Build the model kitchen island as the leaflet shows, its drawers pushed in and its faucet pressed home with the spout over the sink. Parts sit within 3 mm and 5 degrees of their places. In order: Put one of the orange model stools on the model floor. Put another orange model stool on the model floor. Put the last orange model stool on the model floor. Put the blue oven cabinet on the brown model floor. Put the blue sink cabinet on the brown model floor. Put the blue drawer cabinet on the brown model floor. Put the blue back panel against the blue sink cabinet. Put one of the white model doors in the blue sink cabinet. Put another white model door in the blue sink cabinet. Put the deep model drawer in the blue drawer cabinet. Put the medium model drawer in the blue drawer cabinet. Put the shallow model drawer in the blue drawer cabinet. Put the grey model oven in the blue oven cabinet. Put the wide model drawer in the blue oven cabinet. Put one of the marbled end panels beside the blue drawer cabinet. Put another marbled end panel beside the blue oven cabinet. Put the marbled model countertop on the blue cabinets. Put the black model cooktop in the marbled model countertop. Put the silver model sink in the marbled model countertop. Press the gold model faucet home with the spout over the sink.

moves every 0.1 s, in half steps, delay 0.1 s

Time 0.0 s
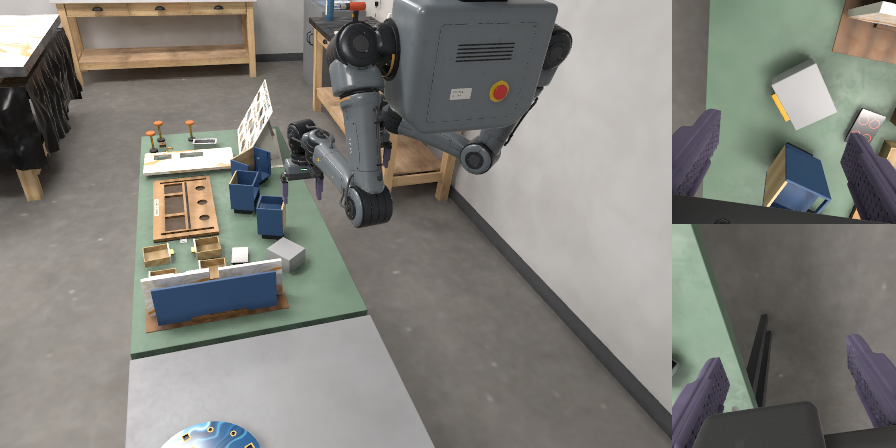C535 R543700621500600500596500528094e616658570 L486699566500600500404500472094e529652486

hold
B501502500
B505506500
B510513500
B515519500
B519525500
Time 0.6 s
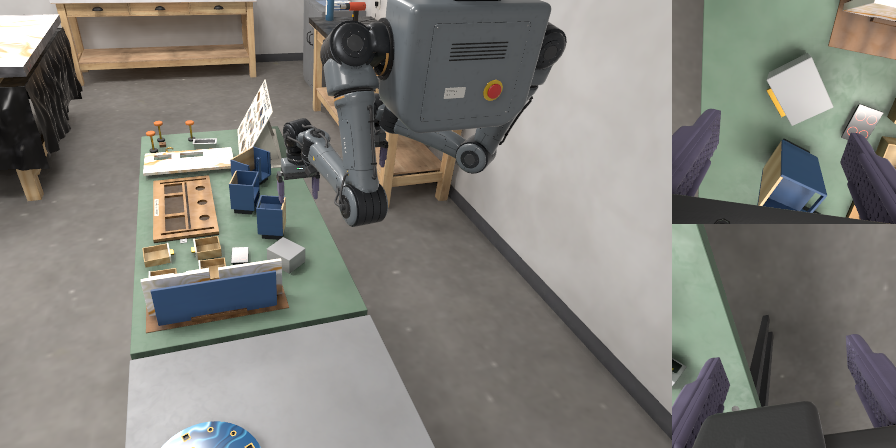C535 R537700624500600500596500528094e610658572 L480699568500600500404500472094e522652488

B523531500
B527536500
B530540501
B533544501
B536548500
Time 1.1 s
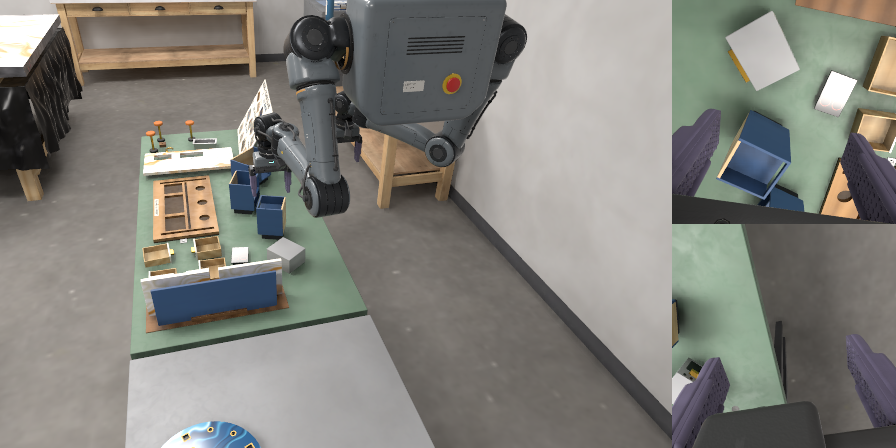C535 R512700633500600500596500529094e586658581 L456699577500600500404500472094e498652497

B538550500
B540552500
B541554500
B541555500
B541555501
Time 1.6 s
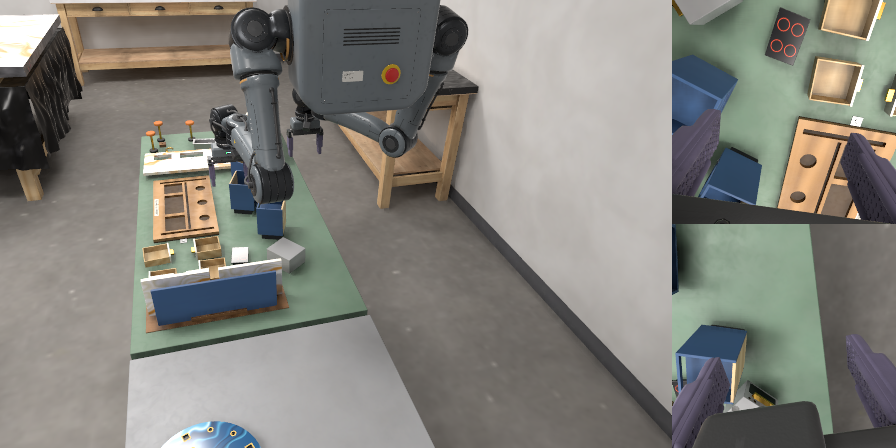C535 R474700647500600500596500529094e551658594 L417699591499600500404500472094e463652510

B541554501
B540552500
B538550500
B535548500
B533544500
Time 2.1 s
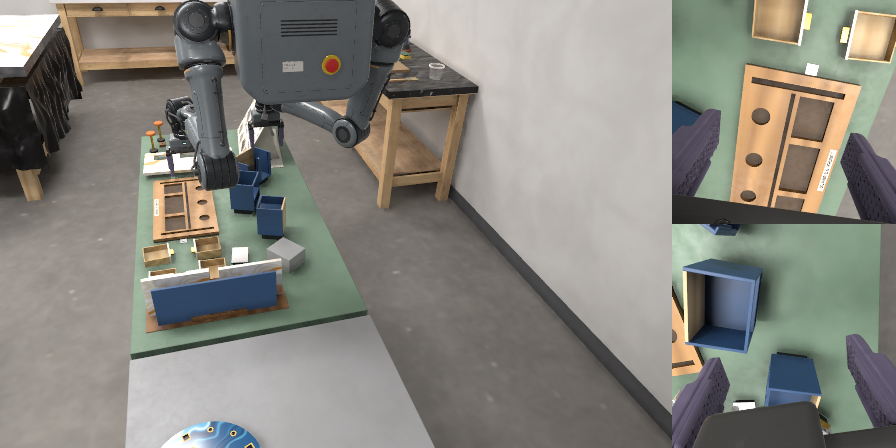C535 R443700659500600500596500529094e517658607 L387699602500600500404500471094e429652523

B530540500
B526535501
B522530501
B519524500
B514518500
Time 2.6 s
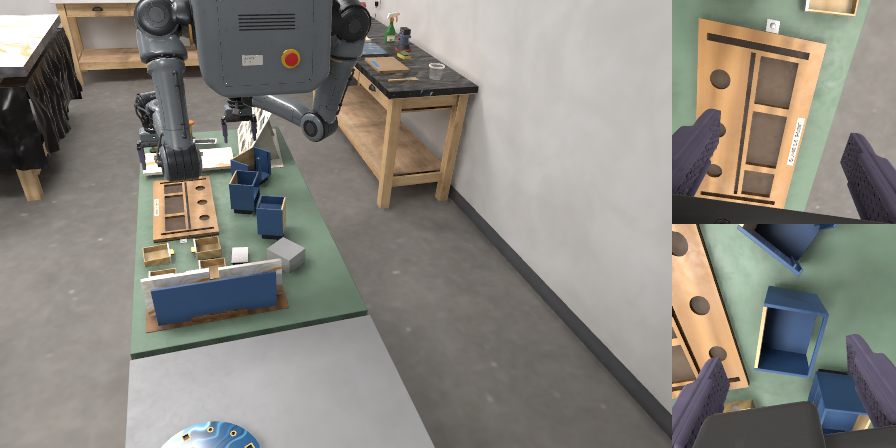C535 R421700667500600500596500529094e495658615 L365699610499600500404500471094e408652531

B509512500
B504506500
hold
hold
hold
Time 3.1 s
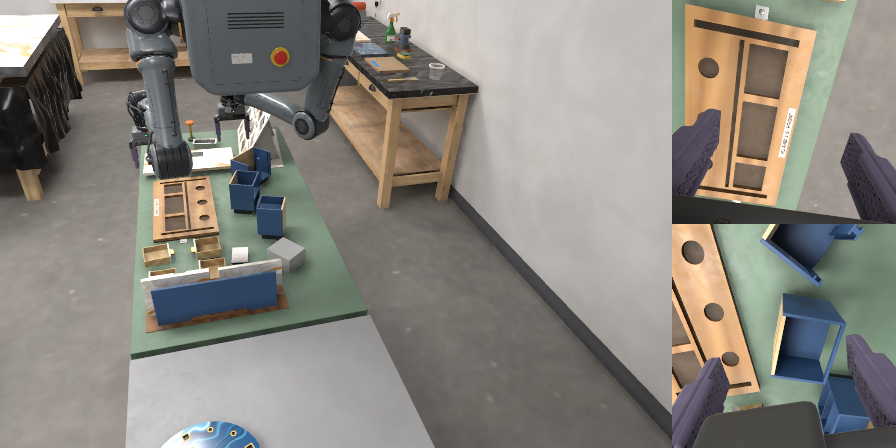C535 R418700668500600500596500529094e491658616 L361699612500600500404500471094e404652532

hold
B500500499
B500500495
B500500486
B500500477
B500501468
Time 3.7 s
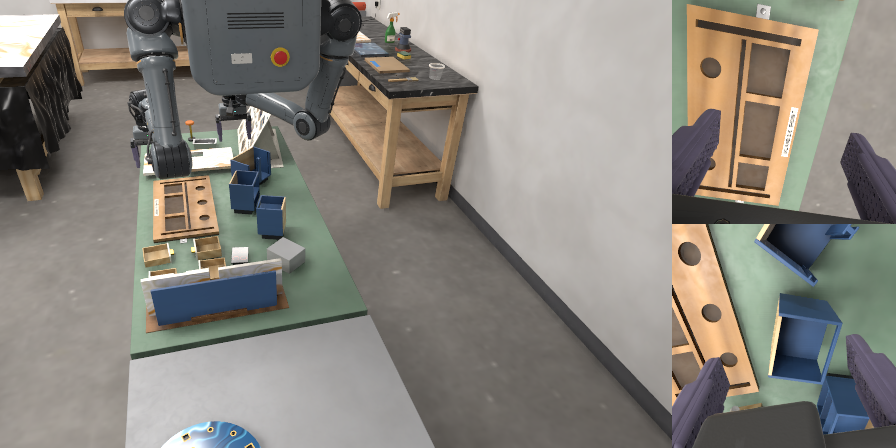C535 R420700669500600500597500526094e493658615 L362699614500600500403500474094e402652534

B500501459
B500500451
B500500445
B500501439
B500501433
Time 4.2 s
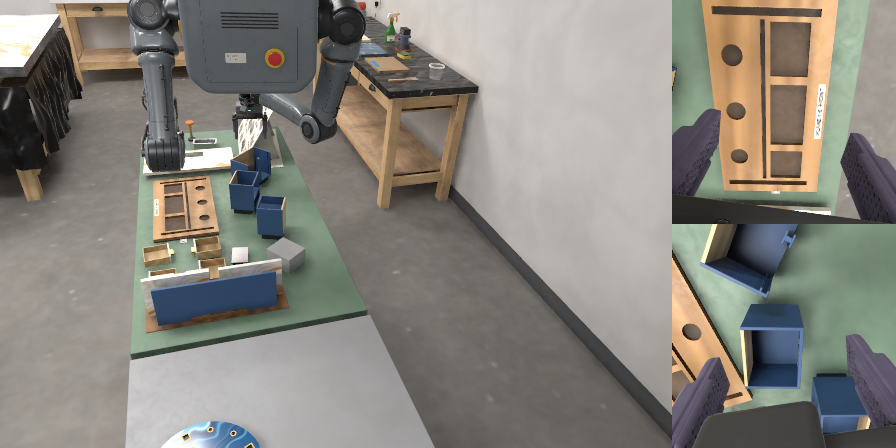C535 R440700674500600500600500506094e499658606 L372699632500600500400500495094e394652545

B500501428
B500500425
B500500423
B500501422
B500501421
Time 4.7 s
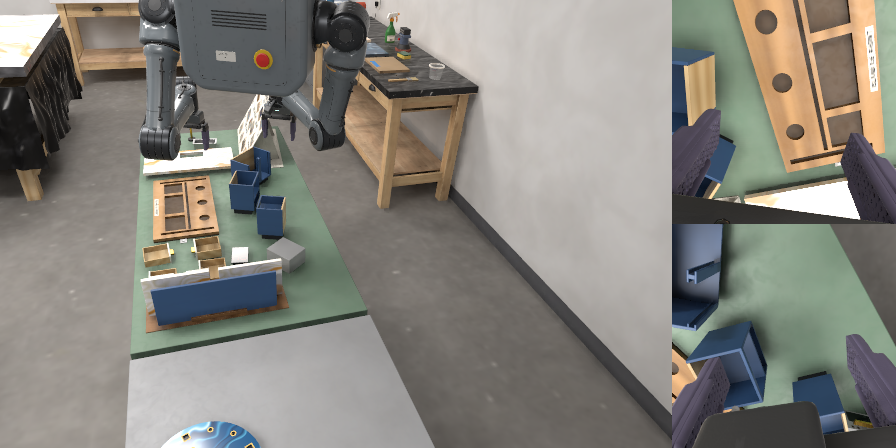C535 R468700673500600500597500476094e505658591 L391699653500600500403500524094e387652563

B500500422
B500500425
B500500428
B500500432
B500500436
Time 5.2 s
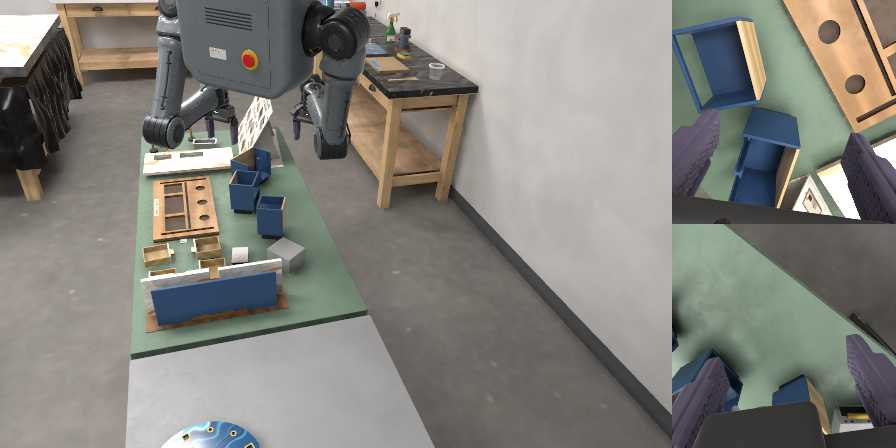C535 R493700666500600500588500452094e507658575 L413699667500600500413499549094e386652583

B500500443
B500500450
B500500457
B500500465
B500500473
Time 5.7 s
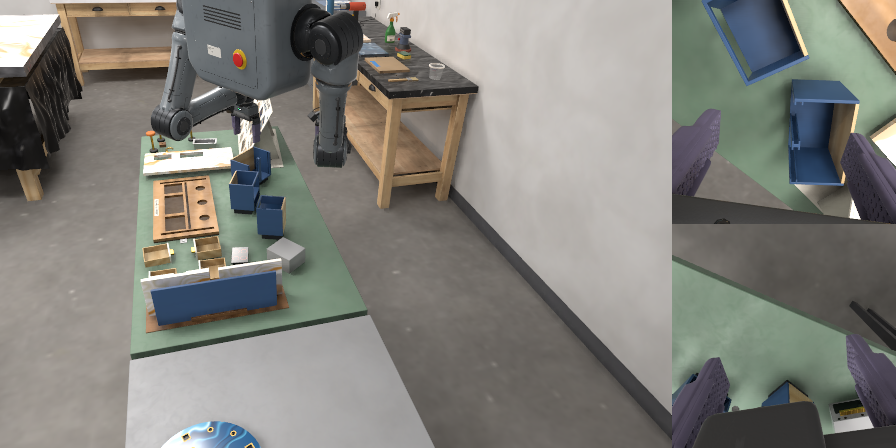C535 R510700656500600500576500435094e506658565 L432699673500600500424500565094e389652595

B500500483
B500500492
hold
hold
R513494501504500497500 L492492514502504501478
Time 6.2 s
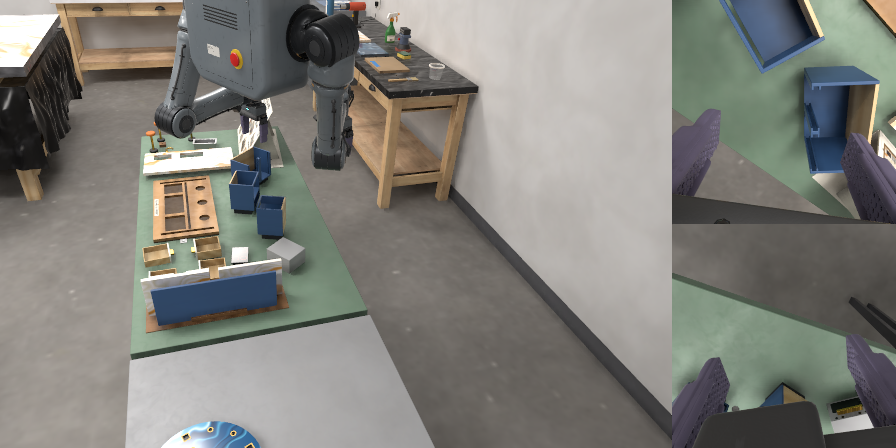C535 R513700653500600500573500432094e506658563 L437699673500600500427500568094e389652597

R530486503506500494500 L482482531504506500500
R548476504508500493500 L474472550504510500500
R560470504510500490500 L466466564506514501500
R563466503511500488500 L460462567508514502500
R564466501513500489500 L456462567508514502500
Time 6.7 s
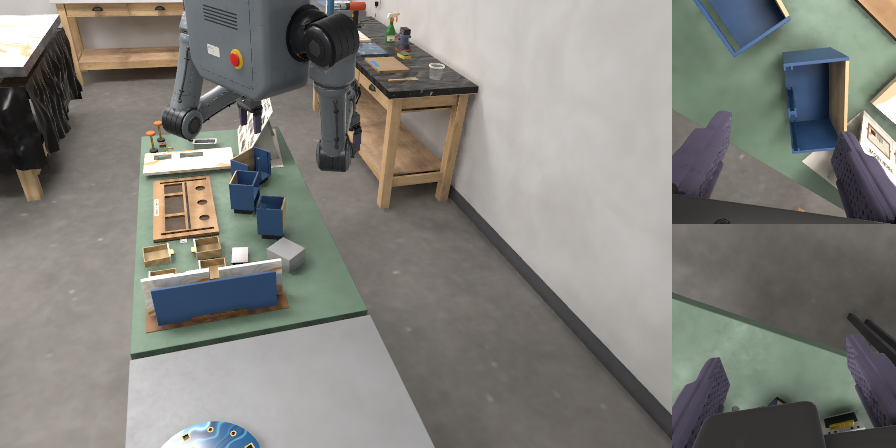C535 R525694654507599507573500432094e512658561 L430692686500600505434496575072e396655603

R564468501513500489500 L451462567508516502500
R564468501511500488500 L449464566508516502500
R564466504513500489500 L449466566508516502500
R564466504513500489500 L449468563508516502500
R563466506511500488500 L446470564508516502500
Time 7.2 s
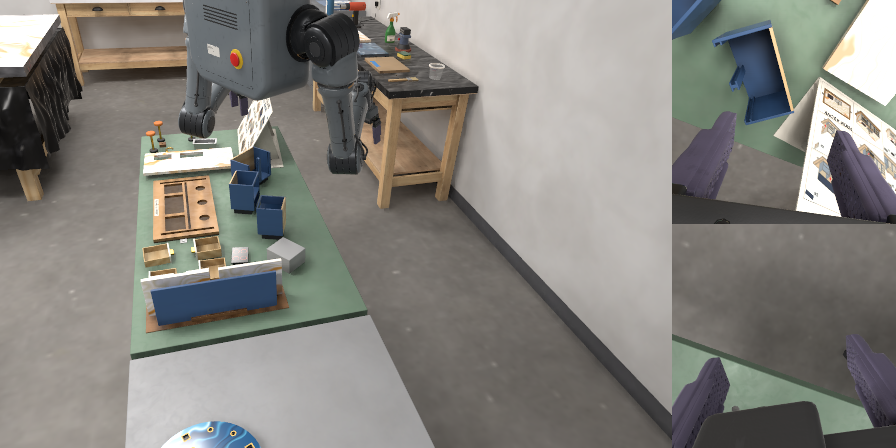C535 R543685654518596519573500432094e519658557 L417682704500599512446490583072e404659615

R564466504511500488500 L442472562510518503500
R564466504513500489500 L439476555508520509500
R564468501513500489500 L440484546504522518500
R563468503511500488500 L439488544502524524500
R563468503511500488500 L440488542502526524500
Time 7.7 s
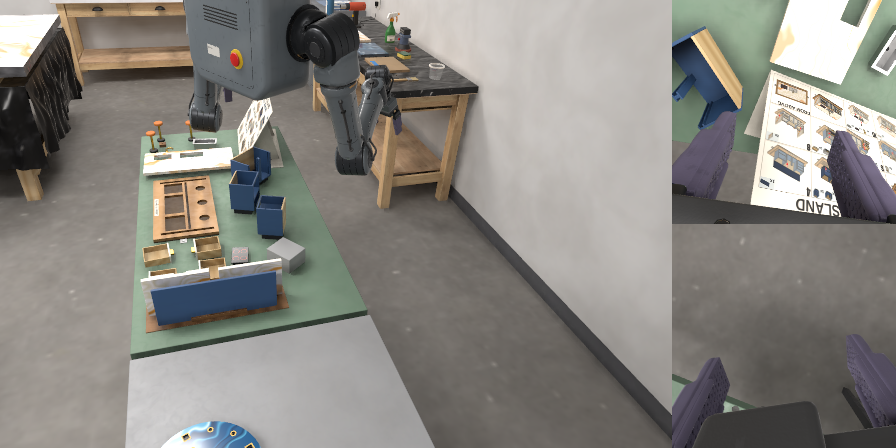C535 R561675654528591530573500432094e525657555 L401676720494598518465481592072e402660629

R565468502513500489500 L438488541502524524500
R566466501513500489500 L438488541502524524500
R564466500513502489500 L436488537502524524500
R564464501511502488500 L435488534502524524500
R562466500511500488500 L433488533502524524500
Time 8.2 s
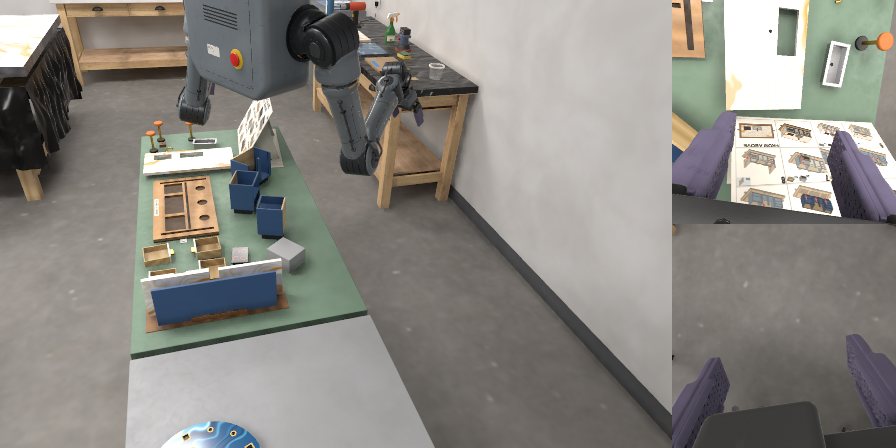C535 R579666655538583540573500432094e528656555 L383673731477594524493474596072e391657636

R564466501513500489500 L435486534502526524500
R564466501513500489500 L432486531502526524500
R564464501513500489500 L430488530502524524500
R564464501511500488500 L430488530502524524500
R561466502511500488500 L430488527502524524500
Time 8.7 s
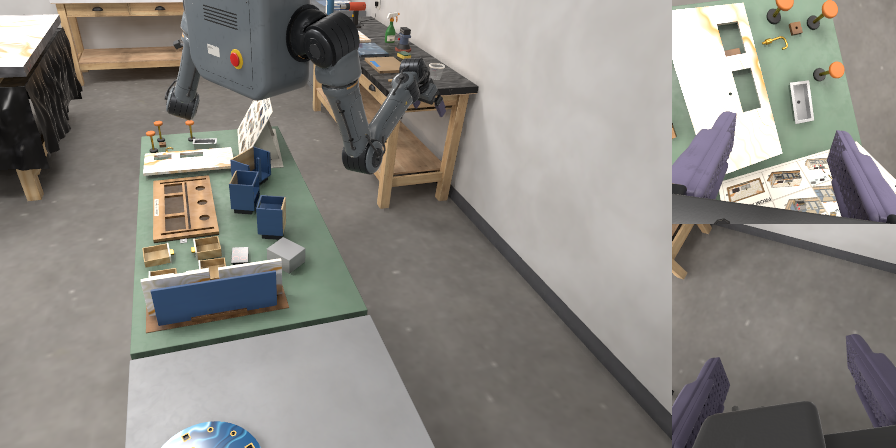C535 R597656655546573550573500432094e530655558 L364669741462587533523474594072e381653638

R556468502510500490500 L428488526502524524500
R546470500509500492500 L426488525502526524500
R534478501508500493500 L424486524502526524500
R522488501 L426488518502524524500e467484486
R511494501 L426490513502524524500e468482480
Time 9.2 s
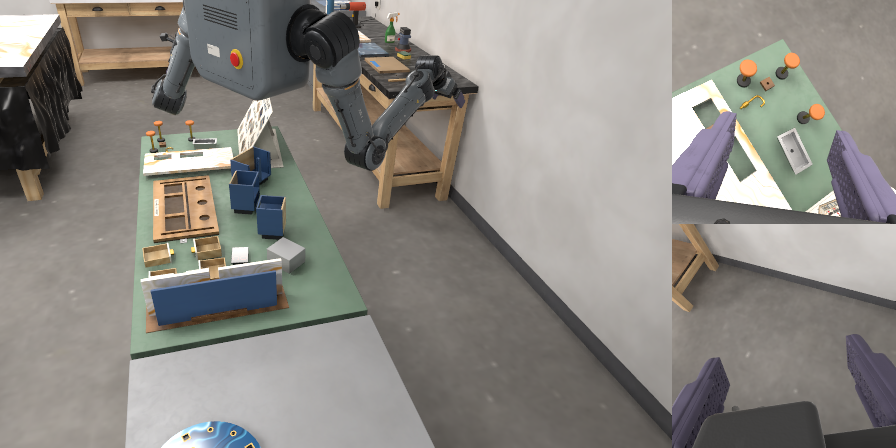C535 R610648655552565556573500432094e531654562 L344666748453576545550481584072e371648636

L427492512502526524500e464480478
L423492510502526524500
L423494507502524524500
L431496505502522522500
L439496502502518517500
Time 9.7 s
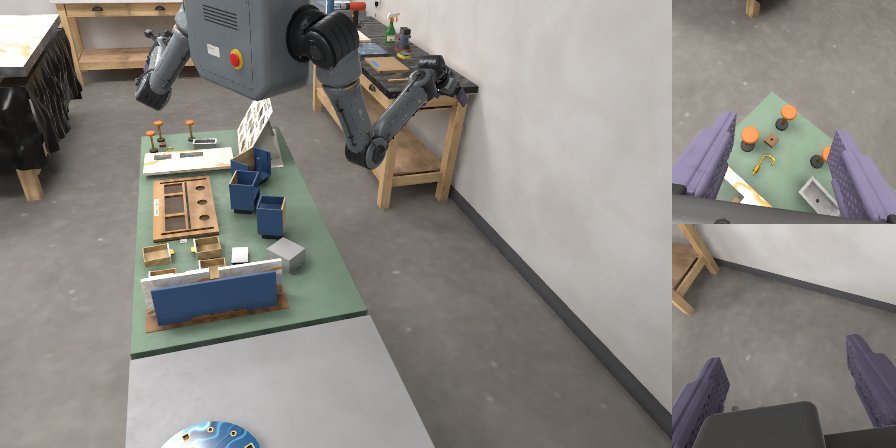C535 R611648655552565556573500432094e532654562 L323664751449563558572494569072e360641630

R501500498501500498500 L456496501502514513500
L472498500502510508500
R500500500 L487500499502504505500
hold
hold
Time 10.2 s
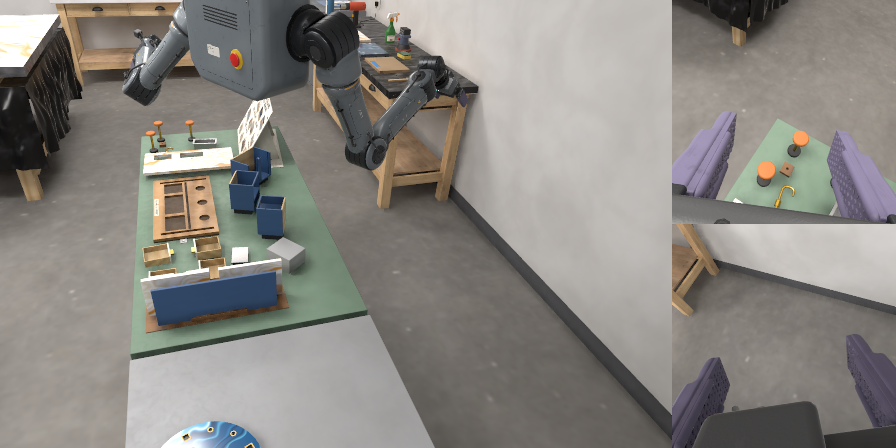C535 R611648655552564556573500432094e532654561 L314664752449557564578500562072e357638628

hold
hold
R500504500 L500504500e505510503
R500512500e503512499 L500512500e505518503
R500522500e503520499 L500522500e503524502
R500530500e500528500 L500530500e502530501
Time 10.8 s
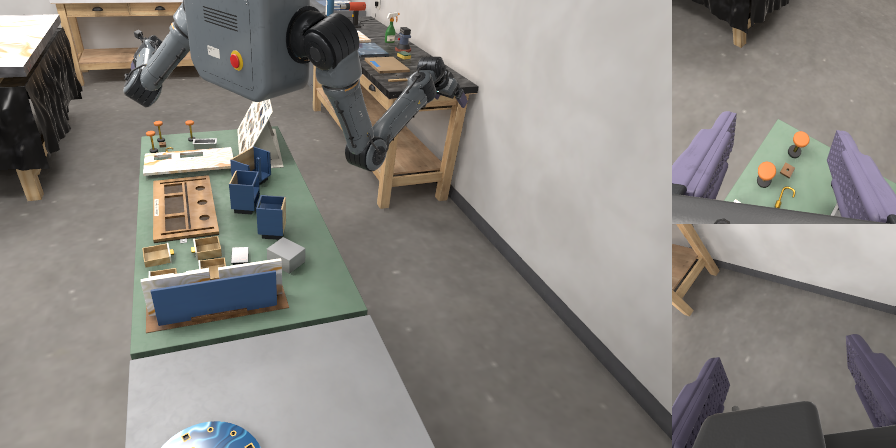C535 R611650655552564556573499432094e532656561 L314666752449557564578500562072e358642628

R500538500e500536500 L500536500e500536500
R500544500e501540498 L500544500e498538499
R500550500e500542496 L500552500e498540499
R500548500e499542497 L500548500e500540500
R500542500e500540500 L500540500e500540500
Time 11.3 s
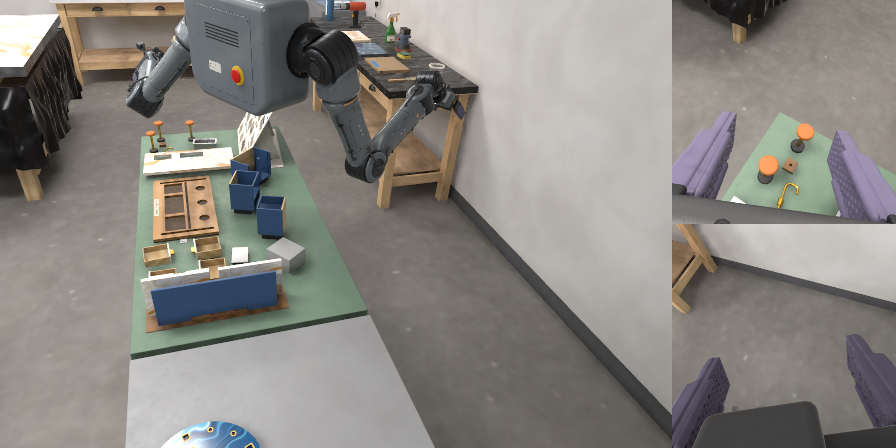C535 R611662655552564556573500432094e532667560 L314678752449557564578500562072e357652628

R500538500e500540500 L500538500e500540500
R500538500e500540500 L500540500e500540500
R500540500e500540500 L501540498e500540500
R500538500e499540502 L500538500e500540500
R500540500e500540500 L500540500e500540500
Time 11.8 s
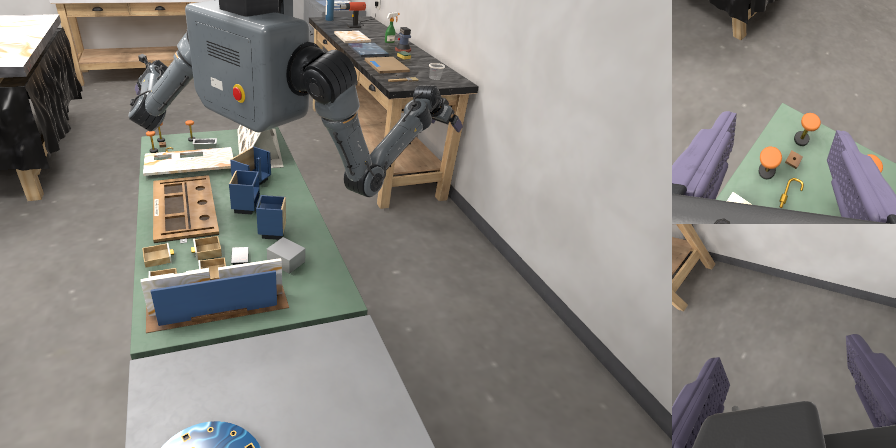C535 R611673655552564556573499432094e532679560 L314689751449557564578500562072e357664628

R500538500e500540500 L500540500e500540500
R500540500e500540500 L500542500e500540500
R500540500e500540500 L500538500e500540500
R500538500e500540500 L500536500e500540500
R500540500e500540500 L500540500e500540500
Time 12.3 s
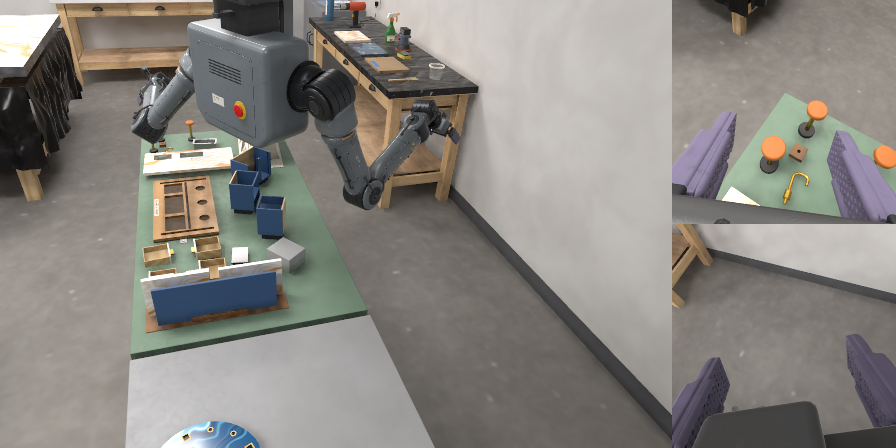C535 R611684655552564556573500432094e532690560 L314700752449557564578500562072e357675628

R500538500e499540502 L500540500e500540500
R500540500e500540500 L500540500e500540500
R500540500e500540500 L500540500e500540500
R500540500e500540500 L500540500e500540500
R500538500e500540500 L500538500e500540500
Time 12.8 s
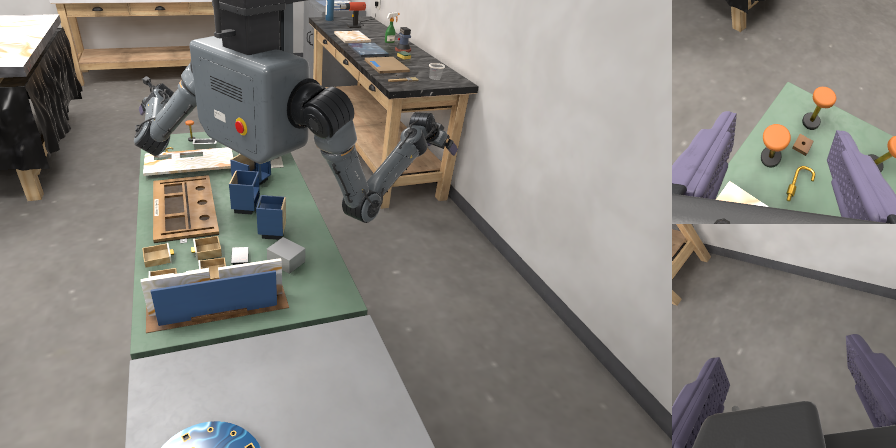C535 R611696655552564556573500432094e532701560 L314712752449557564578500562072e357686628

R500540500e500540500 L500540500e500540500
R500540500e500540500 L500540500e500540500
R500540500e500540500 L500540500e500540500
R500540500e500540500 L500540500e500540500
R500538500e500540500 L500538500e500540500
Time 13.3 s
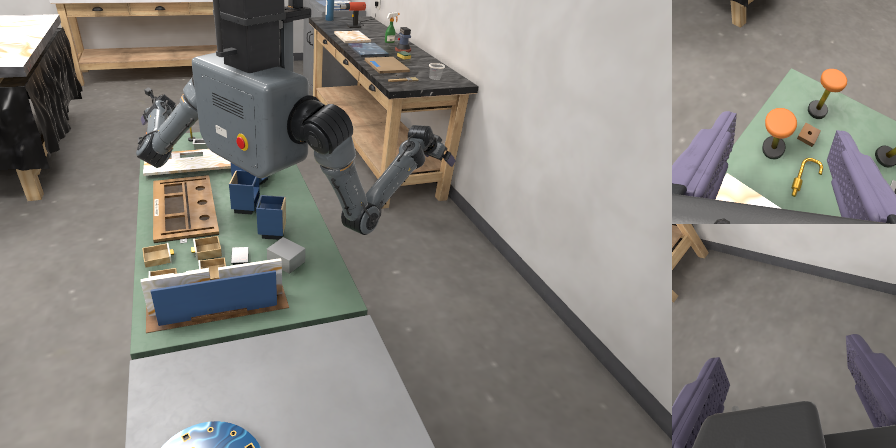C535 R611707655552564556573500432094e532712560 L314723752449557564578500562072e357698628

R500536500e501538503 L500536500e500540500
R500528500e502538505 L500530500e501540503
R500520500e502530505 L500520500e501532503
R500512500e501516503 L500512500e501518503
Le500504500
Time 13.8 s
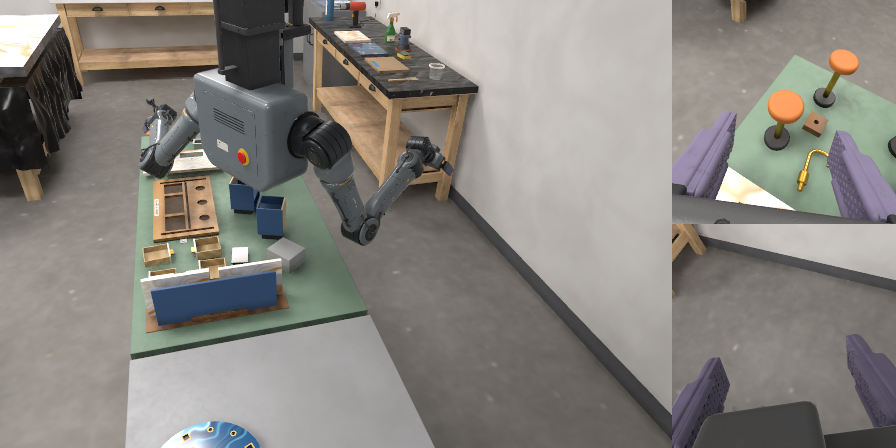C535 R611715655552564556573500432094e532721561 L314731751449557564578500562072e358707628

hold
hold
hold
R500502500
L499502502
L492510509
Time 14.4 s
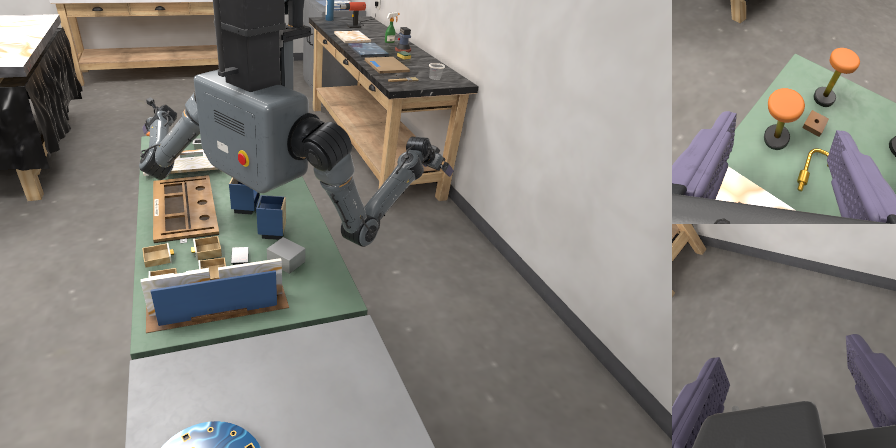C535 R611715655552564556573500432094e532721561 L314731752449557564578500562072e358706628

L487518518
L480526528
L475532536
L472534537
L473534535
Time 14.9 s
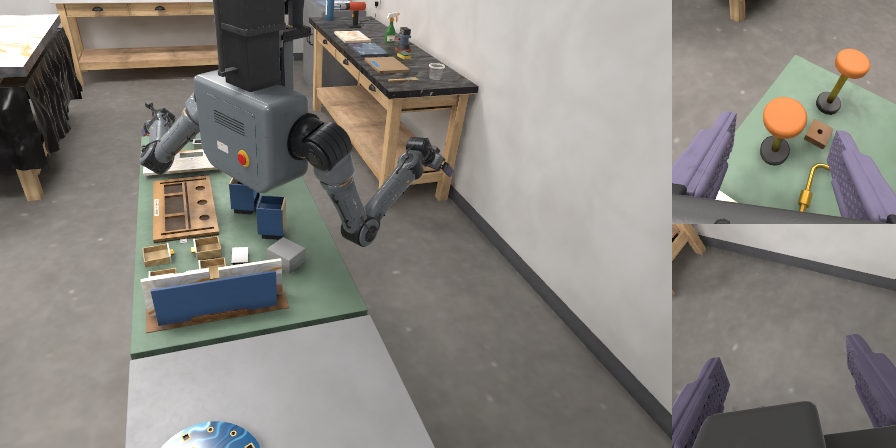C535 R611715655552564556573500432094e532721561 L308739760449557564578500562072e356704637

L475532532498502499500
L478526527
L485518519500500500500
L492512509
L498506503
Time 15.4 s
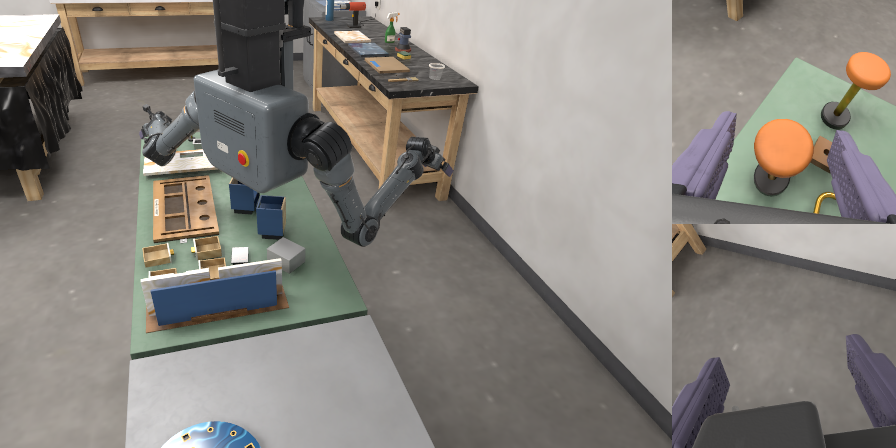C535 R611715655552564556573500432094e532721561 L303745766450558564579500562072e356702645

hold
hold
L500500500500500500494
hold
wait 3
L500500500500500500494
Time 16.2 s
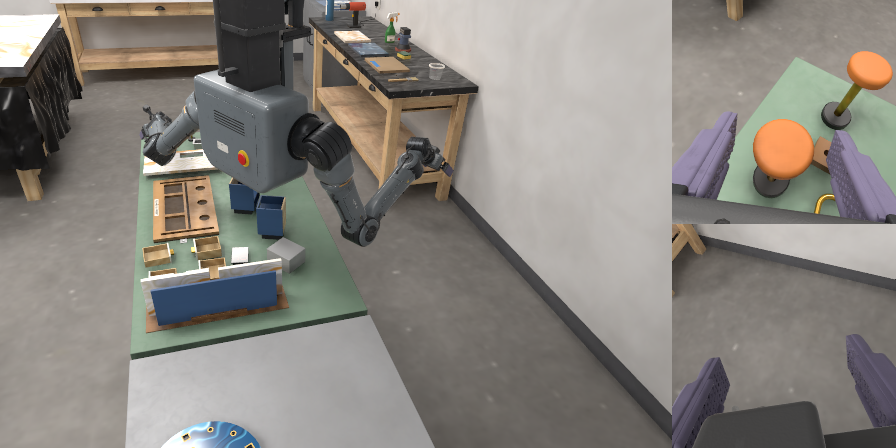C535 R611715655552564556573500432094e532721561 L303745767450558564579500562066e356702645

hold
L500500500500500500494
hold
L500500500500500500494
hold
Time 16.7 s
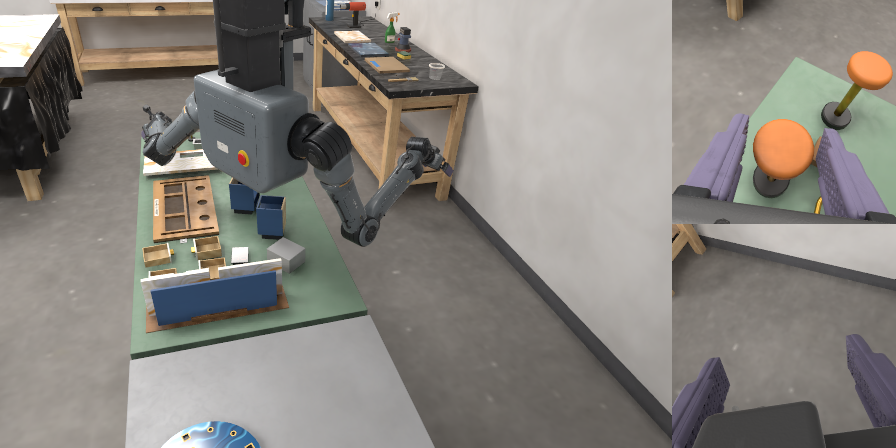C535 R611715655552564556573500432094e532721561 L303745767450558564579500562048e356702645

L500500500500500500494
hold
L500500500500500500494
hold
hold
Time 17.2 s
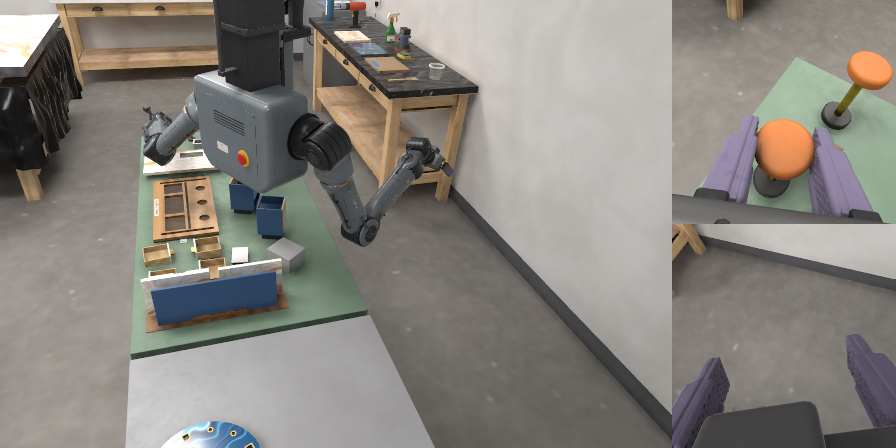C535 R611715655552564556573500432094e532721561 L303745767450558564579500562040e356702645

hold
L500500500500500500494
hold
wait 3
Le505506503
L501500503
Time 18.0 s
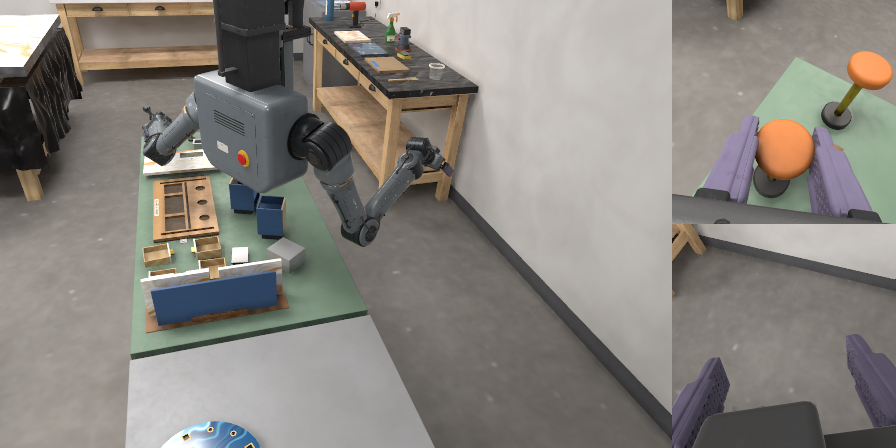C535 R611715655552564556573500432094e532721561 L303745767450558564579500562040e356702645

hold
L500500500
hold
hold
L501488498
L503472495
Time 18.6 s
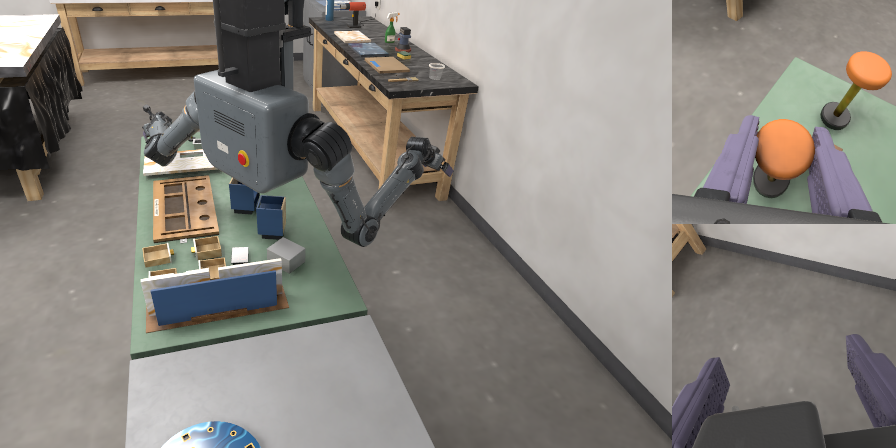C535 R611715655552564556573500432094e532721561 L304744767450558564579500562040e356702645

L511456485
L522446473
L533454461
L543470453e512520447
L545484452
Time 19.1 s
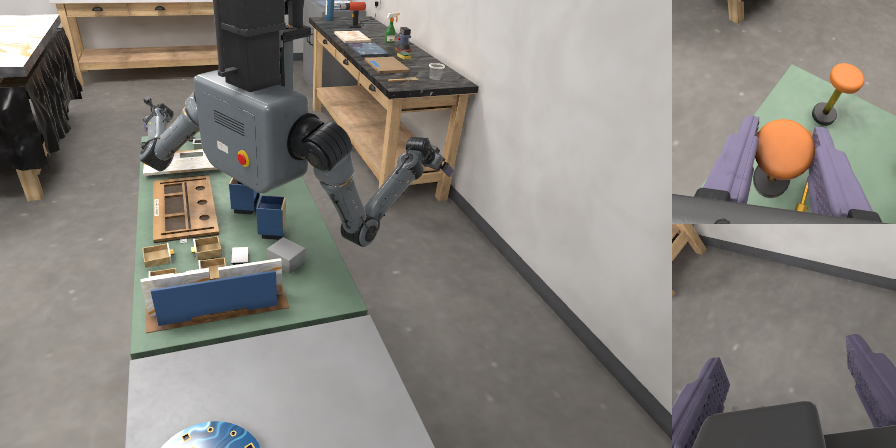C535 R611715655552564556573500432094e532721561 L311732758450558564579500562040e356705635

L541492456
L529496468
L521498480
L513500489
L505500496
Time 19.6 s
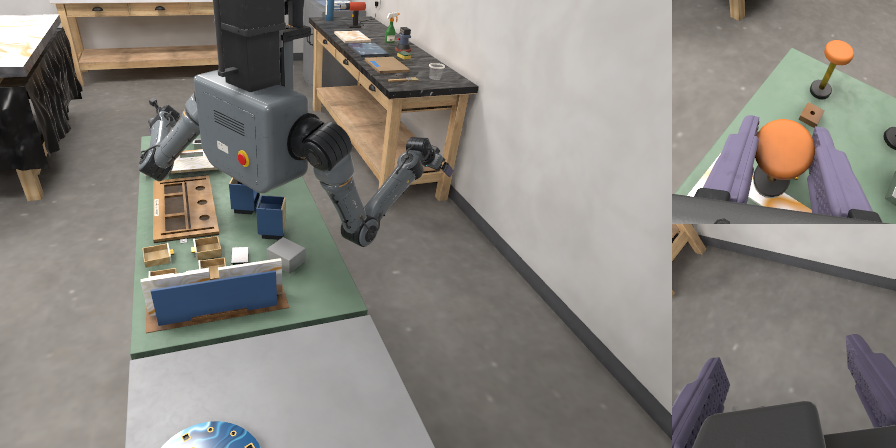C535 R611715655552564556573500432094e532721561 L318731750450558564579500562040e358707626

hold
hold
hold
B500496500
B499488499
B498478499
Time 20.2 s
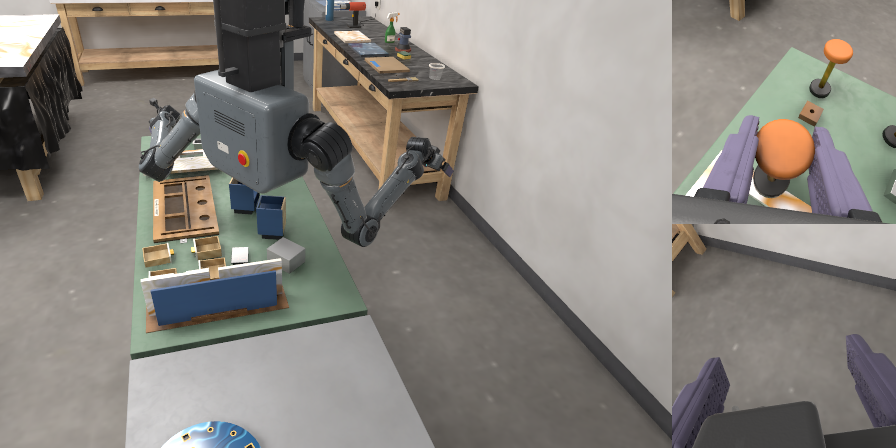C535 R612715654552564556573500432094e534721559 L319730749450558564579500562040e359707624

B496468500
B495459500
B495451500
B494445500
B493440500
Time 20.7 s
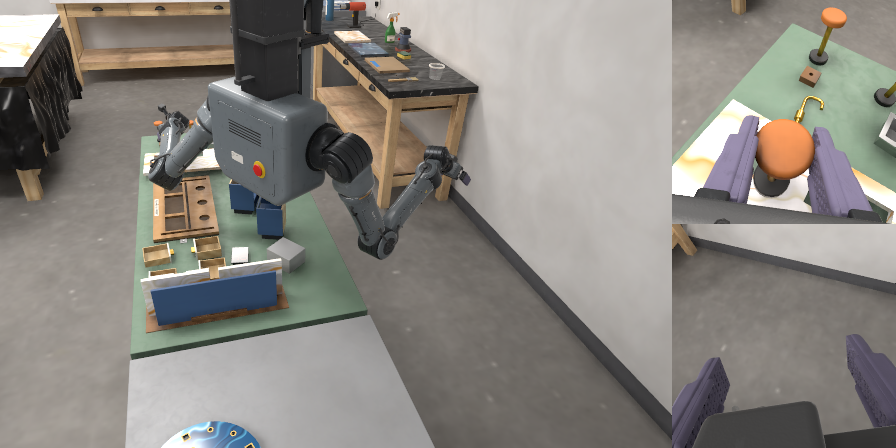C535 R630715632553564556573499432094e549721541 L338731727450558564579500562040e375707606

B493437499
B493435499
B493436500
B493438500
B494442499
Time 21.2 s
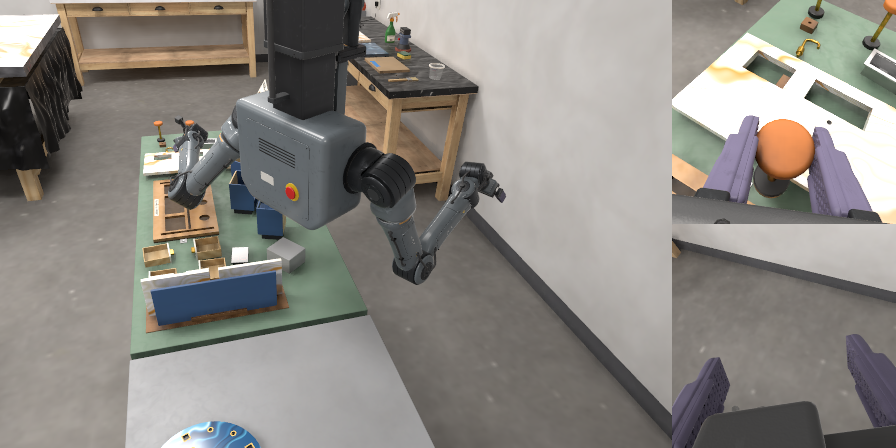C535 R654715604553564556573499432094e573721513 L362731700450558564579500561040e398707578

B494447499
B495453500
B496460500
B497470500
B498480500
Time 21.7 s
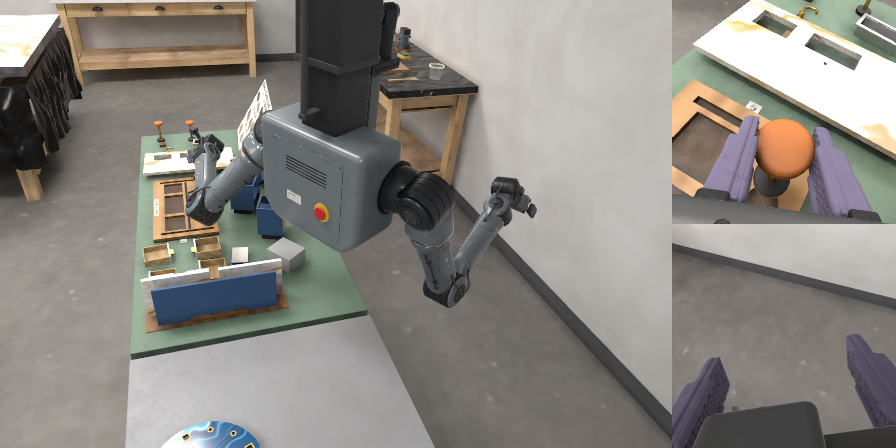C535 R668715587553564556573499432094e589721494 L376731684450558564579500561040e415707560

B499490500
hold
hold
hold
hold
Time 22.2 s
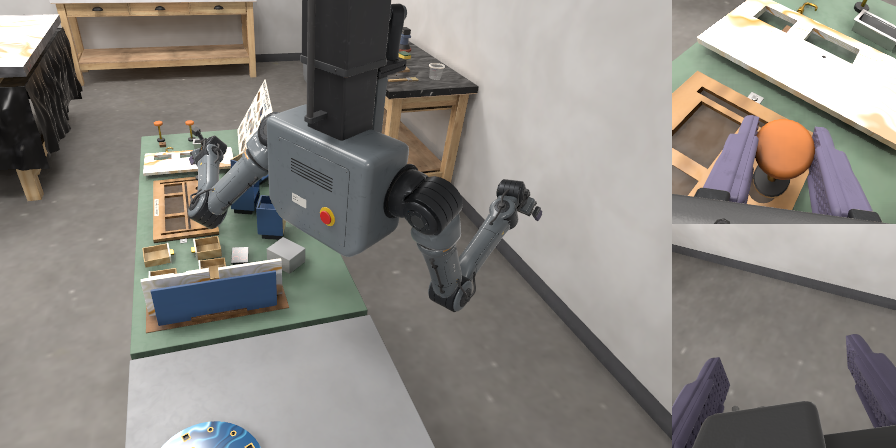C535 R669715586553564556573500432094e590721493 L377731683450558564579500561040e416707558

hold
L498506499
L498512499
L497522496
L497528496
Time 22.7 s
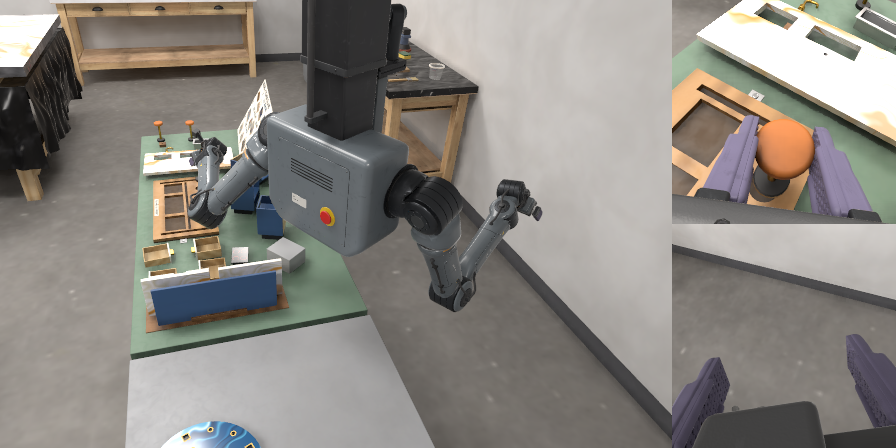C535 R669715586553564556573500432094e590721492 L377734682450558564579500561040e416706557

L497528498
L497526498
L498520499
L498514499
hold
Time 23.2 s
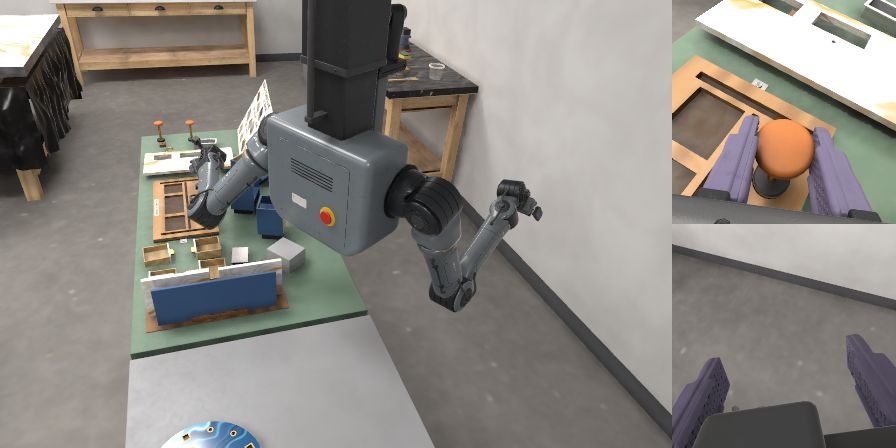C535 R669715586553564556573500432094e590721492 L376740681450558564579500561040e416706557

hold
hold
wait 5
L500502500
L500506500
L500508500
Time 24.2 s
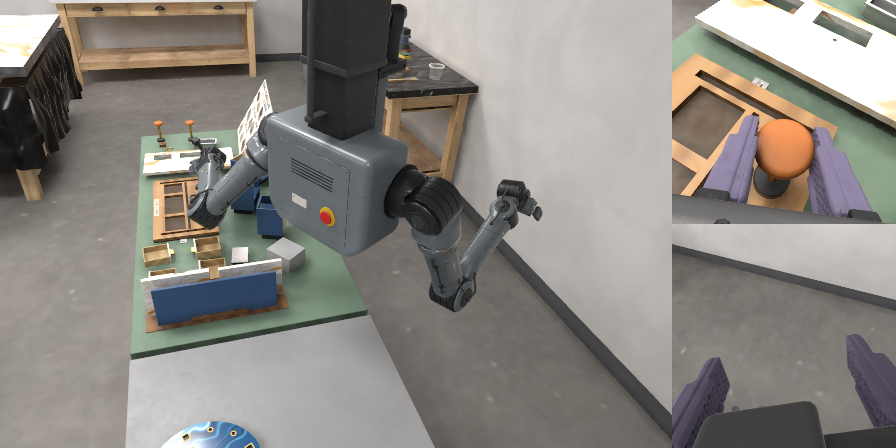C535 R669715586553564556573500432094e590721492 L376741681450558564579500561040e416706557

L500510500
L500510500
L500508500
L500508500
L500506500
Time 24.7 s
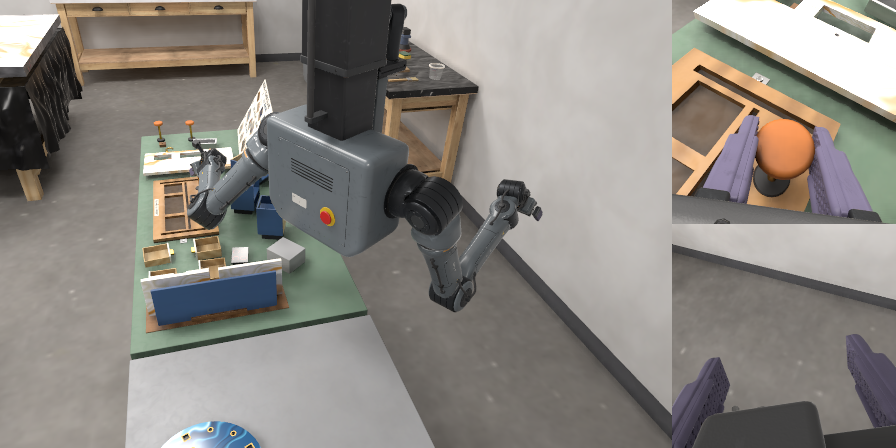C535 R669715586553564556573500432094e590721492 L376743681450558564579500561040e416706557

L500504500
hold
hold
R500500500 L500504500500500500527
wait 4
L500500500
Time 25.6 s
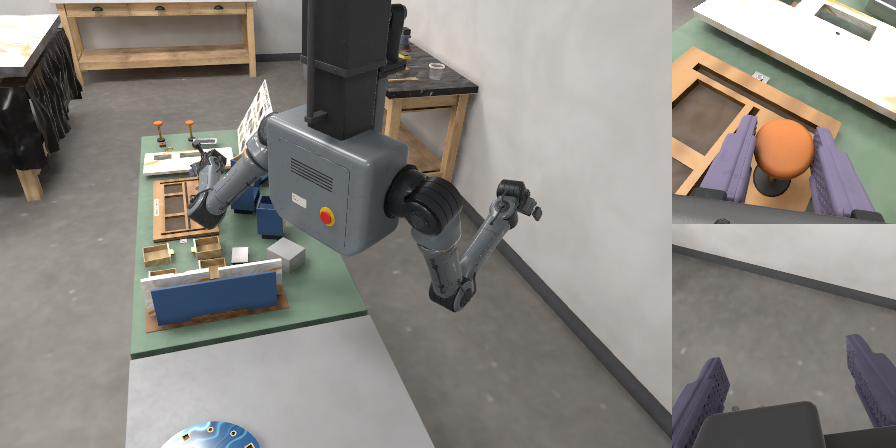C535 R669715586553564556573500432094e590721492 L376744681450558564579500561057e416706557

hold
hold
L500490500
L500472500e503502499
L500452500e503502499
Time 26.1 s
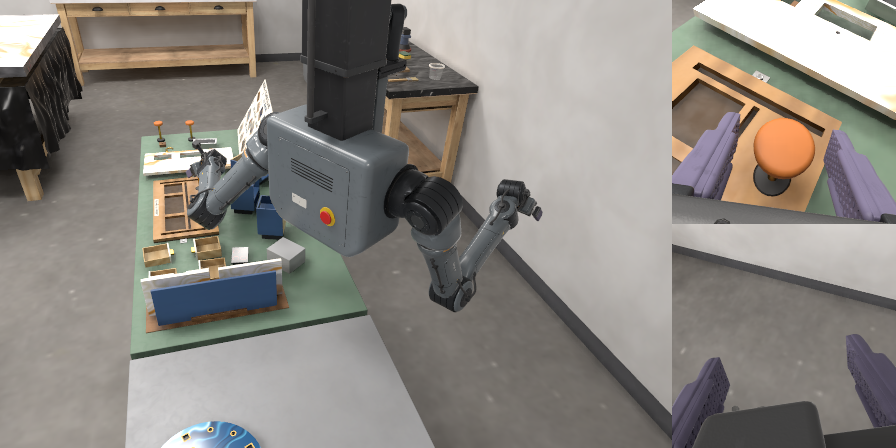C535 R669715586553564556573500432094e590721492 L376742681450558564579500561067e416706557

L501436498e501500503
L498438499e500502504
L498456499e501502507
L500476500
L502490501
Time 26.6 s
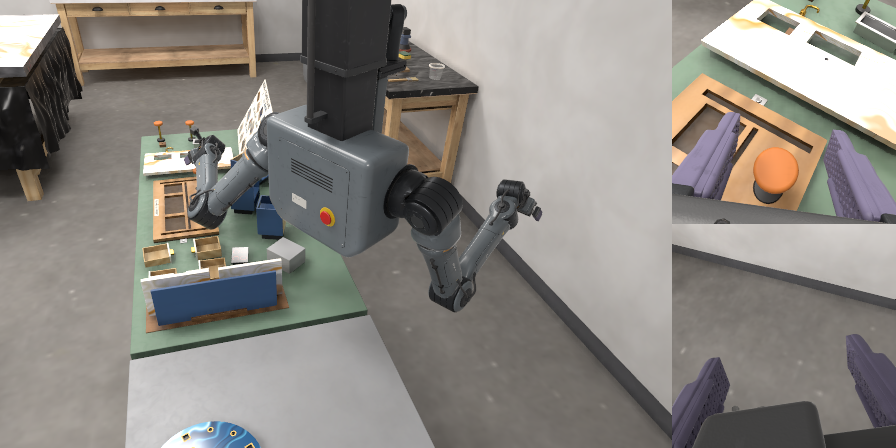C535 R669715586553564556573500432094e590721492 L376728681450558564579500561067e416707558

hold
hold
hold
B500503500
B501510500
B502520500
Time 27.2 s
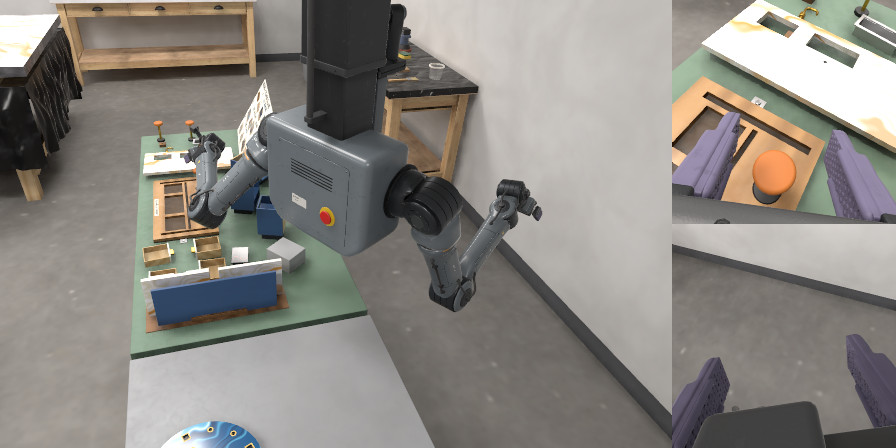C535 R668715588553564556573499432094e589721494 L375728683450558564579500561067e415707559

B503530500
B505539501
B506547501
B506554500
B506559500
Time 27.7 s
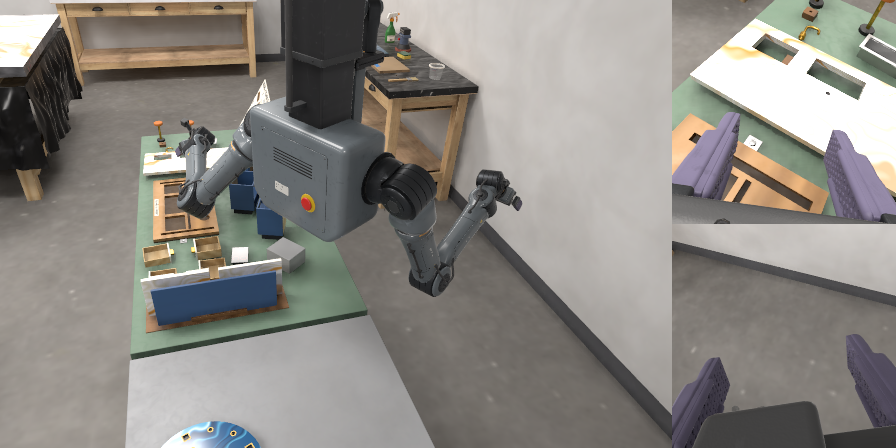C535 R653715605553564556573499432094e574721512 L360728700450558564579500561067e400707576

B506563501
B507565501
B507565500
B507563500
B506560501
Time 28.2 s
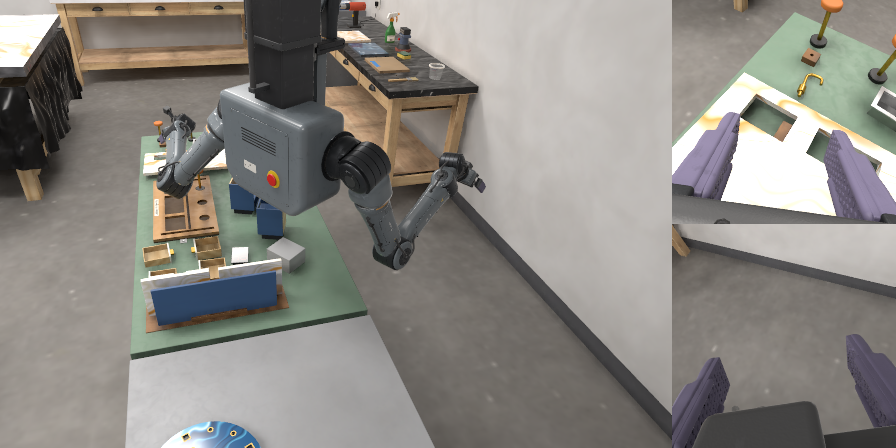C535 R627715636552564556573500432094e551721539 L333728730450558564579500562067e376707604

B506556501
B505549500
B504542500
B504533500
B504523500
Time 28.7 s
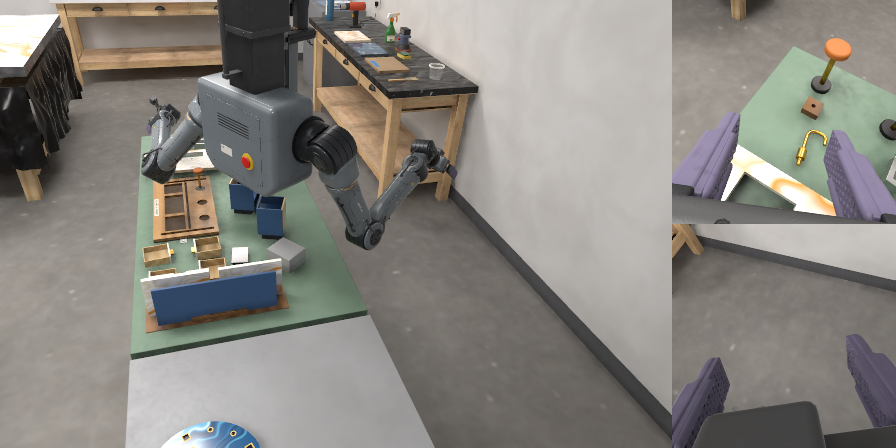C535 R612715653552564556573500432094e534721559 L318727747450558564579500562067e359707623

hold
hold
hold
hold
hold
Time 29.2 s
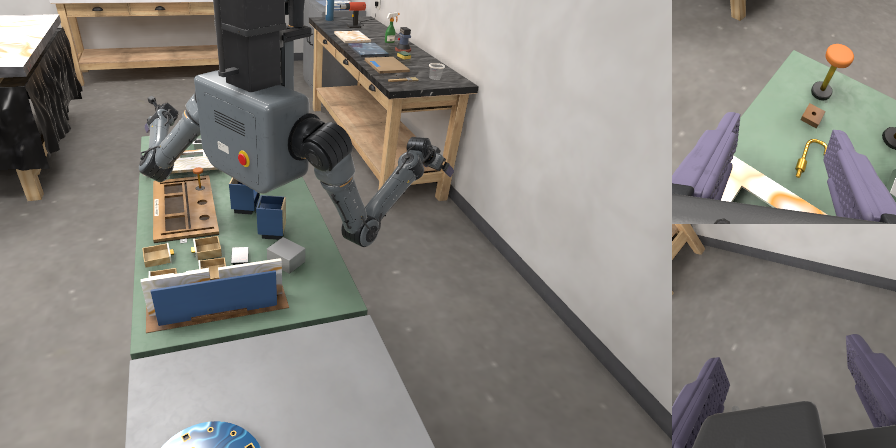C535 R611715655552564556573499432094e532721561 L317728748450558564579500562067e358707625

hold
hold
hold
hold
L510502515500502500500
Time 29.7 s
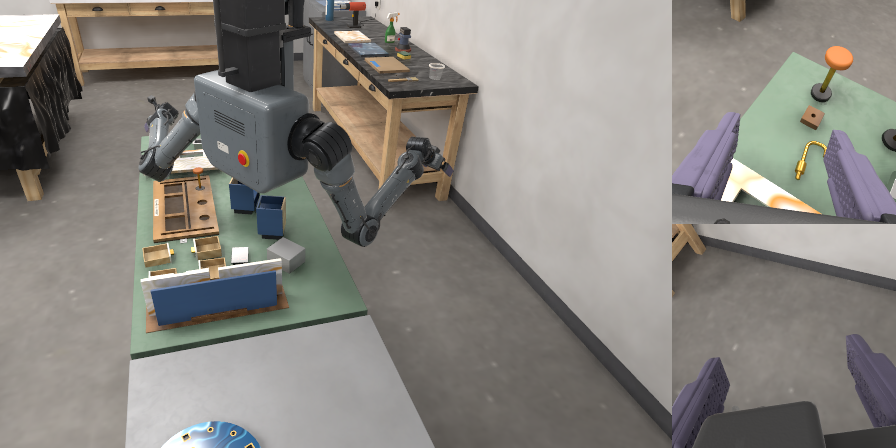C535 R611715655552564556573500432094e532721561 L317728749450558564579500562067e358707625

L522504531500506500500
L533506551500508500500
L541508562500510500500
L545510567500512500500e502498549
L543512566500510500500e506498551
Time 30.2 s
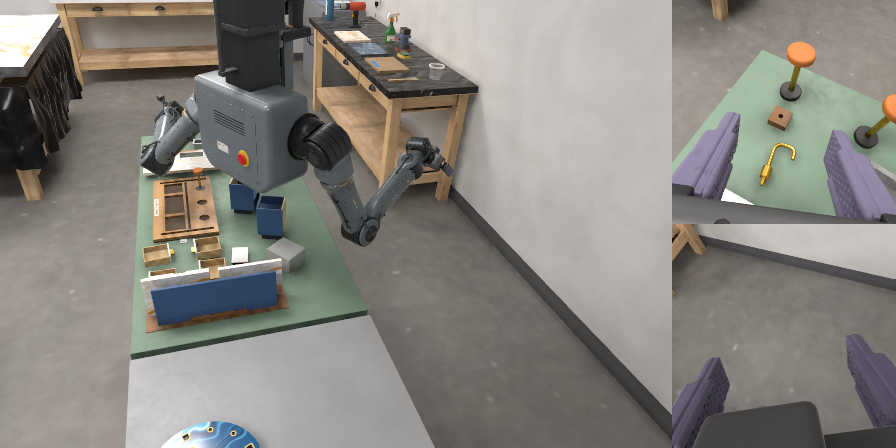C535 R611715655552564556573500432094e532721561 L327730763455558568584500555067e357705636

L543512566500510500500e506494551
L543508566500512500500e506492551
L543508566501512498500e507492552
L542508565501512498500e511490554
L538506558500510500500e512490548
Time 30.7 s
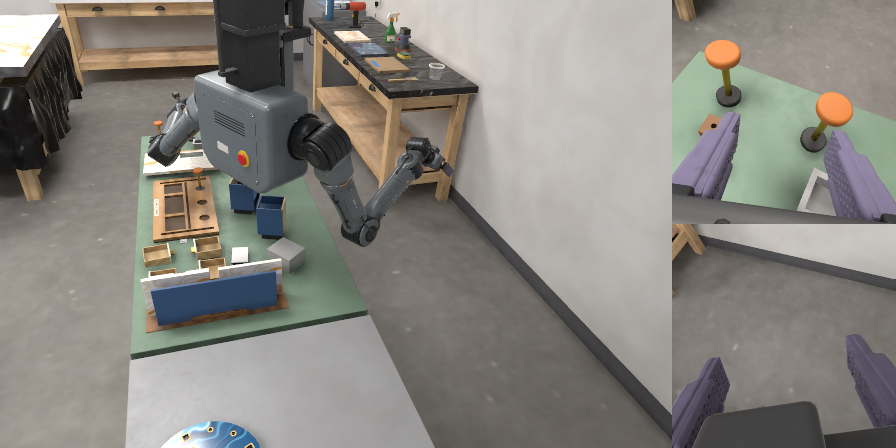C535 R611715655552564556573499432094e532721561 L339733781463558573589500546067e359703651

L534506549502508501500e510490543
L523506536500506500500e508494530
L513504521500504500500
L506500510
hold
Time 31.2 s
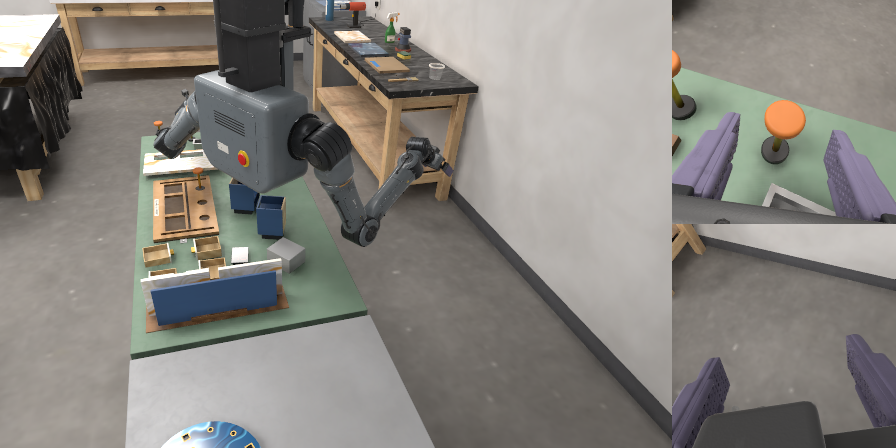C535 R611715655552564556573500432094e532721561 L345734790466557574591500542067e361701659

L500500500
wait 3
L501500498
L503502499
hold
L500500500
hold
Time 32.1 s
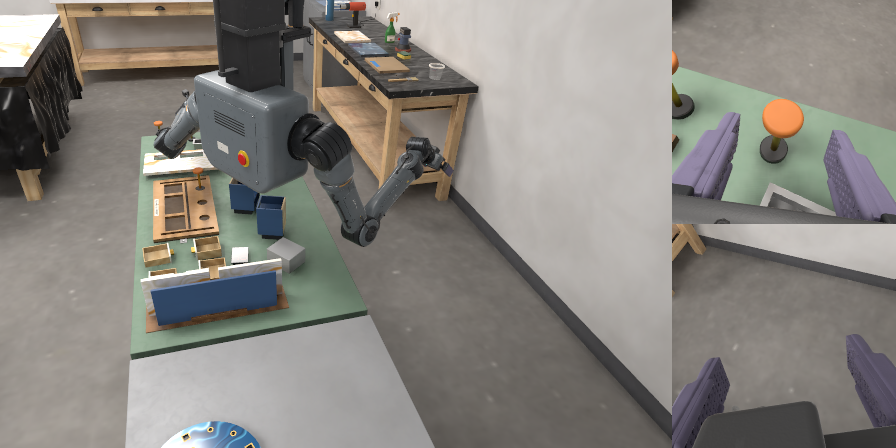C535 R611715655552564556573500432094e532721561 L345734790466557575591500541067e362702659

hold
L496508507
L491516516
L487522527
L486530533500502500500
L483534534
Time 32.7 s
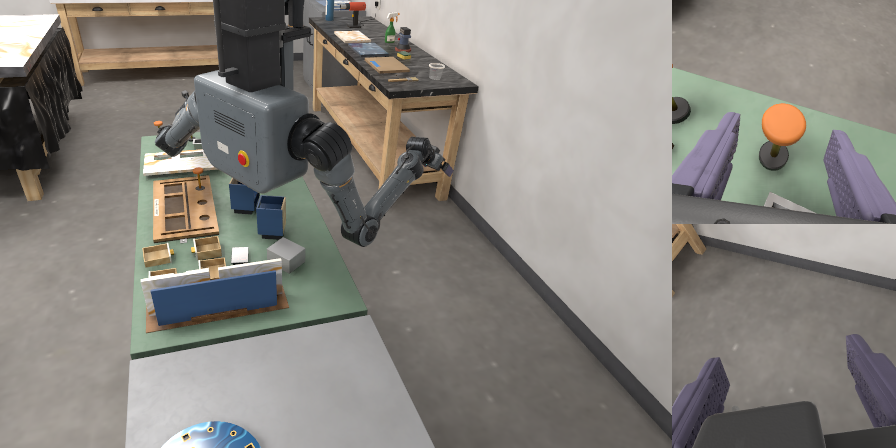C535 R611715655552564556573500432094e532721561 L342739795467558575591500541067e363699664

L482532531
L486524524
L491514516
L496506507
hold
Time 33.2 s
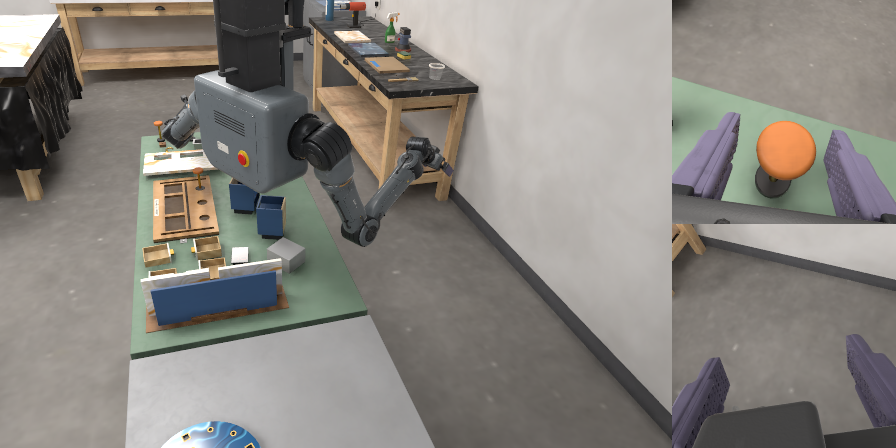C535 R611715655552564556573499432094e532721561 L339745801467557575591500541067e366697672

hold
L501500498500500500494
hold
hold
hold
L500500500500500500494
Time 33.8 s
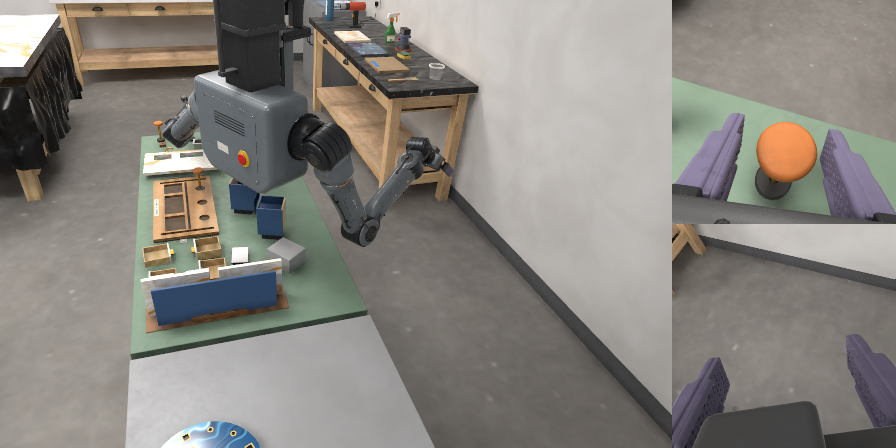C535 R611715655552564556573500432094e532721561 L339745801467557575591500541061e366697671

hold
L500500500500500500494
hold
L500500500500500500494
hold
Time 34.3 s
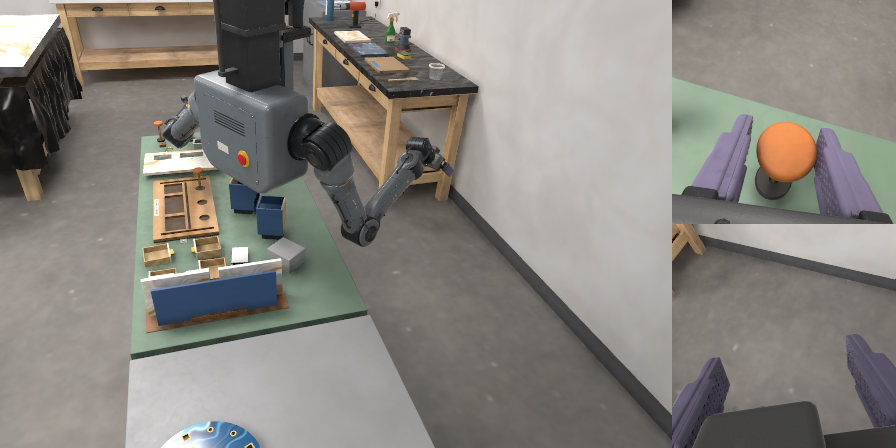C535 R611715655552564556573500432094e532721561 L339745801467557575591500541043e366697671

L500500500500500500494
hold
hold
L500500500500500500494
hold
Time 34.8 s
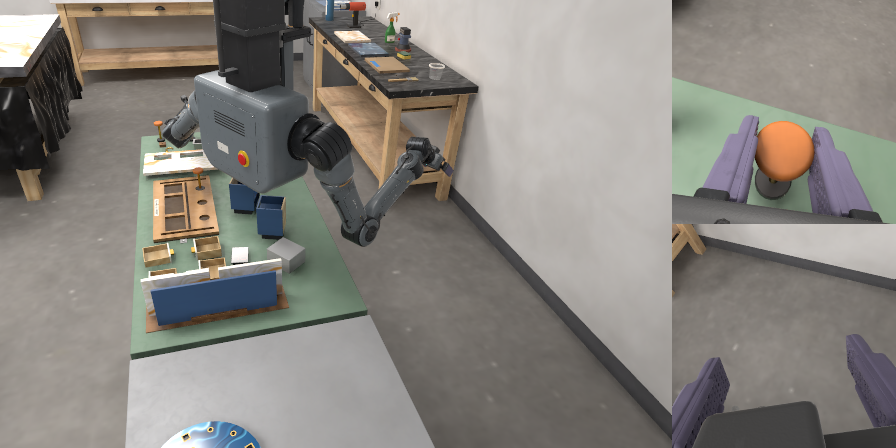C535 R611715655552564556573500432094e532721561 L339745801467557575591500541039e366697671

hold
L500482500
L501460498e493498492
L505438491e486500483
L511424481e481502476
L512424466e481508464
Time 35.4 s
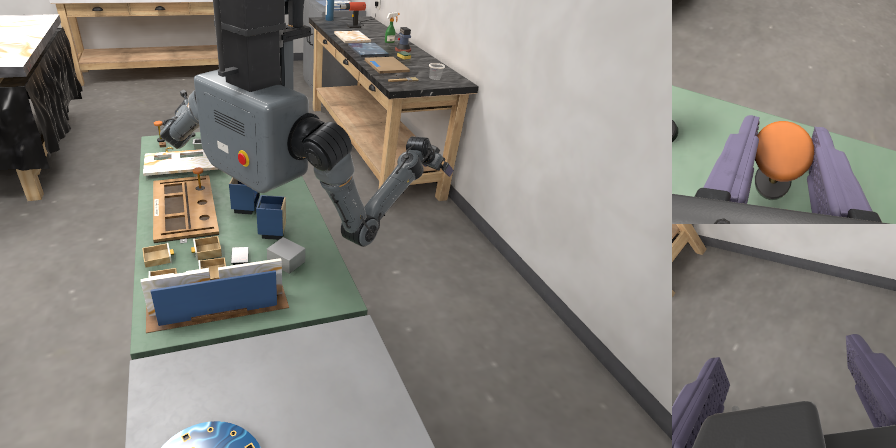C535 R611715655552564556573500432094e532721561 L340734799467557575591500541039e363697668

L516434452e484516454
L519446437e488524447
L524456429e496530442
L526466425e503532442
L527474423e507530442
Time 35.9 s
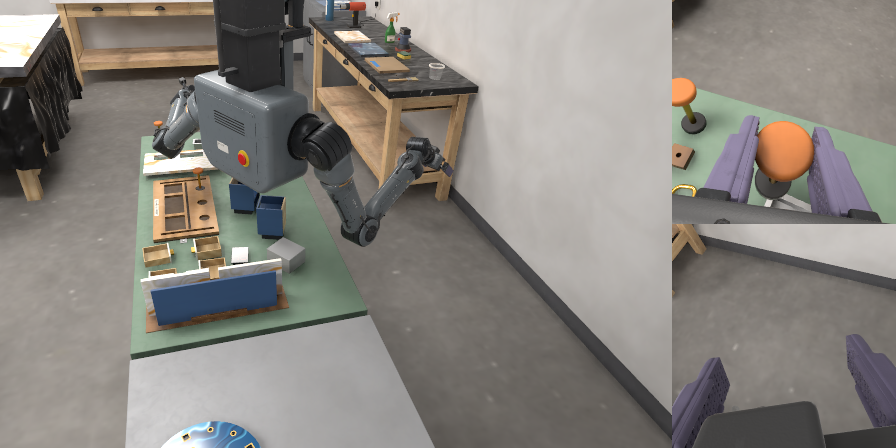C535 R611715655552564556573500432094e532721561 L345718783467557575591500541039e361704653

L524484429e510528446
L520492440e512524454
L516498456
L509500471
L503500486
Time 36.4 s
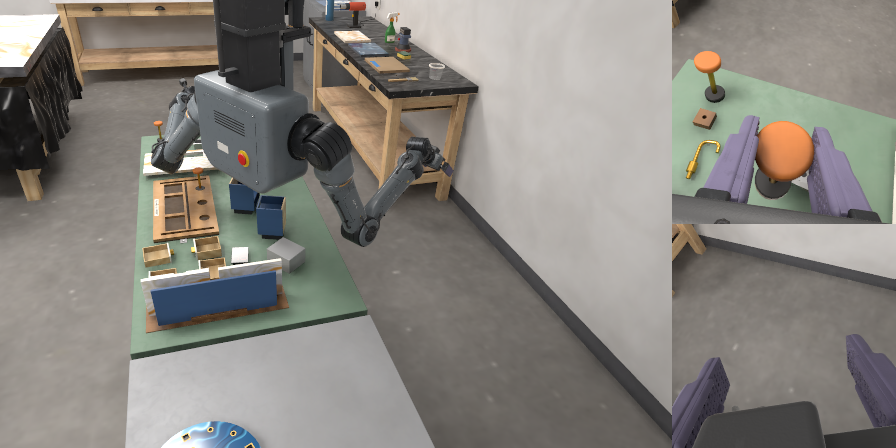C535 R611715655552564556573500432094e532721561 L351715767467557575591500541039e363709641

hold
hold
hold
hold
B499498500
B496493500
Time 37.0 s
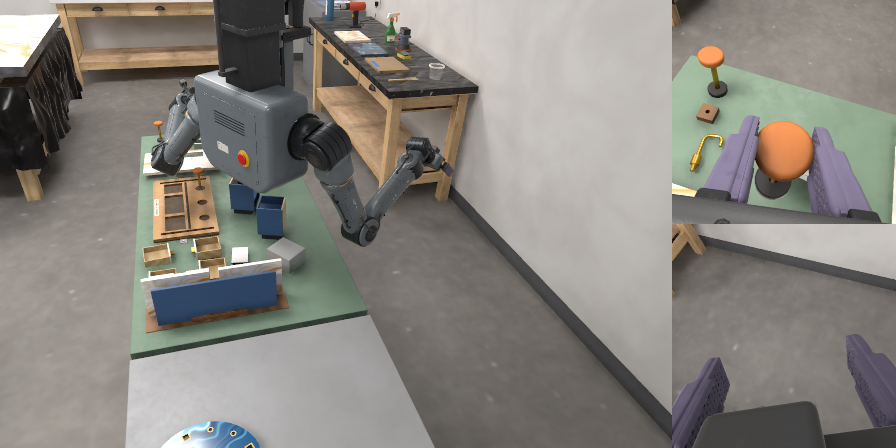C535 R611715655552564556573500432094e532721561 L351715766467557575591500541039e363709640

B492485500
B487477500
B483470500
B479464500
B476458499
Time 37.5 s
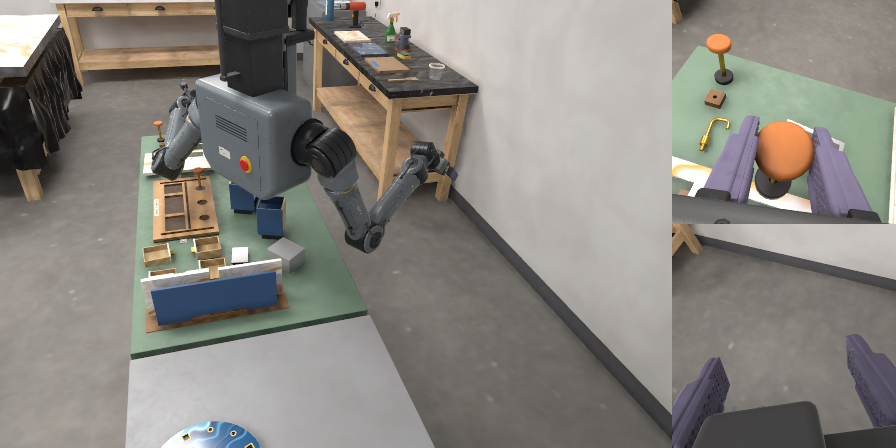C535 R615715642552564556573500432094e537721546 L355715753467557575591500541039e368709625

B473453499
L502502497 B471449500
B469446500
B468444499
B467442499
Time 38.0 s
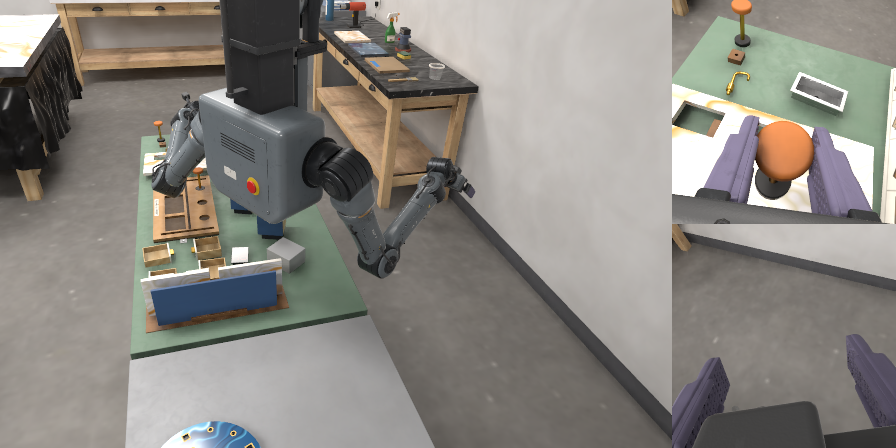C535 R624715611553564556573500432094e547721514 L365715722467557575591500541039e378709593

B467441500
B467442500
B467443500
B469446500
B471450499
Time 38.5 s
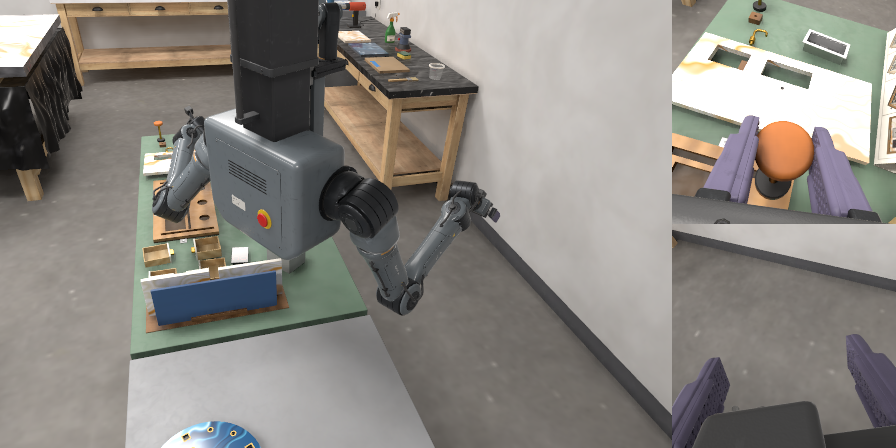C535 R636715575553564556573500432094e558721478 L376715686467558575591500540039e389709558

B474454499
B477459500
B480465500
B484472500
B488479500
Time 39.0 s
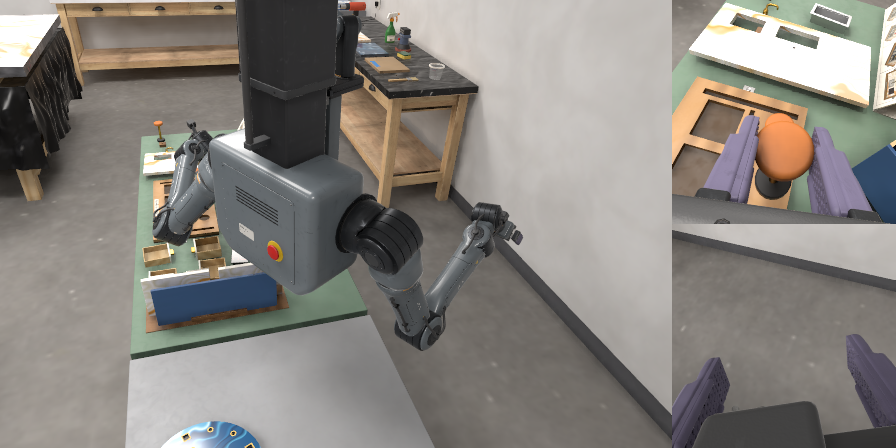C535 R644715549553564556573499432094e565721454 L385715660467558575592500540039e396709534

B492486500
B496493500
hold
hold
hold
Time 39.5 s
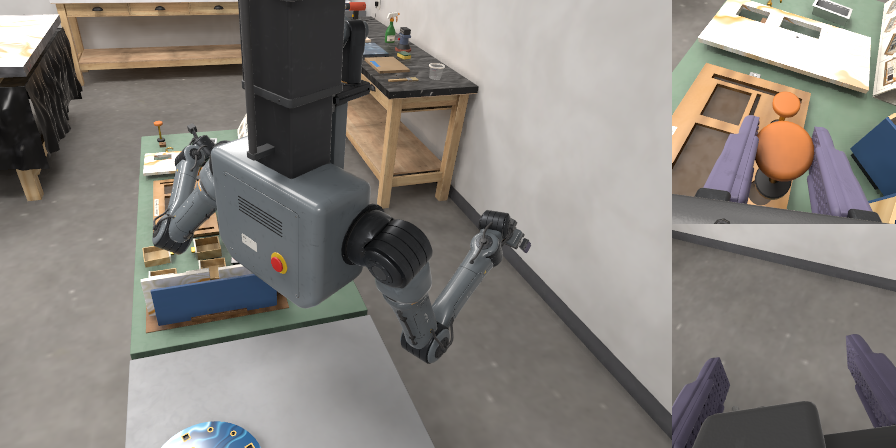C535 R645715544553564556573500432094e566721450 L386715655467557575592500540039e397709530

hold
L498514499
L497530501
L496548500
L497562498
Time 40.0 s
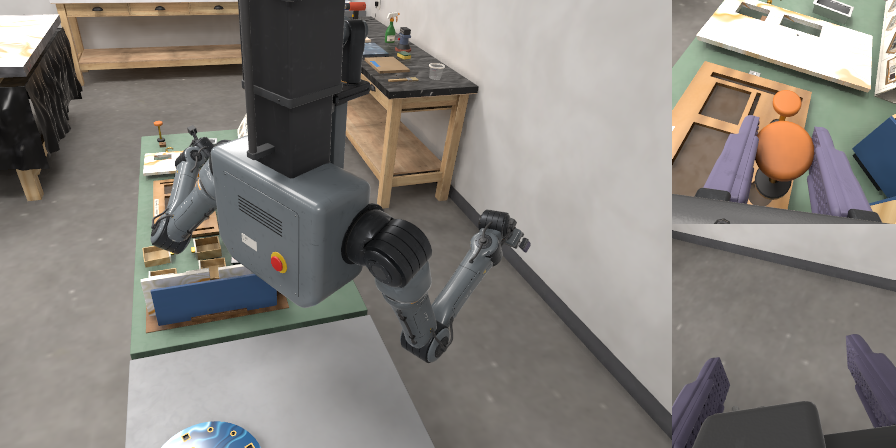C535 R645715544553564556573500432094e566721450 L386719655467557575592500540039e395708527

L497564498e489494482
L496562500e495498488
L495554502e497498494
L496546503e499498497
L497534501
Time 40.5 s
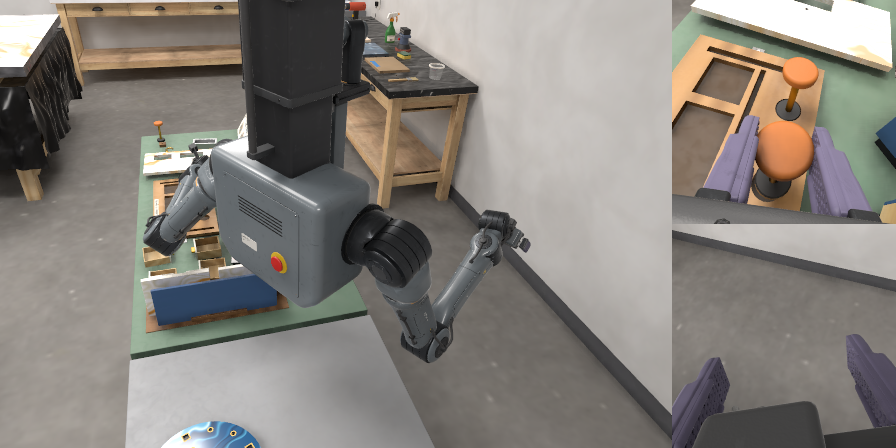C535 R645715543553564556573500432094e566721450 L384737656467557575592500540039e393707525

L498520499
L500510500
hold
hold
hold
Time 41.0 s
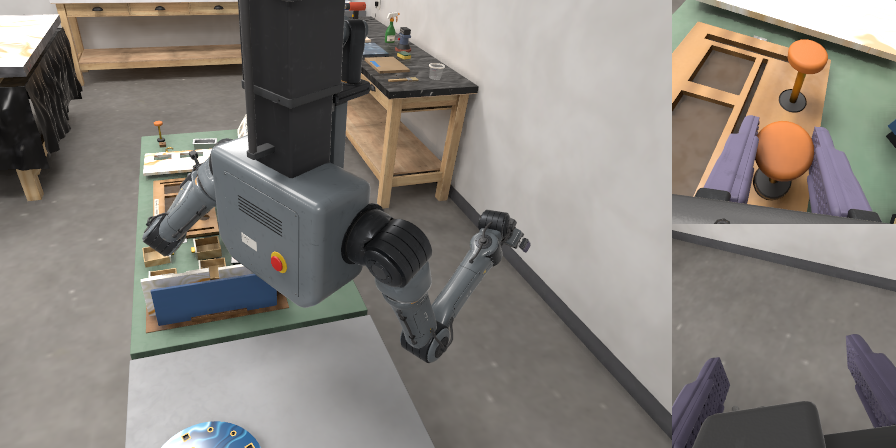C535 R645715543553564556573500432094e566721450 L384740656467557575592500540039e393707525

hold
hold
L499498502
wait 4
L498502499
L498506499
L498510499
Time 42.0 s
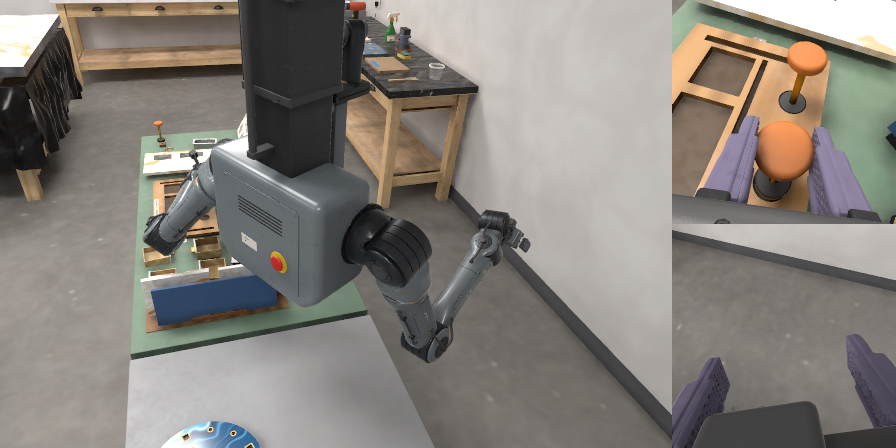C535 R645715543553564556573500432094e566721450 L384740656467557575592500540039e393707525

L498510499
L500510500
L500510500
L500508500
L500508500
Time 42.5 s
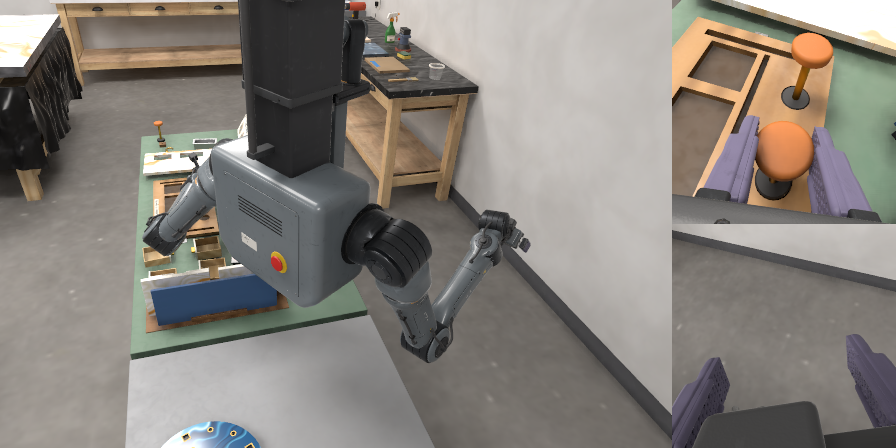C535 R645715543553564556573500432094e566721450 L384743656467557575592500540039e393707525

hold
L500500500
hold
hold
hold
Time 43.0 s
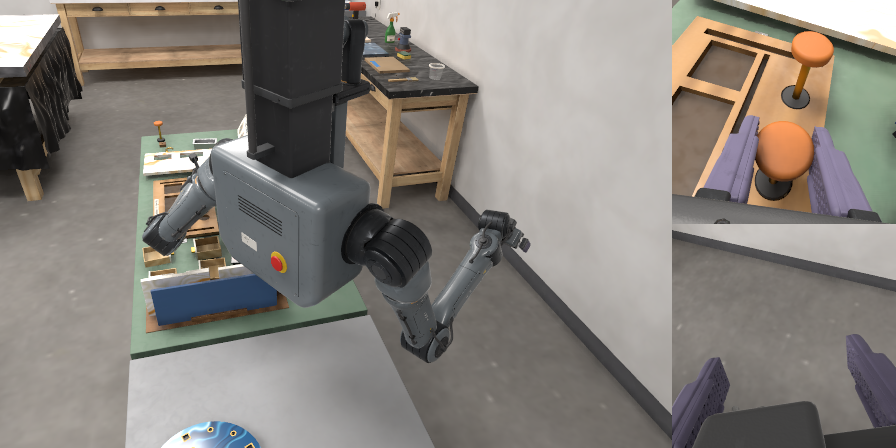C535 R645715543553564556573500432094e566721450 L384743656467557575592500540039e393707525

hold
hold
L500500500500500500527
hold
hold
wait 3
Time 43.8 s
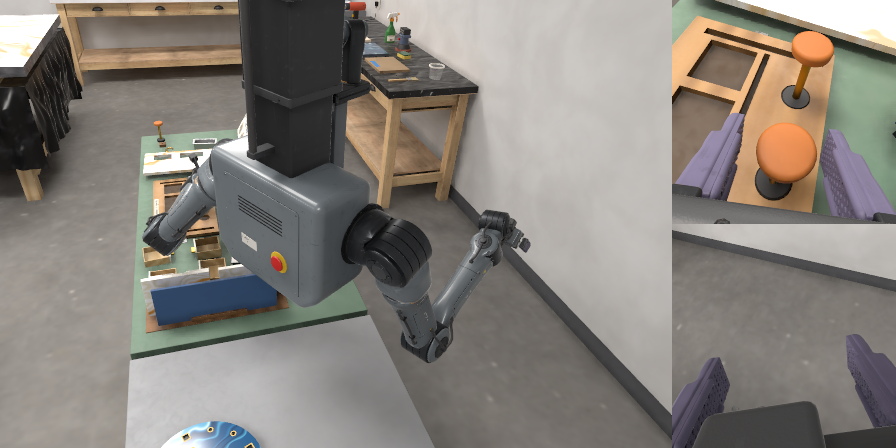C535 R645715543553564556573500432094e566721450 L384743656467557575592500540066e393707525

L500498500
L500484500
L500466500
L500448500
L498438499
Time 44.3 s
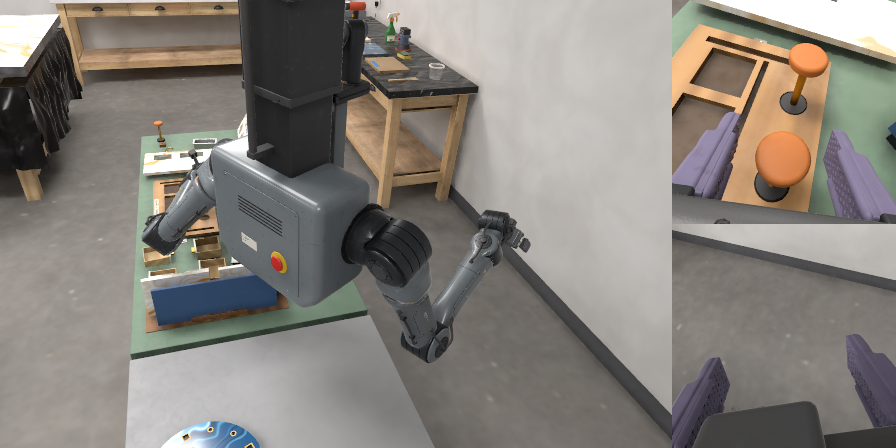C535 R645715543553564556573500432094e566721450 L384734656467557575592500540066e392706525

L500450500
L500468500
L500486500
hold
L500500500
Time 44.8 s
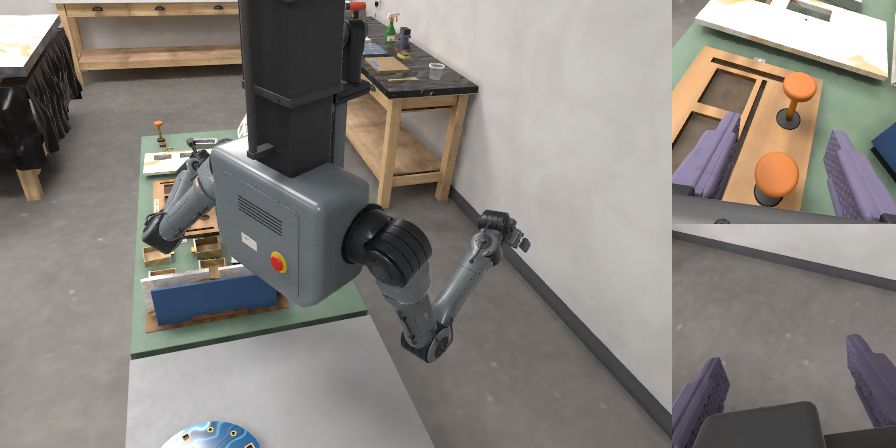C535 R645715543553564556573500432094e566721450 L384728656467557575592500540066e392706525

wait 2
B502504500
B506511500
B511519500
B515526500
B518533500
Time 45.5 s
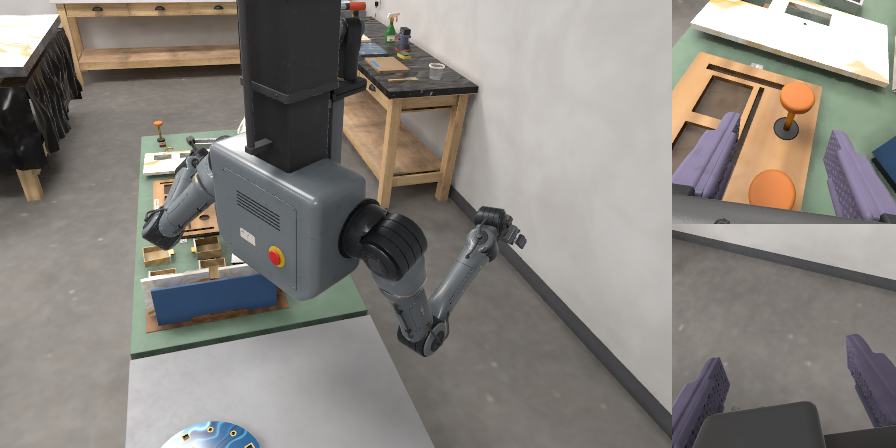C535 R643715552553564556573500432094e564721458 L381728664467557575592500540066e390706534

B522539501
B525544501
B528549500
B530553500
B531556501
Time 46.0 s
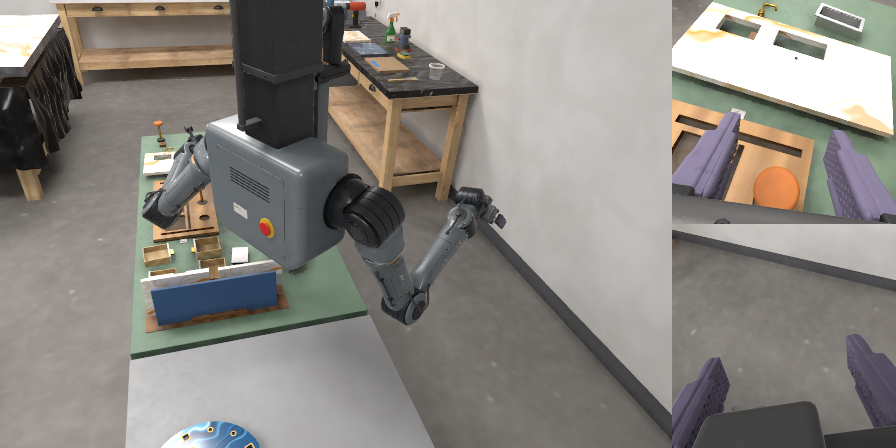C535 R634715580553564556573500432094e555721486 L372728692467557575591500540066e381706562

B532558501
B533559500
B533559500
B532557501
B532555501
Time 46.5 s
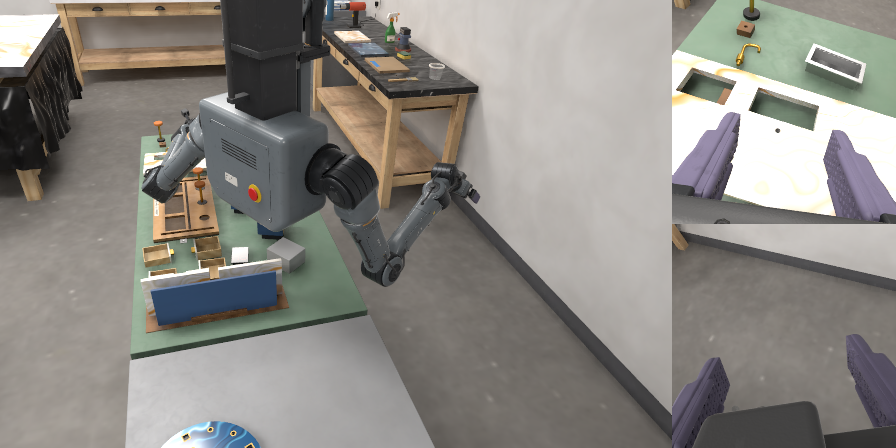C535 R622715617552564556573500432094e544721522 L360728728467557575591500541066e369706597

B531552500
B528548500
B525544501
B523538501
B519532500
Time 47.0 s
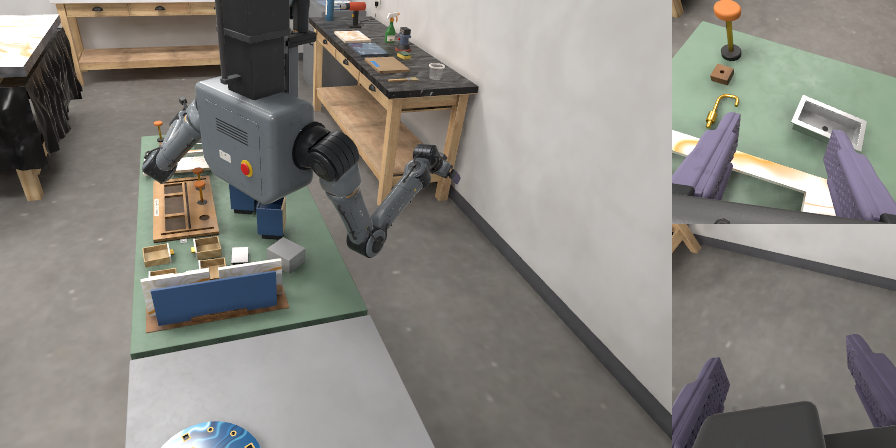C535 R613715646552564556573500432094e535721552 L351728756467557575591500541066e361706626

B515526500
B511519500
B506509500
hold
hold
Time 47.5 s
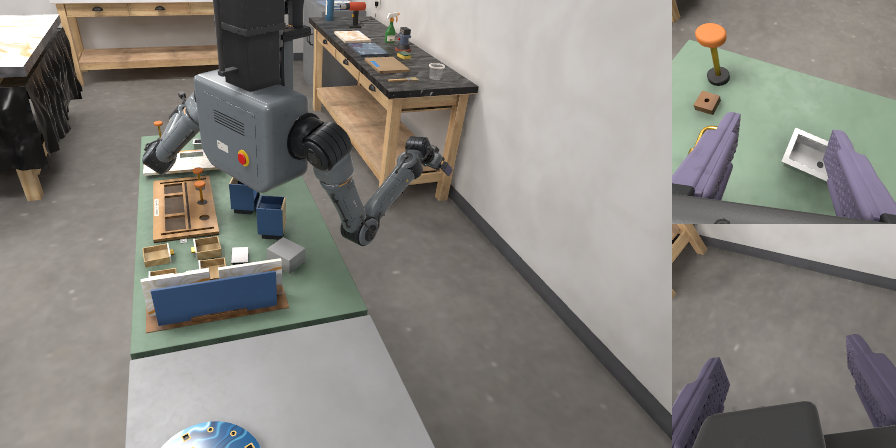C535 R611715656552564556573500432094e532721561 L348728766467557575591500541066e358706636

hold
hold
hold
hold
L497502501
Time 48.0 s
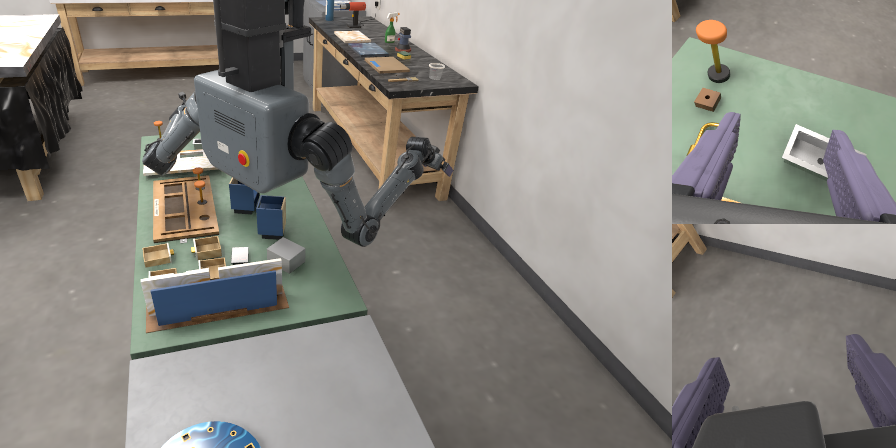C535 R611715655552564556573500432094e532721561 L348728765467557575591500541066e358706636

L483502509500498500500
L465504517500496500500
L444508526500496500500
L429510533500494500500
L423510535500492500500e495486541
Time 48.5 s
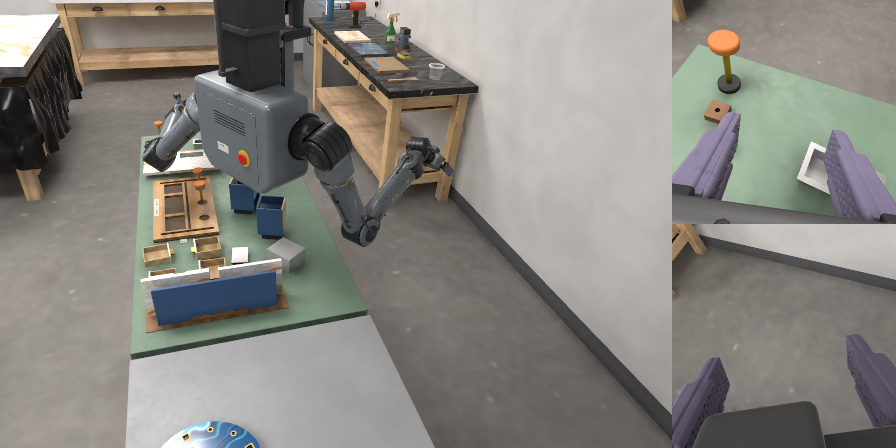C535 R611715655552564556573500432094e532721561 L336730771464558573590500544066e356703642

L423512535500492500500e497484542
L423514535500494500500e495478545
L425512536500494500500e495476550
L433510533500494500500e498476549
L445508529500494500500
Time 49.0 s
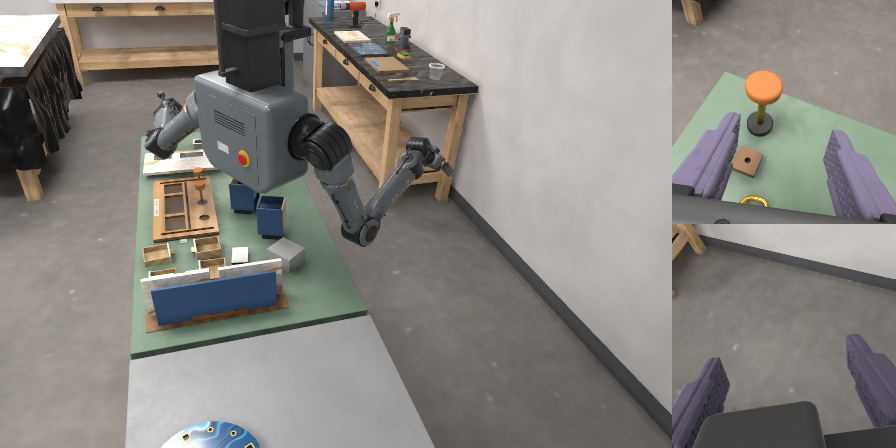C535 R611715655552564556573500432094e532721561 L314734783459558571586500550066e356698655

L460506521
L474504513499496502500
L485500506
hold
hold
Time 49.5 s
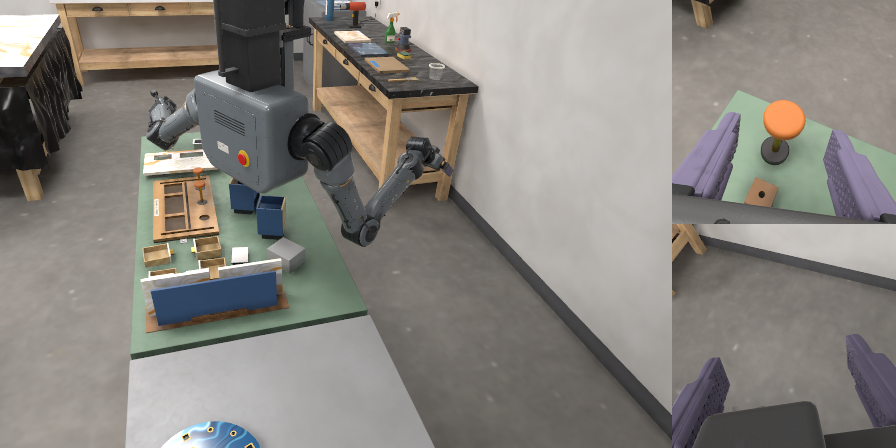C535 R611715655552564556573500432094e532721561 L309734785457558569585500552066e356694661

hold
hold
hold
L501502498
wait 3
L496506507
L491514516
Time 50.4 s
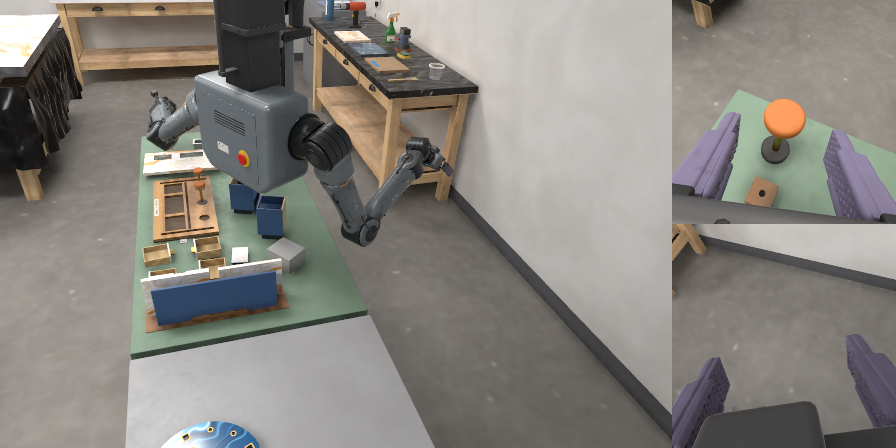C535 R611715655552564556573500432094e532721561 L309735786457558569585500552066e356694661

L487522527503502499500
L484526532
L481528533
L482528531
L486520522
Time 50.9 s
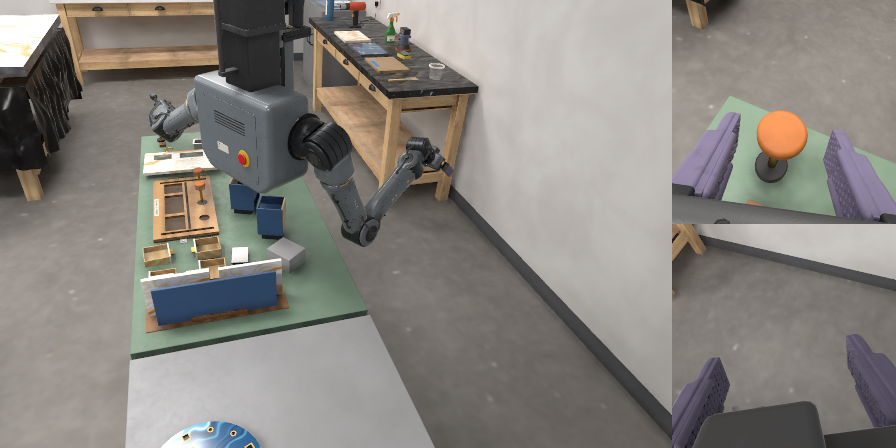C535 R611715655552564556573499432094e532721561 L305742793458557570586500551066e361687675

L490512513
hold
hold
hold
L500502500500500500494
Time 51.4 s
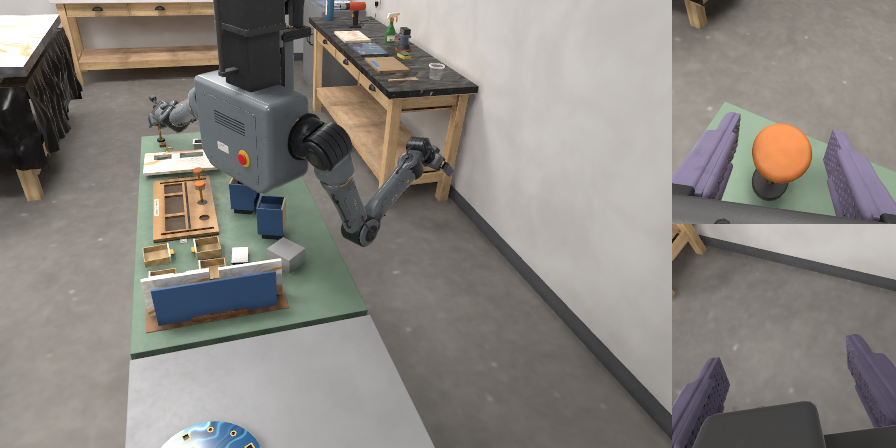C535 R611715655552564556573500432094e532721561 L304744796458557570586500552066e364685680

hold
hold
L500498500
L500498500500500500494
hold
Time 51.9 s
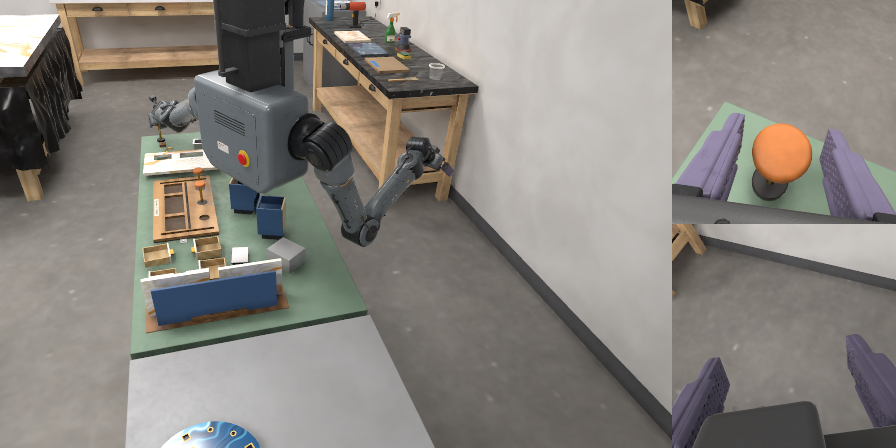C535 R611715655552564556573500432094e532721561 L304744796458557570586500552056e364685680

L500502500500500500494
hold
L500500500500500500494
hold
L500500500500500500494
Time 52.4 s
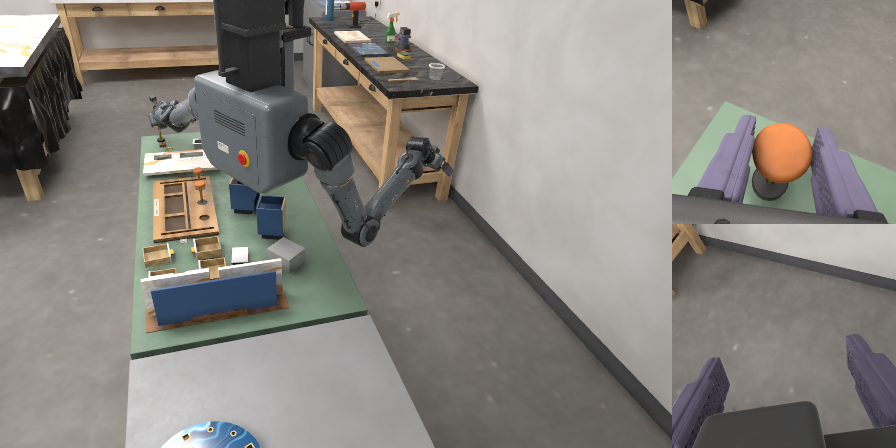C535 R611715655552564556573500432094e532721561 L304744796458557570586499552044e364685680

hold
L500500500500500500494
hold
hold
hold
L501482498
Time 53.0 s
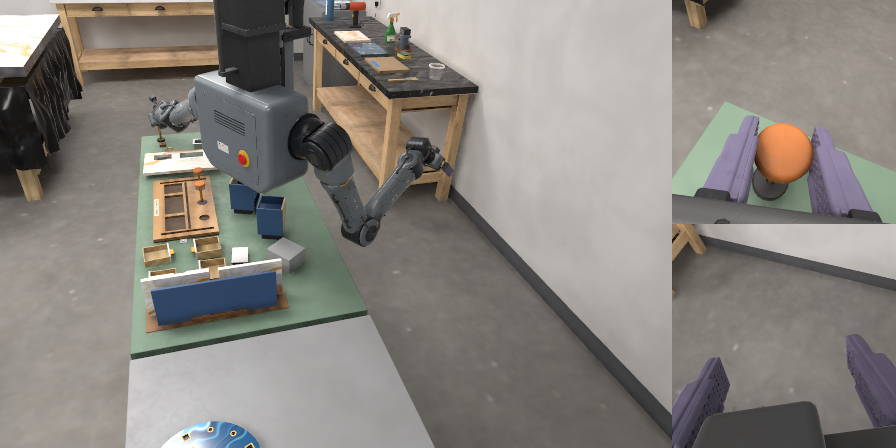C535 R611715655552564556573500432094e532721561 L304744796458557570586499552040e364685680

L499460497
L499442493e472506464
L507428488e472510457
L516426475e470516447
L524432461e474524440
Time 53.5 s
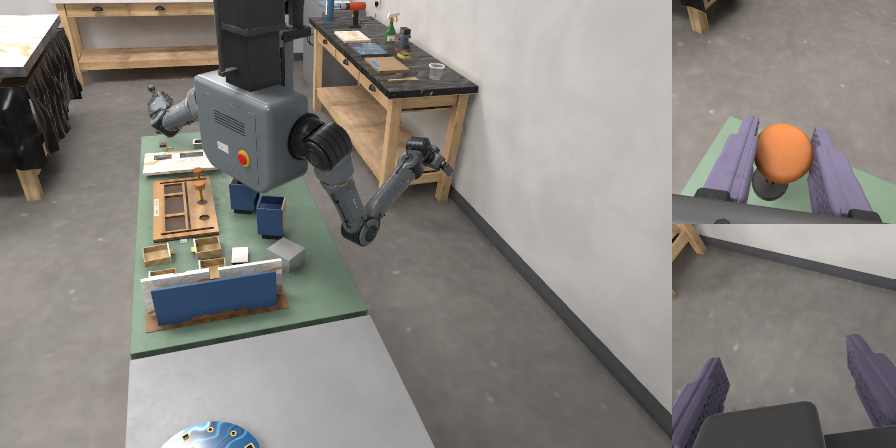C535 R611715655552564556573500432094e532721561 L306728792458557570586500552040e356687669

L532444447
L537452438
L538464432
L537476434
L534486439e510536446
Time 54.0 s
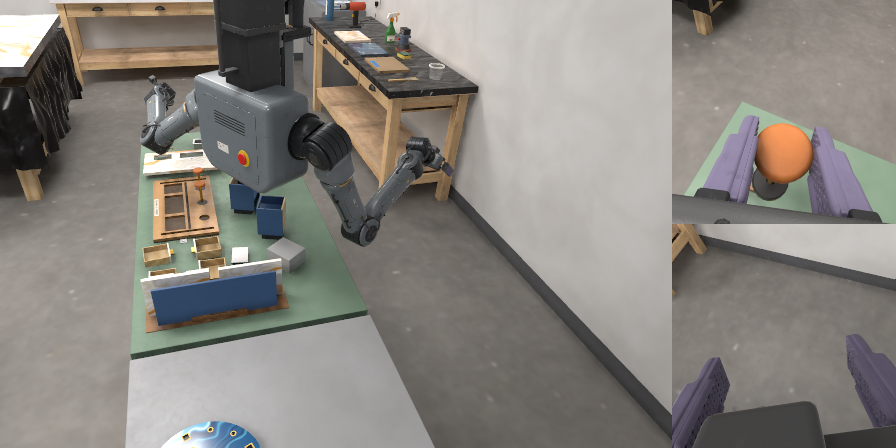C535 R611715655552564556573500432094e532721561 L315715775458557570586500552040e353696649

L530490446e514532455
L523496460
L515500474
L507502488
hold
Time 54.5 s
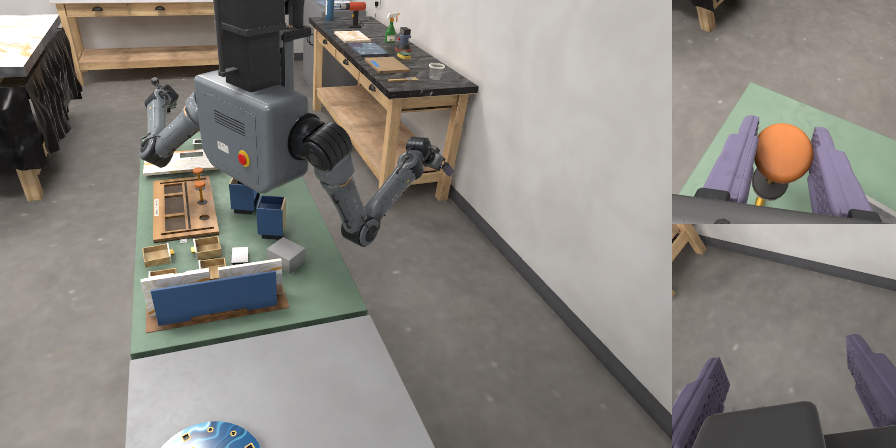C535 R611715655552564556573500432094e532721561 L320714765458557570586500552040e355702641

hold
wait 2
B499498500
B498494500
B495487500
B493480500
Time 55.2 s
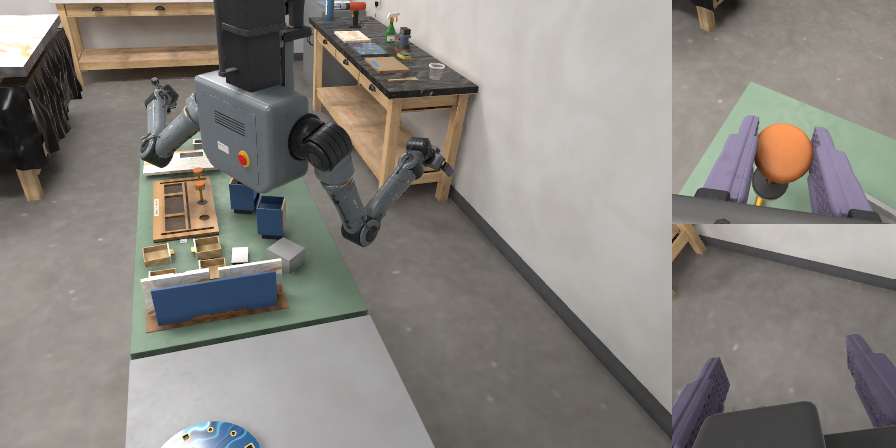C535 R611715654552564556573500432094e534721558 L321713764458557570586500552040e356702638

B491473500
B488467500
B486462499
B484457499
B483452500
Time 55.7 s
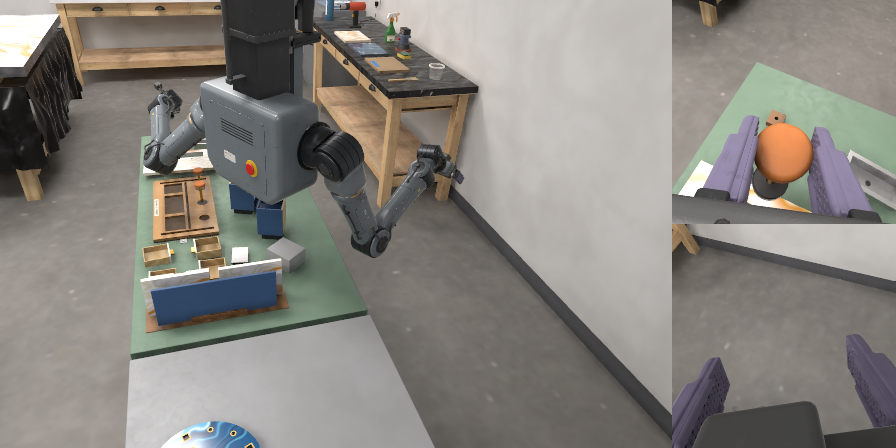C535 R620715637552564556573500432094e543721540 L330714747458557570586500551040e365702620

B481447500
B480443499
B479440499
B478438500
B477437500
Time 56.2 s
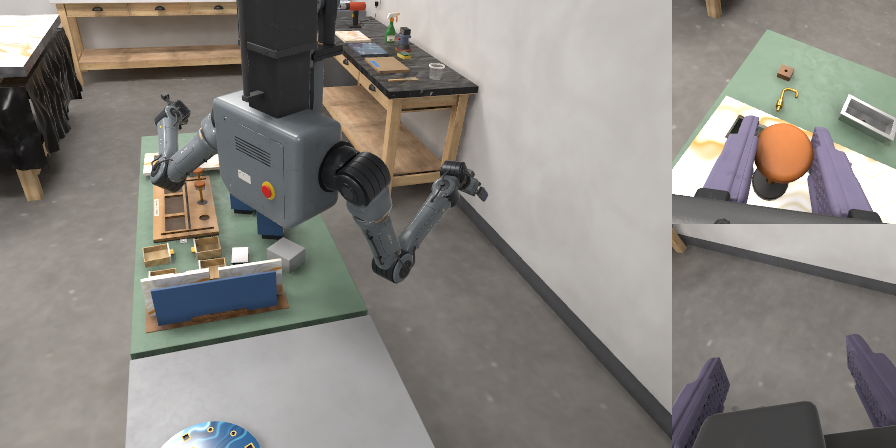C535 R636715607553564556573499432094e559721509 L346714718458557571586499551040e381702590

B476435499
B476435499
B476435500
B477436500
B478437499
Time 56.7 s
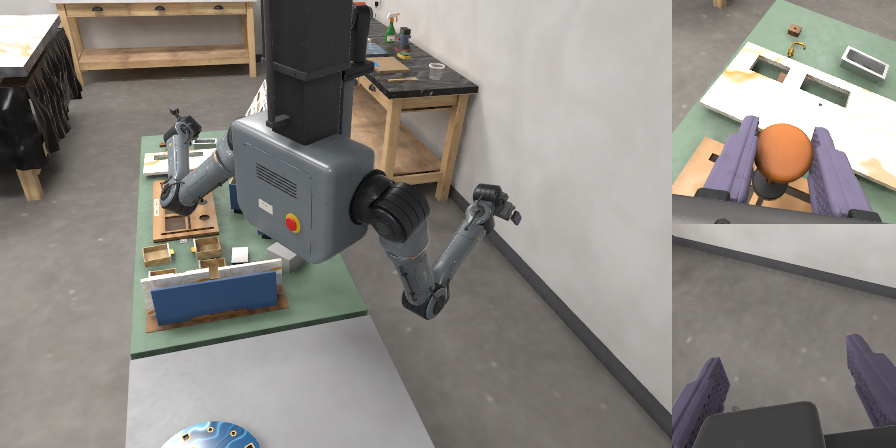C535 R655715568553564556573500432094e576721475 L365714680458557571586500551040e399702555

B478439499
B479442500
B481446500
L499498502 B482450500
B484454499
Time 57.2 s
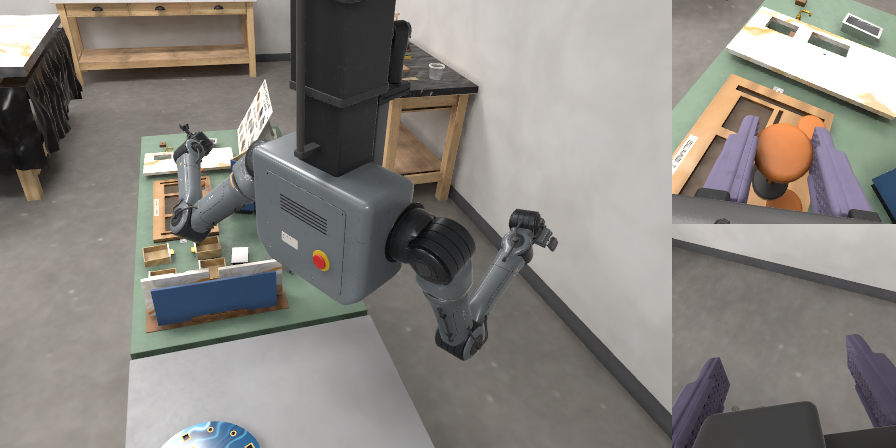C535 R669715541553564556573499432094e591721445 L379714652458557571586500551040e414702526

B486460499
B487466500
B489471500
B492477500
B495484500
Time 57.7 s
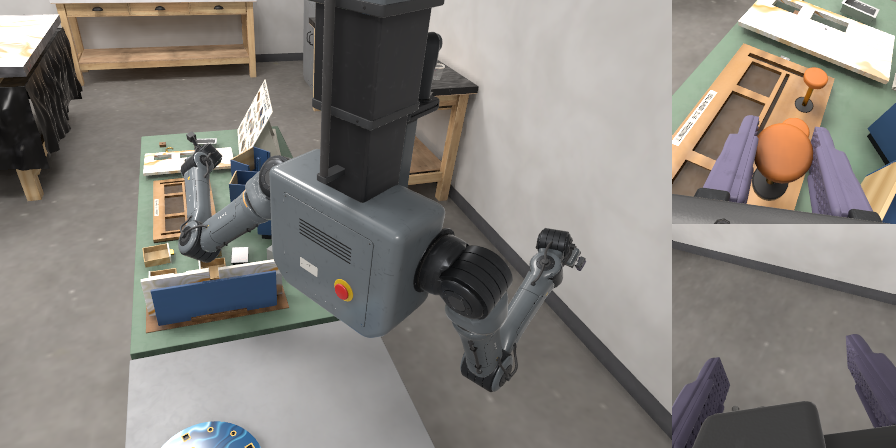C535 R679715520553564556573499432094e600721427 L390714632458557571586500551040e423702508

B497491500
hold
hold
hold
hold
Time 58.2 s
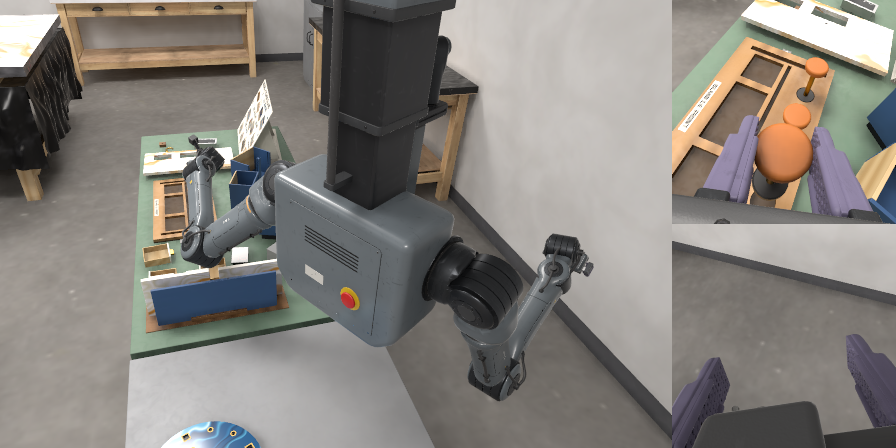C535 R680715519553564556573500432094e601721425 L391714631458557571586500551040e424702506

hold
hold
hold
L500512500
L501528498
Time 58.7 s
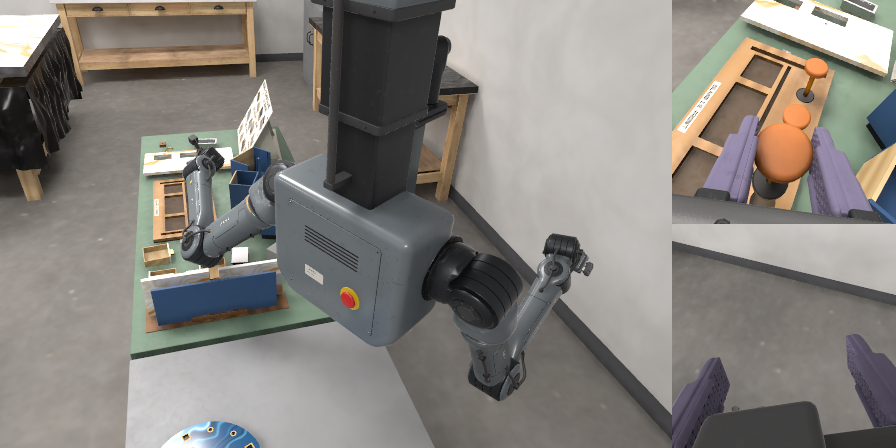C535 R681715519553564556573500431094e601721425 L391714631458557571586499551040e424702506

L504546497
L504558497
L502562497
L502562497e504508489
L502556497e507508492
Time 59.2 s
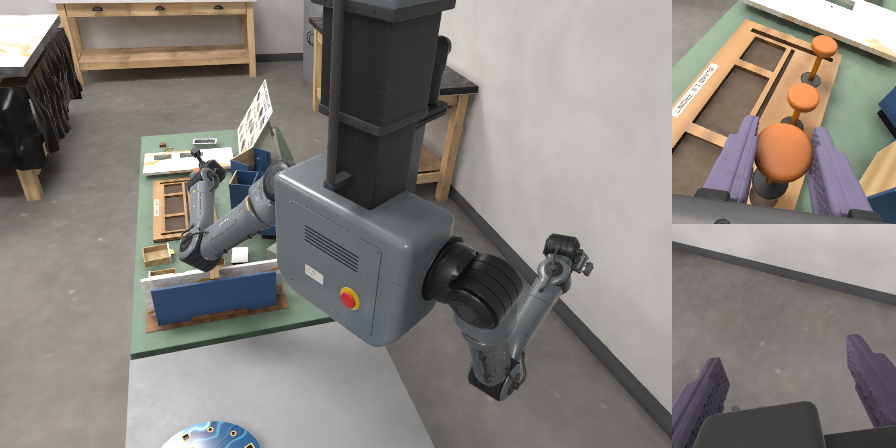C535 R680715518553564556573500431094e601721425 L392730630458557571586500551040e424703502

L504548497e506506494
L501534498
L501522498
L500510500
hold
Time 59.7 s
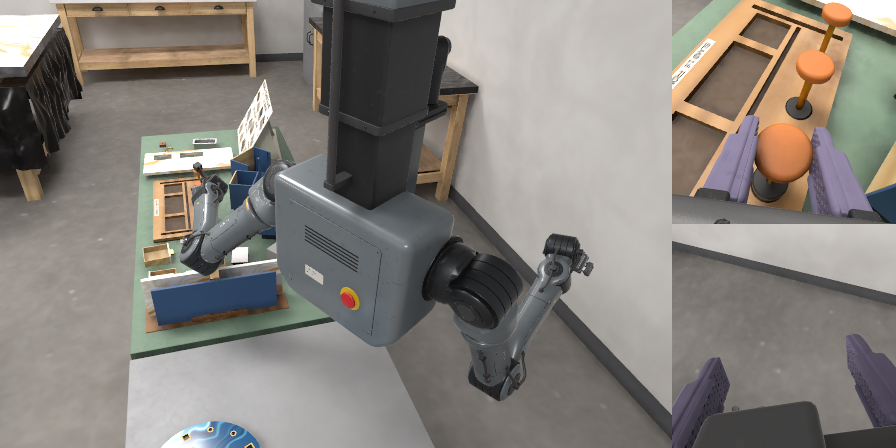C535 R681715518553564556573500431094e601721425 L392739629458557571586500551040e425704501

hold
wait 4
L499500502
hold
hold
hold
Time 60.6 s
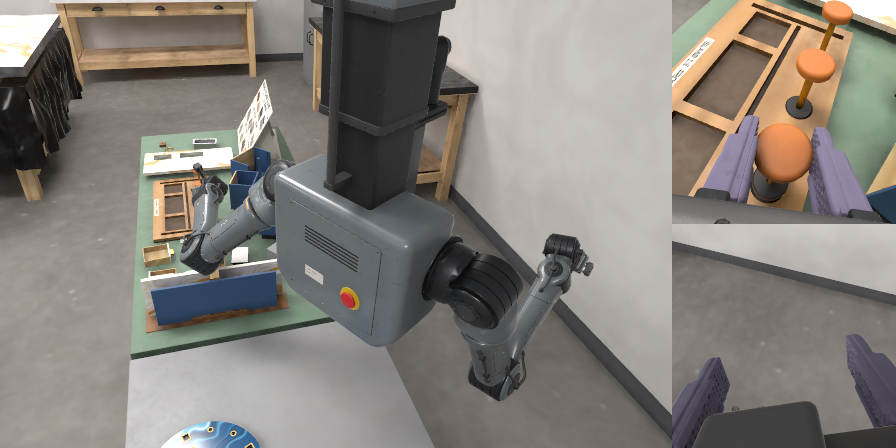C535 R681715518553564556573500431094e601721425 L392739630458557571586499551040e425703502

hold
L501502498
L501506498
L498510499
L498512499
L500510500
L500510500
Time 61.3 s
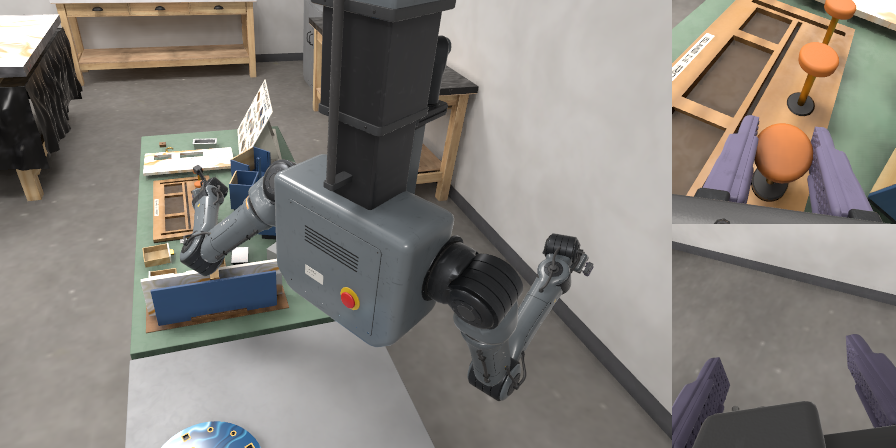C535 R681715519553564556573500431094e601721425 L392741629458557571586500551040e425704501

L500508500
L500506500
L500506500
hold
hold
L500504500500500500531
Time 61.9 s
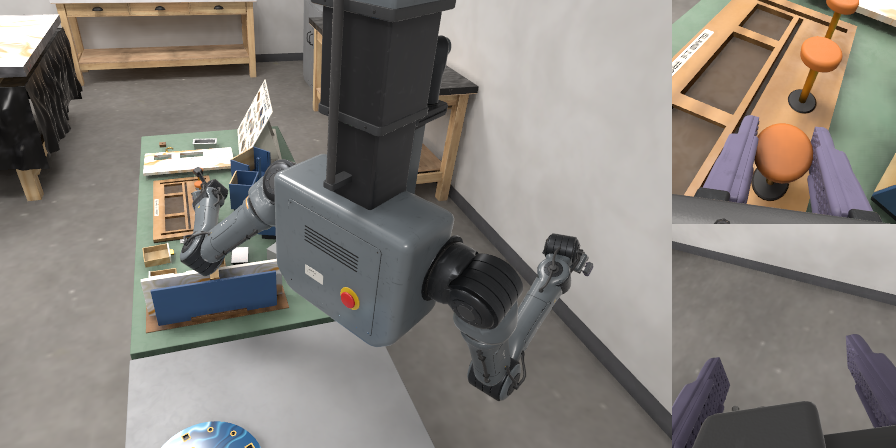C535 R680715519553564556573500432094e601721425 L392743630458557571586499551040e425704501

hold
hold
hold
hold
hold
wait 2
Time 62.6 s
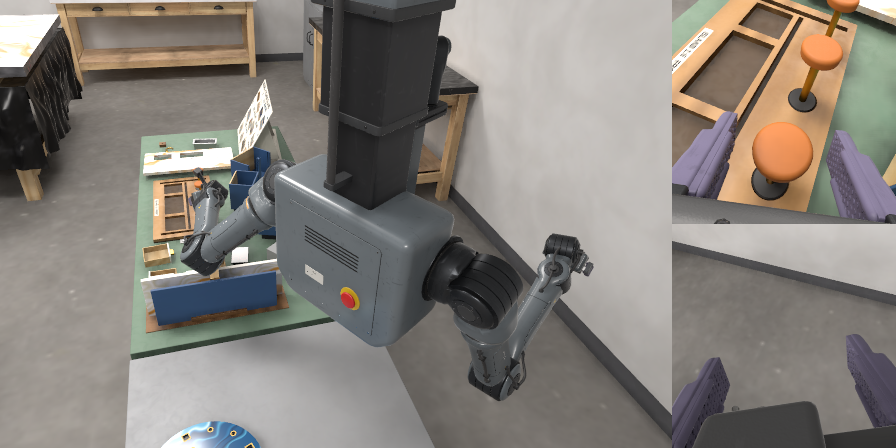C535 R681715518553564556573500431094e601721425 L392743630458557571586499551071e425704501

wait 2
R500498500 L500498500
R500492500e500492500 L500490500e503494499
R500482500e500480500 L500482500e503482499
R500472500e501472498 L500474500e502472501
R500466500e500464500 L500466500e500464500
R500458500e499460502 L500458500e500460500
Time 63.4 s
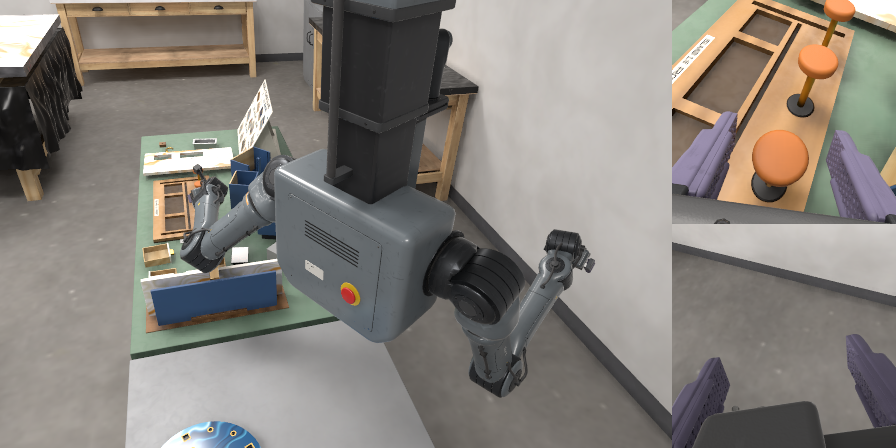C535 R681710518553564556573499431094e601715425 L392738630458557571586499551071e425698501

R500452500e500458504 L500450500e498458499
R500450500e502458505 L500450500e498458499
R500456500e501460503 L500456500e500458500
R500462500e500460500 L500460500e500460500
R500462500e501460498 L500460500e500460500
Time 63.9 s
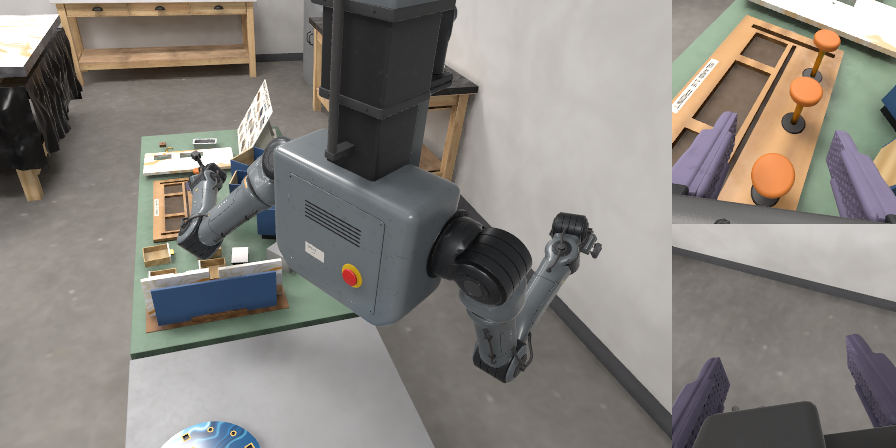C535 R681697519553564556573500431094e602704426 L392725629458557571586499551071e425686501

R500460500e500460500 L500460500e500460500
R500462500e500460500 L500462500e500460500
R500462500e500460500 L500460500e500460500
R500462500e501460498 L500460500e500460500
R500460500e500460500 L500460500e500460500
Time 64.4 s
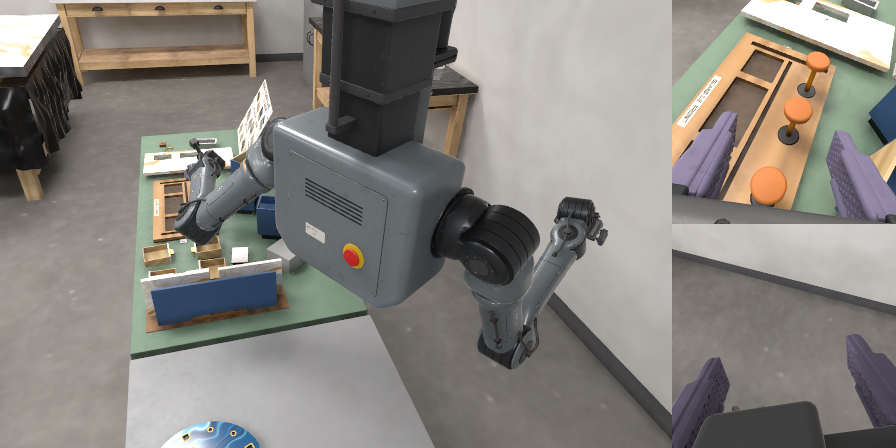C535 R681686519553564556573500431094e602692426 L392714629458557571586499551071e425675501

R500460500e500460500 L500462500e500460500
R500460500e500460500 L500460500e500460500
R500462500e500460500 L500462500e500460500
R500460500e500460500 L500460500e500460500
R500460500e500460500 L500460500e500460500
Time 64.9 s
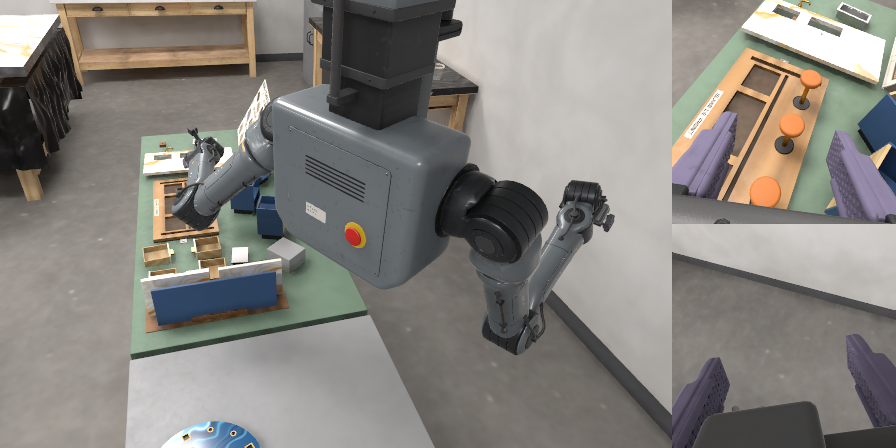C535 R681674519553564556573500432094e602681426 L392702629458557571586499551071e425664501

R500460500e500460500 L500460500e500460500
R500462500e500460500 L500462500e500460500
R500460500e500460500 L500460500e500460500
R500460500e500460500 L500460500e500460500
R500460500e500460500 L500460500e500460500
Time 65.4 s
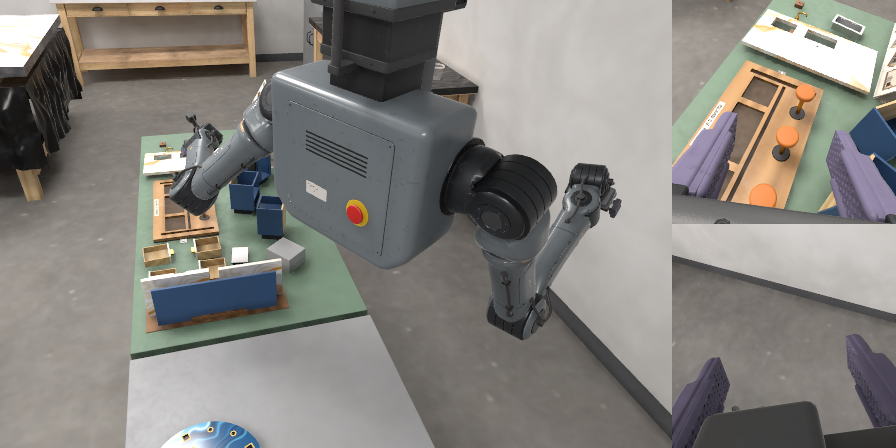C535 R681662519553564556573500431094e602670426 L392690629458557571586499551071e425653501

R500462500e500460500 L500460500e500460500
R500462500e501460498 L500462500e502460501
R500468500e500460496 L500468500e502460501
R500476500e499466493 L500476500e502466501
R500486500e499480497 L500484500e502480501
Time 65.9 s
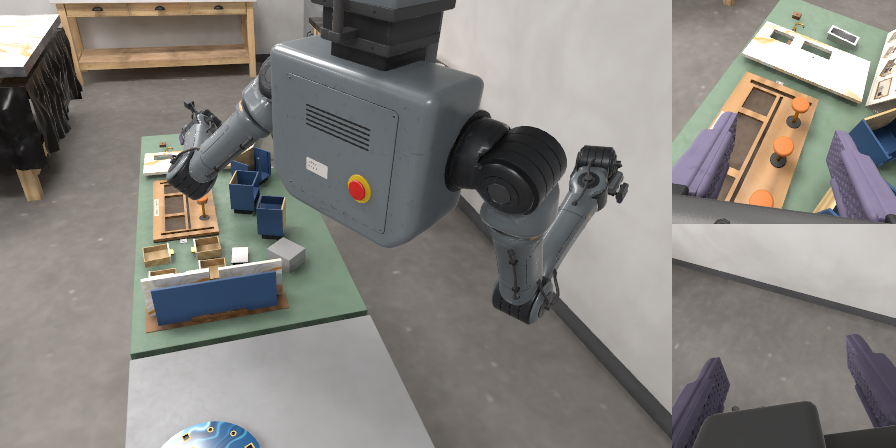C535 R681653519553564556573499432094e602659425 L392681630458557571586499551071e425642501

R500492500
hold
hold
R500498500
hold
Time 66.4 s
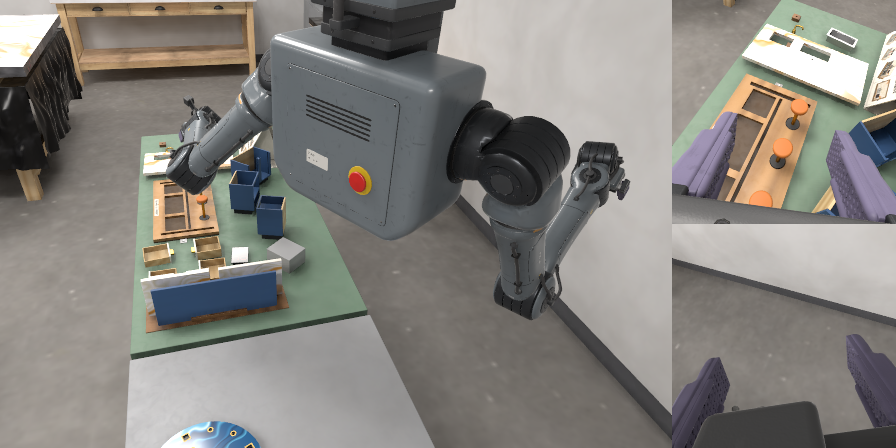C535 R681652518553564556573500431094e601658425 L392680629458557571586499551071e426641501

hold
Re516496488
Re533492477
Re540490474
Re541488477
Re542484478
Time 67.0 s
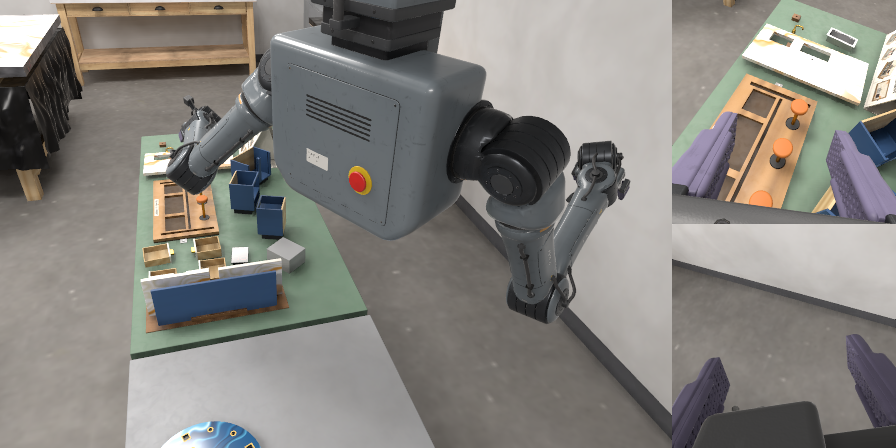C535 R681652518553564555573499431094e610656419 L392680629458557571586499551071e426641501

Re545480477
Re545476477
Re547474478
Re549470477
Re549466477
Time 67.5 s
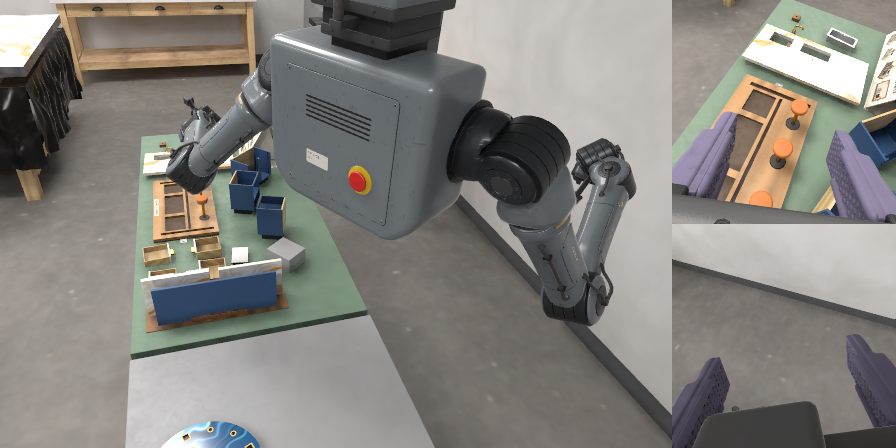C535 R680652518553564555573499431094e623649412 L392680629458557571586499551071e426641501

Re551460478
Re551456478
Re550452480
Re549450482
Re547446485
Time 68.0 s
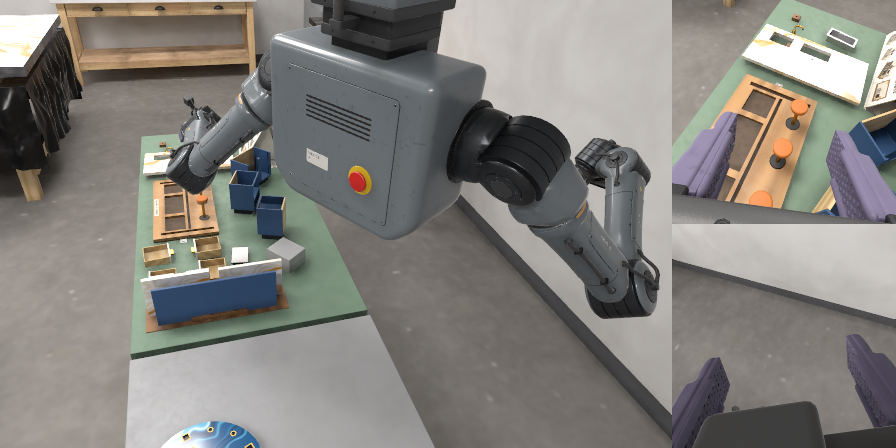C535 R680652519553564556573499431094e637636405 L392680629458557571586499551071e426641501

Re545444486
Re541442489
Re537442491
R498500499e532446493 L501500498
R491510488495494502500e519466487 L507498492
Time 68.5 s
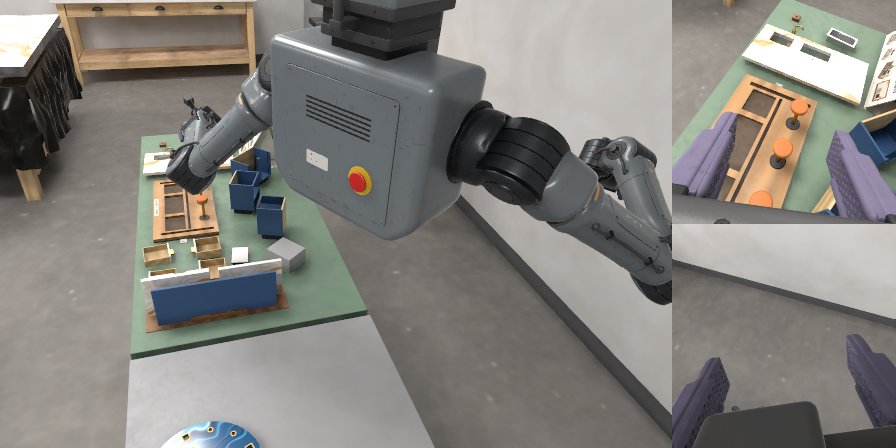C535 R680652518553564556573499431094e648620402 L392680629458557571586499551071e425641501

R482520474490486501500 L516496484
R471532461486480501500 L524494474
R467542449481476501500 L530494467
R462548442480474503500 L535492467
R462548442479474504500 L535490467
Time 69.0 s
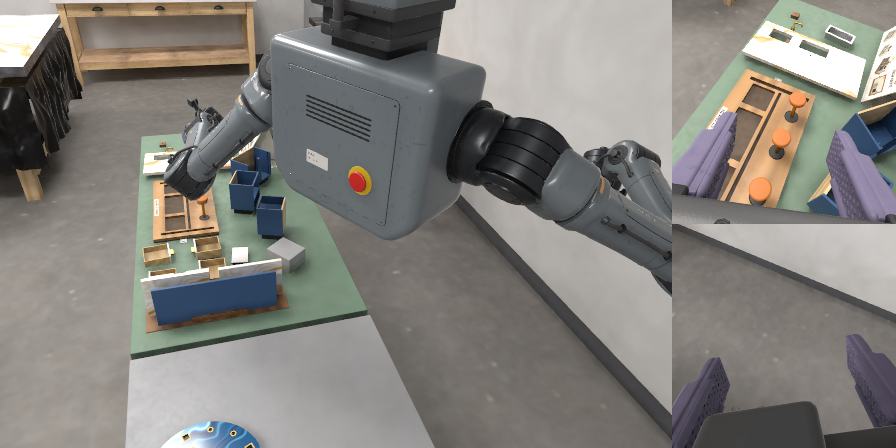C535 R673661508543572555583492445094e649617392 L398679623458557571586499551071e426642493

R462548442477472503500 L534488469
R461548443478472502500 L532490468e508506465
R461548443480474503500 L533492466
R463546443480474503500 L533492466
R462546442478474502500 L530492467
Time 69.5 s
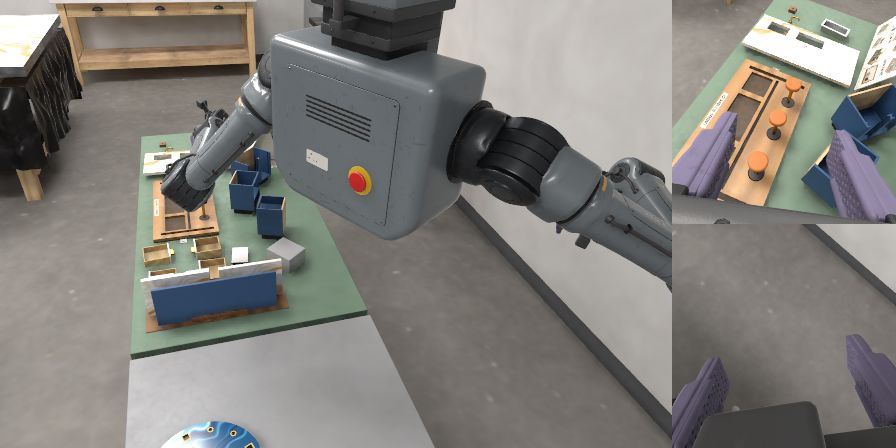C535 R662674492527583549595486470094e648615382 L407676613458557571586499551071e427643483

R461544443478474502500 L530492467
R462544442478474502500e499486481 L533492466
R462544442480474503500 L533492466e507498467
R465544439480474503500 L533492466
R464544438477472503500 L532492468
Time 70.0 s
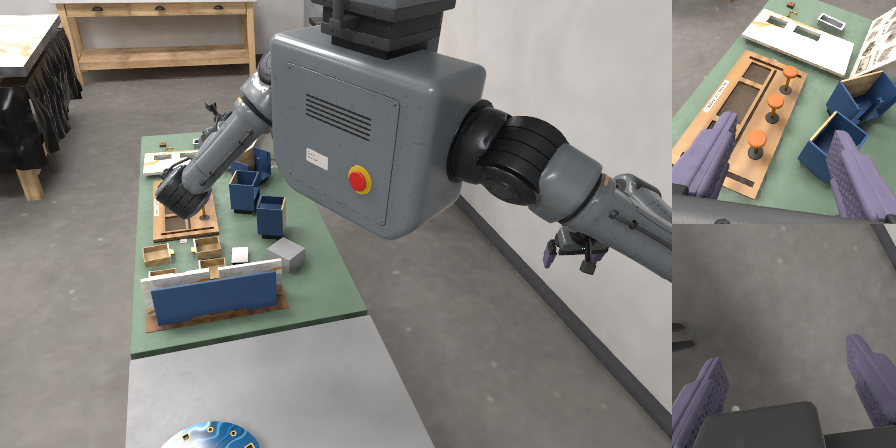C535 R650688474514593535599485501094e647612377 L417673602458557571586499551071e427642474

R463544440477474503500 L530492471
R463544440480474503500 L525494475
R463546440480474503500 L518496480
R463546440478474502500e500500500 L511498488
R463546440478474502500 L505500496
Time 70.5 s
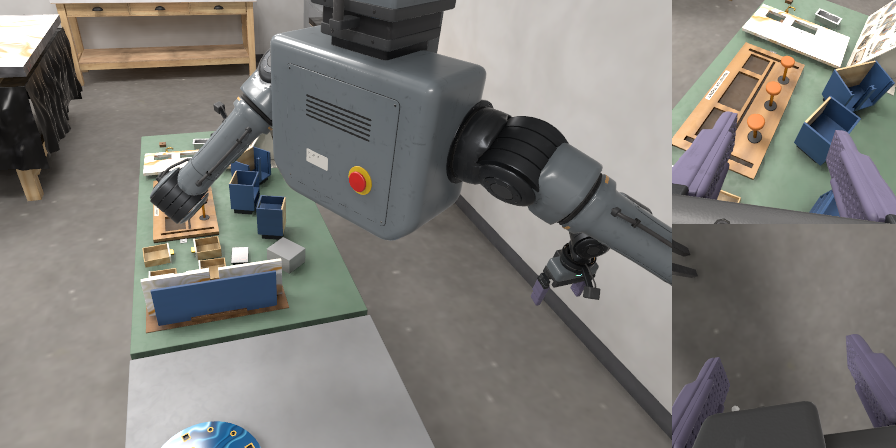C535 R640699459505598519596490526094e646612375 L423672596459557571586499551071e427639469

R468542438478474502500
R470538444481476501500 L501500498
R474532456486480501500
R481524469487486502500 L500500500
R487514481492490502500
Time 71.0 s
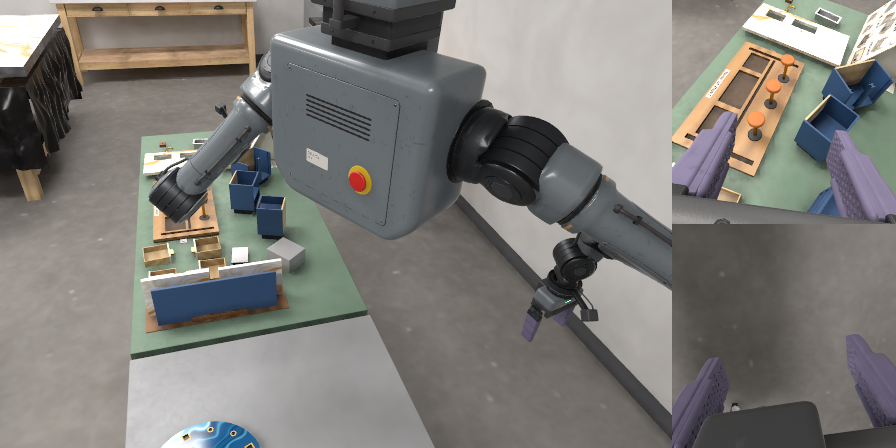C535 R632710444501600503588498548094e644615375 L423672596458557571586500551071e426639469

R493506492
R498502495
hold
hold
hold
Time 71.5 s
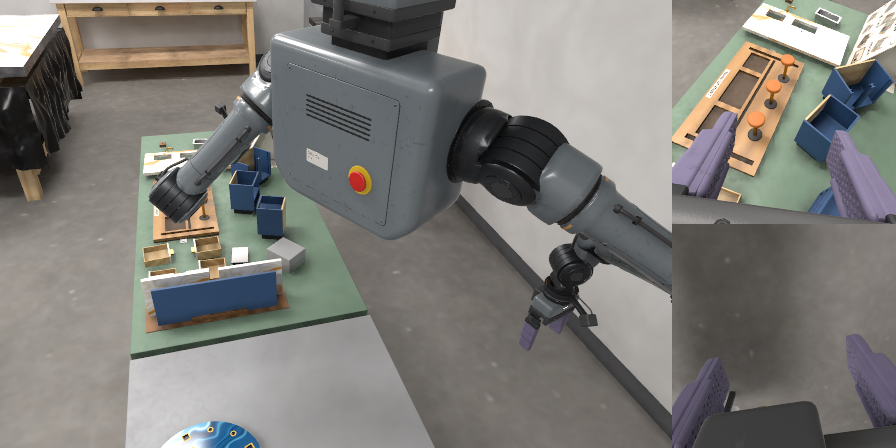C535 R630711442500600500586500551094e644615375 L423672596458557571586499551071e426639469

B501500502
B503499506
B506498511
B508497516
B510496520
B512494524
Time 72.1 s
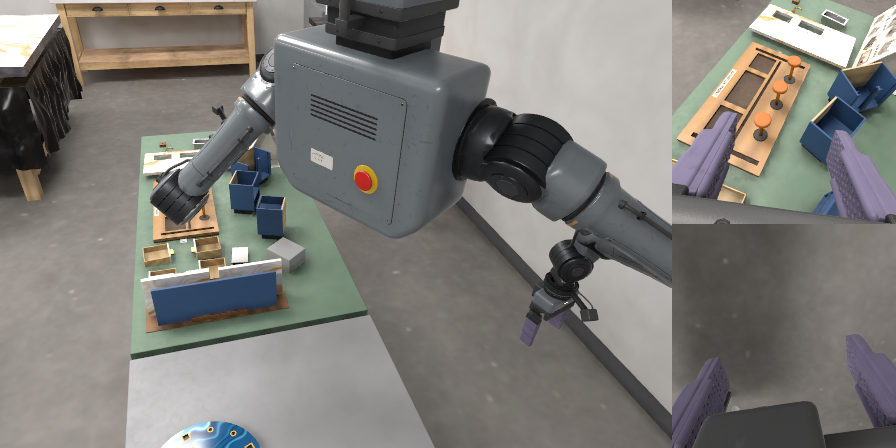C535 R633711448500600500584500554094e651615383 L420672593456557569584499554071e429639466

B514494528
B517493532
B519493536
B521492540
B522491544
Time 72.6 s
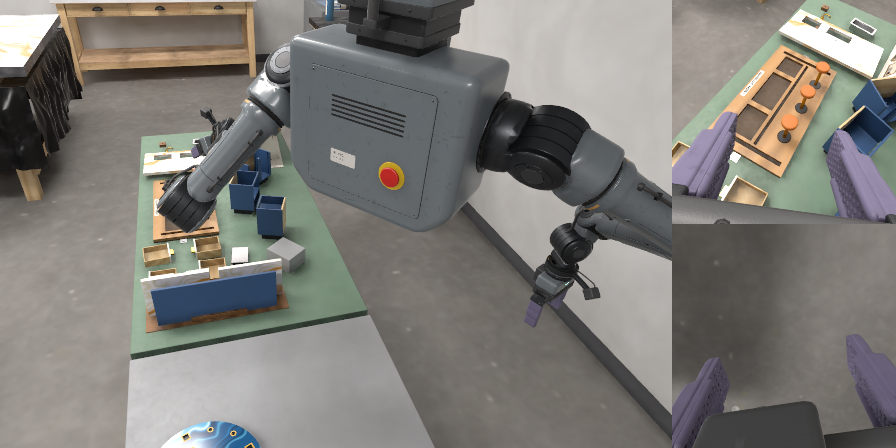C535 R640711466500600500577500564094e667615405 L411672584448557563577499564071e436639458

B524490548
B527490552
B529490555
B530489558
B531488561
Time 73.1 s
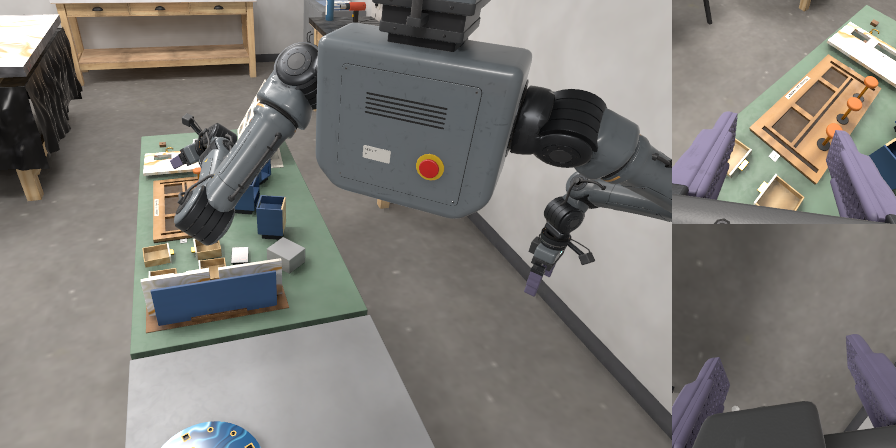C535 R646711497500600500562500578094e685615443 L398672566436557552562499578071e448639448

B533487564
B535487567
B536487570
B537487572
B538486574
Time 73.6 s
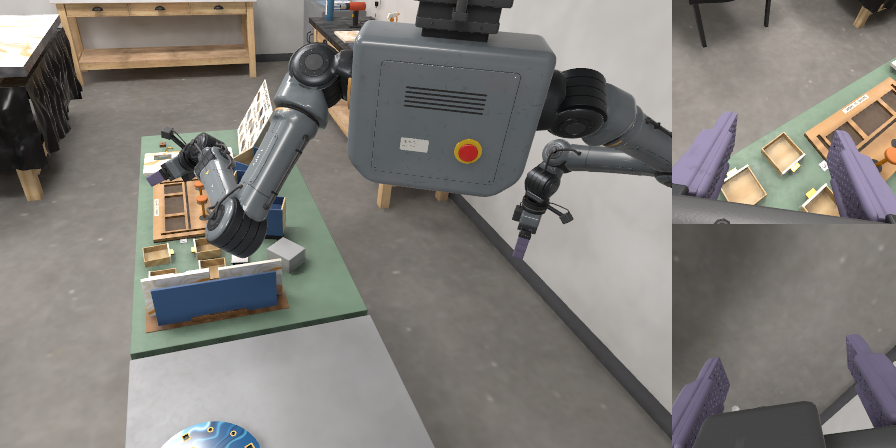C535 R646711538500600500540500592094e697615497 L388672540425557533540499592071e467639439

B539486576
B541486578
B542485579
B542485581
B542485582
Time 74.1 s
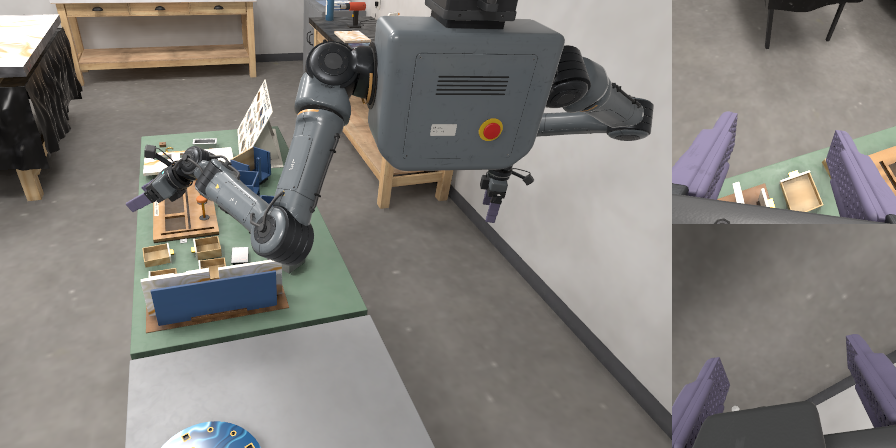C535 R632711583500600500511500599094e693615560 L385672509418557509511499599071e491639435

B543485583
B544485584
B544485584
B544485584
B544485585
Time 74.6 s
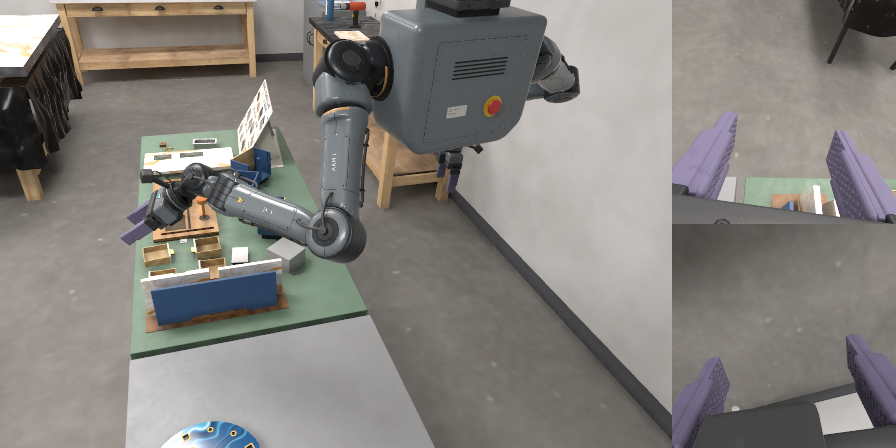C535 R602711625500600500478500598094e667615623 L392672475420557483478499598071e516639439

B543485585
B543485583
B543485583
B543485582
B542485581
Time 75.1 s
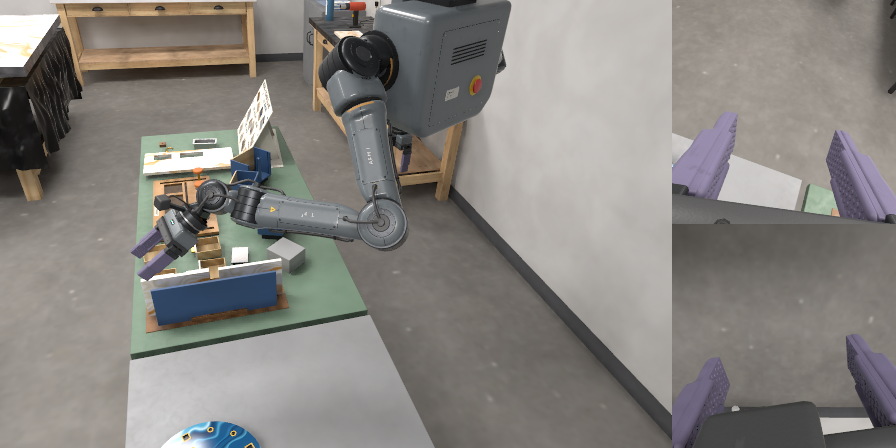C535 R560711654500600500448500585094e622615674 L410672445430557458448499585071e539639452

B541485579
B540485578
B539486576
B538487574
B537487572
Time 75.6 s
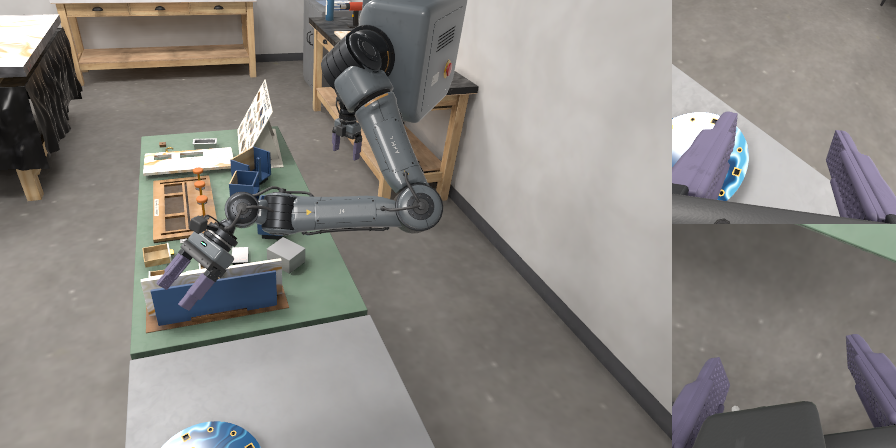C535 R514711669500600500424500566094e568615705 L435672423446557438425499566071e556639469

B536487569
B535487566
B533488564
B531488561
B529489557
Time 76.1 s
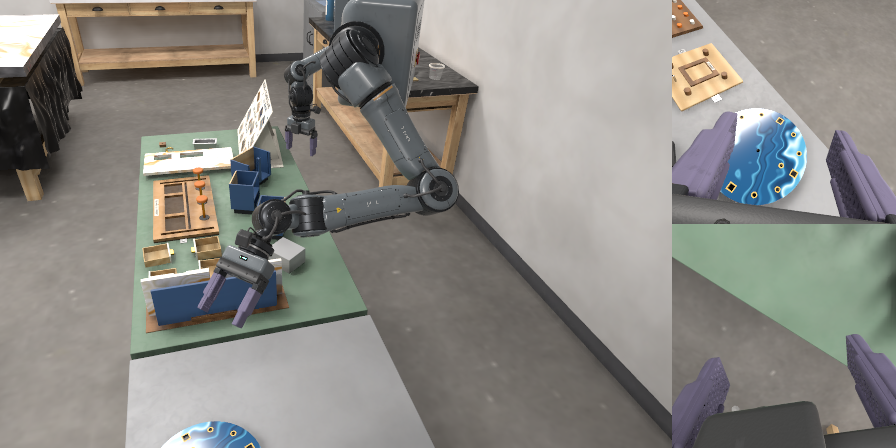C535 R469711669500600500409500541094e517615719 L462672411465557425409499542071e565639487

B528489554
B526490551
B524491547
B522491543
B520492540
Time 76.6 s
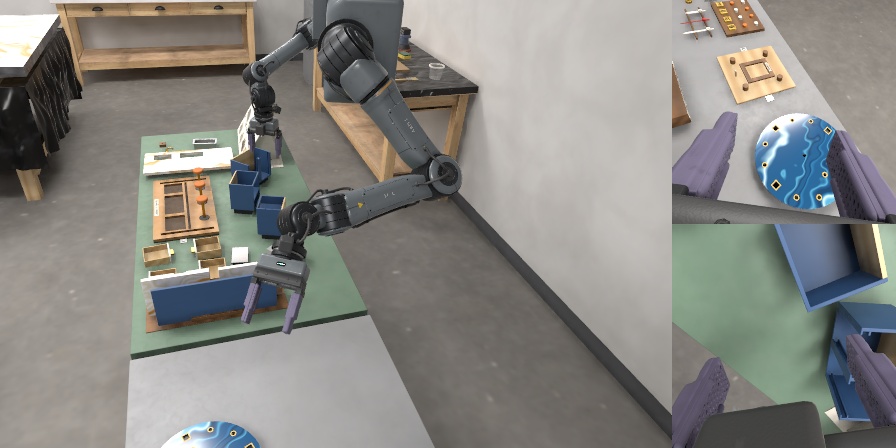C535 R440711662500600500403500523094e477615720 L483672407480557420403499523071e569639501

B518493536
B516493532
B514494527
B512495523
B510496519
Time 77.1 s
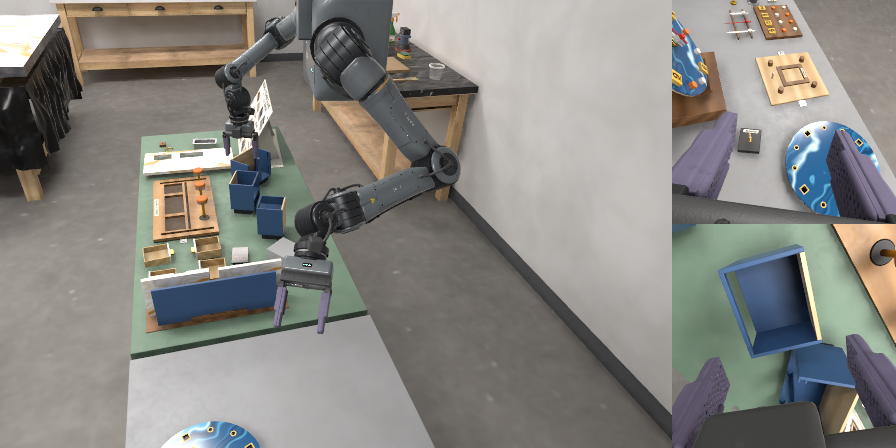C535 R424711655500600500401500512094e453615717 L494672407489557419401499512071e570639511

B507497514
B505498510
B503499506
hold
hold
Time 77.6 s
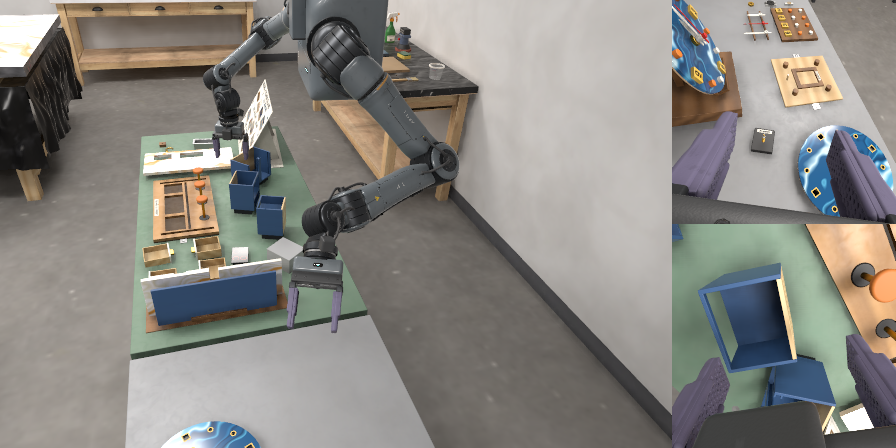C535 R418711652500600500400500508094e446615715 L499672407493557418400499508071e570639513

R500512500500500500460
R497526501500500500460
R497540501500500500460
R497550501
R496554503500500500460
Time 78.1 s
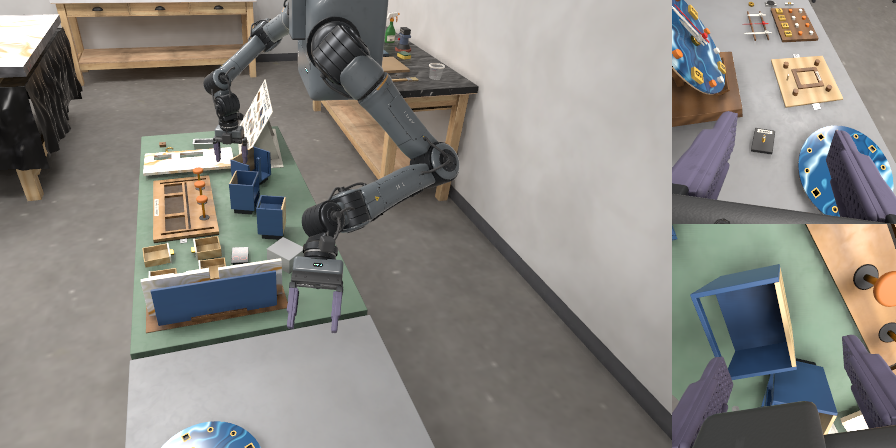C535 R418718652500600500400500508074e446619714 L499672407493557418400499508071e570639513

R497554505502498501460
R499554502501498503472
R501552498500500500500
R501546498
R500540500
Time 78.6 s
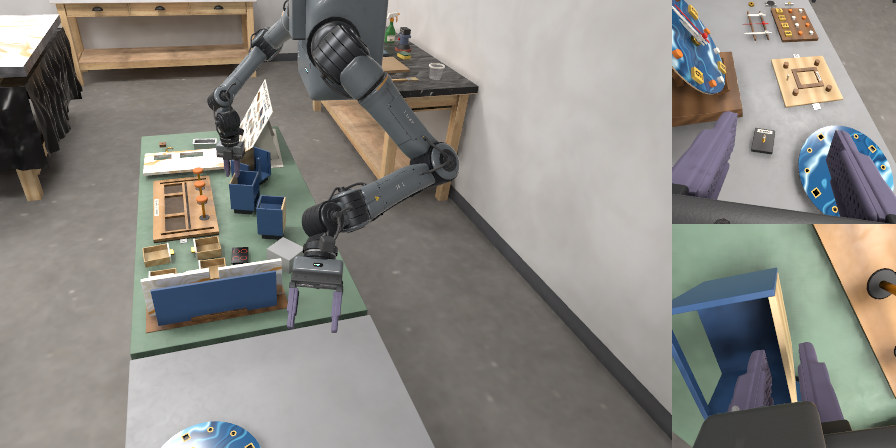C535 R417733653500600500400500507024e447626709 L499672407493557418400499508071e570639513

R502530501
R500520500
hold
R500502500
hold
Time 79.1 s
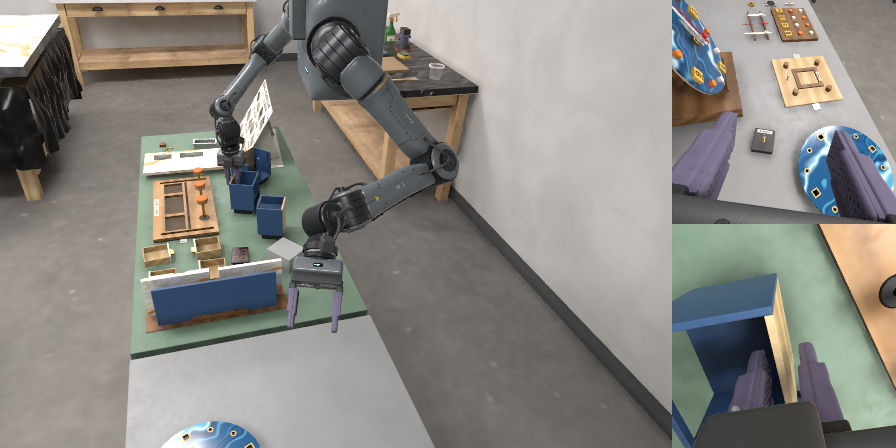C535 R417739653500600500400500507024e447628708 L499672407493557418400499508071e570639513

hold
R500500500499500502476
hold
hold
hold
hold
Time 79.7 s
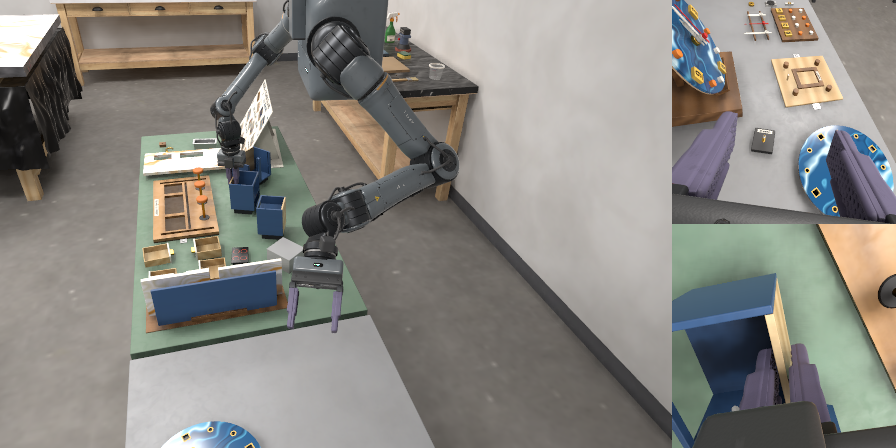C535 R417739653499600500400499507009e448628708 L499672407493557418400499508071e570639513

hold
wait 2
R502490501
R502478501
R499464502
R496454500
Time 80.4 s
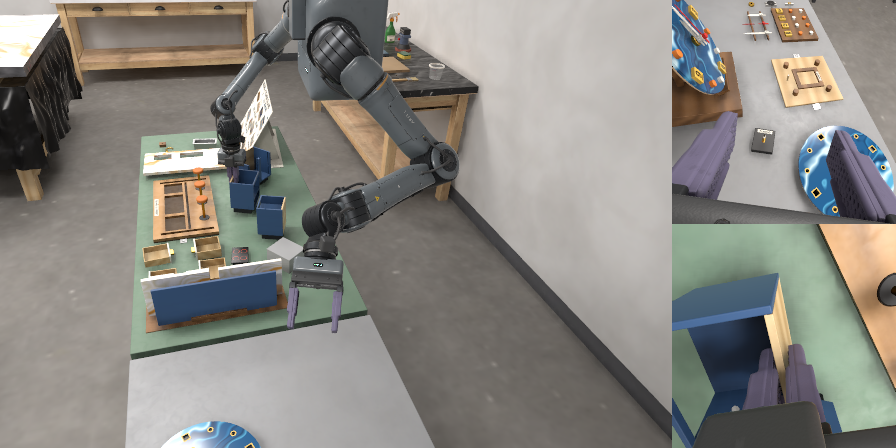C535 R418735653499600500400499507009e448625710 L499672407493557418400499508071e570639513

R498462499
R501476498
hold
R500496500
hold
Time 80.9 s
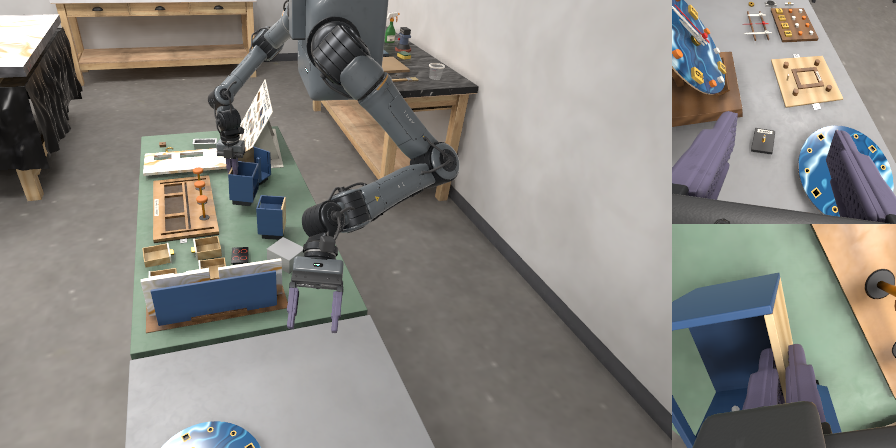C535 R418729653499600500400499507009e447623712 L499672407493557418400499508071e570639513

hold
R500500500501500498500
Re508510498
R498498499e526522499
Re535530499
Re536532497
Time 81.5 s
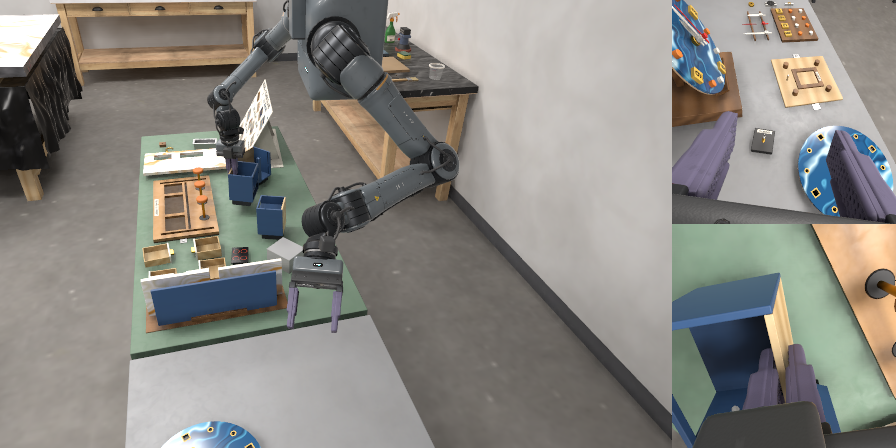C535 R418729653500600500400500507009e452627711 L499672407493557418400499508071e570639513

Re535532495
Re537534491
Re541536489
Re541536484
Re555550476
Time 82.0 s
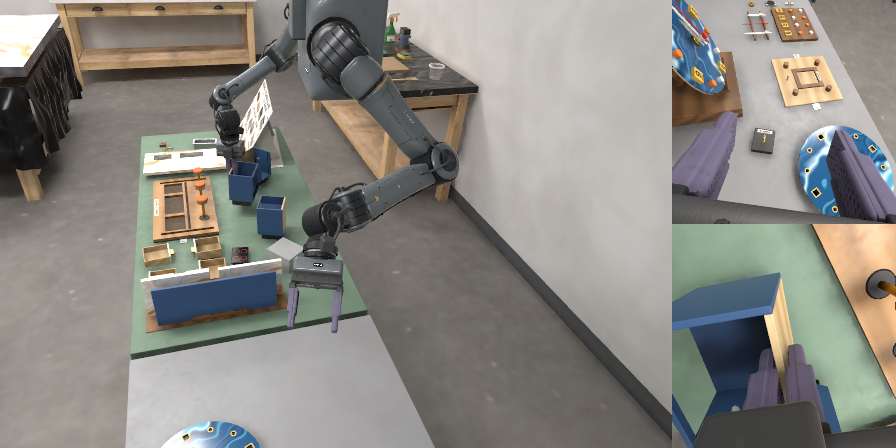C535 R417729653500600500400500507009e462637708 L499672407493557418400499508071e570639513

Re550544473
Re543540472
Re542540466
Re542542462
Re541540456
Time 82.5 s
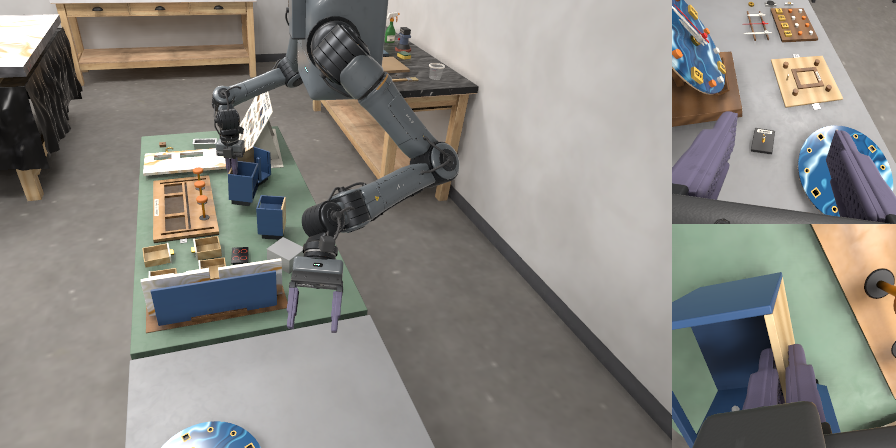C535 R418729653500600500400500507009e473647700 L499672407493557418400499508071e570639513

Re544542451
R505502498e520518477
hold
hold
hold
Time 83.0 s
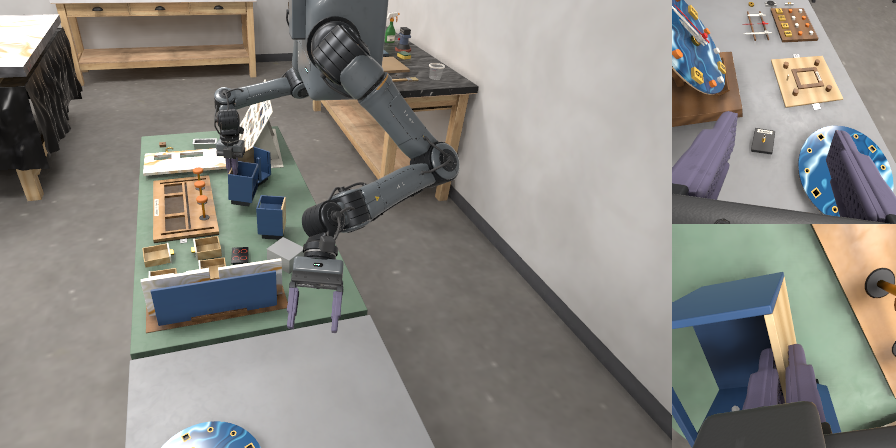C535 R418729653500600500400500507009e478652694 L499672408493557418400499508071e570639513

R497480498498504503500e497490517
R495458497497510510500e494476536
R492436498498514515500e487462552
R487420495496516519500e475446564
R482414495495518520500e467436566
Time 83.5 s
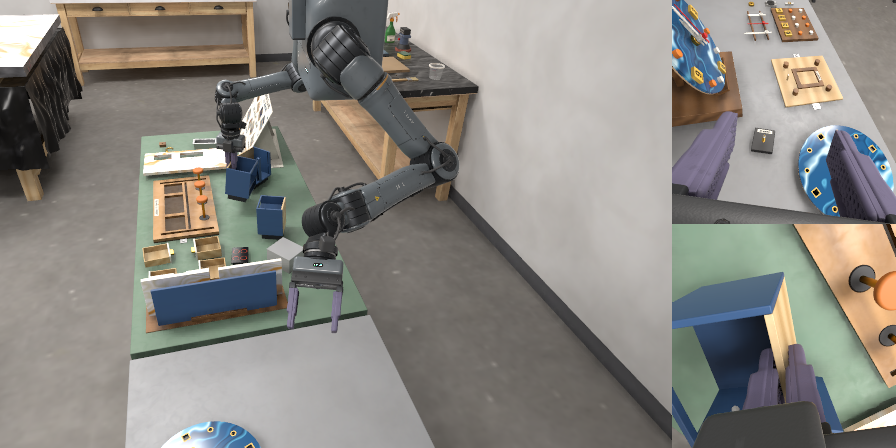C535 R416718652490600499402490516009e476644705 L499672407493557418400500508071e570639513

R481420494496520523500e470438557
R482440492494524522500e497468530
R483464490492526518500e517498507
R483484486491528511500e514512492
R481494485490532506500e504518481
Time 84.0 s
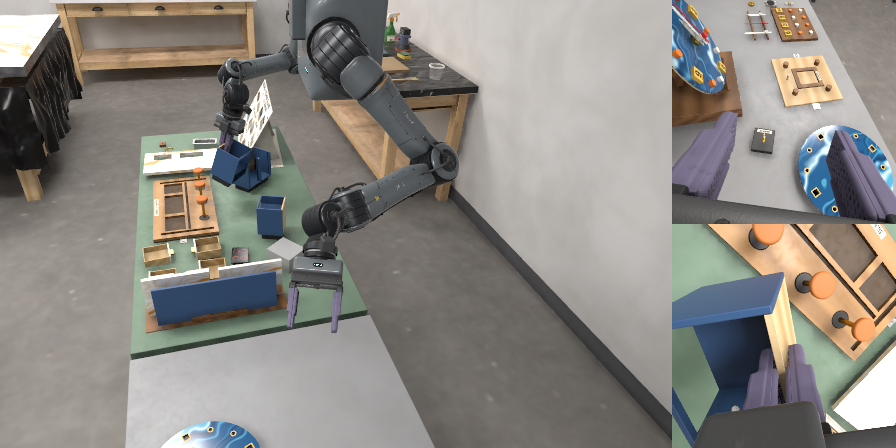C535 R411702650470596499412473538009e475637711 L499672407493557418400499508071e570639513

R478498483487534502500e497524477
R480500482488532500500
R479498481488532500500
R478498478487534502500
R478498478487534502500
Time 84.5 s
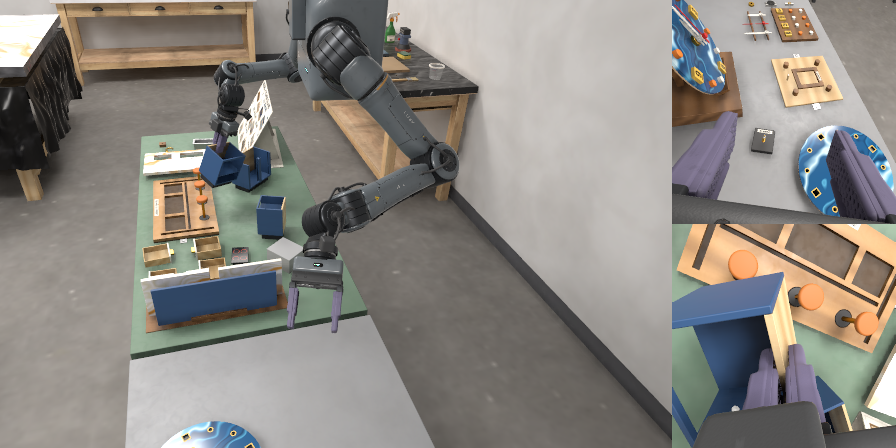C535 R405702645468595498429478567009e473644704 L499672407493557418400499508071e570639513

R479496477487532502500
R477496476487534502500
R476500477488534500500
R475498475487532502500
R474498476487532502500
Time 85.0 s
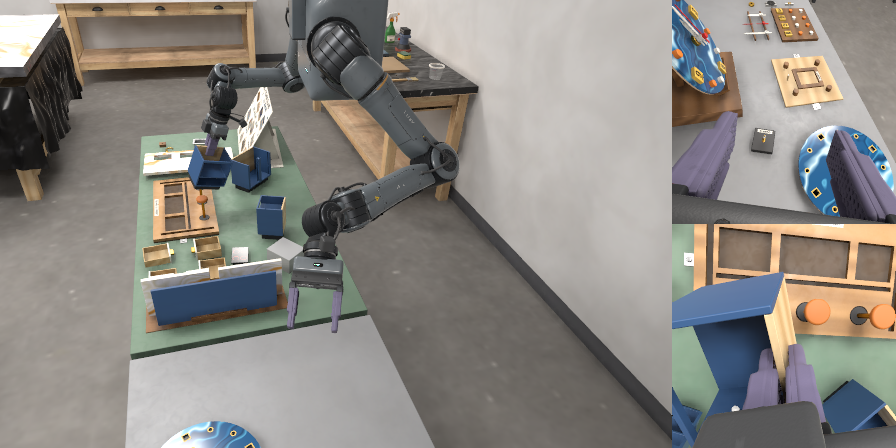C535 R398702638466594498455486588009e469650695 L499672407493557418400499508071e570639513

R476498477487534502500
R476498477487534502500
R477498480488532500500
R477498480487532499500
R479498481487534502500
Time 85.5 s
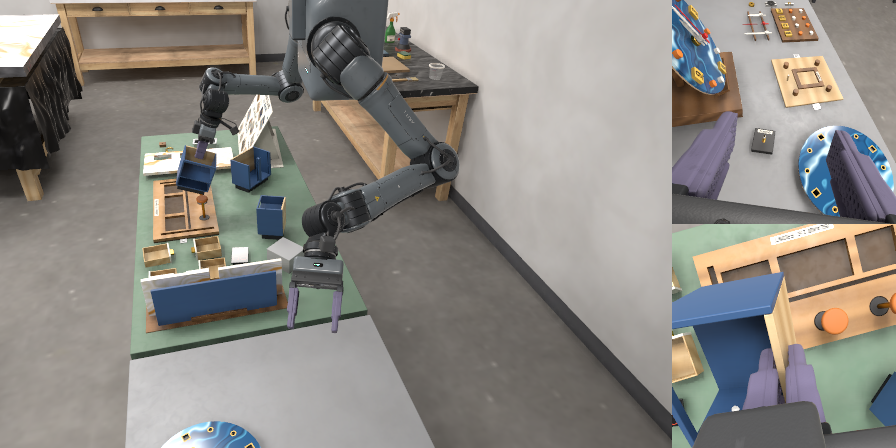C535 R391702632464593498490498599009e466655684 L499672407493557418400499508071e570639513

R480498482487534502500
R480498482487532499500e501518453
R478498483488532498500e512528422
R480500482490534497500e519528410
R483502481491534495500e515520421
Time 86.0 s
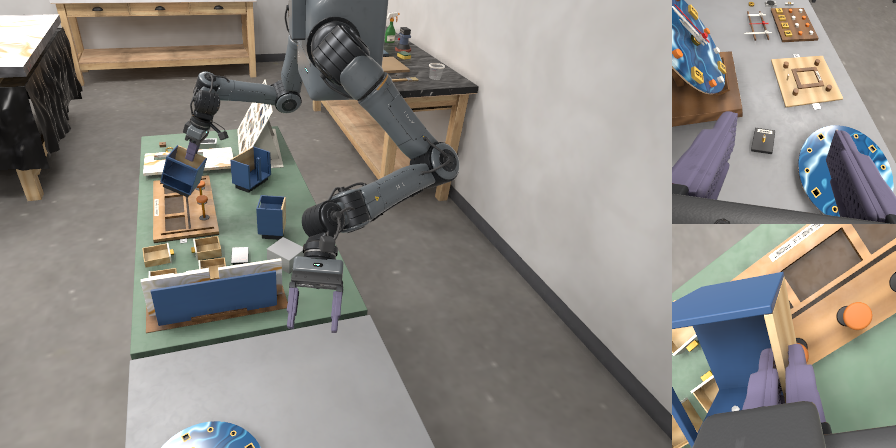C535 R385702628465594499519508598009e468661666 L499672408493557418400499508071e570639513

R482502483489534496500e509512443
R479502484489534496500e504506464
R480504486490532497500e499502477
R479504484490532497500e492500486
R481506485489532496500
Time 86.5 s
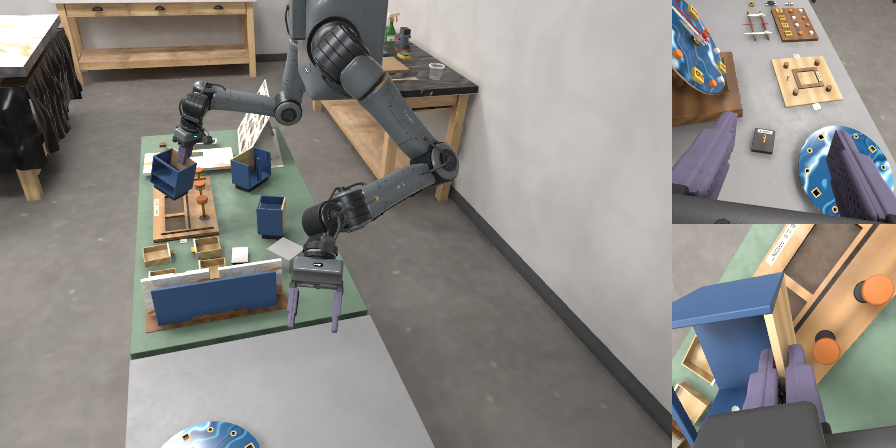C535 R380703623469595501550515585009e468663655 L499672407493557418400500508071e570639513

R483506486489534496500
R484508488489534496500
R484510488489532496500
R487514490490532497500
R491514492490534497500
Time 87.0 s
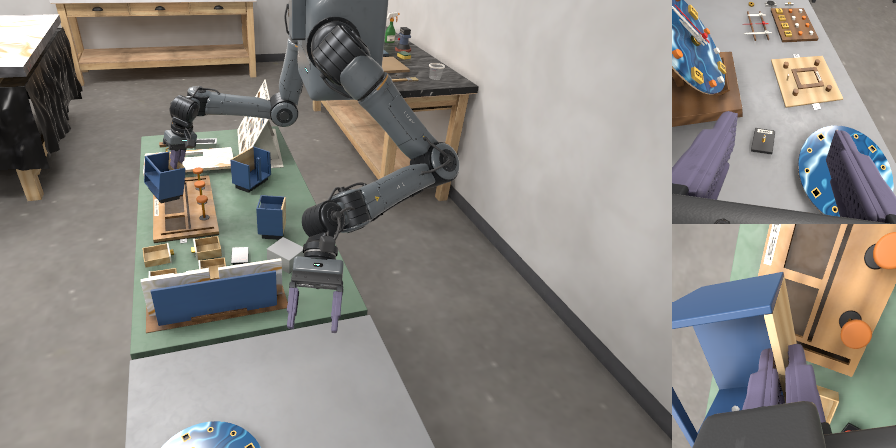C535 R375706620475597500576520562009e465662653 L499672407493557418400499508071e570639513

R496516495489534496500
R500520496491530492500
R507540499495524484500
R513558501498520476500
R515566502499516477500
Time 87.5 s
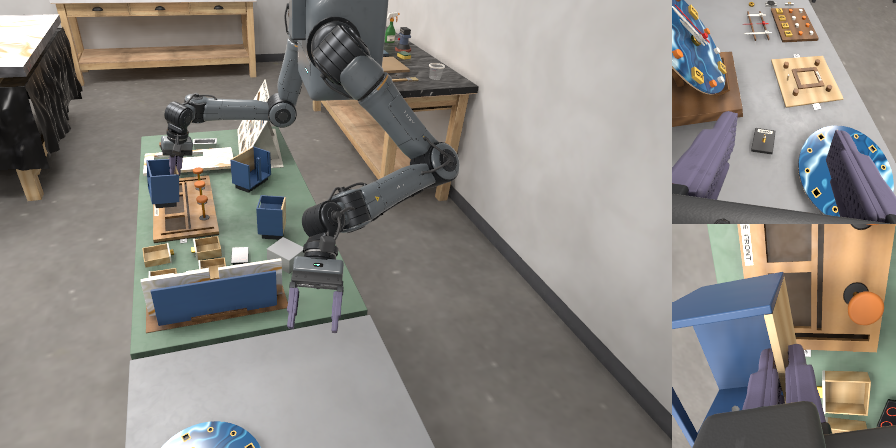C535 R375715619486599500592513537009e463662648 L499672407493557418400499508071e570639513

R512560502499512481500
R510546503500508488500e479494504
R508528502499504493500
R503512502
hold
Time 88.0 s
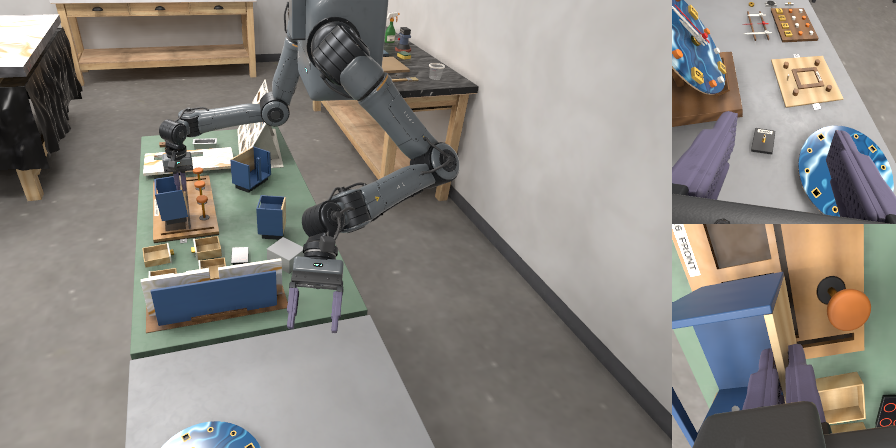C535 R378728620500600500596500529009e458661648 L499672408493557418400499508071e570639513

hold
R499498502500502500500
hold
R498504499499500502500
R497510501499500506500
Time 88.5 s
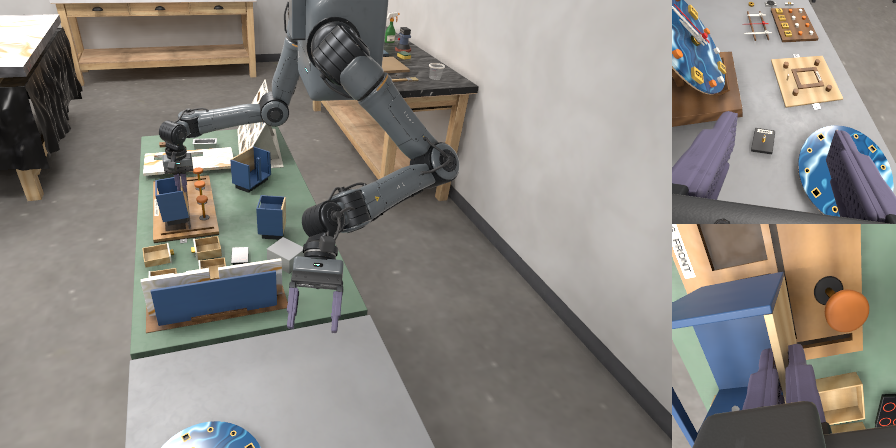C535 R378729619500600499596500528009e458661648 L499672407493557418400499508071e570639513

R496516503498500508500
R496520503498500508500
R496518503498500508500
R499512502
hold
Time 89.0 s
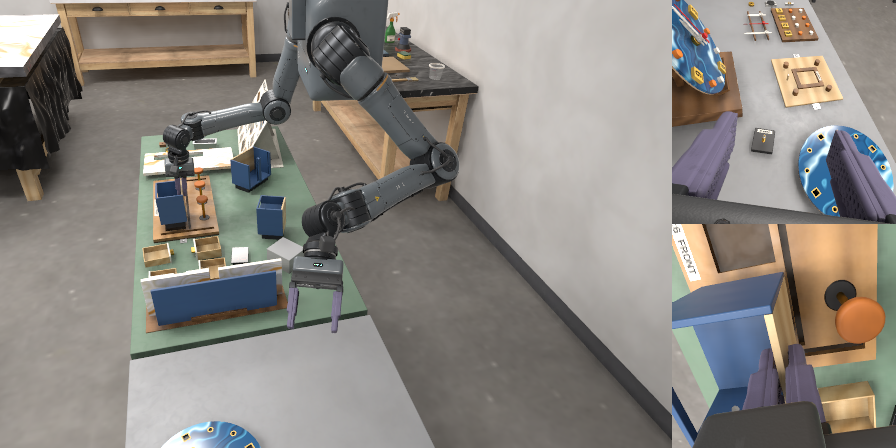C535 R377733620494600498596506528009e459661654 L499672407493557418400499508071e570639513

R499498497499500502500
R498498499
hold
hold
hold
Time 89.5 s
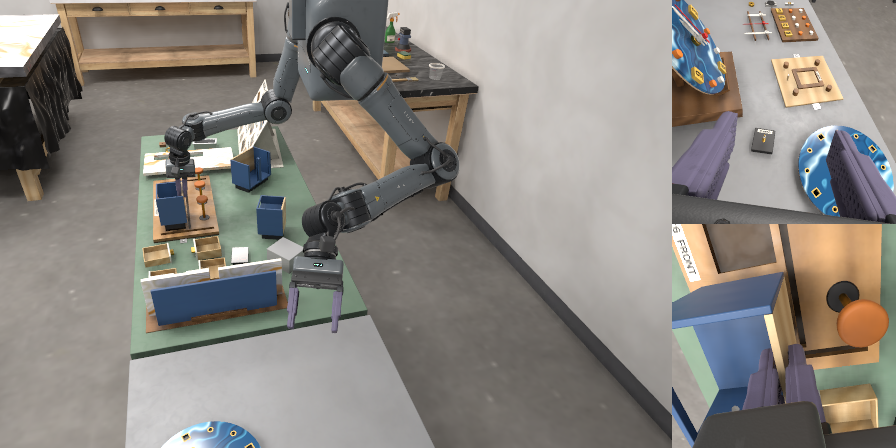C535 R377734620493600498596507528009e459661654 L499672407493557418400499508071e570639513

R498498499
hold
R498496499
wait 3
R500500500
R500502500
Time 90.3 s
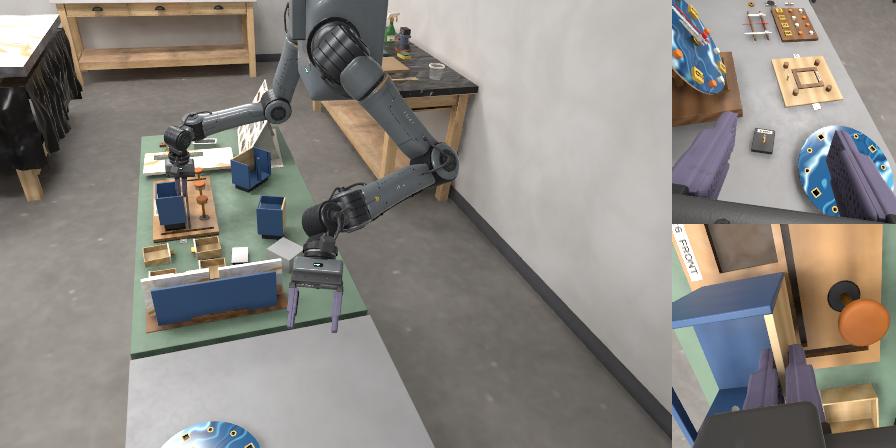C535 R377734620493600498596507528009e459661654 L499672407493557418400499508071e570639513

R500504500
R500506500
R500508500
R500510500
R500510500
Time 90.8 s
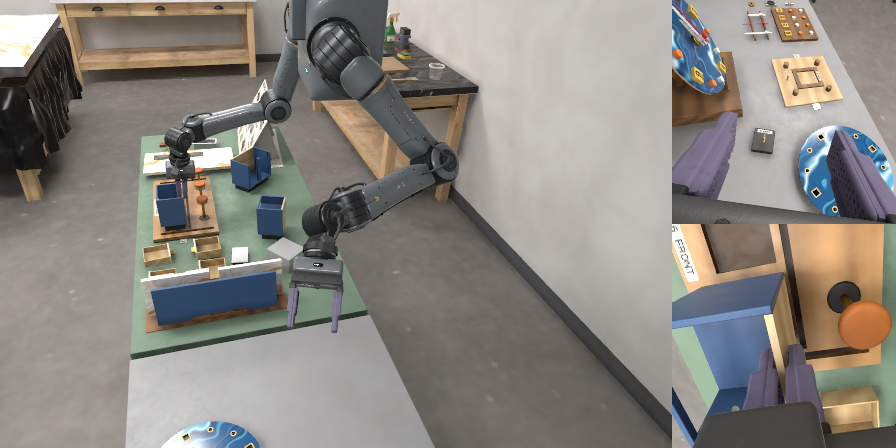C535 R377735620493600497596507528009e459661655 L499672407493557418400499508071e570639513

R499498502
hold
hold
hold
hold
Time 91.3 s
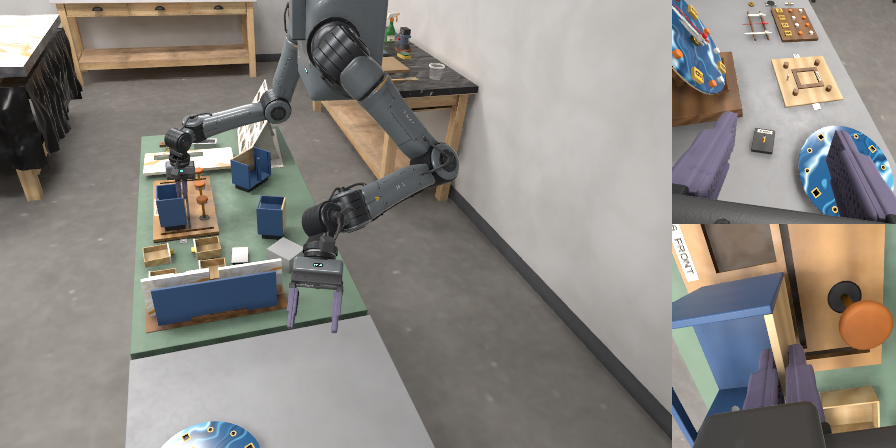C535 R377735620493600497596507528009e459661654 L499672407493557418400499508071e570639513

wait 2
R500500500
R500502500
R500504500
R500506500
R500506500
R498504499
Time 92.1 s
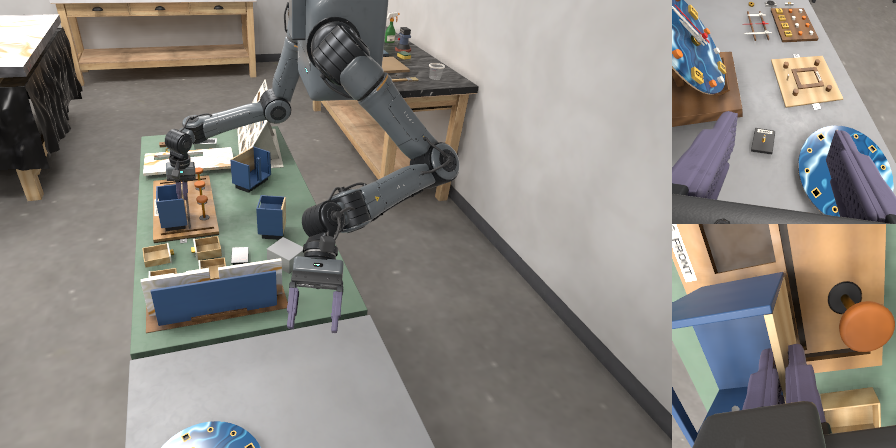C535 R377737620493600498596507528009e459661655 L499672407493557418400499508071e570639513

hold
R498500499
hold
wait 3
R499500502
hold
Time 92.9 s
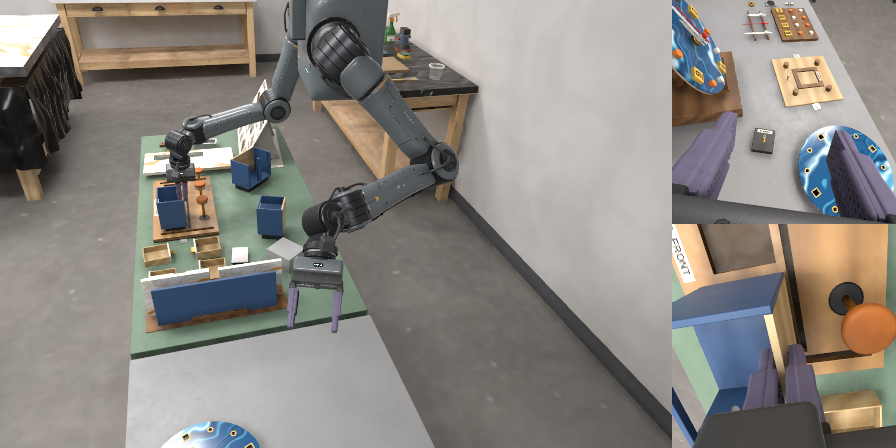C535 R377738619493600498596507528009e458660655 L499672407493557418400499508071e570639513

hold
R500502500500500500517
hold
hold
hold
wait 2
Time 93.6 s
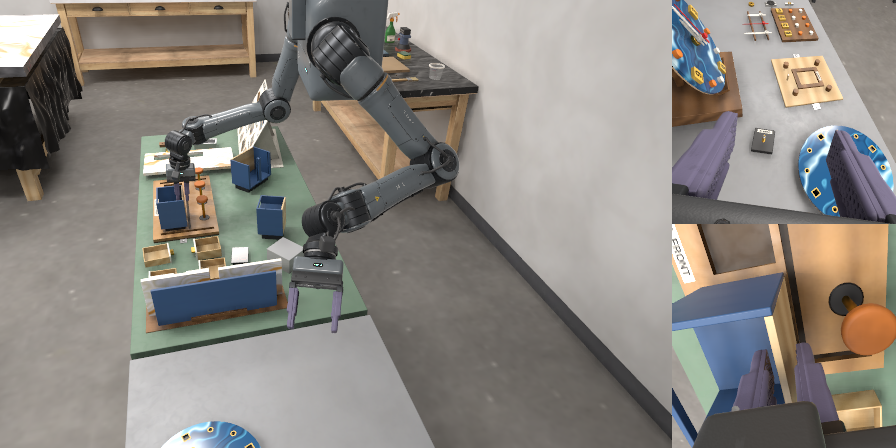C535 R377738620493600498596507528026e458660655 L499672407493557418400499508071e570639513

hold
R503486499
R503466499
R501444498
R502428497
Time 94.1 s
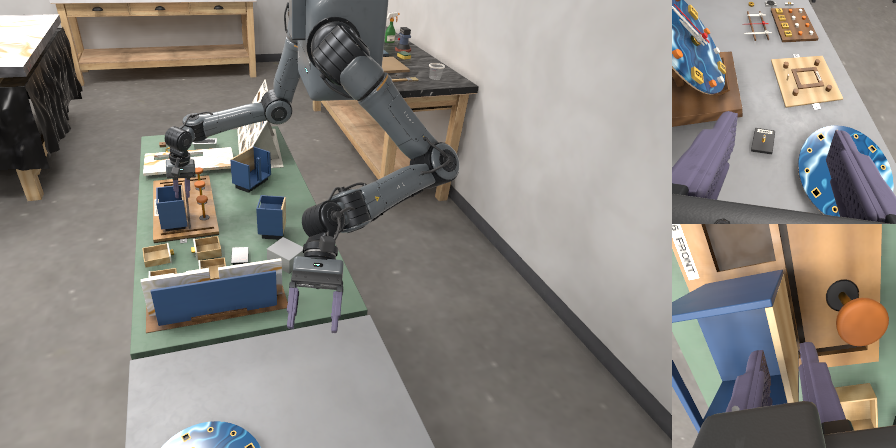C535 R378730619493600497596507528026e461661652 L499672408493557418400499508071e570639513

R503438499
R502460501
R501480503
hold
hold
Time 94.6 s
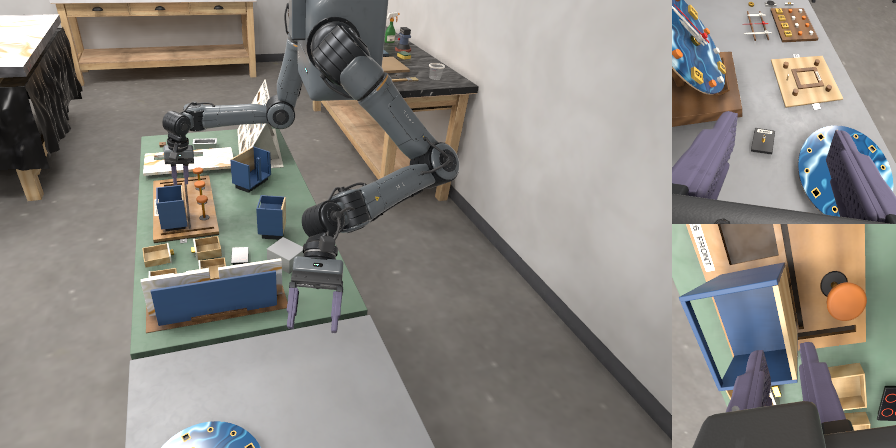C535 R378721620493600497596507528026e464662646 L499672407493557418400499508071e570639513

hold
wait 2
R499498502500498500500
R499498506500494500500
R497498510500492500500
R498498512500488500500
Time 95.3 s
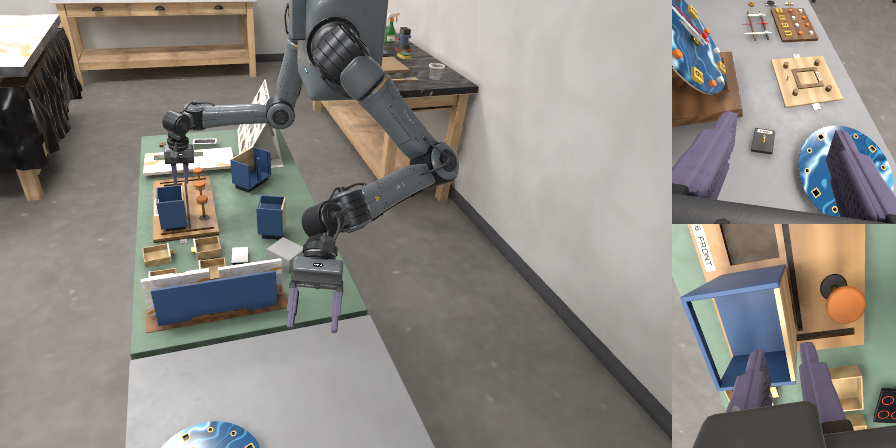C535 R378720621494600497595507532026e463662646 L499672407493557418400499508071e570639513

R497496514499484502500
R496496519501482503500e506502501
R496498523502480501500e509502500
R497498526502476501500e508502498
R497496530502474501500e507502499
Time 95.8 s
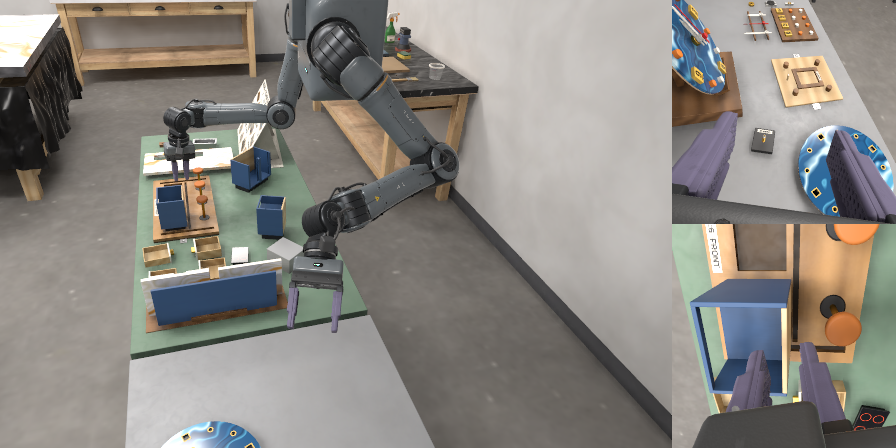C535 R377719626493600496587508549026e465663646 L499672407493557418400499508071e570639513

R499496534502472501500e507502499
R500498537501468503500e509500500
R501498539501466503500e510502499
R501496544502464501500e510502499
R501496547503464502500e510502499
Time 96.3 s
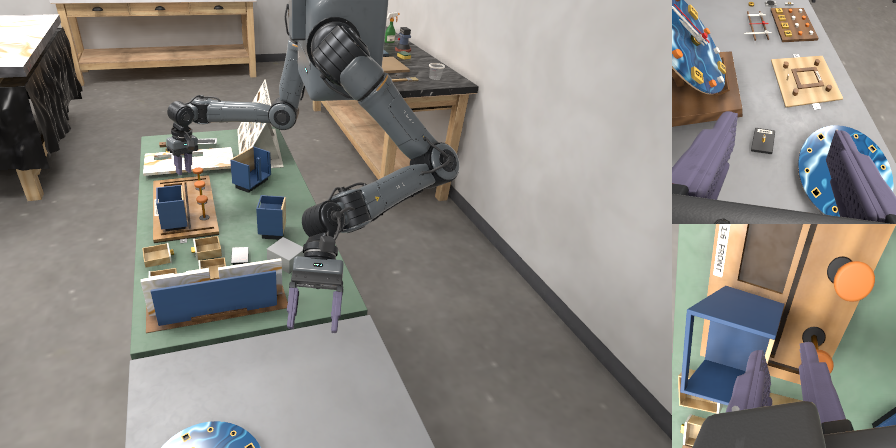C535 R377718637493600495567509574026e467663646 L499672407493557418400499508071e570639513

R507498550503462502500e511502501
R511500554503460502500e513502501
R511500554503458502500e513502501
R514500556503456502500e513502501
R517500560503456502500e513502501
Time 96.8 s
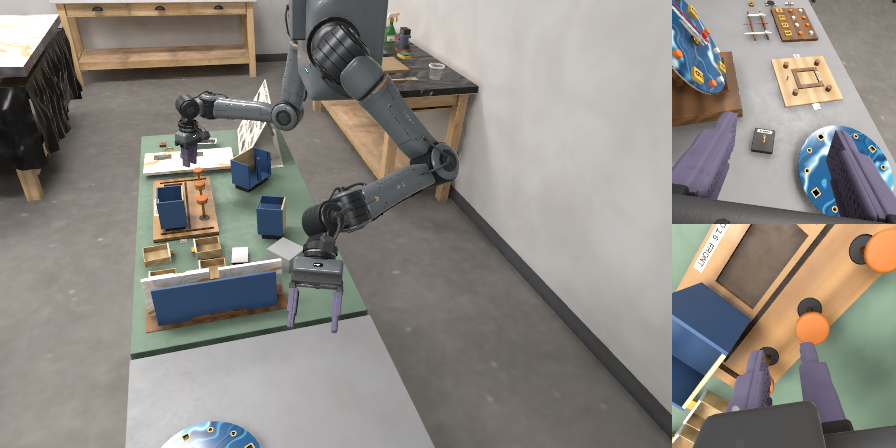C535 R380718652492600495533507594026e471664645 L499672407493557418400499508071e570639513

R519500559506456501500e512504502
R524502559506456501500e513504501
R526500560504456500500e514502499
R528502560504456500500e514500499
R531502559504456500500e515502502
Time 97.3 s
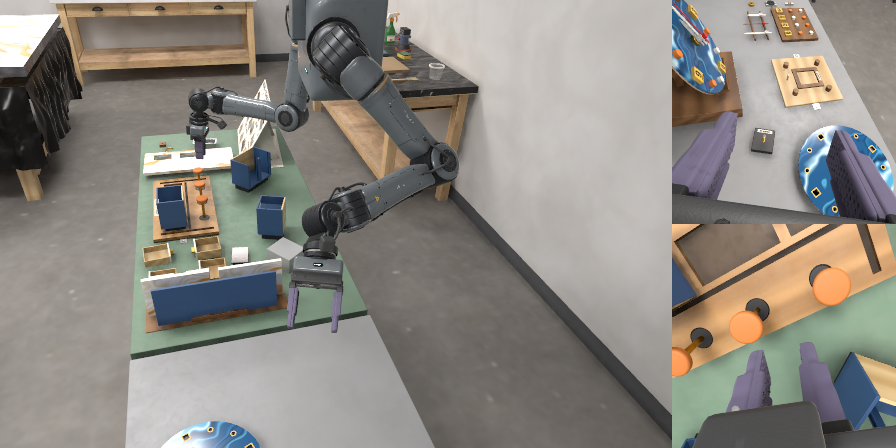C535 R387718668493600496491504600026e474664645 L499672407493557418400499508071e570639513

R534502558504458500500e515502502
R535502556505460498500e515502502
R537500553505460498500e515502502
R540500552504460500500e514500499
R540502548503462499500e514500499
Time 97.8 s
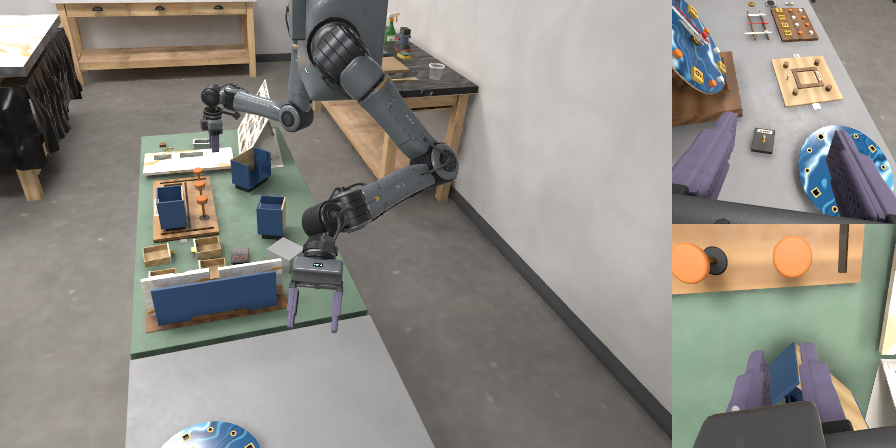C535 R398719684495600497453500588026e478665645 L499672407493557418400499508071e570639513

R539502545504464497500e513502501
R538502542504466497500e512502502
R536500541504470497500e512500502
R535500536504472497500e511500501
R532500532502472497500e512500500
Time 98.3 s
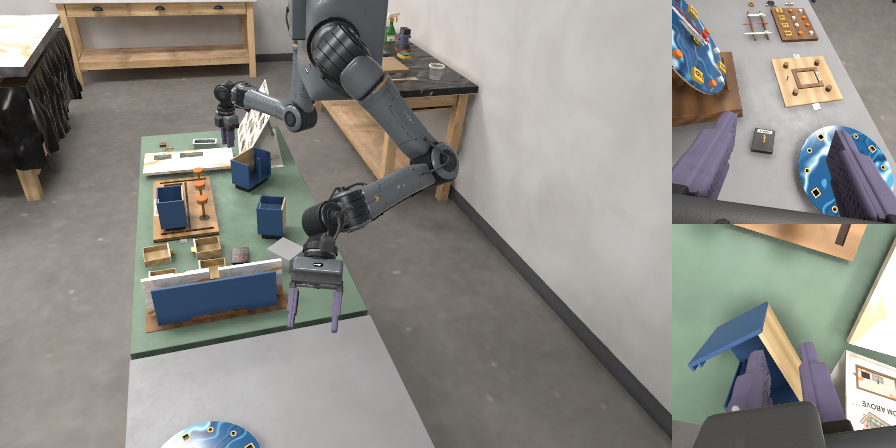C535 R410719696498600499426499567026e481665644 L499672407493557418400499508071e570639513

R533500528501476498500
R529498526501480498500
R525500521501482498500
R518500517503484499500
R516500512501488498500e512500502
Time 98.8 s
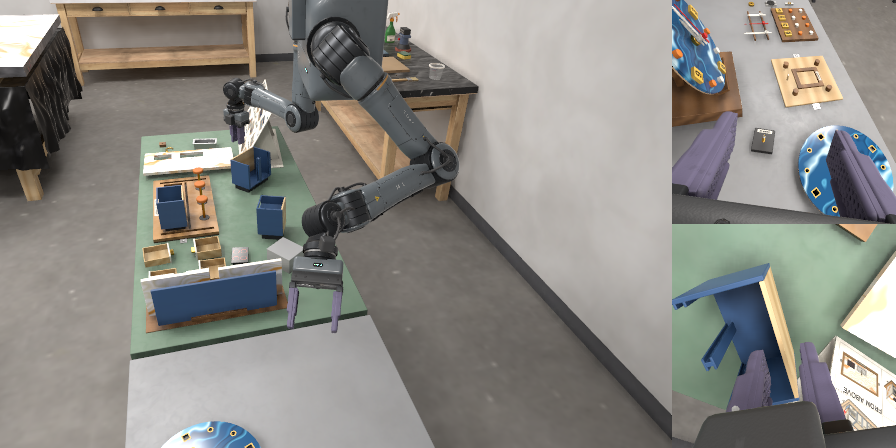C535 R416719702499600500416499554026e483665644 L499672407493557418400499508071e570639513

R513500510501492498500e511500501
R508500507
R503498502500498500500
hold
R500500500
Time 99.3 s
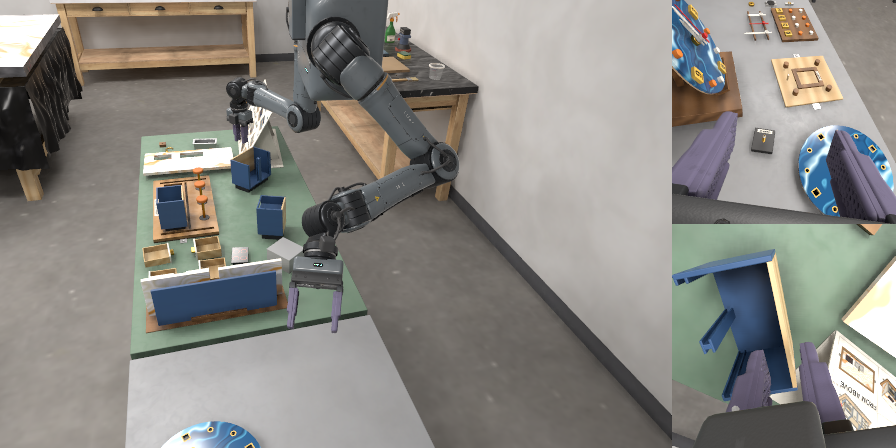C535 R418719703500600500413500550026e484665644 L499672407493557418400499508071e570639513

hold
hold
R499514502
R499528502
R502544501
R502556501
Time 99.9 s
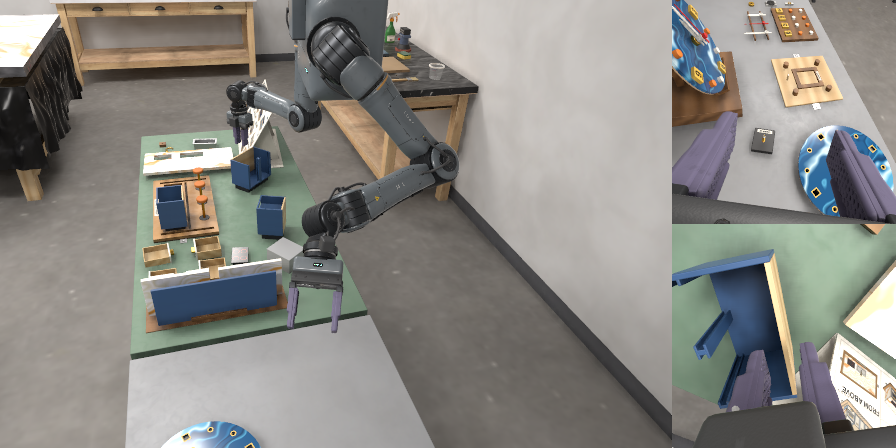C535 R418725703500600500413500550026e486665646 L499672407493557418400499508071e570639513

R502562501
R499562502
R499556502
R500548500
R501534498
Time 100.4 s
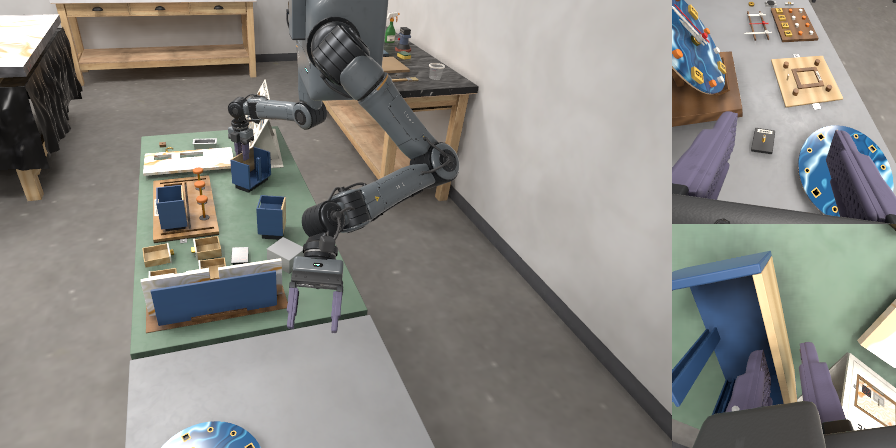C535 R419741704500600500414500550026e489665654 L499672407493557418400499508071e570639513

R498520499
R499510502
R500502500
hold
R501500498500500500474
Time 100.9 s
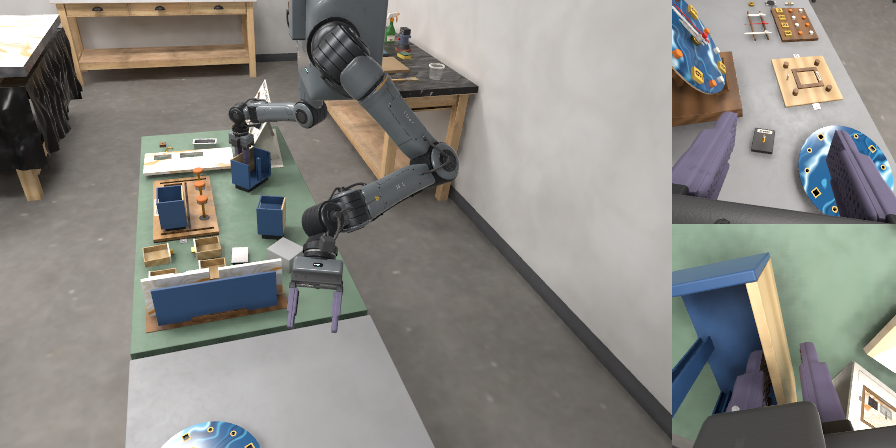C535 R418744704500600500414500550026e489665656 L499672407493557418400499508071e570639513

R500500500
hold
hold
hold
hold
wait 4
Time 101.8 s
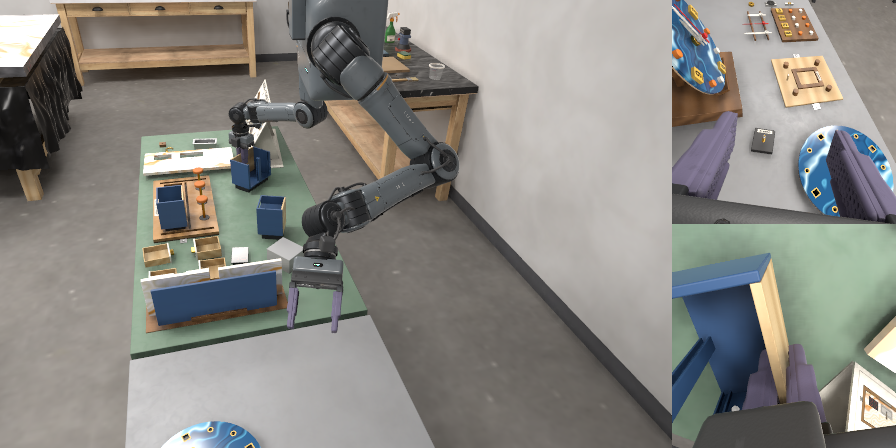C535 R419744704500600500414500550009e489665656 L499672407493557418400499508071e570639513

hold
hold
R500480500
R500458500
R500436500
R499418497500502500500
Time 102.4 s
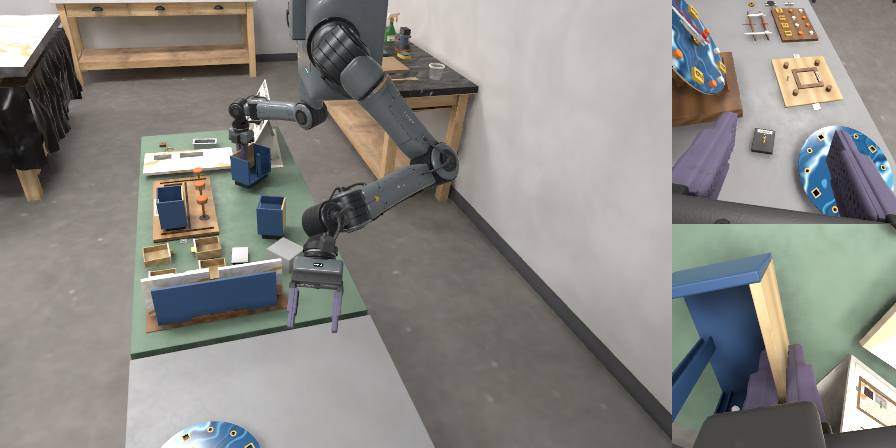C535 R419735703500600500414500550009e489665651 L499672407493557418400499508071e570639513

R497412498503510504500
R490414497504518509500
R480422491504522514500
R470432483503528515500
R470454481501530514500
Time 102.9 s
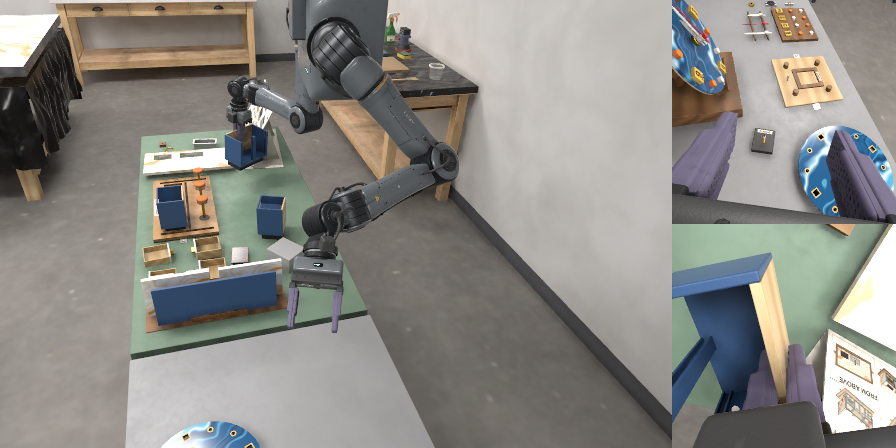C535 R414713701490599504425490565009e486665640 L499672407493557418400499508071e570639513

R471476482500530512500
R471490482499532506500
R468496480496534503500
R465496476494534503500
R465496473494534503500
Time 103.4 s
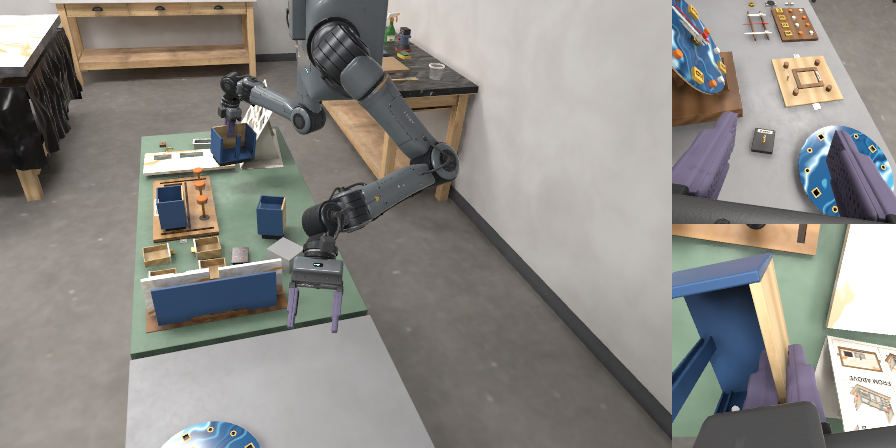C535 R406710695485599507450487586009e488665642 L499672407493557418400499508071e570639513

R464494470494534503500
R462494469495532504500
R460496469495532504500
R461498471495534502500
R461498471494534503500
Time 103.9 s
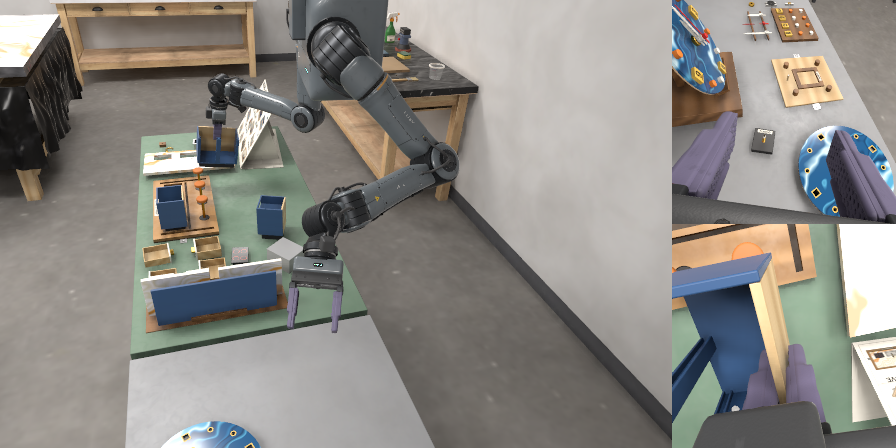C535 R395709687484598507481490598009e486665648 L499672407493557418400500508071e570639513

R460498469494534503500
R463496468494534503500
R465494469495532504500
R468496471495532504500
R470498472494534503500
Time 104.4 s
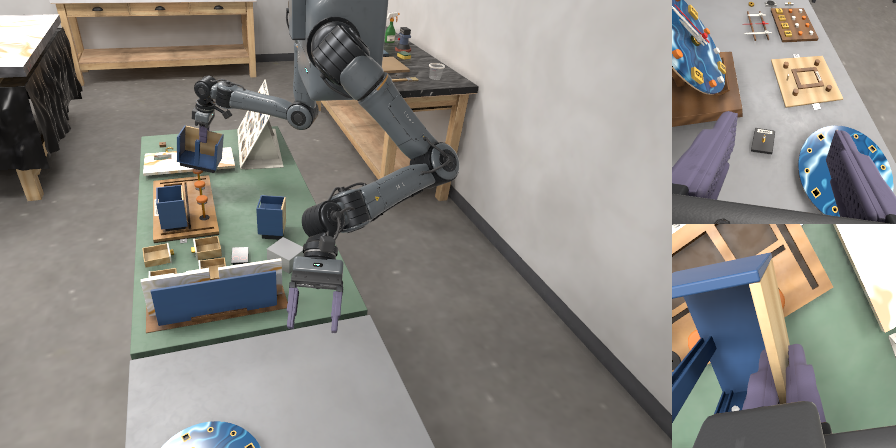C535 R384709678483598508518495598009e482665654 L499672407493557418400499508071e570639513

R472498473494534503500
R472498473495532502500
R473500475495532502500
R471500474493534501500
R472500473493534501500
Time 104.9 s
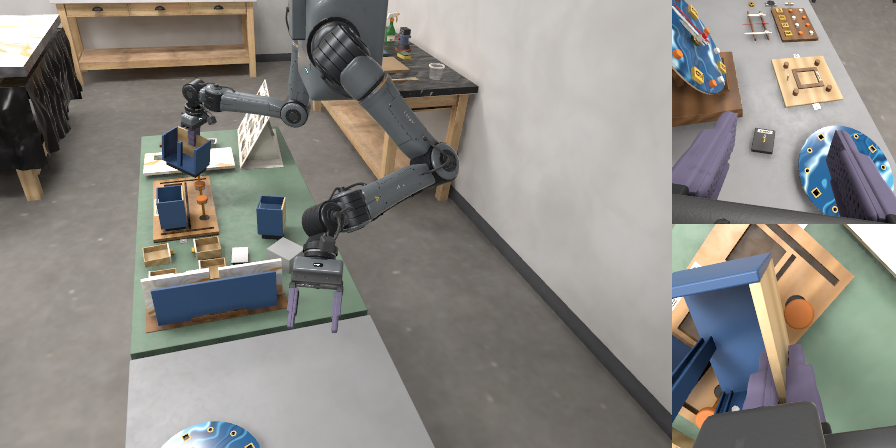C535 R376709672485598508546500589009e474664656 L499672407493557418400499508071e570639513

R472500473493534501500
R474502474493534501500
R472502473495534502500
R474504474495532502500
R477504476493532501500
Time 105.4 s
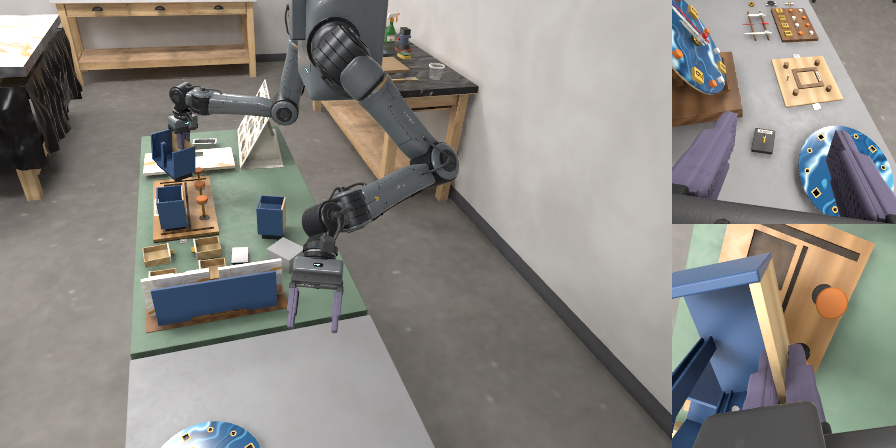C535 R368711664487599507575505566009e465662656 L499672407493557418400499508071e570639513

R479504477493534501500
R481504476495534502500
R488506480495532502500
R493508480494532499500
R497514477492532498500
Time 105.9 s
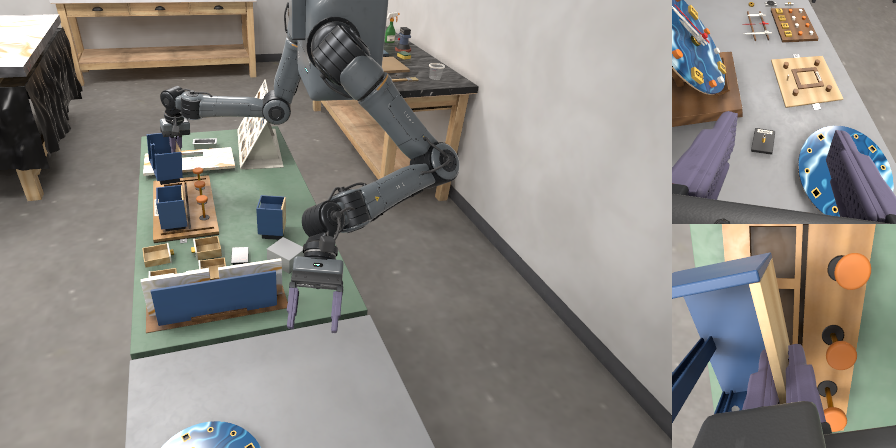C535 R365713658490599506591507541009e459661653 L499672407493557418400500508071e570639513

R501522478493526496500
R508548482495514493500
R512570486496504491500
R513574489495500493500
R513564493497500494500
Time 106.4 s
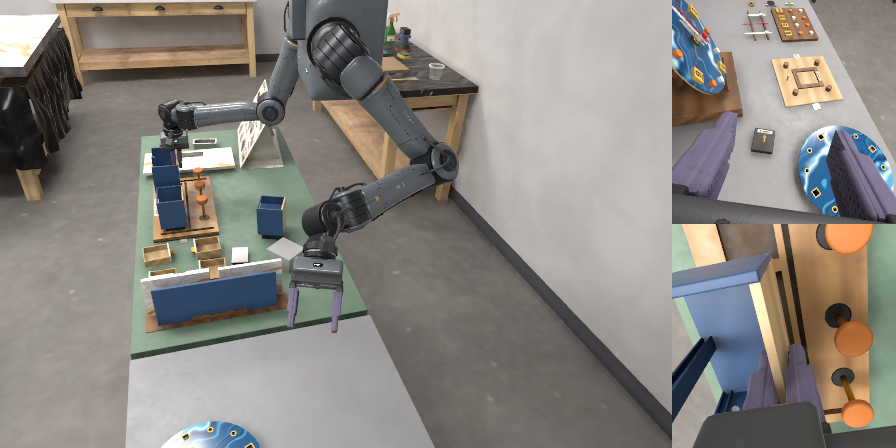C535 R367728654497600501596502529009e455659645 L499672407493557418400500508071e570639513

R509544496497500496500
R506526497498500499500
R503510499
R500502500500500500500
R499498502
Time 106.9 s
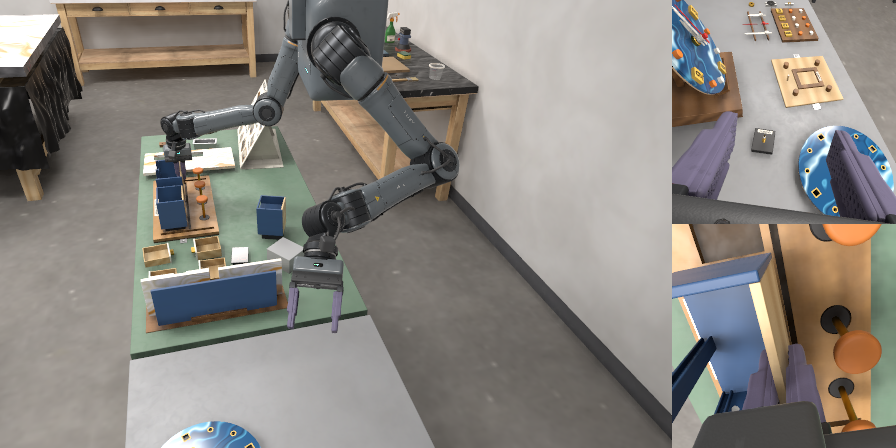C535 R368735653500600500596500529009e454659643 L499672407493557418400499508071e570639513

hold
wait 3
R499496502
hold
R497498501
hold
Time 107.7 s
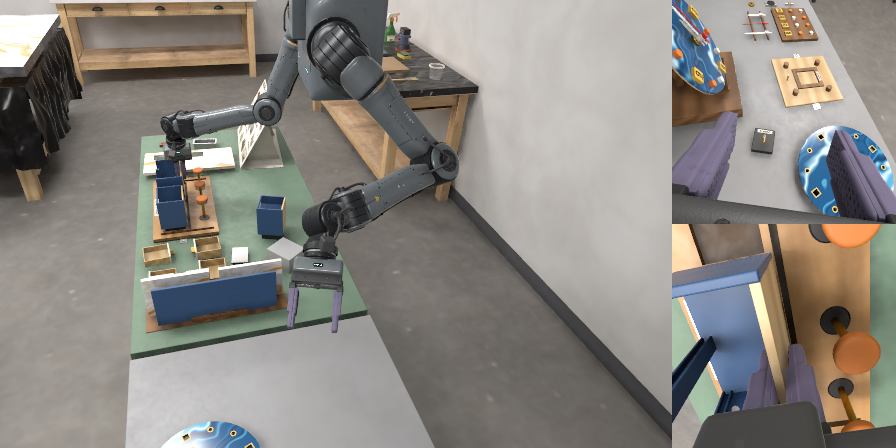C535 R368735653500600500596500529009e454659643 L499672407493557418400499508071e570639513

hold
R500500500
R502504497
R501506494
R499508493
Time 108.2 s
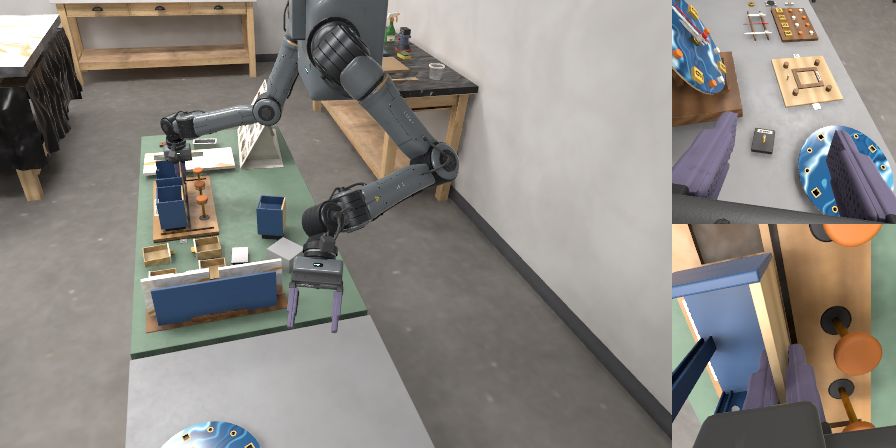C535 R369736652500600500596500529009e454659643 L499672407493557418400499508071e570639513

R499508493
R502508492499500502500
R501506494
R502504497
hold
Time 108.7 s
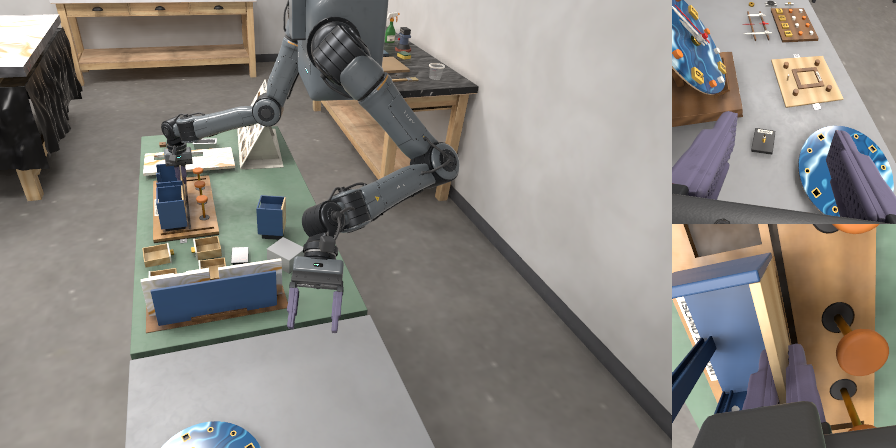C535 R369739651500600500596500529009e454659641 L499672407493557418400499508071e570639513

hold
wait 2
R497500501
R496502500
R496504500
R500506500
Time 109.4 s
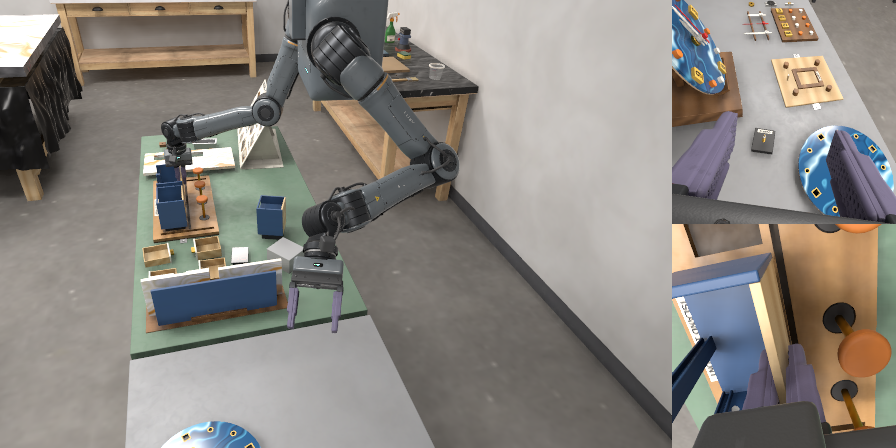C535 R369739651500600500596500529009e453658641 L499672407493557418400499508071e570639513

R502508501
R500508500
R500496500
hold
hold
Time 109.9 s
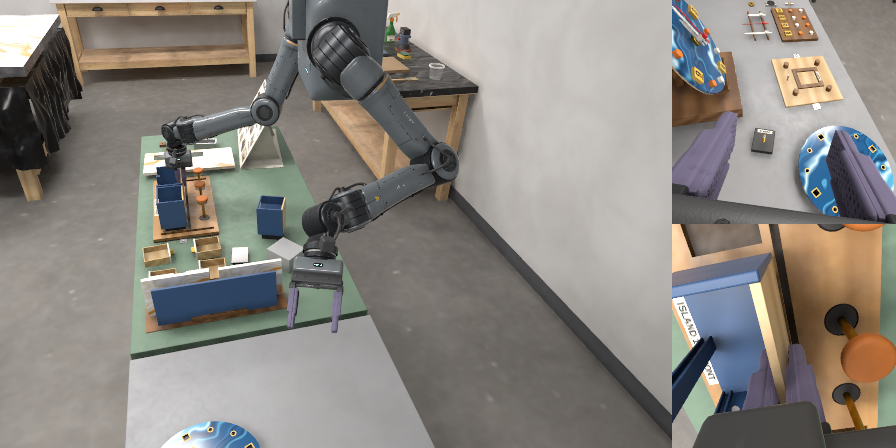C535 R369740651499600500596501529009e453658641 L499672407493557418400499508071e570639513

hold
R497498501
hold
hold
R499502502
R499504502
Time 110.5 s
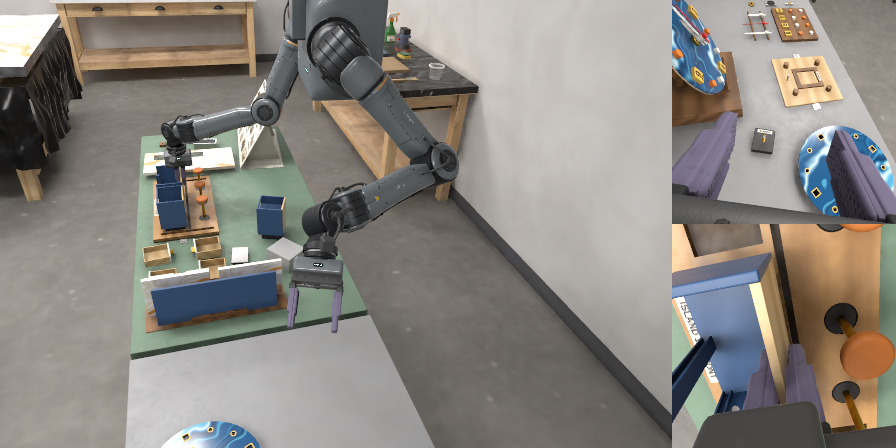C535 R369740651500600500596500529009e453658641 L499672407493557418400499508071e570639513

R499506502
hold
R500502500
R500504500
R500504500
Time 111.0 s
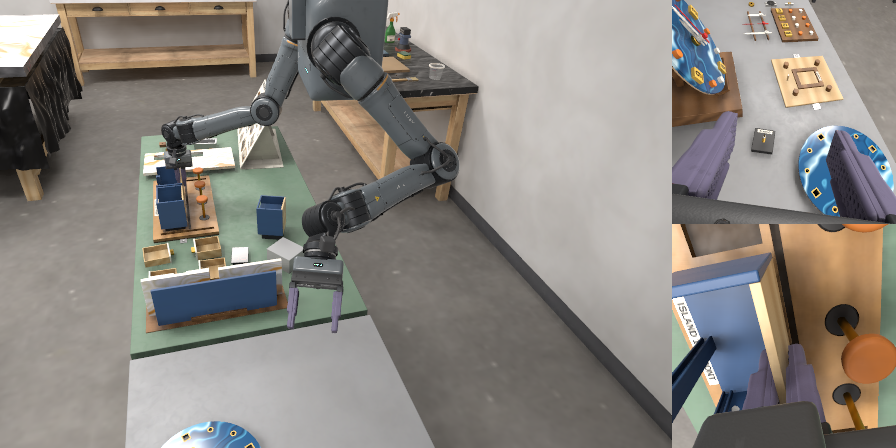C535 R369742651500600500596500529009e453658641 L499672407493557418400499508071e570639513

R497504501
R497504501
R499506502
hold
R500504500
hold
R503504499500502500500
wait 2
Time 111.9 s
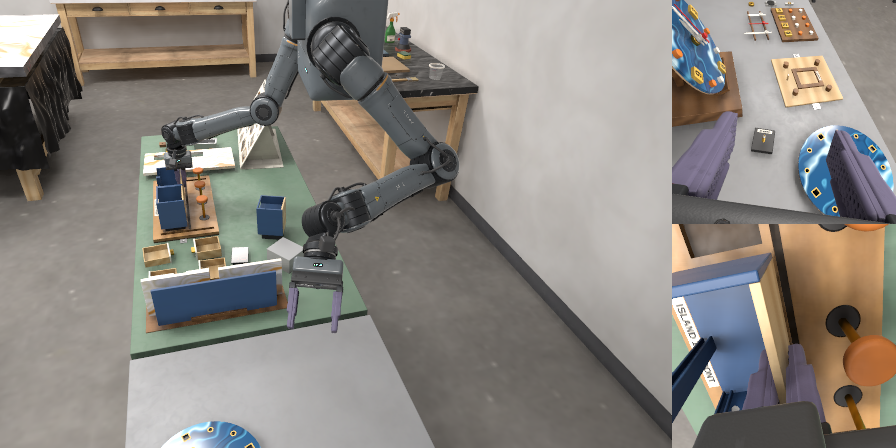C535 R369742651500600500596500528009e452658641 L499672408493557418400499508071e570639513

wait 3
R501504498
R500506500
R503506504
R503504502
hold
R504504500
R506504501
R504506500
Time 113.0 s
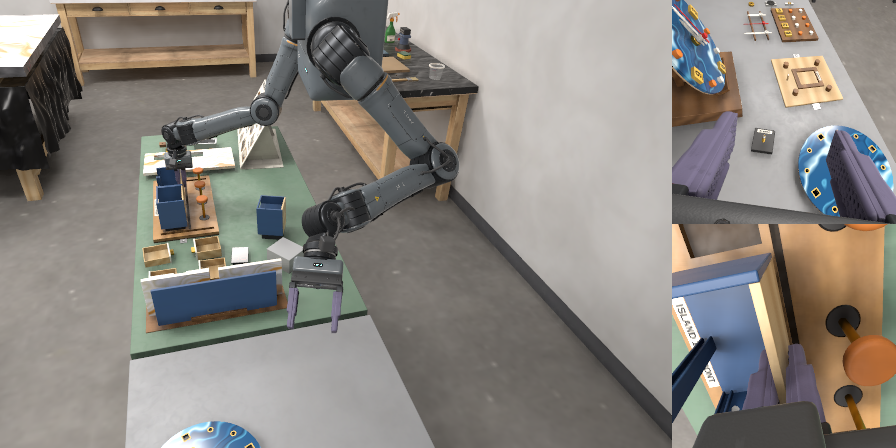C535 R369742651499600500596501528009e453658641 L499672407493557418400499508071e570639513

R504506497
R502506497
hold
R502504497
R500504496
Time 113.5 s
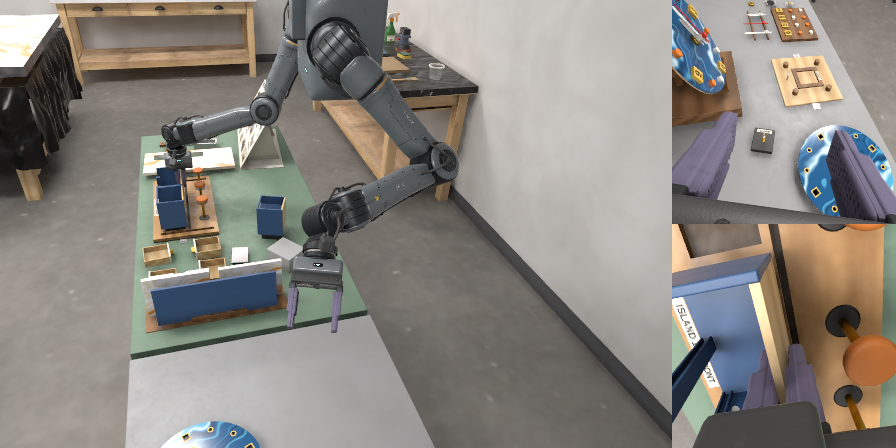C535 R369742651500600500596500528009e452658641 L499672408493557418400499508071e570639513

hold
R497506496
R497504498
hold
R496504500
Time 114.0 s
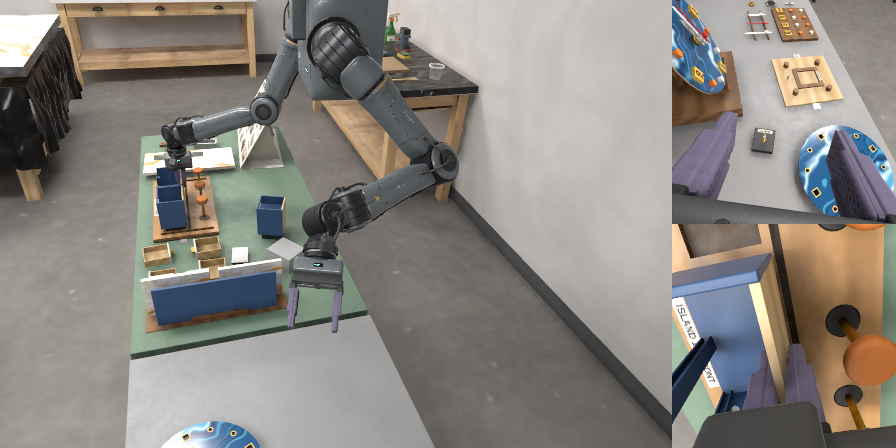C535 R369742651500600500596500528009e452658641 L499672408493557418400500508071e570639513

R496502503
hold
hold
R497502505
R499502506
R502502505
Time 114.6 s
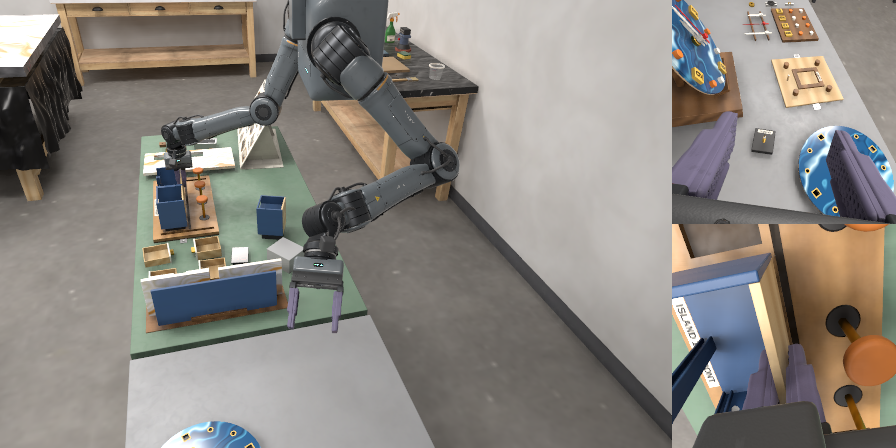C535 R369742651500600500596500528009e452658641 L499672407493557418400499508071e570639513

hold
R503502504
R504502505
R505504503
R504504500
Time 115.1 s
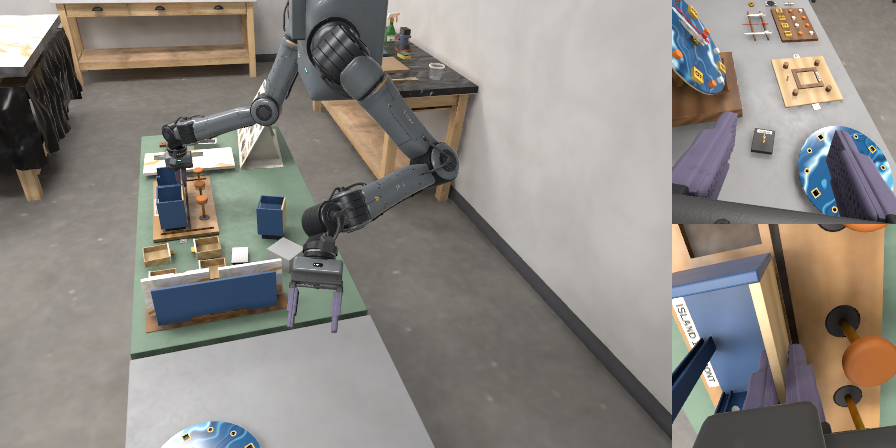C535 R369742651499600500596501528009e453658641 L499672407493557418400499508071e570639513

hold
R503506499
R502506497
R502506497
R500506496
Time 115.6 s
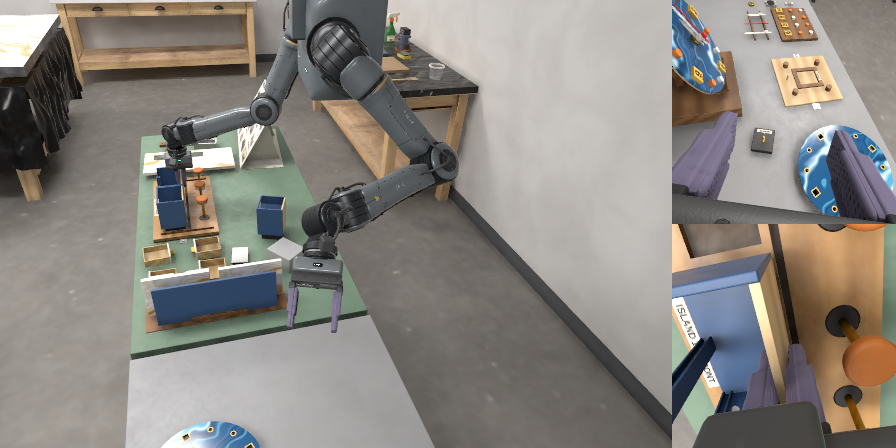C535 R369742651500600500596500528009e452658641 L499672408493557418400499508071e570639513

R500504496
R498504495
hold
R497504496
R495504497
hold
R494502499
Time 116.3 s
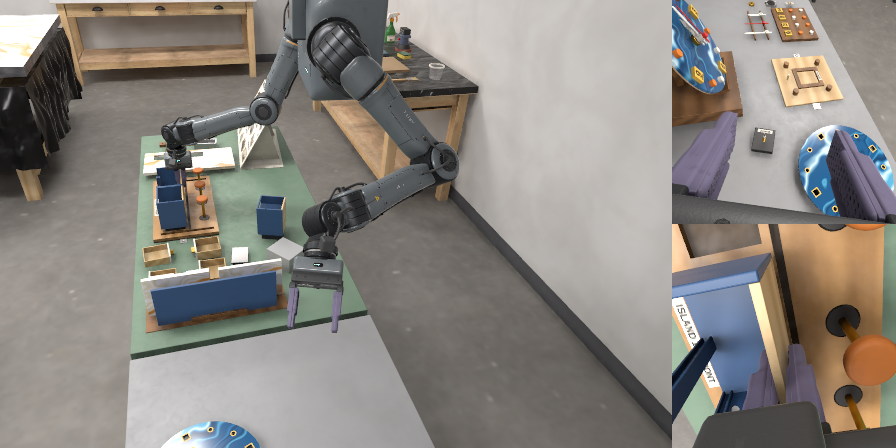C535 R369742651500600500596500528009e452658641 L499672408493557418400500508071e570639513

R496502500
R496500503
hold
R497500501
R499502502
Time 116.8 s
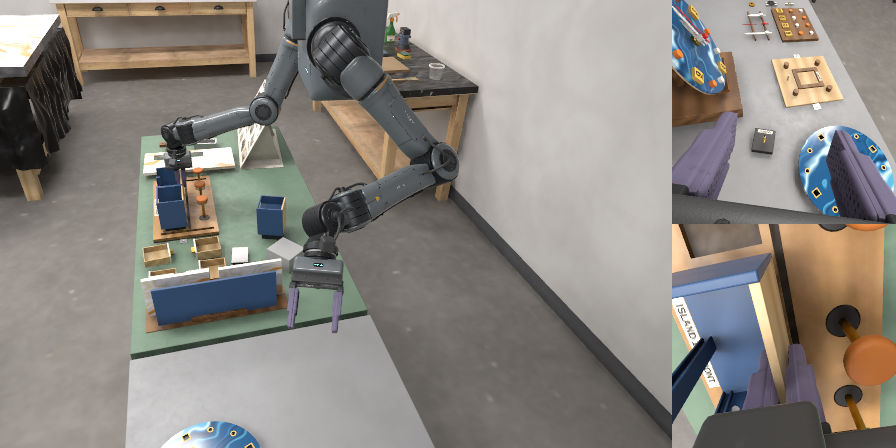C535 R369742651500600500596500528009e452658641 L499672407493557418400499508071e570639513

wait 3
R499502502499502502500
R499504502499506502500
hold
hold
R499502502500504500500
hold
hold
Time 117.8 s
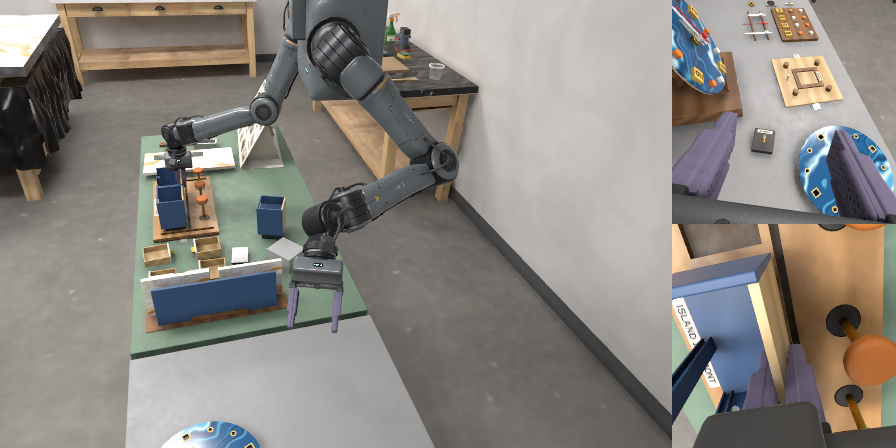C535 R369742651500600500596500527009e452658641 L499672407493557418400499508071e570639513

R499504502
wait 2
R500502504
hold
R501502503
hold
R500504504
R503504504
hold
R502504501
hold
R503504502
R502504501
R500504500
hold
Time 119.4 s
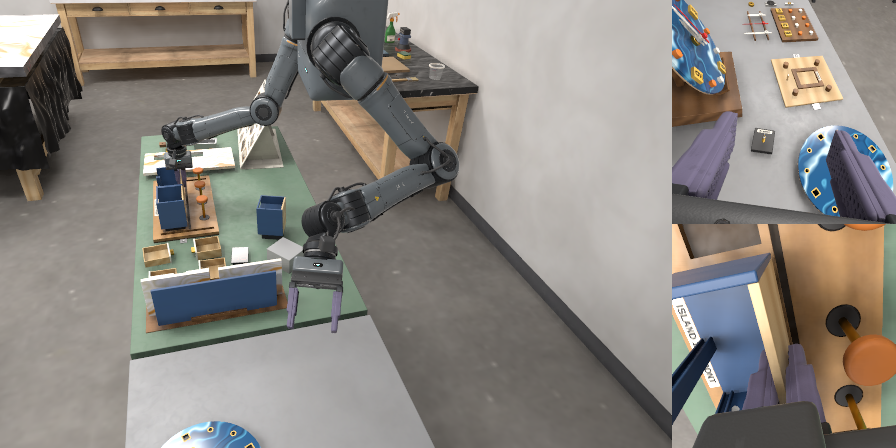C535 R369742651500600500596500527009e452658640 L499672408493557418400499508071e570639513

hold
R499504502
hold
hold
R498504503
R500502504
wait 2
R502502505
R503504506
R503504504
R503504502
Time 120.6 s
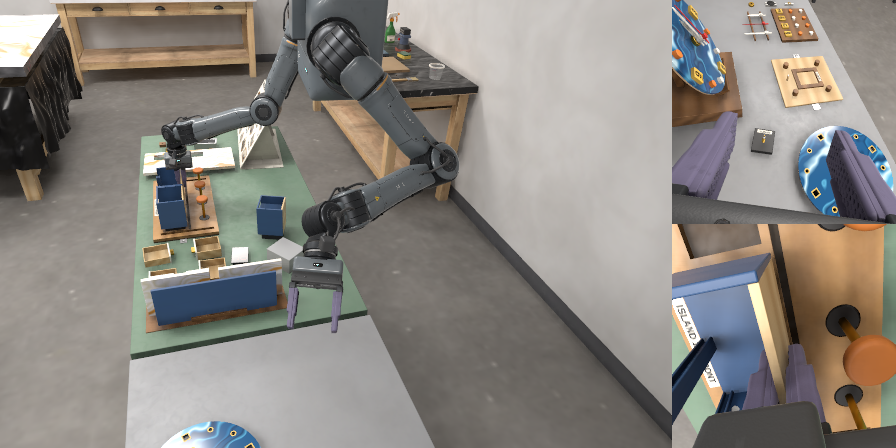C535 R369742651500600500596501527009e452658641 L499672407493557418400499508071e570639513

R505504503
hold
R502504501
R501504498
hold
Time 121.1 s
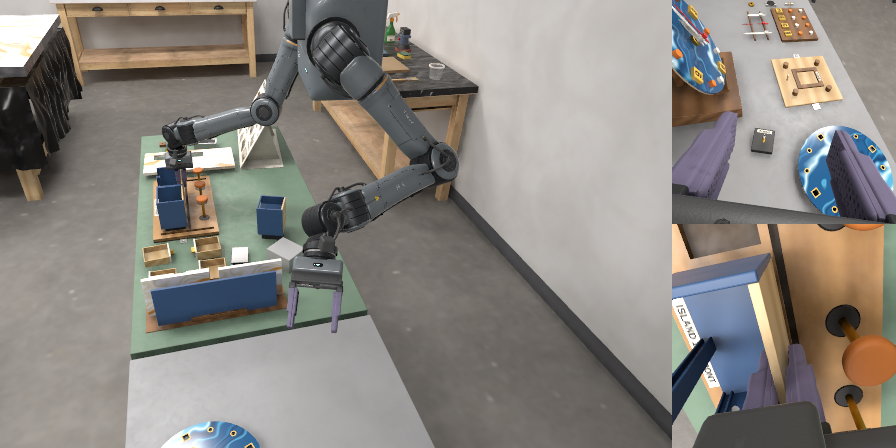C535 R369742651499600500596501527009e453658640 L499672408493557418400499508071e570639513

R500506500
R498506499
R497504498
hold
R496502500
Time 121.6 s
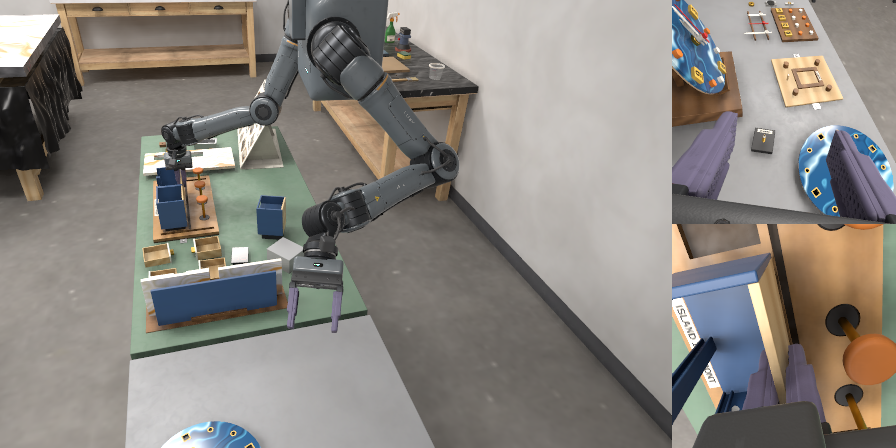C535 R369742651500600500596500527009e452658640 L499672408493557418400499508071e570639513

R495502502
hold
R492502502
R494500503
R494500506
R493500508
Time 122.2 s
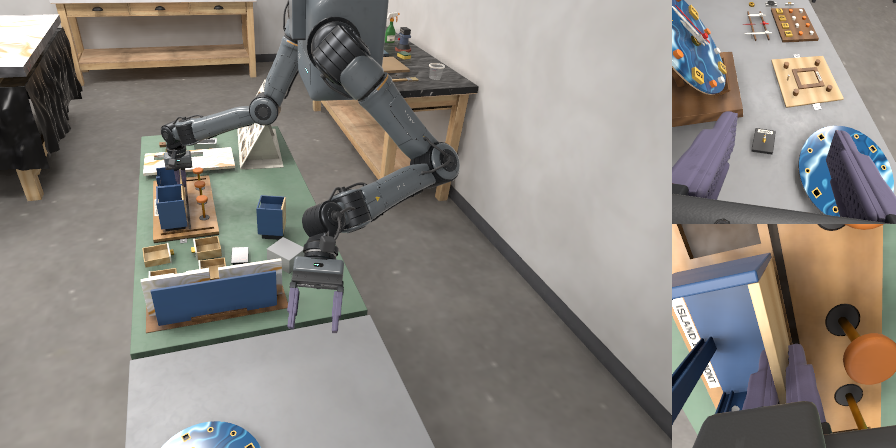C535 R369742651500600500596500527009e452658641 L499672407493557418400500508071e570639513

hold
R496500507
R497500510
hold
R499502506
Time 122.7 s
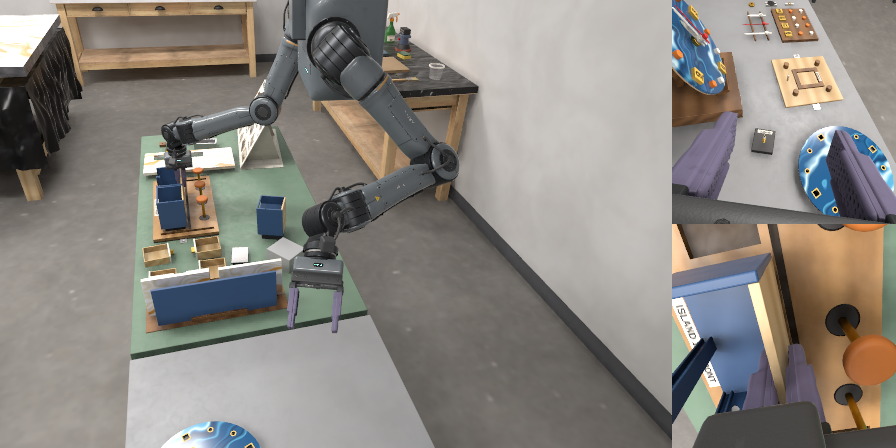C535 R369742651500600499596500527009e452658641 L499672407493557418400499508071e570639513

R501502507
hold
R503502506
R503502504
R503504504
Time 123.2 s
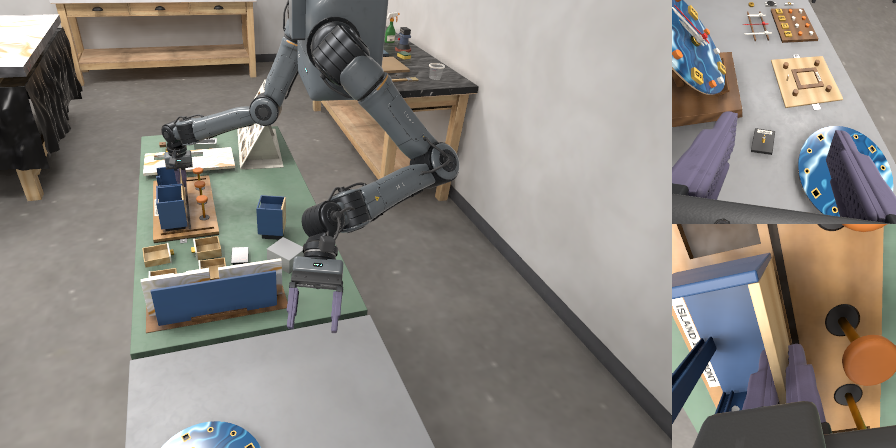C535 R369742651499600499596501527009e453658640 L499672407493557418400499508071e570639513

hold
R501504503500500500500
R501506503500496500500
R501506503500492500500
R502504501500492500500
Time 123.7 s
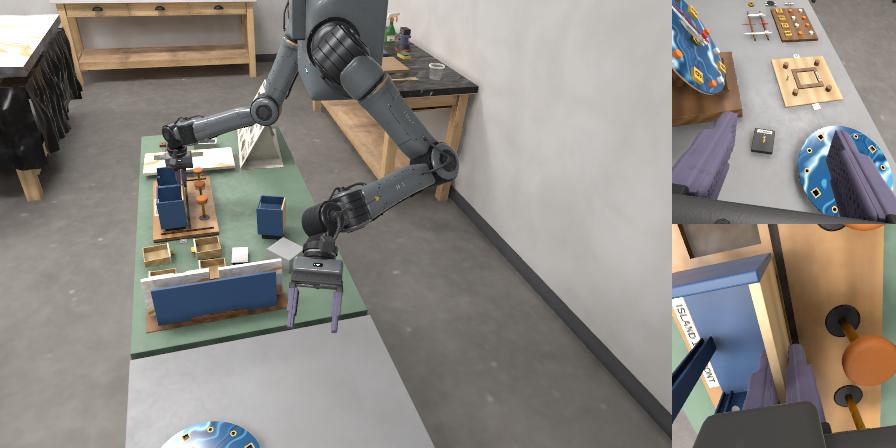C535 R369742651499600500596501529009e453658641 L499672407493557418400499508071e570639513

R502504501500496500500
R502504501500502500500
R503504499500506500500
R503504499500510500500
hold
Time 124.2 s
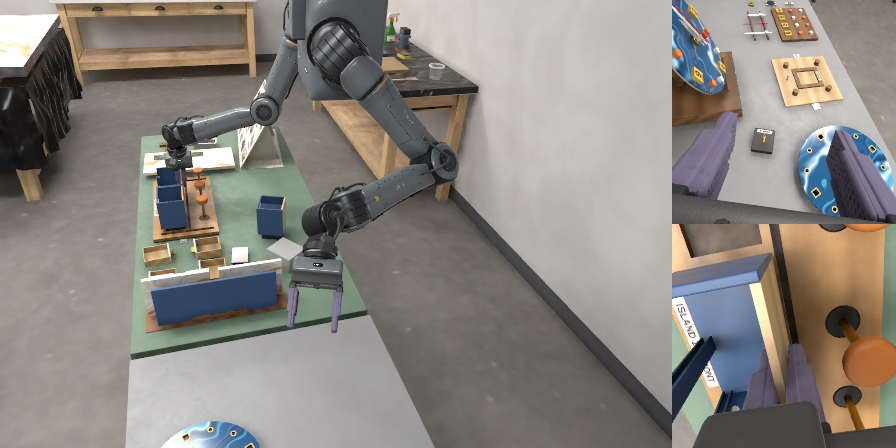C535 R369742651499600500596501528009e453658640 L499672407493557418400499508071e570639513

hold
R501504498
hold
R498506499
R500504500
hold
R500504500
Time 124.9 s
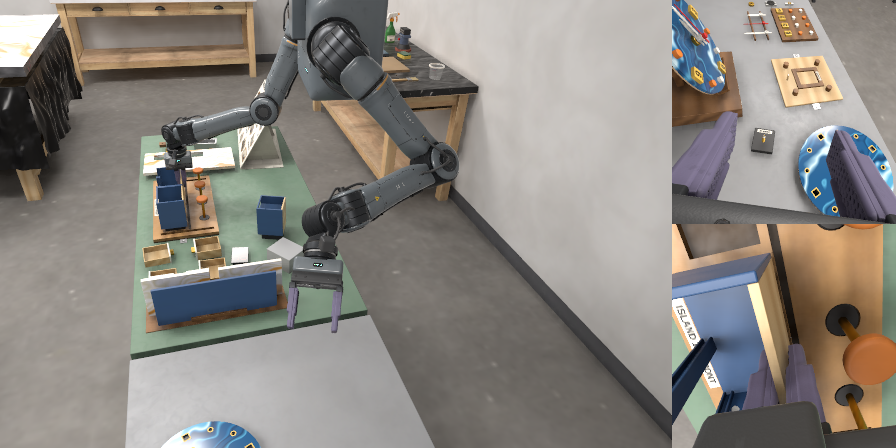C535 R369742651500600500596500527009e452658640 L499672407493557418400499508071e570639513

hold
hold
R499502502
hold
R500504500
R499504502
hold
R499502502
R501502503
hold
R499504502
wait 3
R499502502
R497502501
R496502503
hold
hold
R495502504
hold
R496502507
hold
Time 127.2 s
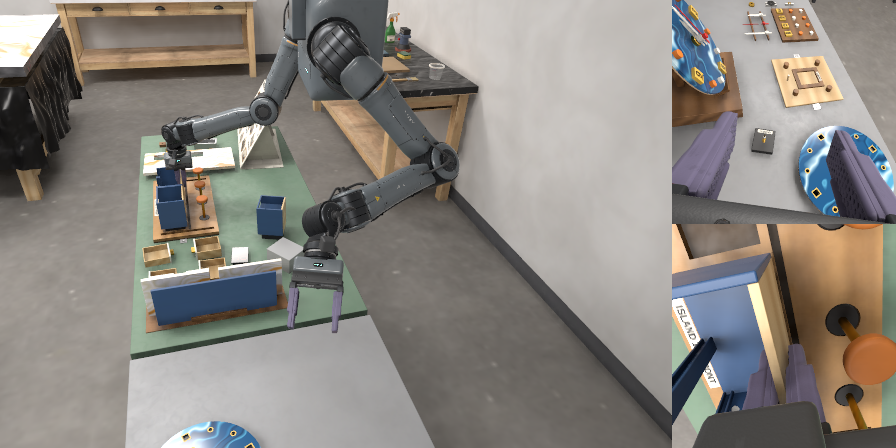C535 R369742651500600500596500527009e452658640 L499672407493557418400499508071e570639513

R497500505
R496500507
R498502508
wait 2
R499498502500500500500
hold
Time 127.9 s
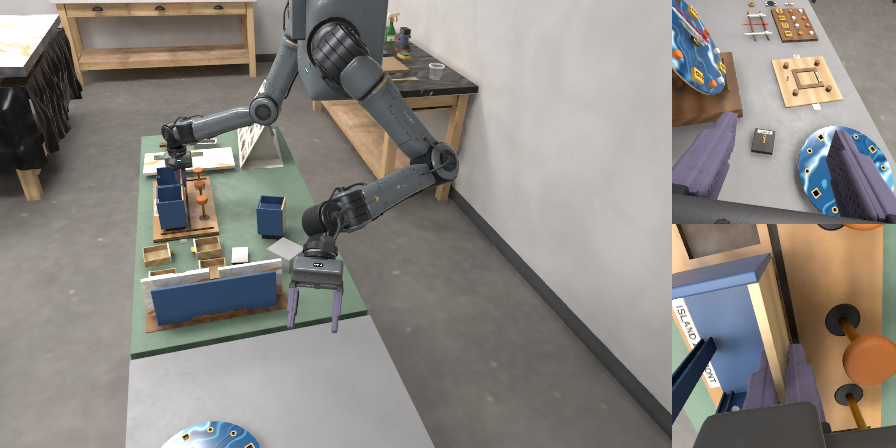C535 R369742651500600499596500527009e452658641 L499672407493557418400499508071e570639513

hold
hold
R499500502500502500517
hold
hold
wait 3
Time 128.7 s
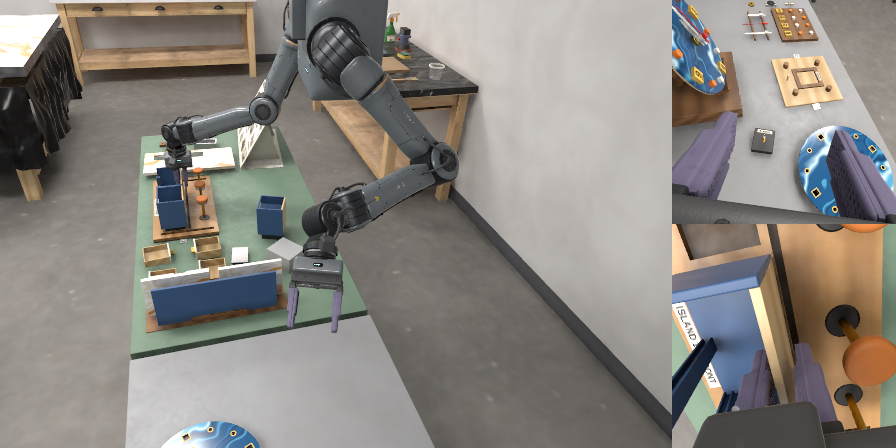C535 R368742651500600499596500527026e452658641 L499672408493557418400499508071e570639513

R501498498
R502488501502500501500
R502474505
R500454504
R498436503
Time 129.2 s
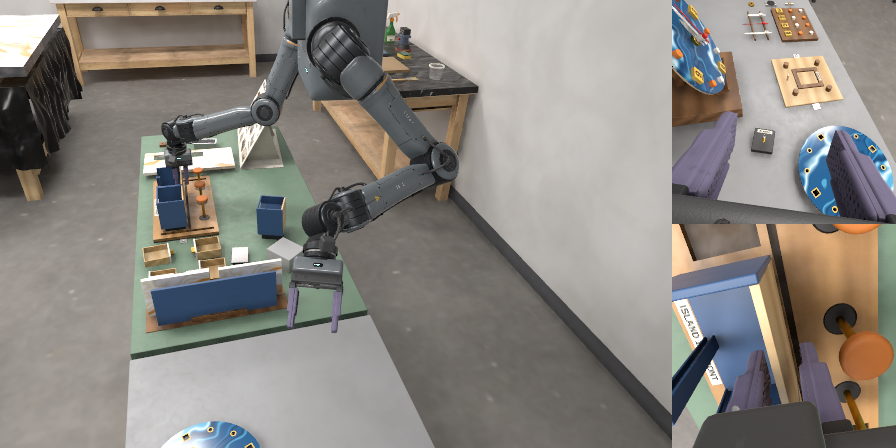C535 R369738652500600500596500526026e454659642 L499672407493557418400499508071e570639513

R500430500
R503434499
R501452498
R500470500
R500486500
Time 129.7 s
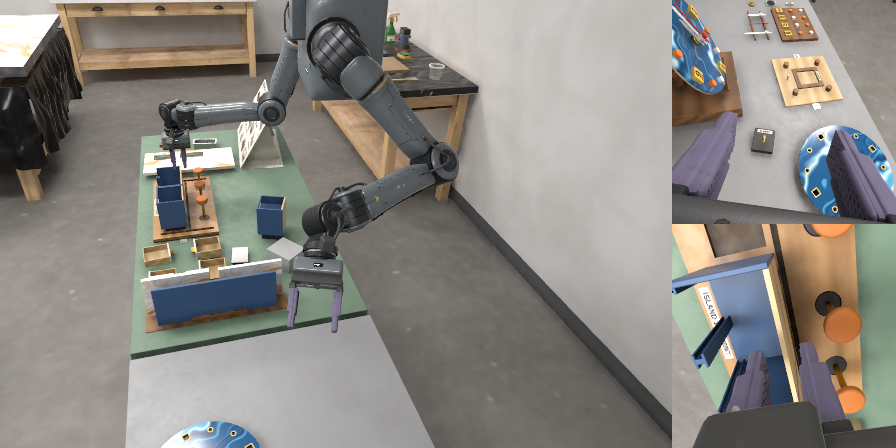C535 R369721652499600500596501527026e457660648 L499672407493557418400499508071e570639513

hold
hold
R518500492500500500496
R541500484500502500500
R564502476500506500500
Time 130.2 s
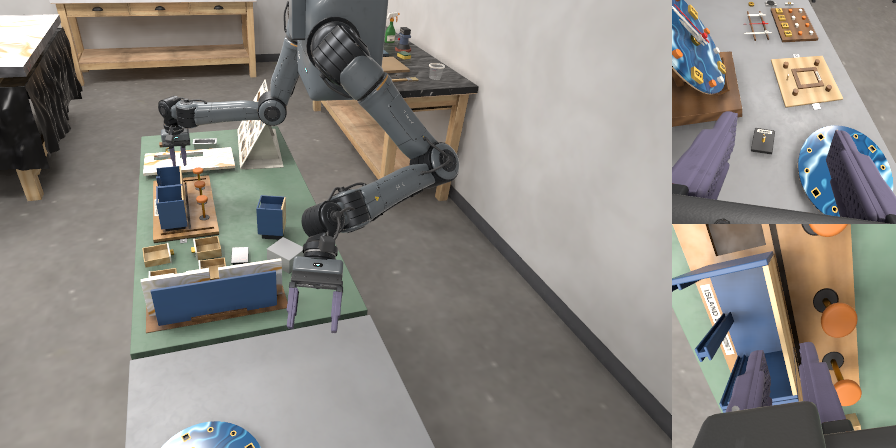C535 R371720651500600500596500526026e461661649 L499672408493557418400499508071e570639513

R577500470500508500500
R582500468500508500500
R582500468500508500500
R583500466498508499500
R583500466499508497500
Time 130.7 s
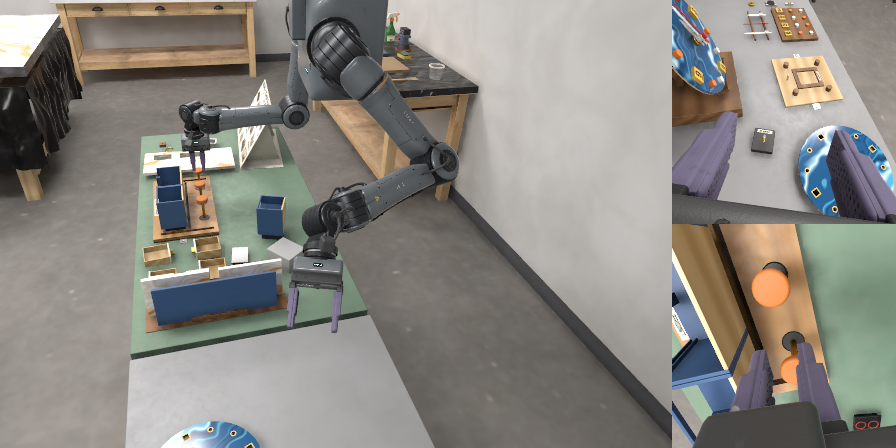C535 R393720642499600500598501519022e481665655 L499672407493557418400499508071e570639513

R585500467501506498500
R587500468500506500500
R586502466498508499500
R584502465498508499500
R581500465500508500500
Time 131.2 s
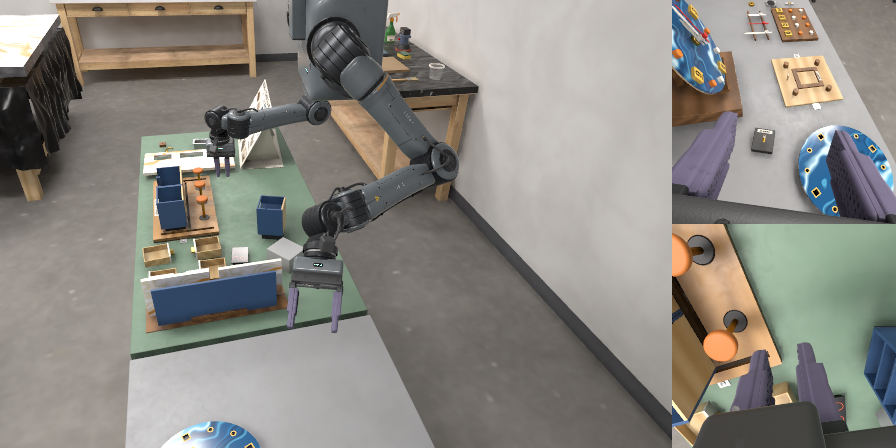C535 R417720632499600500599501512022e497663664 L499672407493557418400499508071e570639513

R585498467501508498500
R585498467501508498500
R583498466500508500500
R584500465498508499500
R583498466498508499500
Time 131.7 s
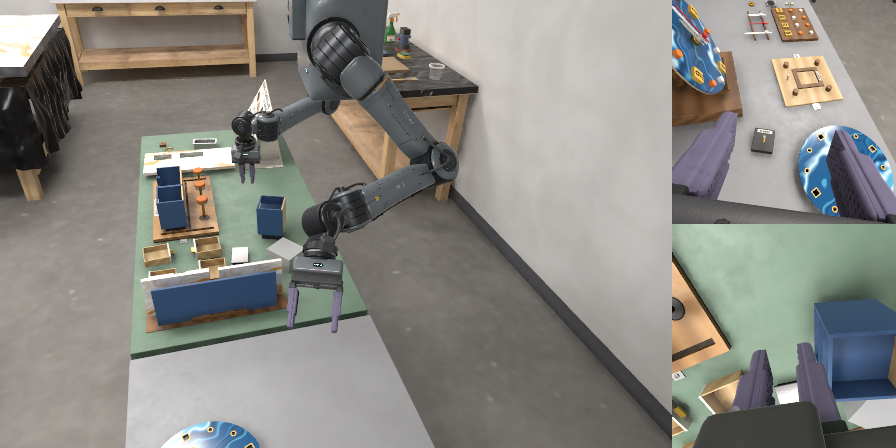C535 R440719622499600501600501504022e502658678 L499672407493557418400499508071e570639513

R581498465500506500500
R579498469500506500500
R571498471498508499500
R563498474499506497500
R547496478498504499500
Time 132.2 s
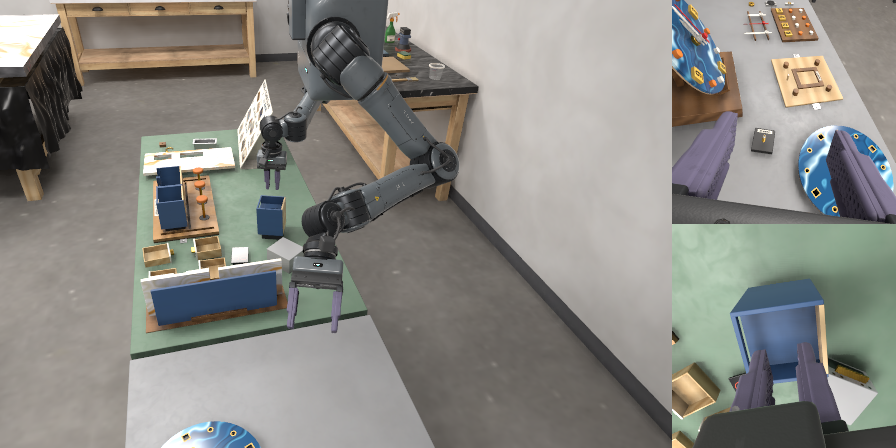C535 R462719613500600500600500497022e492655689 L499672407493557418400500508071e570639513

R527496488
R515498494
R505500496501500498500
hold
hold
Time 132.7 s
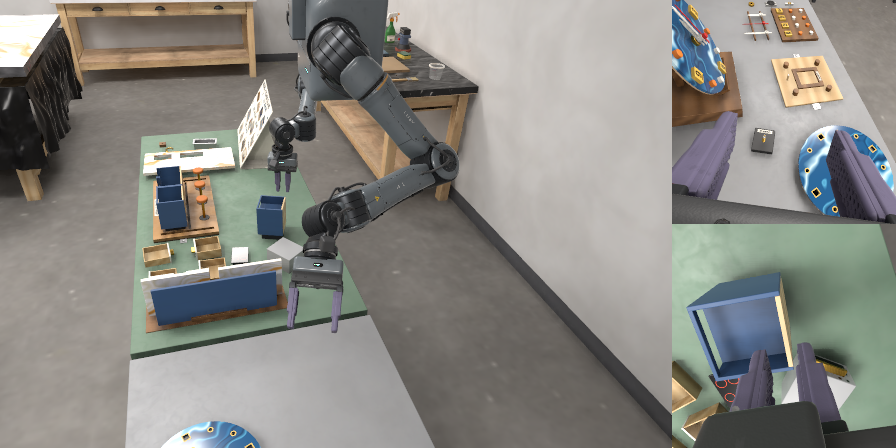C535 R468719610500600500600500495022e488655689 L499672407493557418400499508071e570639513

R502500501
hold
hold
R500500500
R503500499
hold
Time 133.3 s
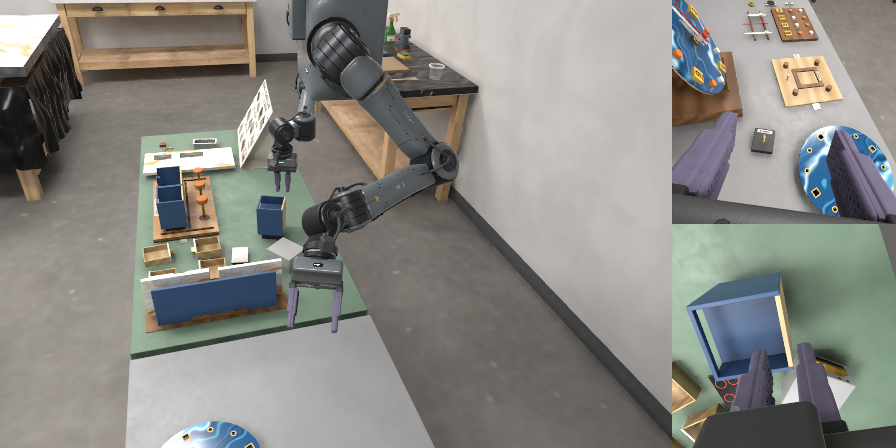C535 R468719610500600500600500495022e488655689 L499672407493557418400499508071e570639513

hold
hold
R498512499
R498526499
R501538498
R500548500499502502500
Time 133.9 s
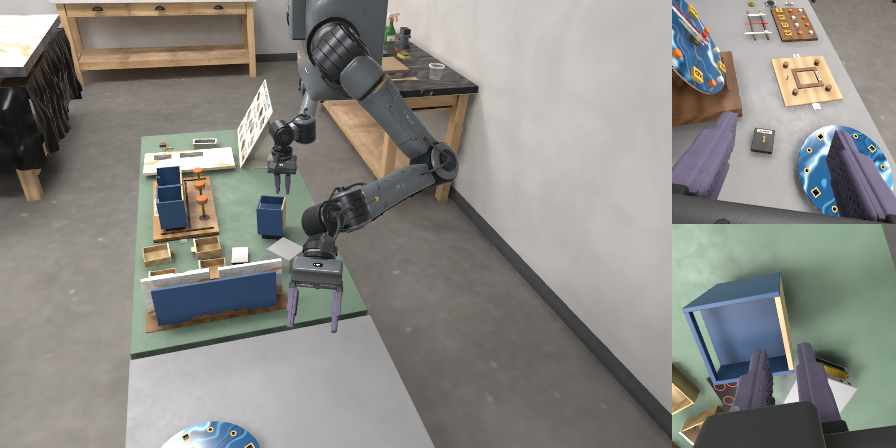C535 R468724610500600500600500495022e499656685 L499672407493557418400499508071e570639513

R502554501
R503552502
R501538503
R499524502500500500500
R499512502
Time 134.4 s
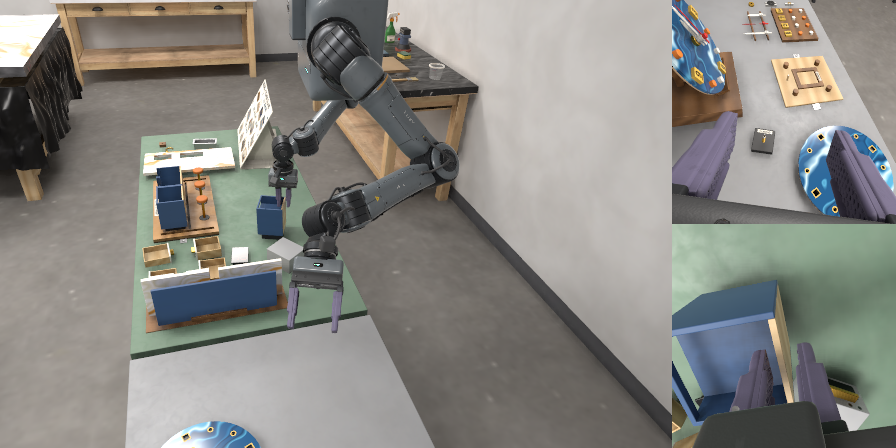C535 R468735611500600500600500495022e521654672 L499672407493557418400499508071e570639513

hold
hold
R501500498500500500478
hold
hold
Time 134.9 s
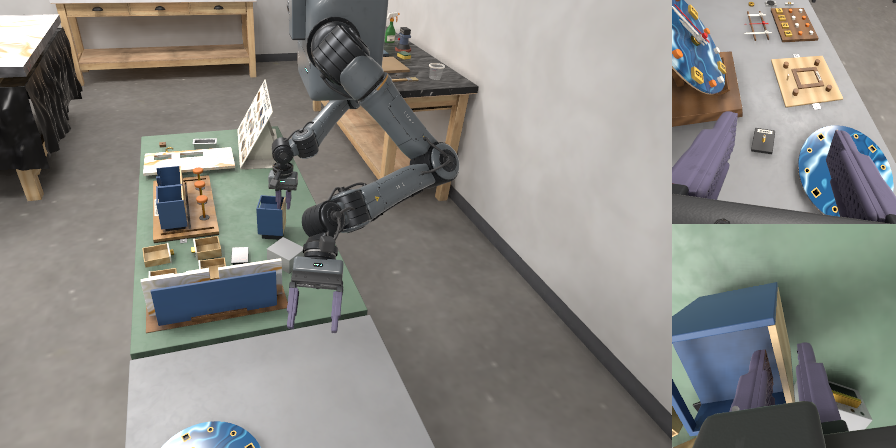C535 R468736610500600500600500495017e521654672 L499672407493557418400499508071e570639513

hold
hold
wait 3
R500496500
R501492503
R498486503
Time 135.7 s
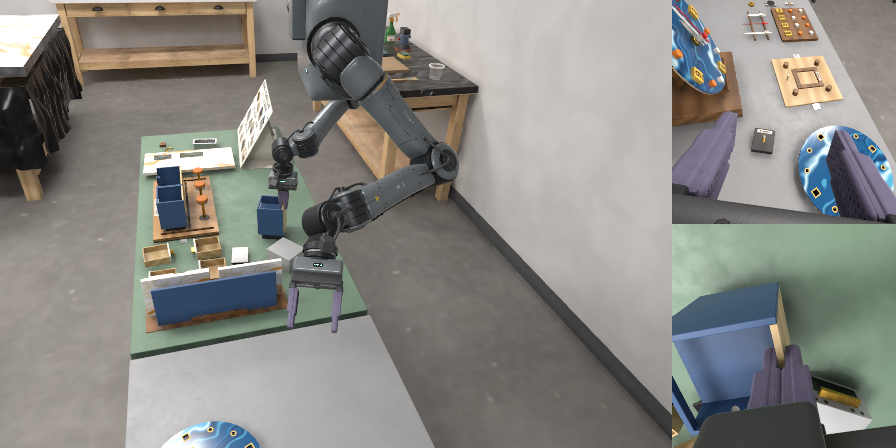C535 R468736610501600500600499495004e521654672 L499672407493557418400499508071e570639513

R498482503
R497484501
R499490502
R500494500
hold
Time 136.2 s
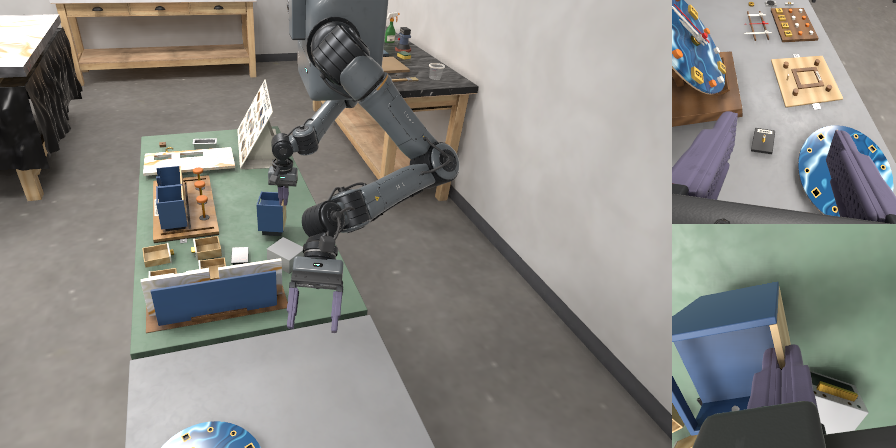C535 R468732611501600500600499495004e518654675 L499672407493557418400499508071e570639513

hold
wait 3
R498500499
hold
hold
hold
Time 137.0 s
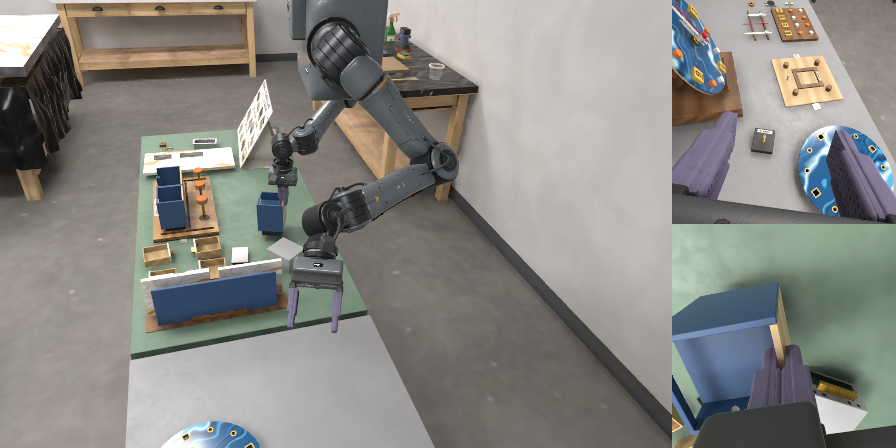C535 R468732611501600500600499495004e518655675 L499672407493557418400499508071e570639513

R494480506499500506500
R490460513496500511500
R485444526495498513500
R481436538497496514500
R461446549499494513500
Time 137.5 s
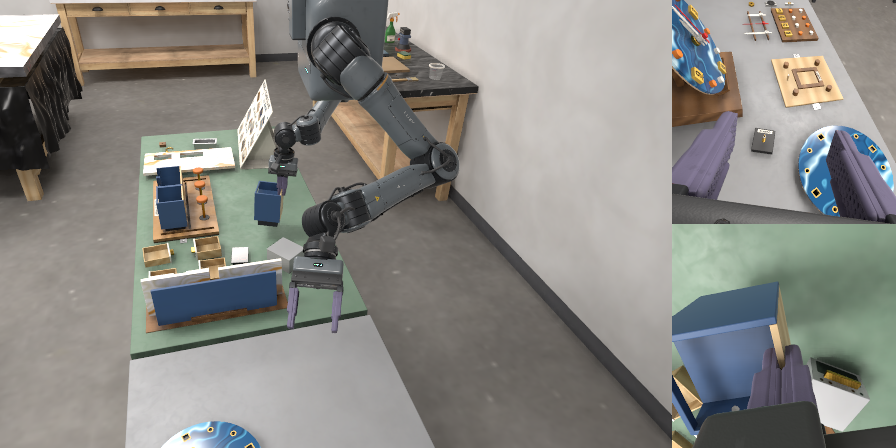C535 R465721616491599497599509496004e508652689 L499672407493557418400500508071e570639513

R445462556502492508500
R443472557503492506500
R436474560503494506500
R433478561503494506500
R432484563505494507500
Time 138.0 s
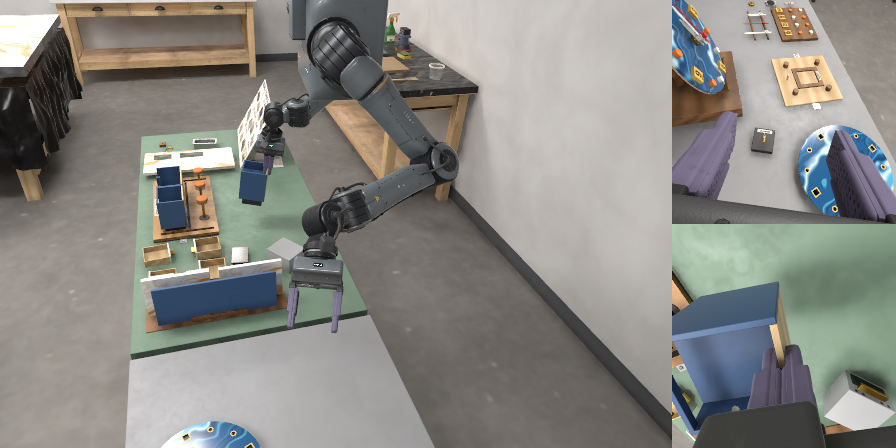C535 R449712633485599498599515503004e525647684 L499672408493557418400499508071e570639513

R435486562505494507500
R435486562505494507500
R436486560503494506500
R433484561503494506500
R433488561504494505500
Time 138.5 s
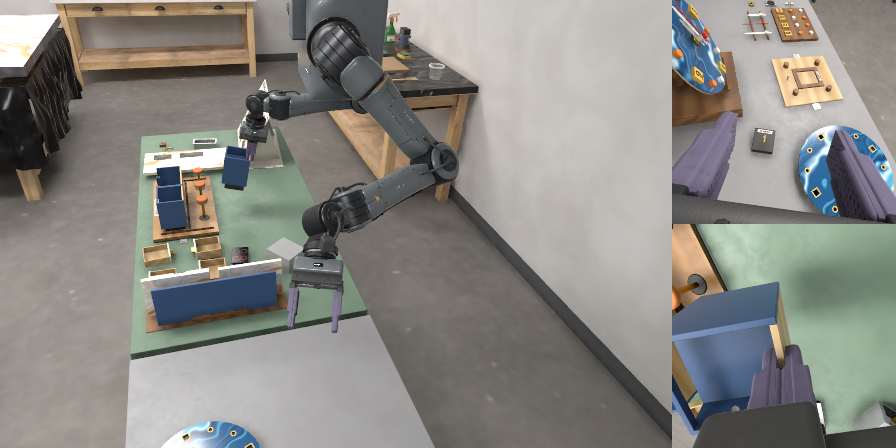C535 R431708650480598500598520510004e531652652 L499672407493557418400499508071e570639513

R434492568505492503500
R437492570506492501500
R442490571506494501500
R444490572504494500500
R444490567504494500500
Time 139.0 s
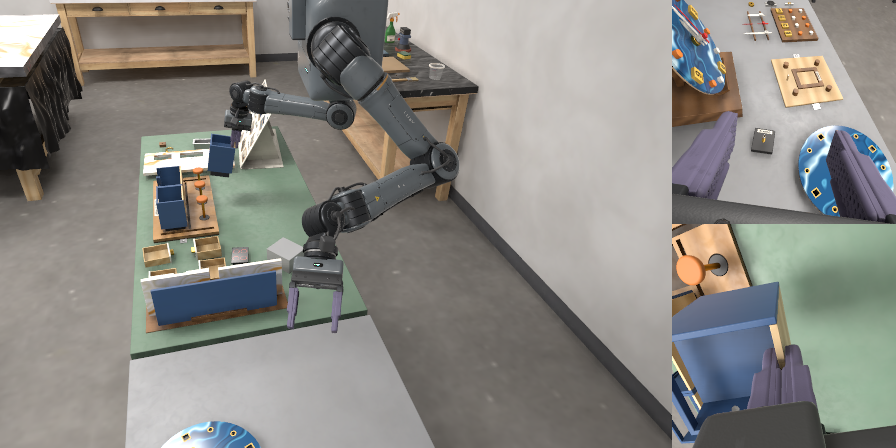C535 R415706670480598503597519518004e511661643 L499672408493557418400499508071e570639513

R441492568506494501500
R441492572506494501500
R437492563504492500500
R433492554505492498500
R425494536505492498500
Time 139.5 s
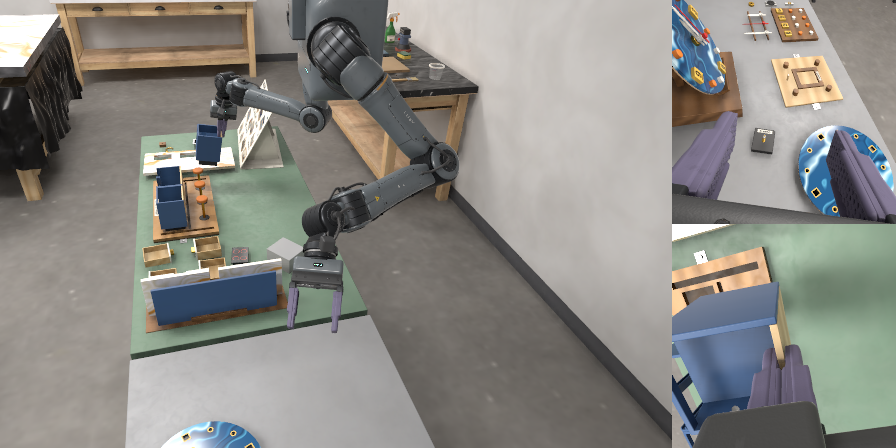C535 R398704688481598507595517525004e490665650 L499672407493557418400499508071e570639513

R417496513503492499500
R412496494501496498500
R410498484499500497500
R411500480497500498500
R411500475495500497500
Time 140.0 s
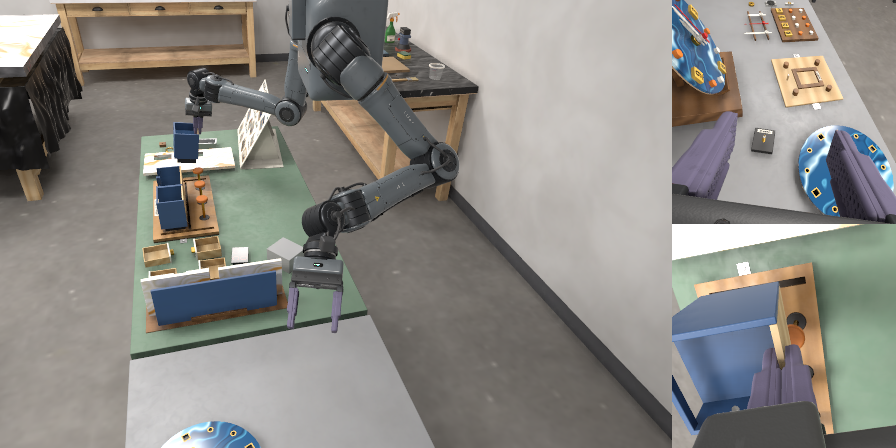C535 R374704688484599506595513529004e467663657 L499672407493557418400499508071e570639513

R415506475496500495500
R426516481496500495500
R459546484494500490500
R491572488494500485500
R508576491496500486500
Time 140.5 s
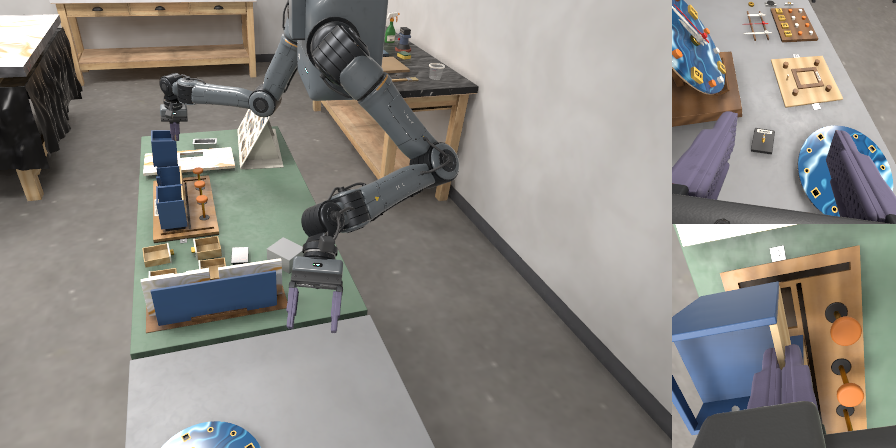C535 R358715683494600501596505528004e448656657 L499672407493557418400499508071e570639513

R508566493498500492500
R505548496498500495500
R504530497
R500512500
hold
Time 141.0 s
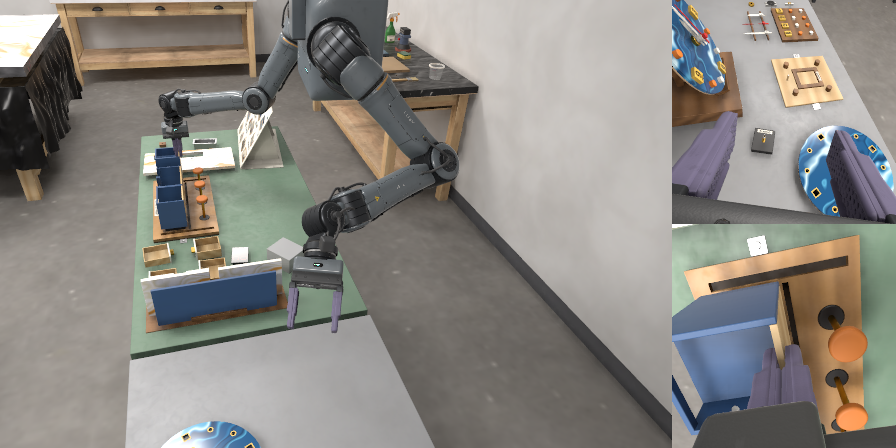C535 R360727682500600500596500528004e445654656 L499672407493557418400499508071e570639513

hold
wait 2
R498502499
R498506499
R499510497500498500500
R502512497
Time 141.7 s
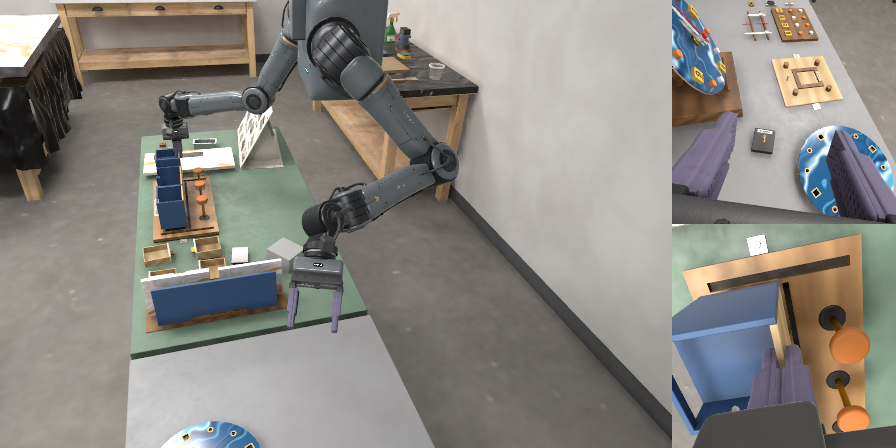C535 R360728681500600500596500529004e444654656 L499672407493557418400499508071e570639513

R500514496
R500512496
R499508497
R501506498
hold
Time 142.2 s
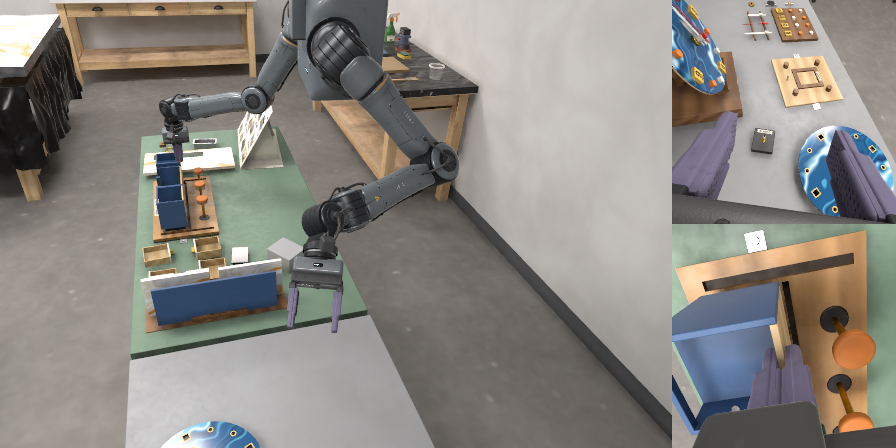C535 R360732680500600500596500529004e444654655 L499672407493557418400499508071e570639513

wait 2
R500500500
hold
R499502497
R499506497
R500508500
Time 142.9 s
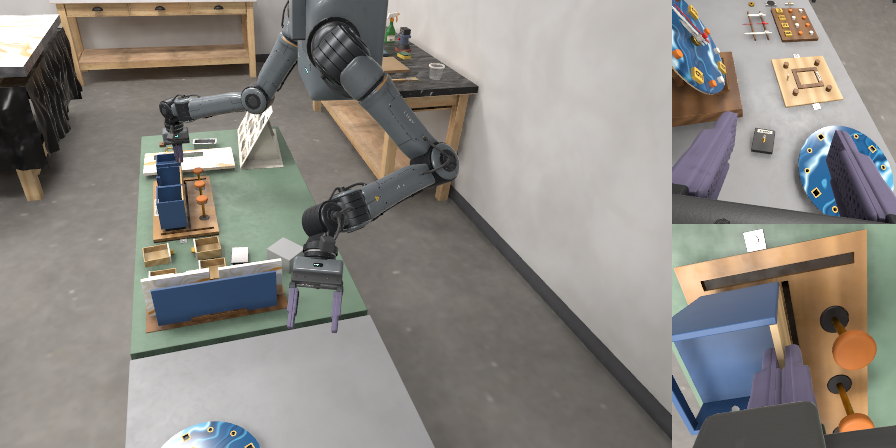C535 R360732680500600500596500529004e444654655 L499672407493557418400499508071e570639513

R500506500
R500506500
R500506500
R499504502
hold
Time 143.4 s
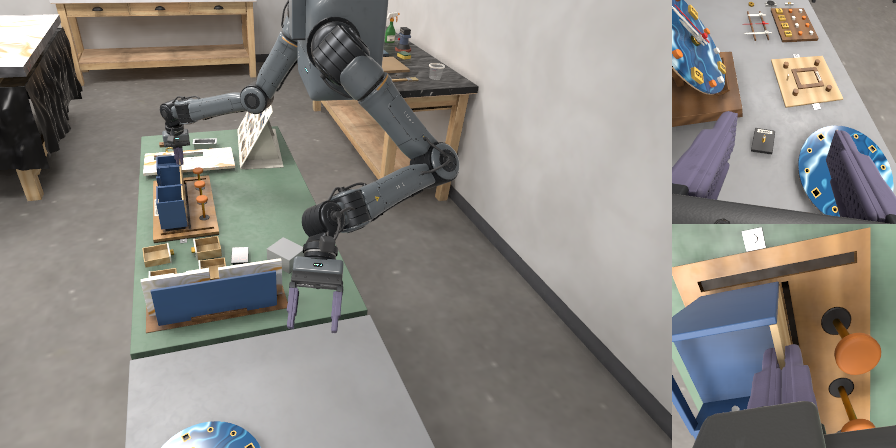C535 R360735680500600500596500529004e443653655 L499672407493557418400499508071e570639513

hold
R500500500
hold
hold
R500502500500500500520
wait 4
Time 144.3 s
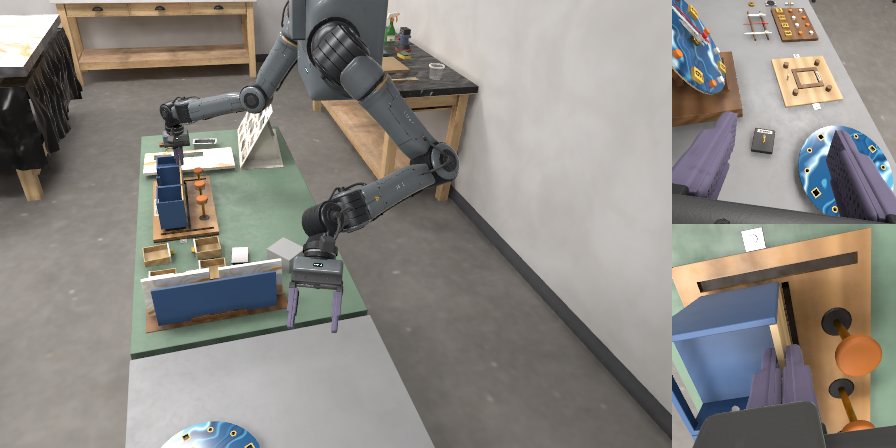C535 R360735680500600500596500529020e443653655 L499672407493557418400499508071e570639513

hold
R500490500
R500476500
R501460498
R503442499
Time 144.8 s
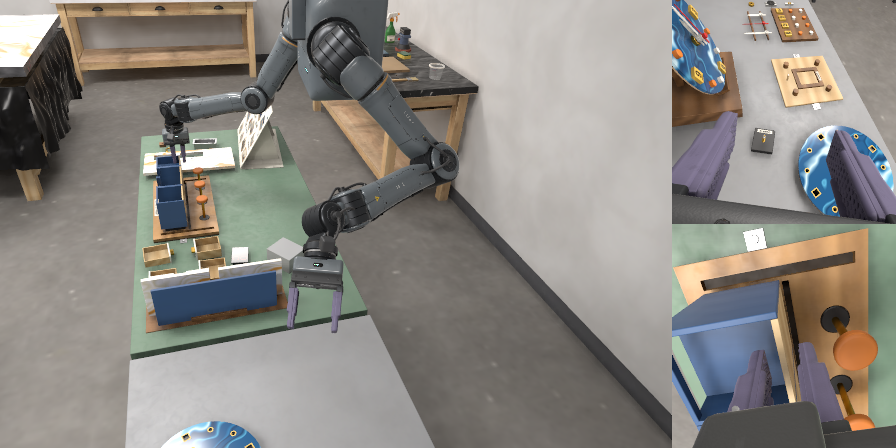C535 R360730680500600500596500529024e445654655 L499672407493557418400499508071e570639513

R502442501
R499458502
R497478501
hold
R500498500
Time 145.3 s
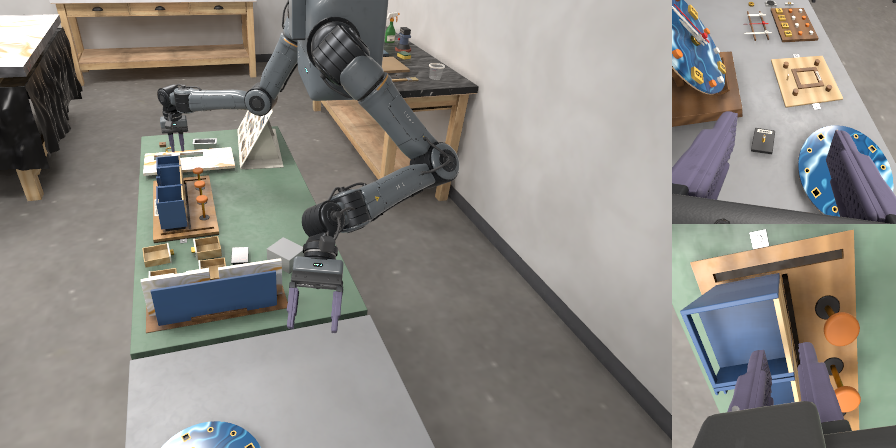C535 R360720680500600500596500529024e446655656 L499672407493557418400499508071e570639513

hold
hold
B502503500
B508512500
B516524500
B524535500
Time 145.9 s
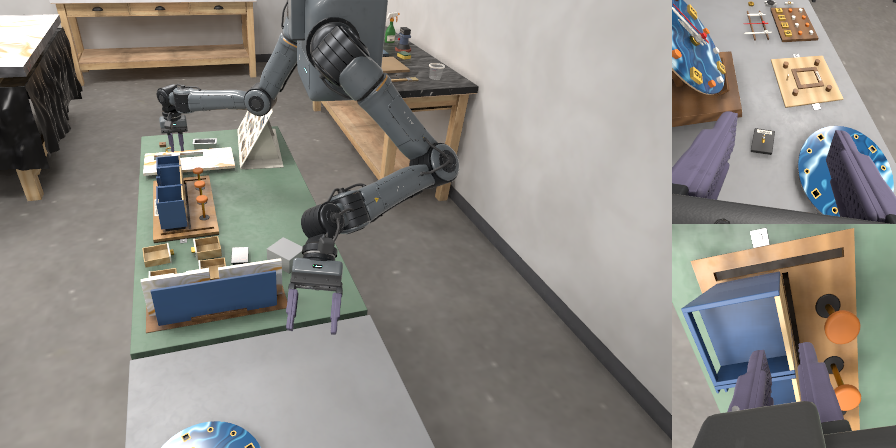C535 R358720675500600500596500529024e444655650 L497672402493557418400499508071e567639507

B529542500
B531546500
B530546499
B528541499
B523533500
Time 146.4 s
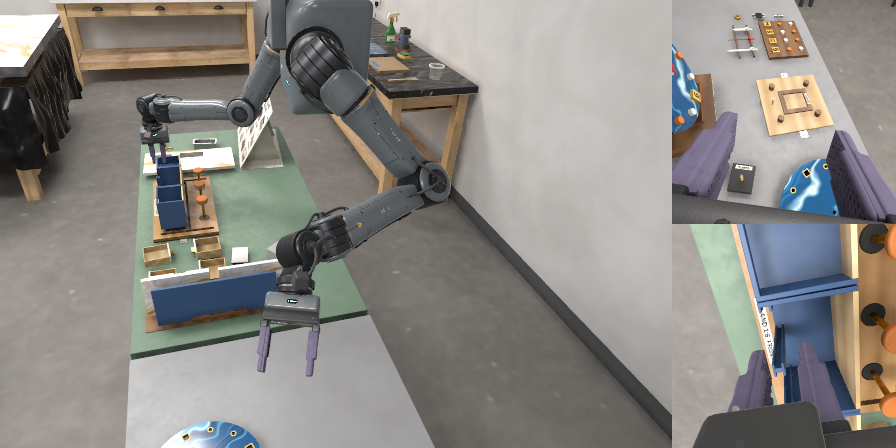C535 R347720649500600500596500529024e433655623 L486671377493557418400499508071e556639480

B516523500
B507511500
hold
hold
hold
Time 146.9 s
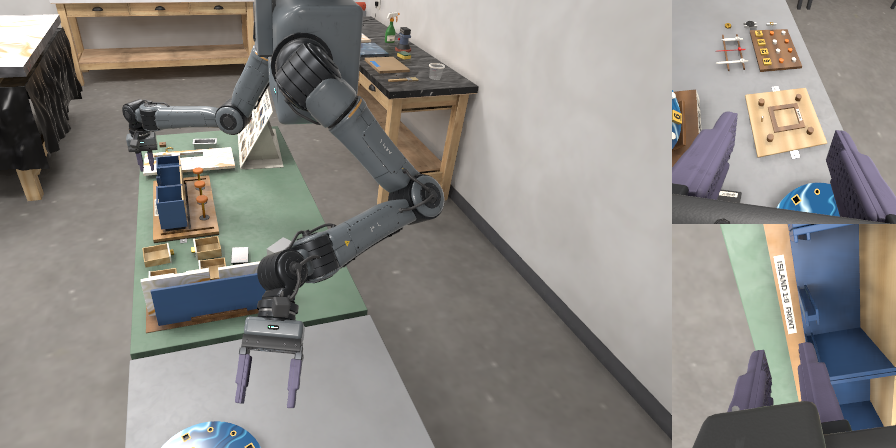C535 R344720641500600500596500529024e430655617 L482672368493557418400500508071e553639473

hold
hold
hold
R512498484500494500500
R522498464500488500500
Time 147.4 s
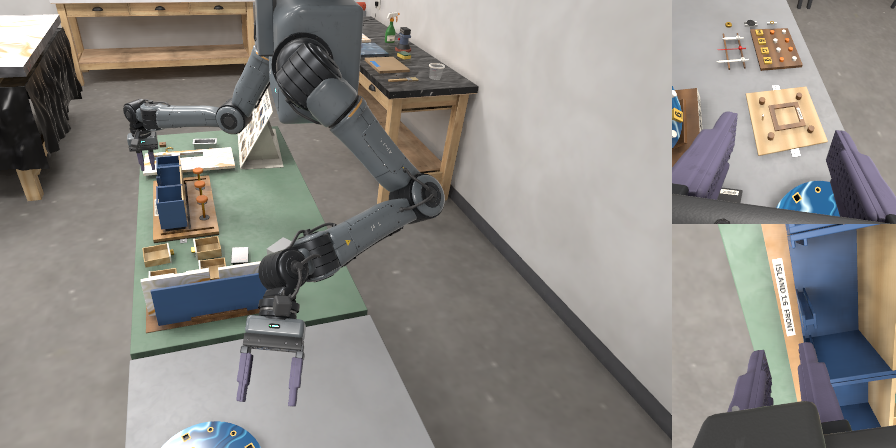C535 R345719638500600500595500532024e431656616 L482672368493557418400499508071e553639473

R537500447500484500500
R545498436500478500500
R549498429500476500500
R547498428500476500500
R546496430498476499500
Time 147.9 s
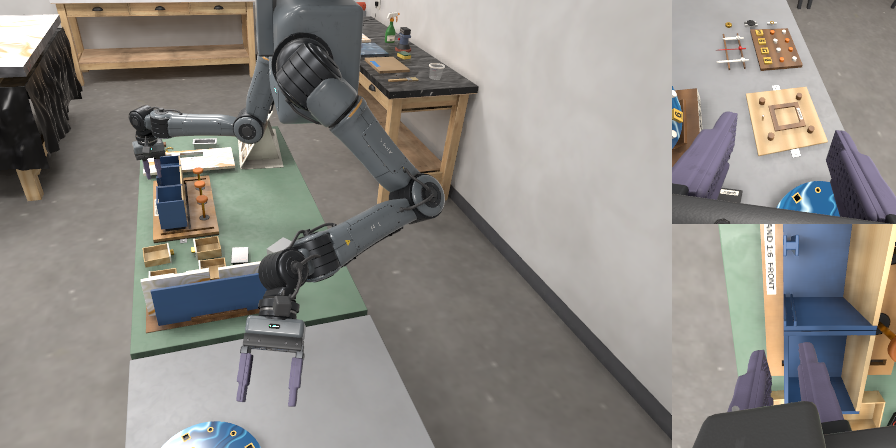C535 R356719621499600500587500549024e446662612 L482672368493557418400499508071e553639473

R548496431498476499500
R547498428501476498500
R547498428501476498500
R546498430498476499500
R547498428498476499500
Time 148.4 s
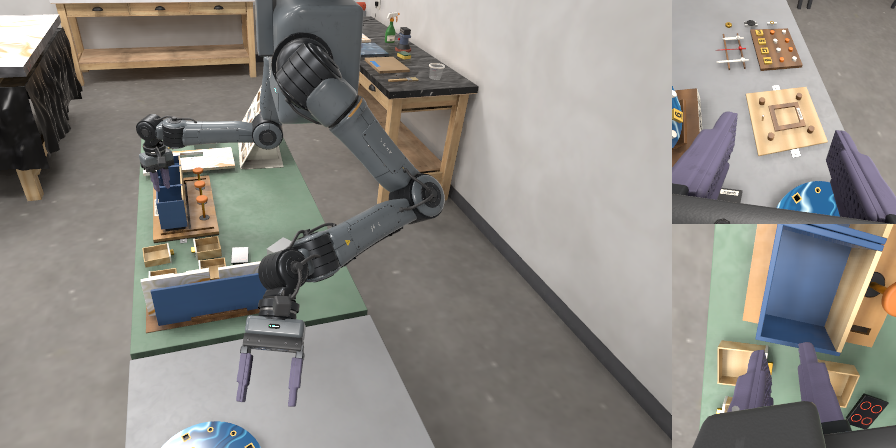C535 R369718601500600500573500568024e459665610 L482672368493557418400499508071e553639473

R548498426500476500500
R550498427500476500500
R549496429498476499500
R548496431498476499500
R546498430500476500500
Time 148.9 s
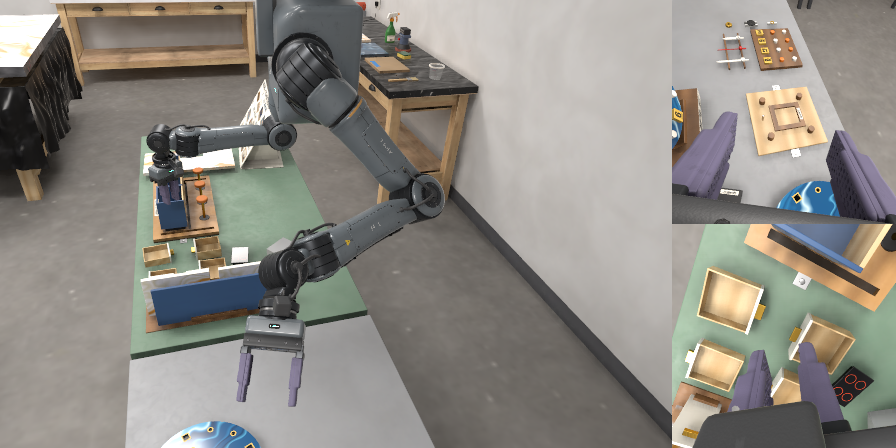C535 R382717580500600500555500583024e467665612 L482672368493557418400499508071e553639473

R546500430500476500500
R547498428498476499500
R547498428498476499500
R547498428500476500500
R545498429500476500500
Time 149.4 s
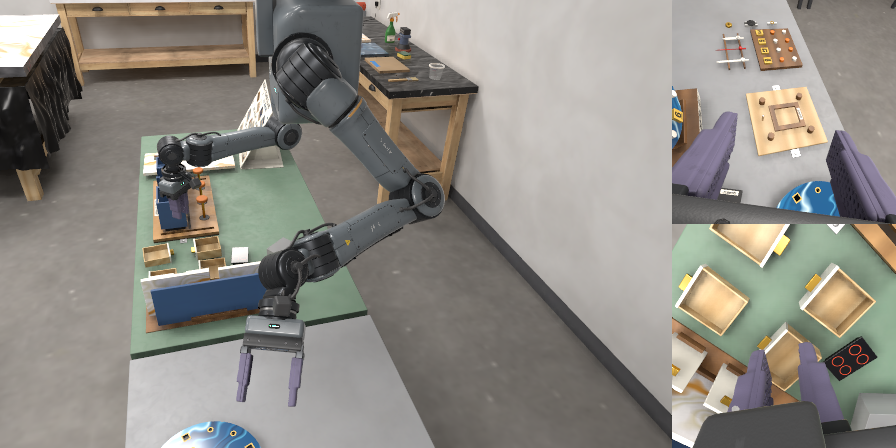C535 R397716558500600500532500595024e469665613 L482672368493557418400499508071e553639473

R545498429500476500500
R547496428498476499500
R547494428498476499500
R547496428500476500500
R546496430500476500500
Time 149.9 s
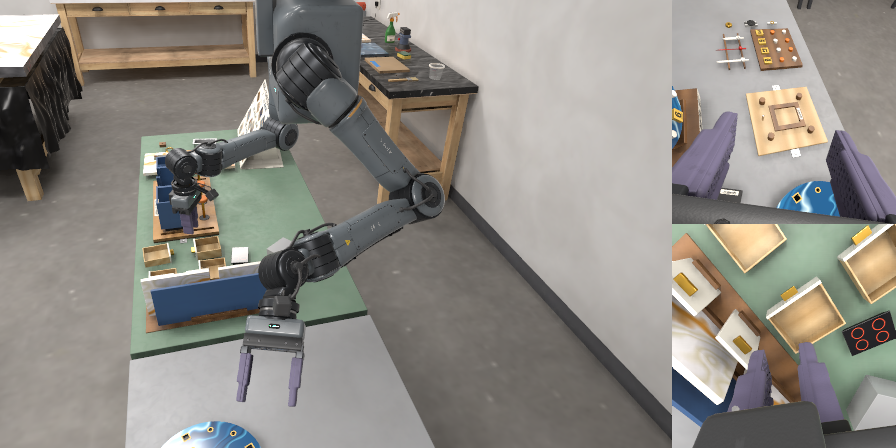C535 R408715539499600500511500599024e466665609 L482672368493557418400499508071e553639473

R548496431499476497500
R548496426499476497500
R548498426500476500500
R547498428500476500500
R548496431498476499500
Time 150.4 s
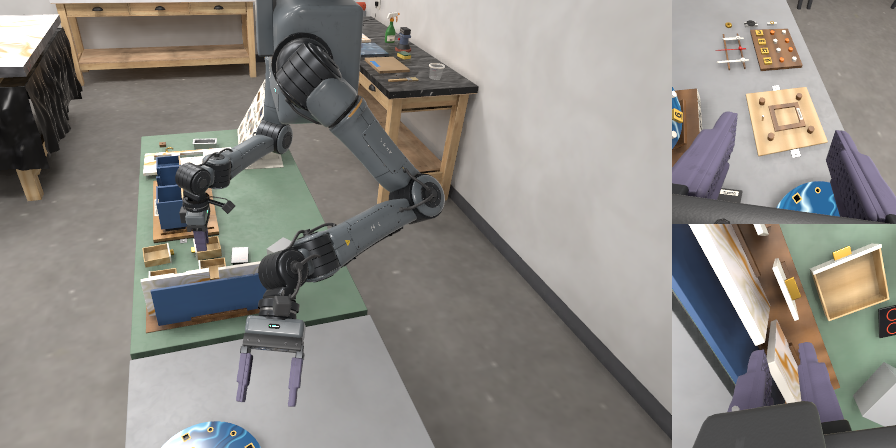C535 R423715517500600501485499599024e462664599 L482672368493557418400499508071e553639473

R545496436498478499500
R538498445500482500500
R527500460500486500500
R516500475498490499500
R507500488
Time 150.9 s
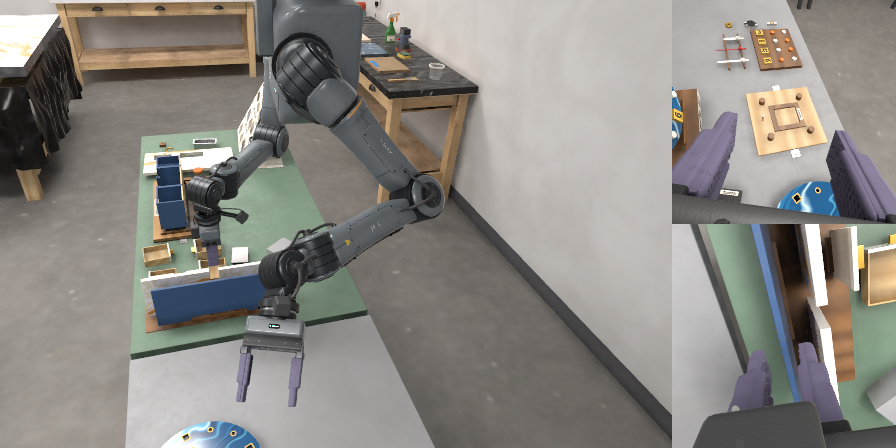C535 R430714505500600500472500596024e462663591 L482672368493557418400500508071e553639473

hold
hold
hold
R499510502500500500496
R499522502
R499534502
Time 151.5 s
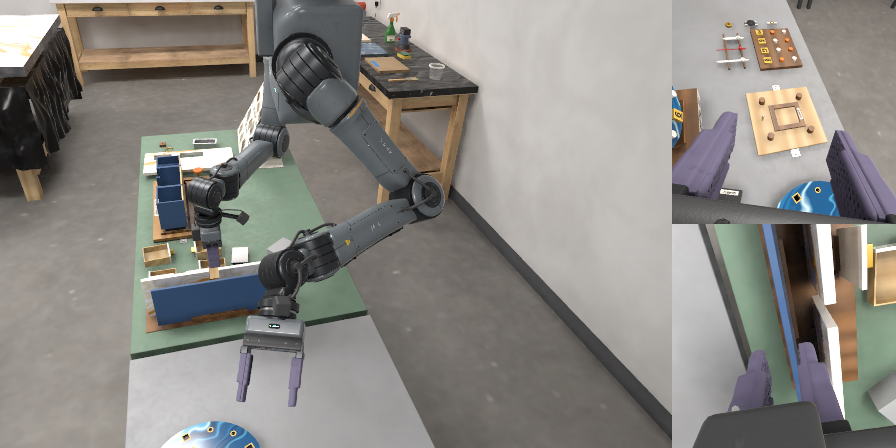C535 R430716505500600500472500596024e462663590 L482672368493557418400499508071e553639473

R499542502
R499546502
R499546502
R498540499
R498534499
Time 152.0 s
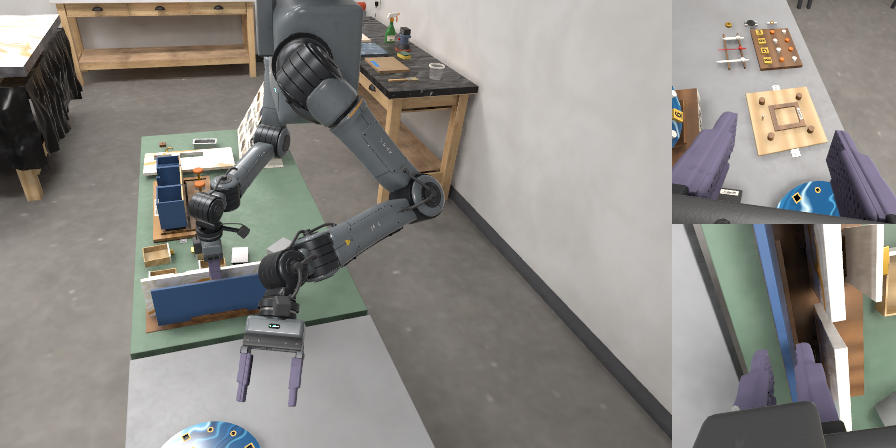C535 R430729505501600500472500596020e463663589 L482672368493557418400499508071e553639473

R497526501
R499516502
hold
hold
R500500500
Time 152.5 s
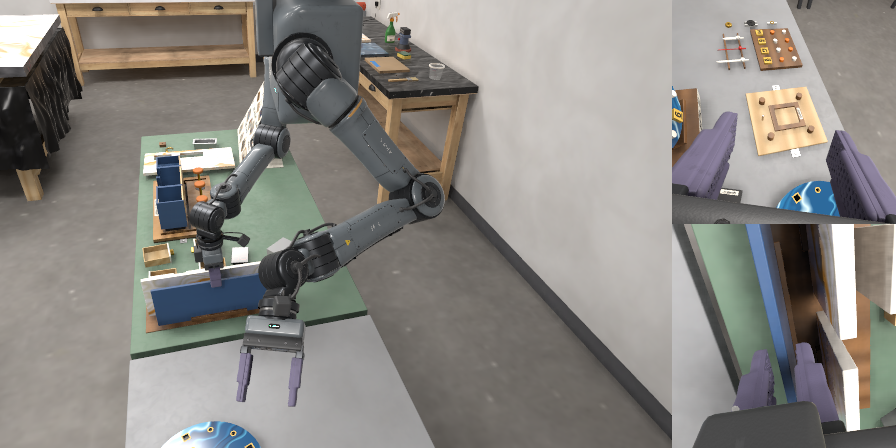C535 R430733506500600500472500596020e463662589 L482672368493557418400499508071e553639473

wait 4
R502500501
hold
hold
hold
R500500500500500500480
hold
hold
hold
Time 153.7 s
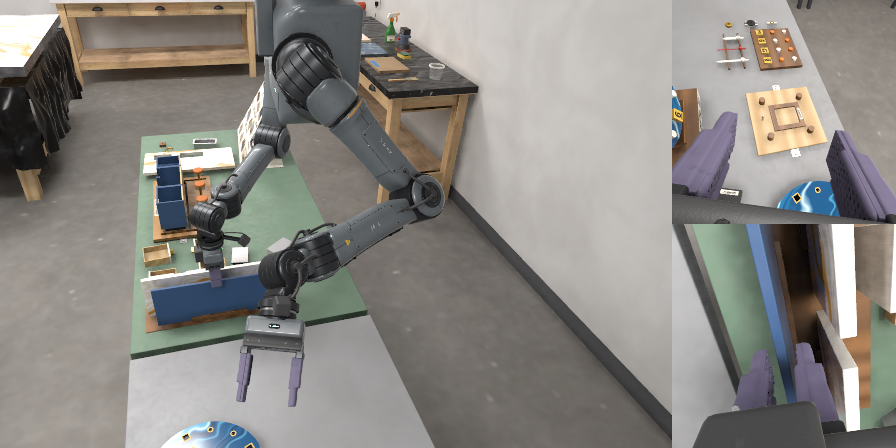C535 R430733506500600500472500596013e463662589 L482672368493557418400499508071e553639473

hold
hold
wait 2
R500494500
R500488500
R500482500
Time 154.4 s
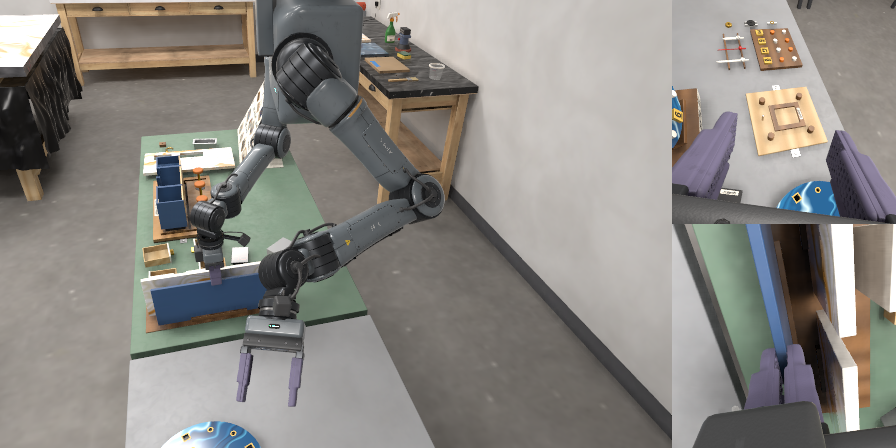C535 R430732506500600500472500596007e463663589 L482672368493557418400499508071e553639473

R500478500
R500474500
R501474503
R500480500
R500488500
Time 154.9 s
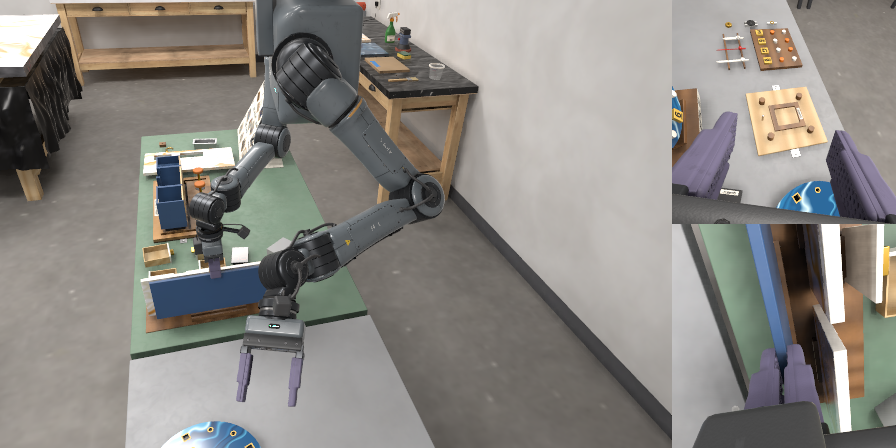C535 R430726506500600500472500596007e463663590 L482672368493557418400499508071e553639473

hold
hold
hold
R500480500
R498458499
R498436499
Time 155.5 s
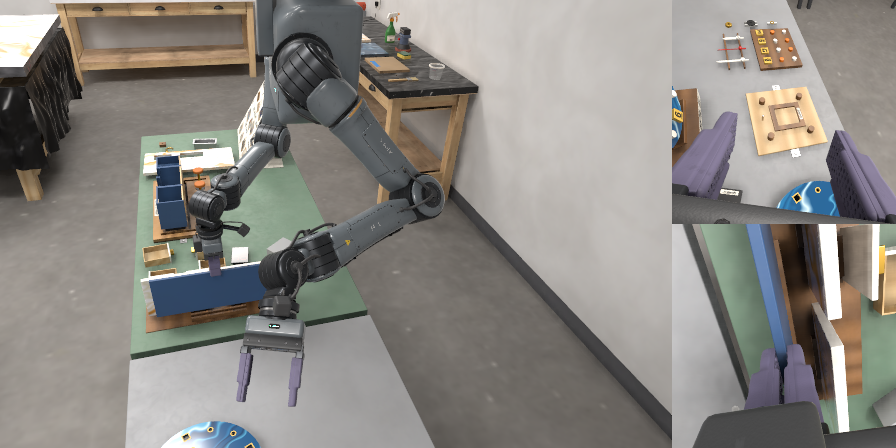C535 R430722506500600500472500596007e462663591 L482672368493557418400499508071e553639473

R498420499
R500414500
R500416504
R495426520
R487438539502502501500
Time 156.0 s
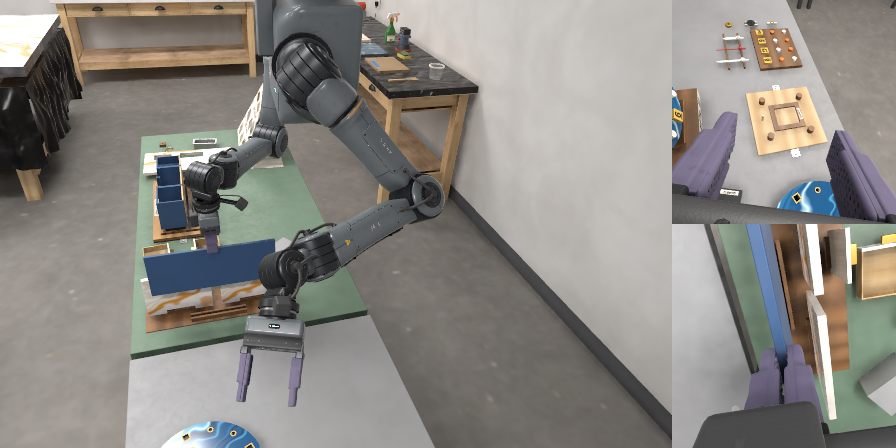C535 R430698508500600500472500596007e460663591 L482672368493557418400499508071e553639473

R475462561502512501500e503508536
R463484573500522500500
R460500579500526500500
R460502576500528500500
R460500576500528500500
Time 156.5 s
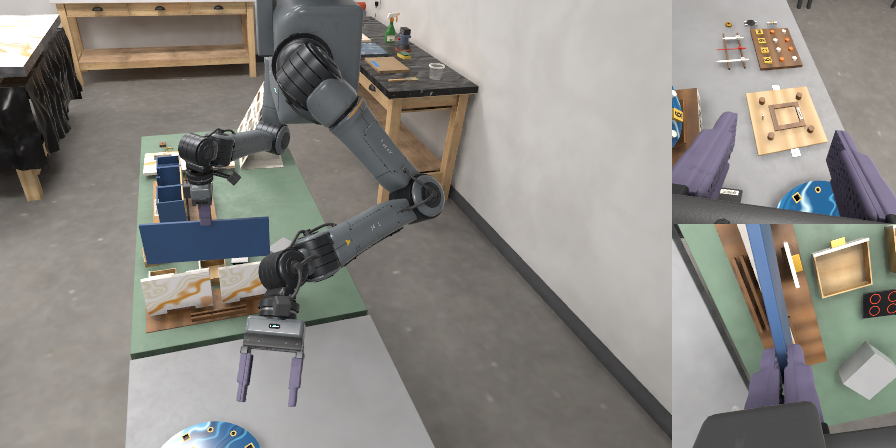C535 R422694526500600500488500599007e462665604 L482672368493557418400499508071e553639473

R458498575502528501500
R456500574502528501500
R454500573500528500500
R458498575500528500500
R458498575502526501500
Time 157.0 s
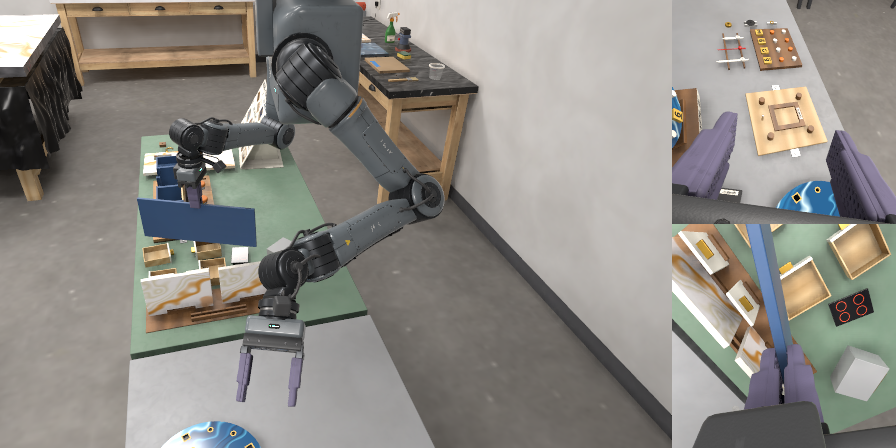C535 R410694547500600500516500599007e465665615 L482672368493557418400499508071e553639473

R461498577502526501500
R465498579500528500500
R468498581500528500500
R468496581502528501500
R468496581502526501500
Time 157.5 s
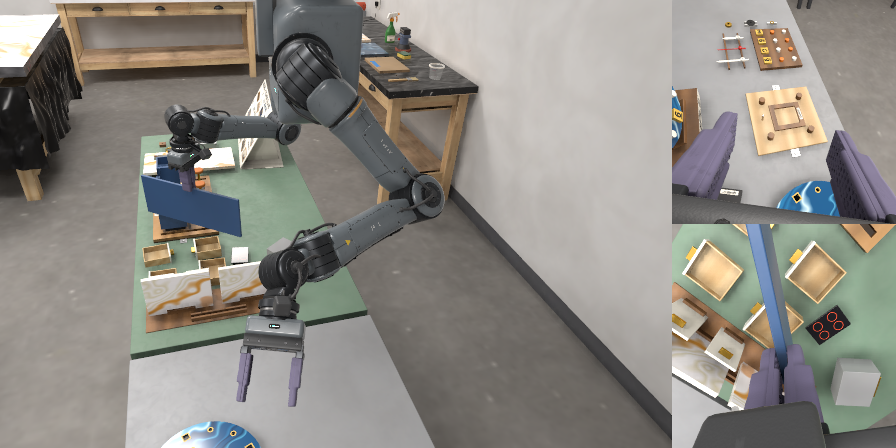C535 R400693569500600500541500591007e469664622 L482672368493557418400499508071e553639473

R469498579500526500500
R473498581500526500500
R473498581502526501500
R470498582502526501500
R469500584500524500500
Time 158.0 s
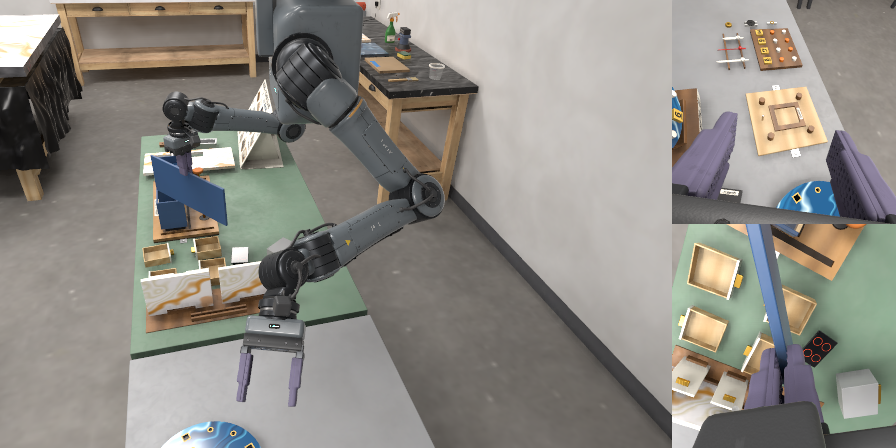C535 R393693592500600500563500578007e472664625 L482672368493557418400499508071e553639473

R470500582500524500500
R469500579502524501500
R468500581502524501500
R470502582500526500500
R472502583500528500500
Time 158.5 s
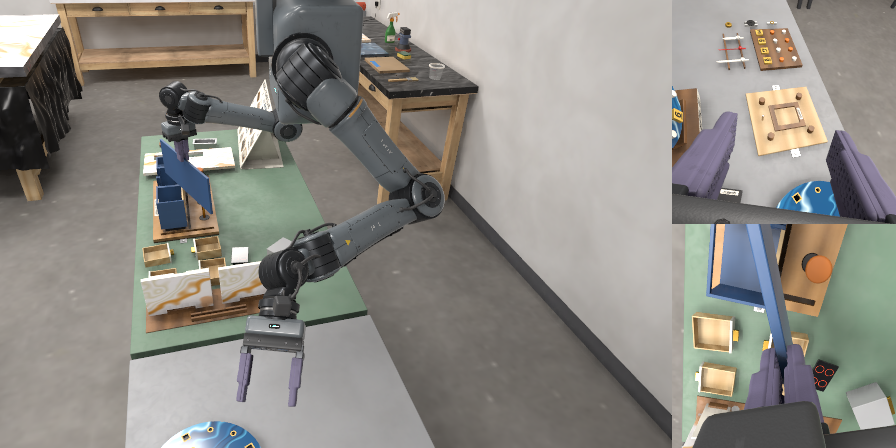C535 R385693616500600500580500560007e469664625 L482672368493557418400499508071e553639473

R470502582502528501500
R470500582502528501500
R471500580502528501500
R477504574500526500500
R481512567500522500500
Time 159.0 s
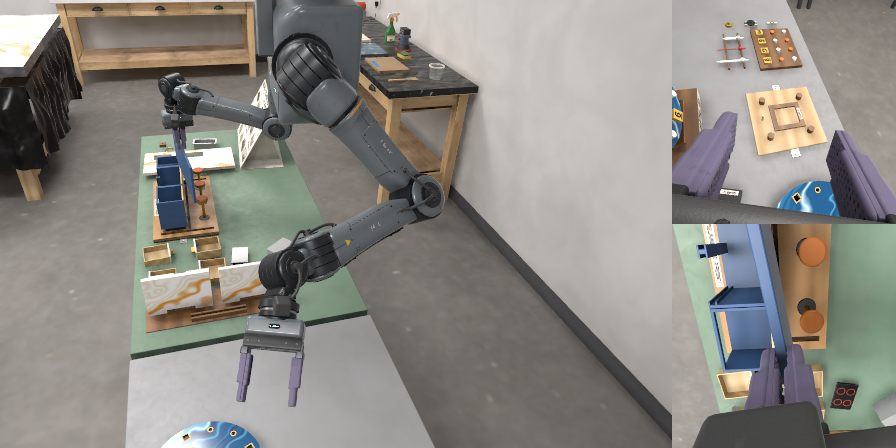C535 R377694638500600500593500536007e461663627 L482672368493557418400499508071e553639473

R485536556502514501500
R491562541
R496578519
R498584503
R497578496
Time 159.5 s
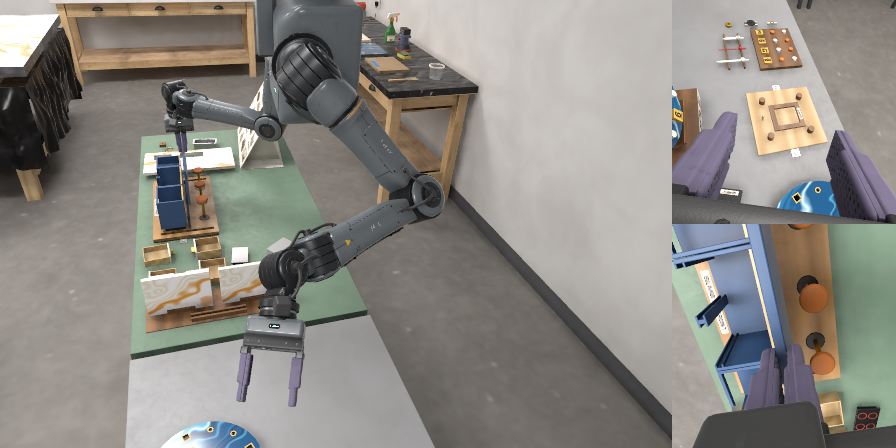C535 R374709650500600500596500528007e458664620 L482672368493557418400499508071e553639473

R497564494
R497546496
R499530497
R498514499
hold
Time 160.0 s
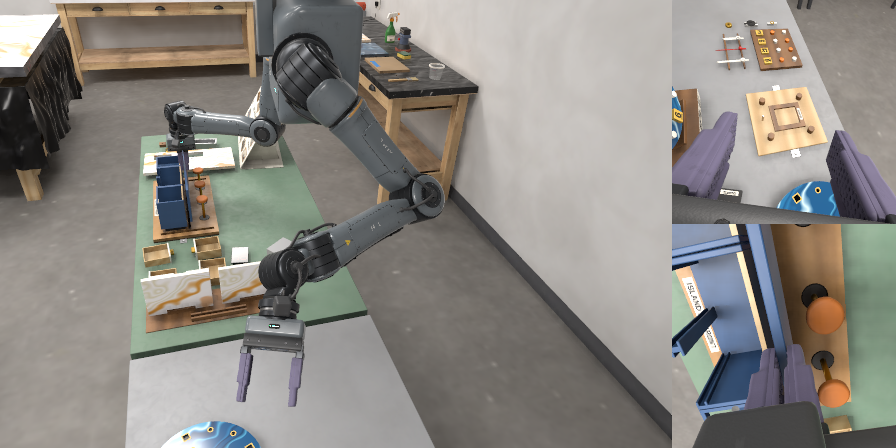C535 R374724649500600500596500528007e456664615 L482672368493557418400499508071e553639473

R500498500
hold
hold
R497502501
R496506500
R496510500
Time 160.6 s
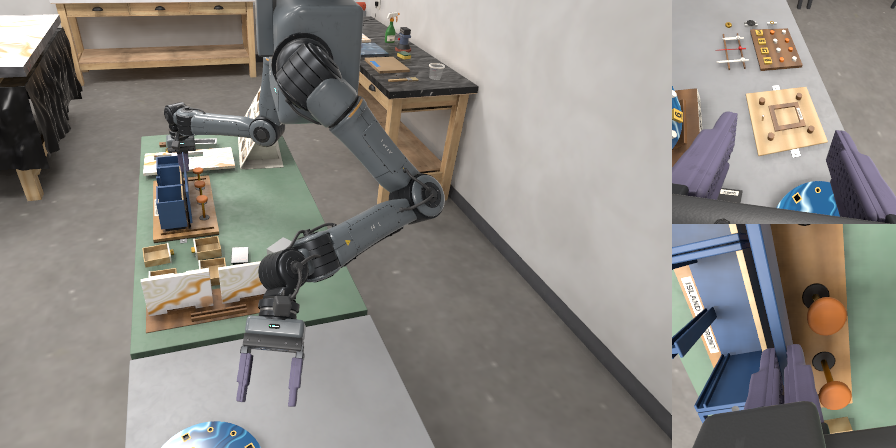C535 R374724649499600500596500528007e455664614 L482672368493557418400499508071e553639473

R496514500
R493514501501500498500
R491514500
R493510501
R497506501
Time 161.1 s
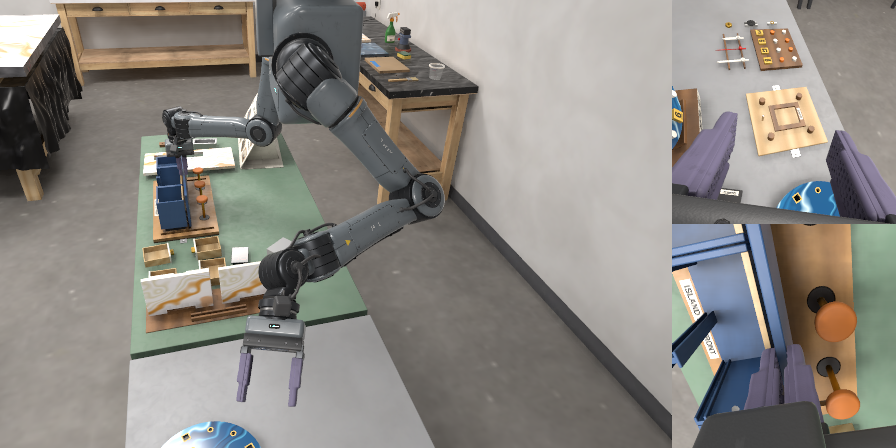C535 R372729649500600501596499528007e453664614 L482672368493557418400499508071e553639473

hold
hold
R498498499
hold
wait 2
R500498500500498500500
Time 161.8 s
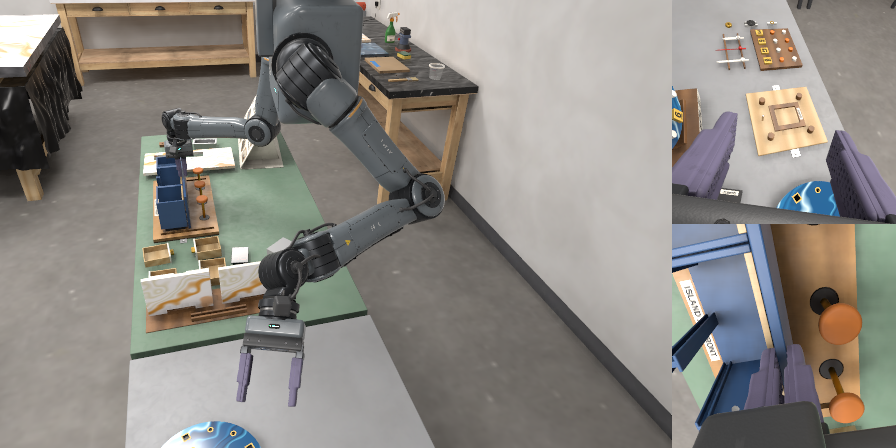C535 R372729649500600501596499528007e452663614 L482672368493557418400499508071e553639473

R500500500
hold
R499502502
R497502501
hold
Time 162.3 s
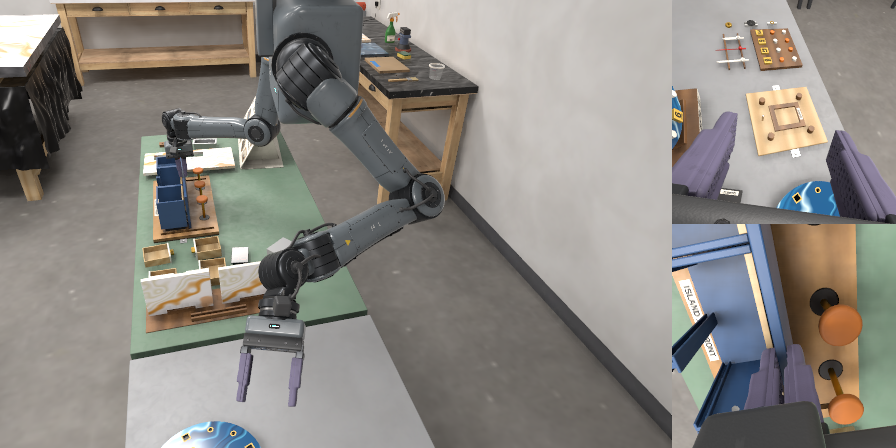C535 R371730649501600500596499529007e452663613 L482672368493557418400499508071e553639473

R500502500
R500502500
hold
R500504500
hold
R500498500500500500500
hold
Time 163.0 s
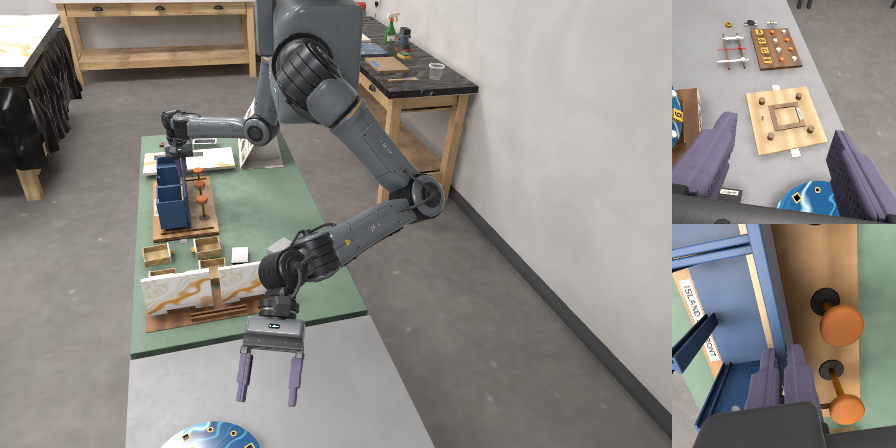C535 R371730649501600500596499529007e452663613 L482672368493557418400499508071e553639473

hold
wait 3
R500498500501500503500
hold
R501500498
R501500498502502501500
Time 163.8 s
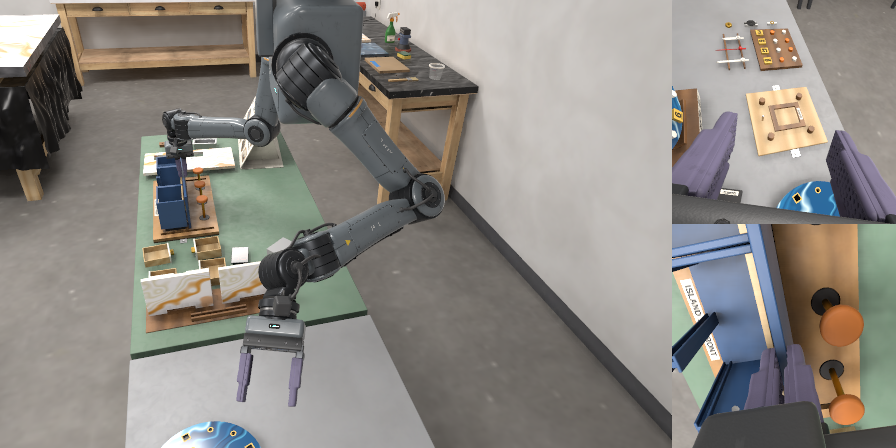C535 R371730649500600500596500529007e452663613 L482672368493557418400499508071e553639473

hold
hold
R500498500
hold
hold
hold
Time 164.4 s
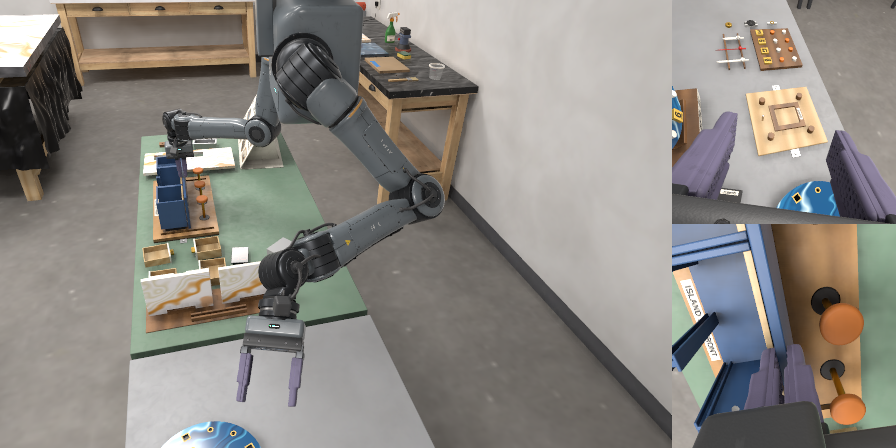C535 R372730649499600501596501528007e453664613 L482672368493557418400499508071e553639473

hold
hold
R500500500
R500502500
hold
R500502500
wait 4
R500502500500500500515
R500502500500500500505
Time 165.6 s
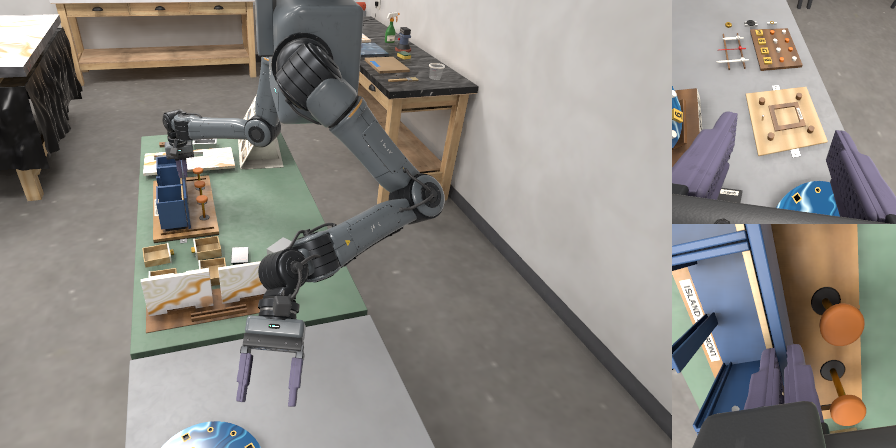C535 R372730649499600501596501528007e453664612 L482672368493557418400499508071e553639473

hold
hold
hold
hold
hold
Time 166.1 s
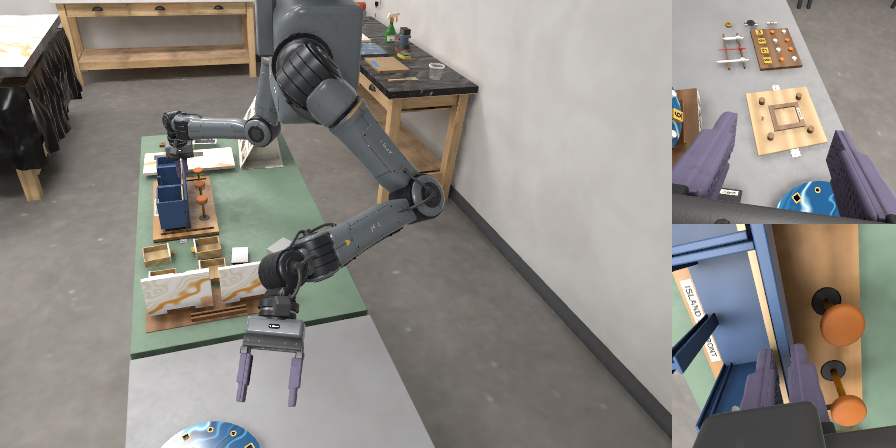C535 R371730649499600501596501528012e453664612 L482672368493557418400499508071e553639473

hold
R500488500
R499474506
R491474532
R485482556
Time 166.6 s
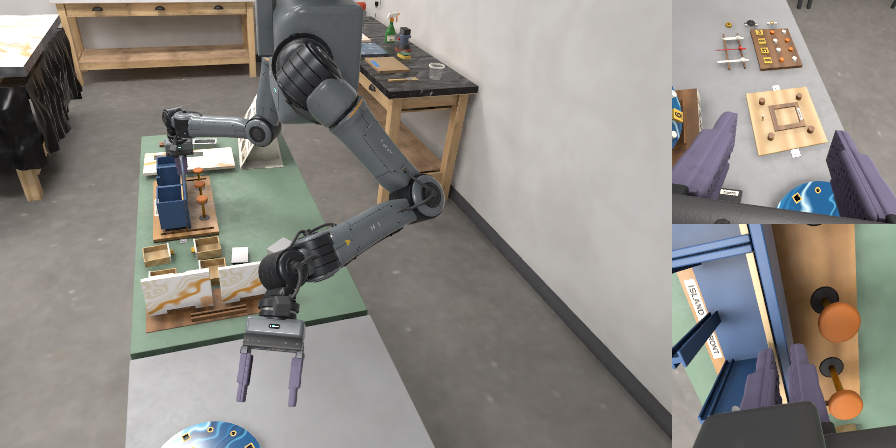C535 R371726651499600501596501528012e452663615 L482672368493557418400500508071e553639473

R482488565498500499500
R482494565498500499503
R481498567
R482498568500500500496
R483498566
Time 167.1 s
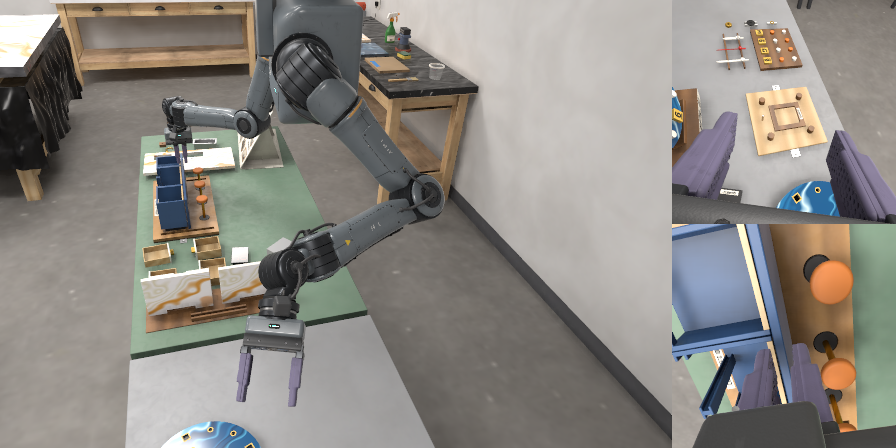C535 R366725670500600500596500528015e441659622 L482672368493557418400499508071e553639473

R485498567500500500485
R484498569
R483498571
R482504568
R485512563
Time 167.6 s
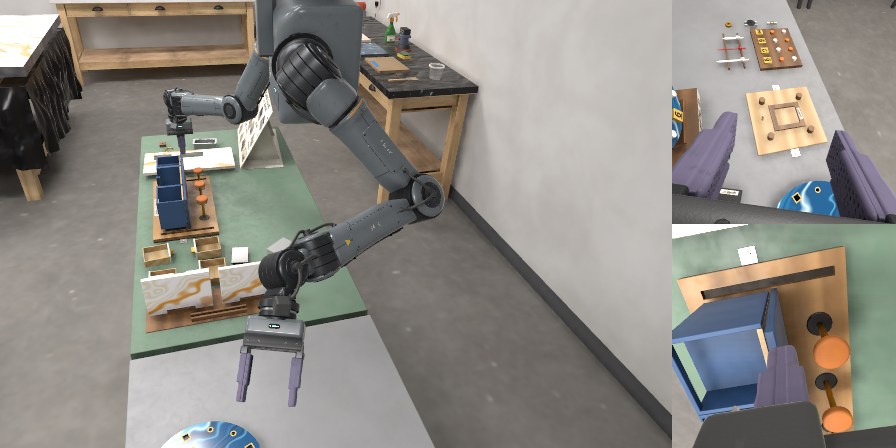C535 R362725689500600499596500529000e430651634 L482672368493557418400499508071e553639473

R489526544
R493536524
R497534505
R498524499
R499512497
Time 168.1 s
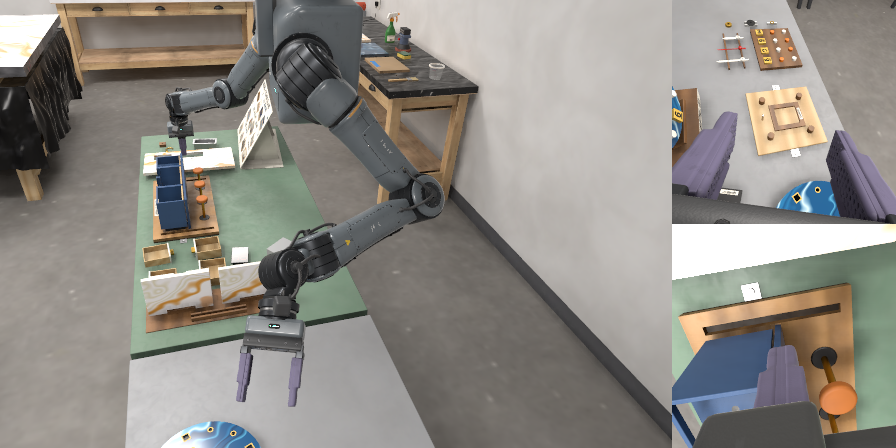C535 R360733696500600499596500529000e423645641 L482672368493557418400499508071e553639473

hold
hold
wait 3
R500500496
R499500493
R499500493
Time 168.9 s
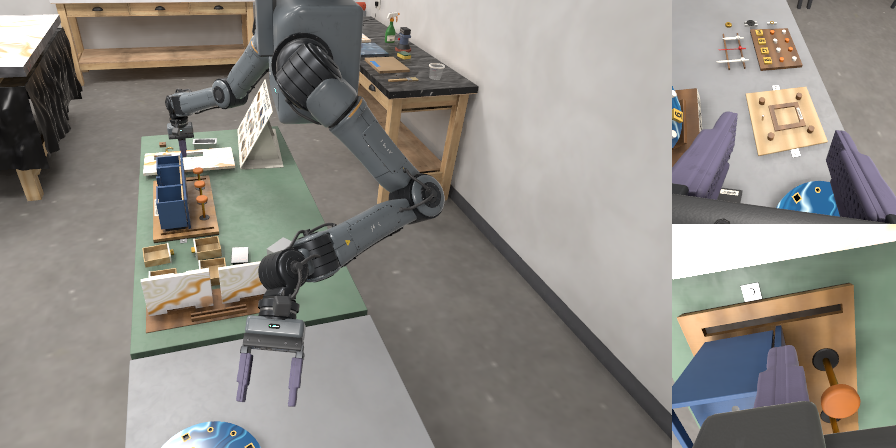C535 R360733695500600500596500528000e424645640 L482672368493557418400499508071e553639473

R501500494
R501500494
R501500494
hold
R502502497
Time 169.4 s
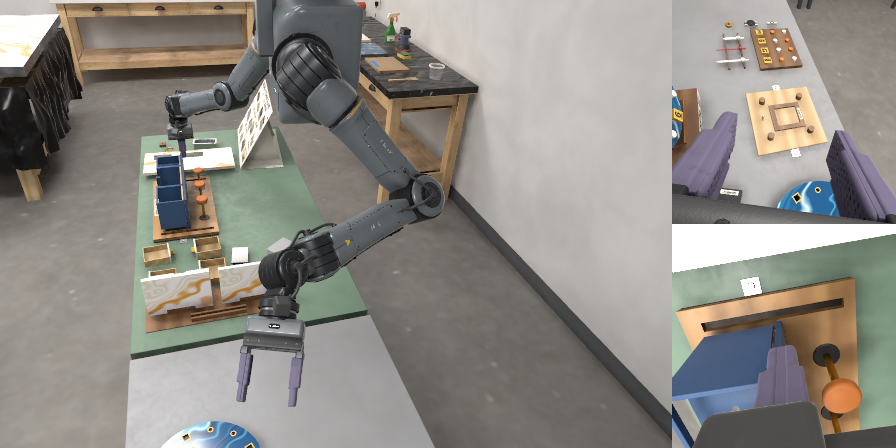C535 R360733694500600500596500528000e425646638 L482672368493557418400499508071e553639473

hold
hold
hold
R499500497
hold
hold
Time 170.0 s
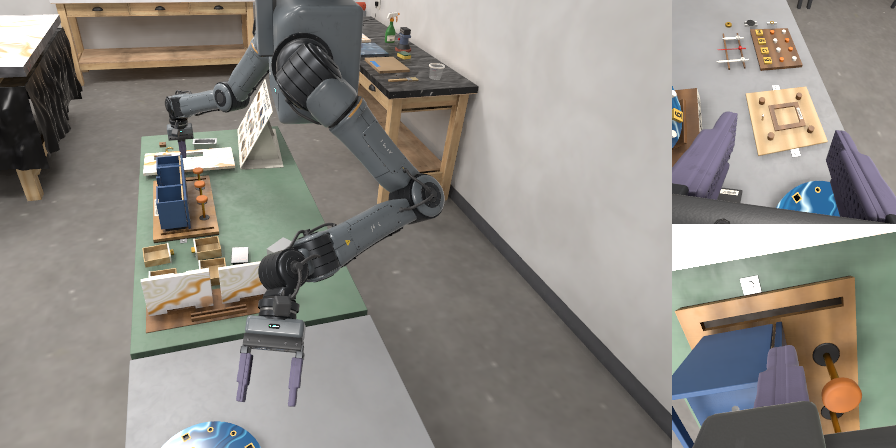C535 R361733693500600500596500528000e425647638 L482672368493557418400499508071e553639473

R500500504
R499496511
R498484512
R498474508
R501470503
R500468500500500500514
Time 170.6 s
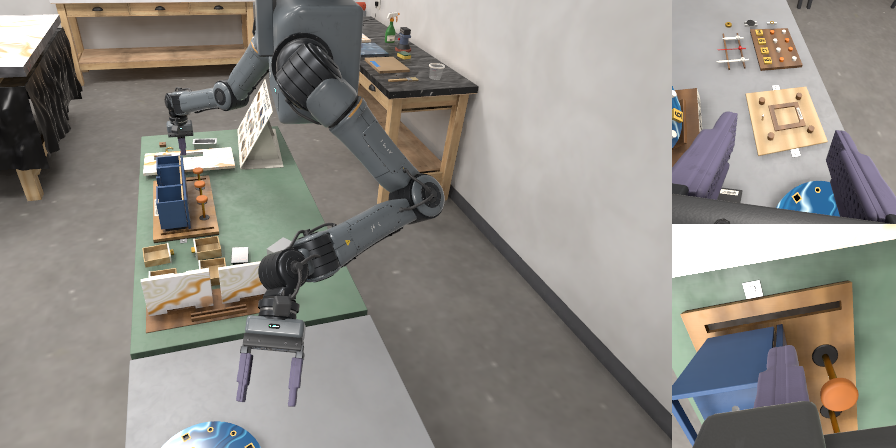C535 R360729695500600500596500528000e425647639 L482672368493557418400499508071e553639473

R500470500500500500510
R500474500500500500520
R500482500
R499490502
hold
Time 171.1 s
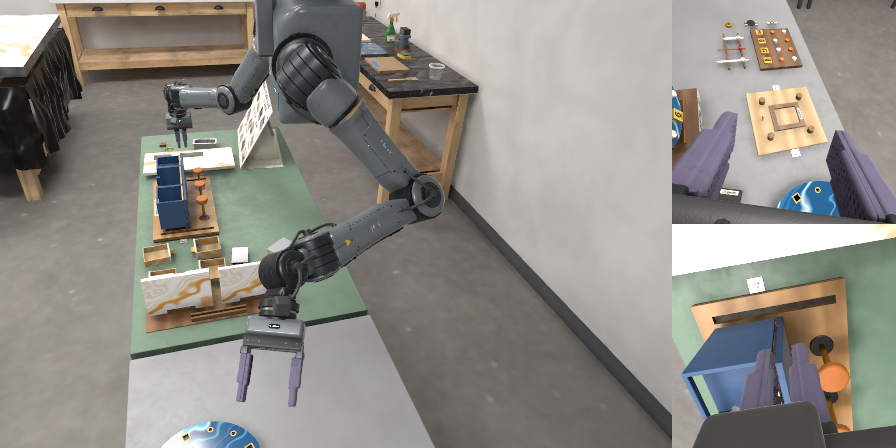C535 R360722695499600500596501529010e427648638 L482672368493557418400499508071e553639473

R500498500
hold
hold
hold
hold
R506500481500496500503
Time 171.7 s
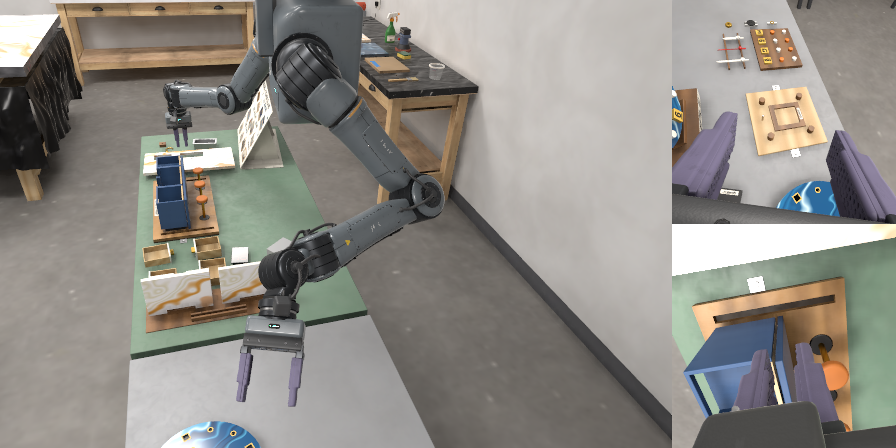C535 R360722695500600500596500529020e427648638 L482672368493557418400499508071e553639473

R515498458500490500500
R523498430500484500500
R526496413500478500500
R527498407501478498503
R528500406501478498503
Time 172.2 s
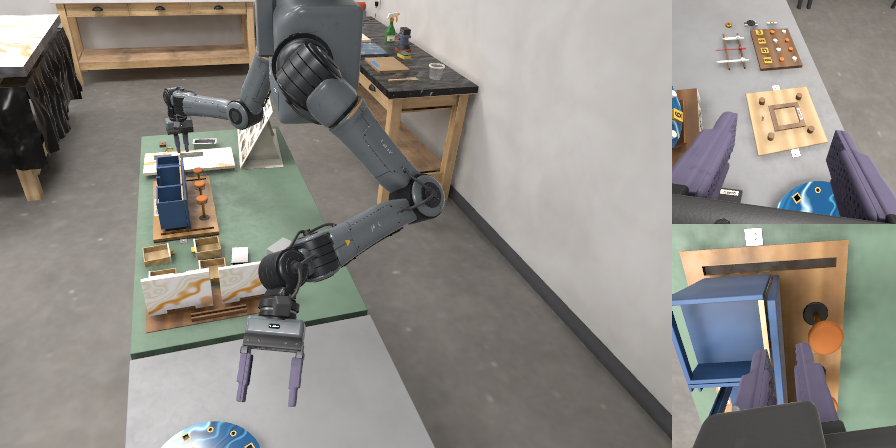C535 R366721676500600500590500544020e440658626 L482672368493557418400499508071e553639473

R530498407498476499503
R530496409498476499503
R529496411500478500495
R529498411498478499500
R530500409498478499500
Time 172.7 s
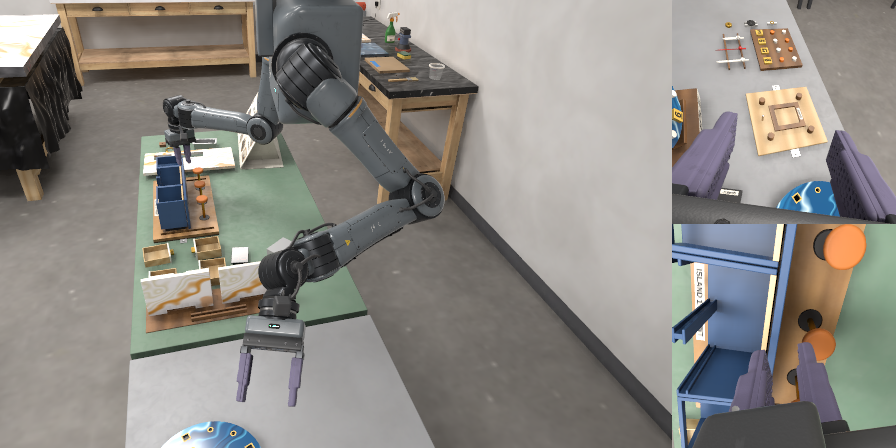C535 R374720650500600500578500562023e457664616 L482672368493557418400499508071e553639473

R529502408500478500505
R528502410500478500500
R528500413498478499500
R528500413498476499500
R530500409500476500500
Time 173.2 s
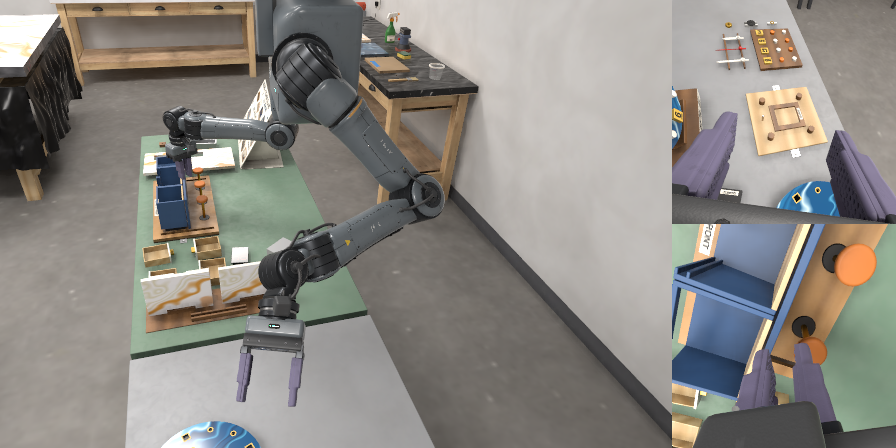C535 R381720625500600500562500578018e470665612 L482672368493557418400499508071e553639473

R530500409500478500500
R531500412498478499500
R531500412498476499500
R532500410498476499500
R530500409500474500500
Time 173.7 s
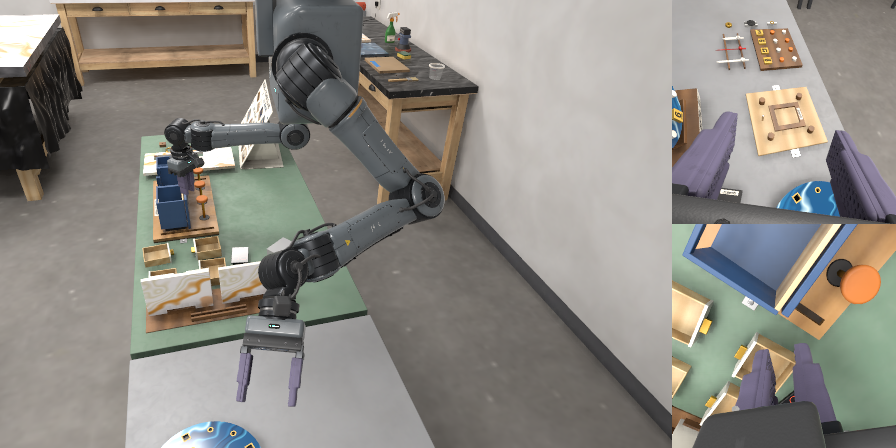C535 R390720599501600500543499590018e478665614 L482672368493557418400499508071e553639473

R526502409500474500500
R525504411498474499500
R528506410498474499500
R530506409498474499500
R530506409498474499500
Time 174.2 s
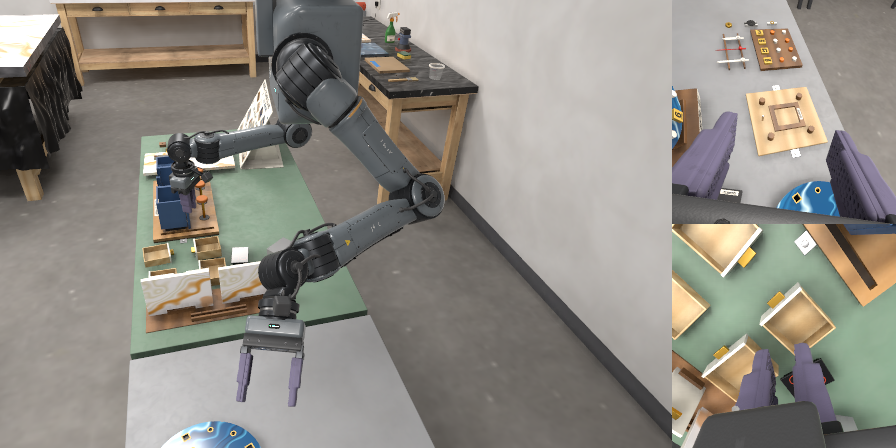C535 R397721573501600501519499598018e476665616 L482672368493557418400500508071e553639473

R531508405500474500500
R529508404499474502500
R528510406497474501500
R528510406498474499500
R529510408498474499500
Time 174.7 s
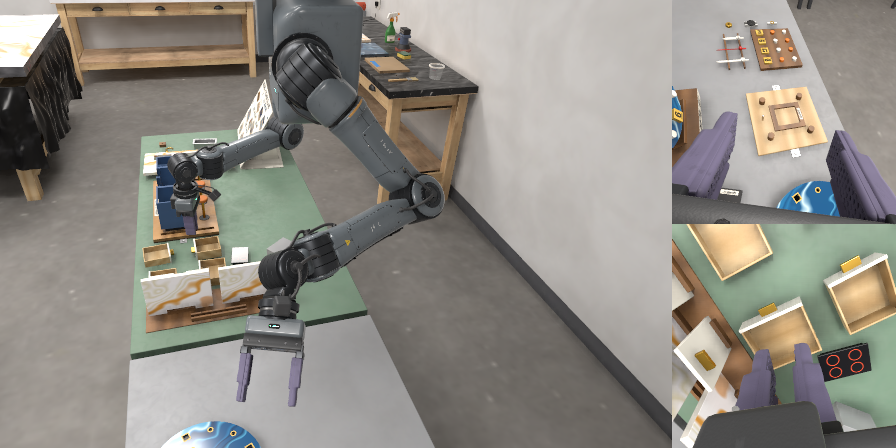C535 R405724547500600501493499600018e469665610 L482672368493557418400500508071e553639473

R528510413498476499500
R526510421500478500500
R521508434500480500500
R515504453498484499500
R510502469498490499500
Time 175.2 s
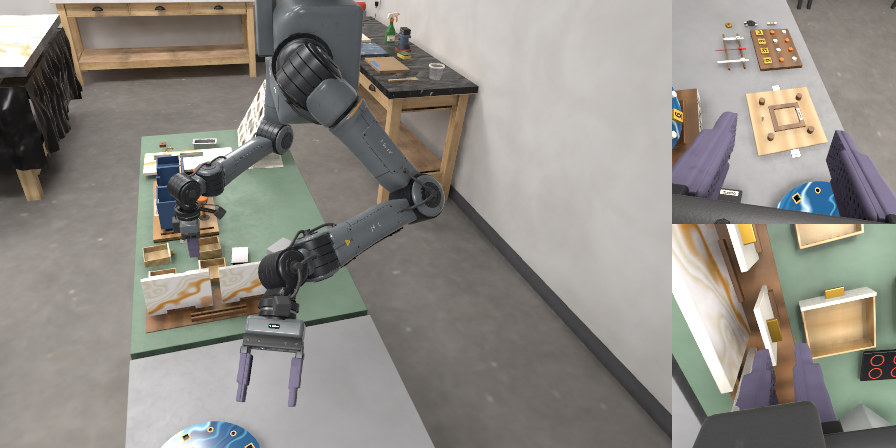C535 R411726527500600500473500596018e463665600 L482672368493557418400500508071e553639473

R504502484
hold
hold
hold
R502510501
R503522499
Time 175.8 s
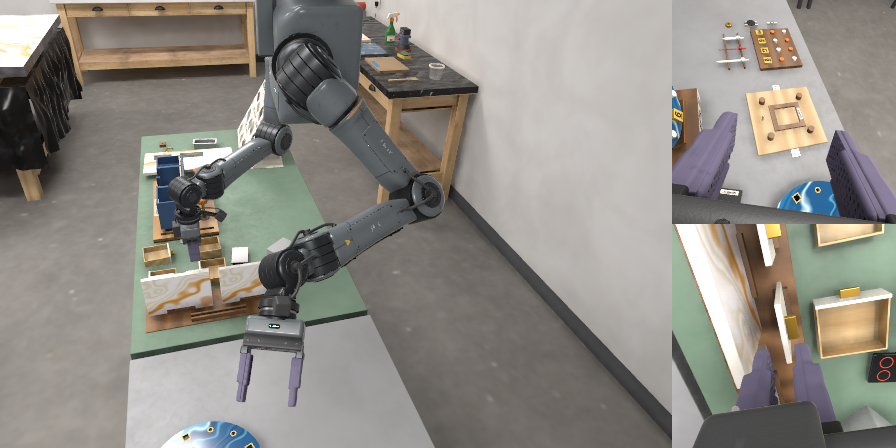C535 R412727525501600500472500596018e463664599 L482672368493557418400499508071e553639473

R503534499
R503542499
R503546499
R503544499499500502500
R501532498
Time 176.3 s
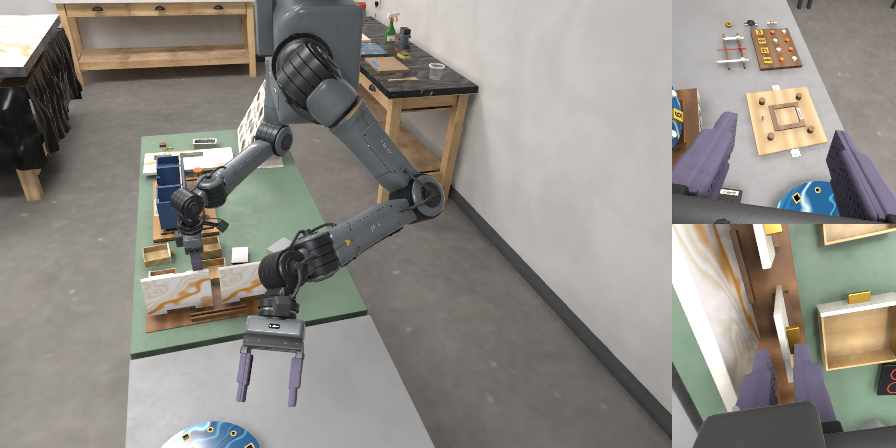C535 R413738524501600500472500596018e463664597 L482672368493557418400499508071e553639473

R503520499
R501510498
hold
hold
R499498502500500500482
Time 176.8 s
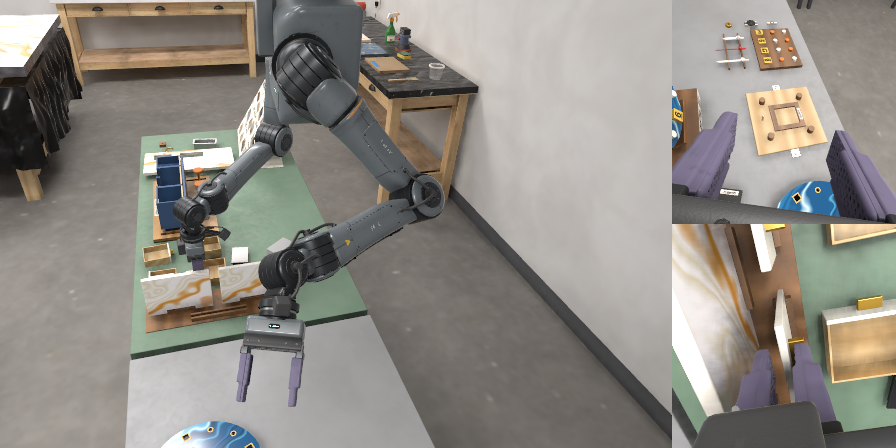C535 R413742524500600500472500596018e463664596 L482672368493557418400499508071e553639473

hold
hold
hold
hold
hold
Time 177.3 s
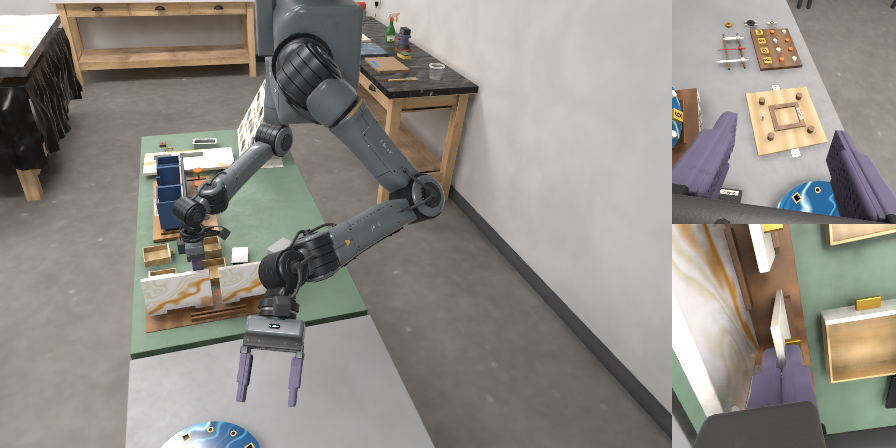C535 R413742524500600500472500596005e463664596 L482672368493557418400499508071e553639473

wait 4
R499500497
hold
hold
hold
Re492500507
Re483500514
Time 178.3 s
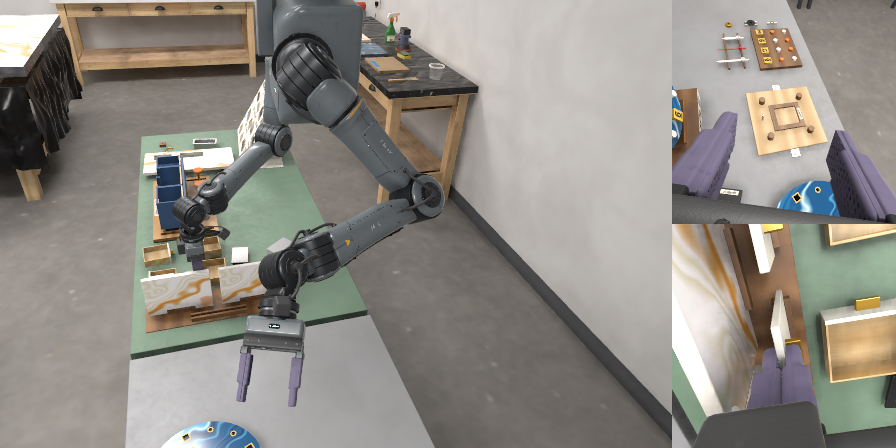C535 R413742524500600501472500596005e462664597 L482672368493557418400499508071e553639473

Re482500511
Re482500508
Re478500506
Re476498505
Re473496503
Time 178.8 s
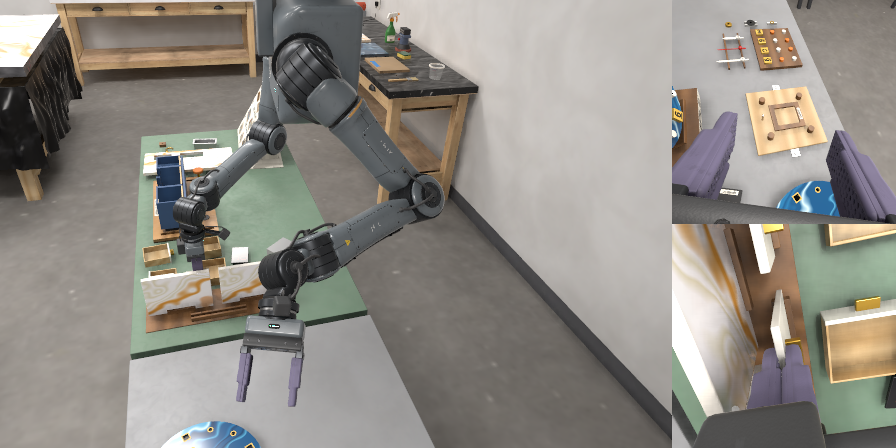C535 R413742524500600500472500596005e456664599 L482672368493557418400499508071e553639473

Re469494501
Re468494500
Re466492499
Re463490497
R502500497e458488497
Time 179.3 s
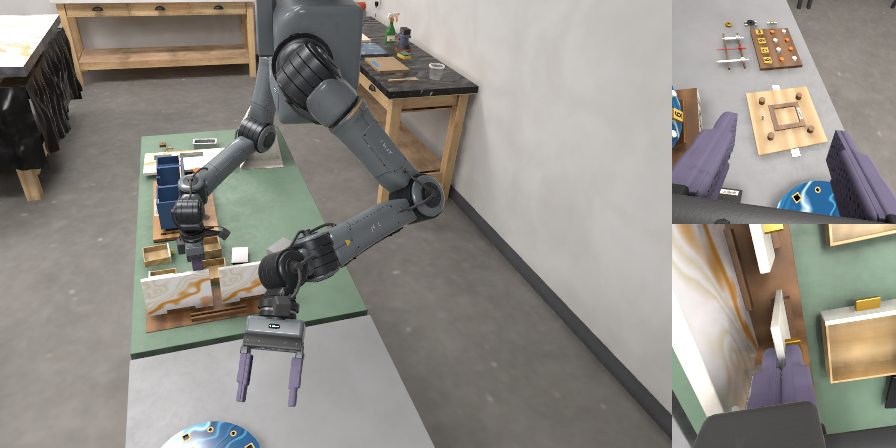C535 R413742524500600500472500596005e447662600 L482672368493557418400499508071e553639473

Re456486496
Re454484497
Re449480497
Re447476496
Re448474494
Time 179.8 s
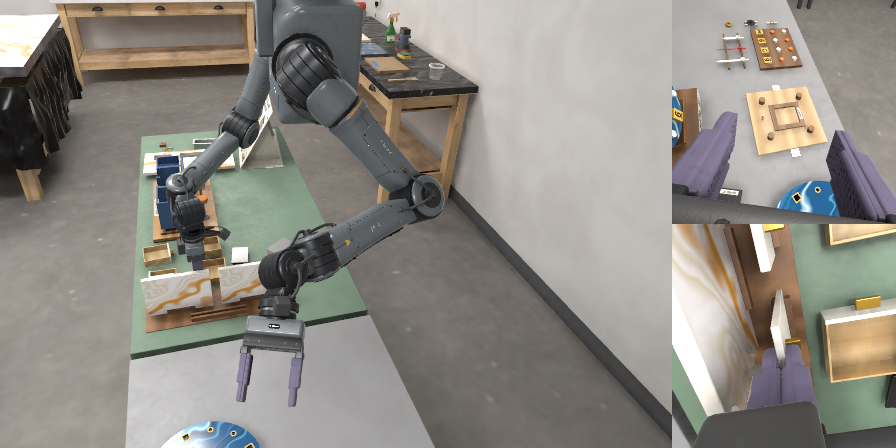C535 R413742524500600501472499596005e433656598 L482672368493557418400499508071e553639473

Re448472494
Re449470492
Re450466490
Re452464487
Re453462485
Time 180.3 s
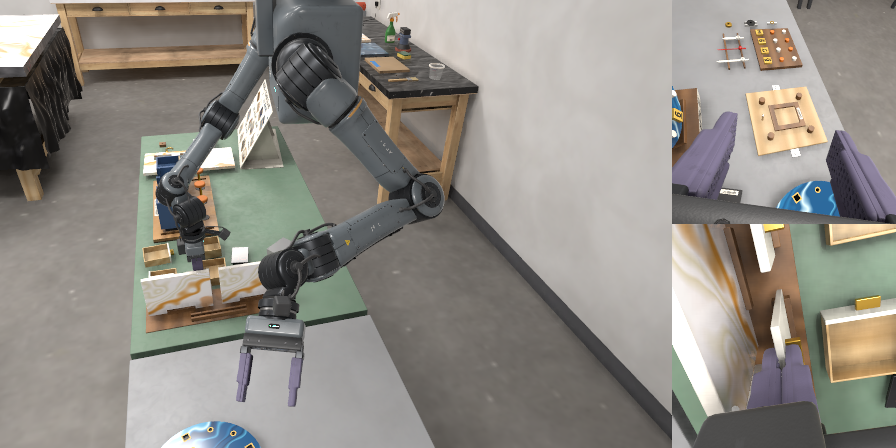C535 R413742524500600501472499596005e419647595 L482672368493557418400499508071e553639473

R499494497e461466487
R499474497e473478499
R496452500500496500500e479484509
R489432508498490499500e470476517
R478424522500482500500e461468529
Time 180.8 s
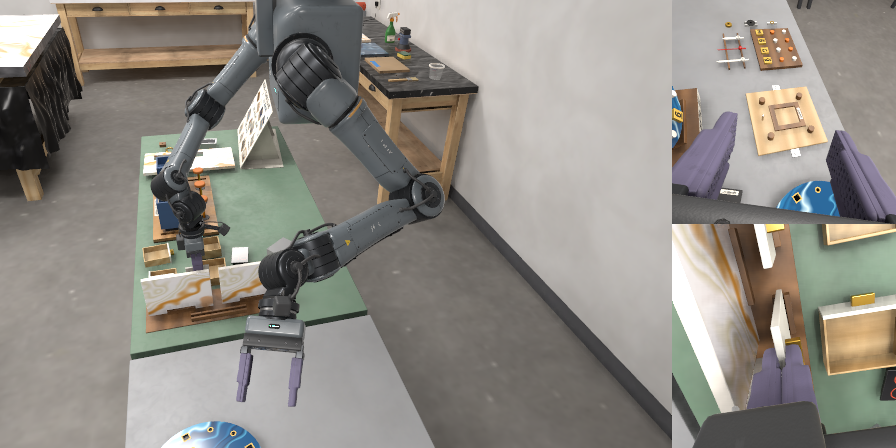C535 R412734524500600500470500595005e410640596 L482672368493557418400500508071e553639473

R470432536500476500500e457462536
R466442548500472500500e447444541
R460450558500468500500e449442549
R455458564501466498500e463454557
R454464566501468498500
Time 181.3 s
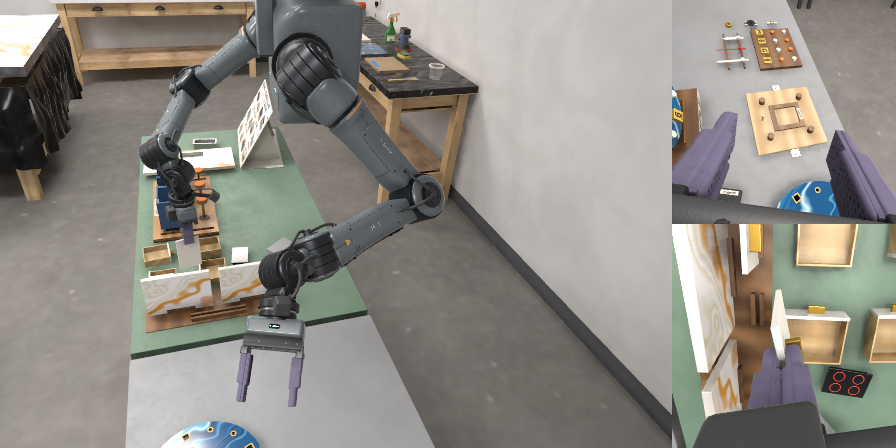C535 R403717537500600499446500584005e398627610 L482672368493557418400499508071e553639473

R450466564500468500500
R447468566502470501500e481456563
R445472570502470501500e475436557
R446478571500470500500e480438560
R450484573500470500500e494454563
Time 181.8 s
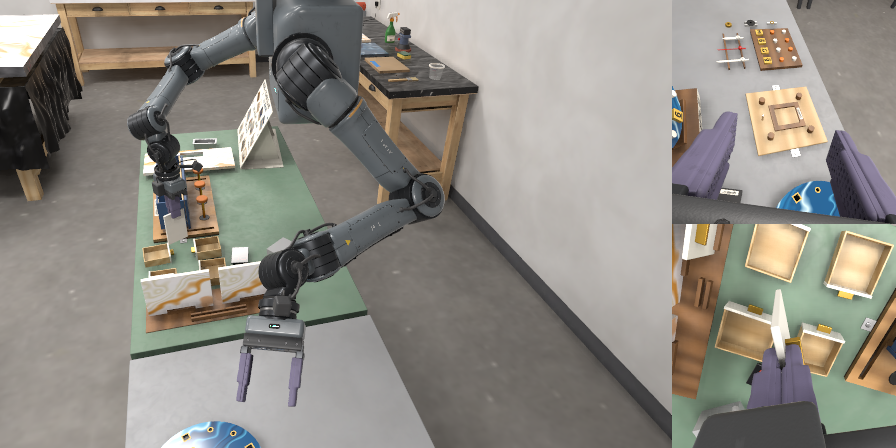C535 R389708556499600500423500564005e393613627 L482672368493557418400499508071e553639473

R453486575500470500500
R454488573500470500500
R454490573500468500500
R457494577500468500500
R455496580500468500500
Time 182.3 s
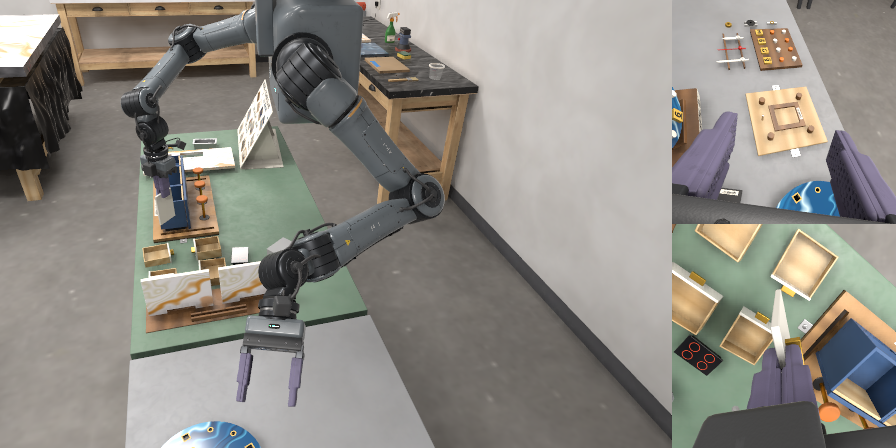C535 R377705577500600499408500538005e396605644 L482672368493557418400499508071e553639473

R457498581502466501500
R459500580502466501500
R462500580500468500500
R459498580500468500500
R460498583499468502500
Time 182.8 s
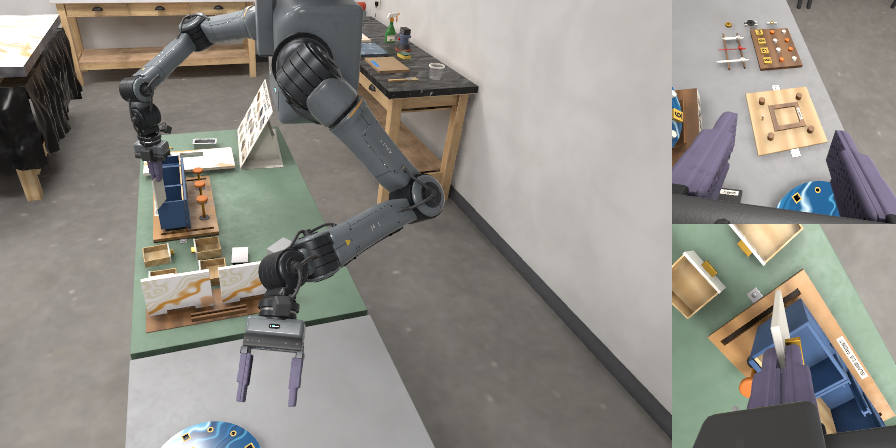C535 R366704600500600500400500508005e401600656 L482672368493557418400499508071e553639473

R464498585500466500500
R465498586500468500500
R467498583501474503500
R471502580502480501500
R474506570500484500500
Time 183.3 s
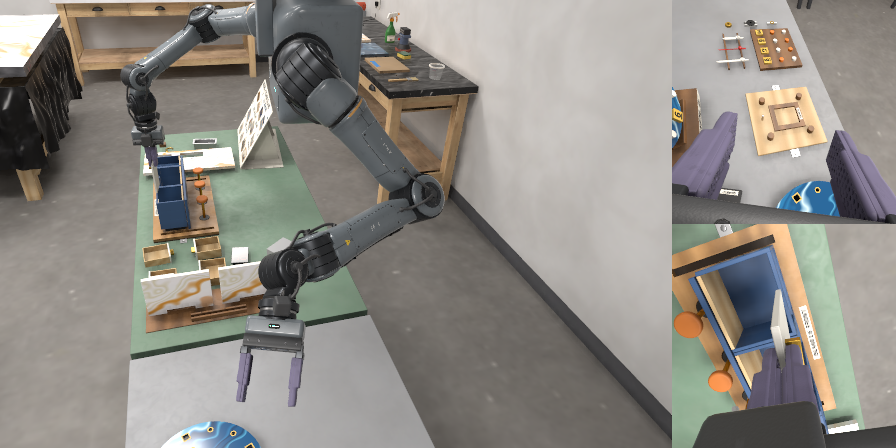C535 R357704624499600500402499479005e406597664 L482672368493557418400499508071e553639473

R478506556500490500500
R485506542502494501500e501492503
R491504525500496500500
R494502510500498500500
R499500502
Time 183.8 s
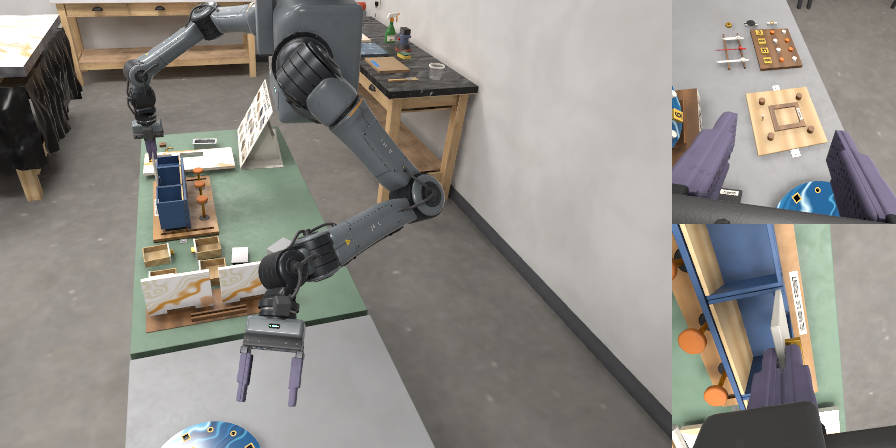C535 R352706637500600500404500471005e407596665 L482672368493557418400499508071e553639473

hold
hold
R500502500
R501504503
R501506503501500498500
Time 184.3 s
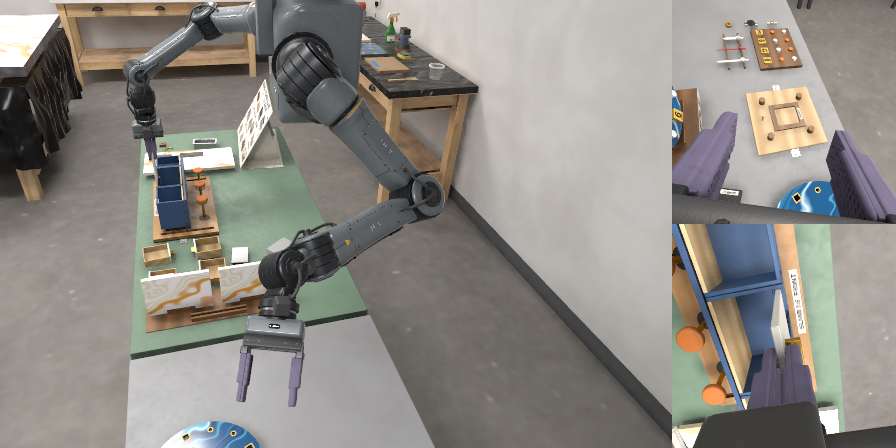C535 R352706637500600500404500471005e407596665 L482672368493557418400499508071e553639473

R500506500
R500504500
hold
hold
hold
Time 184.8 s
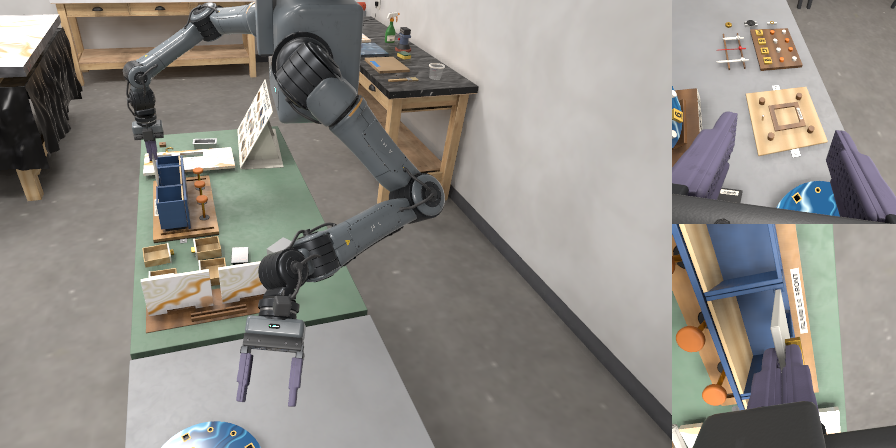C535 R352707637500600500404500471005e406596664 L482672368493557418400499508071e553639473

hold
R500504500
R498510499
R500512500
R500512500
R500510500
R500510500
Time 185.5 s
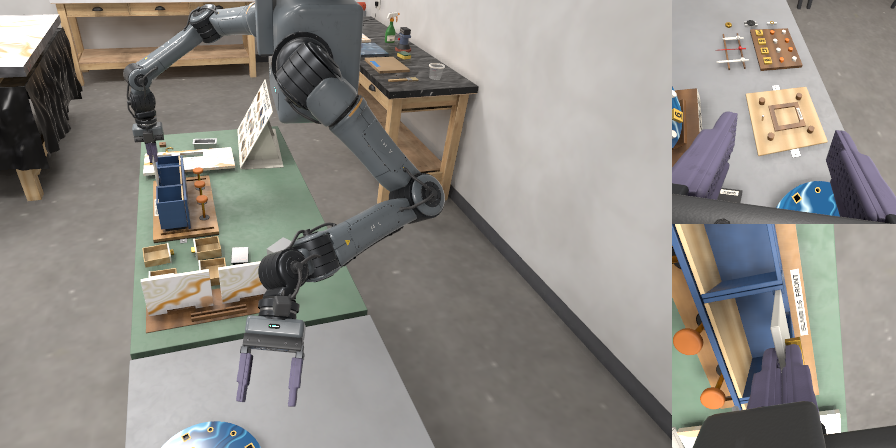C535 R352710637500600500404500471005e406598663 L482672368493557418400499508071e553639473

R499510502
R501510503
R500510500
R500512500
R500512500
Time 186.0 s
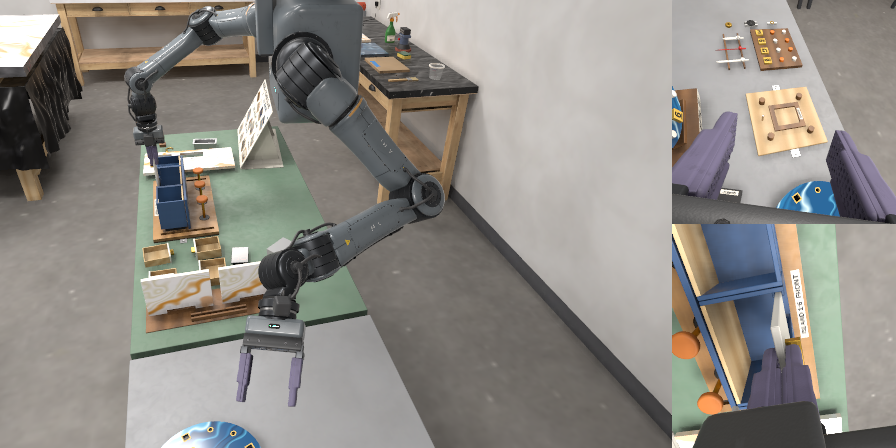C535 R352712637500600500404500471005e406599662 L482672368493557418400499508071e553639473

R500510500
R500510500
R500510500
R500512500
R502512501
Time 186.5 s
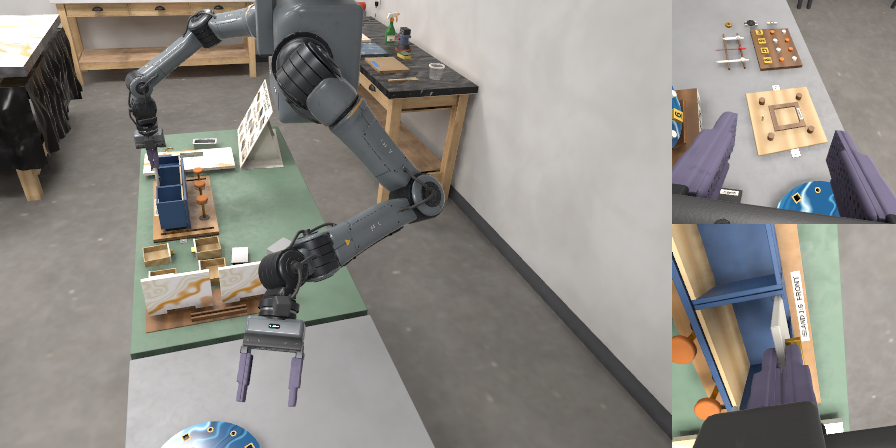C535 R352716637500600500404500471005e405601661 L482672368493557418400499508071e553639473

R500510500
R500510500
R500510500
R500510500
R500510500
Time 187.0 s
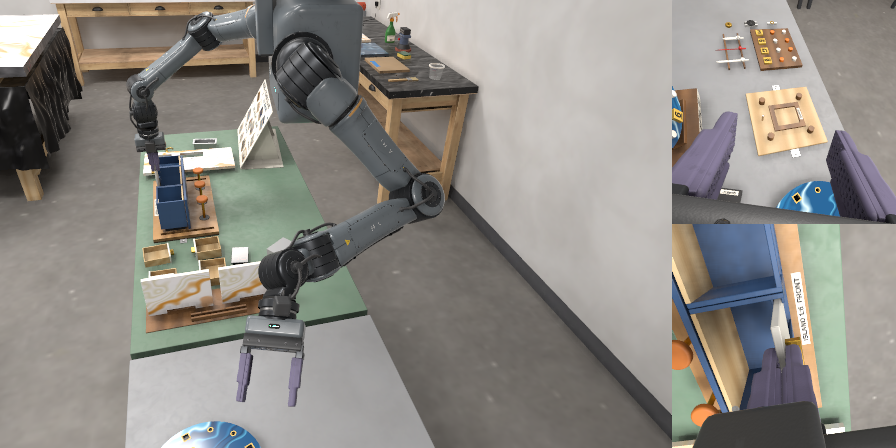C535 R352719637500600500404500471005e405603660 L482672368493557418400499508071e553639473

R500512500
R500512500
R500512500
R500510500
R501510498
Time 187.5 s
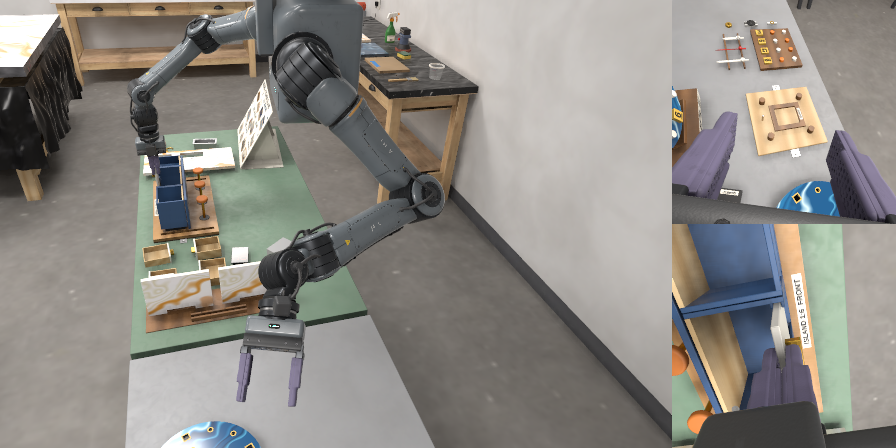C535 R352722637500600500404500471005e404605658 L482672368493557418400499508071e553639473

R501510498
R500512500
R502512501
R502510501
R500510500
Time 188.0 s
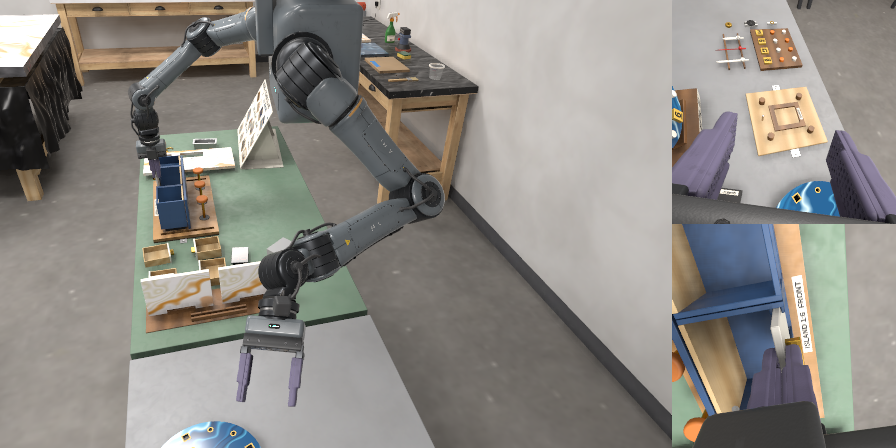C535 R352725637500600500404500471005e404607657 L482672368493557418400499508071e553639473

R500512500
R500512500
R500510500
R500510500
R500512500
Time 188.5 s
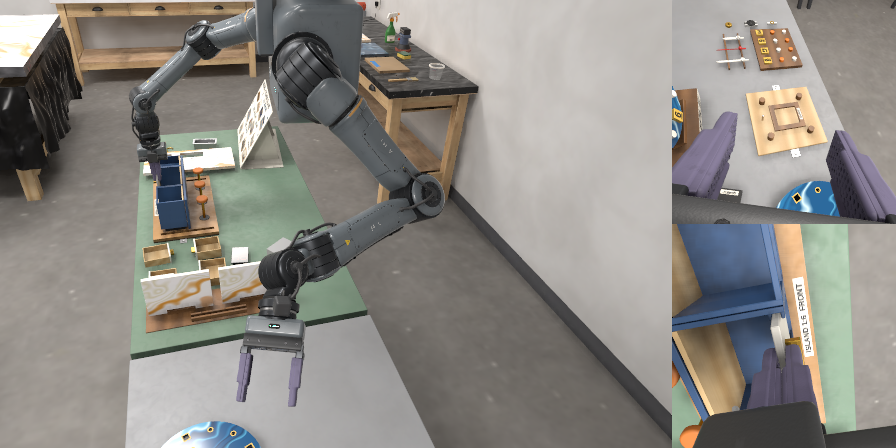C535 R352728637500600500404500471005e404609655 L482672368493557418400499508071e553639473

R500512500
R498510499
R498510499
R500510500
R500510500
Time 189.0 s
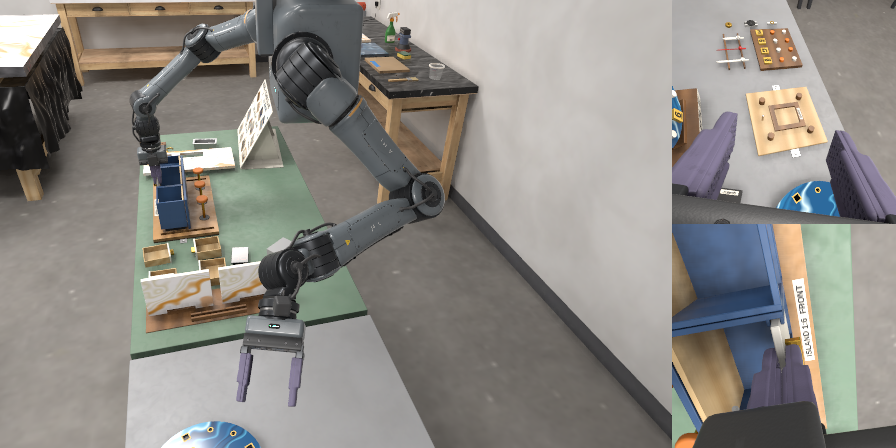C535 R352731637500600500404501471005e403611653 L482672368493557418400499508071e553639473

R500510500
R500510500
R500508500
hold
R500502500
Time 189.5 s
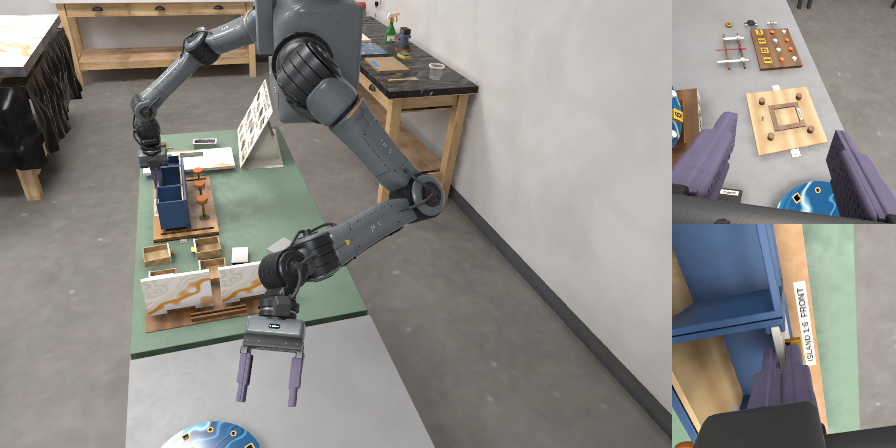C535 R352734637501600500404501471005e403612652 L482672368493557418400499508071e553639473

hold
hold
R500502500500500500514
R500502500500500500513
hold
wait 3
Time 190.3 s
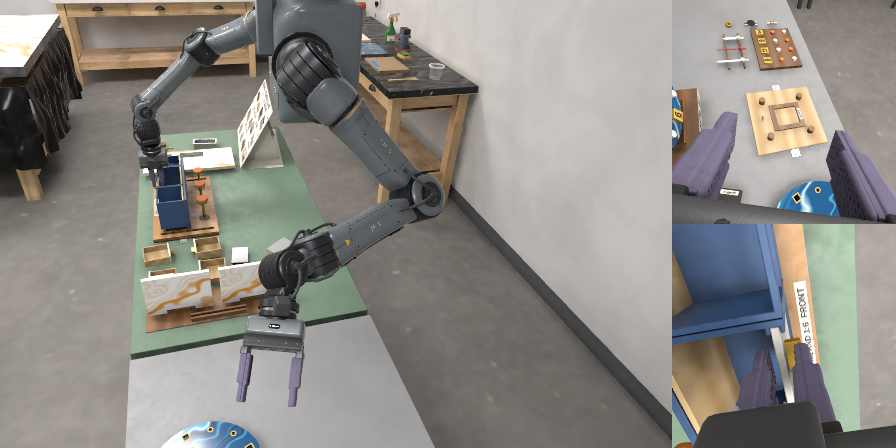C535 R352734637501600500404501471018e403613651 L482672368493557418400499508071e553639473

R500492500
R500474500
R501456494500504500500
R507442479500510500500
R516442456500516500500e501464526
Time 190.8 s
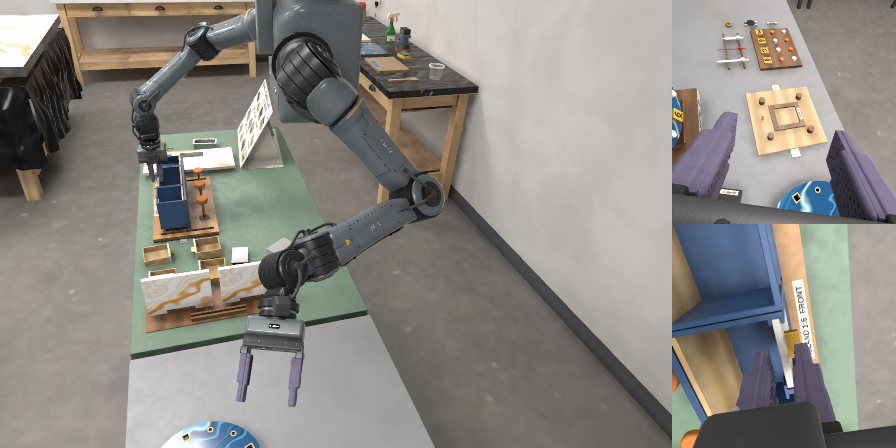C535 R353725635500600500403500475018e404607657 L482672368493557418400499508071e553639473

R520458431500518500500
R525476418500520500500
R527488419500526500500
R525496422500532500500
R523498423500534500500
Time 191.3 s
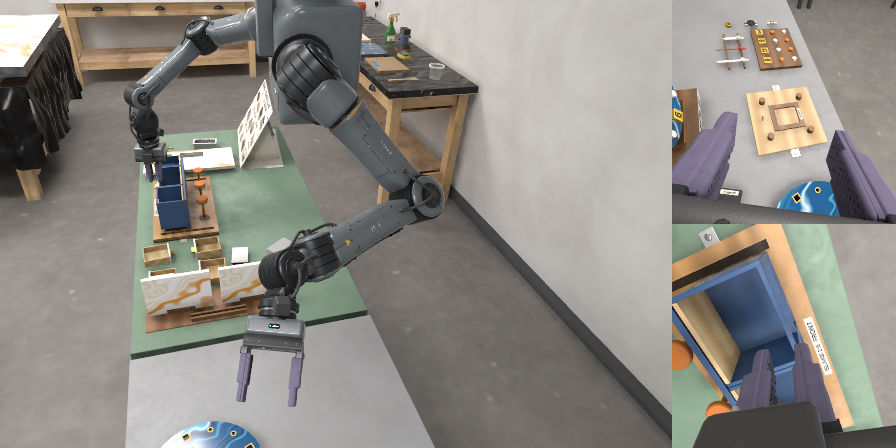C535 R359718614499600500400499498018e403606655 L482672368493557418400499508071e553639473

R524498424498534499500
R525498427498534499500
R523498426500534500500e485514462
R524500424500534500500e485514457
R525502422500534500500
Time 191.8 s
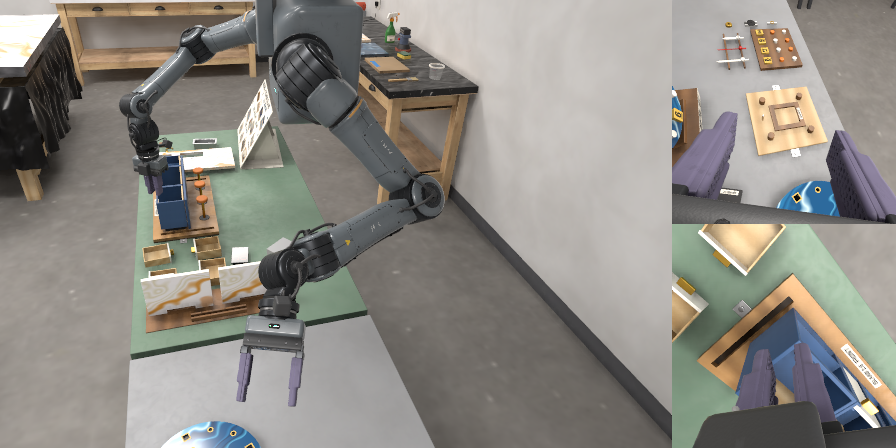C535 R365718592499600500405499531018e399611646 L482672368493557418400499508071e553639473

R526502421500534500500
R525500418500532500500
R526500421500532500500
R527500423500534500500
R526500425500534500500
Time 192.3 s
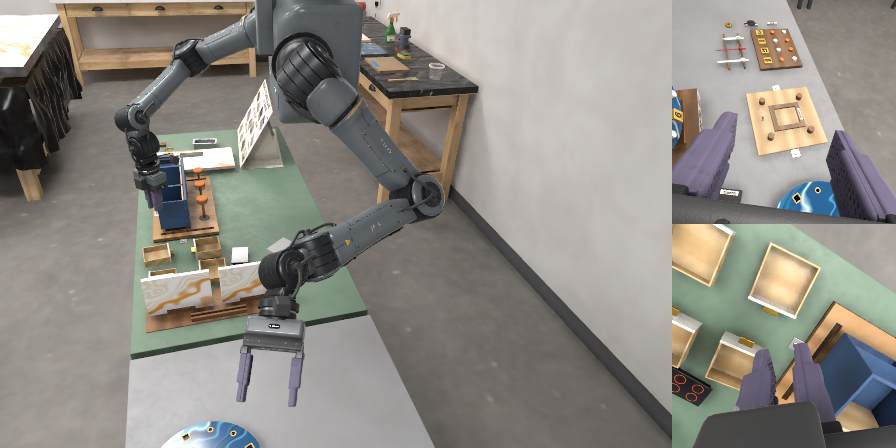C535 R372718570500600500420499560018e397618632 L482672368493557418400499508071e553639473

R524500424498534499500e493516443
R526500425498534499500
R527498423500534500500
R526500421500534500500
R525502420500532500500
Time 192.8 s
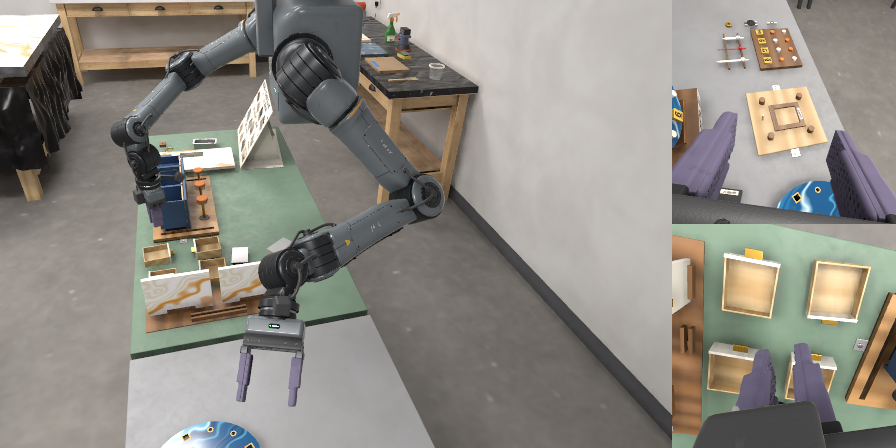C535 R380718546500600500447500585018e396623615 L482672368493557418400499508071e553639473

R522502420500528500500
R523508419500526500500
R525524420500522500500
R524534424500518500500
R520536436500514500500
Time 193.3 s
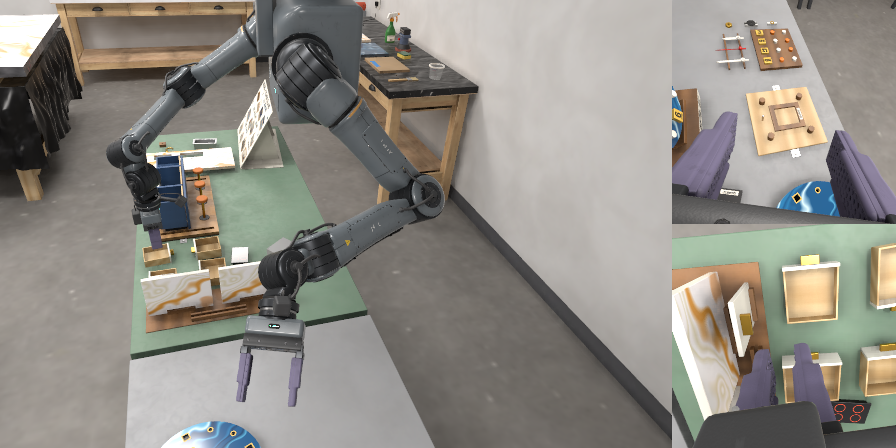C535 R385723526500600500465500594018e401628593 L482672368493557418400500508071e553639473

R515532449500512500500
R510522466499508502500
R506512481499504502500
R502506492
hold
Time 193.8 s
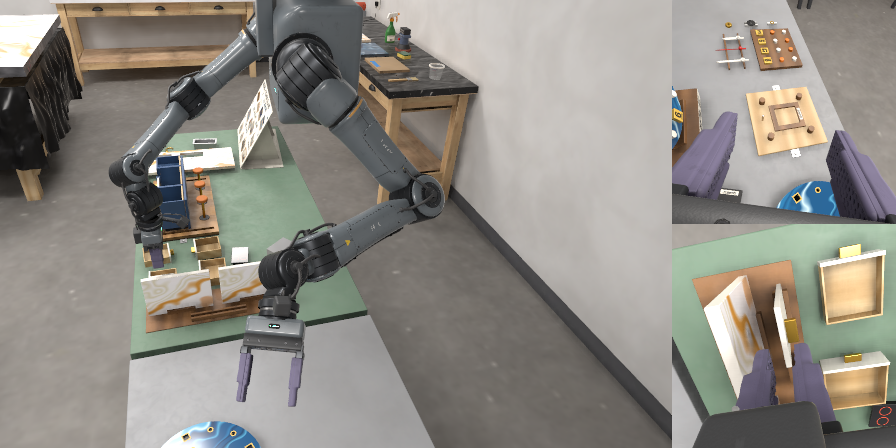C535 R388728517500600500472500596018e406630583 L482672368493557418400499508071e553639473

hold
hold
hold
R500512500e501498494
R502528501e509502489
R505546503e518512485
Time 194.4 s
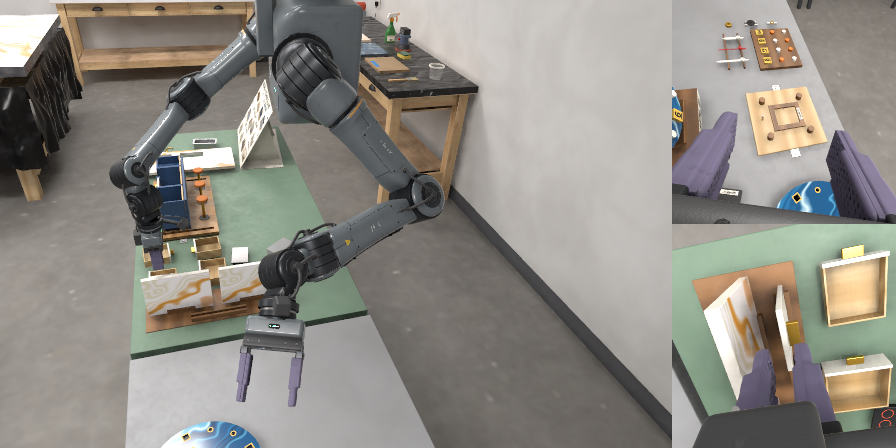C535 R388731517500600500471500596018e406630581 L482672368493557418400499508071e553639473

R507556504500502500500e523518479
R504546500
R503528499
R500512500
hold
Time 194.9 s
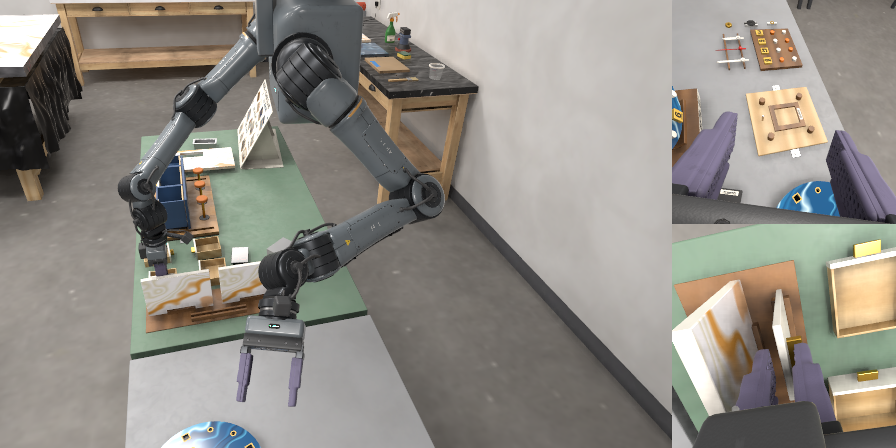C535 R389741518500600500472500596018e411633577 L482672368493557418400499508071e553639473

hold
R500500500500500500482
hold
hold
hold
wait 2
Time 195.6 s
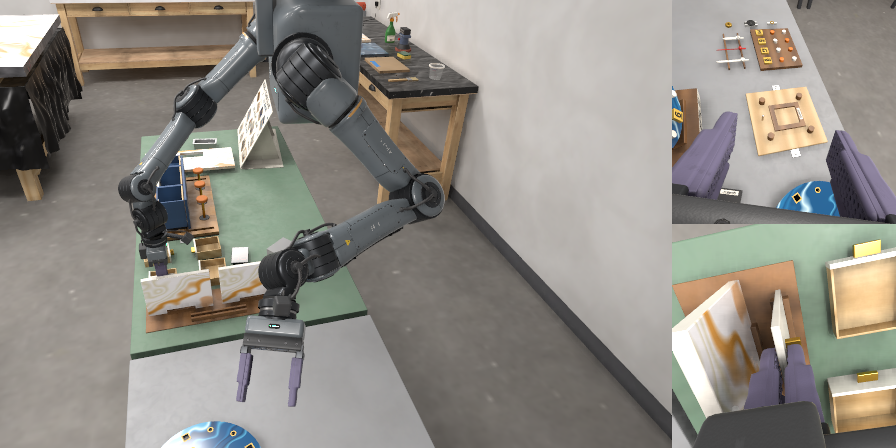C535 R389741518500600500472500596005e411633577 L482672368493557418400499508071e553639473

hold
hold
R500482500
R499460502500498500500
R495438509500492500500
R491424520500484500500
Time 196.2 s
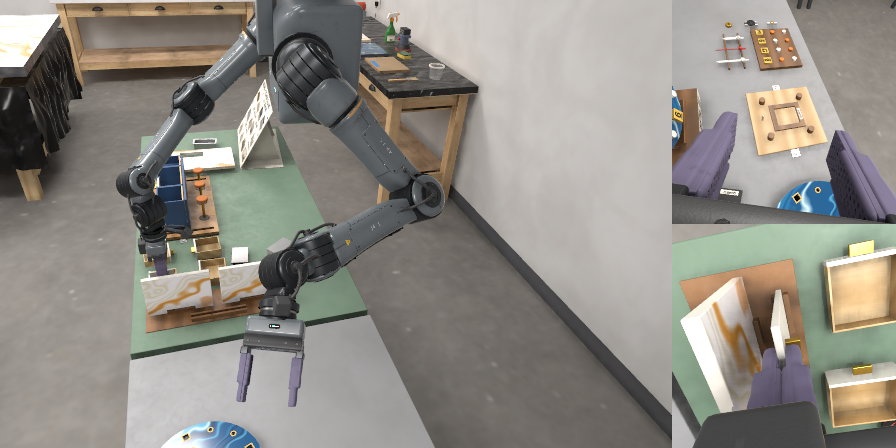C535 R388731519499600500468500595005e407631583 L482672368493557418400499508071e553639473

R486428538500478500500
R481438554503474499500
R481448563503472499500e464470564
R478454568501470498500e462458568
R478460572501470498500e462450568
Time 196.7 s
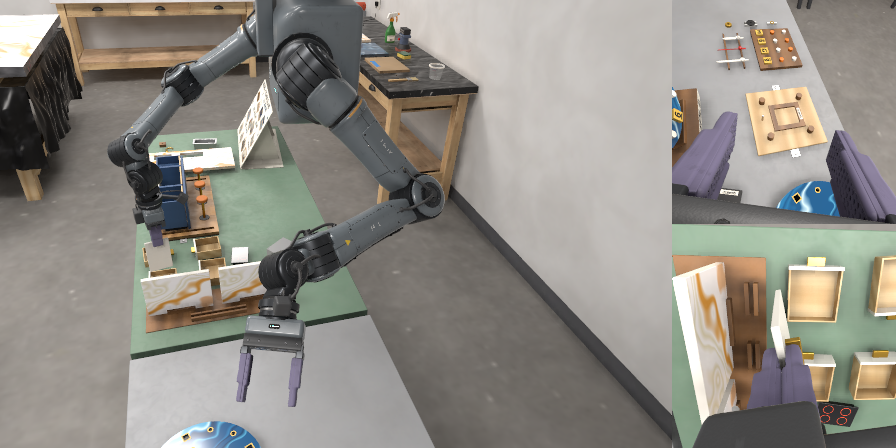C535 R384716533499600500447499585005e396623601 L482672368493557418400499508071e553639473

R477462574501470498500e464442567
R476468576501472498500e475448569
R472472578500474500500e486462570
R474478579500474500500
R475480580500474500500
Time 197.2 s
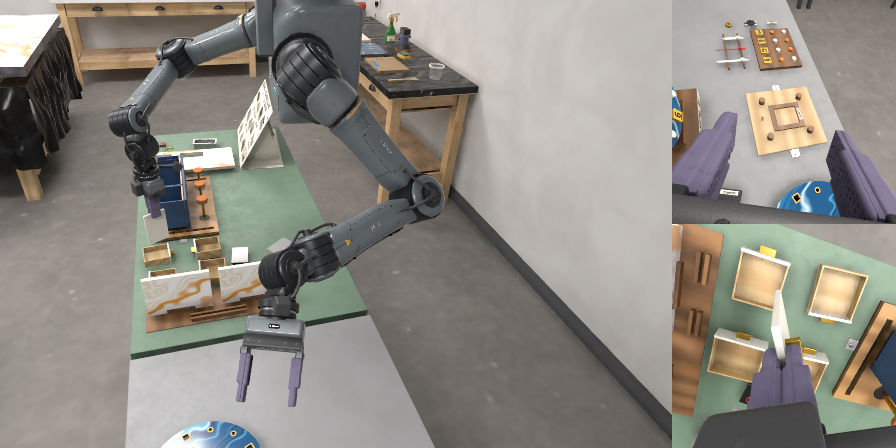C535 R377708555499600500426499567005e391611621 L482672368493557418400499508071e553639473

R477484581501474498500
R477486581501472498500
R475490582500472500500
R474494584500472500500e513472562
R474496584500472500500
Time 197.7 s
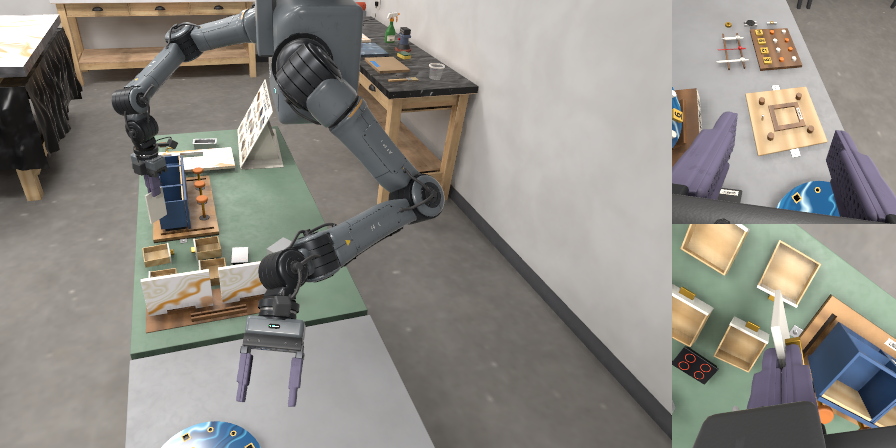C535 R371704578500600500411500545005e394604640 L482672368493557418400499508071e553639473

R472496583500472500500
R475498582500472500500
R475498582502472501500
R474496584502472501500
R474496584500472500500
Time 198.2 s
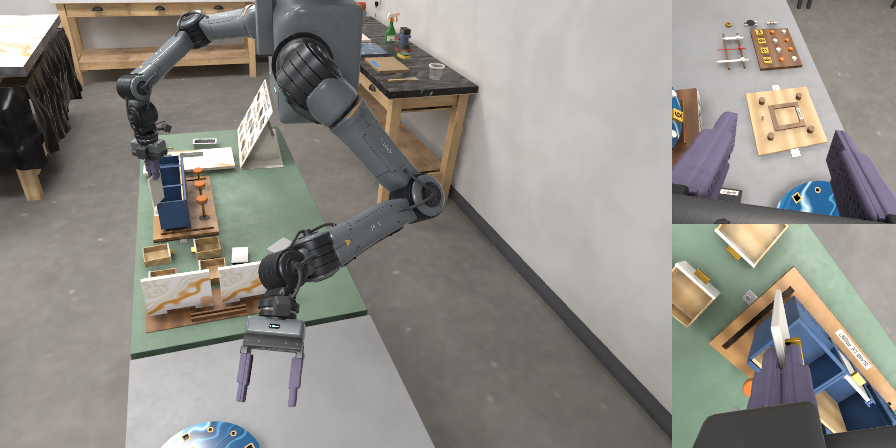C535 R364703601500600501402499519005e400598655 L482672368493557418400499508071e553639473

R471498585500474500500
R470498582500474500500
R468500581500472500500
R471502580502472501500
R473502581502472501500
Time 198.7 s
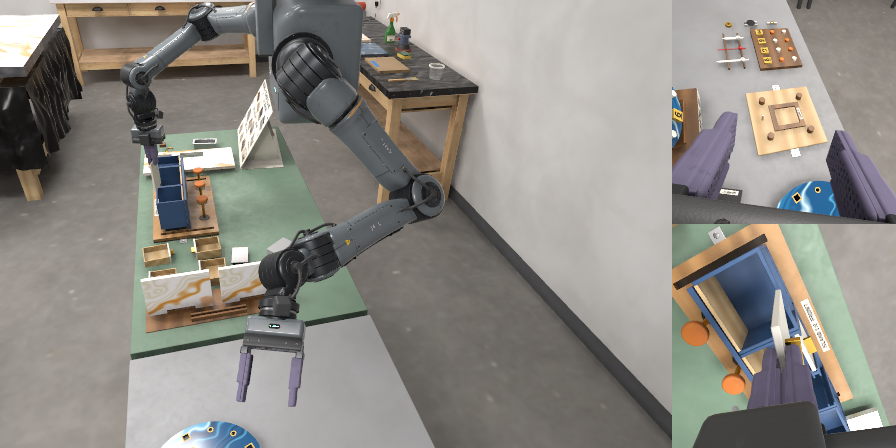C535 R356703625500600501400500492005e405595663 L482672368493557418400499508071e553639473

R473500581500474500500
R473504581500480500500
R474508579500486500500
R476508571500490500500
R477506561500492500500
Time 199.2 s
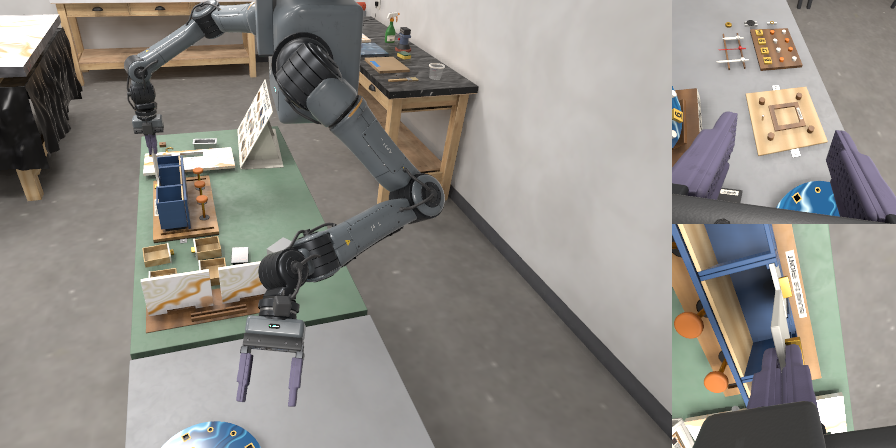C535 R349705647500600500403500475005e408595666 L482672368493557418400499508071e553639473

R484504544502494501500
R492504527502496501500
R497502514
hold
hold
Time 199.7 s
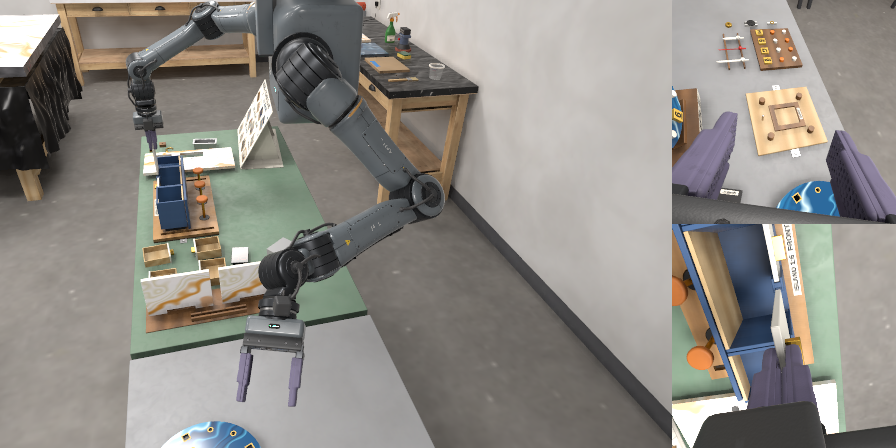C535 R347705654500600501404500471005e408595666 L482672368493557418400499508071e553639473

R500500500
R500502500
R500506500
R500508500
R500510500e492498493
R500510500
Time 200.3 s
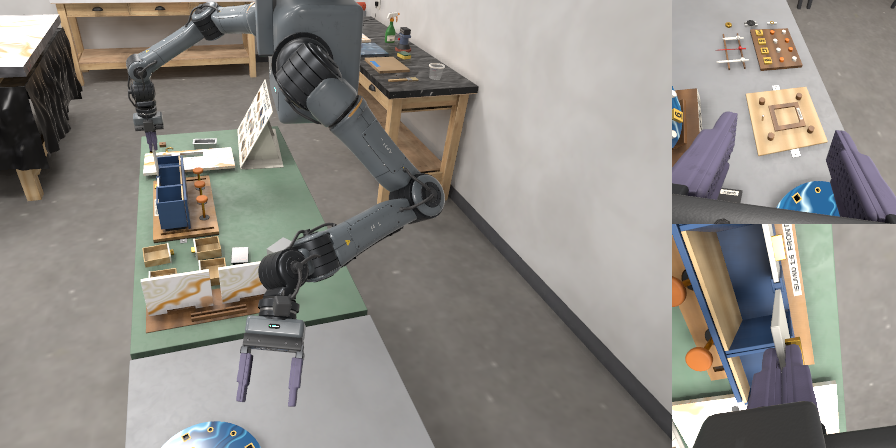C535 R347707654500600501404500471005e407595665 L482672368493557418400499508071e553639473

R498508499
R502510501
R502512501
R500512500
R500510500
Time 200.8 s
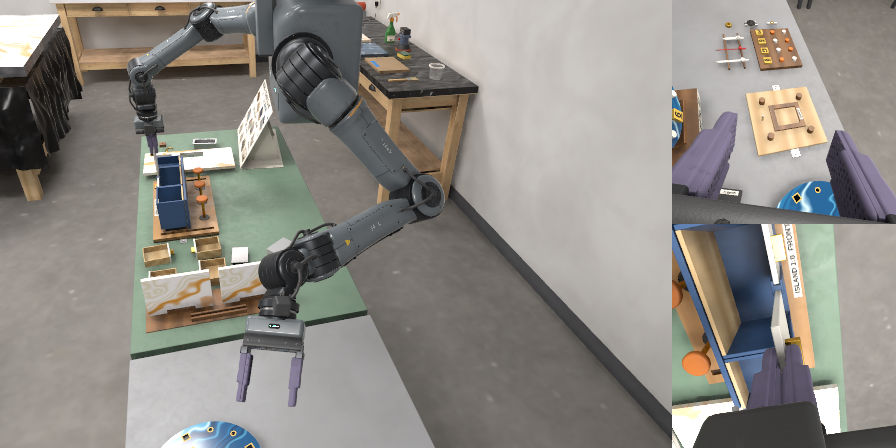C535 R347710654499600501404500472005e406597664 L482672368493557418400499508071e553639473

R500510500
R500510500
R500510500
R500510500
R500512500
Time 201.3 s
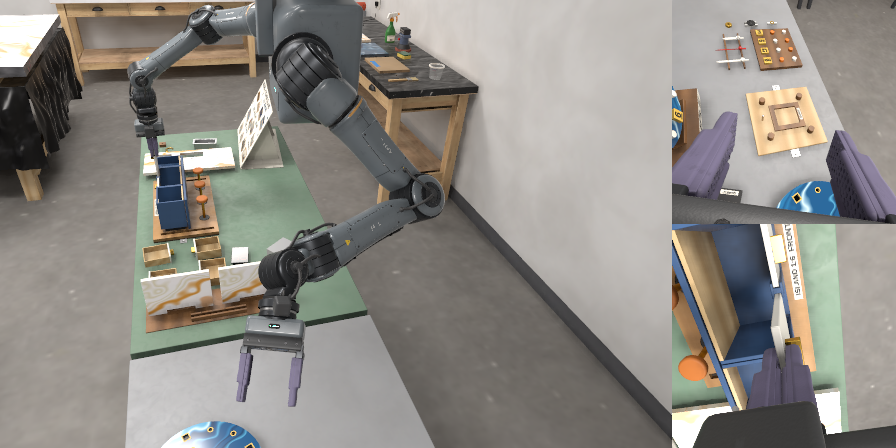C535 R347713654500600501404500472005e406598663 L482672368493557418400499508071e553639473

R500512500
R500512500
R500510500
R500510500
R500510500
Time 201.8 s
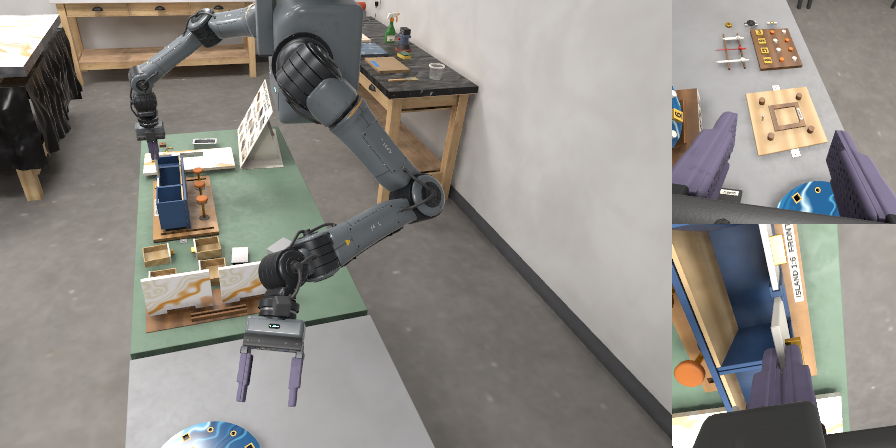C535 R347716654500600501404500472005e405600661 L482672368493557418400499508071e553639473

R500510500
R500510500
R500510500
R500510500
R500512500
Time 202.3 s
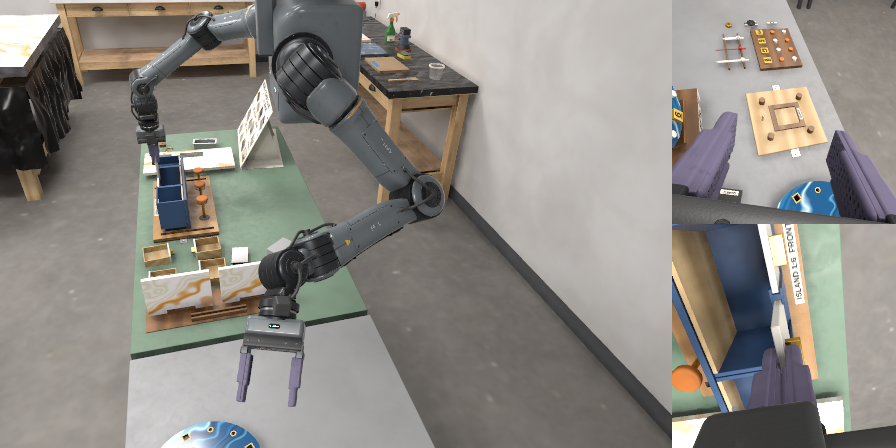C535 R347719654500600501404500472005e405602660 L482672368493557418400499508071e553639473

R500512500
R500510500
R500510500
R500510500
R500510500
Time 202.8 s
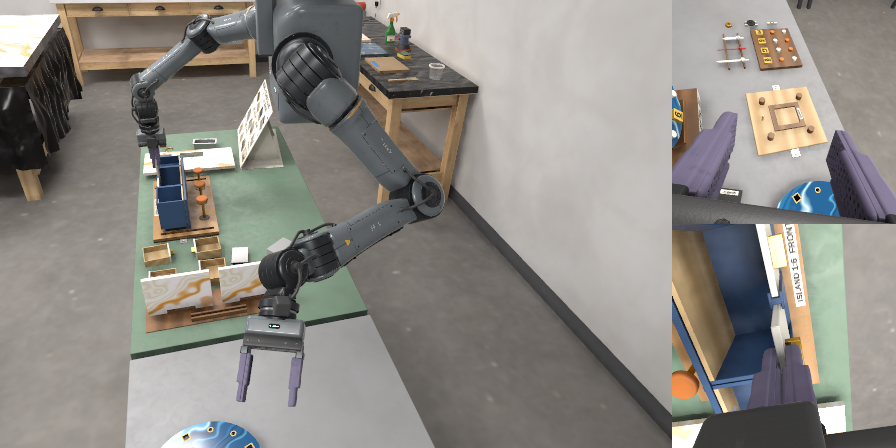C535 R347722654500600501404500472005e404604658 L482672368493557418400499508071e553639473

R499512502
R500512500
R500510500
R499510502
R502512501
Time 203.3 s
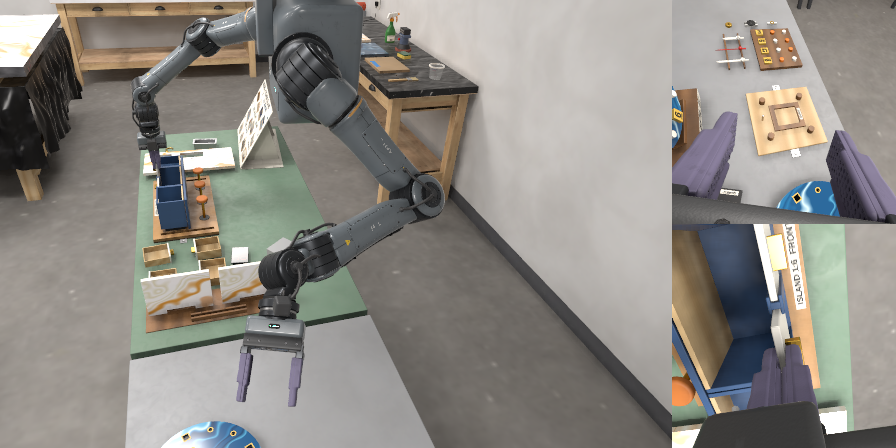C535 R347725654500600501404500472005e404607656 L482672368493557418400499508071e553639473

R502512501
R500510500
R500510500
R502512501
R502512501
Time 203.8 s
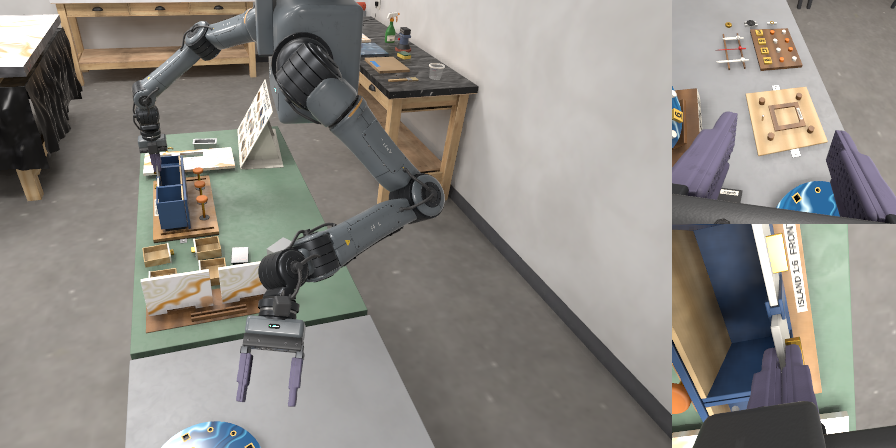C535 R347729654499600501404500472005e403609654 L482672368493557418400499508071e553639473

R502512501
R500512500
R500512500
R500510500
R502510501
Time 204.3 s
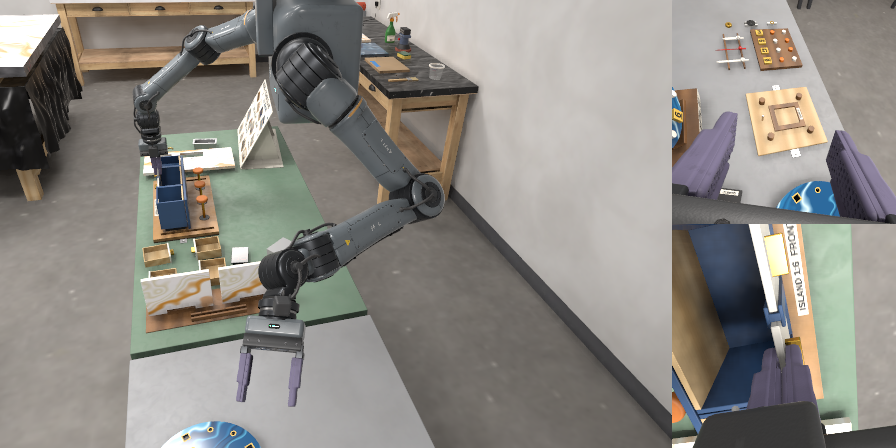C535 R347732654500600501404500472005e403612652 L482672368493557418400499508071e553639473

R502510501
R500510500
hold
hold
R502500501500500500515
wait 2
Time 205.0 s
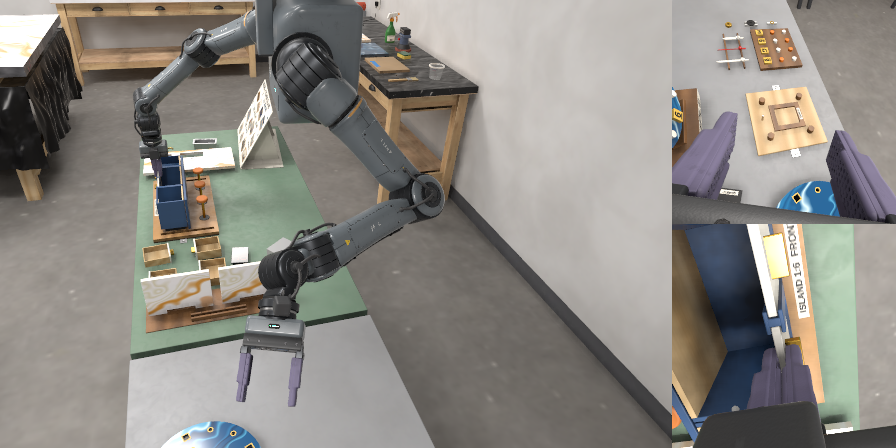C535 R347734654500600501404500472005e403613651 L482672368493557418400499508071e553639473

hold
hold
hold
hold
R497486501
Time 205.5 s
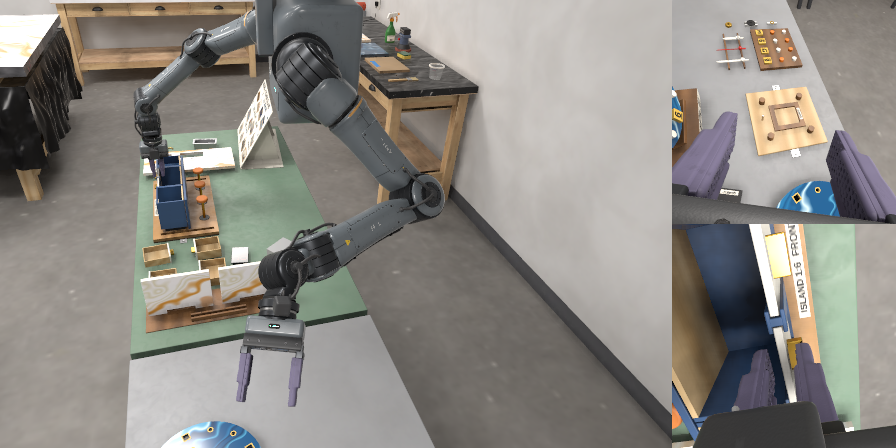C535 R348734654500600501404500472020e403613651 L482672368493557418400499508071e553639473

R497468501
R496448500
R497438498
R495448497
R496468500
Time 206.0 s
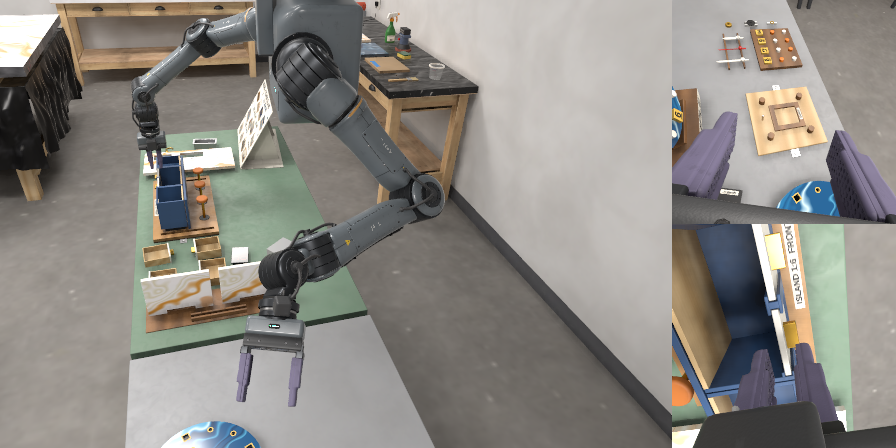C535 R347722654499600501404500472020e404604659 L482672368493557418400499508071e553639473

R498486499
hold
hold
hold
B502497507
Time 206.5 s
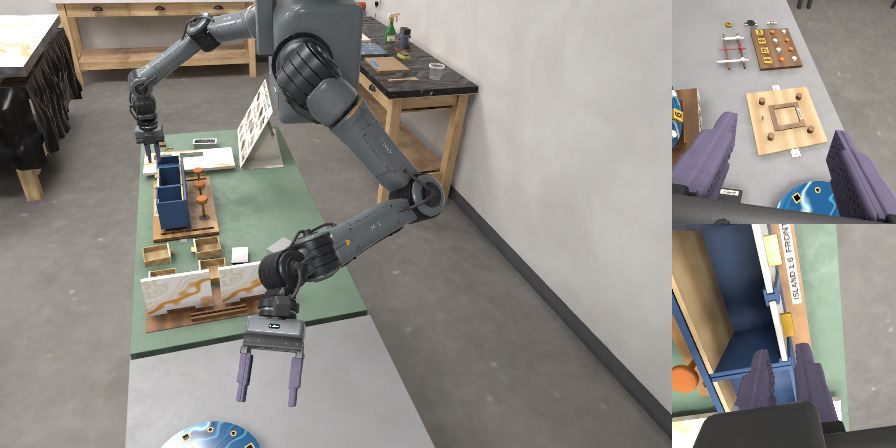C535 R346719654500600501404500472020e404603659 L482672368493557418400499508071e553639473

B506490519
B511483533
B515476546
B519471556
B522468564
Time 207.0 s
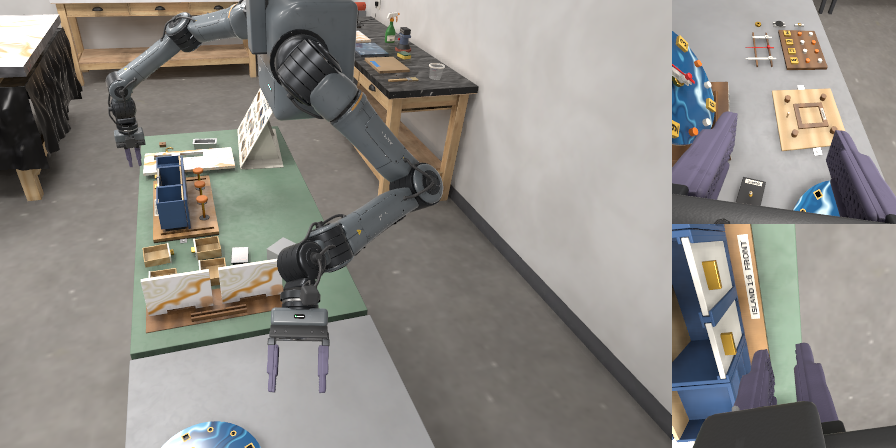C535 R324719641500600501409500458020e381603654 L500672377505557418400500494071e555639491

B524466569
B524465571
B524465570
B522467565
B520471557
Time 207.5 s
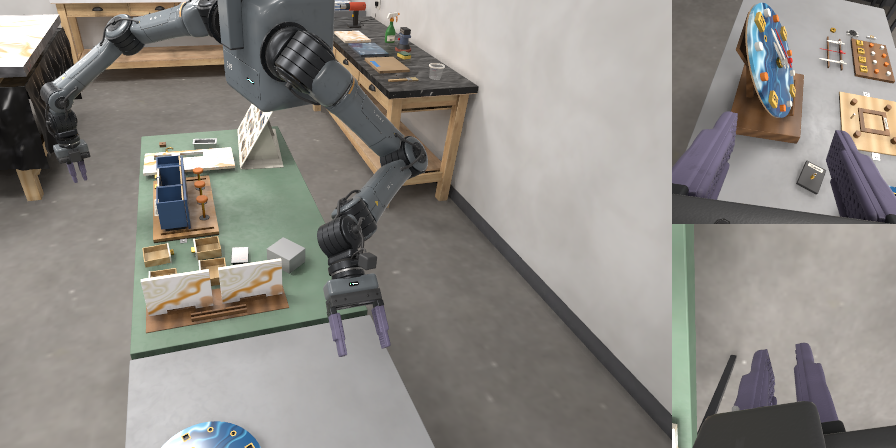C535 R288719609500600501424500436020e340603636 L527672400526557422405499468071e550639526

B516476548
R501500498 B512482536
B507489523
hold
hold
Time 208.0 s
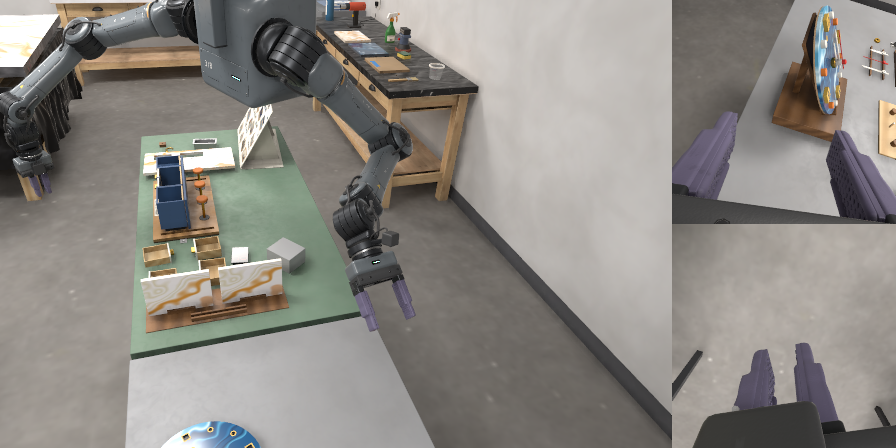C535 R275718591499600501432500427020e323603624 L538672413535557426410499457071e545639540

hold
hold
hold
hold
R517502494499494497524
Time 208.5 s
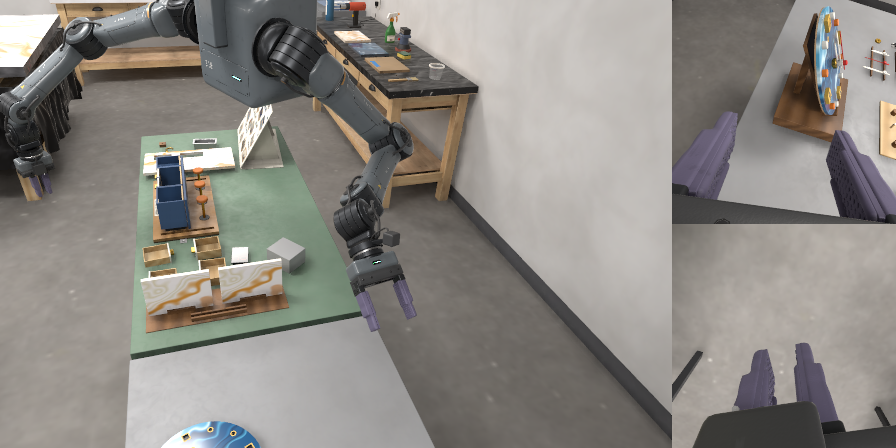C535 R276719591499600500432500427020e323603625 L538672413535557426410499457071e546639540

R539504488499488497500
R562506480498482495500
R576508474498478492500
R582510473498476492500
R584512474498476492500
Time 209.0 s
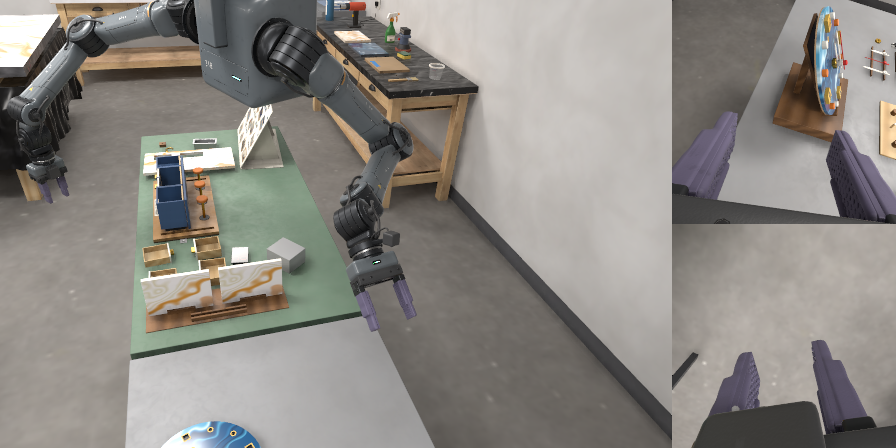C535 R293721585505600499446502416044e324602630 L538672413535557426410499457071e546639540

R583514478497476489500
R584514481497474489500
R583516483498474492500
R583516483498474492500e501504494
R584516485496476491500e500506491
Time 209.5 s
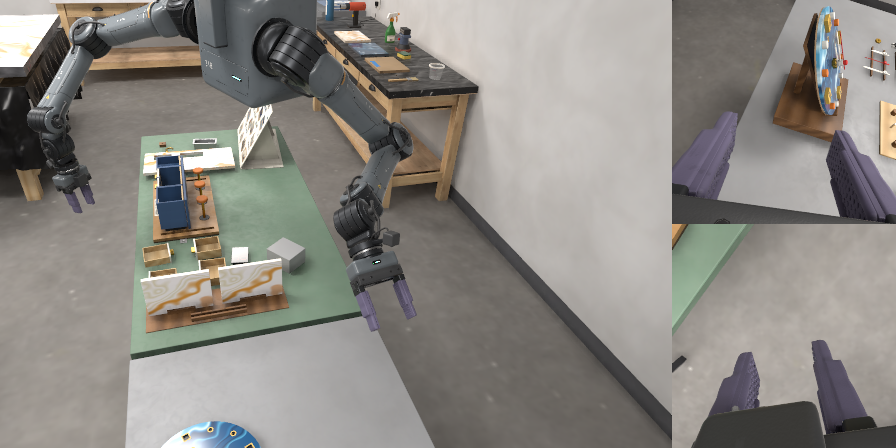C535 R316725579514599499468504405044e324604630 L538672413535557426410499457071e546639540

R583518487496476491500
R584522490499474490500
R580522488499474490500
R578522489498474492500
R580522492496474491500
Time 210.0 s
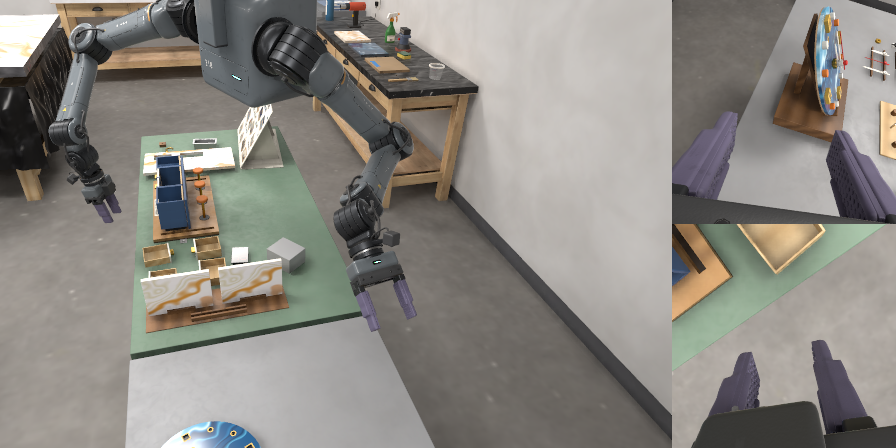C535 R339730576522598501493503400044e325609626 L538672413535557426410499457071e546638540

R584522494496474491500
R584522494498474492500
R583524496499476493500e507524467
R582526498499480493500e509526468
R580530501499484493500e513532473
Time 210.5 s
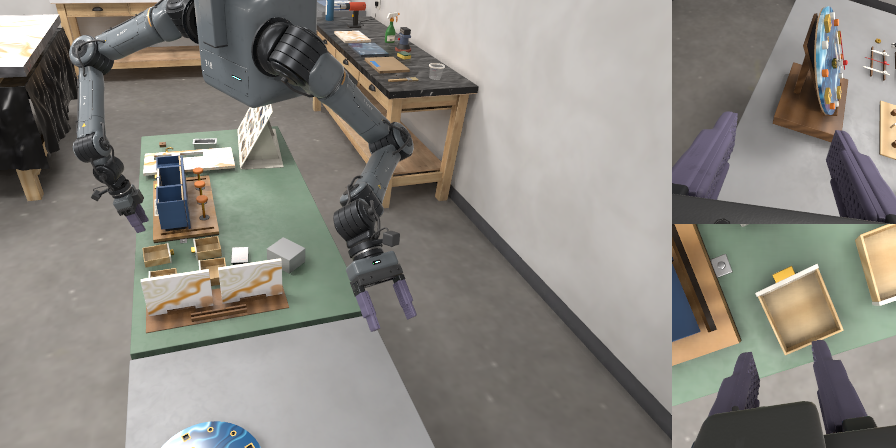C535 R364738574529595505518500402044e328616618 L538672413535557426410500457071e546639540

R578532505500488496500e517536473
R578534507502488497500
R575534505500488496500
R568532506499490497500
R556528506501492498500
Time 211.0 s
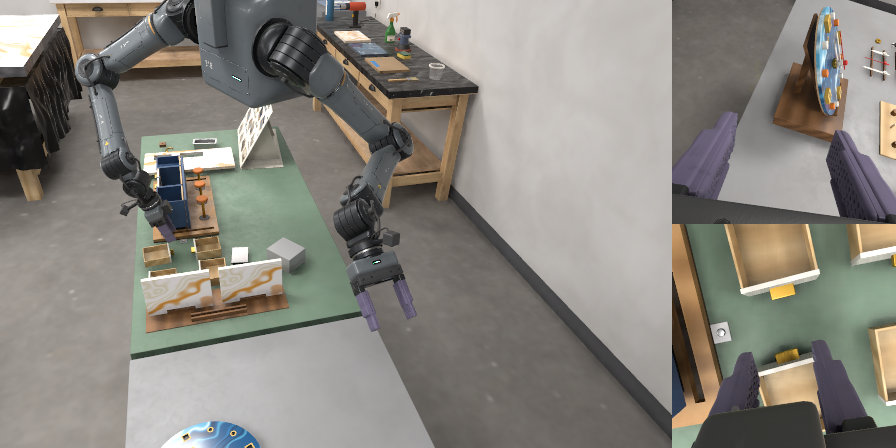C535 R383746575532594509528500404044e333626611 L538672413535557426410499457071e546639540

R541520505501494498500
R528512504501496498500
R514506503
hold
hold
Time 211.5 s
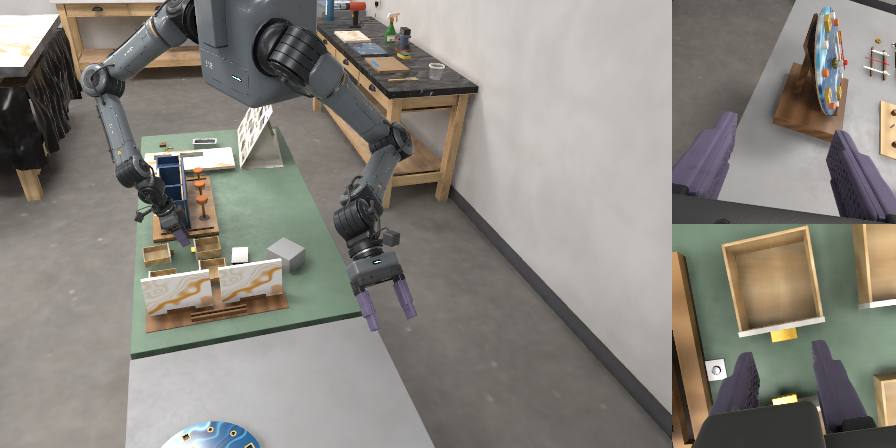C535 R390750576533594511531500405044e336630608 L538672413535557426410499457071e546639540

hold
R501508503
R503518504
R507530504498498499500
R508538502
R506540501
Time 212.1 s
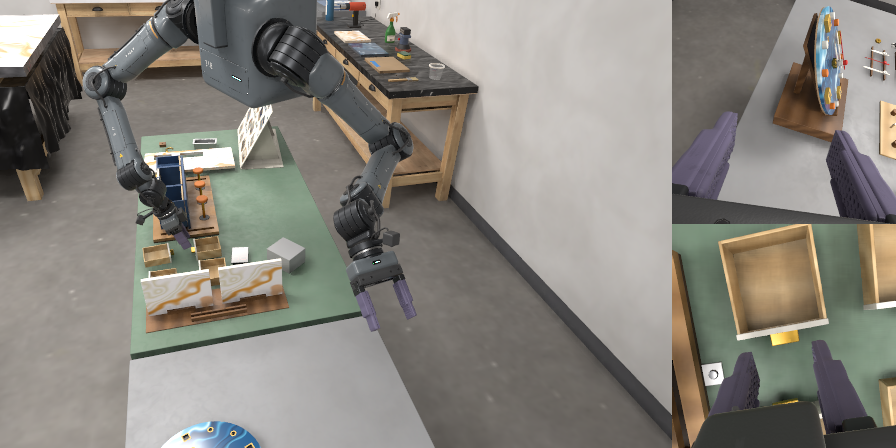C535 R391755576533594511532500405044e339633607 L538672413535557426410499457071e546639540

R504536500
R503526499
R503518502
hold
hold
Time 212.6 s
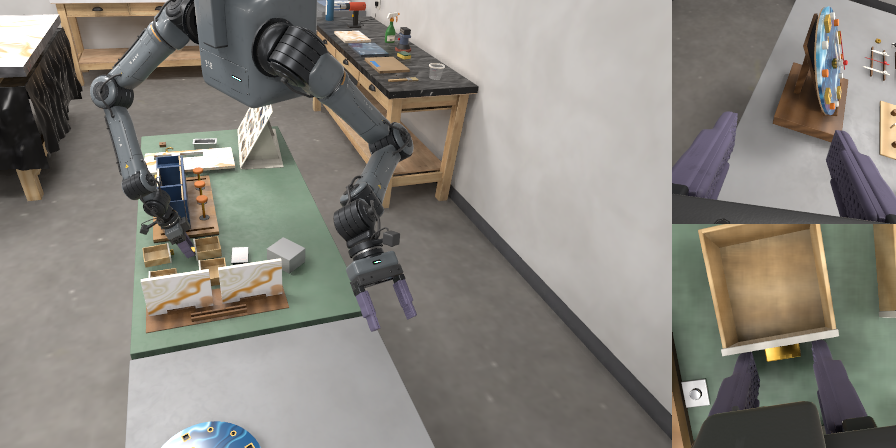C535 R392763577533594511532499405044e342637606 L538672413535557426410499457071e546639540

R498500499499500502460
R500500500500500500460
R500500500500500500460
hold
R500500500500500500468
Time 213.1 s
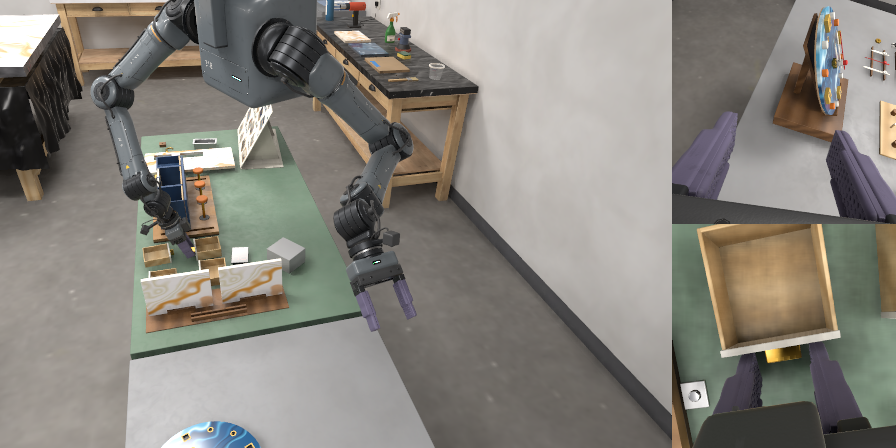C535 R392763577532594510532499405026e342637606 L538672413535557426410499457071e546639540

hold
hold
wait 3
R501480498
R497458496e476474505
R477444492e467460506
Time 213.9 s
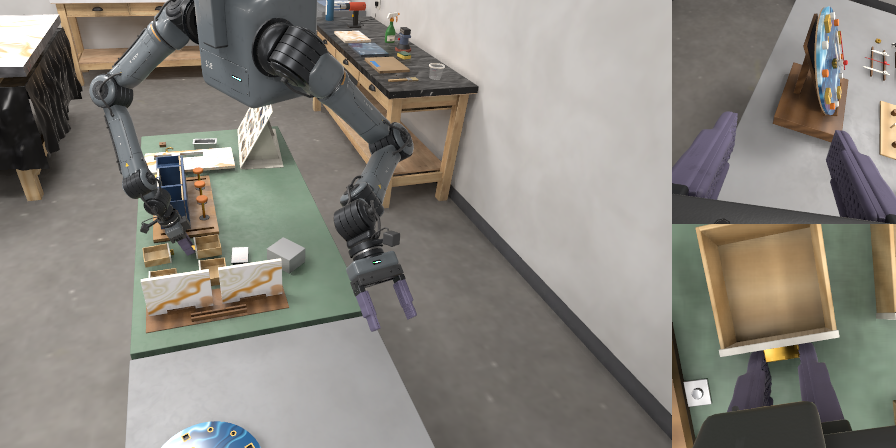C535 R392758576532594510532499405025e340635607 L538672413535557426410500457071e546639540

R457440487
R437452481
R422472479501502498500
R415488484
R411496491500502500500
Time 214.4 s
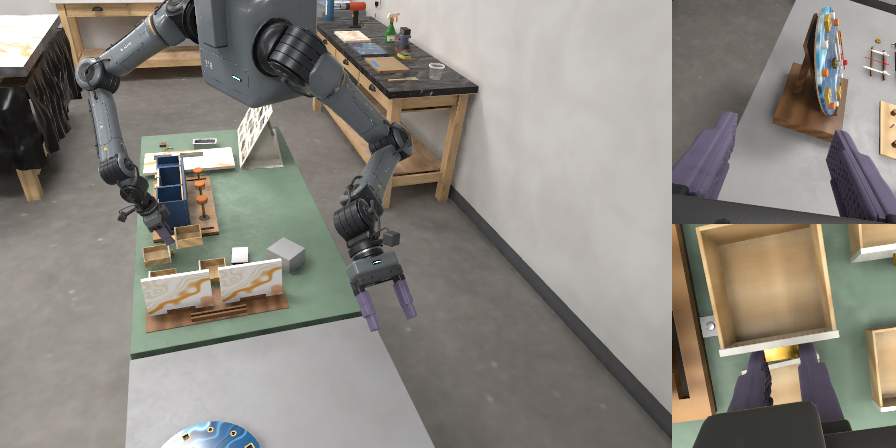C535 R373747572533594510531499405025e332624609 L538672413535557426410499457071e546639540

R410498497499504502500
R410500505
R413500513500502500500
R417500522502502501500
R425502540502502501500
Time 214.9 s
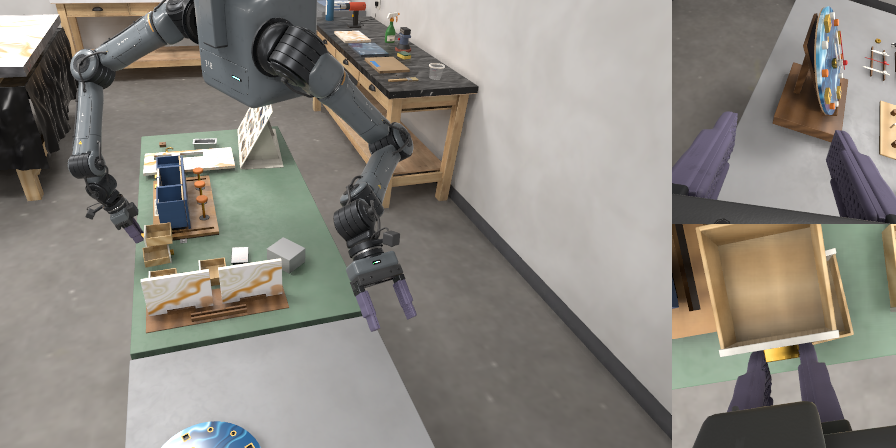C535 R349747575532594509528500404025e330620611 L538672413535557426410499457071e546639540

R433504554e492486523
R440506565e492486527
R447508569e496492532
R453510575e499496534
R456508578e499496534
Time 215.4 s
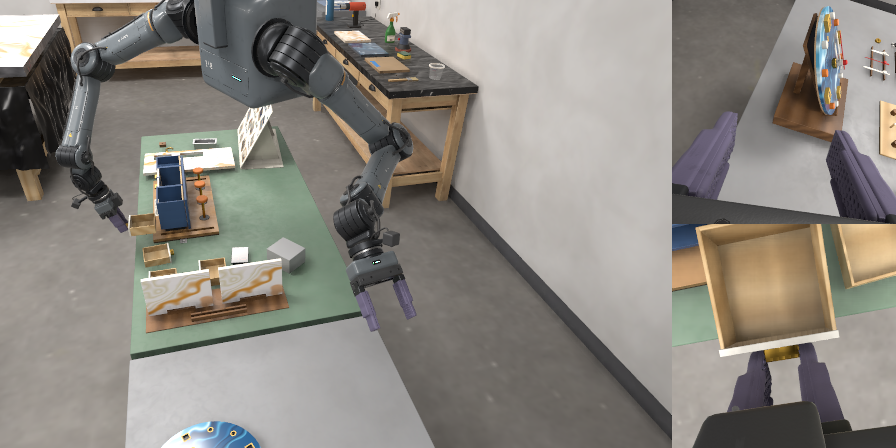C535 R333749593532594509528500404025e328618618 L538672413535557426410499457071e546639540

R462508580e500496537
R469506584e502496538
R474506587e505500544
R477506586e508504546
R477506586
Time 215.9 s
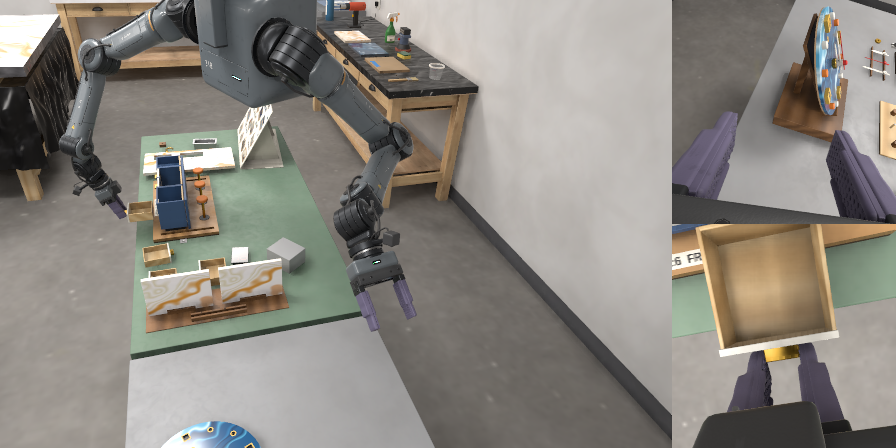C535 R325751617533594509528500404025e330618630 L538672413535557426410499457071e546639540

R476504583
R476504583
R475504582
R476504583
R478504584
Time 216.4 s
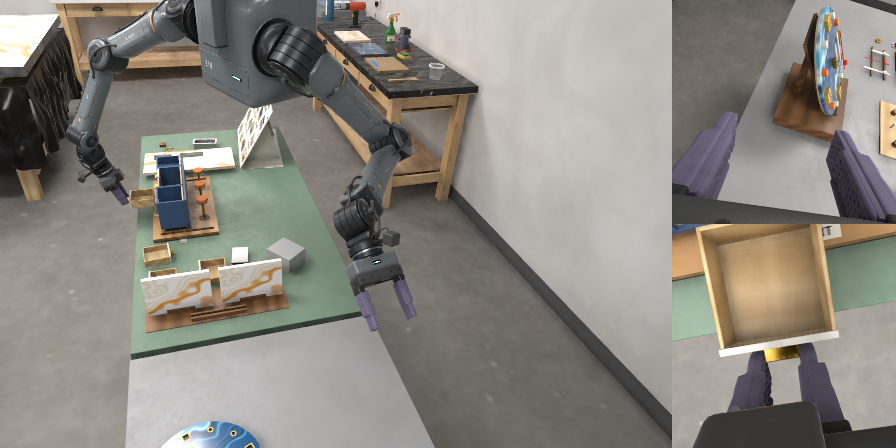C535 R318752643533594509528500404025e332619637 L538672413535557426410499457071e546639540

R479506587
R479506587
R486502577
R495500566
R500500548
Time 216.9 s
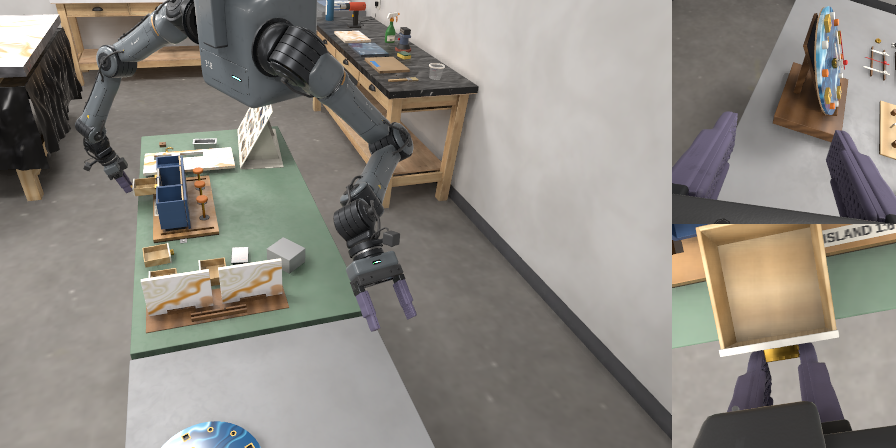C535 R315753663533594509528500404025e337624641 L538672413535557426410499457071e546639540

R501500531
R499500513
R500500504
hold
hold
hold
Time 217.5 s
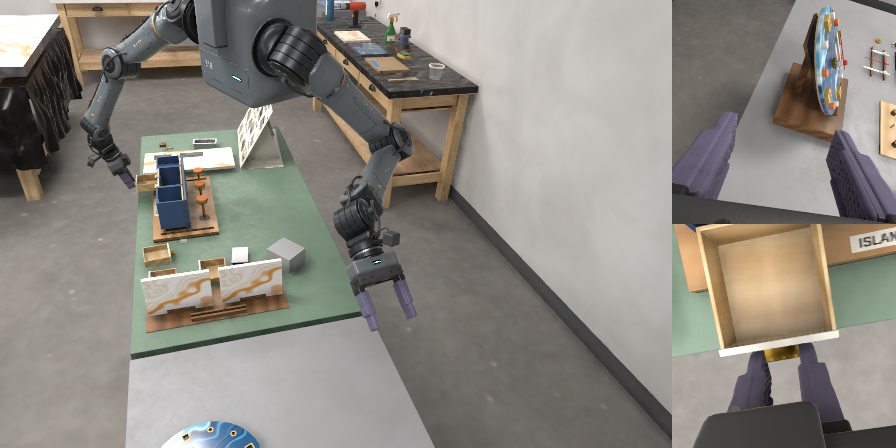C535 R315753667532594509528500404025e338625643 L538672413535557426410499457071e546639540

R505500498
R512500500498500499500
R512500502
R511500504
R512500502
R512500502
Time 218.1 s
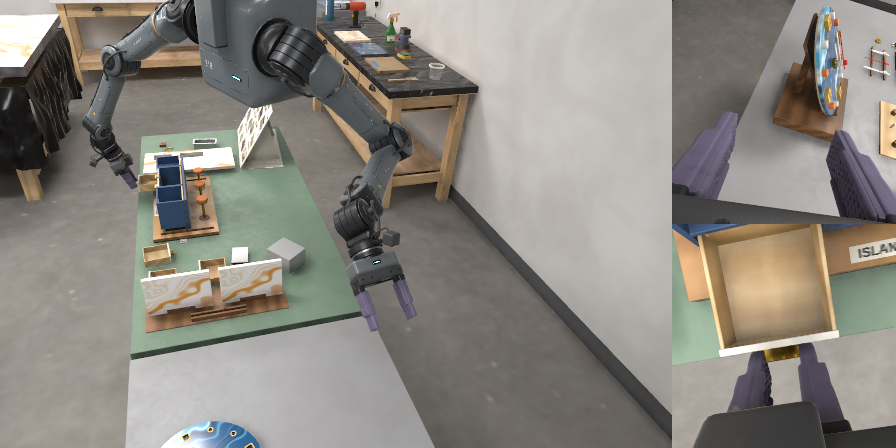C535 R318753667533594509528499404025e338623645 L538672413535557426410499457071e546639540

R510500503
R510500503
R512500502
R512500502
R512500502
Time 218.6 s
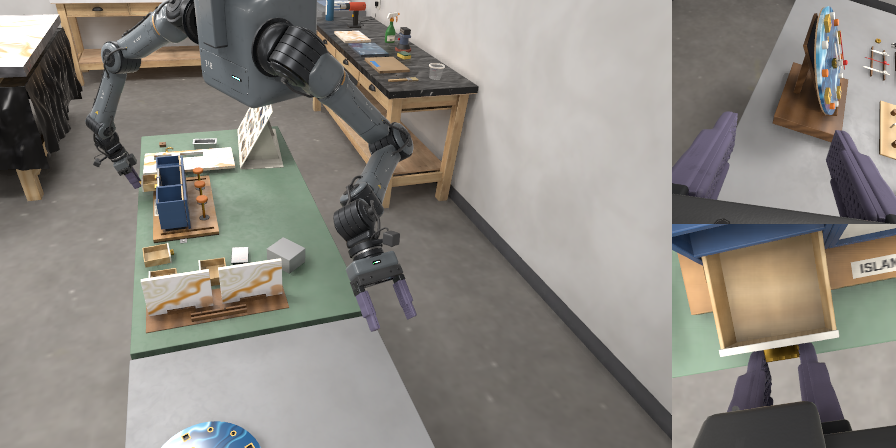C535 R321753668532594509528499404025e338621647 L538672413535557426410499457071e546639540

R512498502
R511498501
R511498501
R512500502
R511500504
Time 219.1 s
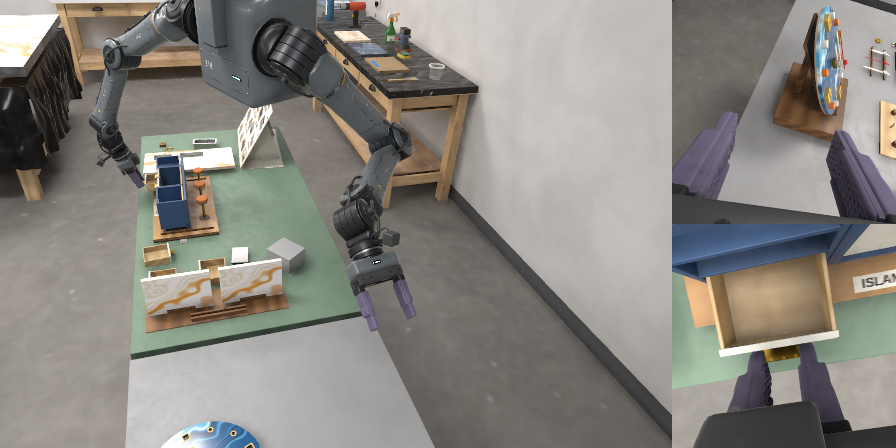C535 R324753669532594509529499404025e338619649 L538672413535557426410499457071e546639540

R511500504
R510498503
R511500501
R511500501
R511500501
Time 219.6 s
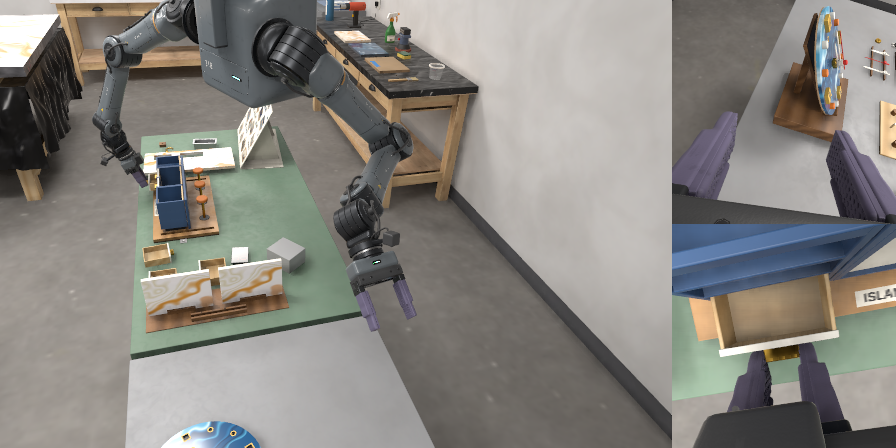C535 R327753670532594509528499404025e338618651 L538672413535557426410499457071e546639540

R511500501
R512500502
R511500504
R511500504
R512500502
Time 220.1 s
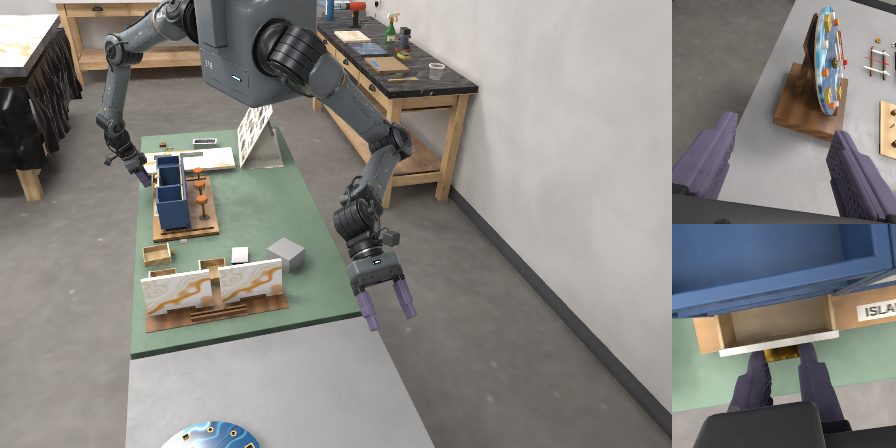C535 R330753671533594509528499404025e338617653 L538672413535557426410499457071e546639540

R512500502
R512500502
R511500504
R508500502
R506500501
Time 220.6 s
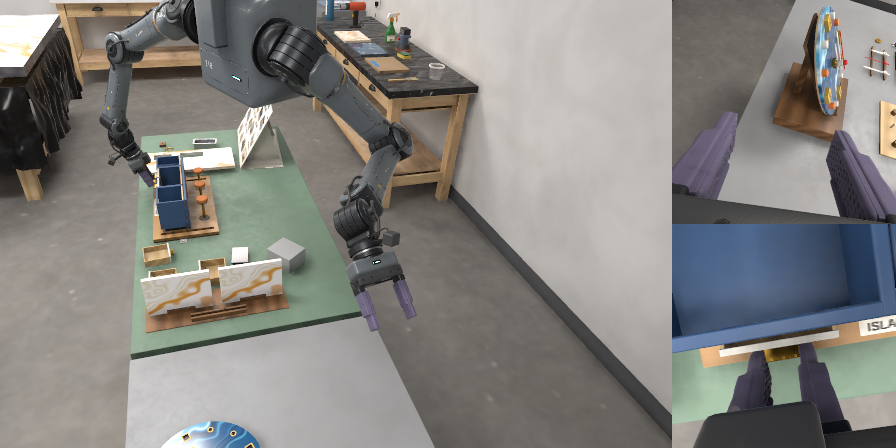C535 R333753672533594509528499404025e339616655 L538672413535557426410499457071e546639540

hold
hold
hold
R500502500
R502502501
R503502502
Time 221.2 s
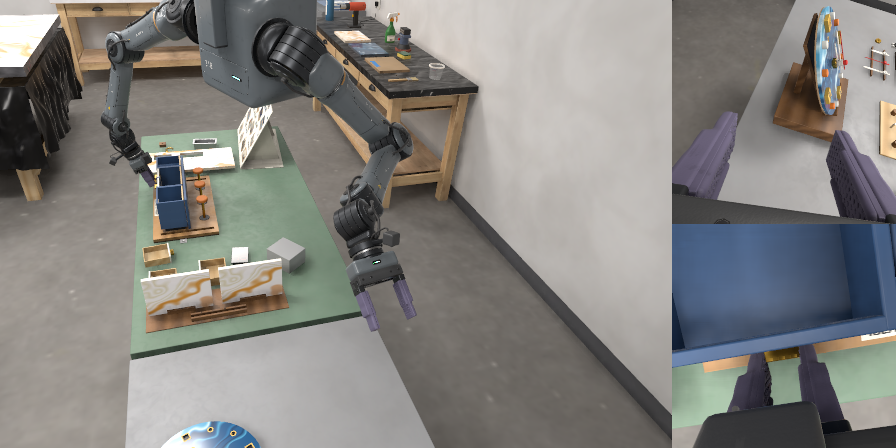C535 R334754672533594509528499404025e339616655 L538672413535557426410499457071e546639540

R505502503
R507502504
R508500502
R508500502
R508500502
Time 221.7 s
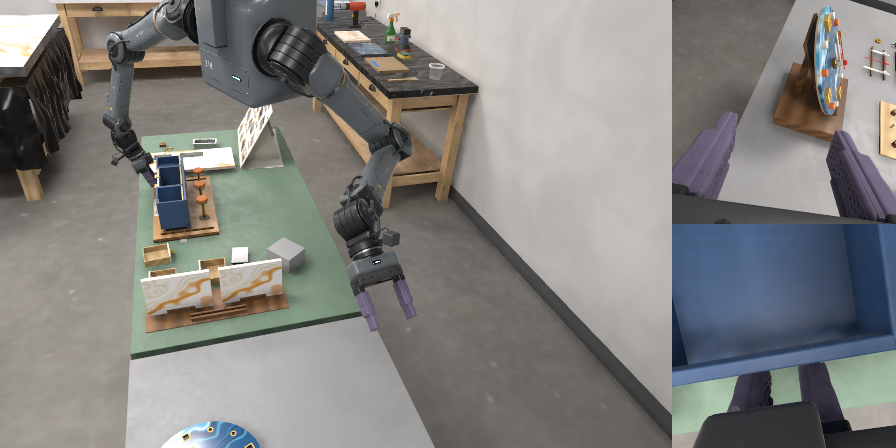C535 R335754672533594509528499404025e339616655 L538672413535557426410499457071e546639540

hold
R503502502
hold
R500500500
hold
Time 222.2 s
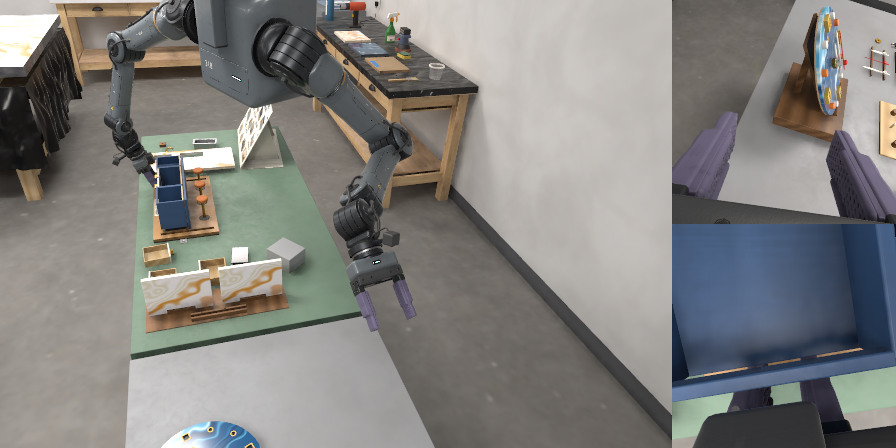C535 R336754673533594509528499404025e339616656 L538672413535557426410499457071e546639540

hold
hold
hold
hold
R500502500500500500519
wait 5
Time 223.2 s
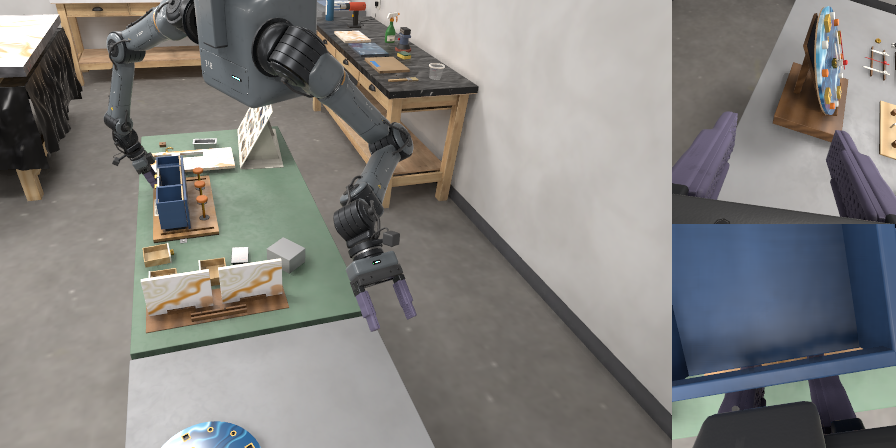C535 R336754673533594509528499404044e339616656 L538672413535557426410499457071e546639540

R498498499
R489494496
R479488493
R472478484499506502500
R471472479501510503500
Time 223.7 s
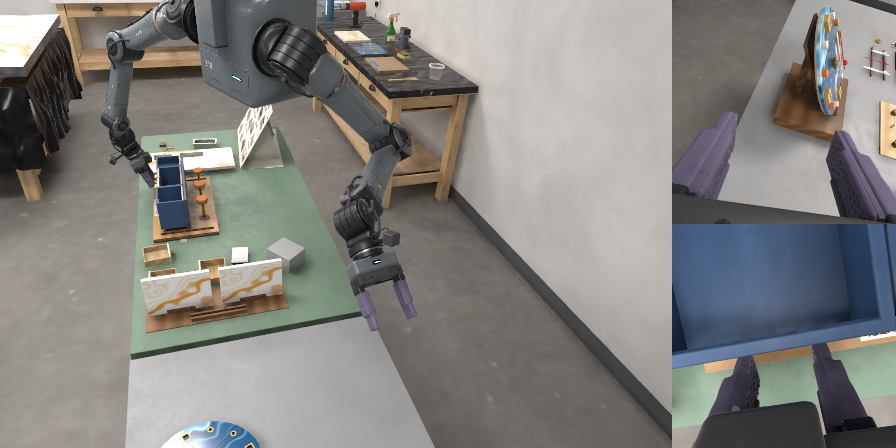C535 R332751671532594508526499404044e338614656 L538672413535557426410499457071e546639540

R480476482502508501500
R492486486500506500500
R498494495
hold
hold
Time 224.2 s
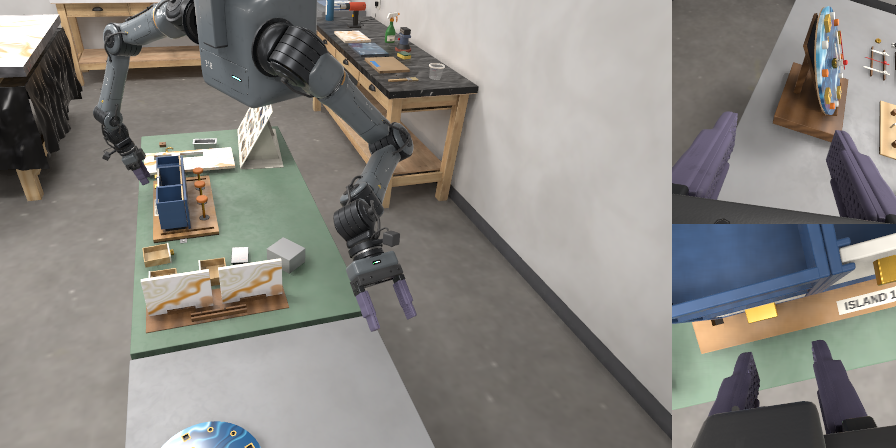C535 R329748668532595507522500402044e337611657 L538672413535557426410499457071e546639540

R498490483499506502500
R496478466501516503500
R493470450500524504500
R496470438499530506500
R501476441500534504500
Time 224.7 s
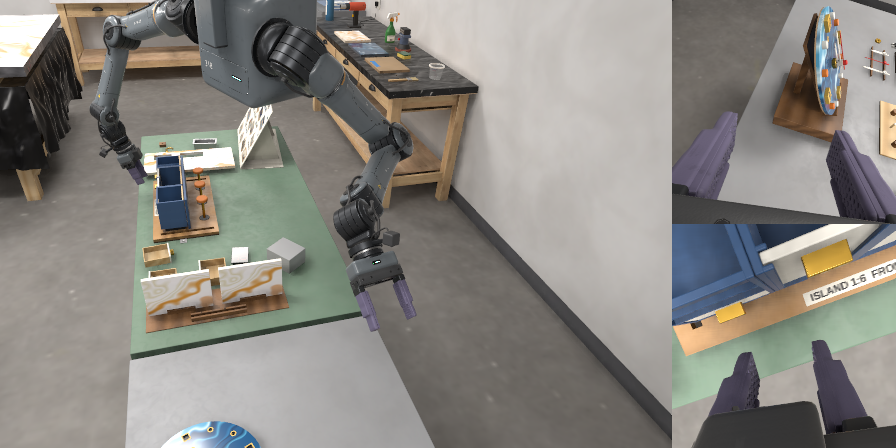C535 R328741656529596500501500400044e337605661 L538672413535557426410499457071e546639540

R507486447501534503500
R510490450501534503500
R510490453503534504500
R512490454503534504500
R512490454501534503500
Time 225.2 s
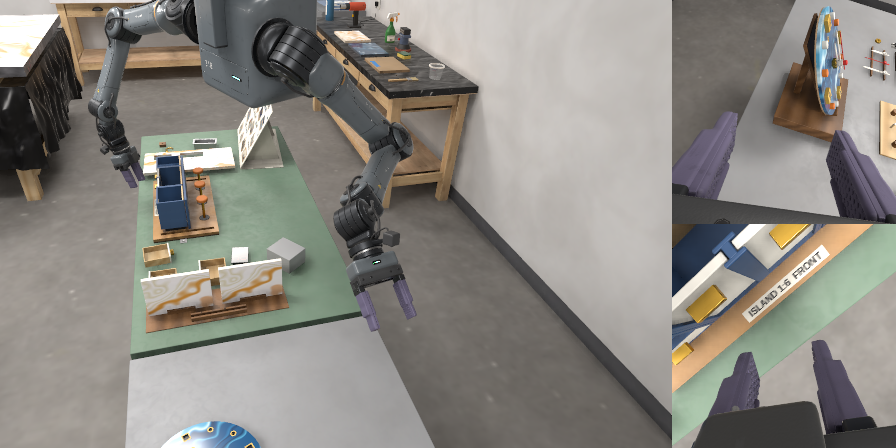C535 R331738643525597494471502404044e338601664 L538672413535557426410499457071e546639540

R512492458501534503500
R511492460501534503500
R513492461501532503500
R511492460501532503500
R510494462503534504500
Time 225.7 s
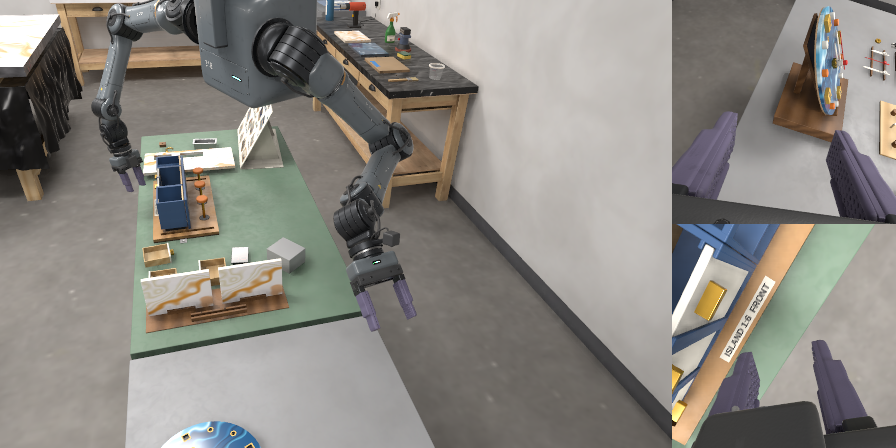C535 R334736632519597488442501418044e339600666 L538672413535557426410499457071e546639540

R508496461503534504500
R507496463501534503500
R508496465501534503500
R509496464503534504500
R508498461503532504500
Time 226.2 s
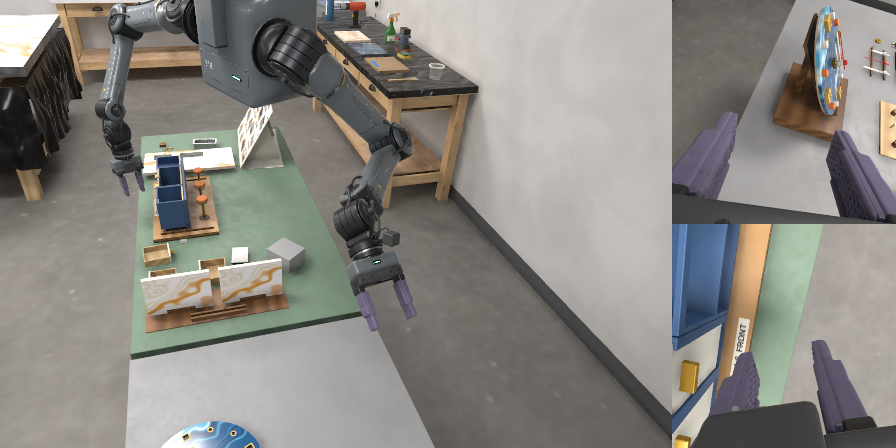C535 R336735621511598485418501442044e340600666 L538672413535557426410499457071e546639540

R509502459501532503500
R510502458500534500500
R515502458500534500500e493510484
R516500459500534500500
R516498459500534500500
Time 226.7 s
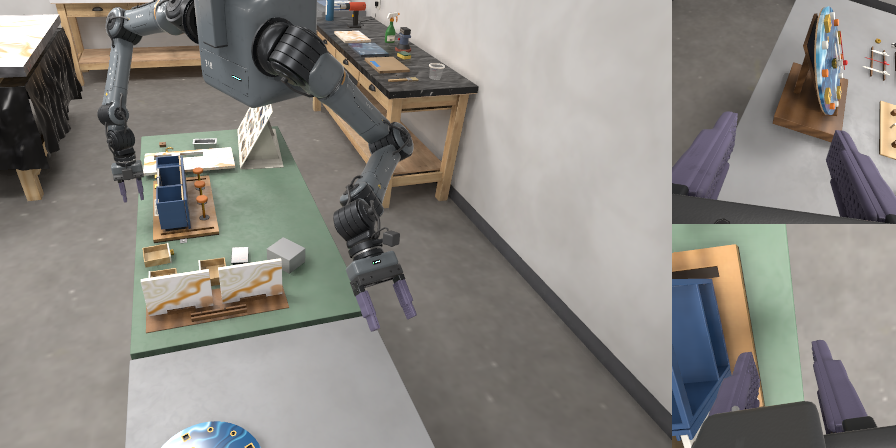C535 R339735608505598483403500475044e338603663 L538672413535557426410499457071e546638540

R521498459500532500500
R520500461500534500500
R521504459500534500500
R522504462500534500500
R524500461500534500500
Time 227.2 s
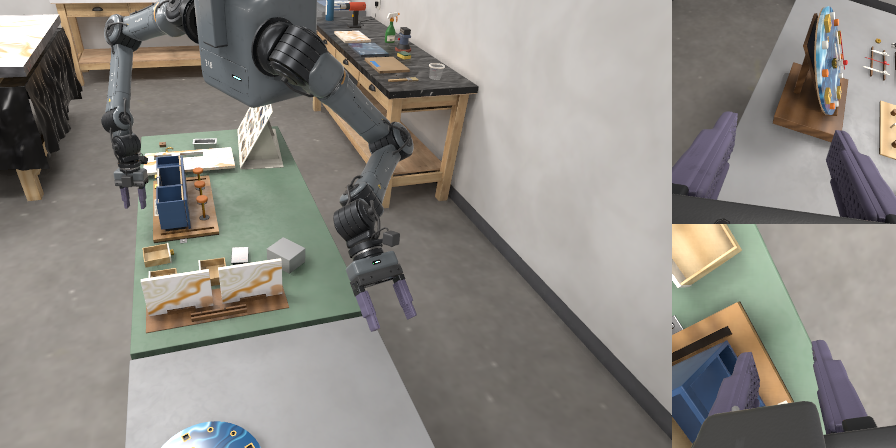C535 R345735597499598483400500508044e338608659 L538672413535557426410499457071e546638540

R525500464500534500500
R527502465500532500500
R527504465500532500500
R529504466500534500500e498526476
R529504468500534500500e498524476
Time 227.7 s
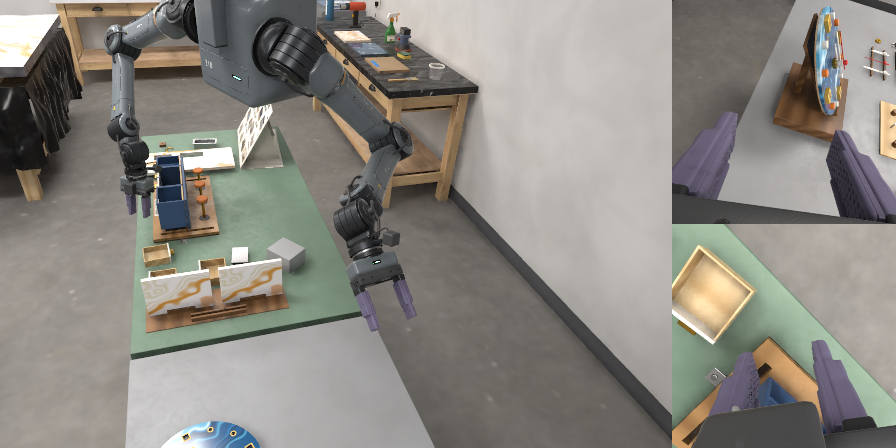C535 R352736588494598484407500537044e338615654 L538672413535557426410500457071e546639540

R528502470500534500500
R529502473500534500500
R529504473499534502500
R532508476498534503500
R539514480498532503500
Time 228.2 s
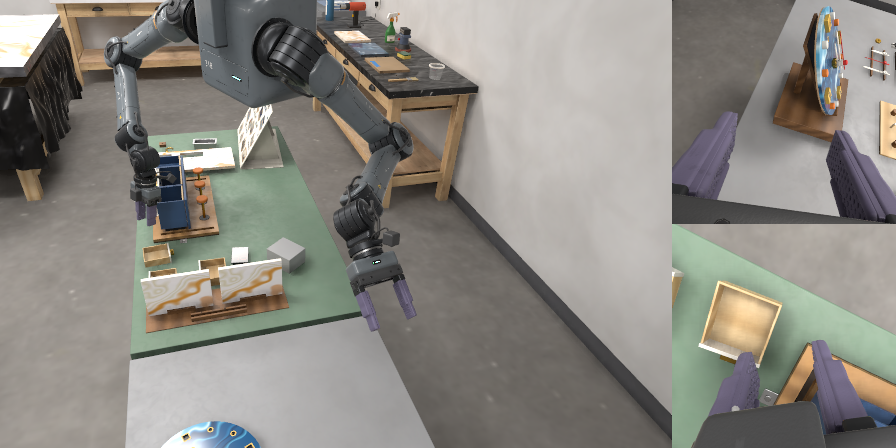C535 R360737580487598486424500565044e339623648 L538672413535557426410499457071e546639540

R546520484498532503500
R548526488496534503500
R552532490496534503500e524544477
R553534491498532503500
R550532493498530503500
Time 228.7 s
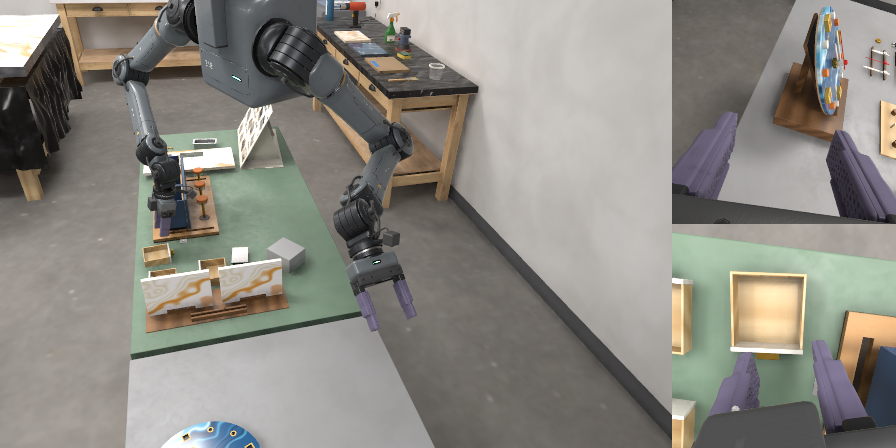C535 R373745576480597489449499586044e346635642 L538672413535557426410499457071e546639540

R547528499499526502500
R532520500499518502500
R520512497497512501500
R509506500
hold
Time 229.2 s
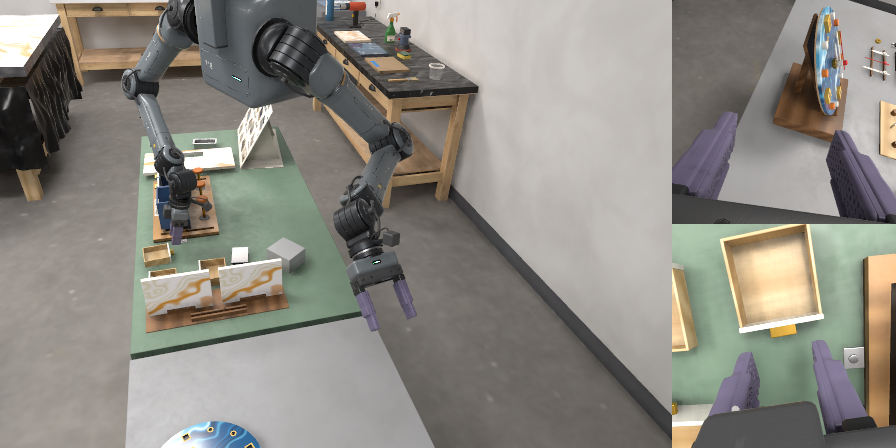C535 R381750576478597491464500593044e351642639 L538672413535557426410499457071e546639540

hold
hold
R499510497
R500522496
R497532496
R493538496502500501500
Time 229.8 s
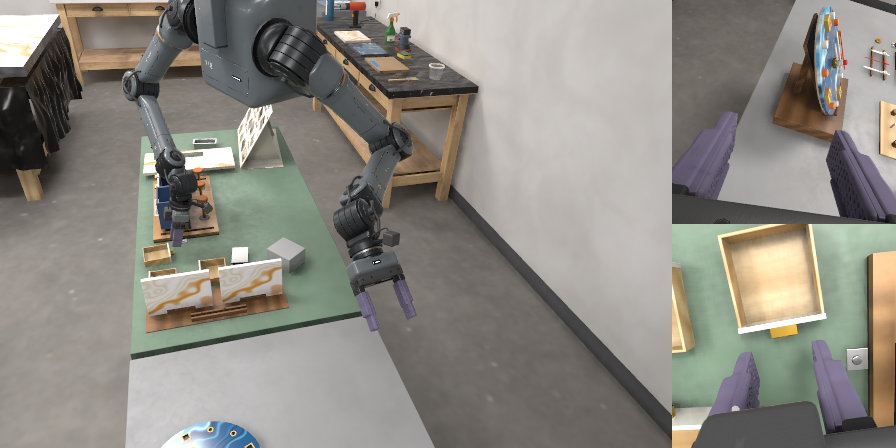C535 R381753575478597491464500593044e353643638 L538672413535557426410499457071e546639540

R493540496e509514475
R495538497
R494530499
R499520502
R500510500
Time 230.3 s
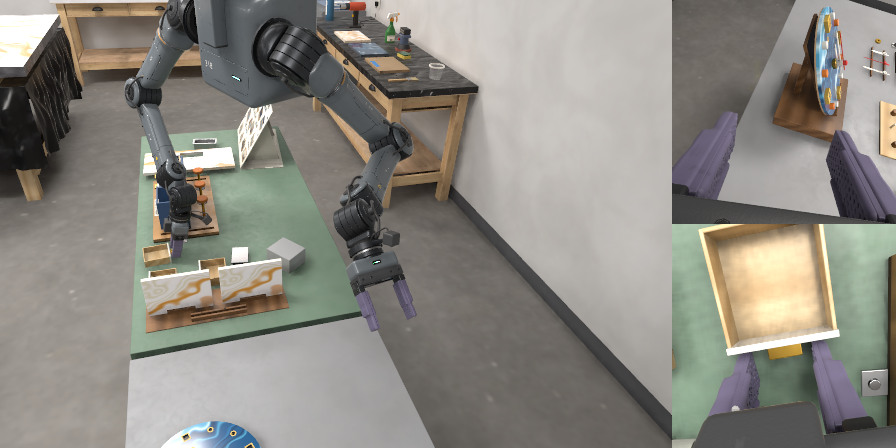C535 R379763574477597492464499593044e355647633 L538672413535557426410499457071e546639540

hold
hold
R500498500500500500460
R500498500500500500460
R500500500500500500460
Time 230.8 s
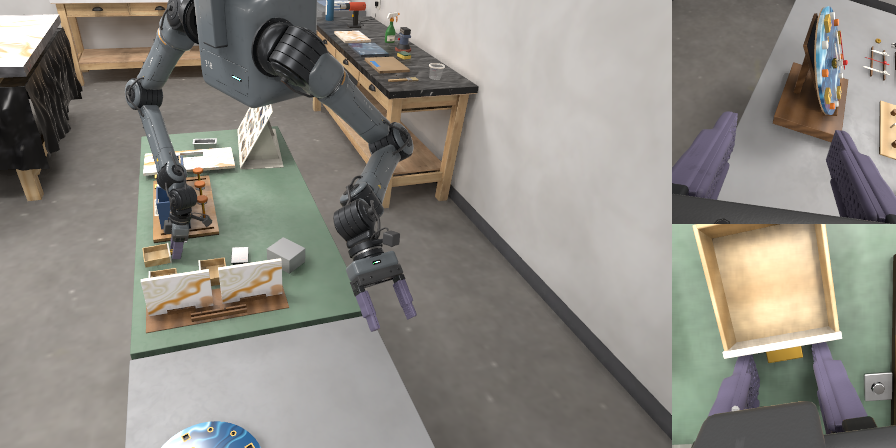C535 R379764574477597492464500593031e355647633 L538672413535557426410499457071e546639540

R500500500500500500462
hold
hold
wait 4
R498490499500498500500
R497480498500496500500
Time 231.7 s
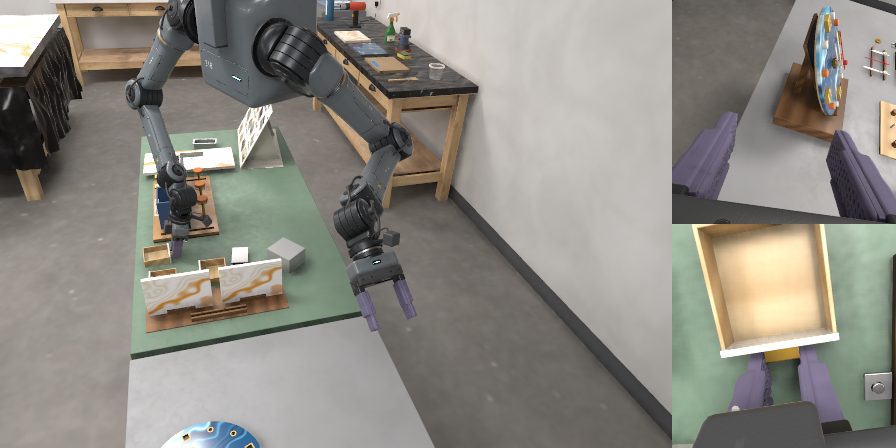C535 R379762574478597491462500593025e355647633 L538672413535557426410499457071e546639540

R496468500500494500500
R497462501500492500500
R500470500500492500500
R501482498
R501492498
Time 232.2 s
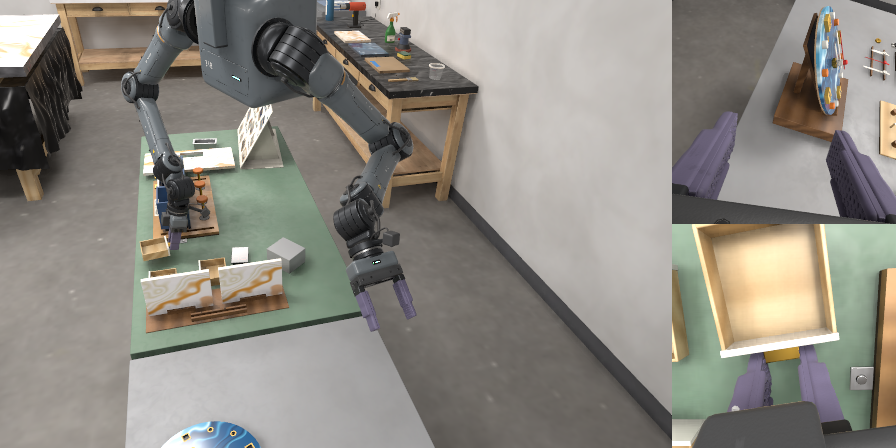C535 R379755574478597490457500590025e352643637 L538672413535557426410499457071e546639540

hold
hold
R496492500499492502500e487490495
R490484497499484502500
R481476494500476500500
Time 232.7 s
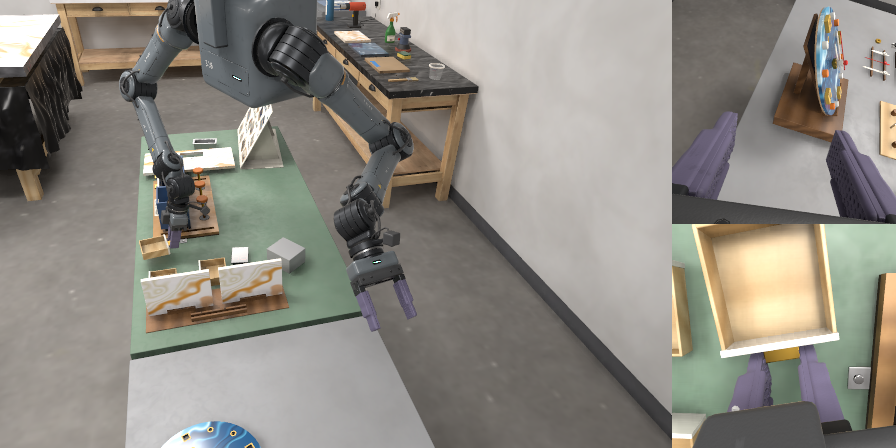C535 R378753574478597488452500588025e349641636 L538672413535557426410499457071e546639540

R481474494500470500500
R478476494500468500500
R480480495500466500500
R475484495500466500500
R475490495500468500500e475474495
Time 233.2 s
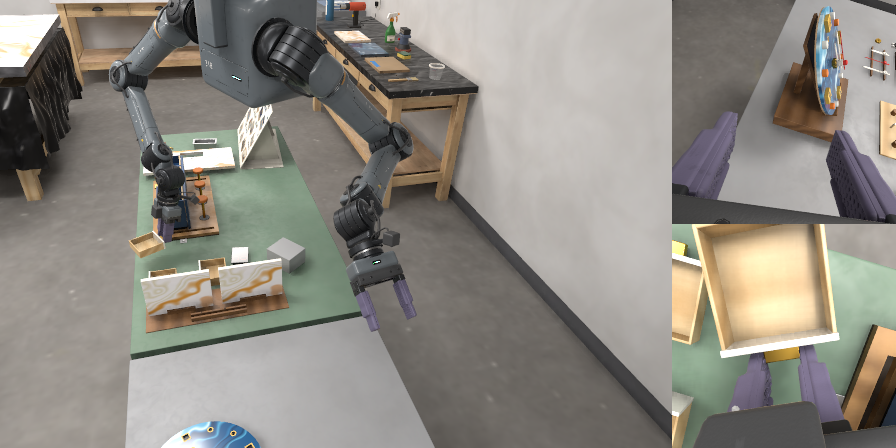C535 R372747572483597482427500569025e343633638 L538672413535557426410499457071e546639540

R475492495500468500500
R474492497500468500500
R474494501500468500500
R474494501500466500500
R474494501500466500500
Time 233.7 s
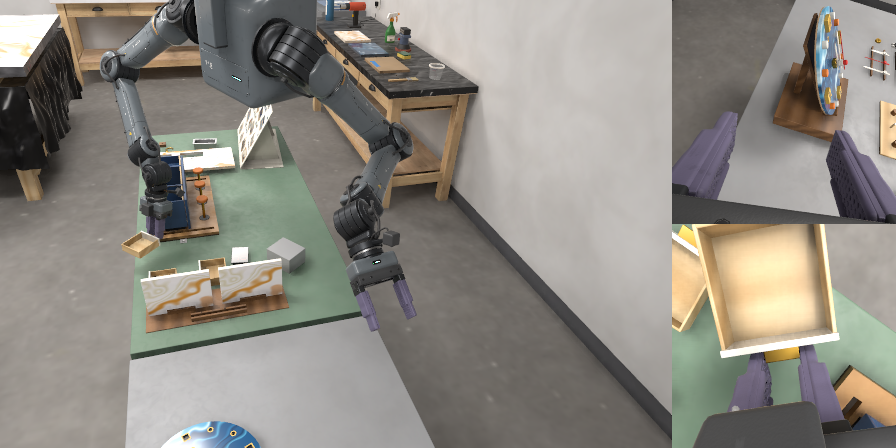C535 R365745572489597478409500542025e337627638 L538672413535557426410499457071e546639540

R475496504500468500500
R475498507500468500500
R475496509500468500500e487476499
R474496510500466500500
R471496511500466500500
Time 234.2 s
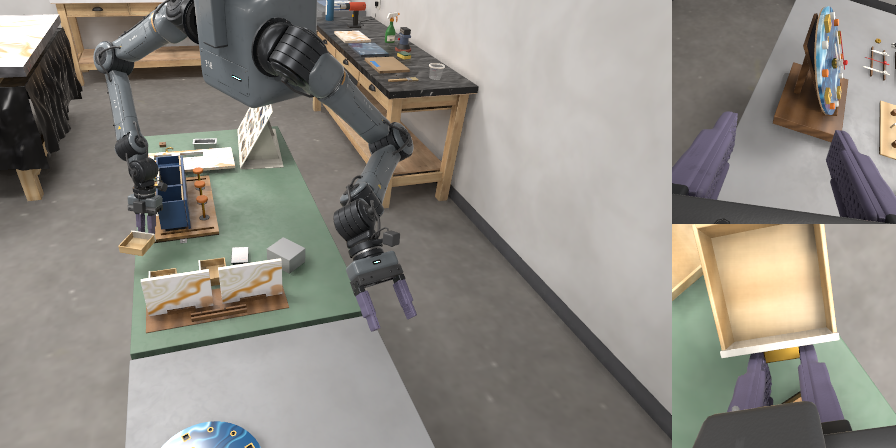C535 R358744574497597475401499511025e334620639 L538672413535557426410499457071e546639540

R473498512500468500500
R473496512500468500500
R474496513502468501500
R476498514502468501500
R478500515500468500500
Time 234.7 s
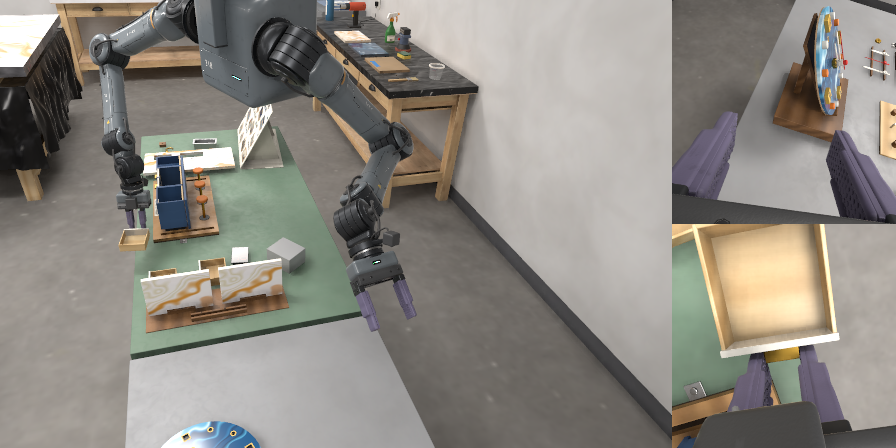C535 R350743578504597476402499479025e332616640 L538672413535557426410499457071e546639540

R475498516500466500500
R476498519500466500500
R475498520500468500500e491484495
R475498525500468500500
R470498525500466500500
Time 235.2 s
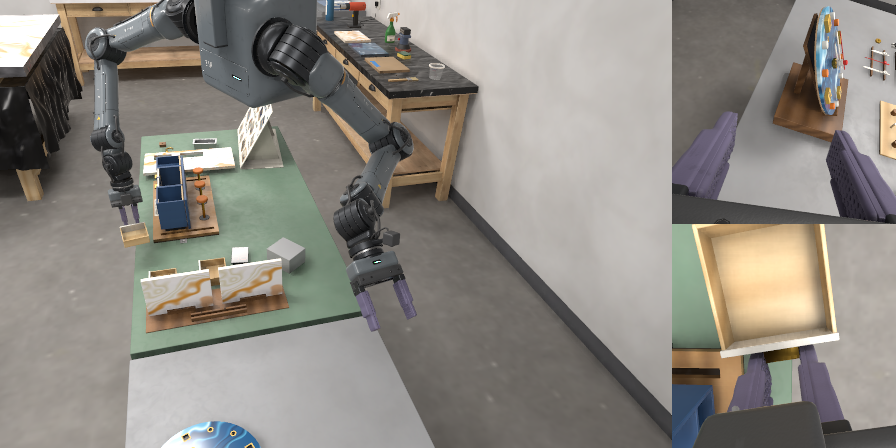C535 R344743584512597479414499449025e330612640 L538672413535557426410499457071e546639540

R470500529500466500500
R469500531500468500500
R470500533500468500500
R469500535502468501500
R469502538502468501500
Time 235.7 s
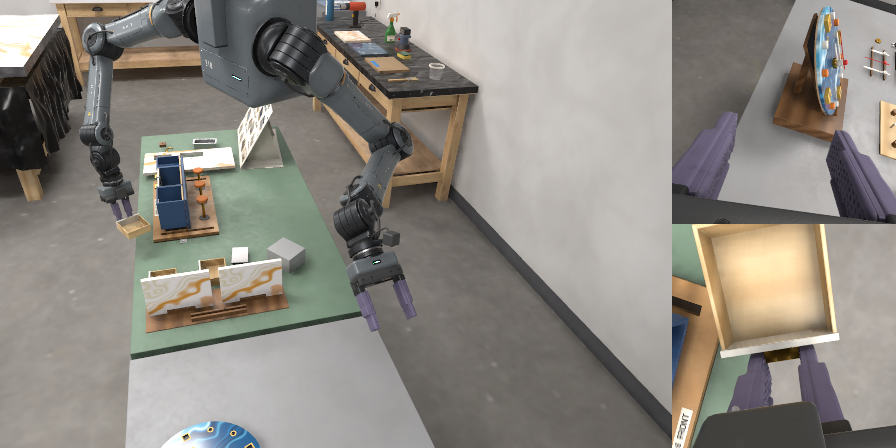C535 R335743593517597484435499424025e329609640 L538672413535557426410499457071e546639540

R473502540500466500500e499498506
R475500545500466500500
R475500548500468500500
R475498548500468500500
R480498553500468500500e505498512
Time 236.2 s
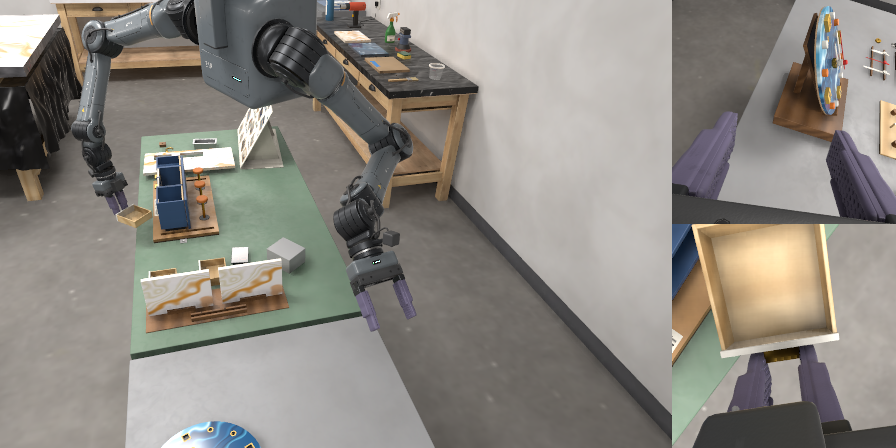C535 R328743606522597490463499407025e328607642 L538672413535557426410499457071e546639540

R481500563502468501500e506498517
R480502572502468501500e507500520
R477502577500468500500e508500523
R477502581501470498500e507500520
R475502582500472500500e510502524
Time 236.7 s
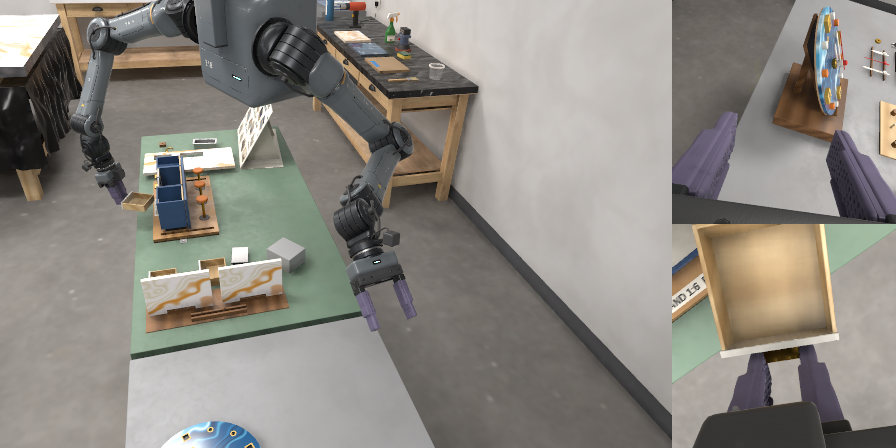C535 R322743626524597498493500400025e331607647 L538672413535557426410499457071e546639540

R474502584500474500500
R475502585500476500500
R475502585500474500500
R474502587502474501500e511506518
R477502581502478501500e510510515
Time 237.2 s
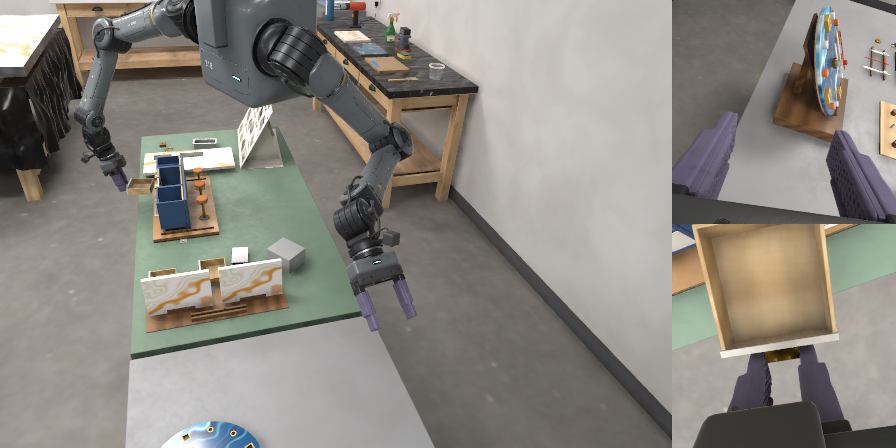C535 R315744650523597504518500402025e333607652 L538672413535557426410499457071e546639540

R489500549500488500500e506504506
R495500513
hold
hold
R501500531500494500500
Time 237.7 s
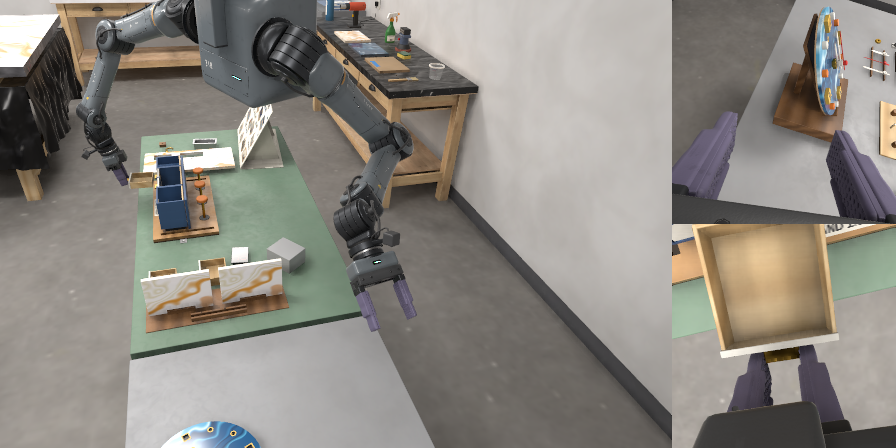C535 R314744656523597505523500403025e334608652 L538672413535557426410499457071e546639540

R501502556500490500500
R501502551500492500500
R499500530
R499500513500498500500
hold
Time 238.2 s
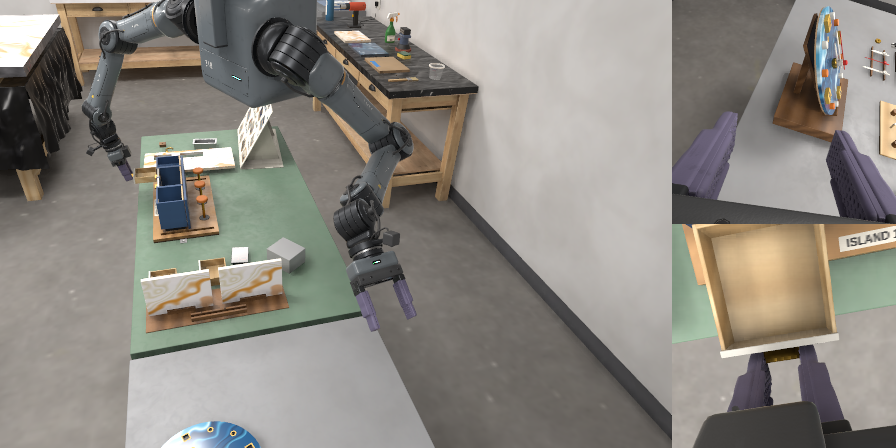C535 R314744667523597507529500404025e335609655 L538672413535557426410499457071e546639540

hold
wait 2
R504500500
R509500500
R511500501
R512502502
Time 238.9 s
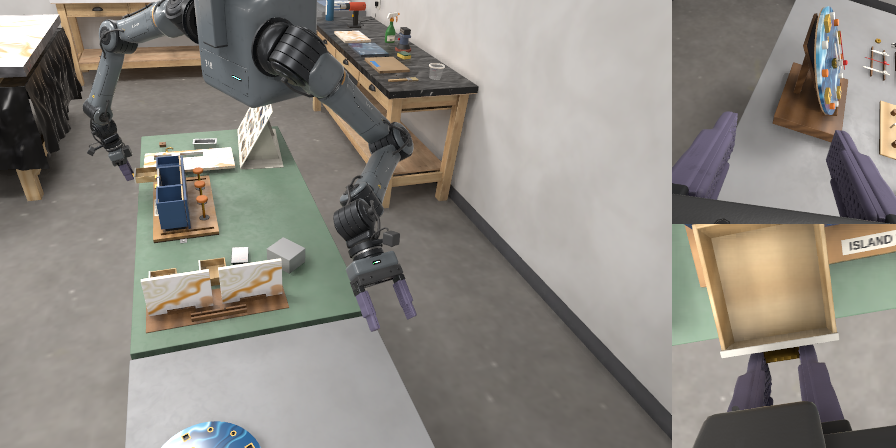C535 R316744667522597507529500404025e336608655 L538672413535557426410499457071e546639540

R512502502
R511500504
R511500504
R512500502
R510500503
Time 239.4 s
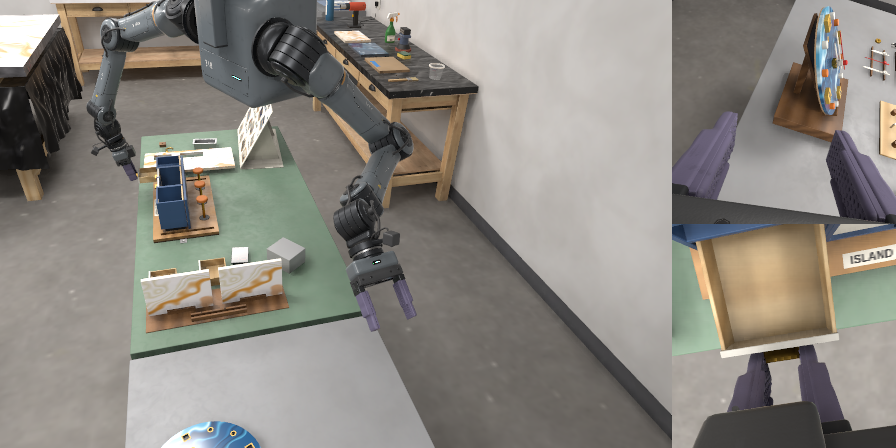C535 R319745668523597507529500404025e336607657 L538672413535557426410499457071e546639540

R510500503
R510500503
R510500503
R510500503
R511500501
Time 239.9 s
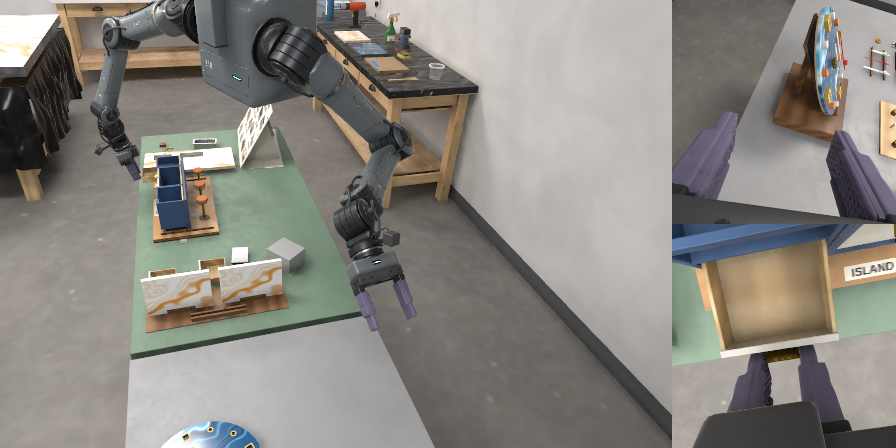C535 R322745668523597507529500404025e337607659 L538672413535557426410499457071e546639540

R512500502
R512500502
R510500503
R510500503
R510500503
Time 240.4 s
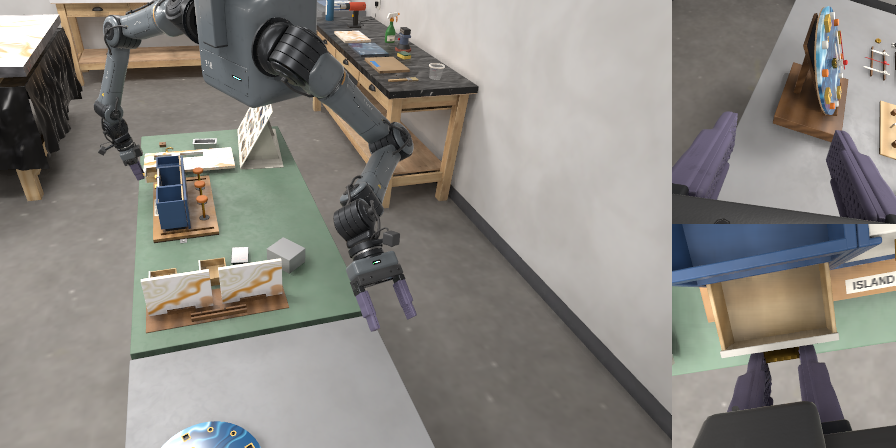C535 R325745669523597507529500404025e337606660 L538672413535557426410499457071e546639540

R511500501
R510500503
R511502504
R511502504
R510500503
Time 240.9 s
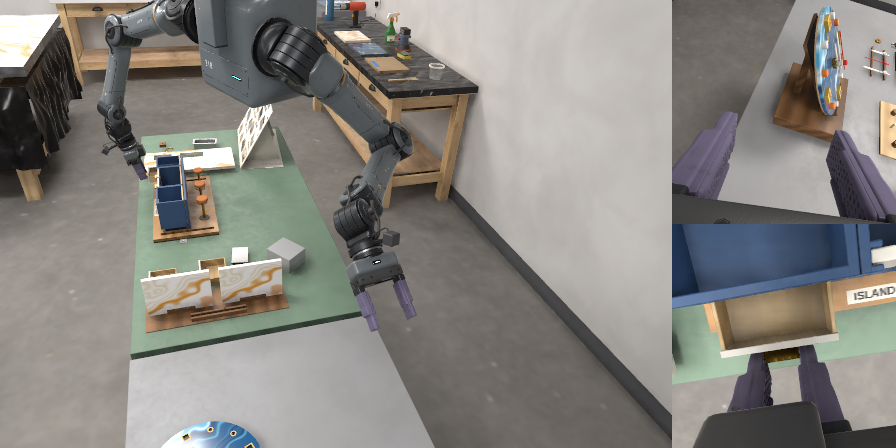C535 R328745670523597507529500404025e338605661 L538672413535557426410499457071e546639540

R511500504
R511500504
R511500504
R510500503
R510502503
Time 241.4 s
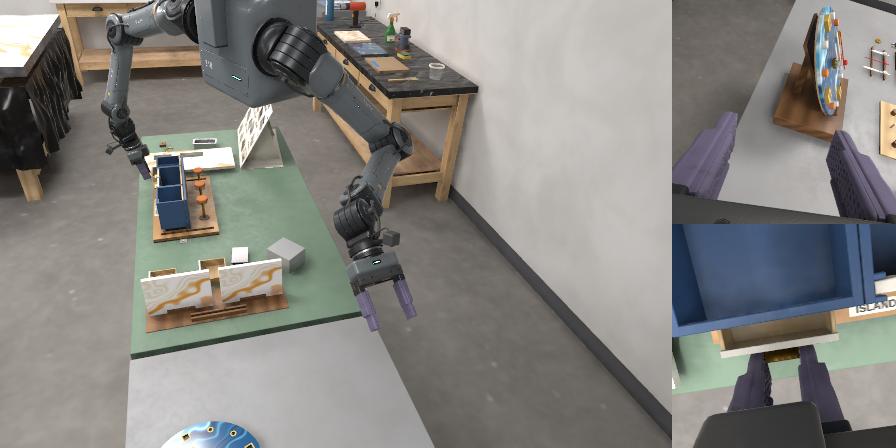C535 R331745671523597507529500404025e339604663 L538672413535557426410499457071e546639540

R510500503
R500500500
hold
hold
hold
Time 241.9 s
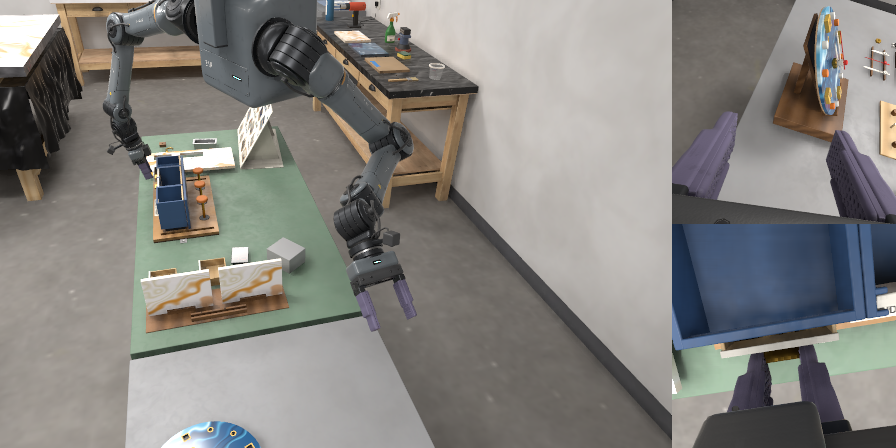C535 R331745671523597507529500404025e339604663 L538672413535557426410499457071e546639540

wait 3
R502500501
R503500502
R506498501
R510498503
R510500503
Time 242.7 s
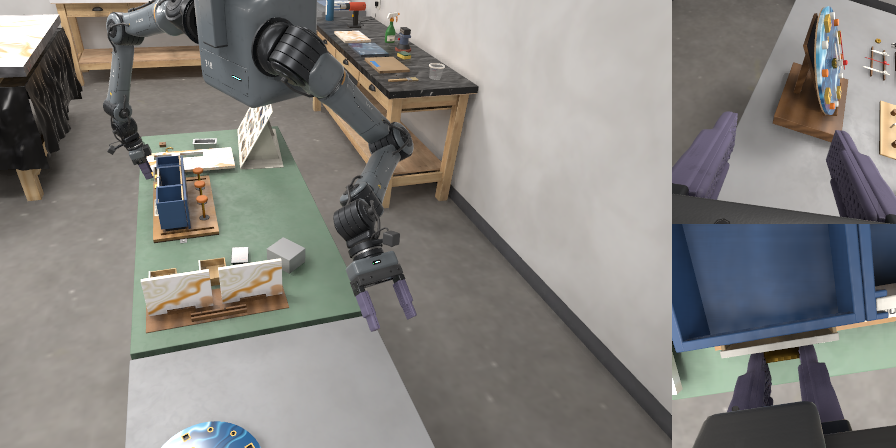C535 R332745671523597507529500404025e339604663 L538672413535557426410499457071e546639540

R510500503
R508500502
R510500503
R510500503
R508500502
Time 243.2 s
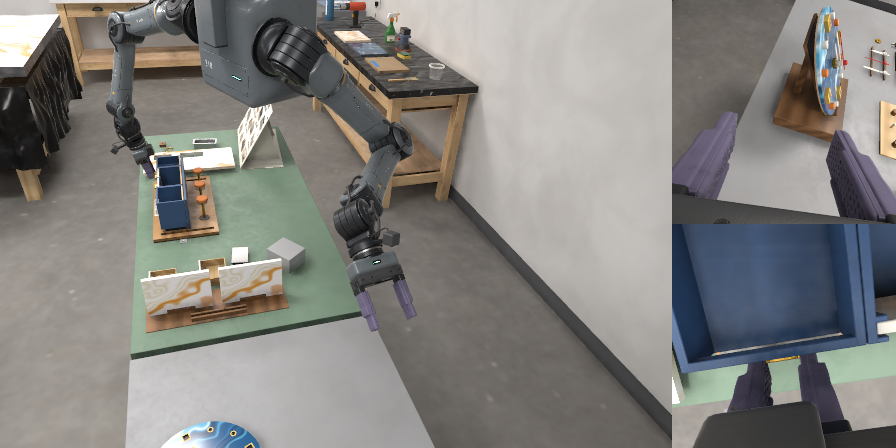C535 R335745672523597507529500404025e340603664 L538672413535557426410499457071e546639540

R504500500
R503500499
hold
hold
R502500501498500499519
hold
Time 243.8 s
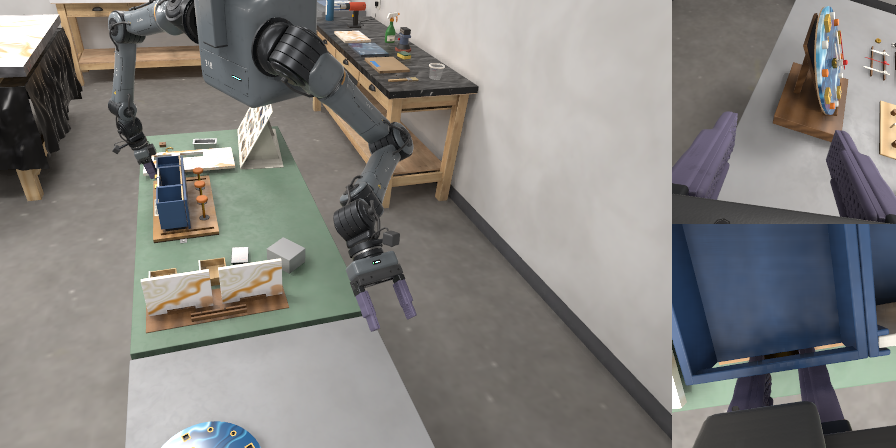C535 R336745673523597506529499404025e340603665 L538672413535557426410499457071e546639540

hold
hold
hold
hold
R498500499
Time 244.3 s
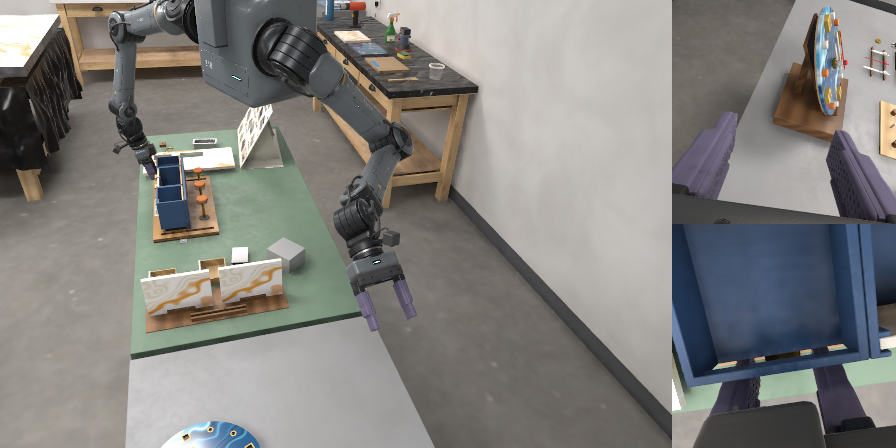C535 R336745673523597506529499404044e340603665 L538672413535557426410499457071e546639540

R487496495
R470488488
R464484466
R469484437501502503500
R487490417
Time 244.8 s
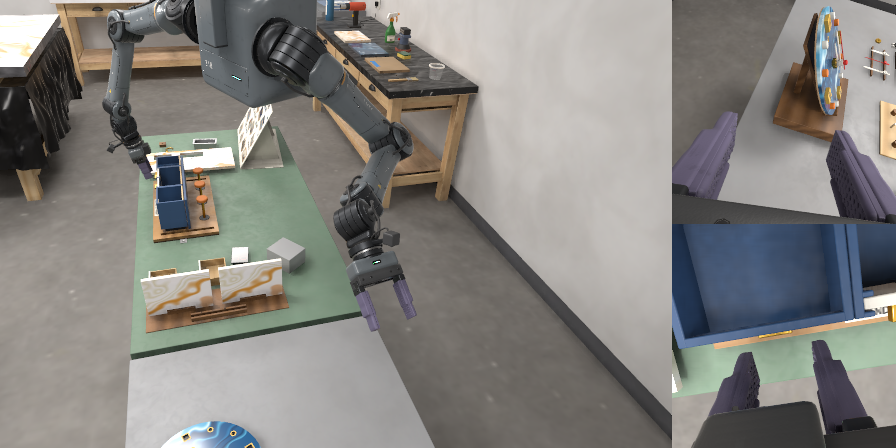C535 R329742665522597506529499404044e338602663 L538672413535557426410499457071e546639540

R506498412
R518500411
R520500411499500502500
R522500412
R521500409
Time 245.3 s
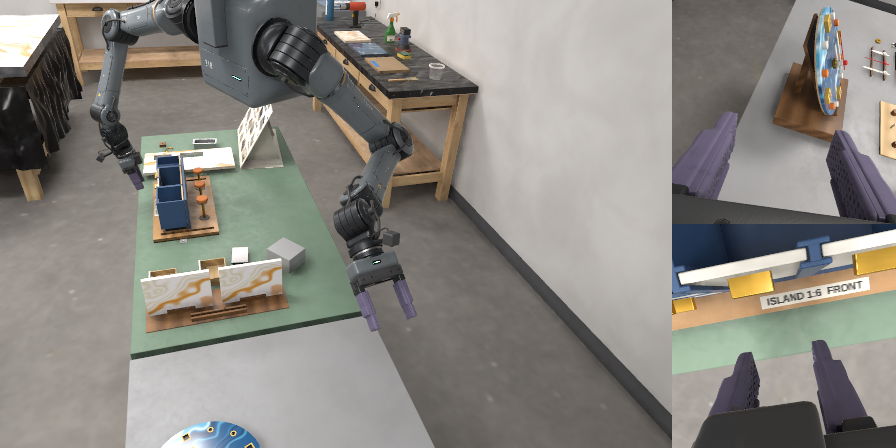C535 R332741643521598506528500404044e336603658 L538672413535557426410499457071e546639540

R521498409e484512463
R525498411e483512461
R528500413499500502500e488516461
R529502415
R525502418
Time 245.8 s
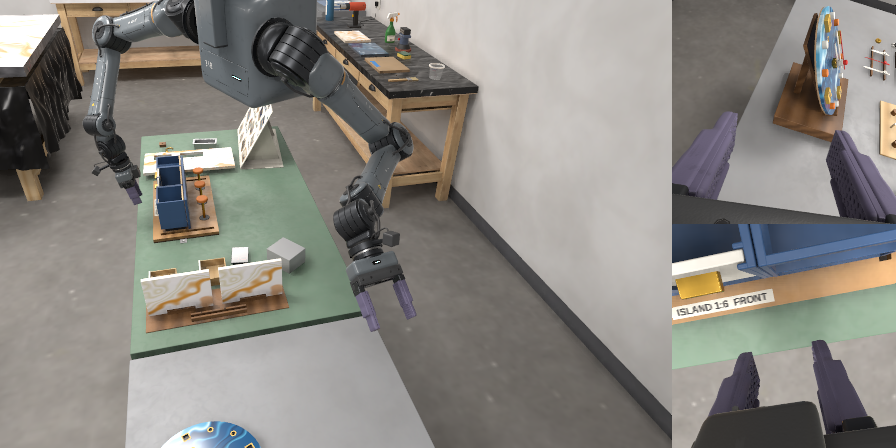C535 R339741617520598505528499404044e332608648 L538672413535557426410499457071e546638539

R522504416
R523502414
R526500413499500502500
R527502414
R527504414e495524435
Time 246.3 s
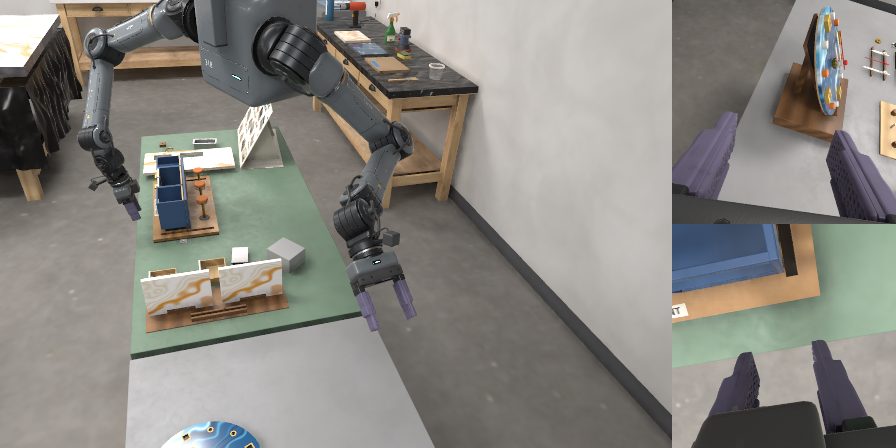C535 R345741593519598505528499404044e330615633 L538672413535557426410499457071e546638539

R527502414e497522432
R528500413e502522432
R527500414
R527502414499500502500
R526508413
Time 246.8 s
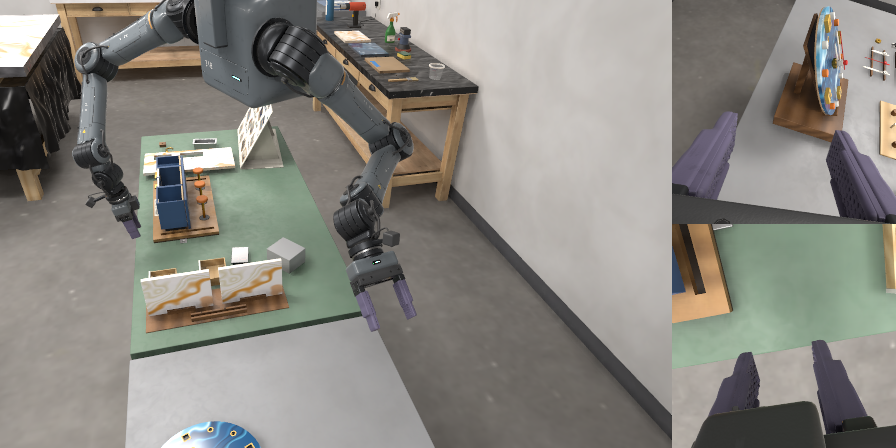C535 R353742567519598505528499404044e330621614 L538672413535557426410499457071e546639540

R529516415
R530520414499500502500
R527524414
R525522422
R522518432501500503500
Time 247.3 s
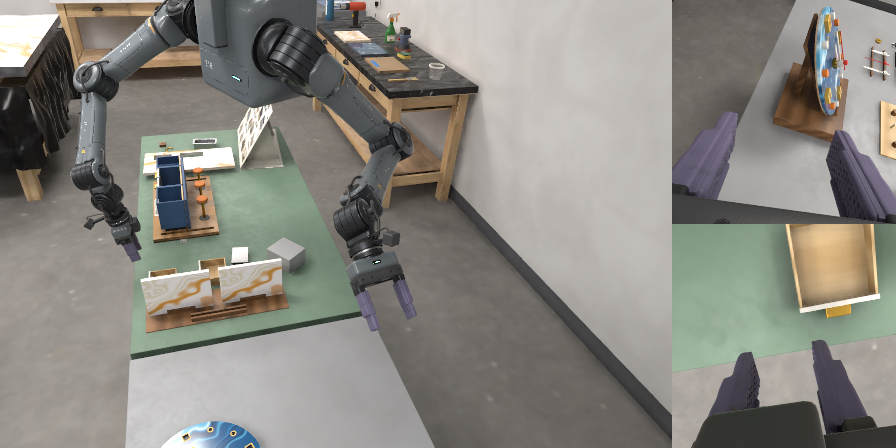C535 R360747545518598504528499404044e338629593 L538672413535557426410500457071e546639540

R517516450
R514510467
R507506483
R501502494
hold
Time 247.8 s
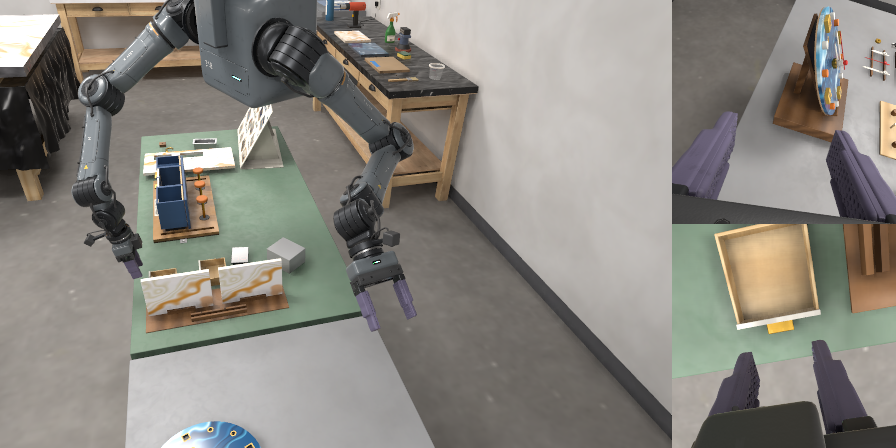C535 R364750535517598505528500404044e344631585 L538672413535557426410499457071e546639540

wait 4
R499500502
hold
hold
hold
R502510501
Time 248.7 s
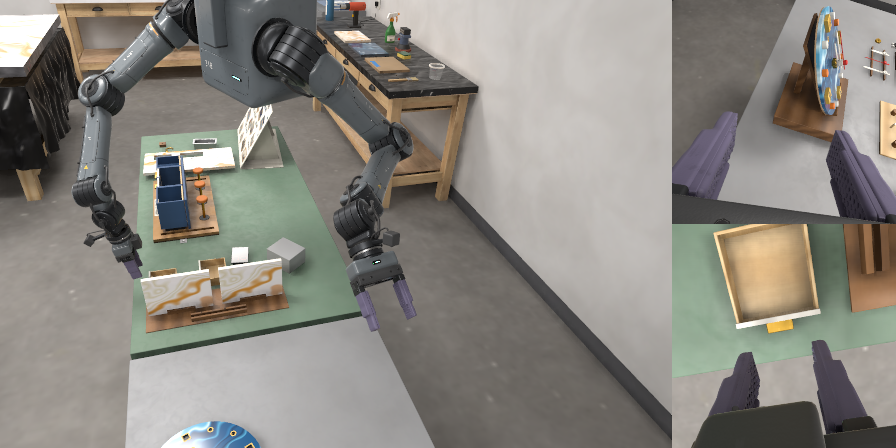C535 R363750535517598505528500404044e344631585 L538672413535557426410499457071e546639540

R503520504
R506530506
R506538506
R505542503
R504540500
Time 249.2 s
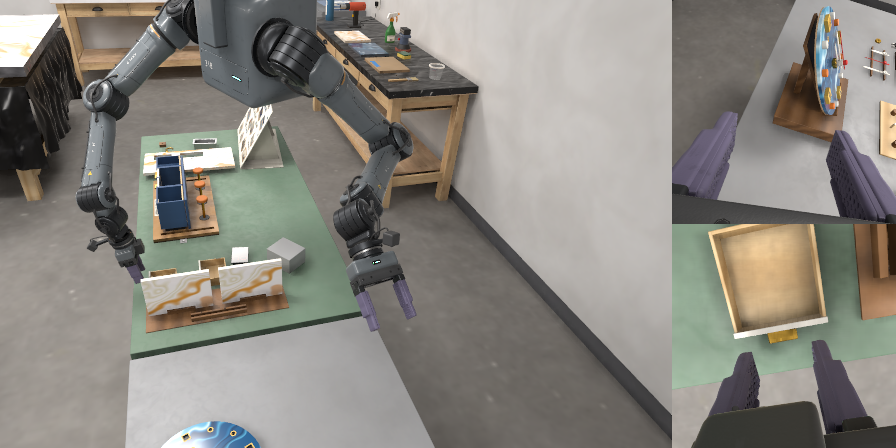C535 R364758536517598505528500404044e349636583 L538672413535557426410499457071e546639540

R504528500
R503518499
hold
R500502500
R500500500497500501460
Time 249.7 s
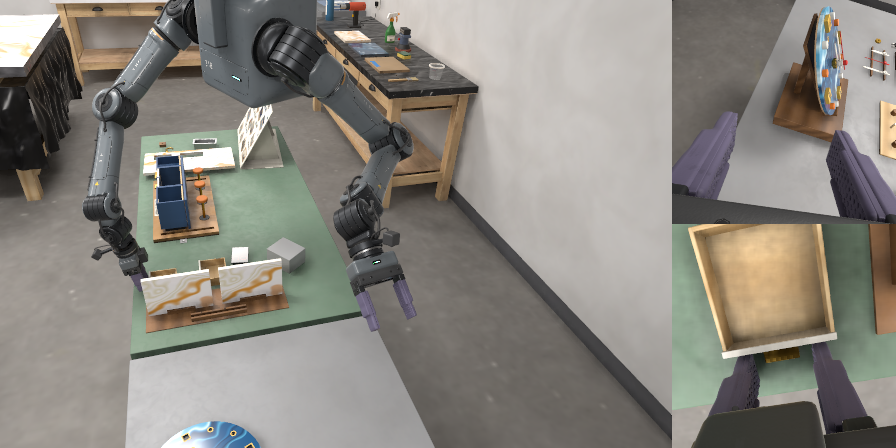C535 R365764536517598505528500404044e353639581 L538672413535557426410499457071e546639540

R500500500499500502460
R500500500500500500460
hold
R497500501500500500470
hold
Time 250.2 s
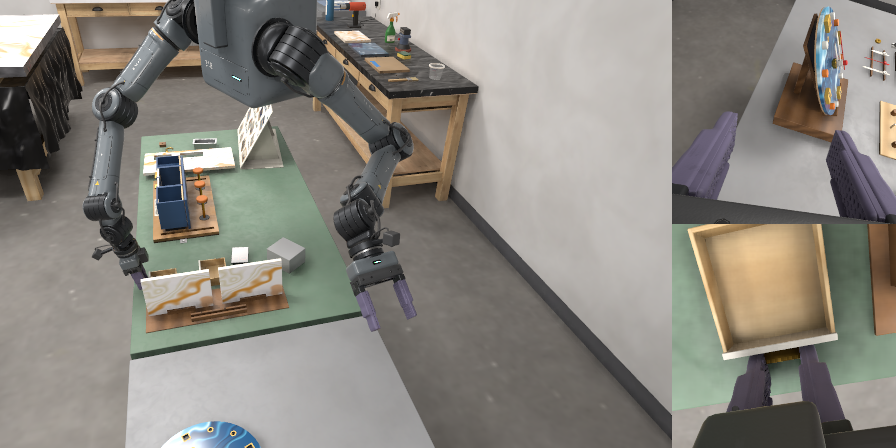C535 R365764536517599504528499404025e353639581 L538672413535557426410499457071e546639540

hold
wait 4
R498480499
R496460500
R478444511e450462524
R465440526
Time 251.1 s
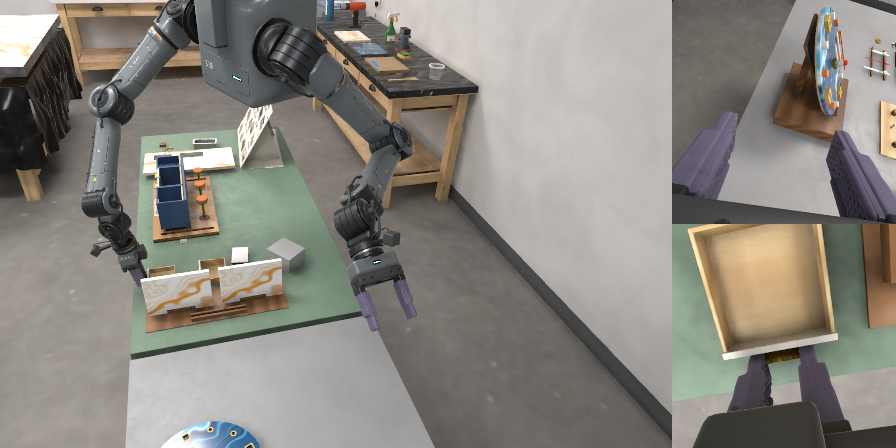C535 R364758536516599504528499404025e346634585 L538672413535557426410499457071e546639540

R452446544
R452456558
R452464565501502498500
R452472569
R453478572
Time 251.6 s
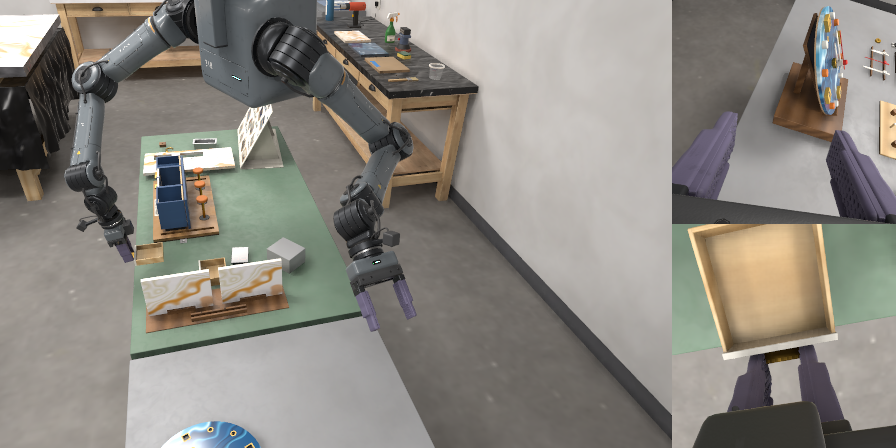C535 R350744553517599504527499404025e333624603 L538672413535557426410499457071e546639540

R456482574500500500500
R458482575
R460484576
R465488579
R468492581e491472561
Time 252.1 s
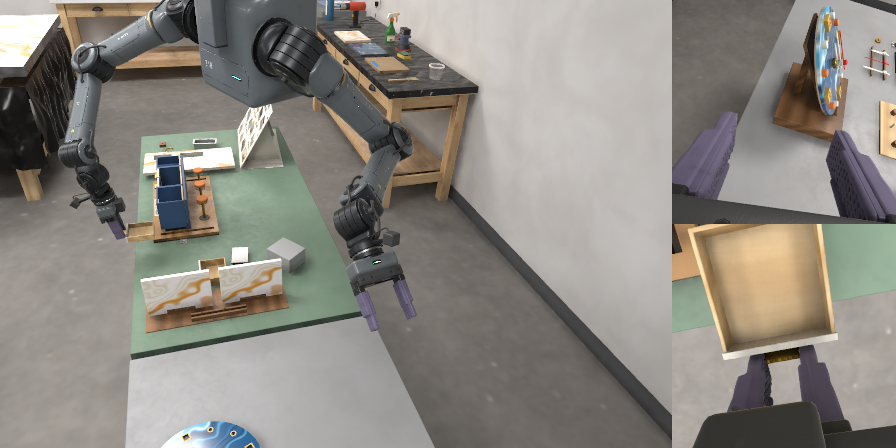C535 R340739572516599504528499404025e328616622 L538672413535557426410499457071e546639540

R472494583500502500500e494472559
R473494581
R475494585
R475494585
R474494584
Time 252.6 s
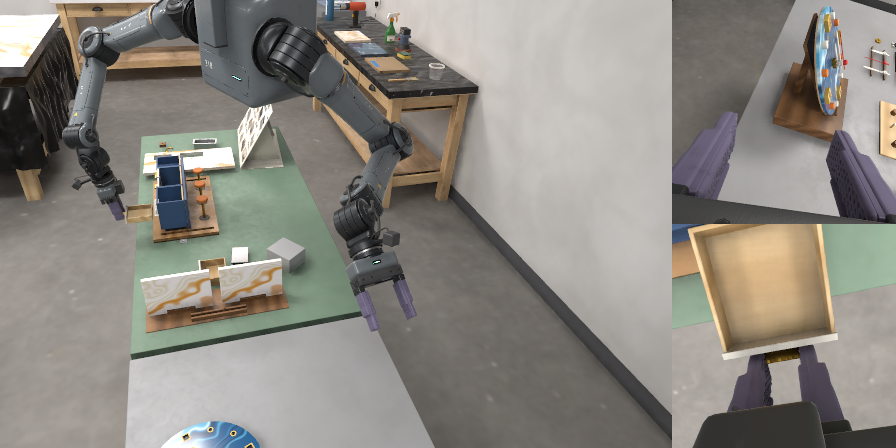C535 R333738595516599504527499404025e328609639 L538672413535557426410499457071e546639540

R475494582
R475496582
R474498584
R475498585
R475496585
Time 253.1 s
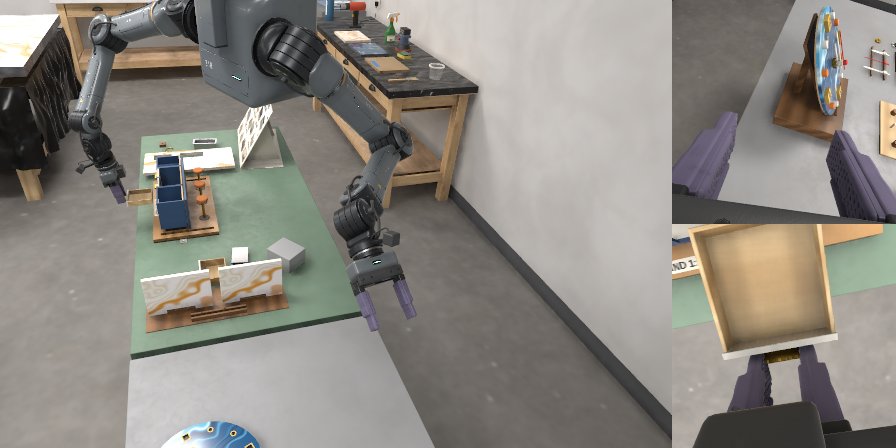C535 R326736619516599504527499404025e332603652 L538672413535557426410499457071e546639540

R475496585
R474496587
R475498585
R475500585
R475502585
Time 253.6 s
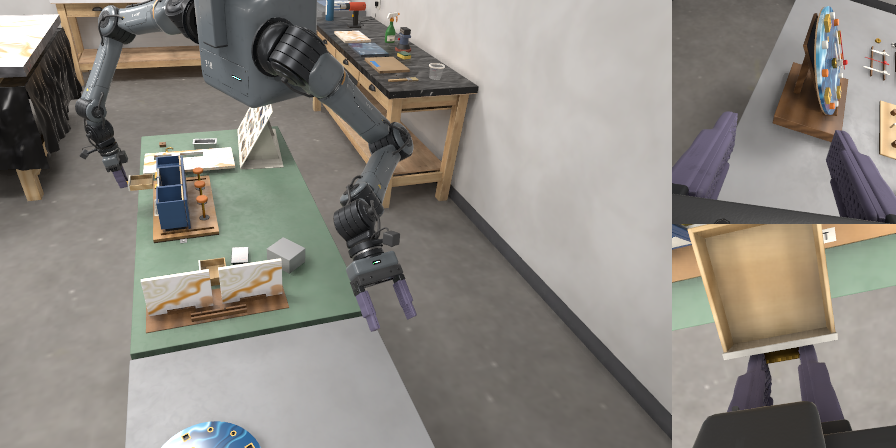C535 R319736643517599504527499404025e336600661 L538672413535557426410499457071e546639540

R478502584e506494510
R486504577
R493504565
R500504548
R501500531
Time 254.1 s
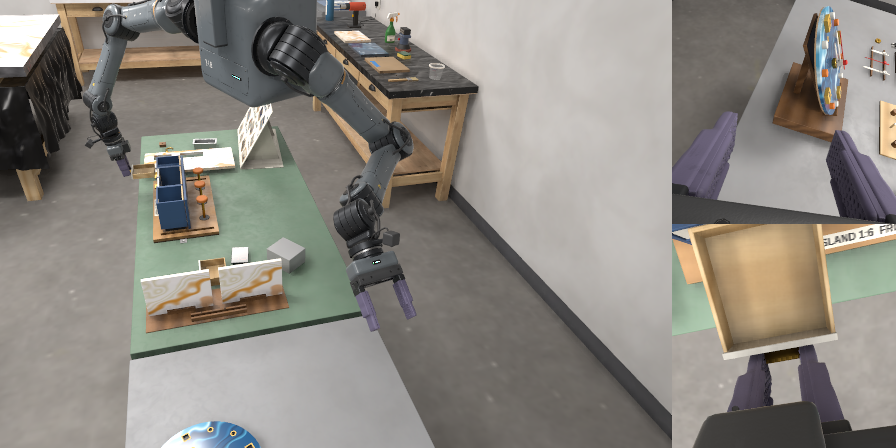C535 R316737664517599504527499404025e338600663 L538672413535557426410499457071e546638540

R499500513
R500500504
hold
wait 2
R499498502500498500500
R499496502
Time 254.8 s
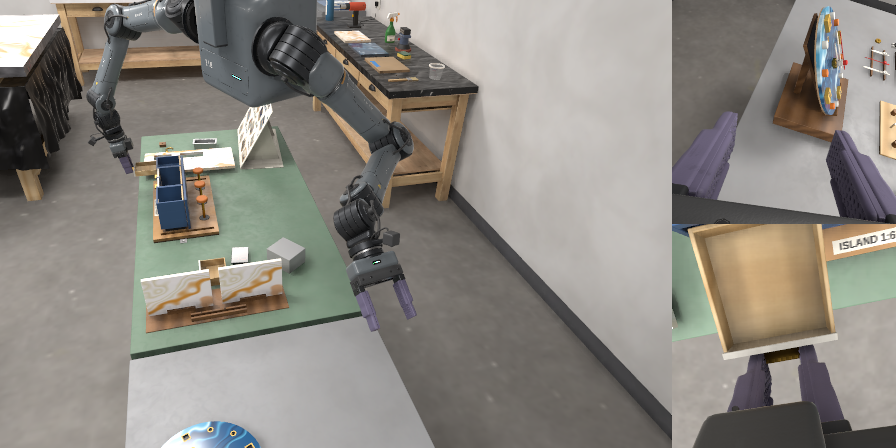C535 R316737667516599504527499404025e338599664 L538672413535557426410499457071e546638540

R500496500
hold
R504498500
R508498502
R510500503
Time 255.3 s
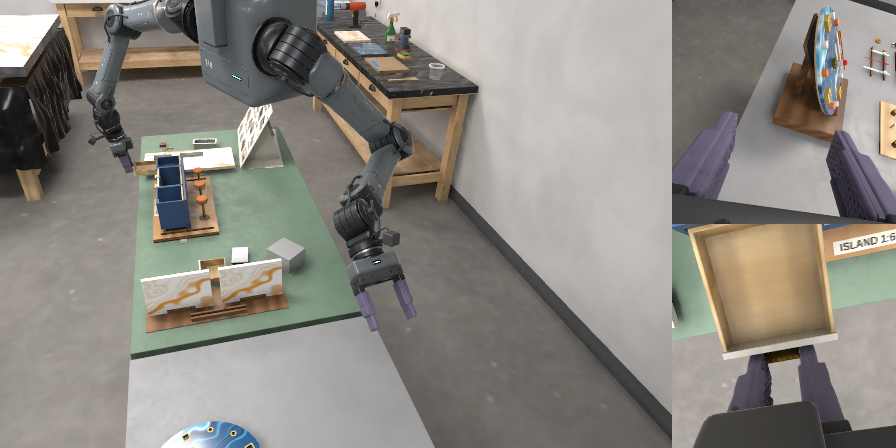C535 R316736667516599504528499404025e339598665 L538672413535557426410499457071e546638540

R511500504
R511500504
R511500504
R511500504
R510500506
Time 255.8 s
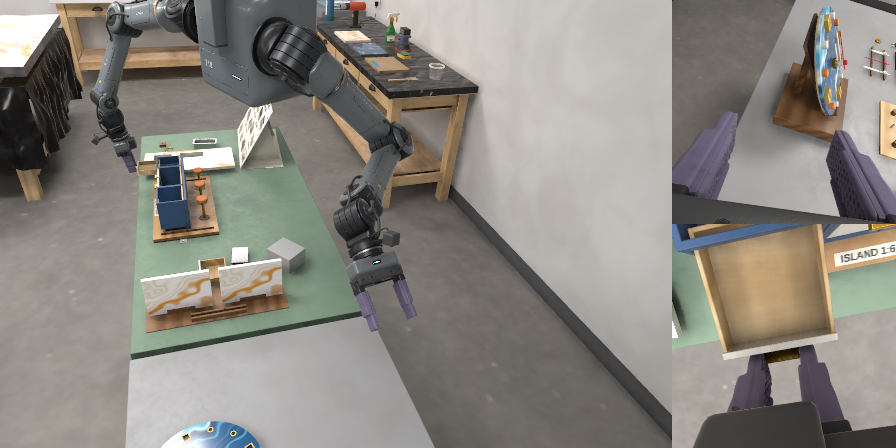C535 R320736668516599504527499404025e339598666 L538672413535557426410499457071e546638540

R511500504
R511500504
R510500503
R510500503
R510500503
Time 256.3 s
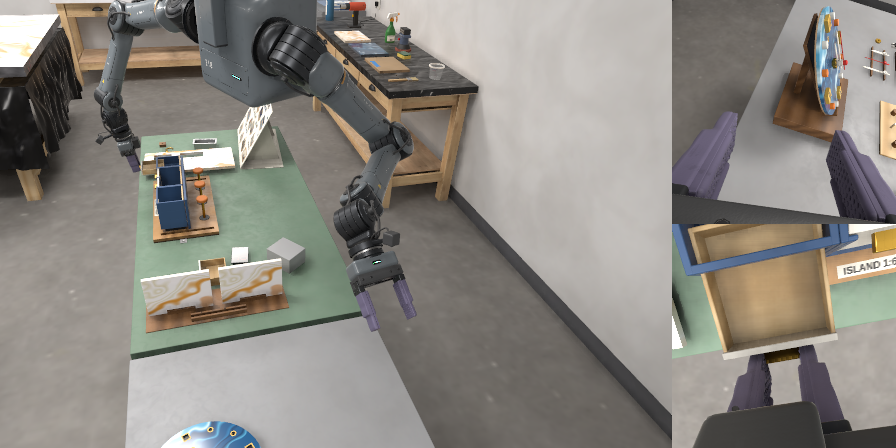C535 R322736669516599504527499404025e340597667 L538672413535557426410499457071e546638540

R510500503
R510498503
R510498506
R511500504
R511500504
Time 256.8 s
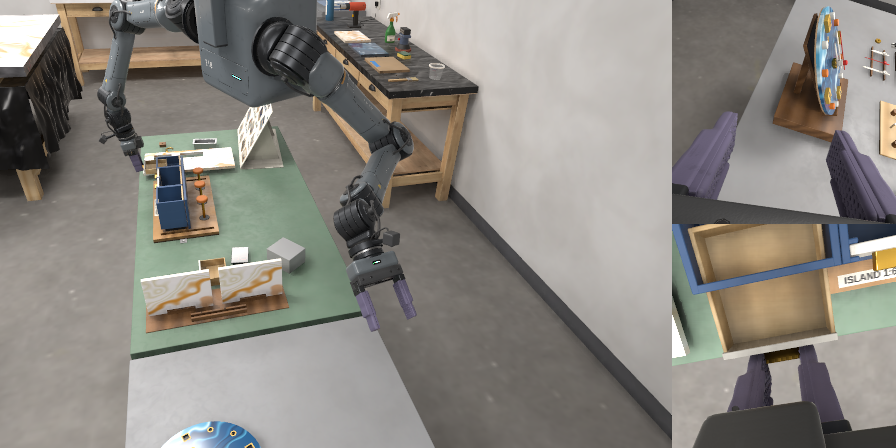C535 R325736670516599504527499404025e341596669 L538672413535557426410499457071e546638540

R510500503
R510500503
R510500503
R510500503
R510500503
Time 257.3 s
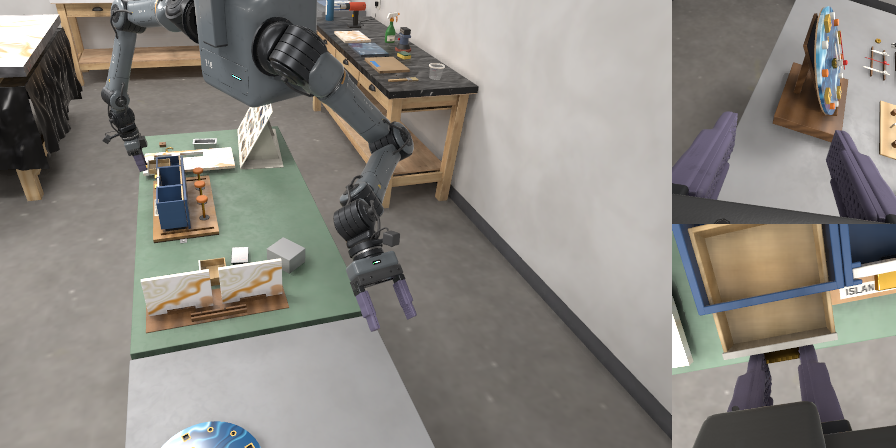C535 R328736671516599504527499404025e342595670 L538672413535557426410499457071e546638540

R511500504
R511502504
R511502504
R511500504
R511498504
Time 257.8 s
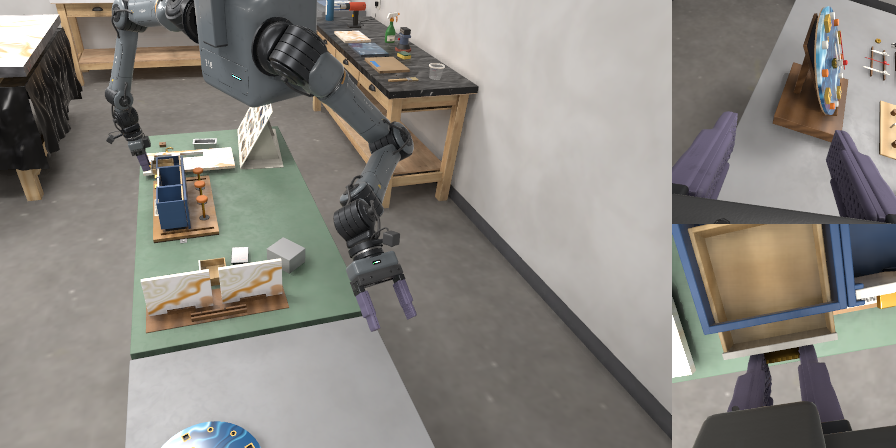C535 R331736672516599504527499404025e342595671 L538672413535557426410499457071e546638540

R510500503
R510500503
R510500503
R510500503
R510500503
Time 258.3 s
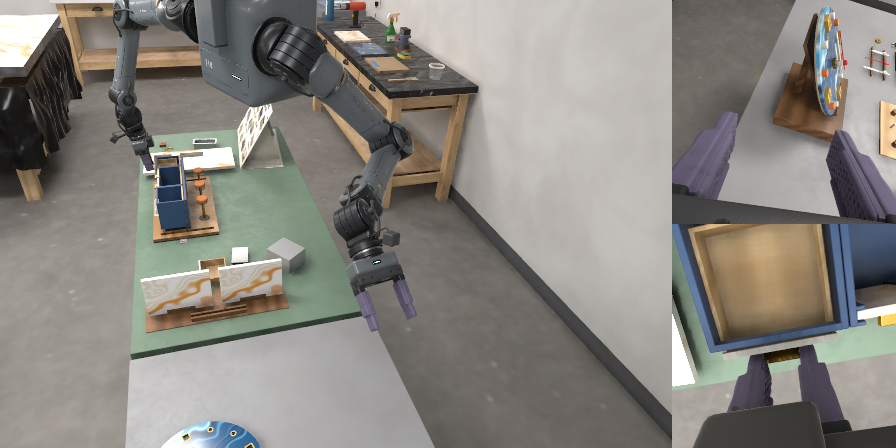C535 R334736673516599504528499404025e343594671 L538672413535557426410499457071e546638540

R509498505
R507498504
R507500504
hold
hold
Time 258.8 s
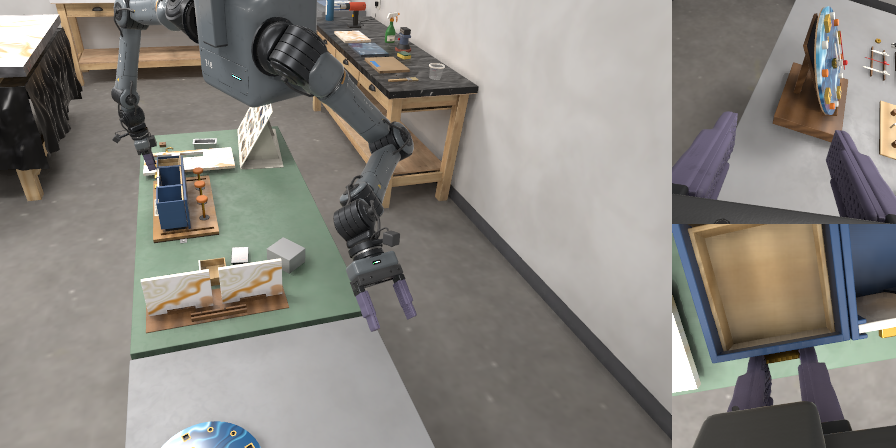C535 R336736673516599504527499404025e343594672 L538672413535557426410499457071e546638540

R500500500
hold
R500502500
hold
hold
R501502498
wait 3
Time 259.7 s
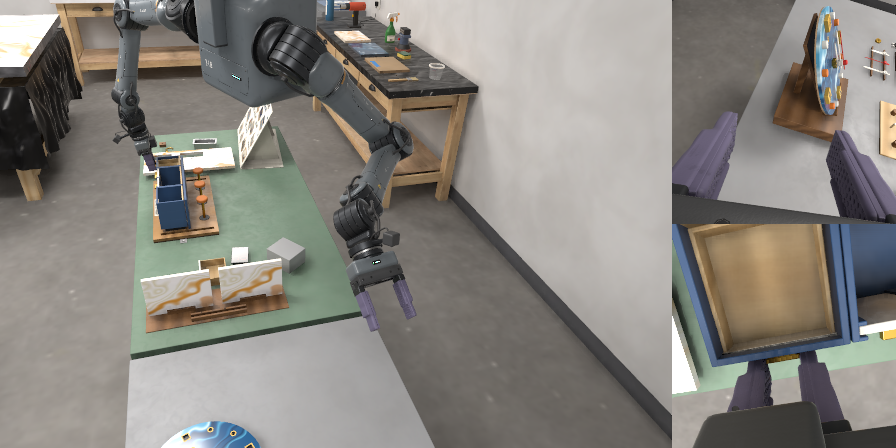C535 R336737673516599504528499404025e343594672 L538672413535557426410499457071e546638540

hold
R502500501500500500519
hold
hold
R500500500
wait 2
R495496497
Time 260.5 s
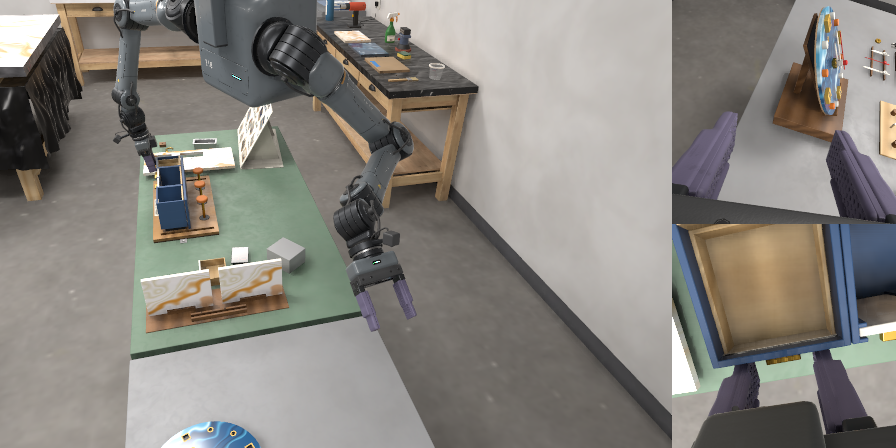C535 R336737673516599504528499404044e343594672 L538672413535557426410499457071e546638540

R482488495
R477474487500502500500
R481458480499508502500
R488456480501510503500
R495468488
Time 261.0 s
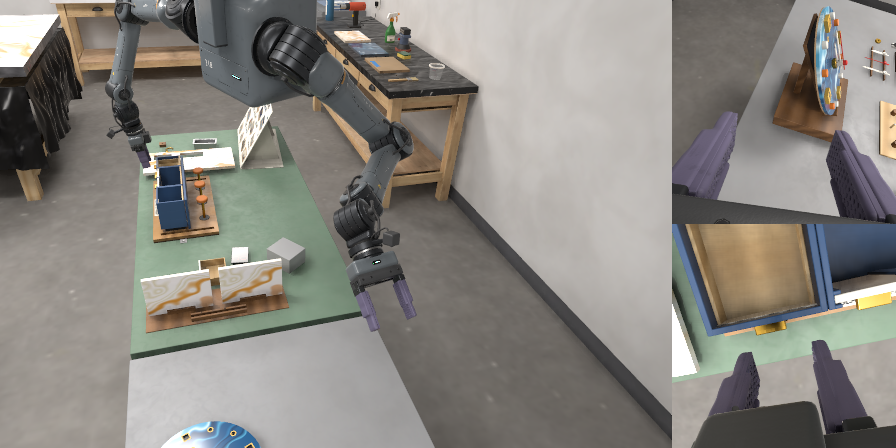C535 R332728669515599503523500403044e345588675 L538672413535557426410499457071e546638540

R500482491500502500500
hold
hold
hold
R509496484500508500500
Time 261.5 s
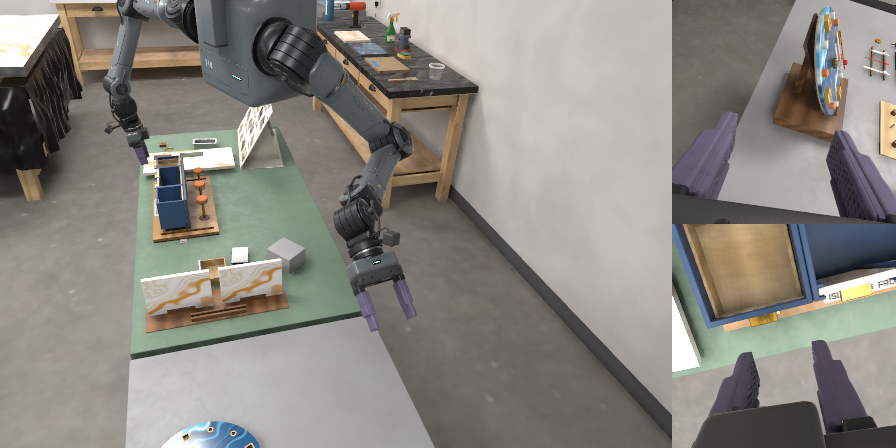C535 R332726668515599503522500402044e346587676 L538672413535557426410499457071e546638540

R521492466500516500504
R536490449499524502500
R546488439499530502508
R552490433500532500500
R553492434500534500503
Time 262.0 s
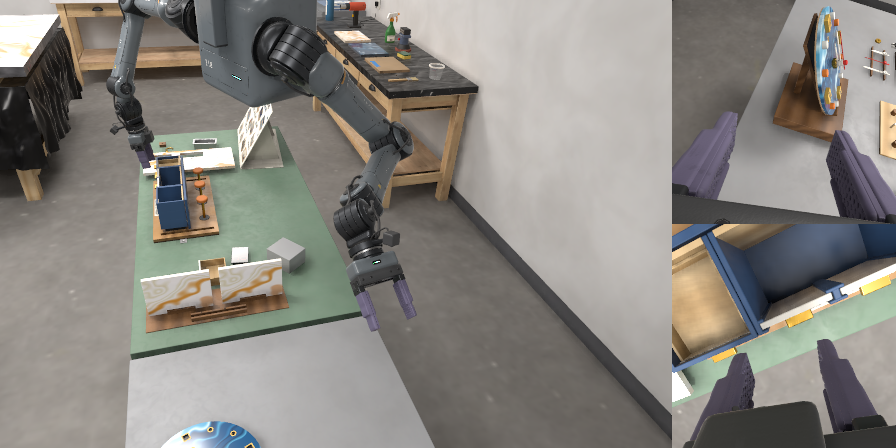C535 R342723654515599500498500400052e348585678 L538672413535557426410499457071e546638540

R555494439499534502500
R555496444499532502504
R554498445500532500500
R556498445500534500503
R558498446502534501500
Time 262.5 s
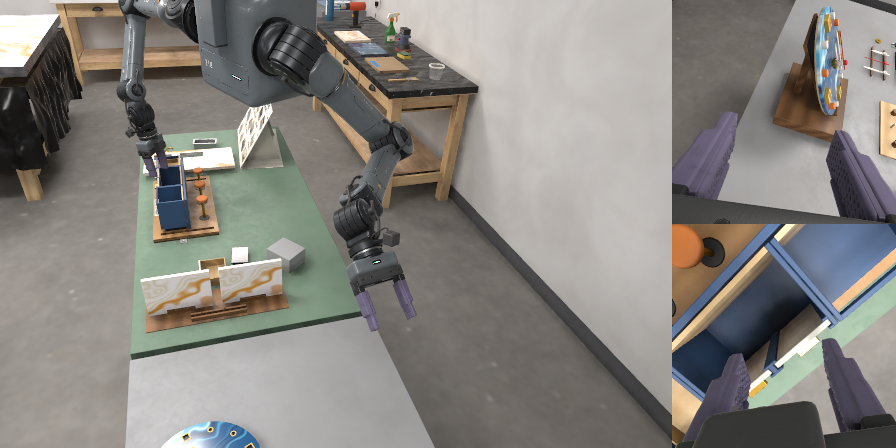C535 R357722637513599495466500406062e347586676 L538672413535557426410499457071e546638540

R562500447502532501504
R564502447502532501500
R565502449502534501503
R564502451499534502500e480534470
R567504455499532502504e478538465
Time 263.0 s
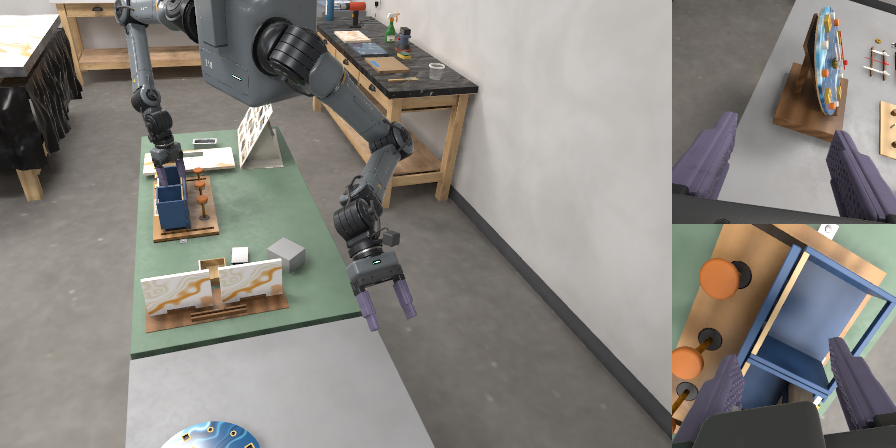C535 R375723622510599493438500422069e342595671 L538672413535557426410499457071e546639540

R564502456502532501500
R571502460502532501504
R570502457501532503500
R570500461502532501503
R570502461500532500500
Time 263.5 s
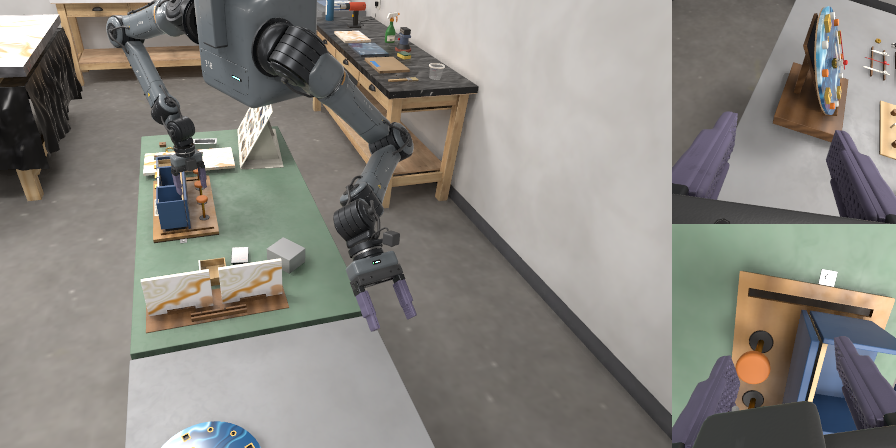C535 R394723610506600492416500445080e339609660 L538672413535557426410499457071e546639540

R571504464500534500500
R575504464502534501500
R577504465502532501500
R580506472500530500500e529574452
R582508477500530500500e533572445
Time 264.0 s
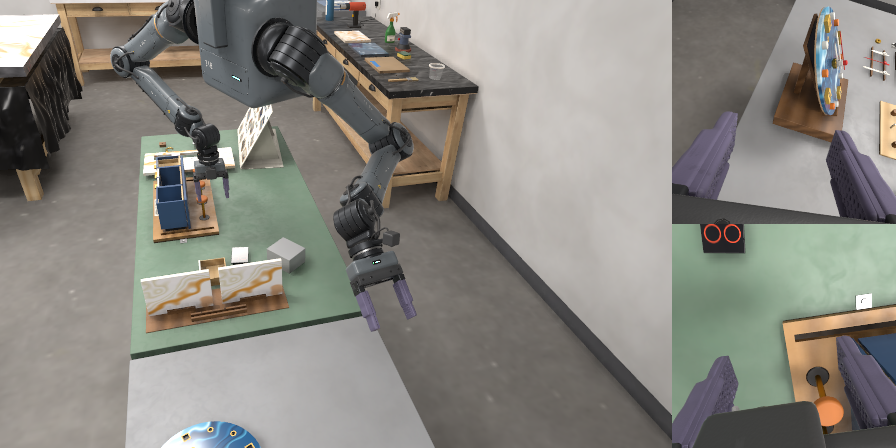C535 R415724600502600492403500474080e344630648 L538672413535557426410499457071e546639540

R581508479500530500500e538574436
R581510479500530500500e543572428
R582510480500528500500e550568420
R584510481500528500500e559564419
R583512483500530500500e568558428
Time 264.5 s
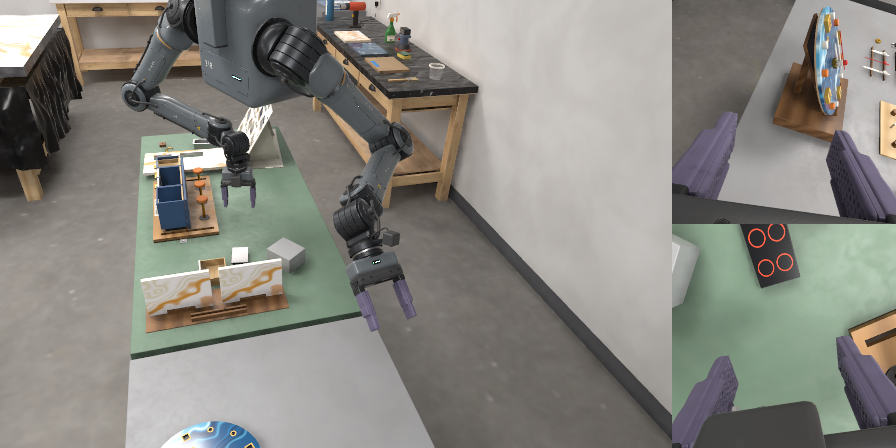C535 R438727594500600491400500503080e357649628 L538672413535557426410499457071e546639540

R582514484500528500500e576550442
R581516486500528500500
R583518487500530500500
R580520488500530500500
R581522486498530499500
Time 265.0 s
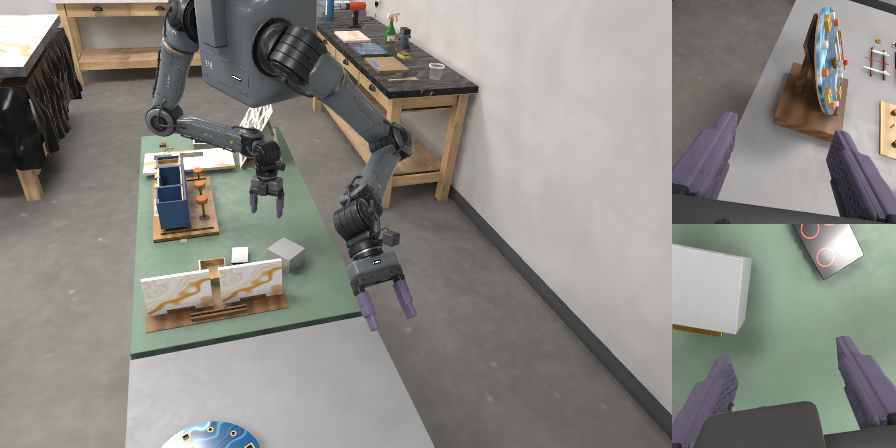C535 R461732589497600492405500532080e380661616 L538672413535557426410499457071e546639540

R580528485498530499500
R576532483500528500500
R566534484500524500500
R554532485500522500500
R538526489501516498500
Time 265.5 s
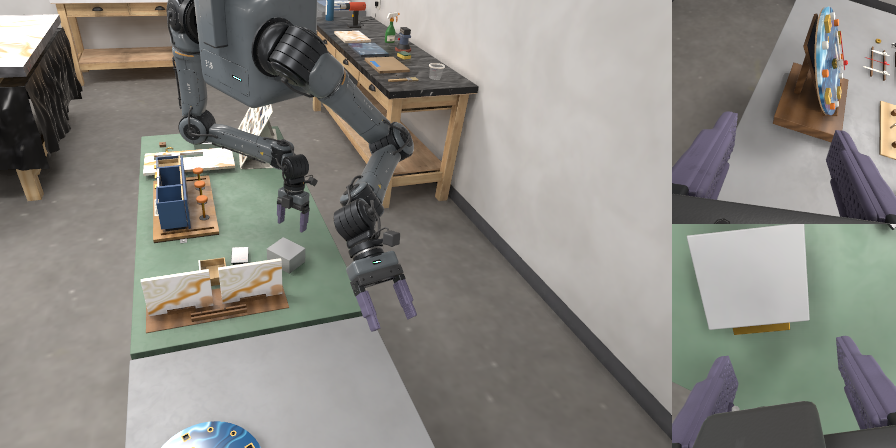C535 R481742584494600493418499557080e404665617 L538672413535557426410499457071e546639540

R525516493499508497500
R510508499498504499500
R503502499500502500500
hold
hold
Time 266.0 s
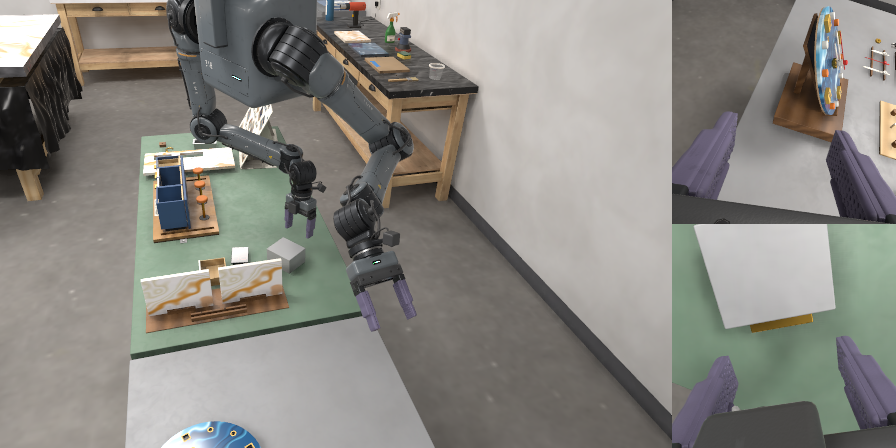C535 R484743584495600493419500559080e409665618 L538672413535557426410499457071e546639540

R498508499
R498518499
R498528499
R499536497
R497540496
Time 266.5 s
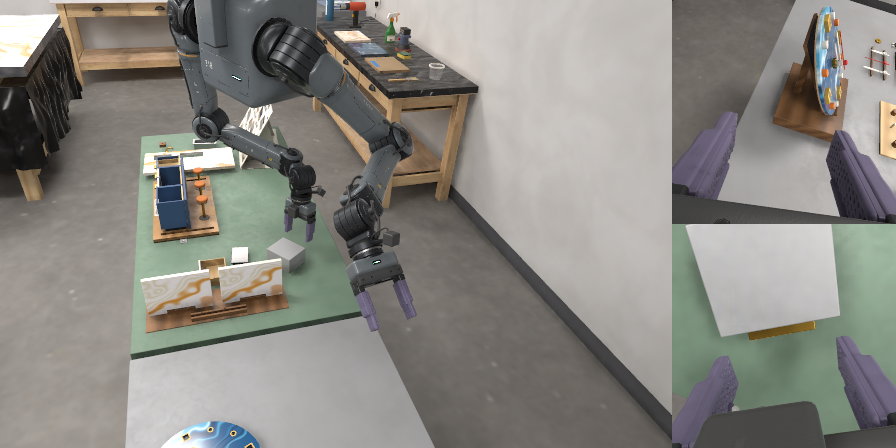C535 R483749583495600493419500559080e411665621 L538672413535557426410499457071e546639540

R497538496
R496534495
R497528494
R497518494
R497510494
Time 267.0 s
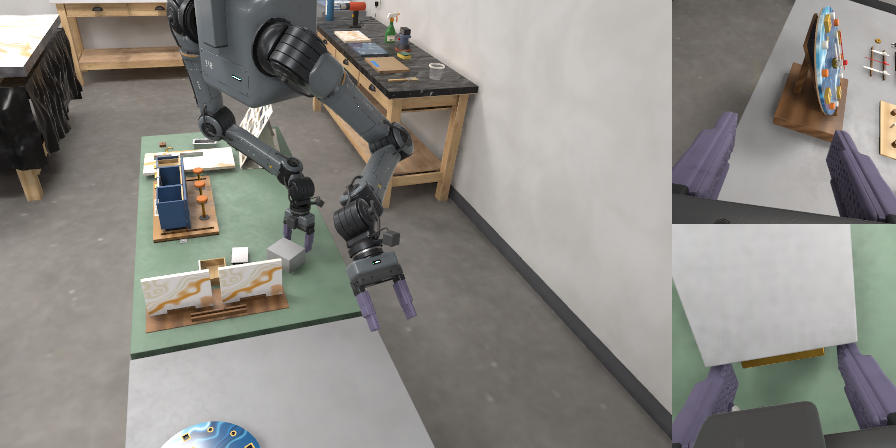C535 R482758582495600493419500559080e415664622 L538672413535557426410499457071e546639540

hold
hold
R500500500500500500460
R500500500500500500460
R500500500500500500460
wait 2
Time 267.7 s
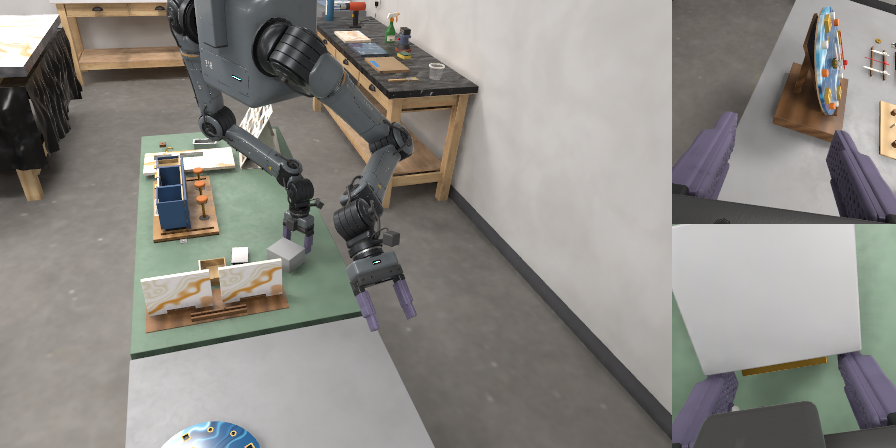C535 R482758581495600493419500559060e415664622 L538672413535557426410499457071e546639540

R500500500500500500460
R500500500500500500490
R500500500500500500490
R500500500500500500490
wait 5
R498492499
R498482499
R497470498500498500500
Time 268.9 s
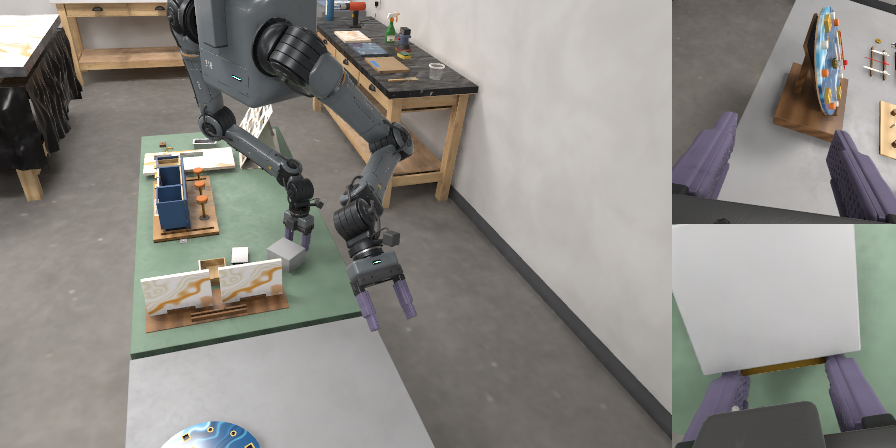C535 R482757581495600493419500559059e414664622 L538672413535557426410499457071e546639540

R494462499499496502500
R491460500499492502500
R490464501500490500500
R490476501500492500500
R492486502
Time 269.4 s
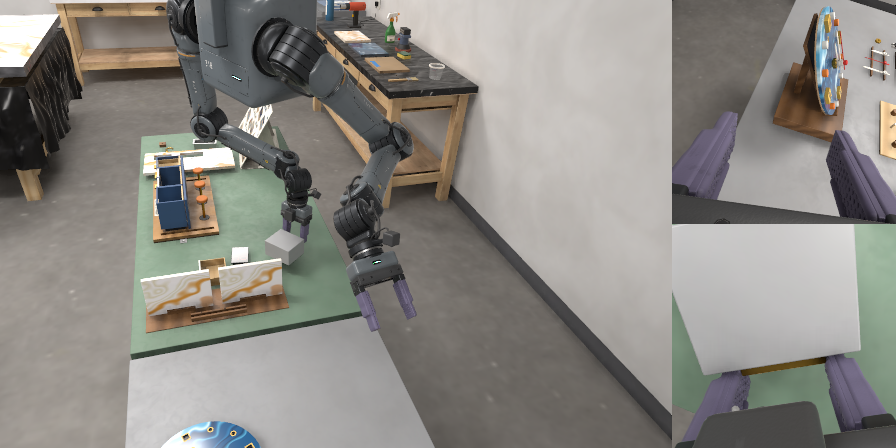C535 R480747581496600493416500554059e407665621 L538672413535557426410499457071e546639540

hold
hold
hold
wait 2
R501498498
hold
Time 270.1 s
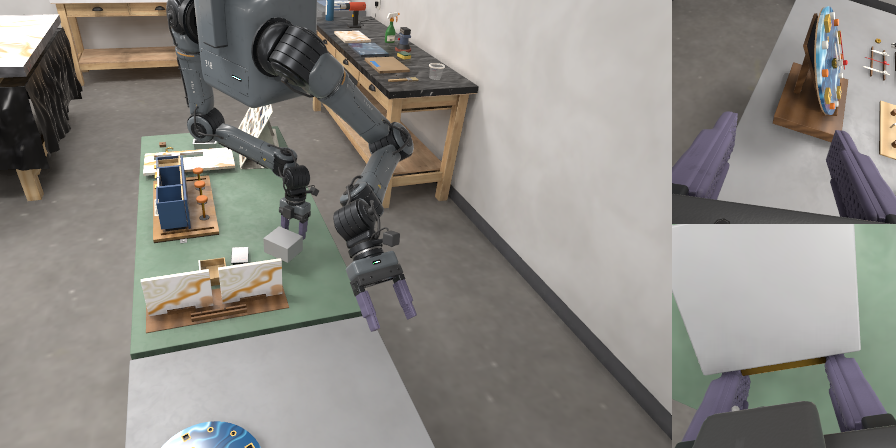C535 R479746581495600493415500553059e406665620 L538672413535557426410499457071e546639540

hold
hold
R485496498499492502500
R464492498499484502500
R439488498500476500500
R424486496500470500500
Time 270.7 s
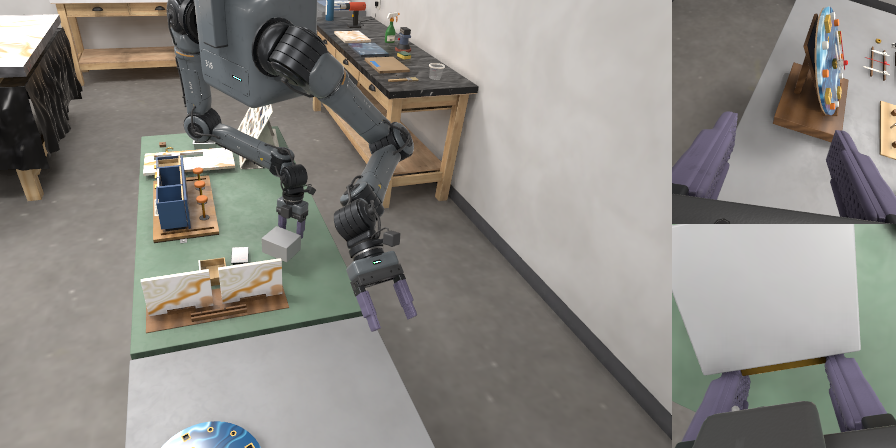C535 R474745581496600492411500546059e398664621 L538672413535557426410499457071e546639540

R418484495499468502500
R421484494499466502500
R423488494500466500500e427478528
R423492494500468500500
R423492494499468502500
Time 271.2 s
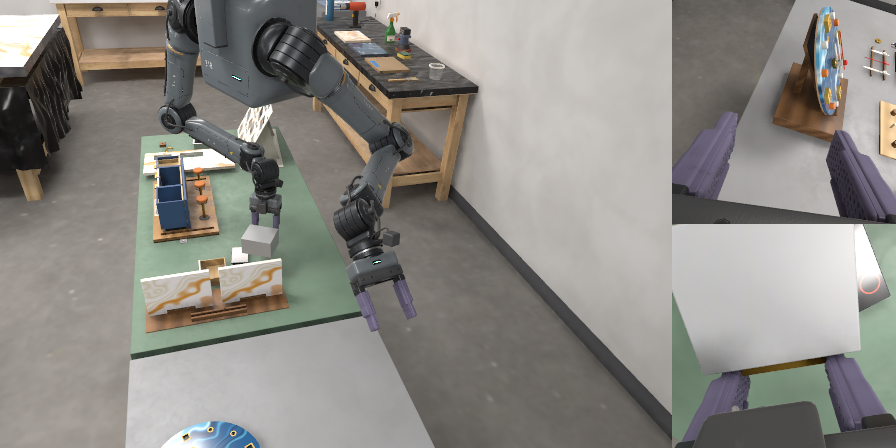C535 R450741580499600491401500512059e377659629 L538672413535557426410499457071e546639540

R425492495499468502500
R425494495500468500500
R426496497500466500500
R428496494500466500500
R426496488500468500500
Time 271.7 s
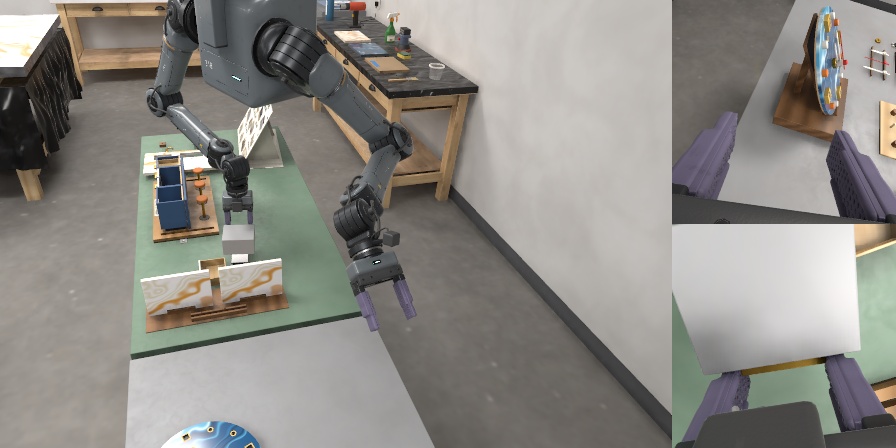C535 R431740580501600491402499482059e367651643 L538672413535557426410499457071e546639540

R426496488500468500500e476476523
R427494491498468499500
R425496490499468502500
R429498492500468500500
R427498491500468500500
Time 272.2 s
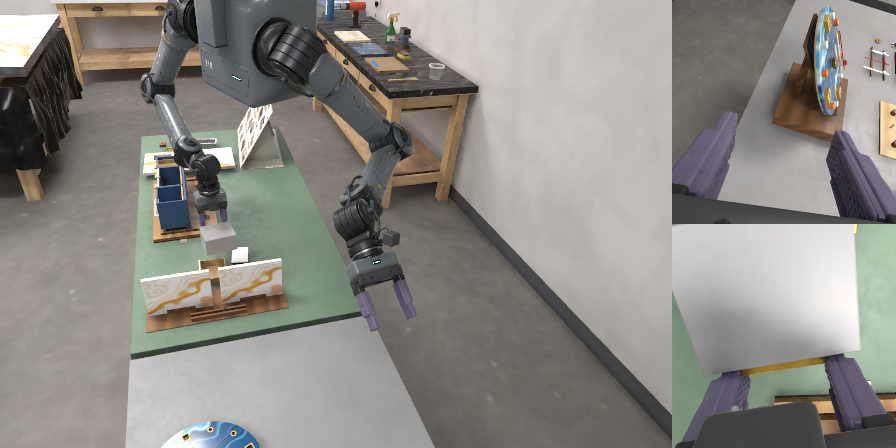C535 R410739577503600492412499452059e360645646 L538672413535557426410499457071e546639540

R424498492500466500500
R424498492500466500500
R426496493500468500500
R426496493500468500500
R425496490500468500500
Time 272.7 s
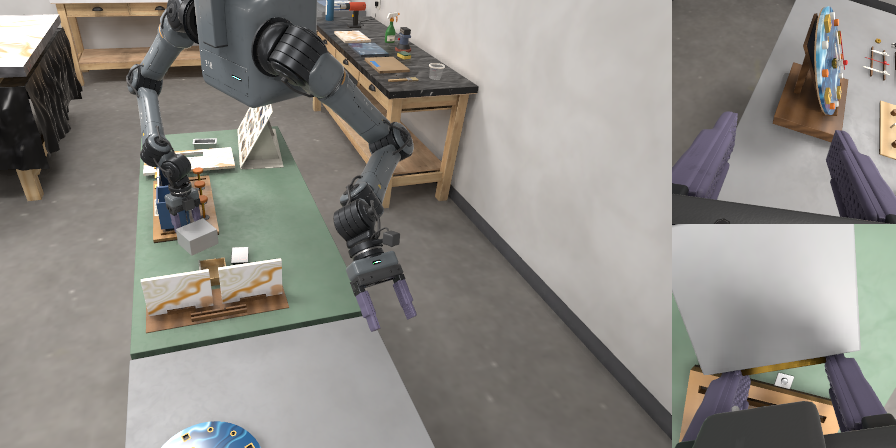C535 R389738576506600494433500426059e351639644 L538672413535557426410499457071e546639540

R419500489500468500500
R417502488500466500500
R418502491500466500500
R422502493500468500500
R422500495498468499500
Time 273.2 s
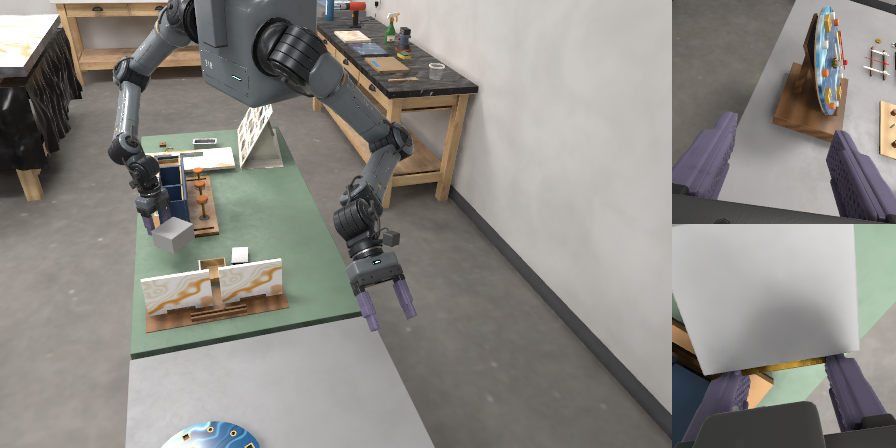C535 R365739573508600497463500407059e343633640 L538672413535557426410499457071e546639540

R424500496498468499500
R427500500500468500500
R432498503500466500500
R436498517500466500500
R438498532500468500500
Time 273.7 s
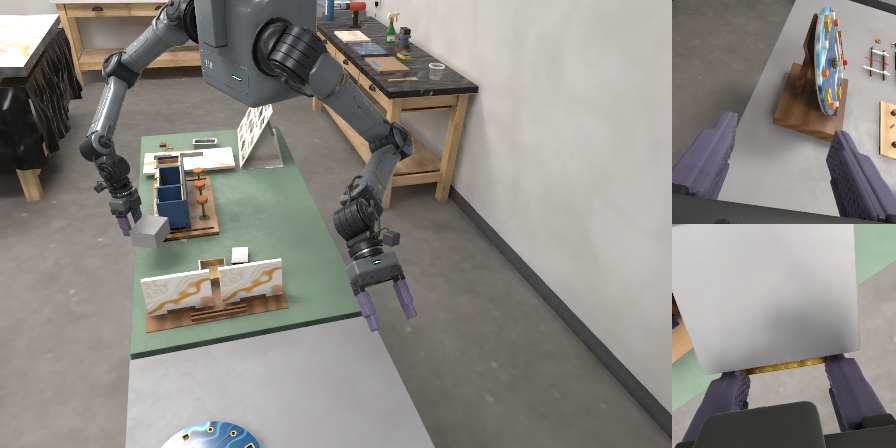C535 R345739575509600499495500400059e338628638 L538672413535557426410499457071e546639540

R440500549500470500500
R445500561500470500500e487466527
R456500574500472500500
R468500578500476500500
R485502576500482500500
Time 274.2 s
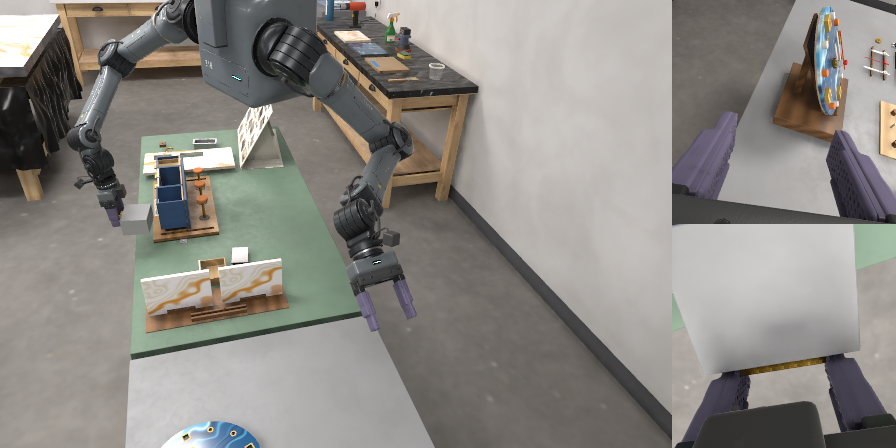C535 R332739591508600501520500402059e336620646 L538672413535557426410499457071e546639540

R495502566500488500500
R500500548
R501498531501496498500
R503500515
hold
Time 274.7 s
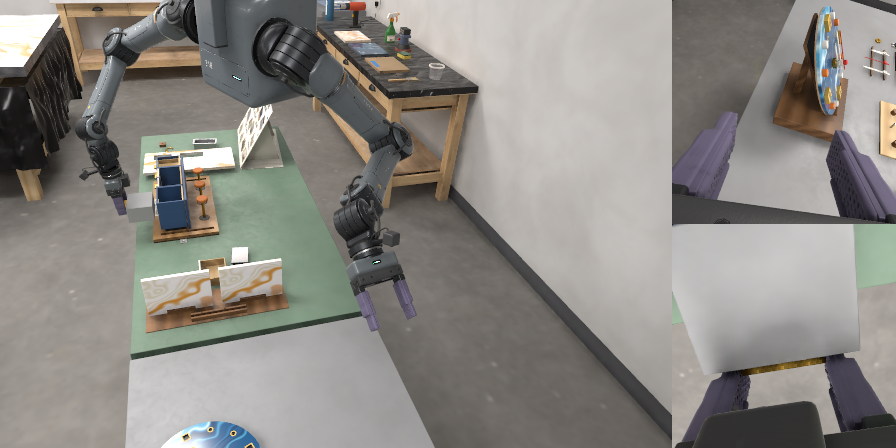C535 R331739605508600502529500404059e337615653 L538672413535557426410499457071e546639540

hold
hold
R503498502
R509500505
R509502508
R509502505
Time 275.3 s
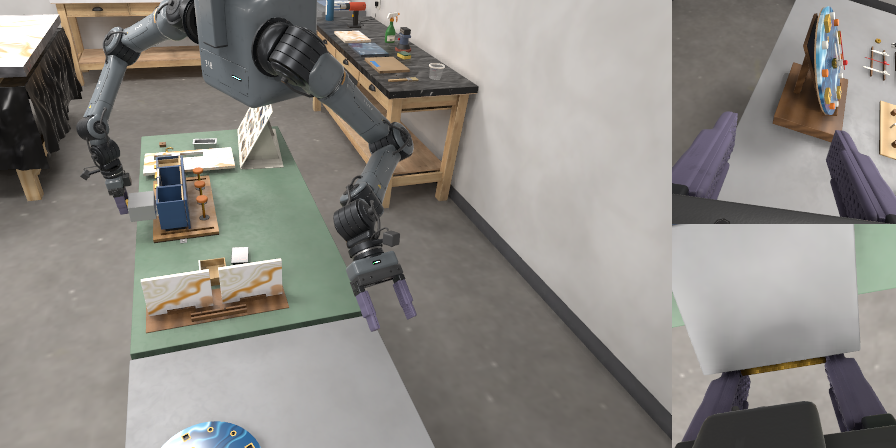C535 R333740606508600502529500404059e338615654 L538672413535557426410499457071e546639540

hold
R502498501503502499500
R499498502
R498500499500500500500
R500500500
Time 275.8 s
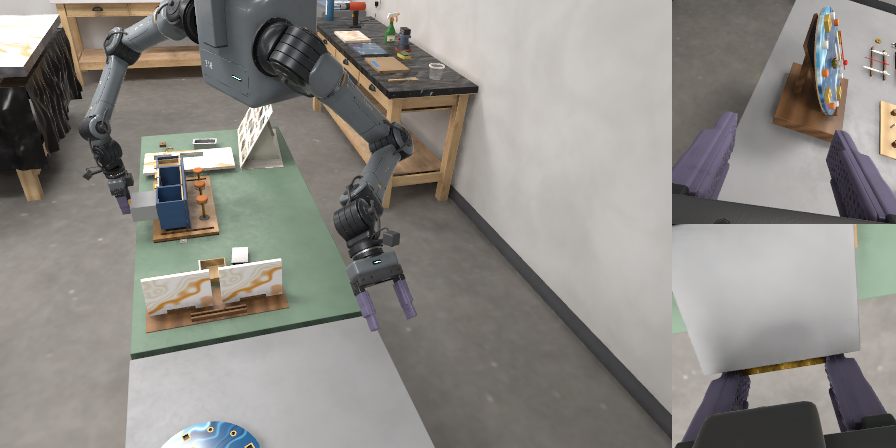C535 R333740606508600503528501404059e338616654 L538672413535557426410499457071e546639540

hold
hold
R503498502
R507498504
R510498503
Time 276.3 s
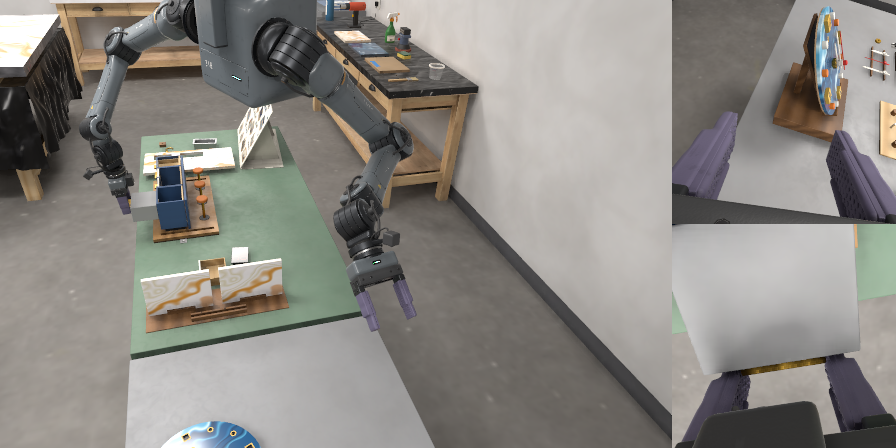C535 R334740606508600503528501404059e338615654 L538672413535557426410499457071e546639540

R510498503
R511500504
R514500503
R501500498
hold
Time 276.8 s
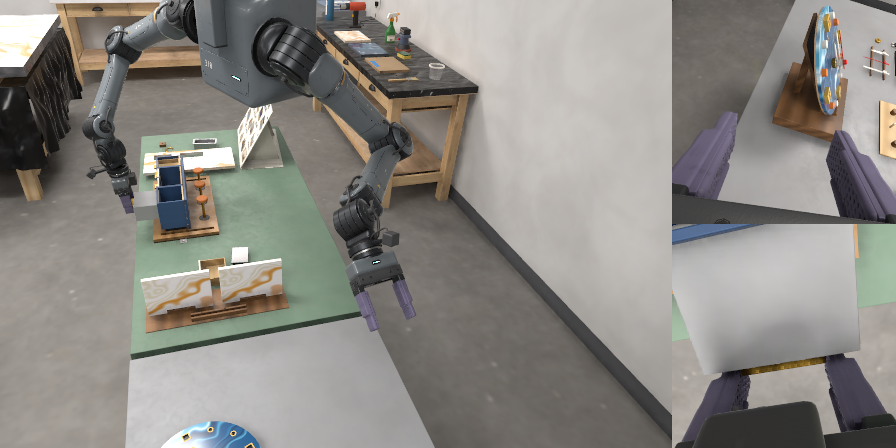C535 R336740607508600503529501404059e338615655 L538672413535557426410500457071e546639540

R490498497
hold
hold
hold
R502500501
R505500503
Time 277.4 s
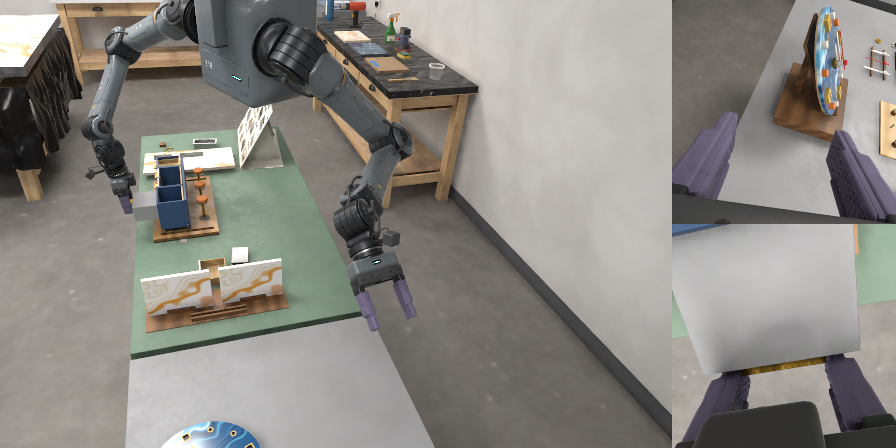C535 R335740607508600503528500404059e338615654 L538672413535557426410499457071e546639540

R508500502
R510500503
R511500504
R511500504
R511500504
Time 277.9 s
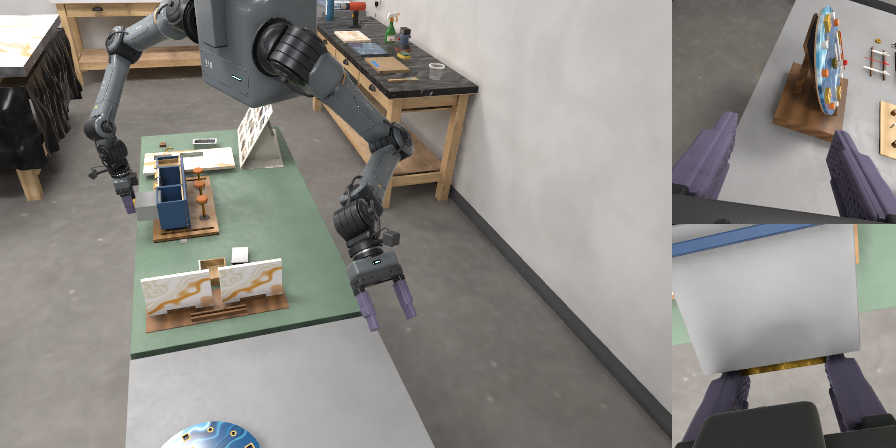C535 R338740608508600503528500404059e339615655 L538672413535557426410499457071e546639540

R510500506
R510500506
R511500504
R511500504
R511500504
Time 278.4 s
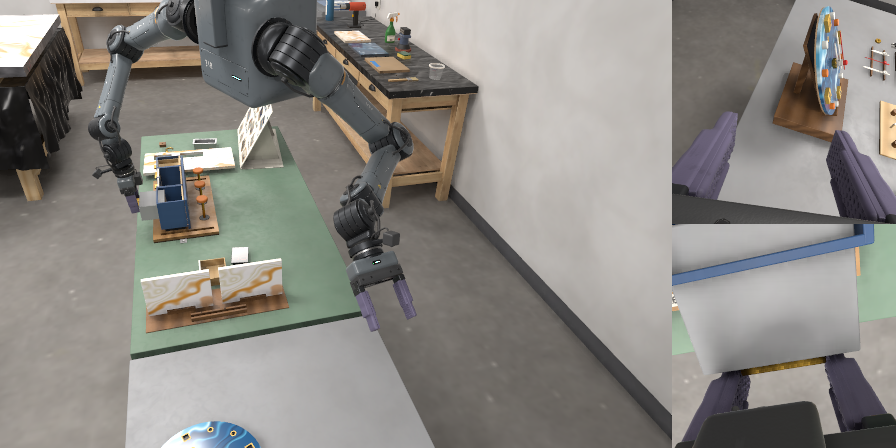C535 R341740609508600503528500404059e339615657 L538672413535557426410499457071e546639540

R511500504
R510500503
R510500503
R510500503
R511500504
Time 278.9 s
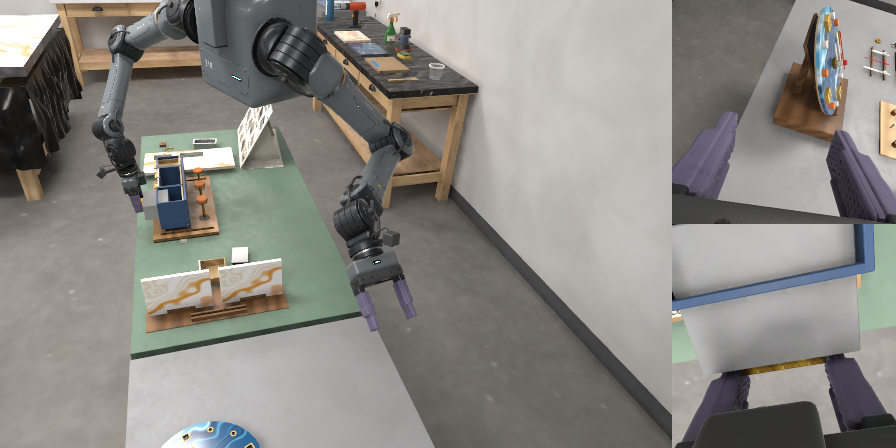C535 R344740610508600503528500404059e340614658 L538672413535557426410499457071e546639540

R511500504
R511500504
R510500503
R511500501
R511500501
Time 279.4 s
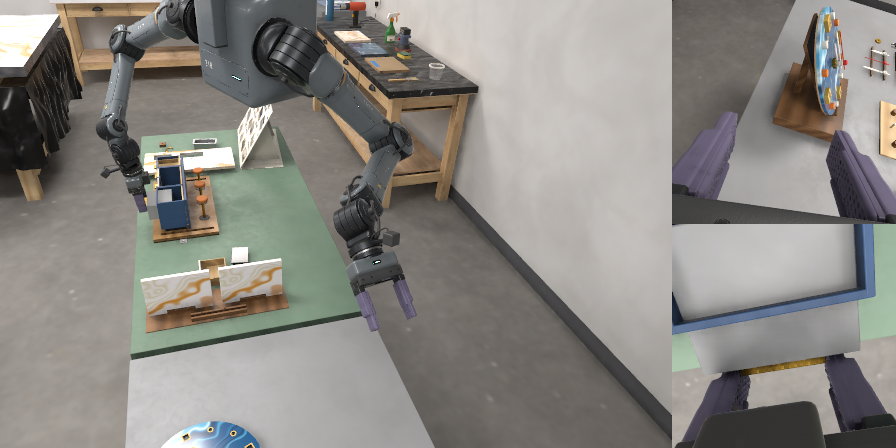C535 R347740610508600503528500404059e340614658 L538672413535557426410499457071e546639540

R511500504
R511500504
R510500503
R511500504
R513500505
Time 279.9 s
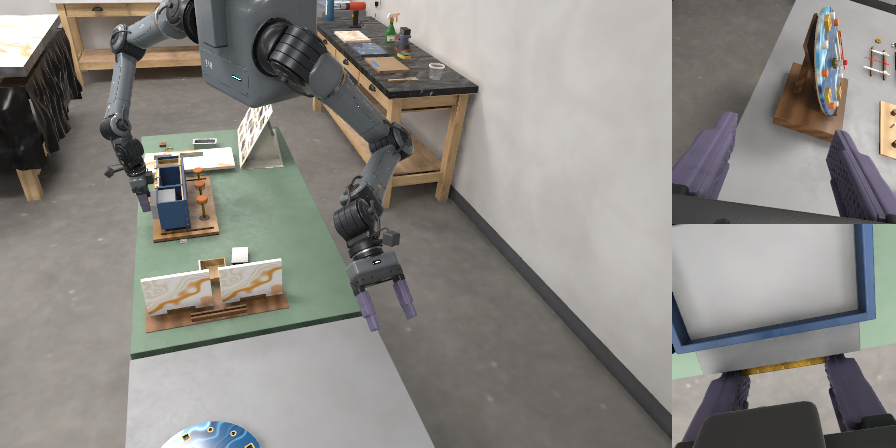C535 R349740611508600503528500404059e341614659 L538672413535557426410499457071e546639540

R511500504
R510500503
R510500503
R511500504
R511500504
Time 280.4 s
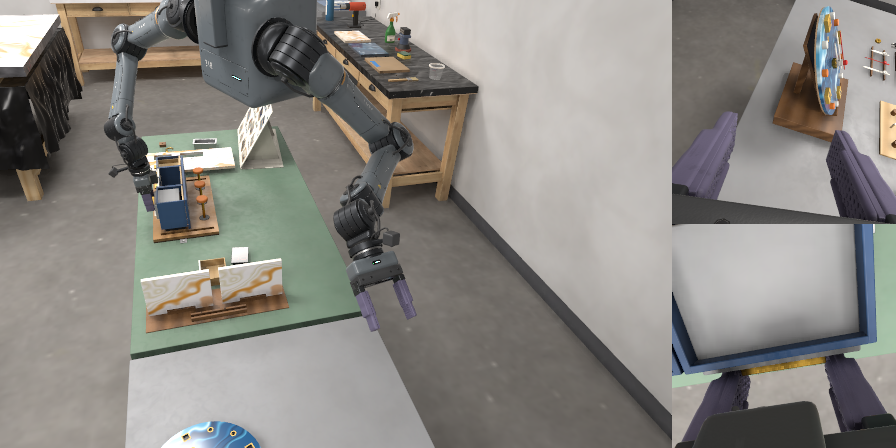C535 R353740612508600503528500404059e341614660 L538672413535557426410499457071e546639540

R510500503
R508500502
R508500502
hold
hold
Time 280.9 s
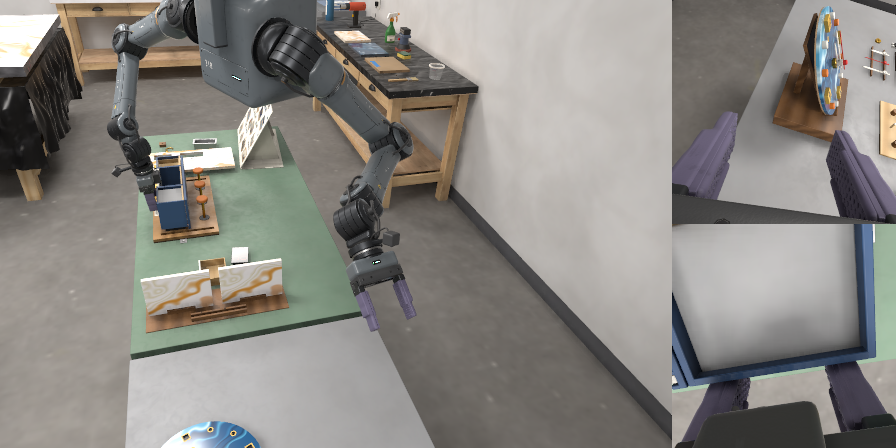C535 R354740613508600503528500404059e342614661 L538672413535557426410499457071e546639540

R502502501500500500517
hold
hold
hold
hold
hold
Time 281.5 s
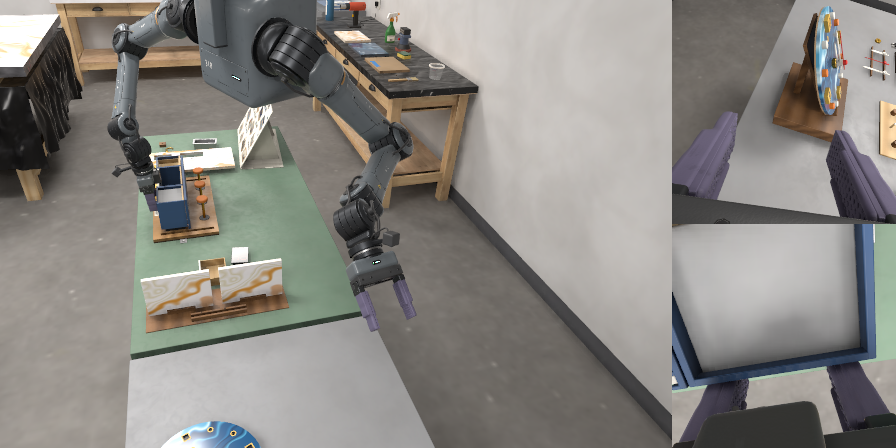C535 R354740613508600503528500404075e342614661 L538672413535557426410499457071e546639540

hold
R491498495
R476496486501500498500
R470494463502500497500
R481492436501500494500
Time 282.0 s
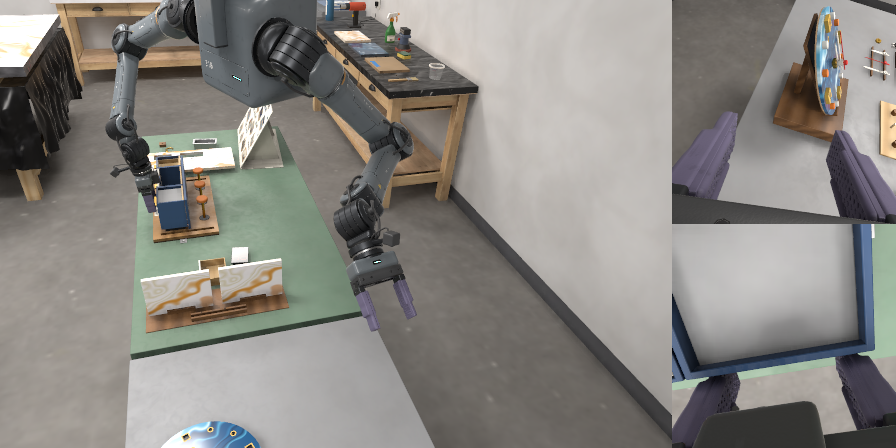C535 R351739611509600503528501404076e341615658 L538672413535557426410499457071e546639540

R500494422501500494500
R518498419502500492500
R533500420503500490500
R540502421503500490468
R545506424502500492500
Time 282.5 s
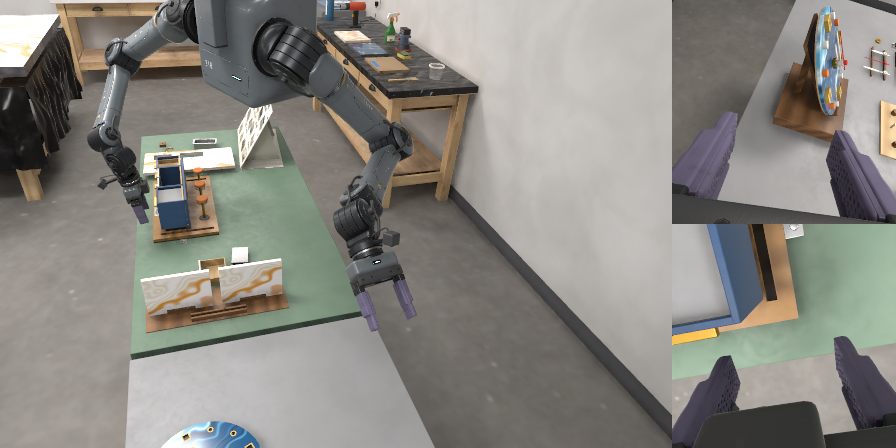C535 R355739589517599505528500404076e339626642 L538672413535557426410499457071e546639540

R550508427502500492500
R554510429502500492500e506536428
R555512430502500492500
R557514436504500493500
R561514440504500493500
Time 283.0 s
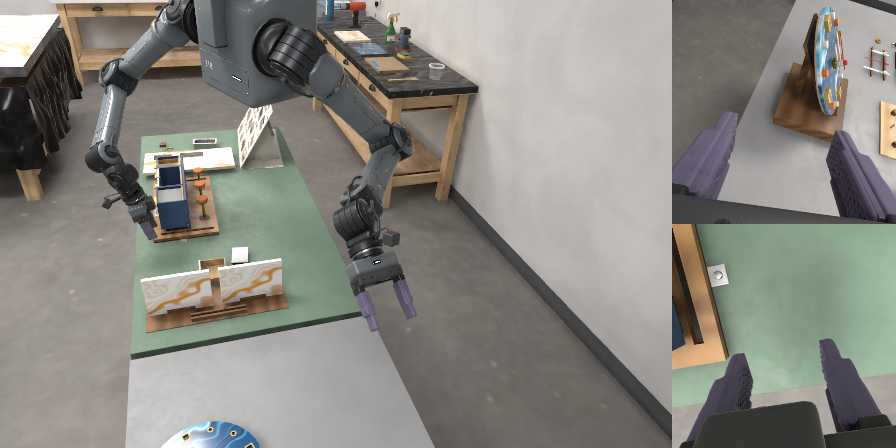C535 R369741569524597507528500404044e341636623 L538672413535557426410499457071e546639540

R565514442501502494500
R569516447501502494500
R572518453501500494500
R573520456500500496500
R568522465502502497500
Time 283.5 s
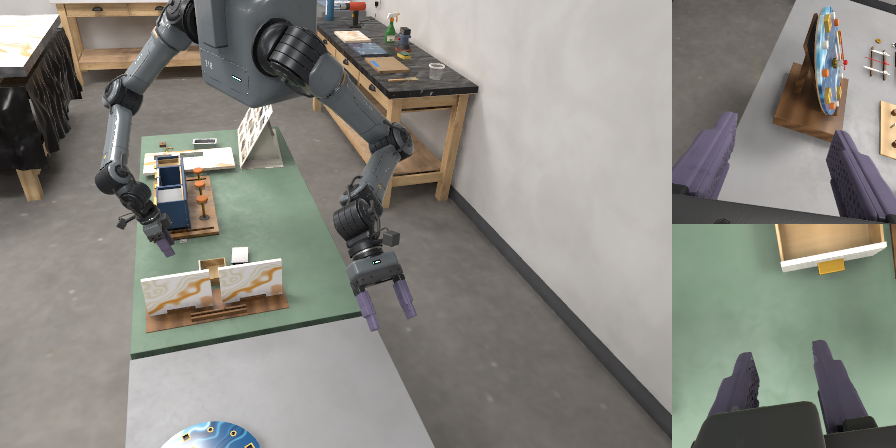C535 R387746553530595508527500404044e350645608 L538672413535557426410499457071e546639540

R564520472502502497500
R549514477500500496500
R532510484
R517506491
hold
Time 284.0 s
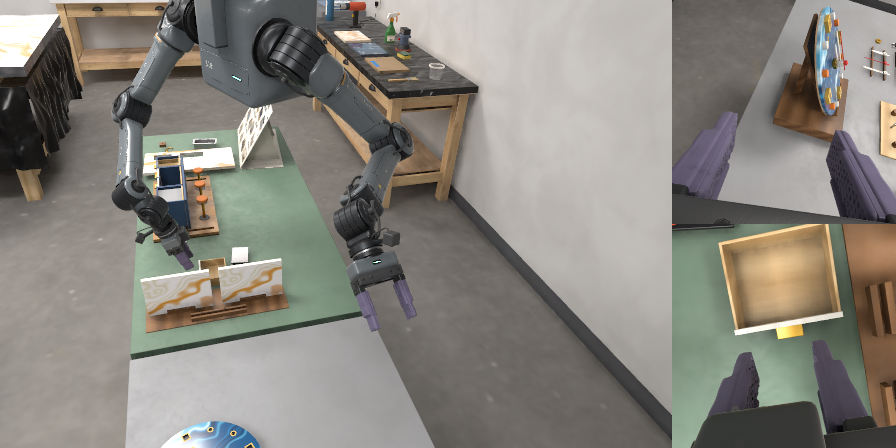C535 R401750546533594509527500404044e357649601 L538672413535557426410499457071e546639540

hold
hold
hold
R501510498
R501520498
R503528499
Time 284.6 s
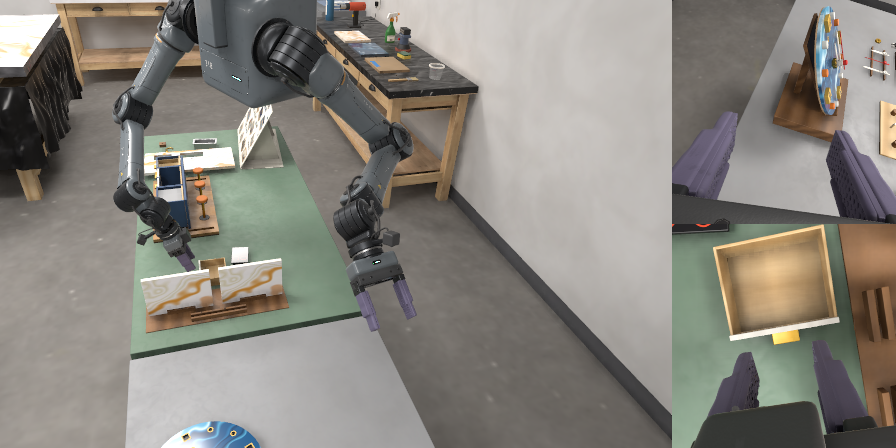C535 R401753546533594509527500404044e358649600 L538672413535557426410499457071e546639540

R502536501
R504538500500502500500
R503536499
R502526501
R502516501
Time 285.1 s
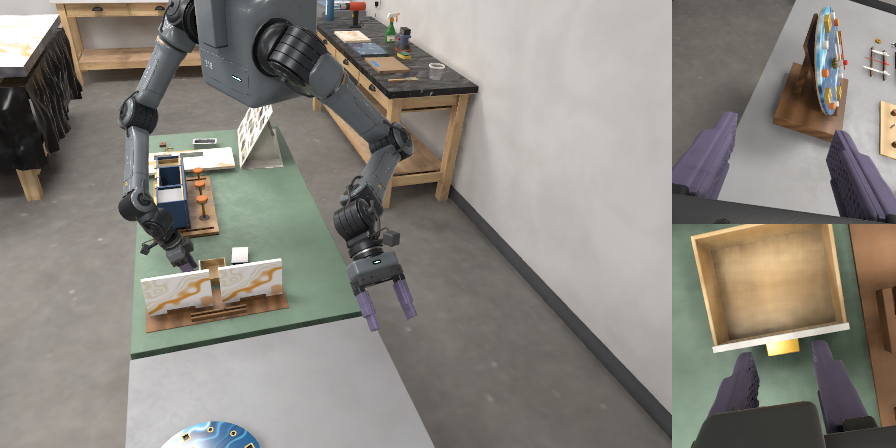C535 R402762546533594509526500403044e362652596 L538672413535557426410499457071e546639540

R500508500
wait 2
R500500500500500500460
R500500500500500500460
R500500500500500500460
hold
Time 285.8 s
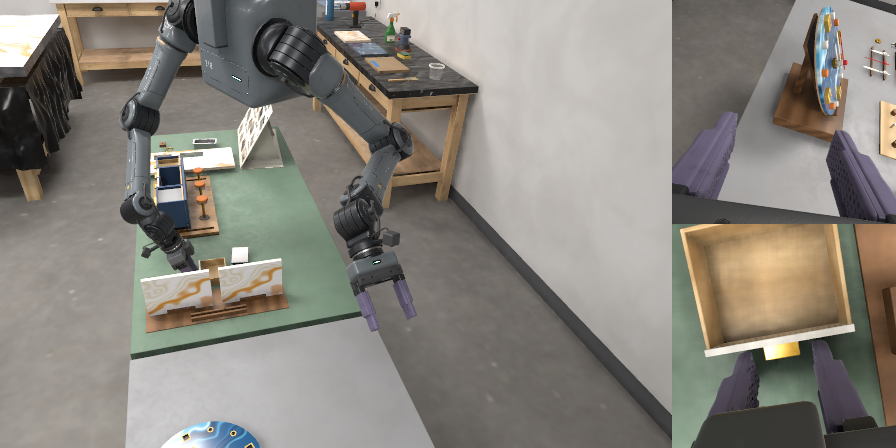C535 R402763546533594509526500403044e363652596 L538672413535557426410499457071e546639540

hold
R500500500500500500468
hold
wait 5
R499482502
R492464502
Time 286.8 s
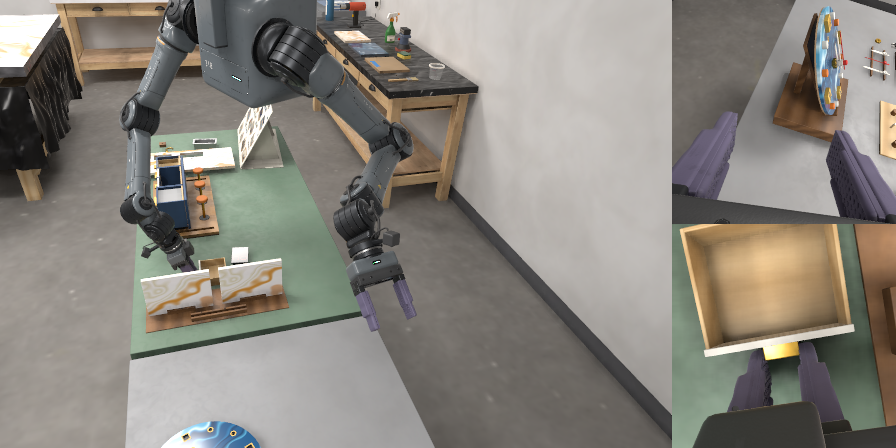C535 R402763546533594509526500403025e362652597 L538672413535557426410499457071e546639540

R467458506
R442458509
R425466511
R419476514
R418486516
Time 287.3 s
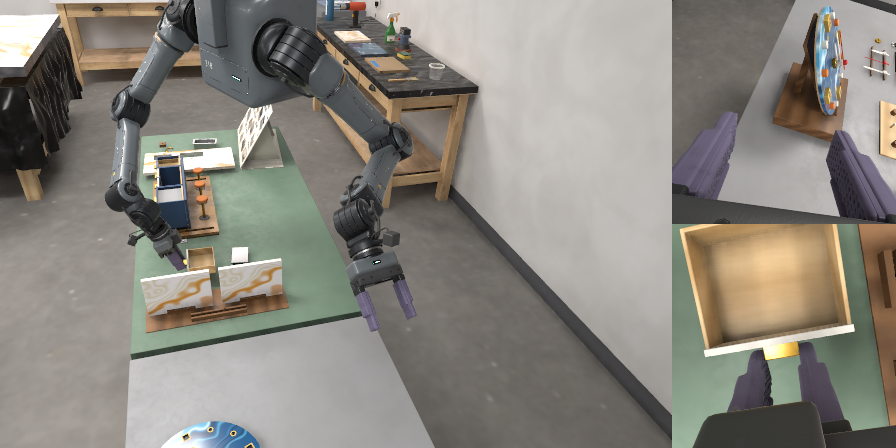C535 R389752549533594509526500403025e352646603 L538672413535557426410499457071e546639540

R419494521
R419498526500498500500
R417500529
R417502529
R422502532
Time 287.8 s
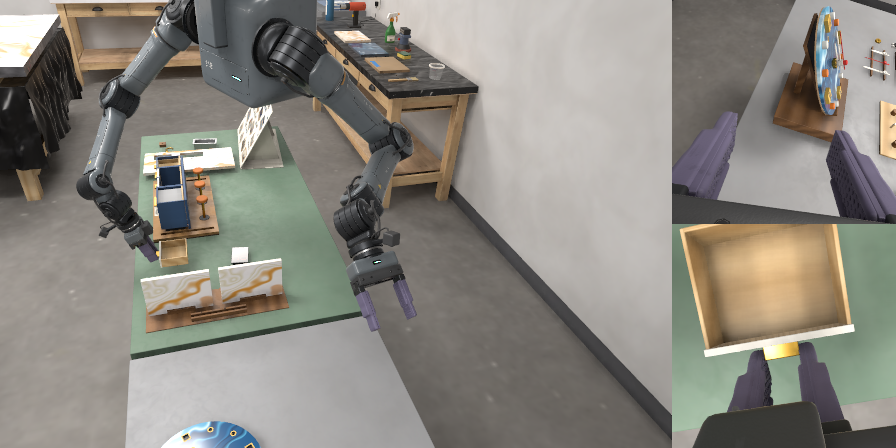C535 R366751556533594509527500404025e345640607 L538672413535557426410499457071e546639540

R428500535502498501500
R429500540
R434502548
R441504556499498502500
R450504561
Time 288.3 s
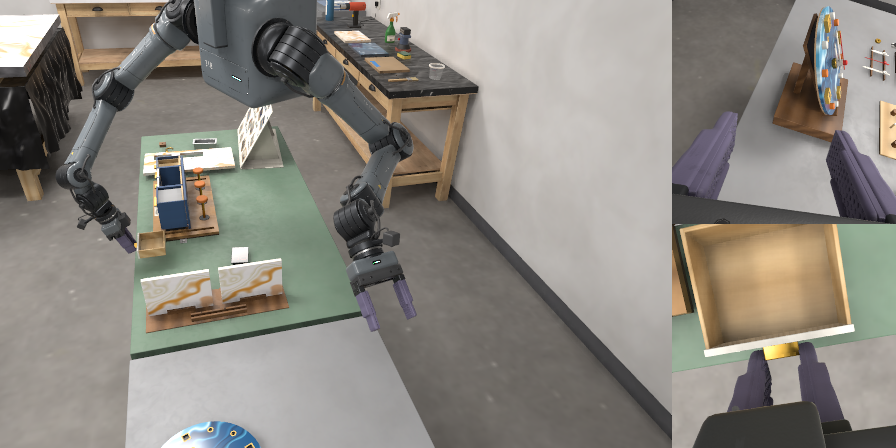C535 R346751568533594510528500404025e340636613 L538672413535557426410499457071e546639540

R456504567
R458504570
R460504576
R466506577
R473506577
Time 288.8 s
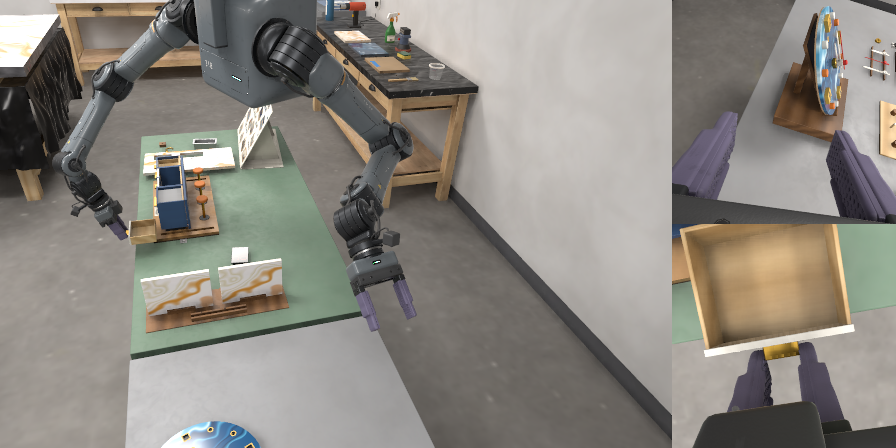C535 R334752588532594510529500404025e338632624 L538672413535557426410499457071e546639540

R483506571
R492504562
R500502548
R501502531
hold
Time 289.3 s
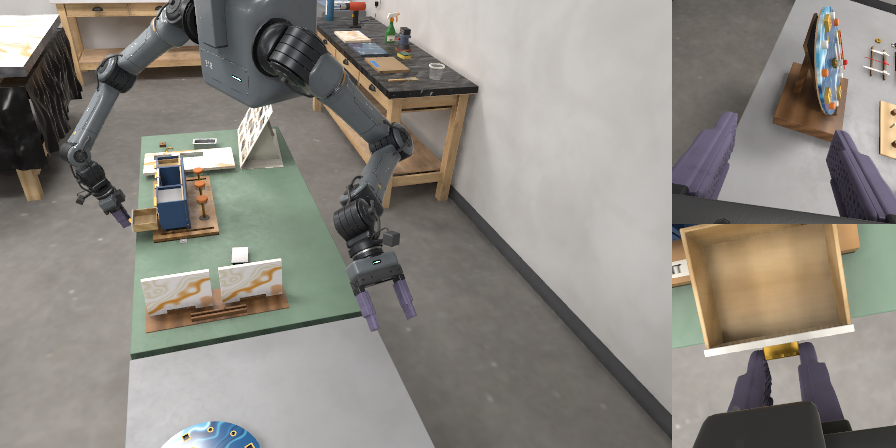C535 R332754605532594510529500404025e338630633 L538672413535557426410499457071e546639540

R501500503
hold
hold
hold
R503498502
R505498503
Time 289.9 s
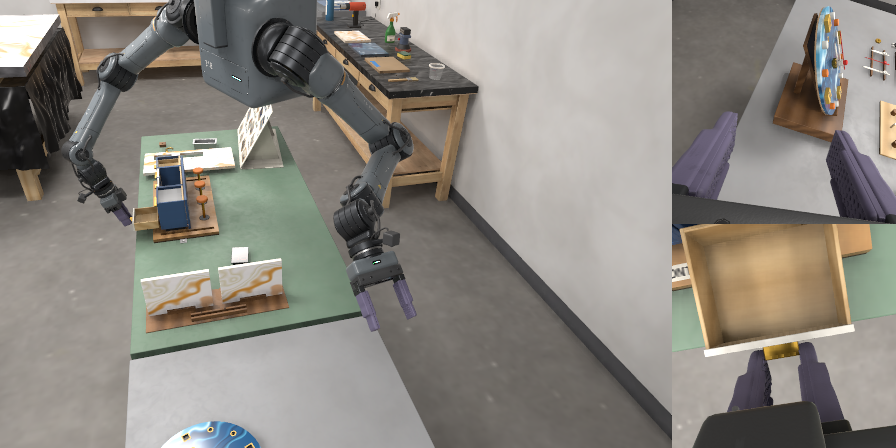C535 R332754606532594510529500404025e338630634 L538672413535557426410499457071e546639540

R510498503
R511498501
R510500503
R511500504
R511500504
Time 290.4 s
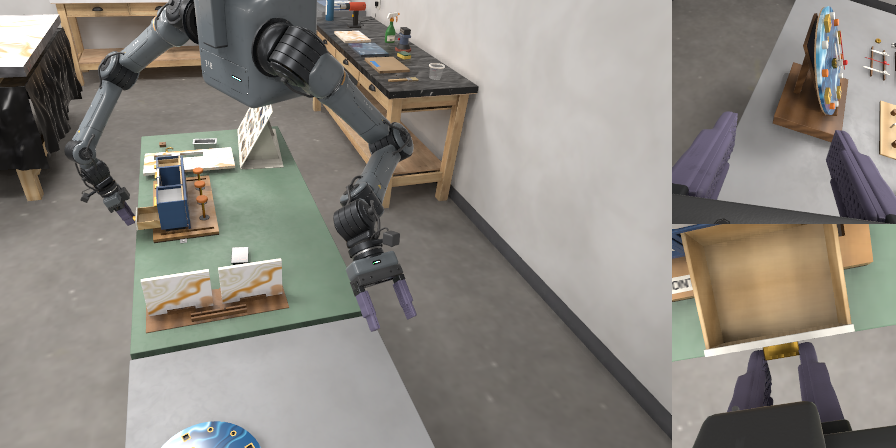C535 R335754606532594510529500404025e339629636 L538672413535557426410499457071e546639540

R511500504
R512500502
R512500502
R512498502
R511498501
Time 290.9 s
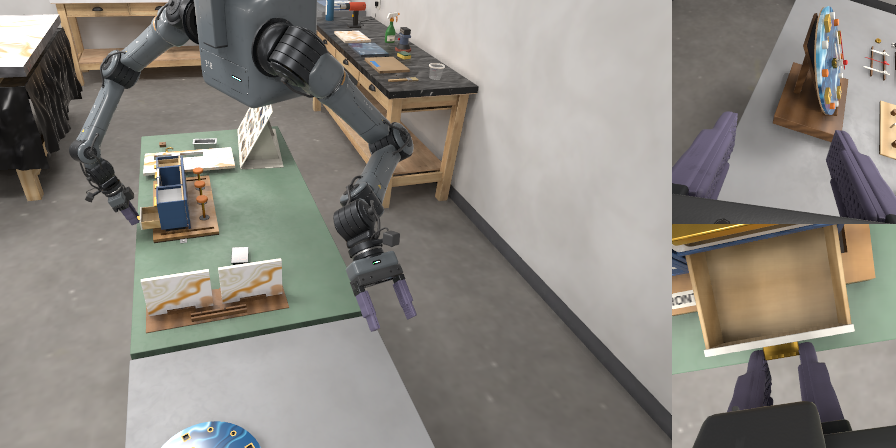C535 R338753607532594510529500404025e339629638 L538672413535557426410499457071e546639540

R511500501
R512502502
R511502504
R510500503
R511500501
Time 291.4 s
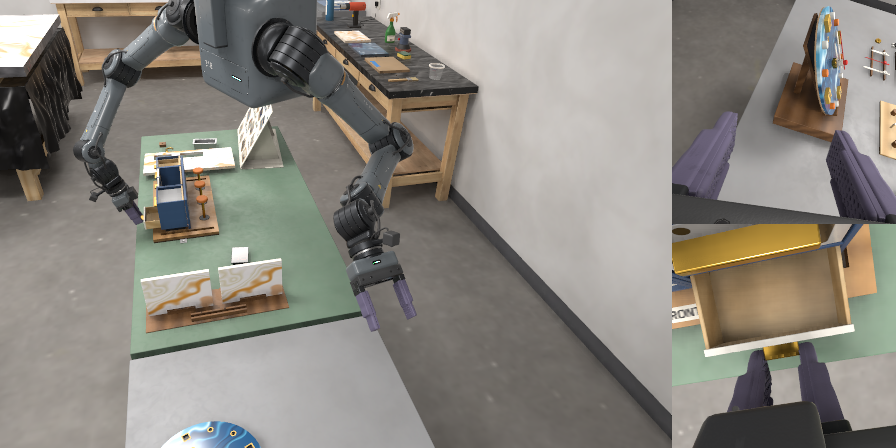C535 R341754608532594510529500404025e340629640 L538672413535557426410499457071e546639540

R512500502
R512500502
R510500503
R510500503
R511500504
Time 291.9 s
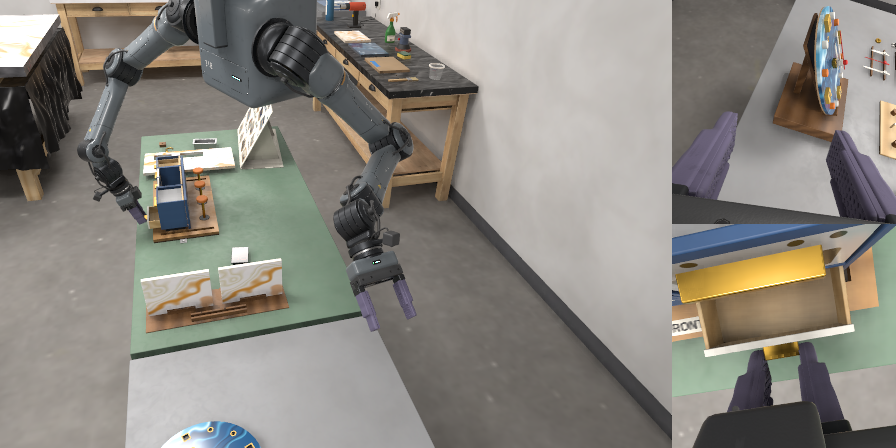C535 R344754609532594510529500404025e340629642 L538672413535557426410499457071e546639540

R511498504
R511498504
R511500501
R511500501
R511500501
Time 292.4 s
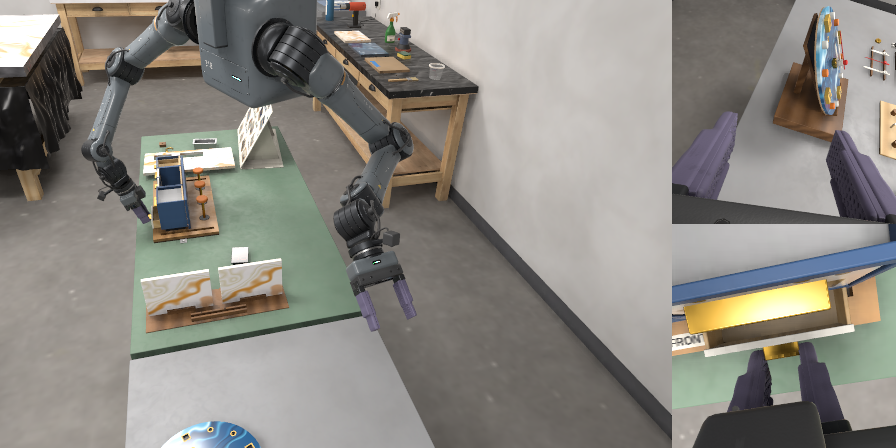C535 R347754610532594510529500404025e341628644 L538672413535557426410499457071e546639540

R511500501
R512500502
R512500502
R512502502
R511500501
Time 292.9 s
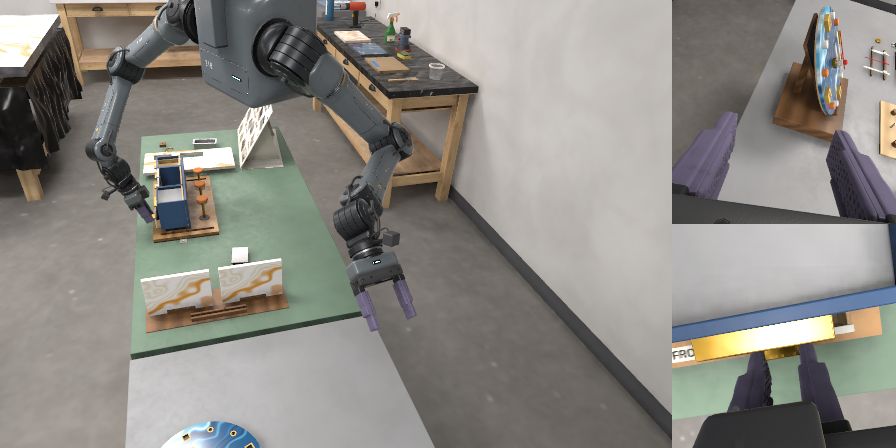C535 R350754611532594510529500404025e341628645 L538672413535557426410499457071e546639540

R510500503
R510500503
R510500503
R510500503
R510500503
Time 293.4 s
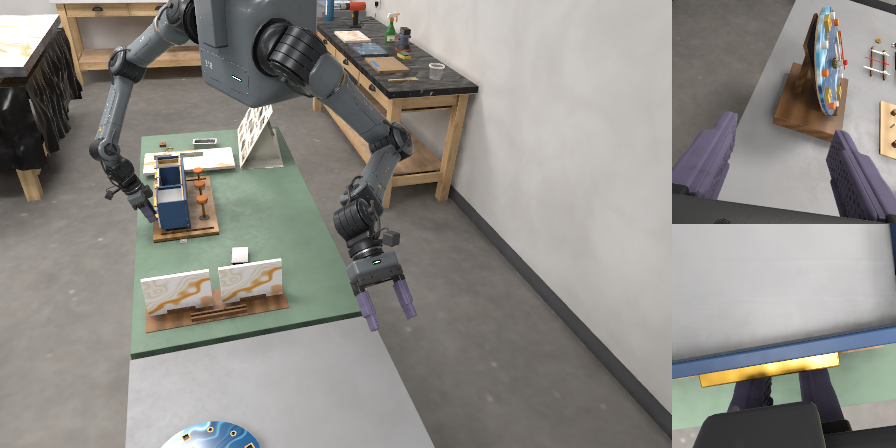C535 R352754612532594510529500404025e342628647 L538672413535557426410499457071e546639540

R511500504
R500500500
hold
hold
hold
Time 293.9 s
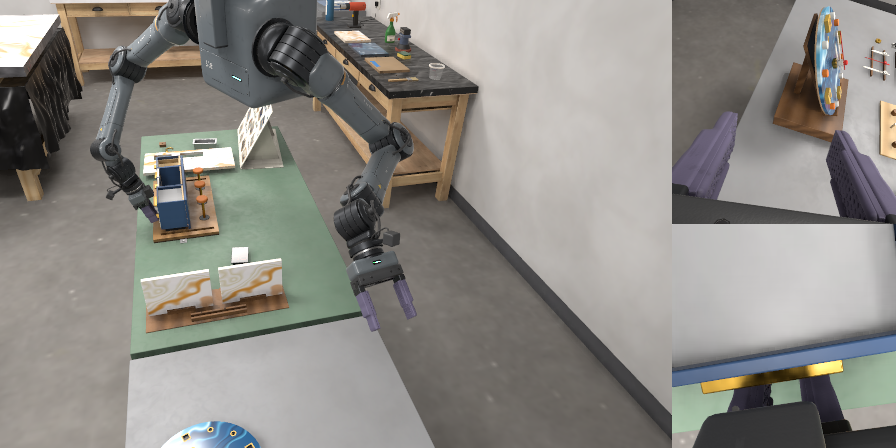C535 R353754612532594510529500404025e342628647 L538672413535557426410499457071e546639540

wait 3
R500500500
hold
R502500501
hold
R504500500
R506500501
hold
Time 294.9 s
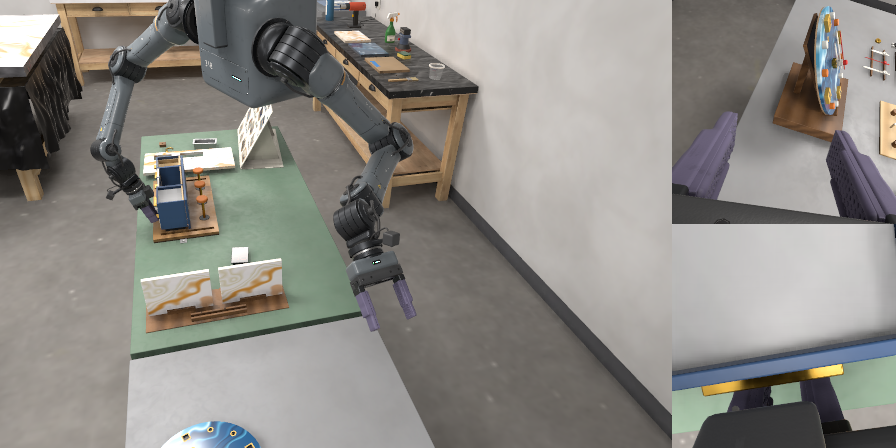C535 R353754612532594510529500404025e342628647 L538672413535557426410499457071e546639540

hold
R502500501
hold
hold
R502500501500500500515
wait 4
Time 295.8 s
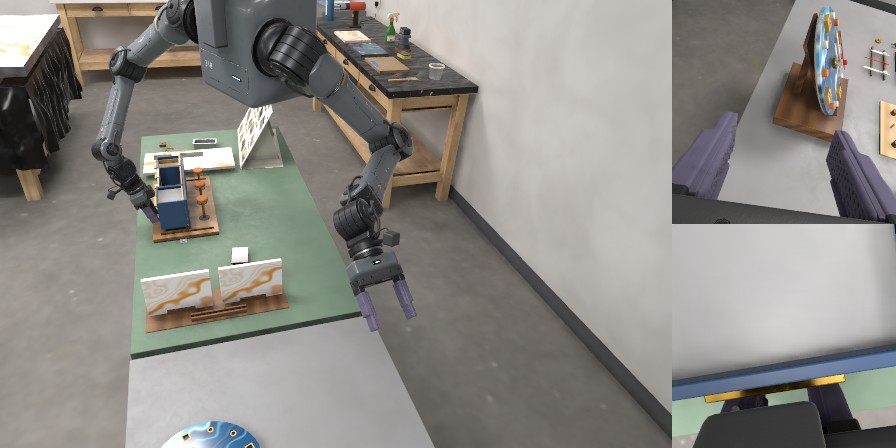C535 R354754612532594510529500404040e342628647 L538672413535557426410499457071e546639540

hold
R493496496
R477490492
R467482477
R472476452500500504500
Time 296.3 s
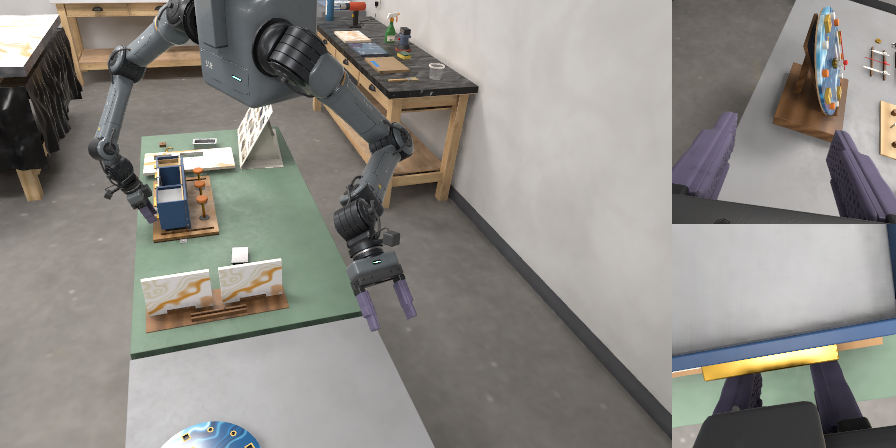C535 R350752610532594510529500404040e341627646 L538672413535557426410499457071e546639540

R486470430498500508500
R504466424496500507500
R517466425499502506500
R528466426499500506500
R534466427496500507488
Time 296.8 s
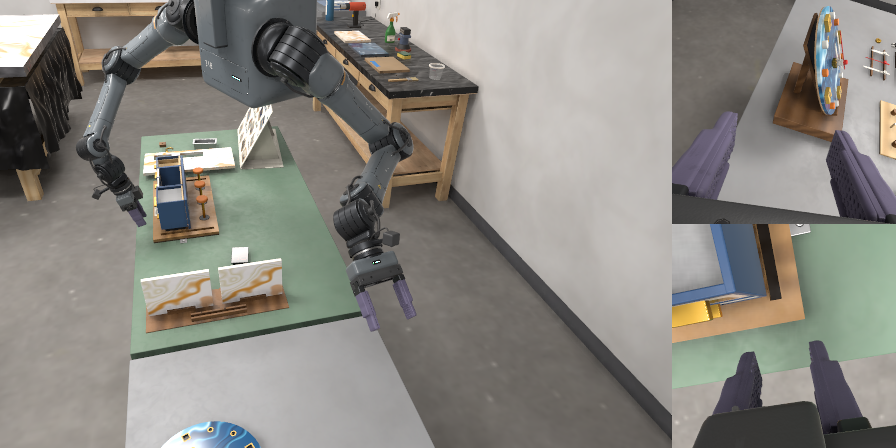C535 R351743590525596508528500404040e339627640 L538672413535557426410499457071e546639540

R538466432498500508500
R544468433499500506500
R549470433499500506500
R549472438498500508500
R547474437496500507500
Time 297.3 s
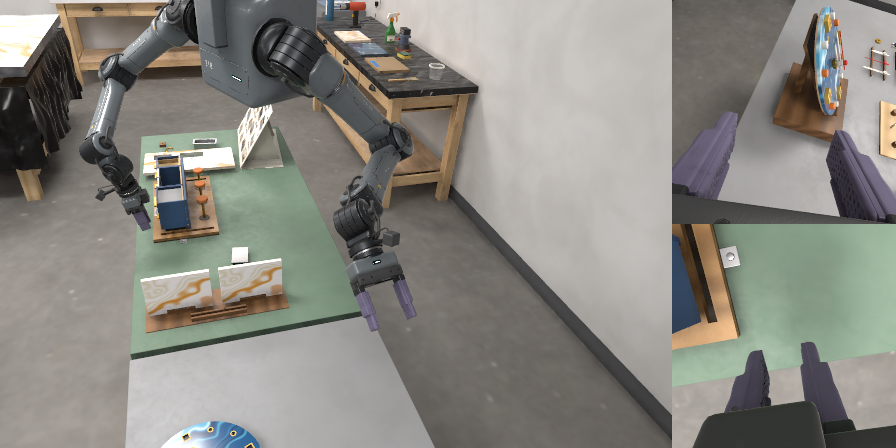C535 R363734571518598506528500404028e339631631 L538672413535557426410499457071e546639540

R547476437497500505500
R549478438499500506500
R550480439499500506500
R551482437498500508500e511516431
R551486434498500508500e506504416
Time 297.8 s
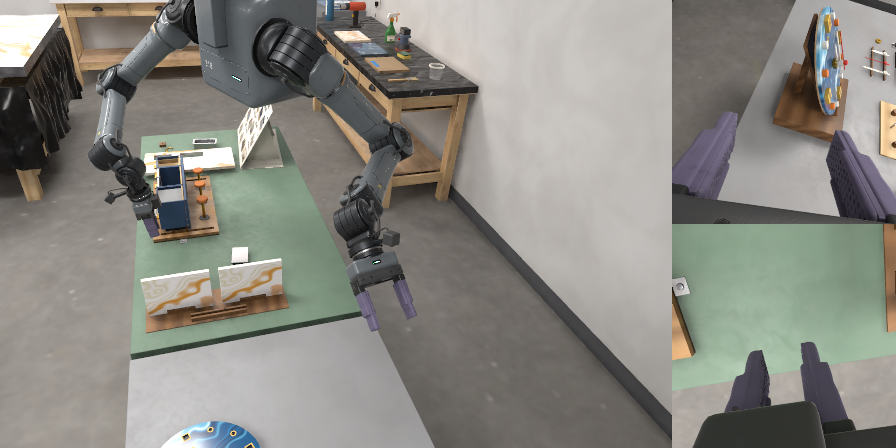C535 R376728553511599503528500404028e341637615 L538672413535557426410500457071e546639540

R550490432499500506500e506496407
R550490432500500504500e512492406
R552490433498500503500e514486405
R551492434497500505500e521488409
R552492435499500506500e529486408
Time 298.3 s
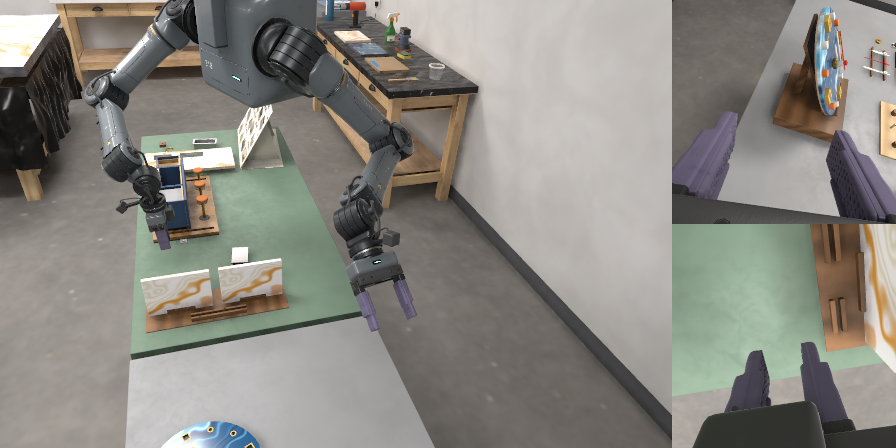C535 R392725532506600502528500404028e344634589 L538672413535557426410500457071e546639540

R555492435500500504500e539488414
R553492434498500503500e544486417
R553494438498500503500e545482420
R549498445499500506500e549488433
R541498456
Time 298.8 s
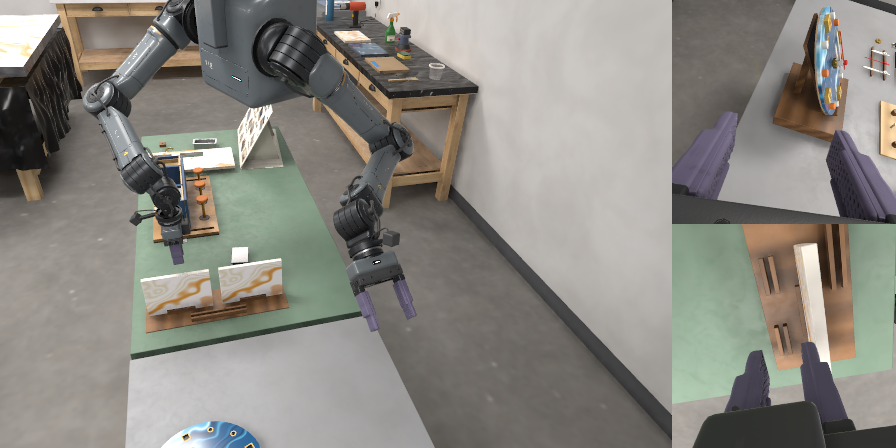C535 R404724516501600501528500404028e357631566 L538672413535557426410499457071e546639540

R528498470499500502500
R514500483
R506500494
hold
hold
R498510499
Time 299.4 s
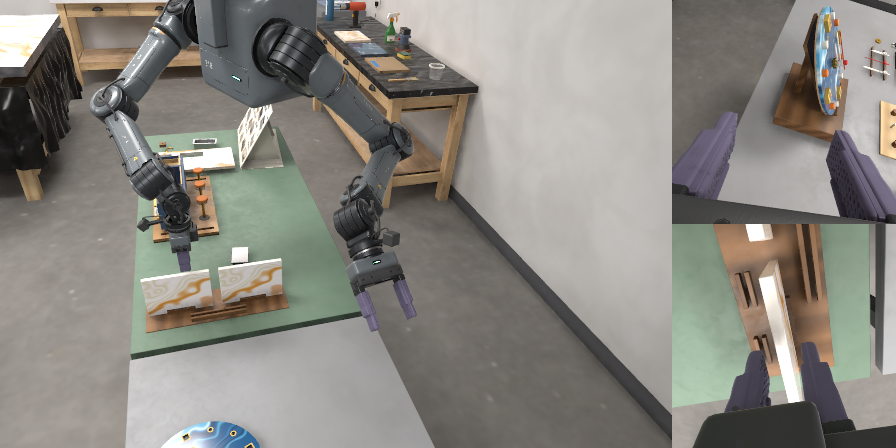C535 R408723512500600500528500404028e361630562 L538672413535557426410499457071e546639540

R497524501
R498538503499498502500
R496546503
R497538501
R499522502498500499500
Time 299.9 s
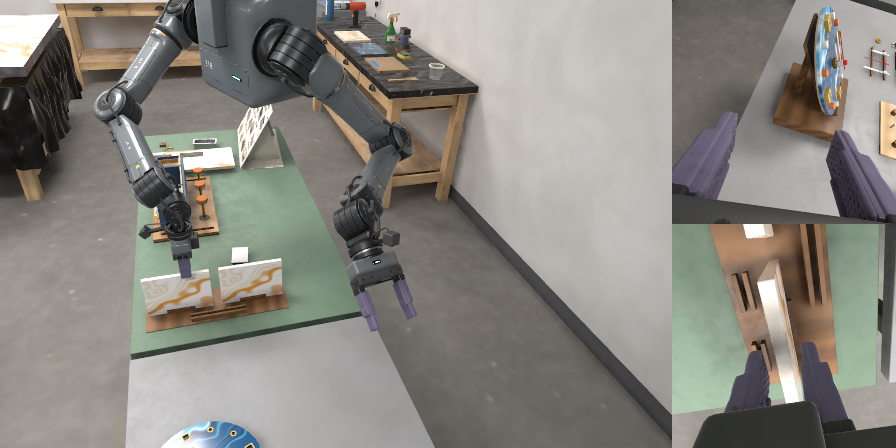C535 R408732512500600500529500404028e364634563 L538672413535557426410499457071e546639540

R499510502
hold
hold
R500498500500500500472
hold
hold
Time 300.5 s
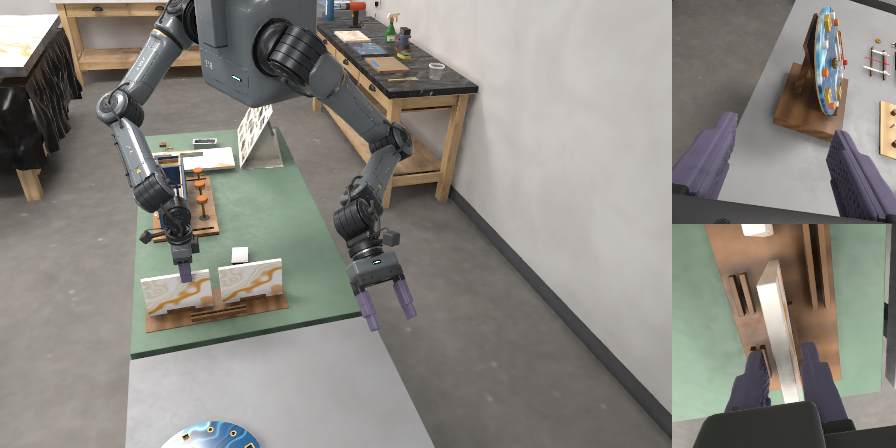C535 R408734512500600500529500404028e364634564 L538672413535557426410499457071e546639540

hold
hold
hold
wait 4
R501492498
R499484497
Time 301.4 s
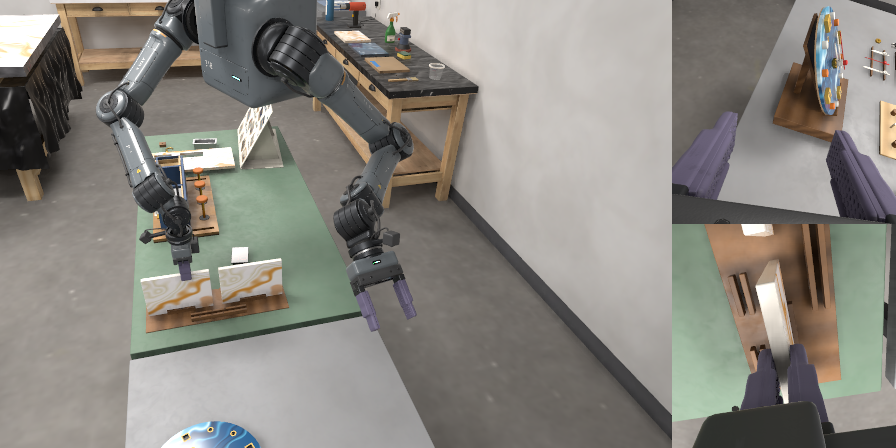C535 R408734512500600500529500404011e363634563 L538672413535557426410499457071e546639540

R498472499
R499466502
R497464505
R493466508
R492474507
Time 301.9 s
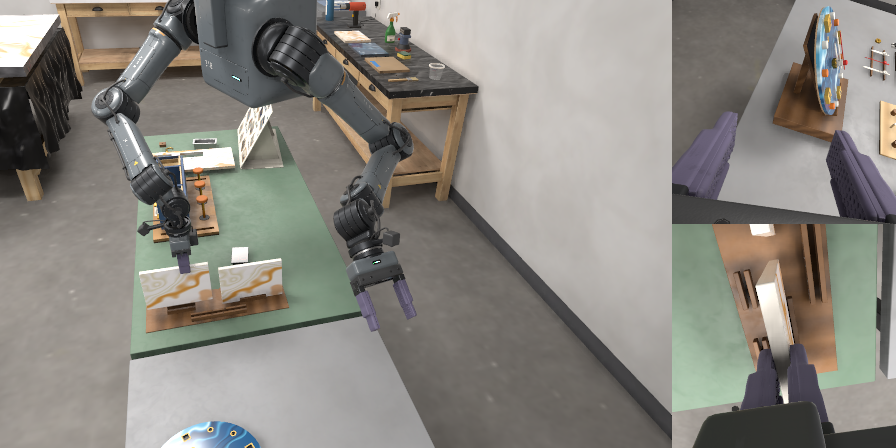C535 R407726513500600499529499404011e360631564 L538672413535557426410499457071e546639540

R493484505
hold
hold
hold
R484500512
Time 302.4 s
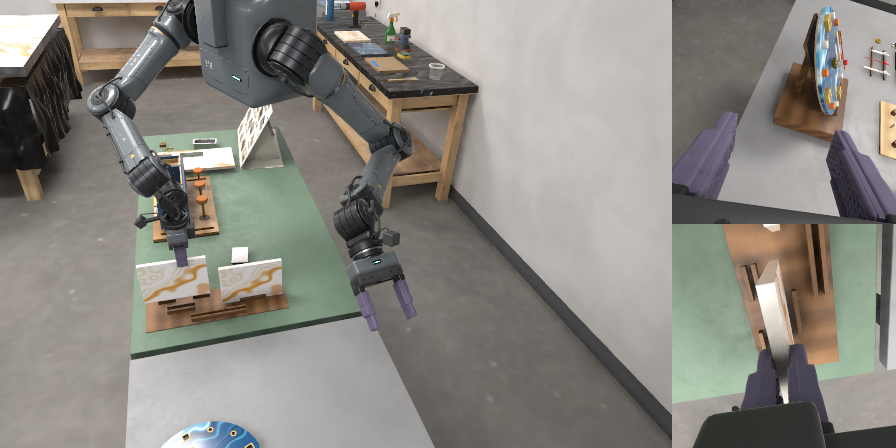C535 R406723514500600500529500404011e358631565 L538672413535557426410499457071e546639540

R463500525
R438500541
R425500552
R419498558
R420496561
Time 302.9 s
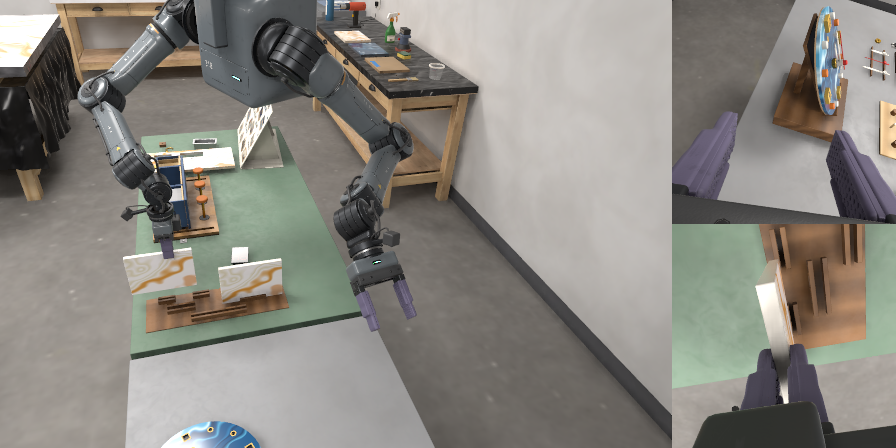C535 R390723526500600499529499404011e345629579 L538672413535557426410499457071e546639540

R424498561
R427502564e454476570
R428502567
R427502569
R429504573502500501500
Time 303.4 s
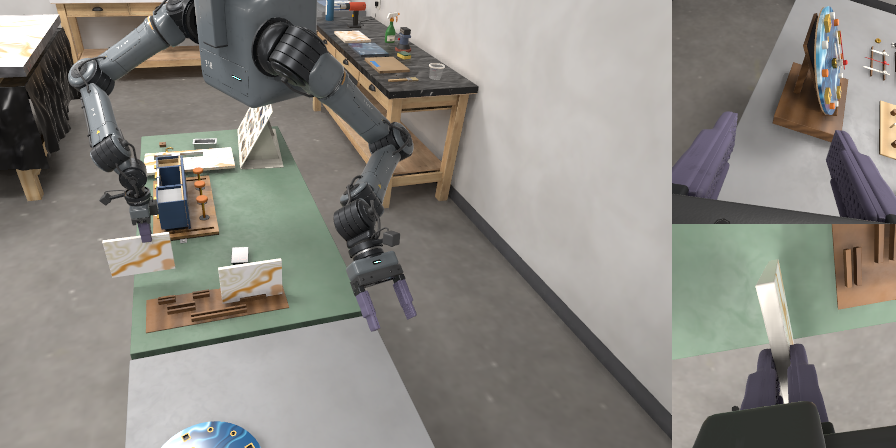C535 R367724547500600500529500404011e332622601 L538672413535557426410499457071e546639540

R435504574
R437502575
R436500577
R437500579
R439502580e492464580
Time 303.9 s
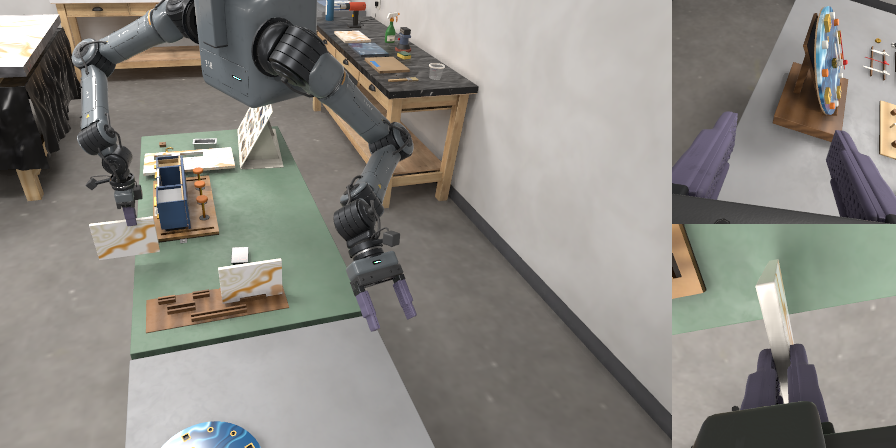C535 R352724566500600500529500404011e328615625 L538672413535557426410499457071e546639540

R445502581
R451500583
R459502589
R462502591
R467502592
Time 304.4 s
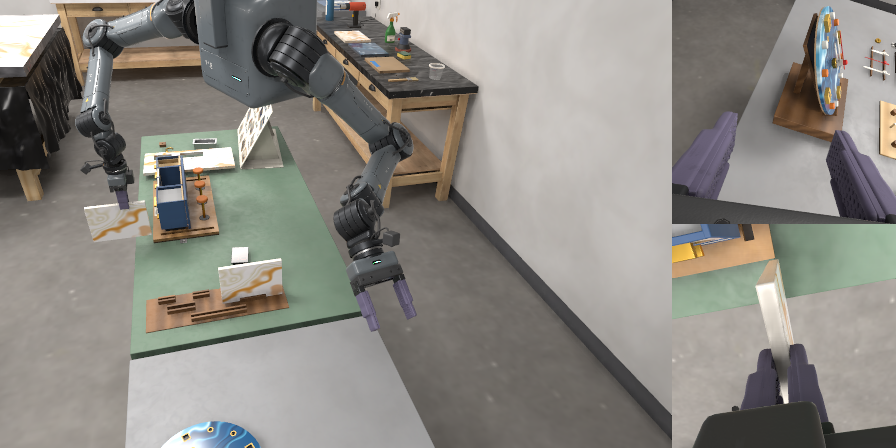C535 R339725591500600500529500404011e330606646 L538672413535557426410499457071e546639540

R469502592
R468500594
R465498595
R466496593
R469496595
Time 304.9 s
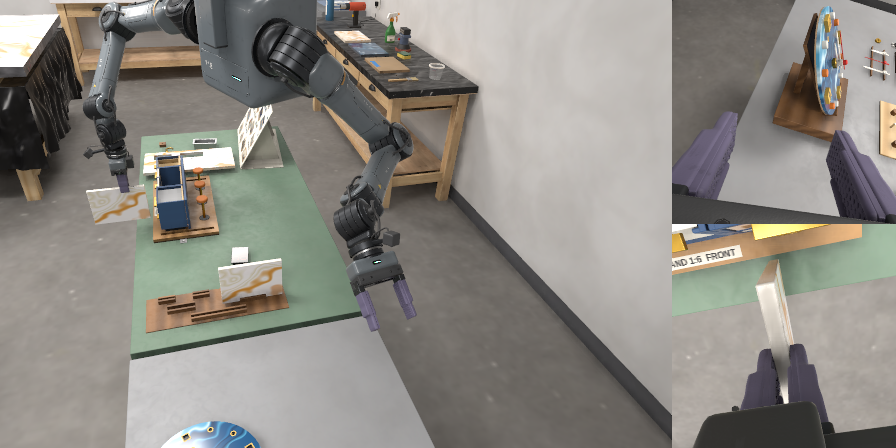C535 R331725617500600500529500404011e337597664 L538672413535557426410499457071e546639540

R469496595
R469494595
R467496596
R467500596
R469498595
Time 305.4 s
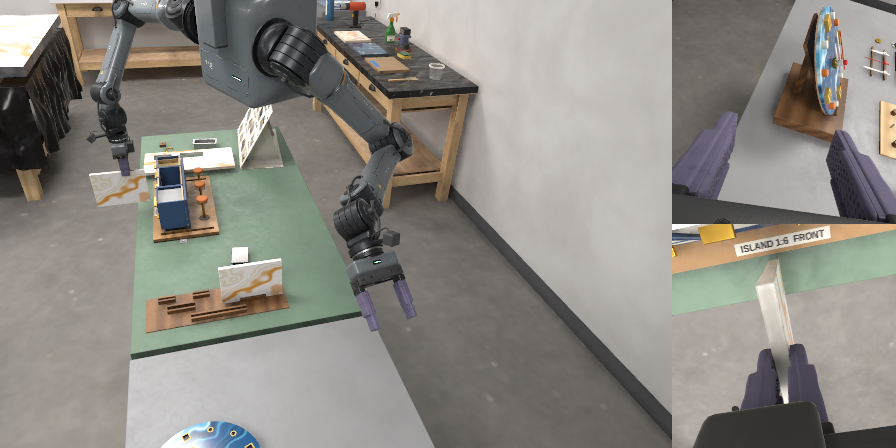C535 R322725644500600500529500404011e344589673 L538672413535557426410499457071e546639540

R471496596
R471498596
R470500598
R476500596
R486500598
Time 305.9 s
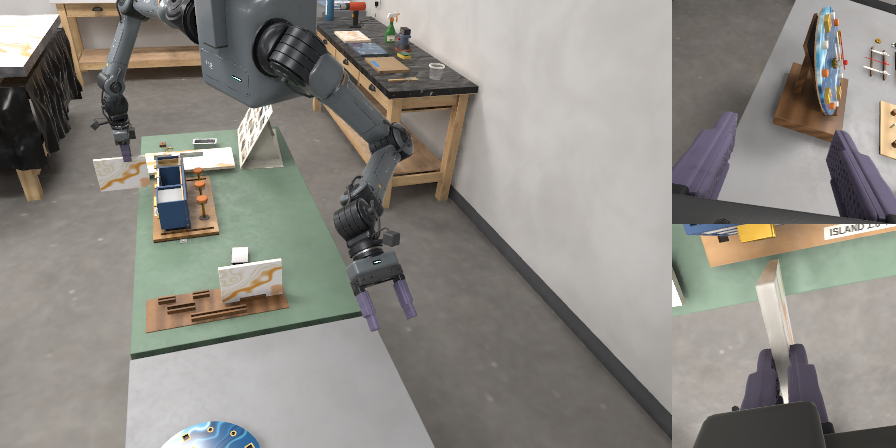C535 R315725671500600500529500404011e347586677 L538672413535557426410499457071e546639540

R510500593
R535502581
R564504557
R586506535
R594506525
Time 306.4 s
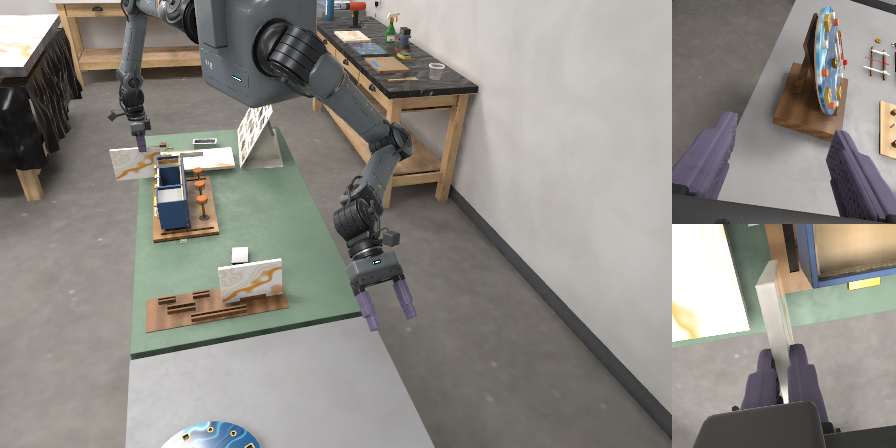C535 R328726690500600500529500404011e350584680 L538672413535557426410499457071e546639540

R596504524
R596504522
R594508521
R584508518
R574506516
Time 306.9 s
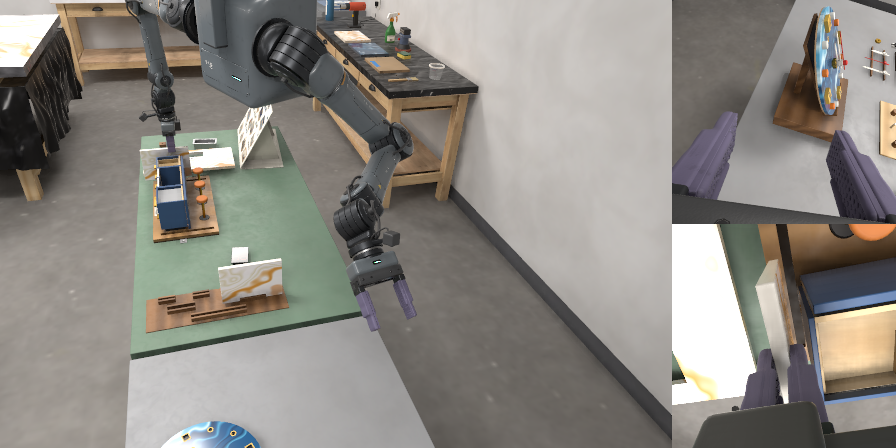C535 R354728695500600500529500404011e351584680 L538672413535557426410499457071e546639540

R554504514
R535502511
R516500504
hold
hold
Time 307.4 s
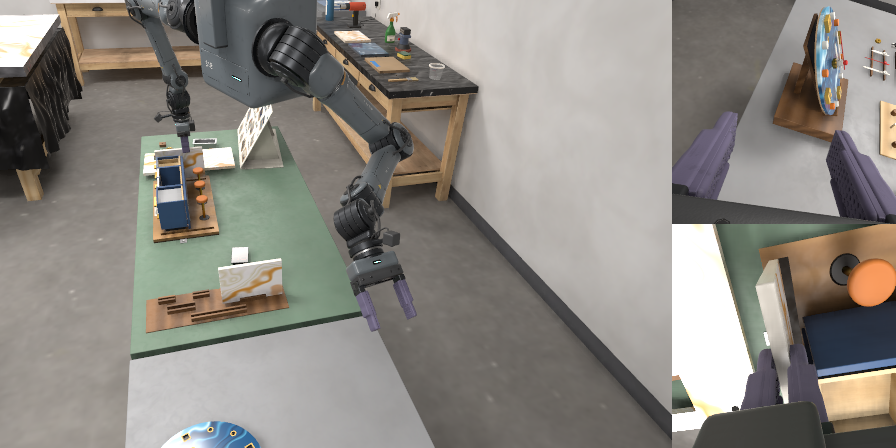C535 R363729697500600500529500404011e350586680 L538672413535557426410499457071e546639540

hold
hold
R497498501
R496498503
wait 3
R502500497
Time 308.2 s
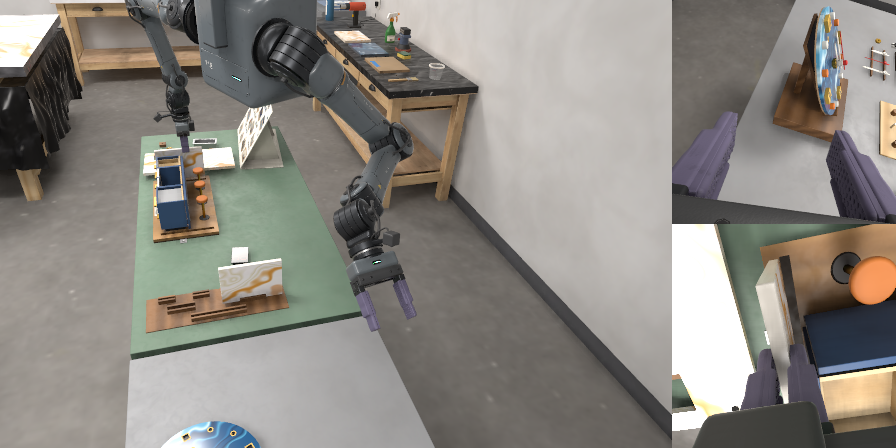C535 R362729698500600500529500404011e350586680 L538672413535557426410499457071e546639540

R503502495
R503504490
R504504489497500501500
R505502491
R505502496
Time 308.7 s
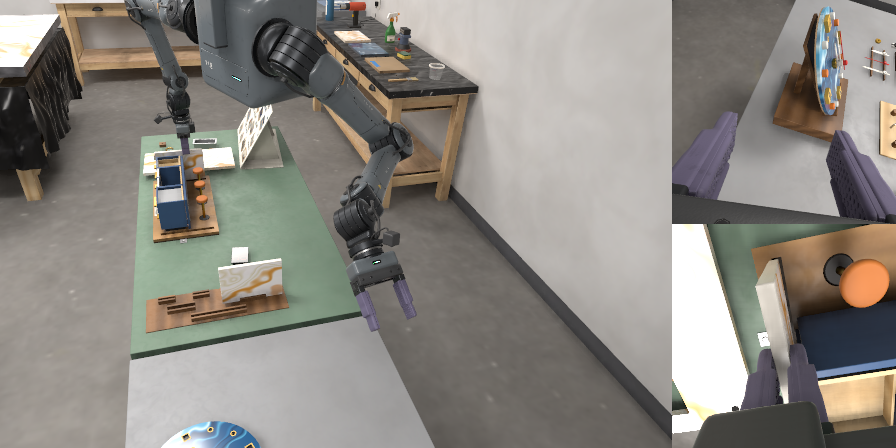C535 R364730695500600499529499404011e350587680 L538672413535557426410499457071e546639540

R501500498
hold
hold
hold
R500500500
R500502500
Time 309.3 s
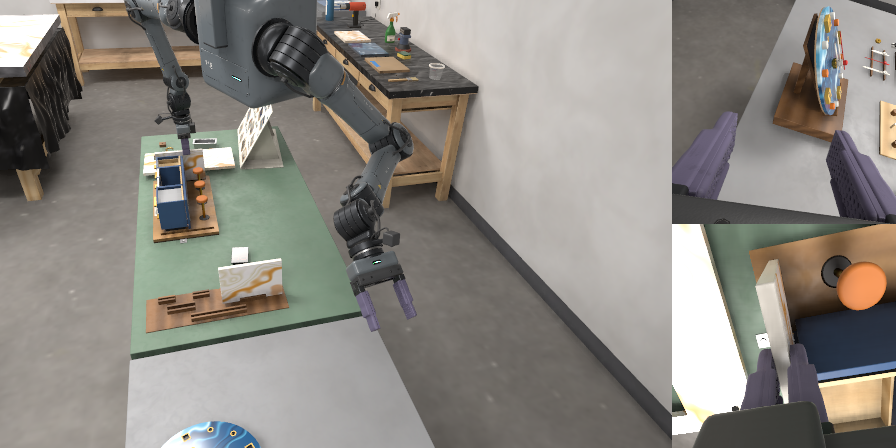C535 R364730695500600499529499404011e350588680 L538672413535557426410499457071e546639540

R500504500
R497504501
R497506501
R497508501
R498508499
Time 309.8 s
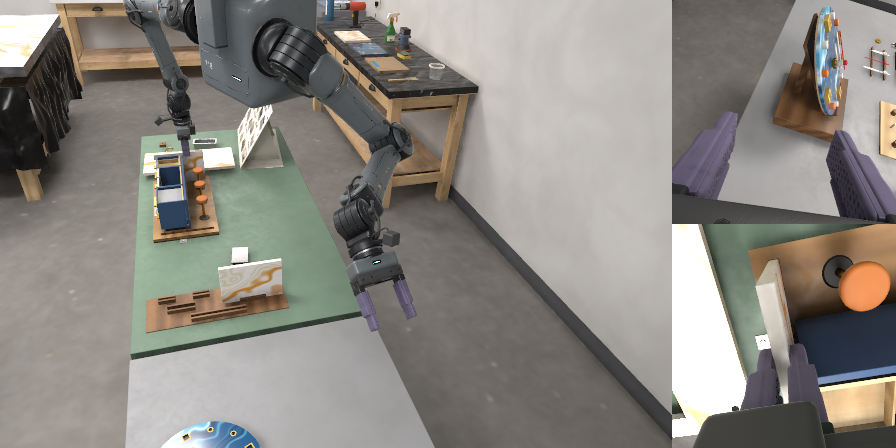C535 R363732695500600499529499404011e350590679 L538672413535557426410499457071e546639540

R498506499
R498504499
R497502501
hold
hold
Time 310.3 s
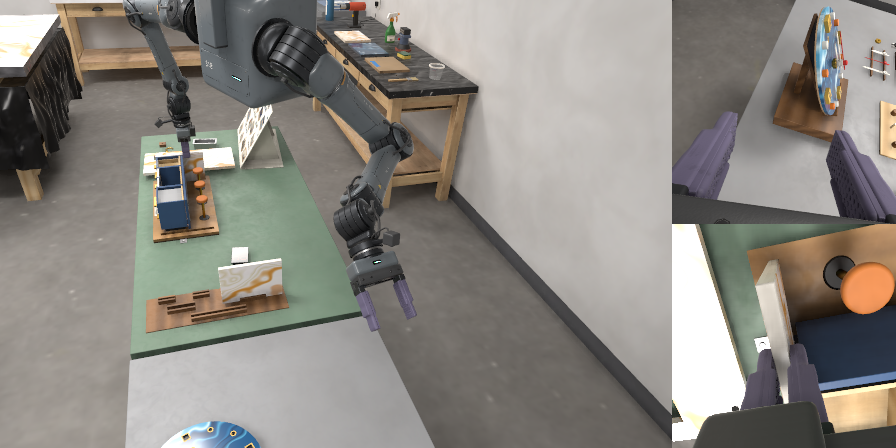C535 R363734695500600499529499404011e349591678 L538672413535557426410499457071e546639540

hold
R498500499502500501516
hold
hold
hold
hold
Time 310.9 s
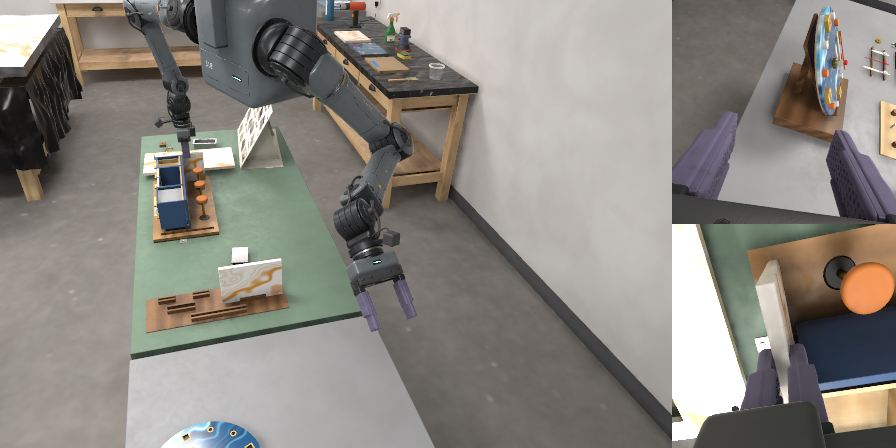C535 R363734695500600500529500404024e349591678 L538672413535557426410499457071e546639540

hold
R502490501
R500470500
R509458489
R526458471
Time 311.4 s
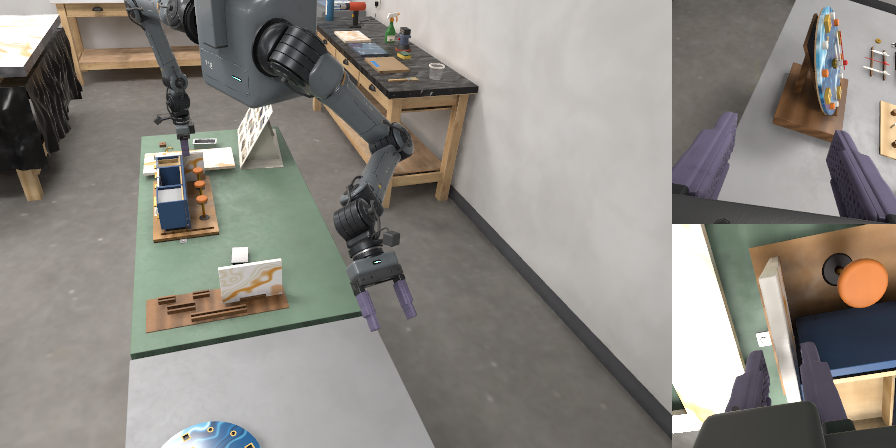C535 R364728694500600500529500404027e351585680 L538672413535557426410499457071e546639540

R543470448
R553484434
R559494428
R559498428
R559498428
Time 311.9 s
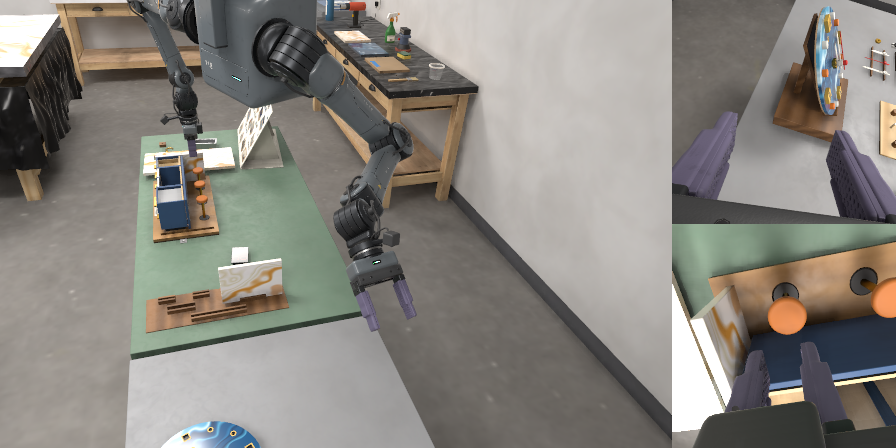C535 R378723676500600500529500404027e351582681 L538672413535557426410499457071e546639540

R558500425
R557502424
R556500426502500501500
R553498426
R551500425
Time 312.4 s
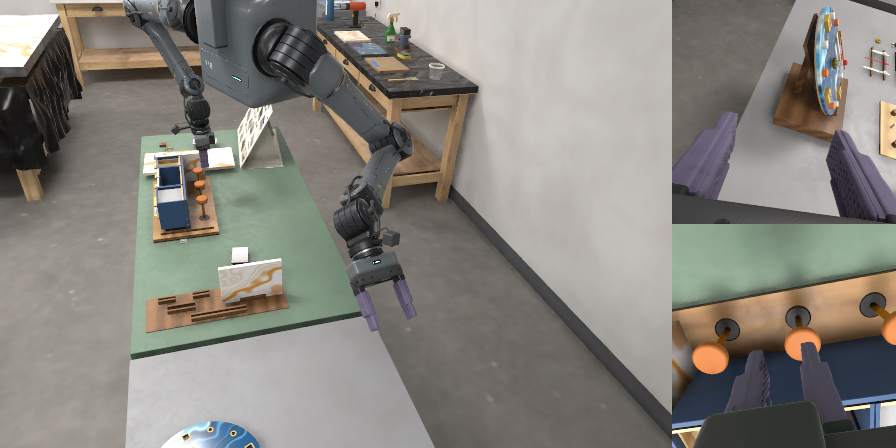C535 R393723655499600501529501404027e349594678 L538672413535557426410499457071e546639540

R551502425
R553504426
R554504425
R553500422
R550500423
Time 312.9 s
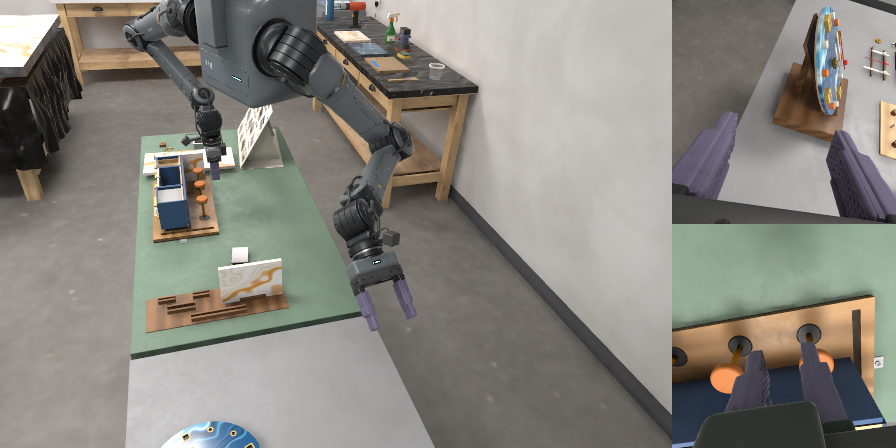C535 R407724633499600501529501404027e349613670 L538672413535557426410499457071e546639540

R550502423
R551502421
R549500422
R546498423
R544498422
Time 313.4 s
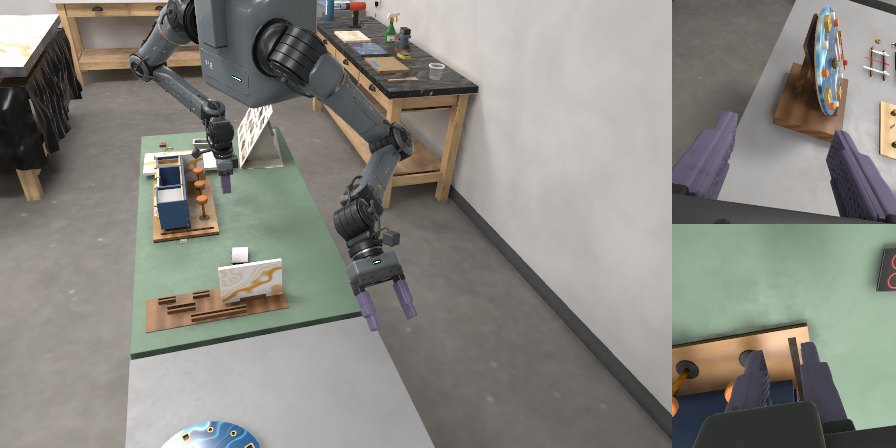C535 R422723609499600501529501404027e355634657 L538672413535557426410499457071e546639540

R545500420
R548500419
R546500418
R544500417
R542500418
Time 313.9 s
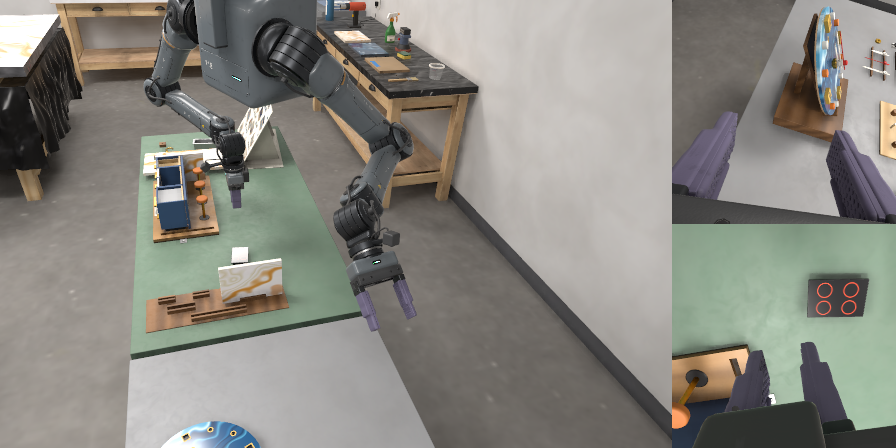C535 R433724588499600501529501404027e369651647 L538672413535557426410499457071e546639540

R539500419
R539500419
R541500415
R537502413
R535502417
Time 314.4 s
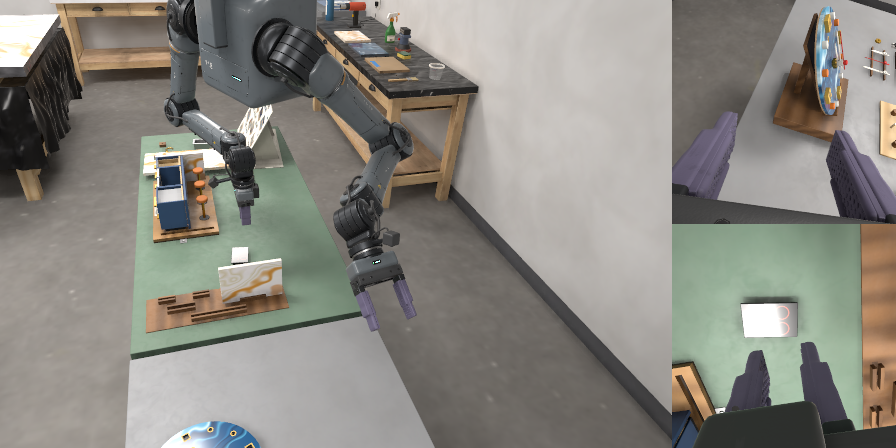C535 R444724564499600501529501404027e387661632 L538672413535557426410499457071e546639540

R536500419
R540502417
R539502414
R536500412
R532500419
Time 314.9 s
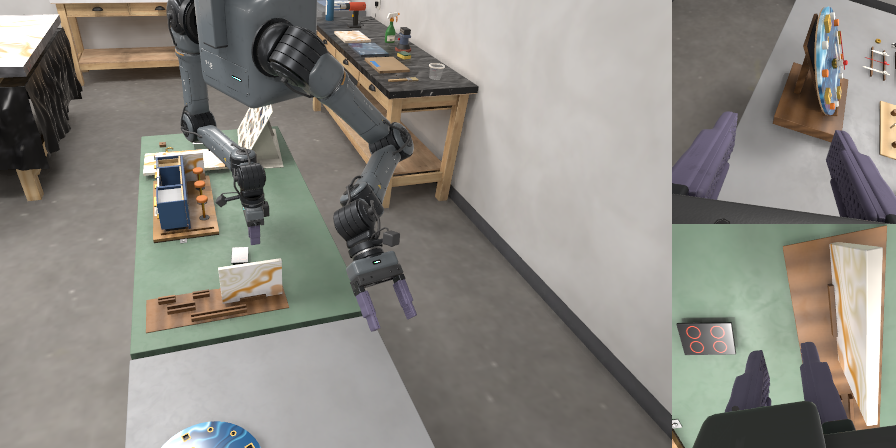C535 R454724540499600501529501404027e404665614 L538672413535557426410499457071e546639540

R529500429
R521500446
R514500462
R507500479
R502500492
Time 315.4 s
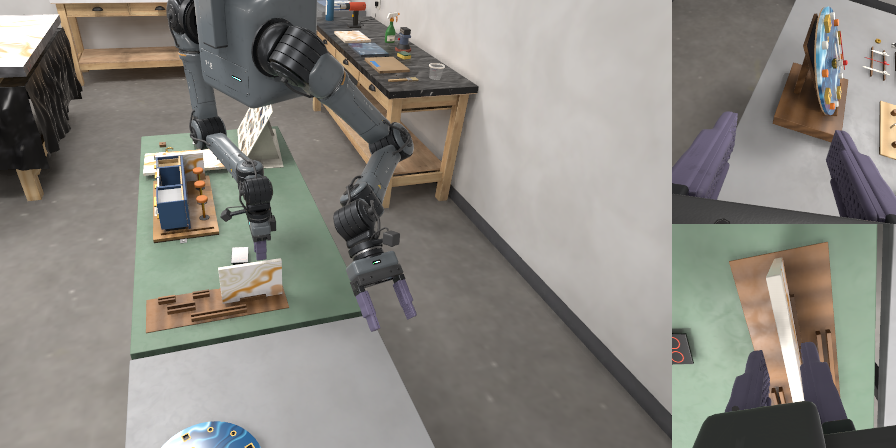C535 R459724527499600501529501404027e412664603 L538672413535557426410499457071e546639540

hold
R500500500
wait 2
R499510502
R499524502498502499500
R496536503
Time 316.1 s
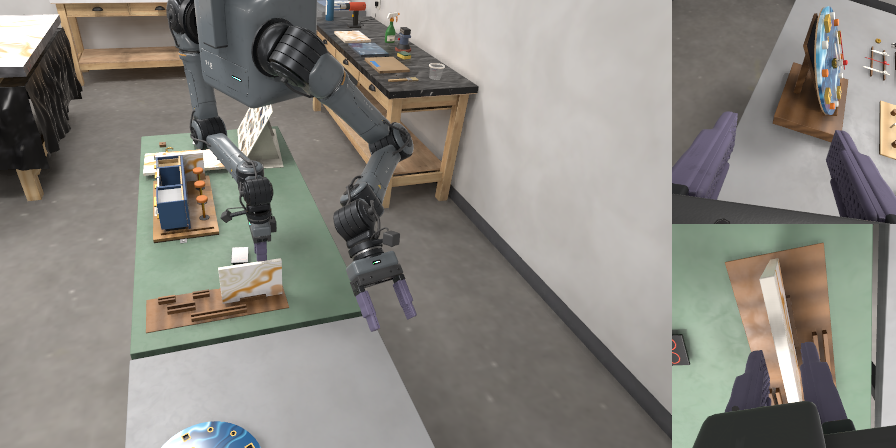C535 R459726527499600500529501404027e412664603 L538672413535557426410499457071e546639540

R495542502499500497500
R497534501
R501520503
R500510500
hold
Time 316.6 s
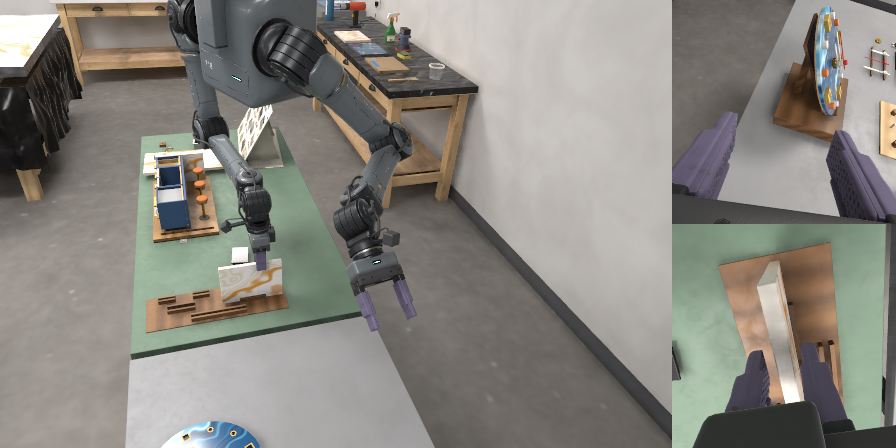C535 R458735527501600500528500404027e414664604 L538672413535557426410499457071e546639540

R500500500
R500498500500500500473
hold
R500500500
hold
hold
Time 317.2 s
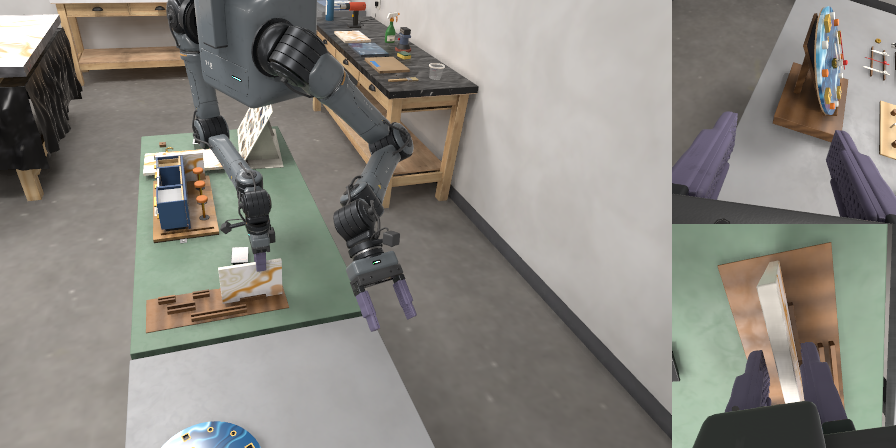C535 R458735527501600500528500404015e414664604 L538672413535557426410499457071e546639540

hold
hold
hold
R500482500
R498462503
R484452521
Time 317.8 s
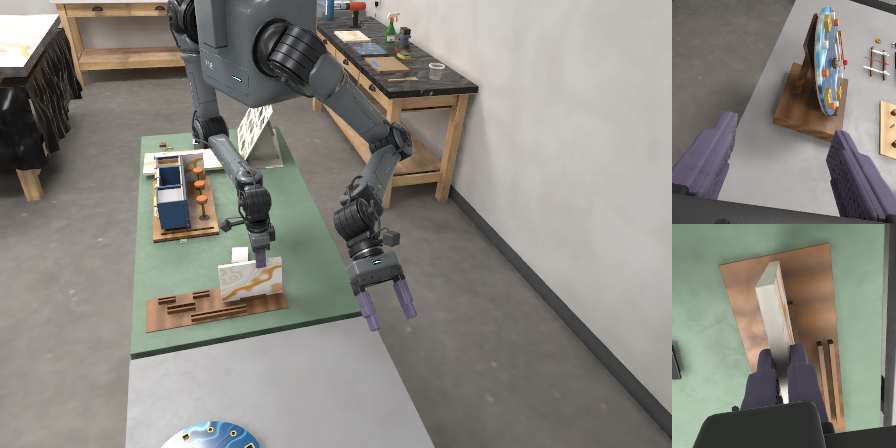C535 R458731528501600500528499404011e412664605 L538672413535557426410499457071e546639540

R470454541
R455470555
R446490559
R443500560
R444500563499500502500
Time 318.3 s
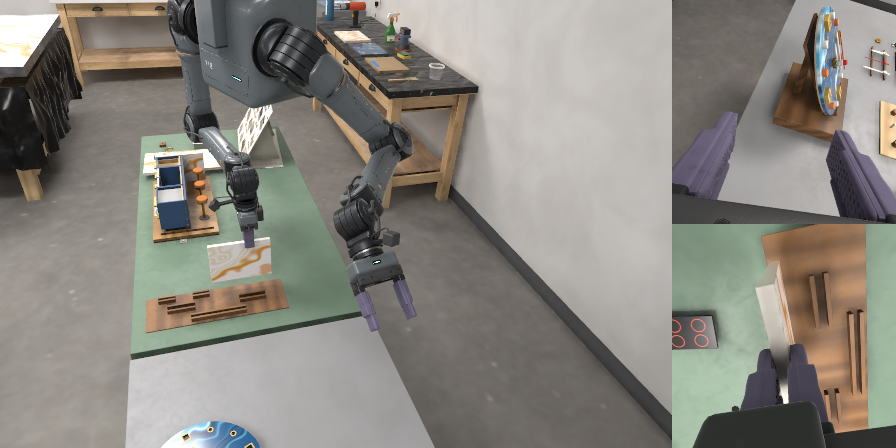C535 R446724542501600500528499404011e401665621 L538672413535557426410499457071e546639540

R446502564e451488559
R447502562
R447502562
R444502563
R441500563
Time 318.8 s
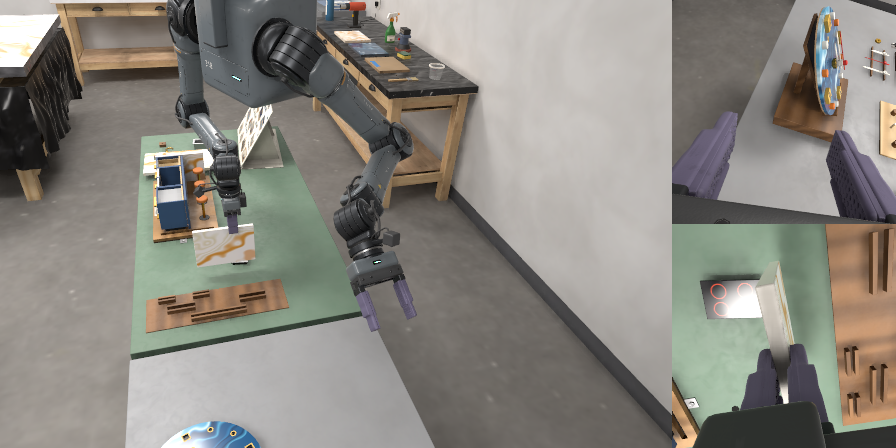C535 R431725560500600499528499404011e391660640 L538672413535557426410499457071e546639540

R442500562
R442500562
R441502561
R438502557
R437502554
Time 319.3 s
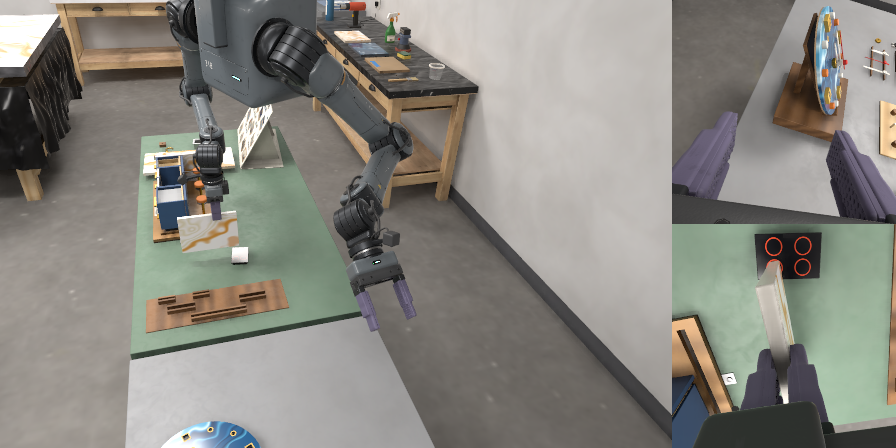C535 R413725579501600499528499404011e394649663 L538672413535557426410499457071e546639540

R437504554
R438506557
R440508558e608462533
R443510560e612466513
R450510557501500503500e599474496
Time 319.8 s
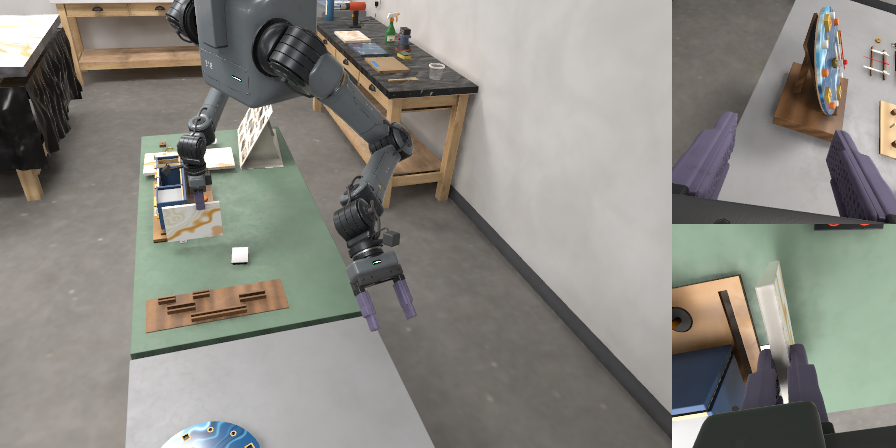C535 R397727596501600499528499404011e424638674 L538672413535557426410499457071e546639540

R458510550e578484484
R468508537e548492484
R480504523
R490502513
R498500503
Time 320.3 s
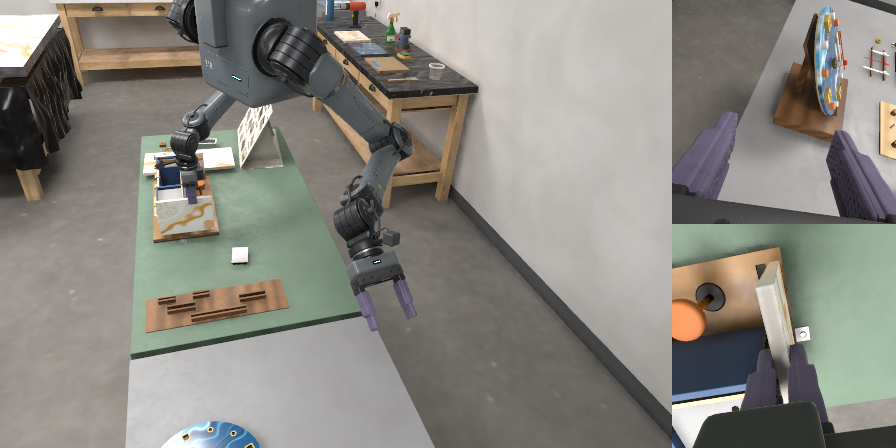C535 R391729603500600500529500404011e437635670 L538672413535557426410499457071e546639540

hold
hold
R498500503
R495502509
R493504512
R492504514503500499500
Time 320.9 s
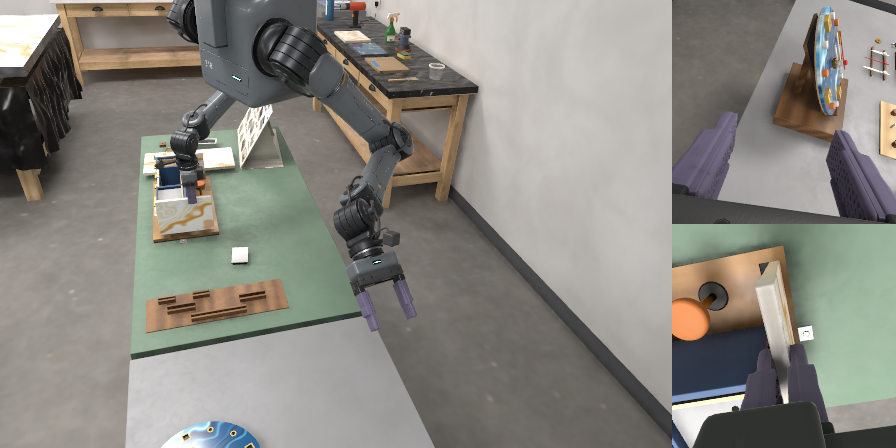C535 R391730605500600499529500404011e439635670 L538672413535557426410499457071e546639540

R493504512
R496502507
hold
hold
hold
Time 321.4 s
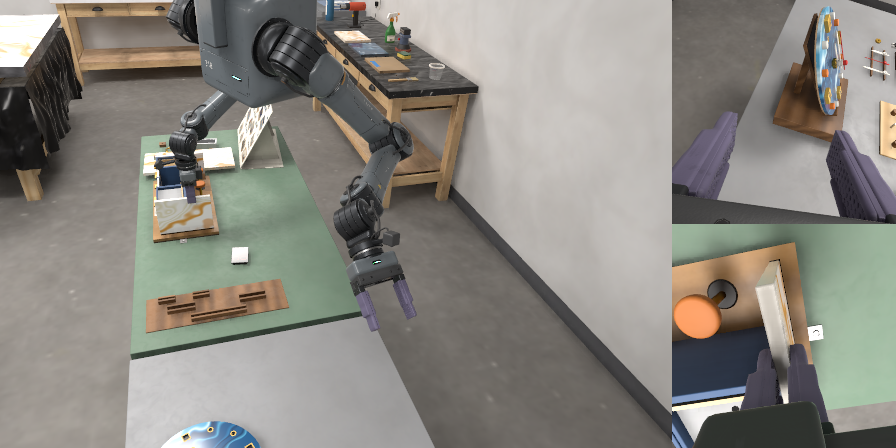C535 R390731607500600501528501404011e439636669 L538672413535557426410499457071e546639540

hold
R500500500
R501502498
R501504498
R500506500
R500506500
R500506500
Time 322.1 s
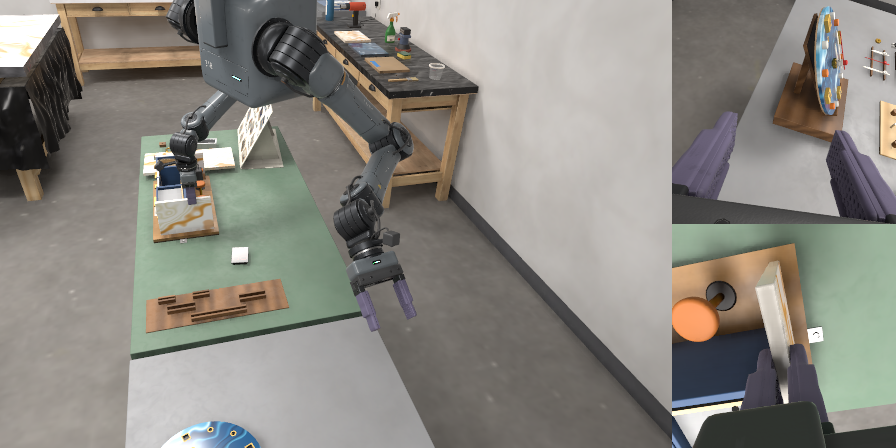C535 R390732607500600501528501404011e438636670 L538672413535557426410499457071e546639540

R500508500
R500506500
R499504502
R500504500
R498502499
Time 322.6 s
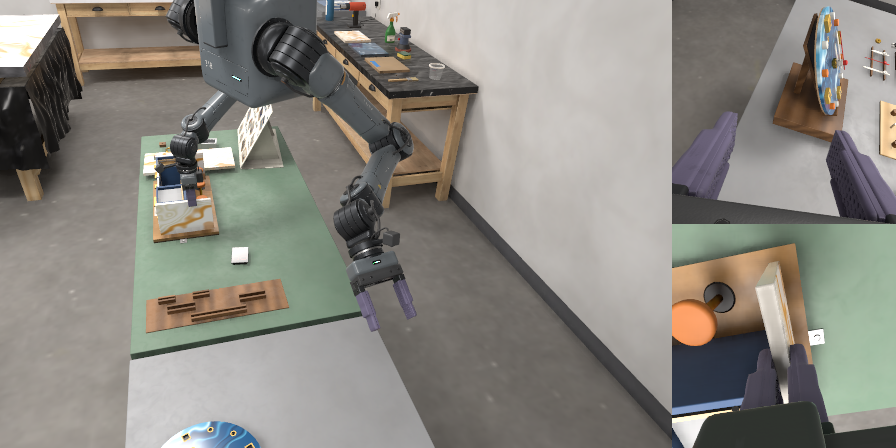C535 R390734607500600501529501404011e436636670 L538672413535557426410499457071e546639540

hold
R500500500
hold
hold
R500502500500500500515
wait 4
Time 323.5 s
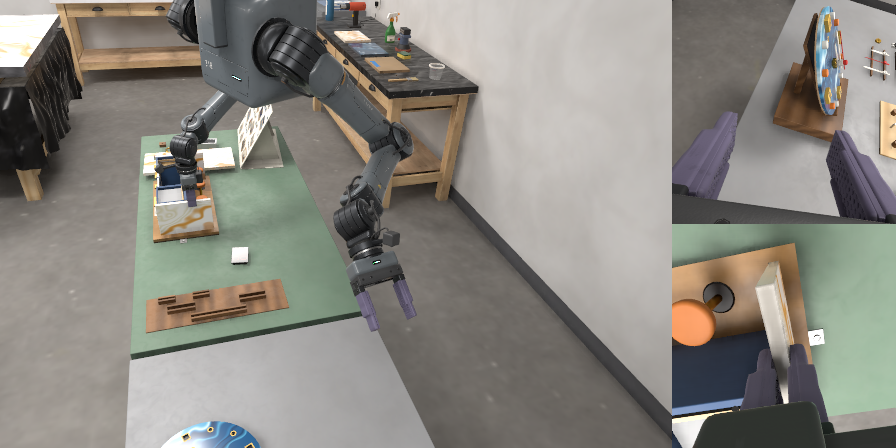C535 R390734607500600501528501404024e436637670 L538672413535557426410499457071e546639540

hold
R500490500e514498496
R502474501
R503454499
R501436498
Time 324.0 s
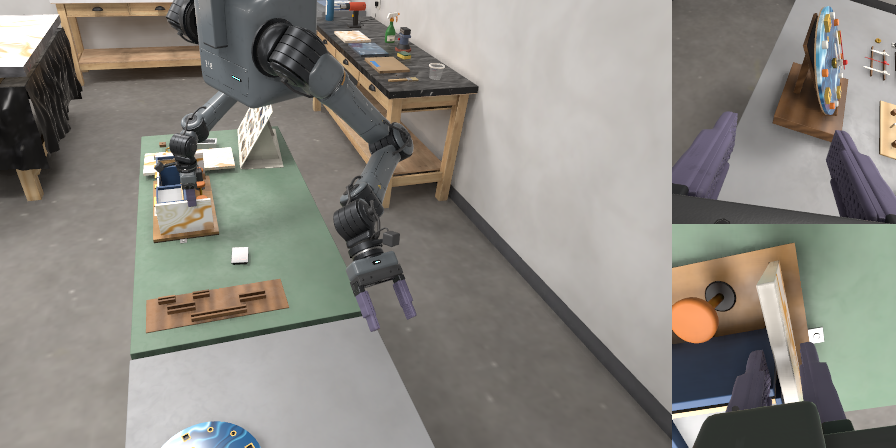C535 R390729607500600501528501404026e441635669 L538672413535557426410499457071e546639540

R501438498
R501456498
R500478500
R499492502
hold
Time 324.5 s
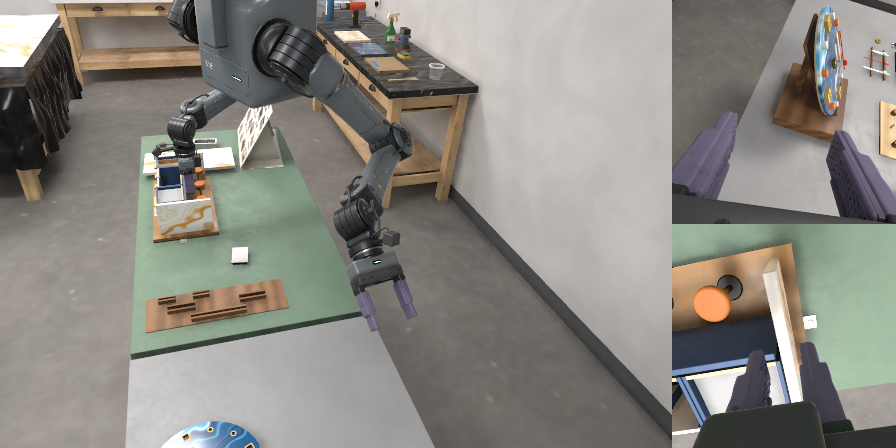C535 R390718607500600501528501404026e451634662 L538672413535557426410499457071e546639540

hold
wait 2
B500500499
B500500491
B500500477
B501499461
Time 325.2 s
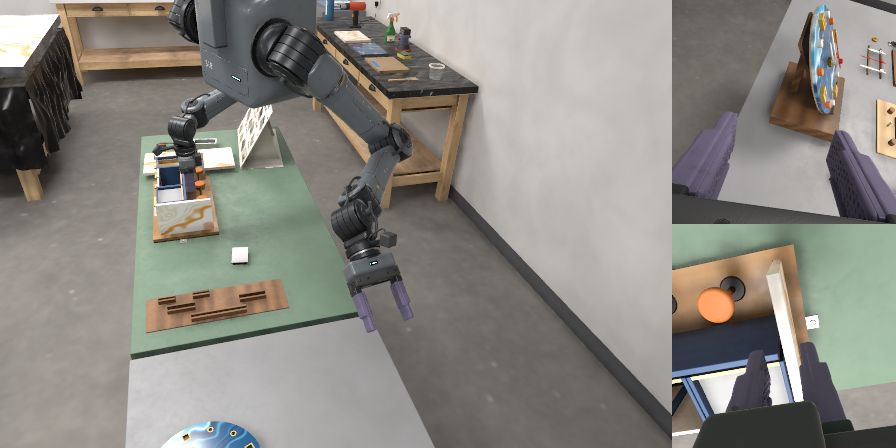C535 R391718609500600501525501403026e454634662 L532672410533557425408499460071e544639537

B501499448
R498500499 B500499439
B500499434
B500499433
B500500437
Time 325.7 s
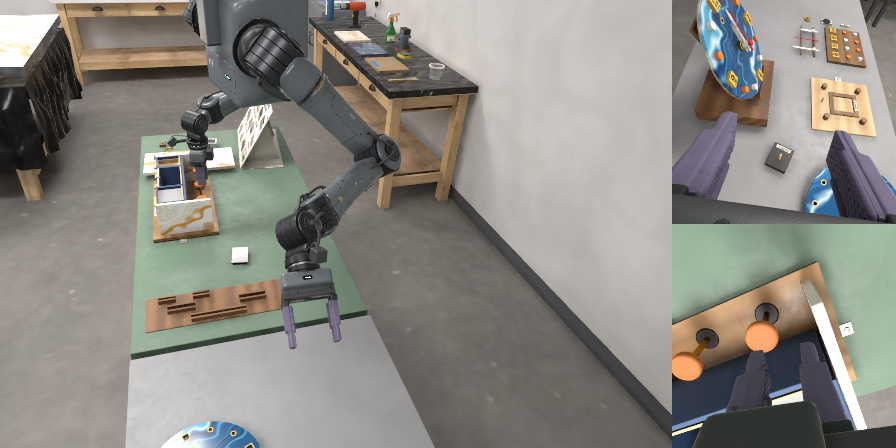C535 R400718622500600501502501400026e474634659 L491672396514557419402500482071e532639517

B500500445
B500499458
B500499473
B500500488
hold
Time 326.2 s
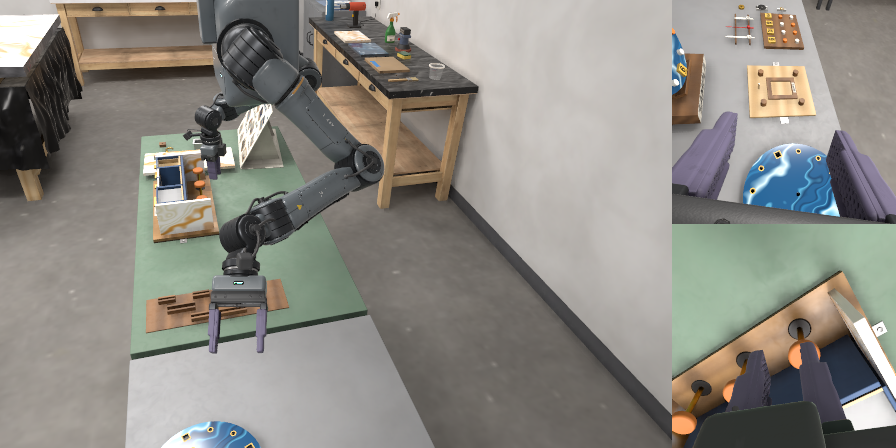C535 R407718630500600501488501401026e485634656 L465672393503557418400500496071e523639506

hold
hold
hold
hold
R488498521500498500500
R482496536
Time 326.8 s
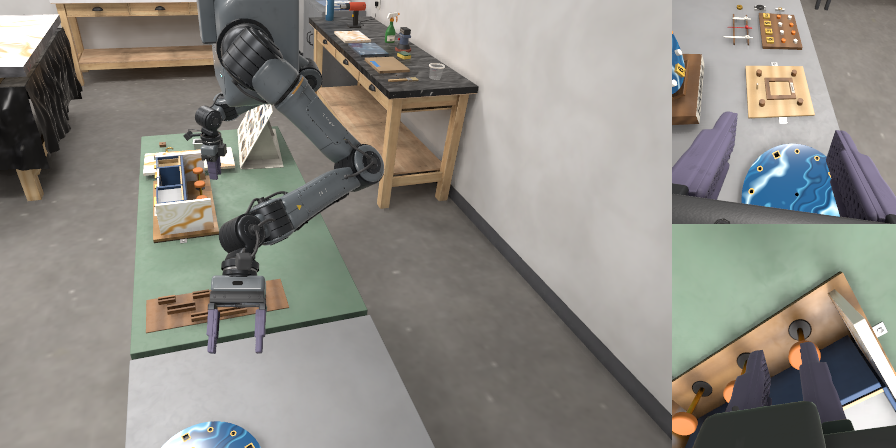C535 R406718632500600501489501401026e486635649 L466672393503557418400499496071e523639506

R493498521500498500500e499520428
Re487512507
Re484510537
Re483508539
Re479506541
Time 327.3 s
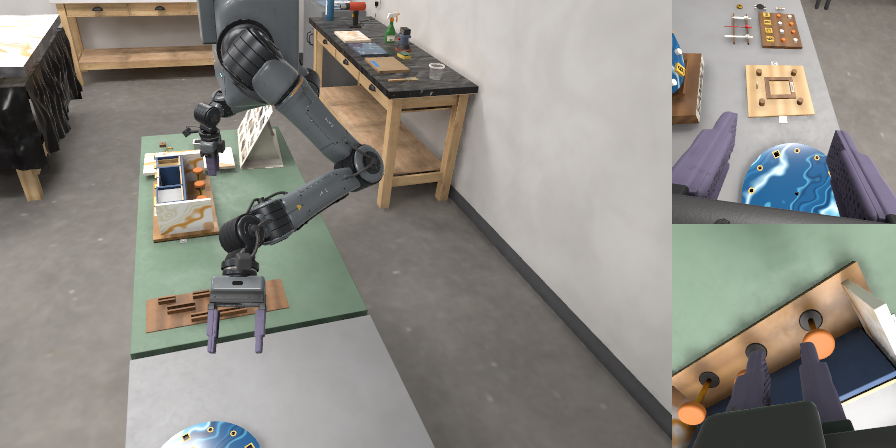C535 R405718635500600501490501401026e484639646 L466672393503557418400499496071e523639506

Re476504546
Re475502553
Re471500555
Re468498560
Re463494566
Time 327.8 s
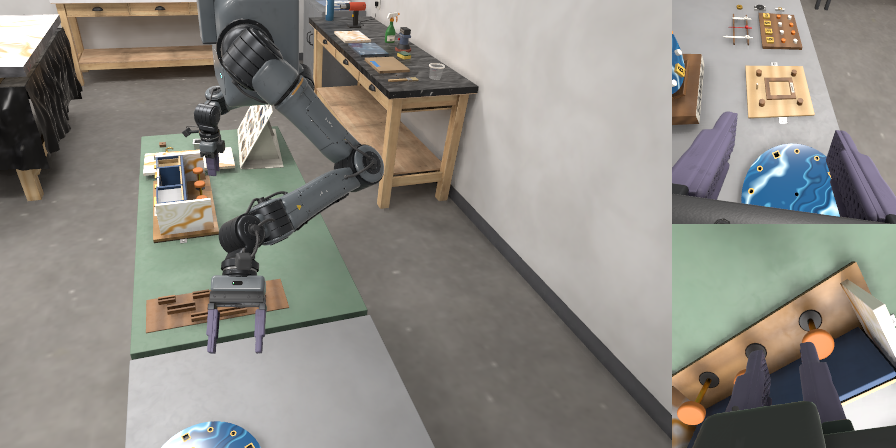C535 R405718634500600501490501401026e477639663 L466672393503557418400499496071e523639506

Re459490569
Re455486569
Re450484568
Re444482567
Re439480564
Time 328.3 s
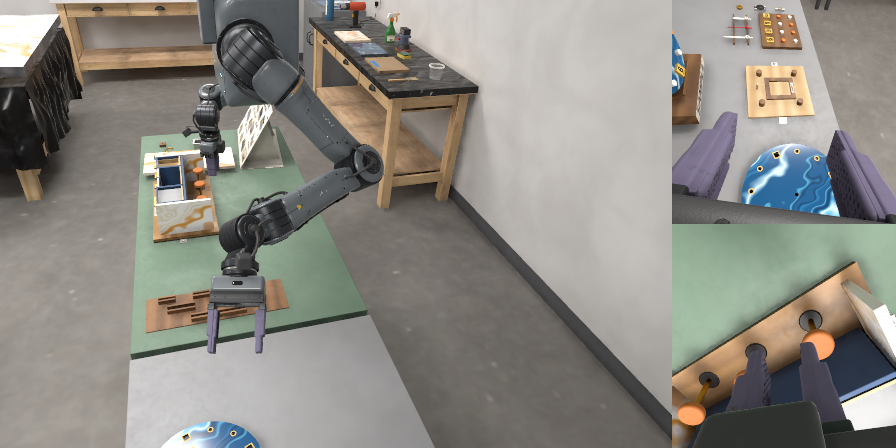C535 R405718634500600501490501401026e464635682 L466672393503557418400499496071e523639506

Re436478560
Re433478554
Re430476550
Re426476546
Re426474538
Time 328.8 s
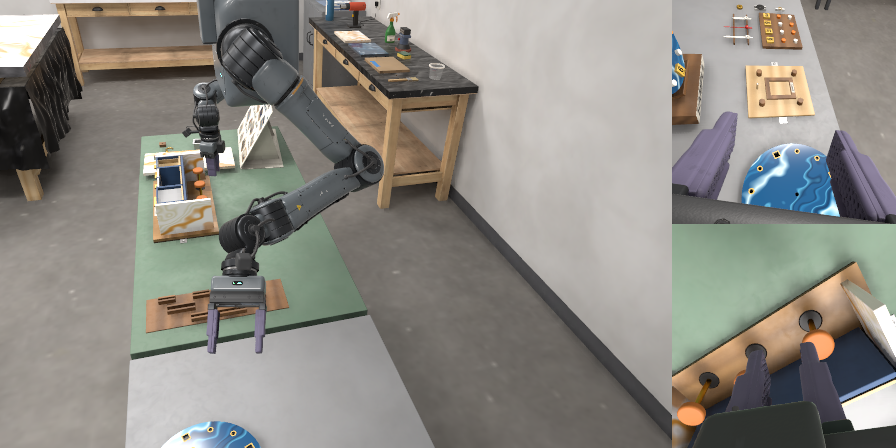C535 R405718634500600501489501401026e445629698 L466672393503557418400499496071e523639506

R501500498498500499500e427474532
Re427474528
Re428476522
Re431478516
R491498516e435464518
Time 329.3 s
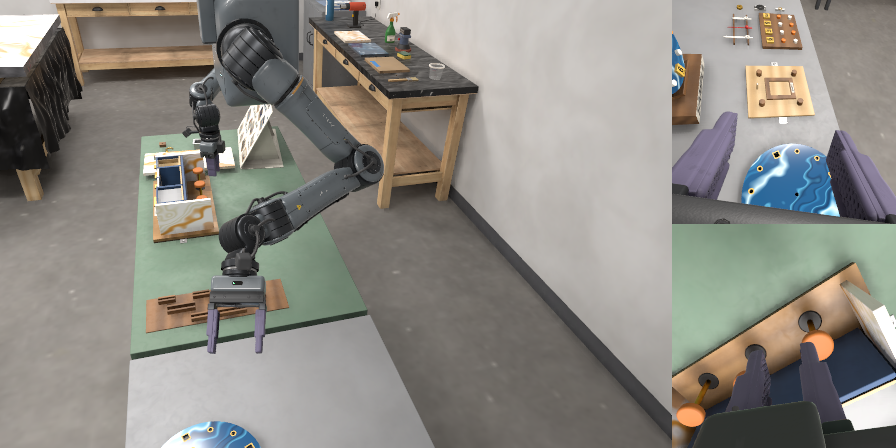C535 R405718634500600501489501401026e425622705 L466672393503557418400499496071e523639506

R477494553500496500500e437428531
R463490582500492500505
R459490589500492500500
R459490585500492500503
R463492578498492499500
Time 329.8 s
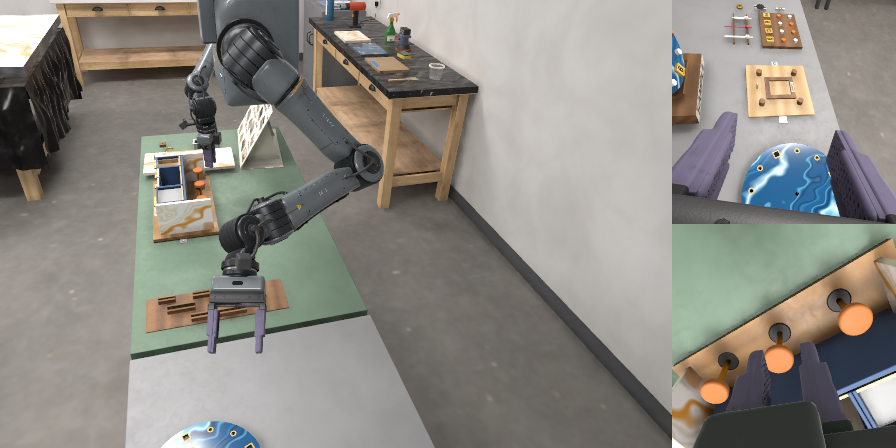C535 R397716652500600501494501400031e404595713 L466672393503557418400499496071e523639506

R463492573498492499500e376394467
R460488576499492502500e410412463 Le500496500
R457486584499492502500e441424467
R459490589500494500503e455440470
R459492589500492500503
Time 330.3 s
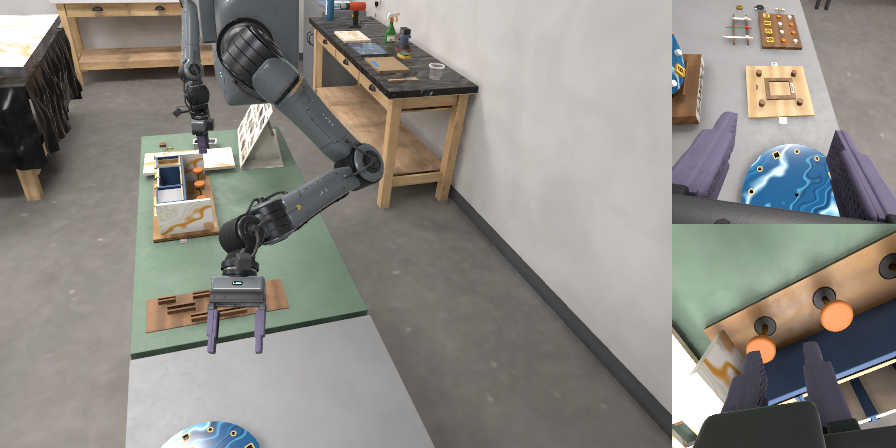C535 R385713677500600500502500400029e380571704 L466672393503557418400499496071e523639506

R460492588500492500500
R458490587502492501504
R457490588502492501500
R459492589500492500500
R459492589500492500500
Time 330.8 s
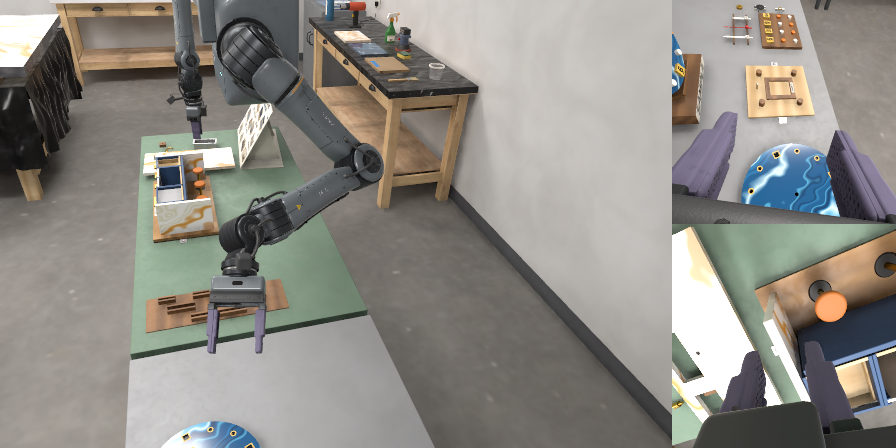C535 R375710700500600500510500400032e377565701 L466672393503557418400499496071e523638506

R457490588500492500503e497500496
R458490587500492500500e498506499
R458490587500494500500e503510504
R460490588500494500500
R459490589502492501500
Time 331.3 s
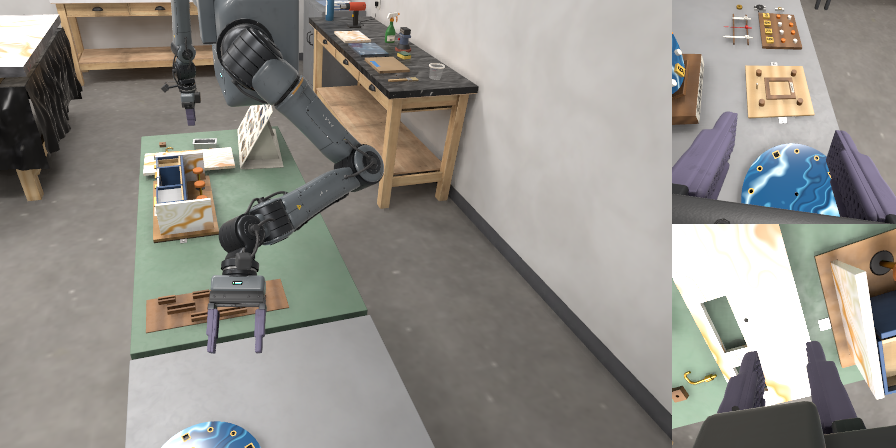C535 R364708725500600500517500401035e377567701 L466672393503557418400499496071e523639506

R459490589502492501500
R458492587500492500504e527538522
R463492578500492500500e534542526
R467490566500494500505e528542520
R477492549502496501500
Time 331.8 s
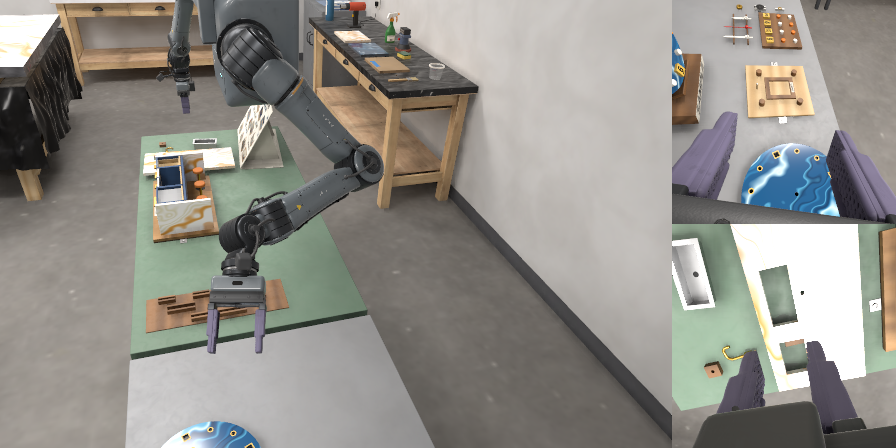C535 R353705748500600500524499403040e384577706 L466672393503557418400499496071e523639506

R486494533
R493496517
hold
hold
hold
hold
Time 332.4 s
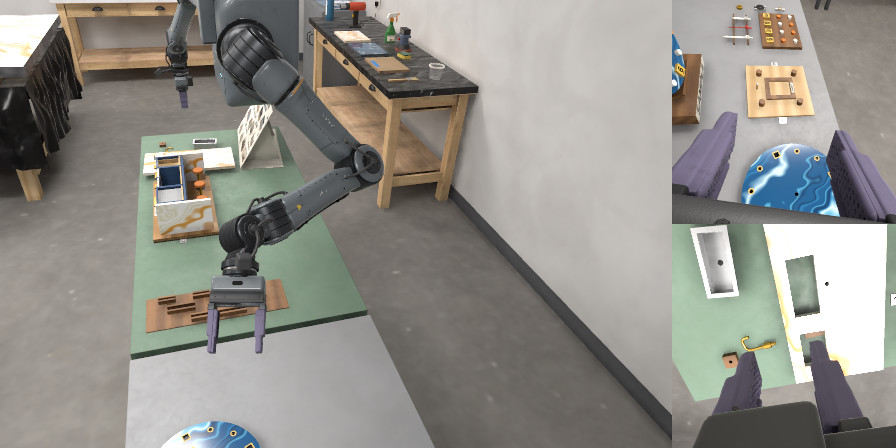C535 R351704755500600500525500403040e385580707 L466672393503557418400499496071e523639506

R498502499
hold
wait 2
R500502500 L500502500
R500510500e500510500 L500510500e500508500
R500520500e500520500 L500520500e500520500
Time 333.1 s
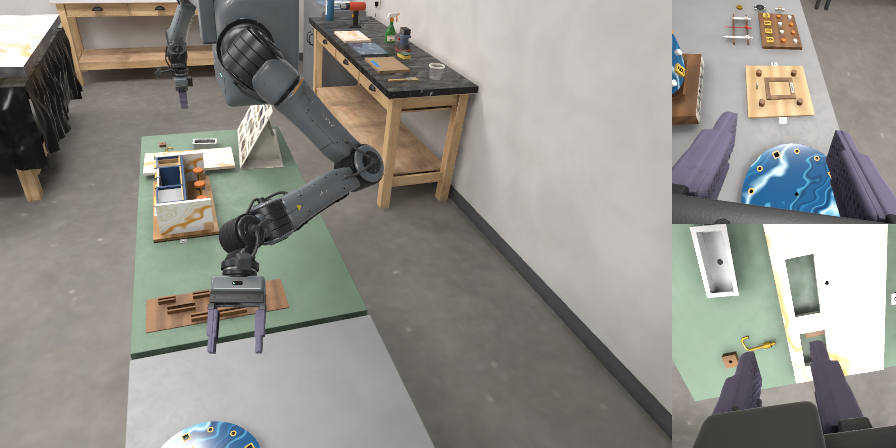C535 R350704754500600500525500403040e385581707 L466672393503557418400499496071e523640506

R500530500e500530500 L500530500e500532500
R500540500e500540500 L500540500e500538500
R498550499e500550500 L500550500e501540498
R500550500e500552500 L500550500e501540498
R500544500e500546500 L500544500e500540500
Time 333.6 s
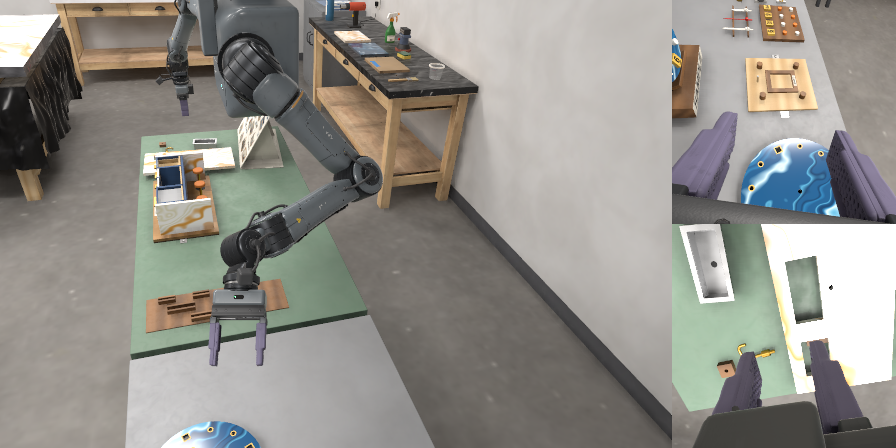C535 R350715754500600500525500403040e385593707 L466683393503557418400499496071e523650506

R500540500e500540500 L500538500e500540500
R500540500e500540500 L500538500e500540500
R500542500e500542500 L500540500e500540500
R500538500e500540500 L500538500e500540500
R500538500e500540500 L500540500e500540500
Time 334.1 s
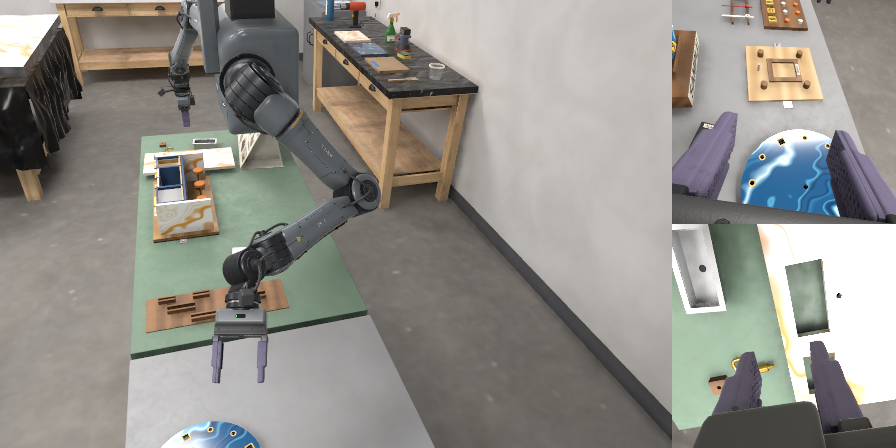C535 R351727754500600500525500403040e385604707 L466695393503557418400499496071e523661506

R498540499e500542500 L500540500e500540500
R500542500e500542500 L500540500e500540500
R500540500e500540500 L500540500e500540500
R499538502e500538500 L500538500e500540500
R499538502e500540500 L500540500e500540500
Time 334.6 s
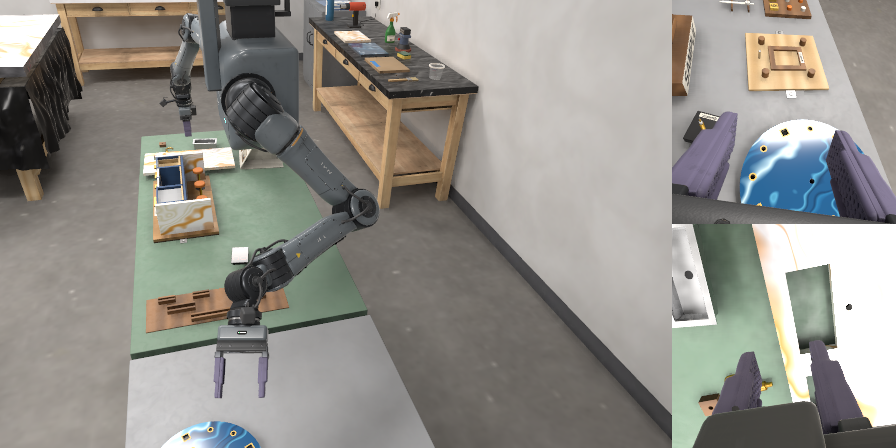C535 R350739754500600500525500403040e385616707 L466707393503557418400499496071e523672506

R500538500e500540500 L500540500e500540500
R500538500e500538500 L500538500e500540500
R500540500e500540500 L500538500e500540500
R500536500e498536499 L500534500e500540500
R500526500e498526499 L500526500e499540502
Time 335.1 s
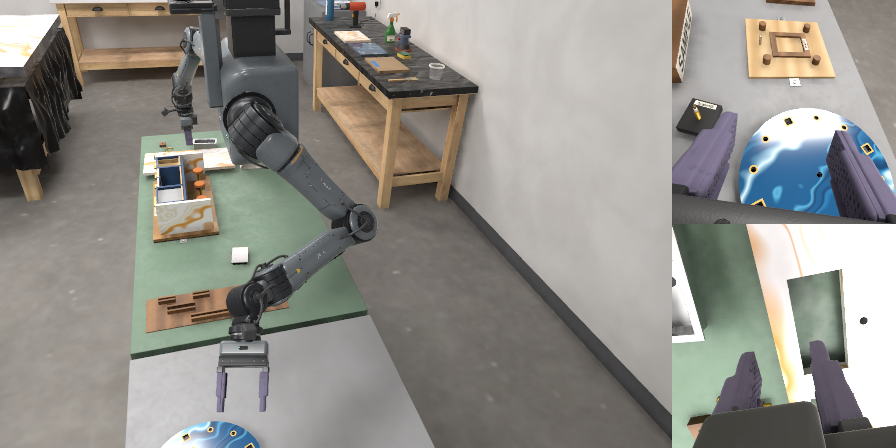C535 R350749754500600500525500403040e385626707 L466717393503557418400499496071e523684506

R498514499 L500516500e499526502
hold
hold
hold
hold
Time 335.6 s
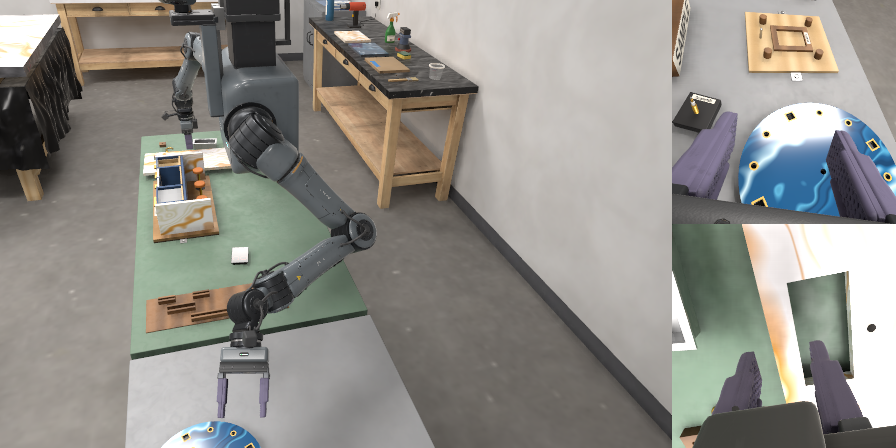C535 R350752754500600500526500403040e385628707 L466720393503557418400499496071e523687506

hold
hold
Re514508508
Re527516513
Re527518513
Re524520511
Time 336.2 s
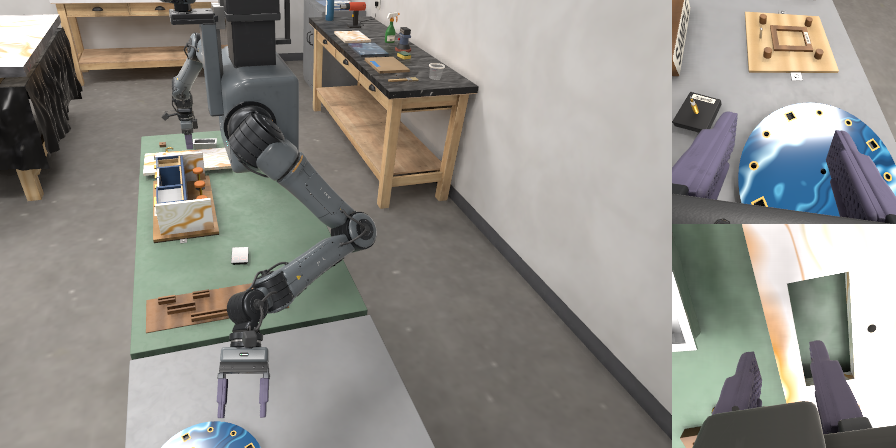C535 R350752754500600500525500403040e389631709 L466720393503557418400499496071e523686506

Re523524508
R502500501e521524507
R503504506e520528505
R499510502e516536500
R497520496e509546496 Le500496500
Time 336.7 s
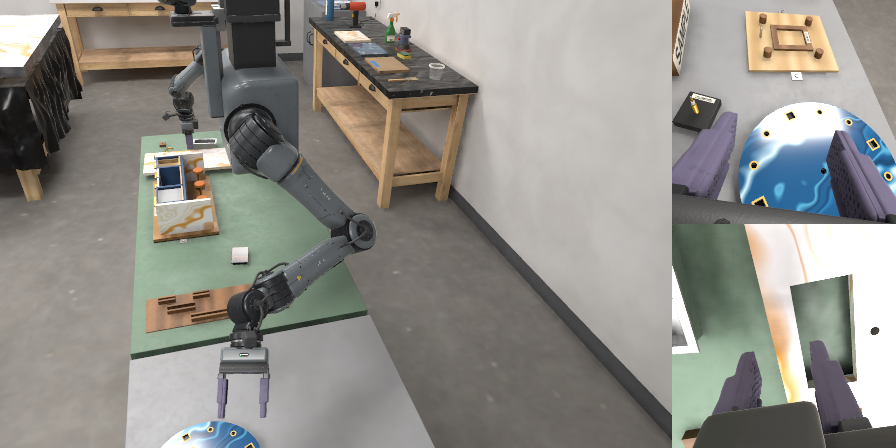C535 R351753755500600500525500403040e395638711 L466720393503557418400499496071e523688506

R495528493
R496540491498498499500
R496540491
R495524497
R496514500
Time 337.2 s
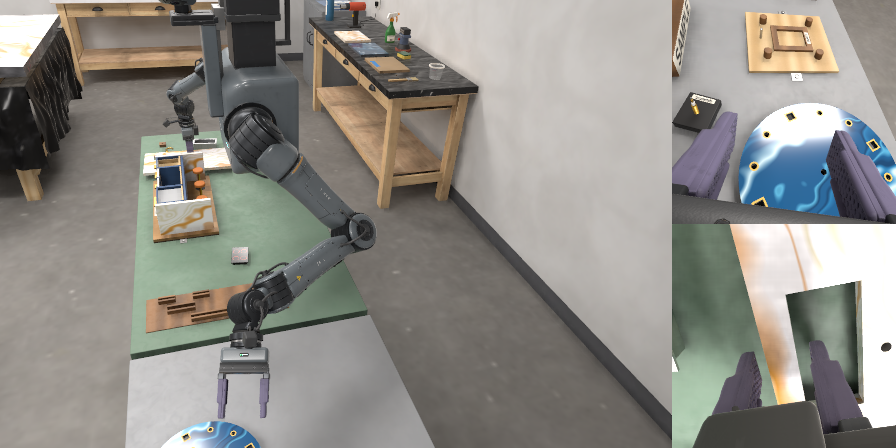C535 R350761754500600499526499403040e393651707 L466720393503557418400499496071e523687506

R497508501
hold
R500500500
R498498499500500500460
hold
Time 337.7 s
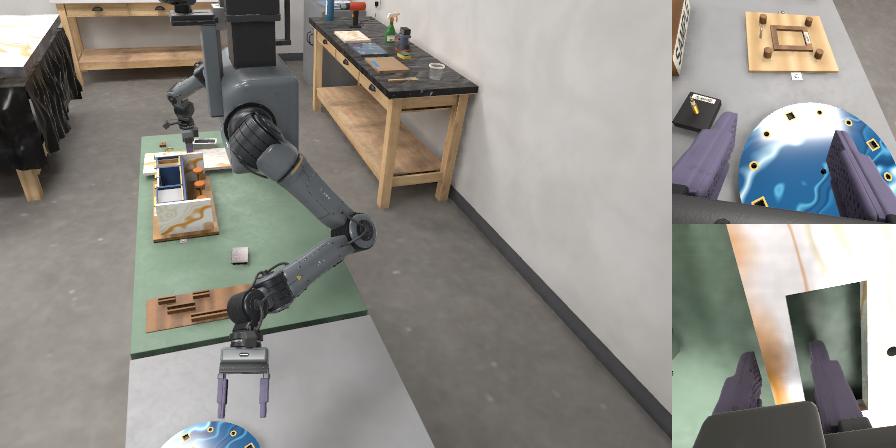C535 R350762754500600500526500403040e393652707 L466720393503557418400499496071e523687506

R500500500
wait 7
R502500501
hold
hold
L502498501
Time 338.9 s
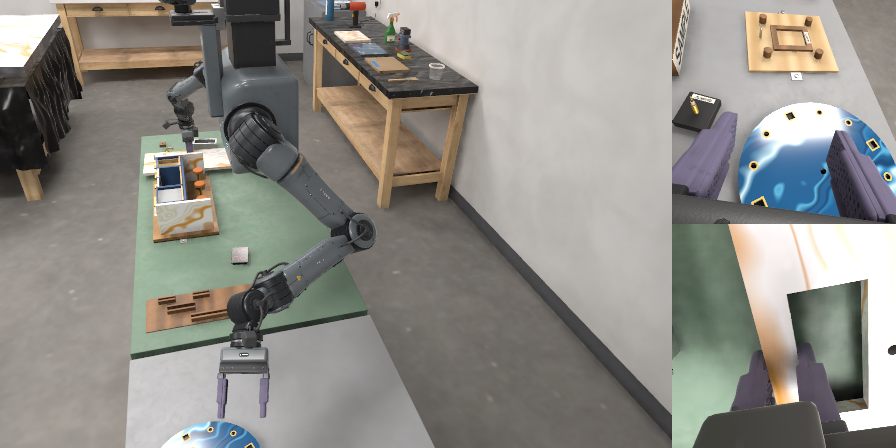C535 R350762754500600500526500403022e393652707 L466720393503557418400499496071e523687506

R502490501e498492499 L500490500e500488500
R502478501e498480499 L500480500e500476500
R500472500e498474499 L500476500e500474500
R501478498e498484499 L499486502e500484500
R501484498e498494499
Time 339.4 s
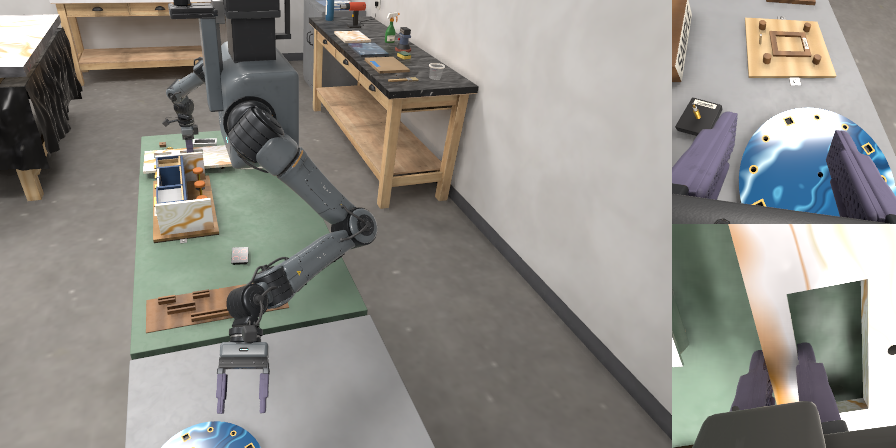C535 R350758754500600501526501403022e393648707 L466715393503557418400499496071e523682506

R501492498496500500500e498498499
R501494498
R501494498497500498500
hold
R500492496 L499496502
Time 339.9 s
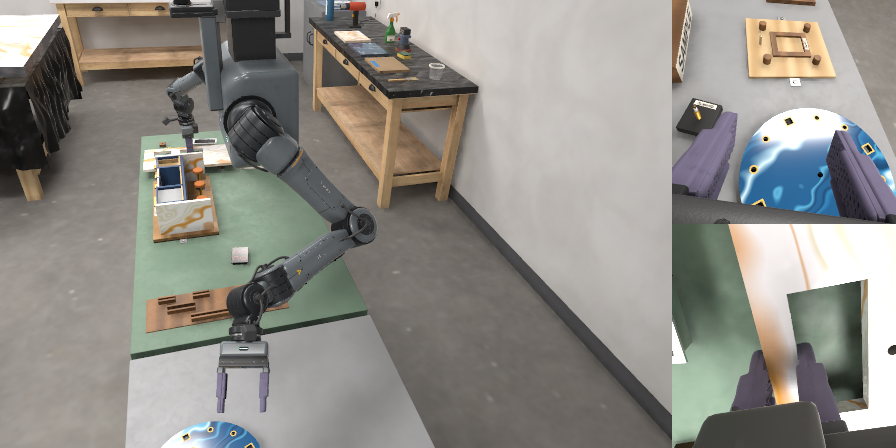C535 R350757754500600500526500403022e392648706 L466715393503557418400499496071e523682506

R501482498496500500500e504478505 L499488502e500486500
R503466499e503466504 L500476500e500472500
R503454499e503458502 L500462500e500464500
R502452497e506452506 L500456500e499464502
R502454497e504454505 L500458500e499464502
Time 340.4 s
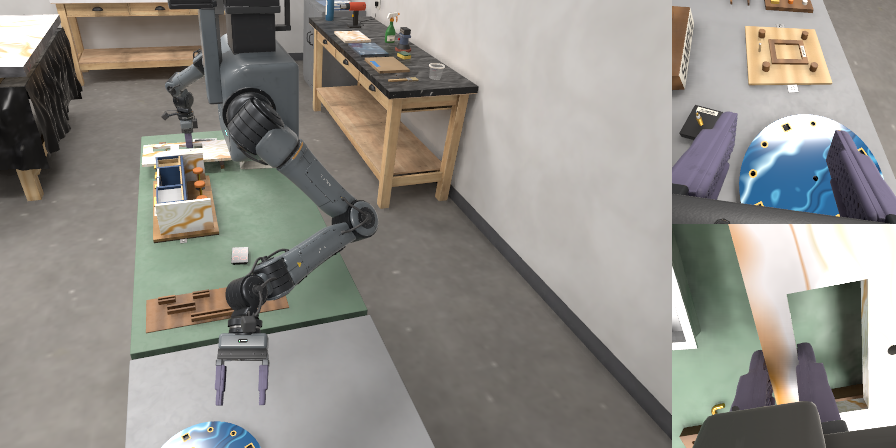C535 R350749754500600500526500403022e393639708 L466707393503557418400499496071e523676506

R501456498e502460501 L499464502e499464502
R501460498e500466500 L499468502e500464500
R501464498e500466500 L499468502e500464500
R501464498e500466500 L500468500e500466500
R501464498e501470498 L500470500e497468501
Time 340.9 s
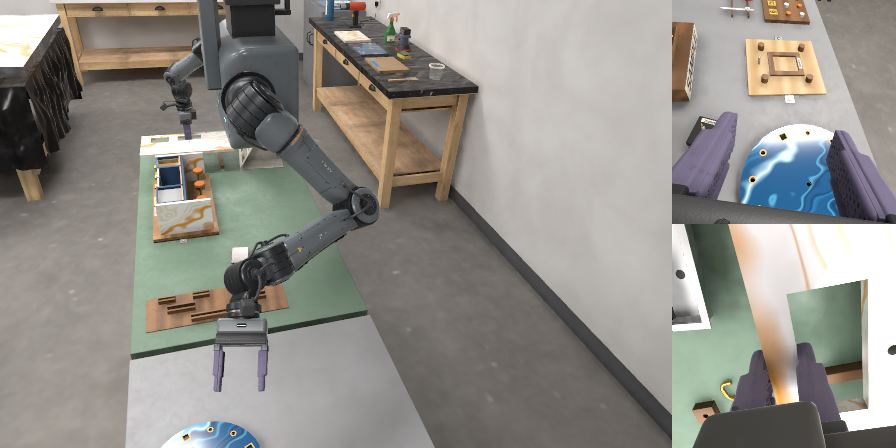C535 R350739754500600500526500403022e393629708 L466697393503557418400499496071e524666506

R503464499e501470498 L499470502e497466501
R504462497e502464501 L499466502e500464500
R501462498497500498500e502464501 L500468500e500464500
R501464498e500468500 L500470500e497468501
R501464498e502468501 L499470502e497468501
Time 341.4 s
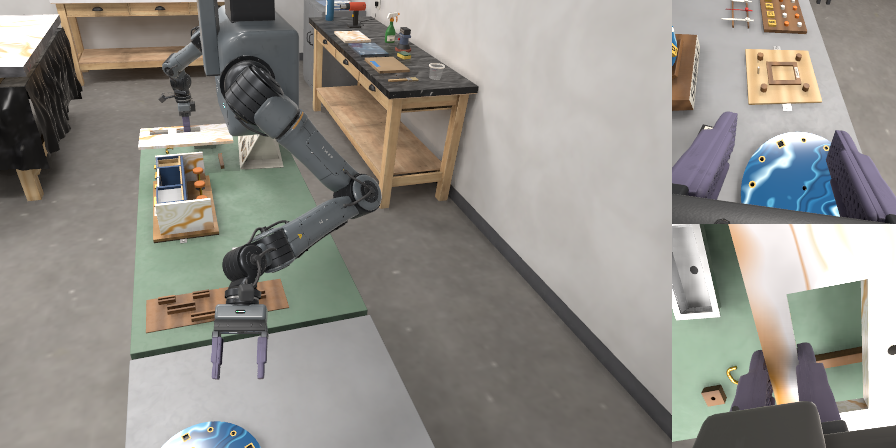C535 R350730754500600500526500403022e393620708 L466688393503557418400500496071e523657506

R501466498e501470498 L499472502e497468501
R501464498e501470498 L500472500e498466499
R501464498e503468499 L500470500e498466499
R503468499e501472498 L499474502e500466500
R501478498e497484494 L499484502e497468501
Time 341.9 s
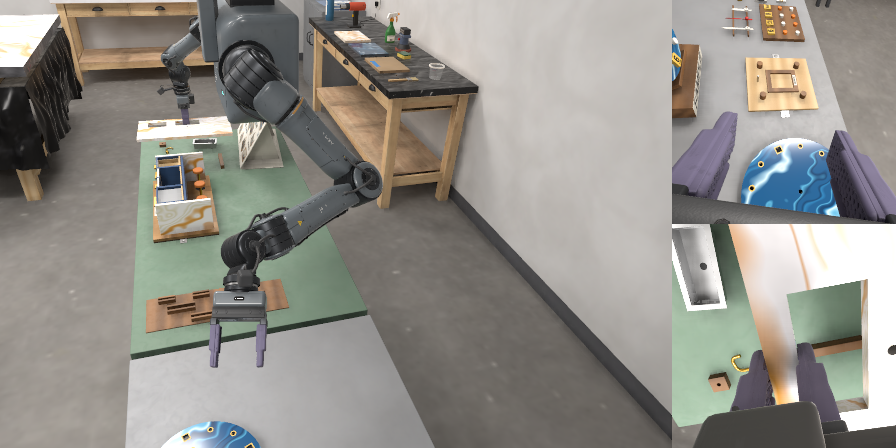C535 R350721754500600500526500403022e393612708 L466679393503557418400499496071e524648506

Re495500493 Le497482501
hold
hold
hold
hold
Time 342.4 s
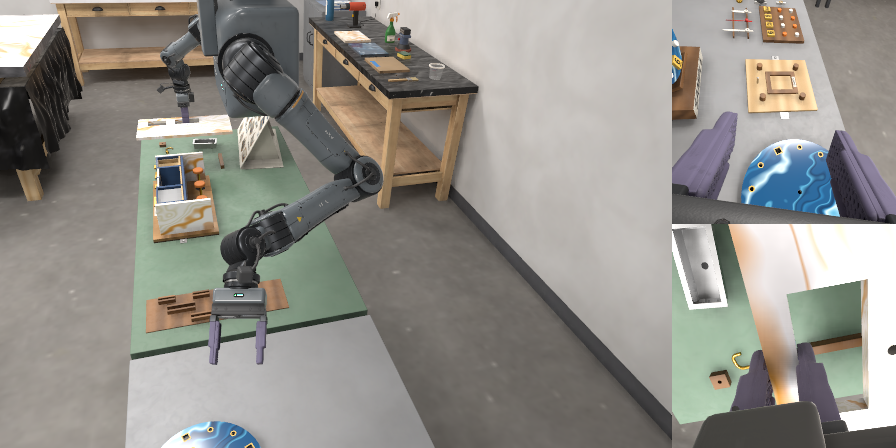C535 R350721754500600500526500403022e392612707 L466679393503557418400499496071e523646506

R502494485497494498500
R502494469497490498500
R500494454497484498500
R500492443496480500500
R501492434496478500500
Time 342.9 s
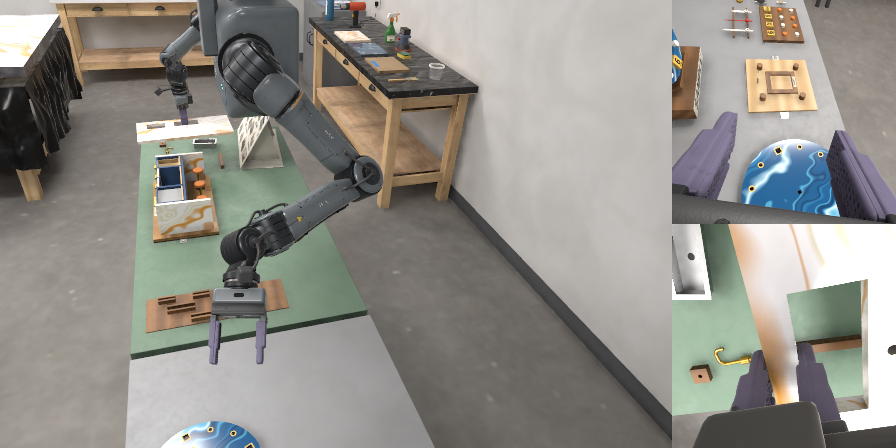C535 R349721745500600500537500407022e396602710 L466679393503557418400499496071e523646506

R503494433497476498500
R503496433497476498500
R502496435497478498500
R502496439497478498500
R501496441494476499500
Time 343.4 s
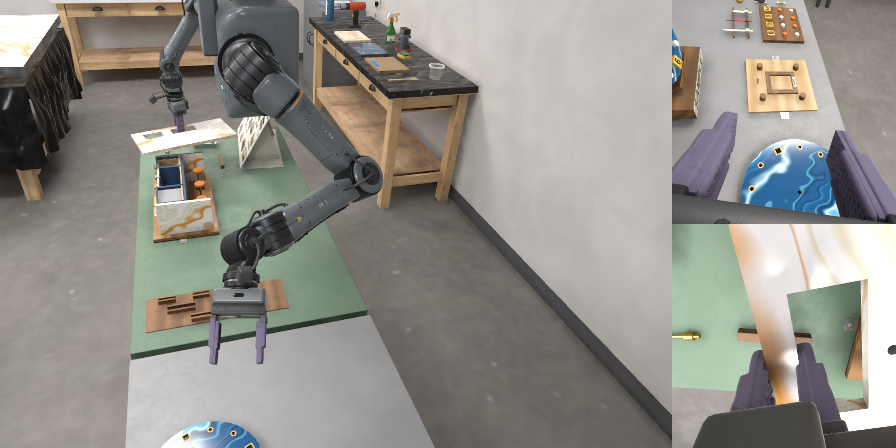C535 R349721727500600500557500418022e390589709 L466679393503557418400499496071e523646506

R502496439495476497500
R500494438497476498500
R501494436497478498500
R503494437497478498500
R500494438497476498500
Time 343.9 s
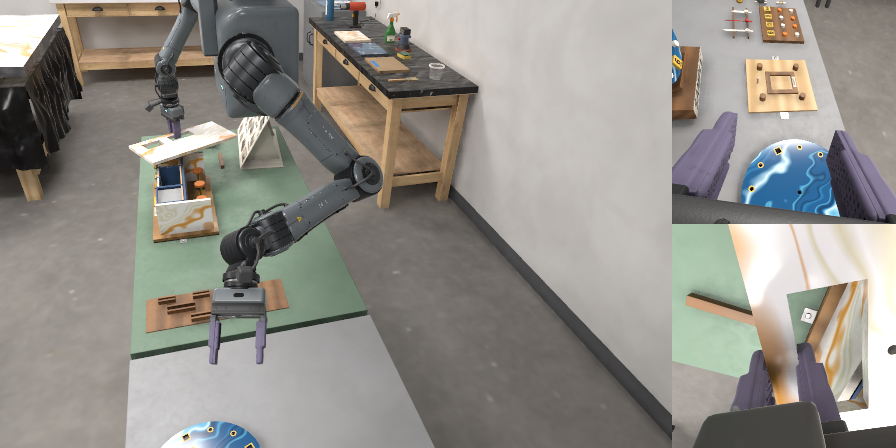C535 R349721709500600499575500434022e388586708 L466679393503557418400500496071e523646506

R500496438497474496500
R500496438497476496500
R500494438497476498500
R500494438497476498500
R500496438497474498500e536558513
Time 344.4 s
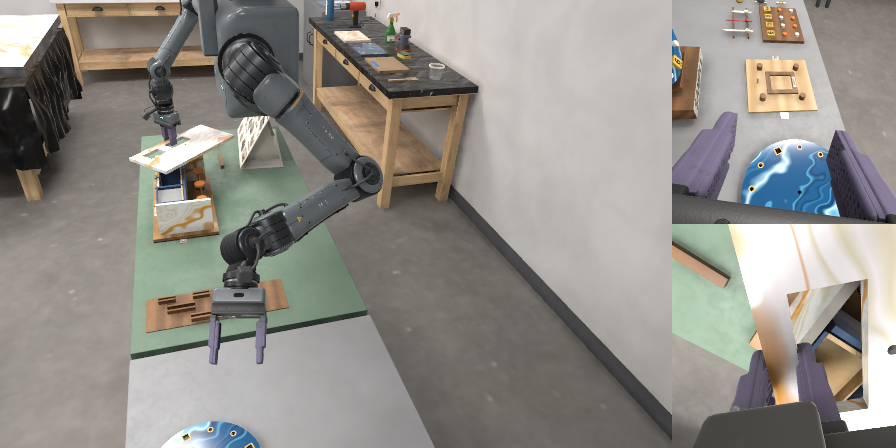C535 R349720692500600499589499455022e390591709 L466679393503557418400499496071e523646506

R500496438497474498500e544572511
R503498442499476497500e530564503
R500498443498476499500e516554495
R503498442497476498500e511548492
R506500444497476496500e506548490
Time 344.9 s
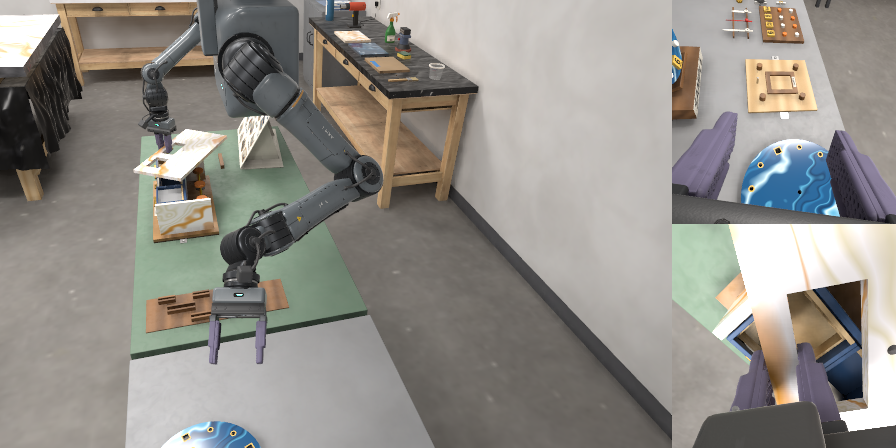C535 R349721676500600499598500480022e398607710 L466679393503557418400499496071e523646506

R505498443499476497500e501546487
R503494442499474497500e497542485
R505496443499474497500
R504496445499476497500
R503496446499476497500
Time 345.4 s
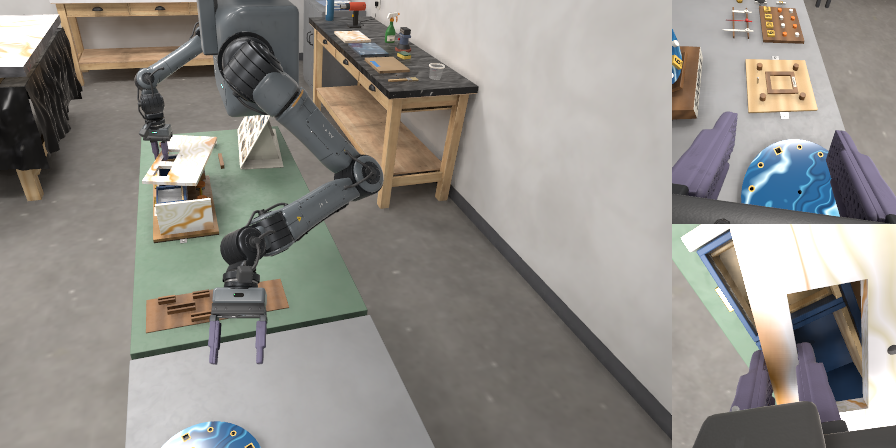C535 R350721659500600499600500505022e398619706 L466679393503557418400500496071e524646506

R503498446500474496500
R503504449500476496500
R505514455499482497500e482528479
R506524464499488497500e486524480
R505520475500492496500e492524482
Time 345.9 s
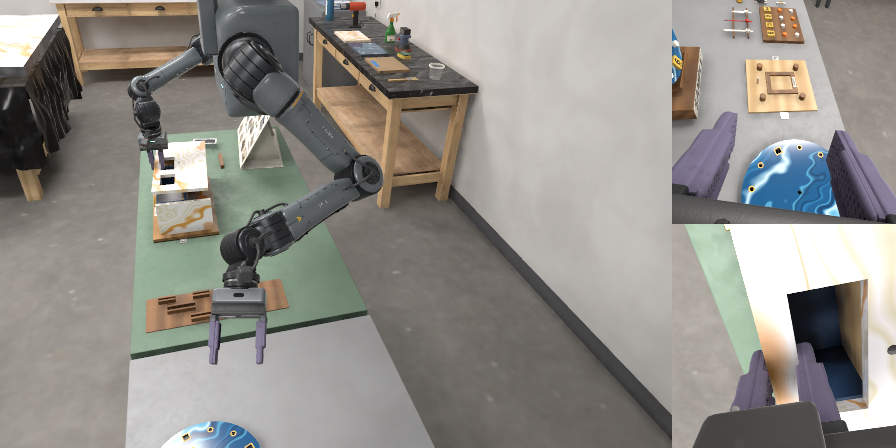C535 R350724646500600499597500526022e394628700 L466679393503557418400500496071e524646506

R503512483500496496500e496520486
R501504494502498497500e497510494
hold
hold
R500496500502498497500
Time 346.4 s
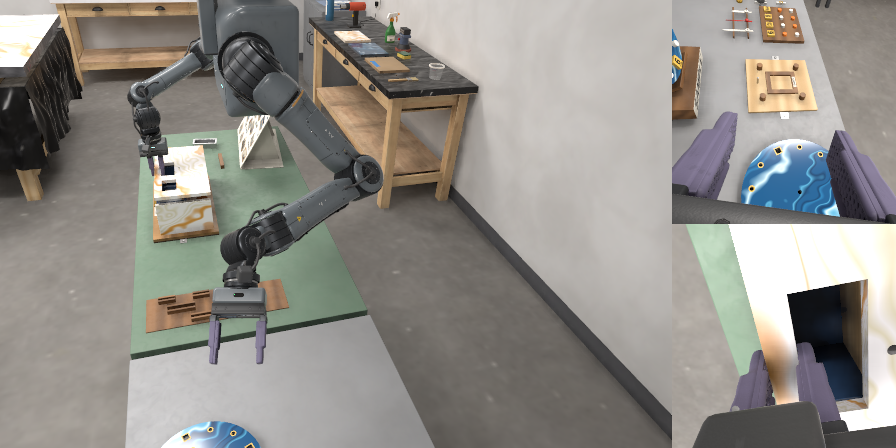C535 R351726644501600499596500528022e394631698 L466679393503557418400499496071e523646506

hold
hold
R499500502
R498502503
R499504502
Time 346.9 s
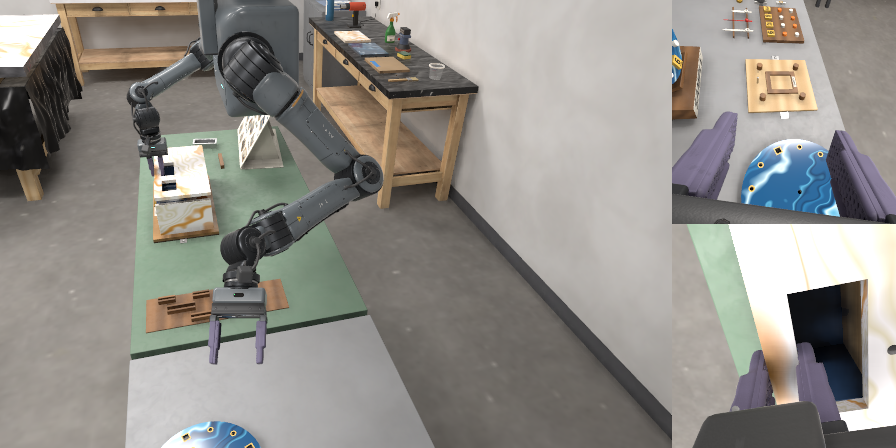C535 R350727644501600500596499529022e393631697 L466679393503557418400499496071e523646506

R499508502
R497510501502500497500
R497508501
R499504502
R501502503
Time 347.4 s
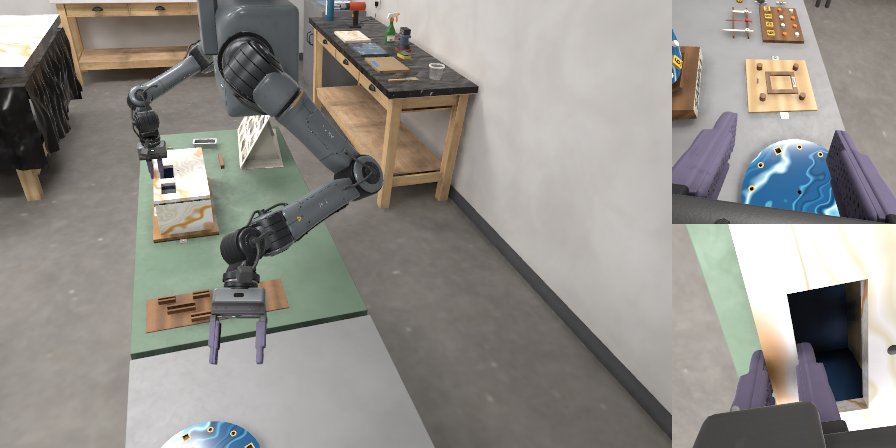C535 R349730644501600500596499529022e393633696 L466679393503557418400499496071e523646506

hold
hold
R500496500501500498500
hold
hold
hold
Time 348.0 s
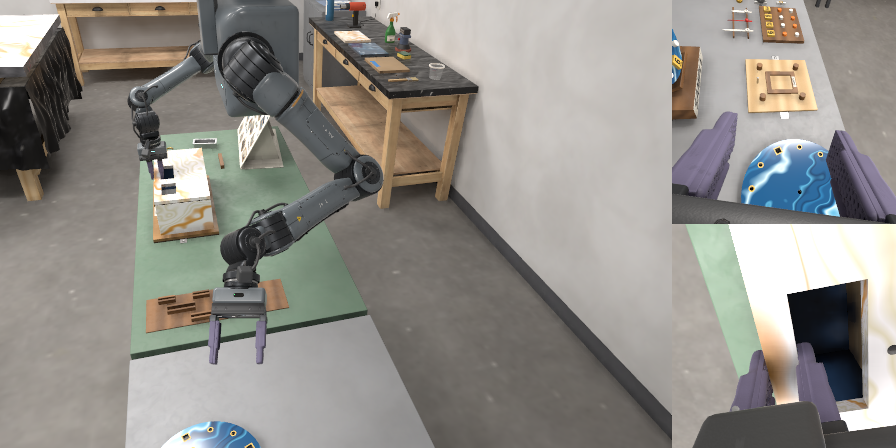C535 R349730644500600501596500529022e394633696 L466679393503557418400499496071e523646506

R501498503
hold
R502500501
R503500499
R501500498
R500500500499500497500
R499500502
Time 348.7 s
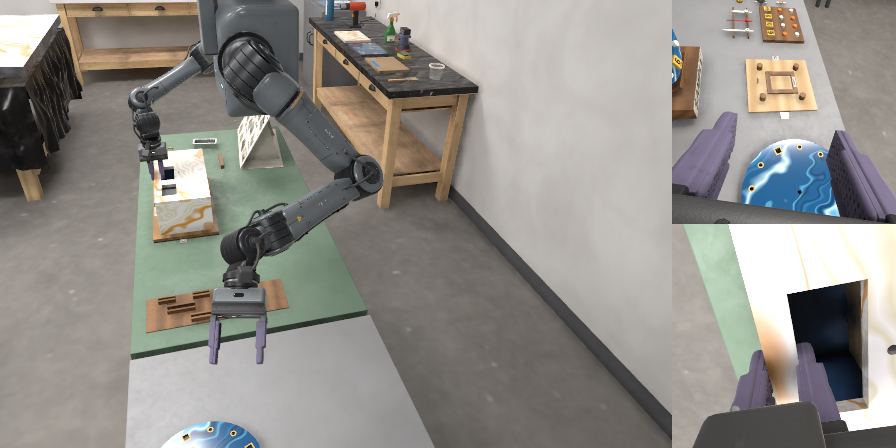C535 R350731644501600500596499529022e394633696 L466679393503557418400499496071e523646506

hold
R500498500500500500500
hold
hold
R500502500499500502514
hold
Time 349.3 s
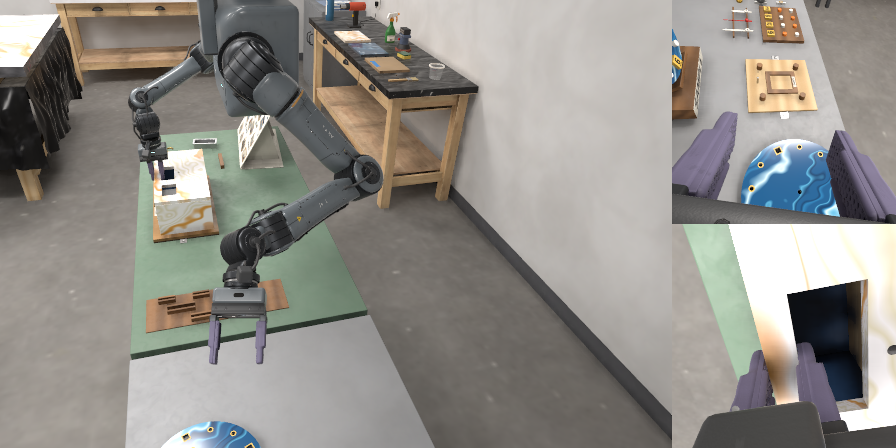C535 R350731644500600500596500529022e394633696 L466679393503557418400499496071e523646506

hold
hold
hold
hold
R500498500
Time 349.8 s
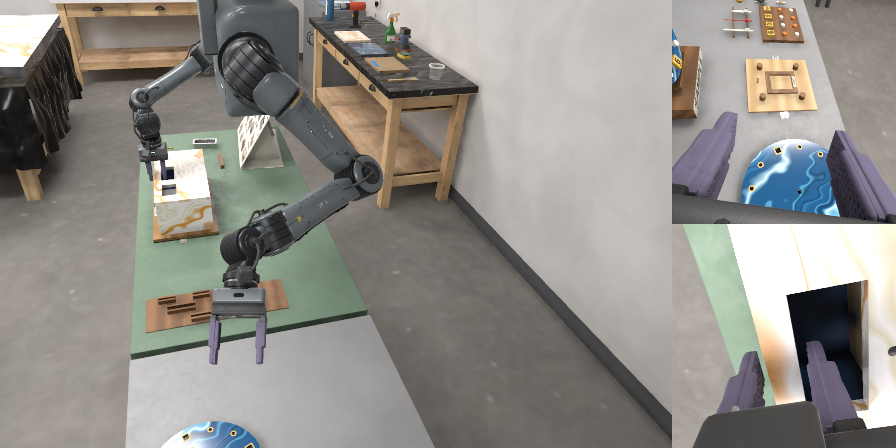C535 R350731644500600500596500529036e394633696 L466679393503557418400499496071e523646506

R500492500
R500484500
R500474500
R500468500
R500466500
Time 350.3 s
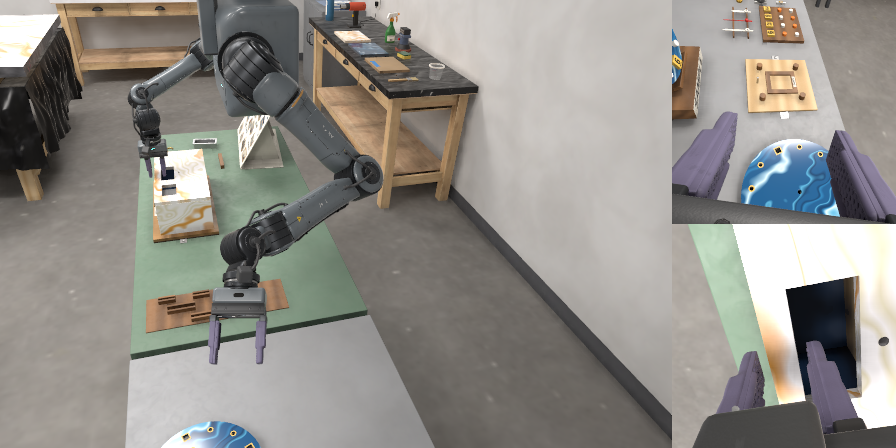C535 R350726644500600500596500529036e393630698 L466679393503557418400499496071e523646506

R500468500e482472511
R500476500
R499484502
R503492499
hold
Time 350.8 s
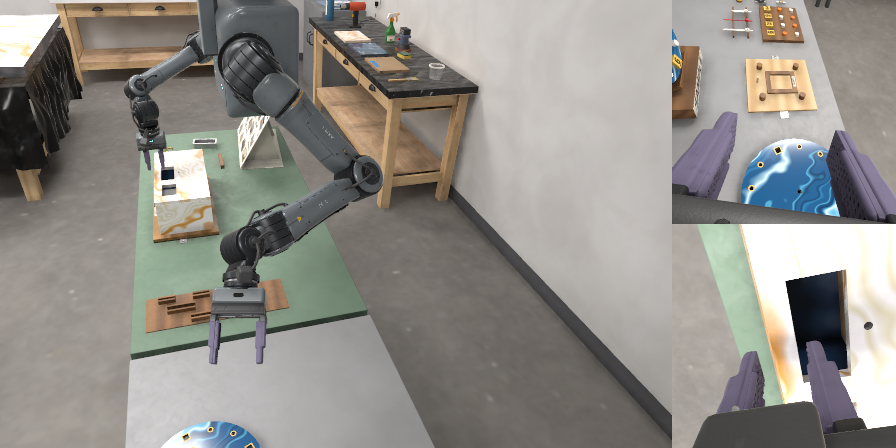C535 R350720644500600500596500529036e391626700 L466679393503557418400499496071e523646506

hold
hold
R514500487
R531500474500502500506
R550500459e494504494
R563498448500502500505e490508490
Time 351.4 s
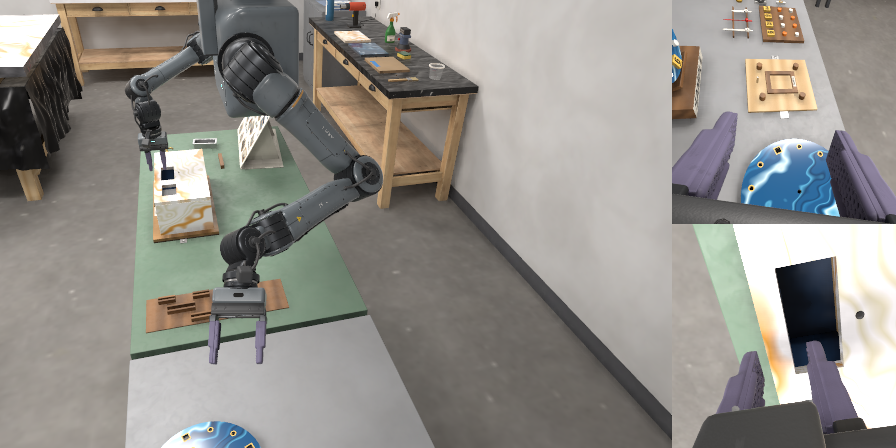C535 R355720640500600500596500528036e391627699 L466679393503557418400499496071e523646506

R565498445500504500500e488514484
R568500444500504500508e487520479
R569498447500504500500e484522475
R569498447500504500504e477520471
R570498445e469522462
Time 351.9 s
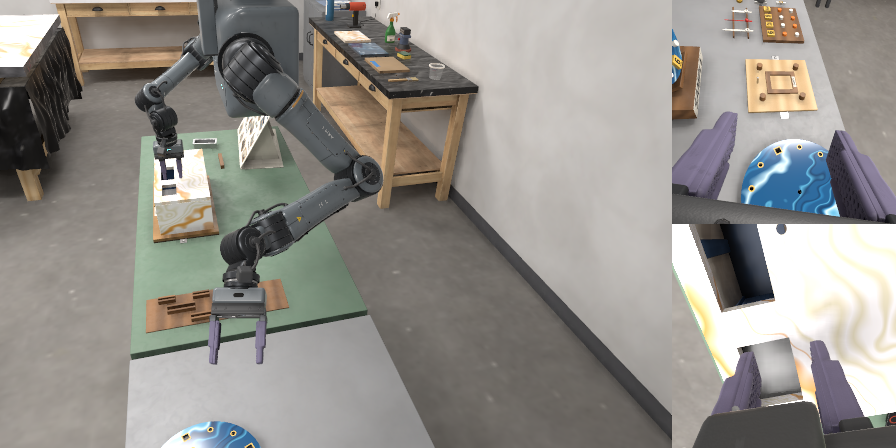C535 R375719623499600500597501524041e386632693 L466679393503557418400499496071e523646506

R570500445501502498508e462526453
R568502444501504498500e459530442
R567504441500504500511e456532432
R569506442500504500500e454534419
R570508445500504500513e454532410
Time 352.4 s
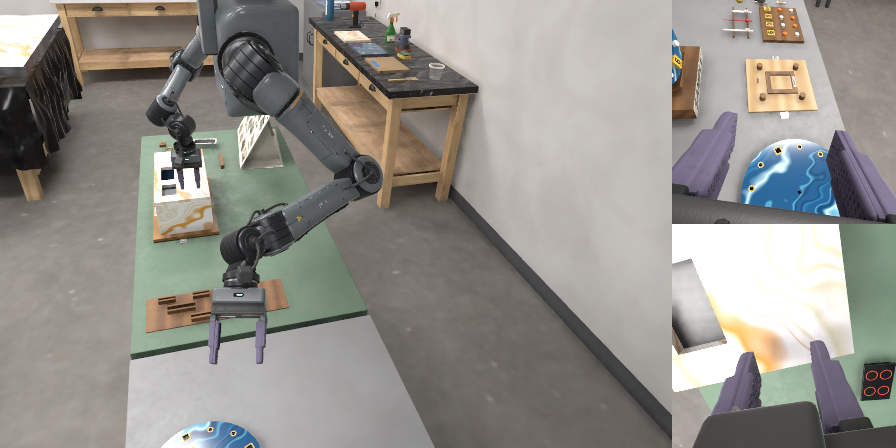C535 R392720608500600500598500521048e374640676 L466679393503557418400500496071e524646506

R569510447501504498500e457528400
R571512448501504498503e460526388
R569516447500506500500e466522377
R568518449e477518374
R564530451501504498500e489512381
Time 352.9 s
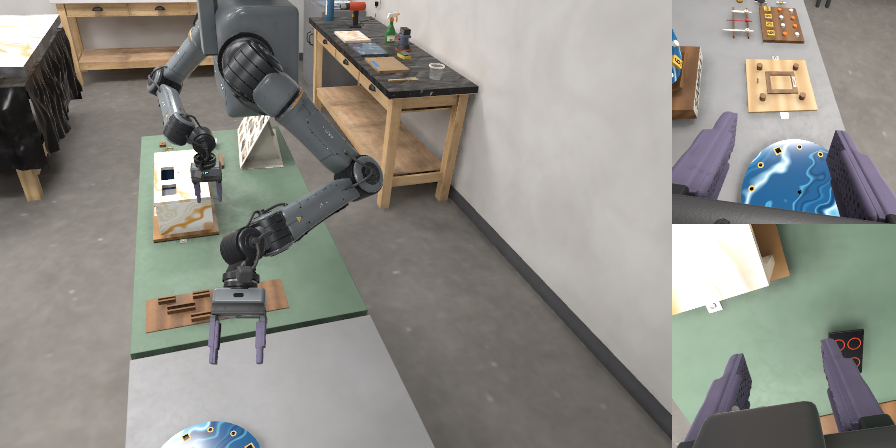C535 R411724593500600500599500517057e364647644 L466679393503557418400500496071e524646506

R560542454501504498505e497506391
R553552459e506504404
R547558462500502500503e521514434
R540566465e533526461
R538570469498502499500e535528474
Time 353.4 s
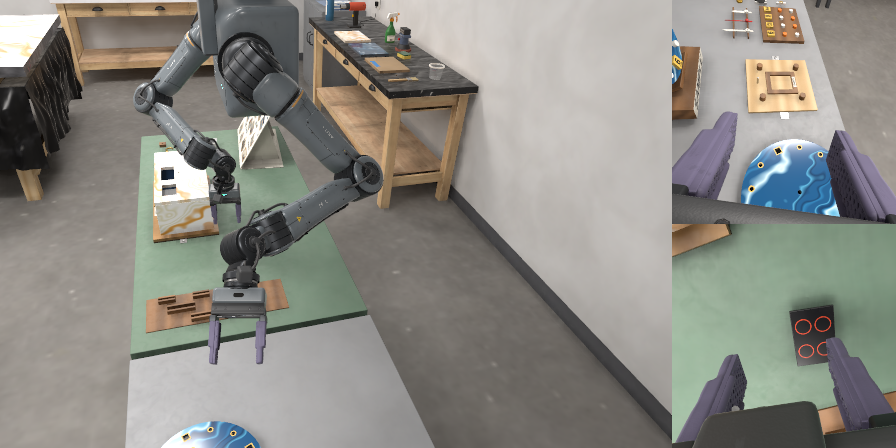C535 R426738581500600501599500515065e368651621 L466679393503557418400499496071e524646506

R531566474498502499500
R524558477498502499505
R518542485
R511526492
R505514498
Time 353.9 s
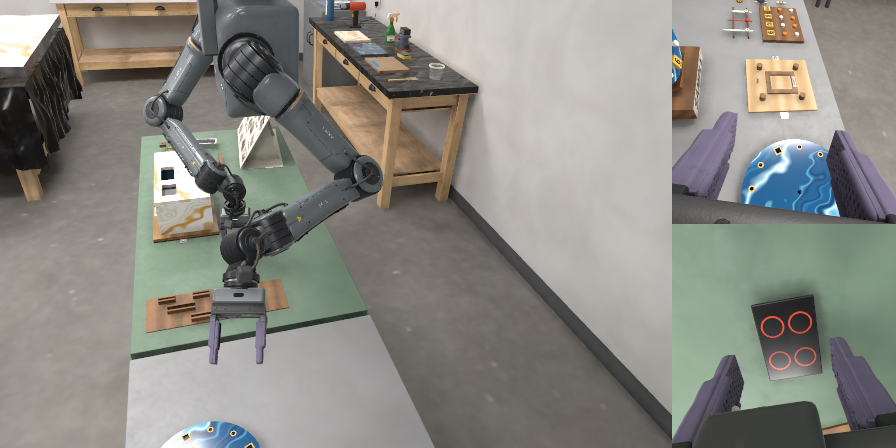C535 R433753574500600500599500513070e375656616 L466679393503557418400499496071e523646506

R503504499
hold
hold
R500506500
R500514500
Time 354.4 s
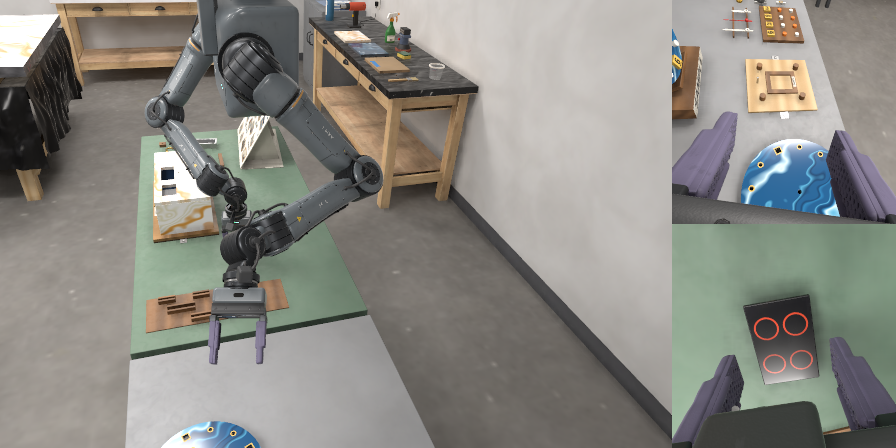C535 R434755574500600500599500513070e375656616 L466679393503557418400499496071e523646506

R503520499500502500500
R503526499
R501528498
R499526497
R501520498501500498500
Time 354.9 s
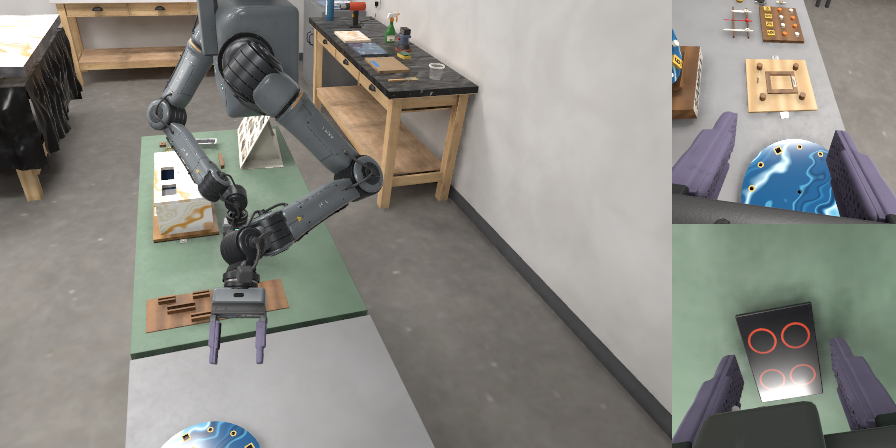C535 R434763574500600500599500512070e378657614 L466679393503557418400499496071e523646506

R502512501
hold
hold
R500500500500500500460
R500500500500500500460
R500500500500500500460
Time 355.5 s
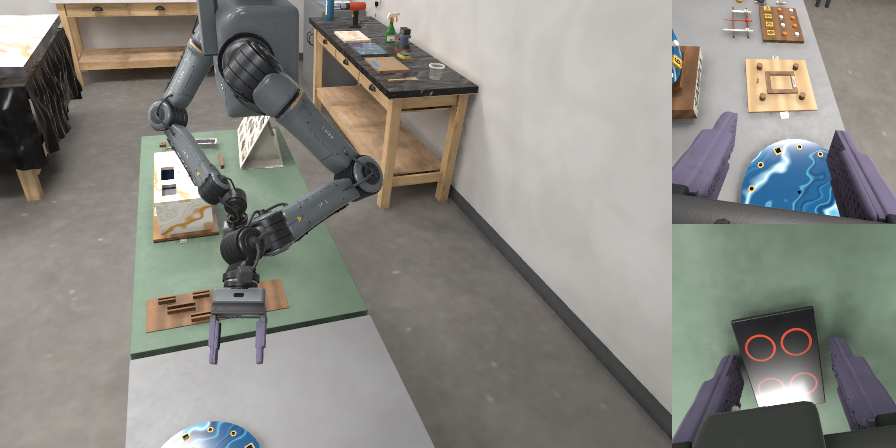C535 R434764574500600501599499512070e378657614 L466679393503557418400499496071e523646506

hold
R500500500500500500460
R500500500500500500490
R500500500500500500490
R500500500500500500490
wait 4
R500482500
R499460502
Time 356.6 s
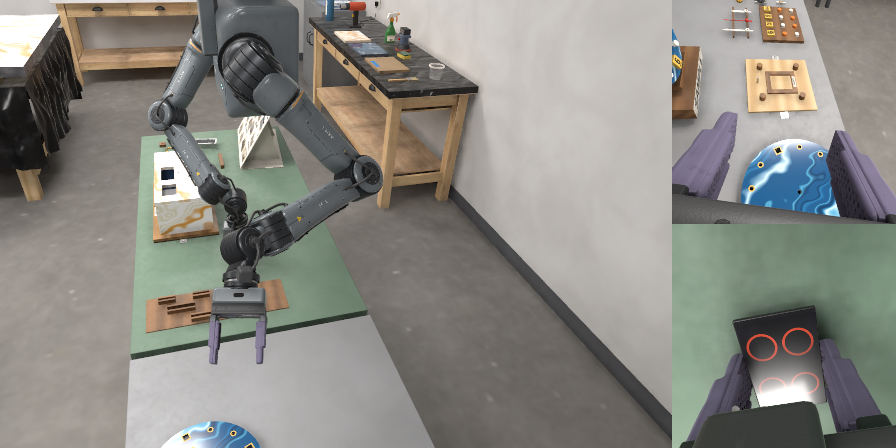C535 R434763574500600501599500512055e378657614 L466679393503557418400499496071e523646506

R495440502
R491424504
R481420510
R473422515500498500500
R464426519500496500500
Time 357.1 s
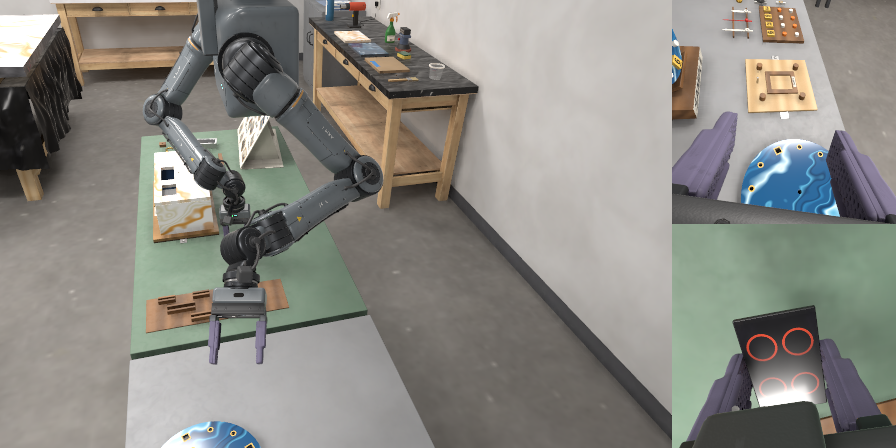C535 R431744576501600500599499513055e371653620 L466679393503557418400499496071e523646506

R459432520e459464504
R452436524501498503500e441438483
R445442529501496503500e435426489
R439450535502496501500e443436523
R437458538503496499500e452446553
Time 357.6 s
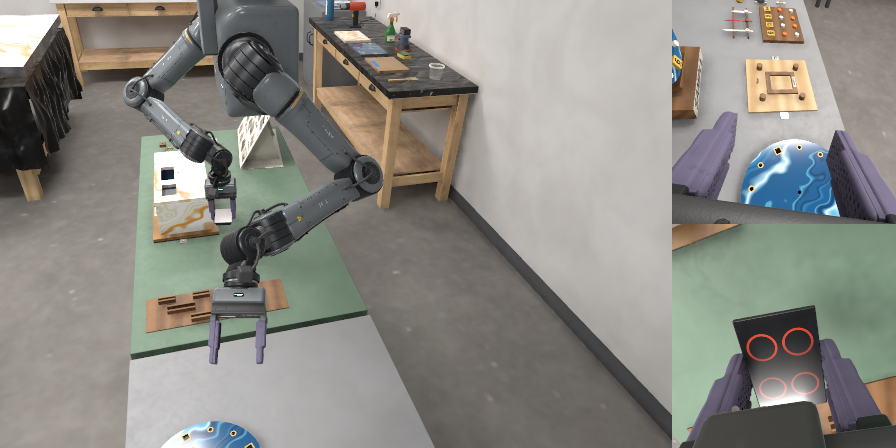C535 R418726582500600499599501516055e356638622 L466679393503557418400499496071e523646506

R433468538501494498500e457446568
R430474539500494500500
R430480543500494500500
R430486543500494500500e490458604
R429490545500494500500
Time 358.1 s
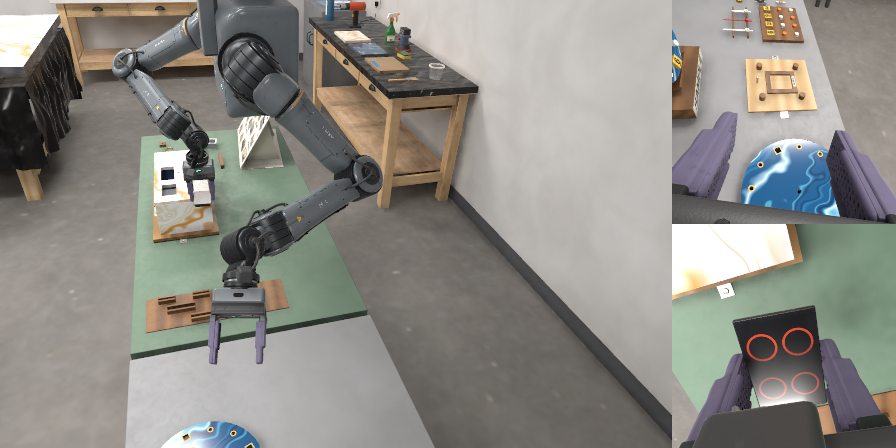C535 R397718595500600500598500522055e348624646 L466679393503557418400499496071e523646506

R431494546500494500500
R430498548500494500500
R431502549500496500500
R435504551500496500500
R437506552500496500500
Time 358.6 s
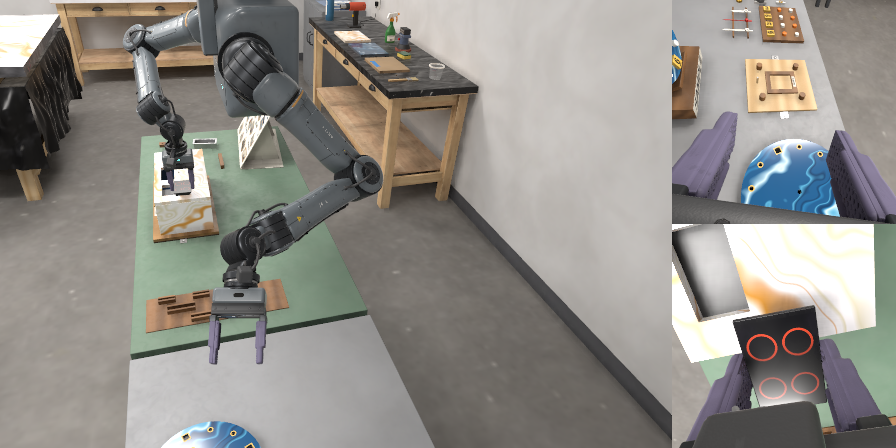C535 R380717608500600500596500526055e352612670 L466679393503557418400499496071e523646506

R444512547
R453518538500498500500
R468518524
R481516513
R492510507
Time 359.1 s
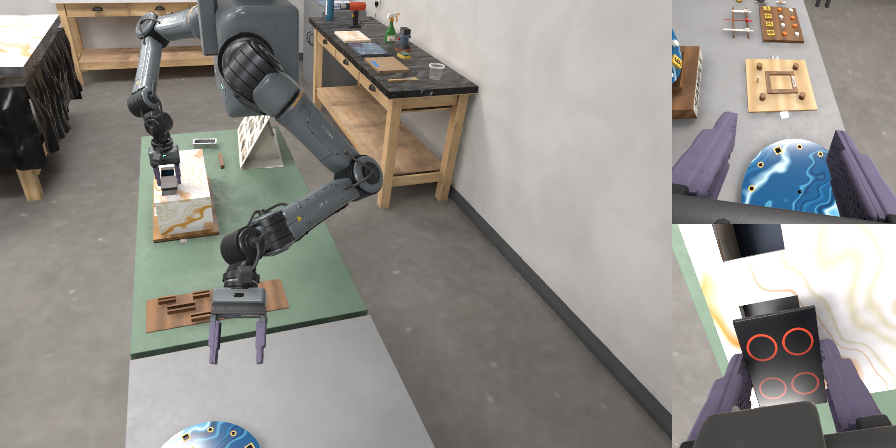C535 R368721618500600500596499528055e357609679 L466679393503557418400499496071e523646506

hold
hold
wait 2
R501502498
R502504497
R502508497502500501500
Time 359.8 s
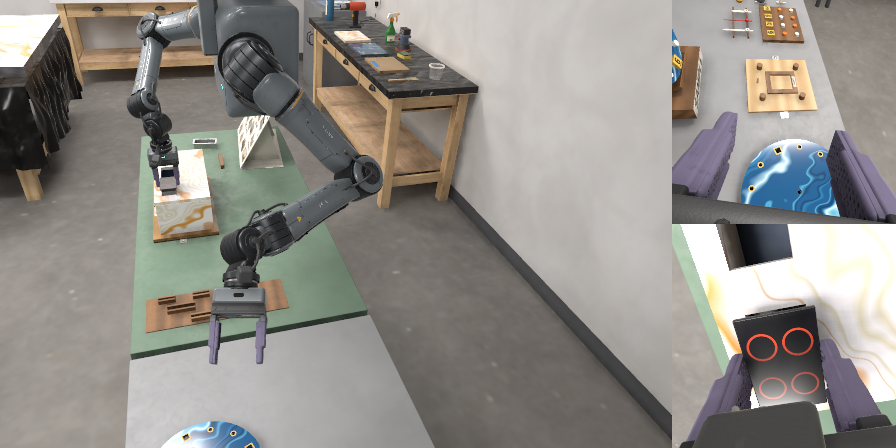C535 R367722619500600500596500528055e357610679 L466679393503557418400499496071e523646506

R499510497
R499508497
R501504498
hold
hold
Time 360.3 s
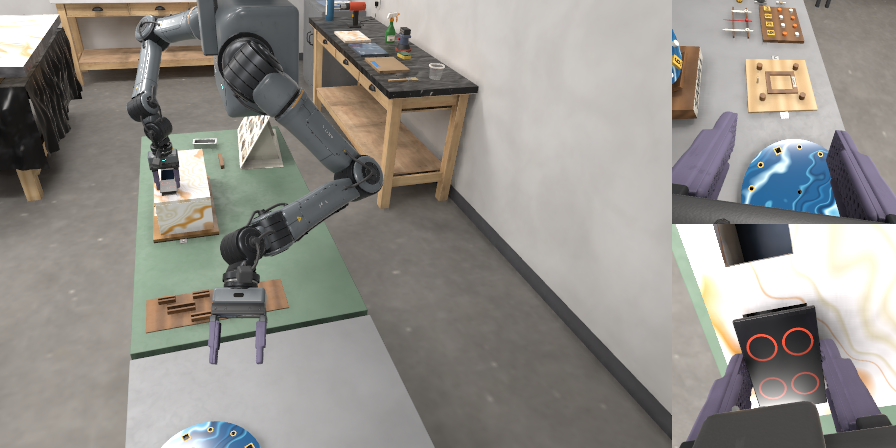C535 R367724618500600501596500528055e356611677 L466679393503557418400499496071e523646506

hold
R499502502
R498504503
hold
R501502503
R500502500
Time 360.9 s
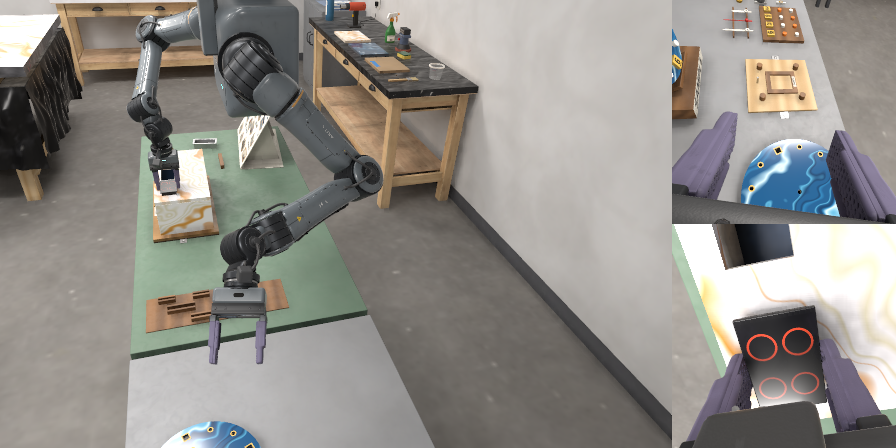C535 R367725618500600501596500528055e356611678 L466679393503557418400499496071e523646506

R500504500
R498504499
R500504500
R501504498
R501506498
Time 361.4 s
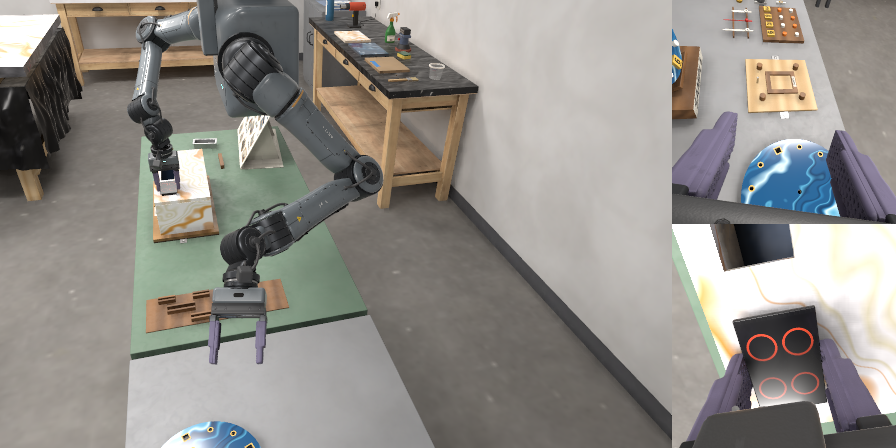C535 R367726618500600501596500528055e356612677 L466679393503557418400499496071e523646506

R498504499
hold
hold
hold
R500500500500500500515
R500500500500500500511
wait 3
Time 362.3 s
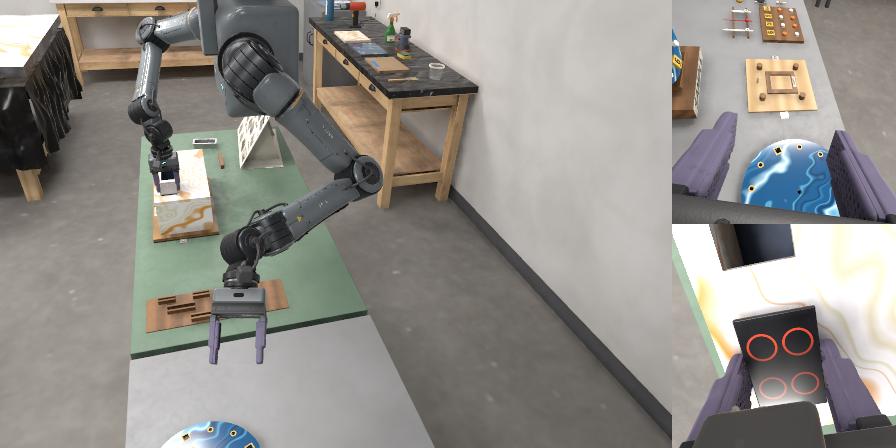C535 R367727618500600501596500528059e356612677 L466679393503557418400499496071e523646506

hold
R500494500
R502484501
R502472501
R499462502
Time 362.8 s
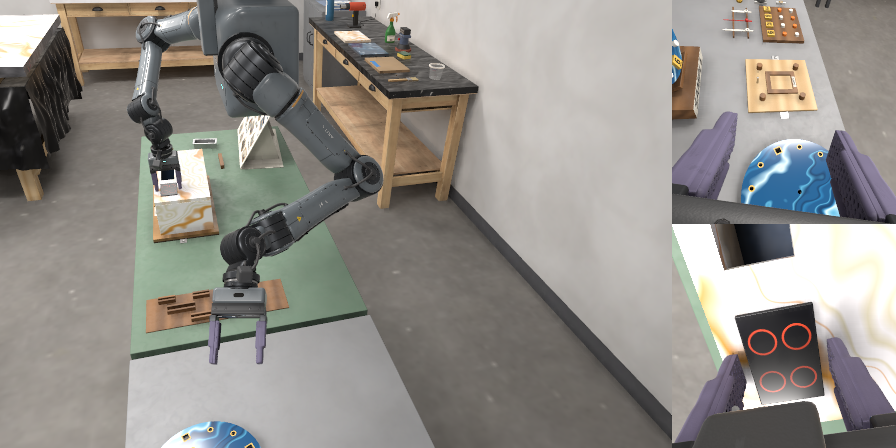C535 R367724618500600501596500528066e357610678 L466679393503557418400499496071e523646506

R499462502e500476509
R500472500e497480505
R500486500e498490503
hold
hold
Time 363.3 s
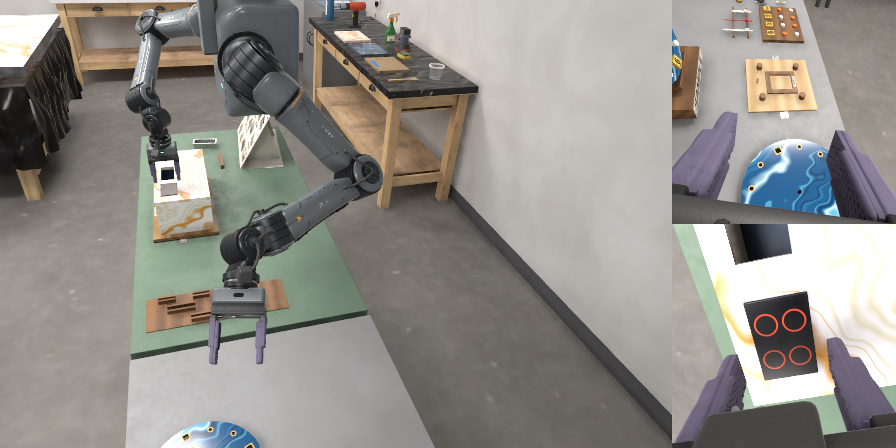C535 R367717618500600501596500528066e357606680 L466679393503557418400499496071e523646506

hold
R500498509500508500500
R500498521500520500503
R500498532500528500500
R501498539502534501497
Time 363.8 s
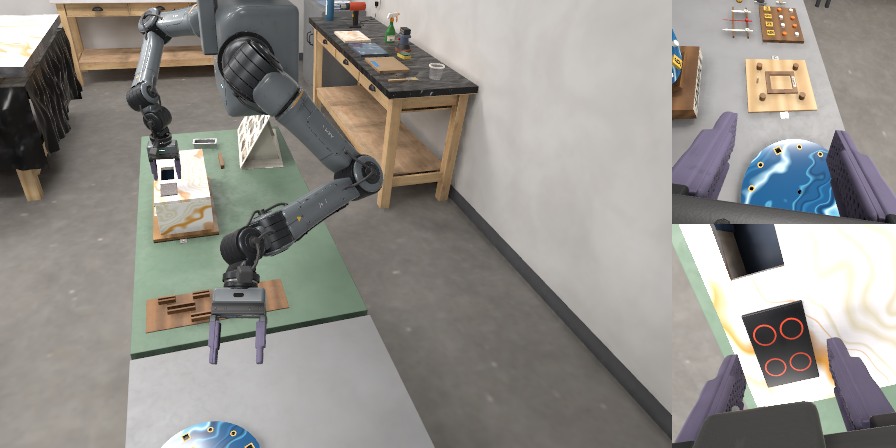C535 R367717623500600501599500515066e360605684 L466679393503557418400499496071e523645506

R501498547503536502500
R501496551503536502492
R500494553503536502500
R501494556503536502494
R501494556503536502500
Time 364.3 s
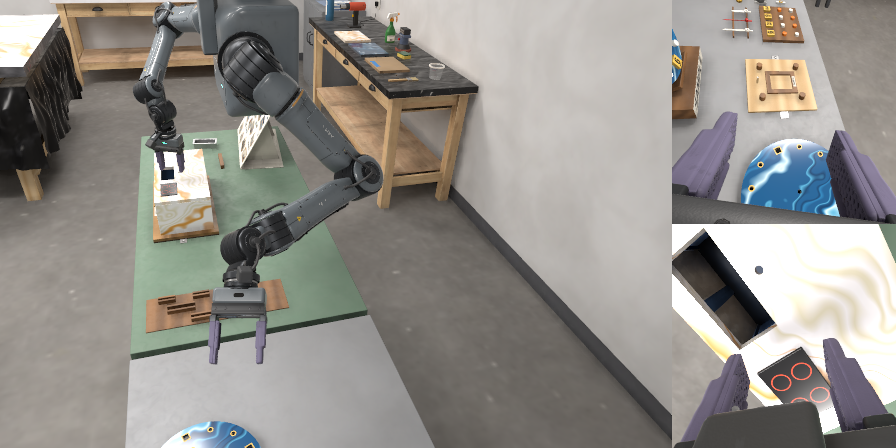C535 R368715637499600504598502480059e369602695 L466679393503557418400499496071e523646506

R502494558503536502500
R500494562503536502500
R500494564503536504496
R498494568503536504500
R499494571503536504500
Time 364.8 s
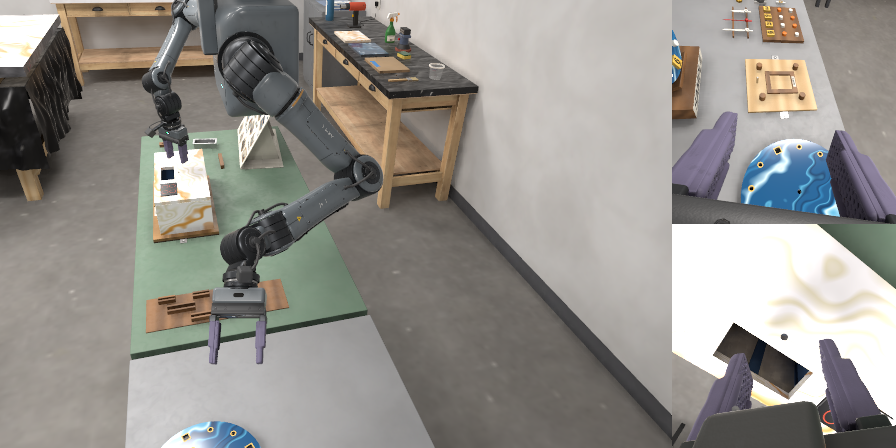C535 R368714655499600507585505447055e384596706 L466679393503557418400499496071e523646506

R499492571503536504500
R499492571503536504497
R501494572503536504500
R503498575503536504500e557484521
R504498578504536505500e558486519
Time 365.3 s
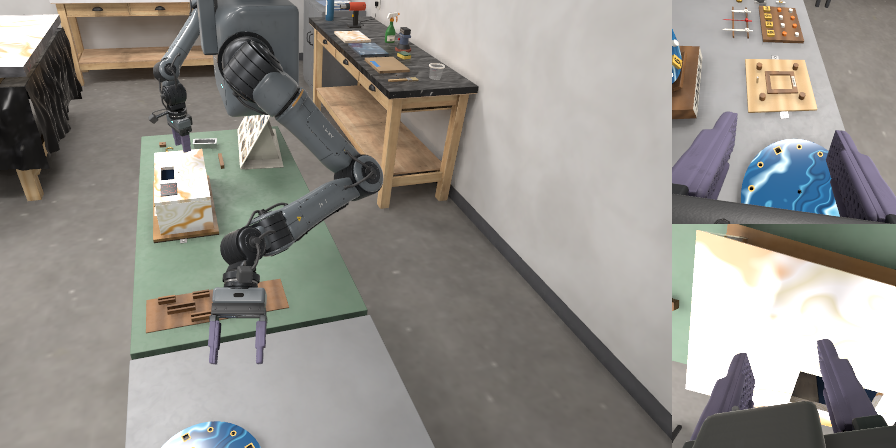C535 R369712675498599510561509421052e400590713 L466679393503557418400499496071e523646506

R503494575503534504496e556486515
R500494573502536505500
R501494576503536506500
R500494578504536505500
R499496580503536504497e536494506
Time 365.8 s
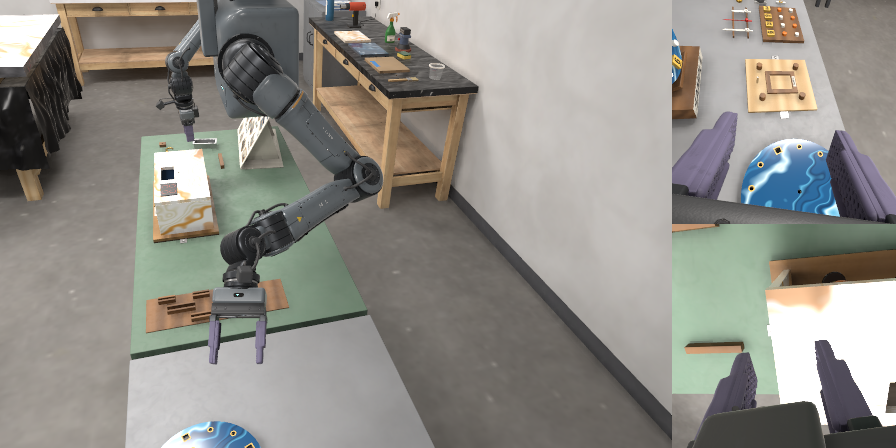C535 R370711697498599514530514405048e413586716 L466679393503557418400499496071e523647506

R500498578502536505507
R503500577502536508500
R503500577503534506500
R500500578503534506496e520500502
R498498577503536506500e518504501
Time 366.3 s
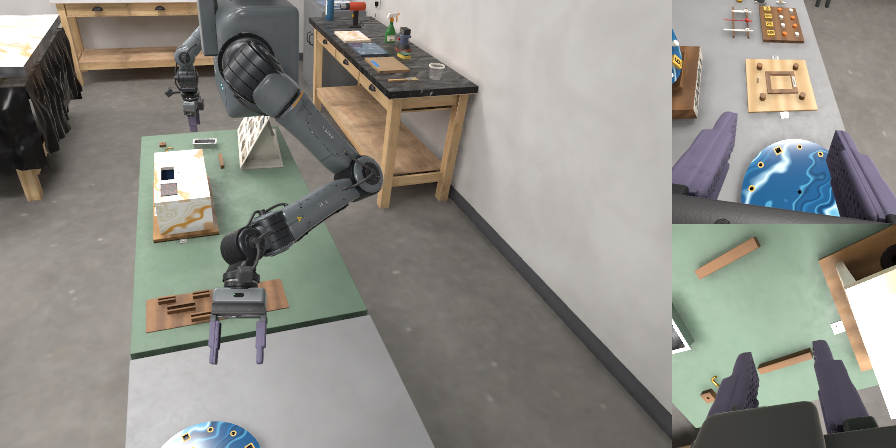C535 R371710719497599516495516401045e420585716 L466679393503557418400499496071e523646506

R501498576503536506495e513502501
R500498573502536508505e509502500
R501500572502536508500e506504501
R501500572502534508500e504508500
R500500573502534508496e497508501
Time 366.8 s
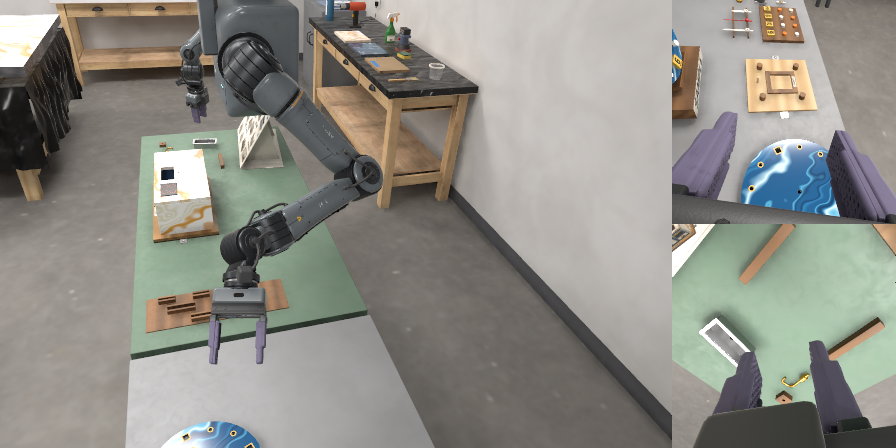C535 R371710739497598519460517410040e423586716 L466679393503557418400499496071e524646506

R503500573503536506500e496510500
R500498569502536508494
R499500566502536508504
R499500566502534508500
R500500562504534509500
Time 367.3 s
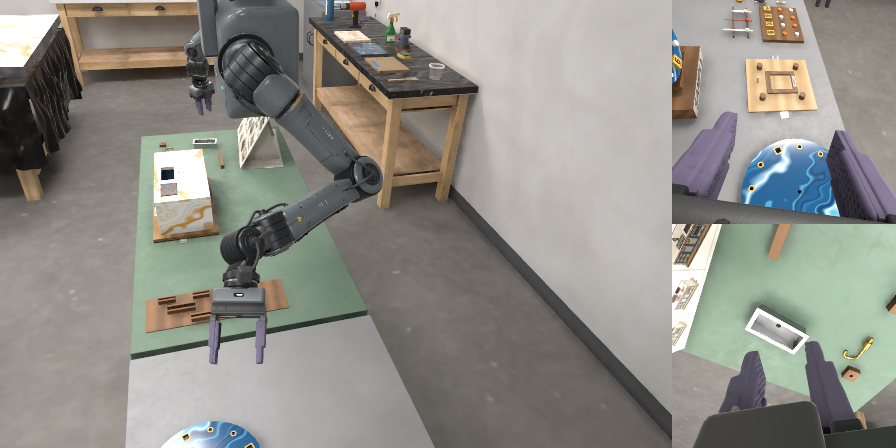C535 R372710759497597522431514429034e419589716 L466679393503557418400499496071e523647506

R501500560503536511497
R502500558501536510507e488520498
R503500557501534510500
R503500552503534511500
R503500548502534508496
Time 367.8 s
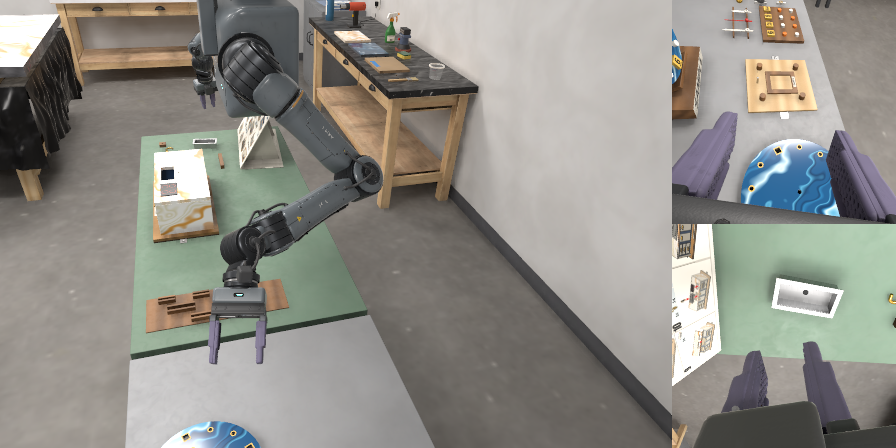C535 R373710775496596526410507457031e415594716 L466679393503557418400499496071e523646506

R501500539502528508500e472506496
R500500532503522506500e460488494
R501500526502520505507e452482491
R500502521502518505500e459492491
R501502519502518505500e470498492
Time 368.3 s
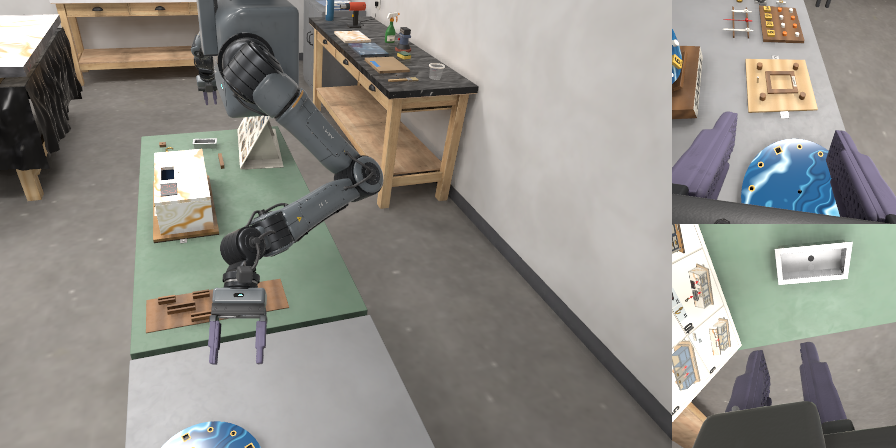C535 R373710783496596528402502479027e404593714 L466679393503557418400499496071e524646506

R501502514500512504500e480502495
Re492502498
R500500500500500500503
hold
R500500500500500500495
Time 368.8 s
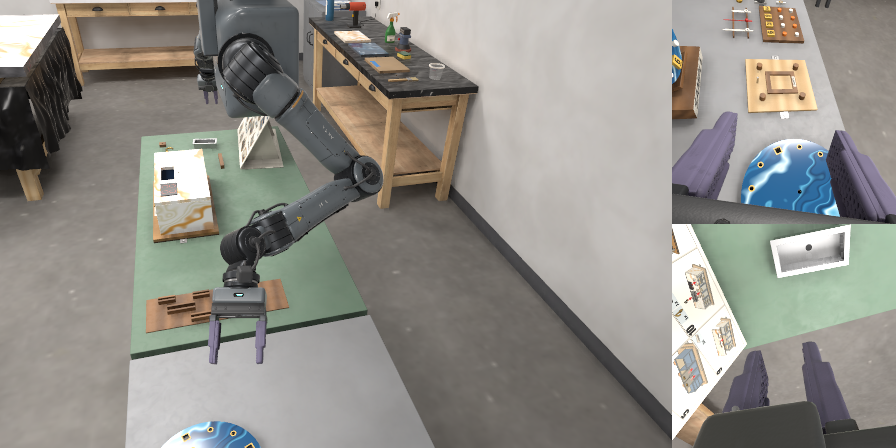C535 R373711785496596528401500484030e402593713 L466679393503557418400499496071e524646506

hold
hold
R500500500500500500505
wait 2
R500502500 L500502500
R500512500e500510500 L500512500e497510501
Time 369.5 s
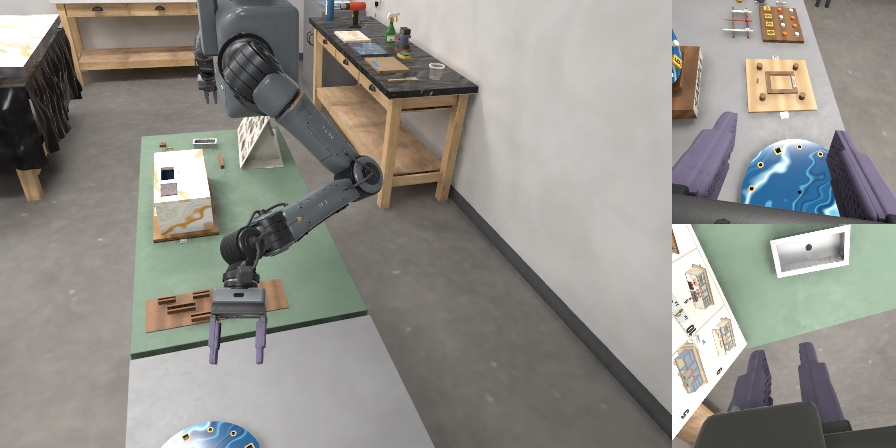C535 R373711785496596528401500484025e401593713 L466679393503557418400499496071e524646506

R500524500e502524501 L500524500e497526501
R500536500e502536501 L500536500e500538500
R502544501e497544498 L500544500e500542500
R500554500e482548495 L500552500e501540498
R497548501e487546495 L500548500e501540498
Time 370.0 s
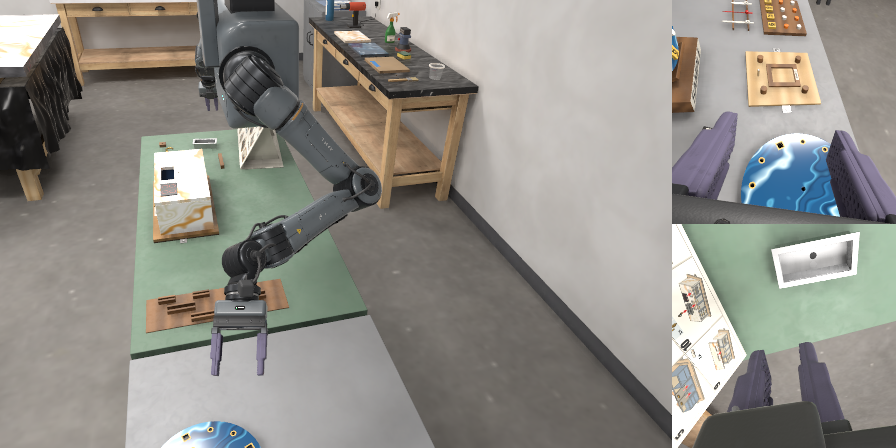C535 R373722785495596528401500484025e400603713 L466690393503557418400499496071e523656506

R500544500e497544498 L500544500e500542500
R501542503e500542500 L500542500e500542500
R500542500e502542501 L500542500e500542500
R500540500e503540502 L500540500e500542500
R500542500e500542500 L500542500e500542500
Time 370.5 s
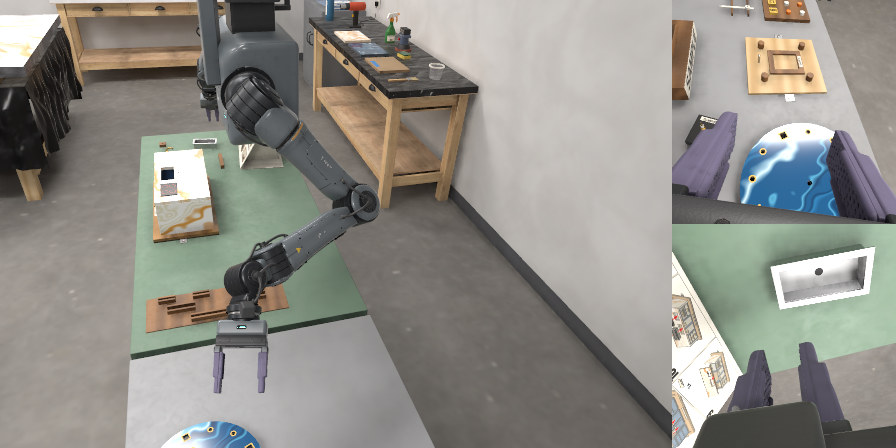C535 R373734785496596528401500484025e399615712 L466702393503557418400499496071e523668506

R500540500e500540500 L500540500e500542500
R500540500e502540501 L500540500e500542500
R502542501e502542501 L500542500e500542500
R499542502e500542500 L500542500e500542500
R500540500e502540501 L500540500e500542500
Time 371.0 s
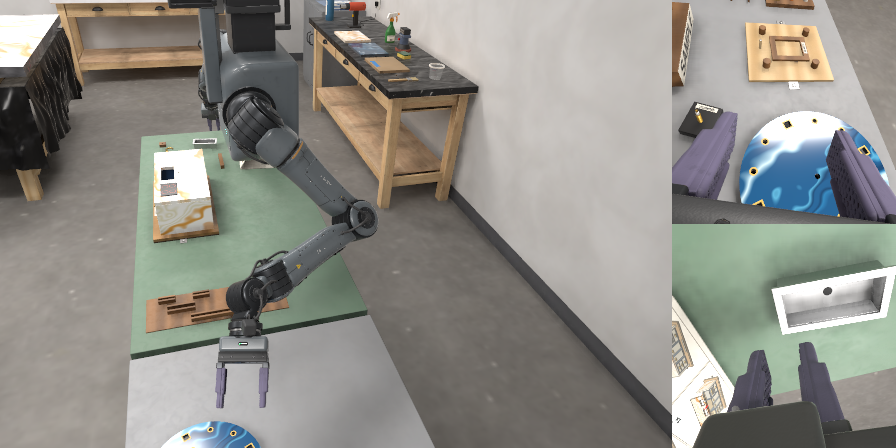C535 R373746785496596528401500484025e399627712 L466714393503557418400499496071e523679506

R500532500e515536506 L500532500e499542502
R500520500e518526505 L500520500e499534502
R498510499e508512502 L500508500
hold
hold
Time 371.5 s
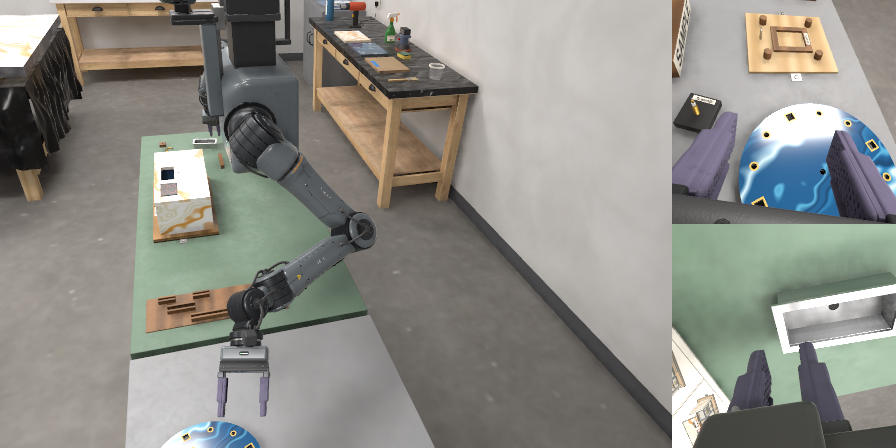C535 R373750785496596529401500484025e402633713 L466719393503557418400499496071e523687506

hold
hold
R500506500
R499512502
R498518503502500501500
R499524502
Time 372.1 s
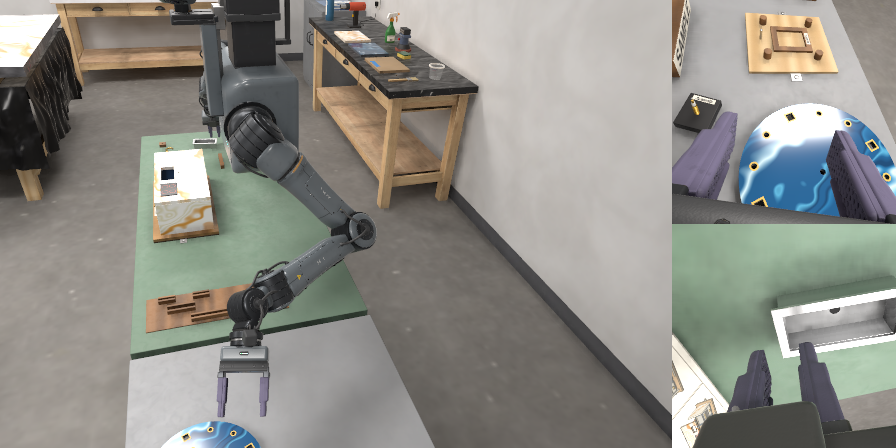C535 R373754786495596529401500484025e398635712 L466719393503557418400499496071e523687506

R503528499
R503526499
R501520498
R500512500
R499506502
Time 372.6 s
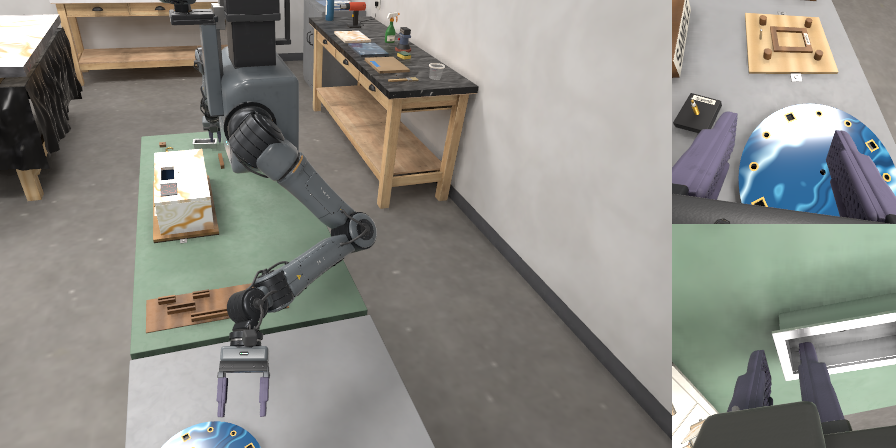C535 R373759785495596529401500484025e393641709 L466719393503557418400499496071e523687506

hold
hold
R500500500
R500500500500502500475
hold
hold
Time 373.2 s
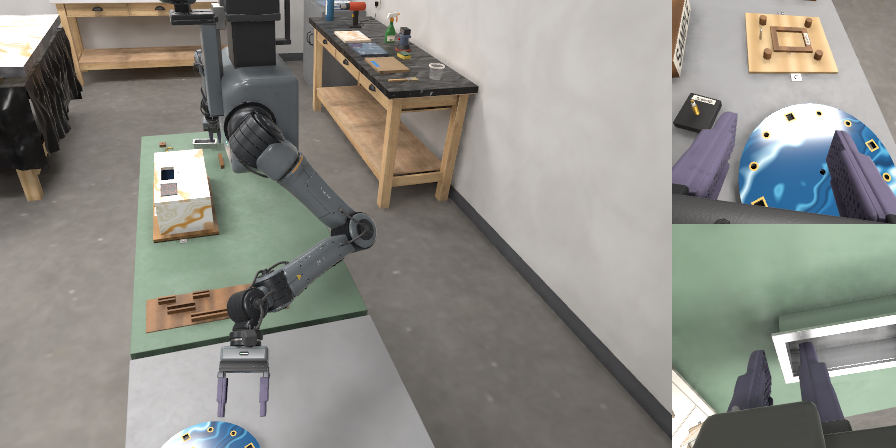C535 R373759785496596529401500485025e392641709 L466719393503557418400499496071e523687506

hold
hold
hold
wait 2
R500498500e500498500 L500498500e500494500
R500488500e500490500 L500488500e500484500
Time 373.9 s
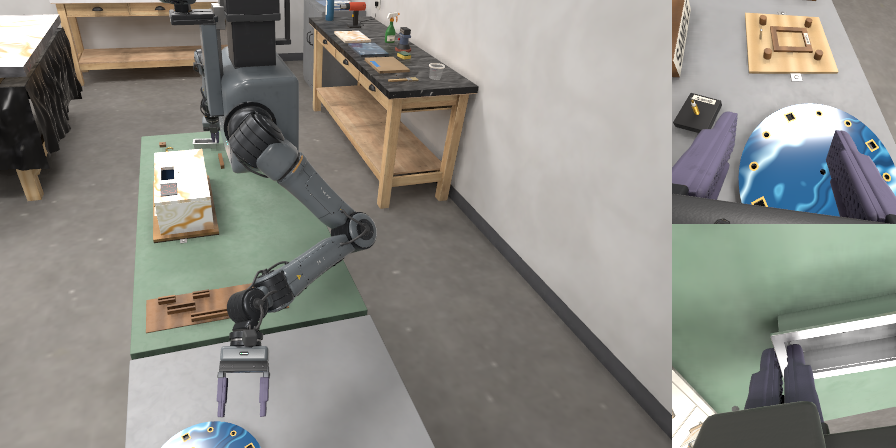C535 R373759785496596529401500485007e392641709 L466719393503557418400499496071e523686506

R500476500e500476500 L500476500e500474500
R500464500e502462501 L499466502e500466500
R500452500e507448504 L500456500e500462500
R500448500e509446505 L500452500e500460500
R500452500e505452503 L500454500e500460500
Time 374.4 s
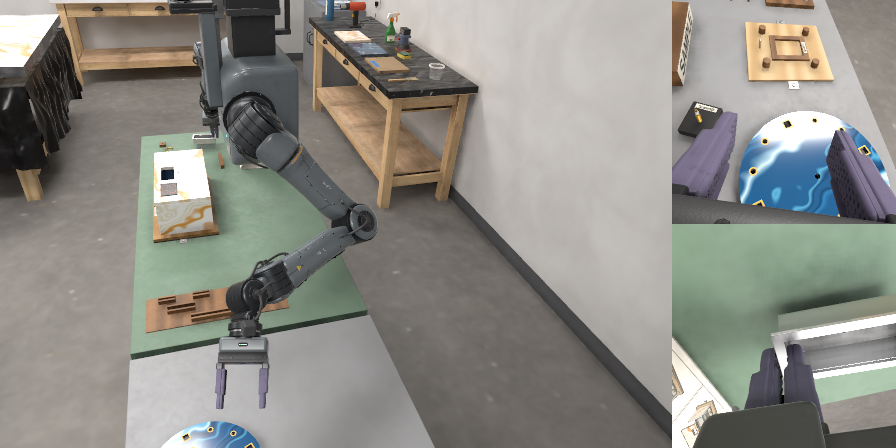C535 R373750785496596529401500485007e394630710 L466709393503557418400499496071e523677506

R500458500e502458501 L500458500e500460500
R500460500e500460500 L500462500e500460500
R500460500e500460500 L500462500e500460500
R500460500e500460500 L499462502e500460500
R500460500e500460500 L500460500e500460500
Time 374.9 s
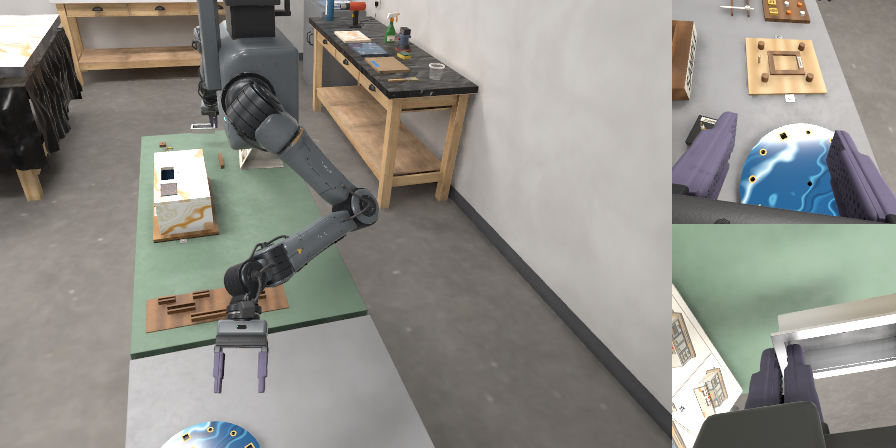C535 R373738785496596529401500485007e394618710 L466698393503557418400499496071e523665506

R500462500e500462500 L500462500e500460500
R498460499e500460500 L500462500e500460500
R500460500e500460500 L500460500e500460500
R500460500e500460500 L500462500e500460500
R500460500e500462500 L500462500e500460500
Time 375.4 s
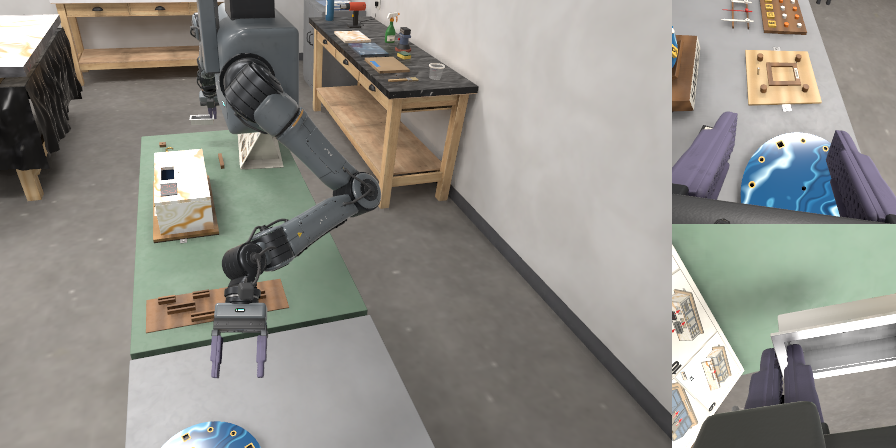C535 R373727785496596529401500485007e394607710 L466686393503557418400499496071e523654506

R500466500e497468498 L500468500e500460500
R500478500e492480493 L500478500e500466500
R500490500 L500490500e500482500
hold
hold
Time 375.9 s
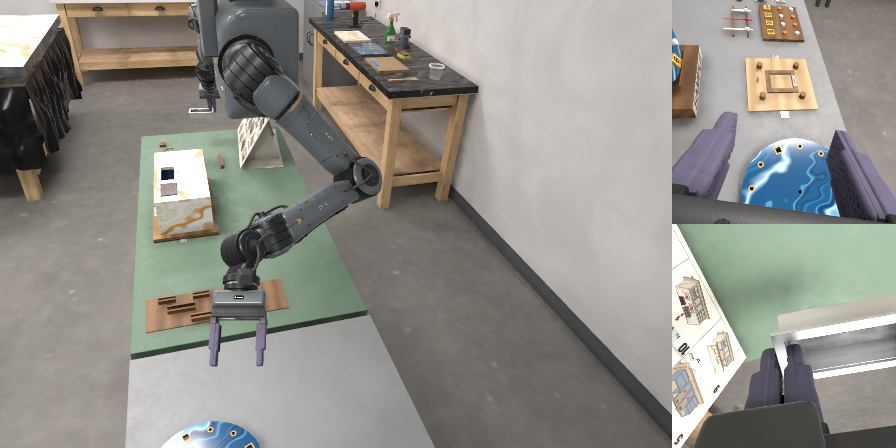C535 R373721785496596529401500485007e392603709 L466680393503557418400499496071e523647506

hold
hold
R497494485499494502500
R496490466499486502500
R493486443500478500500
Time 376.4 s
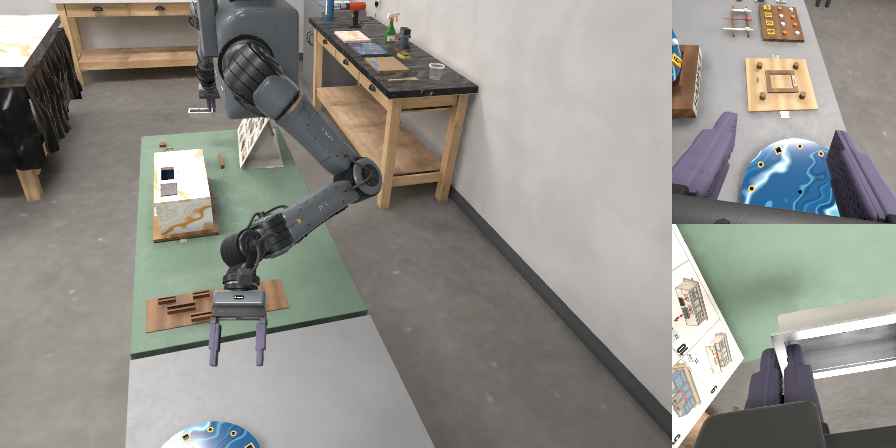C535 R373719780493596529402499478007e396598711 L466680393503557418400499496071e523647506

R491484426500472500500e554442521 Le500500500
R487482421500470500500e541448514
R487480421500468500500e535454508 Le500494500
R487484421499468502500
R490488423500468500500
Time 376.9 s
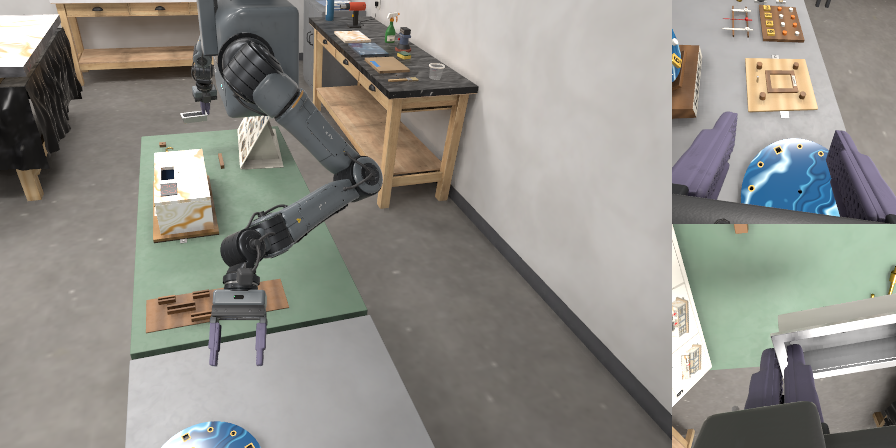C535 R369715758485595526413500450007e408584715 L466680393503557418400499496071e523647506

R489488425500470500500
R489490422498470499500
R490492421498470499500
R490496421499470502500
R488500420499470502500
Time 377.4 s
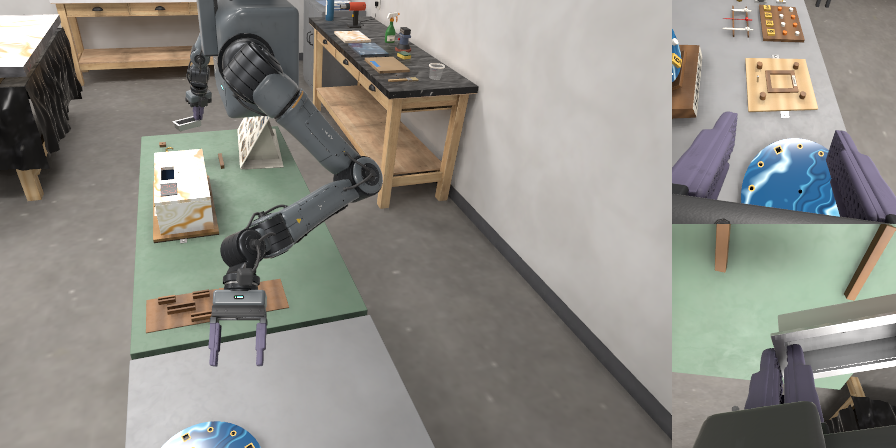C535 R366713739479595521430500429007e412578715 L466680393503557418400499496071e523647506

R489500422500470500500
R489500425500470500500e504500500
R491502426498470499500
R490500423497468501500
R488498420499468502500
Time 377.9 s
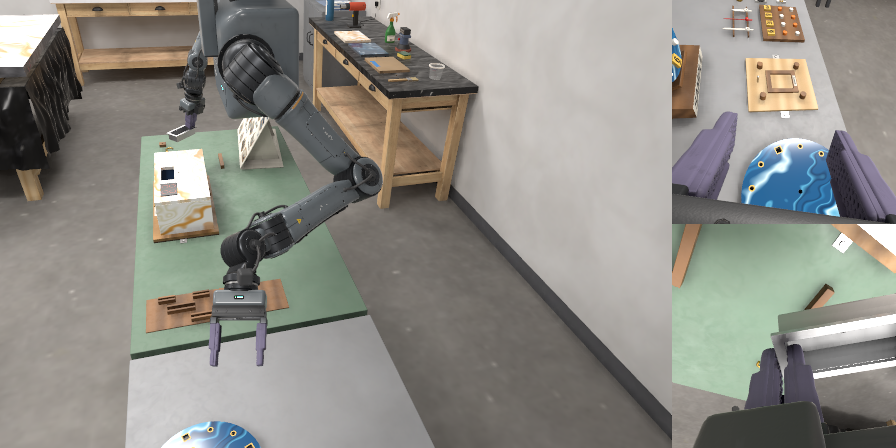C535 R362713717474595514454500411007e412577715 L466680393503557418400499496071e523647506

R488500420500470500500
R489500422500470500500
R489498422499470502500
R489500418497470501500
R489500418498470499500
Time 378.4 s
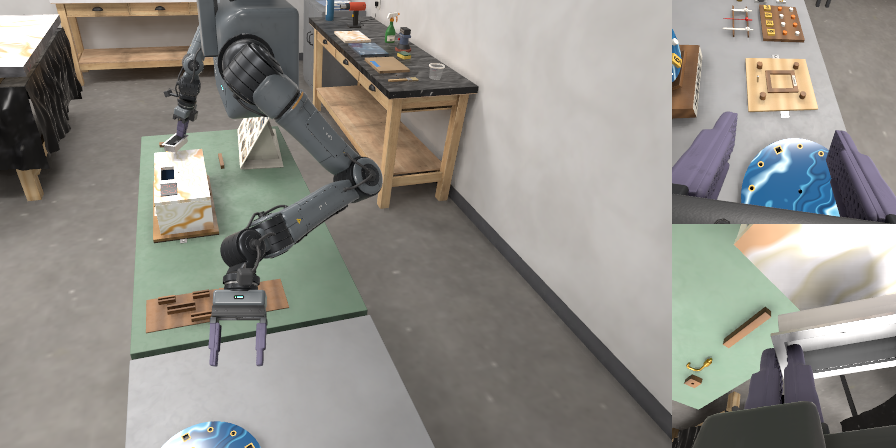C535 R359713695470595505482500402007e408580714 L466680393503557418400499496071e523647506

R491500422500470500500
R493500423500470500500
R495500424500470500500
R492500424498470499500
R492504429498470499500
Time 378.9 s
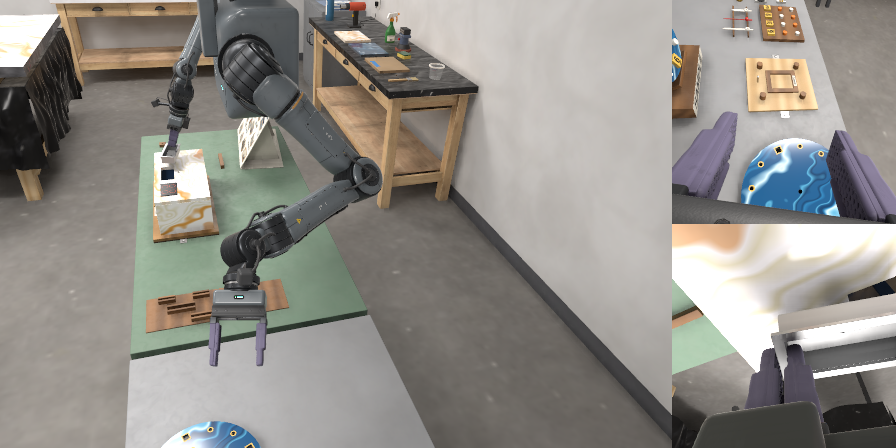C535 R356713673471595497511500401007e402585713 L466680393503557418400499496071e523647506

R491510435499474502500
R493516443500480500500
R496518459500486500500
R498514476500492500500
R500508491
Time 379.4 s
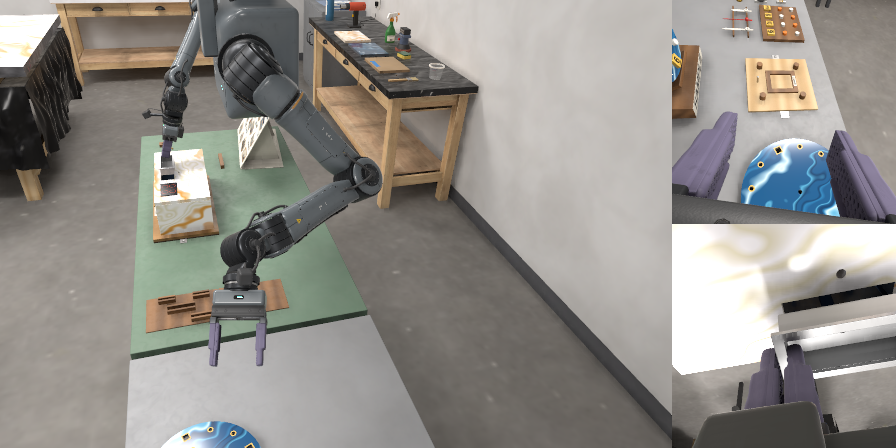C535 R354717660471595492529500404007e395592711 L466680393503557418400499496071e523647506

hold
R500498500
hold
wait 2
R500502500
R498506499498500499500
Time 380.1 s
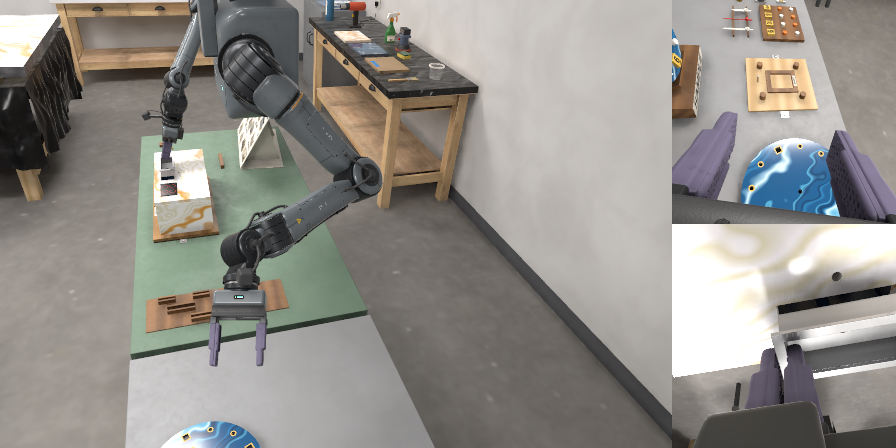C535 R354718660471595492529500404007e395593711 L466680393503557418400499496071e523647506

R497512501
R497512501498500499500
R497510501
R497506501
hold
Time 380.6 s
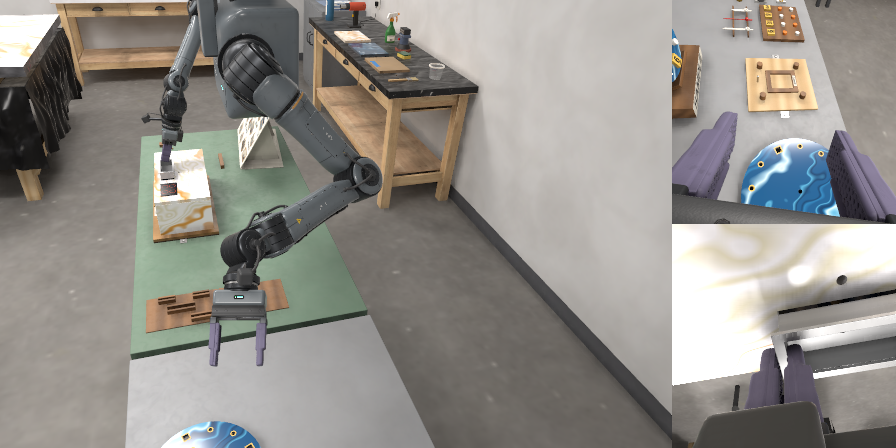C535 R353720660472596491529499404007e394595711 L466680393503557418400499496071e523647506

hold
R500500500
R500502500
hold
R500502500
R500504500
hold
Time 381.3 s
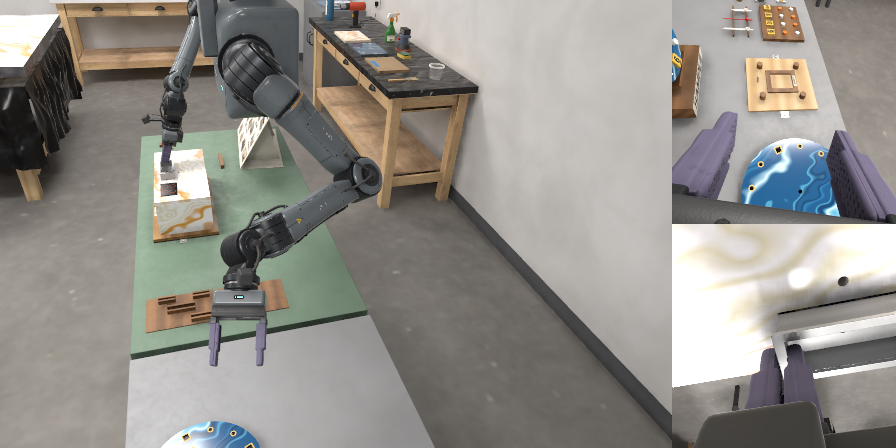C535 R353721660472596491529499404007e393595710 L466680393503557418400499496071e523647506

R500502500
R500504500
R500504500
R500504500
R500506500
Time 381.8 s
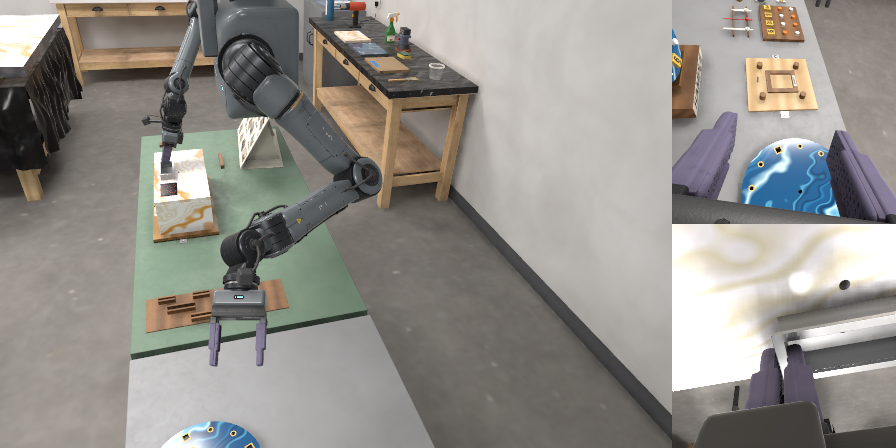C535 R353722660472596491529499404007e393596710 L466680393503557418400499496071e523647506

R500508500
R500510500
R500510500
R500510500
R500508500
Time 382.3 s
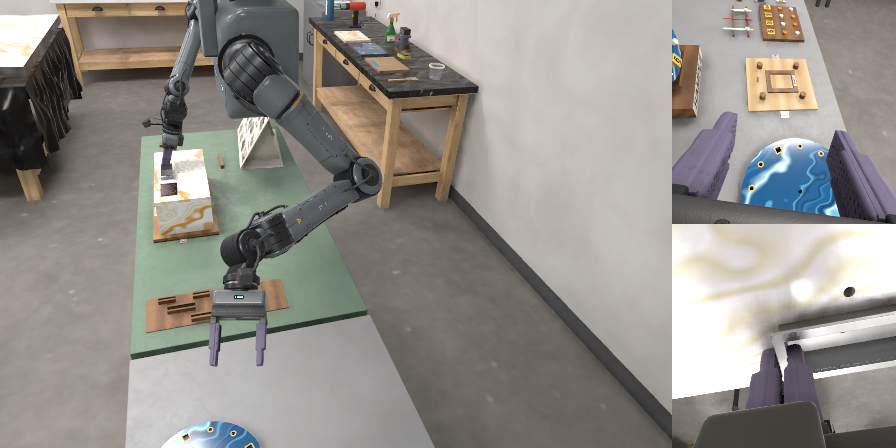C535 R353725660472596491529499404007e392598709 L466680393503557418400499496071e523647506

R500506500
R500504500
hold
R500500500
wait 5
R500500500500500500519
hold
hold
hold
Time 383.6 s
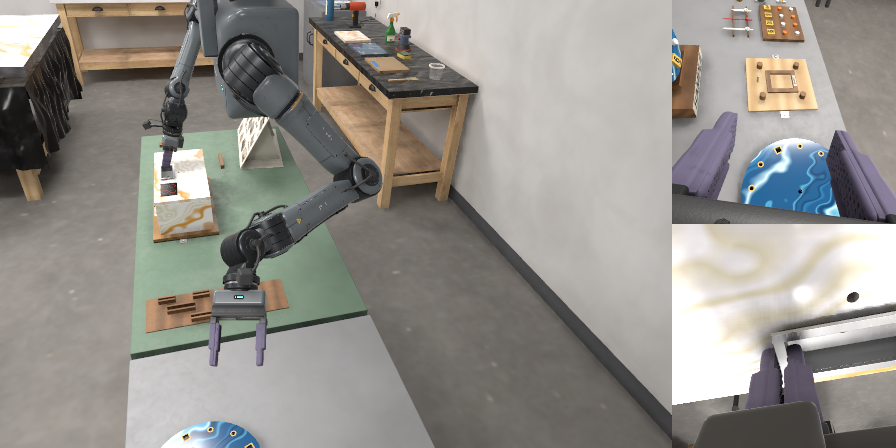C535 R353726660472596491529499404007e391599709 L466680393503557418400499496071e523647506

hold
hold
R500500500
R500494500
R500484500
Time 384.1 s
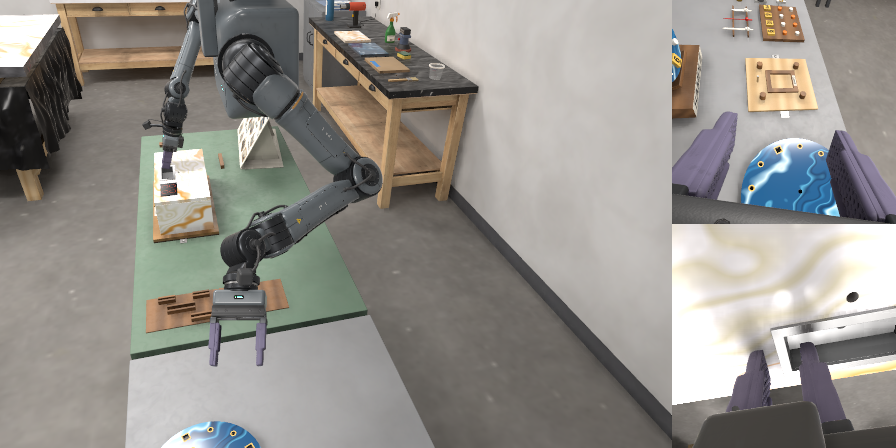C535 R353725660472596491529499404026e391598709 L466680393503557418400499496071e523647506

R499472502
R499462502
R498462499
R498474499
R500488500
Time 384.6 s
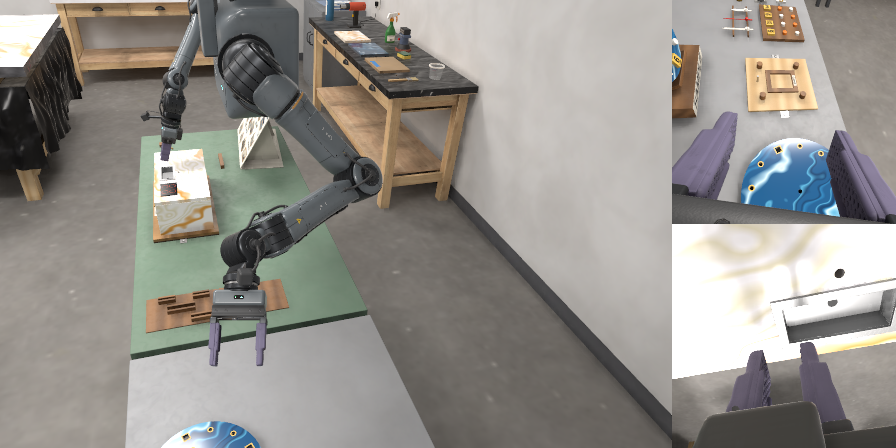C535 R353717660472596491529499404026e395592711 L466680393503557418400499496071e523647506

R500496500
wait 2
B500500501
B500500510
B500500526
B500500542
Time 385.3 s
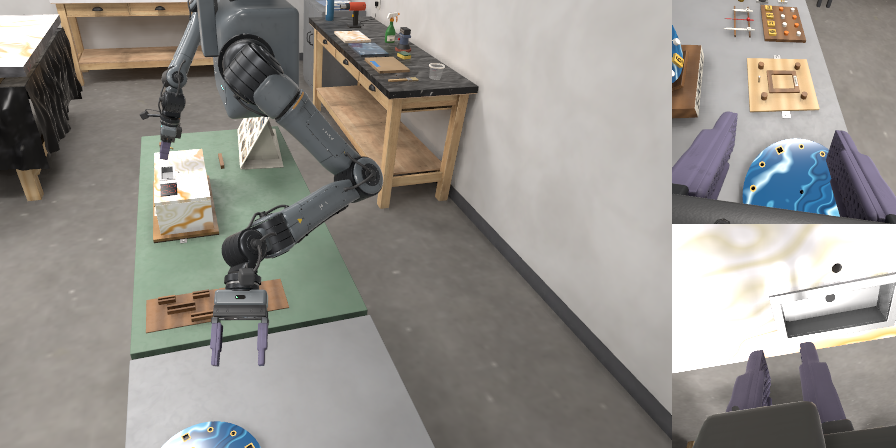C535 R351717658472596490531499405026e390592709 L470680393505557418400499494071e526647509

B500500554
B500499562
B500499566
B500500565
B500500558
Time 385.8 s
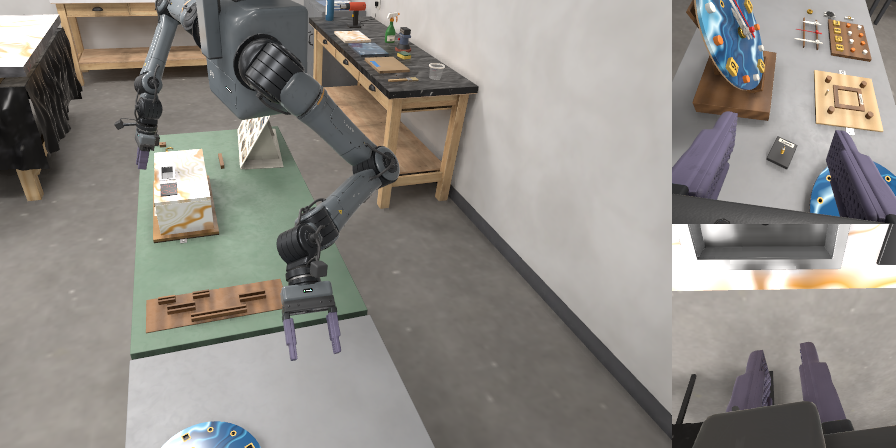C535 R335717633475596484551499414026e361592691 L510680402523557421404499472071e539647528

B499500547
B499500533
B500500517
hold
hold
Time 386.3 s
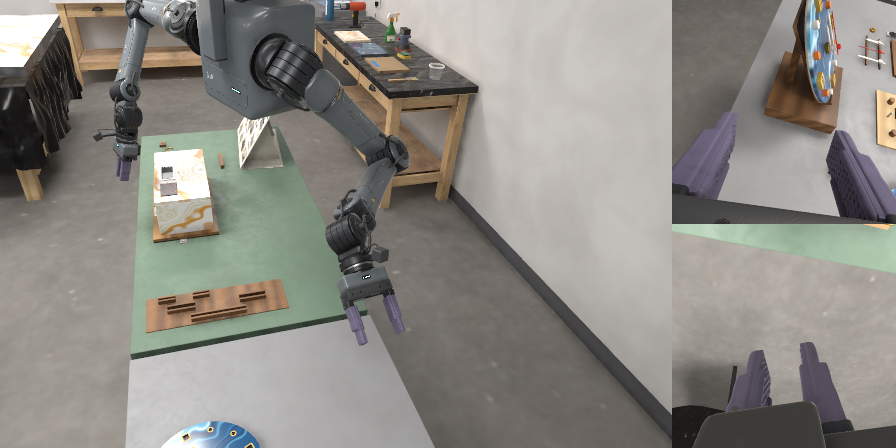C535 R329717617477596481562499422026e349592680 L533680411533557425409499459071e544647538

hold
hold
hold
R500498521503494499505
R499496543507488499500
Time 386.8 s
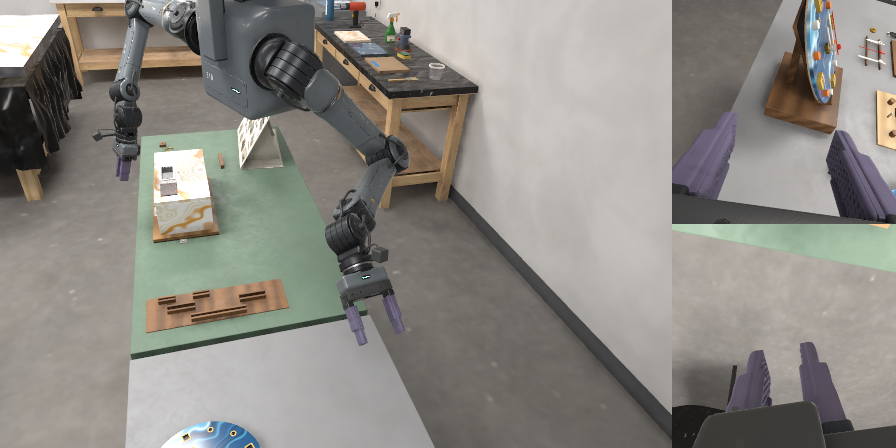C535 R329717619478596482564500423026e350591681 L533680411533557425409499459071e544647538

R498494568511484497500
R498494586514480496500
R494494596515476497497
R494494596515476497500
R494494596514476496500
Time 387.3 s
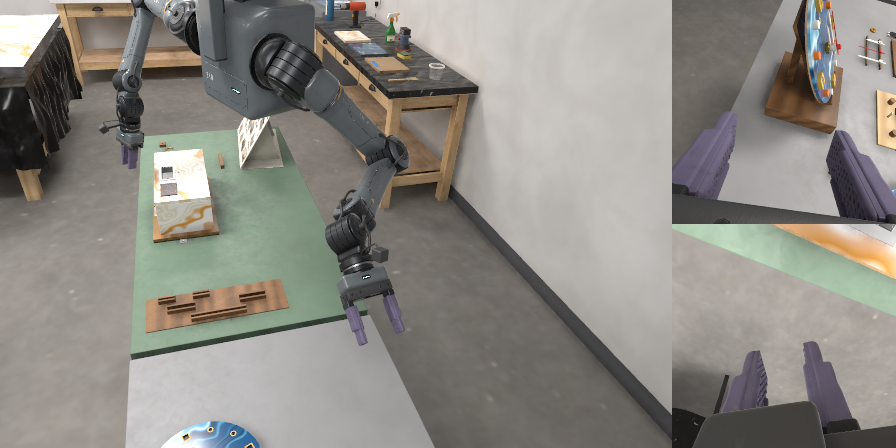C535 R328715642483598490578507437029e356582686 L533680411533557425409499459071e544647538

R493494595514476496500
R492494596515476497500
R492496596515476497500
R492498596515476497500e512486507
R492498596515478497500
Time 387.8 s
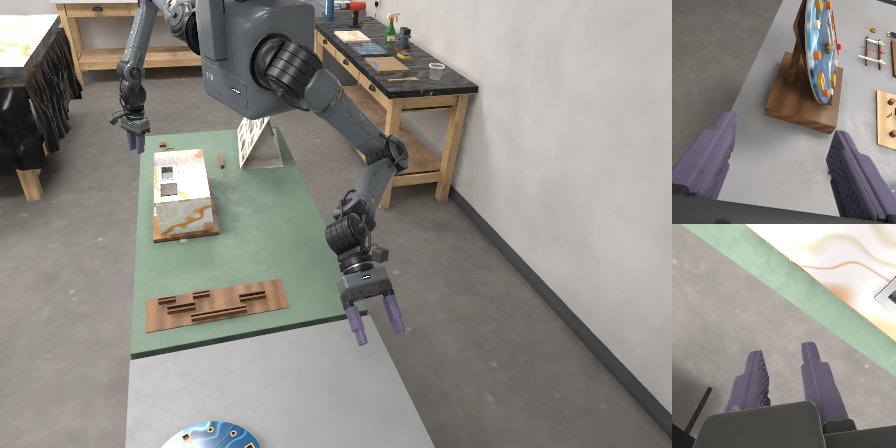C535 R327714669488599501590511459028e360575688 L533680411533557425409499459071e544647538

R490500595515478497500
R490502595516476495500
R490500595515476497500
R494498596515476497500
R496498597515476497500
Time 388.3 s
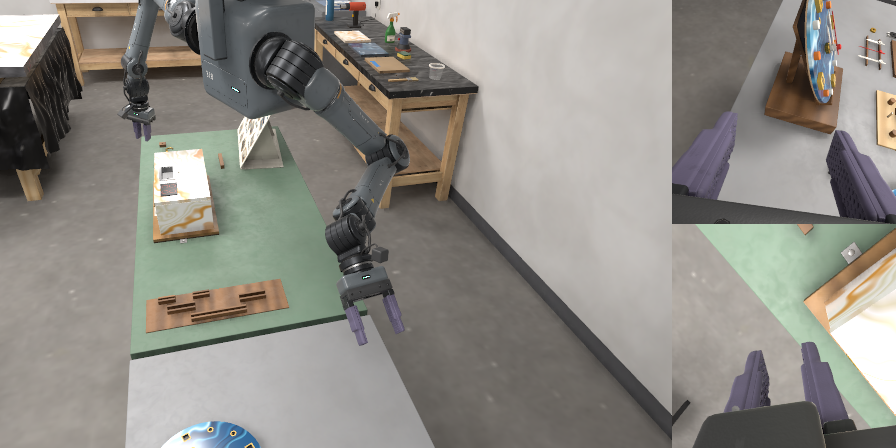C535 R325713696490599513598512482028e359574687 L533680411533557425409499459071e544646538

R493500595515476497500
R493502595515478497500
R491502594515478497500
R493500595515476497500e496520500
R494500593515476497500
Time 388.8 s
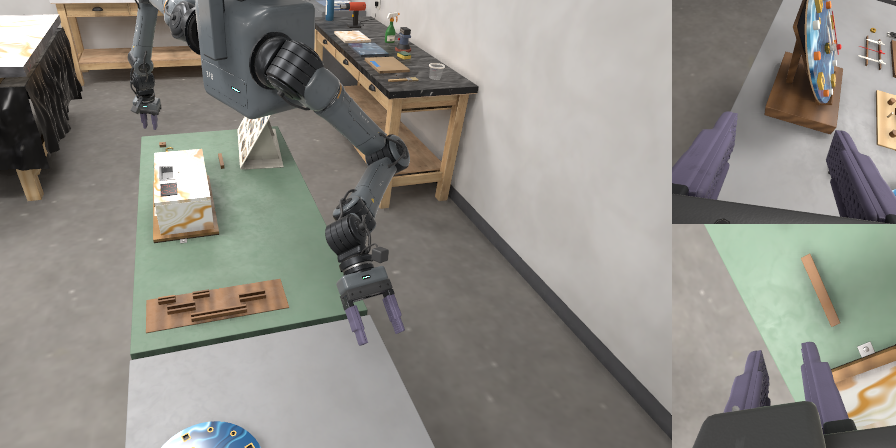C535 R323714723489596525599510507028e357578686 L533680411533557425409499459071e544647538

R493502595515476497500
R492504596515476497500
R490504595515476497500
R491504594515478497500
R491506585514480499500
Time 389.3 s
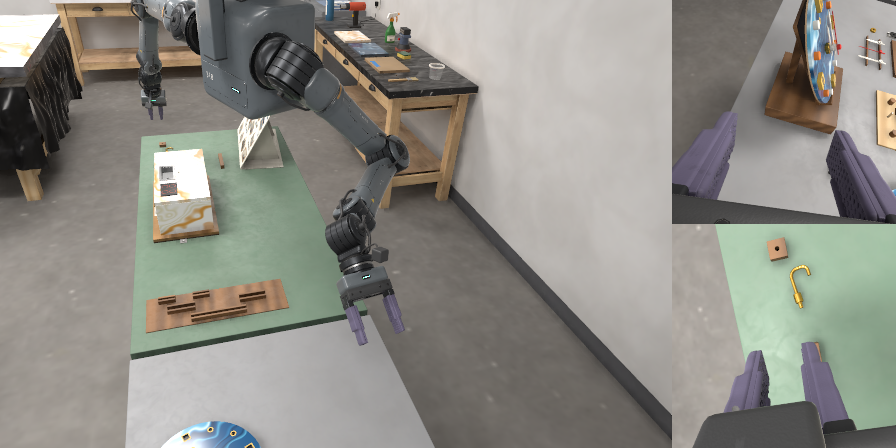C535 R321715750485593535595503530028e353590684 L533680411533557425409499459071e544647538

R494506572512482500500
R496504553510486499500
R497504533507492499500
R498502515
hold
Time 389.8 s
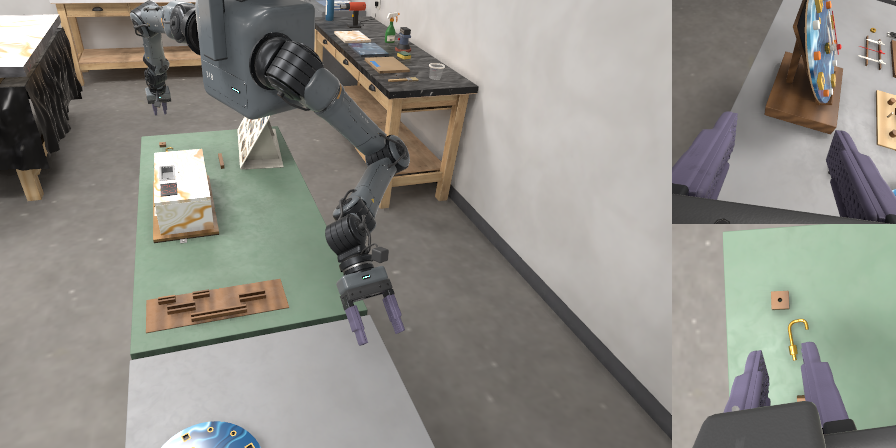C535 R320716762482590540591500541028e352601682 L533680411533557425409499459071e544647538

hold
hold
R500504500 L500502500
R500512500e500514500 L500512500e500514500
R500526500e500524500 L500524500e500530500
R500536500e502536501 L500536500e500540500
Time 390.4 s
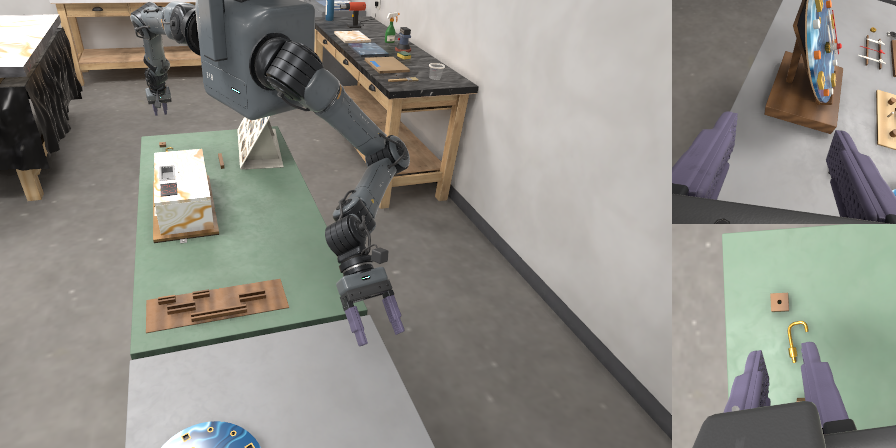C535 R320719762482590540591500541028e352604682 L533683411533557425409499459071e544650538

R502544501e500546500 L500544500e500540500
R500550500e501554498 L500552500e501540498
R498546499e501548498 L500546500e500540500
R500540500e500540500 L500538500e500538500
R500538500e500540500 L500538500e500538500
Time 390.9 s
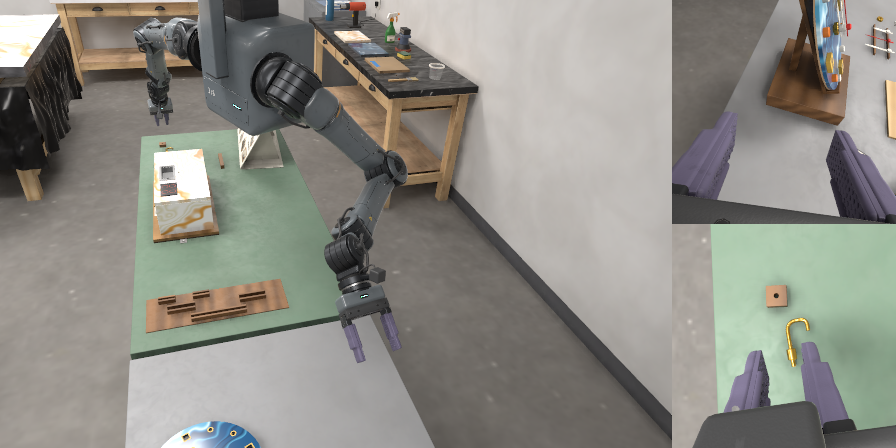C535 R320731762482590540591500541028e353617682 L533695411533557425409499459071e544661538

R500538500e500538500 L500536500e500538500
R500538500e502538501 L500538500e500538500
R502538501e500538500 L500540500e500538500
R502538501e500538500 L500538500e500538500
R498538499e500538500 L500536500e500538500
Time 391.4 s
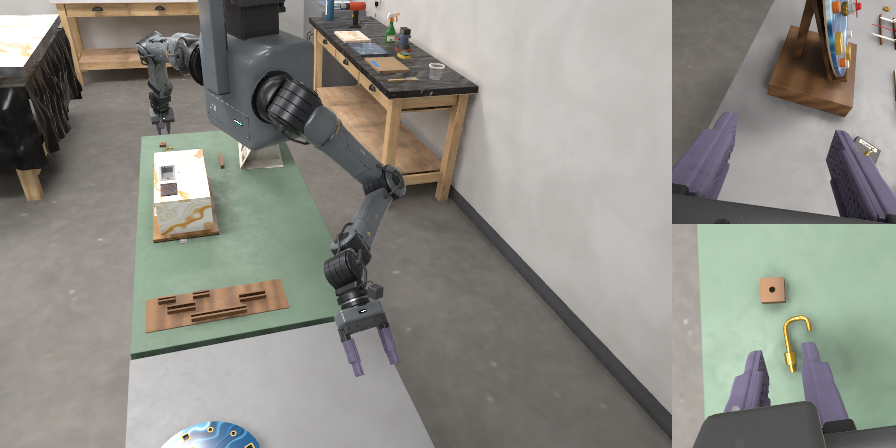C535 R320741762482590540591500541028e353628682 L533706411533557425409499459071e544672538

R500536500e500538500 L500536500e500538500
R500536500e500536500 L500538500e500538500
R500536500e500536500 L500536500e500538500
R500534500e499534502 L500534500e500538500
R500526500e501524503 L500526500e500538500
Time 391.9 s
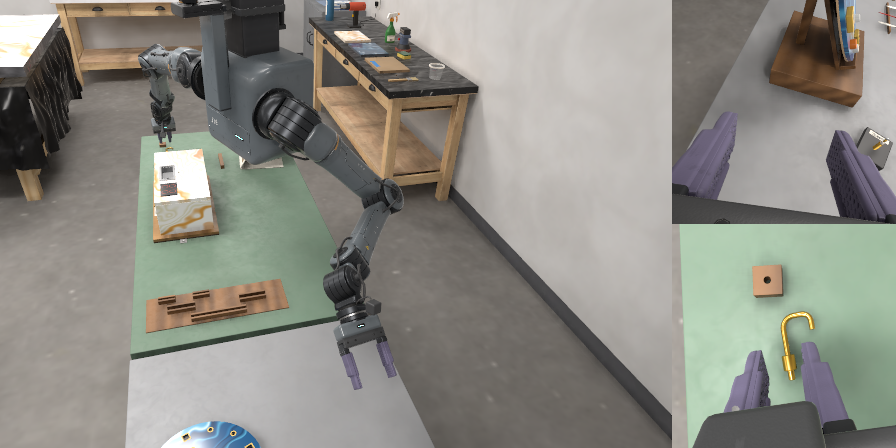C535 R320752762482590540591500541028e353638682 L533716411533557425409499459071e544682538

R500514500e501514503 L500516500e500528500
R499504502
hold
hold
hold
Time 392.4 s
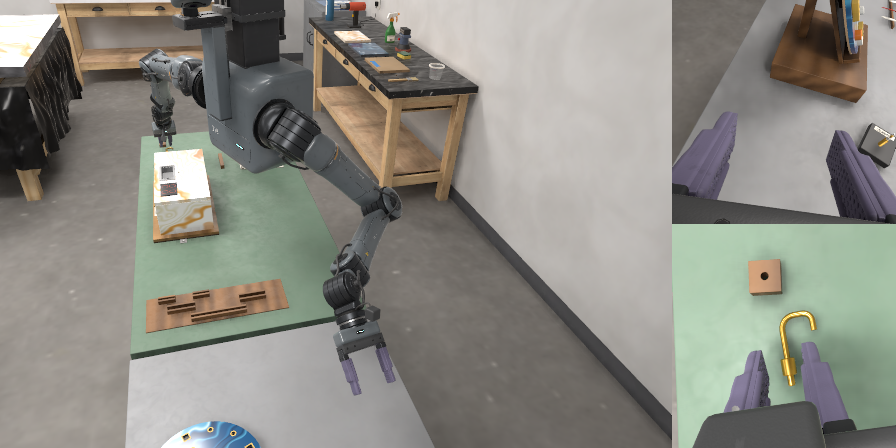C535 R320754762482590540591500541028e352640682 L533719411533557425409499459071e544686538

hold
R500504500 L500500500
R500508500
R503510499
R502510501
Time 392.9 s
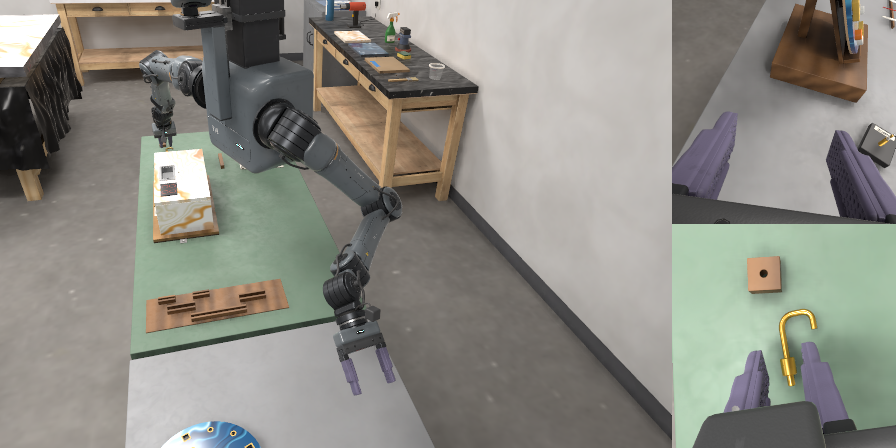C535 R320756762482590540591500541028e352641682 L533719411533557425409499459071e544686538

R499512502500498500500
R498512499
R501512498
R500510500
R500512500
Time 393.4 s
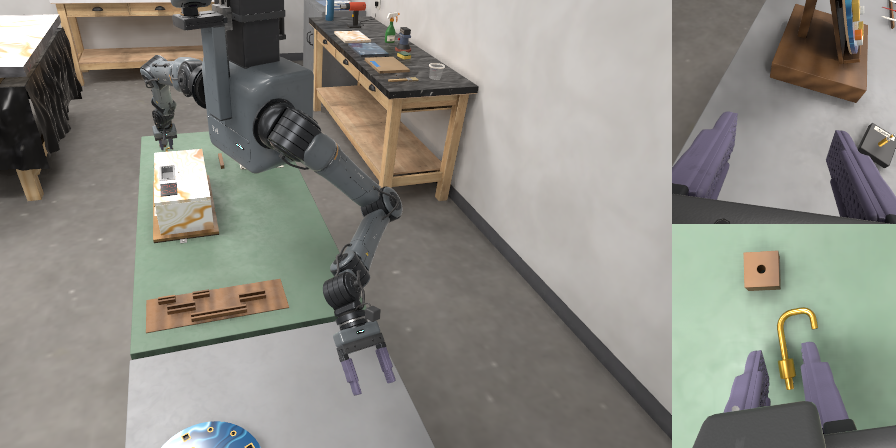C535 R320759762482590540591500542028e353645681 L533719411533557425409499459071e544686538

R500512500
R500512500
R501512498
R500512500
R500512500
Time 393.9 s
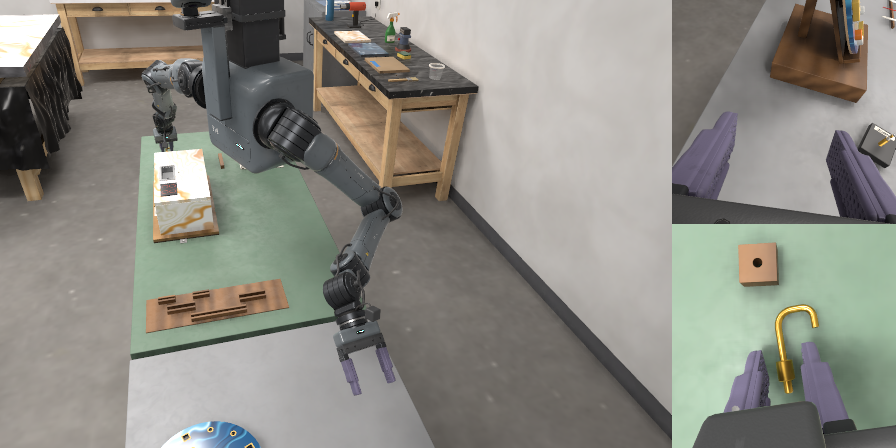C535 R320762762482590540591500542028e354650681 L533719411533557425409499459071e544686538

R501510498
hold
hold
R502500501500500500472
hold
hold
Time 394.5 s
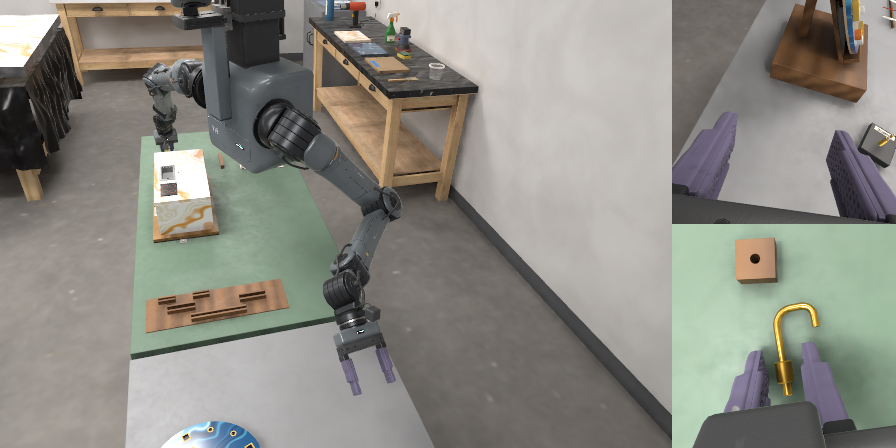C535 R321764762482590540591500542028e354651681 L533719411533557425409499459071e544686538

hold
hold
hold
hold
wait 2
R500494500e500494500 L500492500e500492500
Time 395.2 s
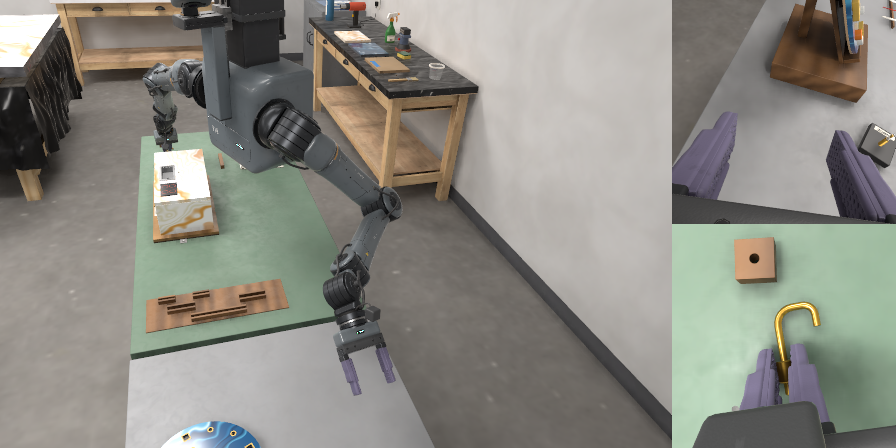C535 R321764762482590540591500542012e354651681 L533719411533557425409499459071e544686538

R500480500e500480500 L500480500e500480500
R499466502e500468500 L500468500e500468500
R497458501e499456502 L500460500e500462500
R498450499e495444502 L500450500e500460500
R501454498e496450500 L500452500e500460500
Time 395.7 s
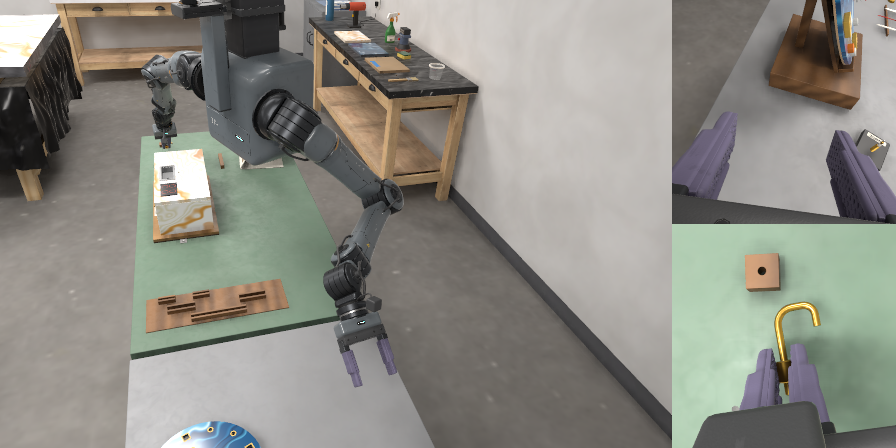C535 R321754762482590540591500542012e354641681 L533709411533557425409499459071e544677538

R500460500e500460500 L500460500e500460500
R500462500e500462500 L500464500e500462500
R500464500e500464500 L500464500e500462500
R500462500e500462500 L500462500e500462500
R500462500e500460500 L500462500e500462500
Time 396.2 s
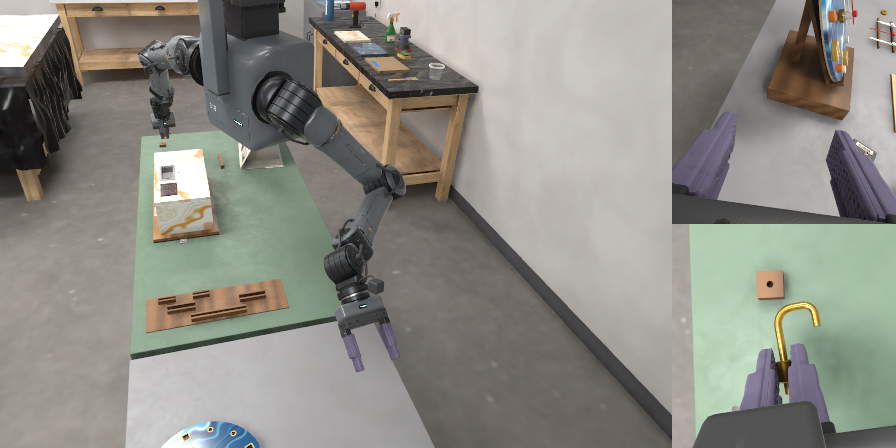C535 R321743762482590540591500542012e354630681 L533698411533557425409499459071e544667538

R500464500e500464500 L500464500e500462500
R500464500e500464500 L500466500e500462500
R500462500e500460500 L500462500e500462500
R500462500e500464500 L500462500e500462500
R500462500e498462499 L500462500e500462500
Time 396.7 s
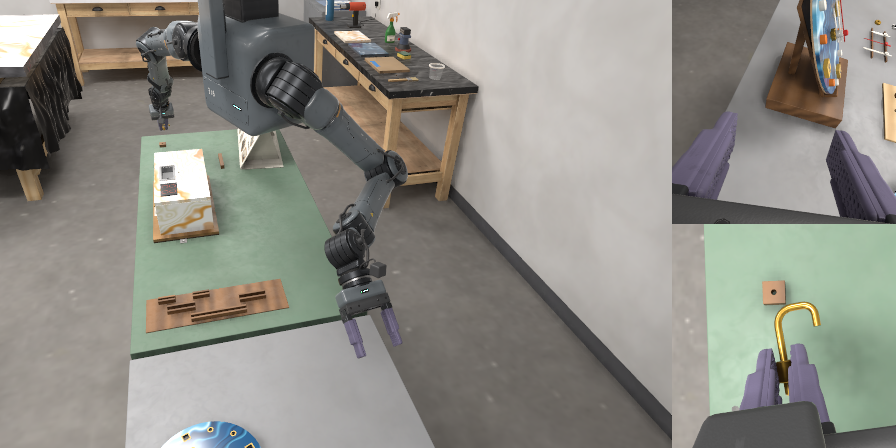C535 R321732762482590540591500542012e354619681 L533687411533557425409499459071e544656538

R498464499e500462500 L500464500e500462500
R500468500e503470499 L500468500e500462500
R502478501e504482497 L500478500e498464499
R501490498
R500498500 L500498500
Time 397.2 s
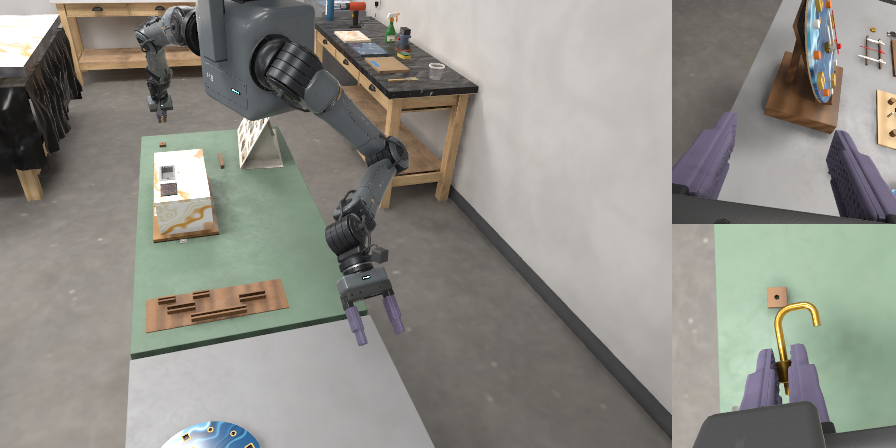C535 R321725762482590540591500542012e354612681 L533680411533557425409499459071e544647538

hold
hold
hold
R508494486500502500500
R518488469500504500500
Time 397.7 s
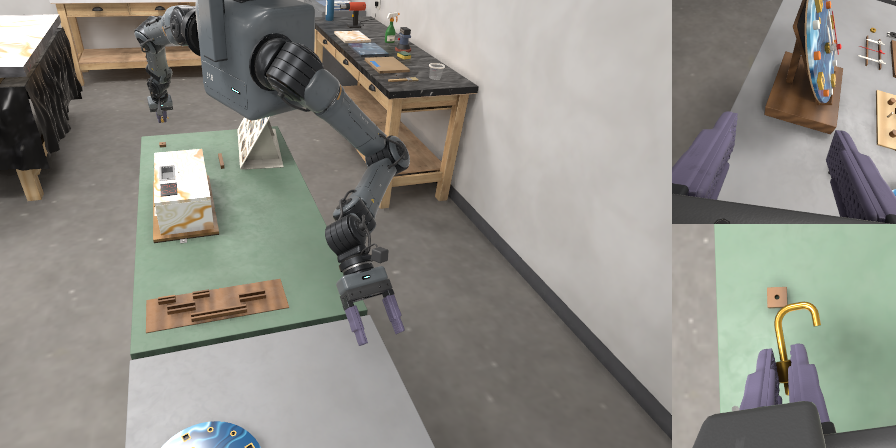C535 R321725761482590540591500541012e353610681 L533680411533557425409499459071e544647538

R528482449500506500500
R537478434501506498500
R538478428498506499500
R538480428498508499500
R541484427500508500500
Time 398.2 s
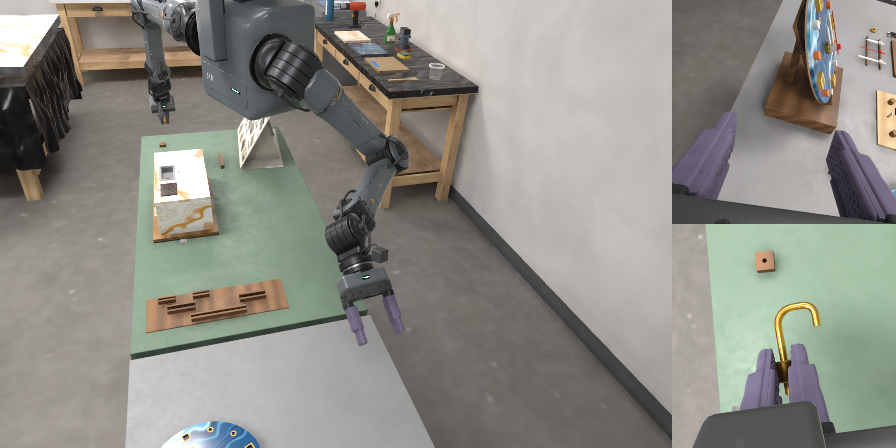C535 R331719743485590541594500535012e354588685 L533680411533557425409499459071e544647538

R542488425500508500500
R542492425498508499500
R542492425498506499500
R542494425500506500500
R544498426500508500500
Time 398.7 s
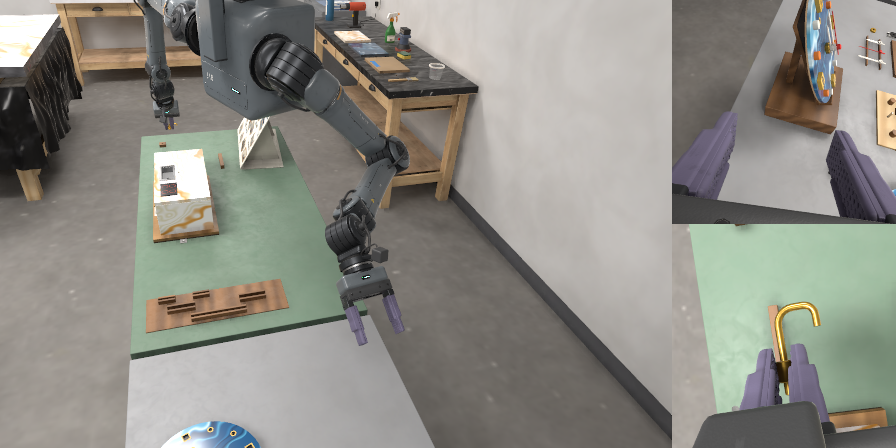C535 R342716722487590542596500529012e357578686 L533680411533557425409499459071e544647538

R544500426500508500500e509492505
R543500428500508500500
R541502427500506500500
R541504427500506500500
R541504427500508500500
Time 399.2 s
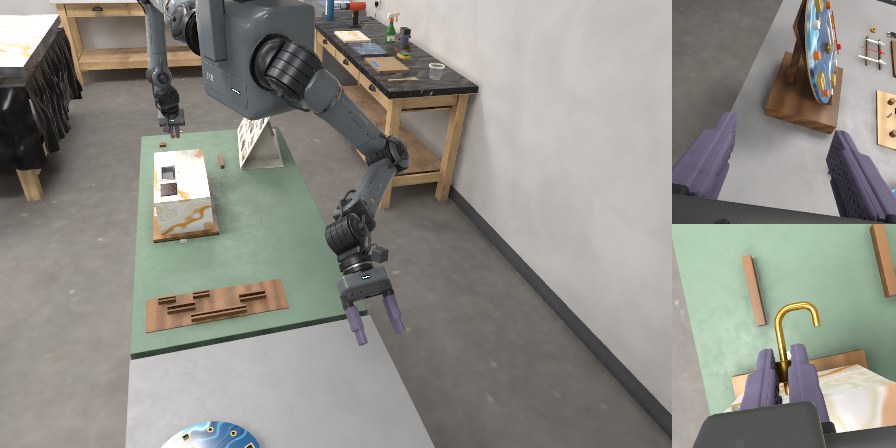C535 R354716701490590543597500522012e357578686 L533680411533557425409499459071e544647538

R540504429500508500500
R538506428500506500500
R539510426500506500500
R535516435500506500500
R528522447
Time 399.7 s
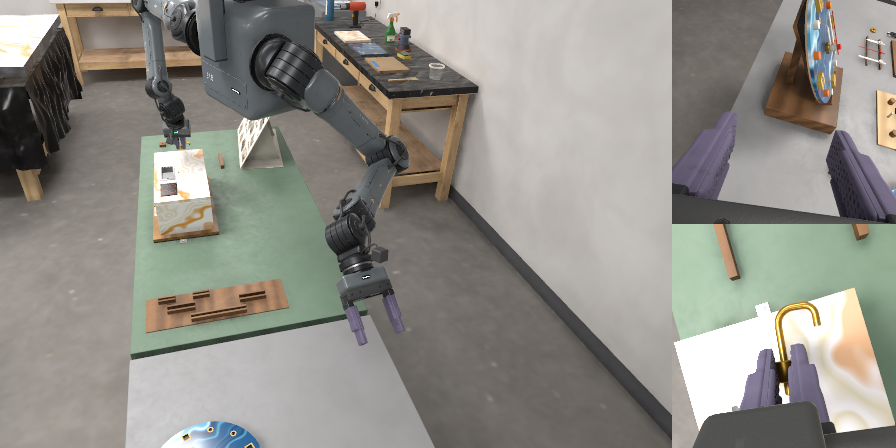C535 R364719681492590543599501516012e353587684 L533680411533557425409499459071e544647538

R519522462501502498500
R511518476
R504508489 L500500500
R501502498
hold
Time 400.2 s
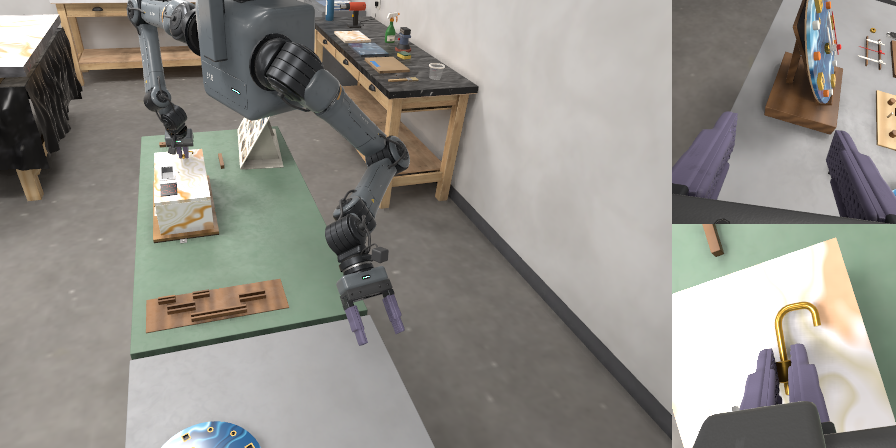C535 R367723675493590544599500515012e350594682 L533680411533557425409499459071e544647538

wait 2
R500502500
R500506500
R502508501
R502508501
R500506500
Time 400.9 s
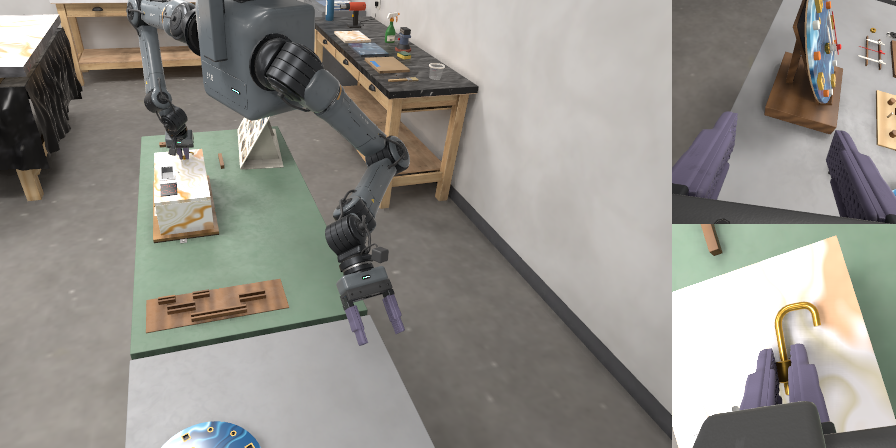C535 R367724675493590544599500515012e350595681 L533680411533557425409499459071e544647538

R501504498
R501504498
R502504501
R502504501
R500502500
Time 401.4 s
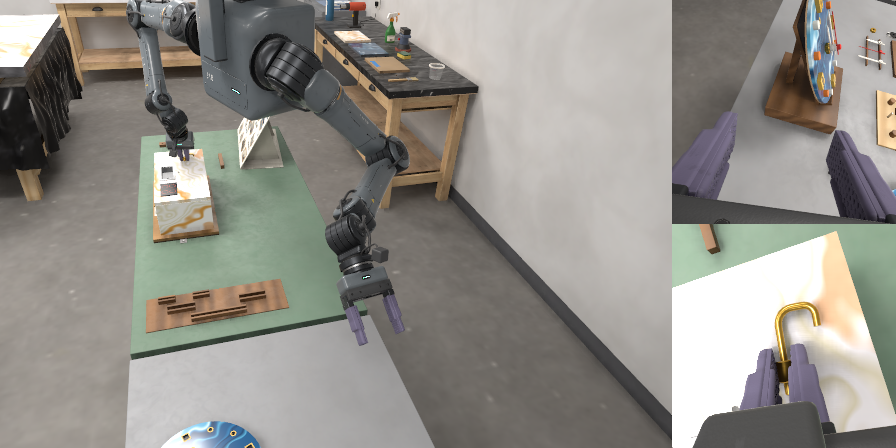C535 R367725675493590544599500515012e350596681 L533680411533557425409499459071e544647538

hold
hold
R500500500500500500514
R500502500500500500513
hold
R500500500
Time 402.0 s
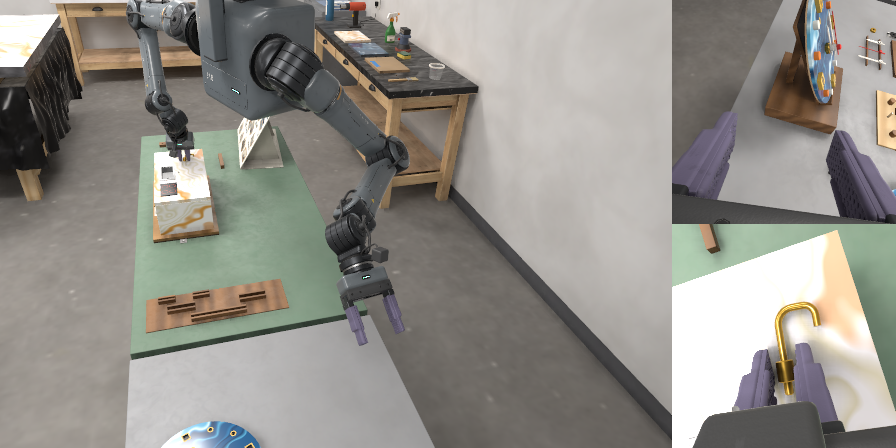C535 R367726675493590543599500515026e350597681 L533680411533557425409499459071e544647538

hold
hold
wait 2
R502496501492502498496
R502490501483502497500
R501486503477500496500
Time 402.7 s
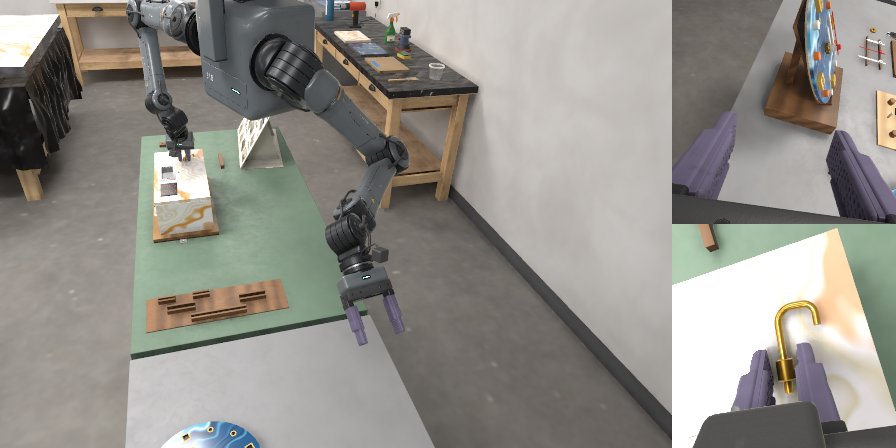C535 R367725675495592540599500514021e351592682 L533680411533557425409499459071e544647538

R500486500471500495500
R498490499466500495500e526444519
R498494499464500496500
R498496499464500496500
R500496500466500495500
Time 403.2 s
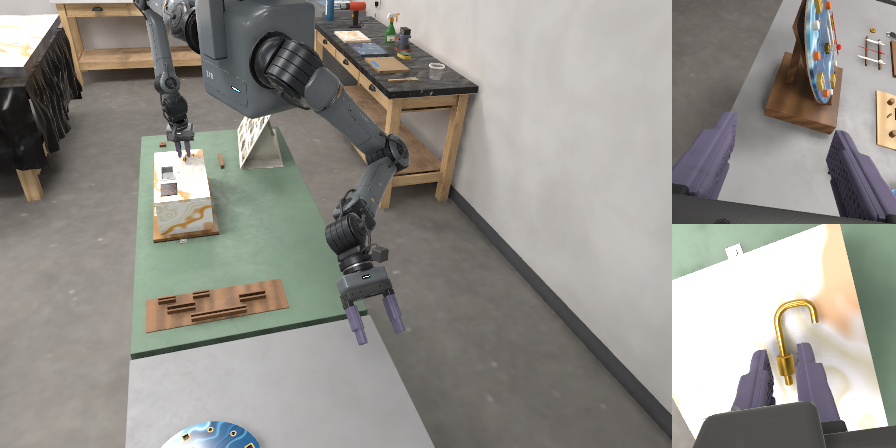C535 R367722675498599511599500514021e357579686 L533680411533557425409499459071e544646538

R500496500466500495500
R501498498464500494500
R500496500464500494500
R500496500466500495500
R499498502466500495500
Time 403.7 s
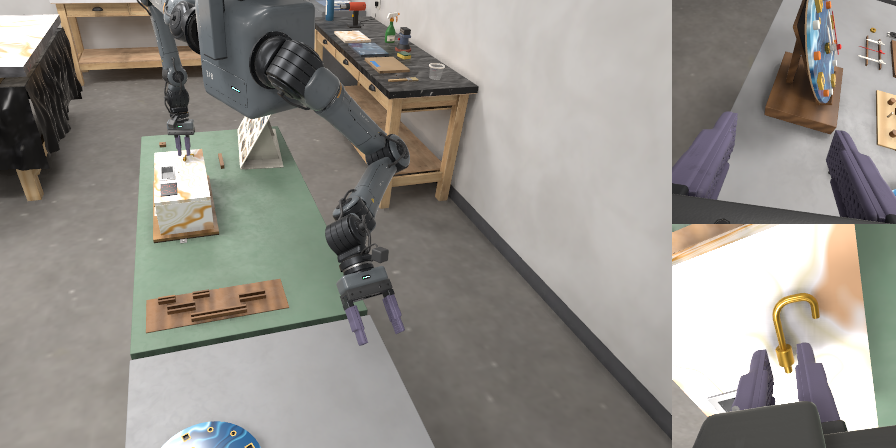C535 R367721675503598478599500515021e358578687 L533680411533557425409499459071e544646538

R499498502466500495500
R499498502466500495500e483540490
R501498503466500495500e480556486
R501498503466500495500
R498500503466500495500
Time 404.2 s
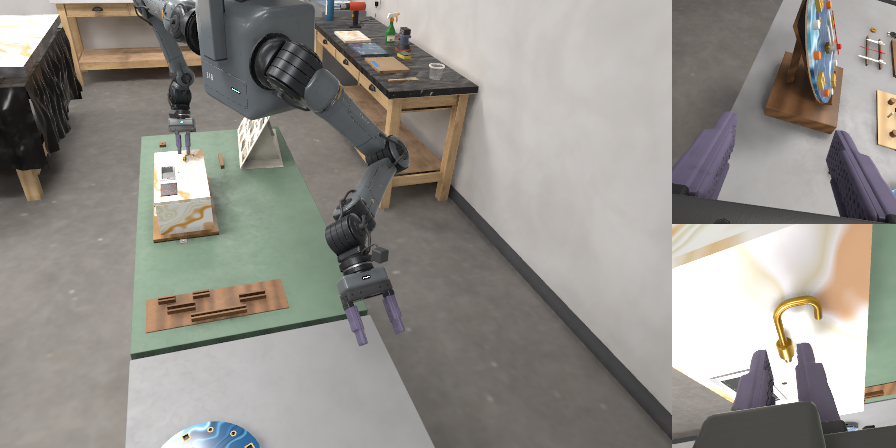C535 R367721676508584446599500515021e354591684 L533680411533557425409499459071e544647538

R497502501466500495500e503600490
R500498500466500495500e524606495
R503498502472502496500e537594503
R500500496477502496500e550572510
R500500496480502498500e558552519
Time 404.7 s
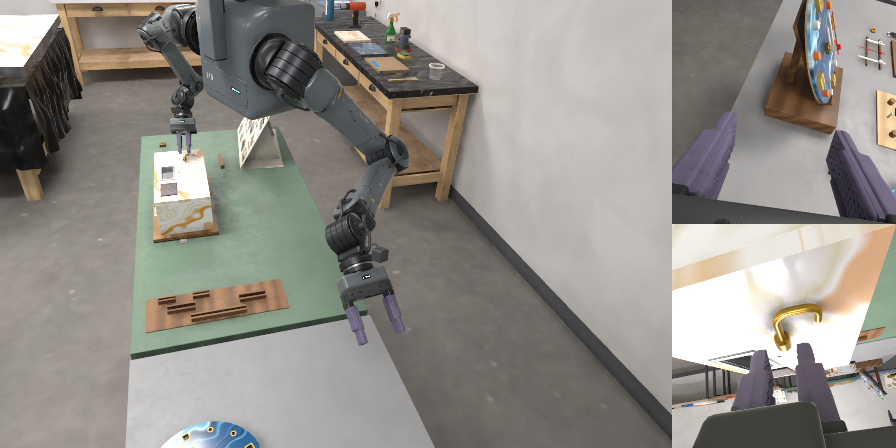C535 R367720676512566426599500515021e360616684 L533680411533557425409499459071e544647538

R502500501485502498500e558532523
R499500506491502500500e545518518
Re523506508
hold
hold
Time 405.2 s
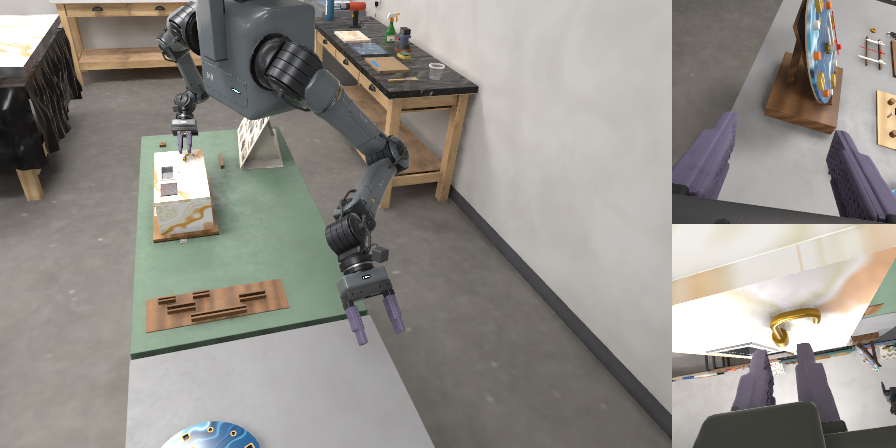C535 R367720677512559420599500514021e370620687 L533680411533557425409499459071e544647538

R500500500
R500500500
R499504502
R497508501
R500510500500498500500e508504502
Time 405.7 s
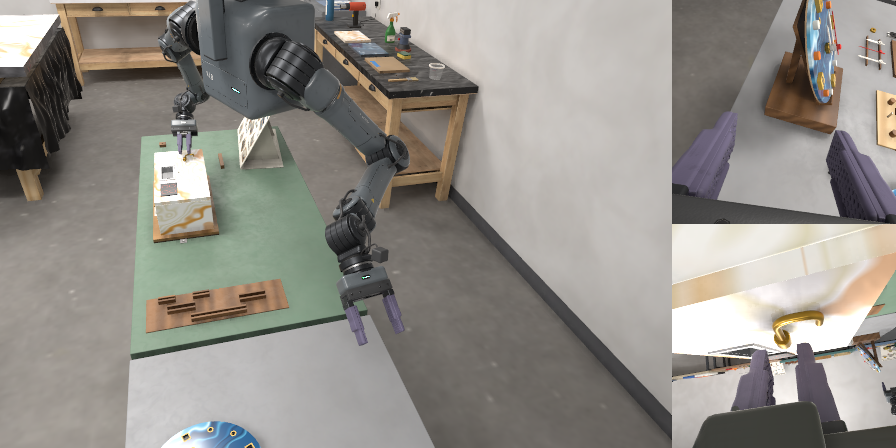C535 R367721677511559420599500515021e371621687 L533680411533557425409499459071e544647538

R500510500e507502504
R500510500e508506502
R500510500e509508500
R500508500e509506500
R500508500501498498500e504502500
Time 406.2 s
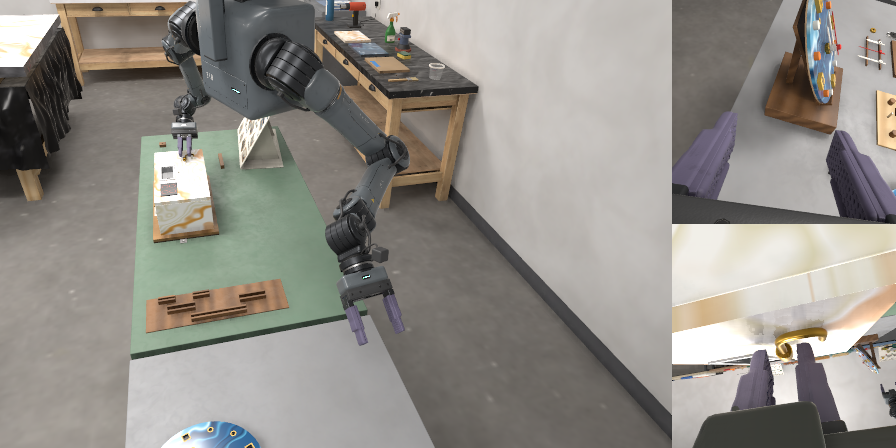C535 R367724677512559420599500515021e373623688 L533680411533557425409499459071e544647538

R500506500e502500501
Re501498503
hold
hold
R498500499500500500479
hold
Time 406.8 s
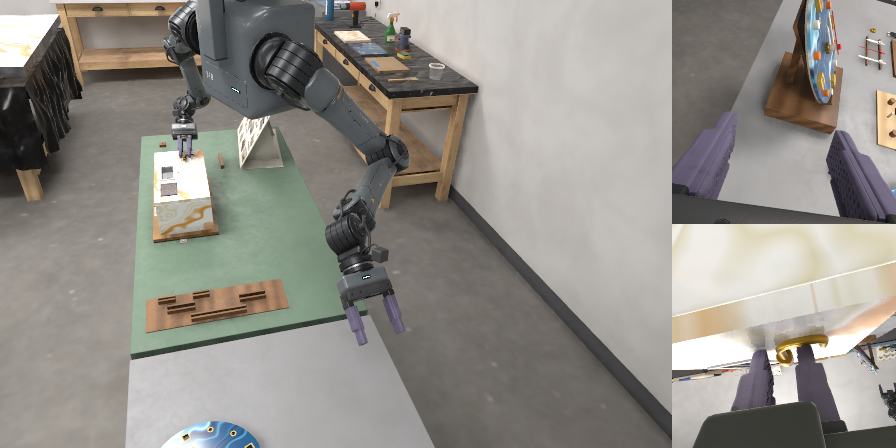C535 R367724677513559420599500516021e374623688 L533680411533557425409499459071e544647538

hold
hold
hold
hold
hold
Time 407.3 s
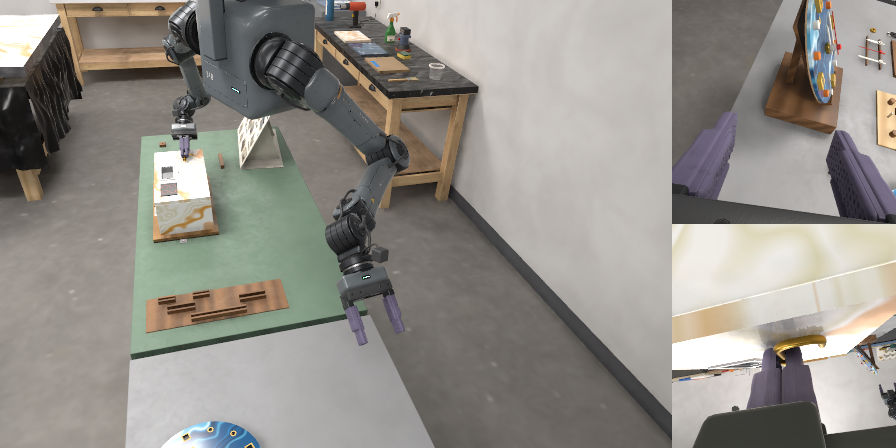C535 R367724677513559420599500516004e374623688 L533680411533557425409499459071e544647538

hold
R500490500500506496500
R502480501502512488500
R502472501505516482500
R500470500506520478500
R499476497507522476500
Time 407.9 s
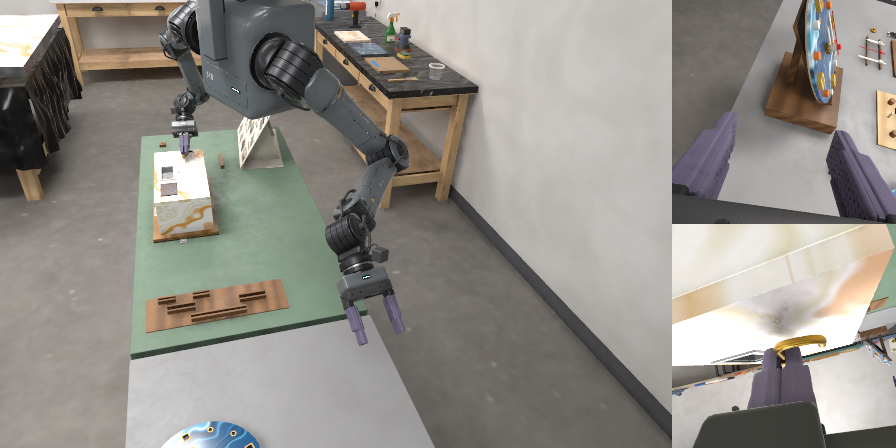C535 R367720677511560420599489506004e369615689 L533680411533557425409499459071e544647538

R499482493506524473500
R498484492506524473500
R499486490507524476500
R500488488507522476500
R500490488508522474500
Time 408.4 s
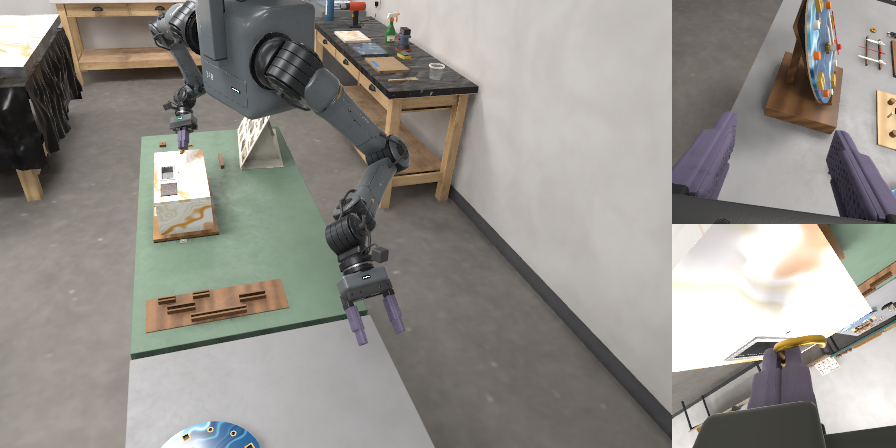C535 R367715674508562422591463480004e363607688 L533680411533557425409499459071e544647538

R500492488508524474500
R500492488507524476500
R501494487507524476500
R500496488505524475500
R499498490505522475500
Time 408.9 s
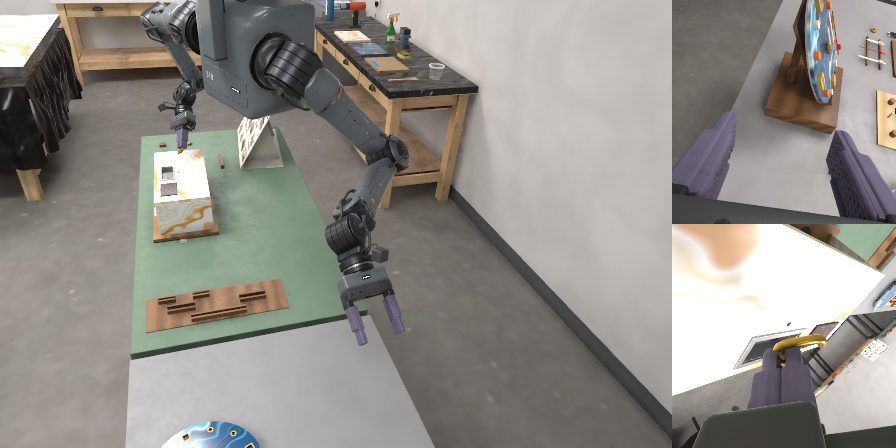C535 R367713671505565424574447460004e358601686 L533680411533557425409499459071e544647538

R499498490508522474500
R498498487508524474500
R497498489507524476500
R501498489507522476500
R500500488508522474500
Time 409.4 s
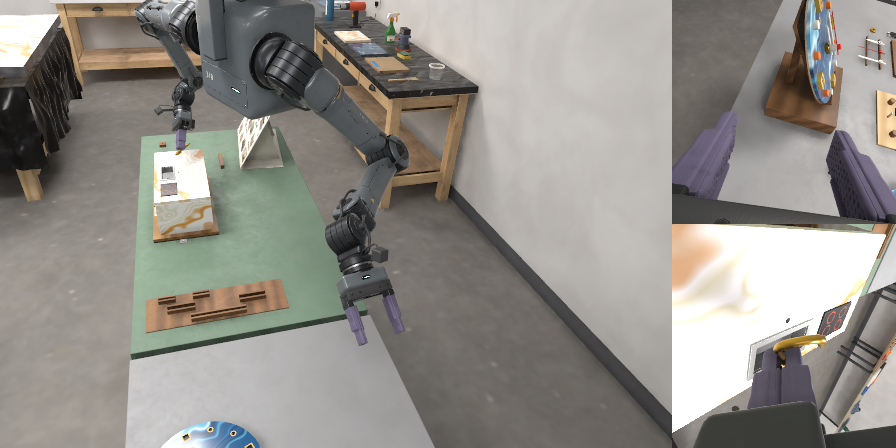C535 R366713668505568427548434442004e355596685 L533680411533557425409499459071e544647538

R500500488508524474500
R500498488507524476500
R500498488507522476500
R499500490508522474500
R499500490506524473500
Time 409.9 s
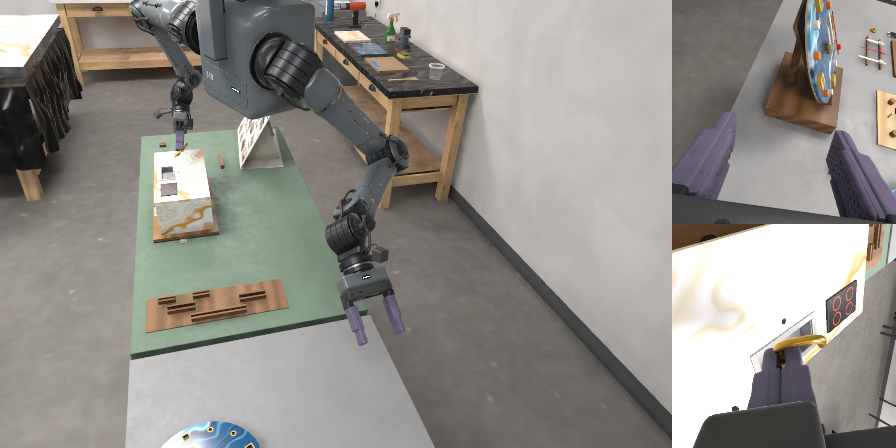C535 R366713665506571430517430430004e352592683 L533680411533557425409499459071e544647538

R501498489505524475500
R501498489507522476500
R500498488507522476500
R500500488508524474500
R500500488508524474500
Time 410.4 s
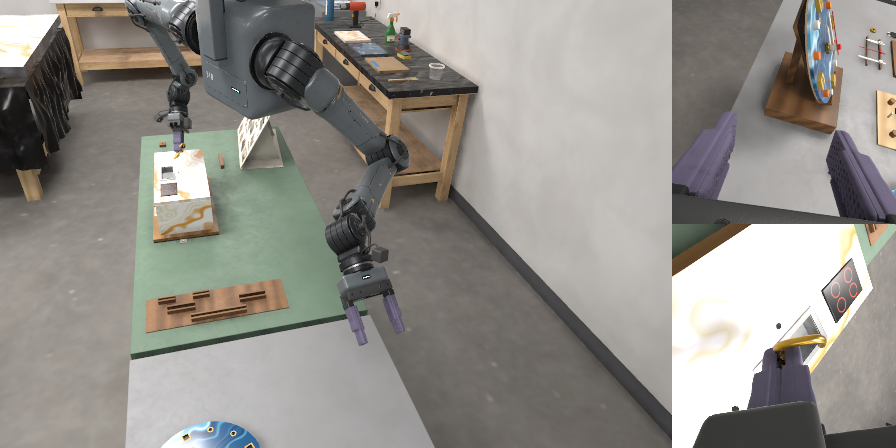C535 R367712662508574433483434426004e349589681 L533680411533557425409499459071e544647538

R500498488507522476500
R502498488507524476500
R501500487508524474500
R500500488508522474500
R500500488507522476500
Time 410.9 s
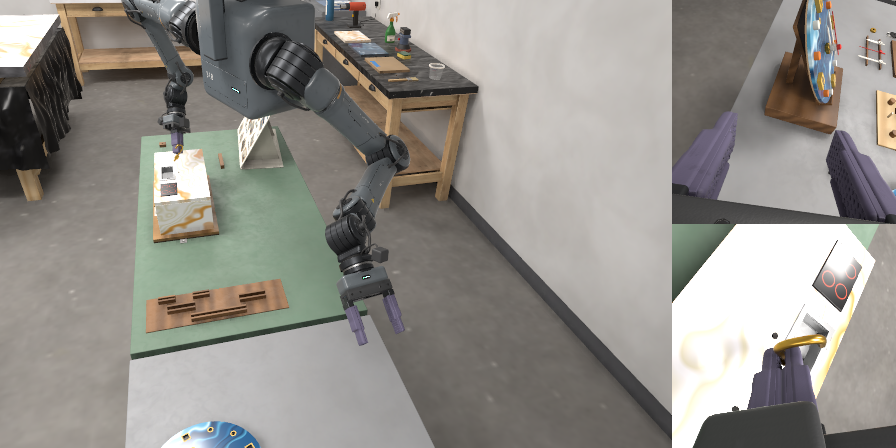C535 R367712658511576436449449431004e348586679 L533680411533557425409499459071e544647538

R501500489505524475500
R501498489506524473500
R500498491508522474500
R500500491507522476500
R500502491507524476500
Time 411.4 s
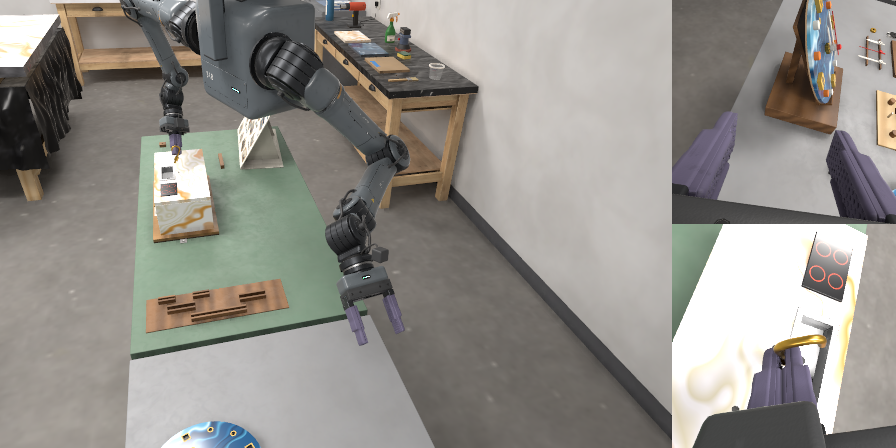C535 R367712655515576437426466441004e347584678 L533680411533557425409499459071e544647538

R500502491508524474500
R502504492508522474500
R502506492507522476500
R501508494507524476500
R500508496506522478500
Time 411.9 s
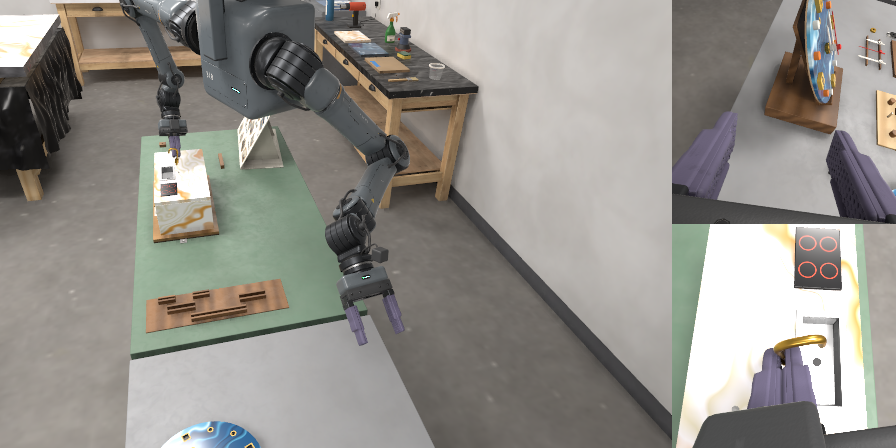C535 R367713653519576438409489459004e347585679 L533680411533557425409499459071e544647538

R501508494504518481500
R500506496503512486500
R499502497503508490500
R500500500
hold
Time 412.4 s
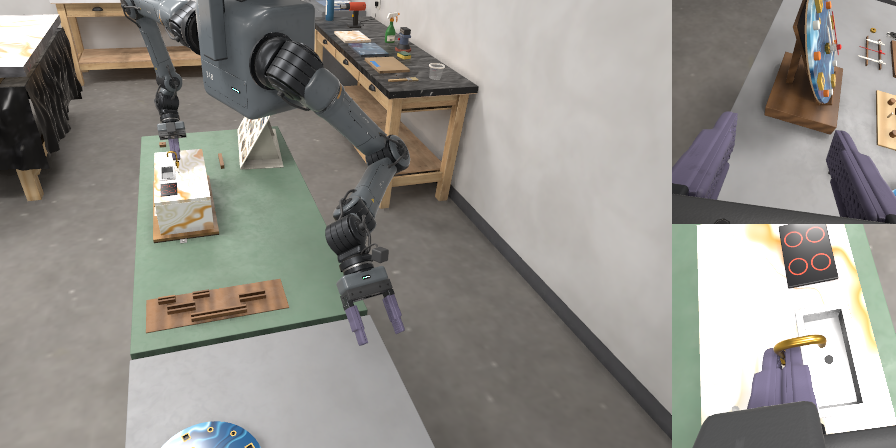C535 R367715652522575438404504472004e347586679 L533680411533557425409499459071e544647538

hold
hold
R499504502
R499506502
R498508499
R498510499
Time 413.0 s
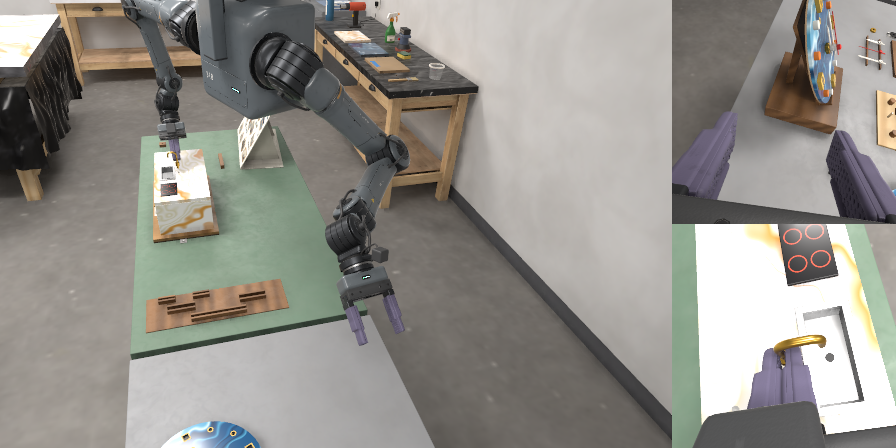C535 R367716652522575438404504472004e348587679 L533680411533557425409499459071e544647538

R500510500
R499510502500502500500
R499508502
R499506502
hold
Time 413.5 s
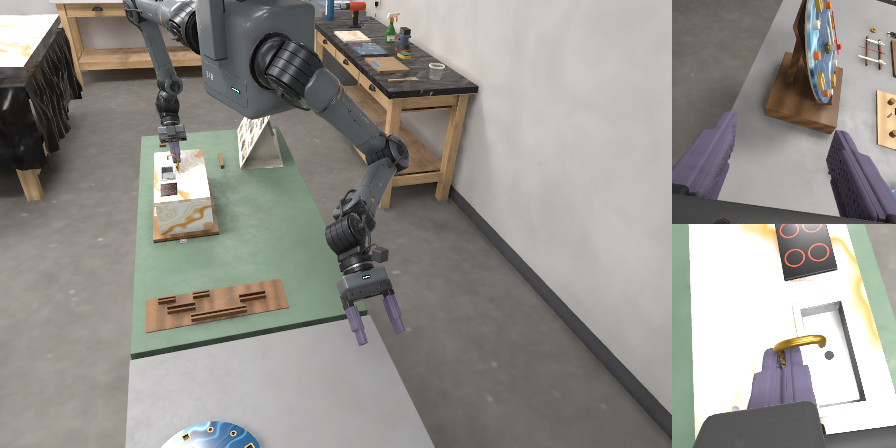C535 R367718652521575437404504472004e349589680 L533680411533557425409499459071e544647538

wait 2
R503500499
R505502498
hold
R501502498
hold
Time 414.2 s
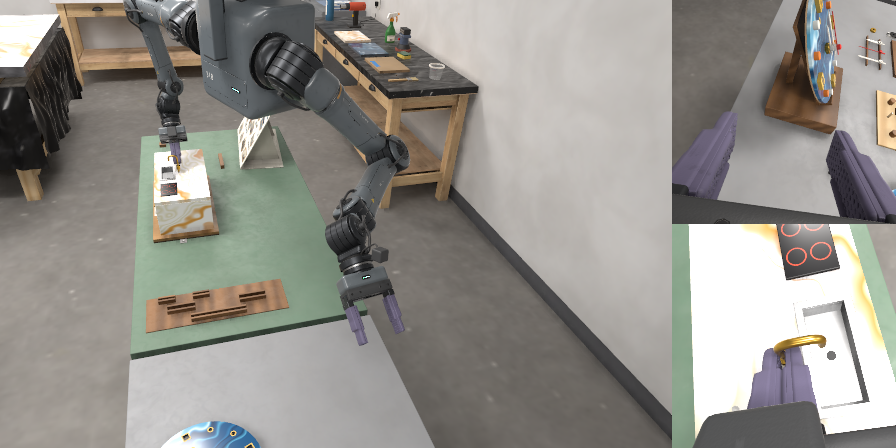C535 R368719652521575437404504472004e349589680 L533680411533557425409499459071e544647538

R500502500
R500502500
hold
hold
R500502500
hold
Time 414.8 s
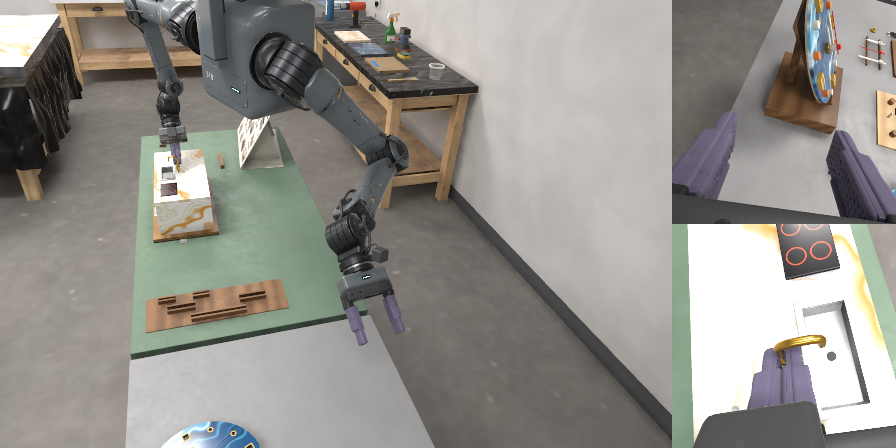C535 R368719652521575437404504472004e349590681 L533680411533557425409499459071e544647538

R500502500
R500504500
hold
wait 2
R500502500
hold
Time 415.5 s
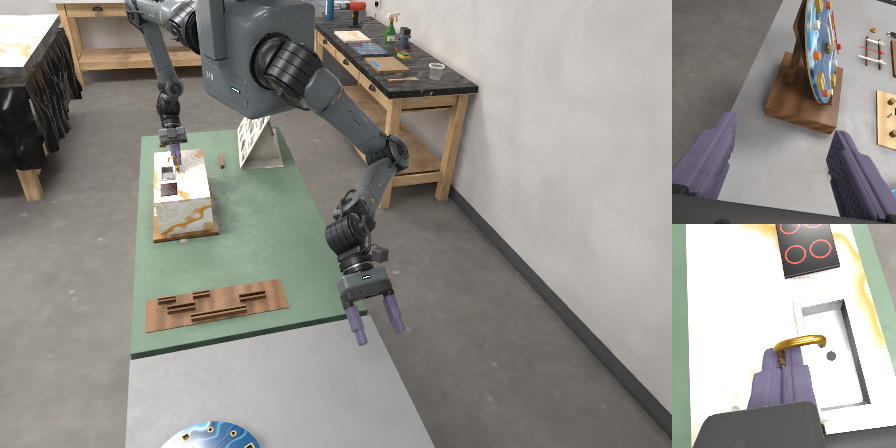C535 R368720652521575437404504472004e349590681 L533680411533557425409499459071e544647538

R502504501
hold
hold
R502502501
hold
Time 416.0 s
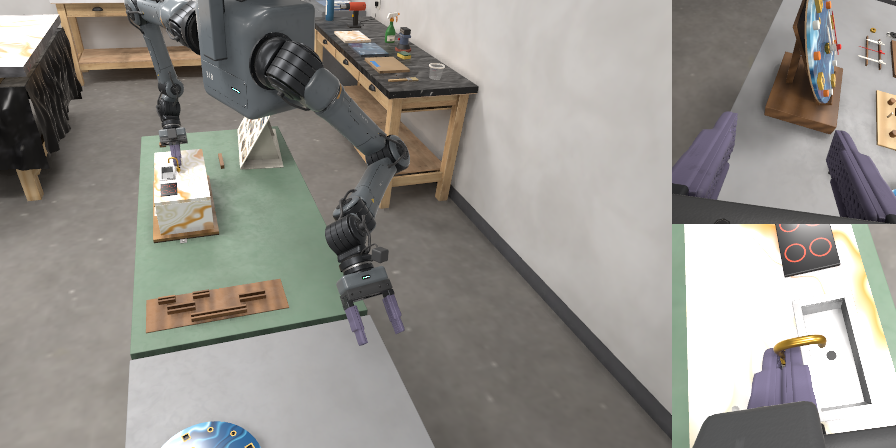C535 R368721652521575437404504472004e350591681 L533680411533557425409499459071e544647538

R502504501
R502504501
R502504501
hold
R501504503
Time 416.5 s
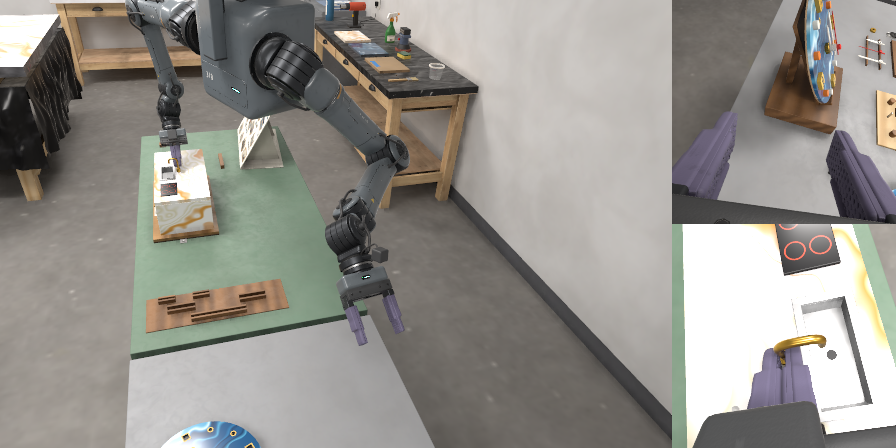C535 R368722652521575437404504473004e350592681 L533680411533557425409499459071e544647538

hold
R502504501
hold
R502506501
hold
R502508501
hold
R503500499500500500500
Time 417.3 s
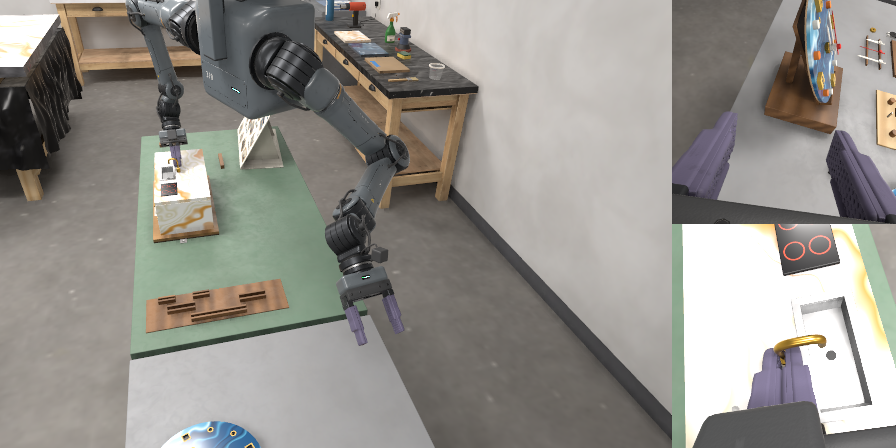C535 R368722652521574437404504472004e350592682 L533680411533557425409499459071e544647538

R503500499502500501500
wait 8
R500500500
hold
R502498501
hold
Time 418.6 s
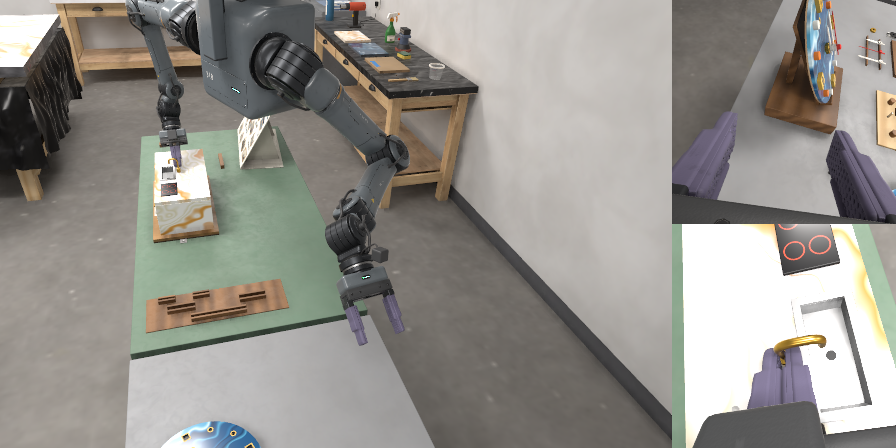C535 R368722652521575437404504473004e350592681 L533680411533557425409499459071e544647538

hold
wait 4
R500498500
R500496500
R500494500
R500494500
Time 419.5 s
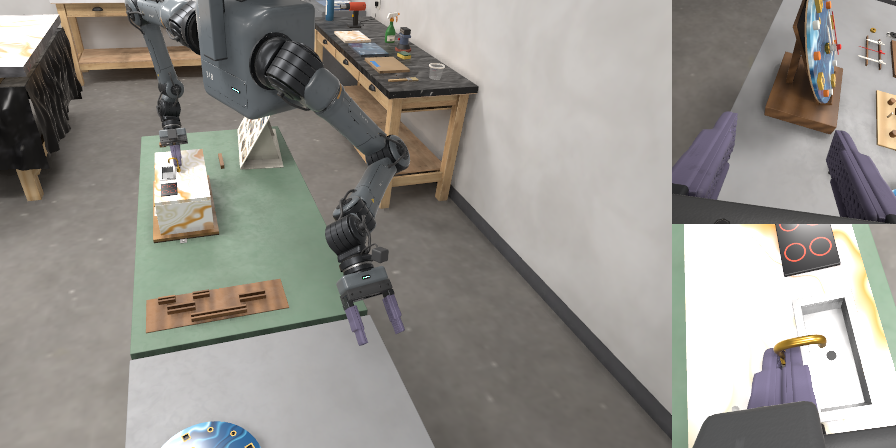C535 R368721652521575437404504472004e350591681 L533680411533557425409499459071e544647538

R500494500
R500496500
R500498500
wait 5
R500502500
hold
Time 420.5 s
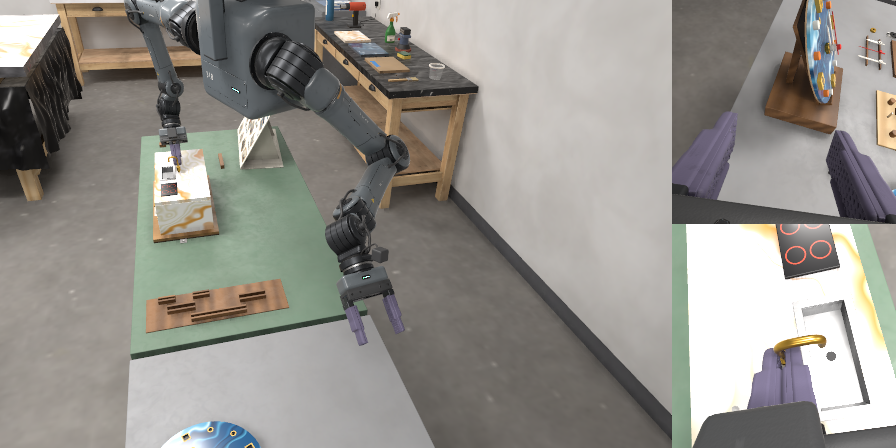C535 R368720652521575437404504472004e349590681 L533680411533557425409499459071e544647538

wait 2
R500502500
R500504500
hold
R498502499
R498504499
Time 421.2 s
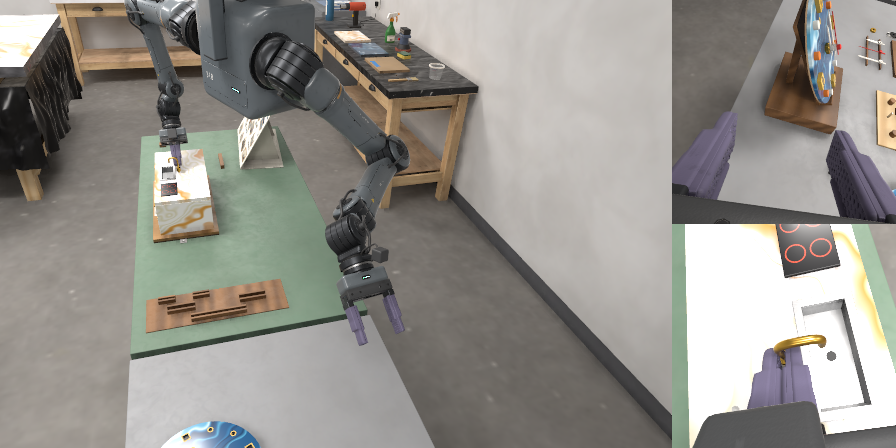C535 R368721652521575437404504472004e350591681 L533680411533557425409499459071e544647538

R500504500
hold
R500502500
R500504500
hold
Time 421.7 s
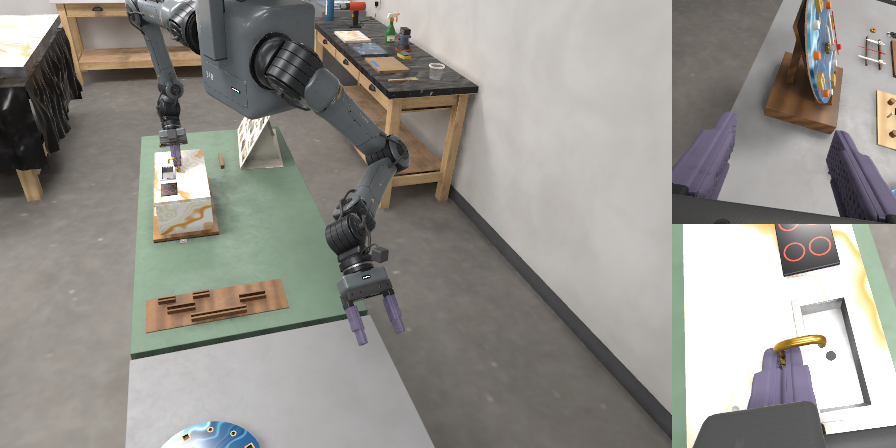C535 R368722652521575437404504472004e350592681 L533680411533557425409499459071e544647538

R498502499
R498502499
R498504499
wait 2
R499506497
hold
R498508499
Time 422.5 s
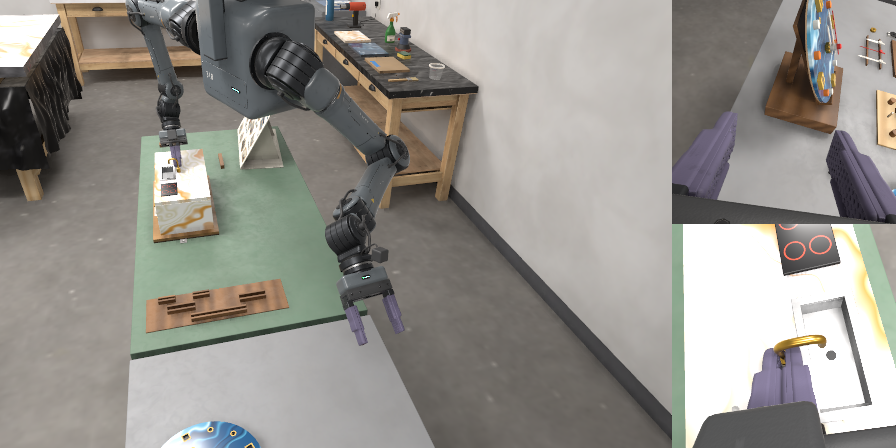C535 R368722652522574437404504472004e350592681 L533680411533557425409499459071e544647538

hold
R498510499
hold
R497512498
hold
R497514498
hold
R501500498500500500500
R498500499502500501500
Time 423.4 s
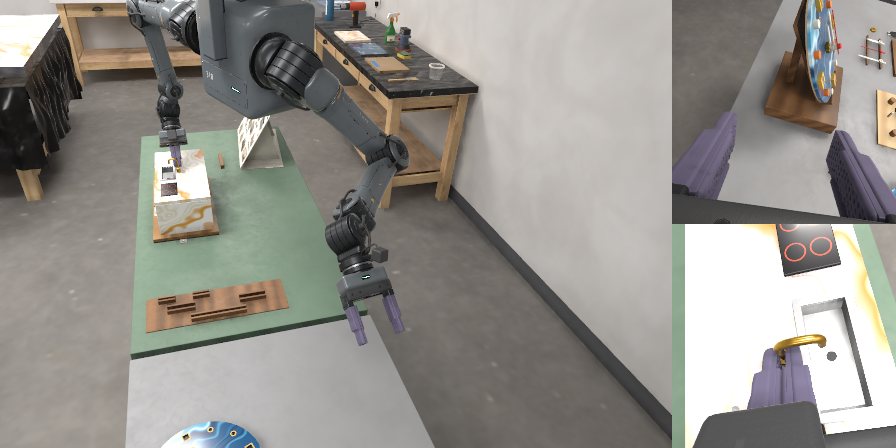C535 R368722652522574436404504472004e350593682 L533680411533557425409499459071e544647538

hold
hold
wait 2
R496502500503500502509
hold
hold
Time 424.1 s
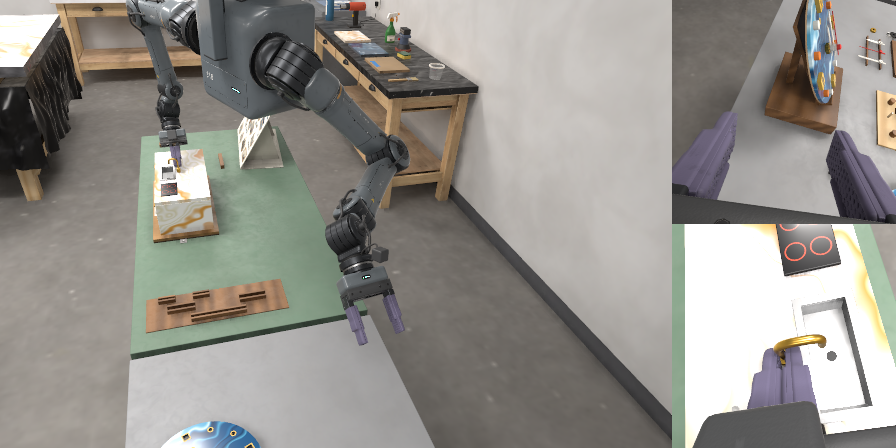C535 R368722652522574437404505472004e350592681 L533680411533557425409499459071e544647538

hold
hold
R497502498501502503509
hold
hold
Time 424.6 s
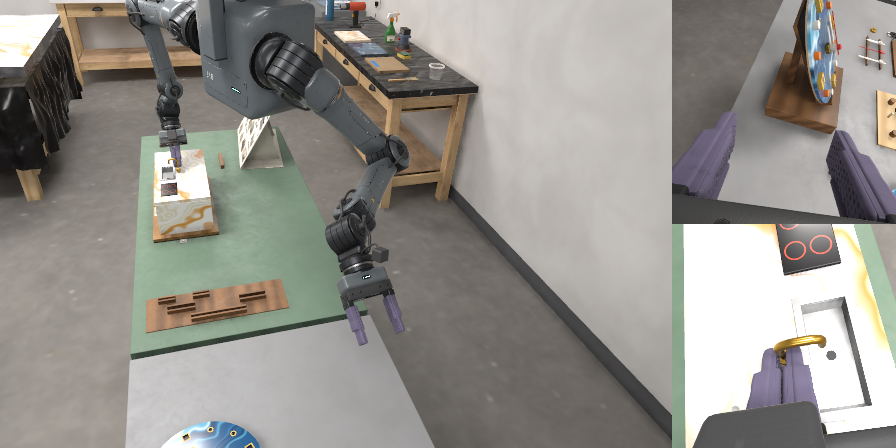C535 R368722652521575437404504472005e350592681 L533680411533557425409500459071e544647538

hold
hold
R497500498
R498500499
R498500499500500500500
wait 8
R499500502
hold
hold
hold
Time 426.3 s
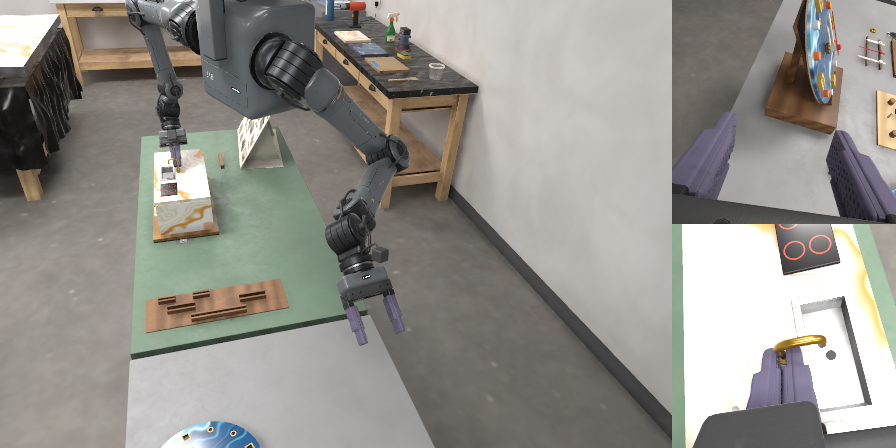C535 R367722652521575437404504472005e350592681 L533680411533557425409499459071e544647538

hold
hold
hold
hold
hold
R500498500
hold
R500500500
hold
hold
hold
hold
hold
hold
R500498500
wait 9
R500498500500500500514
R500498500500500500513
hold
hold
hold
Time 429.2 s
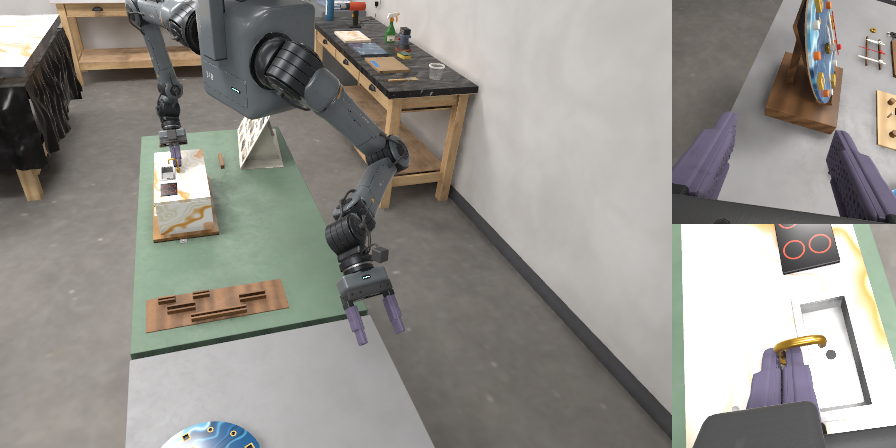C535 R367721652521575438404504472018e350592681 L533680411533557425409499459071e544647538

hold
hold
hold
R497496510
R494488522
R490478534
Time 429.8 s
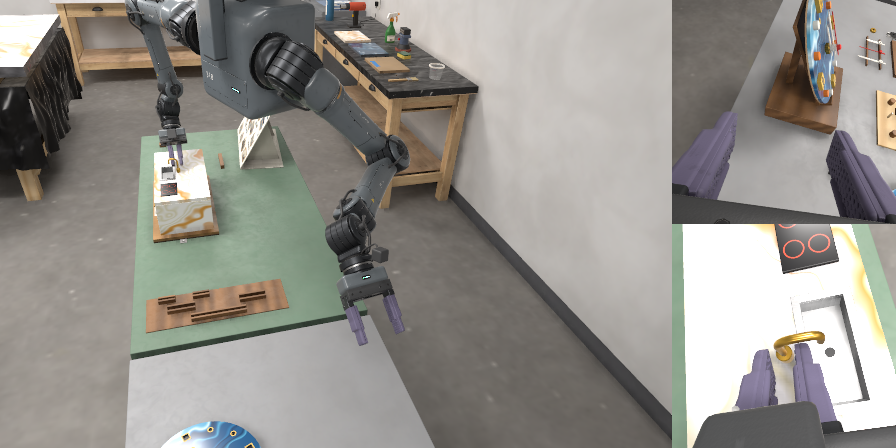C535 R367720655521575438404504472018e349591681 L533680411533557425409499459071e544647538

R486472538
R485468540
R487466539
R488464537
R488462534500500500512
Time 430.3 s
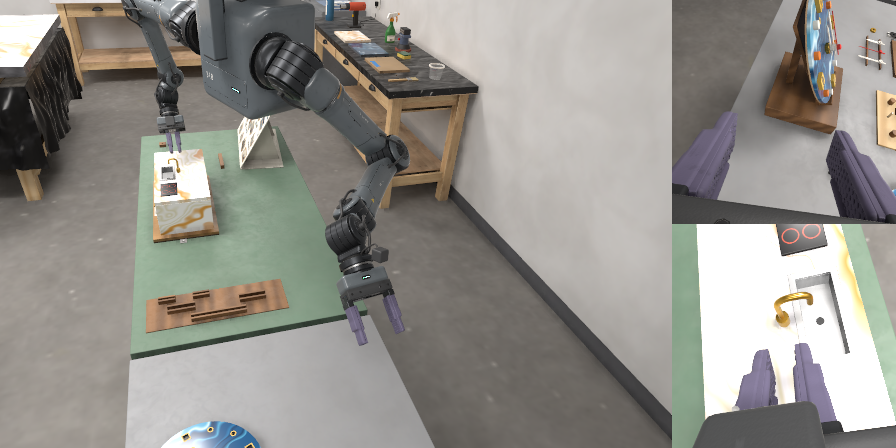C535 R363711665521575438404504472018e347585679 L533680411533557425409499459071e544647538

R488460534
R489460533498500499524
R491458532
R490460531500500500536
R491458529
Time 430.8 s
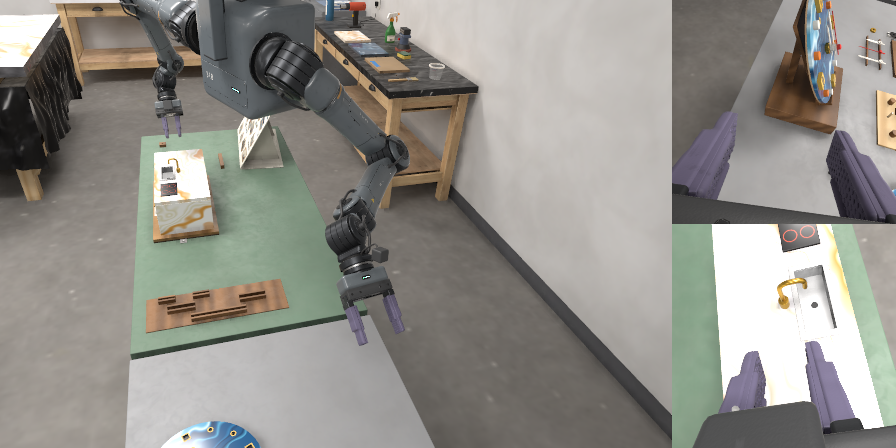C535 R360700674522575438404504472048e346580677 L533680411533557425409499459071e544647538

R494456527500500500519
R496458523
R495464518499500502513
R495474513
R498484508
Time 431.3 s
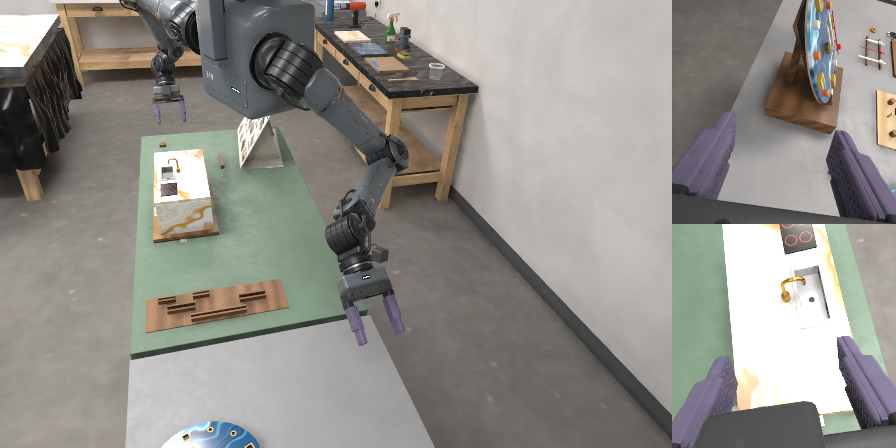C535 R359689680521576438404504472080e345575676 L533680411533557425409499459071e544647538

R501492503
hold
hold
hold
hold
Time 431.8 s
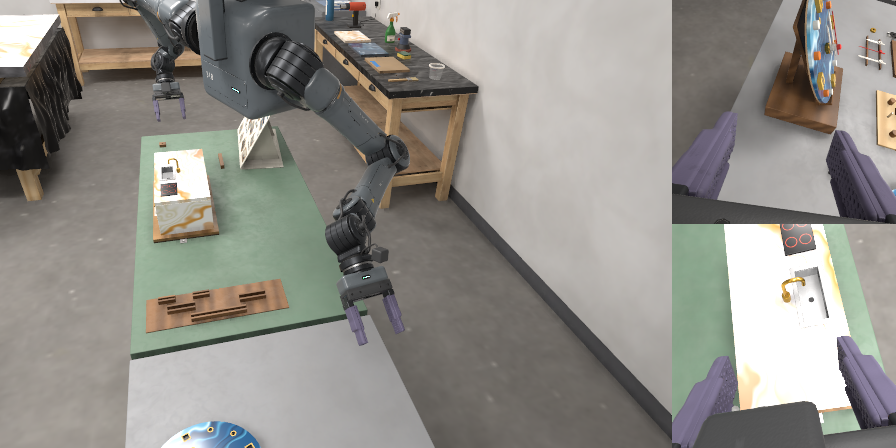C535 R359688681521575438404503472080e345575676 L533680411533557425409499459071e544647538

hold
hold
hold
hold
hold
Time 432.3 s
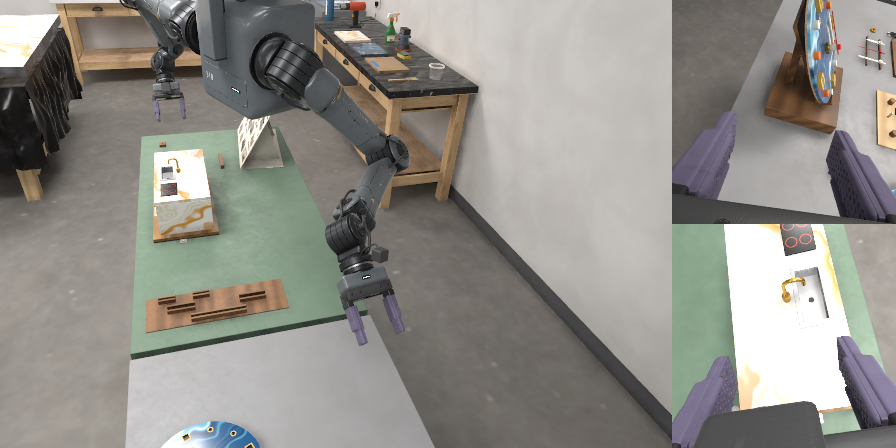C535 R359688680521575438404503472080e345575676 L533680411533557425409499459071e544647538

done
